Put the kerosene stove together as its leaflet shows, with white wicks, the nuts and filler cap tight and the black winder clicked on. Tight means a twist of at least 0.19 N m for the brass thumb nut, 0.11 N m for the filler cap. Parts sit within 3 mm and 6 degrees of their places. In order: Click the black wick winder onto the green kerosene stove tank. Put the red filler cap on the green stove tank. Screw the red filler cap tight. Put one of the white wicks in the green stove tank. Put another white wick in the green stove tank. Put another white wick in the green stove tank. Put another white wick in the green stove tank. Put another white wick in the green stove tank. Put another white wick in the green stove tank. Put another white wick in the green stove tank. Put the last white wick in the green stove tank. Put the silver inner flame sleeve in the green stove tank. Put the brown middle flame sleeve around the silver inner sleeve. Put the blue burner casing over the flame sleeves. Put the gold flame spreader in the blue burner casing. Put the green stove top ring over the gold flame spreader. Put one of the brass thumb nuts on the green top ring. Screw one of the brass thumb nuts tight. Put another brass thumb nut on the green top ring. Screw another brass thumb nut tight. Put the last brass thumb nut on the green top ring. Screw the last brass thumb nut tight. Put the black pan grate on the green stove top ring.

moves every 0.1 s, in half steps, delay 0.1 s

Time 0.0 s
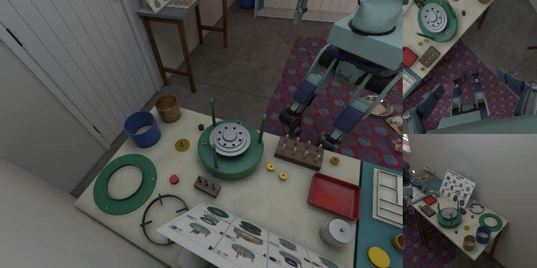C551 R548574418501600500446500584138e631481435

hold
B501499501
B503496503
B505492507
B508488511
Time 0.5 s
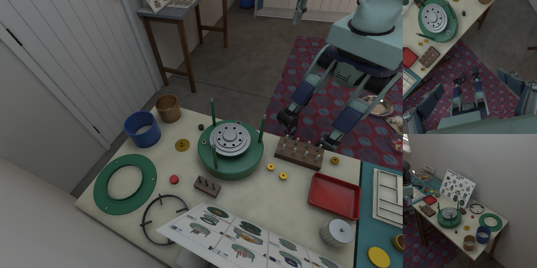C551 R547574418501600500445500584138e630481435

B511485514
B514482517
B517478520
B519475523
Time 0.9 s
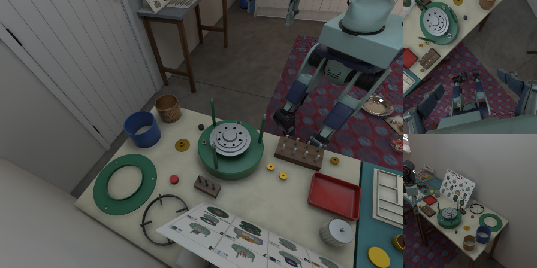C551 R540574416501600500441500581138e623481437

B521472526
B523470528
B524468529
B525466531
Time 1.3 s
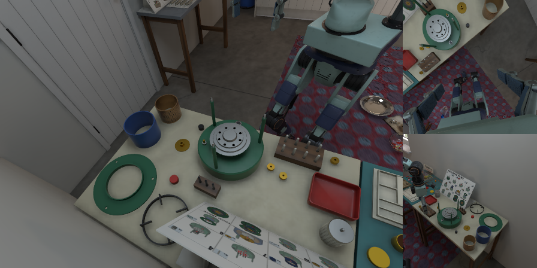C551 R528574412500600500435500576138e610481440

B526465532
B527465533
B528464533
B528463534
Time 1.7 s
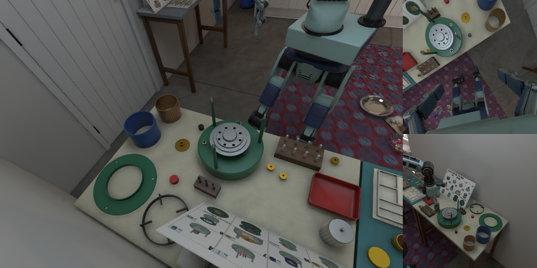C551 R514574406501600500428500569138e593481442

B528463535
B527464534
B528464533
B526466531
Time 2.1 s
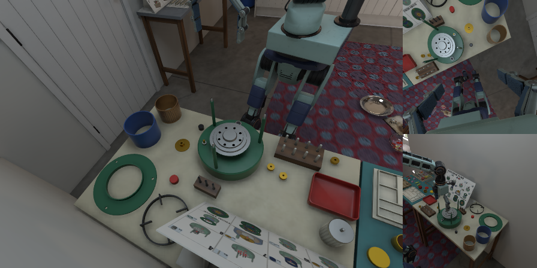C551 R500574398500600500421500561138e575481442

B524468530
B523470528
B522471526
B520474524
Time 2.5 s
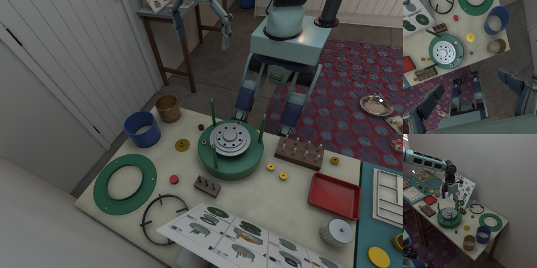C551 R489574390500600501416500554138e559481441

B517477522
B514480519
B512483515
B510487512
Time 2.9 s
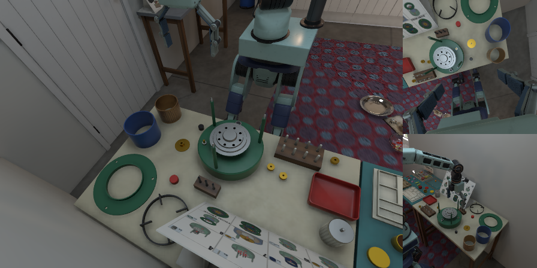C551 R481574384501600501412500548138e547481439

B507490509
B504494505
hold
hold
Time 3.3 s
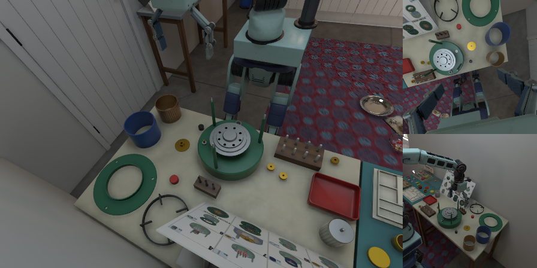C551 R478574382501600501411500546138e542481438

R502500497
R510502483497500501500
R520504461495500502500
R533506438493498505500
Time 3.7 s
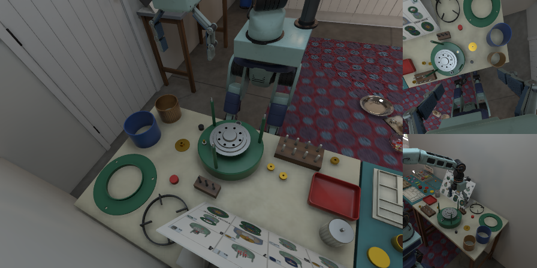C551 R480574379500600499411501546138e542481438

R539508423490498506500
R541510420488498505500
R543510416488498505500
R540508417488498505500
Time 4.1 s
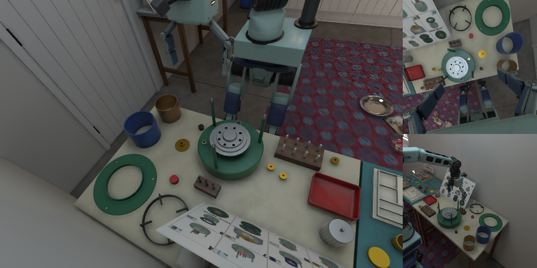C551 R488576363496600492411500545138e544481435

R541506415487498507500
R542508418487498507500
R543510419486498504500
R542510418486498504500
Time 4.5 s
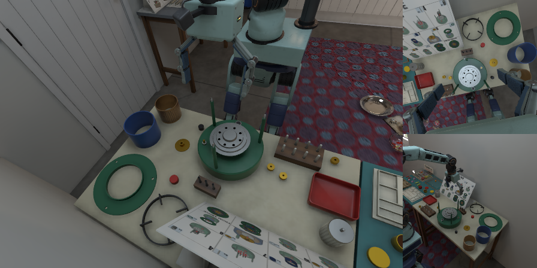C551 R498578345492598483410500544138e547482429

R538508420487498507500
R541508420487498507500
R542508418488498505500e523514463
R542508418488498505500e524518461
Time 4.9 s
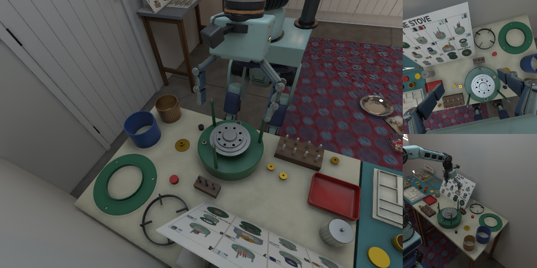C551 R507580327489596475409500543138e550485422

R541508415486498504500e523520460
R542508418486498504500
R541508420487498507500
R541508420487498507500
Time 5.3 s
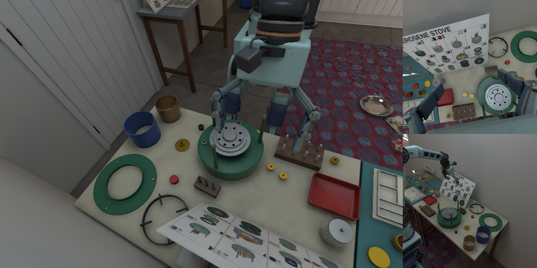C551 R516582308486593467409501541138e555490412

R542508418487498507500
R539508419488498505500
R541508420486498504500
R538506425486498504500
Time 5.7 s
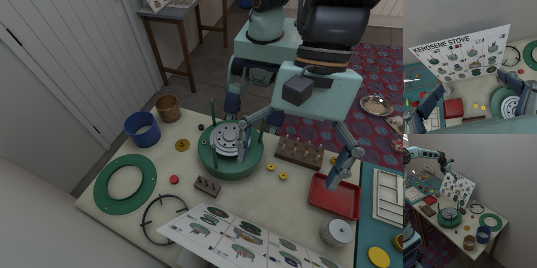C551 R526583290482589459409501540138e561496403

R535506435488498505500
R525504452
R516502468495500502500
R507500483
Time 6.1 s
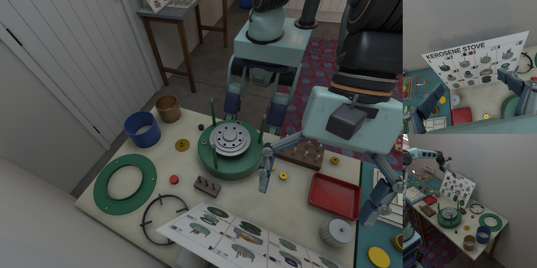C551 R532585278480586453408501540138e565503395

R503500495497498501500
hold
hold
R492502518504502497500
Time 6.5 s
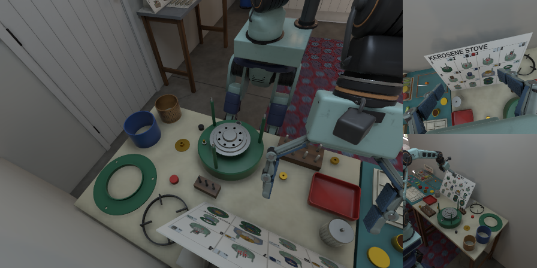C551 R533585276480585452408501539138e565504394

R485506540509502496500
R476506560515502494500
R470508573518502492500
R468512581519502490500
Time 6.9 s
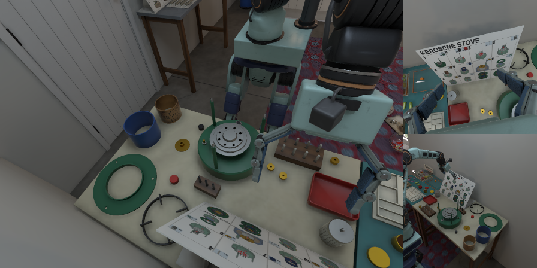C551 R530586284482589457408501540138e563501397

R470512582522502489500
R472510578522502489500
R472512578521504491500
R469512579521504491500
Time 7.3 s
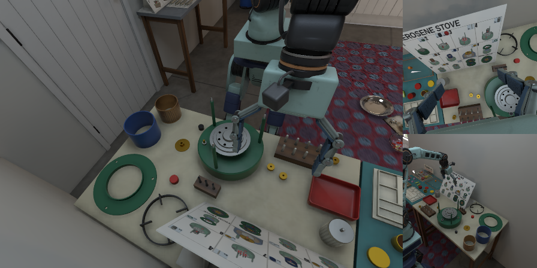C551 R523588304489596473409502542138e557496403

R468512581521502491500e487492511
R470512577521502491500
R472510578521504491500
R471508571521504491500
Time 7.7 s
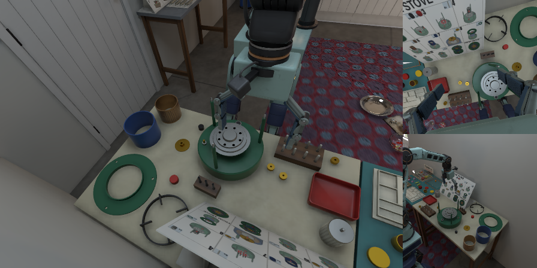C551 R516591321495599487410501544138e554493406

R474508563518502492500
R481506547513502493500
R487504532509502496500
R494502515
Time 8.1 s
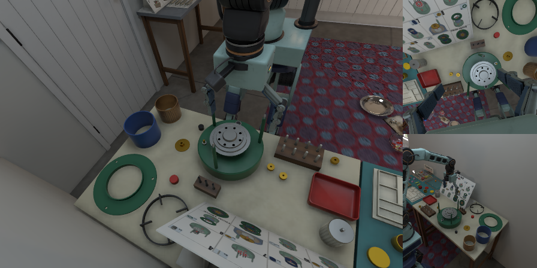C551 R511592333500600498411501546138e550492408

R498502503
hold
hold
R491502511500492500497
R482502524497484501492
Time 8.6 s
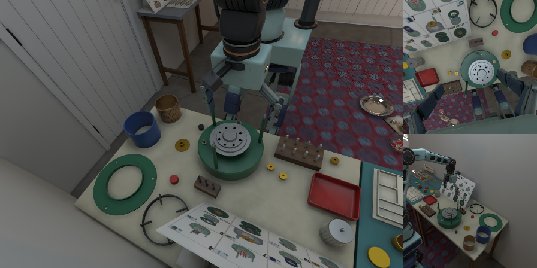C551 R510593335500600500411500546138e550492408

R470502536495478502500
R463502546496472500494
R462502547496470500500
R460504546495470502494
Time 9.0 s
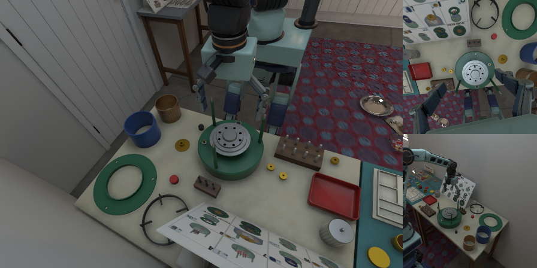C551 R504593342500600497405501531126e546489413

R462502547495470502500
R462502547496470500494
R459502548496468500500
R462504547496470500495
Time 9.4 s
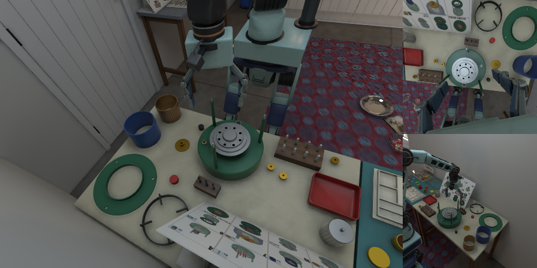C551 R496594353501600493400502507115e542486421

R462504547495470502500
R461504549496470503495
R464506548497470501500
R464510544496470500492
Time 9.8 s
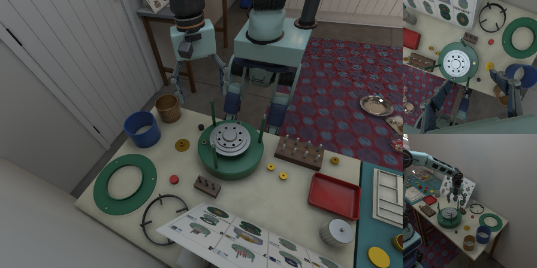C551 R487595364503599489401501484105e538484427

R468516541496470500500
R471520539494470499490
R476526535495470497500
R478530536495470497490
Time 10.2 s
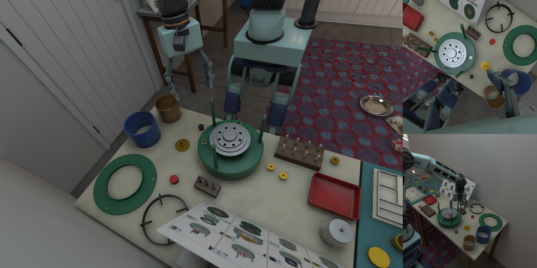C551 R480598373507599486408501461091e534484429

R480532532495470497500
R478532531495470497490
R478532531496470495500
R480532532496470495490e466516483
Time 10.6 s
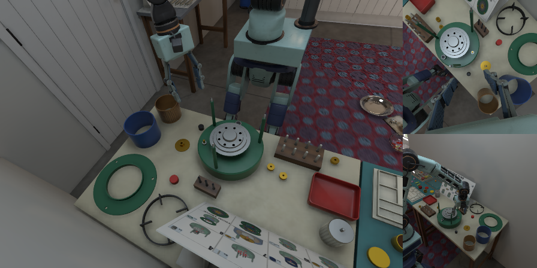C551 R475605380513598484419501441076e528486426

R482536531493470496500e464516482
R484542528493470496491
R488552521495474497500
R497560514497478498493
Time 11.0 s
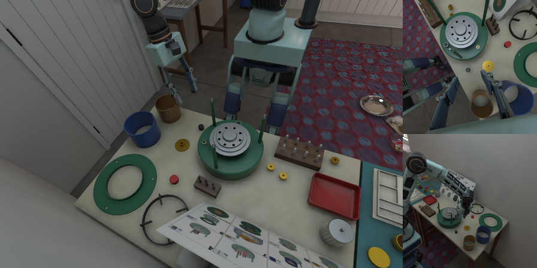C551 R471613387520597484435501424060e519490422

R504570509498480499500
R510576503499484497495
R512576500499486497500
R512572500498486499500
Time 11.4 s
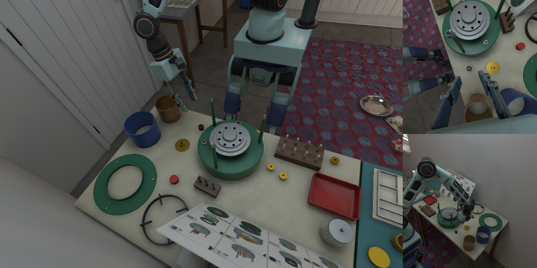C551 R471628390525596486448501415048e509497417

R509552500498490499500
R505536498498494499500
R501518498
R501504498499500502503
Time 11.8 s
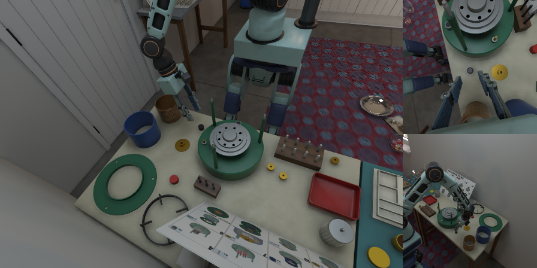C551 R473640389528595487455501411048e502503414

hold
R502500501500500500496
R500500500
hold
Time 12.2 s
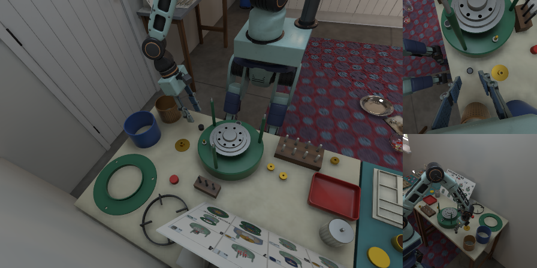C551 R473641389527595486455500411051e502503414

hold
hold
R503510499
R506522497502500501495e497512485
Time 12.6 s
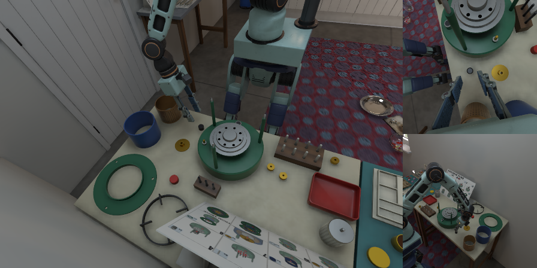C551 R473641389527595487455500411046e502503414

R510532494e494518483
R513538493500500500492e487520486
R512540495e484522488
R510540494e482522487
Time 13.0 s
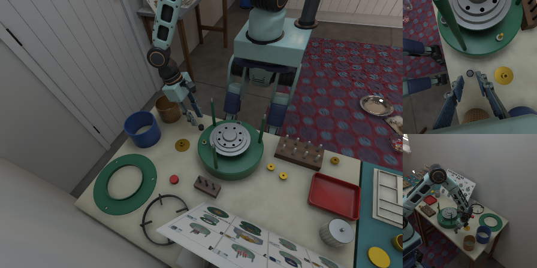C551 R475649388527595487455501411037e500507411

R507530495e487518490
R505520496
hold
R500502500500500500503
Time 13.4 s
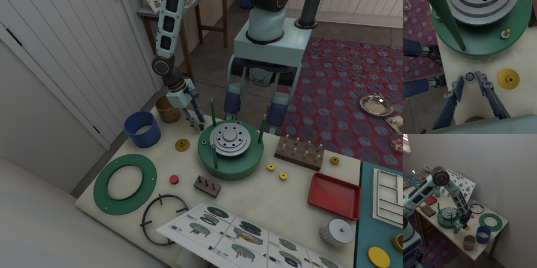C551 R477655387527595487455501411037e497511409

R500500500500500500503
hold
R500500500500500500496
hold
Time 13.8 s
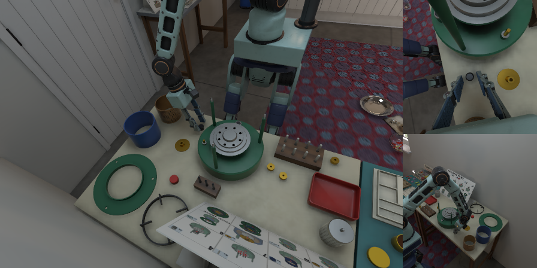C551 R477655387527595487455501411040e497511408

hold
hold
R502502501
R503504499
R505508498
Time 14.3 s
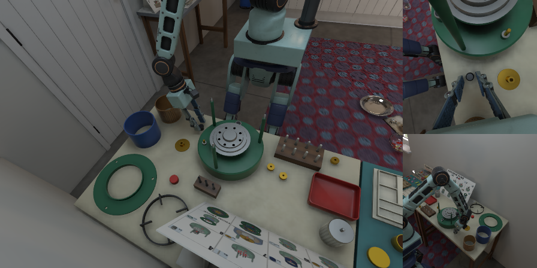C551 R477655387527595487455501411036e497511408

R505510498
R505510498
R504508497
R504506497
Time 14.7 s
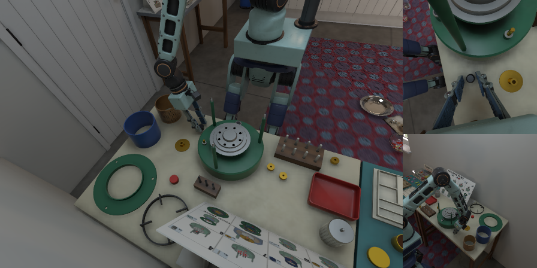C551 R478657387527595487455501411036e496512408

R503504499
hold
hold
R500500500499502502464
hold
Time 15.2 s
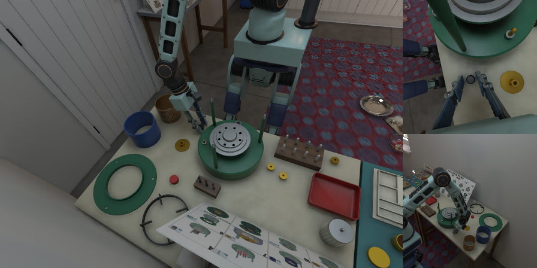C551 R478658387527595487455501411036e496513408

R500500500500500500500
hold
hold
hold
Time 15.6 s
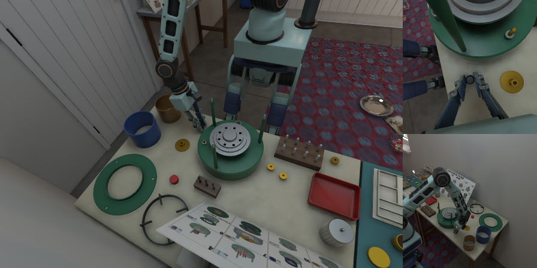C551 R478658387527595487454500411023e496512408

hold
hold
R497482501
R494462499
R494444490500498500500
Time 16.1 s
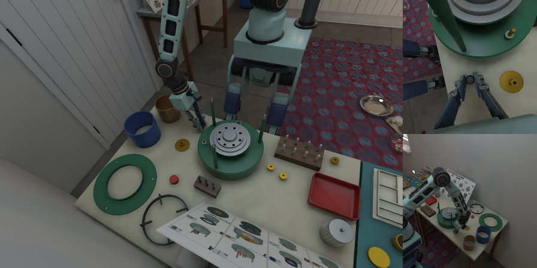C551 R478656387527595487454500411023e497511408

R495436481500496500500
R494438467501492498500
R492444452499488497500
R496450442501486498500e526494482
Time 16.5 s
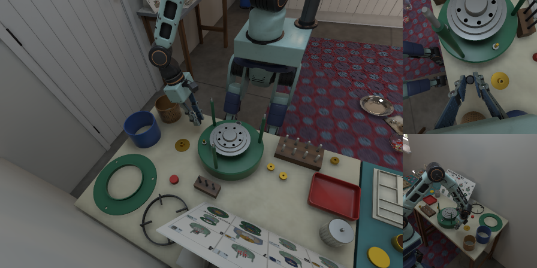C551 R477643383527595487457500410023e504505410

R498456442501486498500e523500479
R507466435500484500500e519502479
R517478434497484501500e517506478
R522488437497484501500
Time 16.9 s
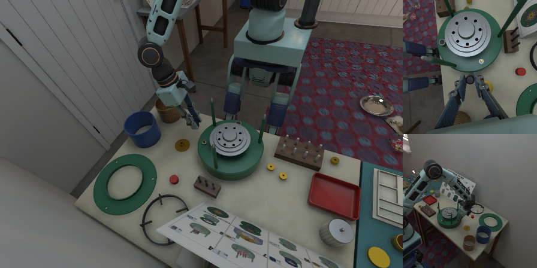C551 R477633370529595491467501405023e509504406

R521496446500486500500
R516504463500492500500
R512510479
R507508492
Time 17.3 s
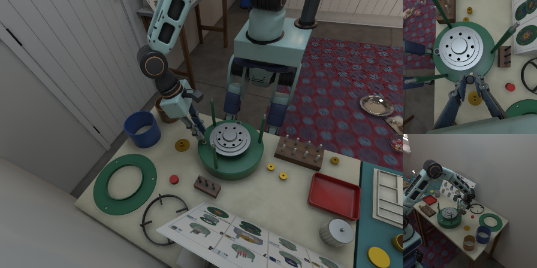C551 R481632358529595494477501403023e512506401

hold
R500500500
hold
hold
R500504500
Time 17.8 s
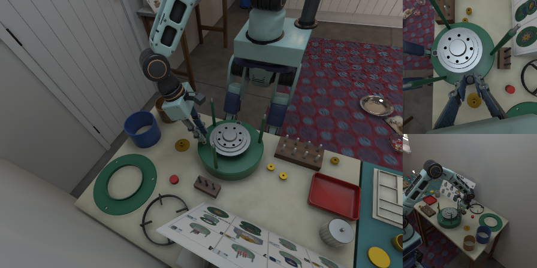C551 R482633357529595493477500403023e511507401

R500506500500498500500
R500508500
R500510500
R500512500
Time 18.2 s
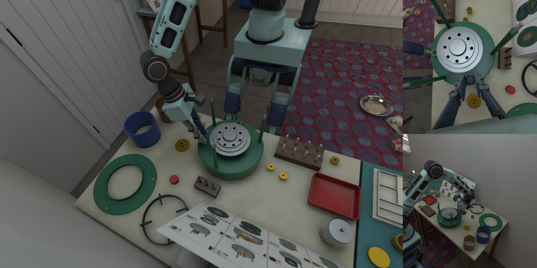C551 R482634357529595494478500402023e511508400

R500512500
R500512500
R502510501
R502510501
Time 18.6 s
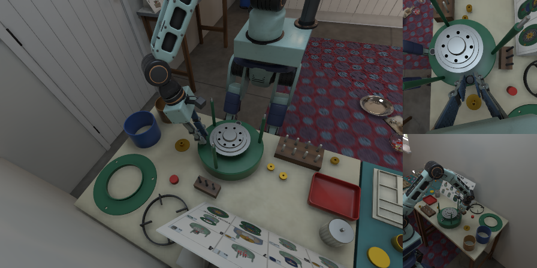C551 R482637357529595494478500402023e510509400

R500500500
hold
hold
hold
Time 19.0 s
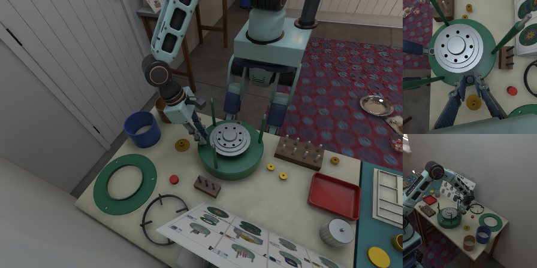C551 R482637357529595493478500402023e510509400

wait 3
R500504500
R500506500
R500508500
hold
hold
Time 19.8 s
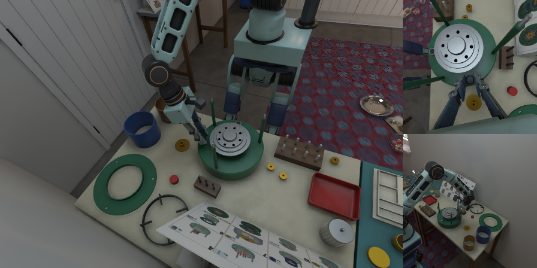C551 R482637357530595493478500402023e510509399

R500506500
R502506501
hold
R501506498
hold
R498508499
hold
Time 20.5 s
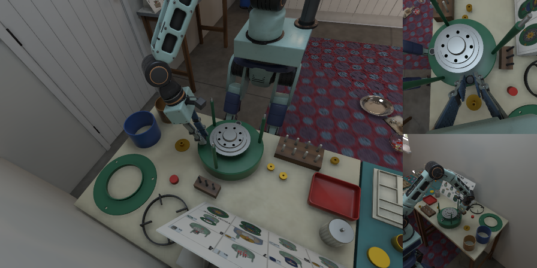C551 R482637357529595494478500402023e510509399

R497506501
R499506502
hold
R500506504
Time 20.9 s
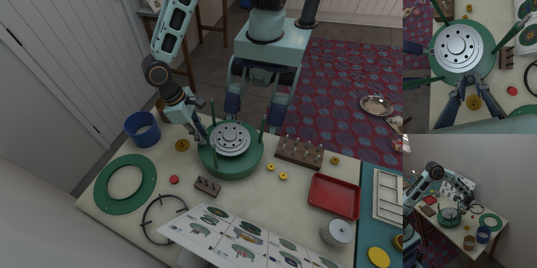C551 R482637357530595493478500402023e510509400

hold
R503506504
hold
R505508503
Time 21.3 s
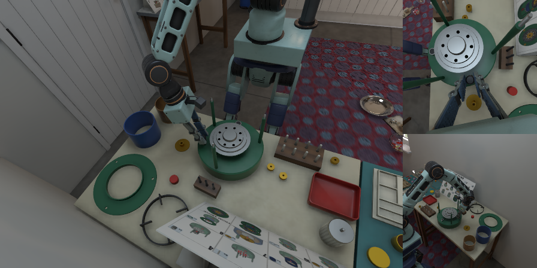C551 R482637357529595493478500403023e510509400

R504508500
R505508498
hold
R506508497
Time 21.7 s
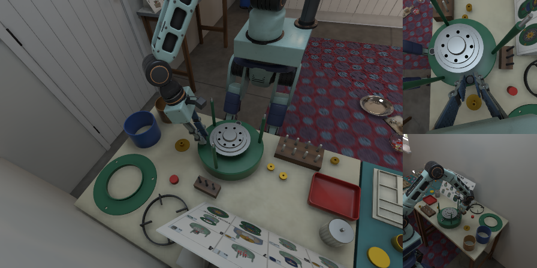C551 R482637357529595493478500403023e510509400

R506506494
R503508495
hold
R500502500
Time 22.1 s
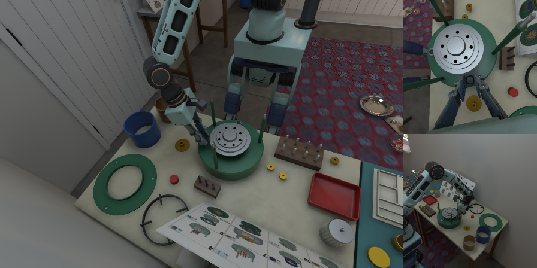C551 R483638357529595494478501402023e510509399

R500504500
R500506500
R500508500
R500512500502500501500
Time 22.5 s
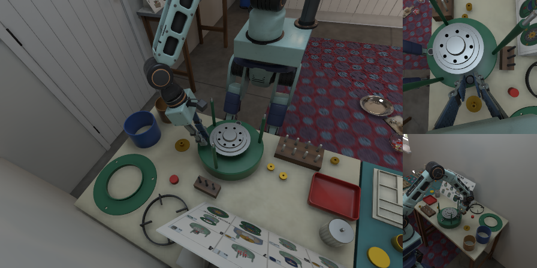C551 R483639357529595494478500402023e509510399

R500514500
R500514500
R498516499
R500518500
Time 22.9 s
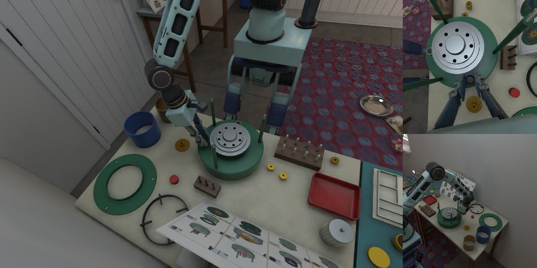C551 R483640357529595494478500403023e509511398

R500518500500500500500
R500520500
R502520501501500498500
hold
R503518502
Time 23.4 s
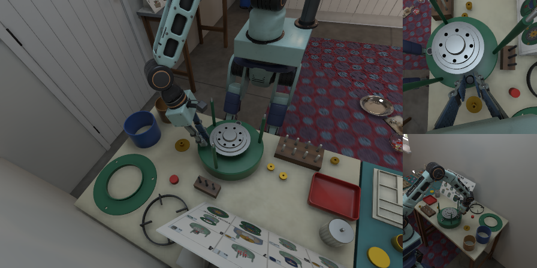C551 R483640357530595494478500403023e509511398

R498502499
hold
hold
hold
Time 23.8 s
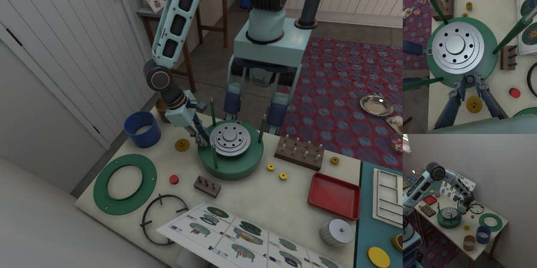C551 R483640357530595494478501403023e509511399

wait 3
R498500499
R498498499
hold
R498496499
R498494499
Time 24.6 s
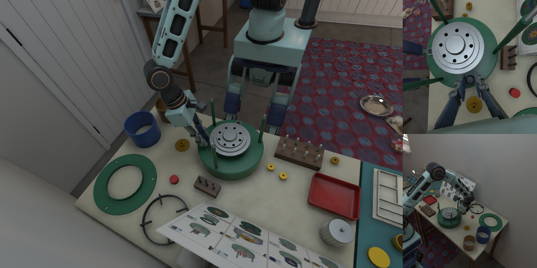C551 R483640357530595494478501403023e508511399

hold
R500500500
hold
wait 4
R498500499500500500514
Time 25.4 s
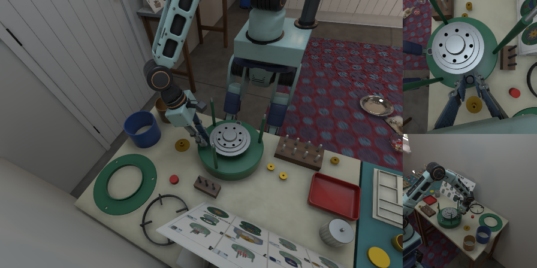C551 R483640357530595494478501403023e508511399

R498500499500500500511
hold
hold
R500500500
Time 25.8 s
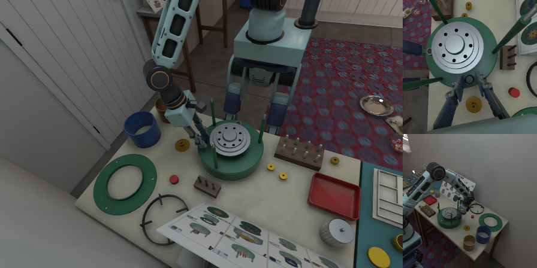C551 R482640357530595494478501403034e508511399

R497492501
R495484502500500500504
R492476502
R491468504500500500506
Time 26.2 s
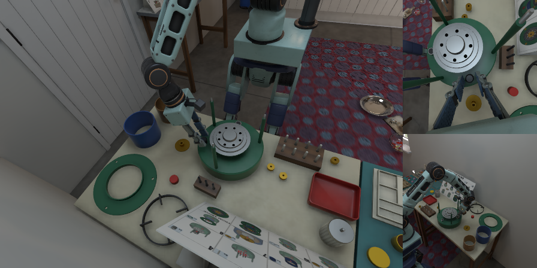C551 R481638357530595494478501403037e509510399

R489464503
R490468501
R493478501
R495486502
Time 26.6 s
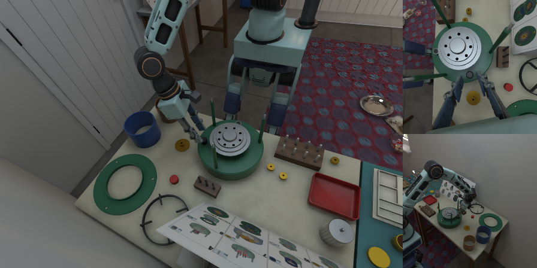C551 R479631357530595494478500403040e510507402

hold
R499498502
R500500500
hold
R498500499
R495500497502508501500
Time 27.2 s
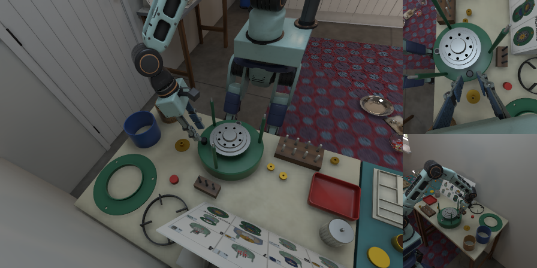C551 R479629358530595494478501403040e510506403

R490498494503516504504
R485498489503522504500
R482498487502526505500
R478498486503530506500
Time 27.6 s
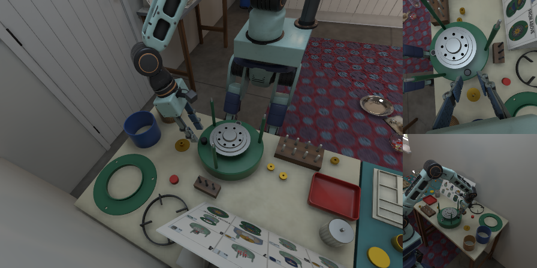C551 R477629356527596492467501405044e511506402

R477496487505532507500
R477498487505530507500
R478498486503530506500
R480498486503530506500e515504486
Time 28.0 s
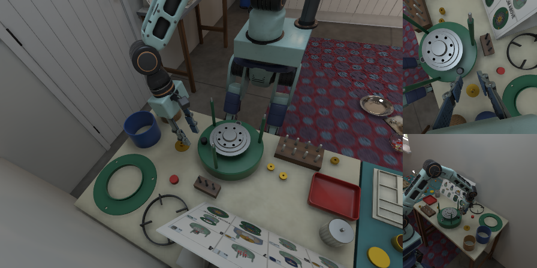C551 R472628353520597489446502416044e513506401

R477498487503530506500e516504484
R478498486503530506500
R478498486503530506500
R478504483506530506500
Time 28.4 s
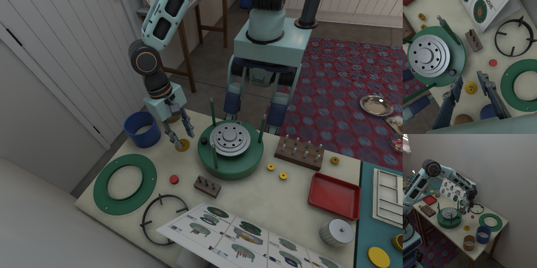C551 R468628350513598488428501430044e516507398

R480512478507530504500
R481520473507530504500
R482524471505530503500
R481524473505530503500
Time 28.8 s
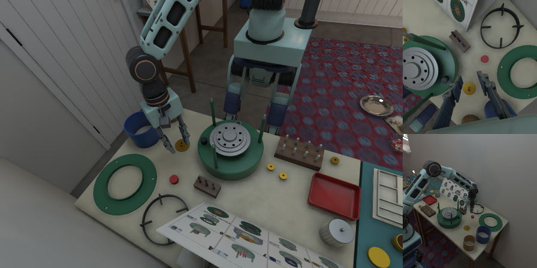C551 R463630345508599491414502449044e517512392

R482526471505530503505
R482524471507530504500
R482524471507530504500
R482524471505530503497
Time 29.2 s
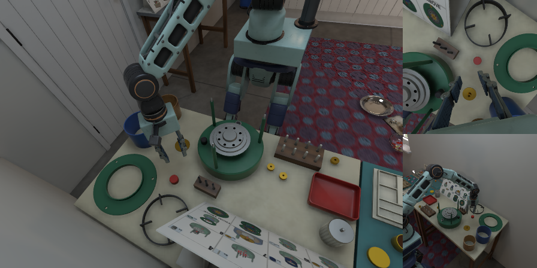C551 R459636338504600494405502470049e517520385

R482526471505530503500
R484530475505526503500
R487534479505522503500e499552474
R490534485503516502500
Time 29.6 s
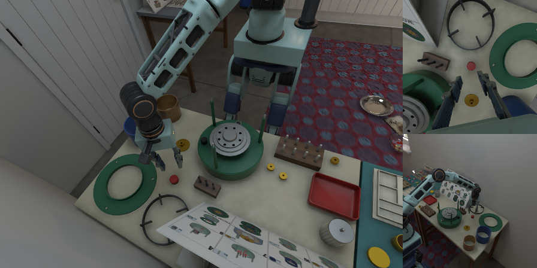C551 R455642332501600499400501492046e516530379

R494530490502510501500
R496516495
hold
hold
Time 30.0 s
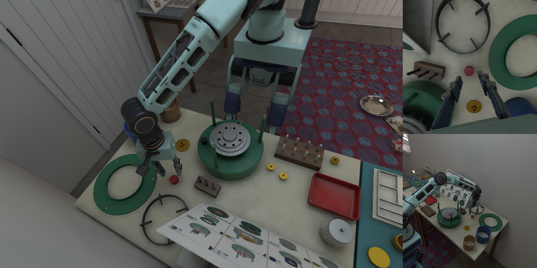C551 R454648329501600501400501501046e515538376

hold
R500504500
R500508500
R500510500500500500503
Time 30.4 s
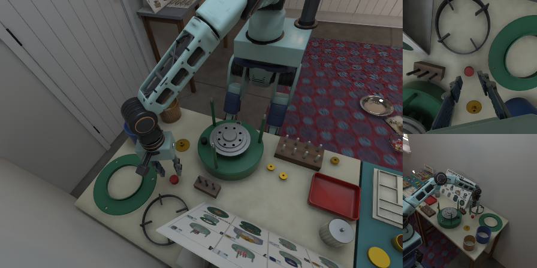C551 R454648329500600501400500500046e515538376

R500510500
R500512500
R500512500500500500496
R500512500500500500494
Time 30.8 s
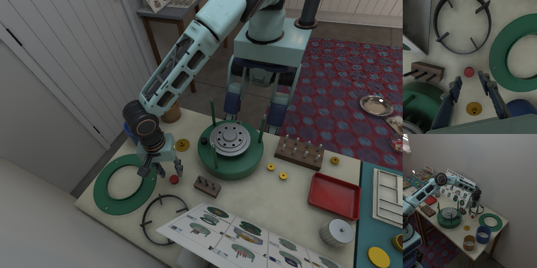C551 R454650329500600501400500500049e515539376

R501512498
R501512498
R500510500
R500510500
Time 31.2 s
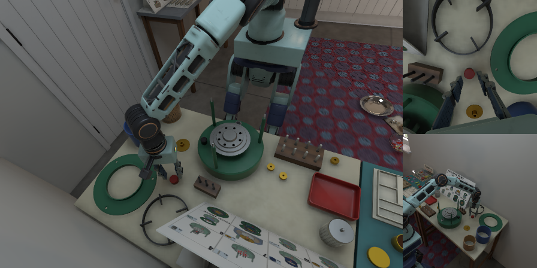C551 R454653329500600501400500500043e515541376

R500512500
R500512500
R499512502
R499510502
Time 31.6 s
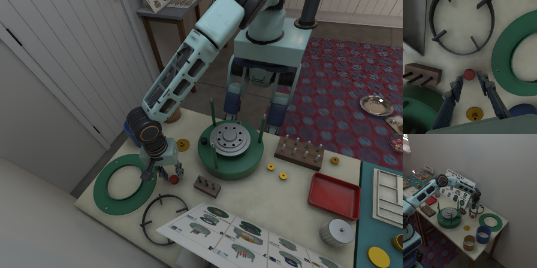C551 R454655329501600501400501500043e514542375

R498510499
R498508499
R500504500
hold
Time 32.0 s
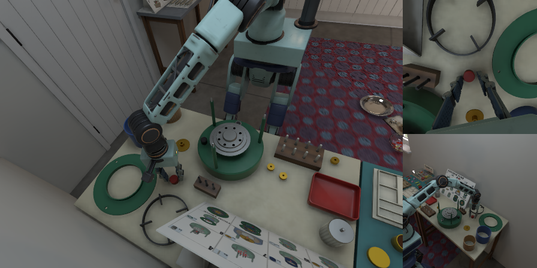C551 R454658329500600501400500500043e513544375

hold
hold
R500502500
hold
R500504500
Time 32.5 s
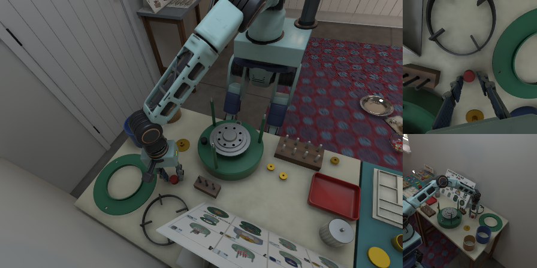C551 R454658329500600501400500500043e514544375

R500504500
hold
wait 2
R500502500500500500460
R500502500500500500460
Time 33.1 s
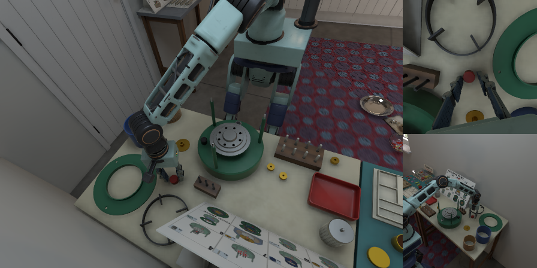C551 R454658329500600501400500500043e513544375

R500500500500500500460
R500500500500500500463
hold
R500500500
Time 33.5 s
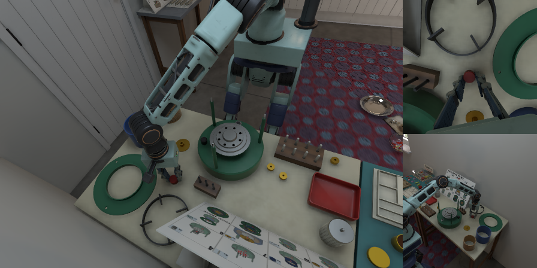C551 R454659329500600501400500500031e513544375

hold
hold
R502480501
R503460502
R504438505
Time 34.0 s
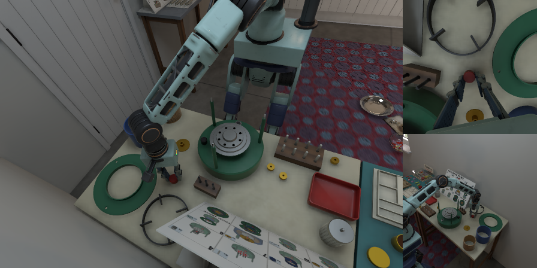C551 R454656329500600501400500500030e514543375

R507430508e520456509
R515428513
R530436519
R540444527500502500500
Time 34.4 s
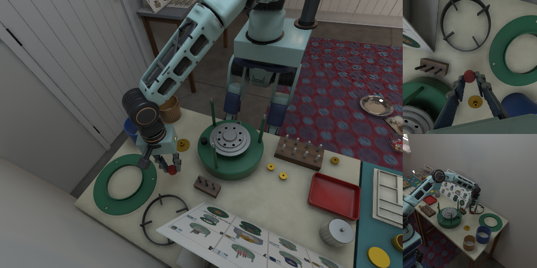C551 R457641332500600500400500500030e518533378

R550450533
R556452536503502499500
R556456536503504499500
R557460537e550448526
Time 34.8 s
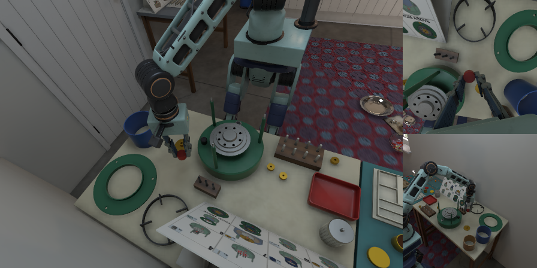C551 R468630339500600500400500502030e528518383

R559464538
R563472535
R565482532503502499500
R569488532
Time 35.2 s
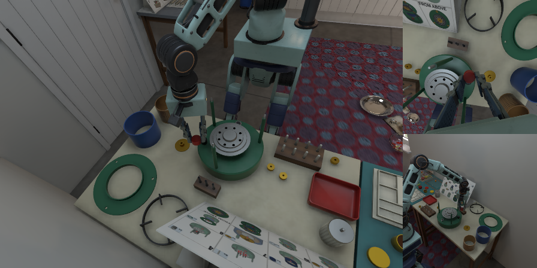C551 R481623347500600500400500503030e538506391

R573492534
R571496533
R570498535
R566500542e534472537
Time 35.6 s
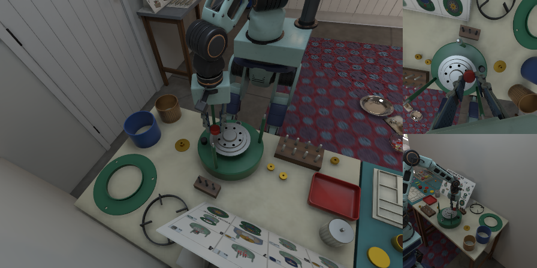C551 R496622354500600500400500504030e547498399

R562502549e529474542
R554504555e520474546
R549506560e515474547
R542508556e510478540
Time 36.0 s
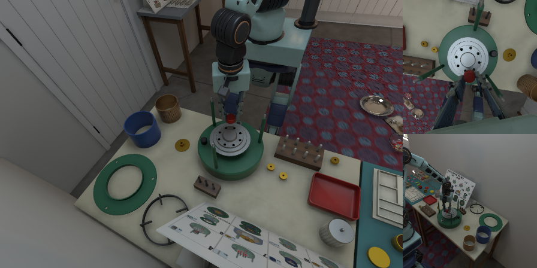C551 R509622366500600500400500504030e553491409

R535512547e507486529
R524518532
R511518518
R505512507
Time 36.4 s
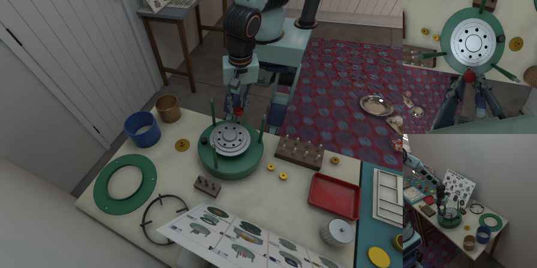C551 R516625375500600500400500504030e555488416

hold
hold
hold
R498508499
R498518499
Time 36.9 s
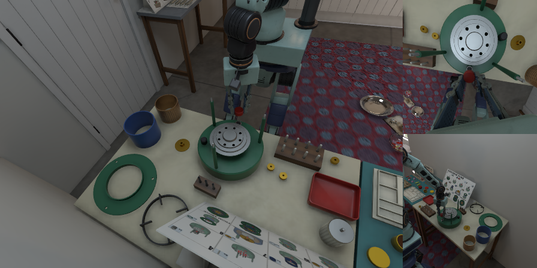C551 R516626375500600501400500504030e555488415

R500526500
R500530500
R500532500
R501532498
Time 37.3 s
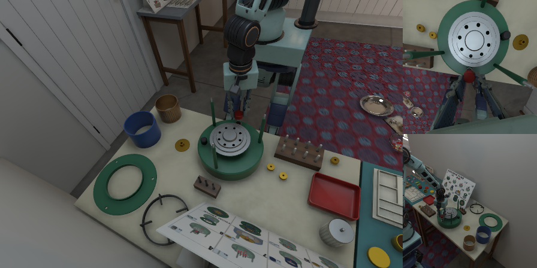C551 R516632375500600501400500504030e554491410

R500524500
R500514500
hold
R500502500
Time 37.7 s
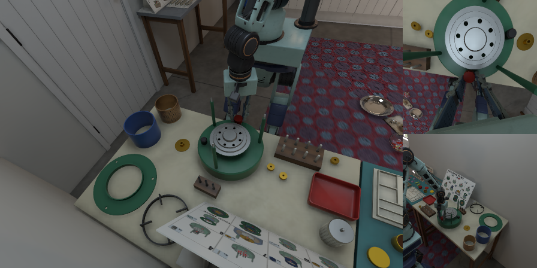C551 R516637375500600501400500504030e552493406

hold
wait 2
R500502500
R500504500
R500508500
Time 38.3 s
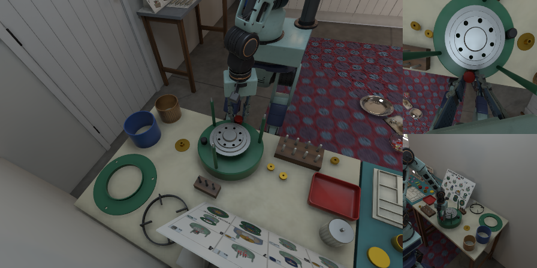C551 R516637375500600501400500504030e552493406

R500510500
R500510500
R500510500
R500510500
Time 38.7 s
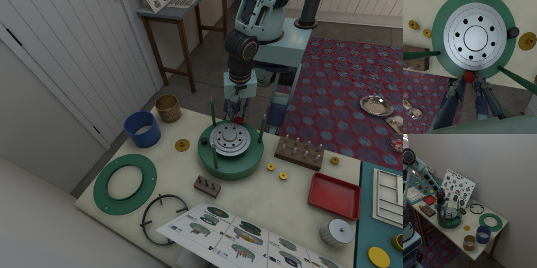C551 R516639375500600501400500504030e551494404

R500510500
R502510501
R502512501
R499510502
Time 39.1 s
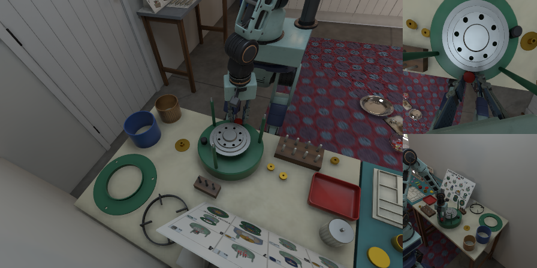C551 R516642375500600501400500504030e550495402

R500500500
hold
hold
hold
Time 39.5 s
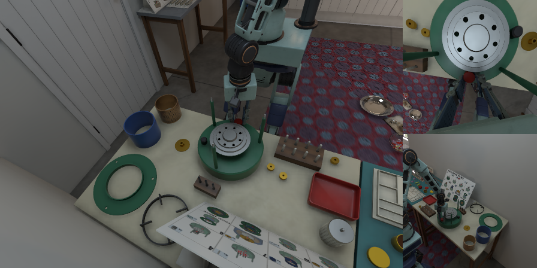C551 R516642375500600501400500504030e550495403

hold
hold
R501500503500506500500
R502502501500520500500
R502502501500530500500
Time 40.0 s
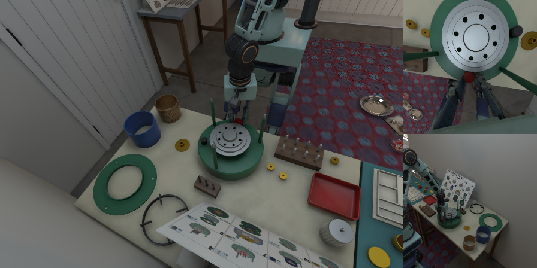C551 R516642375500600501400500506030e550495402

R502504501500532500500
R502504501500532500500
R502504501500532500500
R502504501500532500500
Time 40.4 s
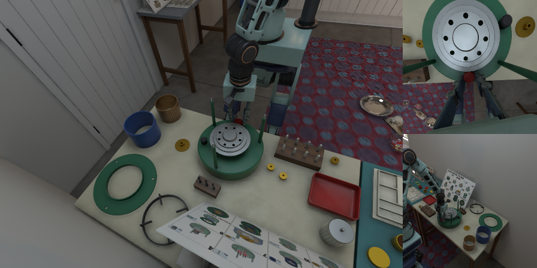C551 R516642375501600500404500529030e552496402

R502502501500532500500
R503504499500532500500
R504504500500534500500
R503502499500532500500
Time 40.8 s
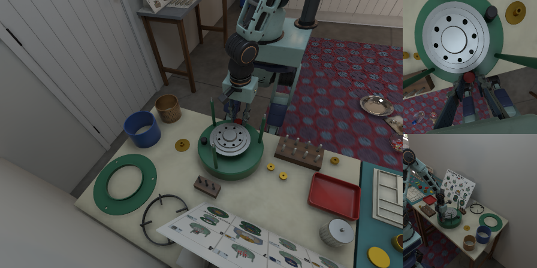C551 R516642374501600500414501551030e554497401

R503502499500532500500
R503504499502532501500
R503504499502532501500
R503504499500524500500
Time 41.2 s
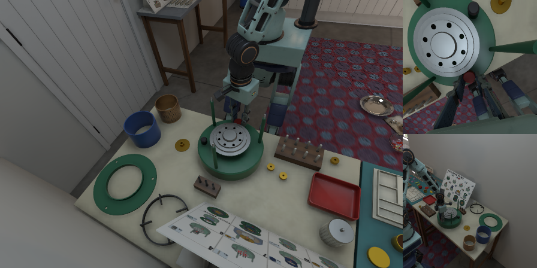C551 R516642374501600500429501570030e556498400

R503502499500512500500
hold
hold
R502502501500500500514
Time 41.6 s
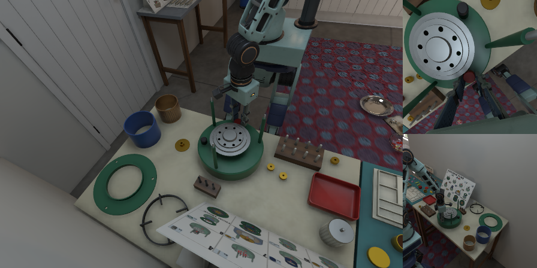C551 R516642374501600500438501578030e558498399

R502502501500498500507
R501502498
hold
R500500500502498501500
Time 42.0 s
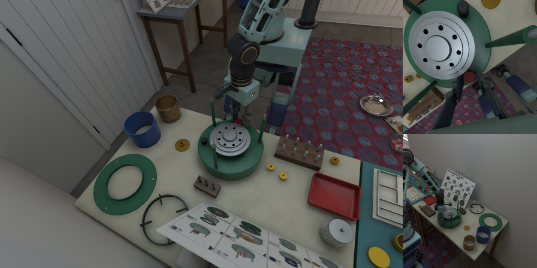C551 R517642374501600500437501578038e557498399

R499500502502486501500
R499500502502474501500
R499500502500470500500
R500500500500468500500
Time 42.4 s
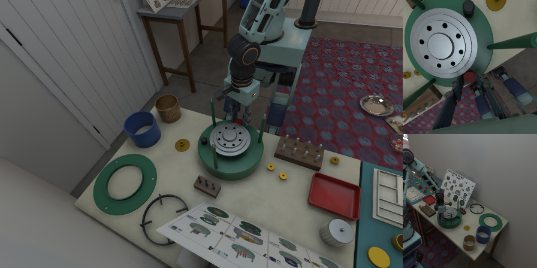C551 R516642374500600501429500571038e557498399

R499500502500466500500
R499500502500466500500
R499500502500468500500
R499500502500468500500
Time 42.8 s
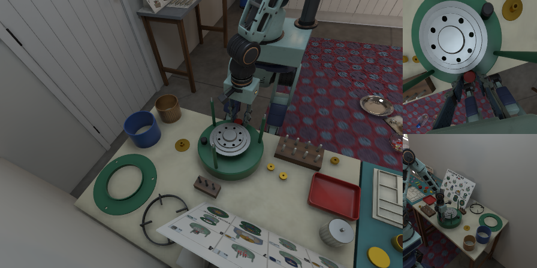C551 R517642375500600501414500551038e554497401

R497500501500468500500e495498502
R497500501500468500500
R498500499500468500500
R497500501500468500500
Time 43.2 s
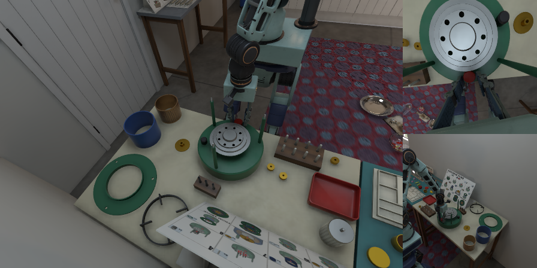C551 R516642375500600501404500528038e552496401

R497500501500468500500
R500500500501470498500
R500500500500482500500
R500500500500494500500
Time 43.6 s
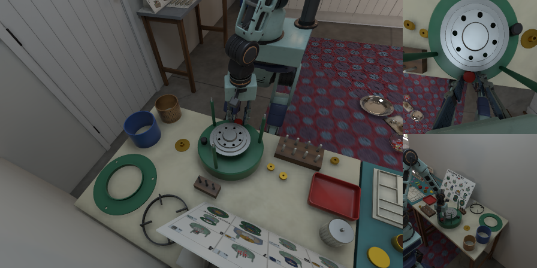C551 R516642375500600501400500504038e549495402

hold
R500500500500500500463
hold
R500500500
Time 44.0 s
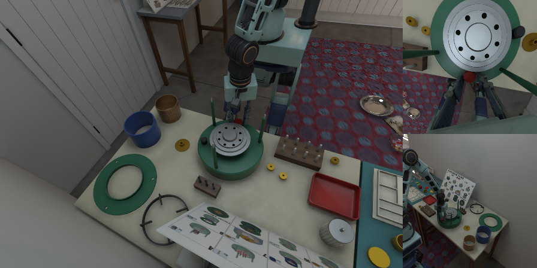C551 R516642375500600501400500501038e549495403

hold
hold
hold
hold
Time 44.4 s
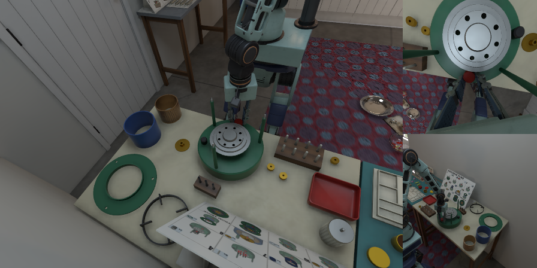C551 R516642375500600501400500501031e549495403

hold
R502500501500508500500
R503502499500522500500
R503502499500530500500
R503504499500532500500
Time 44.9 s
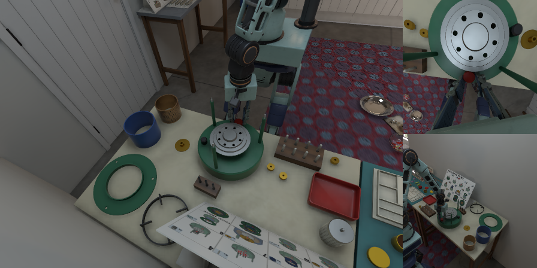C551 R516642375500600501400500506031e549495402

R503502499500534500500
R503502499500534500500
R503502499500534500500
R503504499500534500500
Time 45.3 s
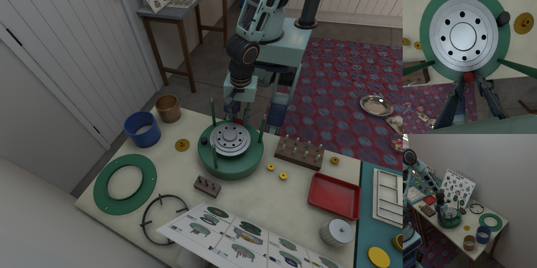C551 R516642375500600501406500533031e552496401

R503502499500534500500
R503502499500534500500
R503502499500532500500
R503504499500532500500
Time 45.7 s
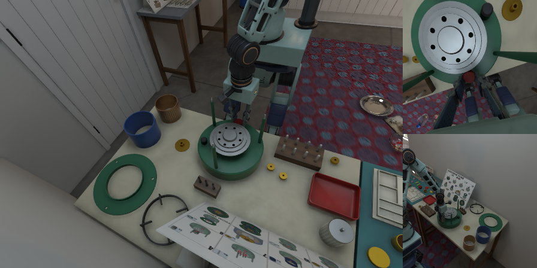C551 R517642374500600501417500556031e554497400

R504502497500534500500
R504502497500534500500
R503502499500526500500
hold
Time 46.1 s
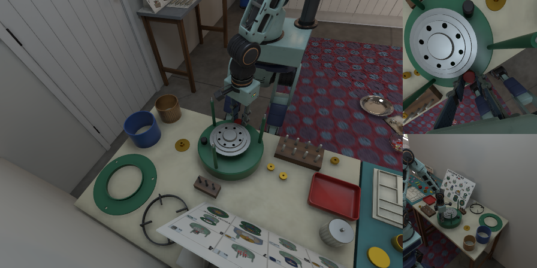C551 R517642374500600501434500575031e557498399

hold
R501502498500500500515
R501502498500500500506
R500502500
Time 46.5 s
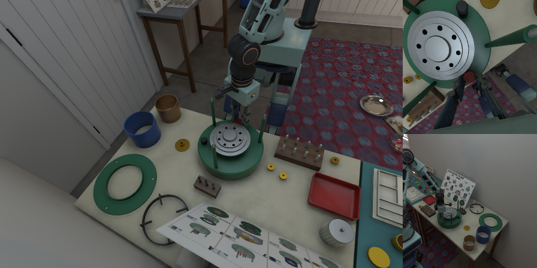C551 R517642374501600501438500578033e557498399

hold
R500500500500498500500
R500500500500486500500
R500500500500474500500
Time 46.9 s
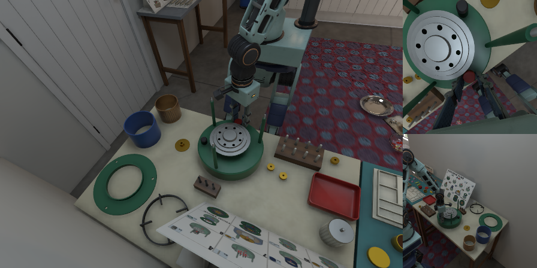C551 R517643374500600501437500578037e557498399

R499500502500468500500
R496500503500466500500
R497500501500468500500
R499500502500468500500
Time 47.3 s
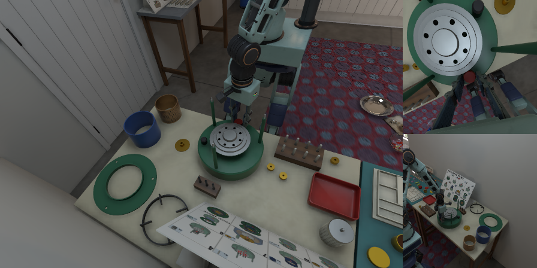C551 R517643374500600501422500562037e554497400

R499500502500468500500
R497500501500468500500
R497500501500468500500e492498502
R497500501500468500500e492498502
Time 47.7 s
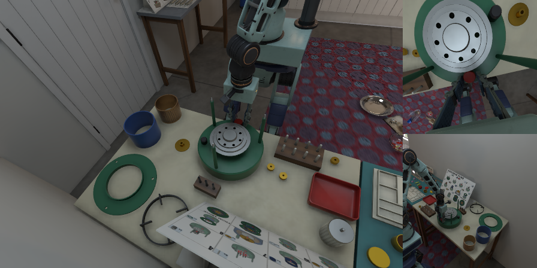C551 R517643375500600501410500544037e551496401

R500500500500468500500e488498505
R500500500500466500500e488496505
R497500501500468500500e488498505
R497500501500470500500e488498505
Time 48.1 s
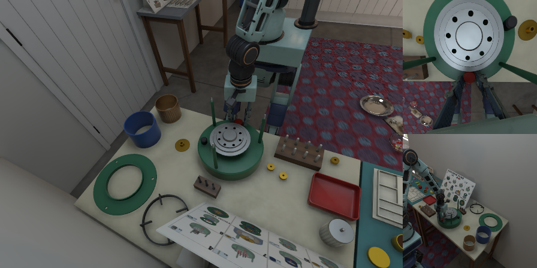C551 R516643375500600501401500517037e549496402

R497500501500482500500e494498503
Re498500499
R500500500
R500500500500500500463
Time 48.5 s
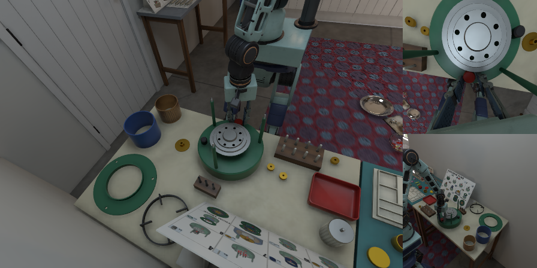C551 R516643375500600501400500502037e548495403

hold
hold
hold
hold
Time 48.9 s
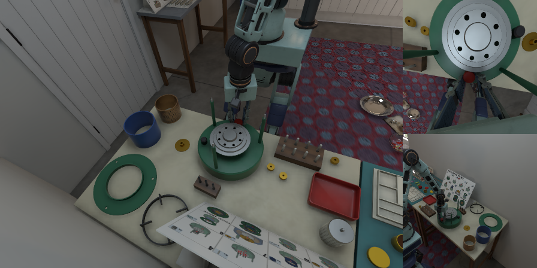C551 R516643375500600501400500502032e548495403

hold
hold
hold
R500500500500508500500
R503502499500522500500
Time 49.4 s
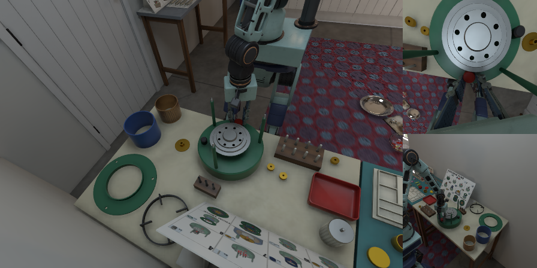C551 R516643375500600501400500503031e548495403

R503502499500530500500
R503502499501532498500
R503504499500534500500
R503504499500534500500
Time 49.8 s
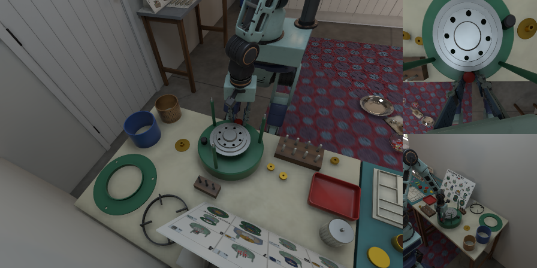C551 R516643375500600501403500525031e549496402

R503502499500534500500
R503502499500532500500
R503502499498532499500
R503502499500534500500
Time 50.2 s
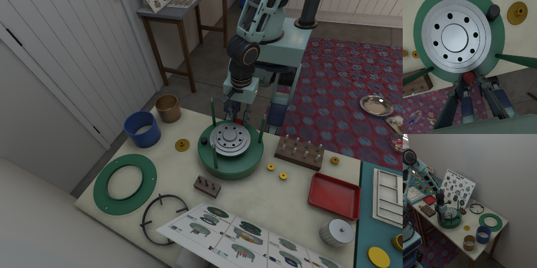C551 R516643375500600501412500548031e552496401

R503504499500534500500
R503502499501532498500
R501502498501532498500
R502502497500534500500
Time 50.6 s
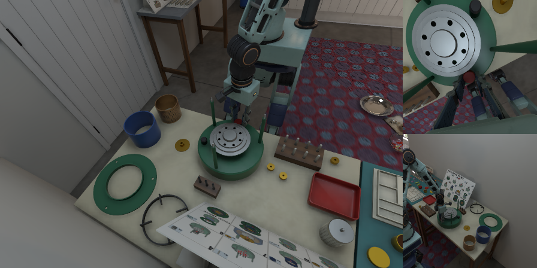C551 R517643374500600501427500569031e554497400

R501502498500526500500
R501502498498512499500
hold
hold
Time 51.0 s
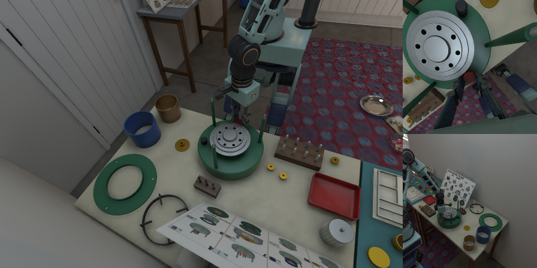C551 R517643374500600501439500579031e556498399

R501502498500500500514
R501502498500500500506
R500502500
hold
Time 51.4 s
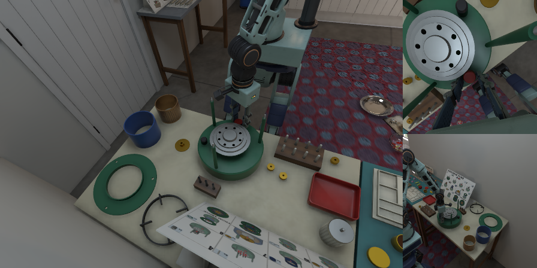C551 R517643374500600501439500579037e557498399

R500500500498496499500
R500500500498484499500
R497500501500474500500
R497500501500468500500
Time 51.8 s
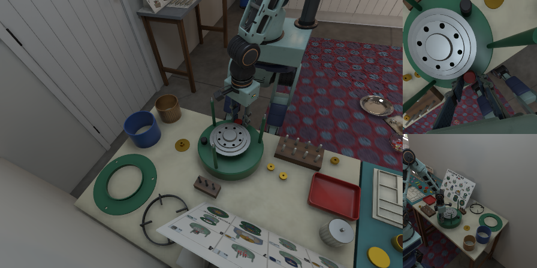C551 R517643374501600500433501574037e555498399

R499500502500466500500
R499500502500468500500
R497498501500468500500
R497498501500466500500
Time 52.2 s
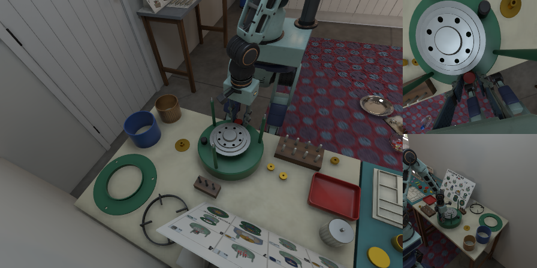C551 R517643374501600500416500555037e552497400

R499500502500466500500
R499500502500468500500
R497500501500468500500e494498503
R497500501500468500500
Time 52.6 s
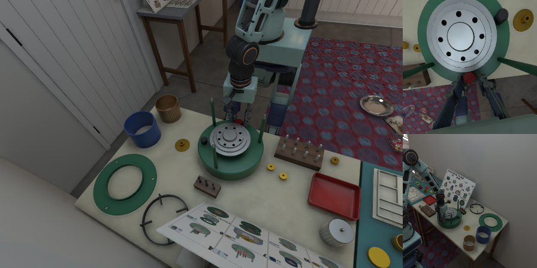C551 R516643375500600500405500532037e549496402

R498500499500468500500
R498500499500468500500
R499500502500470500500
R499500502500480500500
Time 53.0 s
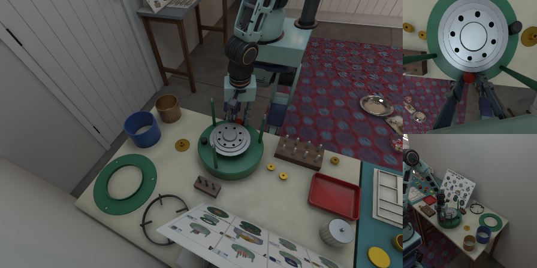C551 R516643375500600500400500507037e547495403

hold
hold
R500500500500502500463
hold
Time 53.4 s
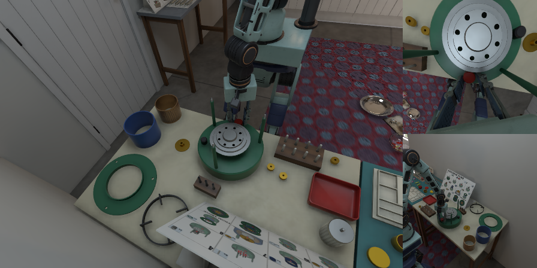C551 R516643375500600500400500501037e546495403

R500500500500500500500
hold
hold
hold
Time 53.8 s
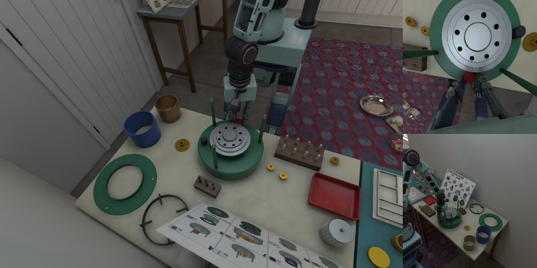C551 R516643375500600500400500502031e546495403

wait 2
R500502500500508500500
R502502501500520500500
R503504499500530500500
R503504499500534500500
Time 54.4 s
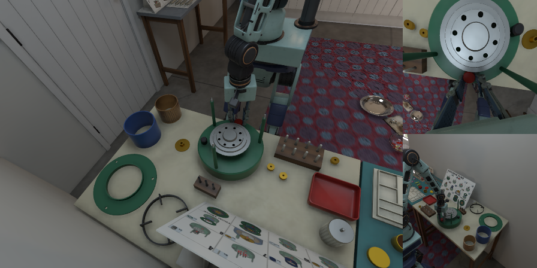C551 R516643375500600500400500509031e546495403

R503502499500534500500
R503502499500534500500
R503502499500534500500
R503502499500534500500
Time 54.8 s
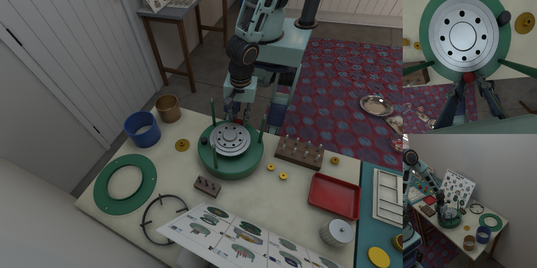C551 R516643375500600500406500533031e549496402

R503502499500534500500
R503502499501534498500
R503504499501532498500
R503502499500534500500
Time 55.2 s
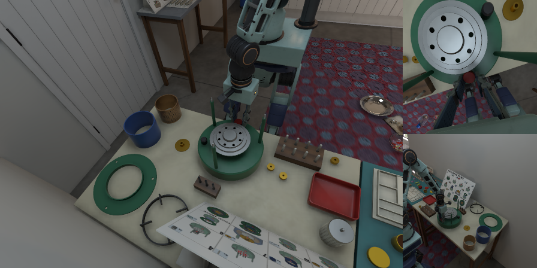C551 R516643374501600500417500556030e551497401

R503502499500534500500
R503502499500534500500
R501502498500526500500
hold
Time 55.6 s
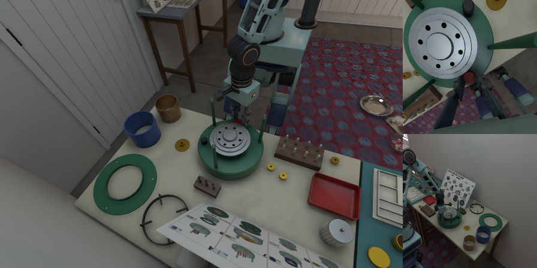C551 R517643374500600500434500575030e554497400

hold
R501502498500500500514
R501502498500500500507
hold
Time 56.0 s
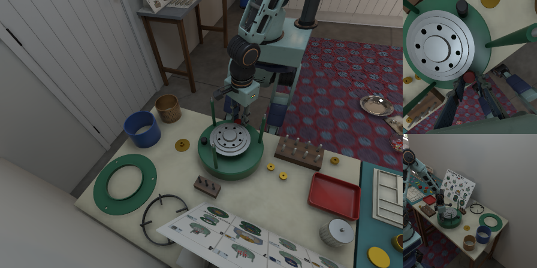C551 R517643374500600500438500578030e555498400

hold
R499500502500498500500
R499500502500486500500
R499498502498474499500
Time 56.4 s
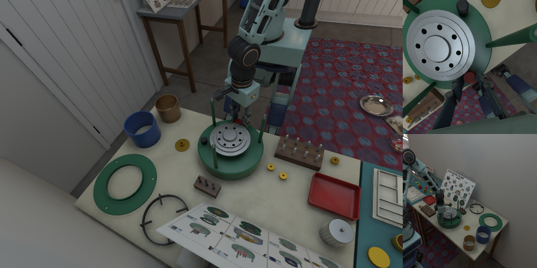C551 R517643374500600500437500578038e555498399

R499498502498468499500
R499498502500466500500
R500498500502468501500
R497498501500466500500
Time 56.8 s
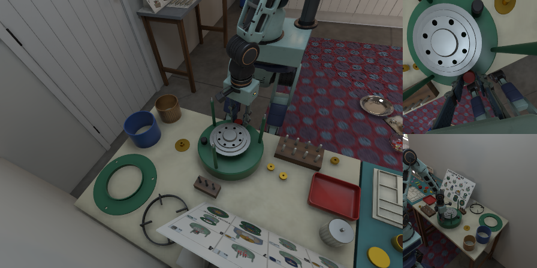C551 R517643374501600500422501562038e551496401

R497500501500466500500
R497498501500468500500
R500498500500468500500
R499498502500468500500
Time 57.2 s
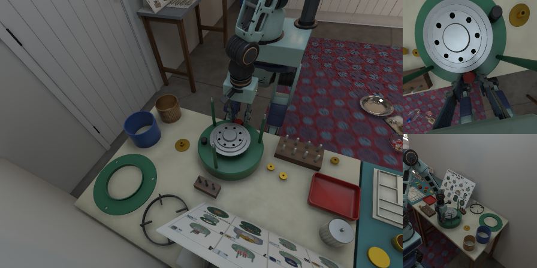C551 R516643375501600500408500540038e549495402

R497500501500468500500
R497500501500466500500e495498502
R497498501500466500500
R499498502500470500500
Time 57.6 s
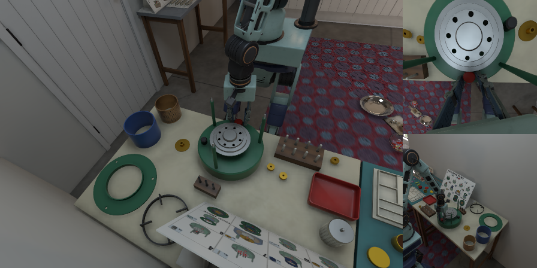C551 R516642375500600500401500515038e546495403

R500500500500482500500
R500500500
hold
R500500500500500500463
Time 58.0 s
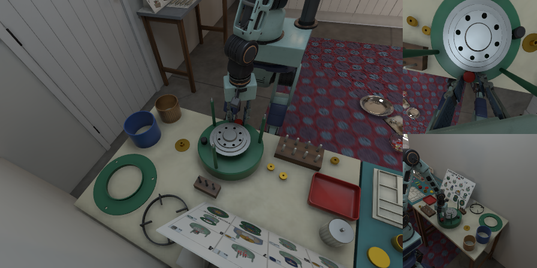C551 R516642375500600500400500501038e545494404

hold
hold
hold
hold
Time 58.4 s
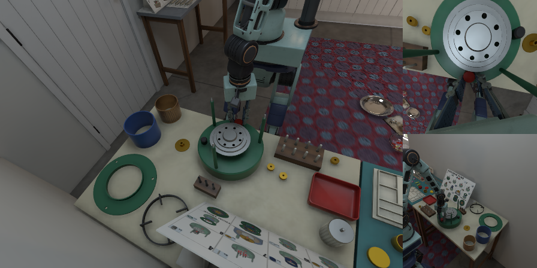C551 R516642375500600500400500501031e545494404

hold
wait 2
R500500500500514500500
R502500501500530500500
R502500501500536500500
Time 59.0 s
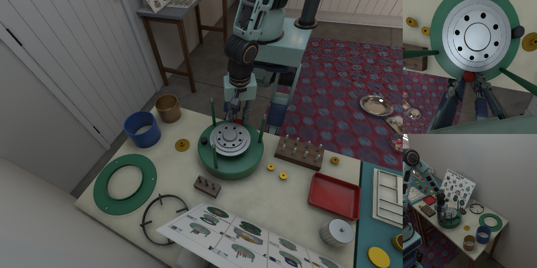C551 R516642375500600500400500505031e546495404

R503500499500534500500
R503500499500534500500
R501500498500534500500
R501500498500534500500
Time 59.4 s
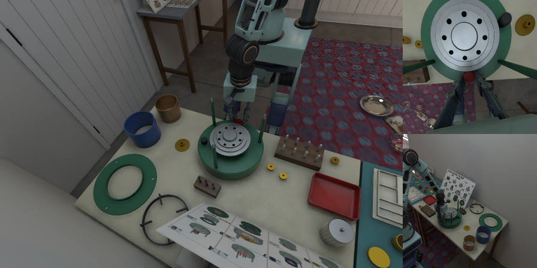C551 R516642375500600500405500531031e548495403

R501500498500534500500
R501500498500534500500
R501500498500534500500
R501500498500534500500
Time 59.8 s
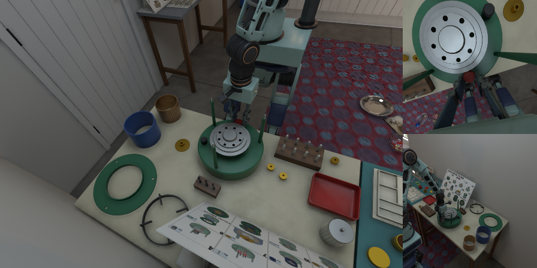C551 R517642375501600500416500555031e551496402

R501500498500534500500
R501500498500536500500e521508491
R501500498500532500500
R501500498500520500500
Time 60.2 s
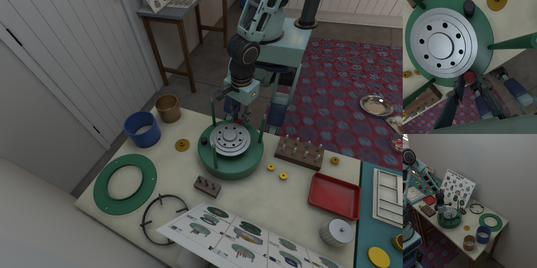C551 R517642374501600500434501575031e554497401

hold
R498500499
hold
R498500499502500501515
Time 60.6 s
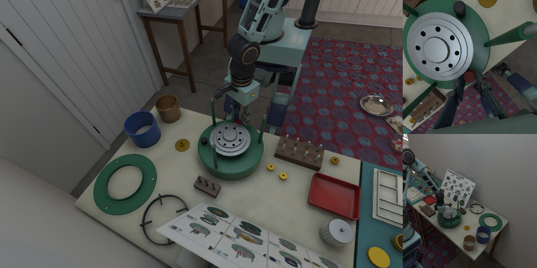C551 R517642374501600500441501580031e555497400

R498500499500500500507
hold
hold
R502500501502496501500
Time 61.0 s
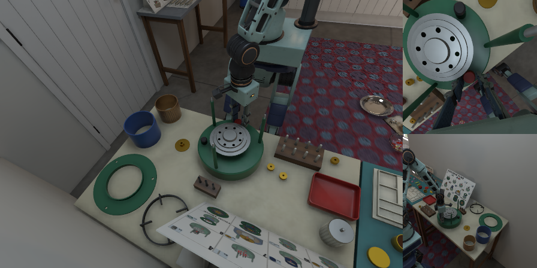C551 R516642374501600499441501580038e555497400

R501500503502484501500
R499500502500472500500
R499500502500466500500
R499500502500466500500
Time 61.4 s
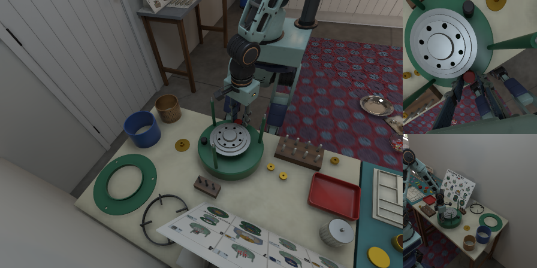C551 R516642374500600500429500571038e554497401

R499500502500466500500
R497500501500466500500
R497500501500466500500
R499500502500466500500
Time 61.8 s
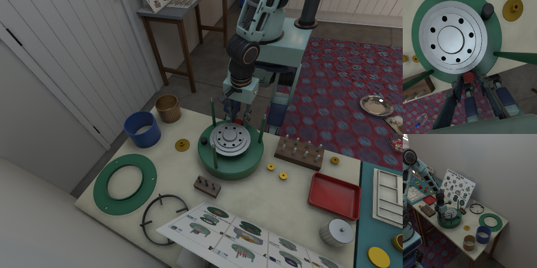C551 R516642375500600500413500550038e551496402

R499500502500466500500
R497500501500466500500
R497500501500466500500
R497500501500466500500
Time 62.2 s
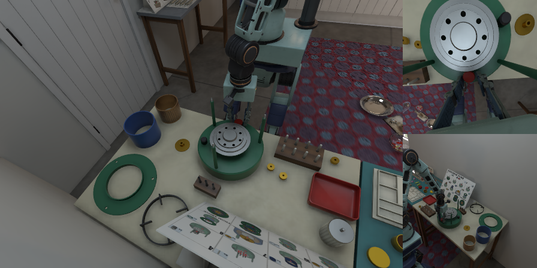C551 R516642375500600500403500525038e548495403

R497500501500466500500
R497500501500468500500
R500500500500482500500
R500500500500494500500
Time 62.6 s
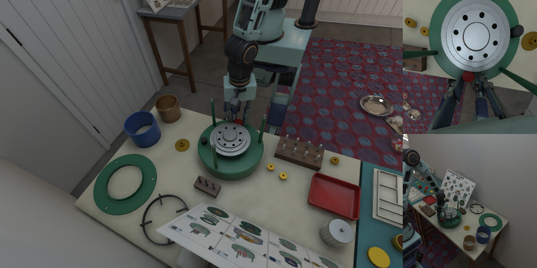C551 R516642376500600500400500501038e545494404

hold
R500500500500500500462
Re509502496
hold
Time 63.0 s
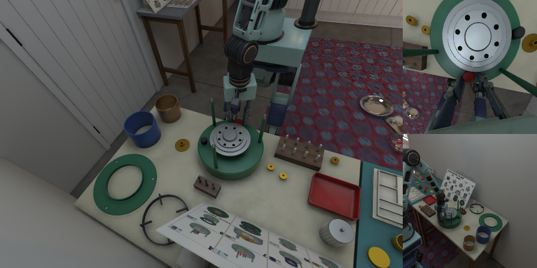C551 R516642375500600500400500500036e544494404

hold
hold
hold
hold
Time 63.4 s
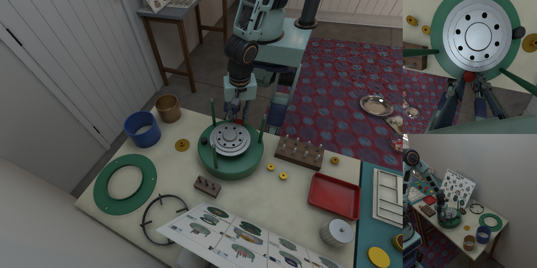C551 R516642376500600500400500500031e545495404

hold
R500500500500516500500
R500500500500530500500
R500500500500534500500
R500500500500536500500
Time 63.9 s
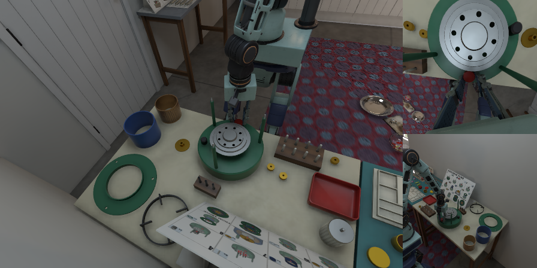C551 R516642375500600500401500511031e546495403

R500500500500536500500
R500500500500534500500
R500500500500534500500
R500500500500536500500
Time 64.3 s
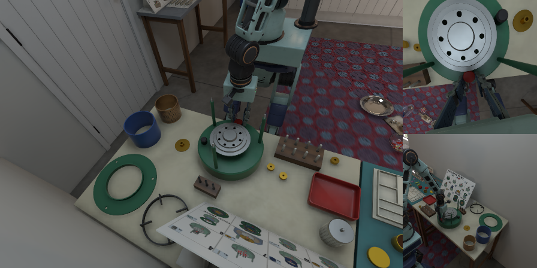C551 R516642375500600500407500537031e549495402

R500500500500536500500
R498500499500534500500
R498500499500534500500
R498500499500536500500
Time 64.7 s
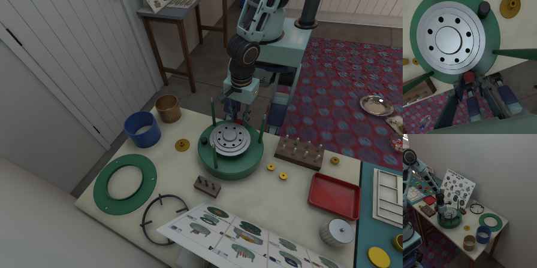C551 R517642375500600500420500559031e552496401

R498500499500536500500
R498500499500532500500
R498500499500520500500
hold
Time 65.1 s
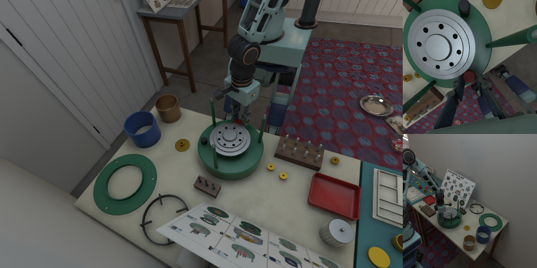C551 R517643374501600500438500578031e554497400

hold
R497500501500500500514
R497500501500500500507
hold
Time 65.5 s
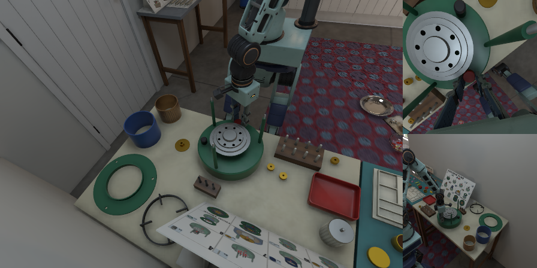C551 R516643374500600500440500580034e555497400

hold
R500500500500498500500
R500500500500486500500
R500500500500472500500e495498502
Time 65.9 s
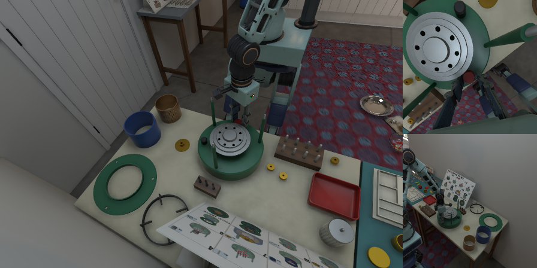C551 R516643374500600500438500579038e555497400

R499500502500466500500e492498502
R499500502500466500500e488496505
R499500502500466500500e485496506
R499500502500466500500e485496506
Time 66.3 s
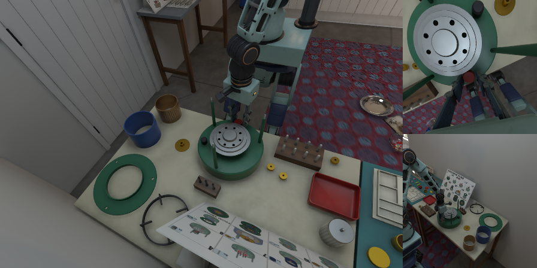C551 R516643375500600500421500561038e553497401

R497500501500466500500e488496505
R497498501501466498500e488498505
R497498501501466498500e487496507
R497500501500466500500e488496505
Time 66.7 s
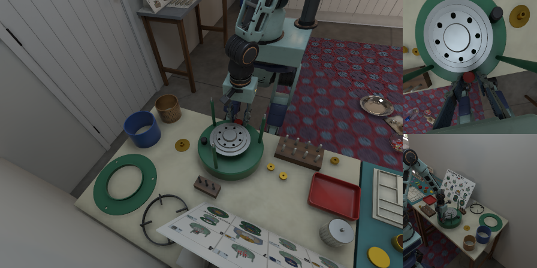C551 R516642375501600501408500538038e550496402

R499500502500464500500
R499500502500466500500
R497500501500466500500
R497500501500470500500
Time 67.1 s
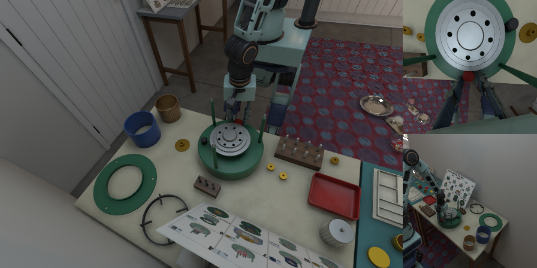C551 R516642375500600501401500512038e547495403

R498500499500482500500
R500500500500494500500
hold
R500500500500500500462
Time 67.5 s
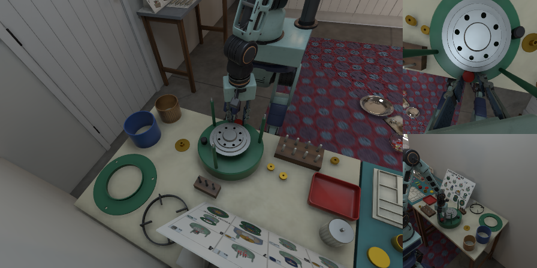C551 R516642376500600501400500500038e545495404

hold
hold
hold
hold
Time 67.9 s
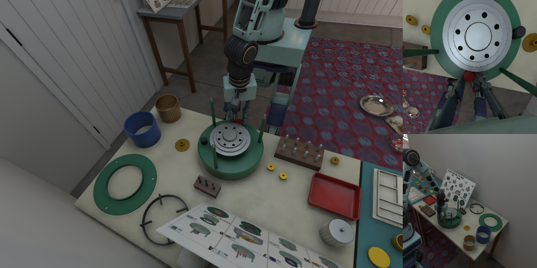C551 R516642376500600501400500500031e545495404

hold
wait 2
R500500500500516500500
R500500500500530500500
R501500498500534500500
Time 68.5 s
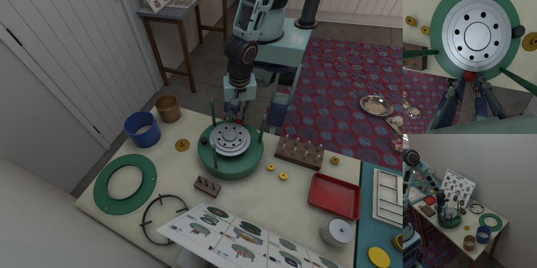C551 R516642376501600501400501505031e546495404

R501500498499536502500
R501500498499536502500
R501500498500534500500
R501500498500534500500
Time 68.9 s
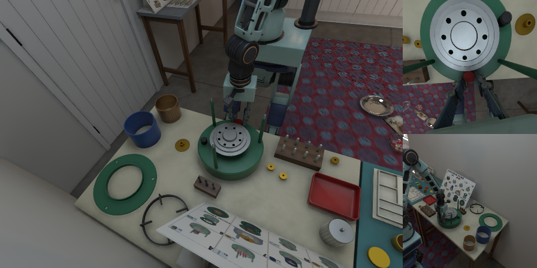C551 R516642375501600501405500531031e548495403

R501500498500536500500e518506492
R499500497500534500500
R499500497499534502500
R499500497499534502500
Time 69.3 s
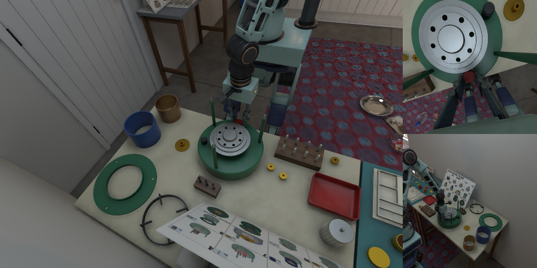C551 R517642375501600501416501554031e551496401

R498500499500534500500
R498500499500534500500
R499500497501532503500
R498500499501520503500
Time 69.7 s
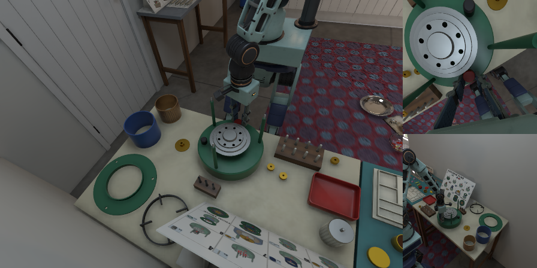C551 R517642374501600500433501574031e553497400

R498500499500508500500
hold
hold
R497500501500500500515
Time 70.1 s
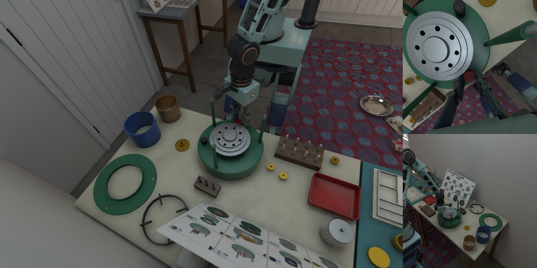C551 R517642374501600500440501580031e555497400

R497500501500500500507
hold
hold
R500500500502496501500
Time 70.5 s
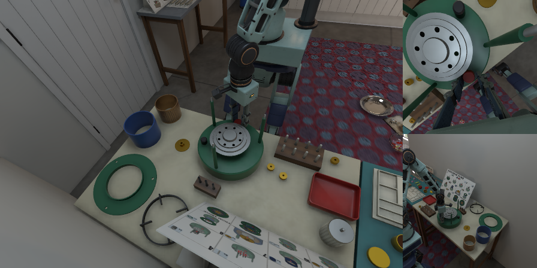C551 R516642374501600500441501580038e554497400

R500500500502484501500
R500500500500472500500
R499500502500466500500
R499500502500466500500
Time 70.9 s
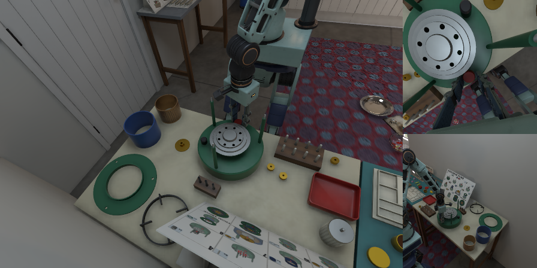C551 R516642374501600501432500573038e554497400

R499500502500466500500
R499500502500466500500e491496504
R497500501500466500500e492498502
R497500501500466500500e488498505
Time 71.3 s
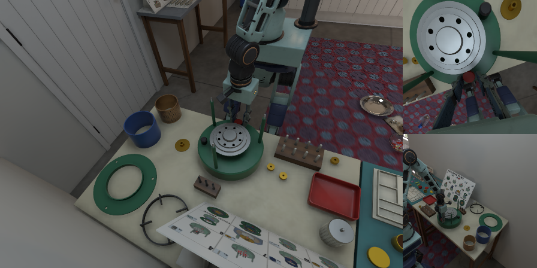C551 R516642375500600501415500553038e551496401

R497500501500466500500e487496507
R499500502500466500500e488496505
R499500502500466500500e488496505
R497500501500466500500e488496505
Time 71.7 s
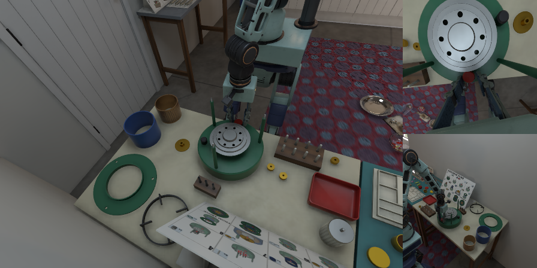C551 R516642375500600501404500528038e548495402

R497500501500466500500e488498505
R497500501500468500500e488498505
R498500499500480500500e492498502
Re497500501
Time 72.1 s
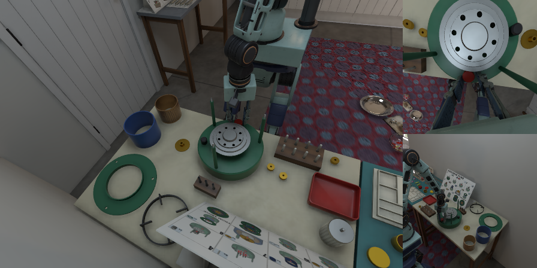C551 R516642376500600501400500503038e546495403

hold
R502500501500500500462
hold
R500500500
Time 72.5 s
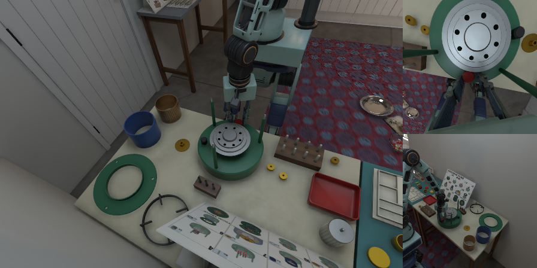C551 R516642376500600501400500500035e545495404

hold
hold
hold
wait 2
R498500499500516500500
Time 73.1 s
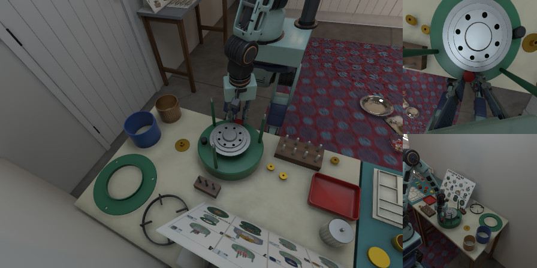C551 R516642376500600501400500500031e545495404

R498500499500530500500
R498500499500534500500
R498500499500536500500
R498500499500536500500
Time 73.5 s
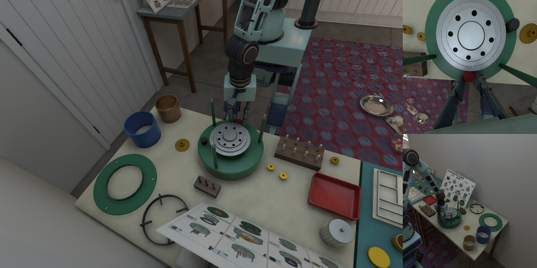C551 R516642375500600501402500517031e547495403

R498500499500536500500
R498500499500536500500
R499500497498536499500e516506493
R499500497498536499500e517506491
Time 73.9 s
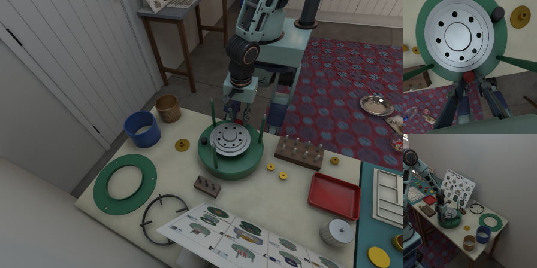C551 R516643375500600501409500542031e549496402

R499500497500536500500e513504493
R497500496500536500500e509504496
R497500496500536500500e510504494
R497500498500536500500e513504493
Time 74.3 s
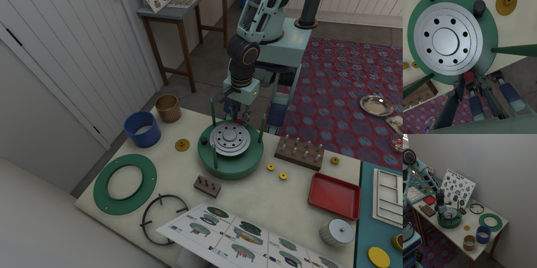C551 R517643375501600501424500565031e553497401

R497500498499532502500
R497500498499520502500
hold
hold
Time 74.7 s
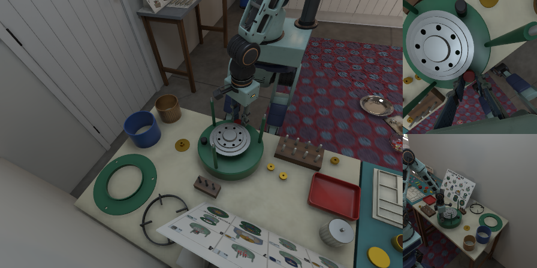C551 R517643374501600501439500580031e555498400

R500500500500500500500
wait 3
R500500500500500500515
R500500500500500500507
hold
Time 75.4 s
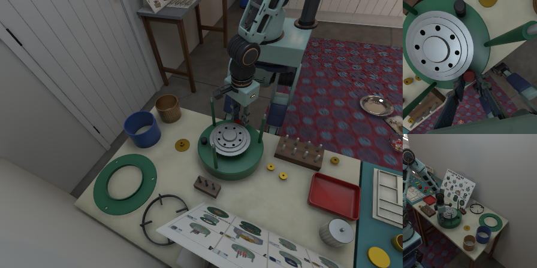C551 R517643374501600501440500580033e556498400

hold
R500500500
R497500501500488500500
R497500501500474500500
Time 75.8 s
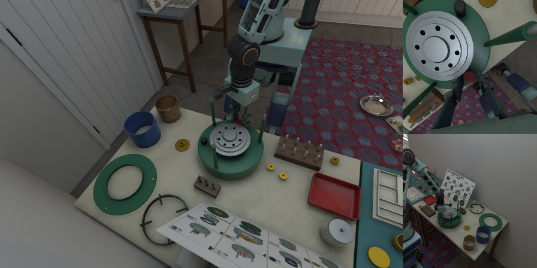C551 R517643374501600501439500579038e555498400

R497500501500468500500
R496500503500466500500
R499500502498466499500
R499500502500466500500
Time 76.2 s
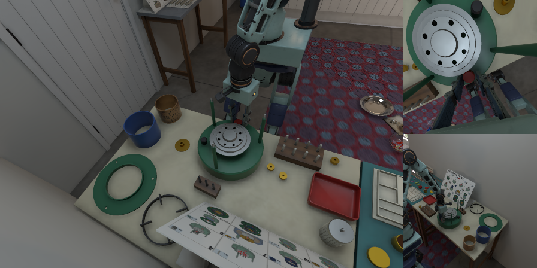C551 R516643375501600501421500562038e553497401

R497500501500466500500
R497500501500466500500
R497500501500466500500
R499500502500466500500
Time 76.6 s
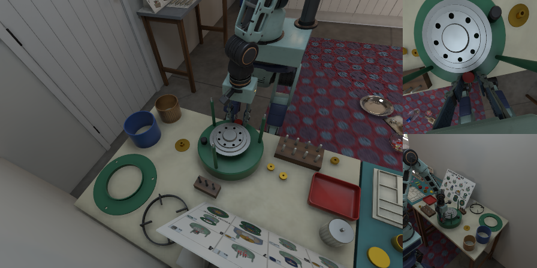C551 R516643375501600501408500539038e549496402

R497500501500466500500
R497500501500466500500
R497500501500466500500
R500500500500466500500
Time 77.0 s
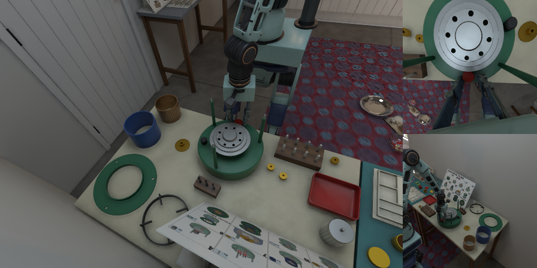C551 R516643375500600501401500514038e546495403

R500500500500478500500e497500501
R500500500500492500500e503500499
Re503500499
R500500500500500500462
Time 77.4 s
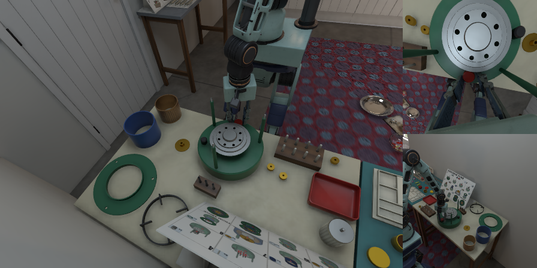C551 R516643376500600501400500500038e545495403

hold
hold
hold
hold
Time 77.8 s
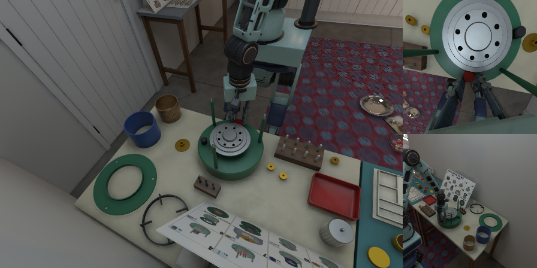C551 R516643376500600501400500500031e545495403

hold
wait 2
R500500500500516500500
R500500500500530500500
R500500500500534500500
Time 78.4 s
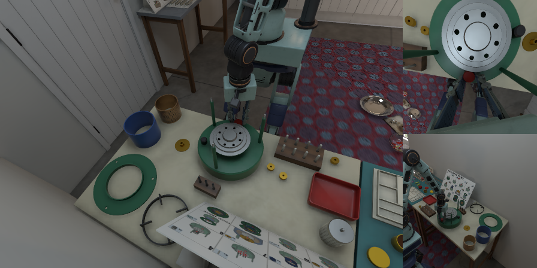C551 R516643375500600501400500505030e546495403

R500500500500534500500
R500500500500536500500
R500500500500536500500
R500500500500534500500
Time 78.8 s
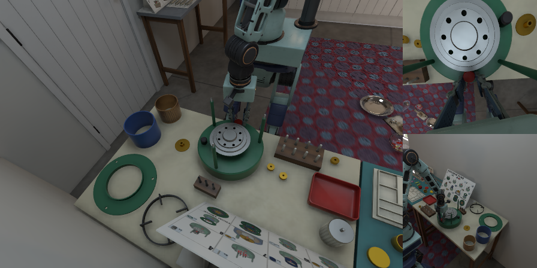C551 R516643375501600501404500527030e548495402

R498500499500534500500
R498500499499536502500
R498500499499536502500
R498500499500536500500e519506490
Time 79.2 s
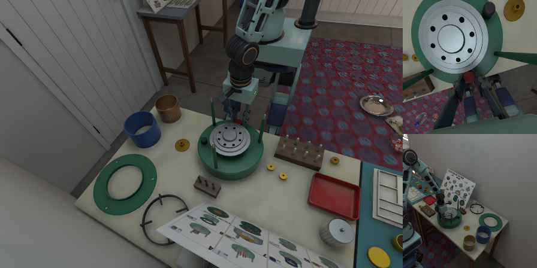C551 R516643375501600500416500554030e550496402

R498500499500534500500
R499500497500534500500
R499502497500534500500
R498502499499520502500
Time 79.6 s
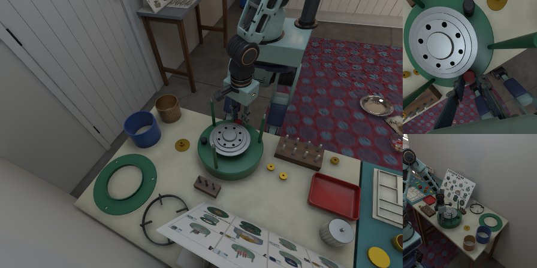C551 R516643374501600500431500572030e554497400

hold
hold
R498500499500500500514
R498500499500500500507
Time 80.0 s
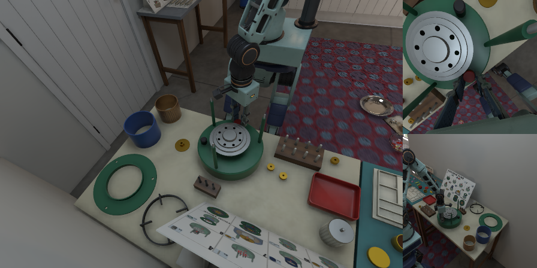C551 R516643374501600500440500580030e555498400

hold
hold
R500500500500498500500
R499500502500486500500
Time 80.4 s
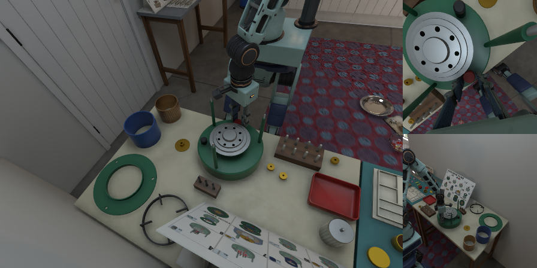C551 R516643374501600500440500580038e555498399

R499500502500472500500
R499500502500466500500
R499500502500466500500
R499500502500466500500
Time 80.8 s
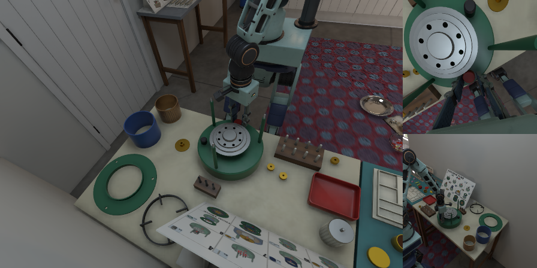C551 R516643374501600500427500568038e553497400

R499500502500466500500
R497500501500466500500
R499500502500466500500
R497500501500466500500
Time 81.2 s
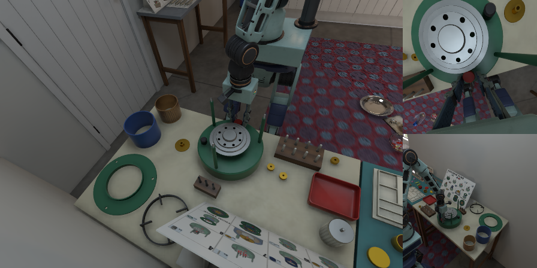C551 R516643375501600500412500547038e550496401

R499500502500466500500
R497500501500466500500
R497500501500464500500
R498500499500466500500e494500503
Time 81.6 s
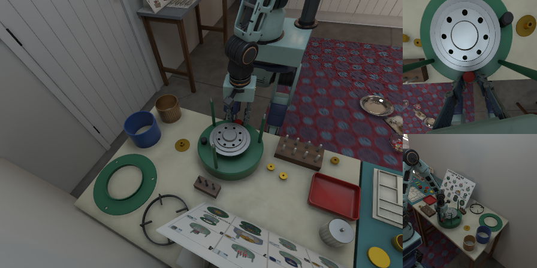C551 R516643376500600501403500522038e547495403

R498500499500468500500e496500503
R499500502500482500500
R499500502500494500500
hold
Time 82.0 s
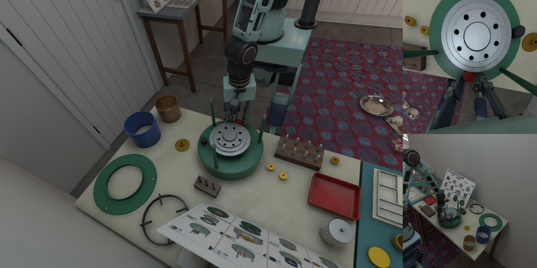C551 R515643376500600501400500501038e545495403

R501500498500500500463
hold
hold
hold
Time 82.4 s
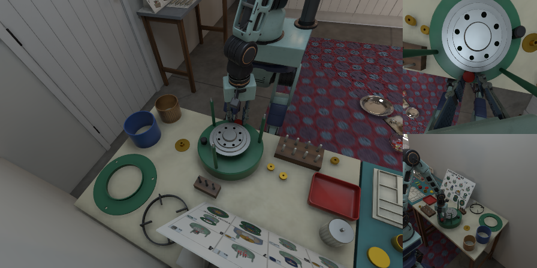C551 R516643376500600501400500500032e545495403

hold
hold
hold
hold
R500500500500516500500
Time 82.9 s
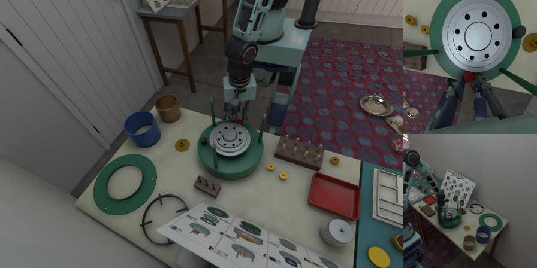C551 R516643376500600501400500500031e545495403

R502500501500530500500
R502500501500534500500
R502500501500534500500
R501500498500534500500
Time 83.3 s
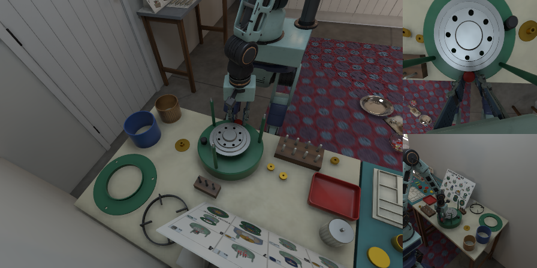C551 R516643375500600500402500521031e547495403

R501500498500536500500
R501500498500536500500
R501500498500534500500
R501500498500534500500
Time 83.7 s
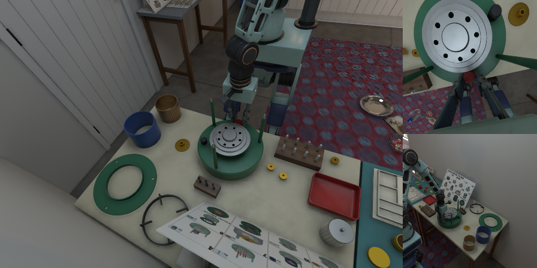C551 R516643375501600500411500546031e549496402

R500500500500534500500
R498500499500534500500
R498500499500534500500e518506492
R498500499500534500500
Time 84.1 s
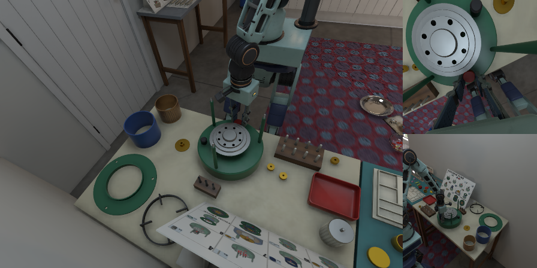C551 R516643374501600500426500568031e552497401

R499500497500532500500
R498500499500520500500
hold
hold
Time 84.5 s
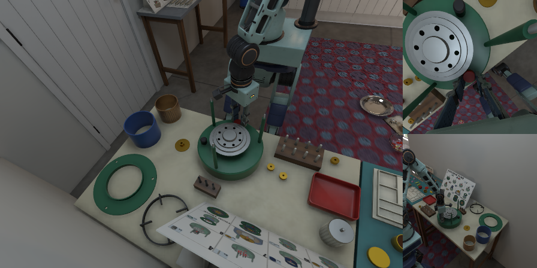C551 R516643374501600500440500580031e555498399

R497500501499500502515
R497500501499500502507
hold
hold
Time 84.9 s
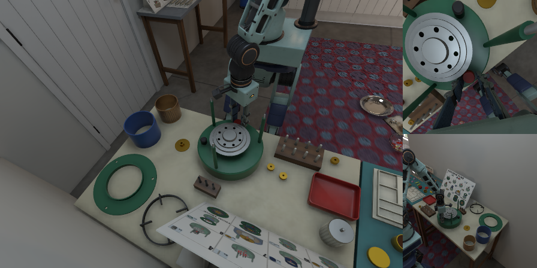C551 R516643374500600500441500581038e555498400

R503500499500496500500
R502500501500484500500
R499500502500472500500
R497500501500466500500
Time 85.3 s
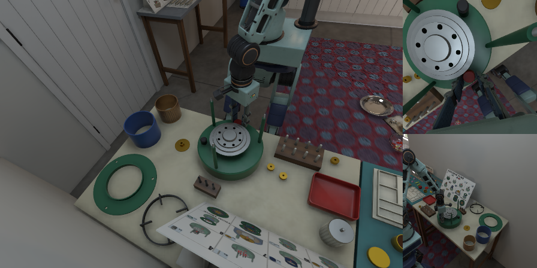C551 R516643374500600500434500575038e554497400

R499500502500466500500
R497500501500466500500
R499500502500466500500
R497500501500466500500
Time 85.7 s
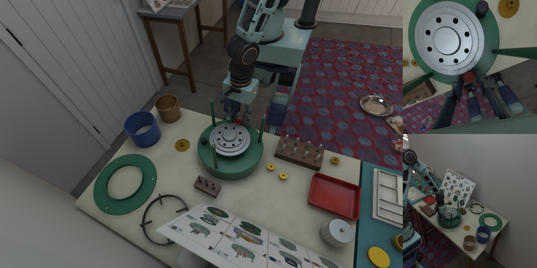C551 R516643375500600500417500556038e551496401

R499500502500466500500
R498500499500466500500
R497500501500466500500
R497500501500464500500
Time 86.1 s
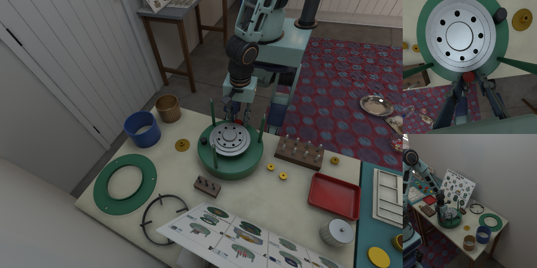C551 R516643375500600500405500532038e548496402

R499500502500466500500e496500500
R500500500502466501500e498500499
R500500500502468501500e492500502
R498500499500482500500e492500502
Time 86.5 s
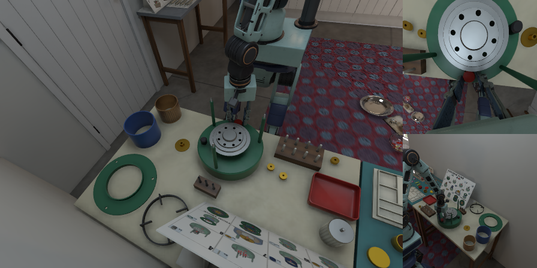C551 R516643375500600501400500506038e546495403

Re497500501
R500500500
R500500500500500500462
hold
hold
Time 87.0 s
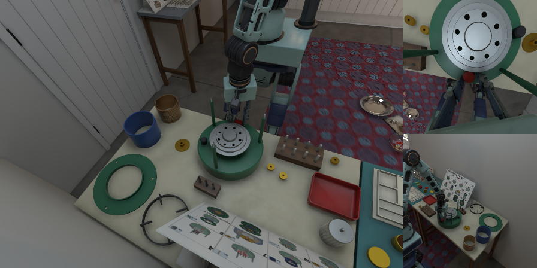C551 R516643376500600501400500500038e545495403

hold
hold
hold
hold
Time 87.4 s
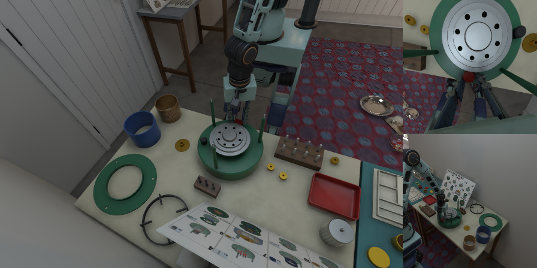C551 R516643376500600501400500500031e545495403

hold
R500500500500514500500
R502500501500530500500
R503500499500536500500
R503500499500534500500
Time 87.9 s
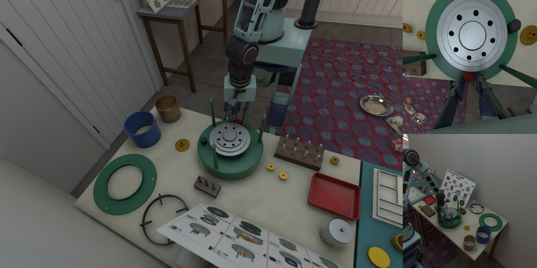C551 R516643375500600501401500515031e546495403

R501500498501534498500
R501500498501534498500
R501500498498534499500
R501500498498534499500
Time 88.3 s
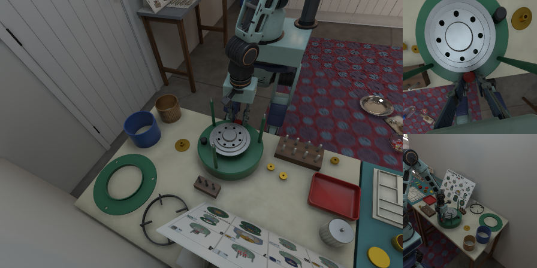C551 R516643375500600501408500540031e549496402

R501500498500536500500
R501500498500534500500e517504494
R501500498498534499500e517506494
R501500498500534500500e515504494
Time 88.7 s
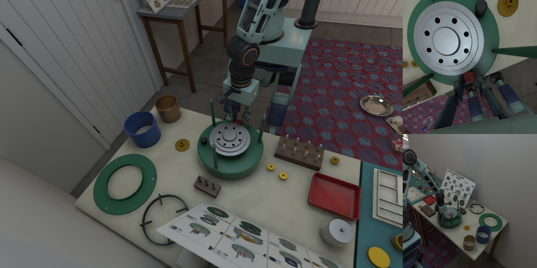C551 R516643375500600501422500562031e552497401

R501500498500536500500e510504494
R501500498498532499500e509504496
R501500498500520500500e508502498
hold
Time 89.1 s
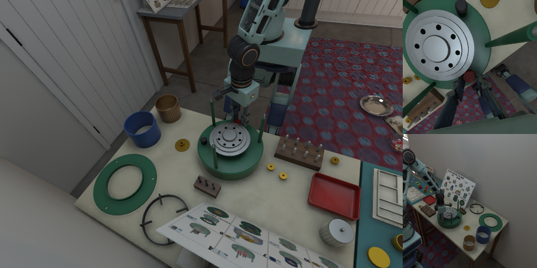C551 R516643374500600501439500580031e555498399

hold
hold
R498500499498500499514
R498500499498500499507
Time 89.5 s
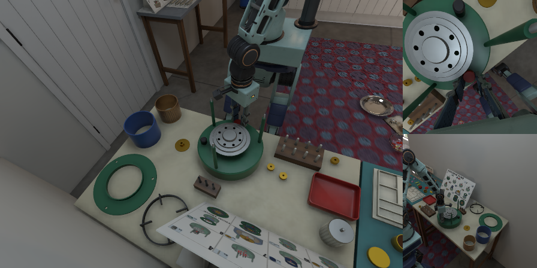C551 R516643374501600501440500580031e555498399

hold
hold
R501500503500492500500
R501500503500478500500
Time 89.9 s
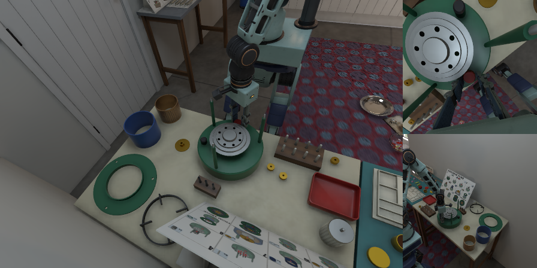C551 R516643374501600500440500580038e555498399

R499500502500468500500
R500500500500464500500
R499500502500466500500
R499500502500466500500
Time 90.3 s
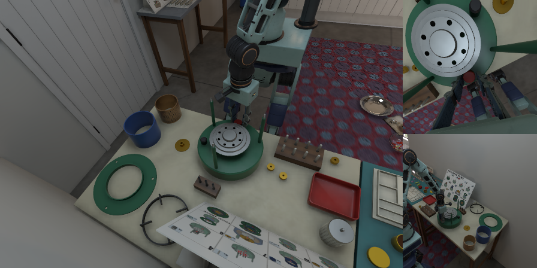C551 R516643374501600500425500566038e552497400

R496500503500466500500
R499498502500464500500
R499498502500466500500e496498503
R498500499500466500500e497500501
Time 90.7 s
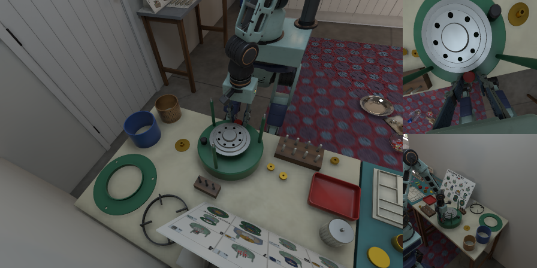C551 R516643375501600500409500541038e549496402

R498500499500466500500e489498503
R497500501500466500500
R497500501500466500500
R497500501500466500500
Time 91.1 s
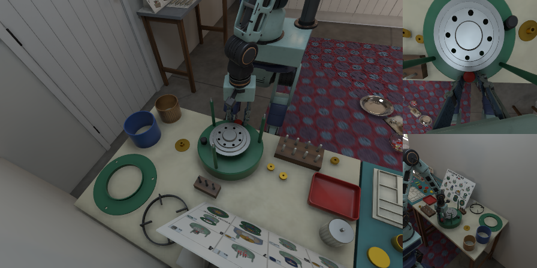C551 R516643375500600500401500515038e547495402

R499500502500474500500
R499500502500488500500
hold
hold
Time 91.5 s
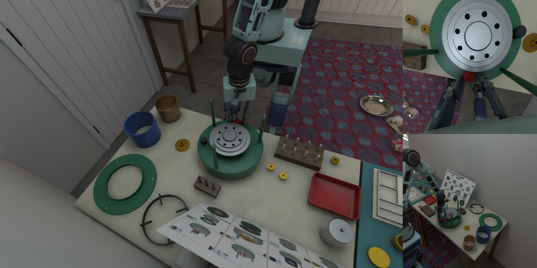C551 R516643376500600500400500500038e545495403

R500500500500502500462
hold
hold
hold
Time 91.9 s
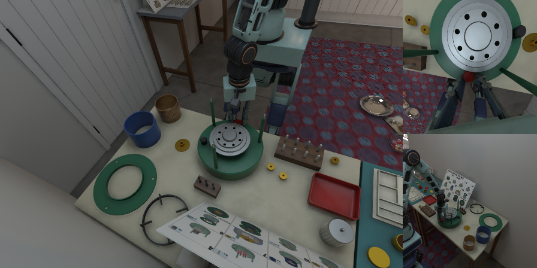C551 R516643376500600500400500500032e545495403

hold
hold
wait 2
R501500498500514500500
R503500499500528500500
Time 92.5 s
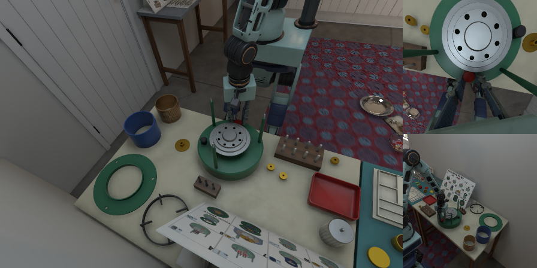C551 R516643376500600500400500500031e545495403

R503500499500534500500
R503500499500536500500
R503500499500534500500
R503500499500534500500
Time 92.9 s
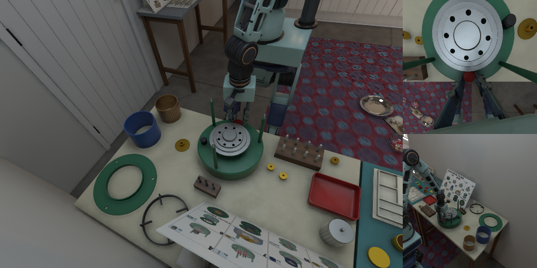C551 R516643375500600500403500524031e547495402

R501500498500534500500
R501500498500534500500
R501500498500534500500
R501500498500534500500
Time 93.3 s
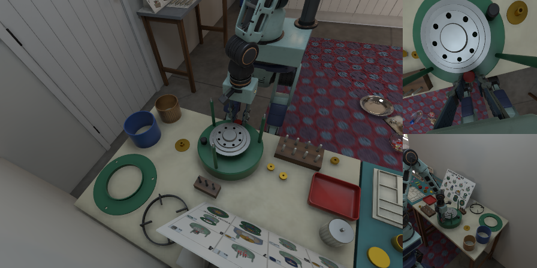C551 R516643375501600500411500546031e550496401

R501500498500534500500e521508491
R501500498500534500500e521508491
R501500498500534500500
R501500498500534500500
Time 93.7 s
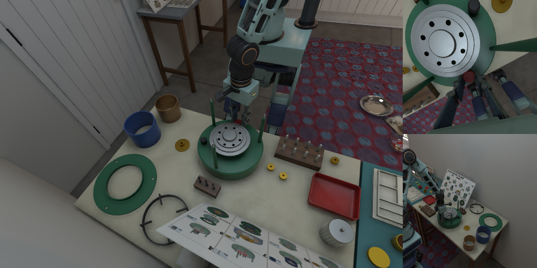C551 R516643374501600500428500569031e553497400

R501500498502520501500
hold
R498500499500500500500
hold
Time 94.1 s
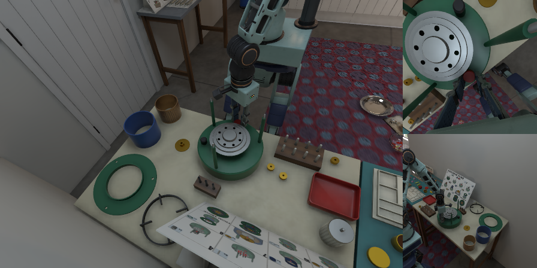C551 R516643374501600500440500580031e555498399

hold
R498500499500500500515
R498500499500500500507
hold
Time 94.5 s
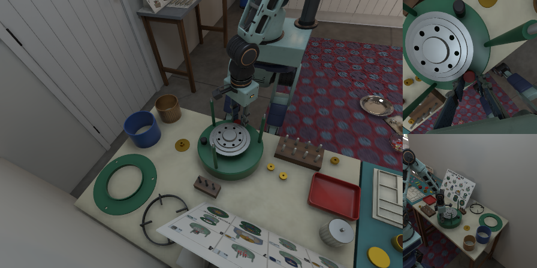C551 R516643374501600500440501580037e555498399

hold
R502500501500496500500
R502500501500484500500
R501500503502472501500
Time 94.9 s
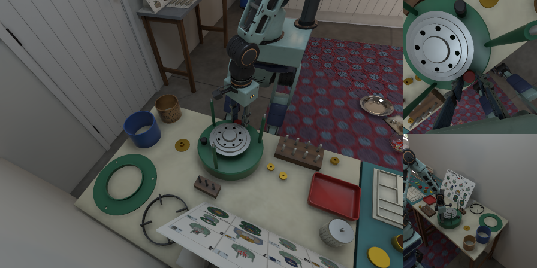C551 R516643374501600500438501578038e555498399

R499500502502468501500
R499500502500466500500
R499500502500466500500
R499500502500466500500
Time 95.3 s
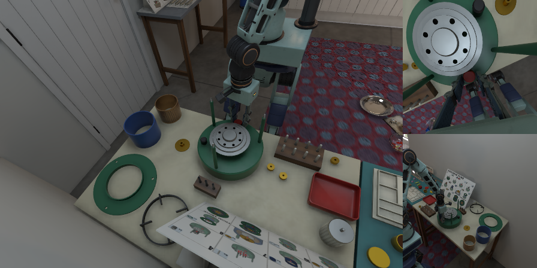C551 R516643375500600501421500561038e553497400

R497500501500466500500
R497500501500466500500
R497500501500466500500
R499500502500466500500
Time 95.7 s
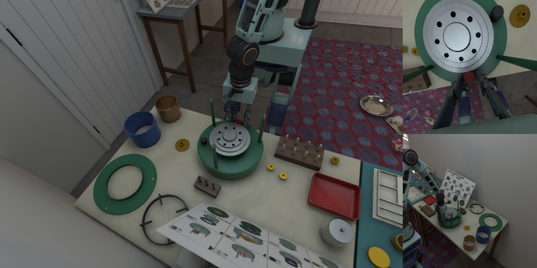C551 R516643375500600501407500537038e549496402

R497500501500466500500
R498500499500466500500
R498500499500466500500
R499500502500468500500e494498503
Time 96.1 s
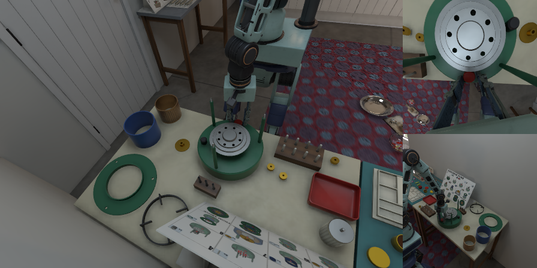C551 R516643375500600501401500512038e546495403

R499500502500482500500e497500501
R500500500500494500500
hold
R500500500500500500462
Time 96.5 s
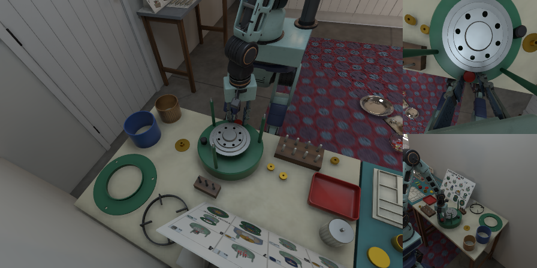C551 R516643376500600501400500500038e545495403

hold
hold
hold
hold
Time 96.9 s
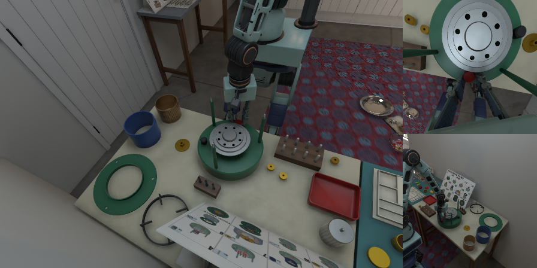C551 R516643376500600501400500500031e545495403

hold
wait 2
R503500499500514500500
R503500499500530500500
R503500499500536500500
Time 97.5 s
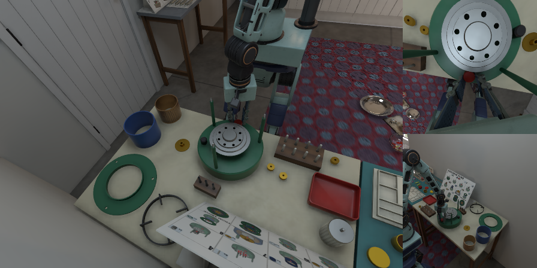C551 R516643376500600501400500504030e546495403

R503500499500534500500
R503500499500534500500
R503500499500534500500
R503500499500534500500
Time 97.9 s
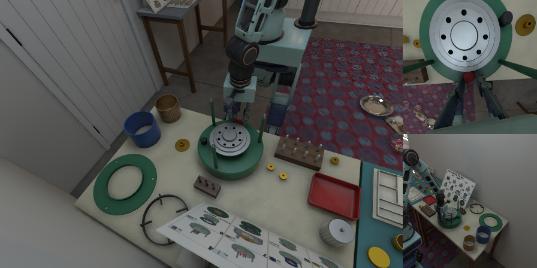C551 R516643375500600501405500530030e548496402

R503500499500534500500
R503500499500534500500e517506491
R501500498500534500500e517506491
R501500498500534500500e515506494
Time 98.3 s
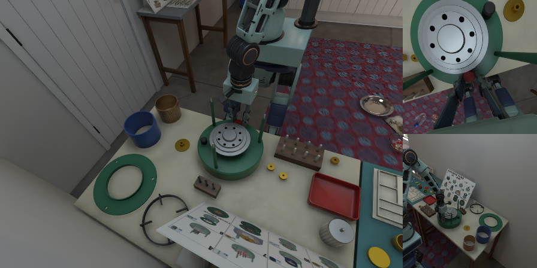C551 R516643375500600501416500554030e551496401

R501500498498534499500e514506496
R501500498500536500500e515506494
R501500498500532500500e510504494
R501500498500518500500
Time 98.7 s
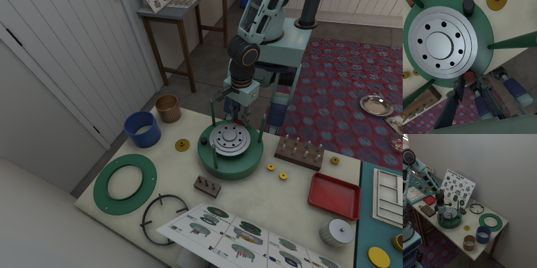C551 R516643374500600501433500575030e555498399

R501500498500506500500
hold
hold
R500500500500500500515
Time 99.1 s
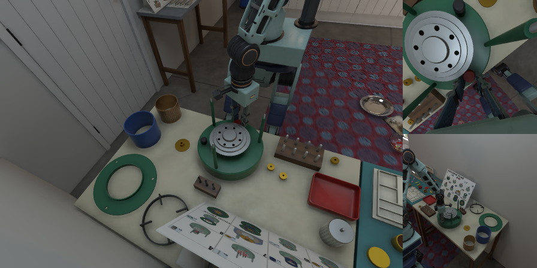C551 R516643374501600500440500580030e556498399

R500500500500500500507
hold
hold
R500500500500492500500
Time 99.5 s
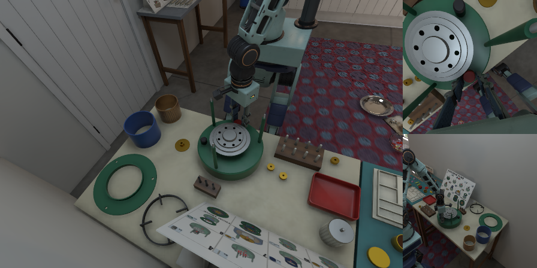C551 R516643374501600500440500580038e556498399

R499500502500478500500
R499500502500468500500
R498500503500466500500
R499502502500466500500
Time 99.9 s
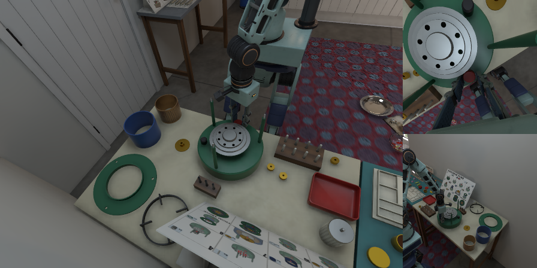C551 R516643374500600500429500571038e554497400

R497500501500464500500
R497500501500466500500
R499500502500466500500
R499500502500466500500
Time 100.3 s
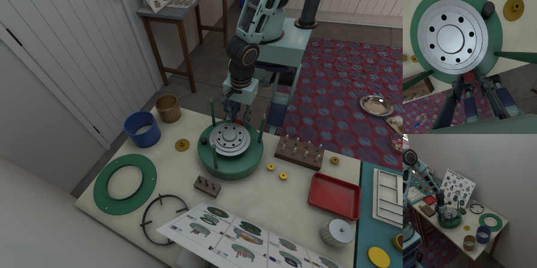C551 R516643375500600500413500549038e550496401

R497500501500468500500
R497500501500466500500
R497500501500466500500
R497500501500466500500
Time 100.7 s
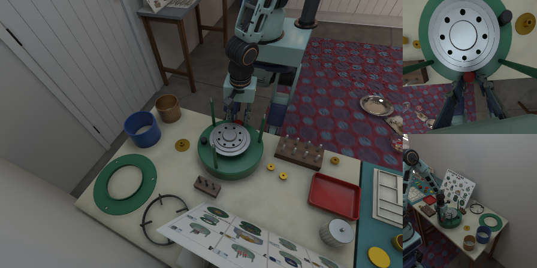C551 R516643375500600501403500525038e547496402

R497500501500466500500e494500503
R498500499500474500500
hold
hold
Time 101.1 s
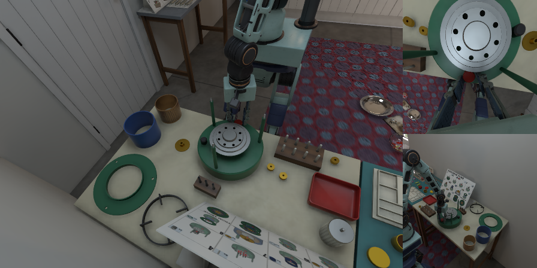C551 R516643376500600501400500501038e545495403

hold
R500500500500500500463
hold
hold
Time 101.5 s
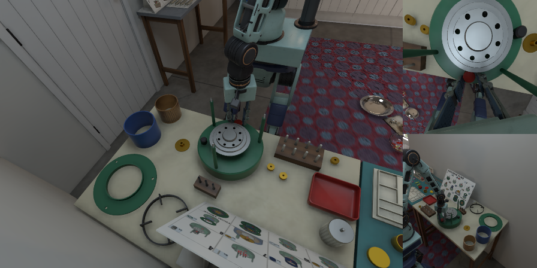C551 R516643376500600501400500500032e545495403

hold
hold
hold
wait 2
R502500501500516500500
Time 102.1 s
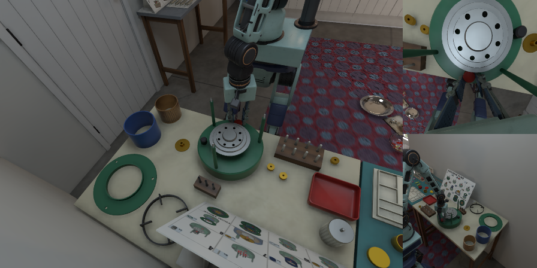C551 R516643376500600501400500500031e545495403

R503500502500530500500
R503500502500534500500
R503500502500534500500
R504500500500534500500
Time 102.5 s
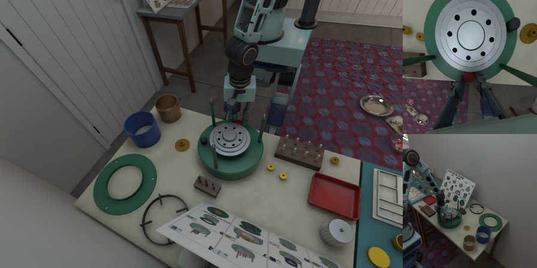C551 R516643375500600500401500514031e547496402

R504500500500534500500
R503500499501534498500
R503500499500534500500
R503500499500536500500
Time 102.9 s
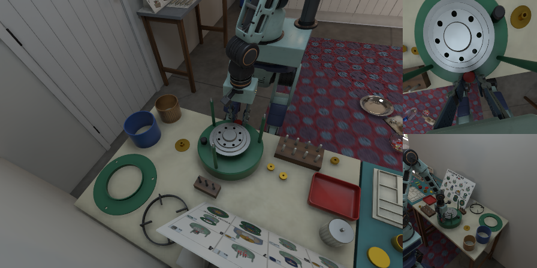C551 R516643375500600501409500542031e550496401

R503500499498534499500
R502500501498526499500
R500500500500492500500
hold
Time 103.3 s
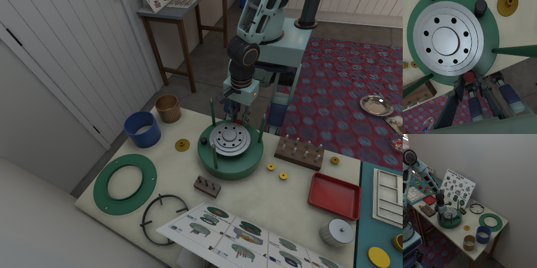C551 R516644375500600500422500562031e552497400

hold
hold
hold
R502500501501500498500
R503500499
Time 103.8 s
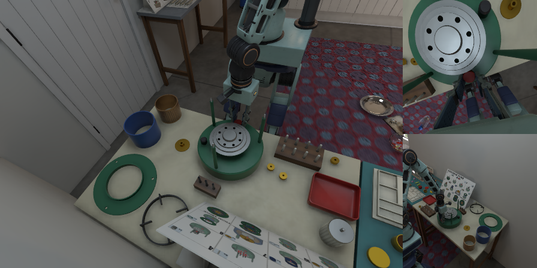C551 R516644375500600500417500556031e551497401

R504500500501502498500
hold
hold
R503500499500504500500
hold
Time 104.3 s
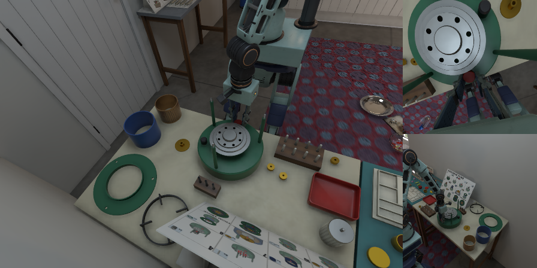C551 R516644375500600501418500557031e551497401

hold
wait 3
R503500499499504497500
hold
hold
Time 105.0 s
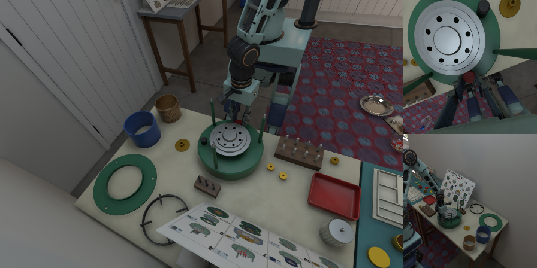C551 R516644375500600501419500558031e551497401

R503500499500502500500
hold
hold
hold
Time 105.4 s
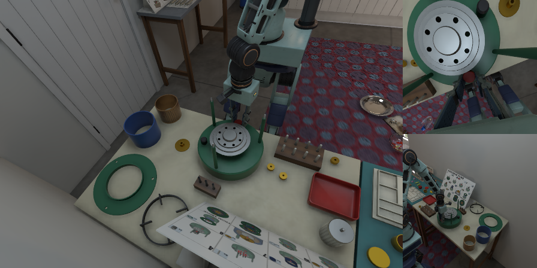C551 R516644375500600501419500559031e552497400

hold
R502500501500504500500
hold
hold
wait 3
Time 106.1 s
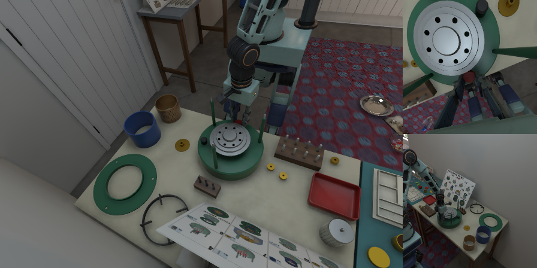C551 R516644375500600501420500560031e552497400

hold
hold
R502500501500500500515
R502500501500500500507
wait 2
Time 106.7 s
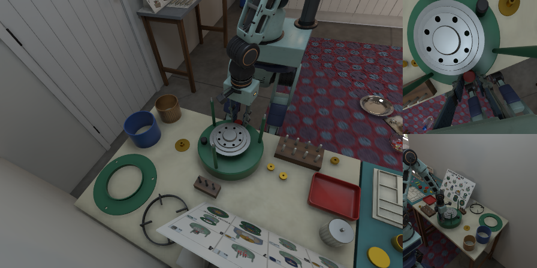C551 R517644375501600500420500560038e551497401

R498498499
R500488500
R500478500
R501466503500500500505
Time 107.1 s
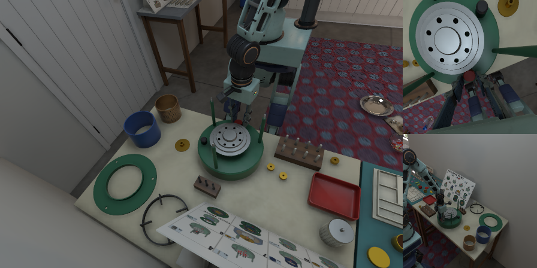C551 R517642375501600500420500560038e552496402

R501456503500498500500
R501452503500492500500
R503456502501486498497
R502464501500486500500
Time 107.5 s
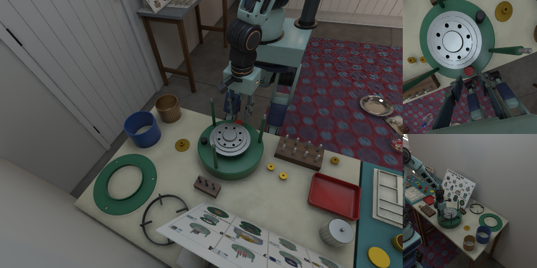C551 R517632375501600500418501557043e554491409

R499478502500492500500
R500490500
R498498499502498501500
R500500500
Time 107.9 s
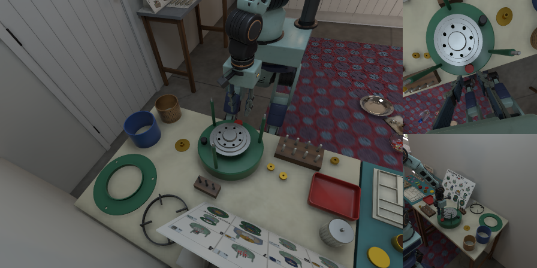C551 R517628375501600500415501552040e555488415

hold
R503500499500500500496
R518496492500498500500
R539492483500494500491
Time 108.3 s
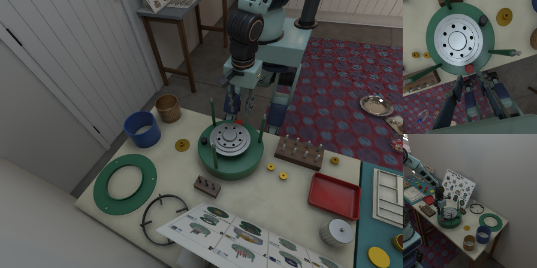C551 R518628375501600501414500551036e555488415

R561490473500492500500e533498511
R579492466500490500495e539500508
R586500461e540506502
R586506457498498499497e542512491
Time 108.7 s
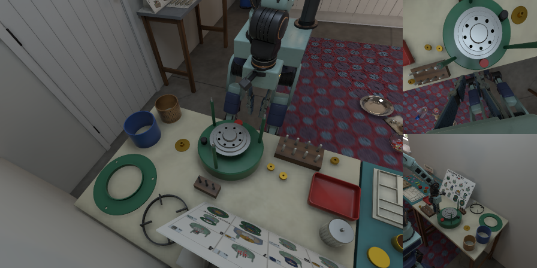C551 R532626369500600501411500546025e561488417

R586512454
R582518457501500498497
R566528464501500498500
R551536471
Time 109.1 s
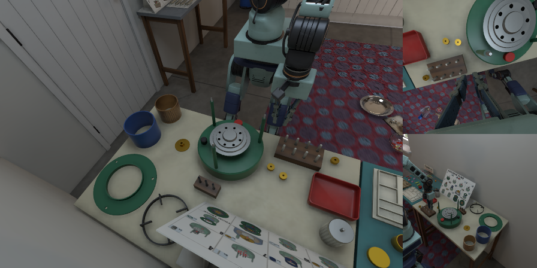C551 R549629361500600501411500546019e571492414

R530536483
R514530492
R504518497
R502506501498500499503
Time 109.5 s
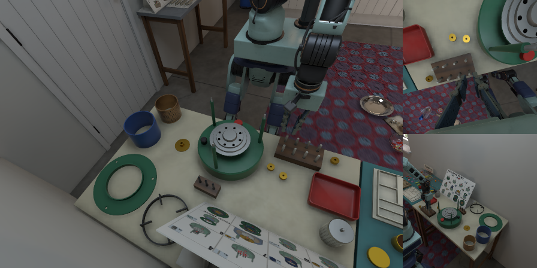C551 R557637357501600501411500546019e576497407

R499500502498500499503
R500500500500500500503
R498500499500500500496
hold
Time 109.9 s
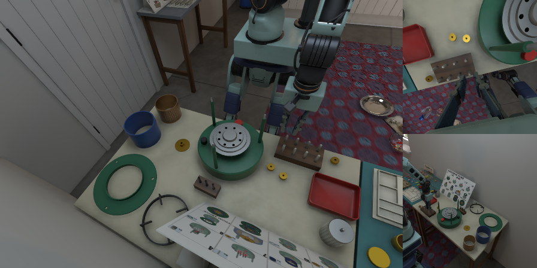C551 R557637357501600501411500546022e575497407

R500500500
hold
hold
R500506500
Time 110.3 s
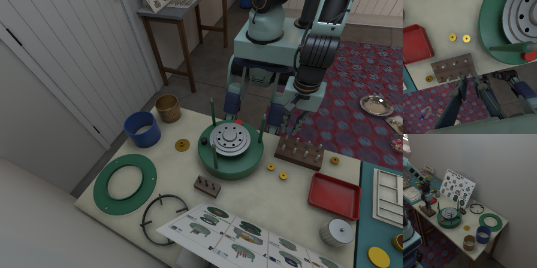C551 R557637357501600501411500546018e575497407

R500512500
R502520501
R502526501
R500526500
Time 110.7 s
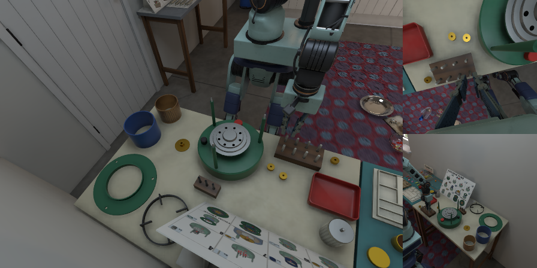C551 R557640357501600501411500546018e575498405

R501524498
R503518499
R500512500
hold
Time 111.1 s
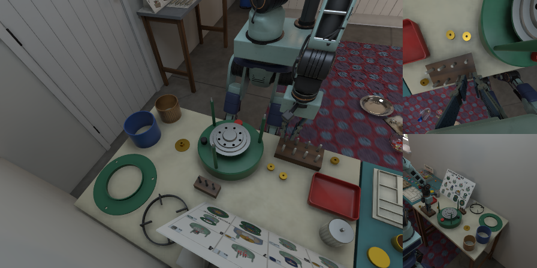C551 R557645357501600501411500546018e576501401

hold
R502500501
R502500501500500500482
hold
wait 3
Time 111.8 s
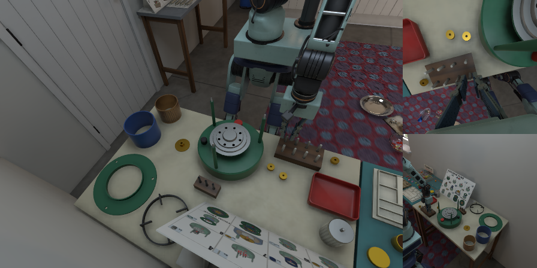C551 R557645357501600501411500546018e575501401

hold
hold
hold
hold
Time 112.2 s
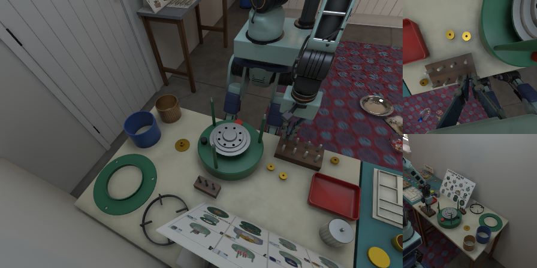C551 R557645357501600501411500546007e575501401

hold
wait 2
R500482500
R500462500
R500442500e508474543
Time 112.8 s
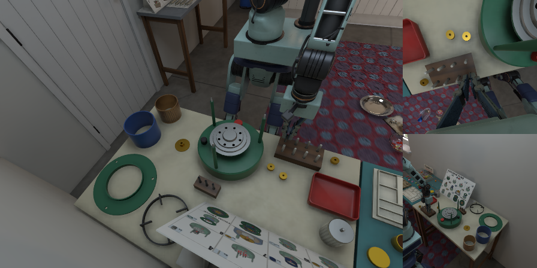C551 R557644357501600501411500546007e575500402

R499432497
R494434490
R483442481
R469452469
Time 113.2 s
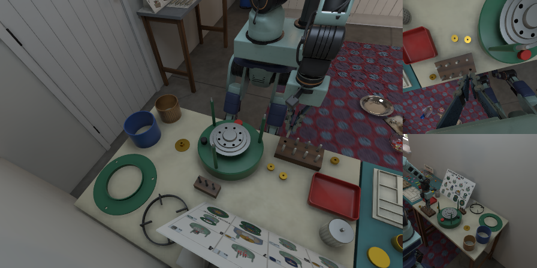C551 R557630356501600500411501546007e575494412

R457460458
R454464451
R454464451
R451468461
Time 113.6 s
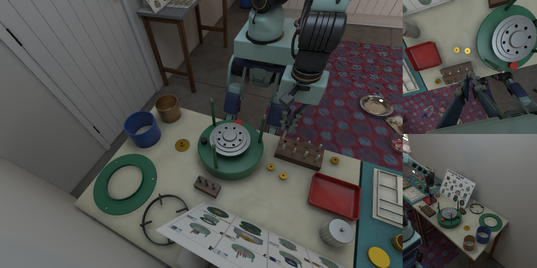C551 R548620347501600501411501546007e572494411

R443470466
R437476481e481504485
R432480494e479502488
R428482501e474500492
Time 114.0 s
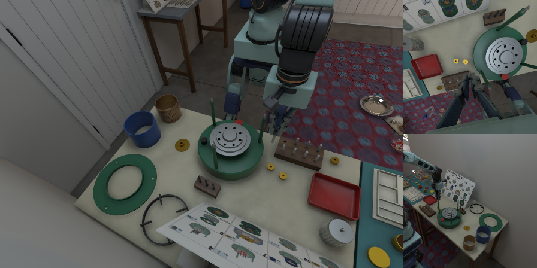C551 R536614340501600501411500546007e567495406

R426484504e471500491
R427490507e471502491
R429498513e470504488
R429502515
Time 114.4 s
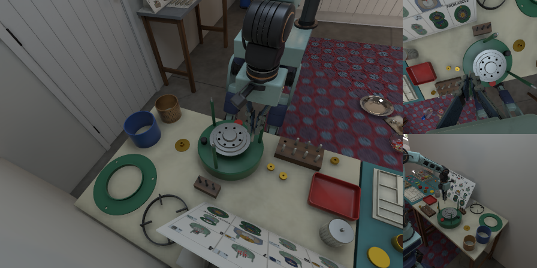C551 R520611341501600501411501546007e561495404

R429502515
R437506515
R449510513
R471516507
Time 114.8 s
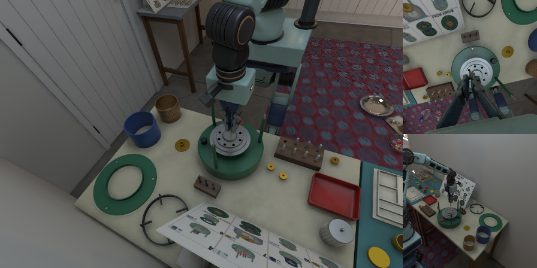C551 R505611344501600501411501546007e554496401

R487518502
R497512501
hold
hold
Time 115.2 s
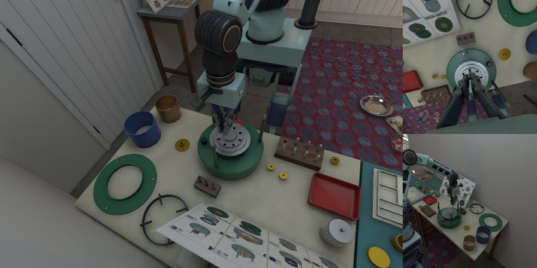C551 R501615345501600501411500546007e552498399

hold
hold
R500504500
R500508500
R500510500
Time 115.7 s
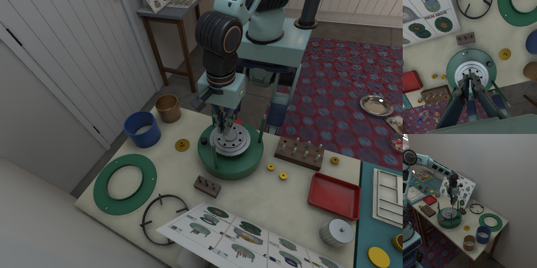C551 R501615345501600501411500546007e552498399

R501510498
R501510498
R501512498
R503512499
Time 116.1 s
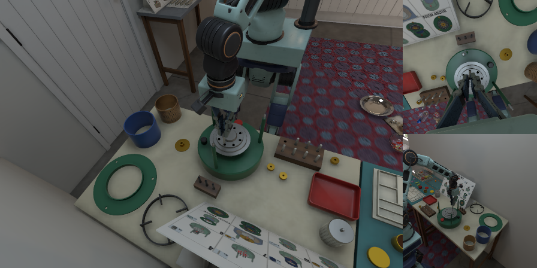C551 R501617345501600501411500546007e551499398

R502512501
R500510500
R498510499
R498512499
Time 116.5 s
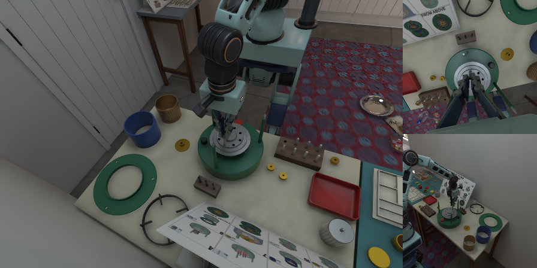C551 R501620345501600501411500546007e551500397

R500512500
R500512500
R500510500
R501510498
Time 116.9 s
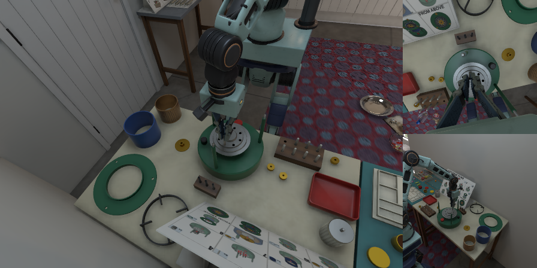C551 R501623345501600501411500546007e551501396

R501512498
R500512500
R500496500
hold
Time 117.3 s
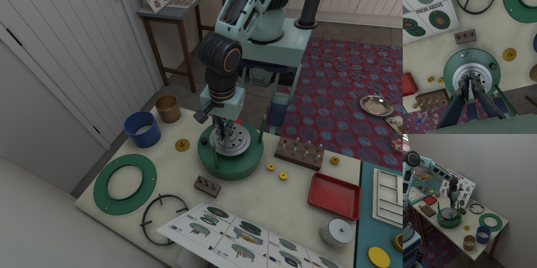C551 R501625345501600501411501546007e550502395

hold
hold
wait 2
R500502500
R500504500
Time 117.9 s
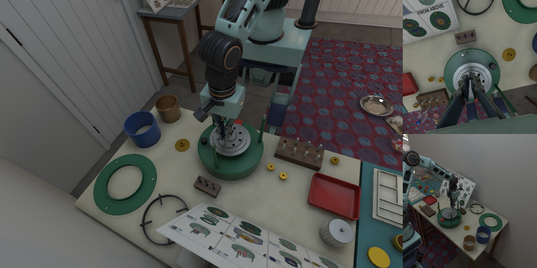C551 R501623345501600501411500546007e551501395

R500506500
R500508500
R499510502
R497512501
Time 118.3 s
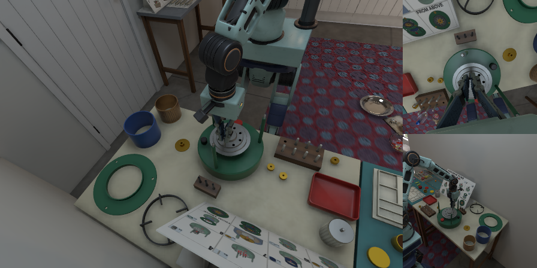C551 R501625345501600501411500546007e550502395

R498512499
R500510500
R500510500
R500510500
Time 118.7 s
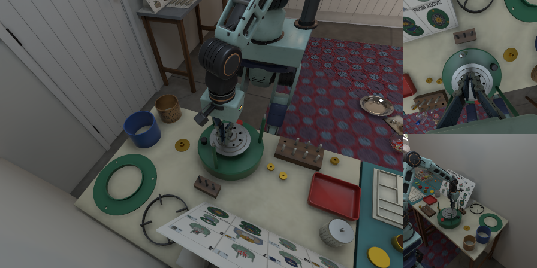C551 R501627345501600501411500546007e550503393

R500510500
R500510500
R500508500
R498506499
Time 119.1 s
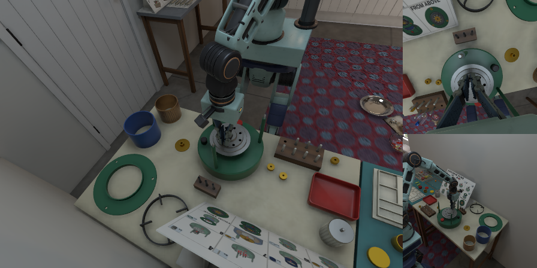C551 R501630345501600501411500546007e549503393

R500504500
hold
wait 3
R498502499
hold
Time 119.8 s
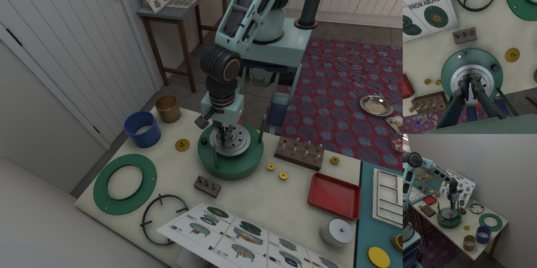C551 R501630345501600501411500546007e549504392

R498504499
R500506500
R500506500
R500506500
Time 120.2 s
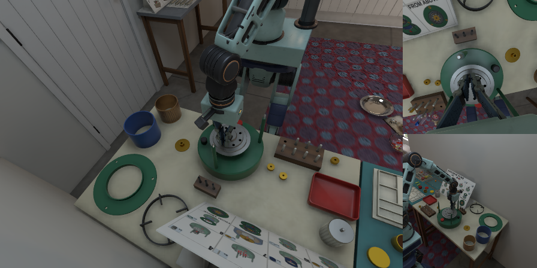C551 R501631345501600501411500546007e549504392

R500506500
R501506498
R500500500
hold
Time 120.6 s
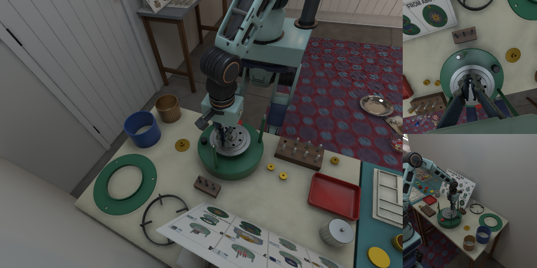C551 R501632345501600501411500546007e549505391

hold
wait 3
R501500498500500500514
R501500498500500500507
hold
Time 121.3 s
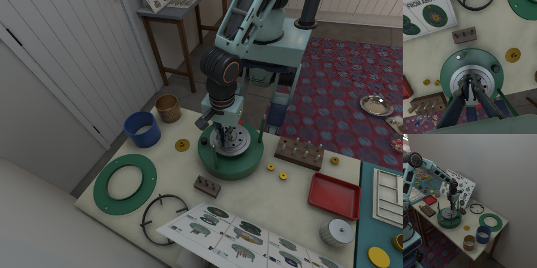C551 R501632345501600501411500546007e549505391

hold
hold
hold
R502484501
R509468500500500500505
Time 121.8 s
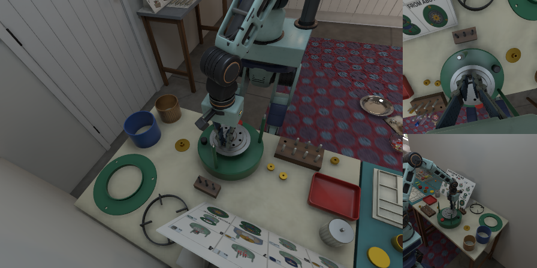C551 R501631345501600501411500546014e549505391

R528464495
R550468489
R565472486
R574478487
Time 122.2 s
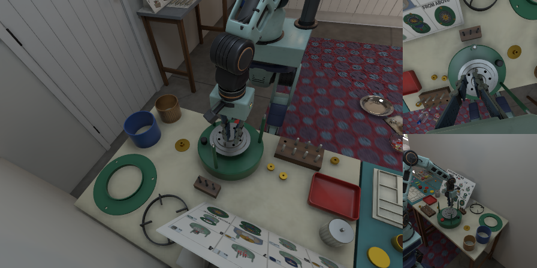C551 R509624343501600500411501546019e553501396

R574488487
R575498485
R575510485e539504504
R573520488e539508499
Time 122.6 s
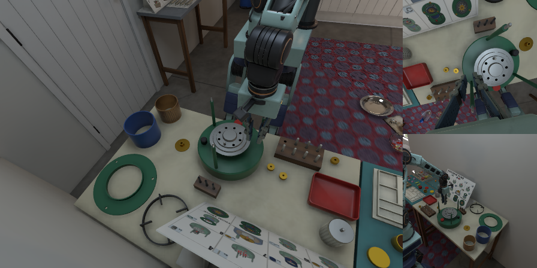C551 R523622341500600500411500546019e561498400

R572524495
R570524502
R567530519
R559536531
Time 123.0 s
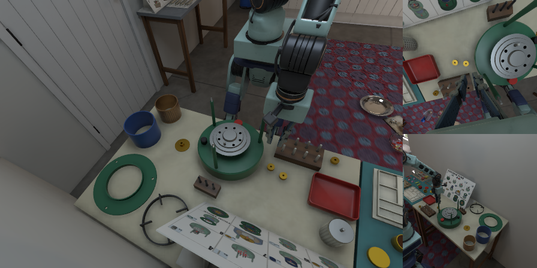C551 R541627340500600501411500546019e569500401

R549538532
R538538526
R523534515
R510526506
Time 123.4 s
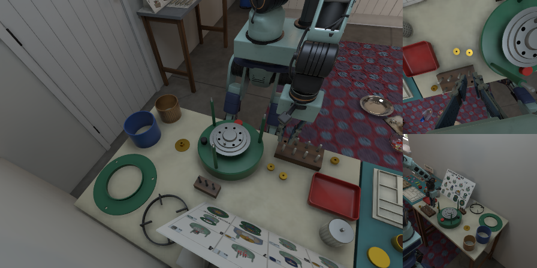C551 R551636347500600500411500546019e573500402

R503514502
hold
hold
hold
R500504500
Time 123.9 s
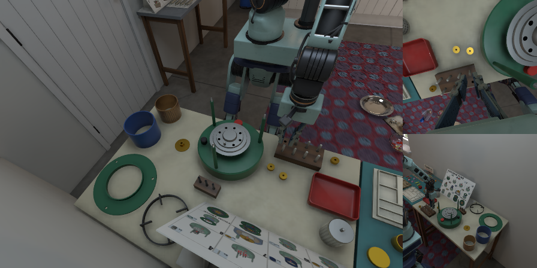C551 R552638347501600501411500546019e574501400

R500510500
R498518499
R498522499
R500522500
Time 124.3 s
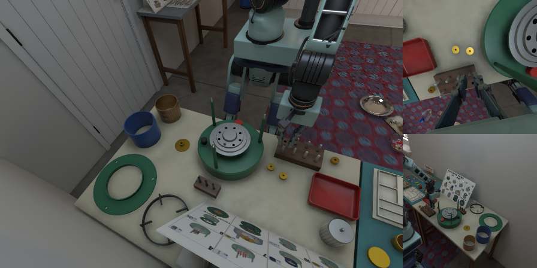C551 R552641347501600501411500546019e573502399

R500520500
R500516500
R500510500
hold
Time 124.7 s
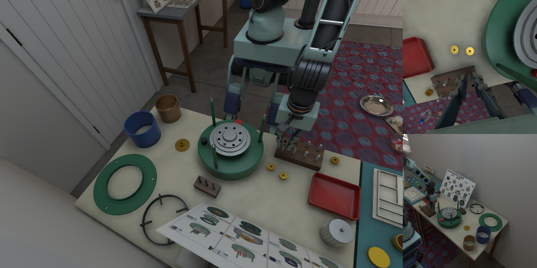C551 R552645347501600501411500546019e573505396

R500500500
R500500500500500500481
hold
R500500500
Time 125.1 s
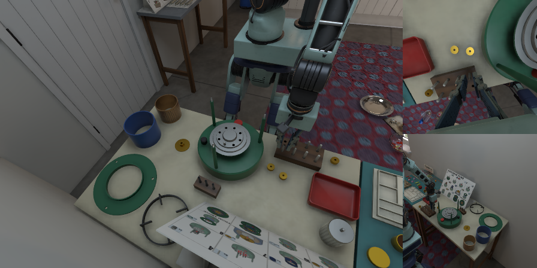C551 R552645347501600501411500546014e573505396

hold
hold
hold
hold
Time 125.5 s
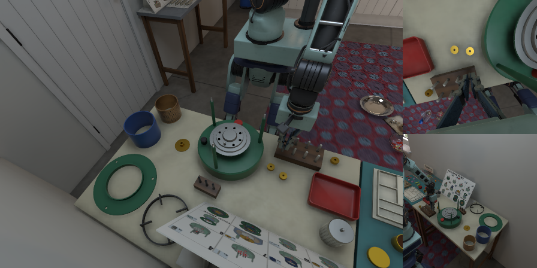C551 R552645347501600501411500546007e573505396

hold
R500482500e508492511
R498462499e509482525
R500442500e503472536
R498430499e500466541
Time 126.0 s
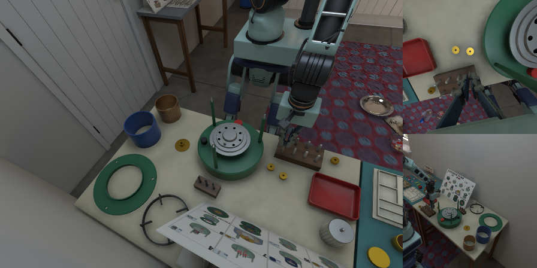C551 R551640347501600500411500546007e574503398

R490428494e496470539
R481434489e491478529
R468440480e487484515
R456444473
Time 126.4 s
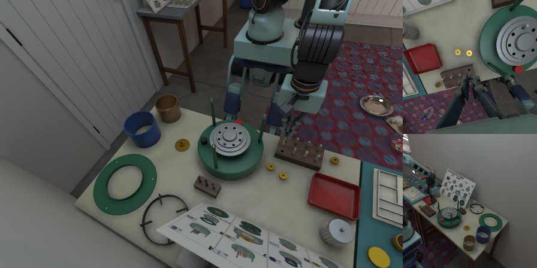C551 R549624345501600500411501546007e572496407

R447452475
R442460481
R434468491
R429478499
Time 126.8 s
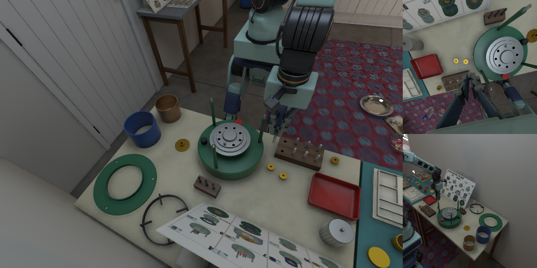C551 R537614340501600501411501546007e568495407

R427484503
R426488504
R424494508
R428500514e475506488
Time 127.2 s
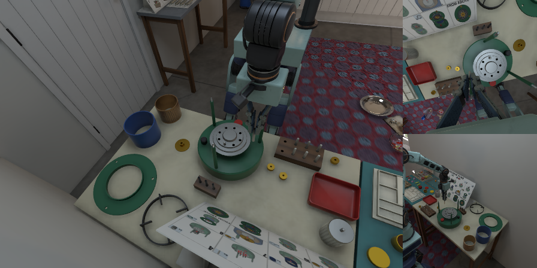C551 R521611341501600501411501546007e561495405

R438508516e480508486
R454516513499500502500
R474522506
R492524502
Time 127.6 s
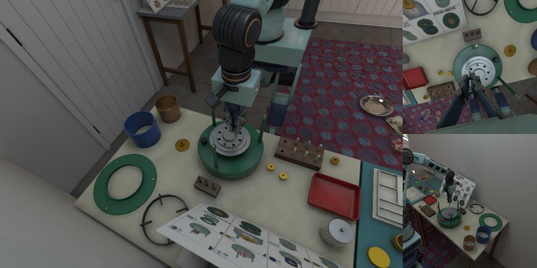C551 R508613344501600500411501546007e555496402

R500514500
R500504500
hold
hold
hold
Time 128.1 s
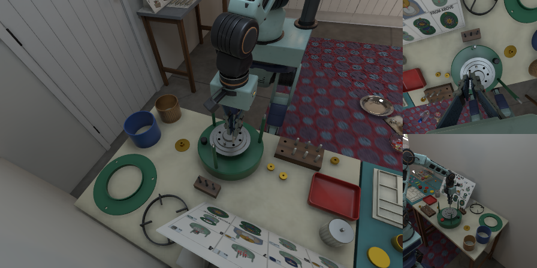C551 R508616344500600500411500546007e555497400

R502502501
R502506501
R502510501
R500512500
R499512502
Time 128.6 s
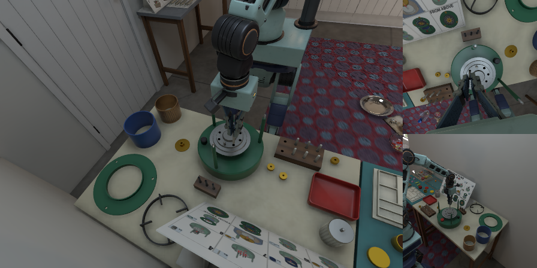C551 R508617344500600500411500546007e555497400

R499510502
R500510500
R500512500
R500512500
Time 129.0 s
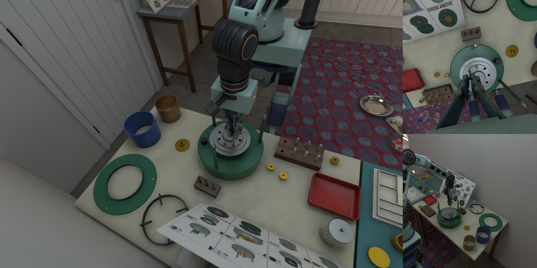C551 R508619344500600500411500546007e554498399

R500510500
R500510500
R500512500
R500512500
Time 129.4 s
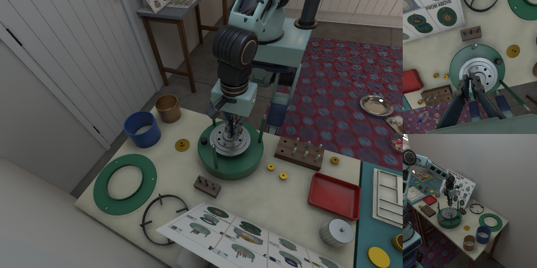C551 R508622344500600500411500546007e554499398

R500512500
R500512500
R500512500
R502510501
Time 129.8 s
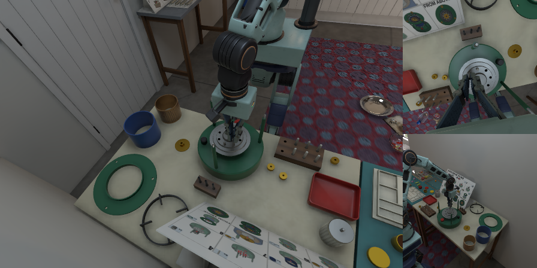C551 R508625344500600500411500546007e554500396

R502510501
R500512500
R500512500
R500512500
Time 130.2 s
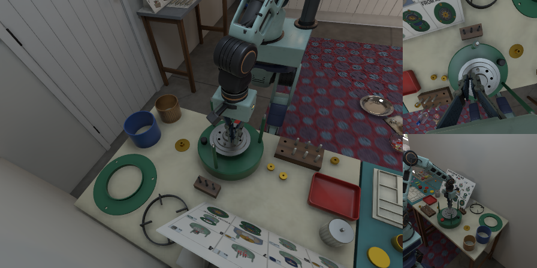C551 R508627344500600500411500546007e553501395

R500512500
R500510500
R500510500
R500510500
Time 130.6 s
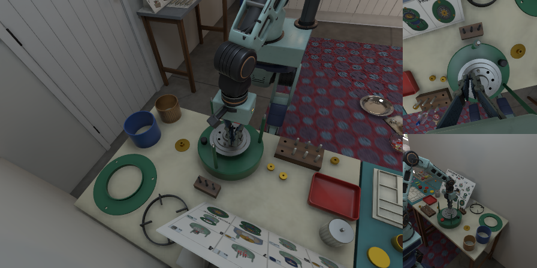C551 R508630344500600500411500546007e553502394

R500510500
R500500500
hold
hold
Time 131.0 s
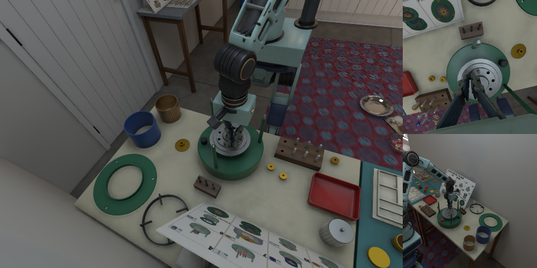C551 R508631344500600500411500546007e553503393

hold
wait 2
R500500500500500500515
R500500500500500500507
hold
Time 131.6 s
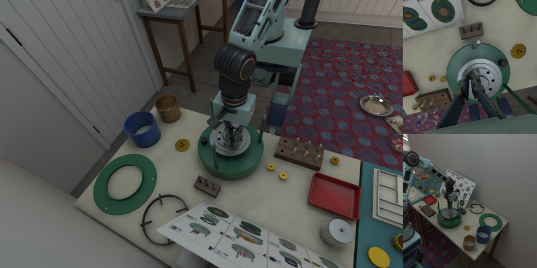C551 R508630344500600500411500546010e553503394

hold
hold
hold
hold
R503484499
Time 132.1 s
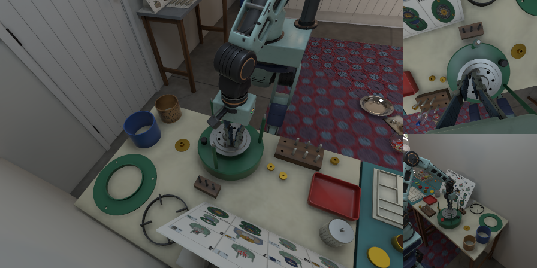C551 R508630344500600500411500546014e553503394

R508468498500500500503
R529462493
R549466491500500500503
R565476486
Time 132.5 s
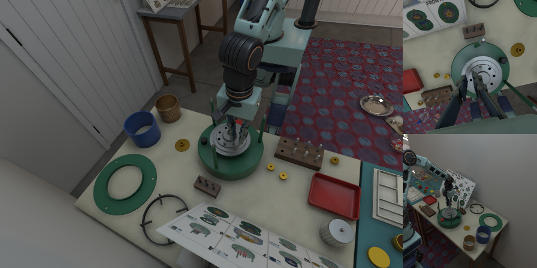C551 R513624343501600500411501546018e555500397

R570486482
R575500478
R576512479
R577516481e540512495
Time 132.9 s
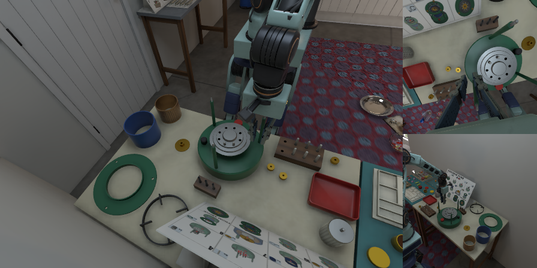C551 R528622339500600500411500546019e562498401

R576516483
R571516496
R568518510
R562518528
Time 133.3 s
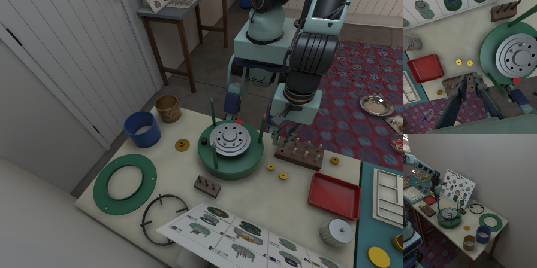C551 R545626338500600500411500546019e570500401

R559520542
R556522547
R557524546
R549528539
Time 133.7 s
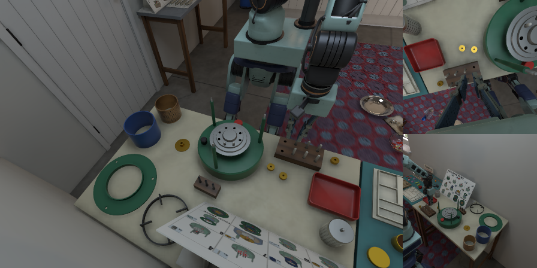C551 R557630347500600500411500546019e575498406

R539532533
R520530521e515510494
R509526509e510512490
R503516502
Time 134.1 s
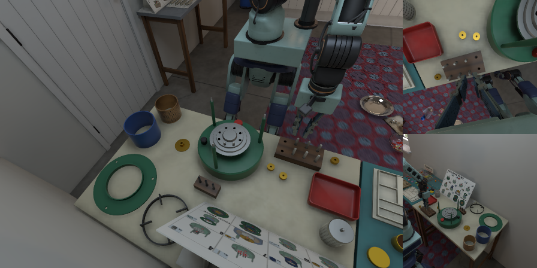C551 R564637353500600500411500546019e579498407

hold
hold
hold
R500504500
R500510500
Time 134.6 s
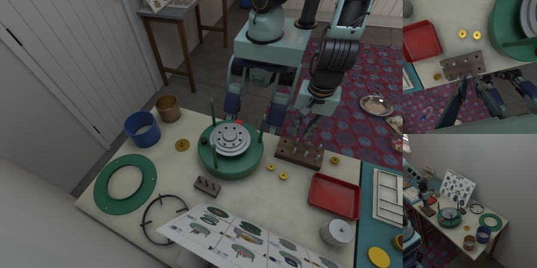C551 R565638353500600500411500546019e580499406

R500518500
R500522500
R498522499
R498520499
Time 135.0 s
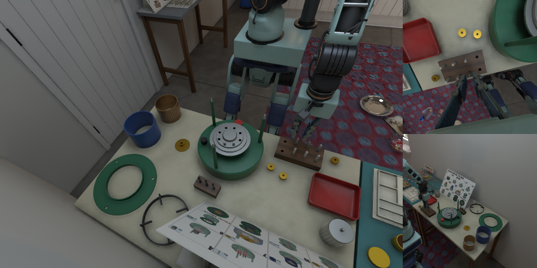C551 R565642353500600500411500546019e580501404

R500516500
R500510500
R500504500
hold
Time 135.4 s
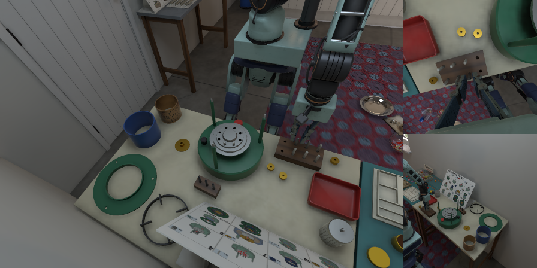C551 R565645353500600500411500546019e580503401

hold
R500500500500500500482
hold
hold
hold
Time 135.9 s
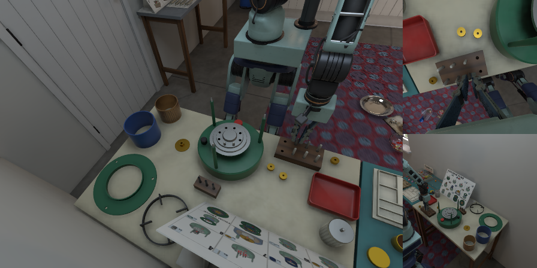C551 R565645353500600500411500546008e580503401

hold
hold
hold
hold
R502482501
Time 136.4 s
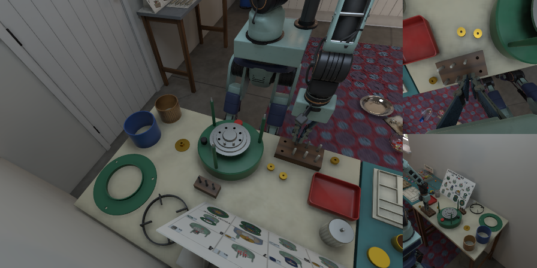C551 R565645353500600500411500546007e580503401

R502460501
R500438500
R497430498
R487432490
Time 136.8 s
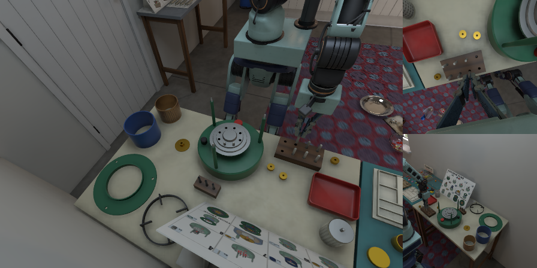C551 R565635353501600500411501546007e579499407

R477442480
R463452468e488494500
R452460459e487504486
R445466455e481506480
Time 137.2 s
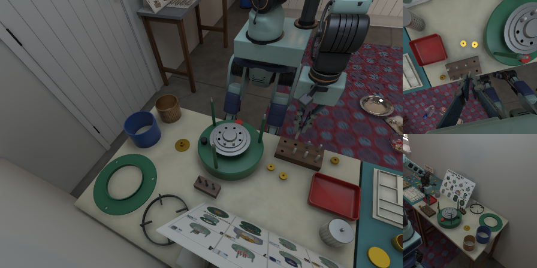C551 R559623347501600500411501546007e576494412

R442466456500500500500e480508479
R440468464e479506481
R439474477
R430478493
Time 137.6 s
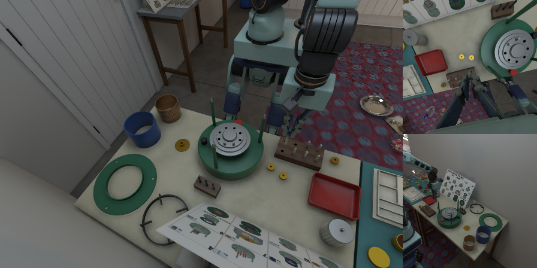C551 R546616339501600501411500546007e571496408

R426482504
R424484508
R423484510
R425490515
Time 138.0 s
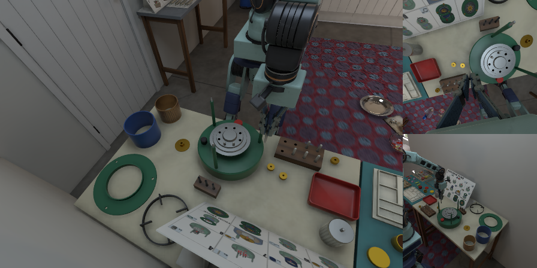C551 R529612339501600500411501546007e564495406

R425496522
R425500527e476500493
R424500529
R427502528
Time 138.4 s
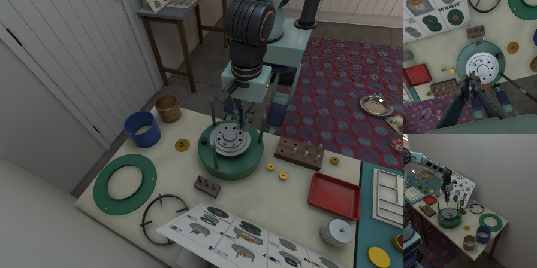C551 R513611344501600500411501546007e558494405

R429504529
R441508524
R455516518
R474522510
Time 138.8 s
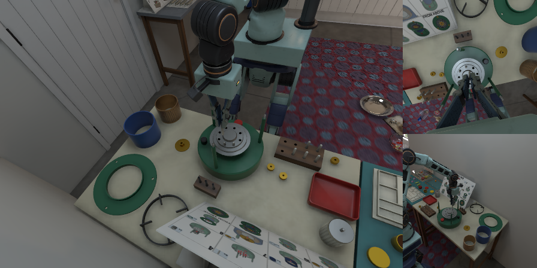C551 R499612350501600500411501546007e551495404

R491522504
R500514500
hold
hold
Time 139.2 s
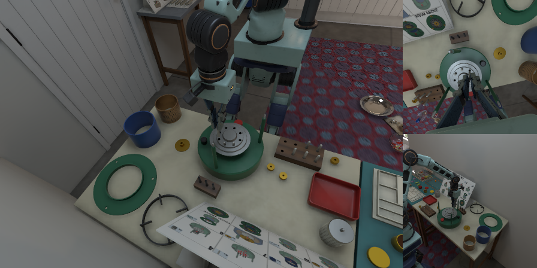C551 R496616350501600501411500546007e549496401

hold
R500502500
R500504500
R500508500
R500510500
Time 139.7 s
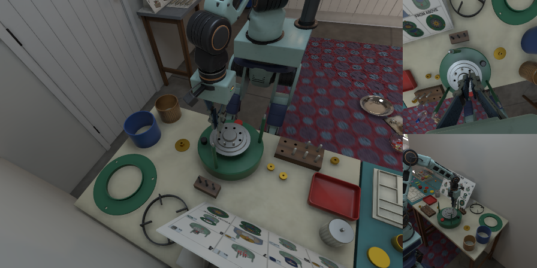C551 R496616350501600500411500546007e549497401

R500510500
R500510500
R500512500
R500512500
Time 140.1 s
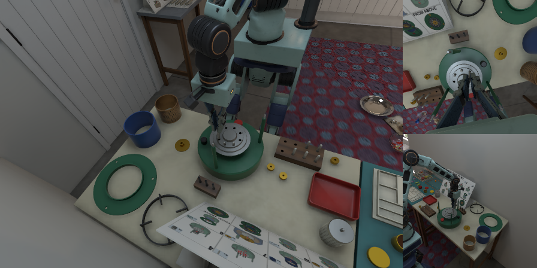C551 R496619350501600500411500546007e548497400

R500512500
R500510500
R500510500
R500512500
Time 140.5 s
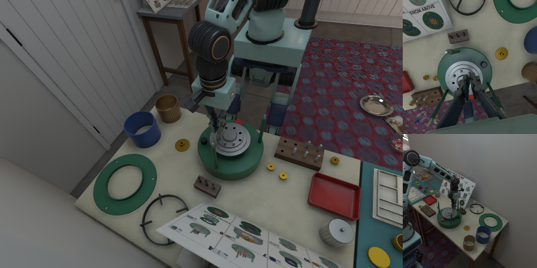C551 R496621350501600501411500546007e548498399

R500512500
R500510500
R500510500
R500510500
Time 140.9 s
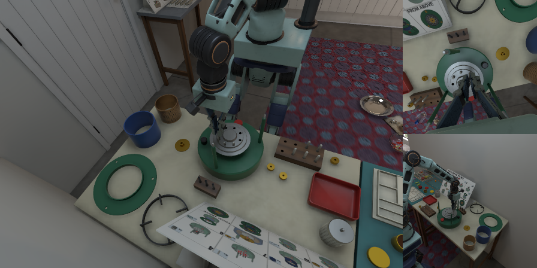C551 R496624350501600500411500546007e547499397

R501510498
R503512499
R503512499
R501510498e505508491
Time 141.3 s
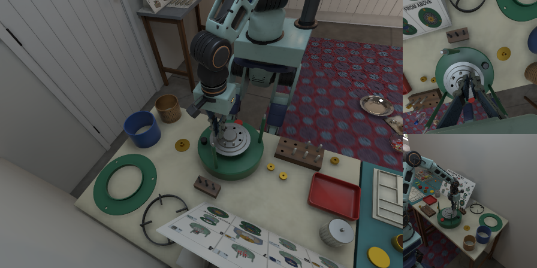C551 R497626350501600500411501546007e547500396

R500510500
R500510500
R500512500
R501510498
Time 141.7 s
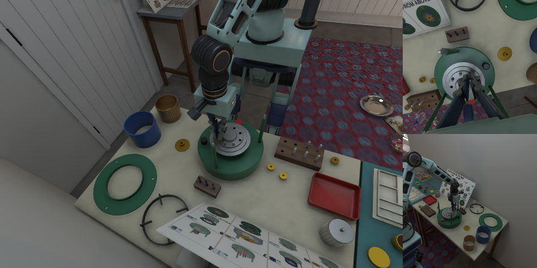C551 R497629350501600500411500546007e547502395

R501508498
hold
R500502500
hold
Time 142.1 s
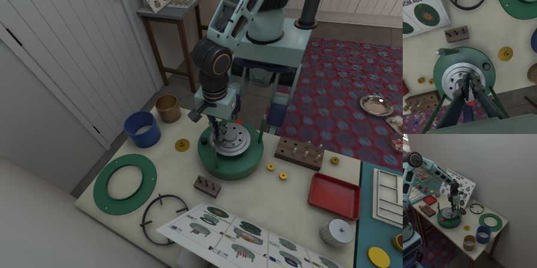C551 R497630350501600501411500546007e547502394

hold
R500500500500500500515
R500500500500500500507
hold
hold
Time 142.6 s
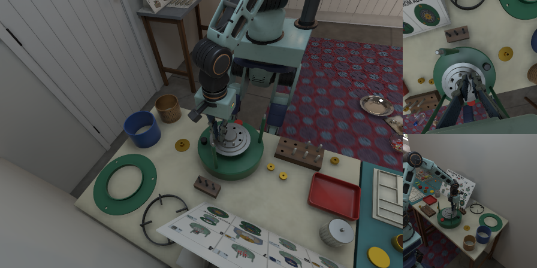C551 R497630350501600501411500546015e547502394

hold
hold
R503484499
R509468496
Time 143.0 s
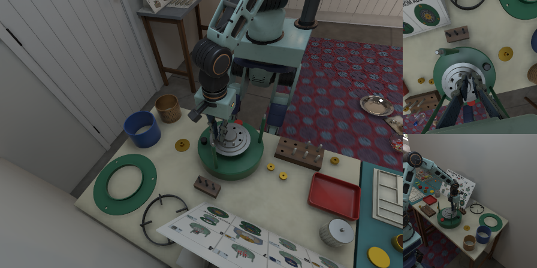C551 R497630350501600501411500546014e547502394

R530464487500500500505
R551472478500500500503
R567480471
R574486470
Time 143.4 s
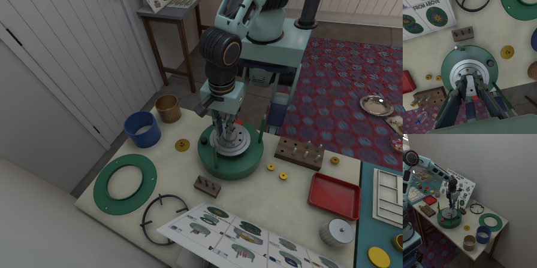C551 R503623348501600500411500546017e551499398

R577490470
R578494471e543500506
R578502475500500500504e543504501
R578512480e537506500
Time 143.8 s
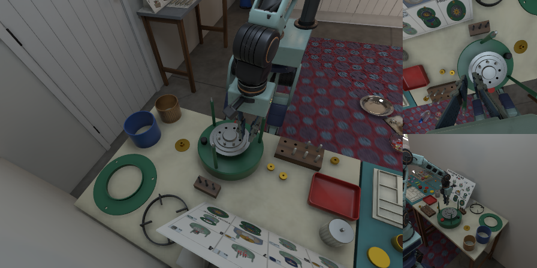C551 R520621341500600500411500546017e560498400

R580516481e535508499
R577516481501500498497e534510501
R578518489e534510501
R573522497e534506505
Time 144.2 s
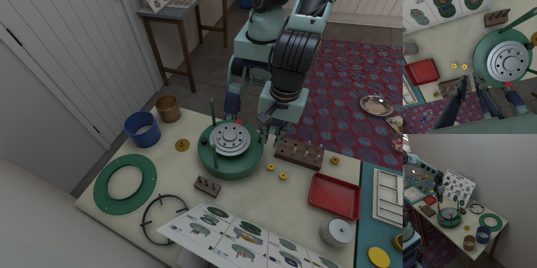C551 R537624337500600501411500546019e568500400

R572528511498500499500e532502509
R567534524
R557536525
R544536520
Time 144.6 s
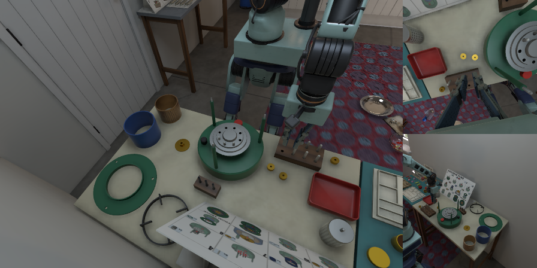C551 R553630339501600501411500546018e576501402

R527536513
R512528507
R504516505
hold
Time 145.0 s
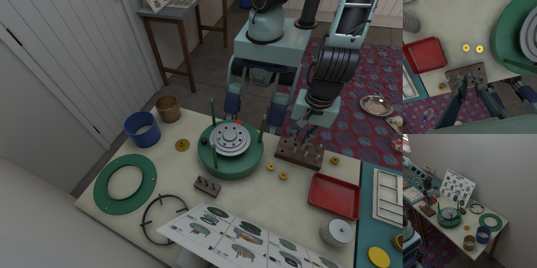C551 R560637343501600500411500546018e579503401

hold
R498500499
hold
hold
R500504500
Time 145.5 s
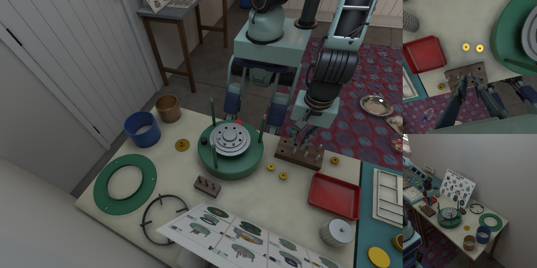C551 R560638343501600500411501546018e578503400

R500512500
R500518500
R501522498
R501524498
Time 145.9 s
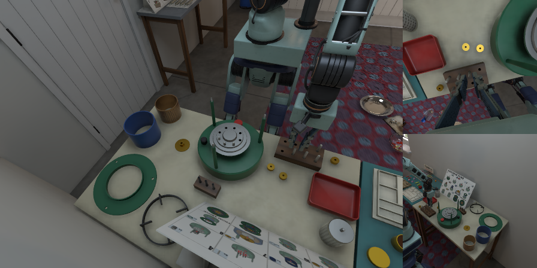C551 R560641343501600501411500546018e578505399

R501522498
R500516500
R500510500
hold
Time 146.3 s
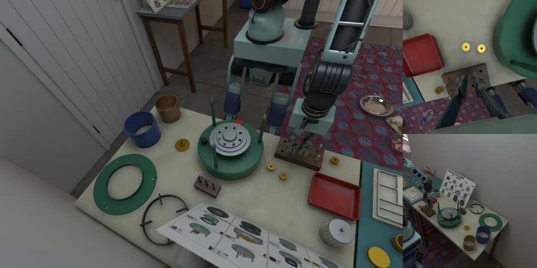C551 R560645343501600501411500546018e579507396

R500502500
hold
R500500500500500500482
hold
hold
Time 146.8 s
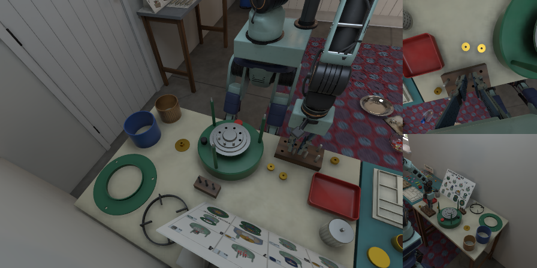C551 R560646343501600500411501546017e578507396

hold
hold
hold
hold
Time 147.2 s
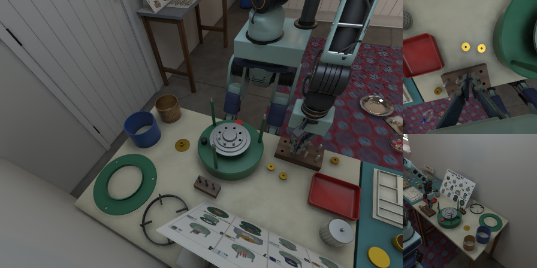C551 R560645343501600500411501546007e578507396

hold
R500482500
R500460500
R499438502
R497428501e504468541
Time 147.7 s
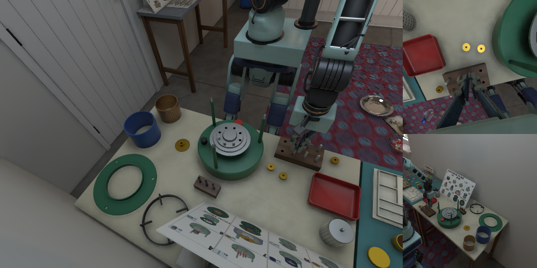C551 R560641342501600500411501546007e578505398

R489426496
R476434489
R457442483
R446446479
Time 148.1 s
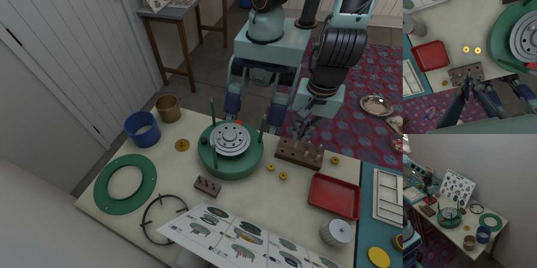C551 R557626342501600500411501546007e577498406

R438456484
R435462489
R428470498
R423480507
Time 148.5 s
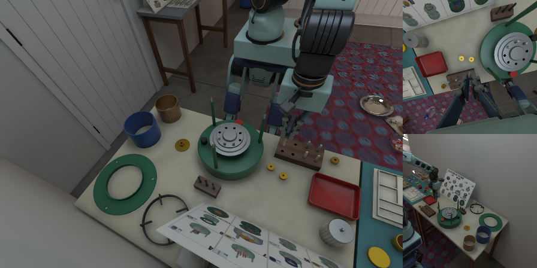C551 R544615338501600501411501546007e570496406

R422486509
R422488511e474500492
R426492525e478496499
R434498536
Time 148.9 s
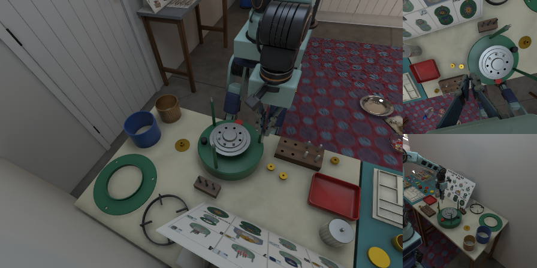C551 R527611340501600500411501546007e563495405

R447506537
R461516533
R478522520
R492522507
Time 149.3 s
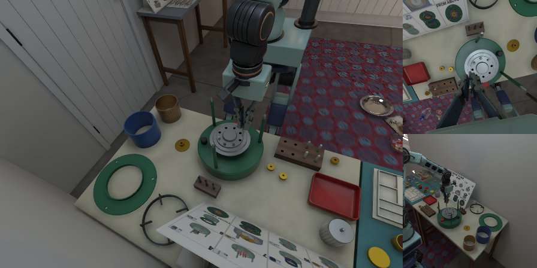C551 R515613347501600500411501546007e558493406

R498514499
hold
hold
hold
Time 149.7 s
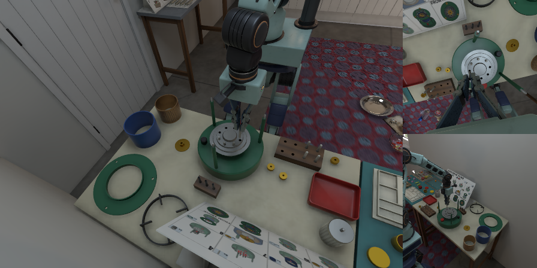C551 R514616348501600501411501546007e557494404

R502502501
R502504501
R503508499
R501510498
R500512500
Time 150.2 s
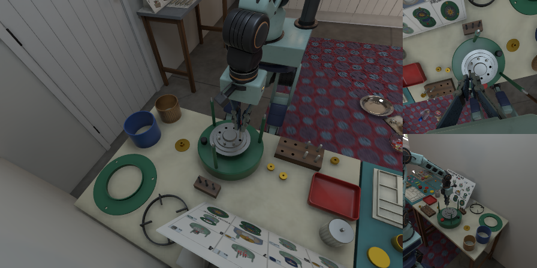C551 R514617348501600500411501546007e557495404

R502510501
R502510501
R502512501
R500512500
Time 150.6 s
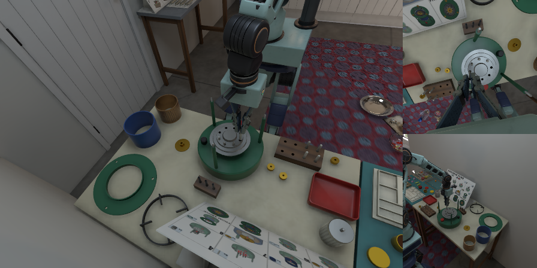C551 R514619348501600500411501546007e557496403

R500510500
R500512500
R500512500
R500510500
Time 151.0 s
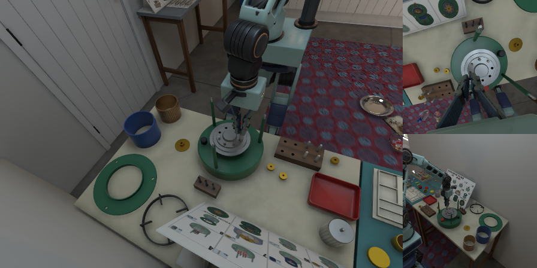C551 R514622348501600501411500546007e557496401

R502510501
R502510501
R500512500
R500512500
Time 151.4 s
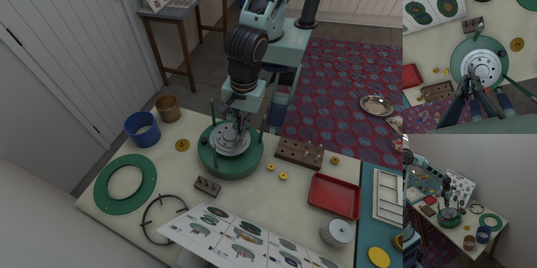C551 R514624348501600500411500546007e557497401

R500512500
R500510500
R500510500
R500510500
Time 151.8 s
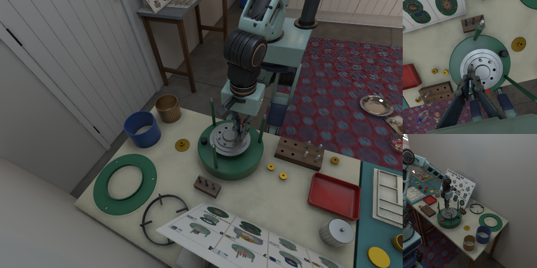C551 R514626348501600501411501546007e556498399

R500512500
R502512501
R502510501
R502506501
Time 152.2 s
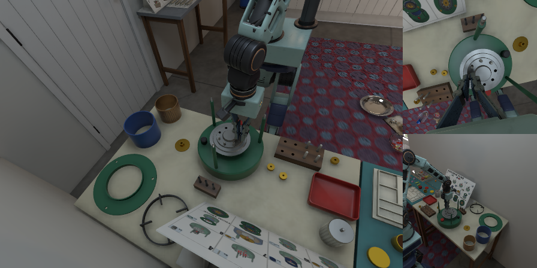C551 R514629348501600500411501546007e556499398

R500504500
R500504500
hold
hold
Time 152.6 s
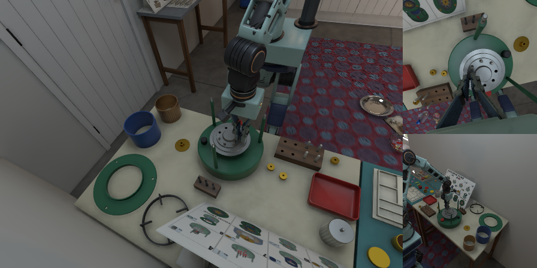C551 R514630348501600500411501546007e556500397

hold
R502500501500500500514
R502500501500500500507
hold
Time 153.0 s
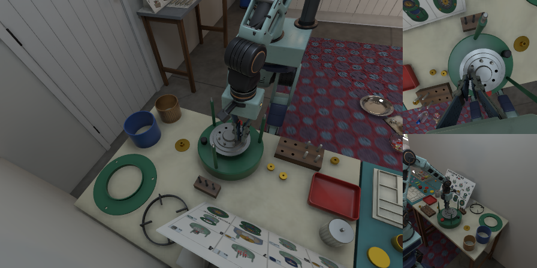C551 R514630348501600501411501546013e556500397

hold
hold
hold
hold
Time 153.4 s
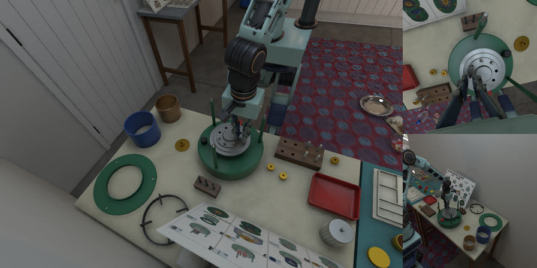C551 R514630348501600500411501546014e556500397

hold
R501482498
R506464494500500500503e514490517
R521458480
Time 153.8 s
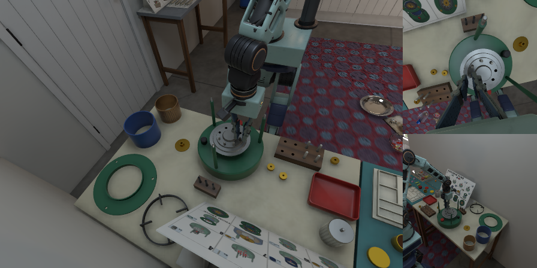C551 R514629348501600500411500546014e556499398

R536464465500500500503
R551480462
R563496469
R571508476
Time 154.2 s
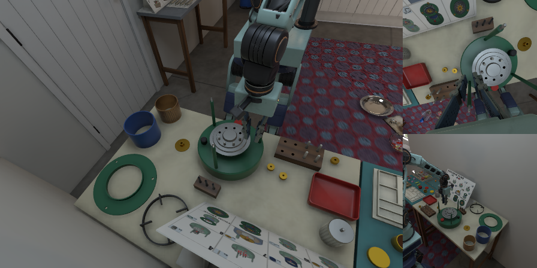C551 R524621341501600500411501546019e561498400

R575512478
R576516483
R578518489e541510500
R572518502
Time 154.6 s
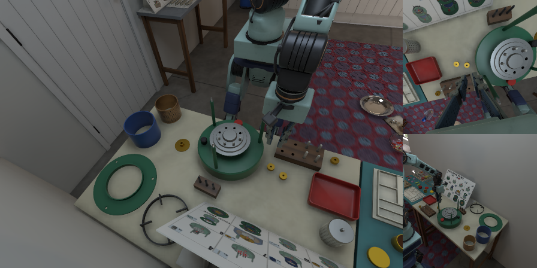C551 R540624337501600501411500546019e568500400

R574520516
R569518528
R570518530
R570518530
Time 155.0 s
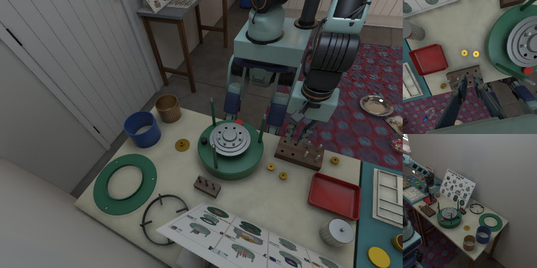C551 R556628341501600500411500546019e576500404

R570520530
R560524527
R544528520
R525530512
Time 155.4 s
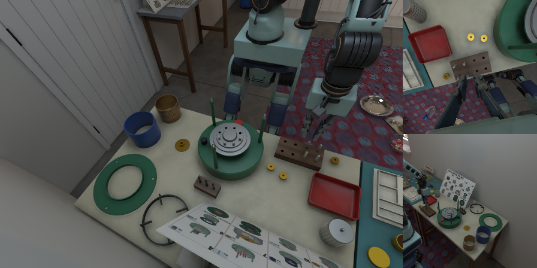C551 R569632347501600500411500546019e582499408

R513526505
R503516502
hold
hold
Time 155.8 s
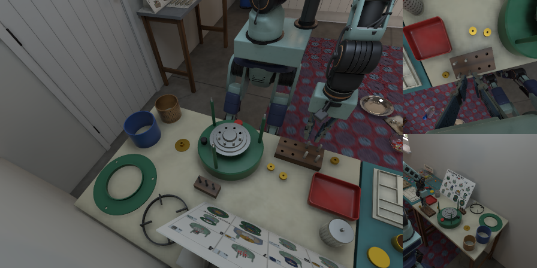C551 R573638349501600500411501546019e584502406

hold
R500506500
R500512500
R500518500
R502520501e510514490
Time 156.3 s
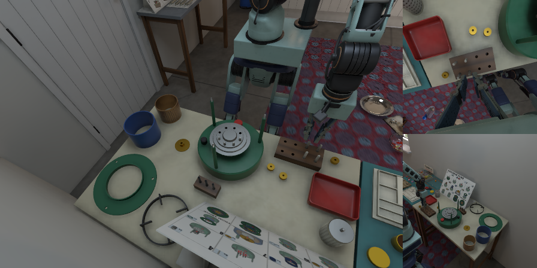C551 R573639349501600500411501546019e584502405

R502524501
R500524500
R498518499
R501508498
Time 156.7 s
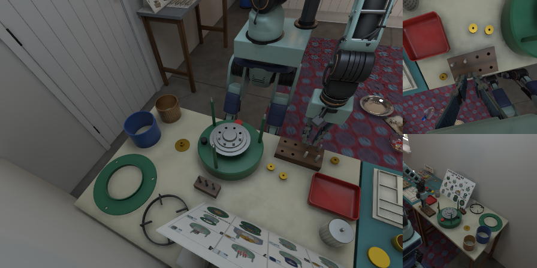C551 R573644349501600501411501546019e586505403

R502504501
hold
R500500500
R500500500500500500482
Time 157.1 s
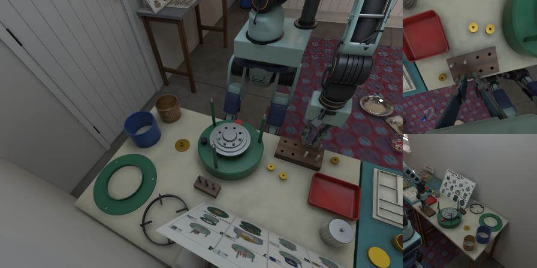C551 R573646349501600500411501546019e586506402

hold
R500500500
hold
hold
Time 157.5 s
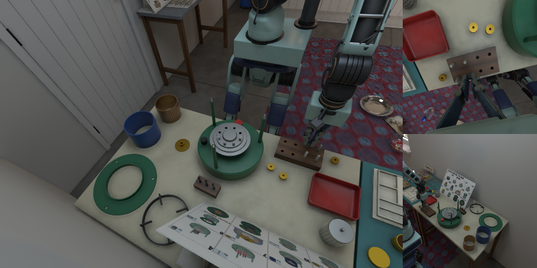C551 R573646349501600500411501546007e586506402

hold
hold
hold
R500482500
R500460500
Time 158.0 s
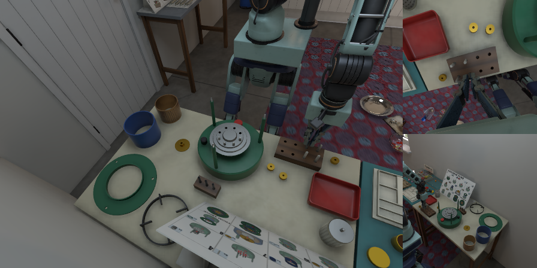C551 R573645349501600500411501546007e586506402

R499440502
R498430499
R488432493
R473444487
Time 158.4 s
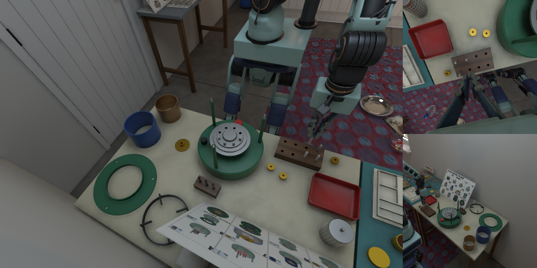C551 R572632349501600500411501546007e584499409

R453454481
R440464476
R433470472
R435472473e481502485
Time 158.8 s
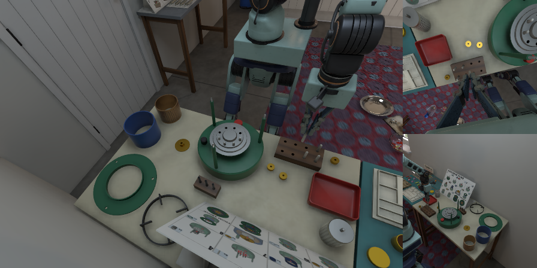C551 R562622344501600500411501546007e578496411

R437472474
R433470476
R428474485
R429480497
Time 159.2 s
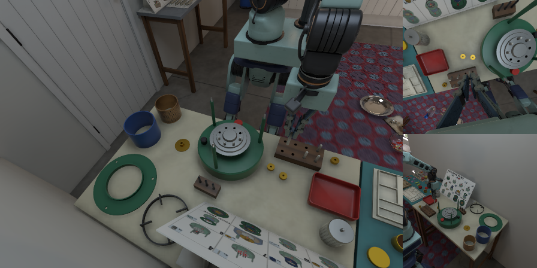C551 R547615338501600501411501546007e573496407

R426484504
R424484508
R425486511
R427488516501500503500
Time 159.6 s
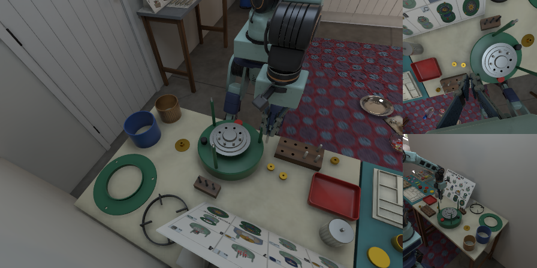C551 R531612339501600500411501546007e566495406

R430492527e477496501
R434496536e477494503
R435500542e474492506
R434502543500500500500e473492508
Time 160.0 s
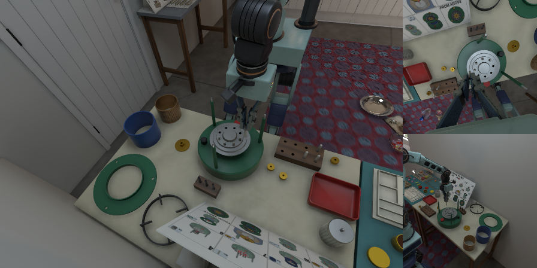C551 R515610346500600501411500546007e560494406

R437502543e473494508
R441502545e474494506
R448508540e477498501
R461516529e482502495
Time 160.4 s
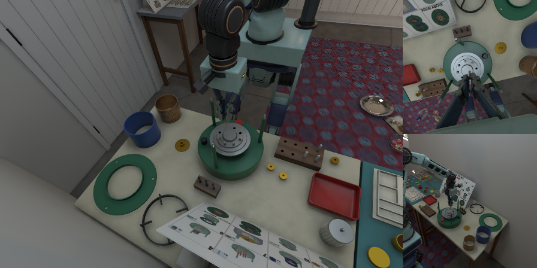C551 R502611355501600500411501546007e553492407

R478522515
R494522503
R500514500
hold
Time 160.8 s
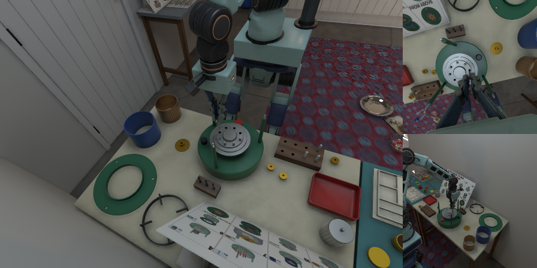C551 R497615358501600501411500546007e550493405

hold
R500500500
R500504500
R500506500
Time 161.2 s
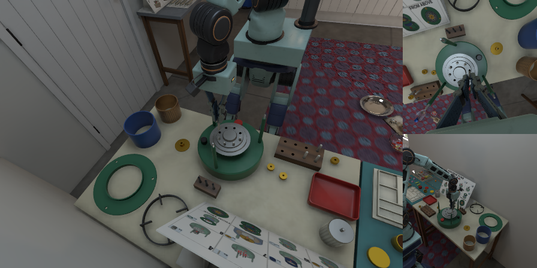C551 R497616358500600501411500546007e550494405

R501508498
R501510498
R500512500
R502512501
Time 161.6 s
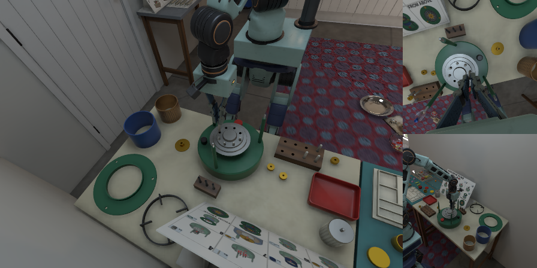C551 R498618357500600501411500546007e550494404

R502512501
R500512500
R498510499
R500510500
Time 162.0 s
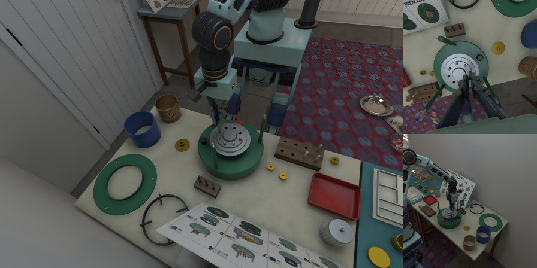C551 R498620358500600501411500546007e550495403

R499512497
R498514499
R500512500
R500512500
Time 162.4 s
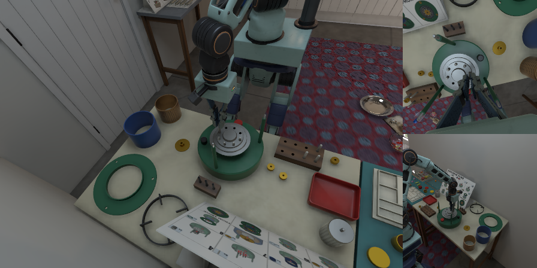C551 R498623358500600501411500546007e549496401

R500510500
R501512498
R500512500
R500512500
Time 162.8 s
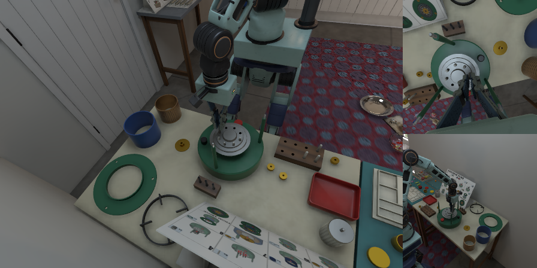C551 R498625358500600501411500546007e549497400

R500512500
R500512500
R498510499
R500510500
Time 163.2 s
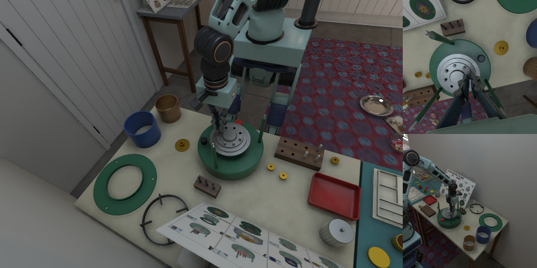C551 R498628358500600501411500546007e548498399

R501510498
R501510498
R498506499
R498504499
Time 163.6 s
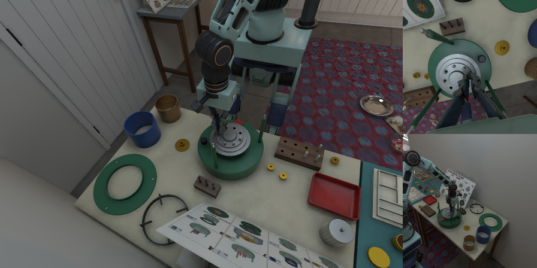C551 R498630358500600501411500546007e548499398

hold
hold
R498500499500500500515
R498500499500500500507
hold
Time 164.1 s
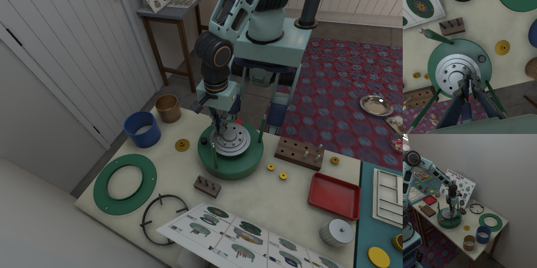C551 R498630358501600501411500546008e547499397

hold
hold
hold
hold
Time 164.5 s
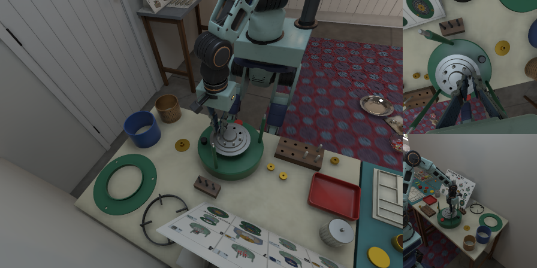C551 R498630358501600501411500546014e547499397

R504484497
R510468494500500500505
R527464481e526488515
R544472467500500500503e535496508
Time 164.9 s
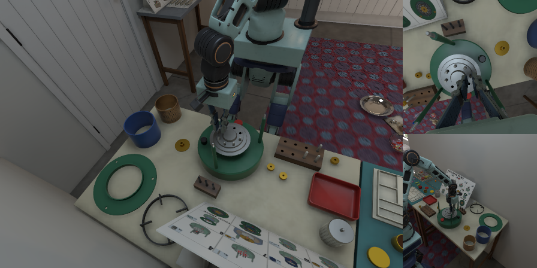C551 R498627357501600501411500546014e548498399

R557482456e537500503
R564488456e537504500
R568490453e536506497
R568492453e534506496
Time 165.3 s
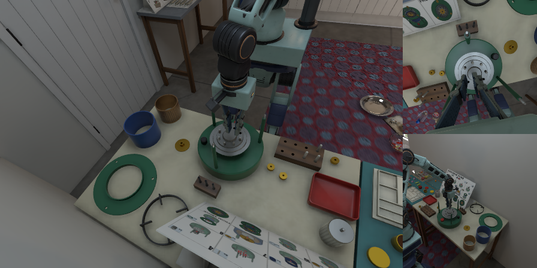C551 R510622349500600501411500546017e557497400

R570498461e533506498
R575506469498500499504e535506499
R576512474
R579516478
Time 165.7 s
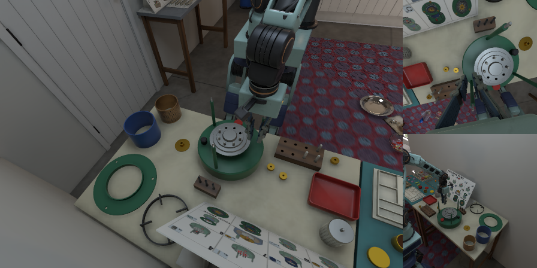C551 R526621340500600501411500546018e565499400

R578518484501500498497
R579518487
R577522493
R575524501
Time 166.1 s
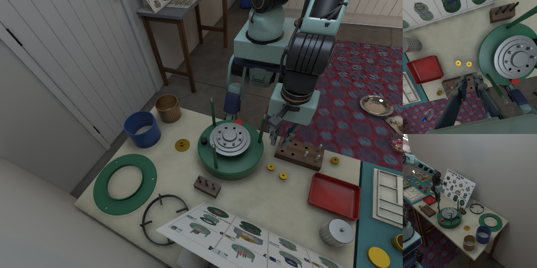C551 R544625336501600501411500546018e572501400

R577526506
R576528508e541512509
R565530507
R549532507
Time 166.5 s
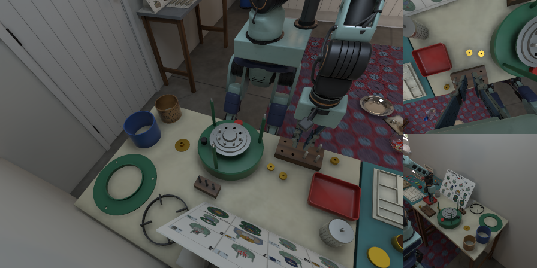C551 R560631337501600501411500546018e580503401

R527530506
R511524504
R505514503
hold
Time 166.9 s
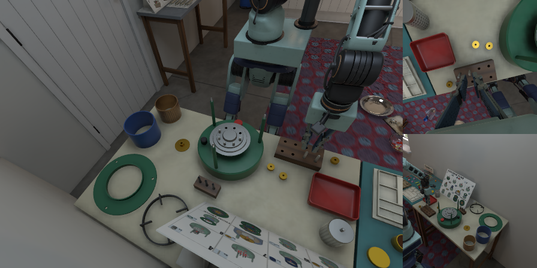C551 R568637339501600501411500546018e584506400

hold
R498500499
hold
R500506500
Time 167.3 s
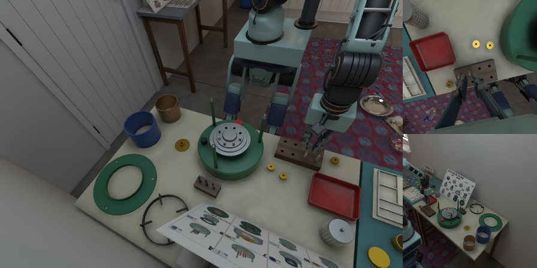C551 R568638339501600501411501546018e584506400

R500510500
R498516499
R498522499
R500524500
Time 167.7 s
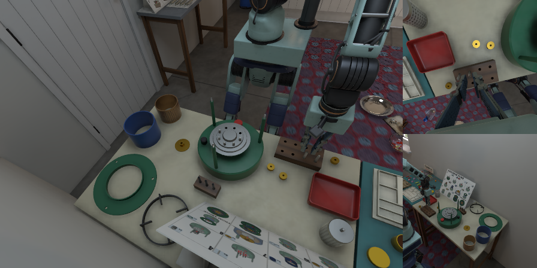C551 R568641339501600501411500546018e584508399

R500522500
R500516500
R500510500
hold
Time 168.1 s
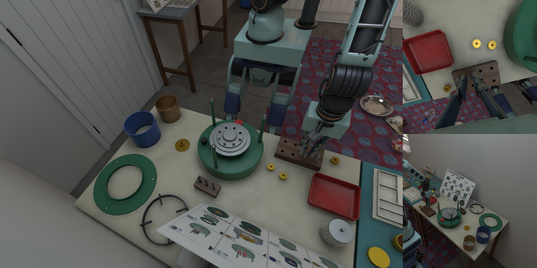C551 R568645339501600501411501546018e584510396

hold
R500500500500500500482
hold
hold
hold
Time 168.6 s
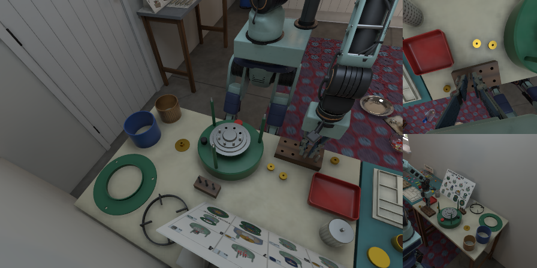C551 R568645339501600501411501546012e584510396

hold
hold
hold
hold
R500482500
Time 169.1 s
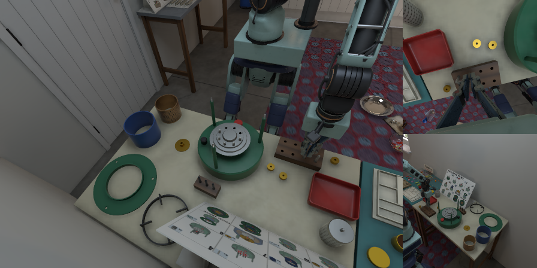C551 R568645339501600501411501546007e584510396

R500462500
R500444500
R498432499
R489432499e498472533
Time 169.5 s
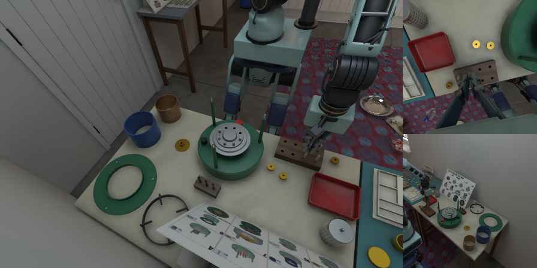C551 R568638339501600500411501546007e583506400

R476440498e492476526
R461452496
R445462496
R436464496
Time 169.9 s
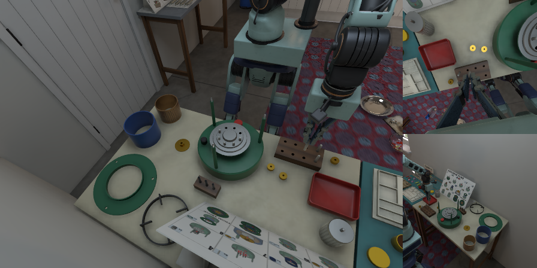C551 R563624338501600500411501546007e581500406

R435464498
R432466498499500502500
R431472500
R429478504
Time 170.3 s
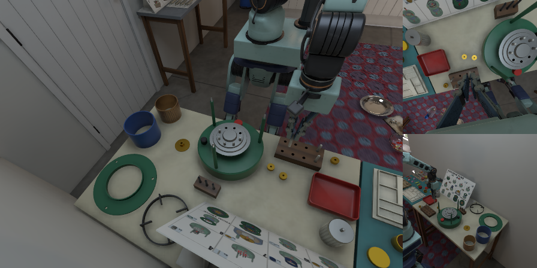C551 R548616338501600500411501546007e573497406

R427482507
R428486510
R432486510e479500493
R438490520
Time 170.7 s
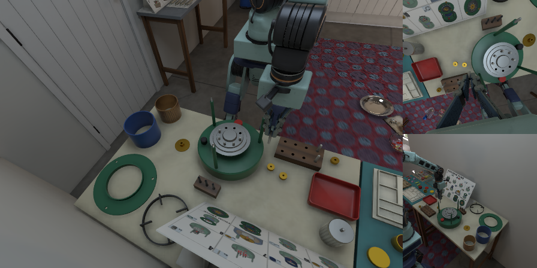C551 R532612339501600500411501546007e566495406

R448494535
R454498552
R461502561
R470508554502500501500
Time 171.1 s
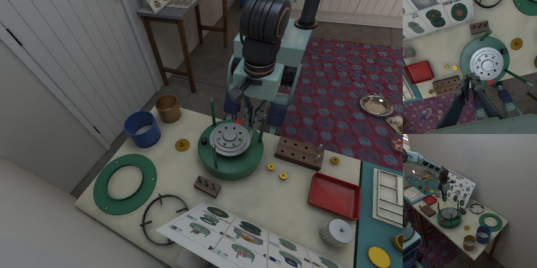C551 R520611346501600500411501546007e561493408

R479514541
R490522522
R496524507
hold
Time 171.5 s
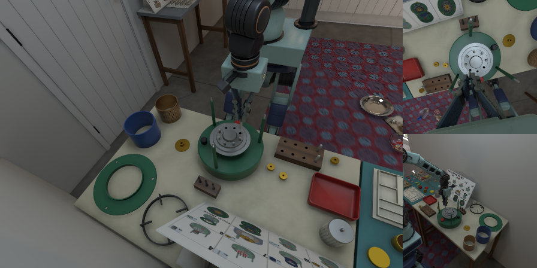C551 R515614355500600500411500546007e558491411

R500504500
R500500500
hold
hold
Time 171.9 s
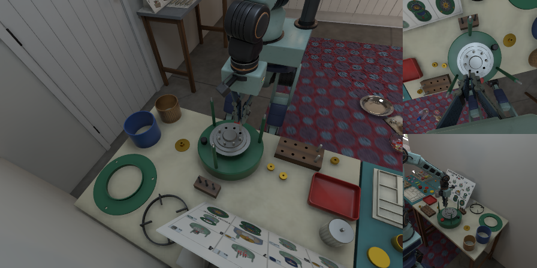C551 R515616355500600501411500546007e558492410

R500504500
R502506501
R502508501
R499510502
R499512502
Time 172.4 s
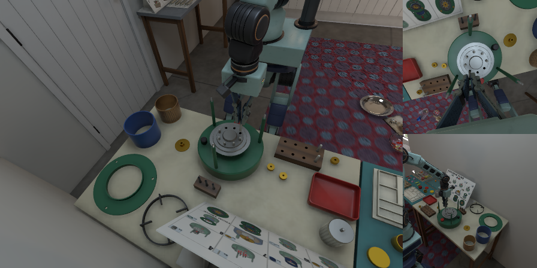C551 R515617355500600501411500546007e558492409

R500512500
R500512500
R499512502
R499510502
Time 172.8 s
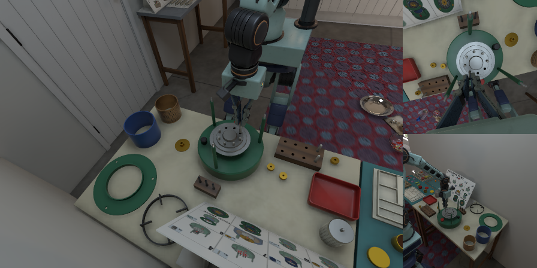C551 R515619355500600501411500546007e558493407

R500510500
R500512500
R500512500
R501510498
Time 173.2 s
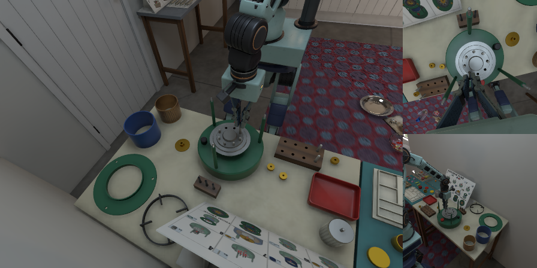C551 R515622356500600501411500546007e558494406

R500510500
R500512500
R500512500
R500512500
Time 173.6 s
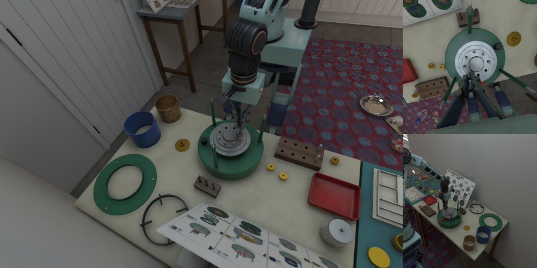C551 R515624355500600501411500546007e557495404

R502512501e505506491
R500510500
R500510500
R500512500
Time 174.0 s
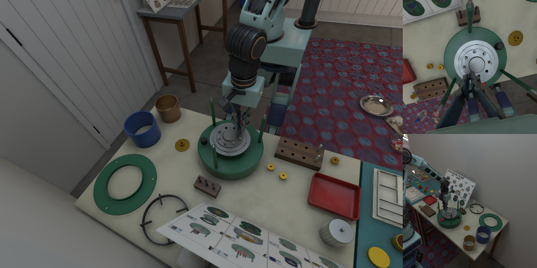C551 R515627355500600501411500546007e558496402

R500512500
R500510500
R500508500
R500506500
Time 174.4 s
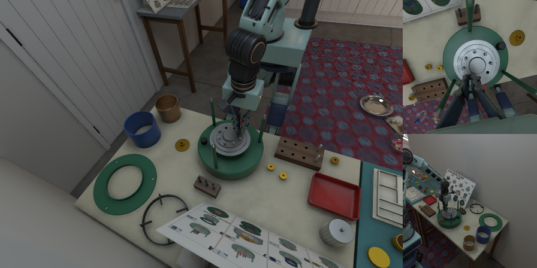C551 R515629355500600501411500546007e558497401

hold
hold
R500500500500500500514
R500500500500500500507
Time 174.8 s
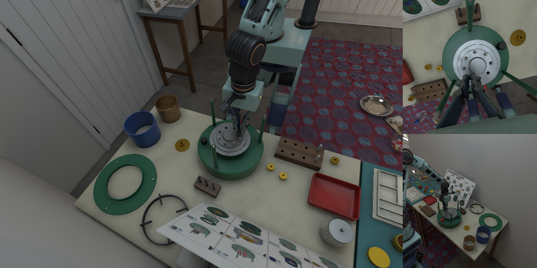C551 R515630355500600501411500546007e557497400

hold
hold
hold
hold
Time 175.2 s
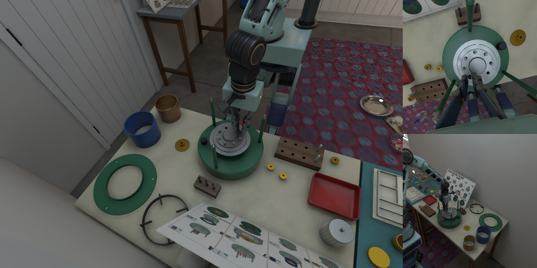C551 R515630355500600501411500546014e557497400

hold
hold
R502482497
R503466490500500500505
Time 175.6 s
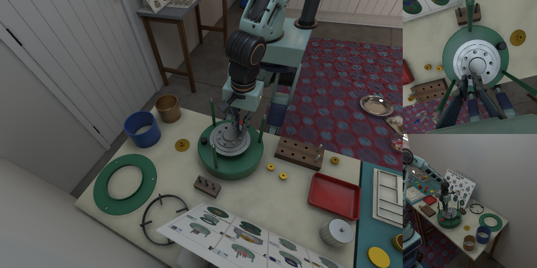C551 R515630355500600501411500546014e557497400

R511462472
R521468450500500500504
R532478440
R542488441
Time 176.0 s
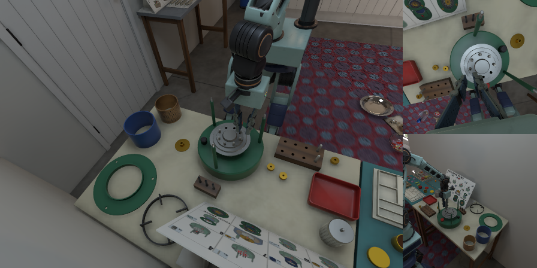C551 R518623349500600500411500546019e560496403

R555500455e530516487
R570510470e536514493
R577516477e538510498
R579518482e537510500
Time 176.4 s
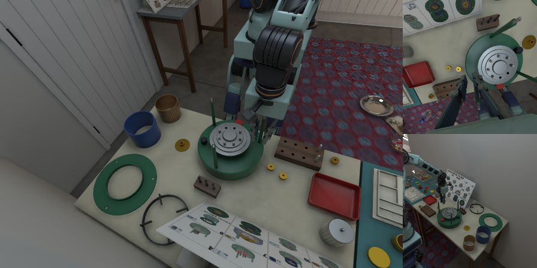C551 R530622339500600501411500546019e566500400

R578518489e535508503
R578516496e534504510
R579516506e533502514
R579516515e533500519
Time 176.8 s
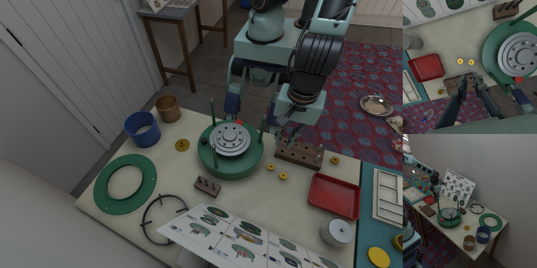C551 R547626337500600501411500546019e575501401

R581516518e535500520
R577514518e533500519
R579516519e535502520
R577518518e534506517
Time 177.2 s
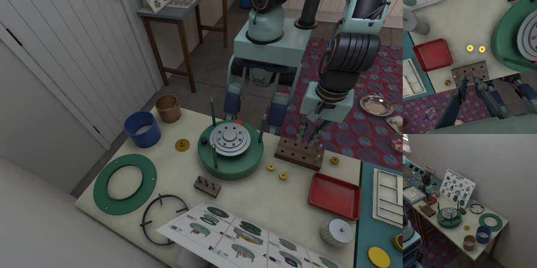C551 R564629341500600500411500546019e582501405

R566522517e530508512
R552526513e523512504
R530528508e516512495
R514526503e508512491
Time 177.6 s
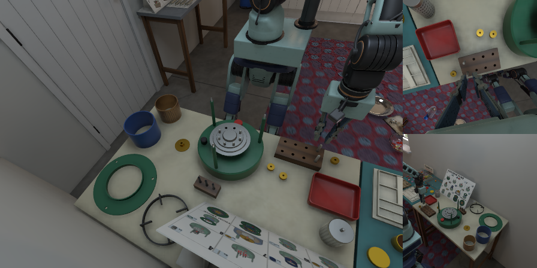C551 R579634344500600500411500546019e589503408

R503514502e501506494
R500504500e499500497
Re498498499
hold
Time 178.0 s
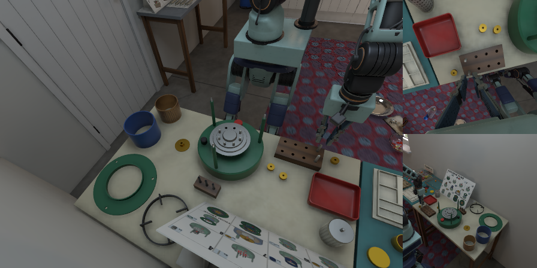C551 R581638345500600500411500546019e590505407

hold
R500504500
R500512500
R501518498
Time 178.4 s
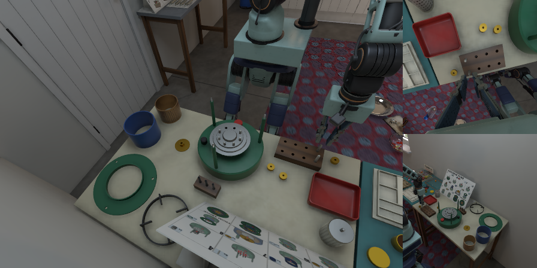C551 R581638345500600500411500546019e590505406

R501522498
R500524500
R500522500
R500518500
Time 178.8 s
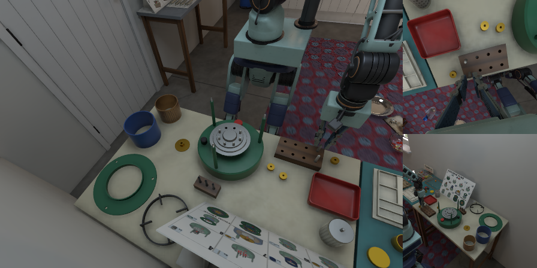C551 R581643345500600500411500546019e591508404

R500510500
R500504500
hold
hold
R502500501500500500482
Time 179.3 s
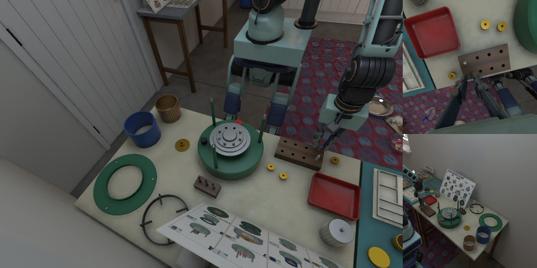C551 R581645345500600500411500546019e591509402

hold
hold
hold
hold
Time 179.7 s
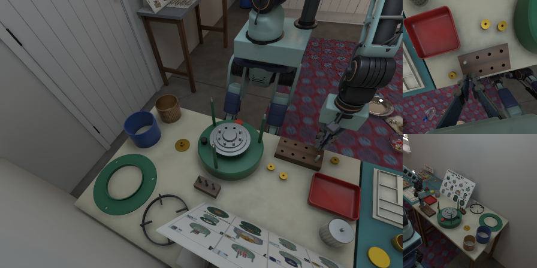C551 R581645345500600500411500546007e591509402

hold
hold
hold
R498480499
R498458499
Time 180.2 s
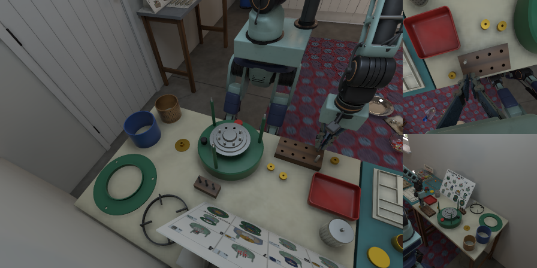C551 R581645345500600500411500546007e591509402

R500438500
R498428499e493468537
R483434497e488472530
R464446494e479478518
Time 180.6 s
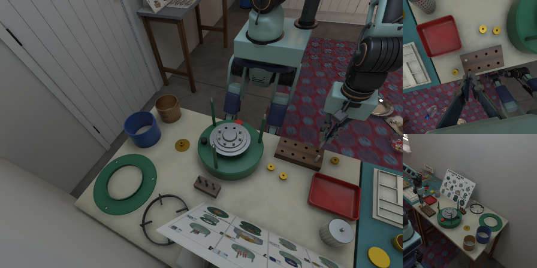C551 R581633344500600500411500546007e589502409

R444460489e471484502
R433470485e470488492
R425474483e468492487
R425474483e468494487
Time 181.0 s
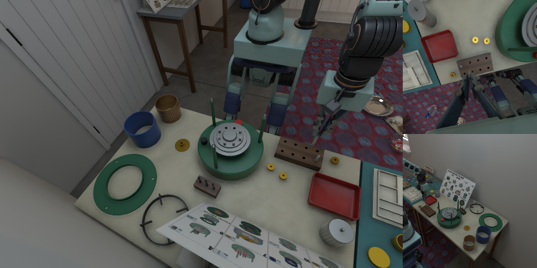C551 R570623342500600500411500546007e583498410

R426474484e468496487
R427474487e470496488
R425476490e469496490
R422476495e469496490
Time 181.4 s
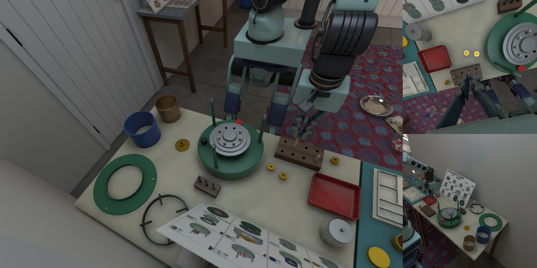C551 R553617339501600501411500546007e576497408

R424480501e468496491
R423484507500500500500e467496493
R421484510e467496493
R424486512e470496497
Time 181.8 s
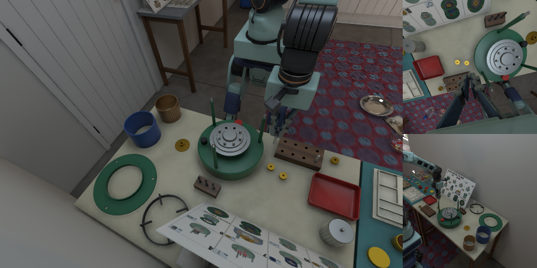C551 R536613338501600501411500546007e569496406

R431490525e471492502
R435496542e473488512
R440498554e473484519
R447500557e477484521
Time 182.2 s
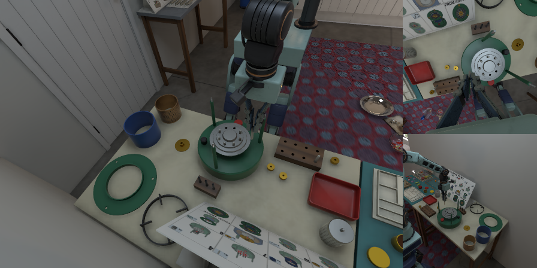C551 R520611344501600500411501545007e562494406

R448500560e477484521
R449504558
R455510551
R467516539
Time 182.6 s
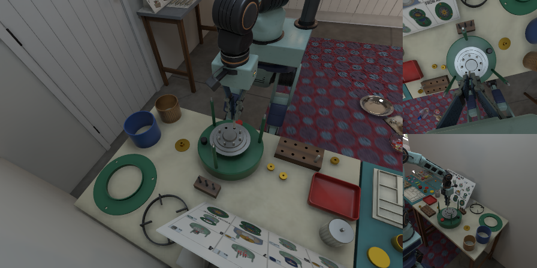C551 R508611357501600500411501546007e556491411

R482520520
R493522508
R499514502
hold
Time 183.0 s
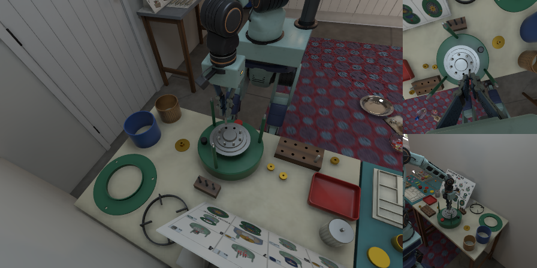C551 R503615362501600501411500546007e553491410

hold
R500500500
hold
R500504500
R501506498
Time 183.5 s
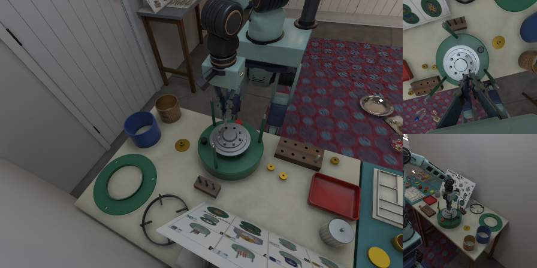C551 R503616362500600501411500546007e553491410

R501510498
R500510500
R500510500
R498510499
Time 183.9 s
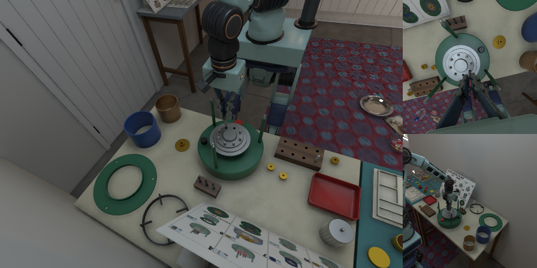C551 R504617362501600501411500546007e553492408

R498512499
R500510500
R502510501
R502512501
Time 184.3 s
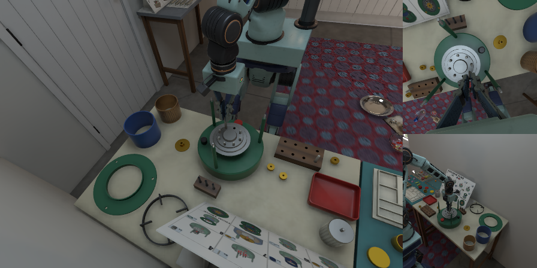C551 R503620362500600501411500546007e553493407

R500500500
hold
hold
hold
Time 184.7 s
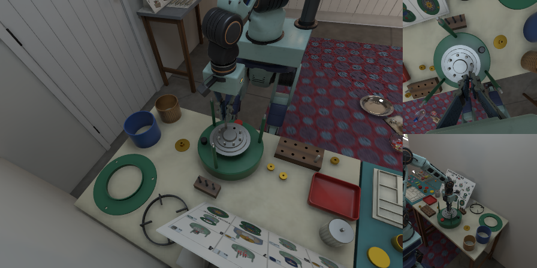C551 R503620362500600501411500546007e553493407

hold
hold
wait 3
R500504500
R500508500
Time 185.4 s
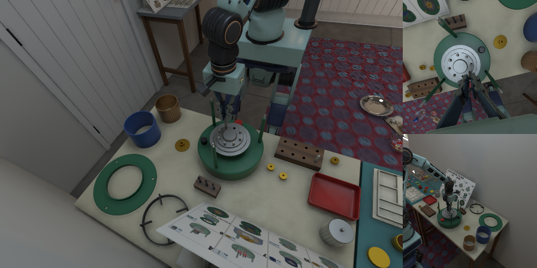C551 R503620362500600501411500546007e553493407

R500510500
R500510500
R500510500
R500508500
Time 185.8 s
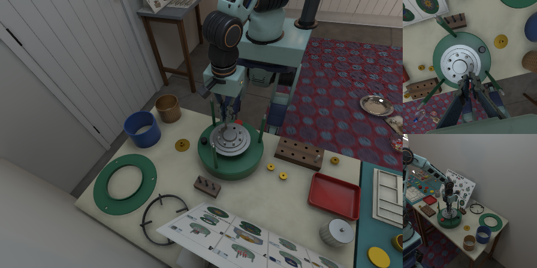C551 R503622362501600501411500546007e552493406

R501508498
R501510498
R501510498
R500510500
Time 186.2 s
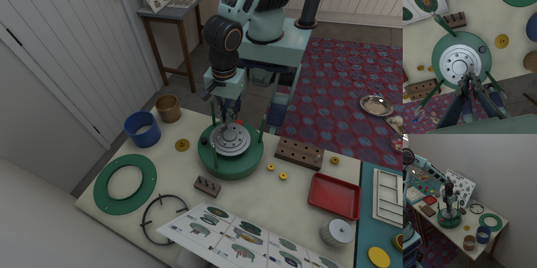C551 R503624362500600501411500546007e552494404

R500510500
R500510500
R500508500
R501508498
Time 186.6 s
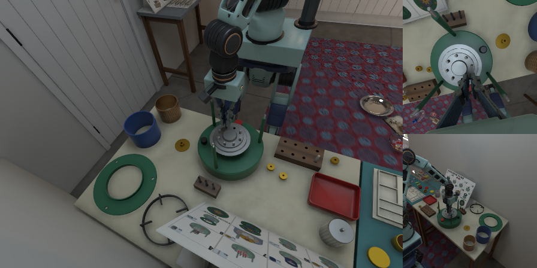C551 R503627362501600500411500546007e551495403

R501510498
R500510500
R500508500
R500508500
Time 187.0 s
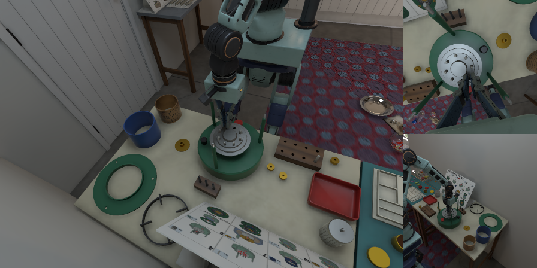C551 R504629362501600501411500546007e551496402

R500506500
R500504500
hold
hold
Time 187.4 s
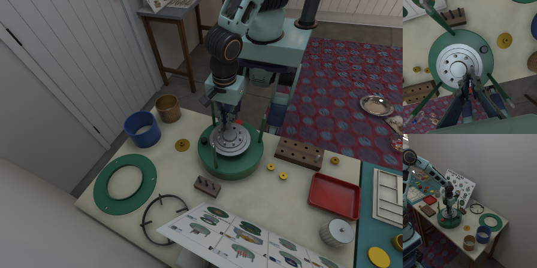C551 R504630362500600501411500546007e551497401

R500502500500500500515
R500500500500500500507
R500500500
hold
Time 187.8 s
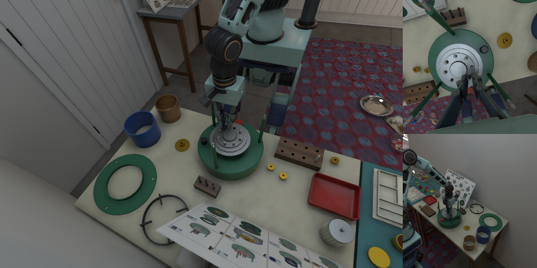C551 R504630362500600501411500546017e551497401

hold
hold
hold
R501484498
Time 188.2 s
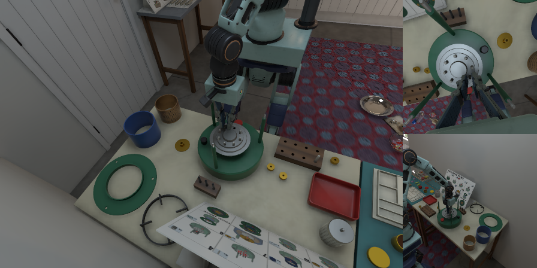C551 R504630362500600501411500546014e551497401

R507468492500500500504
R520466477
R535474458
R542482446
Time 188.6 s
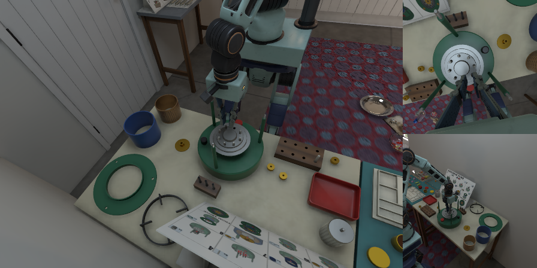C551 R506625360501600500411500546018e553495404

R548486440e534514485
R550490439
R554492441
R560498454
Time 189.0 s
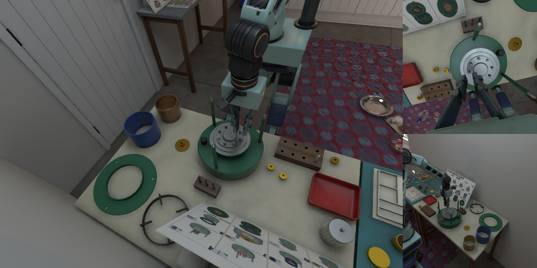C551 R516621347500600501411500546018e560497401

R567506467
R572512474
R574516479
R576516483e539510499
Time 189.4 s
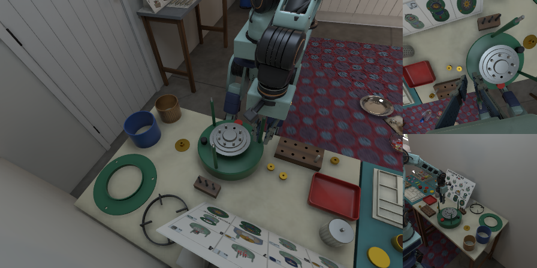C551 R530622339500600501411500546018e566499400

R578516484e541512500
R576518488e536510502
R577520493e535510503
R579520494e536510506
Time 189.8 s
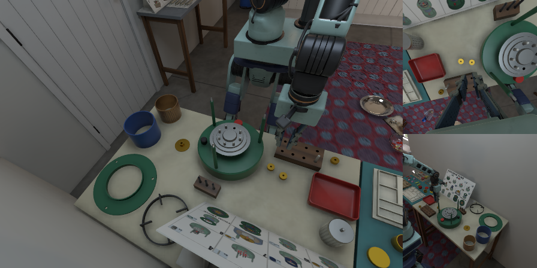C551 R547626336500600501411500546018e575502400

R576518495e534512505
R576520495e535514503
R574520496e535516503
R564524497
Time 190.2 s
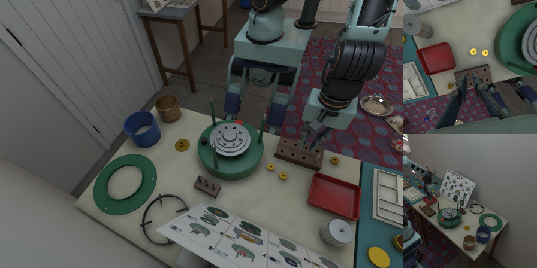C551 R565630335500600501411500546018e583505401

R551528499
R530526501
R512524502
R503514504
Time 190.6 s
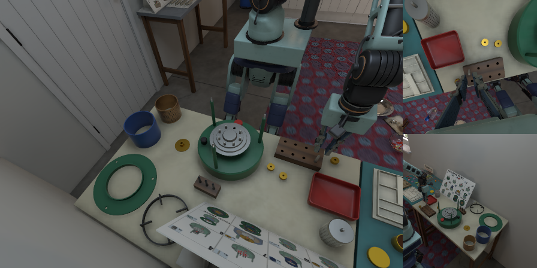C551 R576636335500600501411500546018e588509401

hold
hold
hold
R501506498
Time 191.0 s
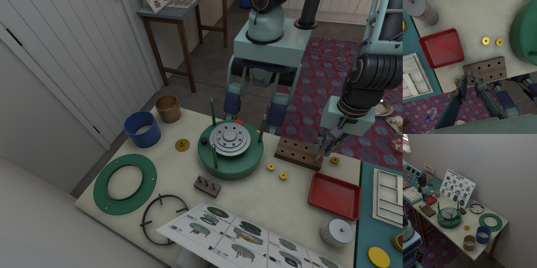C551 R576638335500600501411500546018e588509400

R499512497
R498518499
R498522499
R498524499
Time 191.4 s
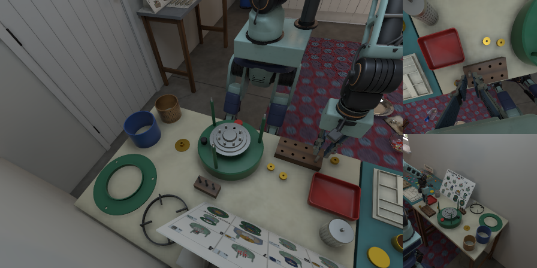C551 R576640335500600501411500546018e589510399

R501522498
R501516498
R500510500
R500506500
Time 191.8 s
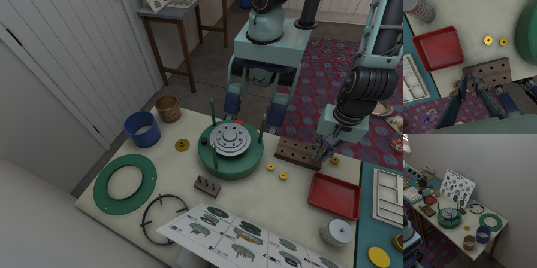C551 R576645335500600501411500546018e589513396

hold
hold
R500498500500500500482
hold
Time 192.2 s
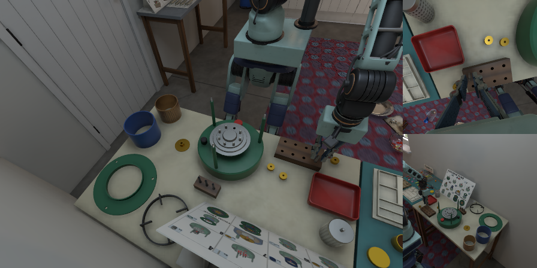C551 R576646334500600501411500546018e589513396

R500500500
hold
hold
hold
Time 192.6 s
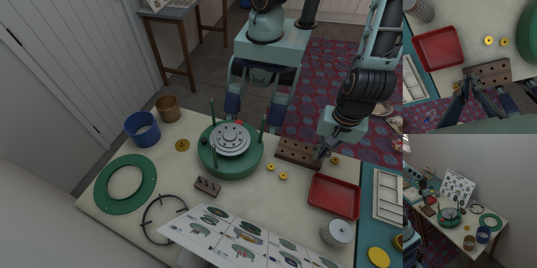C551 R576645334500600501411500546007e589513396

hold
hold
R500482500
R499460502
R499440502
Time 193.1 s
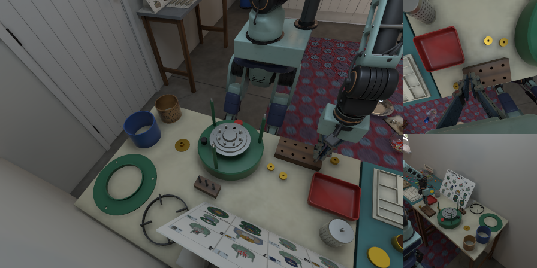C551 R576643334500600500411500546007e589512397

R498430499e498468533
R487430499e492470530
R469442503e481472521
R446458506e473474512
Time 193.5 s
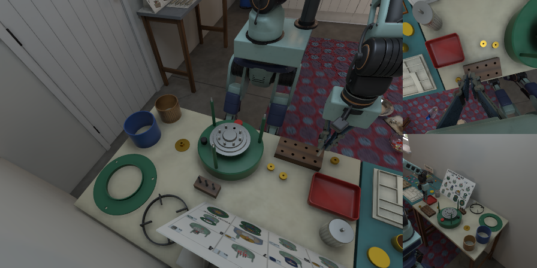C551 R574628335501600500411500546007e587505404

R432466507e467478506
R427470507e465480505
R427470507e468484505
R427470507e468484505
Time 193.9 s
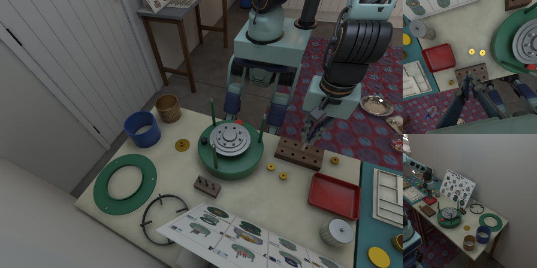C551 R559620336501600500411500546007e580500406

R426472509e469486503
R424476508e469488498
R424480508e468492496
R424484508500500500500e469496494
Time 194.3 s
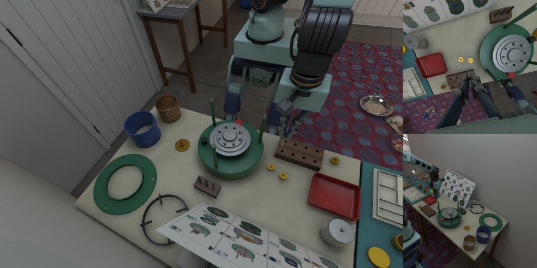C551 R542615338501600500411500546007e572497406

R424486508
R427486516
R432490526
R443494544
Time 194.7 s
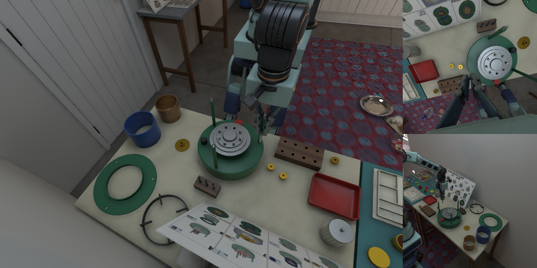C551 R526611341501600500411501546007e565495405

R454498557
R457500568
R460502567
R466508557e487490518
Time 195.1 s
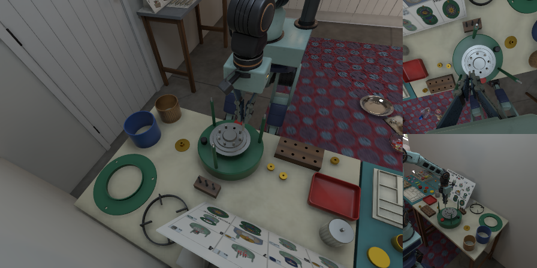C551 R515611353501600500411501546007e559491411

R475516541
R487522523
R495522509
R499514502
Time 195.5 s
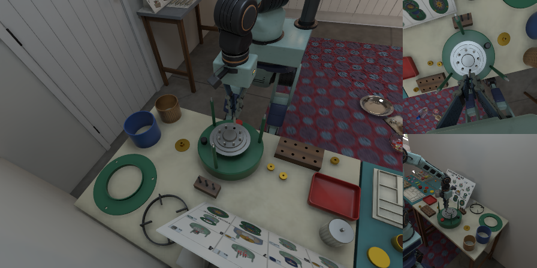C551 R511615361501600500411501546007e556490413

hold
R500500500
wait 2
R500502500
R500506500
R500510500
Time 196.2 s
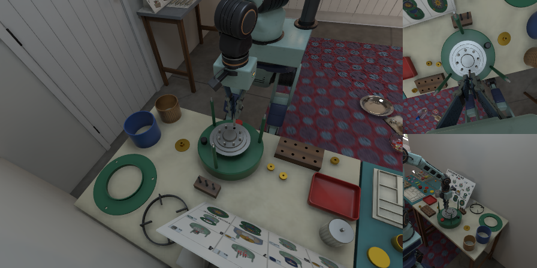C551 R511616361501600500411500546007e556490412

R501510498
R501512498
R500512500
R500512500
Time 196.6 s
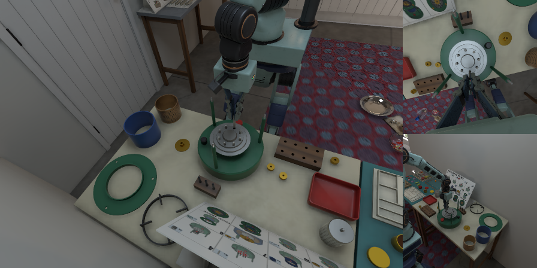C551 R511618361501600500411500546007e556491410

R499512502
R499512502
R500510500
R503510499
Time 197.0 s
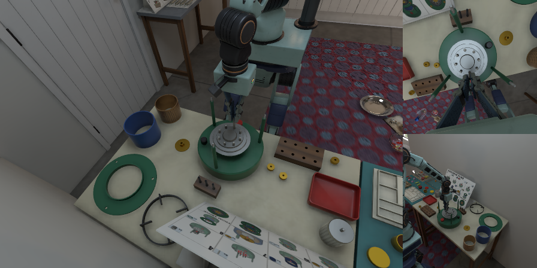C551 R510621361501600501411500546007e556492408

R501510498
R500510500
R500510500
R500512500
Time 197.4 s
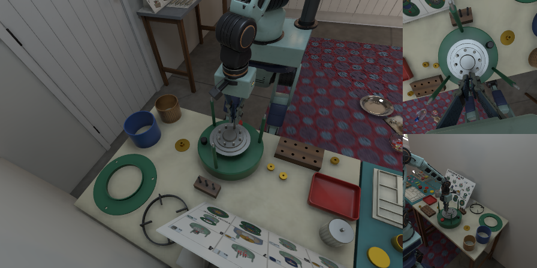C551 R511623361501600500411500546007e555493407

R500512500
R500512500
R500510500
R500510500
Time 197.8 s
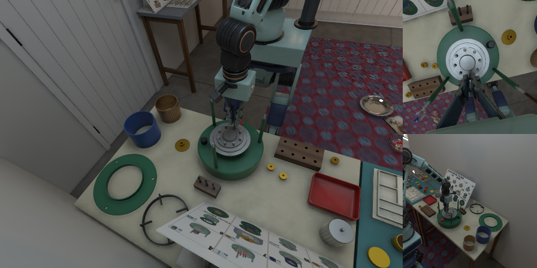C551 R511626361501600501411500546007e555494405

R500512500
R500512500
R500512500
R500510500
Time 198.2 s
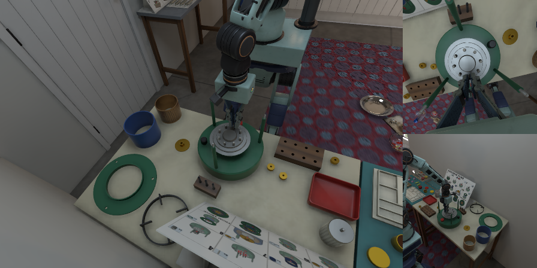C551 R511629361501600501411500546007e555495403

R500510500
R500508500
R500508500
hold
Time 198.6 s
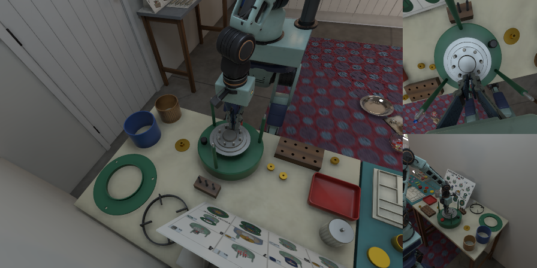C551 R511631361501600500411500546007e554496402

hold
hold
R500500500500500500514
R500500500500500500507
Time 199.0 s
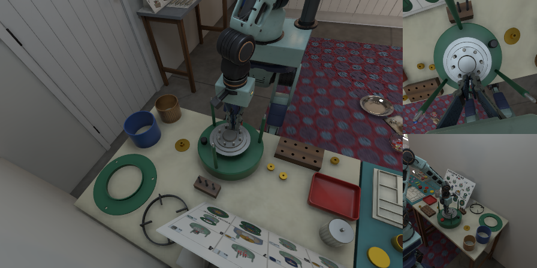C551 R511631361501600500411500546007e554496402

hold
hold
hold
hold
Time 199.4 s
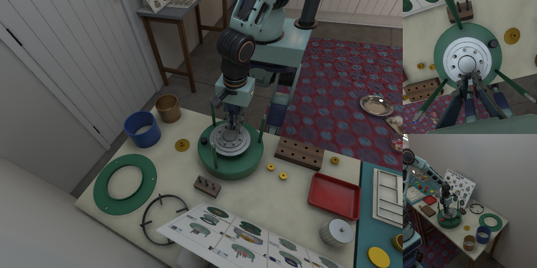C551 R511631361501600500411500546014e554496402

hold
R500484500
R500464496500500500510
R502452480499496502500e514488519
R504452464499492502523e516492512
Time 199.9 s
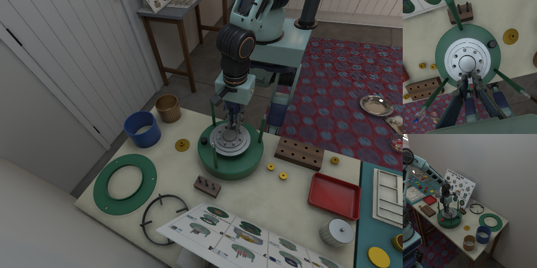C551 R511628361501600500411500546015e555495404

R507456451497490501500e511498504
R507458442497488501516
R508462438497488501500
R506464437497490501512
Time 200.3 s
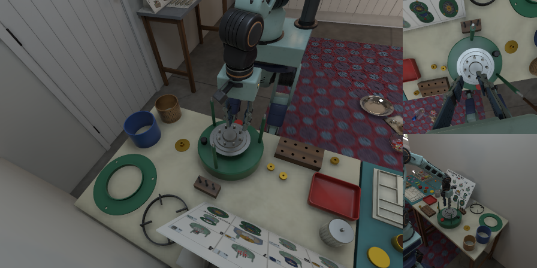C551 R512617351500600499408500539043e558494406

R503472454497492501500
R503484474500494500500
R502492488
hold
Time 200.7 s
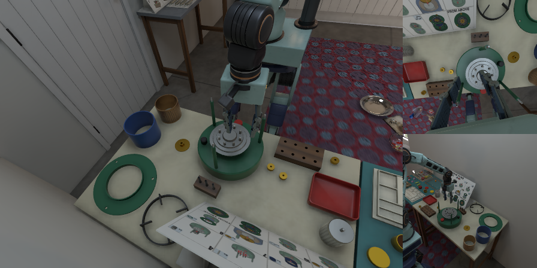C551 R513611341499600498406500533055e558495403

hold
hold
R513504485497496501506
R530506467495492502507
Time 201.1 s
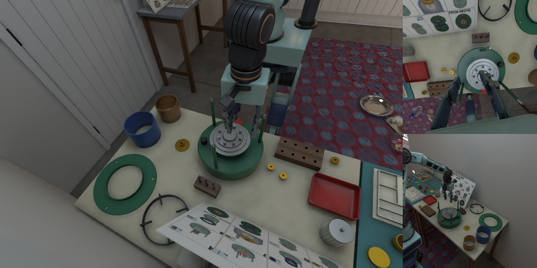C551 R514611340499600498405500532055e558495403

R547508449493490501500
R558508438493488501505
R561510436492486502500
R562510434492486502505e529520482
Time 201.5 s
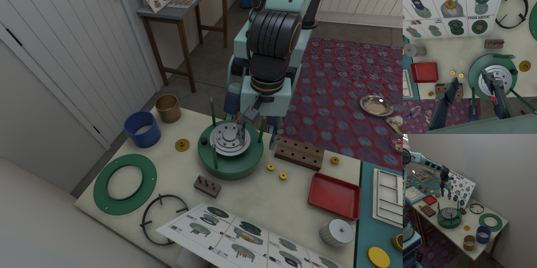C551 R525613328499600493403501524067e561497401

R560510435492486502500e528522479
R561510433490486501504e522522480
R562512434490486501500e521524480
R564514435490486501500e522526478
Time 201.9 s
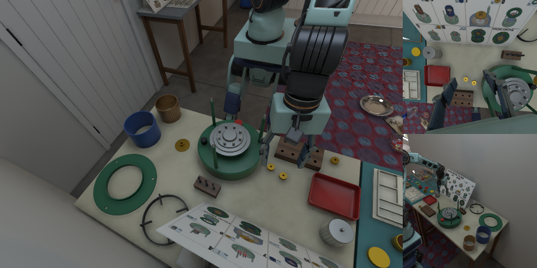C551 R538615314499599486401500514076e567502396

R562520439491488500500
R564526440491488500500
R563528441493490501500
R565530442493490501500
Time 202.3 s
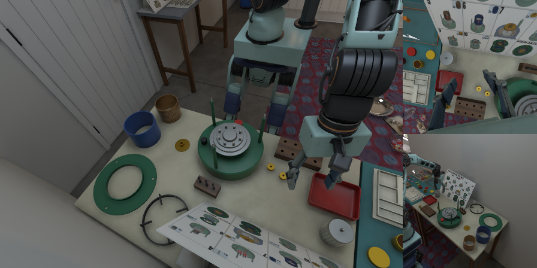C551 R553620301499598481400500504076e571509391

R565530442491490500500
R561530445492490498500
R550534452494492499500
R533538461496494500500e514542478
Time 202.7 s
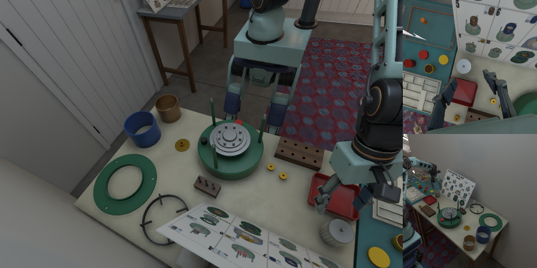C551 R567627289501597477400501497076e576519384

R518538476
R505530487
R498516495
R500506500498500499500
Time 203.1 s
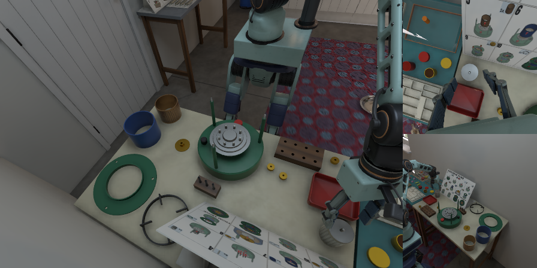C551 R570634284502597476400500495076e578527380

hold
hold
R499508497
R498516495500500500503
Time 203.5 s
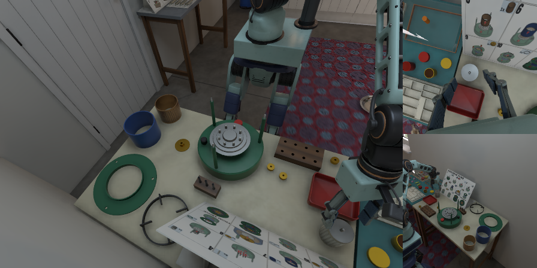C551 R570634284502597475400501495076e577527380

R499524493
R500528491500500500495
R500534491
R499532490500500500493
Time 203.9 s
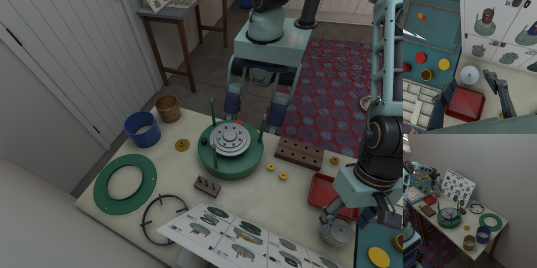C551 R570640282502597475400501495074e577530378

R500532491
R500530491
R501524494
R501514494
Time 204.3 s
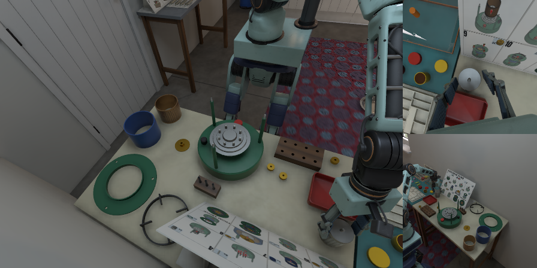C551 R570647280502597475400501495071e576536375

R501506498
hold
hold
R500500500498500499460
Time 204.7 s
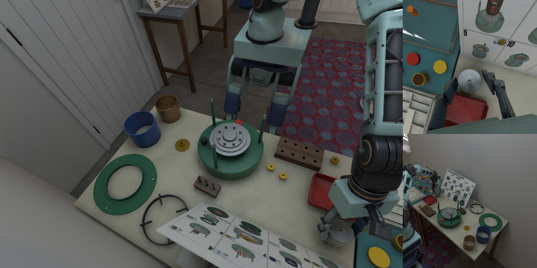C551 R570648280502597475400501495071e576538374

R500500500500500500460
R500500500500500500460
R500500500500500500460
R500502500500500500490
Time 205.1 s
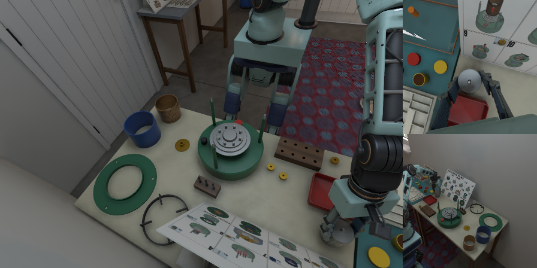C551 R570648280502597475400501495057e576537374

R500502500500500500490
R500502500500500500490
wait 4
R498482503
R497462510
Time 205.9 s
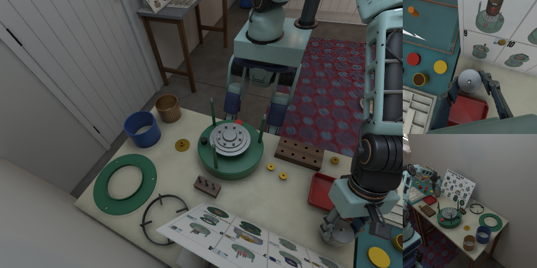C551 R570648280502597475400501495056e576537374

R491442516
R483432522
R472436530500502500500e499446530
R462450538502504501500e497448530
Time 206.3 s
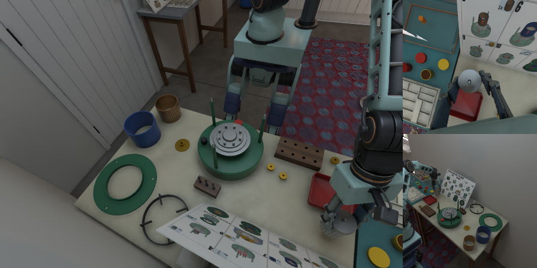C551 R568635284502597474400501495056e575528379

R453458547502506501500e489446533
R449462549
R447464553500504500500
R446464552502506501500
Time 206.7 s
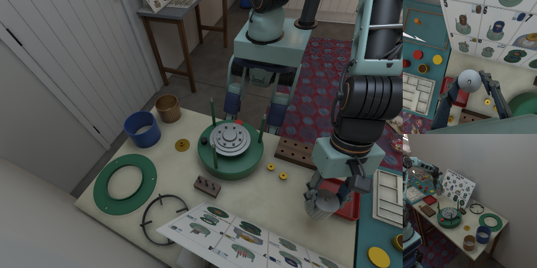C551 R557626294501597474400501498056e573515386

R445466554502506501500
R446466552
R445468554502504501500
R446470555503504499500
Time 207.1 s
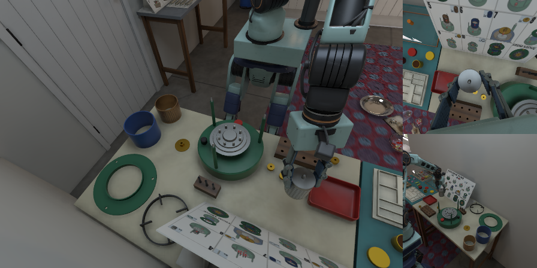C551 R545618306500596473400501502056e567504394

R446474559e479466537
R448480560e479468537
R450484561
R447486562
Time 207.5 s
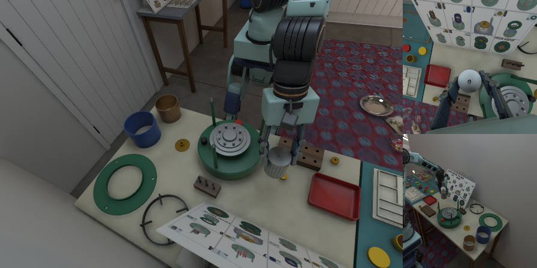C551 R533613319500597474400501503056e562496403

R448488565
R450488564
R450488564
R450490564
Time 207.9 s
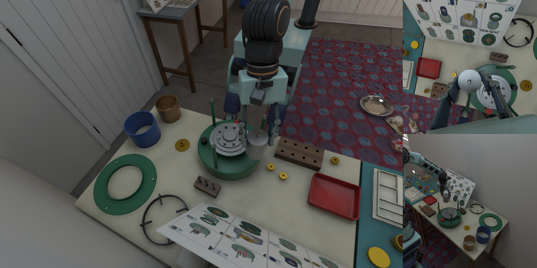C551 R522610332500597474400501503056e555490412

R449496566
R452500565
R459504560
R466508552
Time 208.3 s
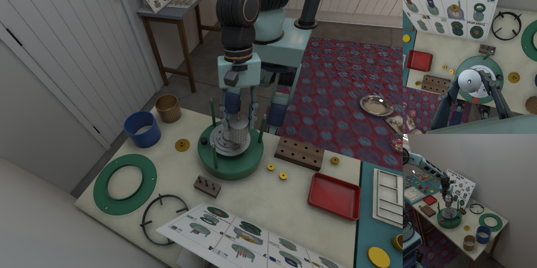C551 R512609345500597474400501503056e549486420

R476512535
R487516518
R495512509e505504491
hold
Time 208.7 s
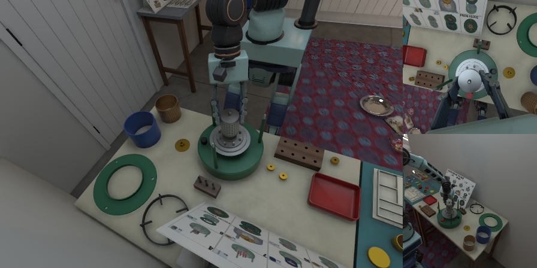C551 R506612353500597475400501503056e546485422

hold
hold
hold
R500502500
R500506500
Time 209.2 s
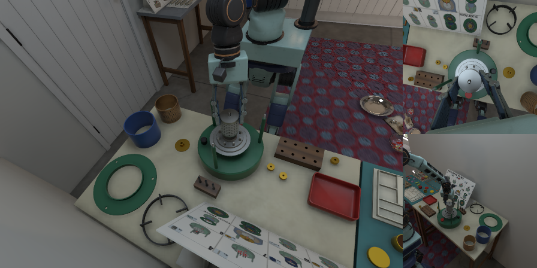C551 R506612353500597475400501503056e547485422

R499508497
R499510497
R498512499
R499512502
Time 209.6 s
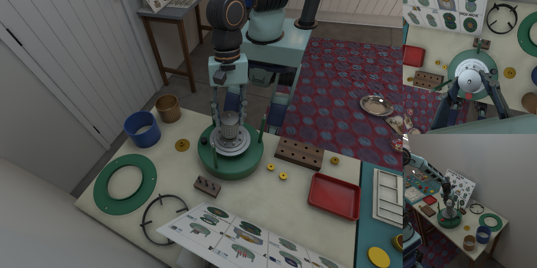C551 R506615353500597475400501503056e546486420

R500510500
R500510500
R500510500
R500512500
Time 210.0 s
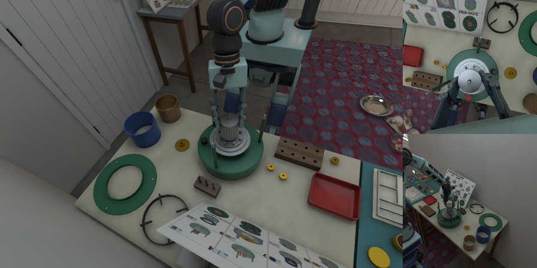C551 R506617353500597475400501503056e546487418

R500512500
R500510500
R502510501
R502510501
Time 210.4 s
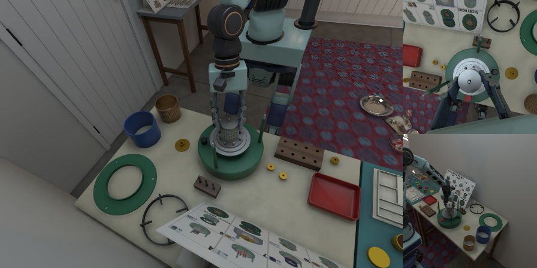C551 R506619353500597475400501503056e545488417

R500510500
R498508499
R500506500
R500500500
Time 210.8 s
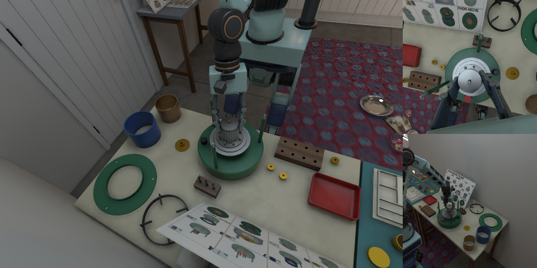C551 R506621353500597475400501503056e544488415

hold
hold
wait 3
R500500500500500500515
R500500500500502500514
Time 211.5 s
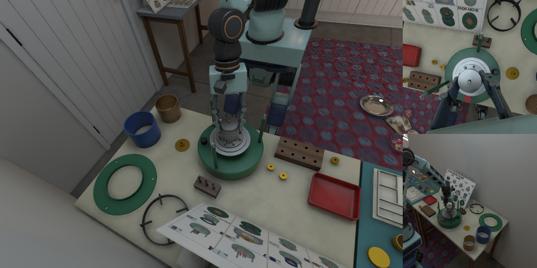C551 R506621353500597475400501503056e544488416

hold
hold
hold
hold
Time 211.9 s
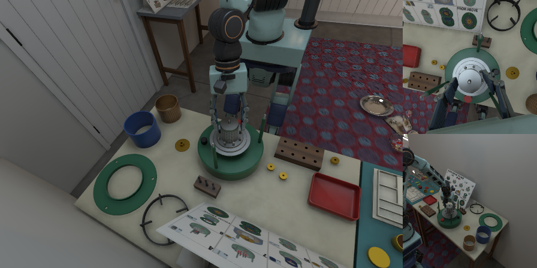C551 R506621353500597475400501504071e545488416

R501480503
R498458508500500500504
R493444517
R486442524502502501512
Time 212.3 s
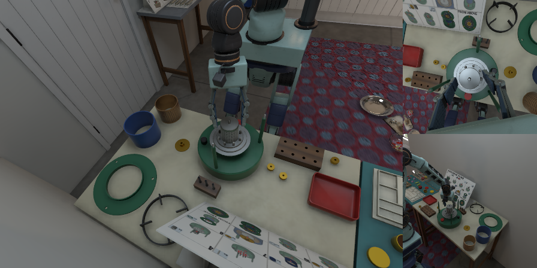C551 R506615354500597474400501504075e546486419

R471448534507510499500
R458462545511516497514
R447474550513520498500
R438478557514522499511
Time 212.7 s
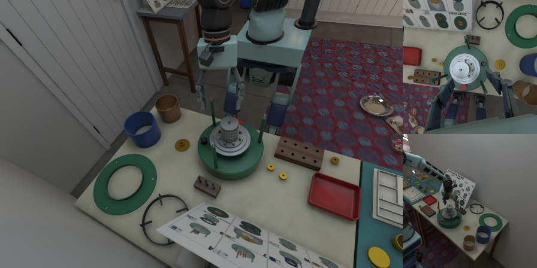C551 R499605363499598479401501512094e546483429

R437488559514522499500
R439498555513518498506
R438510553511516497500
R438518553508514498505e482514462
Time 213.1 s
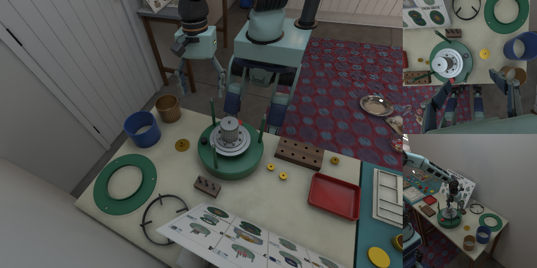C551 R485603375498599489404501527106e543483429

R437524552505514498500e479516460
R437526552505514498504
R435526551505512498500
R438526550505512498505
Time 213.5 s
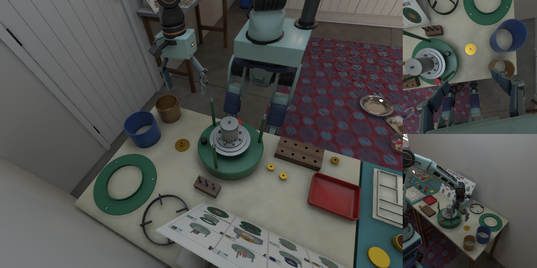C551 R470608386499600494407502537115e538487420

R437526552507514499500
R437526552507512499504
R439528548504512500500
R445534545504512500500
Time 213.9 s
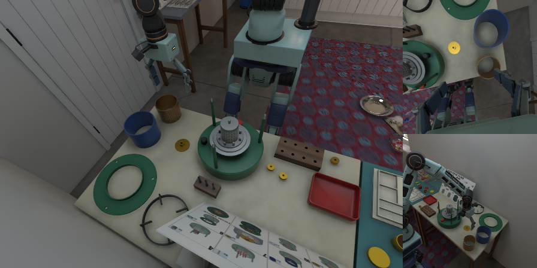C551 R456614397501600498411501546123e527492413

R452546540504508500500e449536472
R460558530e450538474
R467564525
R475558520
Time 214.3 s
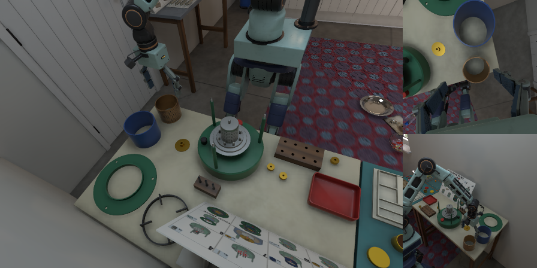C551 R446625405501600501414501550123e516500407

R481544513
R486530508
R493514505
hold
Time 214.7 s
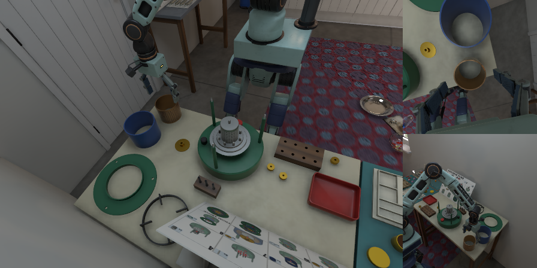C551 R442634408501600501414500550123e508506405

hold
hold
R500510500
R502520501500502500497
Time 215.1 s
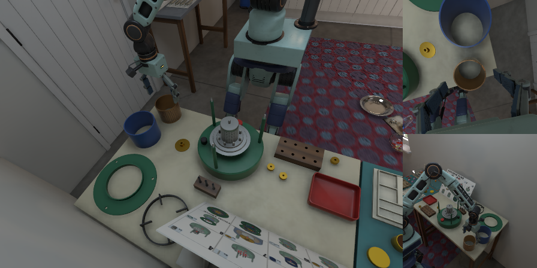C551 R442634408500600500414500550123e508506405

R502530501500502500507
R502536501500500500504
R502540501
R500540500
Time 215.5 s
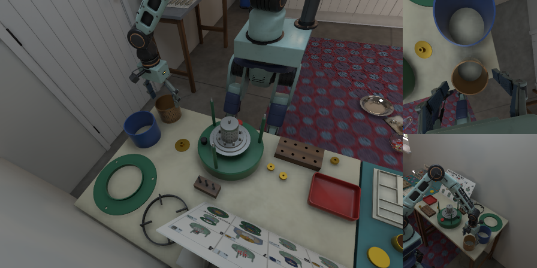C551 R443641408501600500414500551117e505509404

R502530501
R501518498
R500508500
R500502500
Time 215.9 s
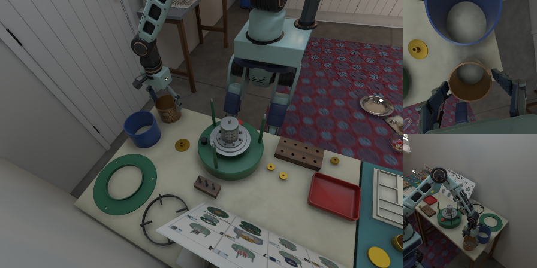C551 R443647408501600500414500551117e501512403

R500500500500500500503e503502495
R500500500500500500460e503502495
R500500500500500500460e501500498
R500500500500500500460
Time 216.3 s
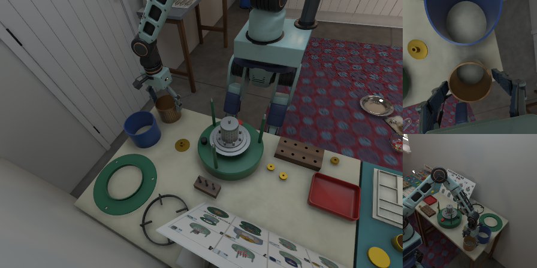C551 R443647408501600500414500551112e501513403

R500500500500500500460
R500500500500500500490
R500500500500500500490
R500500500500500500490
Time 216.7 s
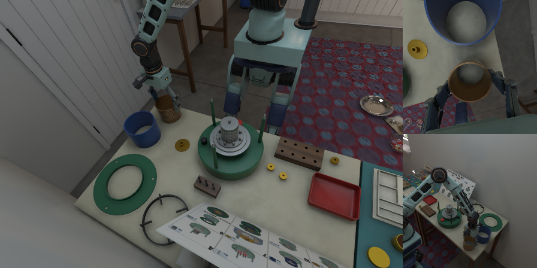C551 R443647408501600500414500551099e501513403

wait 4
R500482500
R503460499
R504436500
R504422497
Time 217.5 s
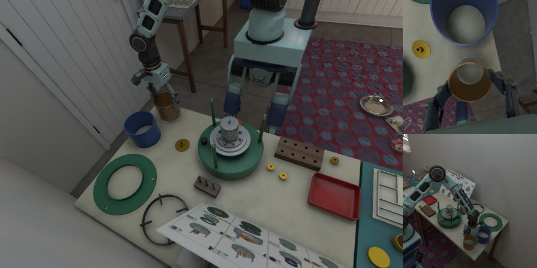C551 R443641408501600500414500551099e504510404

R505418496
R508420493e544466511
R518424485
R526430478
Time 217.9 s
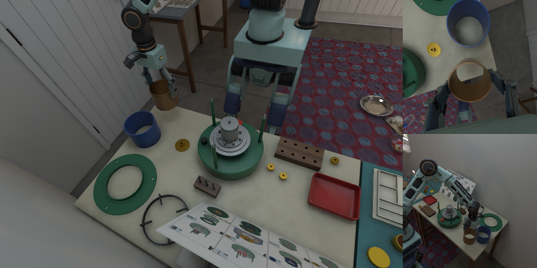C551 R444625407500600500414500551099e513501407

R532434472
R536434468
R536436468
R536436468
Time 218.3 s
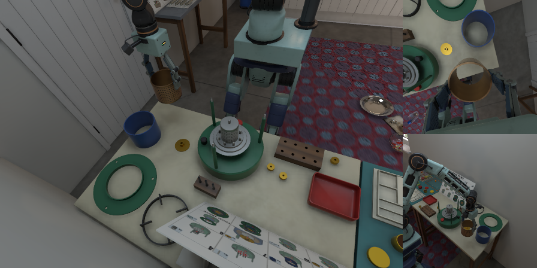C551 R452608400500600500414500551099e524494412

R538438469
R539440467e543480526
R542446462e540484523
R548458456
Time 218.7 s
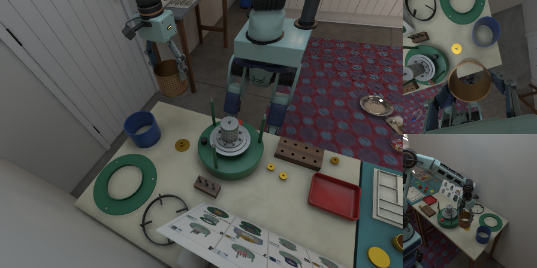C551 R461595393500600500414500551099e535488418

R552476452
R558488446
R562494443
R561496445
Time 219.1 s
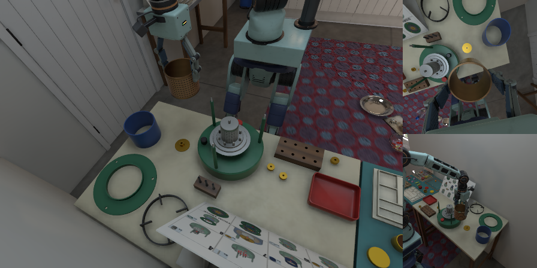C551 R473590382500600501414500551099e542485423

R558498446
R559498444
R559498444e524502490
R560496442e525504489
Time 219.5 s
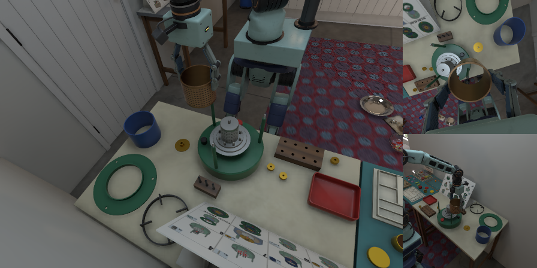C551 R486589370500600501414500551099e546485424

R560498442e523504488
R558502446e521506487
R553514454e519508483
R547530462
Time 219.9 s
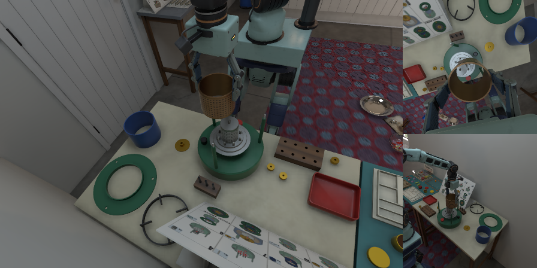C551 R499590358500600501414500551099e552486420

R530552475
R517566486
R507570495
R504564497
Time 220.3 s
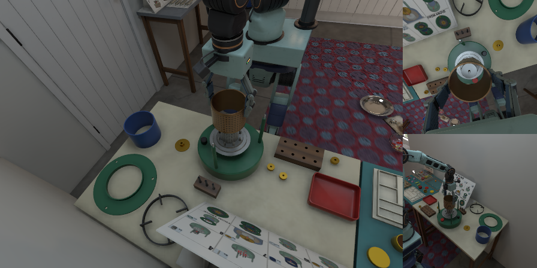C551 R506602353501600501414500551099e554489414

R503550499
R500532500
R499514502
hold
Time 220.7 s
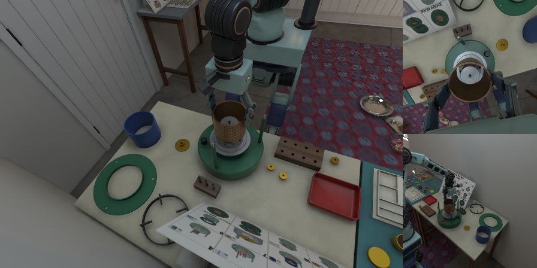C551 R506612353501600501414500551099e554492408

hold
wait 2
R500502500
R500506500
R500510500
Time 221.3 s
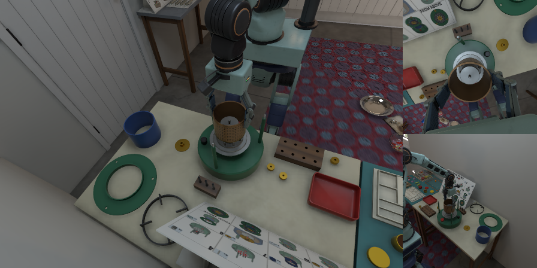C551 R506612353501600500414500551099e554492408

R500510500
R500510500
R500510500
R500510500
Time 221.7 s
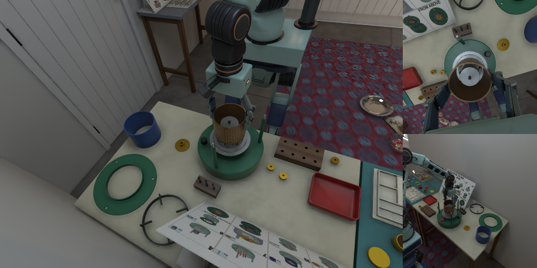C551 R506614353501600500414500551099e554493406

R500510500
R500512500
R500512500
R500510500
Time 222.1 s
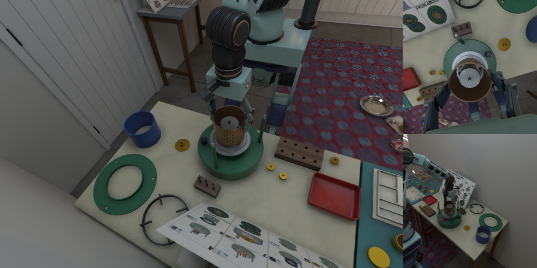C551 R506617353501600501414500551099e553494405

R500510500
R500510500
R500510500e505506491
R500510500
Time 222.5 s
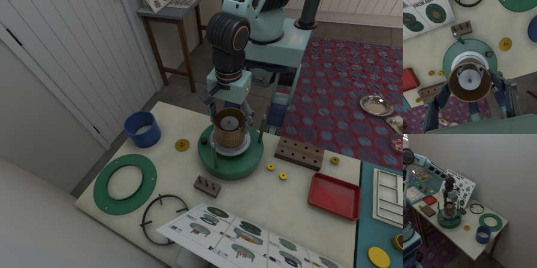C551 R506619353501600501414500551099e553495404

R500510500
R499510502
R499508502
R500506500
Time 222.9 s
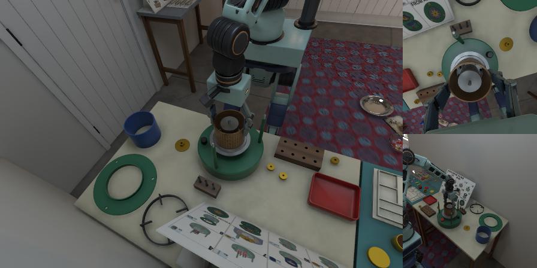C551 R506622353501600500414500551099e553496402

hold
R500500500
hold
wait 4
R500500500500500500514
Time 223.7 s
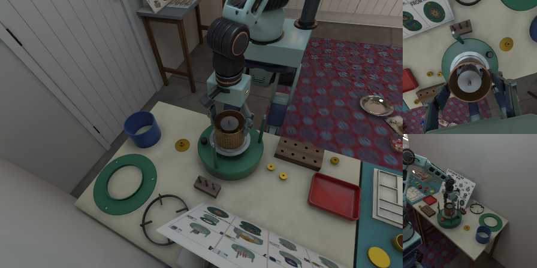C551 R506622353501600500414500551099e553496402

R500500500500500500513
hold
hold
hold
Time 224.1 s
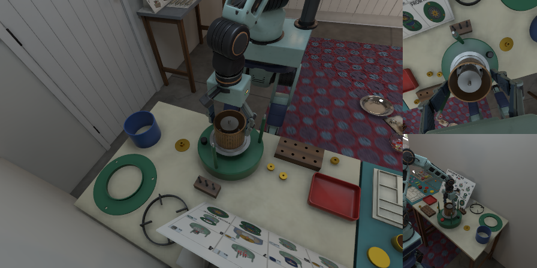C551 R506622353501600500414500551112e553496402

hold
R500480500
R500458500500500500504
R496438503
R491432504500500500508
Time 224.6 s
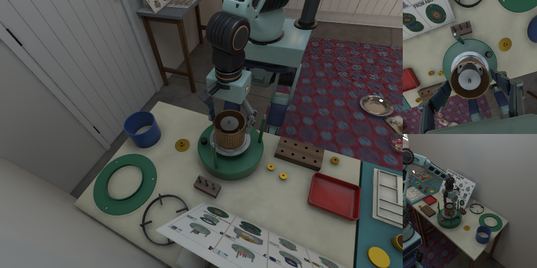C551 R506617353501600500414500551113e554494405

R470444508
R448464515500500500505
R426482521
R420492524500500500506
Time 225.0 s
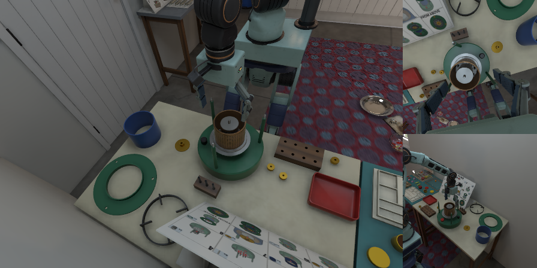C551 R499605355500600500414500551126e551491410

R417496525e467514477
R417496525502500501507
R416498524
R419500526500500500500
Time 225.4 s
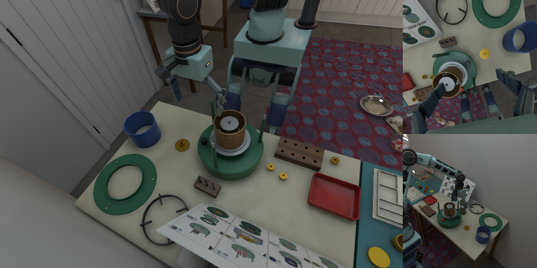C551 R481604360501600500414500551137e544493406

R419506526
R419514526
R421520527
R419522526
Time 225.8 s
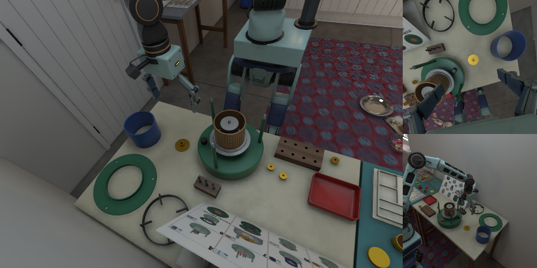C551 R463605365501600500414501551138e533497402

R422522525e449532481
R419524526
R420524524
R422524525
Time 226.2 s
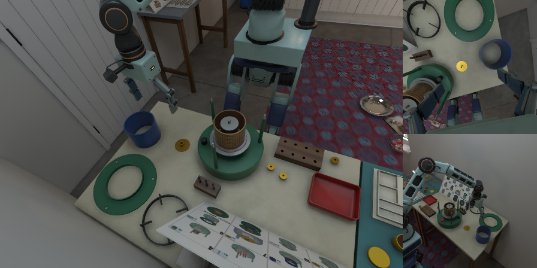C551 R445610371501600501414501551138e520505398

R424524526
R426528525
R437540522
R452554516
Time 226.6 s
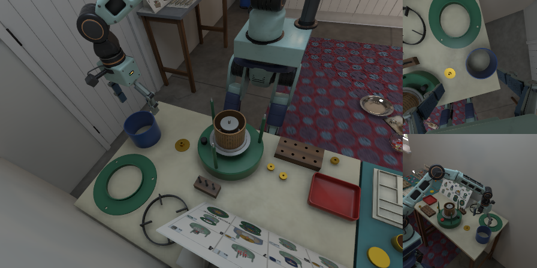C551 R428616376501600501414501551138e506514398

R465564513e466544490
R476564510
R485550506
R491534504
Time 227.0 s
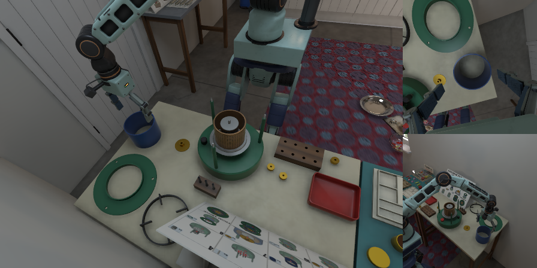C551 R420629379501600501414501551138e497523396

R496516500
hold
R500500500
hold
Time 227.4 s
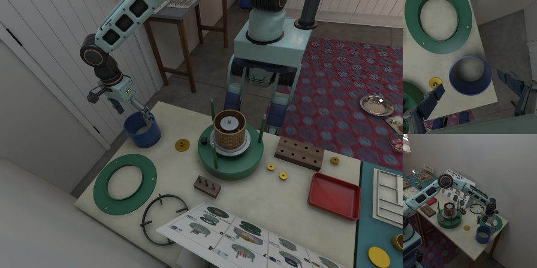C551 R419634379501600500414501551138e496526396

hold
R500504500
R501510503
R501512503
R501512503
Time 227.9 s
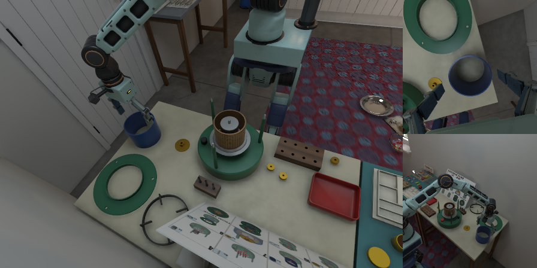C551 R419635380501600500414500551138e495526396

R502512501
R502510501
R499510502
R499510502
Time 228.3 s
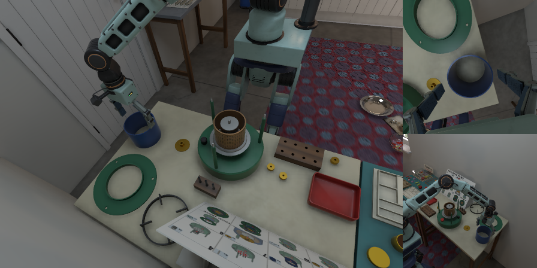C551 R419637380501600500414500551138e495527396

R500512500
R501512498
R501512498
R500510500
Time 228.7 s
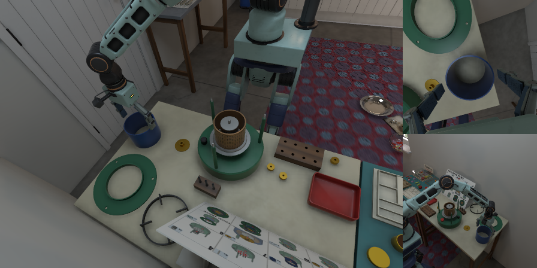C551 R419640380501600500414500551138e494528395

R500510500
R500512500
R500512500
R500510500
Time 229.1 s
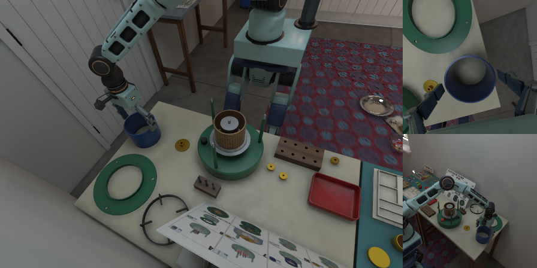C551 R419643380501600500414501551138e494529395

R500510500
R500512500
R500512500
R500510500
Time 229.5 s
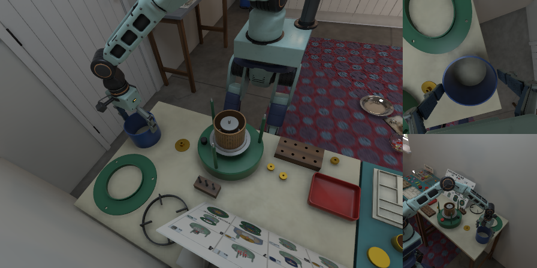C551 R419645380501600500414500551138e493531395

R500508500
hold
R500502500
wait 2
R500500500500500500460
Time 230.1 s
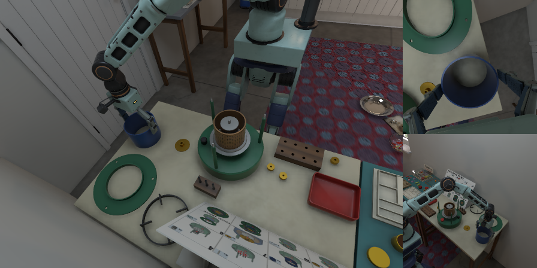C551 R419646380501600500414500551138e492531395

R500500500500500500460
R500500500500500500460
R500500500500500500460
R501500498500500500490
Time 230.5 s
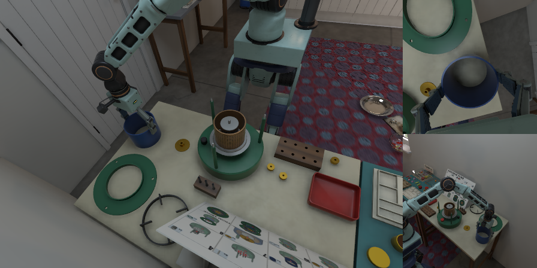C551 R419646380501600500414500551125e492531395

R500500500500500500490
R500500500500500500490
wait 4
R501482498
R501460498
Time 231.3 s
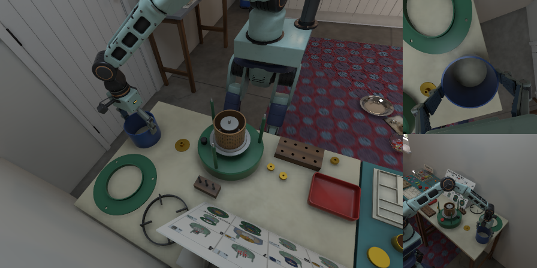C551 R419646380501600500414500551125e493531395

R503434499
R503420499e524462507
R506416501e527462506
R511420497
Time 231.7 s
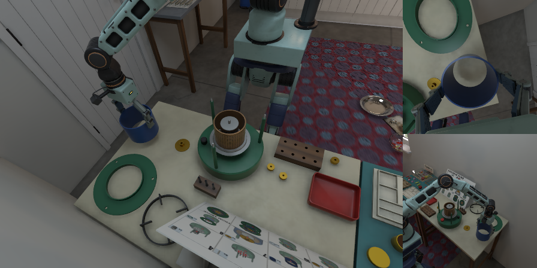C551 R419634380500600500414500551125e496525396

R522428494
R533432491
R546438487
R553438484
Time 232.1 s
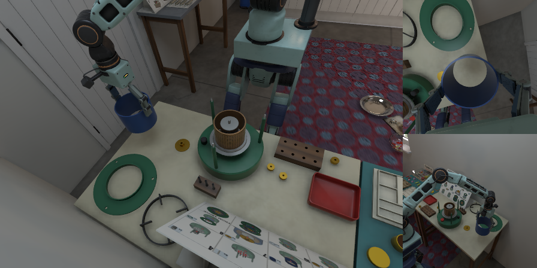C551 R424618379500600500414500551125e503515398

R555440483
R558440482
R558442482e554464510
R555444483
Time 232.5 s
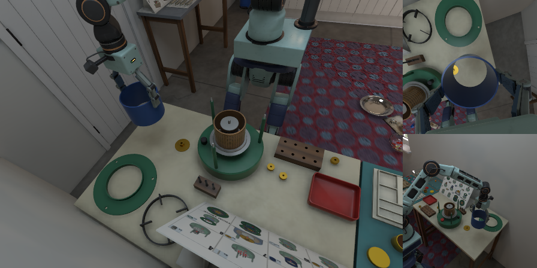C551 R436604375500600500414500551125e515505401

R556446481
R558450482
R564462481
R568476476
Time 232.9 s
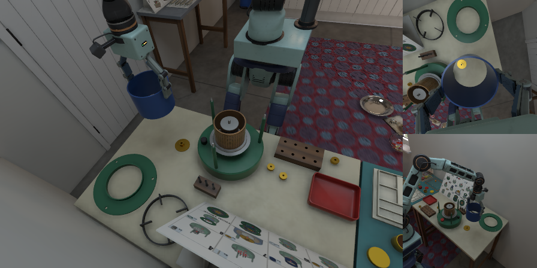C551 R449593371500600500414500551125e526497405

R574488475
R575494476
R575496476e544482516
R579496473
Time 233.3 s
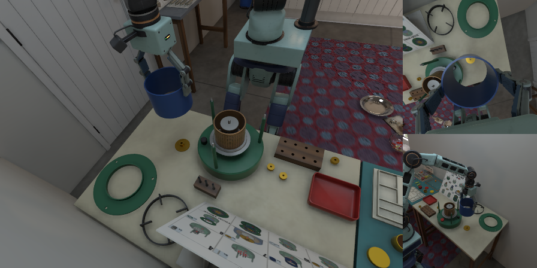C551 R465589367500600500414500551125e536492410

R581496474
R578496475
R575496476
R578498475
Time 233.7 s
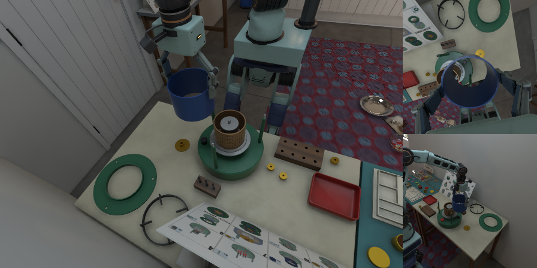C551 R482588361500600500414500551125e545488415

R578500475
R571504476
R561514477
R545522482e519506490
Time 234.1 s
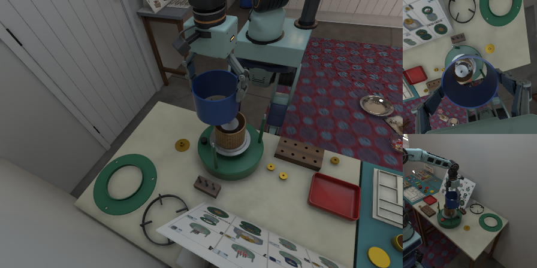C551 R499589356500600500414500551125e551486420

R528526486
R516526493
R506514497
R501504498
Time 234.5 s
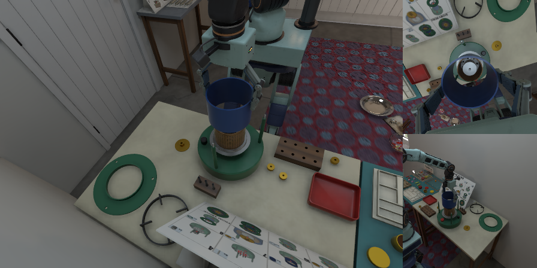C551 R506594353500600501414500551125e554487417

hold
hold
R499508502
R498520503
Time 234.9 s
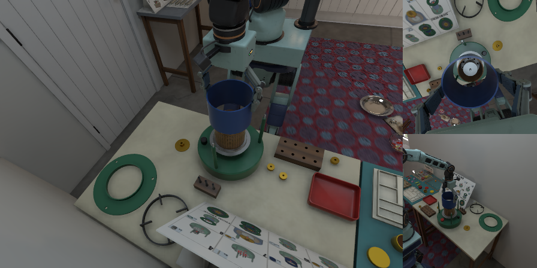C551 R506595353501600500414500551125e554487417

R497530501
R497536501
R500538500
R500540500
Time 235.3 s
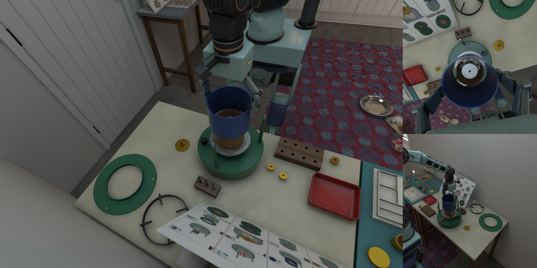C551 R506602353501600500414500551125e553489414

R500540500
R500538500
R500534500
R502532501
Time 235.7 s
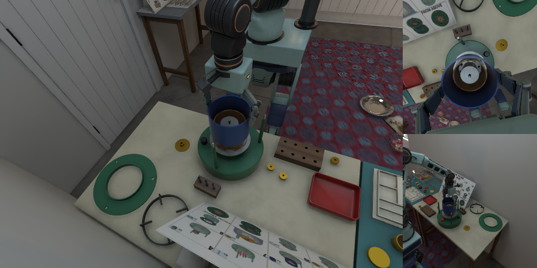C551 R506611353501600501414500551125e553492409

R500524500
R500514500
R500506500
hold
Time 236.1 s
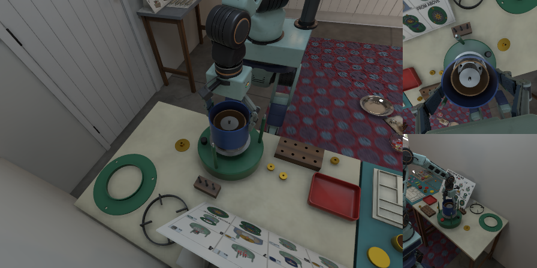C551 R506616353501600500414500551125e553493406

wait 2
R500500500
R500502500
R502506501
R502508501
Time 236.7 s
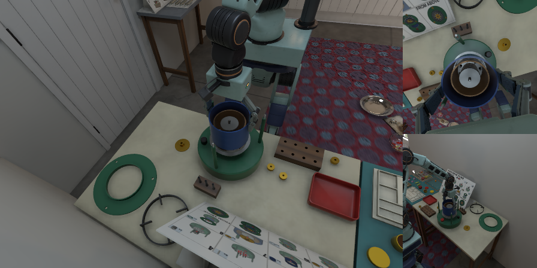C551 R506617353501600500414500551125e553494406

R500510500
R499510502
R499510502
R500510500
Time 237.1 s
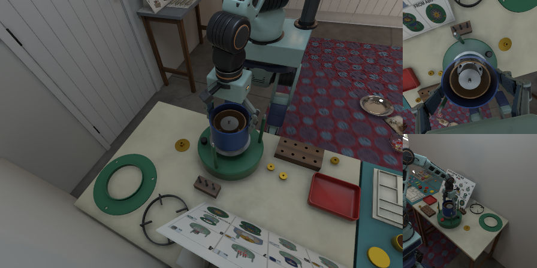C551 R506619353501600500414500551125e552494405

R500510500
R500510500
R500508500
R500508500
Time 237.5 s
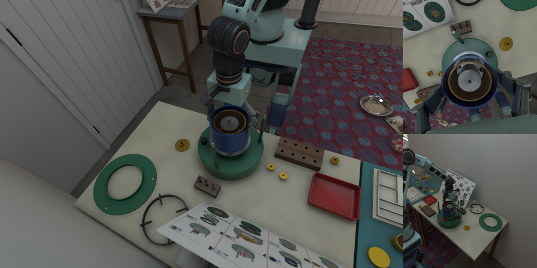C551 R506621353501600500414500551125e552495403

R500506500
R500504500
hold
hold
R500500500
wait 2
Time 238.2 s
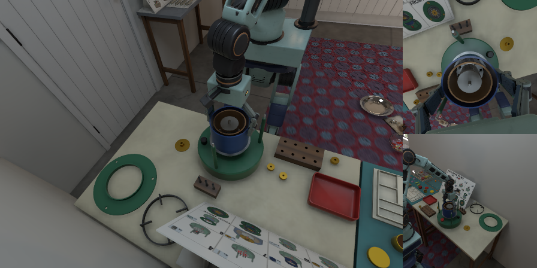C551 R506622353501600500414500551125e552496403

hold
R500500500500500500515
hold
hold
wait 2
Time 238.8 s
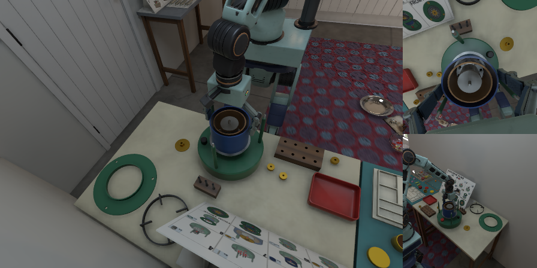C551 R506622353501600500414500551138e552496403

hold
R500482500
R499460502
R499438502
R494430503500500500488
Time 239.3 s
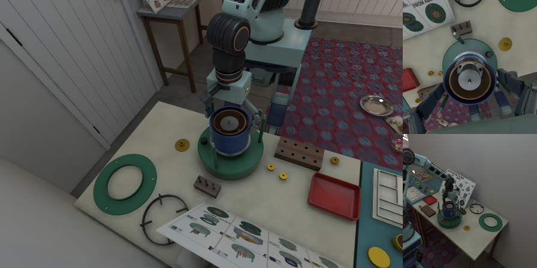C551 R506618353500600500414500551138e552494405

R475440507
R456460512502500501470
R438480516
R423492519501500498471
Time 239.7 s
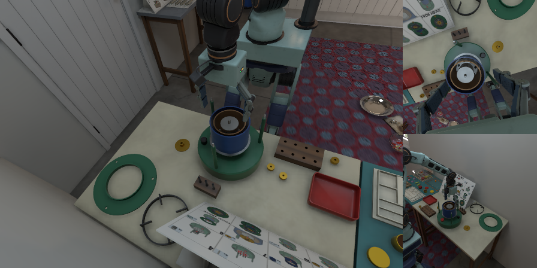C551 R502606354500600500414500551123e551490412

R417498522
R418500520500500500469e467516477
R423506519e469518473
R426514518499500502480
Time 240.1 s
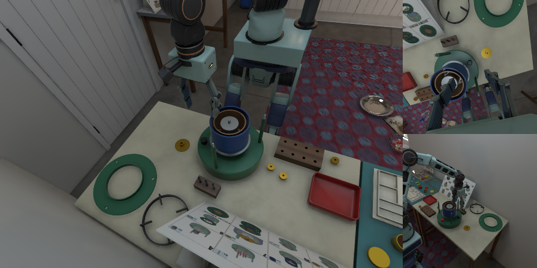C551 R483604359501600500414501551077e543492408

R436534517
R447554514502500501483
R453566510
R457570508499500502486
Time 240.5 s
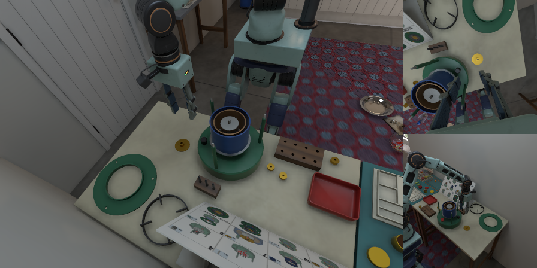C551 R469612362501600501414501551052e534498401

R464574512
R471576511499500502495
R481578505e470540472
R489578503e474540472
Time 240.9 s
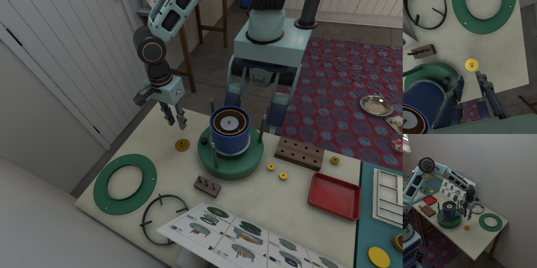C551 R461628364501600501414500551036e525507394

R496576500e474538476
R496566500e476534482
R497550501e483526486
R499534502499500502503e489518491
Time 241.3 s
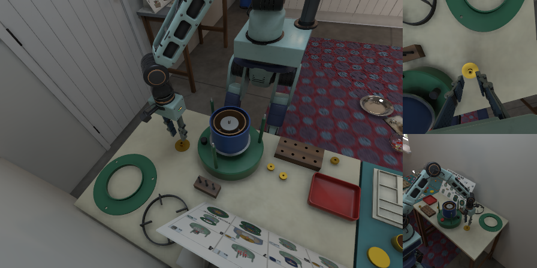C551 R459643365501600501414500551036e519516388

R500518500497500501503e493508496
R500504500498500499496e498502499
R500498500500500500500
R500500500
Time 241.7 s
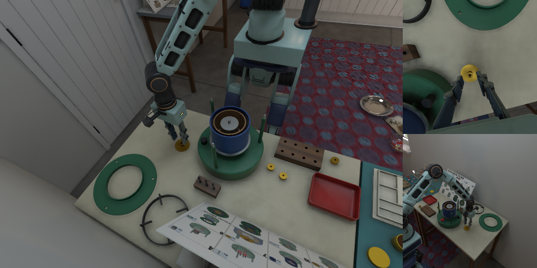C551 R459649365501600500414501551036e517518387

hold
hold
R500506500
R500514500500500500497
R500522500
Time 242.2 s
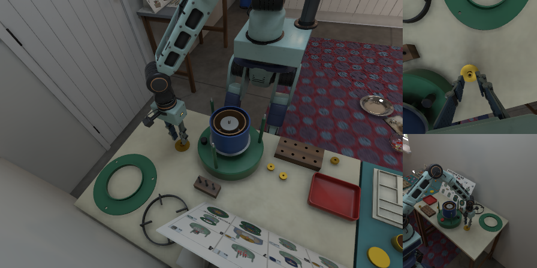C551 R459650365500600500414500551034e517518387

R500526500500500500495
R500528500
R499526502
R501520503
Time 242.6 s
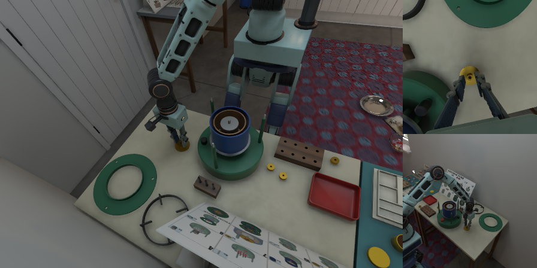C551 R459655365500600500414500551029e515521386

R502512501
R502506501
R500502500
hold
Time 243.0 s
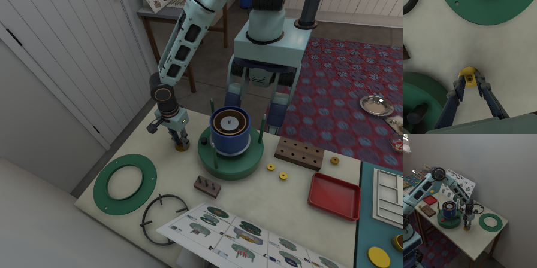C551 R459658365500600500414500551029e514523385

R500502500500500500490
R500502500500500500490
R500502500500500500490
R500500500500500500480
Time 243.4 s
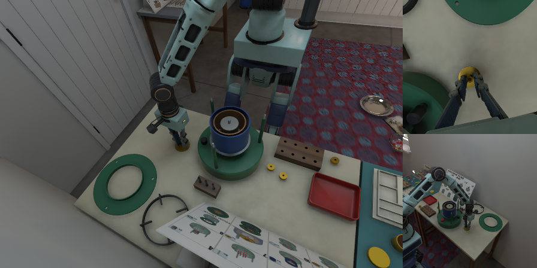C551 R459658365500600500414500551019e514523385

hold
hold
hold
hold
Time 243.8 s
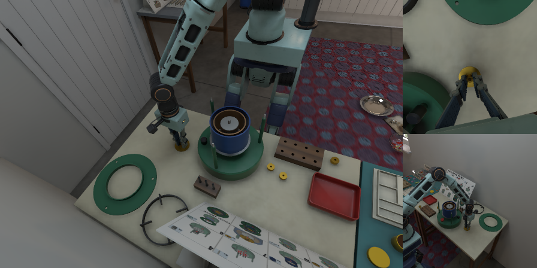C551 R459658365500600500414500551017e514523385

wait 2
R500482500
R500460500
R500438500
R500426500
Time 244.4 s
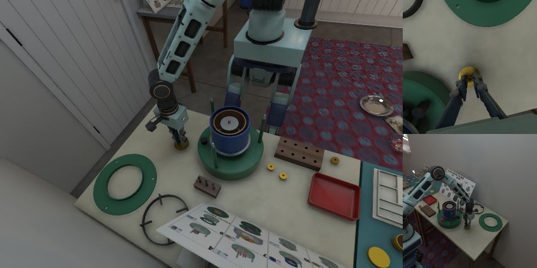C551 R459654365500600500414500551017e515520386

R500420500
R503422499
R508426498
R515426497e538466519
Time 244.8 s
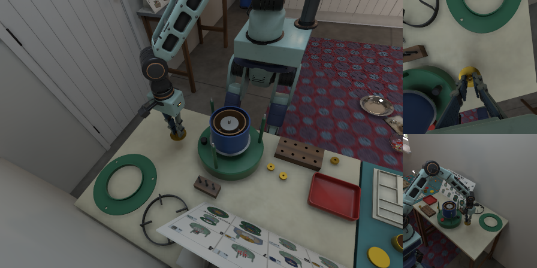C551 R459637365500600500414500551017e521511392

R526430494
R535430490
R535432490
R536432488
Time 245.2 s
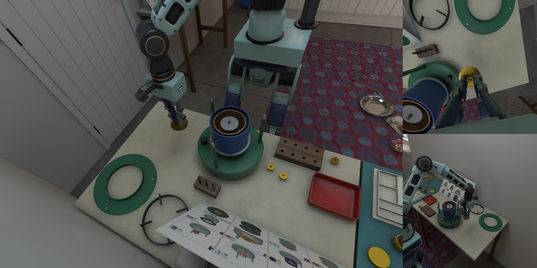C551 R464621364500600500414500551017e530502397

R540438490
R544446491
R553458486
R563472485
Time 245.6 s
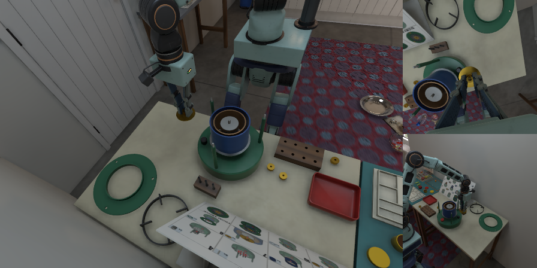C551 R473607362500600500414500551017e538495404

R570488482
R574494479e539488513
R575496480
R577498481
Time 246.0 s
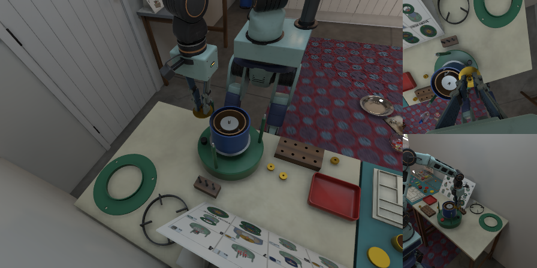C551 R488603358500600500414500551017e546491410

R567500483
R554506485
R537512487
R522514489
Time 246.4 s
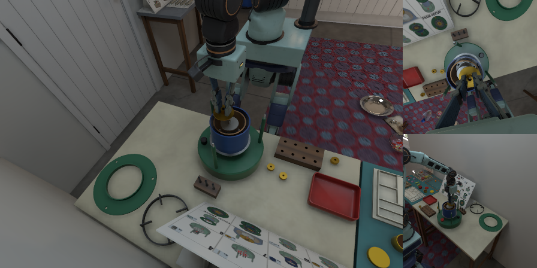C551 R502603355500600500414500551017e552489413

R509510496
hold
R500500500
hold
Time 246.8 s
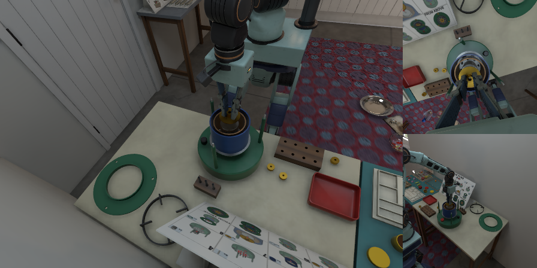C551 R506606353500600500414500551017e553490412

hold
R498502499
R498506499
R501508498
R501510498
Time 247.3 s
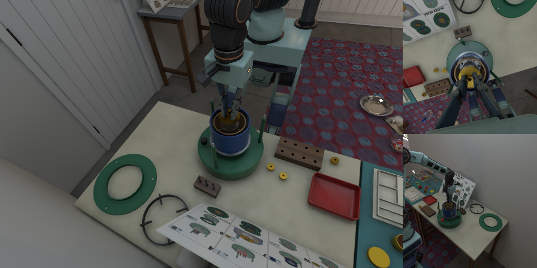C551 R506606353500600500414500551017e553490411

R500510500
R500510500
R500510500
R500510500
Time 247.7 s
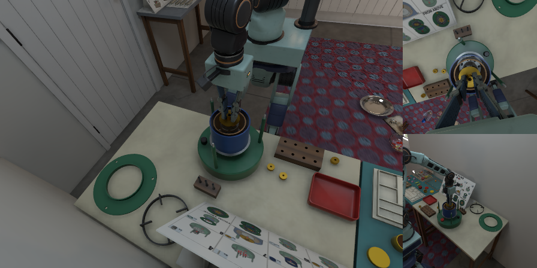C551 R506609353500600500414500551017e553491410

R500510500
R500510500
R500512500
R500512500
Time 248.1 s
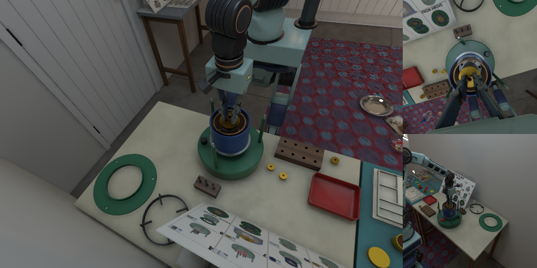C551 R506611353500600500414500551017e553491409

R500510500
R500508500
R500506500
R500504500
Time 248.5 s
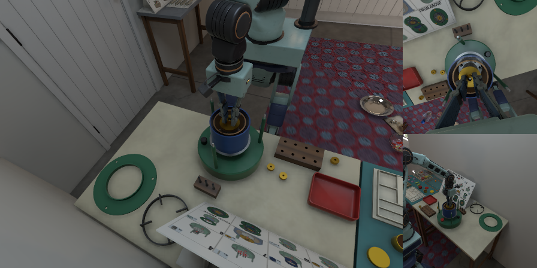C551 R506613353500600500414500551017e552492408

hold
R500500500
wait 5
R500500500500500500514
R500500500500500500510
hold
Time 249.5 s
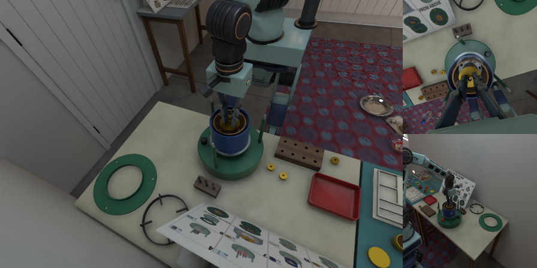C551 R506614353500600500414500551017e552492408

hold
hold
hold
R500480500
R497460501500500500506
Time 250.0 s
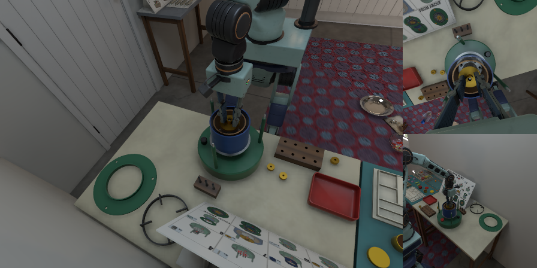C551 R506613353500600500414500551027e552492408

R479454500500506500500
R460462498500514500509
R436478496501524498500
R419492498501530498505
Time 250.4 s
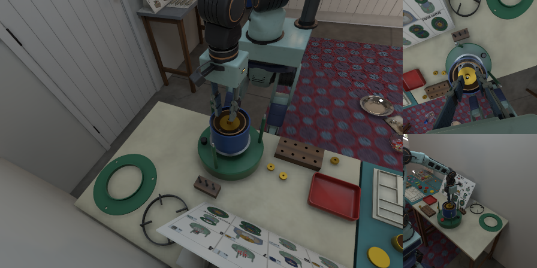C551 R502605352500600500417500555038e551490411

R412502497500530500500
R412504497499530502505
R411504498499532502500
R411504498500532500504e460536457
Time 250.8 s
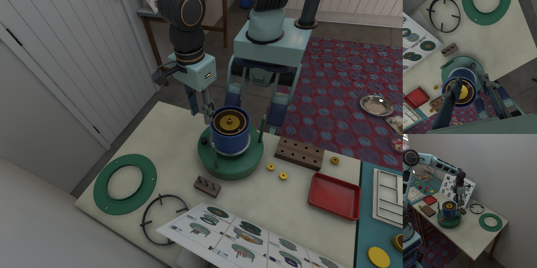C551 R483604351501600500431500573048e544496402

R420512499500530500500
R428520498499532502500
R435528498499532502500
R439534498499532502505
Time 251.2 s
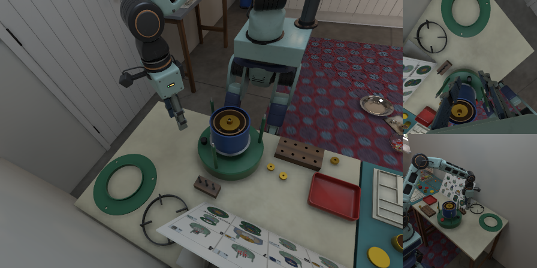C551 R467606351502600501448500586052e534504393

R442536497499532502500
R442534497499534502500
R441534499499532502500
R441534499499532502505
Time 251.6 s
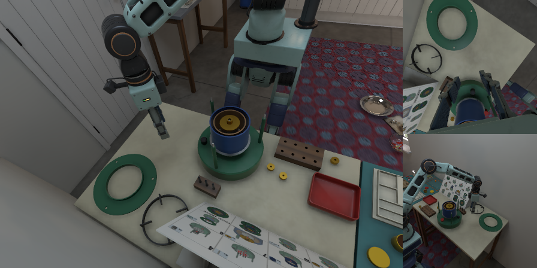C551 R451614350501600500474500597057e525514387

R442534497499532502500
R441536499499532502503
R441536499499530502500
R441536499499532502500
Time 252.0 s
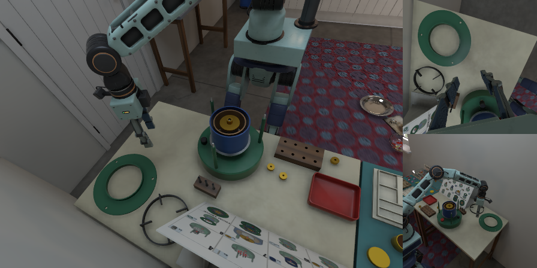C551 R438622349501600500499500600065e515524384

R442538497499532502500
R442540497499532502503
R449548497497530501500e455564502
R455560498499528502500
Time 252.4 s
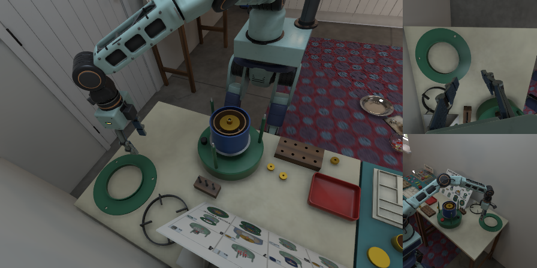C551 R425630349501600500523499597068e503537383

R464566498499524502500
R474562497497520501500
R482550499499516502500
R487534499499510502500
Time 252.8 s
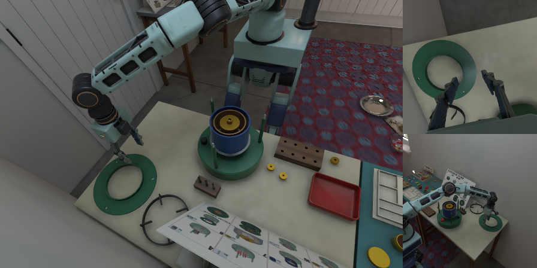C551 R417644349501600500541500591068e494551385

R494516499
hold
hold
R500500500500500500500
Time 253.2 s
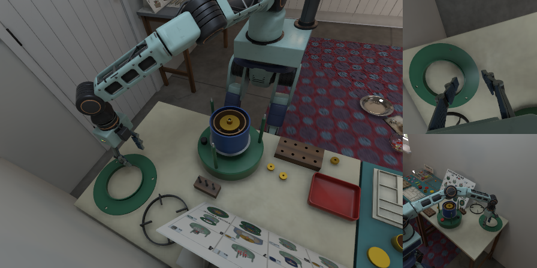C551 R415648349501600500545500589068e493555385

hold
hold
R500508500500500500503
R502516501500500500497
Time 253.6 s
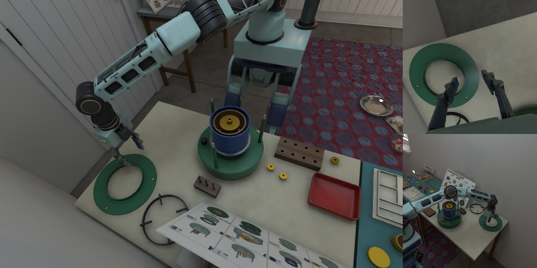C551 R415648349501600500545500589068e493555385

R501524503
R501528503500500500493
R501530503
R502530501
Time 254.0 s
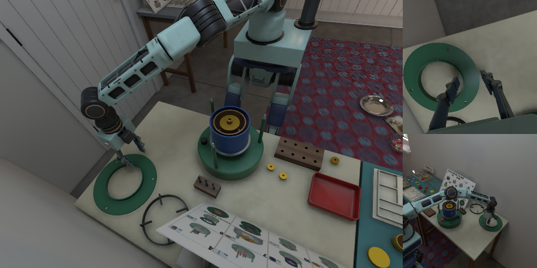C551 R415654349501600500545500589063e492557385

R502522501
R500514500
R500506500
hold
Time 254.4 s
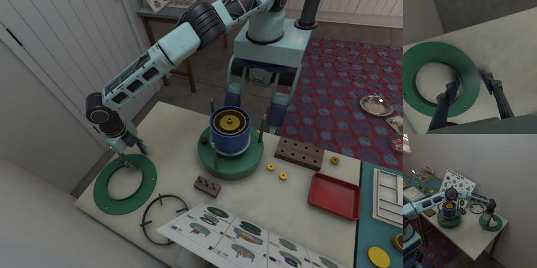C551 R415658349501600500545500589063e492560385

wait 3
R500502500
R500504500
R500506500
R500506500
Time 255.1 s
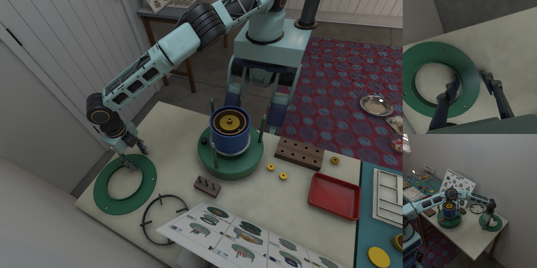C551 R415659349501600500545500589063e492560385

R500506500
R500508500
R500500500
hold
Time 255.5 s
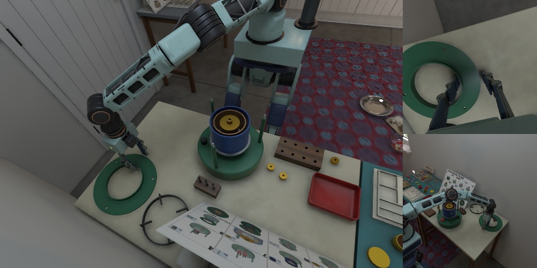C551 R415659349500600500545500589063e491561385

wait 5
R500502500
hold
R500504500
hold
R500506500
R500508500
R500500500
hold
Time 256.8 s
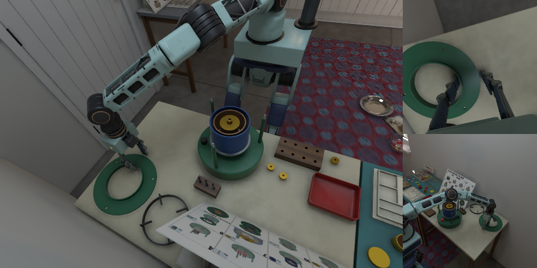C551 R415659349500600500545500589063e491561385

hold
hold
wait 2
R500502500500500500460
R500502500500500500460
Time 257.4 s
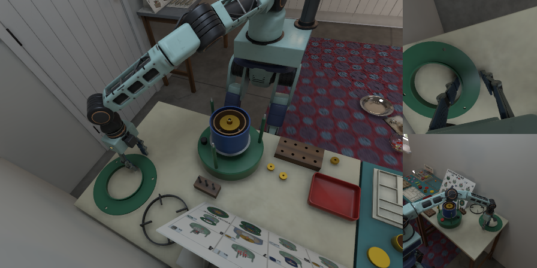C551 R415659349501600500545500589063e491560385

R500502500500500500460
R500502500500500500490
R500502500500500500490
R500502500500500500490
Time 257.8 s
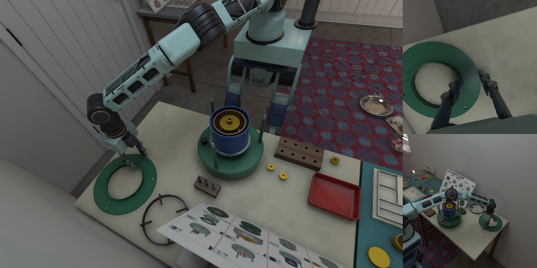C551 R415659349500600499545500589050e492560385

R500502500500500500490
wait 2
R500500500
R500496500
R500490500
R500484500
R498480499
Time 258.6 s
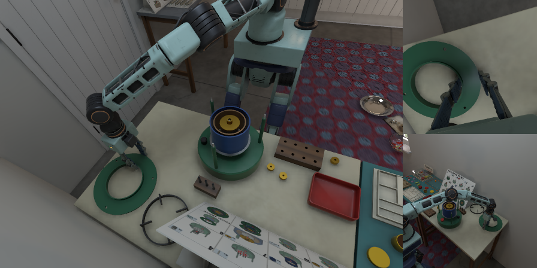C551 R416658349501600500545499589050e492560385

R498482499
R498480499
R500482500
R500486500
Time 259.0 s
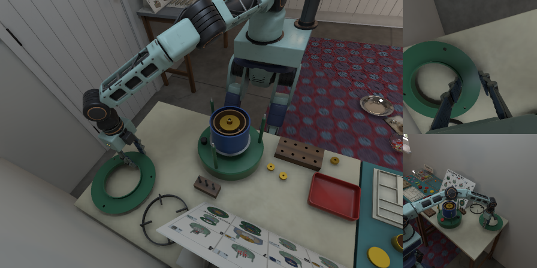C551 R415654349501600500545500589050e492558385

hold
R498496499
hold
hold
R499498502497500501500
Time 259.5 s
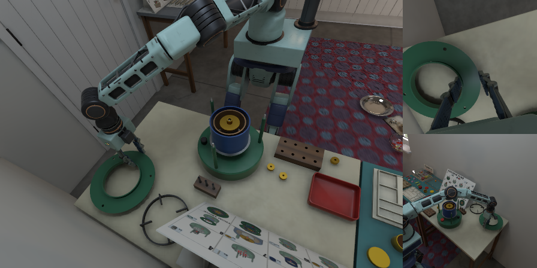C551 R415653349501600500545500589050e492557385

hold
hold
hold
hold
R503484499
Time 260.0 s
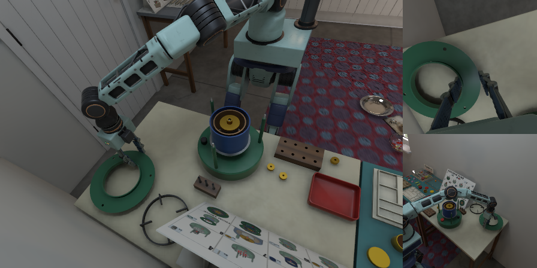C551 R415653350501600500545500589050e492556385

R504470500
R507452499
R508446502
R509440500
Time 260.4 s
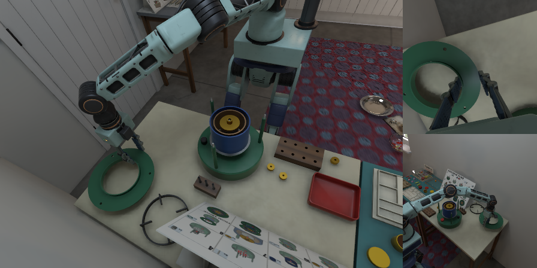C551 R416648350501600499545500589050e494552385

R511440501
R512440502
R514444503
R520446502
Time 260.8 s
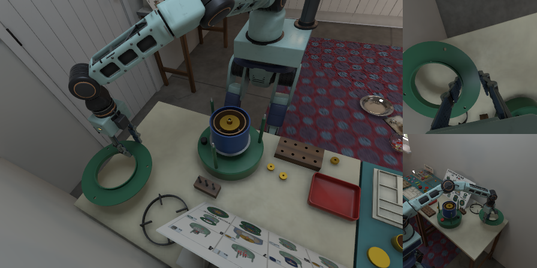C551 R418635350500600499545500589050e497543385

R523446504e531464494
R527446506e533462494
R530448503e532458500
R532450504
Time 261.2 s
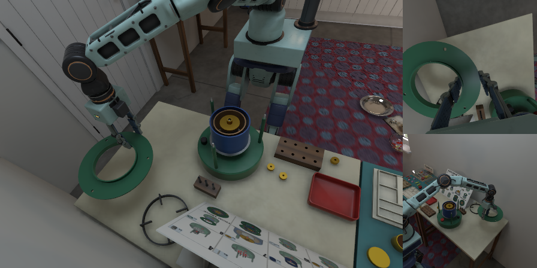C551 R423623351501600499545501589050e504534384

R531450506
R531450506
R532450504
R535454503
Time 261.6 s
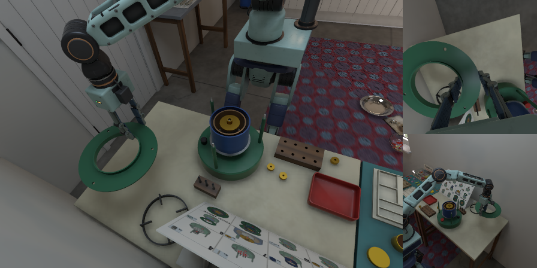C551 R430612352501600499545500589050e511525385

R538460505
R543468506
R545474505500502500500
R549482502
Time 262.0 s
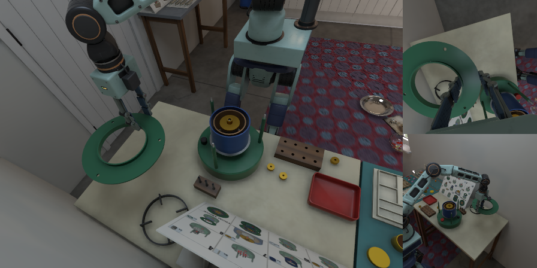C551 R439604353500600499545501589050e520517387

R552486502500502500500
R556490502
R558494503497502501500
R559496501e549478507
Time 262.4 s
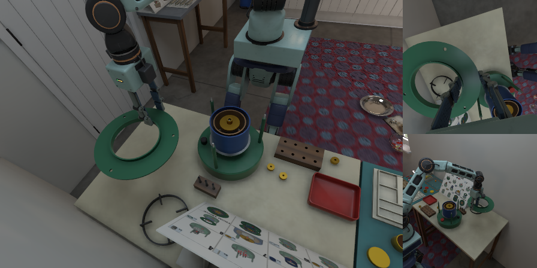C551 R450601354500600500547500588050e529510389

R558496503500502500500e549482507
R558498503500502500500e542480512
R558498503500502500500e541478516
R559496501498502499500e540478518
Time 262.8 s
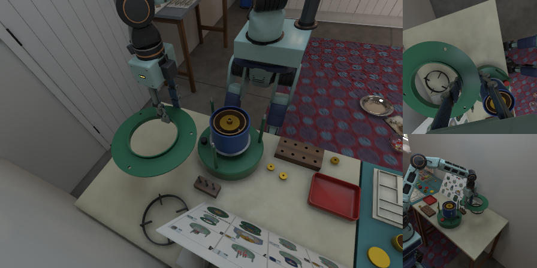C551 R463601355500600499548501587050e540505392

R558496503498502499500e539478520
R557498505500502500500e537478523
R558498507500502500500
R560498508
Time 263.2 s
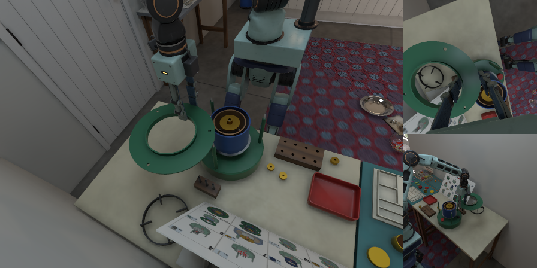C551 R476601356500600499550500587050e550500396

R558498512
R557500513
R558500512
R550500512
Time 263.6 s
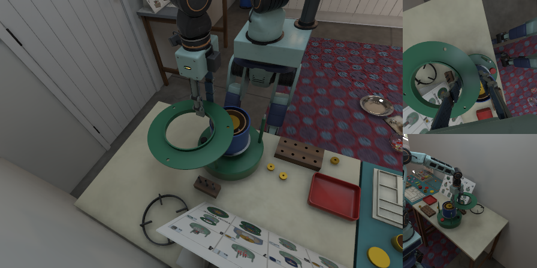C551 R489601358500600499551501586050e557495404

R546502512
R534502510
R523500508
R511498504
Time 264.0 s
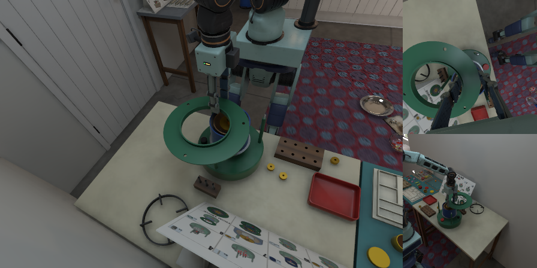C551 R499601361500600499550500586050e562492410

hold
hold
hold
R507500504
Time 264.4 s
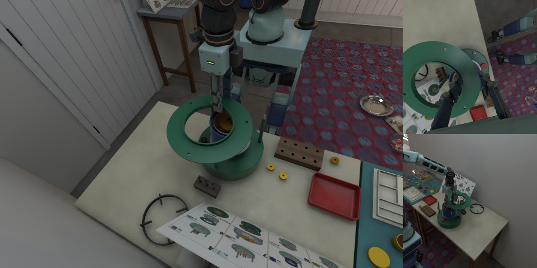C551 R500601361501600500550500586050e563492411

R513500510
R521500516
R526500519
R528502520
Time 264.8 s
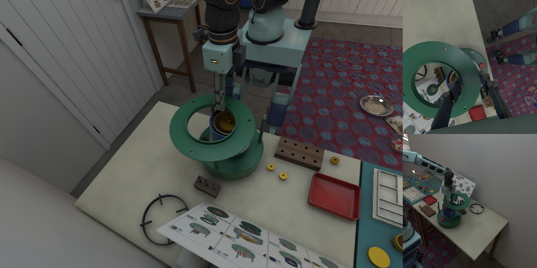C551 R503602363501600499550500586050e564490414

R528502520
R528502520500502500500e514492524
R528502520e514492524
R528502520e507490529
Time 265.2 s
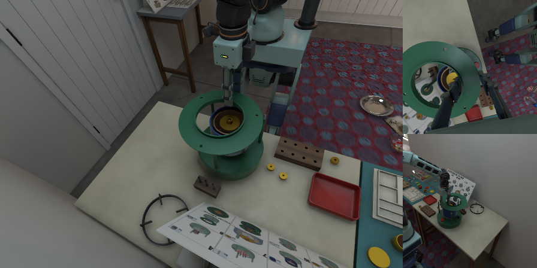C551 R509602368500600499551500586050e566488420

R525504521e504490530
R521510516e503496520
R516514509e502498508
R509514505e502500501
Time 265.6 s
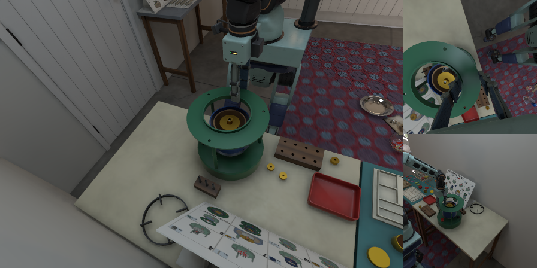C551 R514604372501600499551500586050e568486425

R503510502
hold
R500500500
hold
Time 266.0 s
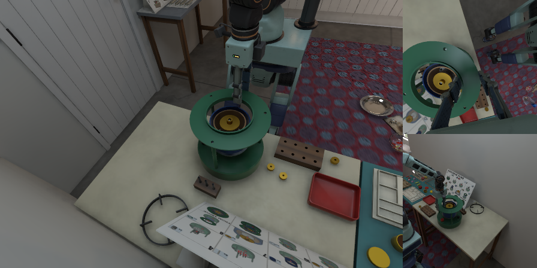C551 R516607373501600500551500586050e568487424

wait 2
R500500500
R500502500
R500504500
R500504500
R500504500
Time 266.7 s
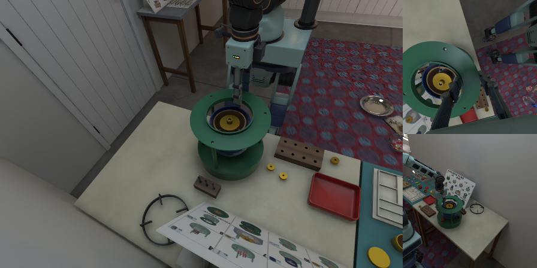C551 R516607373501600500551500586050e568487424

R500506500
R500506500
R500504500
R500504500
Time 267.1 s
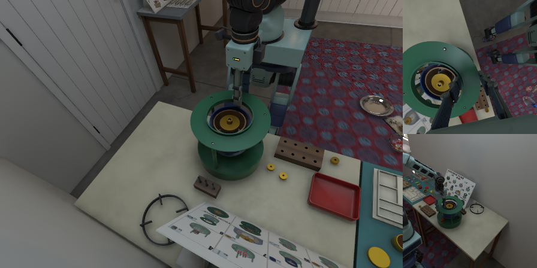C551 R516609373501600500551500586050e568487423

R500504500
R500504500
R498506499
R498506499
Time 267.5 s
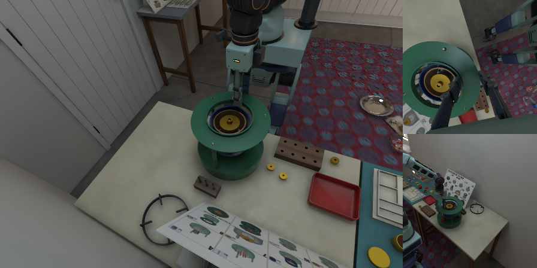C551 R516610373501600500551500586050e568487422

R498504499
R500504500
R500504500
R502504501
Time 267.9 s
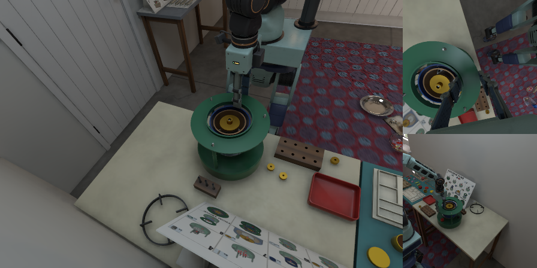C551 R516611373501600500551500586050e568488421

R500506500
R500498500
R500498500500500500500
hold
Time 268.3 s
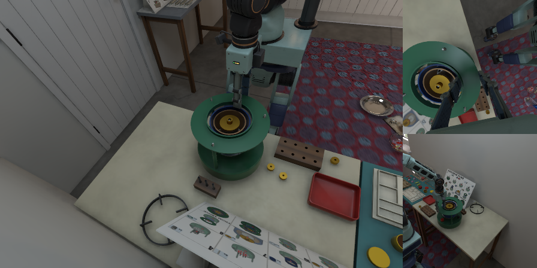C551 R516612373501600499551500586050e568488421

hold
hold
hold
R500500500500500500515
R500500500500500500508
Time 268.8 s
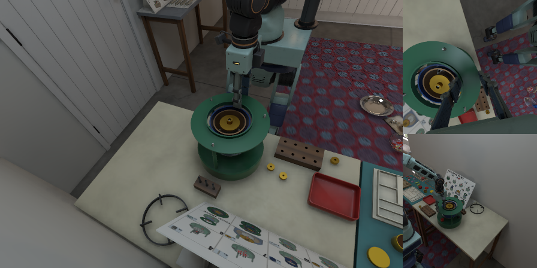C551 R516612373500600499551500586050e568488421

hold
hold
hold
hold
R502482501
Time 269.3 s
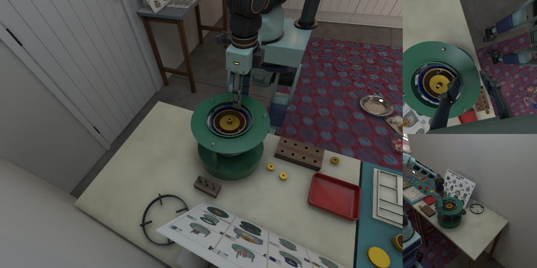C551 R516612373500600499551500586058e568488421

R503464499500500500503
R511454488502498501503
R522456473503498504494
R537470459505500507500
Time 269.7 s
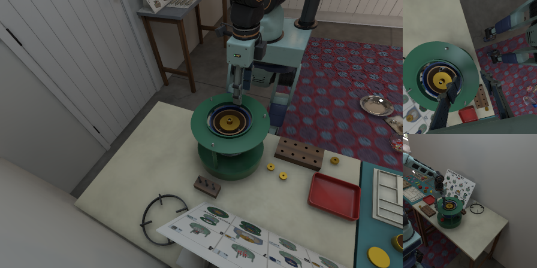C551 R517605372500600499551500586061e568486426

R547484446507500508490
R552490440507500508500
R552492440504500509500
R549492441504498509500
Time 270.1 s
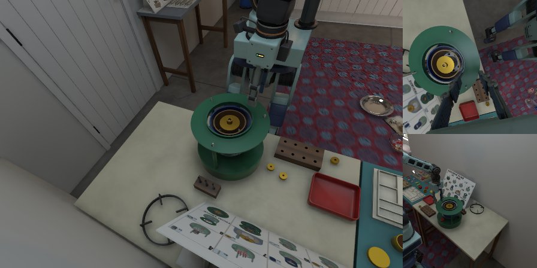C551 R526600361494600504551500586051e578490423

R550494439505498507496
R549498438505500507500
R549502438505500507500
R549504438504500509500e539548460
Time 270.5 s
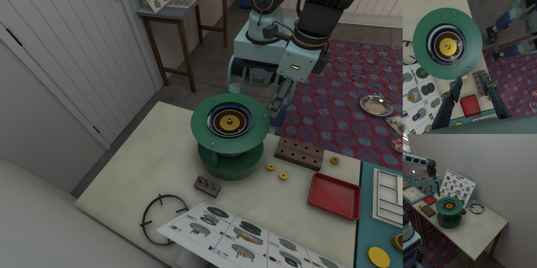C551 R537599348487599508550500587047e588498415

R546508439502500508497e534548460
R550508436503500506500e528550458
R547508437505500507500
R542512441504500509500
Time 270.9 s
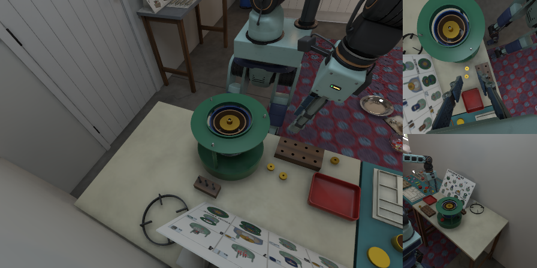C551 R548600335480597511550500586044e595509406

R535518451502500508500
R515536474503500506497
R495554493502500505500
R486560504503500504500
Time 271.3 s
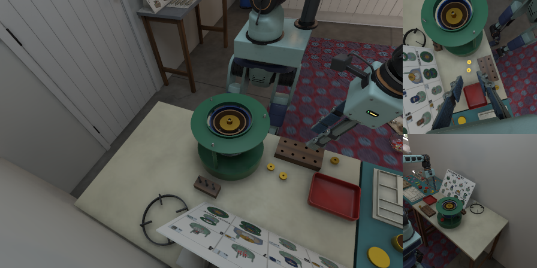C551 R555603325475596514550500586042e598520397

R483556509503498504500
R486544508
R489528508499500502500
R495514504
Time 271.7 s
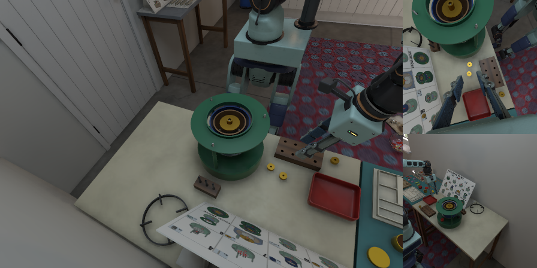C551 R552617326471594517550500587041e600525395

hold
R500500500
hold
R497502501500500500503
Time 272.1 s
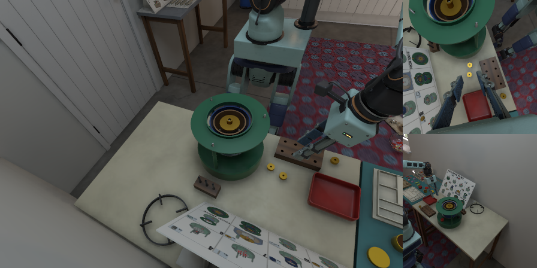C551 R552618326471594516550501587041e600525394

R496512503
R493526505
R490540506500500500495
R486550508e506524490
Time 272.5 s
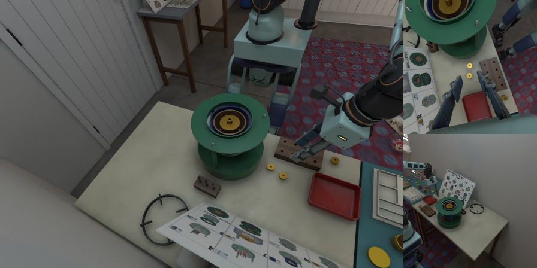C551 R550622327471594516550501587044e600526394

R483554509
R483552509
R486538508
R493524505
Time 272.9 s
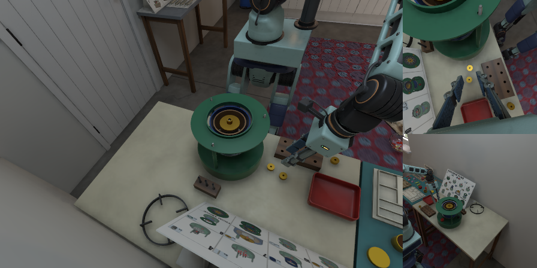C551 R547634329471594517550500587039e601531391

R496510503
hold
hold
hold
hold
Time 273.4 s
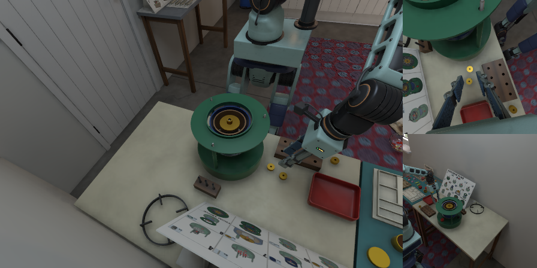C551 R546636329471594516550501587039e601532391

R500506500
R497510501
R496512503
R496510503
R497510501
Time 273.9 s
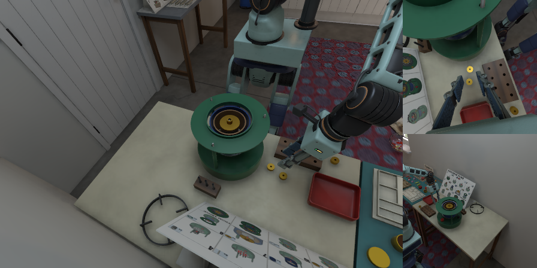C551 R546638330471594516550501587039e601533390

R497510501500500500503
R497510501500500500503
R496510503
R496510503500500500495
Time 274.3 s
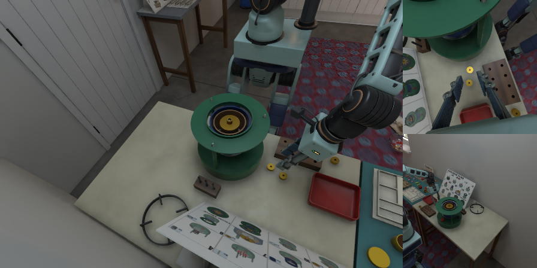C551 R545640330471594516550501587042e601534389

R496510503
R496512503
R497512501
R497510501
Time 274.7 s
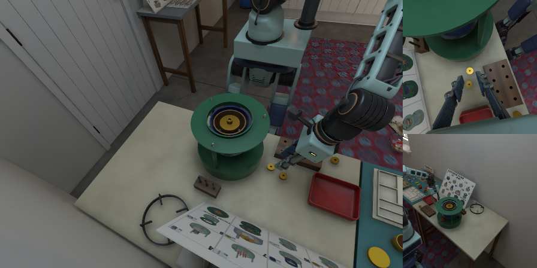C551 R544642330471594516550500587037e600535389

R497510501
R496510503
R498510503
R498510503
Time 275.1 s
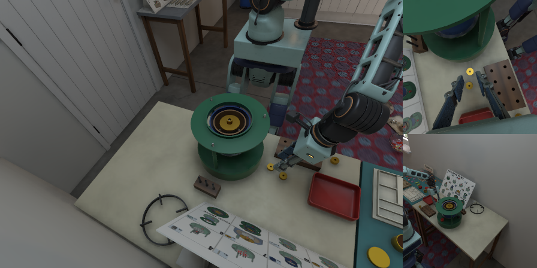C551 R543645331471594516550501587037e600536388

R496510503
R496510503
R496510503
R496510503
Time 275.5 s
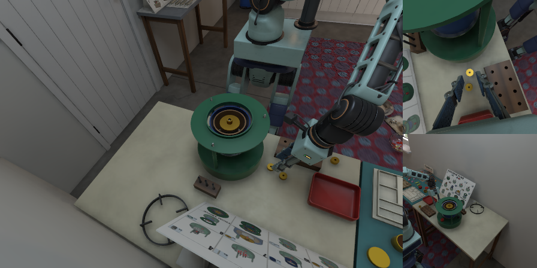C551 R543647331471594516550500587037e600537388

R496510503
R496510503
R496510503
R497510501
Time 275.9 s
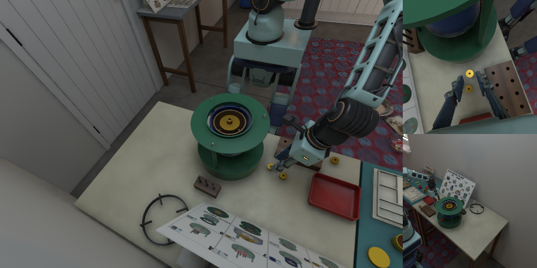C551 R542649332471594516550501587037e600538387

R498508499
R500504500
hold
hold
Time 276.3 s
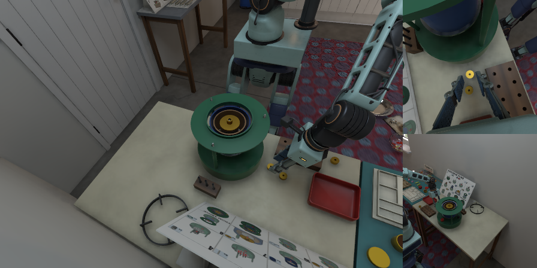C551 R542651332471594516550500587037e600539386

hold
R500502500
R497506501
R497508501500500500503
R497510501500500500503
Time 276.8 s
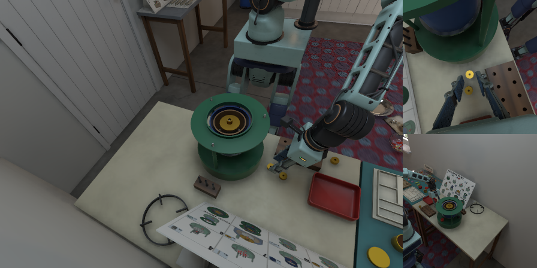C551 R541651332471594516550501587037e600539386

R496510503500500500497
R496510503
R496510503
R496512503
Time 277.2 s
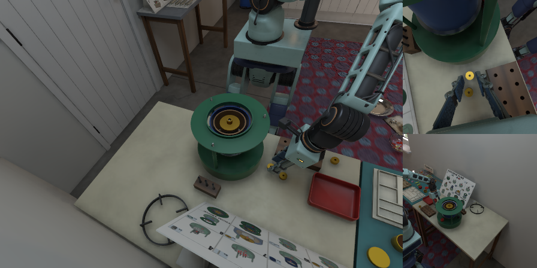C551 R541653332471594516550500587036e599540386

R496512503
R496512503
R497510501
R497510501500500500503
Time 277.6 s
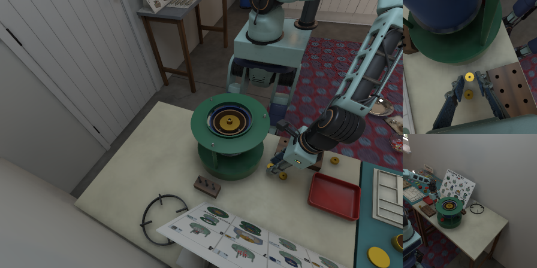C551 R540656333471594516550501587036e599541385

R497508501
R497506501
R499502502500500500496
hold
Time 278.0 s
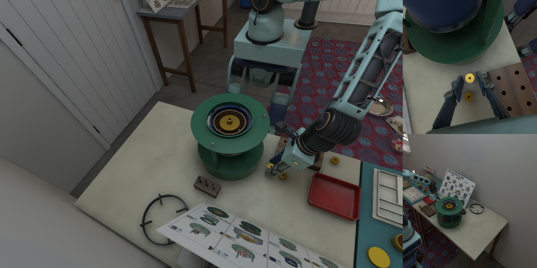C551 R539658333471594516550501586039e599542384

hold
hold
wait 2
R500500500500500500466
hold
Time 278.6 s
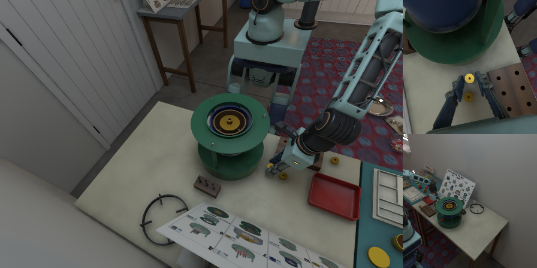C551 R539658333471594516550501587035e599542384

hold
hold
hold
hold
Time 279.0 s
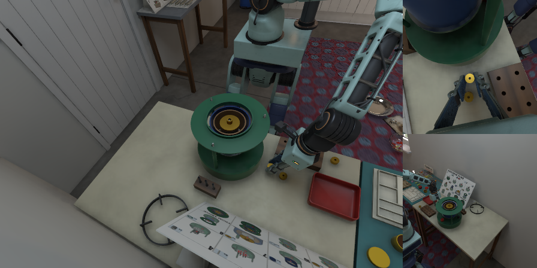C551 R539658333471594516550501586025e599542384

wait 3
Re489488496
Re473472492
Re464466491
R501496498e463466493
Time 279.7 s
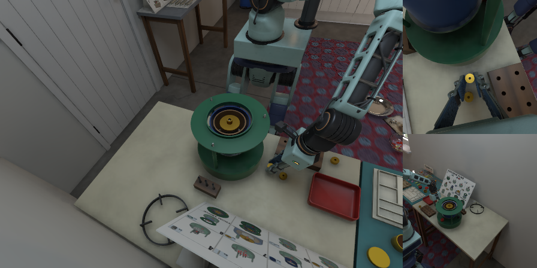C551 R539658333471594516550501587024e596539383

R506482497e472468500
R511462492e490468510
R518442489
R523428488
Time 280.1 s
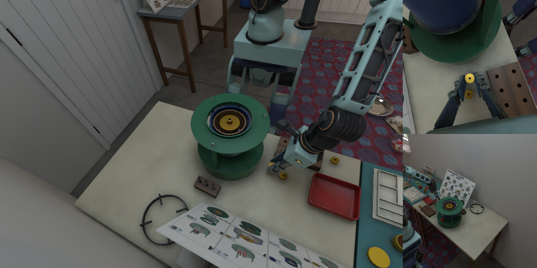C551 R541654333471594516550501587024e591532384

R524424486
R524428486
R522428485
R521428487
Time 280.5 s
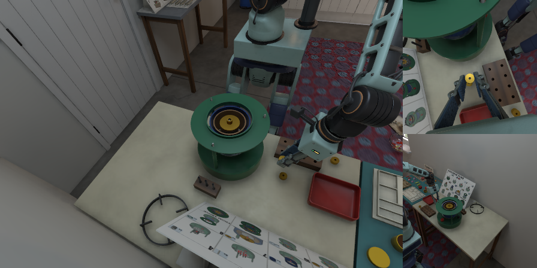C551 R546638330471594516550501587024e592524389

R518432492502496501500
R516438495500490500500
R511442501500480500500
R503448506500474500500
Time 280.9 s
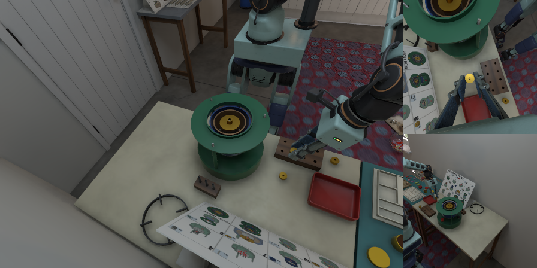C551 R550622327470594515547501588024e592518394

R502450508502470501500
R501454510502468501500
R501454510500468500500
R499454511500468500500
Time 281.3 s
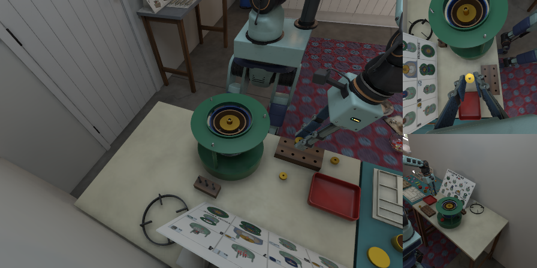C551 R551611329467594508526501597024e590508402

R498458512502470501500
R495466513502470501500
R489478515500468500500
R484488521500468500500
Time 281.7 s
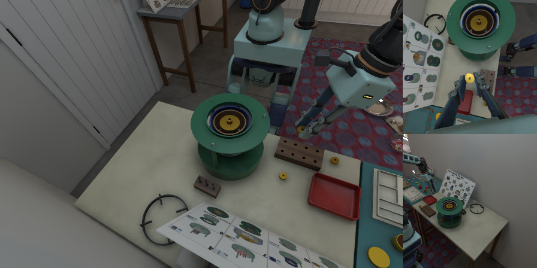C551 R551602331466594500502501600024e587500411

R481492521500470500500
R481494521502470501500
R480496523502468501500
R480496523500468500500
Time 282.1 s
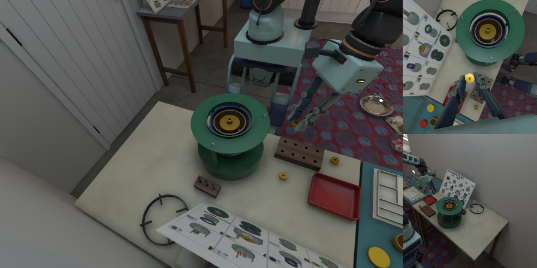C551 R547600336467594492478501598024e580493419

R481494521500470500500
R481494521500470500500
R481496521500470500500
R480496523500468500500
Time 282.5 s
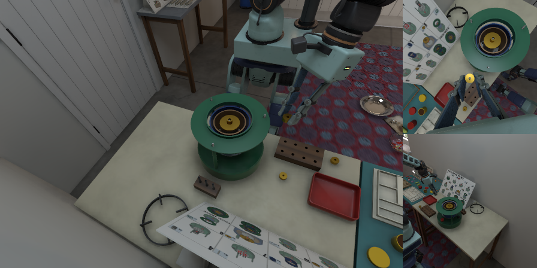C551 R543599341470594484456501590024e572487427

R480494523502468501500
R480494523502470501500
R480494523500470500500
R480496523500470500500
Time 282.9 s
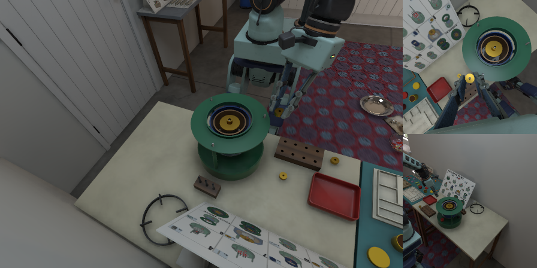C551 R539598346475594478435500576024e562482435

R480500523500468500500
R482506520502470501500
R484514516502472501500
R488518514500476500500
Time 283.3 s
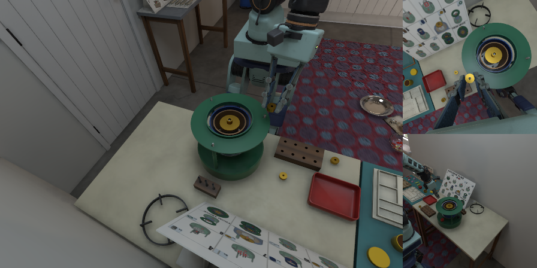C551 R535598351480594472419500559024e553480442

R490514510500482500500
R493510508500488500500
hold
R499502502
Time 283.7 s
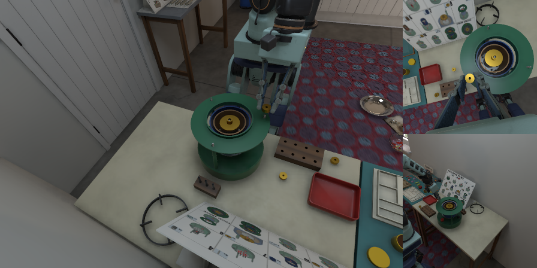C551 R532601353485594470411500546024e551480443

hold
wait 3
R500504500
R502506501
R503508502500498500500
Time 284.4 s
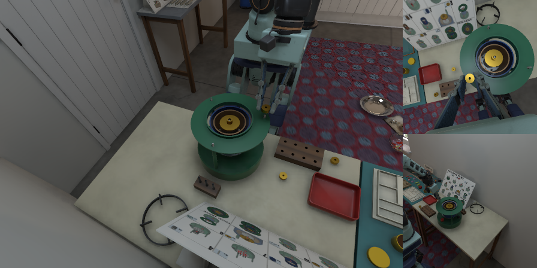C551 R532602353485594470411500546024e551480443

R503508502
R502508501
R500508500
R500508500
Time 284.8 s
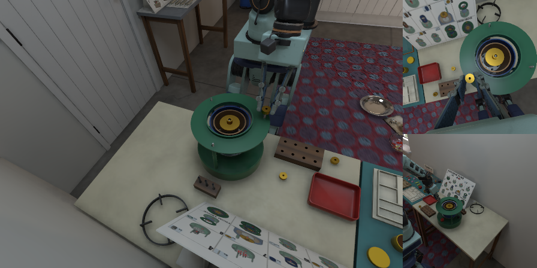C551 R533604354485594470411500545024e552480442

R500508500
R500508500
R499508502
R499508502
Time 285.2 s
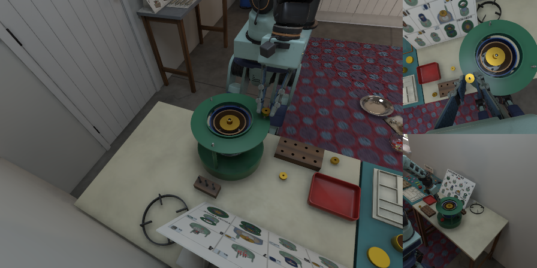C551 R533606354485594470411500545024e553480440

R500508500
R500508500
R500508500
R500508500
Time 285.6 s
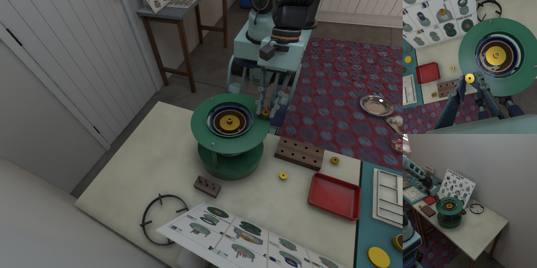C551 R533608354485594470411500545024e554481438

R500508500
R500500500
hold
hold
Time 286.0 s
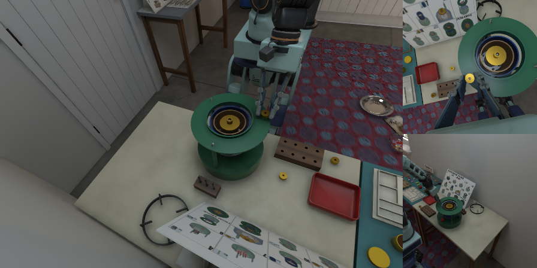C551 R533608354485594470411500545024e555481438

hold
hold
hold
R500500500500500500515
R500500500500500500510
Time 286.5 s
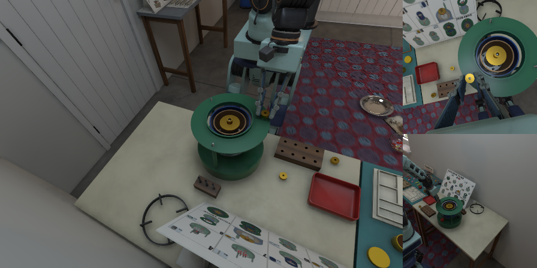C551 R533608354485594470411500545024e555481438

hold
hold
R498500499503496499500
R498500499508484498500
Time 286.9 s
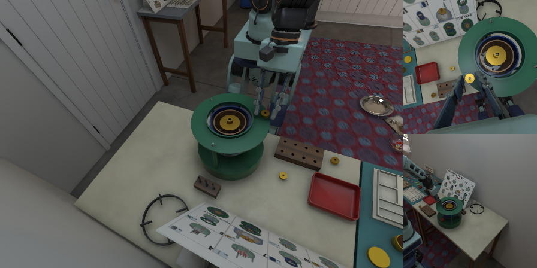C551 R533608354485594470411500545035e555481438

R498500499512474495500
R499500497512470495500
R501500498512470495500
R501500498512470495500
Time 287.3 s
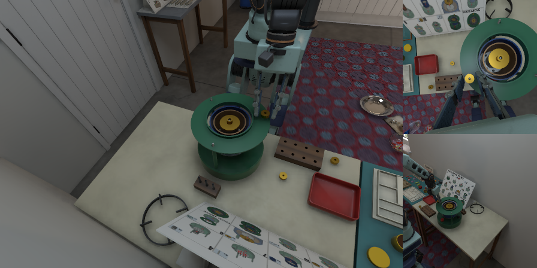C551 R532608354492597475404500529035e553481435

R498500499513470498500
R498500499513468498500
R501500498513470498500
R499500497513470501500
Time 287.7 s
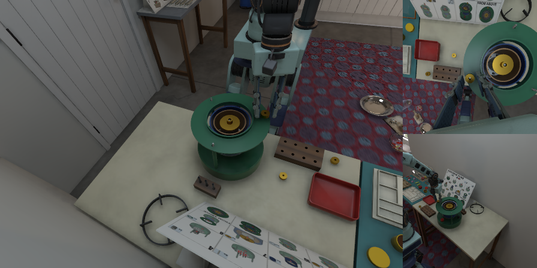C551 R533608354499599484400500506035e553483430

R498500499513470501500
R498500499513470501500
R501500498512470502500
R501502498511470504500
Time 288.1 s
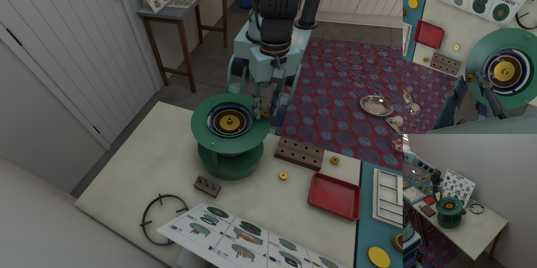C551 R532608354502600494401501483035e553485424

R500502500510470503500
R500500500503472502500
R498500499500470500500
R500500500500470500500
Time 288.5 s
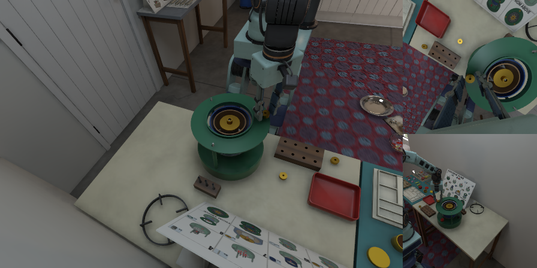C551 R533608354500600501408500461035e554486421

R500500500500470500500
R500500500500470500500
R500500500500470500500
R500500500500470500500
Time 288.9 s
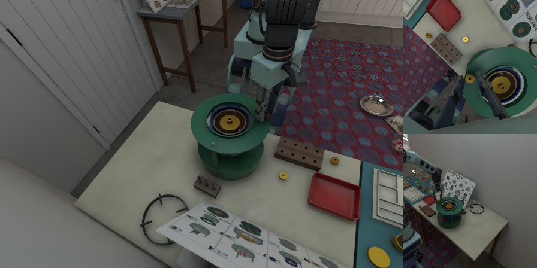C551 R532608354500600501419500441035e553486421

R500500500500470500500
R500500500500470500500
R500500500500470500500
R500500500500470500500
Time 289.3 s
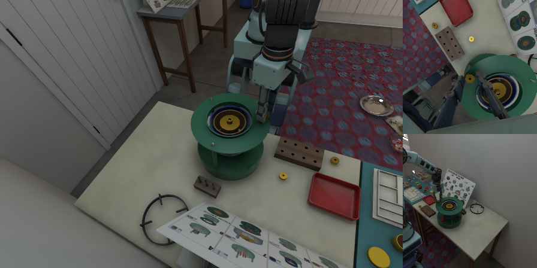C551 R532609354500600501435500424035e551486421

R500500500500470500500
R500500500500470500500e504500500
R500500500500470500500
R500500500500470500500
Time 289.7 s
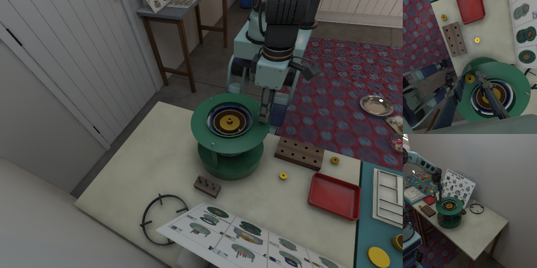C551 R532608354500600501454500411035e551486421

R500500500500476500500
R500500500500486500500
R500500500
hold
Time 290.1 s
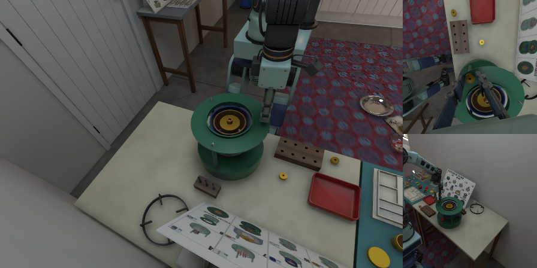C551 R532609355500600501471500404035e551486421

hold
R500500500500500500466
hold
hold
hold
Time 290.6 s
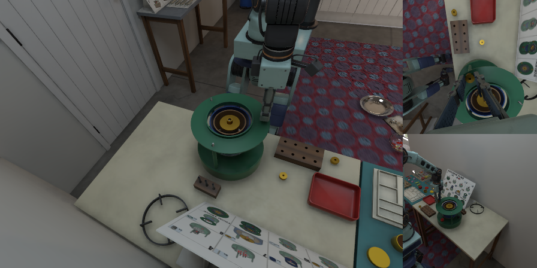C551 R532608355500600500471500404025e551486421

hold
hold
hold
hold
R500500500500512500500
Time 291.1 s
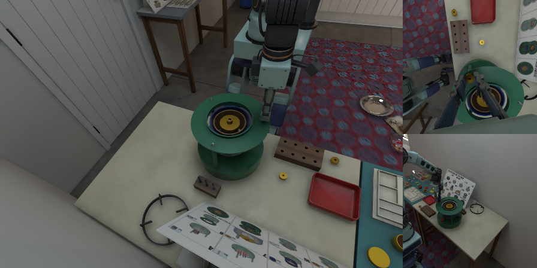C551 R532609355500600501471500404024e551486421

R500502500500538500500
R500502500500560500500
R500504500500568500500
R500504500500568500500
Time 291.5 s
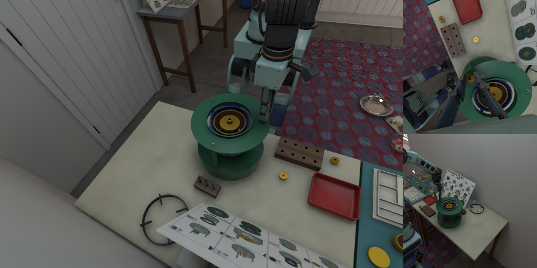C551 R532609354500600501442500419024e552486421

R500502500500566500500
R500502500500568500500
R500502500500570500500
R500502500500570500500
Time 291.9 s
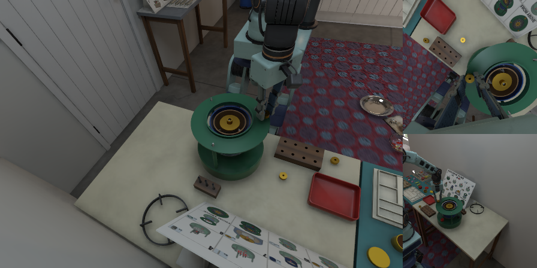C551 R532609354500600501409500459024e553486421

R500502500500568500500
R500504500500568500500
R500502500500566500500
R500502500500568500500
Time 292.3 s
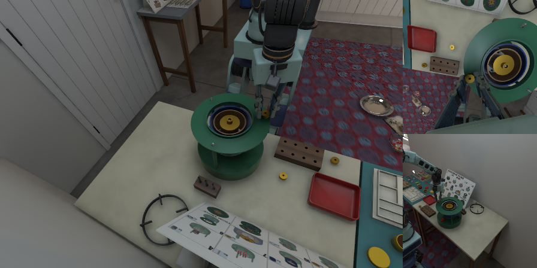C551 R532609353501600500400500510024e555486420

R500502500500568500500
R500502500500568500500
R500502500500568500500
R500502500500568500500
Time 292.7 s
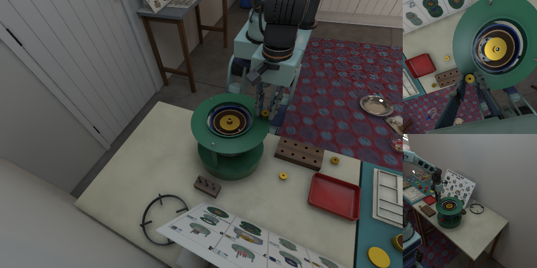C551 R532609353501600500419501558024e558487420

R500502500500568500500
R500502500500568500500
R500502500500570500500
R500502500500570500500
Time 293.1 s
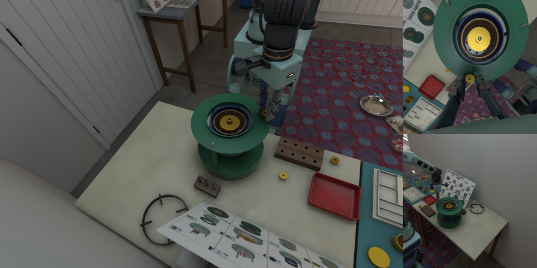C551 R532609352501600500458501591024e560487419

R500502500500568500500
R500502500500568500500
R500502500500568500500
R500502500500568500500
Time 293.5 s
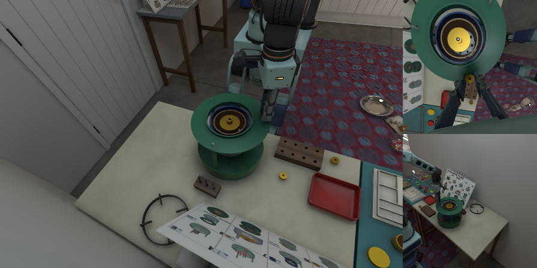C551 R531609353501600499510501600024e564488418

R500502500500568500500
R500502500500568500500
R500502500500568500500
R500502500500568500500
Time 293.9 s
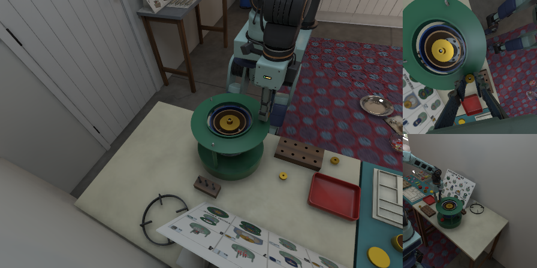C551 R530609353500600499558500581024e568489417

R500502500500568500500
R500502500500568500500
R500502500500568500500
R500502500500558500500
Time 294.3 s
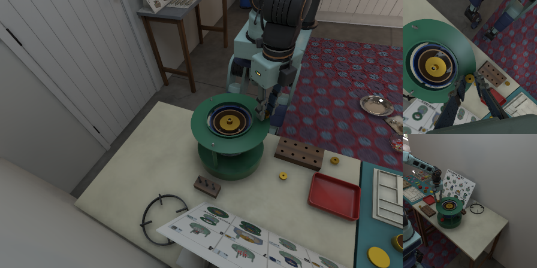C551 R530609353500600499591500542024e572491416

R500502500500530500500
R500502500500508500500
hold
hold
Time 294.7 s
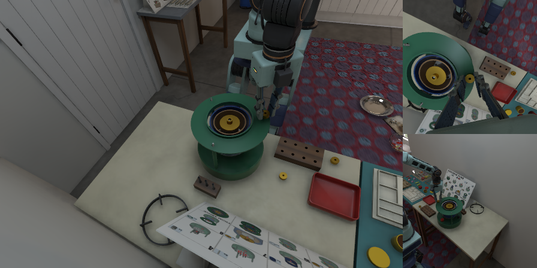C551 R530609354500600499598501522024e575493415

R500500500500500500515
R500500500500500500507
hold
hold
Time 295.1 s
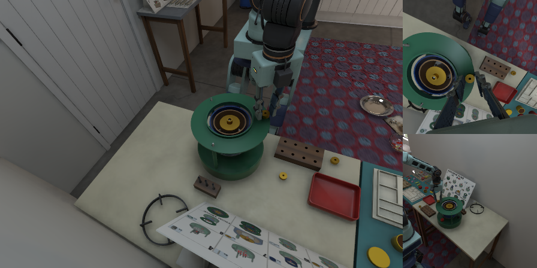C551 R530609354500600499598500521031e575493415

R500500500500492500500
R500500500500478500500
R500500500500458500500
R500500500500430500500
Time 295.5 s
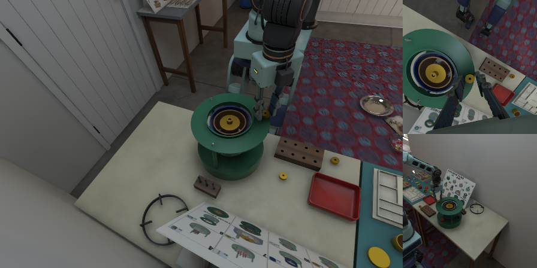C551 R530609353500600499594501533031e575492415

R499500502500412500500
R500500500500406500500
R500500500500404500500
R500498500500404500500
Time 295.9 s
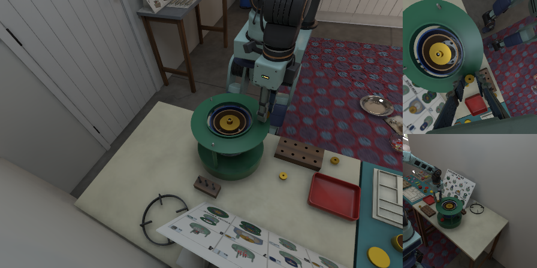C551 R531609353500600499553501585031e568489417

R500498500500406500500
R500500500500404500500
R500500500500402500500
R500500500500404500500e485498503
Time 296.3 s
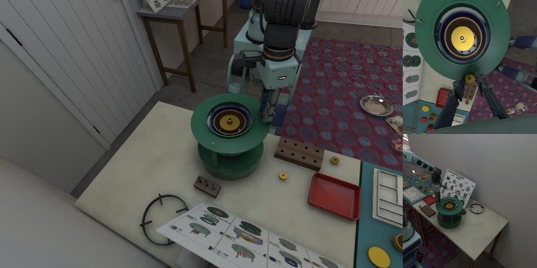C551 R531609353500600500483500598031e561487419

R500500500500406500500
R501500498500404500500
R500500500502402501500
R500500500502404501500
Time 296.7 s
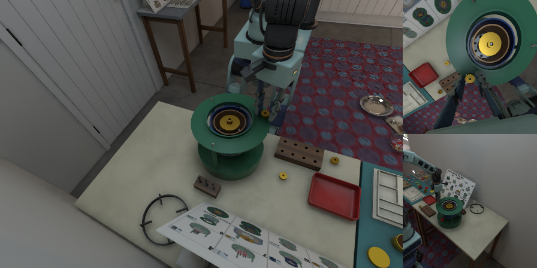C551 R532609353500600500421500561031e557487420

R500500500500406500500
R499500502500402500500
R499500502500404500500
R500500500501404498500
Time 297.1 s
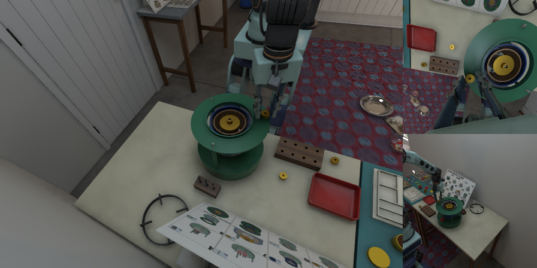C551 R532609354500600501400500493031e553486421

R501500498501404498500
R501500498500406500500
R500500500499402502500e495498502
R500500500500404500500e495498502
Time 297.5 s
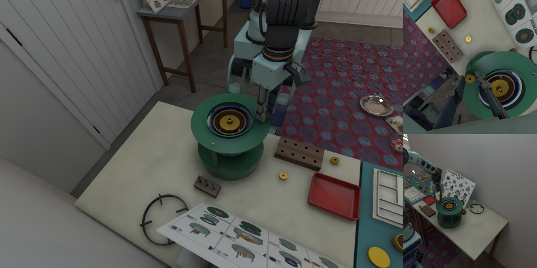C551 R533609354500600501431500428031e550486421

R500500500500418500500e492500502
R498500499500456500500
hold
hold
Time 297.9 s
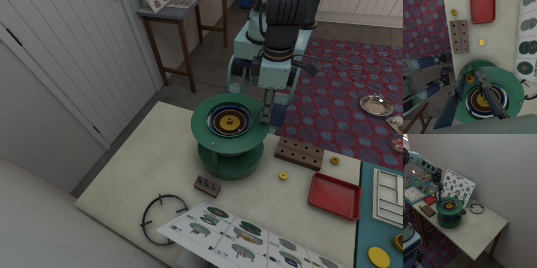C551 R532609354499600500471500404031e549485422

R500500500500500500469
hold
hold
R500500500
hold
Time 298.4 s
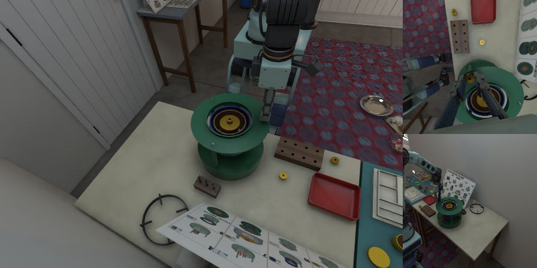C551 R532609354499600501472500404025e549485422

hold
hold
hold
R500500500500508500500
R500502500500526500500
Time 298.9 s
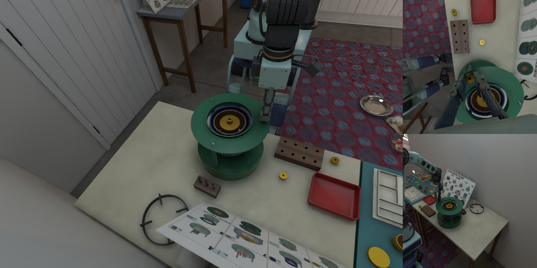C551 R532609354499600501471500404024e549485422

R500502500500540500500
R500504500500544500500
R500504500500546500500
R500502500500546500500
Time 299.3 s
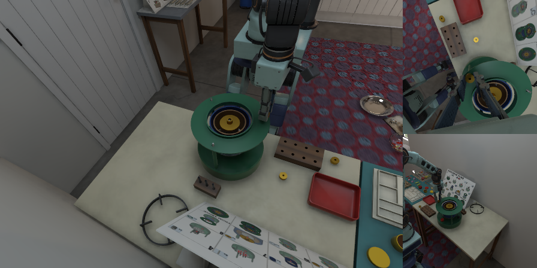C551 R532609354499600501444500417024e549486421

R500502500500546500500
R500502500500546500500
R500502500500546500500
R500502500500544500500
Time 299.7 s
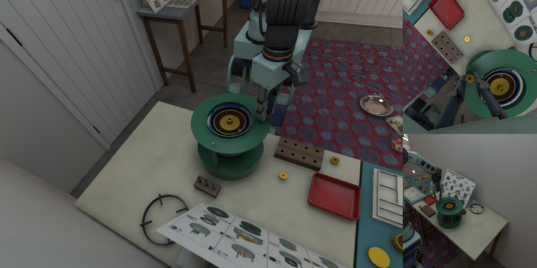C551 R532609354500600501419500441024e550486421

R500502500500544500500
R500504500500546500500
R500502500500546500500
R500502500500546500500
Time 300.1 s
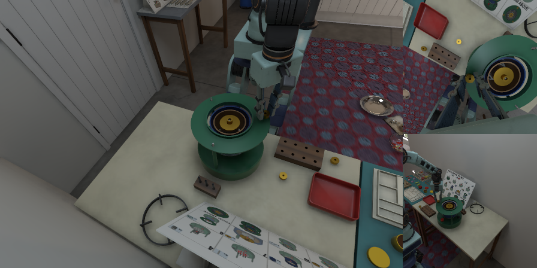C551 R532609354500600501404500473024e551486421

R500502500500544500500
R500502500500544500500
R500504500500546500500
R500502500500546500500
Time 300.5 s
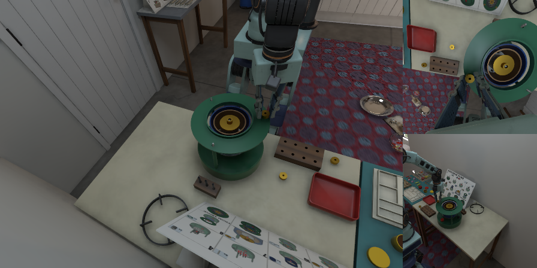C551 R532609353500600501400500507024e553486421

R500502500500546500500
R500502500500546500500
R500502500500544500500
R500502500500544500500
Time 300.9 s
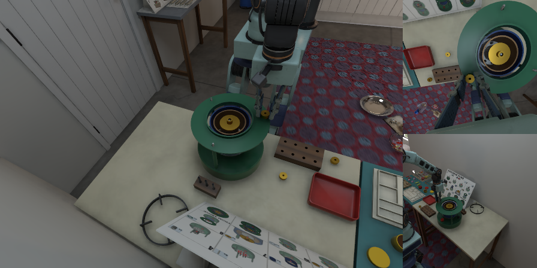C551 R532609353501600501409500541024e554486420

R500502500500544500500
R500502500500546500500
R500502500500546500500
R500502500500546500500
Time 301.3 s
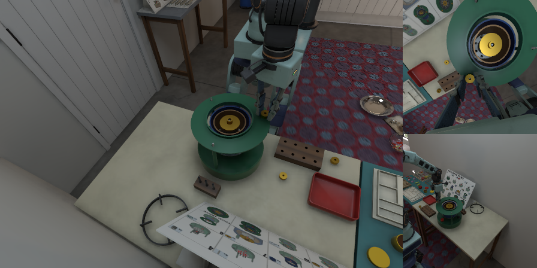C551 R532609353501600500428500570024e555486420

R500502500500544500500
R500502500500544500500
R500502500500544500500
R500502500500544500500
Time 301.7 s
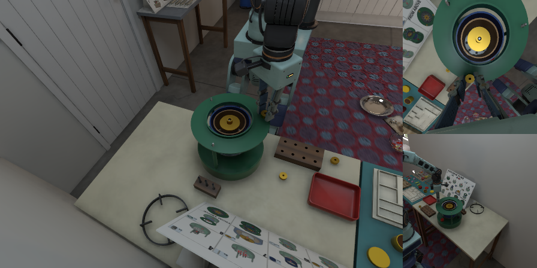C551 R531609352501600500456500590024e557487420

R500502500500546500500
R500502500500546500500
R500502500500546500500
R500502500500546500500
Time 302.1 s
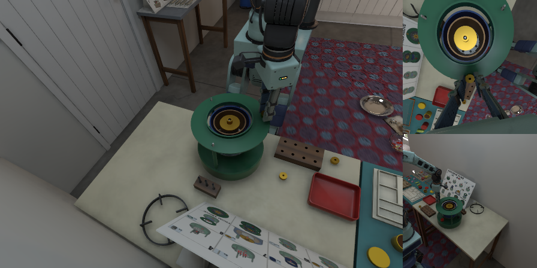C551 R531609352501600500490500599024e559487419

R500502500500544500500
R500502500500544500500
R500502500500544500500
R500502500500544500500
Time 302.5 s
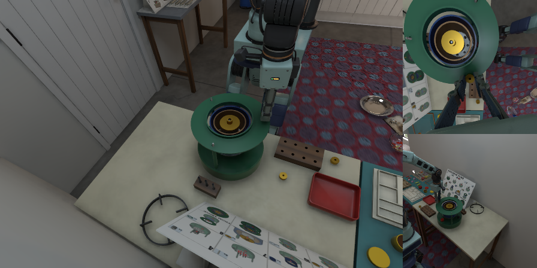C551 R531609353501600499524500597024e561487419

R500502500500546500500
R500502500500546500500
R500502500500544500500
R500502500500544500500
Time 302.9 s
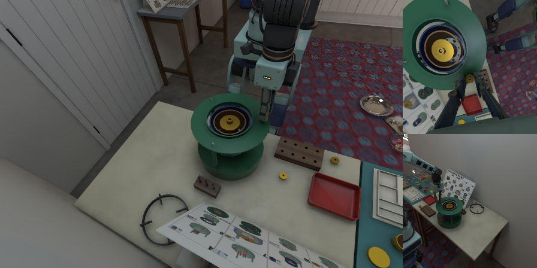C551 R530609353501600499556500583024e563488418

R500502500500546500500
R500502500500546500500
R500502500500544500500
R500502500500544500500
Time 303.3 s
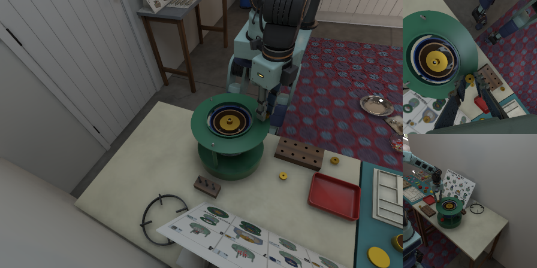C551 R530609353500600499581500559024e565489418

R500502500500546500500
R500502500500544500500
R500502500500538500500
R500502500500520500500
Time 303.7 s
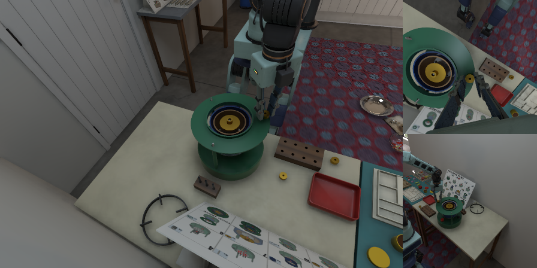C551 R530609354500600499596500528024e568490417

hold
hold
R500500500500500500515
R500500500500500500507
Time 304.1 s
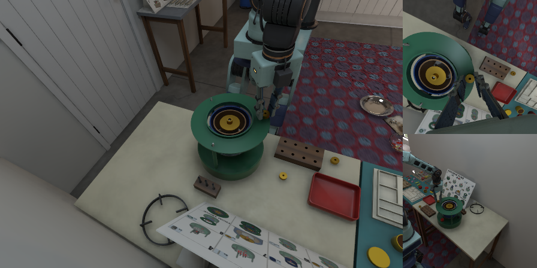C551 R530609354500600499597500522024e569490416

hold
hold
R500500500500492500500
R500500500500478500500
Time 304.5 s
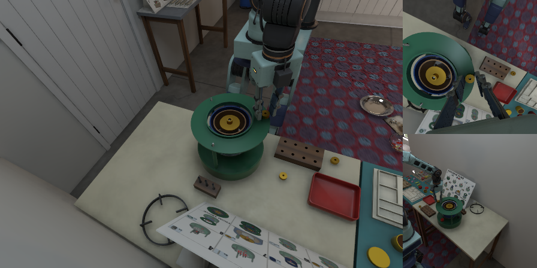C551 R530609354500600499597500523031e569490417

R500502500500458500500
R500502500500430500500
R500500500500412500500
R500498500500406500500
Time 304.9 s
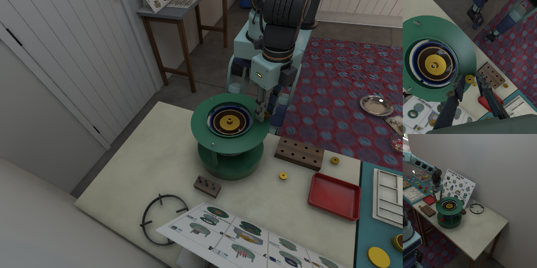C551 R530609353500600499585500553031e566489417

R500500500500404500500
R500500500500404500500
R500500500500406500500
R500500500500406500500
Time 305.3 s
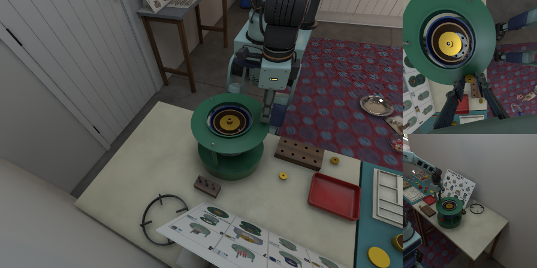C551 R531609353501600500519500598031e560487419

R500500500500406500500
R500500500500404500500
R500500500500402500500
R500500500500404500500
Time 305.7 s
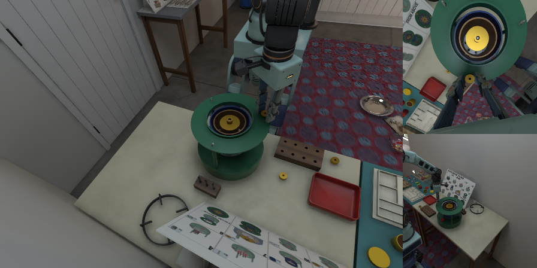C551 R532609352500600500449500586031e556486420

R500500500500404500500e492498502
R500500500500406500500
R500500500500404500500
R498500499500404500500
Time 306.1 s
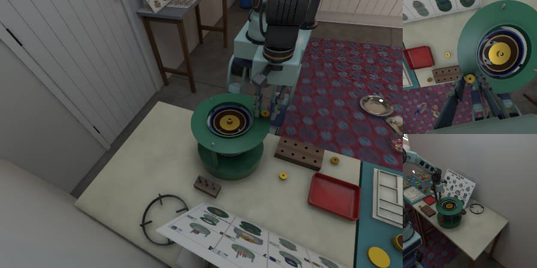C551 R532609353500600500404500530031e553486421

R500500500500402500500
R500500500500404500500
R500500500500404500500
R500498500500404500500
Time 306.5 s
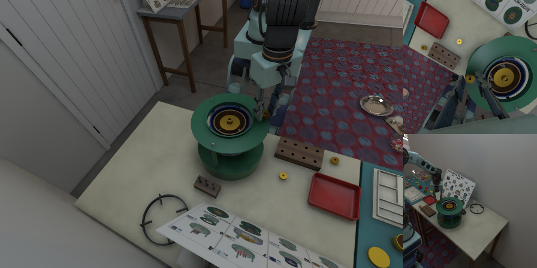C551 R532609354500600500409500458031e549486421

R500498500500402500500
R500500500500404500500
R500502500500418500500
R500500500500456500500
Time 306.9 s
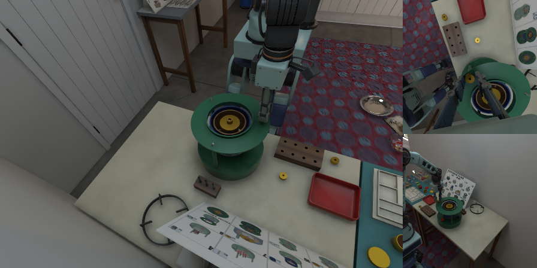C551 R532609354500600500460500408031e547485422

hold
hold
R500500500500500500469
hold
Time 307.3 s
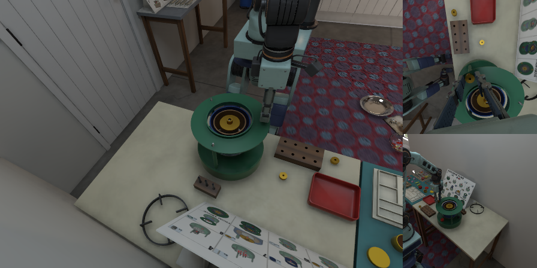C551 R532609354500600500471500404031e546485422

hold
hold
hold
hold
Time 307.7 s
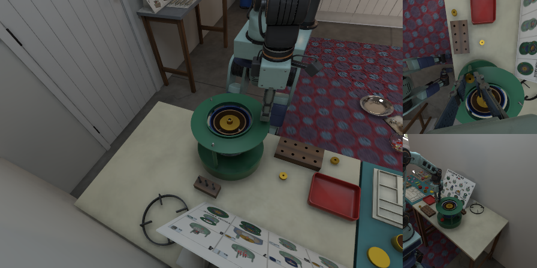C551 R532609354500600500471500404024e546485422

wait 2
R500502500500508500500
R500502500500526500500
R500502500500540500500
R500504500500546500500
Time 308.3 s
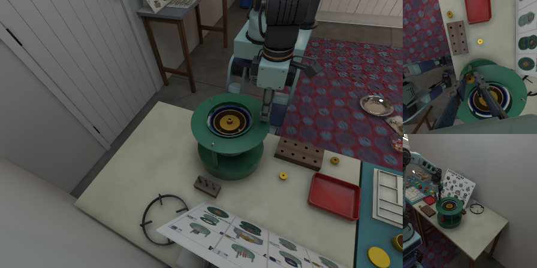C551 R532609354500600500459500409024e546485422

R500504500500546500500
R500502500500546500500
R500502500500546500500
R500502500500546500500
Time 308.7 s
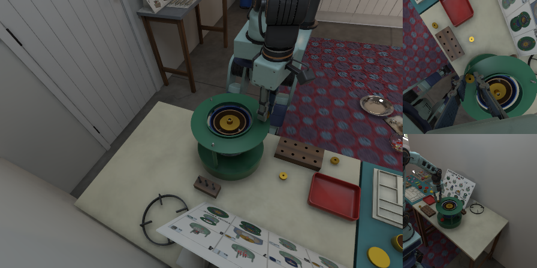C551 R532609354500600500434500425024e547485422

R500502500500544500500
R500502500500544500500
R500502500500546500500
R500502500500548500500
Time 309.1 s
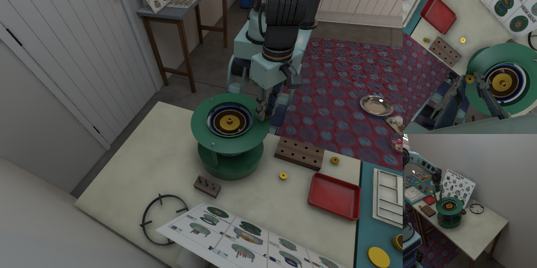C551 R532609354500600500410500456024e548485422

R500502500500546500500
R500502500500544500500
R500502500500546500500
R500502500502546501500
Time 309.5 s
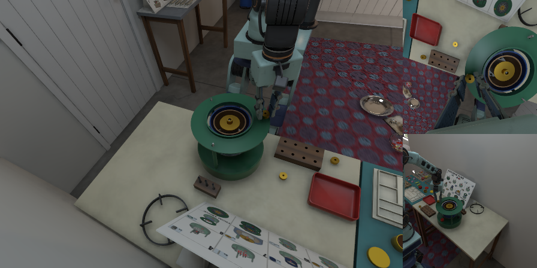C551 R532609353500600500401500490024e549485421

R500502500502544501500
R500502500500546500500
R500504500500546500500
R500502500500546500500
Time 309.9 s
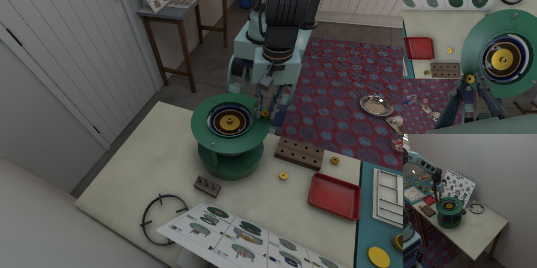C551 R532609353501600501403500525024e550486421

R500502500500546500500
R500502500500544500500
R500502500500544500500
R500502500500546500500
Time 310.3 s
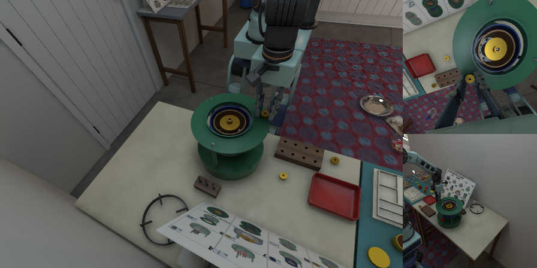C551 R532609353501600500417500556024e552486421

R500502500500546500500
R500502500500546500500
R500504500500546500500
R500502500500544500500
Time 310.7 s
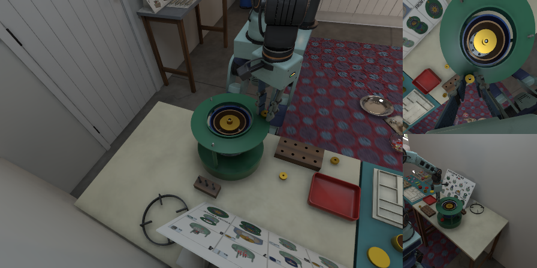C551 R532609352501600500442500581024e553486420

R500502500500546500500
R500502500500544500500
R500502500500544500500
R500502500500546500500
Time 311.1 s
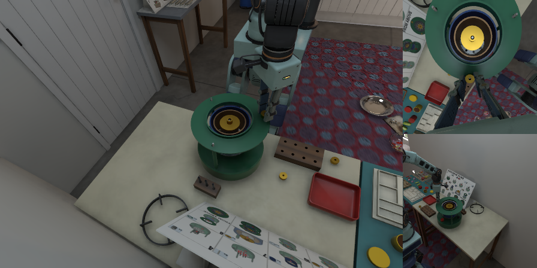C551 R531609352501600500473500596024e554486420

R500502500500546500500
R500502500500546500500
R500502500500544500500
R500502500500546500500
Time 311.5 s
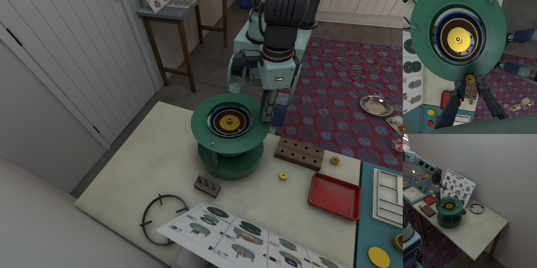C551 R531609352501600500507500600024e556486420

R500502500500546500500
R500502500500544500500
R500502500500546500500
R500502500500546500500
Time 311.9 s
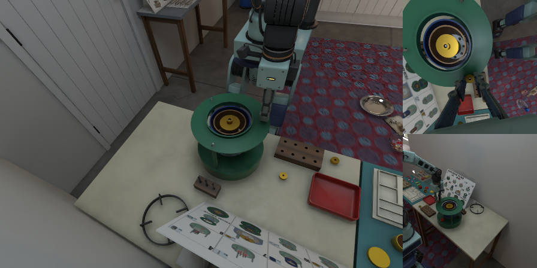C551 R531609353501600499537500593024e557487419

R500502500500546500500
R500502500500544500500
R500502500500544500500
R500502500500546500500
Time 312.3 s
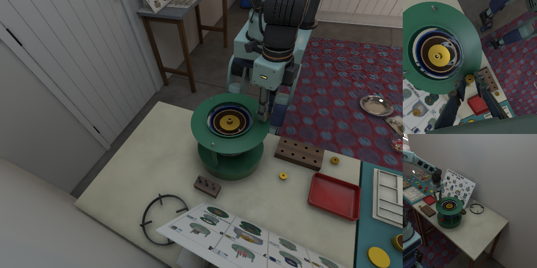C551 R530609353500600499569500572024e559487419

R500502500500546500500
R500502500500546500500
R500502500500546500500
R500502500500544500500
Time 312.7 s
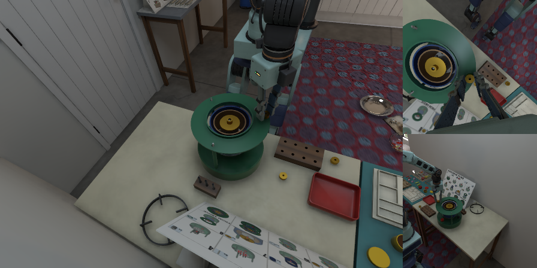C551 R530609353500600499590500543024e562488419

R500502500500538500500
R500502500500520500500
hold
hold
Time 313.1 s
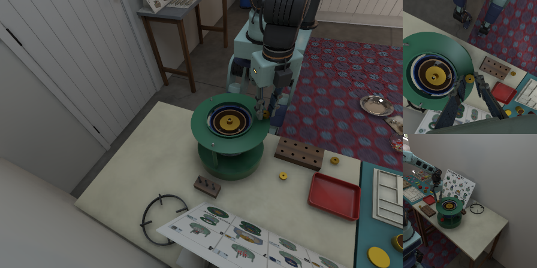C551 R530609354500600499597500522024e563488418

R500500500500500500514
R500500500500500500507
hold
hold
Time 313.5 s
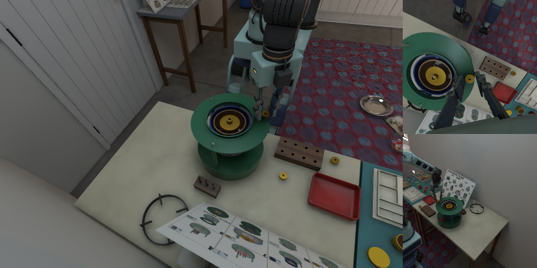C551 R530609354500600499598500522031e563488418

R500500500500494500500
R501500498500478500500
R501500498500456500500
R498500499500432500500
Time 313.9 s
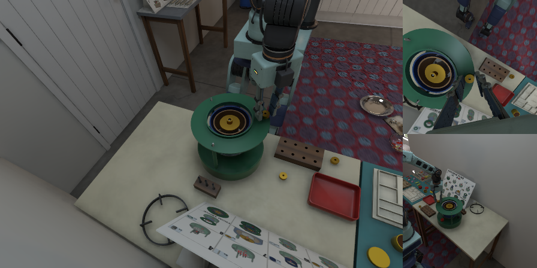C551 R530609353500600499594500533031e563488418

R500500500500412500500
R500500500500404500500
R500500500500404500500
R500500500500404500500
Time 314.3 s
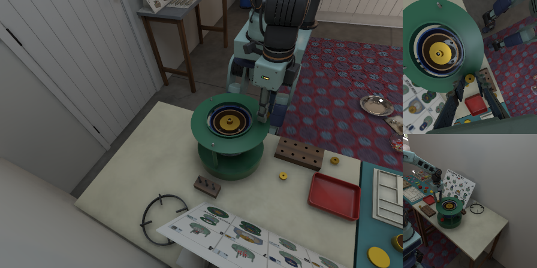C551 R530609353500600499553500585031e559487419

R502500501500404500500
R500500500500404500500
R500500500500404500500
R500500500500404500500
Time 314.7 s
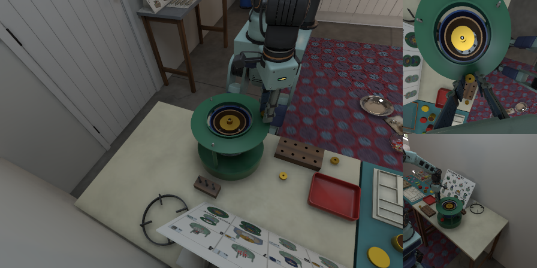C551 R531609352501600500483500598031e554486420

R500500500500406500500
R499500502500404500500
R500500500500402500500
R500500500500402500500
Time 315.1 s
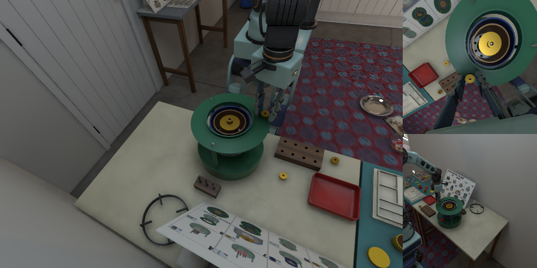C551 R532609353501600500421500561031e551486421

R500500500500406500500
R500500500500404500500
R500500500502402501500
R500500500502406501500e496500500
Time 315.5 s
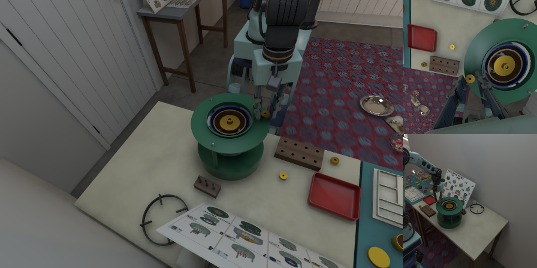C551 R533609353500600500400500493031e548485422

R500500500500404500500e496500500
R500500500500404500500
R500500500500404500500
R500500500500404500500
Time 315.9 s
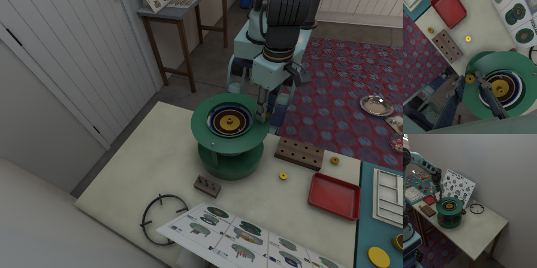C551 R532609354499600501431500428031e546485422

R500500500500418500500
R500500500500456500500
hold
hold
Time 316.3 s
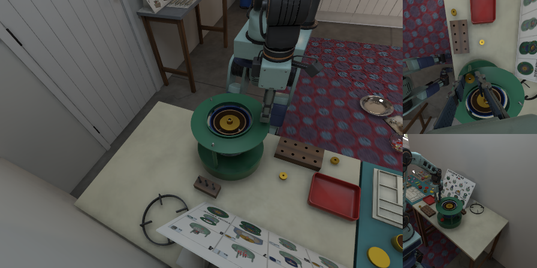C551 R532609354499600500472500404031e544485422

R499500502500502500469
hold
R500500500
hold
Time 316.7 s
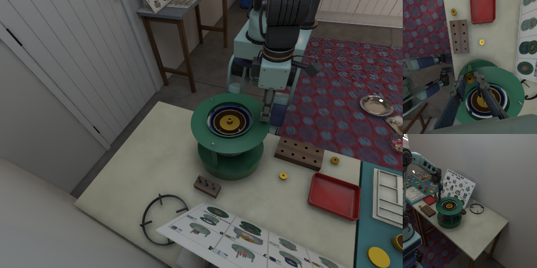C551 R532609355499600500471500404025e544485422

hold
hold
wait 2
R500500500500506500500
R500502500500524500500
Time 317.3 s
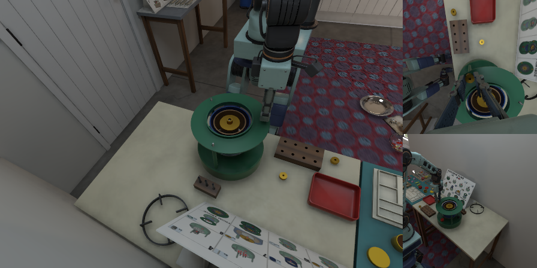C551 R532609355499600500471500404024e544485422

R500502500500540500500
R500504500500546500500
R500504500500546500500
R500502500500544500500
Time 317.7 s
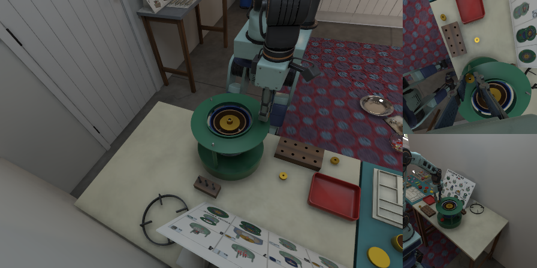C551 R532609354499600500447500415024e545485422

R500502500500546500500
R500502500500546500500
R500502500500546500500
R500502500500546500500
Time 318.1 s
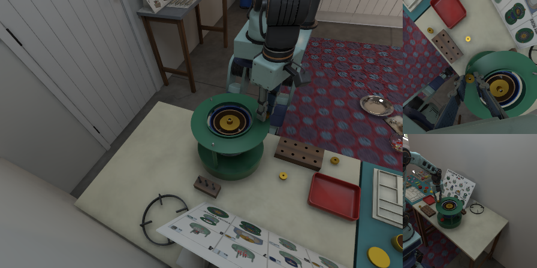C551 R532609354499600501422500438024e546485422

R500502500500546500500
R500502500500544500500
R500502500500546500500
R500502500500546500500
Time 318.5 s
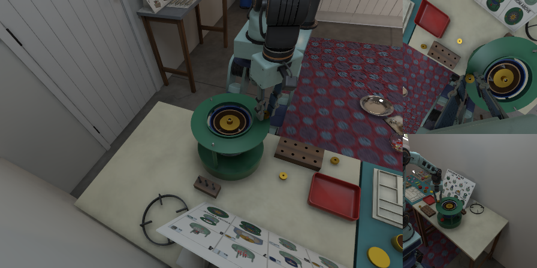C551 R532609354500600501405500468024e547485421

R500504500500544500500
R500502500500546500500
R500502500500546500500
R500502500500546500500
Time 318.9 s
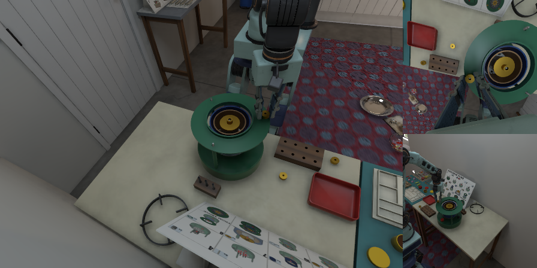C551 R532609353500600501400500502024e548485421

R500502500500546500500
R500502500500546500500
R500502500500546500500
R500502500500546500500
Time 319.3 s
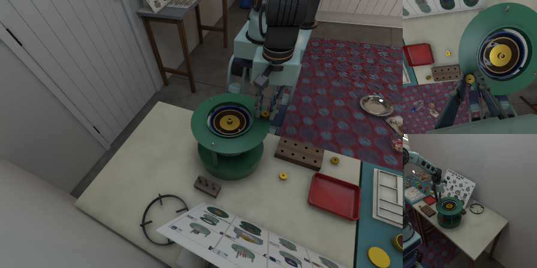C551 R532609353500600501407500537024e549486421

R500502500500546500500
R500502500500546500500
R500502500500544500500
R500502500500544500500
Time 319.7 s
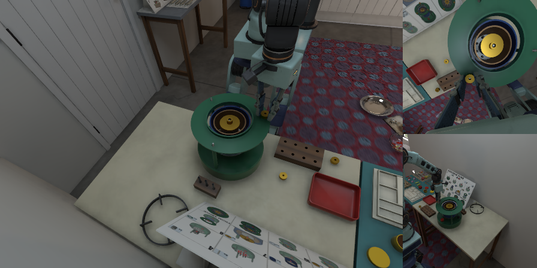C551 R532609353501600501426500567024e550486421

R500504500500546500500
R500502500500546500500
R500502500500544500500
R500502500500546500500
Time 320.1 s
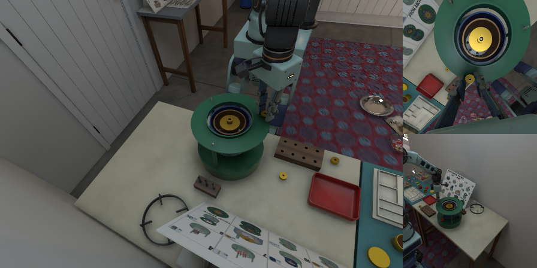C551 R532609352501600500453500588024e552486420

R500502500500546500500
R500502500500546500500
R500502500500544500500
R500504500500544500500
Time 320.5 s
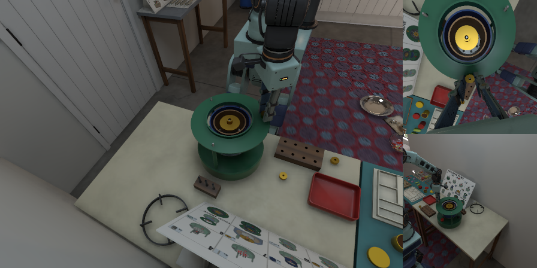C551 R531609352501600500486500599024e553486420

R500502500500544500500
R500502500500546500500
R500502500500546500500
R500502500500546500500
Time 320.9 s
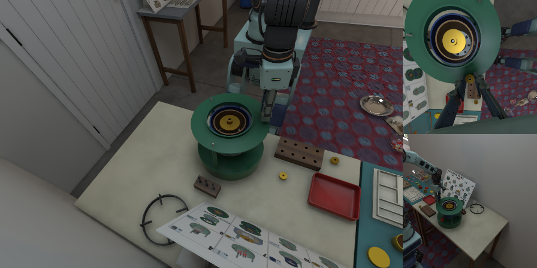C551 R531609353501600500520500598024e554486420

R500502500500544500500
R500502500500544500500
R500502500500546500500
R500502500500546500500
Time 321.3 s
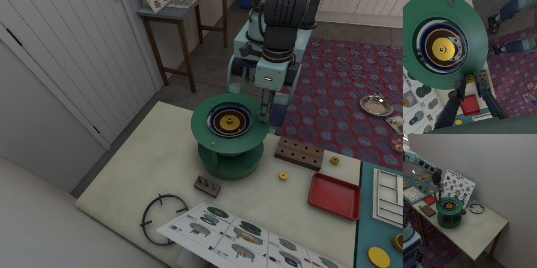C551 R530609353501600499553500585024e556486419

R500502500500546500500
R500502500500544500500
R500502500500544500500
R500502500500544500500
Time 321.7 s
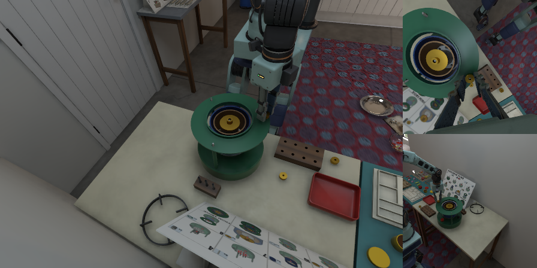C551 R530609353501600499579500562024e558487419

R500502500500546500500
R500502500500546500500
R500502500500536500500
R500502500500520500500
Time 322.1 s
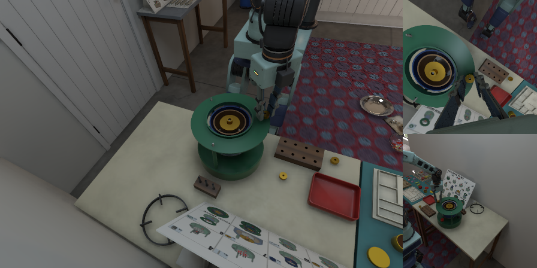C551 R530609354500600499595500531024e560487419

hold
hold
R500500500500500500515
R500500500500500500507
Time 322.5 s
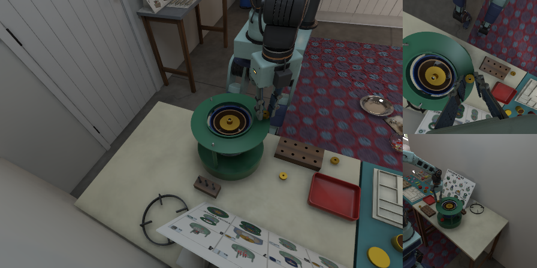C551 R530609354500600499597500522024e560487419

hold
hold
R500500500500498500500
R500500500500486500500
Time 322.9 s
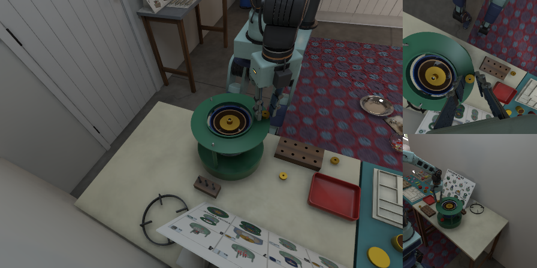C551 R530609354500600499598500522031e560487419

R500502500500470500500
R500502500500444500500
R500500500500420500500
R500498500500406500500
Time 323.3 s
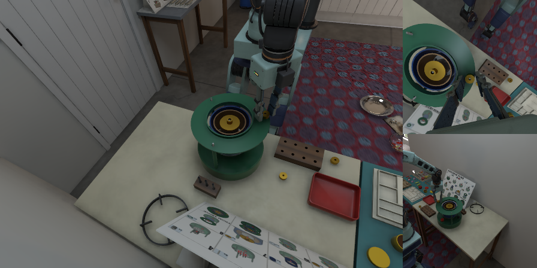C551 R530610353500600499589500545031e559487419

R500498500500404500500
R500500500500404500500
R500500500500402500500
R500500500500406500500
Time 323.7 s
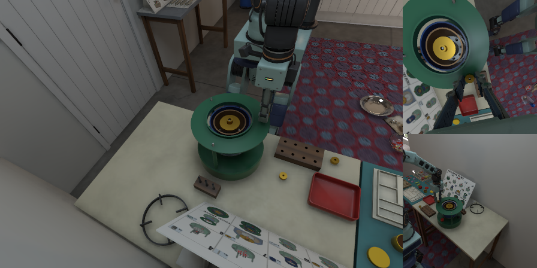C551 R531609353501600500537500593031e555486420

R500500500500406500500
R500500500500404500500
R500502500500404500500
R500502500500404500500
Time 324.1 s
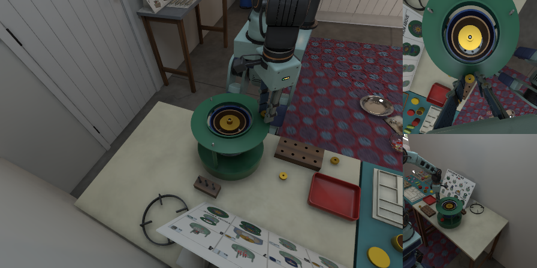C551 R531609352501600500465500594031e551486421

R500500500500404500500
R500498500500406500500
R500500500500406500500
R500500500500404500500
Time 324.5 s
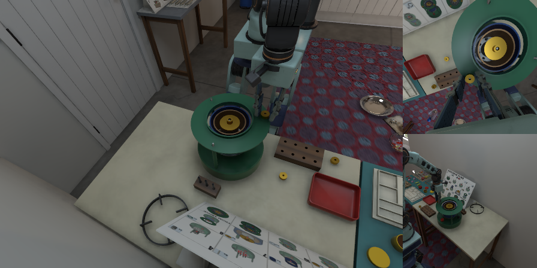C551 R532609353500600500411500546031e548485421

R498500499500404500500
R500500500500404500500
R500500500500404500500
R500500500500404500500
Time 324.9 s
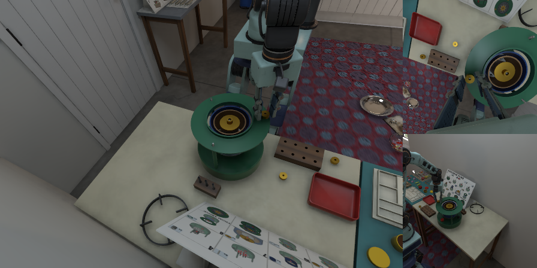C551 R532609353500600500403500475031e545485422

R500500500500404500500
R500500500502404501500e496500500
R500500500502406501500e498500499
R500500500500438500500
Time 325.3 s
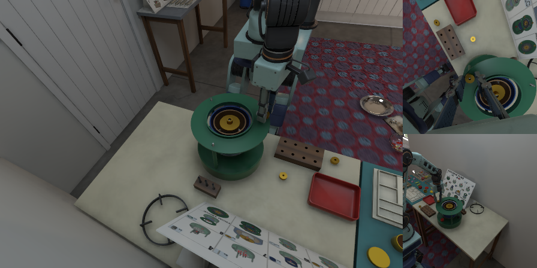C551 R532609354499600501446500416031e543485422

R500500500
hold
R500500500500500500469
R500500500
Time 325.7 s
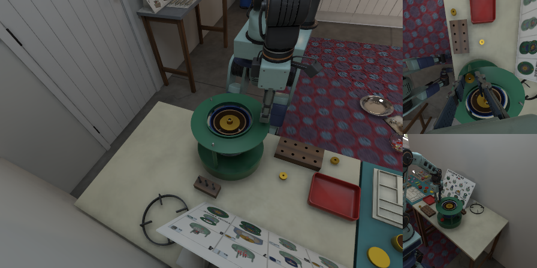C551 R532609354499600500471500404031e543485422

hold
hold
hold
hold
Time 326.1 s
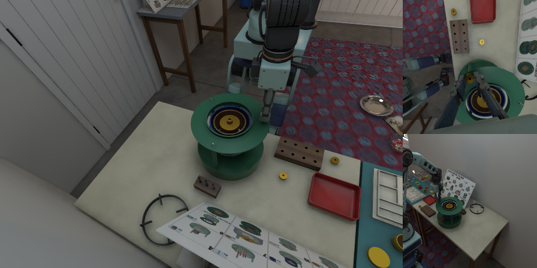C551 R532609355499600500471500404024e543485422

R500500500500506500500
R500502500500522500500
R500502500500536500500
R500504500500542500500
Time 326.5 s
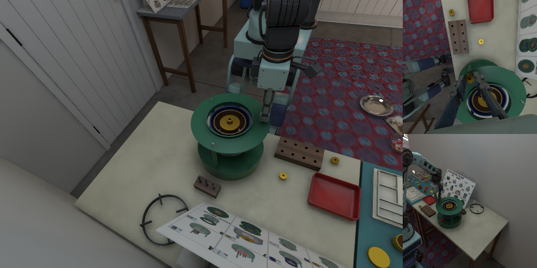C551 R532609355499600500464500407024e543485422

R500502500500542500500
R500502500500542500500
R500504500500540500500
R500502500500540500500
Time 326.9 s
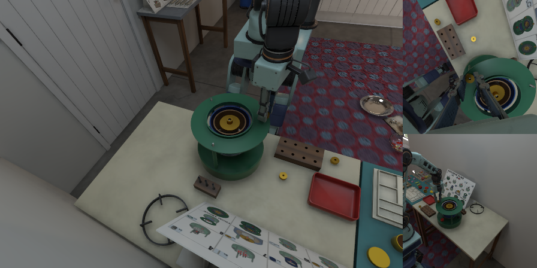C551 R532609354499600501436500423024e544485422

R500502500500540500500
R500502500500542500500
R500502500500542500500
R500502500500542500500
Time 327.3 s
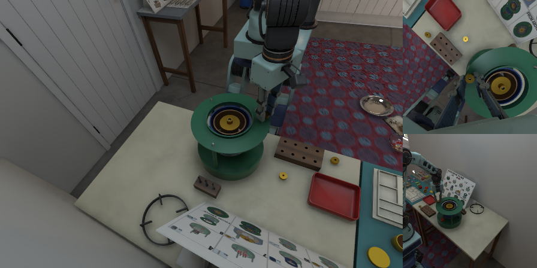C551 R532609354500600501416500446024e545485422

R500504500500540500500
R500502500500540500500
R500502500500542500500
R500502500500542500500
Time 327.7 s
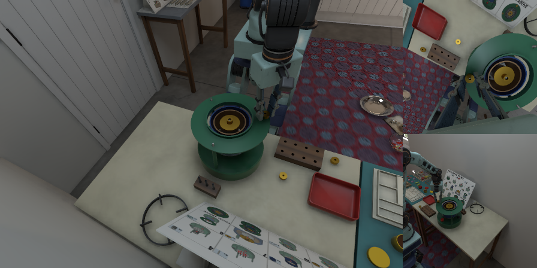C551 R532609354500600501403500474024e546485421

R500502500500540500500
R500502500500540500500
R500502500500540500500
R500502500500540500500
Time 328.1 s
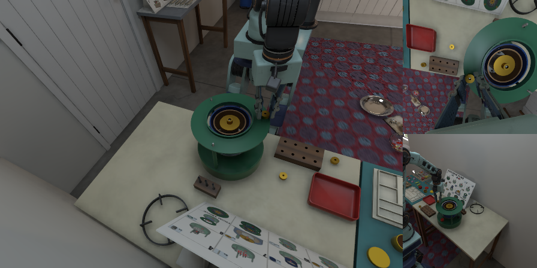C551 R532609353500600501400500506024e547485421

R500502500500540500500
R500502500500542500500
R500502500500540500500
R500502500500540500500
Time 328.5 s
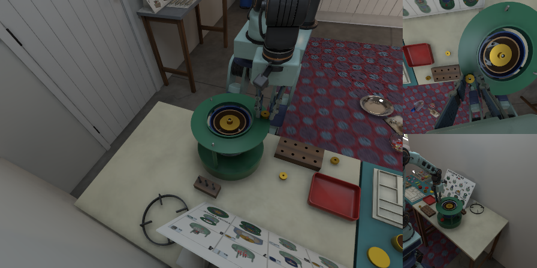C551 R532610353500600501407500537024e548486421

R500504500500542500500
R500502500500542500500
R500502500500540500500
R500502500500540500500
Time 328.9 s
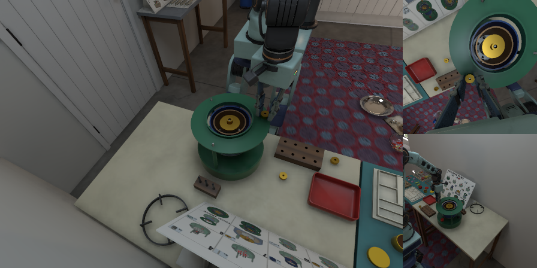C551 R532610353501600500423500563024e549486421

R498502499500540500500
R498502499500540500500
R500502500500542500500
R500502500500542500500
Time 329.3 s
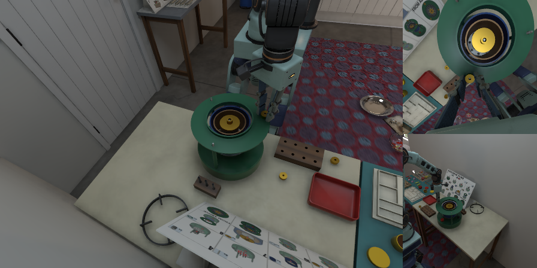C551 R532610353501600500446500584024e550486421

R500502500500540500500
R498502499500540500500
R498504499500540500500
R500502500500540500500
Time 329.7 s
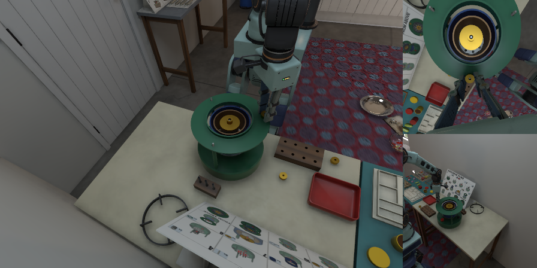C551 R531610352501600500475500597024e551486420

R500502500500540500500
R500502500500542500500
R500502500500542500500
R500502500500540500500
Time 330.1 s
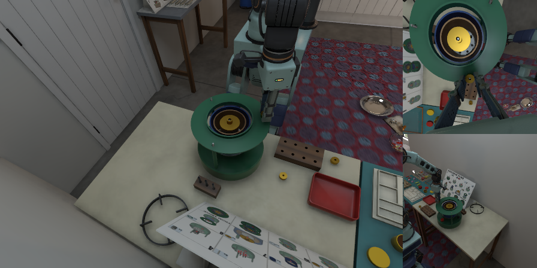C551 R531610352501600500507500600024e553486420

R500502500500538500500
R500502500500540500500
R500502500500542500500
R500502500500540500500
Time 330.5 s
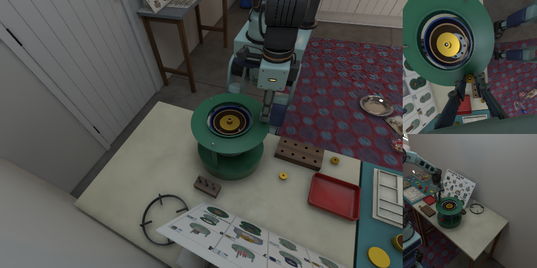C551 R531610353501600500536500593024e554486420

R500502500500540500500
R500502500500540500500
R500502500500542500500
R500502500500540500500
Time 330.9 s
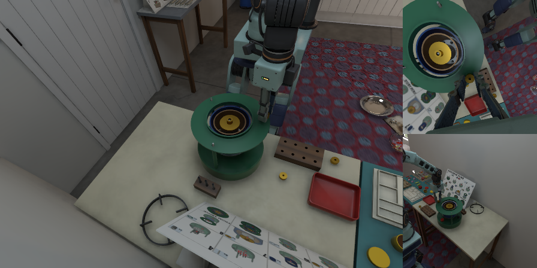C551 R530610353501600499564500577024e555486419

R500502500500532500500
R500502500500518500500
hold
hold
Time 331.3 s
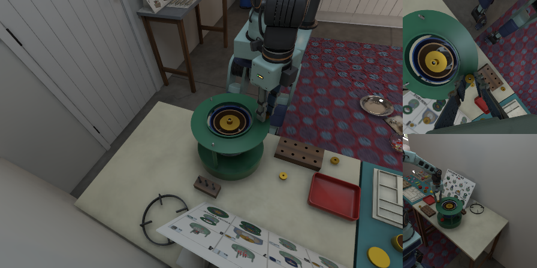C551 R530610353501600499580500560024e556487419

R500500500500500500515
R500500500500500500507
hold
hold
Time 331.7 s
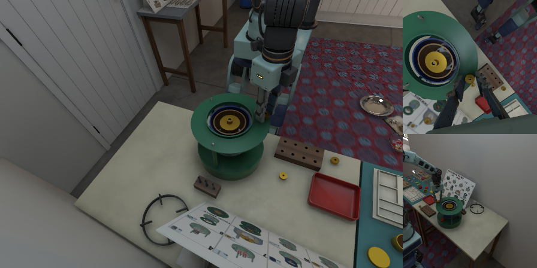C551 R530610353501600499580500560031e556487419

R500500500500494500500
R500500500500480500500
R500500500500458500500
R500500500500430500500
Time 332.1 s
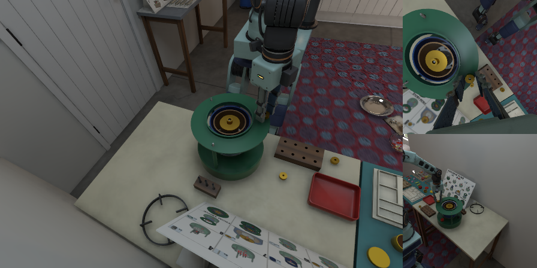C551 R530610353501600499576500565031e556487419

R498500499500414500500
R498500499500406500500
R500500500500404500500
R500500500500406500500
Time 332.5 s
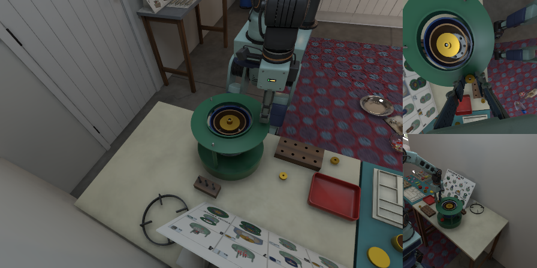C551 R531610353501600500524500597031e553486420

R500500500500406500500
R500500500500404500500
R500500500500406500500
R502500501500406500500
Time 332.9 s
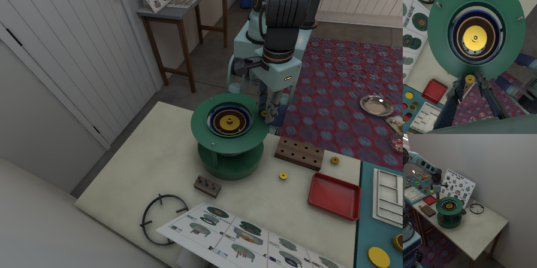C551 R531610352500600500454500589031e550486421

R500500500500406500500
R500500500500406500500
R500500500500406500500
R500500500500406500500
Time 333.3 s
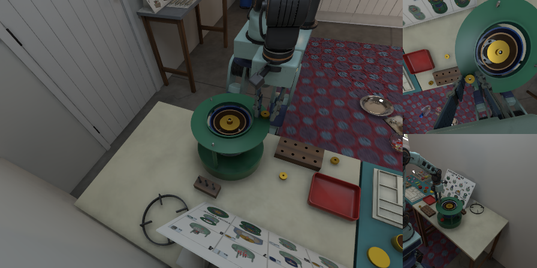C551 R532610353500600500407500536031e547485421

R500498500500406500500
R500500500500406500500
R500500500500404500500
R499500502502406501500
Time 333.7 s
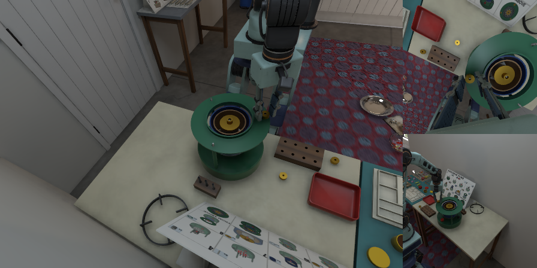C551 R533609353500600500403500474031e544485422

R500500500502404501500
R500500500500406500500
R500500500500420500500
R500500500500458500500
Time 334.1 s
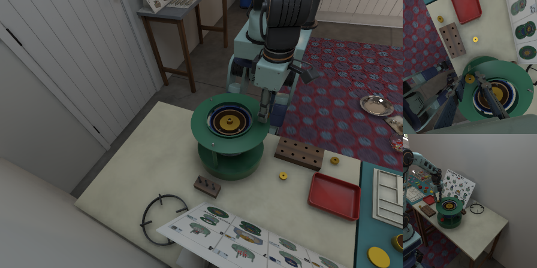C551 R532610354499600501454500411031e542485422

hold
hold
R500500500500502500469
hold
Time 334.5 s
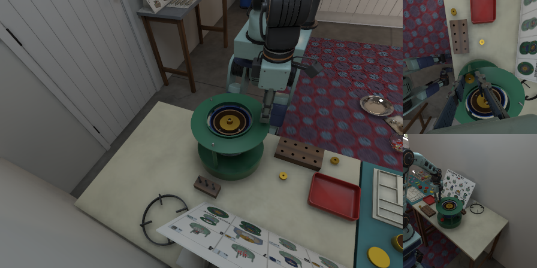C551 R532610354499600500471500404031e541485422

hold
hold
hold
hold
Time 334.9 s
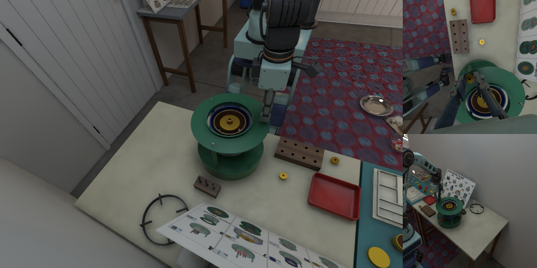C551 R532610354499600500471500404024e541485422

hold
hold
R500500500500506500500
R500502500500522500500
R500502500500536500500
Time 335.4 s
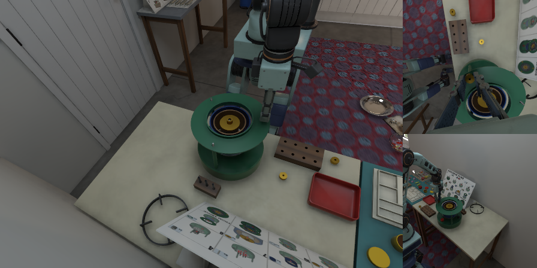C551 R532610354499600501467500406024e541485422

R500504500500540500500
R500502500500542500500
R500502500500542500500
R500504500500540500500
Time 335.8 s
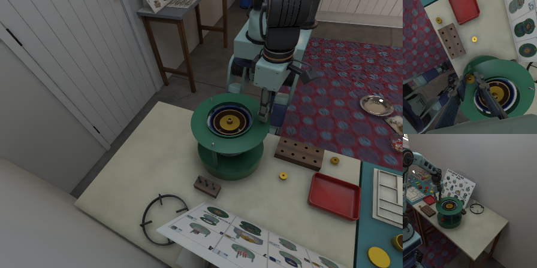C551 R532610354499600501440500420024e542485422

R500502500500542500500
R500502500500542500500
R500502500500540500500
R500502500500540500500
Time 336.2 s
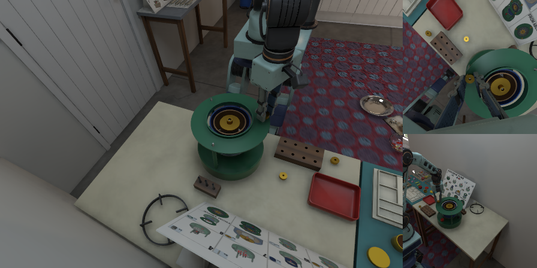C551 R532610354500600501418500443024e543485422

R500502500500540500500
R500504500500542500500
R500502500500542500500
R500502500500540500500
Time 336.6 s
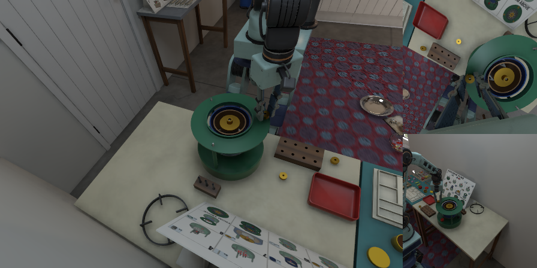C551 R533610354500600501405500468024e544485421

R500502500500540500500
R500502500500540500500
R500502500500540500500
R500502500500542500500
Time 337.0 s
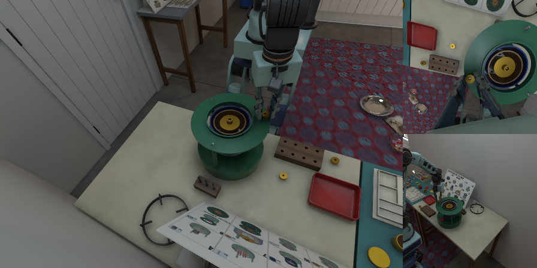C551 R532610353500600501400500502024e545486421

R500502500500542500500
R500502500500540500500
R500504500500540500500
R500502500500542500500
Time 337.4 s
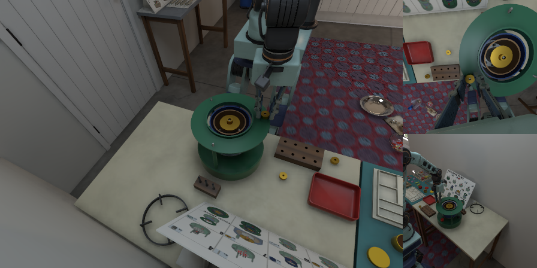C551 R532610353501600501405500532024e546486421

R500502500500542500500
R500502500500540500500
R500502500500540500500
R500502500500542500500
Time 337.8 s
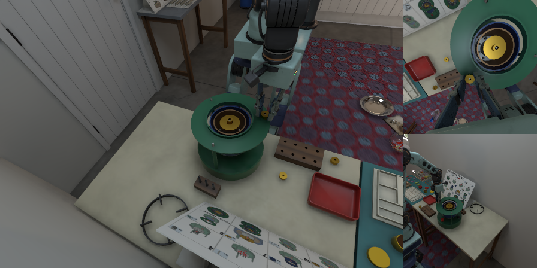C551 R532610353501600501418500557024e547486421

R500502500500540500500
R500502500500540500500
R500502500500540500500
R500502500500542500500
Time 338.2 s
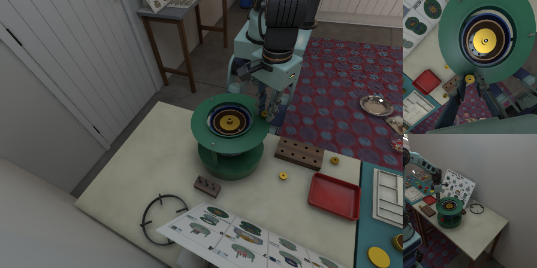C551 R532610352501600500443500582024e548486421

R500504500500542500500
R500502500500540500500
R500502500500540500500
R500502500500540500500
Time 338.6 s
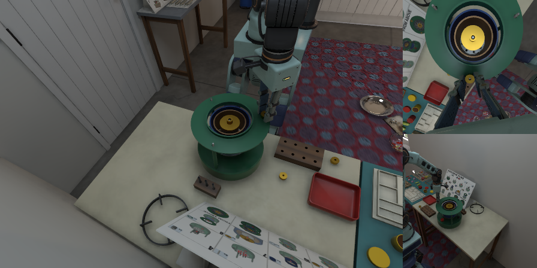C551 R531610352501600500471500596024e549486421

R500502500500540500500
R500502500500542500500
R500502500500540500500
R500502500500540500500
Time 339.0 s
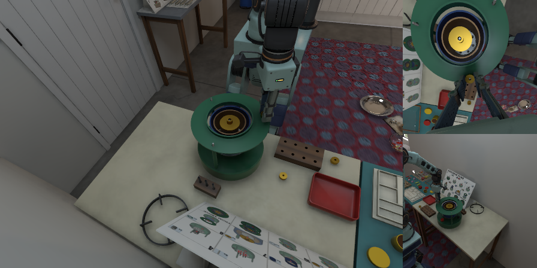C551 R531610352501600500502500600024e550486420

R500504500500540500500
R500502500500540500500
R500502500500540500500
R500502500500540500500
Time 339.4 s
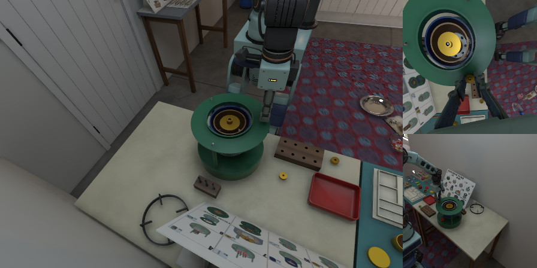C551 R531610353501600500533500594024e551486420

R500502500500542500500
R500502500500542500500
R500502500500540500500
R500502500500540500500
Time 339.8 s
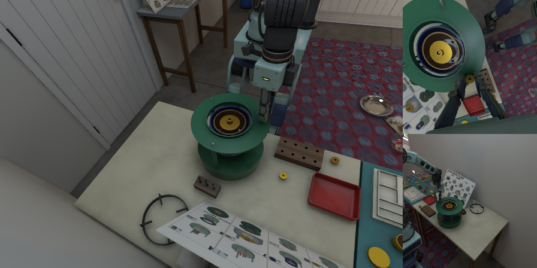C551 R530610353501600499561500580024e553486420

R500502500500540500500
R500502500500534500500
R500502500500518500500
hold
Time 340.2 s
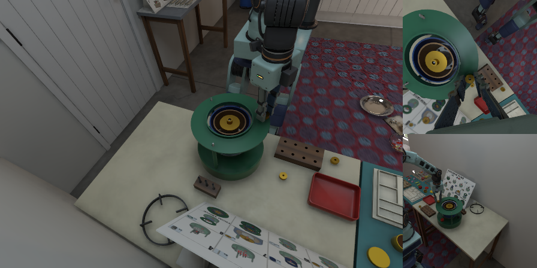C551 R530610353501600499580500561024e554486420

hold
R500500500500500500514
R500500500500500500508
hold
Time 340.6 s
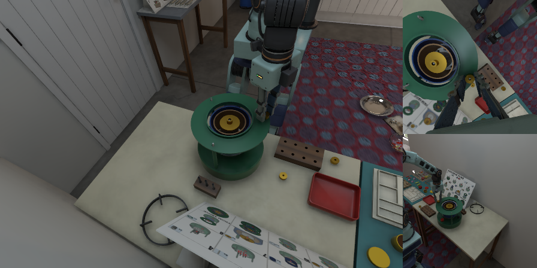C551 R530610353501600499580500560029e554486420

hold
R500500500500494500500
R500500500500480500500
R500500500500458500500
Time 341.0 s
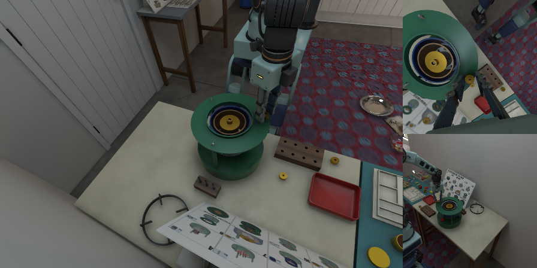C551 R530610353501600499578500563032e554486420

R501500498500432500500
R501500498500412500500
R500500500500406500500
R499500502500406500500
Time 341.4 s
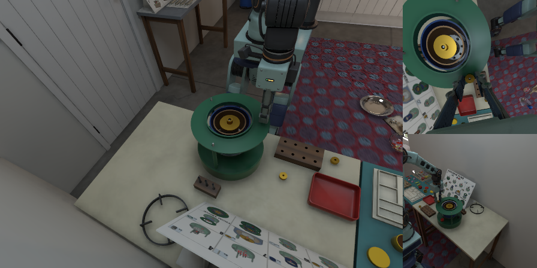C551 R531610353501600500534500594032e552486420

R500502500500404500500
R500500500500404500500
R500500500500406500500
R499500502500406500500
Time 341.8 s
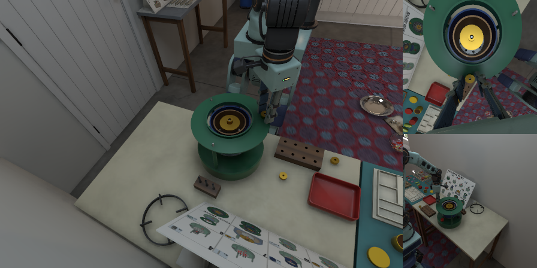C551 R531610352501600500463500593032e549486421

R500500500500404500500
R500500500500406500500
R500500500500406500500
R500500500500404500500
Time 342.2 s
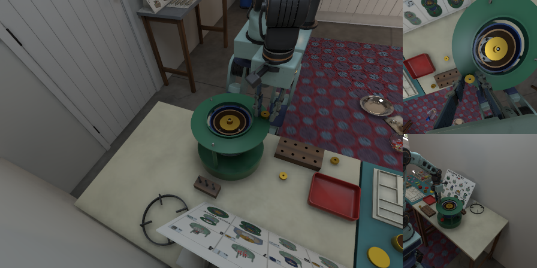C551 R532610353500600500411500545032e546485421

R500500500500404500500
R501500498500406500500
R500500500500404500500
R500500500500404500500
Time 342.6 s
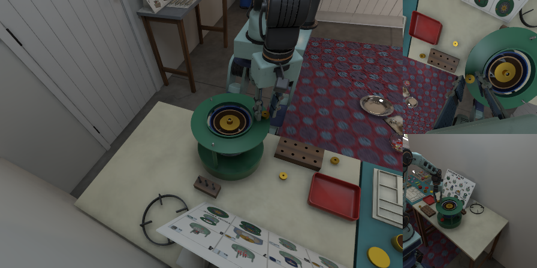C551 R533610354500600500404500473032e543485422

R500500500500406500500
R500500500500406500500
R500500500500408500500
R500500500500420500500
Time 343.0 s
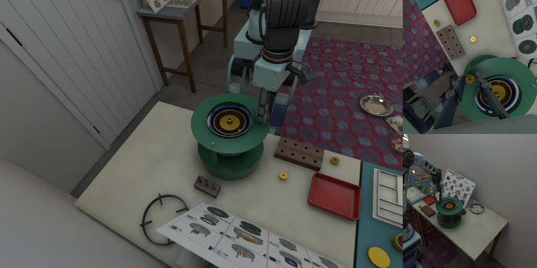C551 R532610354500600500445500416032e541485422

R500500500500456500500
hold
hold
R500500500500502500468
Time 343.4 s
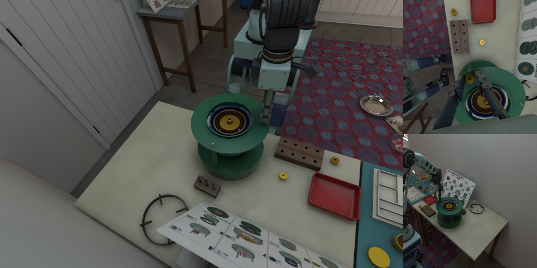C551 R532610355499600500471500404032e539485423

hold
hold
hold
hold
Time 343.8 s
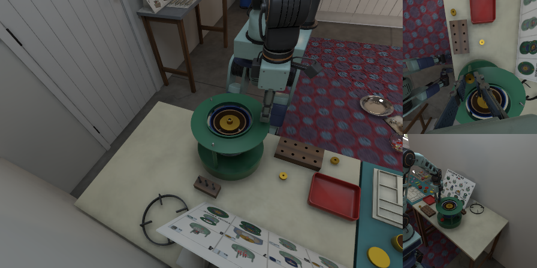C551 R532610355499600500470500404025e539486422

hold
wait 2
R500500500500506500500
R500500500500522500500
R500502500500536500500
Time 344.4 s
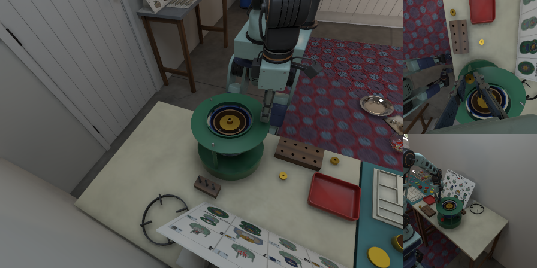C551 R532610354499600500469500405024e540485422

R500502500500540500500
R500504500500540500500
R500504500500540500500
R500502500500542500500
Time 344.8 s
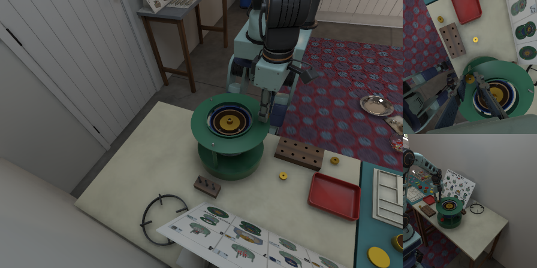C551 R532610354500600500443500418024e540485422

R500502500500542500500
R500502500500540500500
R500502500500540500500
R500504500500542500500
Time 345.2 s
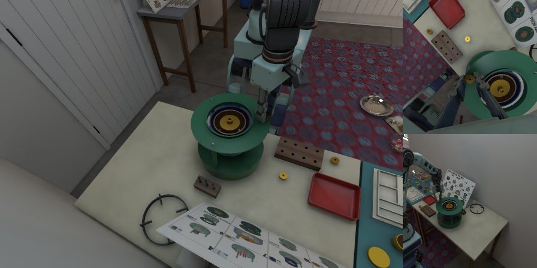C551 R532610354500600500420500439024e542485422

R500502500500542500500
R500502500500540500500
R500502500500540500500
R500502500500542500500
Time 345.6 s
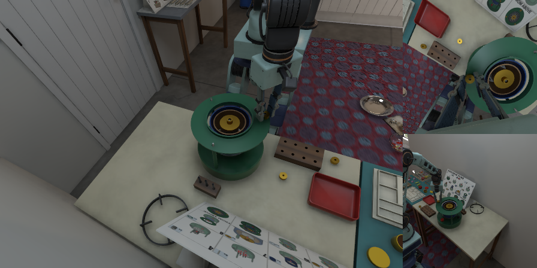C551 R533610354500600500406500467024e543485422

R500502500500542500500
R500502500500538500500
R500502500500526500500
R500504500500518500500
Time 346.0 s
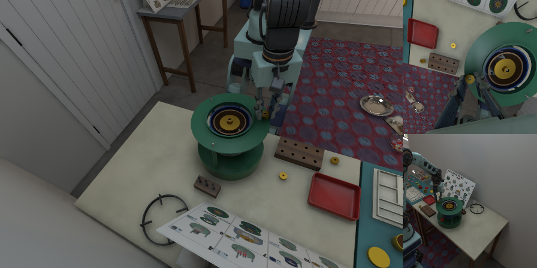C551 R532610353500600500400500496024e544485422

R500500500500492500500
hold
hold
hold
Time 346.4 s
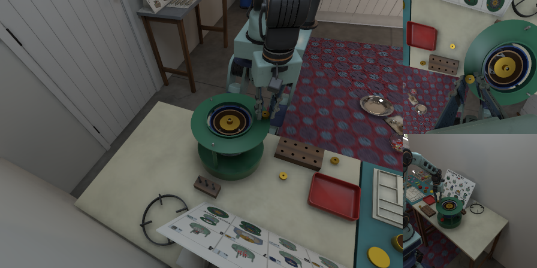C551 R532610353500600500400500498024e544485422

hold
R500500500500500500500
hold
R500500500500502500500
hold
R500500500500504500500
hold
R500500500500504500500
R500500500500504500500
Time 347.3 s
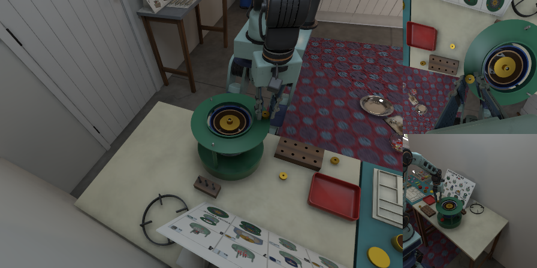C551 R532610353500600500400500498024e544485422

R500500500500504500500
hold
hold
hold
R500500500500504500500
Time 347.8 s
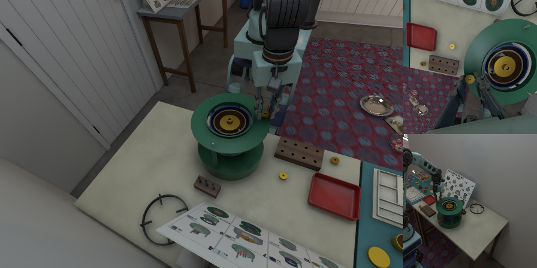C551 R532610353500600500400500500024e544485422

hold
hold
R500500500500504500500
hold
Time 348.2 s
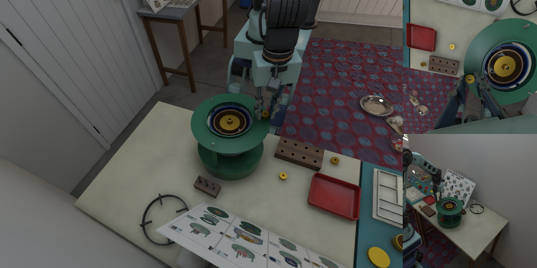C551 R532610353500600500400500501024e544485422

hold
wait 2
R500500500500504500500
hold
hold
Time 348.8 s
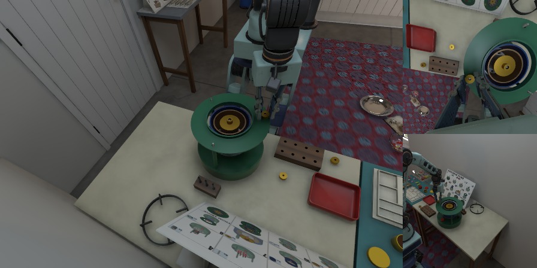C551 R532610353500600500400500502024e544485422

R500500500500504500500
hold
hold
R500500500500502500515
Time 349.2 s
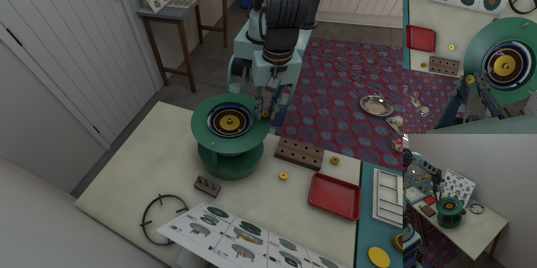C551 R532610353500600500400500503024e544485422

R500500500500502500508
hold
hold
hold
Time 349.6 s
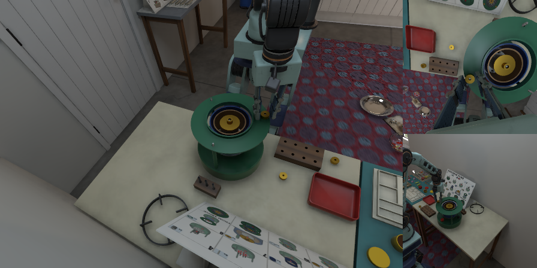C551 R532610353500600500400500504032e544485422

hold
R501482498
R503464495500502500500
R511464481500510500505
R520472465500518500503
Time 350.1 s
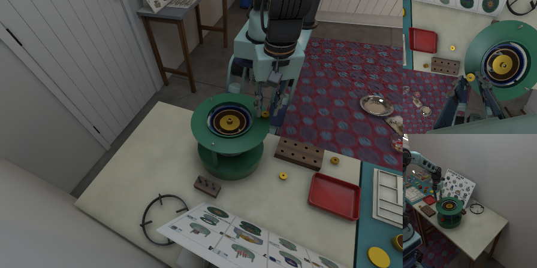C551 R533605352500600500400500505032e544485424

R527488448500524500500
R532500440500530500500
R534506436501532498500
R533506438500530500503
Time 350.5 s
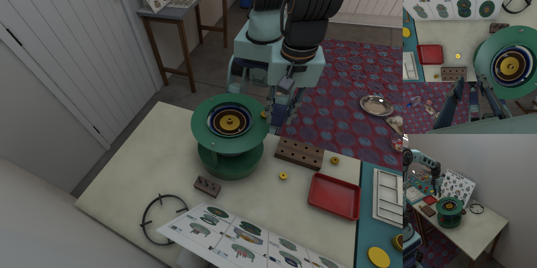C551 R539603341500600501403500525035e546487418

R532512440500530500500
R529522445498528499500
R521544459498516499500
R515562474
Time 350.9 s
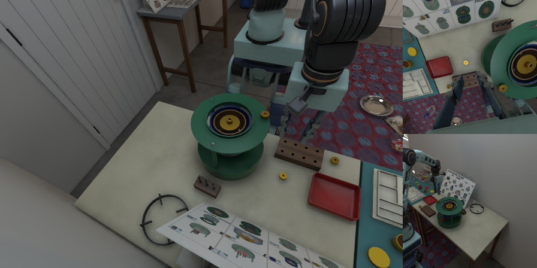C551 R546607328500600501411500545038e549493406

R511576485
R508580491498500499503
R505584496
R501582498497500501496
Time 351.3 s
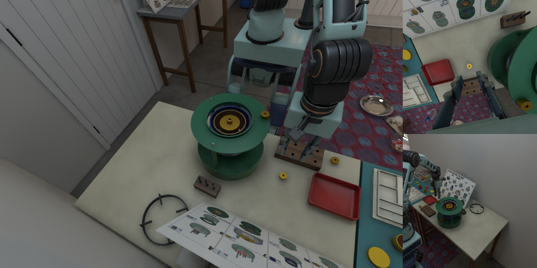C551 R548624325501600501411500546041e550500397

R499578502
R499566502500500500500
R500550500
R500532500
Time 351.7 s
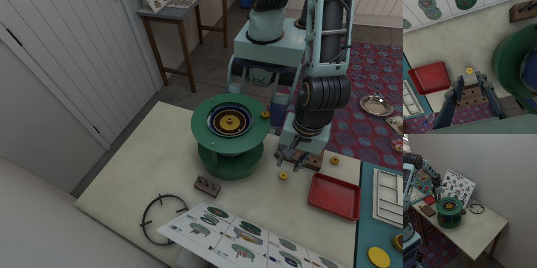C551 R548640325500600501411500546037e550507389

R500516500
hold
hold
R500498500
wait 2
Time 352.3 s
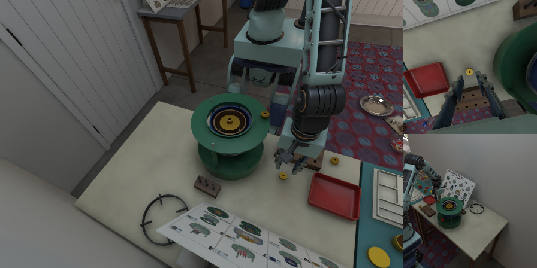C551 R548643325501600501411500546037e550510387

R500502500
R500506500
R500510500
R500512500
R500512500
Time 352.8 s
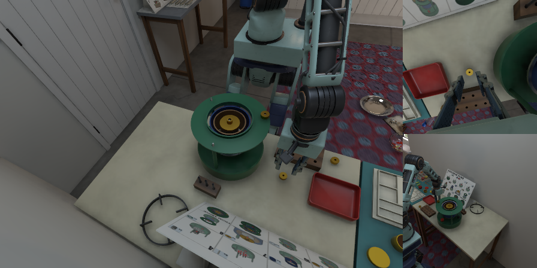C551 R548644325500600501411500546037e550510386

R500512500500500500503
R500512500500500500503
R500512500500500500503
R500510500500500500496
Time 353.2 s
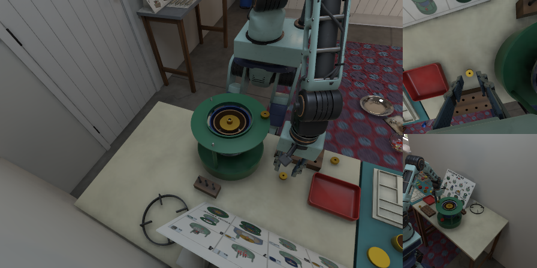C551 R548647325500600501411500546040e550512385

R500510500
R500512500
R501512498
R501512498
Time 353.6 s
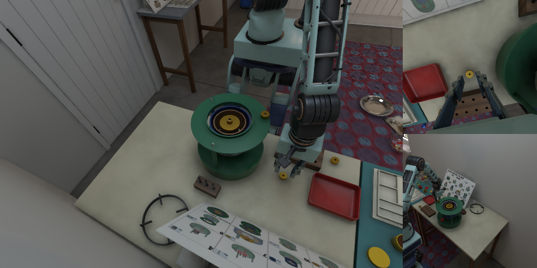C551 R548649325500600501411500546036e550513384

R500510500
R499510502
R499512502
R500512500500500500503
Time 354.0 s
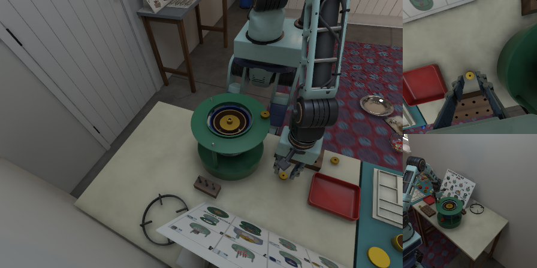C551 R548651325500600501411500546036e550515383

R500512500
R500510500500500500496
R500510500
R500510500
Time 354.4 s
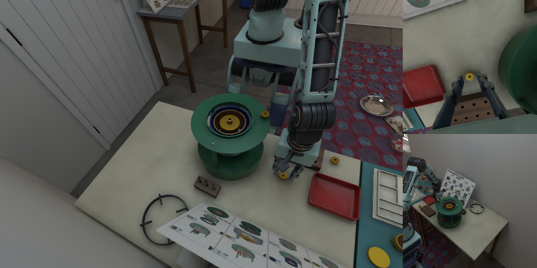C551 R548654325501600501411500546039e550516381

R500512500
R500512500
R500510500
R500508500
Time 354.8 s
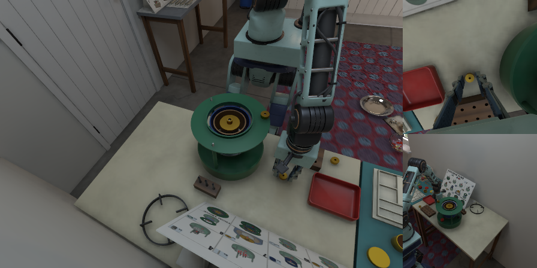C551 R548657325501600501411500546035e550518380

R500506500
hold
hold
R500500500500500500466
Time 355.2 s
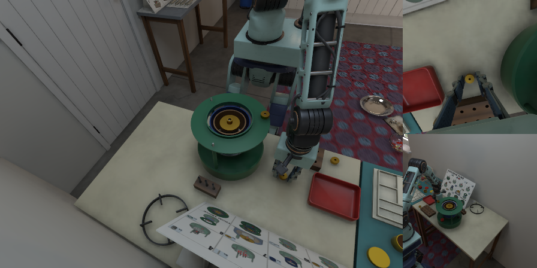C551 R548658325501600501411500546035e550519380

hold
hold
hold
hold
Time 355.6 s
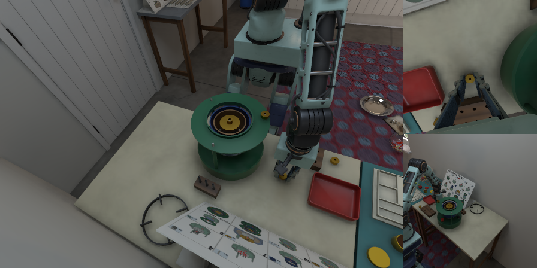C551 R548658325501600501411500546024e550519380

hold
hold
hold
R500480500
R500458500
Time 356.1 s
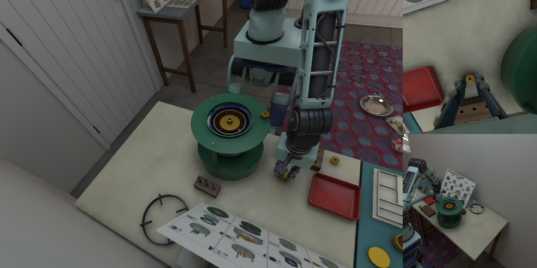C551 R548658325501600501411500546024e550519380

R499438502
R497426501500498500500
R496422500500490500500
R493422501500480500500
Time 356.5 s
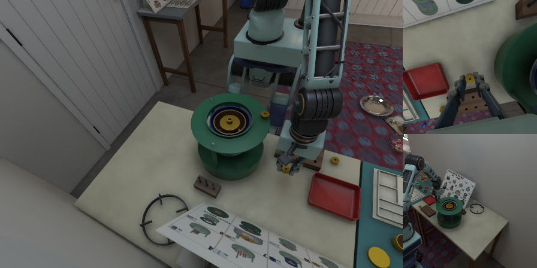C551 R548643325501600500410500544024e549511386

R490426501500472500500
R488428500500468500500
R488432500502468501500
R488432500502468501500
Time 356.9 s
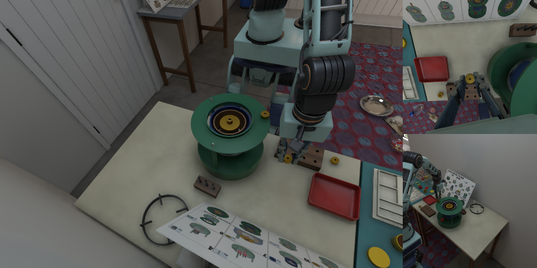C551 R545627325500600500403500524024e547502394

R484438500500468500500
R479446500501468498500
R474458501500468500500
R469468501500468500500
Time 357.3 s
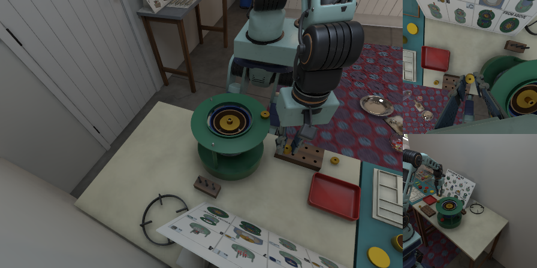C551 R542614326500600500400500499024e543497400

R468474500500468500500
R465478501502468501500
R466480504502468501500
R464478503500468500500
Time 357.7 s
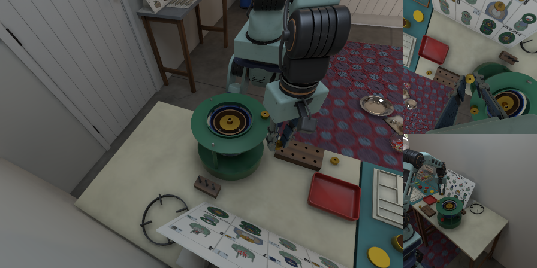C551 R534608326500600501403500474024e539496403

R464478503500468500500
R464478503500468500500
R464480503500468500500
R462480502500468500500
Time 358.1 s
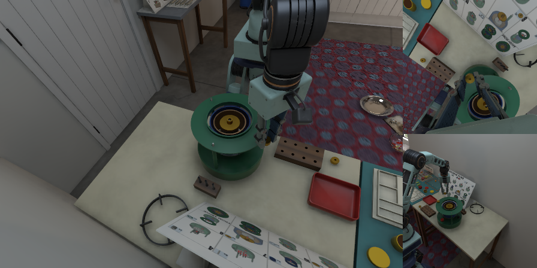C551 R526603327500600501413500451024e535495405

R457484503500468500500
R453492506500468500500
R450498507500466500500
R448500507500468500500
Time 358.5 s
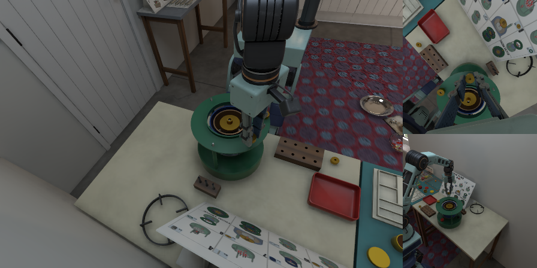C551 R517601328500600500428500431024e530495407

R447502509499468502500
R447502509499468502500
R447502509502468501500
R448504507502468501500
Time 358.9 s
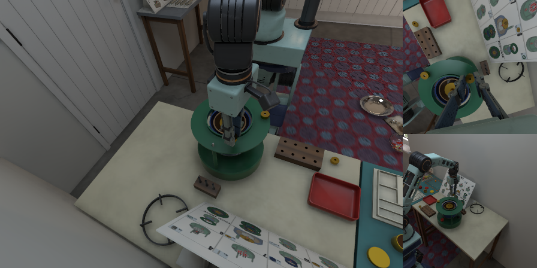C551 R505601330499600500447500415024e525496408

R453504506500470500500
R458502509500474500500
R467500506499482502500
R477500503499488502500
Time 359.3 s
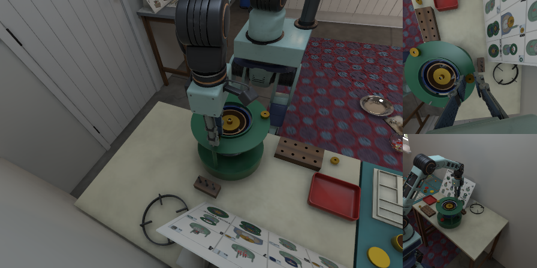C551 R494602332499600501466500406024e519498408

R490500501500494500500
R497500501500498500500
R500500500
hold
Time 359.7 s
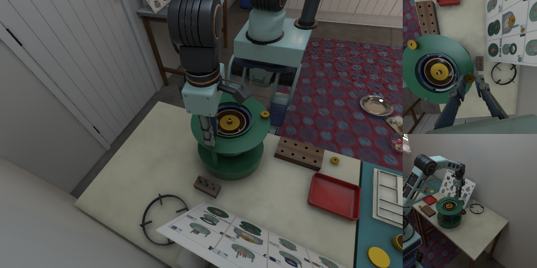C551 R492602332499600500471500404024e518498408

hold
R500502500
R500504500
R500506500
R500506500
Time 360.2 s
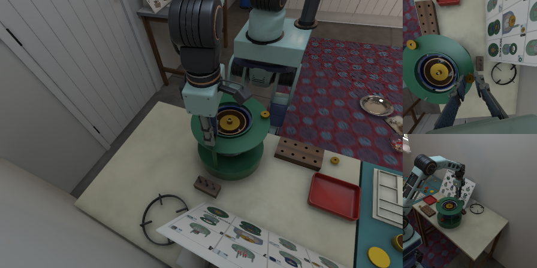C551 R492602332499600500470500404024e518498408

R500506500
R500506500
R501506498
R501506498
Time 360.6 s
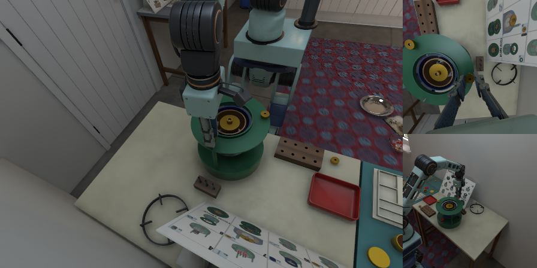C551 R492604332499600500470500405024e517499408

R500506500
R502506501
R502506501
R500506500
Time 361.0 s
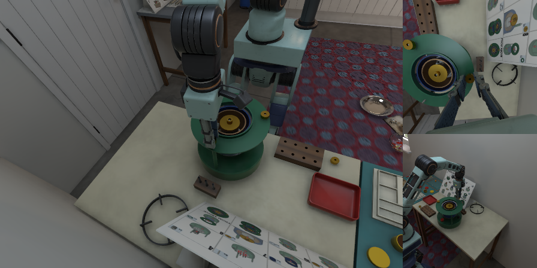C551 R492605332499600500470500405024e517499408

R498506499
R500506500
R500506500
R500506500
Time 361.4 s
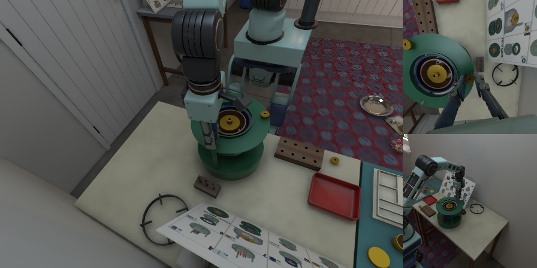C551 R492606332499600500470500405024e517499407

R500508500
R500500500
hold
hold
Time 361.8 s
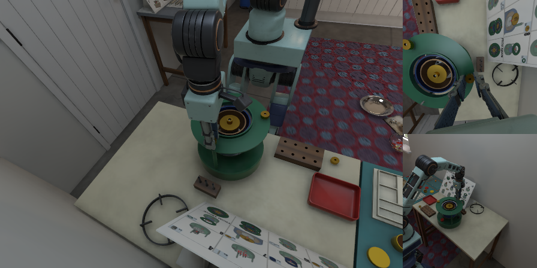C551 R492606332499600500470500405024e517499407

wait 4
R500502500
R500504500
R500506500
hold
R500504500501500498500
hold
hold
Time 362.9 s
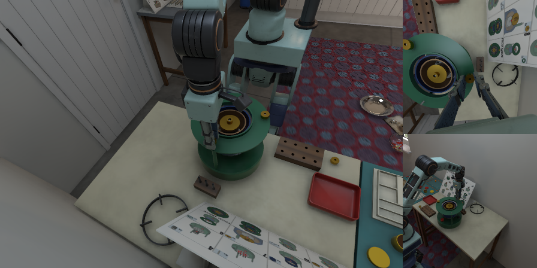C551 R492606332499600500470500404024e517500407

R502506501
R503504499
R501504498
R499504497
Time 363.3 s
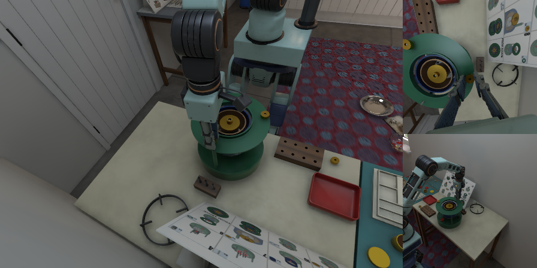C551 R492606332499600500470500405024e517500407

R497502501
R499500502
R499502502
R500504500
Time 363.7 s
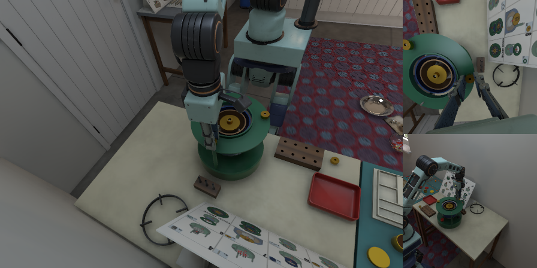C551 R492607332500600500470500404024e516500407

R499506502
hold
R500504500
R500504500
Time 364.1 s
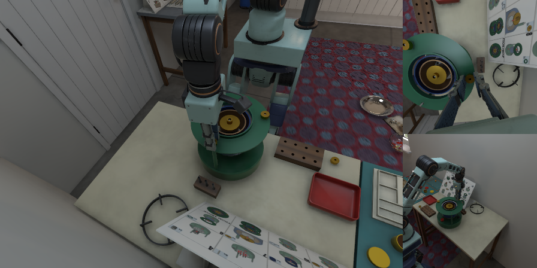C551 R493608332500600500470500404024e516500407

R500506500
hold
R500506500
R500508500
hold
R500506500
hold
R500504500
R500500500
hold
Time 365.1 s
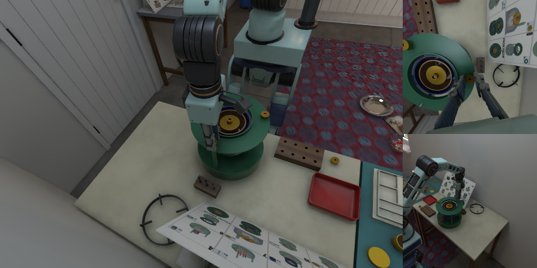C551 R493608332500600500470500405024e516500406

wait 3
R500500500500502500500
R500502500500522500500
R500502500500544500500
R500504500500554500500
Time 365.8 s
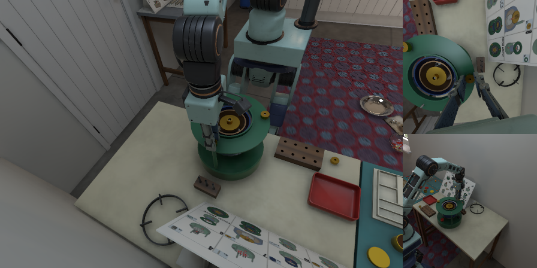C551 R493608332500600500464500407024e517500406

R500504500500556500500
R500502500500558500500
R500502500500558500500
R500502500500556500500
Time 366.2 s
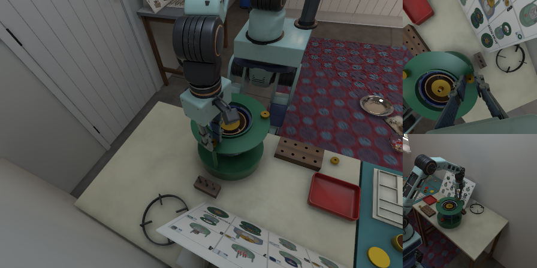C551 R493608332500600500428500430024e520500405

R500502500500558500500
R500502500500558500500
R500502500500556500500
R500502500500556500500
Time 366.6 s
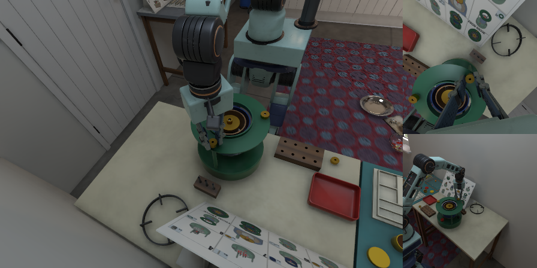C551 R493608331500600500406500467024e522499404

R500502500500556500500
R500502500500558500500
R500502500500558500500
R502502501500556500500
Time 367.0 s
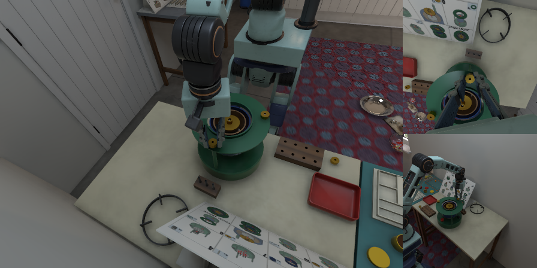C551 R493609331500600500401500510024e525499403

R502504501500556500500
R502502501501556498500
R502502501501556498500
R502502501500556500500
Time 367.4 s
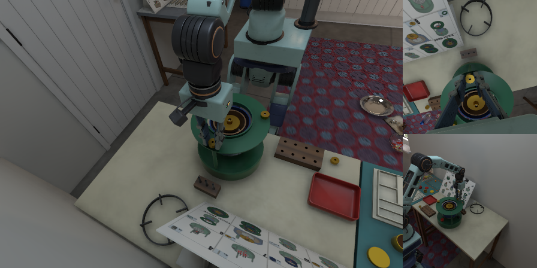C551 R492609330501600500414500551024e528500401

R502502501500556500500
R503502499500558500500
R503502499500556500500
R503502499500558500500
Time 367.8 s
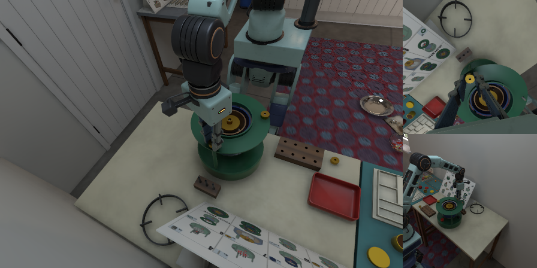C551 R492609330500600500444500583024e531500400

R503502499500556500500
R503502499501554498500
R503502499500556500500
R503502499500558500500
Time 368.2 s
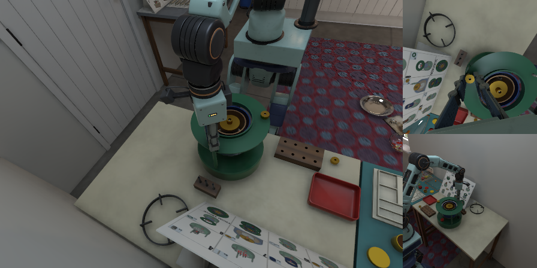C551 R491609330501600500484500599024e533500398

R503502499500556500500
R503502499500556500500
R503502499500556500500
R503502499498556499500
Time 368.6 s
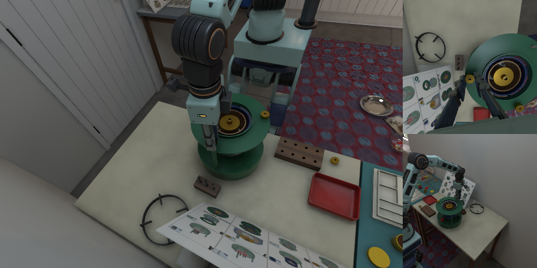C551 R491609330500600500523500597024e536501397

R503502499500556500500
R503502499500556500500
R501502498500558500500
R501502498500558500500
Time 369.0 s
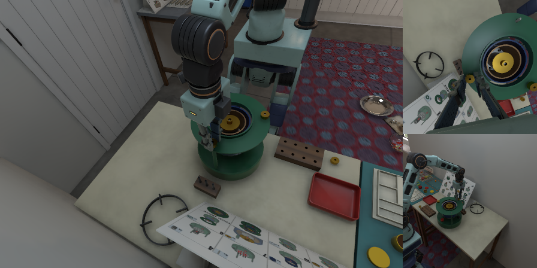C551 R491609331500600499565500576024e539501396

R501502498500558500500
R502502497500556500500
R502502497500556500500
R501502498498556499500
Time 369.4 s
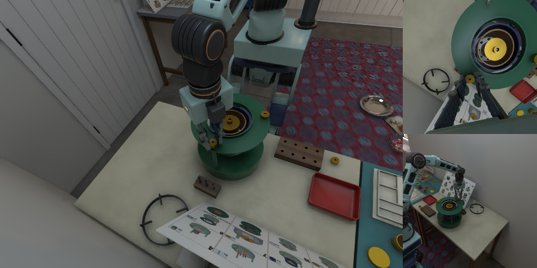C551 R491609331500600500591500541024e542503394

R501502498500552500500
R501502498500534500500
R501502498500512500500
hold
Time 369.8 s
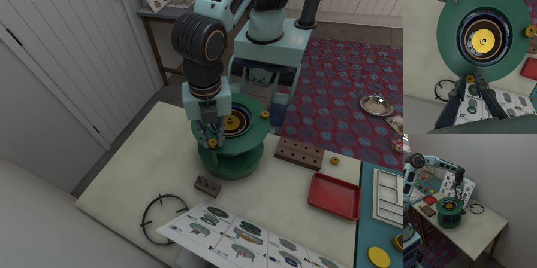C551 R491609332500600499600500506024e544504393

hold
R500500500500500500515
R500500500500500500508
hold
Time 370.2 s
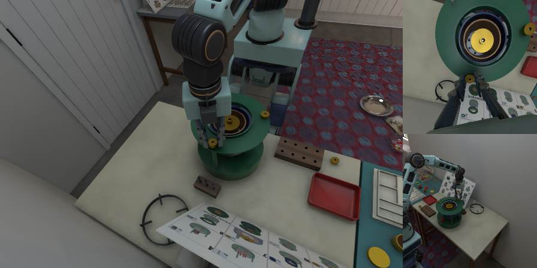C551 R491609332500600499600500504029e544504393

hold
R498500499500492500500
R501500498500478500500
R501500498500456500500
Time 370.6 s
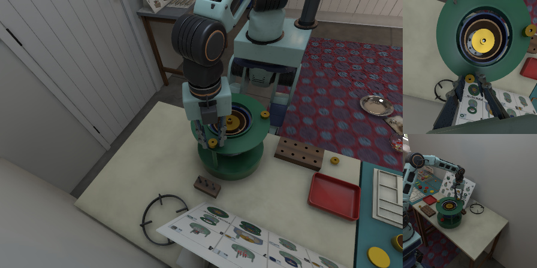C551 R491609331500600500600500509032e544504393

R500500500500430500500
R500500500498412499500
R500500500498408499500
R500500500500406500500
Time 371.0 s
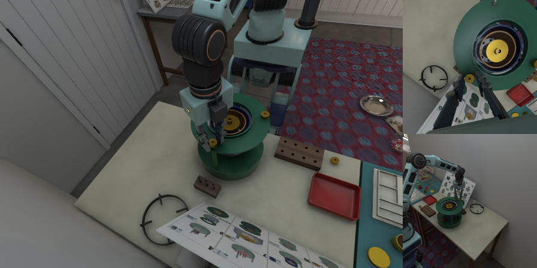C551 R491609331501600499580500560032e541502395

R500500500500408500500
R500498500500406500500
R500500500500406500500
R500500500500406500500
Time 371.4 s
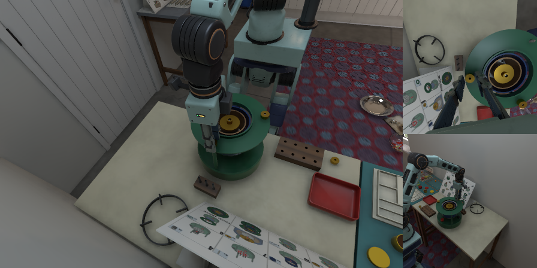C551 R491609330501600500521500598032e536501397

R500500500500408500500
R500500500500406500500
R500500500500406500500
R500500500500408500500
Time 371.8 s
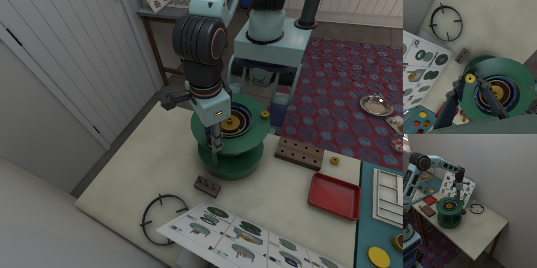C551 R492609330501600500452500588032e531500400

R500500500500406500500
R500500500500406500500
R500500500500408500500
R500500500500408500500
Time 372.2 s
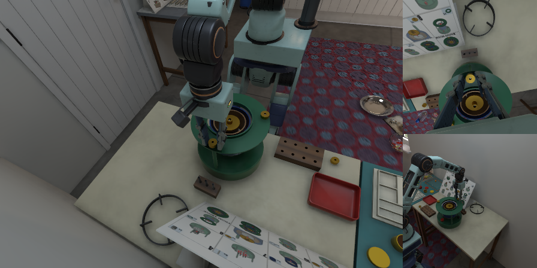C551 R493609330500600500406500534032e527499402

R500500500500406500500
R500500500500406500500
R500502500500408500500
R500502500500408500500
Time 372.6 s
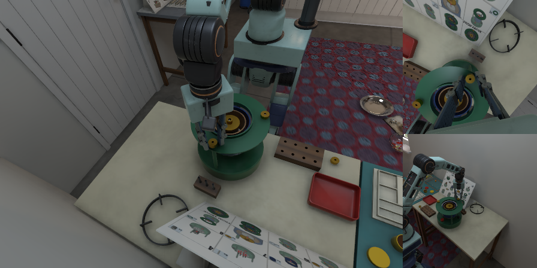C551 R493609331500600500407500463032e522499404

R500500500500408500500
R500498500500406500500
R500500500500406500500
R500500500500408500500
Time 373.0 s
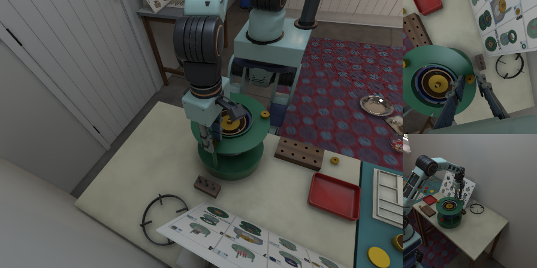C551 R493609332499600500454500411032e517500406

R500500500500408500500
R500500500500406500500
R499500502500406500500
R500500500500424500500
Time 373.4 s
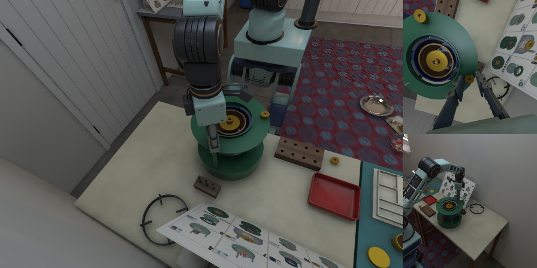C551 R492609332499600500522500403032e512501408

R500500500500460500500
hold
hold
R500500500500502500468
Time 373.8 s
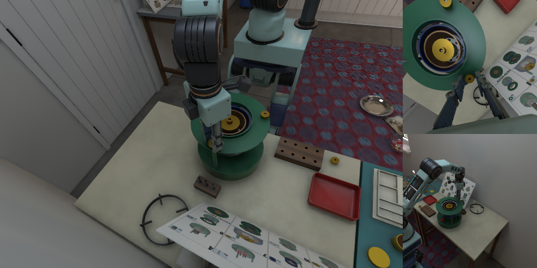C551 R492609332499600500547500412032e510502409

hold
hold
hold
hold
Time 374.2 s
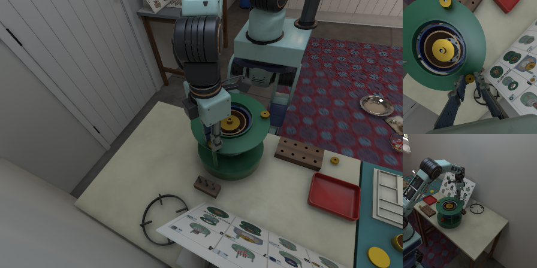C551 R492609332499600500547500412025e510502409

hold
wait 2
R501500498500514500500
R501502498500546500500
R501504498500568500500
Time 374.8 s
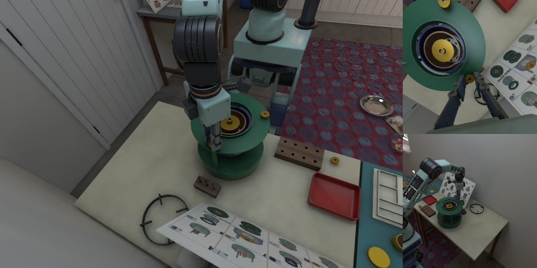C551 R492609332499600500543500410024e510502409

R501504498500578500500
R501504498500578500500
R501504498500578500500
R501504498500580500500
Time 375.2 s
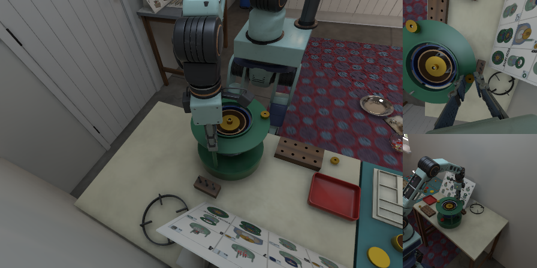C551 R492609332499600500489500401024e514501407

R501502498500578500500
R501502498500578500500
R501504498500578500500
R501504498500576500500
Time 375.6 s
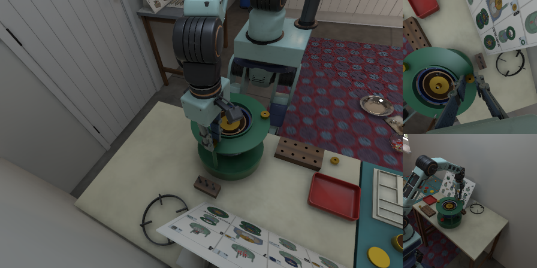C551 R493609332500600501435500424024e518500406

R501502498500576500500
R501502498500578500500
R501502498500578500500
R501504498500578500500
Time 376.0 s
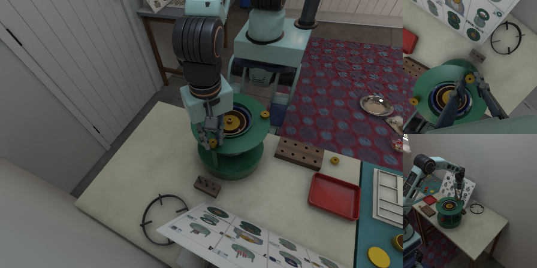C551 R493609331500600501404500473024e522500404

R501502498500576500500
R501502498500576500500
R501504498500578500500
R501502498500578500500
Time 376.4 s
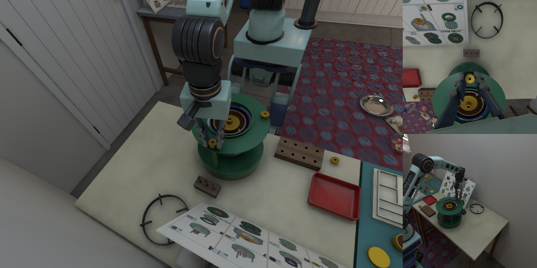C551 R493609330500600501405500531024e525500402

R501502498500576500500
R501504498500578500500
R501504498500578500500
R501502498500576500500
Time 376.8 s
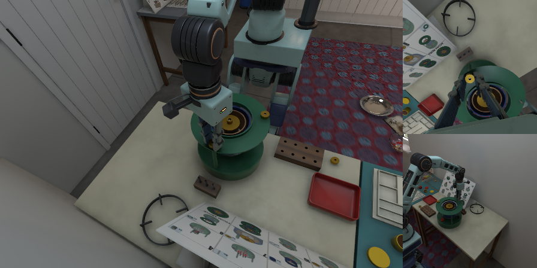C551 R492609330501600500439500579024e529500400

R501502498500576500500
R503504499500576500500
R501504498500578500500
R501502498500580500500
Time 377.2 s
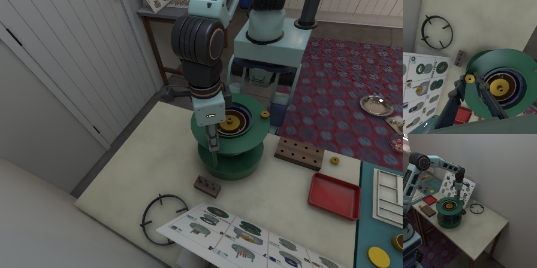C551 R491609330501600500493500600024e533500399

R501502498500578500500
R501504498500578500500
R501504498500578500500
R501504498500576500500
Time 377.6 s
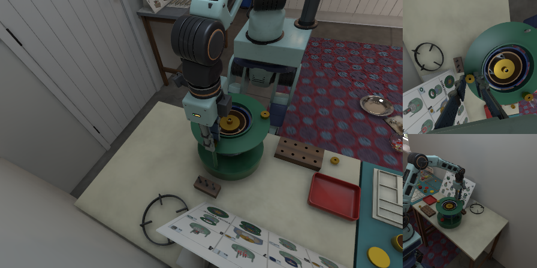C551 R491609330501600499551500586024e537501397

R501502498500576500500
R501502498500576500500
R501504498500576500500
R501504498500576500500
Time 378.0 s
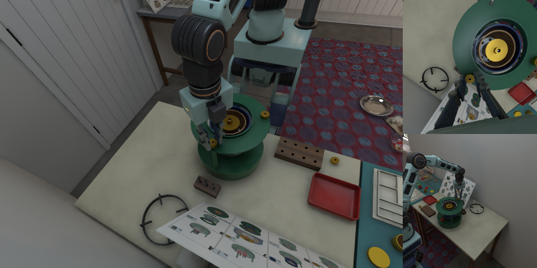C551 R491609331500600499591500543024e541502394

R501504498500578500500
R501502498500562500500
R501502498500532500500
R501502498500510500500
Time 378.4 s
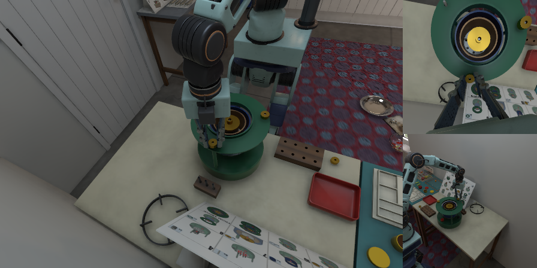C551 R491609332500600499600500490024e544504392

hold
hold
R500500500500500500514
R500500500500500500508
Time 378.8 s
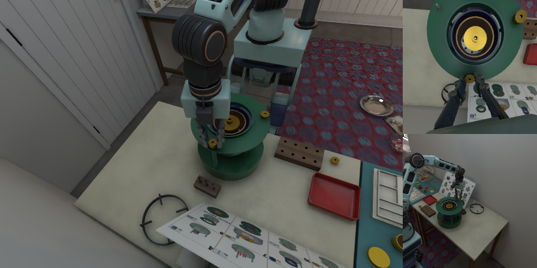C551 R491609332500600499599500485024e545504392

hold
hold
R500500500500492500500
R501500498500476500500
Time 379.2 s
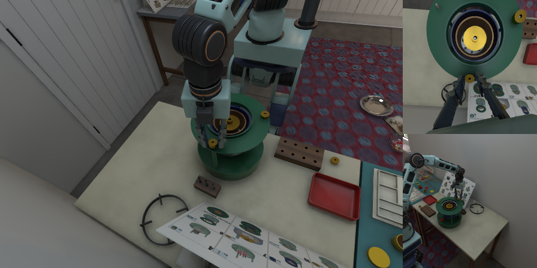C551 R491609332500600499599500485032e545504392

R500500500500454500500
R500500500500428500500
R500500500500408500500
R500500500500404500500
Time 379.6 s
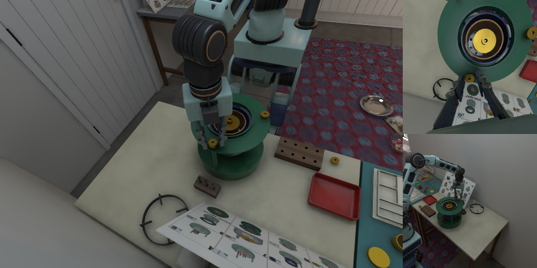C551 R491609331500600499598500520032e542503394

R499500502500402500500
R500500500500402500500
R500500500501404498500
R500500500501404498500
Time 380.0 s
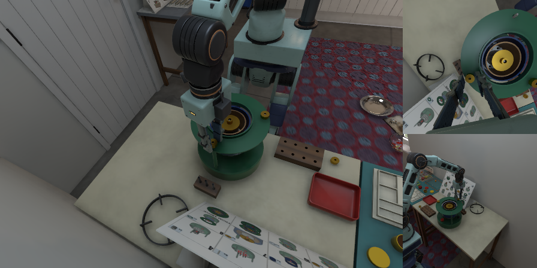C551 R491609330500600499558501581032e537501396

R500500500500404500500
R500500500498404499500
R500500500500402500500
R498500499500404500500
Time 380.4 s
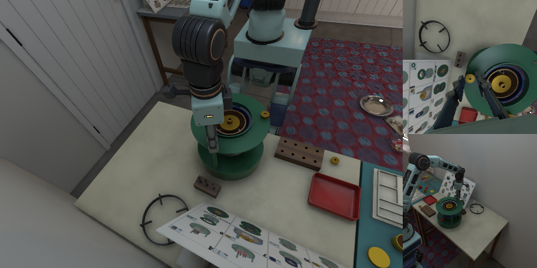C551 R492609330501600500488500599032e532500399

R500500500500402500500
R500500500500402500500
R500500500500404500500
R500500500500402500500
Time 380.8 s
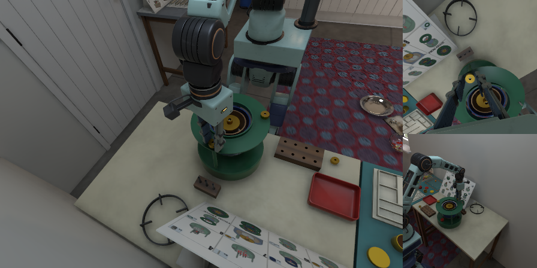C551 R492609330501600501425500566032e528500401

R500500500500402500500
R500498500500402500500
R500500500500402500500
R500500500500402500500
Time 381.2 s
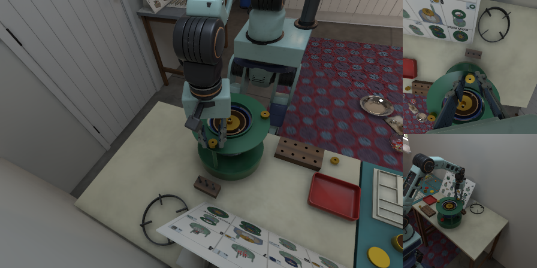C551 R493609331500600501400500497032e523500404

R502500501501402498500
R502500501501404498500
R500500500500404500500
R500500500500404500500
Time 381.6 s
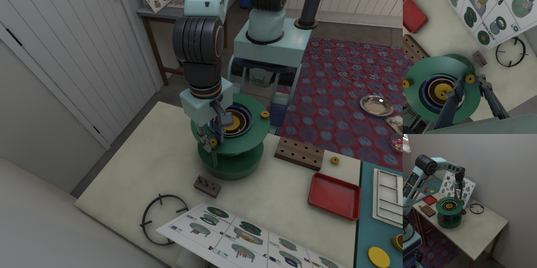C551 R493609332500600501429501430032e518500406

R500502500500402500500
R498502499498402499500
R500500500500402500500
R499498502500404500500
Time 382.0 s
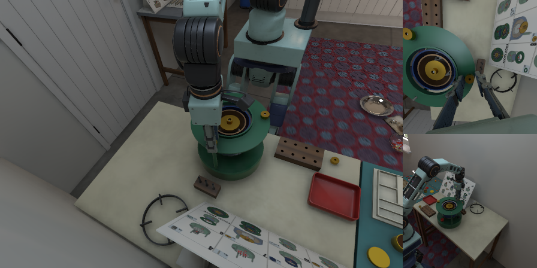C551 R492609332500600500495500400032e513501408

R500500500500422500500
R500500500500462500500
hold
R500500500500500500500
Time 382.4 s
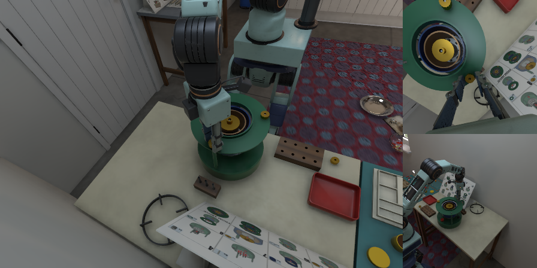C551 R492609332499600500547500412032e509502409

R500500500500500500468
hold
R500500500
hold
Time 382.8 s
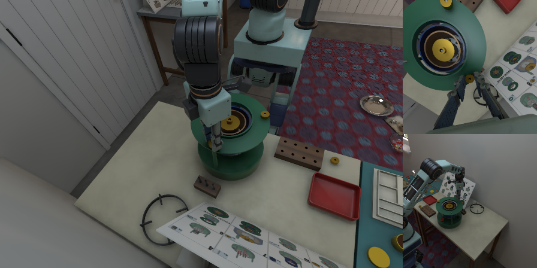C551 R492609332499600500548501412025e509502409

hold
hold
hold
hold
R501502498498514499500
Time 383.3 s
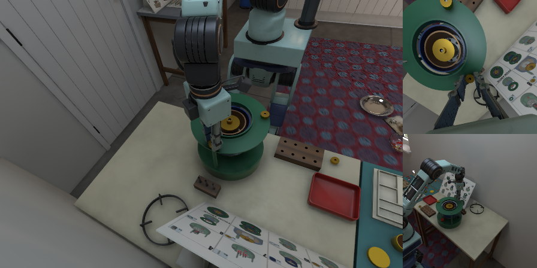C551 R492609332499600500547501412024e509502409

R501502498498546499500
R501504498500570500500
R501504498500576500500
R500502500500576500500
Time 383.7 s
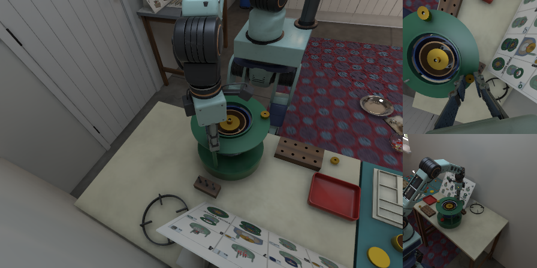C551 R492609332499600500511500401024e511502408

R500502500500578500500
R500504500500578500500
R500504500500578500500
R500502500500578500500
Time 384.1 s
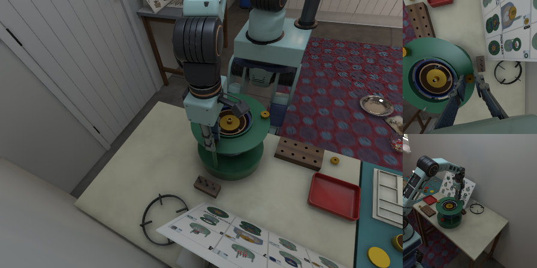C551 R493609332500600500454500411024e515501407

R500502500500576500500
R500502500500578500500
R500504500500578500500
R500502500500578500500
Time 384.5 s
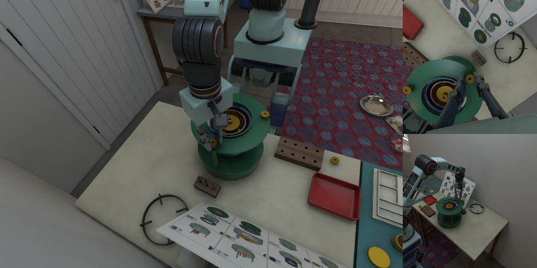C551 R493609331500600501412500452024e519500405

R500502500500578500500
R502502501500578500500
R502502501500576500500
R502504501500576500500
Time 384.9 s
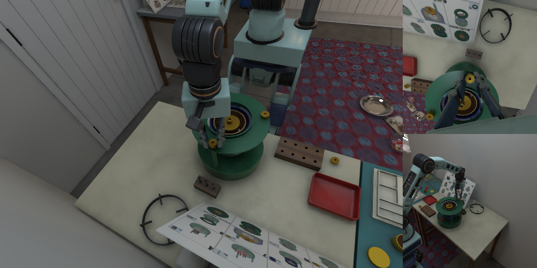C551 R493609331500600500400500510024e523499404

R502502501500578500500
R502502501501578498500
R502504501501576498500
R503502499500576500500
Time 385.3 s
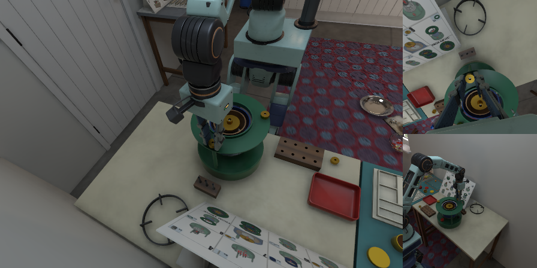C551 R492609330501600500423501564024e527499402

R503502499500578500500
R503504499501578498500
R503502499501578498500
R503502499500576500500
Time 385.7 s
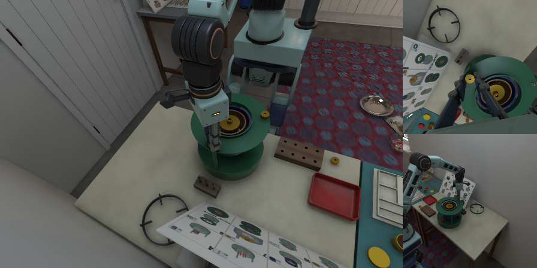C551 R492609330501600500472501596024e530500400

R503502499500576500500
R503502499500578500500
R503504499500576500500
R503502499500576500500
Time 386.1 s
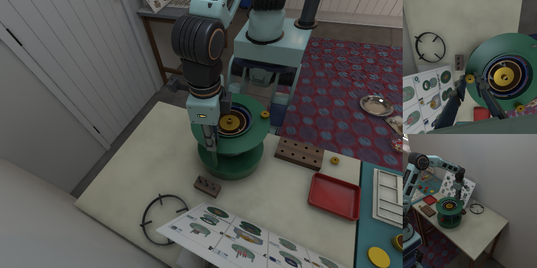C551 R491609330501600499530501595024e534500398

R503502499500576500500
R503504499500576500500
R503504499501578498500
R501502498501578498500
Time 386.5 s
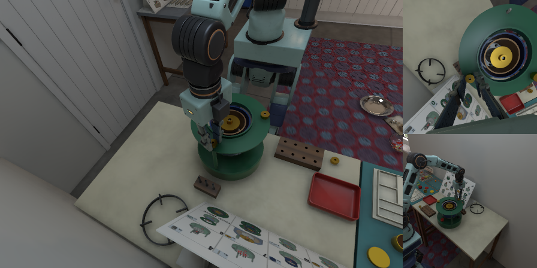C551 R491609331500600499578500562024e538501396

R501502498500576500500
R501502498500576500500
R501502498500578500500
R501502498500562500500
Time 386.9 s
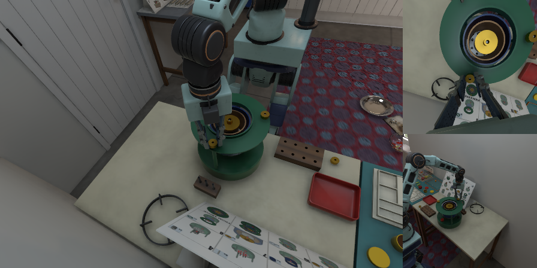C551 R491609332500600499600500508024e542503394

R501502498500532500500
hold
hold
R500500500500500500515
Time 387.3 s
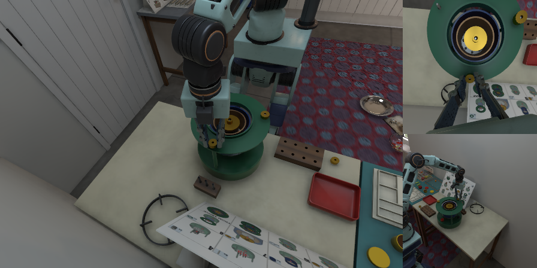C551 R491609332500600499599500486024e544504393

R500500500500500500508
hold
hold
R500500500500498500500
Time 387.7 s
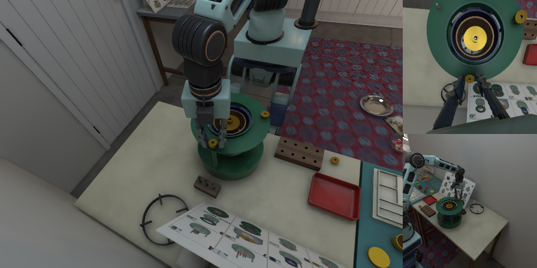C551 R491609332500600499599500486032e544504393

R500500500500484500500
R500502500500468500500
R498502499500442500500
R500500500500416500500
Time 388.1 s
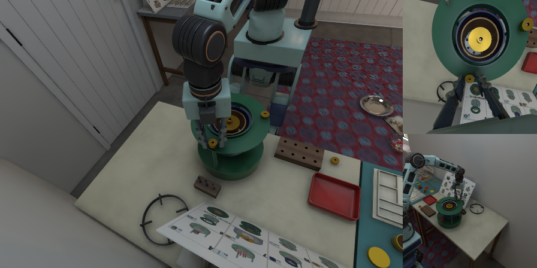C551 R491609331500600499600500504032e543503393

R500498500500406500500
R500500500500404500500
R500500500500402500500
R500500500500402500500
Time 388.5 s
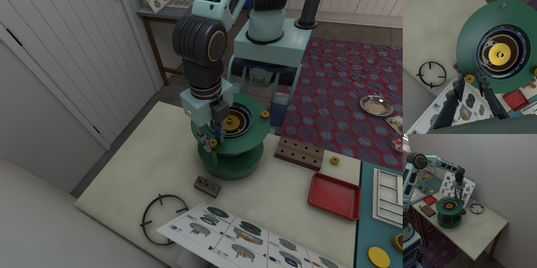C551 R491609331500600499572500569032e539502396

R500500500500404500500
R500500500500402500500
R500500500500404500500
R500500500500406500500
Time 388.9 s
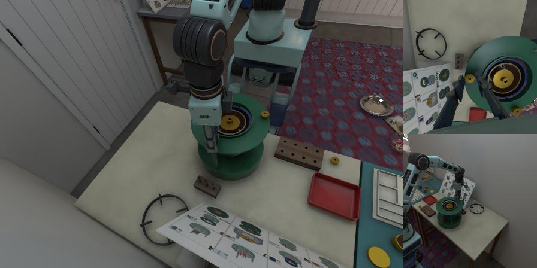C551 R491609330500600500507500600032e534500398

R500500500500402500500
R500500500500402500500
R500500500501402498500
R500500500501402498500
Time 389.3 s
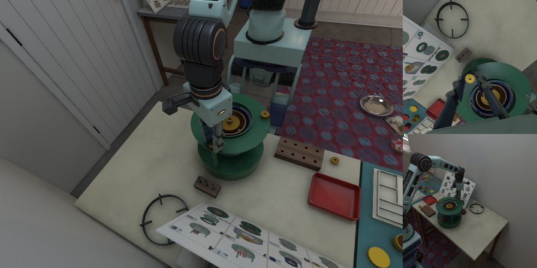C551 R492609330500600500438500578032e529500401

R500500500500402500500
R500500500500404500500
R500500500500404500500
R498500499500402500500
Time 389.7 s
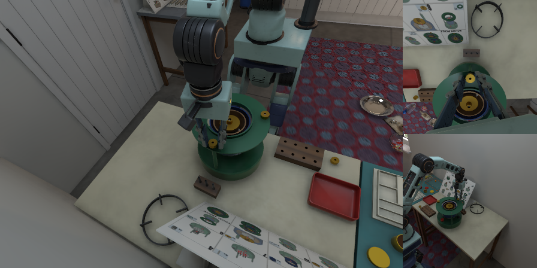C551 R493609331500600501401500515032e524500403

R500500500500402500500
R500500500500404500500
R500500500500404500500
R500500500500402500500
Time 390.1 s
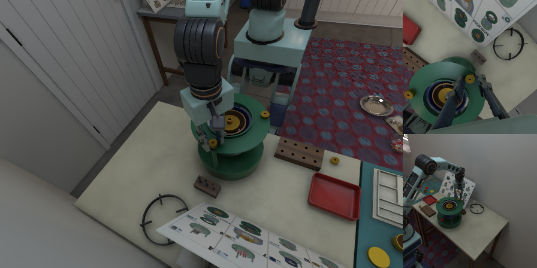C551 R493609331499600501417500445032e519500405

R500500500500402500500
R500500500501402498500
R500500500501402498500
R500502500500402500500
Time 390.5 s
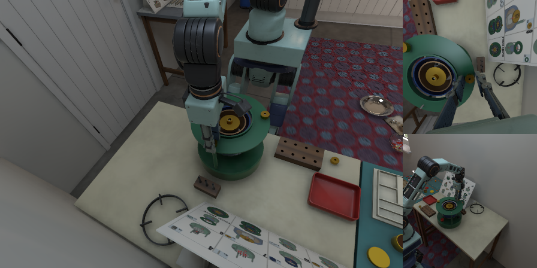C551 R492609332500600501476501403032e514501407

R500500500498402499500
R500500500498408499500
R500500500500440500500
R502500501500478500500
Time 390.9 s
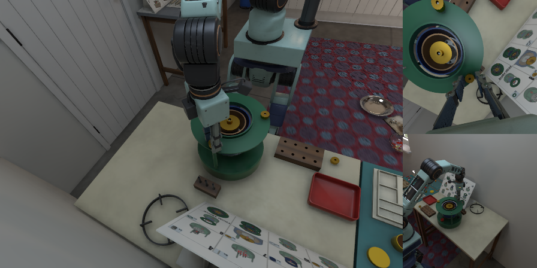C551 R492609332500600500544500410032e509502409

hold
R500500500500502500468
hold
R500500500500500500500
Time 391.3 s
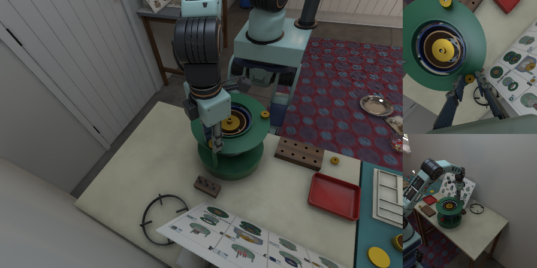C551 R492609332499600500547500412030e508502409

hold
hold
hold
hold
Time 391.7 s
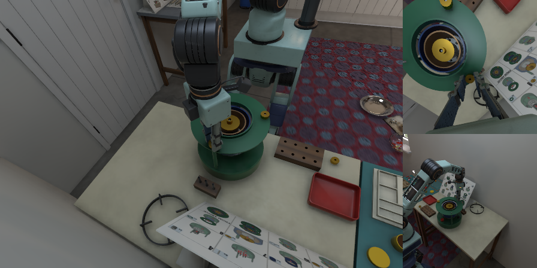C551 R492609332499600500547500412024e508502409

hold
R501500498500514500500
R501502498500542500500
R501502498500562500500
R501504498500568500500
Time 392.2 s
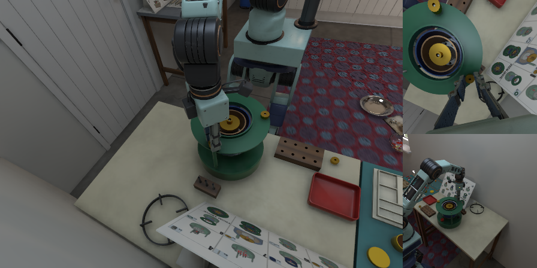C551 R492609332499600500528500404024e509502409

R500504500500568500500
R500504500500570500500
R500504500500572500500
R500502500500570500500
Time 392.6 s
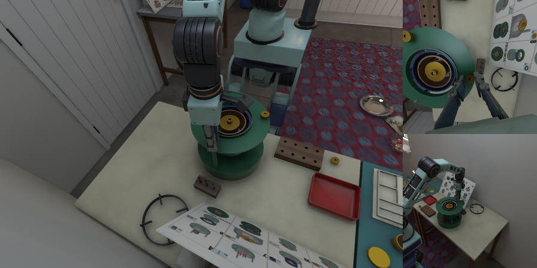C551 R492609332500600500476500403024e513501407

R500504500500570500500
R500504500500570500500
R500502500500570500500
R500502500500570500500
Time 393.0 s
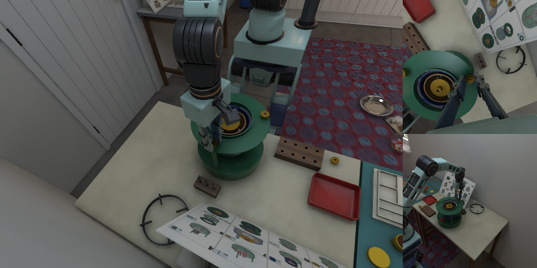C551 R493609332500600500430500429024e517500406

R500504500500570500500
R500504500500568500500
R500502500500570500500
R500502500500568500500
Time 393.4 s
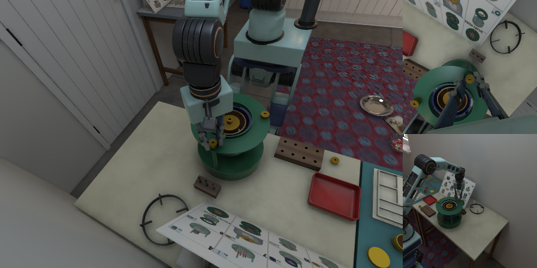C551 R493609331500600500403500475024e520500404

R502502501500570500500
R502504501500568500500
R502502501501568498500
R502502501501570498500
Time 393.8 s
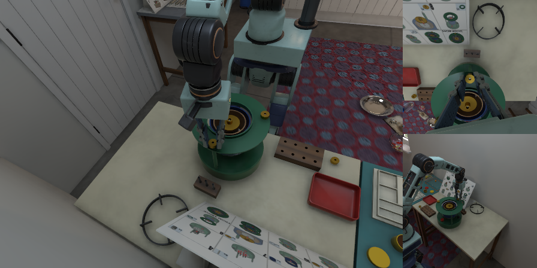C551 R493609330500600500404500527024e524499403

R502504501501570498500
R502502501500570500500
R503502499501570498500
R503504499501572498500
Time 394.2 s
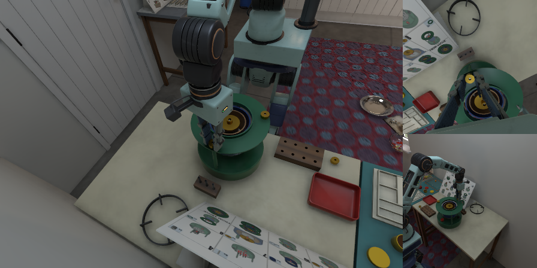C551 R492609330501600500431501572024e527500401

R503502499500570500500
R503502499500570500500
R503502499500570500500
R503502499500570500500
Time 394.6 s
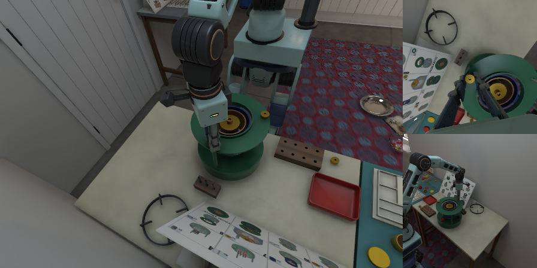C551 R491609330501600500478501598024e530500400

R503504499500570500500
R503502499501570498500
R503502499501568498500
R503504499500568500500
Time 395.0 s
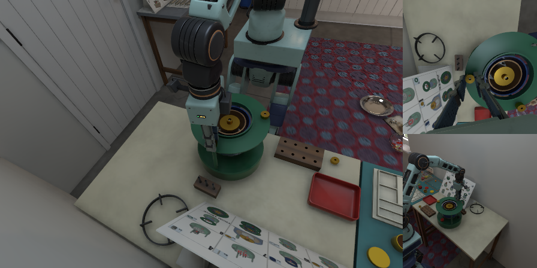C551 R491609330501600499531500595024e534501398

R503502499500568500500
R503502499500570500500
R503504499500568500500
R501504498500570500500
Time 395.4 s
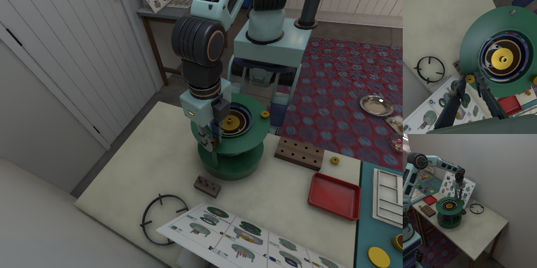C551 R491609331500600499575500566024e537501396

R501502498500568500500
R501502498500570500500
R501502498500570500500
R501502498500570500500
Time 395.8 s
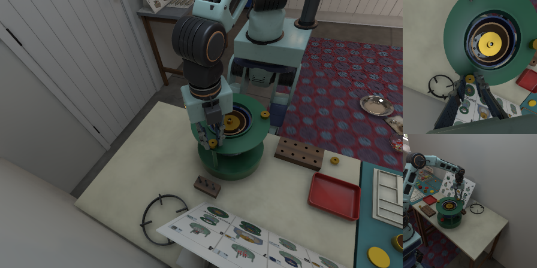C551 R491609331500600499597500526024e541502394

R501502498500556500500
R501502498501528498500
hold
hold
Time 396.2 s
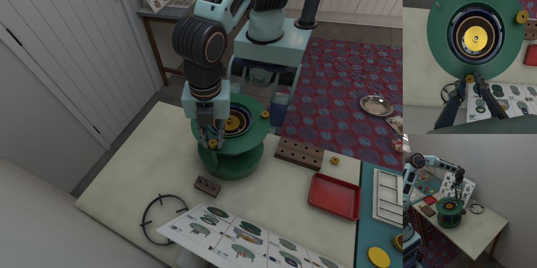C551 R491609332500600499599500486024e544504393

R500500500500500500514
R500500500500500500507
hold
hold
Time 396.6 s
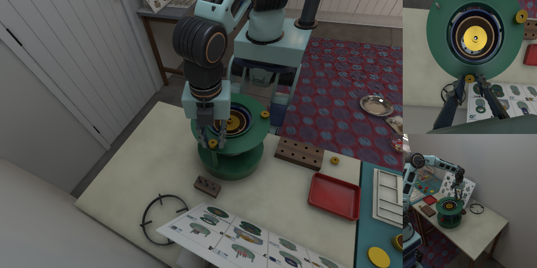C551 R491609332500600500599500486031e544504393

R500500500500498500500
R501500498500484500500
R501500498500468500500
R498500499500442500500
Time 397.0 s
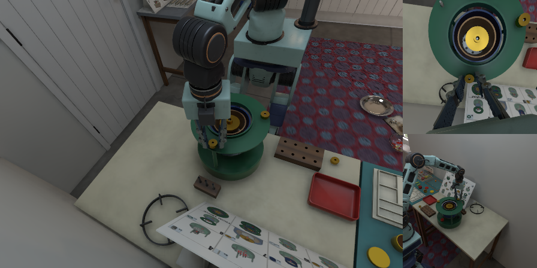C551 R491609331500600499600500494031e544504393

R500502500500414500500
R500500500498404499500
R500498500498404499500
R499500502500404500500
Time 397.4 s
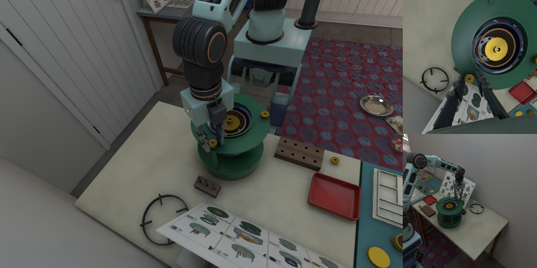C551 R491610331500600499583500555031e539502395

R500502500500402500500
R500500500500402500500
R500500500500402500500
R500500500500400500500
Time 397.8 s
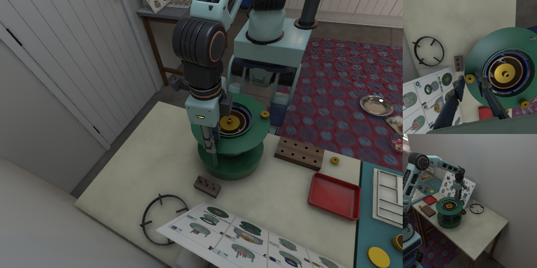C551 R491610330501600500524500597031e534501398

R500500500500400500500
R500500500500402500500
R500500500500402500500
R500500500500402500500
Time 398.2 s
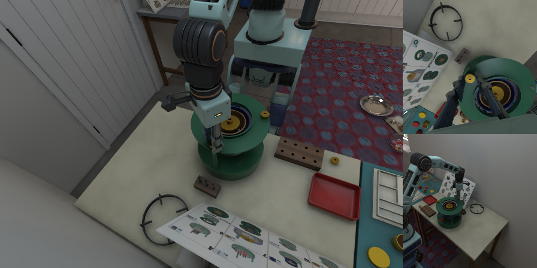C551 R492610330501600500459500591031e529500400

R500500500500400500500
R500500500500400500500
R500500500500400500500
R500500500500402500500
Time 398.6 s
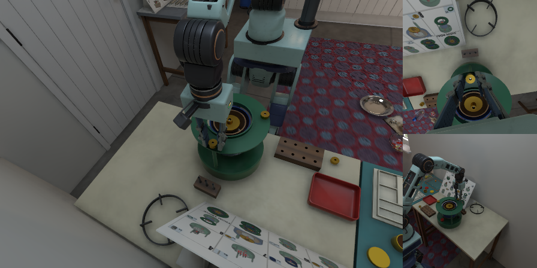C551 R493610330500600500404500528031e525500402

R500500500500404500500
R500500500500400500500
R499500502500400500500
R500500500500402500500
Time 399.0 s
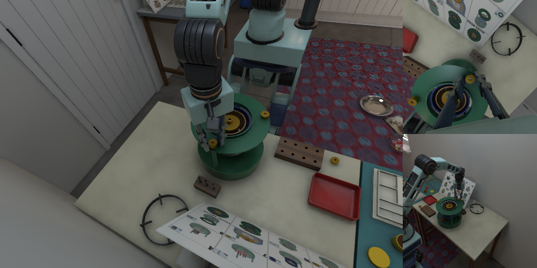C551 R493610331500600500410500455031e520500405

R500500500500402500500
R500500500500400500500
R500500500500402500500
R500500500500402500500
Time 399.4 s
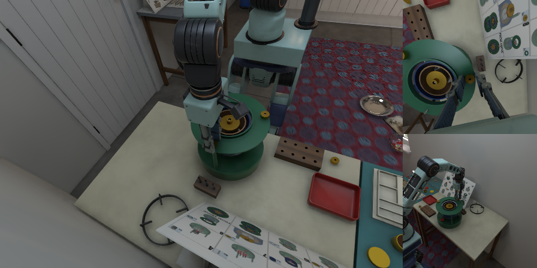C551 R493610332499600500466500406031e515501407

R500500500500402500500
R500500500500402500500
R500500500500406500500
R500502500500438500500
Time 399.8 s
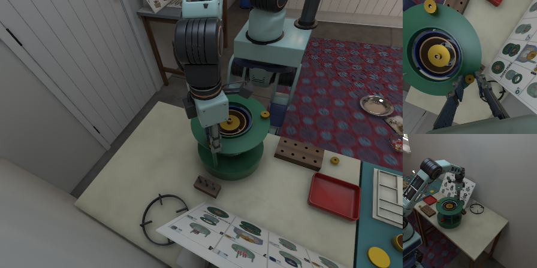C551 R492609332499600500530500405031e509502409

hold
hold
R500498500500500500469
hold
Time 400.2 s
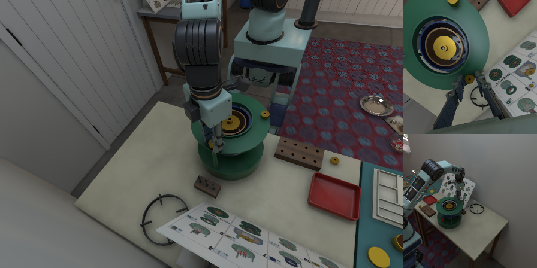C551 R492610332499600500555500416031e507503410

hold
hold
hold
hold
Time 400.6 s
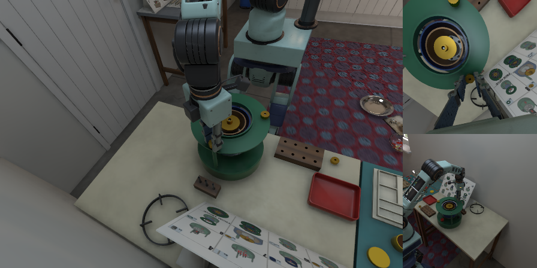C551 R491610332499600500555500417024e507503410

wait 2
R501502498500512500500
R501502498500536500500
R501504498500554500500
R501504498500558500500
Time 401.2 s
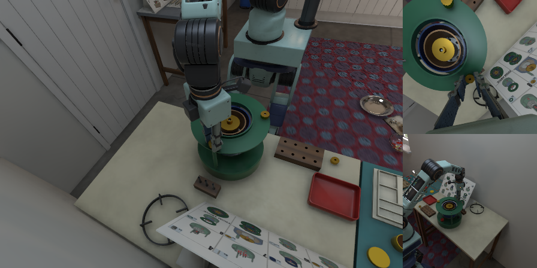C551 R492610332499600500544500410024e508503409

R501502498500558500500
R501504498500560500500
R501504498500560500500
R501504498500560500500
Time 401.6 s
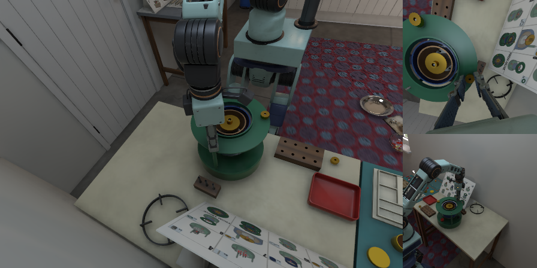C551 R492610332499600500501500400024e511502408

R500502500500558500500
R500502500500558500500
R501504498500560500500
R501504498500560500500
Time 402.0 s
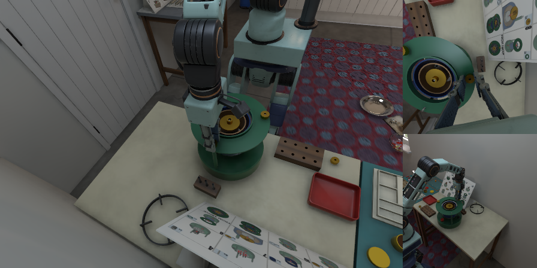C551 R493610332500600501457500410024e515501407

R501502498500558500500
R500502500500558500500
R500504500500558500500
R500504500500560500500
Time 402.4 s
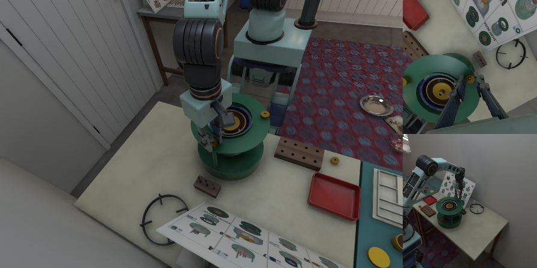C551 R493610332500600501422500438024e518500405

R500502500500560500500
R500502500500558500500
R500502500500560500500
R501502498500558500500
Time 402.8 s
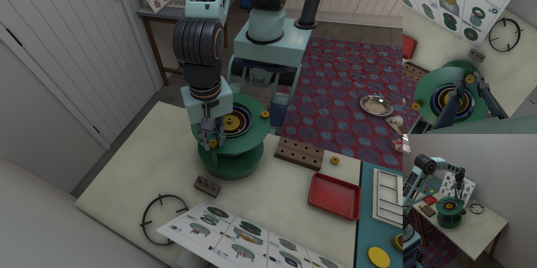C551 R493610331500600501402500479024e521500404

R500502500500558500500
R500502500500558500500
R500502500500560500500
R501502498500558500500
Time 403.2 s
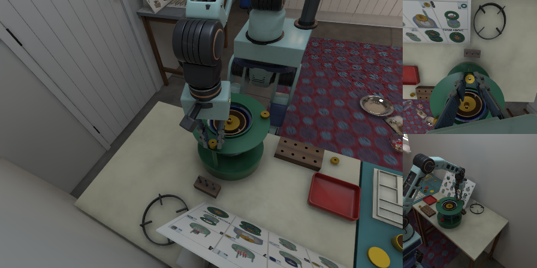C551 R493610330500600501403500524024e524500403

R501502498500558500500
R501502498500560500500
R501504498500558500500
R501502498500558500500
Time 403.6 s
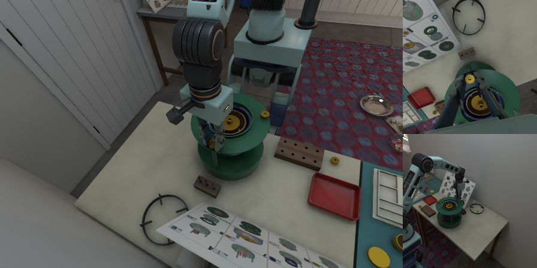C551 R492610330501600500423500564024e526500401

R501502498500558500500
R503502499500560500500
R503502499500558500500
R501504498500560500500
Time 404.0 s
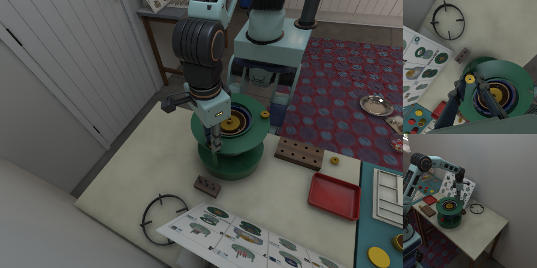C551 R492610330501600500458500591024e529500400

R501502498500560500500
R501502498500558500500
R503504499500560500500
R503502499500560500500
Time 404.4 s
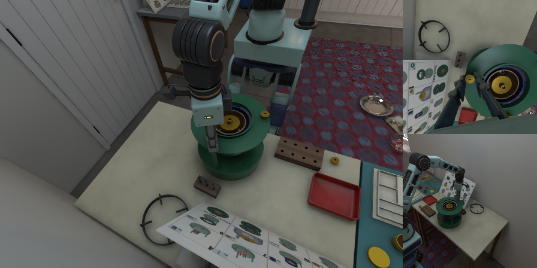C551 R491610330501600500503500600024e532500399

R501504498500560500500
R501504498500558500500
R501502498500558500500
R501502498500560500500
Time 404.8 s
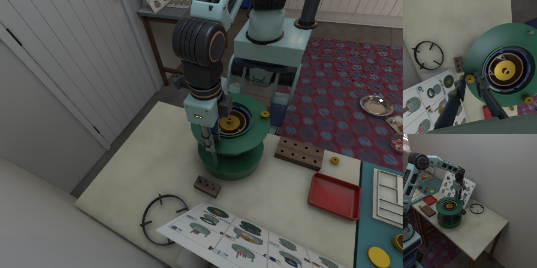C551 R491610330500600499546500589024e535501397

R501504498500558500500
R501502498500558500500
R501502498500558500500
R501502498500560500500
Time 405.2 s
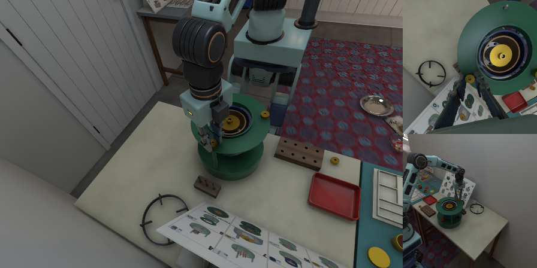C551 R491610331500600499577500564024e538502395

R501504498500560500500
R501504498500560500500
R501502498500552500500
R501502498500536500500
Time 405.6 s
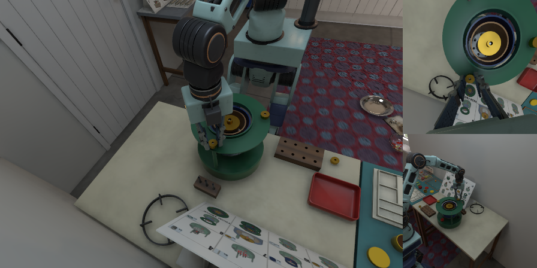C551 R491610331500600499598500518025e541503394

R500500500500486500500
R500500500500474500500
hold
hold
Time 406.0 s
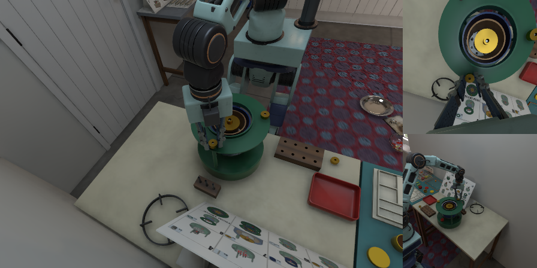C551 R491610331500600499599501515024e542503393

hold
R499500502500500500500
hold
R499500502500502500500
hold
R499500502500504500500
hold
R500500500500504500500
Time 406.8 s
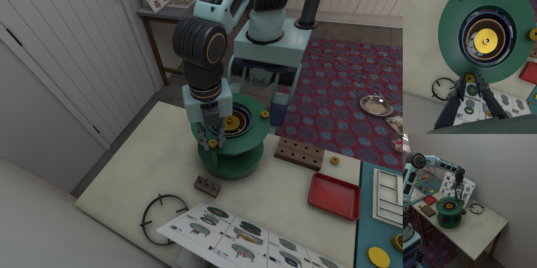C551 R491610331500600499599500514024e542503394

hold
R500500500500504500500
hold
hold
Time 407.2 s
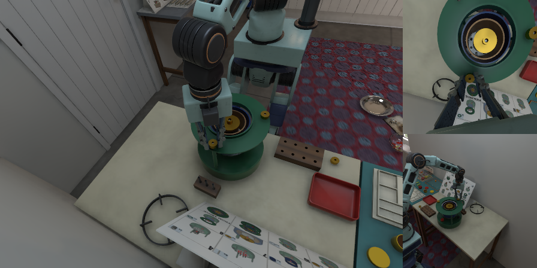C551 R491610331500600499599500512024e542503393

R500500500500504500500
hold
hold
R500500500500504500500
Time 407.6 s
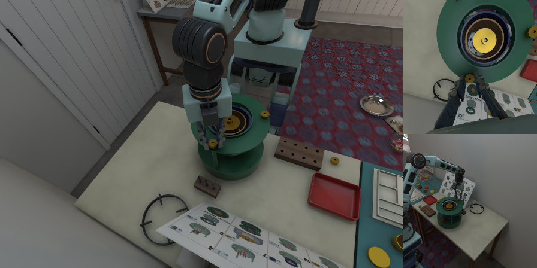C551 R491610331500600499599500510024e542503393

hold
hold
R500500500500502500500
hold
R500500500500504500500
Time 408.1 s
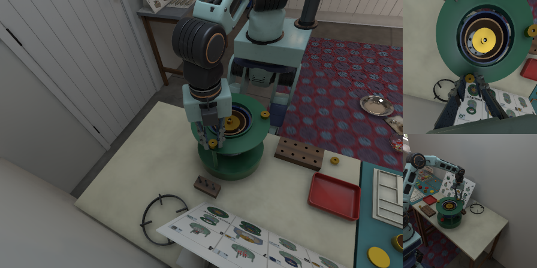C551 R491610331500600499600500508024e542503393

hold
hold
R500500500500504500500
hold
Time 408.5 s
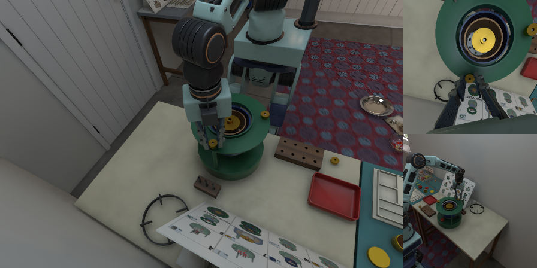C551 R491610331500600499600500507024e542503393

hold
R500500500500502500500
R500500500500504500500
hold
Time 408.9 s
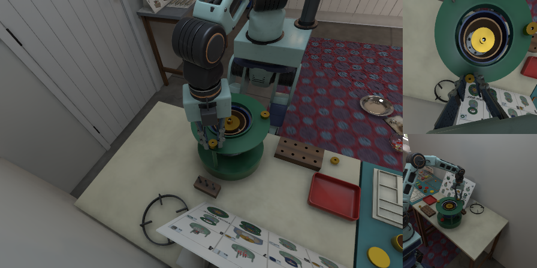C551 R491610331500600499600500505024e542503393

R500500500500502500500
hold
hold
R500500500500506500500
R500500500500510500500
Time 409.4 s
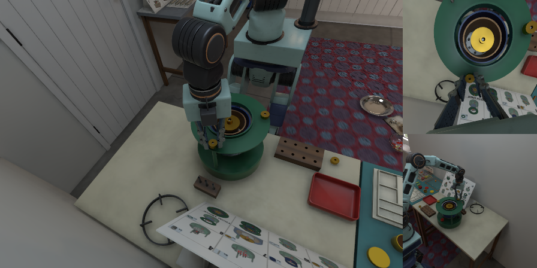C551 R491610331500600499600500504024e542503393

R500500500500510500500
R500500500500510500500
R500500500500510500500
R500500500500510500500
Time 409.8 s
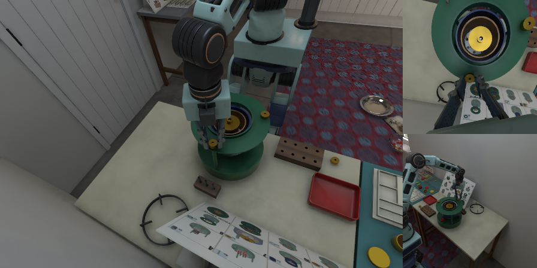C551 R491610331500600499600500497024e543504393

R502500501500508500500
R502500501500506500500
hold
R502500501502504501500
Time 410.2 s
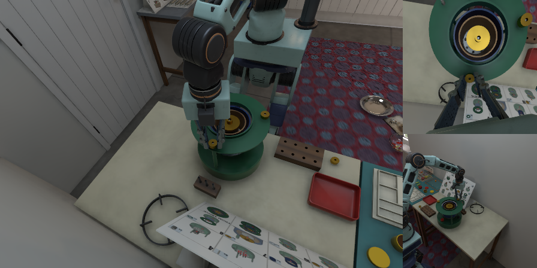C551 R491610331500600499600500492024e543504393

R502500501502506501500
R502500501500506500500
hold
R502500501500504500500
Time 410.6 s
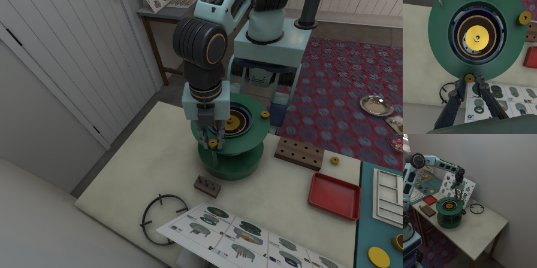C551 R491610331499600499599501490024e543504393

hold
R502500501500506500500
hold
R500500500500504500500
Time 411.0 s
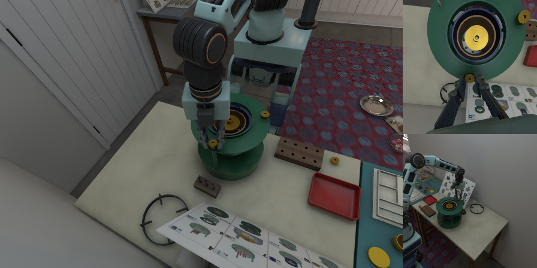C551 R491610331499600499599501488024e544504393

R500500500500504500500
R500500500500506500500
R500500500500500500500
hold
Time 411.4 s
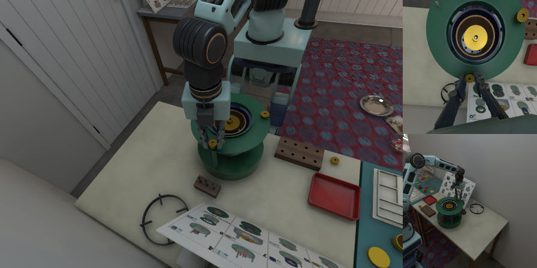C551 R491610331499600499599501486024e544504393

hold
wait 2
R500500500500498500515
R500500500500498500508
R500500500500500500500
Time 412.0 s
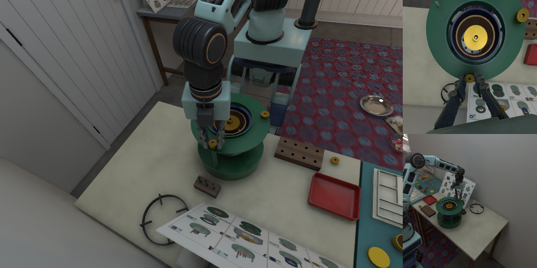C551 R491610331499600499599501487026e544504393

hold
hold
hold
R500480500
R504462500500498500505
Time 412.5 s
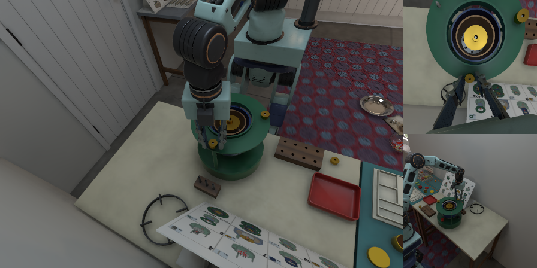C551 R491610331499600499599501486032e544504393

R521458503500490500500
R540468502500482500500
R561484502500476500497
R573494504500470500500
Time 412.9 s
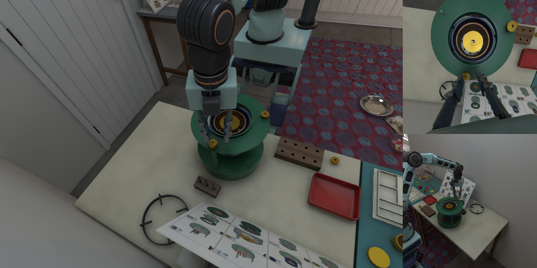C551 R495602332499600499600501494037e546500397

R579498506500468500500
R580500504503466499500
R580500504503466499500
R579500503500468500500
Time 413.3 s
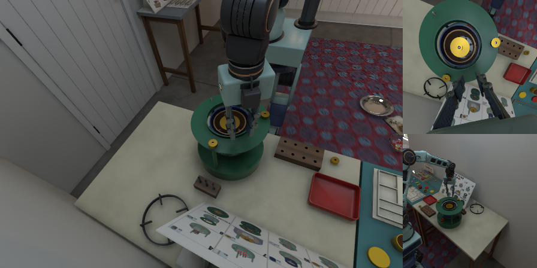C551 R512601333499600499598501517034e552495403

R577500506500468500500
R576498508501468498503
R578500505501468498500
R578502505501468498500
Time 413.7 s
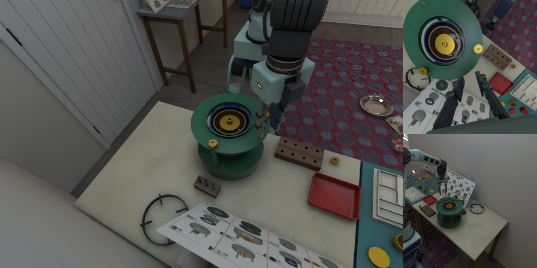C551 R529601334500600499591501542036e557492409

R579504503501468498500
R573510504500468500500
R574522507500468500500
R570532505501468498500
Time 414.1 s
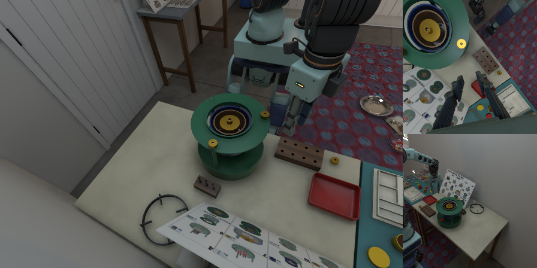C551 R546602335500600499578501563037e561491412

R569538504501468498500
R567538503500468500500
R569536504500468500500
R569536504500468500500
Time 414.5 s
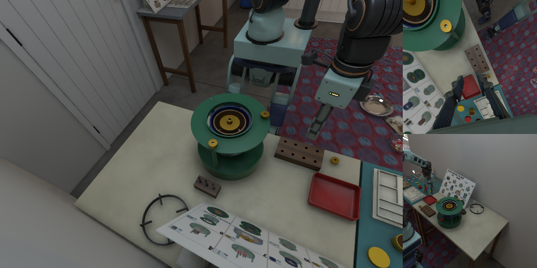C551 R562610336500600500560500580037e565492410

R567536503498468499500
R567538503499468497500
R564540501501470498500
R561546502500470500500
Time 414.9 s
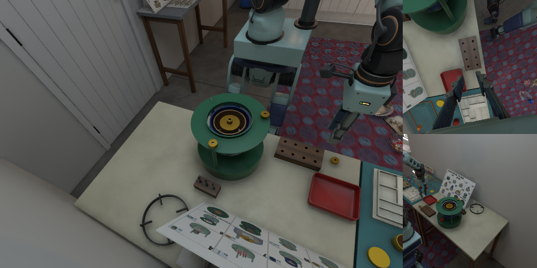C551 R577618336500600500538500592037e570495407

R551558503498474499500
R537570503498480499500
R527572501500486500500
R522564501500488500500
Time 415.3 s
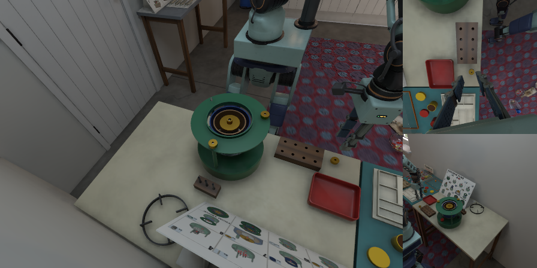C551 R588631337500600500520500598037e576501401

R517546503499490497500
R511530501499494497500
R504516500
hold
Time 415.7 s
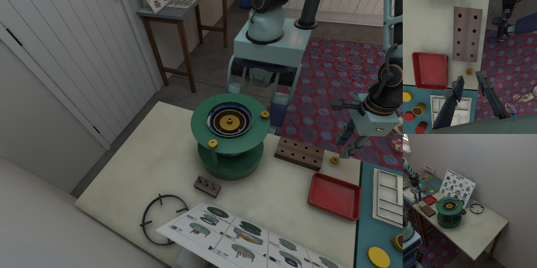C551 R592642337501600500513500599037e578507396

hold
hold
R500506500500500500503
R500516500
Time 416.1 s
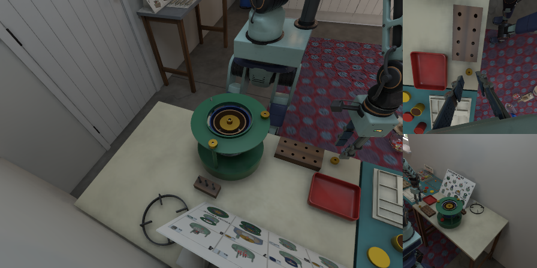C551 R592643337501600500513500599037e578507396

R501524498
R501526498500500500495
R500528500
R501530498
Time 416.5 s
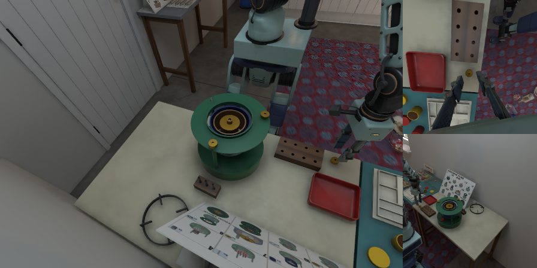C551 R593647337501600500513500599039e579510393

R501530498
R501528498
R501526498
R501524498
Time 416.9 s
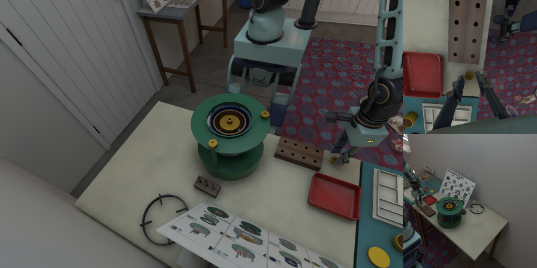C551 R593654337501600500513500599035e580514390

R500518500
R500510500
R501504498
hold
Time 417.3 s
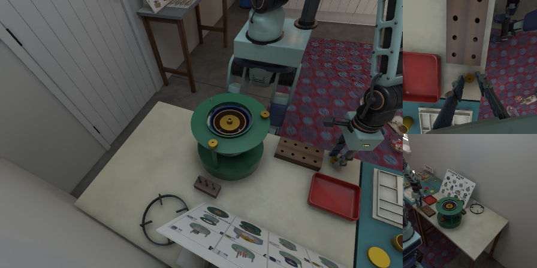C551 R593658336501600500512500599035e581517388

hold
hold
R500500500499500502465
hold
hold
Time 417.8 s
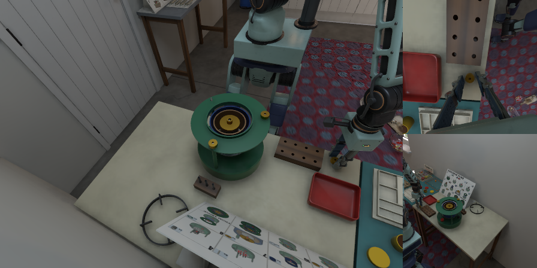C551 R593658336501600500513500599035e581517388

hold
hold
hold
hold
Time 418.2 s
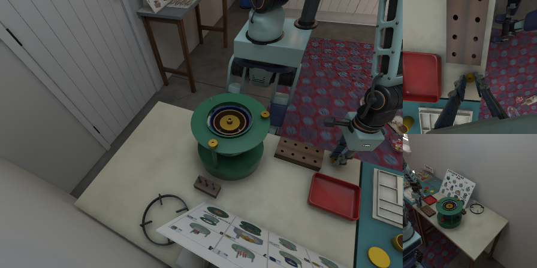C551 R593658336500600499512500599025e582517389

hold
R499480502500496500500
R497460501500492500500
R495442502500488500500
R490432506500484500500
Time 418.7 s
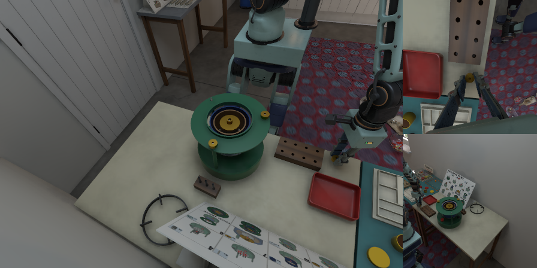C551 R593654336500600499509501600024e581514390

R483432506500476500500
R476442510502468501500
R474448510503464499500
R470448513502462501500
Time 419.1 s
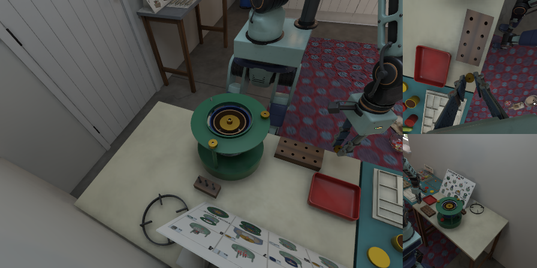C551 R589639338501600499491501600024e575505397

R470448513502462501500
R470450513502464501500
R471450511500464500500
R470448513500464500500
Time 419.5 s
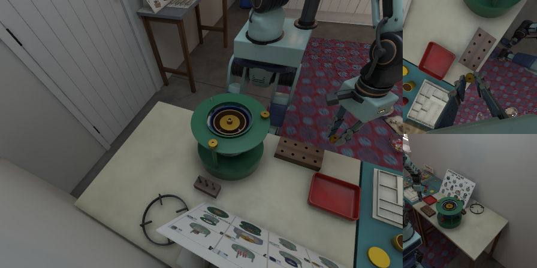C551 R583628341500600500463500593024e567497403

R470448513502462501500
R471450511502464501500
R470452513502464501500
R469454515500464500500
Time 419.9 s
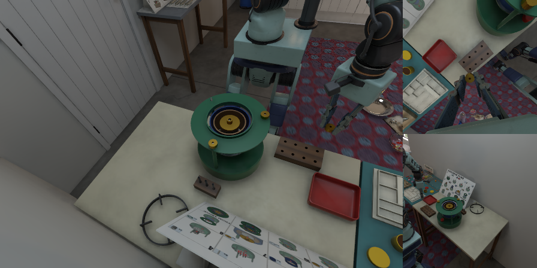C551 R577618343500600500441501581024e560491411

R465458513500462500500
R463466513502462501500
R459474516502464501500
R456480517502464501500
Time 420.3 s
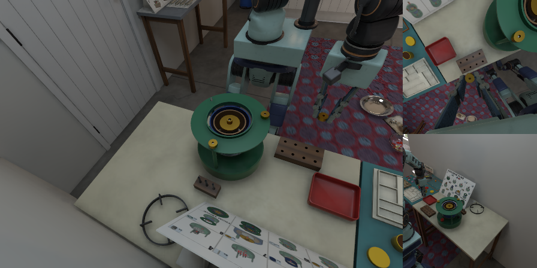C551 R569608346500600500419500558024e555487418

R453482517500464500500
R453482519500462500500
R453482517502464501500
R454484516502464501500
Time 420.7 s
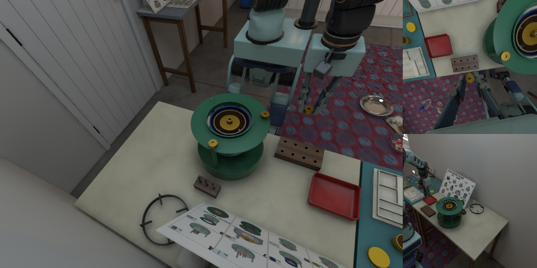C551 R559603350501600500406501533024e550484424

R452484516502462501500
R451482518500462500500
R453484517500464500500
R453486517499464502500
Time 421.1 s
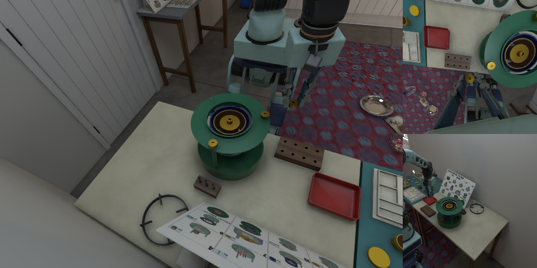C551 R549600354501600500400501505024e548483429

R453488519501464503500
R452490521502462501500
R452494521500462500500
R450498520500464500500
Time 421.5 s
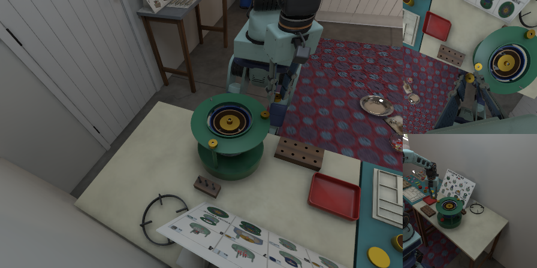C551 R539597359500600501403500477024e546482434

R450500520502464501500
R451502518502462501500
R451502518499462502500
R450500520499464502500
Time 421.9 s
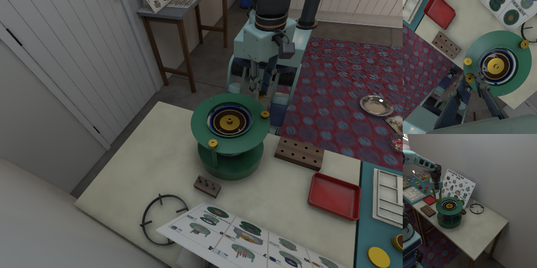C551 R527597363500600501413501451024e544481436

R450500520500464500500
R450502520502462501500
R453502519502462501500
R452500521499464502500
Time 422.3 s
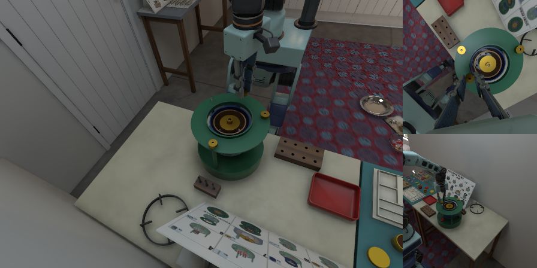C551 R516597368500600501430500428024e542481437

R450500520499464502500
R450500520502464501500
R451502518502462501500
R451502518500462500500
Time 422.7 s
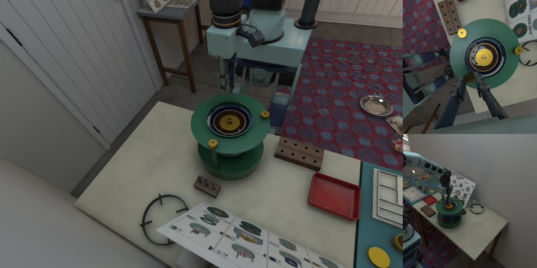C551 R505597372499600501453500412024e540481438

R453500517499466502500
R458500518499470502500
R470500513500478500500
R482500508502486501500
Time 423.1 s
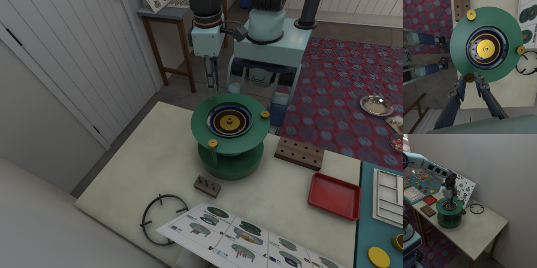C551 R495597376499600500478500403024e538482437

R491500504502492501500
hold
hold
hold
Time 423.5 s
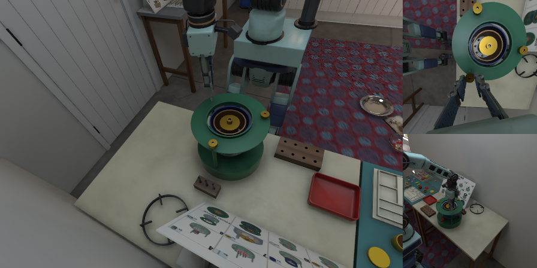C551 R492597378499600501485500401024e537482437

R500506500
R500512500
R502520501
R502524501
R502526501
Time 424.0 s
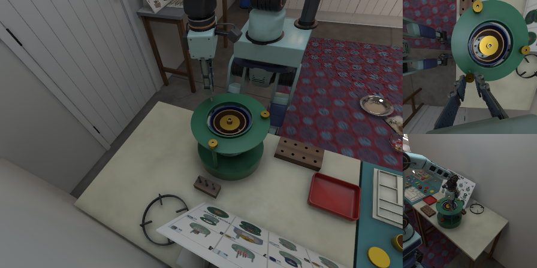C551 R492600378499600501484500401024e536482435

R503524499
R503520499
R500512500
hold
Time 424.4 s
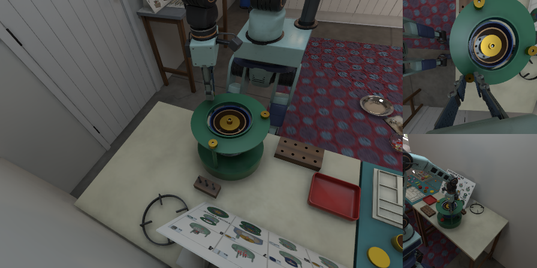C551 R492605377499600501484500401024e534483433

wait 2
R500500500
R500502500
R500504500
R500504500
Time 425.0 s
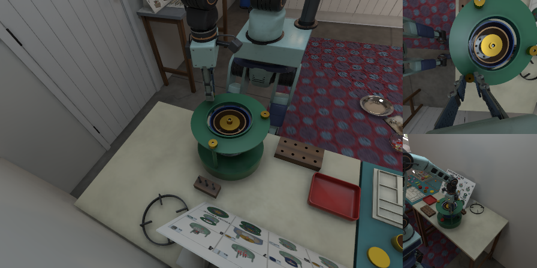C551 R492606378499600501484500401024e534483433

R500504500
R500504500
R500504500
R500504500
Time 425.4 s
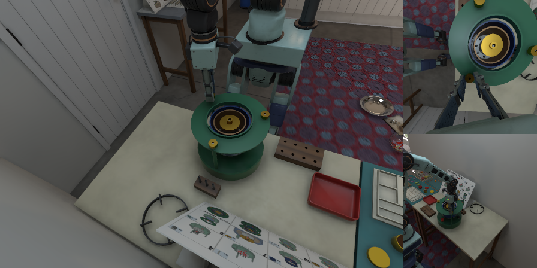C551 R492607378499600501484500401024e534483432

hold
R500502500
R500504500
R500504500
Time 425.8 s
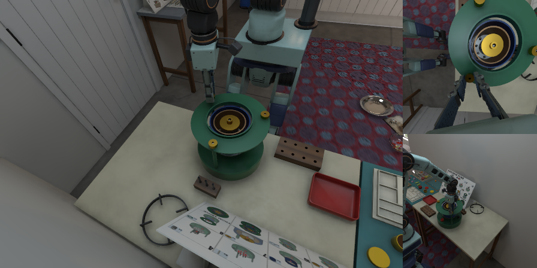C551 R492608378499600501484500401024e534483432

R500504500
R500504500
hold
hold
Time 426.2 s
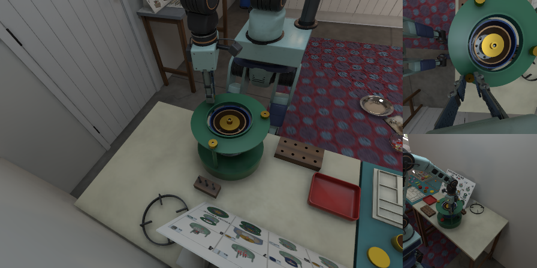C551 R492608378499600501484500401024e533483431

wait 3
R499502502
R502502501
R503504499
R501504498
hold
R499504497
R499502497498500499500
hold
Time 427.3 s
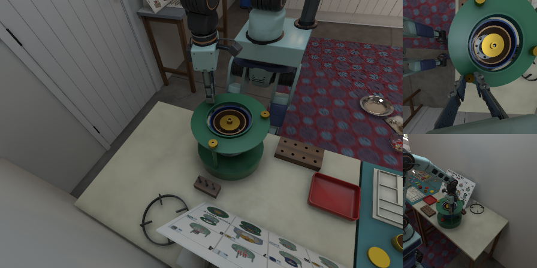C551 R492608378499600501484501401024e533484431

R497504498
hold
R497502501
hold
R496504503
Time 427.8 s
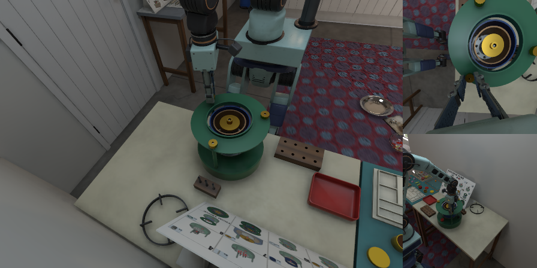C551 R492608378500600500484500401024e533484432

R498504503
R501504503
hold
R502502505
R503504504
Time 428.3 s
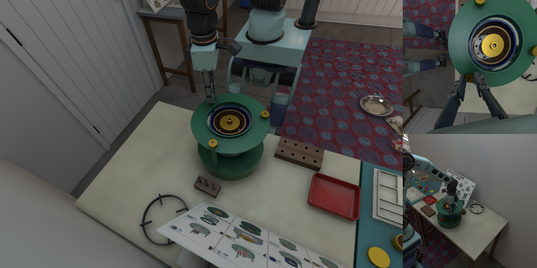C551 R492608378499600500485500401024e533483432

R506504501
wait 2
R505504498
R506504497
hold
R506504494
R504504493
hold
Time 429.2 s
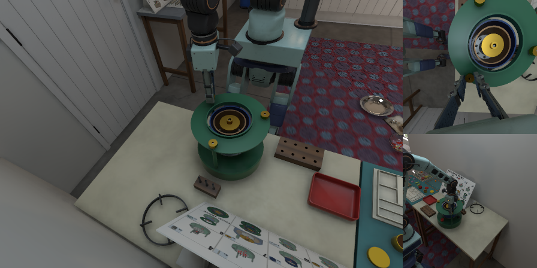C551 R492608378499600500484500401024e533483432

R500504496
R499504497
R498504499
hold
R499502502
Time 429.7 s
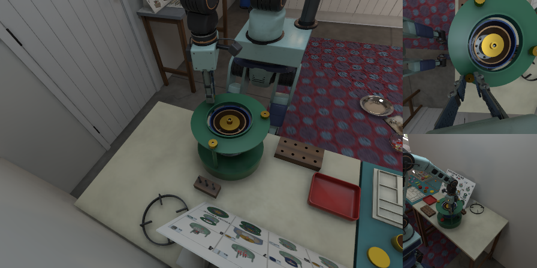C551 R492608378499600500484500401024e533483432

hold
R499504502
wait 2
R496504503
R495504504
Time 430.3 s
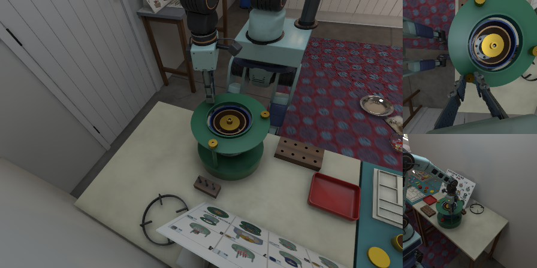C551 R492608378499600500484500401024e533483432

R493504505
hold
R494502506
R497504505
R498504503500502500500
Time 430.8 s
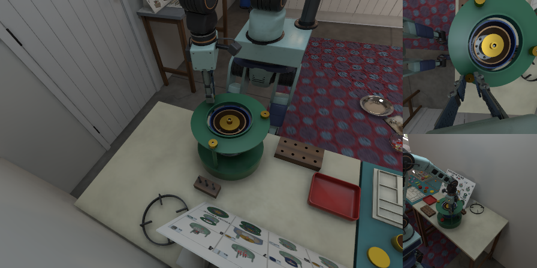C551 R492608378500600500485500401024e533483432

R499504502
R500500500
R503498499
R503496499
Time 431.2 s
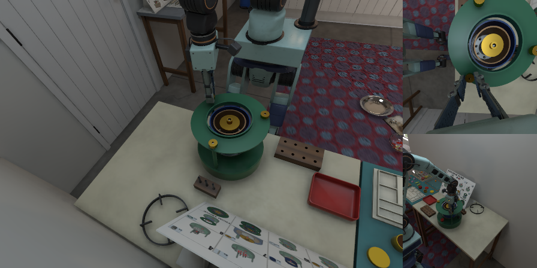C551 R492608378500600500484500401024e533483432

R504498497
R504500497
R504504497500498500500
R504506497
hold
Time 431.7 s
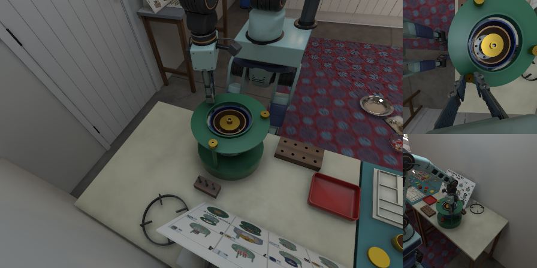C551 R492608378500600500484500401024e533483432

R501506498
R503504502
R507504504
R510504506
hold
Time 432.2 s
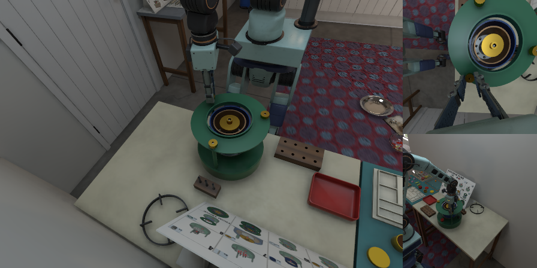C551 R492608378499600500484499401024e533483432

R513504505
R510504503
R506502501
R503498499
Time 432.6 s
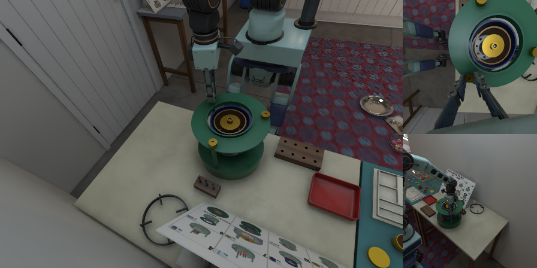C551 R493608378499600500484499401024e534483433

R500498500
R500500500501502498500
R500502500
R500504500
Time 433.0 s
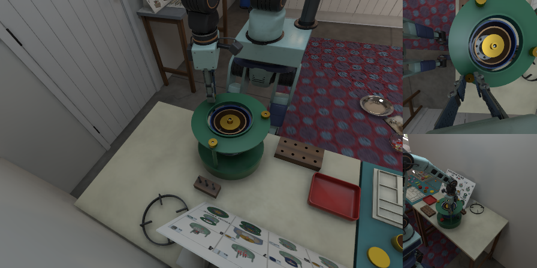C551 R493608378500600500484500401024e534483432

R500506500
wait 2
R500504500
R500504500500498500500
hold
R502504497
hold
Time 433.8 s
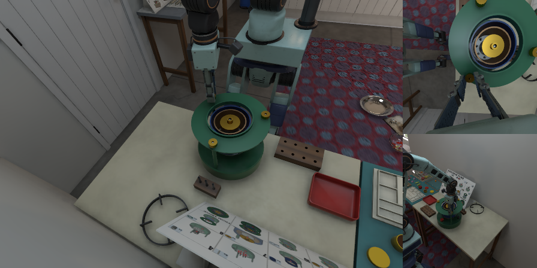C551 R493608378500600500484500401024e534483432

hold
R502504492
R503504490
R501504489
R501500498500500500500
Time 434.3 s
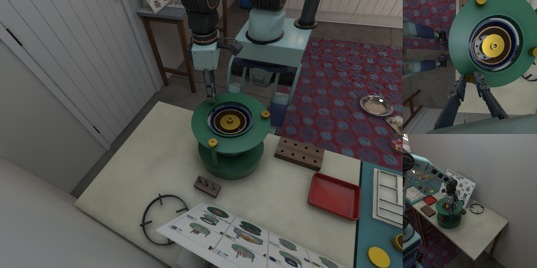C551 R493608378500600500484500401024e534483432

hold
hold
hold
hold
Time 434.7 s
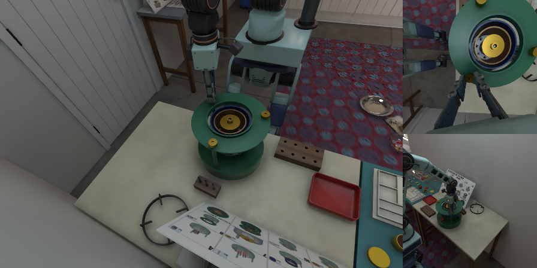C551 R493608378500600500484500401024e534483432

R501500498500510500500
R501502498500534500500
R501502498500554500500
R501504498500560500500
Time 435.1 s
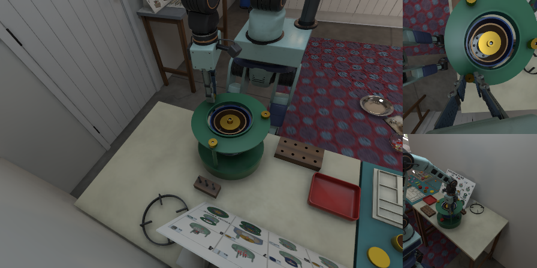C551 R493608378500600500467500405024e534483432

R499504497500560500500
R499502497500562500500
R499502497500564500500
R499502497500562500500
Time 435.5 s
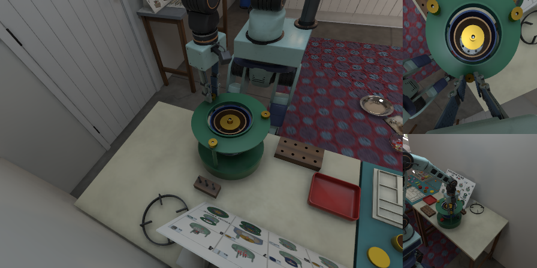C551 R494608378500600500429500430024e535483432

R499502497500562500500
R499502497500562500500
R499502497500562500500
R499502497500564500500
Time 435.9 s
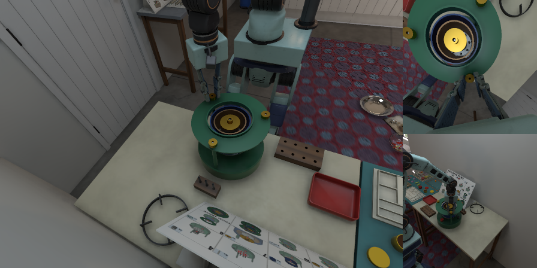C551 R494608377500600501405500469024e535483431

R499502497500564500500
R499502497500564500500
R499502497500564500500
R499502497500562500500
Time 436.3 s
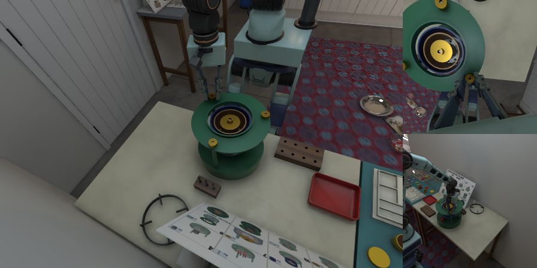C551 R494608377500600501401500517024e536483430

R499502497498562499500
R499502497498562499500
R497502496500564500500
R497502496500562500500
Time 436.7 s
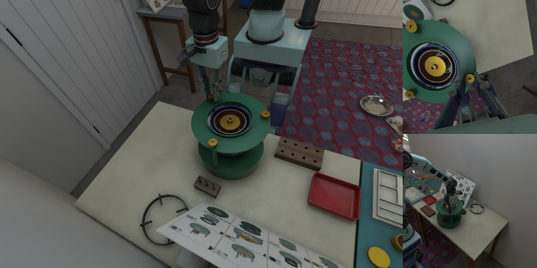C551 R494608376501600500420500560024e537483430

R497502496498562499500
R497502496498562499500
R497500496500564500500
R497502496500562500500
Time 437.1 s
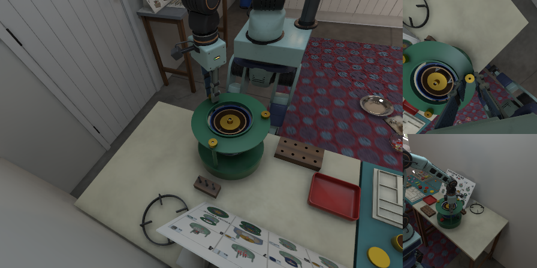C551 R493609376501600500455500589024e538484429

R498502499499564502500
R498500499499564502500
R497502498500562500500
R497502498500562500500
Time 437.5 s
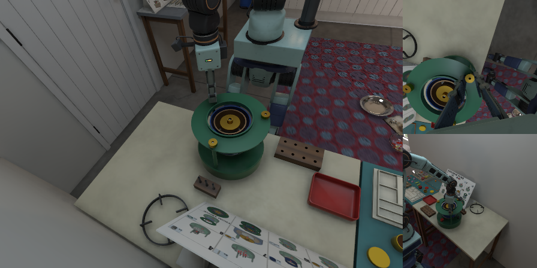C551 R493609376501600500502500600024e539484428

R498502499500560500500
R498502499500560500500
R498500499500562500500
R498502499500562500500
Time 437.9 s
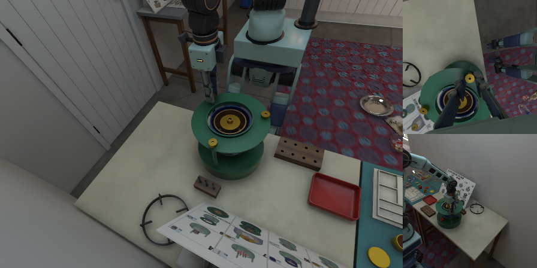C551 R492609376501600499546500589024e540484427

R498502499500562500500
R498502499500562500500
R498502499500562500500
R498502499500560500500
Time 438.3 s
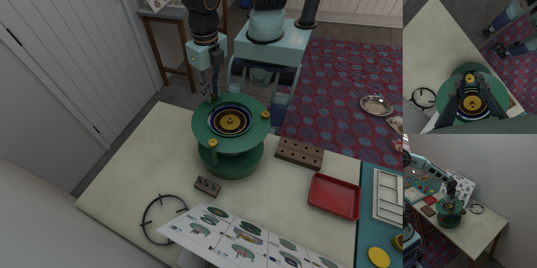C551 R492609377501600499579500562024e541484426

R498502499500560500500
R498502499500562500500
R498502499500562500500
R498502499500562500500
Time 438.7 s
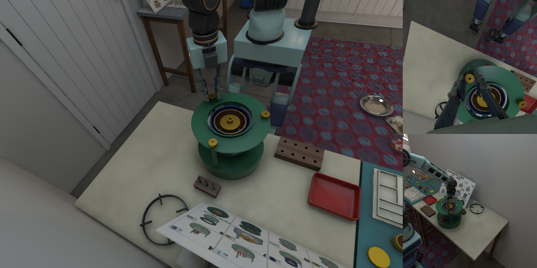C551 R492609377500600499599500514024e542484425

R498502499500552500500
R498502499500528500500
hold
hold
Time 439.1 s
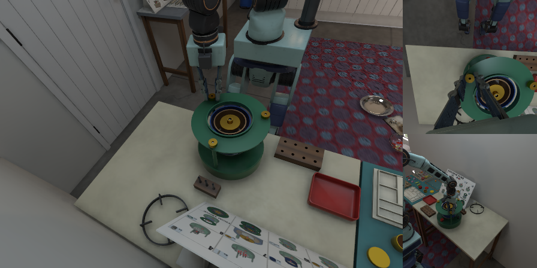C551 R492609378500600499599500484024e544484424

R500500500500500500500
hold
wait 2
R500500500500500500514
R500500500500500500507
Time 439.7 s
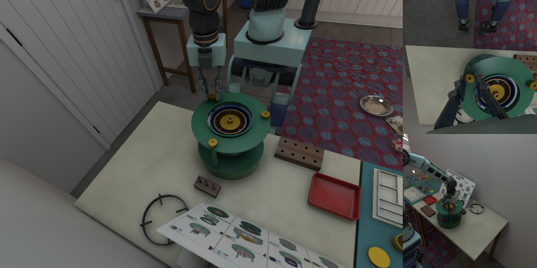C551 R492609378500600499599500484025e544484425

hold
hold
hold
R500500500500490500500
R500500500501474498500
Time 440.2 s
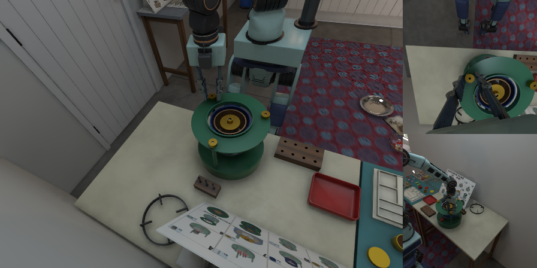C551 R492609378500600499599500484032e544484425

R501500503500448500500
R499500502500424500500
R500498500500408500500
R501500498500406500500
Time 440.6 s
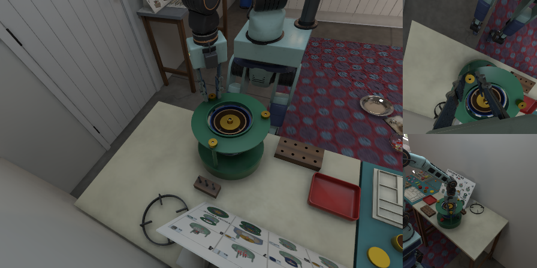C551 R492609377500600499595500530032e542484426

R500500500500404500500
R500500500500404500500
R500500500500404500500
R500500500500406500500
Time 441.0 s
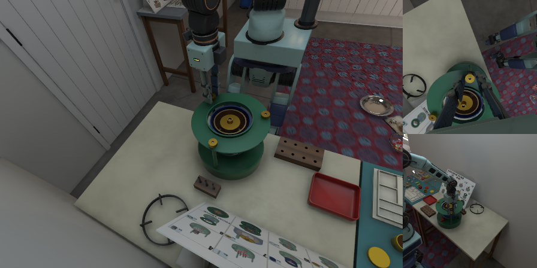C551 R492608376501600500551500586032e540484427

R500500500498402499500
R500500500498404499500
R499500502500404500500
R500500500499404502500
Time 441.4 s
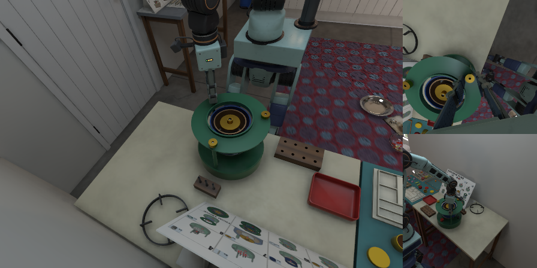C551 R493609376501600500480501598032e538484429

R500500500500406500500
R500500500500406500500
R498500499500406500500
R500500500500402500500
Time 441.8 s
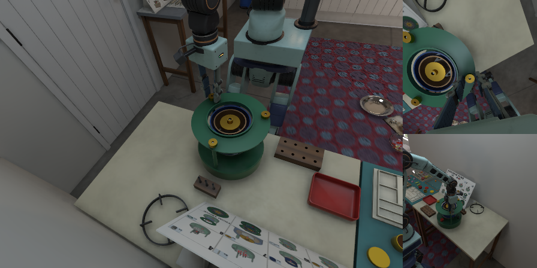C551 R494609376501600500420501559032e537483430

R500500500500404500500
R500500500500404500500
R500500500500404500500
R500500500500406500500
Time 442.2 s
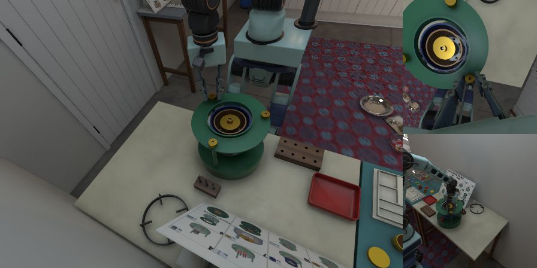C551 R494609377501600501400501490032e535483431

R500500500498406499500
R500500500498404499500
R500500500499404502500
R500500500499406502500
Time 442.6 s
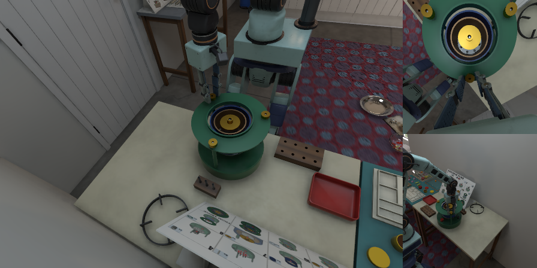C551 R494608378500600500433500426032e534483432

R500500500500406500500
R500502500500404500500
R500502500500404500500
R500500500500402500500
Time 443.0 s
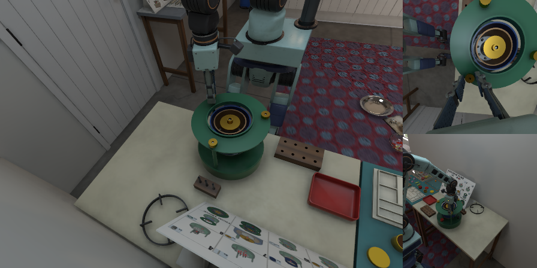C551 R493609378500600500499500400032e533483433

R500498500500430500500
R500500500500470500500
hold
R500500500500500500469
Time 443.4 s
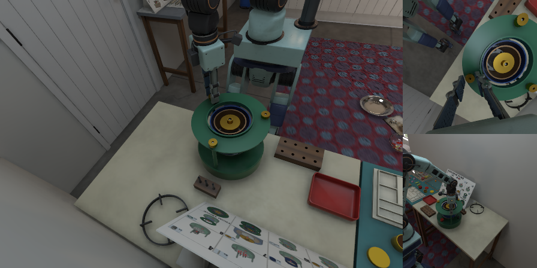C551 R493609378500600500539500408032e532483434

hold
hold
hold
hold
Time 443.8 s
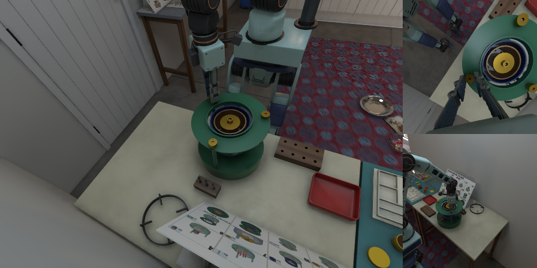C551 R493609378500600500539500408025e532483434

hold
R500500500500508500500
R500502500500536500500
R500502500500564500500
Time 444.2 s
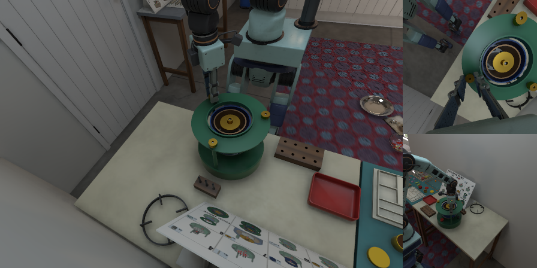C551 R493609378500600500534500406024e532483434

R500502500500576500500
R500504500500578500500
R500502500500578500500
R500502500500578500500
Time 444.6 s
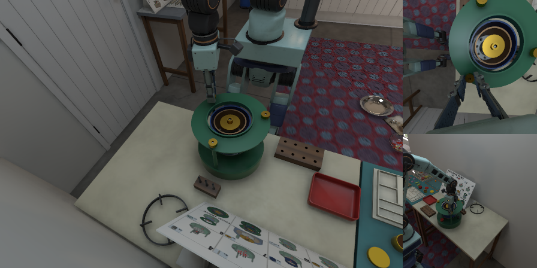C551 R493609378500600500477500403024e532483433

R500502500500576500500
R500502500500576500500
R500504500500578500500
R500502500500578500500
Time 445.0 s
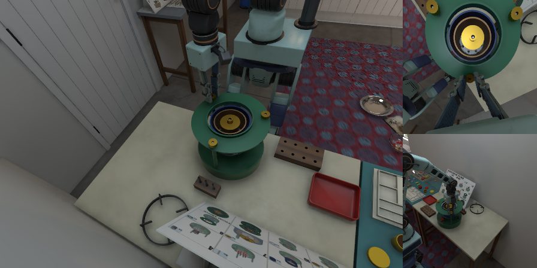C551 R494609378500600500427500432024e534483432

R500502500500578500500
R500502500500578500500
R500502500501578498500
R500502500501576498500
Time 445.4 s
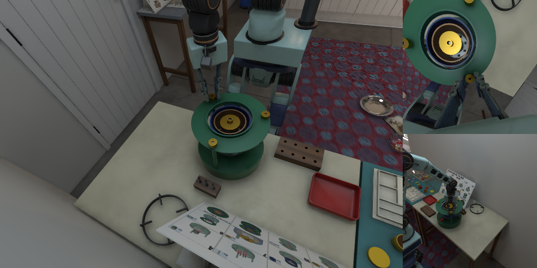C551 R494609377500600500403500478024e535483432

R500502500500578500500
R500502500500576500500
R500502500500578500500
R500502500500578500500
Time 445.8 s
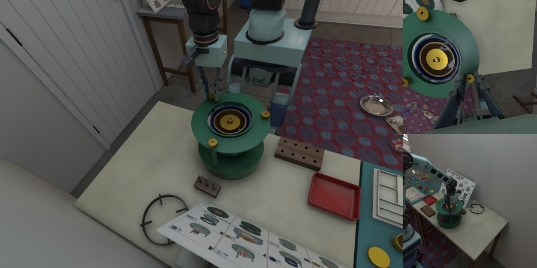C551 R494609376501600500409500542024e536483431

R500502500501578498500
R500502500501576498500
R500502500500578500500
R500502500500578500500
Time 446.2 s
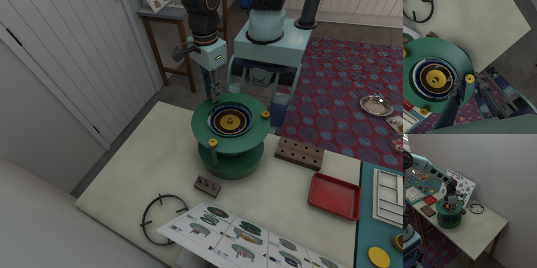C551 R493609376501600500449500586024e537483430

R500502500500578500500
R500502500500576500500
R500502500500578500500
R500502500500576500500
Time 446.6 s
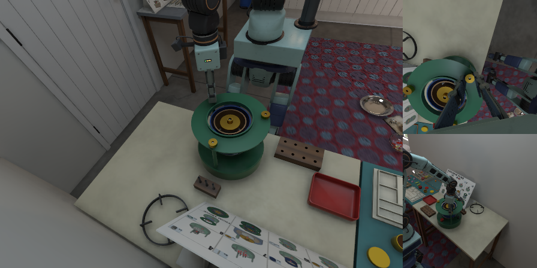C551 R492609376501600500506500600024e538484429

R500502500500576500500
R500502500500580500500
R500502500500576500500
R500502500500576500500
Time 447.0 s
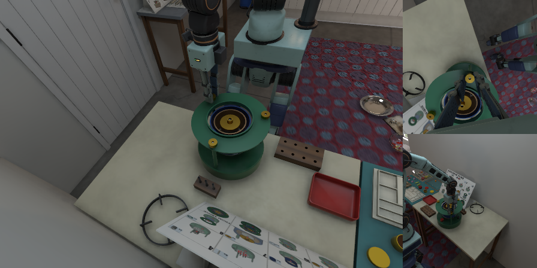C551 R492609377501600499560500580024e539484428

R500502500500578500500
R500502500500578500500
R500502500501578498500
R500502500501578498500
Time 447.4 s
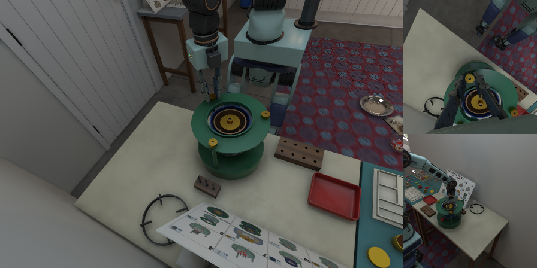C551 R492609377500600499595500533024e541484427

R500502500500578500500
R500502500500570500500
R500502500500542500500
hold
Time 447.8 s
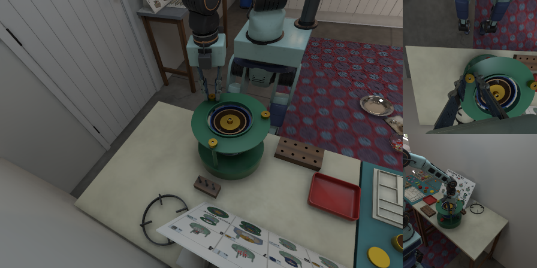C551 R492609378500600499598500480024e542484426

hold
R500500500500500500514
R500500500500500500507
hold
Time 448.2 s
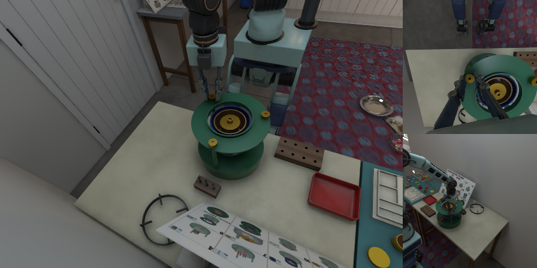C551 R492609378500600499597500477027e542484426

hold
hold
R500500500500490500500
R500500500500474500500
R500500500500448500500
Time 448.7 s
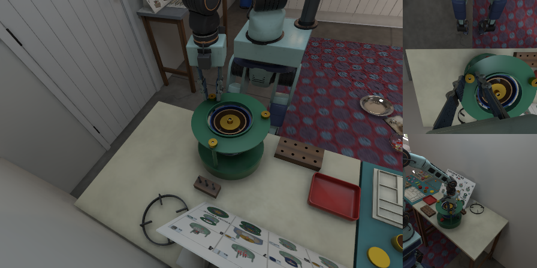C551 R492609378500600499598500480032e542484426

R500498500500422500500
R500498500500408500500
R500500500500404500500
R500502500500402500500
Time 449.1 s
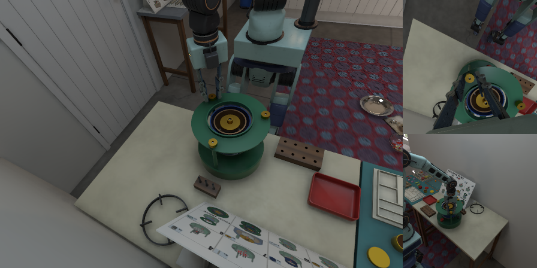C551 R492609377500600499595500533032e541484427

R500500500500402500500
R500500500500404500500
R500500500500404500500
R500500500500404500500
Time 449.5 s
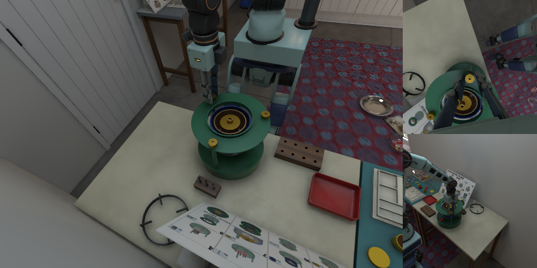C551 R492609377501600499547500588032e539484428

R500500500500404500500
R500500500500404500500
R500500500500404500500
R500500500500402500500
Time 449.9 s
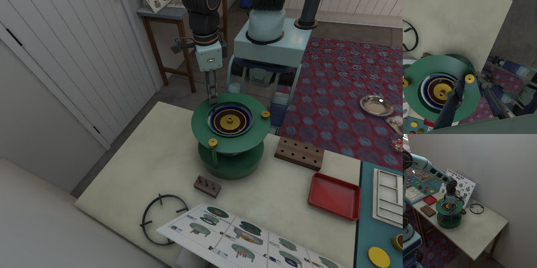C551 R493609376501600500476500597032e537483430

R500500500500404500500
R500500500500404500500
R500500500500402500500
R500500500500402500500
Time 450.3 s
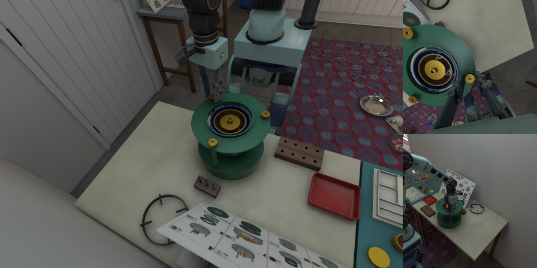C551 R494609376501600500417500555032e536483431

R500500500500402500500
R500500500500404500500
R500500500500404500500
R500500500500402500500
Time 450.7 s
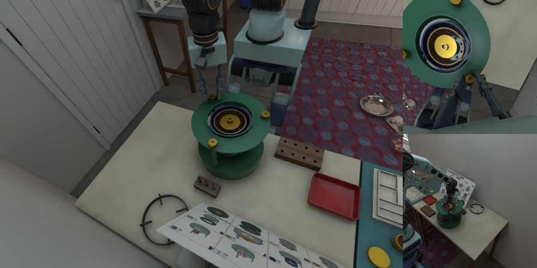C551 R494609377500600501401500484032e534483432

R500500500500402500500
R500500500500402500500
R500500500500404500500
R500500500500406500500
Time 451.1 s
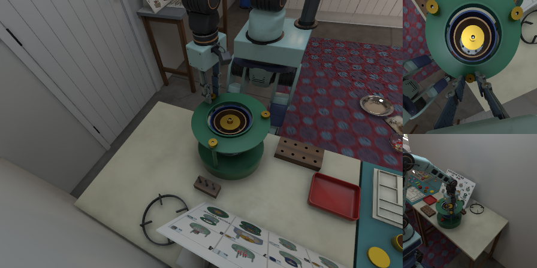C551 R494609378500600501439500421032e533483433

R500500500500404500500
R500500500500402500500
R500500500498406499500
R500500500498428499500
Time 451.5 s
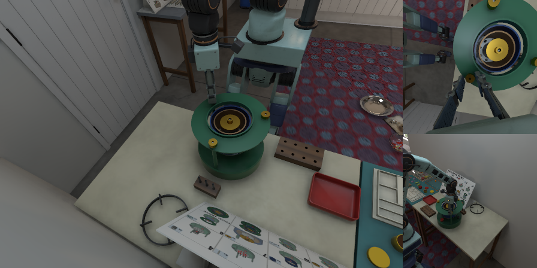C551 R493609378500600500507500400032e531483434

R500500500500468500500
hold
R500500500500500500469
hold
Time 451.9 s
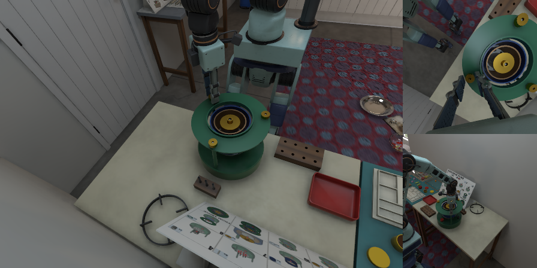C551 R493609378500600500539500408032e531483434

R500500500
hold
hold
hold
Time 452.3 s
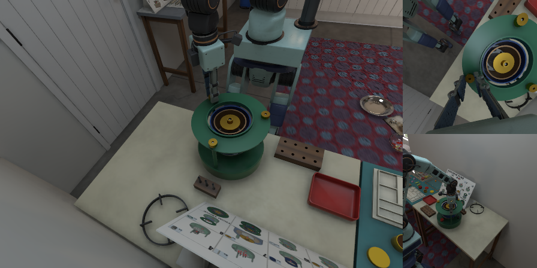C551 R493609378500600500539500408025e531483434

hold
hold
R500500500500508500500
R500502500500536500500
R500502500500564500500
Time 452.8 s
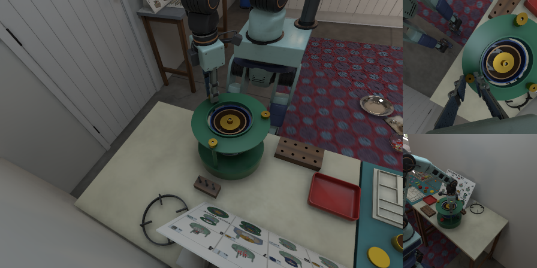C551 R493609378500600500537500407024e531483434

R500504500500576500500
R500504500500576500500
R500502500500578500500
R500502500500578500500
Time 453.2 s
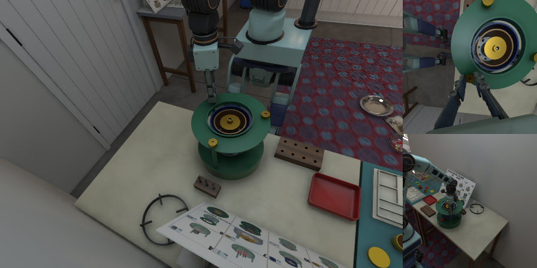C551 R493609378500600500485500401024e532483434

R500502500500576500500
R500502500501578498500
R500502500501578498500
R500502500500576500500
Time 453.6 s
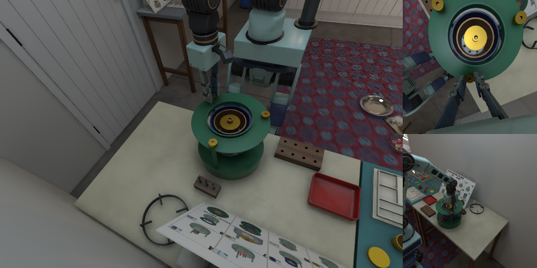C551 R494609378500600500432500427024e533483433

R500502500500576500500
R500504500501578498500
R500502500501576498500
R500502500501578498500
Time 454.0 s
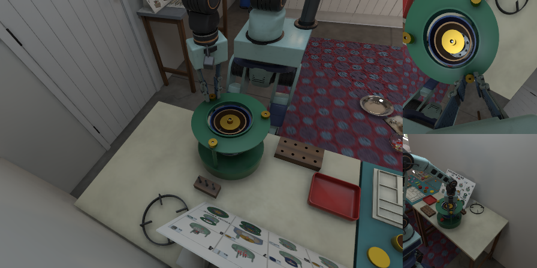C551 R494609377500600500403500477024e534483432

R500502500501578498500
R500502500501578498500
R500502500501580498500
R500502500500578500500
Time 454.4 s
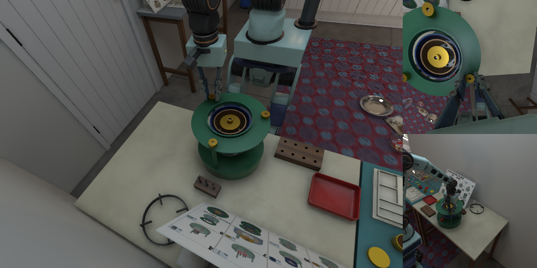C551 R494609376501600500406500535024e535483431

R500502500500578500500
R500502500500578500500
R500502500500576500500
R500502500500576500500
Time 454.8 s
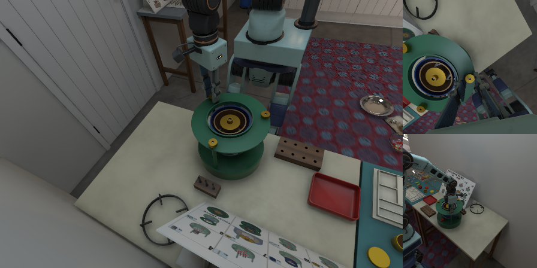C551 R493609376501600500443500582024e536483430

R500502500500578500500
R500502500500578500500
R500502500501578498500
R500502500501578498500
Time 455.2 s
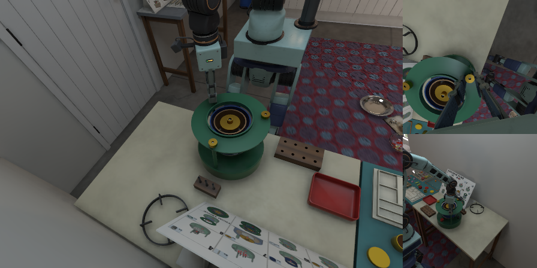C551 R492609376501600500498500600024e537483430

R500502500500576500500
R500502500500576500500
R500502500500580500500
R500502500500578500500
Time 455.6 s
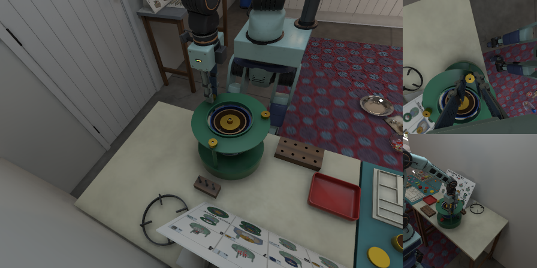C551 R492609377501600499554500584024e538484429

R500502500500578500500
R500502500500576500500
R500502500500578500500
R500502500501578498500
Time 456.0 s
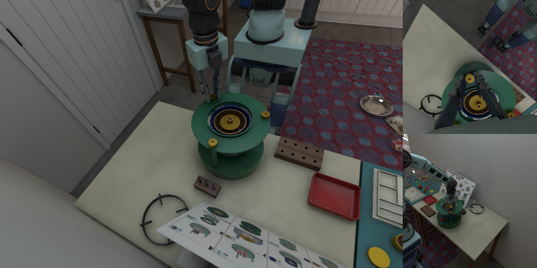C551 R492609377500600499592500540024e540484428

R500502500501578498500
R500502500500570500500
R500502500500542500500
hold
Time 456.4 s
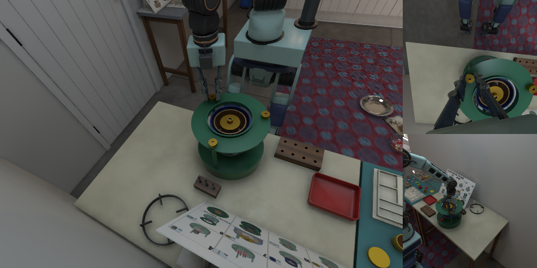C551 R492609378500600499599500483024e541484426

R500502500500502500500
hold
hold
R500500500500500500514
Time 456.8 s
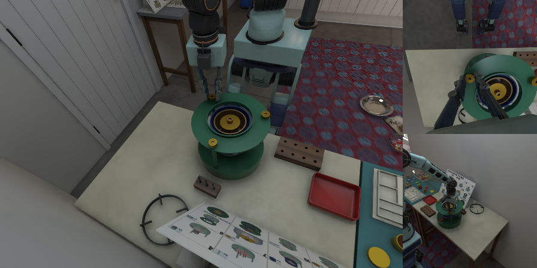C551 R492609378500600499597500477024e541484426

R500500500500500500507
hold
hold
R500500500500496500500
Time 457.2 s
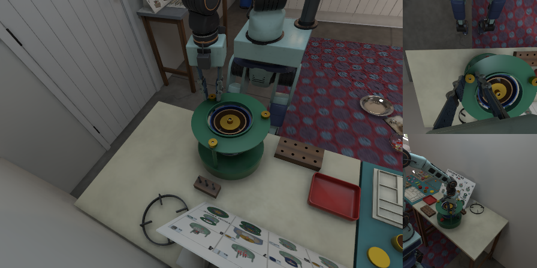C551 R492609378500600499597500477031e541484426

R500500500500482500500
R500500500500462500500
R500500500500434500500
R500500500500414500500
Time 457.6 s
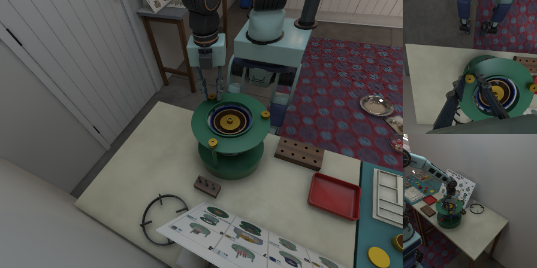C551 R492609378500600499600500492031e541484427

R500500500500404500500
R500500500500402500500
R500500500500404500500
R500500500500404500500
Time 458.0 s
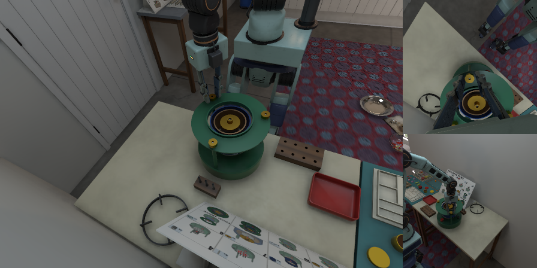C551 R492609377501600499582500558031e539484428

R500500500500404500500
R500500500498402499500
R500500500498404499500
R500500500500404500500
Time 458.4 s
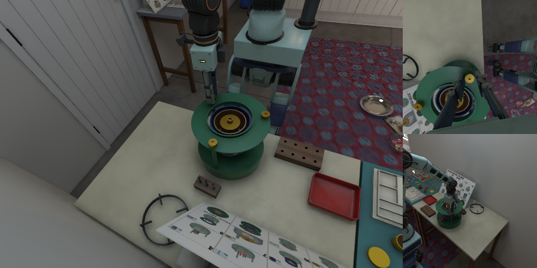C551 R492609376501600499521500598031e537484429

R500500500500402500500
R498500499500402500500
R498500499499404502500
R500500500500404500500
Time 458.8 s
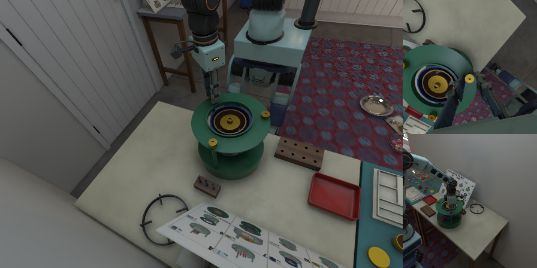C551 R493609376501600500449501586031e536483430

R502500501500404500500
R500502500500404500500
R500500500500402500500
R500500500500402500500
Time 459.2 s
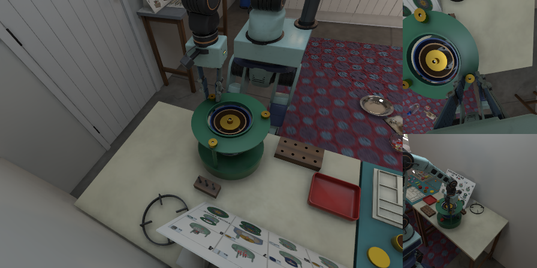C551 R494609377501600500405501530031e534483431

R500500500500402500500
R500500500500402500500
R500500500500402500500
R500500500498404499500
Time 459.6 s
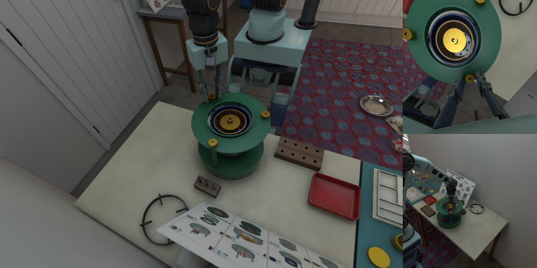C551 R494609377500600501410501457031e533483432

R500500500498404499500
R500500500499404502500
R500500500499404502500
R500500500500402500500
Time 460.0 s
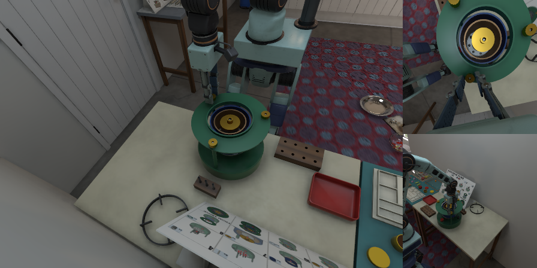C551 R494609378500600500462500407031e532483433

R500500500500404500500
R500500500500412500500
R500500500500448500500
hold
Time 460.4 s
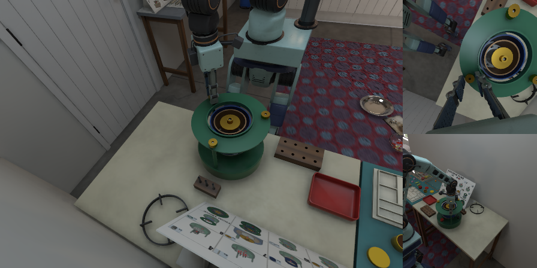C551 R493609378500600500532500405031e530483434

hold
R500500500500500500469
hold
hold
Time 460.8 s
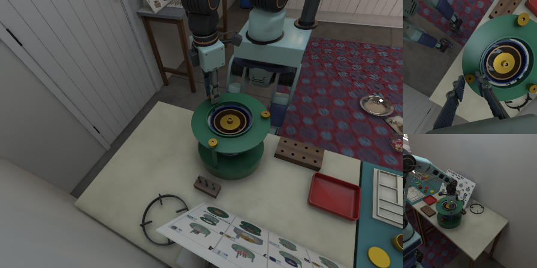C551 R493609378500600500540500408031e530483434

hold
hold
hold
hold
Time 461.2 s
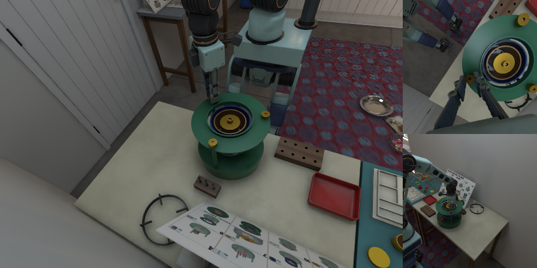C551 R493609378500600500540500408024e530483434

hold
R500500500500508500500
R500500500500534500500
R500502500500558500500
R500502500500568500500
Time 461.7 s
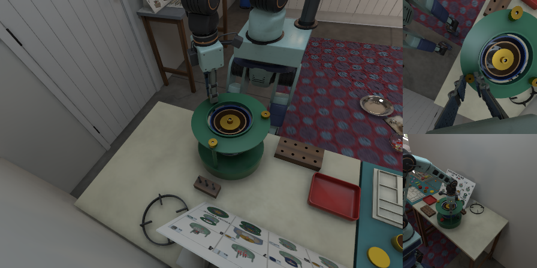C551 R493609378500600500523500403024e530483434

R500504500500568500500
R500504500500570500500
R500502500500570500500
R500502500500570500500
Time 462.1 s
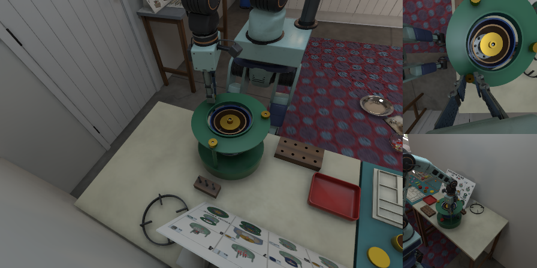C551 R493609378500600500471500404024e531483434

R500502500500570500500
R500502500500570500500
R500502500500572500500
R500502500500570500500
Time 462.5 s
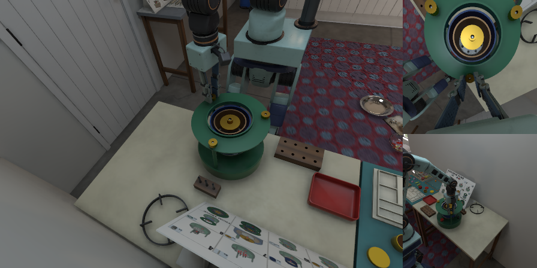C551 R494609378500600500426500433024e532483433

R500502500501570498500
R500504500501570498500
R500502500500568500500
R500502500500570500500
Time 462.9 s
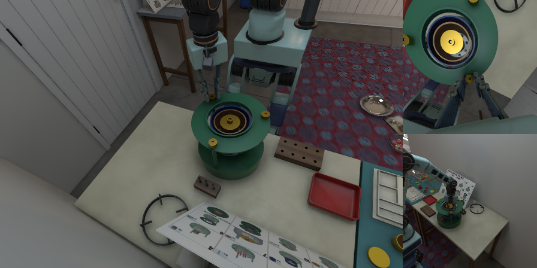C551 R494609377500600500402500480024e533483432

R500502500501570498500
R500502500501568498500
R500502500500570500500
R500502500500570500500
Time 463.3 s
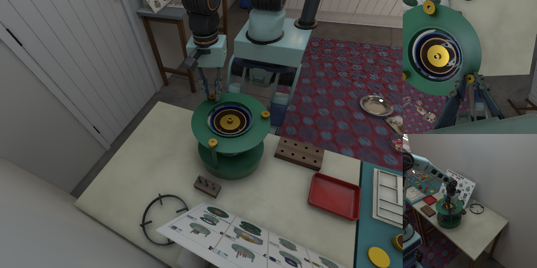C551 R494609377501600500405500532024e534483431

R500502500500570500500
R500502500500570500500
R500502500500572500500
R500502500500570500500
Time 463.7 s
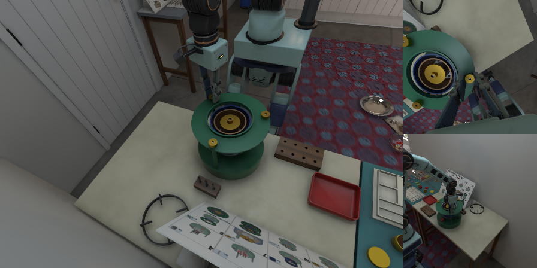C551 R493609376501600500435500576024e535483431

R500502500500570500500
R500502500500568500500
R500502500501570498500
R500502500501568498500
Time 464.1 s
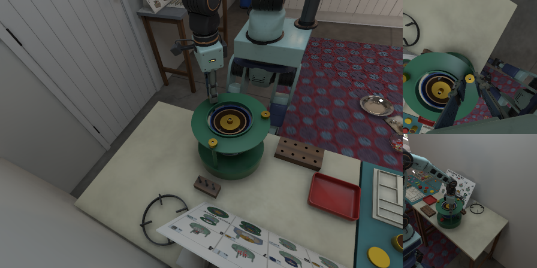C551 R493609376501600500477500597024e536483430

R500502500500568500500
R500502500500570500500
R500502500500570500500
R500502500500570500500
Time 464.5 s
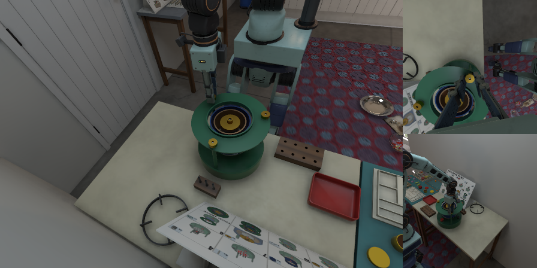C551 R492609376501600499529500596024e537484429

R500502500500570500500
R500502500500568500500
R500502500500570500500
R500502500500570500500
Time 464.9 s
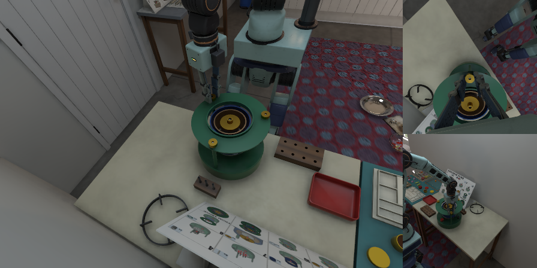C551 R492609377501600499578500563024e538484428

R500502500500568500500
R500504500500570500500
R500502500501570498500
R500502500501570498500
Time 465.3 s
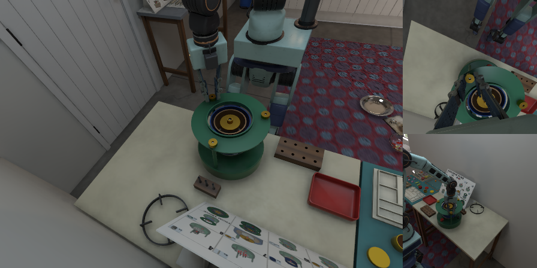C551 R492609377500600499599500514024e540484427

R500502500500562500500
R500502500500538500500
hold
hold
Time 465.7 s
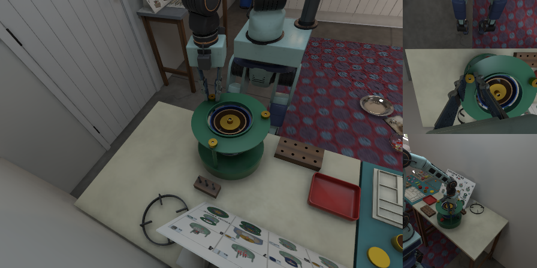C551 R492609378500600499597500478024e541484426

R500500500500500500514
R500500500500500500508
hold
hold
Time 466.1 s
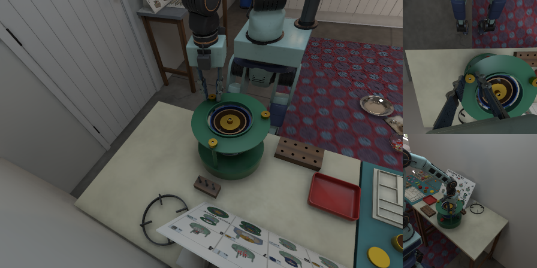C551 R492609378500600499597500477032e541484426

hold
R500500500500490500500
R500500500500474500500
R500500500500448500500
R500500500500422500500
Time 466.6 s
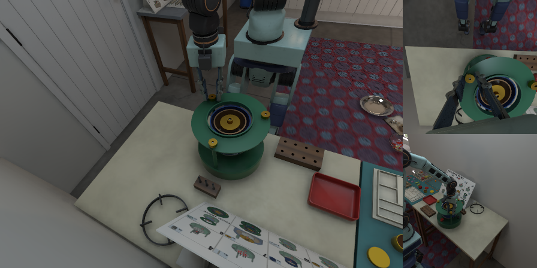C551 R492609378500600499599500483032e540484427

R500500500500408500500
R498500499500402500500
R498500499500400500500
R500500500500404500500
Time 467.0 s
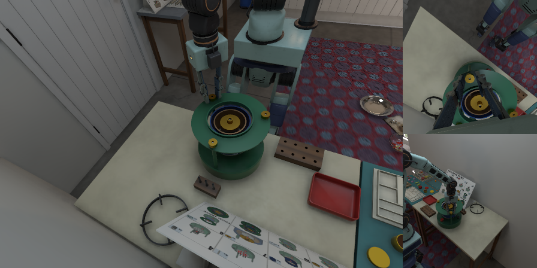C551 R492609377500600499586500551032e539484428

R502500501500402500500
R500502500500402500500
R500502500498400499500
R500500500498404499500
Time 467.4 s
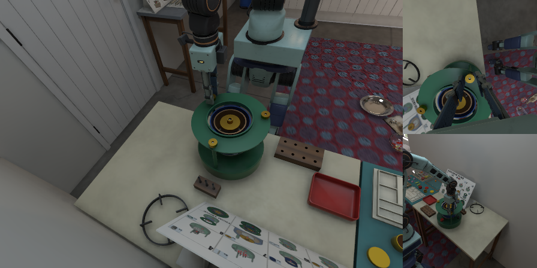C551 R492609376501600500529500596032e537484429

R499498502500402500500
R500500500500400500500
R500500500500402500500
R500500500500404500500
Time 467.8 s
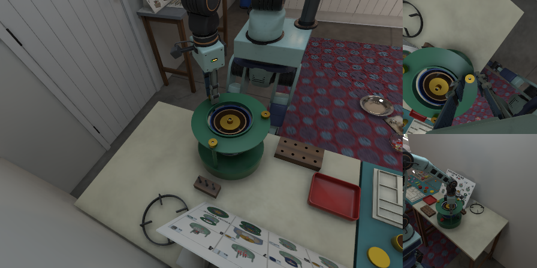C551 R493609376501600500455501590032e535484430

R500500500500400500500
R500500500500402500500
R500500500500400500500
R500500500499404502500
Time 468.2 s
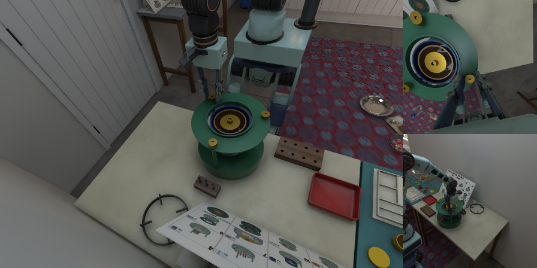C551 R494609377501600501406501535032e534484431

R500500500497402501500
R500500500500402500500
R500500500500404500500
R500500500500402500500
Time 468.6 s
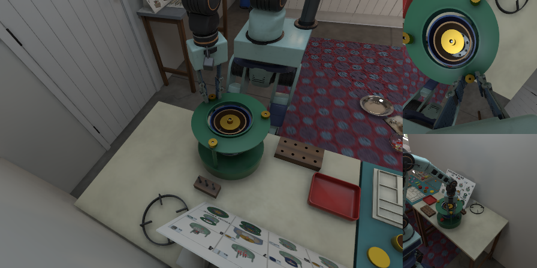C551 R494609377500600500407500462032e533483432

R500500500500402500500
R500500500500402500500
R500500500500402500500
R499500502500404500500
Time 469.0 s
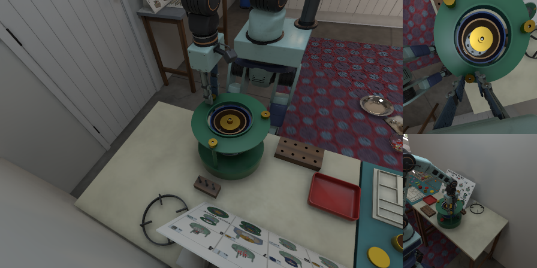C551 R494609378500600500458500409032e531483433

R500500500500400500500
R500500500500400500500
R500500500499430502500
R500500500498468499500
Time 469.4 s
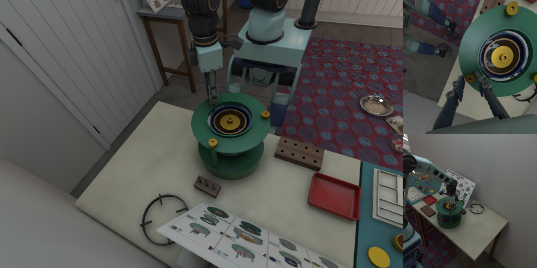C551 R493609378500600500531500405032e529484434

hold
R500500500500500500468
R500500500
hold
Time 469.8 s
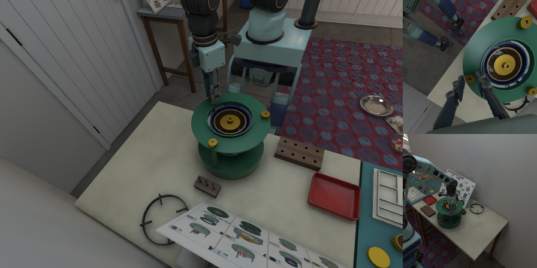C551 R493609378500600500544500410031e529484435

hold
hold
hold
R500500500500506500500
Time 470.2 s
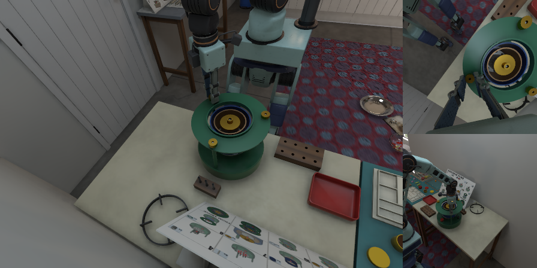C551 R493609378500600500544500410024e529484435

R500500500500526500500
R500502500500548500500
R500502500500556500500
R500504500500556500500
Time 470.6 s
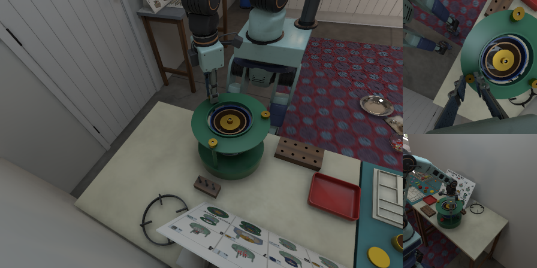C551 R493609378500600500526500403024e530484434

R500504500500556500500
R500502500500558500500
R500502500500558500500
R500502500500556500500
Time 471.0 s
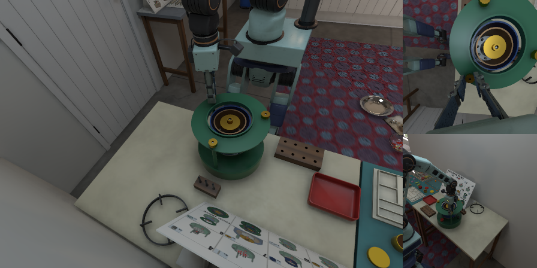C551 R493609378500600500482500402024e531483434

R500502500500556500500
R500502500500556500500
R500502500501556498500
R500502500501556498500
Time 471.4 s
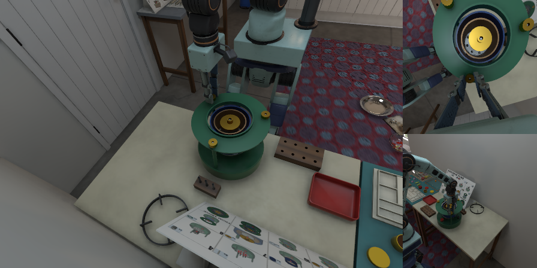C551 R494609378500600500443500418024e532483433

R500504500500556500500
R500502500500556500500
R500502500500558500500
R500502500501558498500
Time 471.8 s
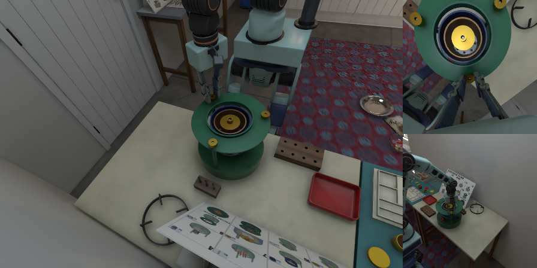C551 R494609377500600500414500449024e532483433

R500502500501556498500
R500502500500556500500
R500502500500558500500
R500502500501558498500
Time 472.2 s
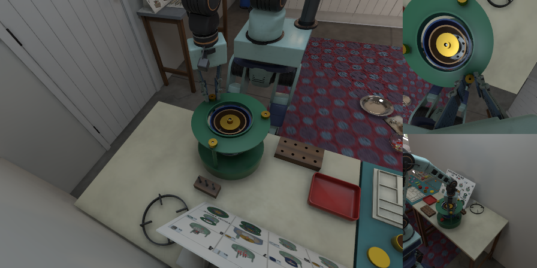C551 R494609377500600500400500491024e533483432

R500502500501556498500
R500504500500556500500
R500502500500556500500
R500502500500556500500
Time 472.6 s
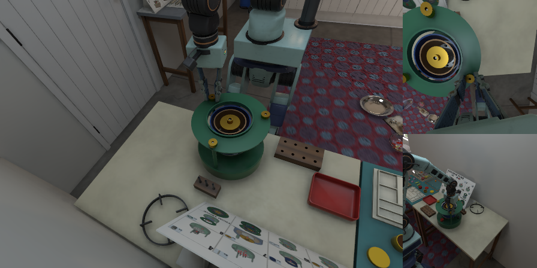C551 R494610377501600500406500534024e534483431

R500502500501558498500
R500502500501558498500
R500502500500556500500
R500502500500556500500
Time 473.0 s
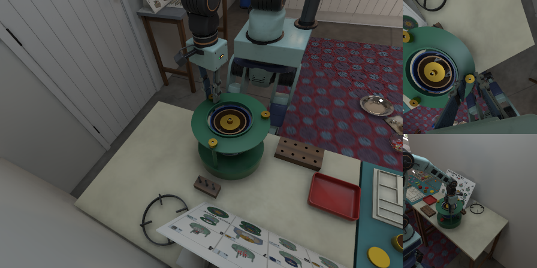C551 R493610376501600500429501571024e534484431

R500502500500556500500
R500502500500558500500
R500502500500556500500
R500502500500556500500
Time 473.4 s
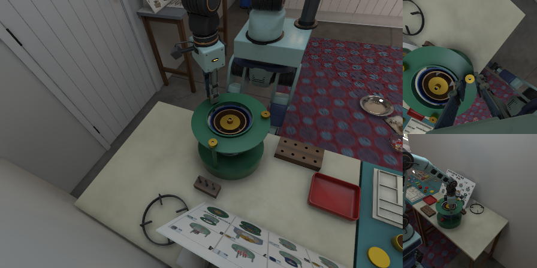C551 R493610376501600500466501594024e535484430

R500502500500556500500
R500502500500558500500
R500502500500556500500
R500502500500556500500
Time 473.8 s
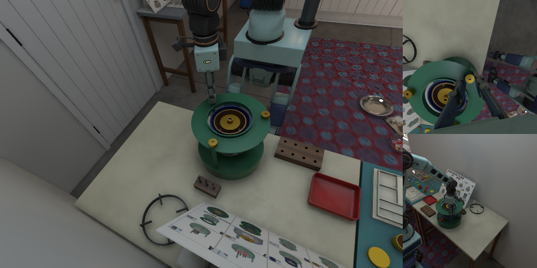C551 R492610376501600499509501600024e536484430

R500502500500556500500
R500502500500558500500
R500502500501558498500
R500502500501556498500
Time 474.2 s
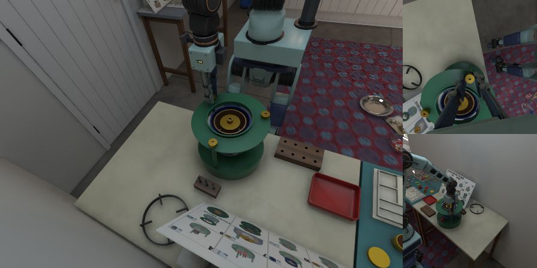C551 R492610376500600499550501587024e537484429

R500502500500556500500
R500502500500558500500
R500502500500558500500
R500502500500558500500
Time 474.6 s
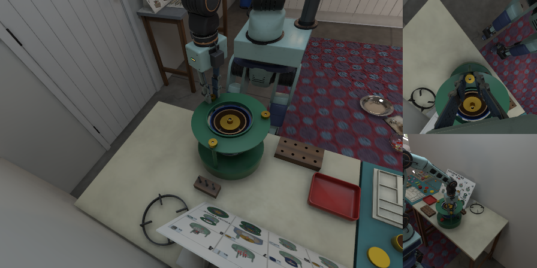C551 R492610377501600499582500558024e538484428

R500502500500558500500
R500502500500554500500
R500502500500542500500
R500500500500494500500
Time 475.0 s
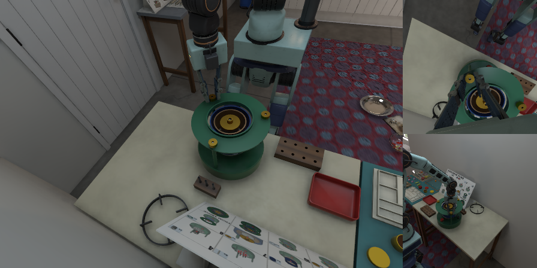C551 R492610377500600499598500520024e539484427

hold
hold
hold
hold
hold
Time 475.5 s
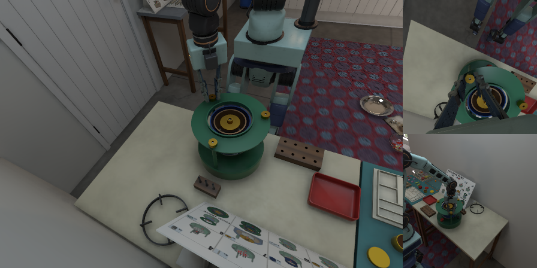C551 R492610377500600499598500521024e539484428

R500500500500500500500
hold
R500500500500502500500
hold
R500500500500504500500
hold
R500500500500504500500
hold
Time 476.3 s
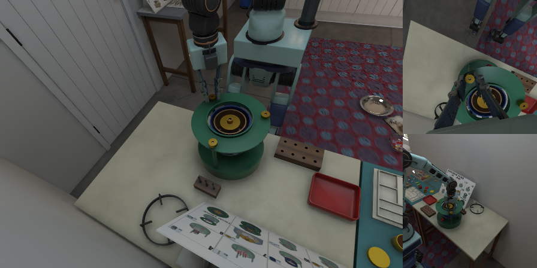C551 R492610377500600499598500520024e539484428

hold
hold
R500500500500504500500
hold
hold
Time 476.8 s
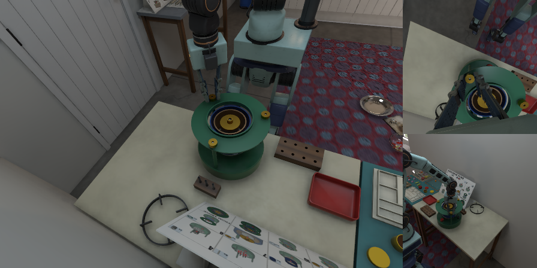C551 R492610377500600499598500519024e539484428

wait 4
R500500500500504500500
hold
hold
R500500500500504500500
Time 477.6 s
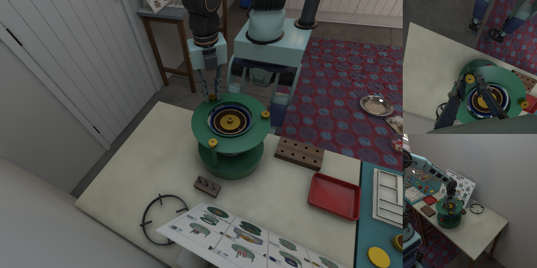C551 R492610377500600499598500518024e539484427

hold
hold
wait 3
R500500500500504500500
hold
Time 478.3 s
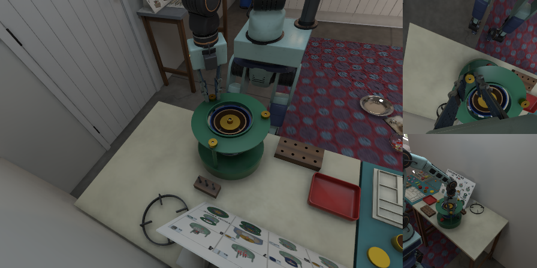C551 R492610377500600499599500517024e539484427

hold
R500500500500502500514
R500500500500502500508
hold
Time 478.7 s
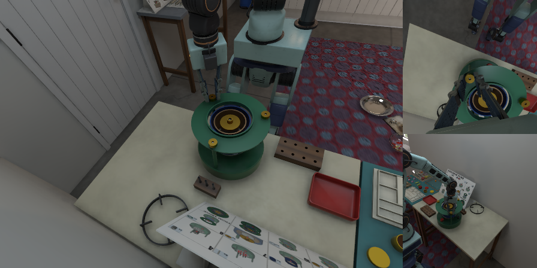C551 R492610377500600499599500516026e539484427

hold
hold
hold
R500482500
R497464498
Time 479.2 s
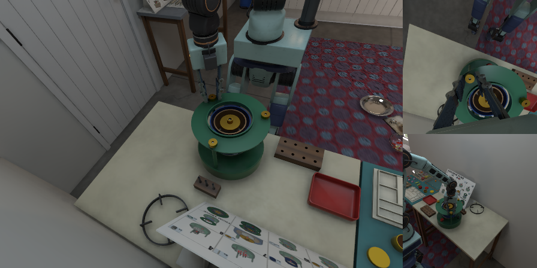C551 R492610377500600499599500515032e539484427

R485462487
R473470471498498499500
R460486457497496498500
R451498449497496498500
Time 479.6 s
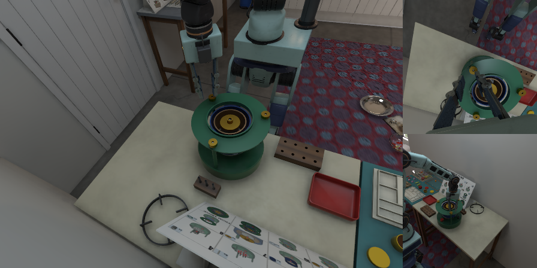C551 R488602373500600497599500516032e539483429

R447504443496496500500
R446504440496496500503
R446504442496496500500
R447506443496496500500
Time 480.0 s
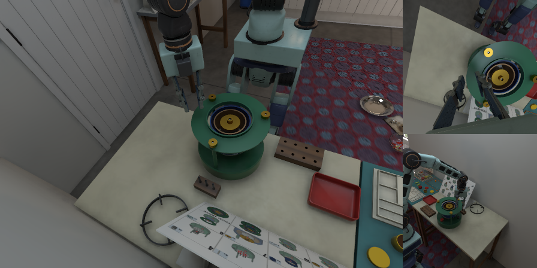C551 R476602360502600495598499519035e533489417

R447504443493496501496
R446506442493496501495
R450512442496496500500
R456520443496496500500
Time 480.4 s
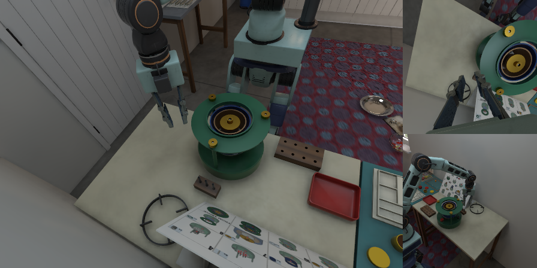C551 R464604347503600492597499522030e525497406

R461532443493496501500
R462540444493496501500
R464544445493496501500
R464546445493496501496
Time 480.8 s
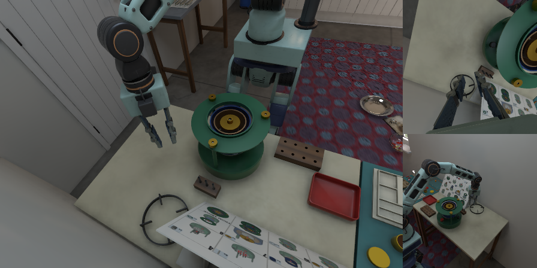C551 R456611335504599489597499526030e517507397

R466546446493496501500
R465548448
R467548449496496500500
R468550450493496501500
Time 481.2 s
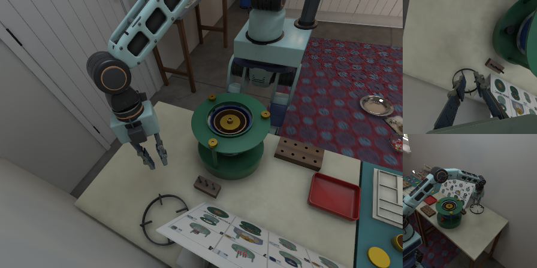C551 R448621323505599486596499528026e508521390

R473554455493498501500
R481558460
R489560466497500501503
R496556475
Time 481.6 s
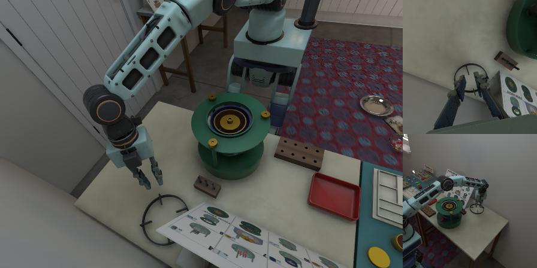C551 R443634314506598483595499530026e501538385

R495544484499500502497
R497530489
R497514496
hold
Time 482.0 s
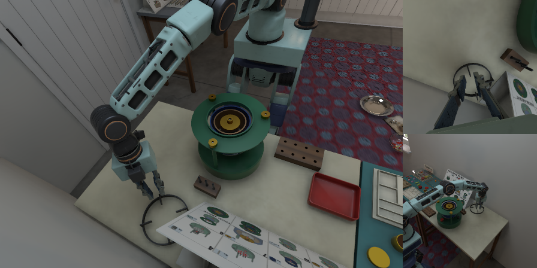C551 R443642310506598483595500530025e498548382

R500500500
hold
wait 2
R498504499500500500503
R499512497500500500496
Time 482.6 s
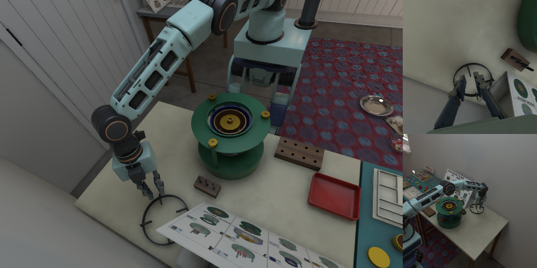C551 R443642310505598483595500530025e498548382

R499520497
R502522497500500500491
R502522497
R501524494
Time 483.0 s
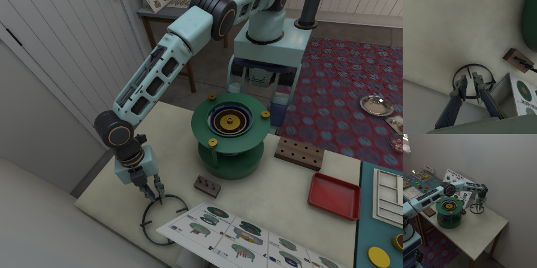C551 R443647310505598483595500530019e498551382

R500524496
R500524496500500500496
R500522496
R499518497
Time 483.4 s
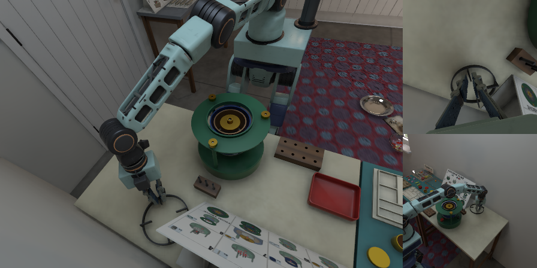C551 R443652308505598483595500530015e497556381

R501514498
R501510498
hold
hold
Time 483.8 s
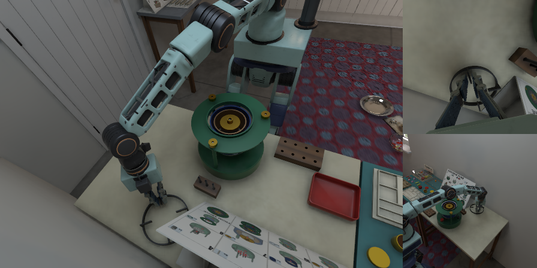C551 R443655308505598483595500530015e497559381

hold
R500500500500500500486
hold
hold
hold
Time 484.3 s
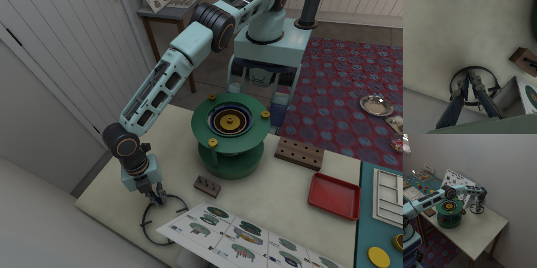C551 R443655308505598483595500530005e497559381

hold
hold
hold
hold
R500484500
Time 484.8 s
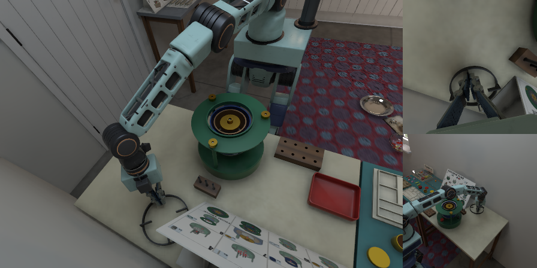C551 R443655308505598483595500530004e497559381

R499464502
R498444503
R500434509
R500430512
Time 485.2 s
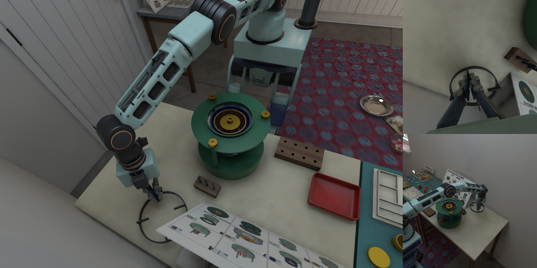C551 R443646309505598483595500530003e498554382

R505432516
R508434523
R512436527
R514436528
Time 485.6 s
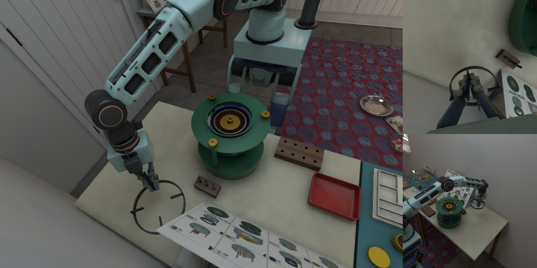C551 R444632313505598483595500530003e500540384

R514436528
R513438530
R515436531500502500500
R515436531
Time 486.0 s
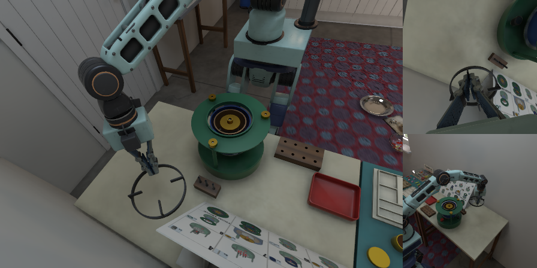C551 R447618320505598483595500530003e505526389

R516436529
R516442529
R519448531
R528458536499502497500
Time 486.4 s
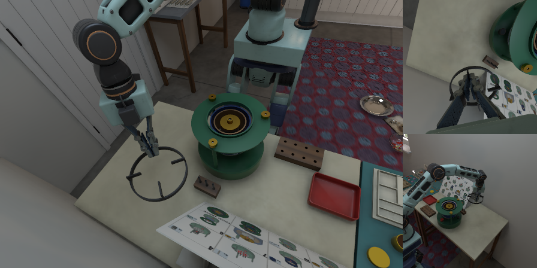C551 R450605326505598483596501529003e510514394

R539468540
R545476542500502500500
R552480543
R553480544501502498500
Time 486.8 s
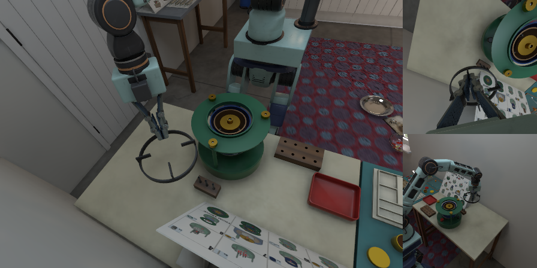C551 R459598335504598482596501528003e518503402

R549482544
R548484545501502498500
R552486546501502498500
R554490542501502498500
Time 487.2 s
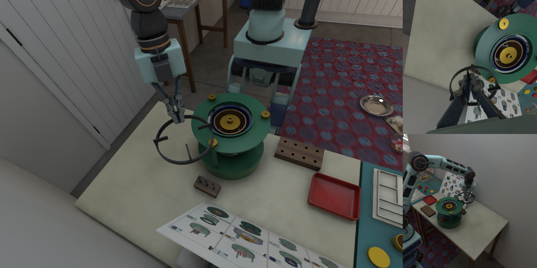C551 R470595345504598482597500526004e526493412

R555494540501502498500
R556500539
R558502540500502500500
R559504538500502500500
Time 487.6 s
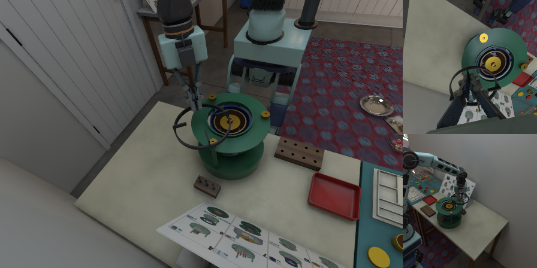C551 R482594354504598482597500525004e534487422

R557504537501502498500
R557506537501502498500
R556506536
R547510531
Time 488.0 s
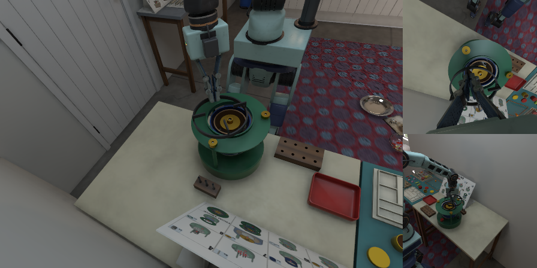C551 R495596363504598482597501523003e540482433

R533516523501502498500
R516522512
R507522504
R502514501
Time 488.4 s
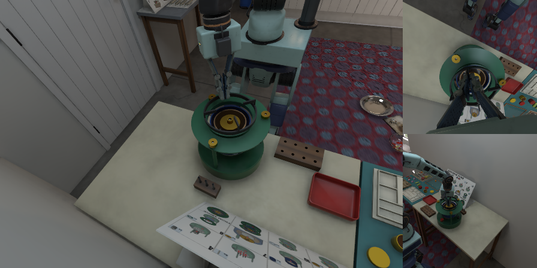C551 R501600367504598483598500522003e542481438

hold
hold
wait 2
R500500500
R499502502497500501500
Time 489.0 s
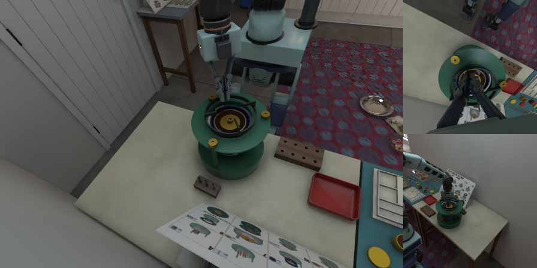C551 R501601367504598483598500522003e542481437

hold
R499502502
R499504502
R499504502
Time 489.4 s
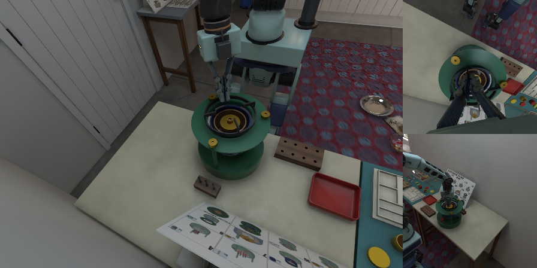C551 R501602367504598482598500522003e542481437

R499504502
R499504502
R499504502
R500504500
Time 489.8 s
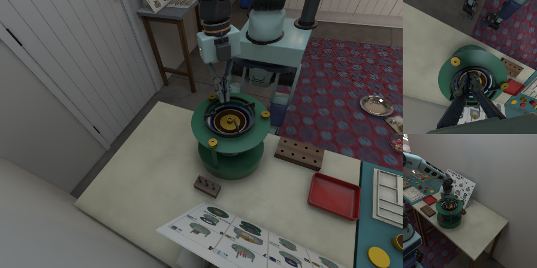C551 R501603368504598482598500522003e541481436

R500504500
R500504500
R500504500
R502504501
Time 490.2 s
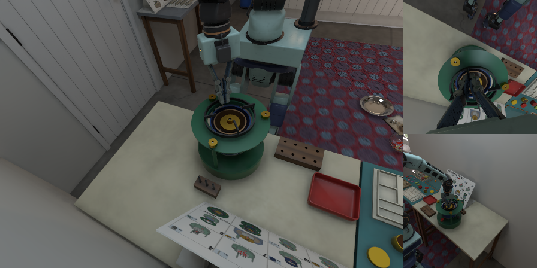C551 R501604368504598482598500522003e541482435

R502504501
R500504500
R500504500
R500504500
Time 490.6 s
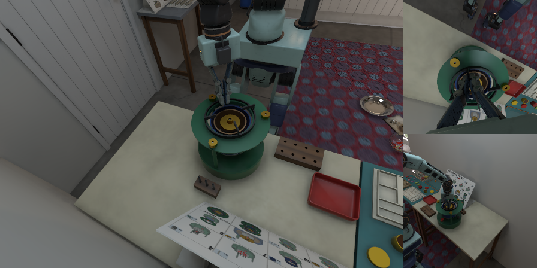C551 R501605368504598482598500522003e541482435

R500504500
R500504500
R500504500
R500498500
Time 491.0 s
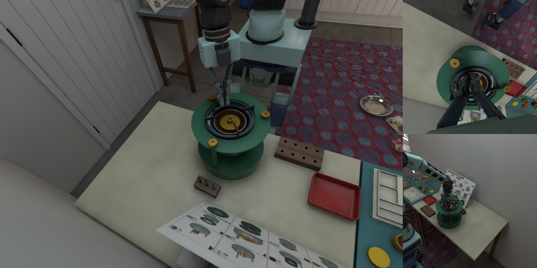C551 R501606368504598482598500522003e541482434

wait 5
R500500500
hold
hold
R500502500500500500514
R500502500500500500512
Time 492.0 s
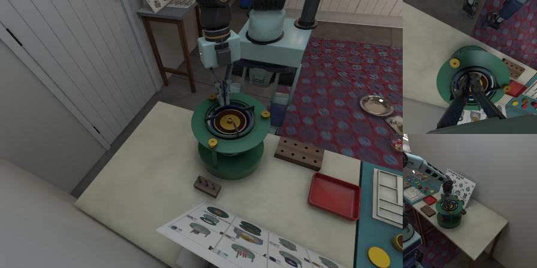C551 R501606368504598482598500522004e541482434

hold
hold
hold
hold
R500490504
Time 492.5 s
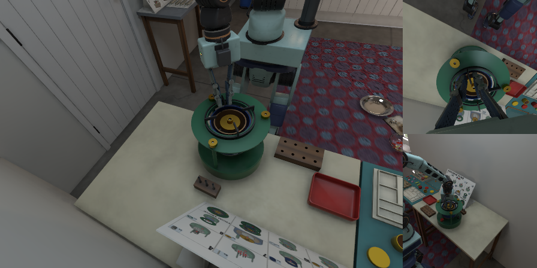C551 R501607368504598482598500522018e541482434

R499478506500500500504
R499466506
R499460506500498500523
R499456506
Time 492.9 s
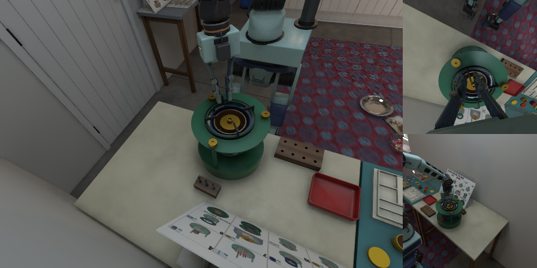C551 R501602369504598482598500522022e542481438

R498456508500500500536
R498458508
R498456508501500498535
R498454508
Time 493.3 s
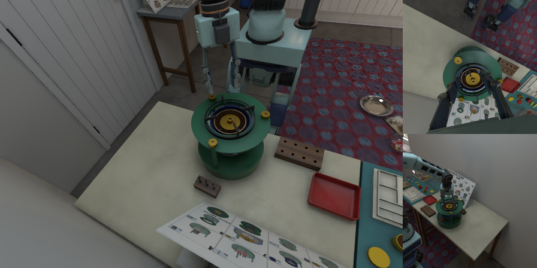C551 R500594370504598482597501523060e543480445

R498456508502500501540
R499456506502500501530
R499458506
R498474503
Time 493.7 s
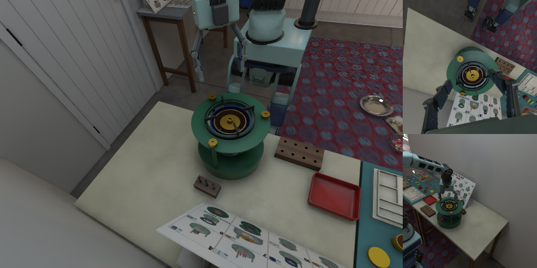C551 R500582372504598482597500523109e545479450

hold
hold
R500496500500500500518
R500482504
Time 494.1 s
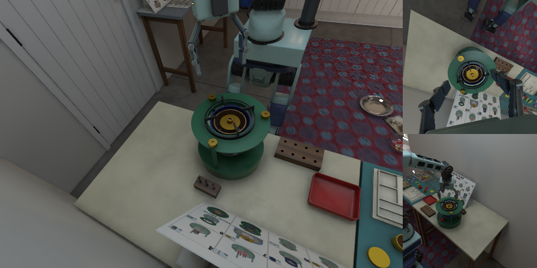C551 R500579372504598483597500523112e545479452

R499472506500500500521e495500520
R498474503
R499484502
R499492502
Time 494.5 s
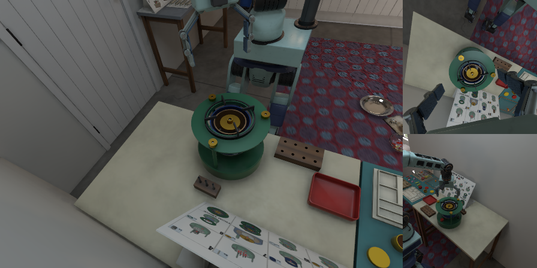C551 R500574373504598482597500523138e544479455

hold
hold
hold
hold
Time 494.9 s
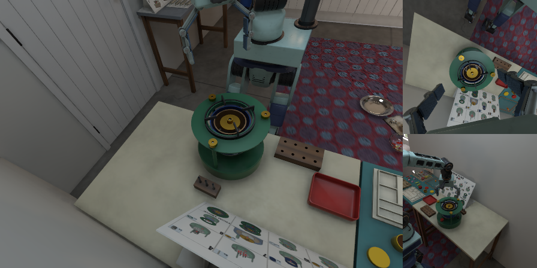C551 R499573374504598483597500523138e545479455

hold
hold
hold
hold
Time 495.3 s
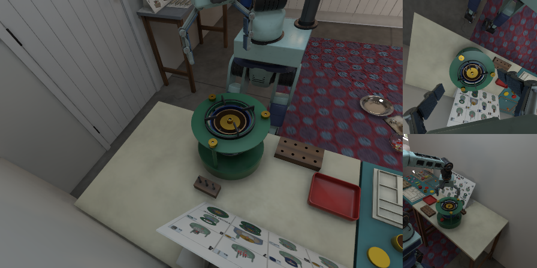C551 R499573374504598483597500523138e545479455

hold
hold
hold
hold
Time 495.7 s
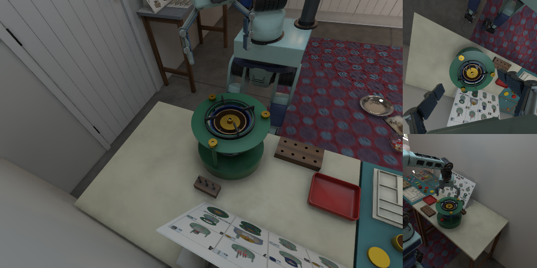C551 R499573374504598483597500523138e545479455

done
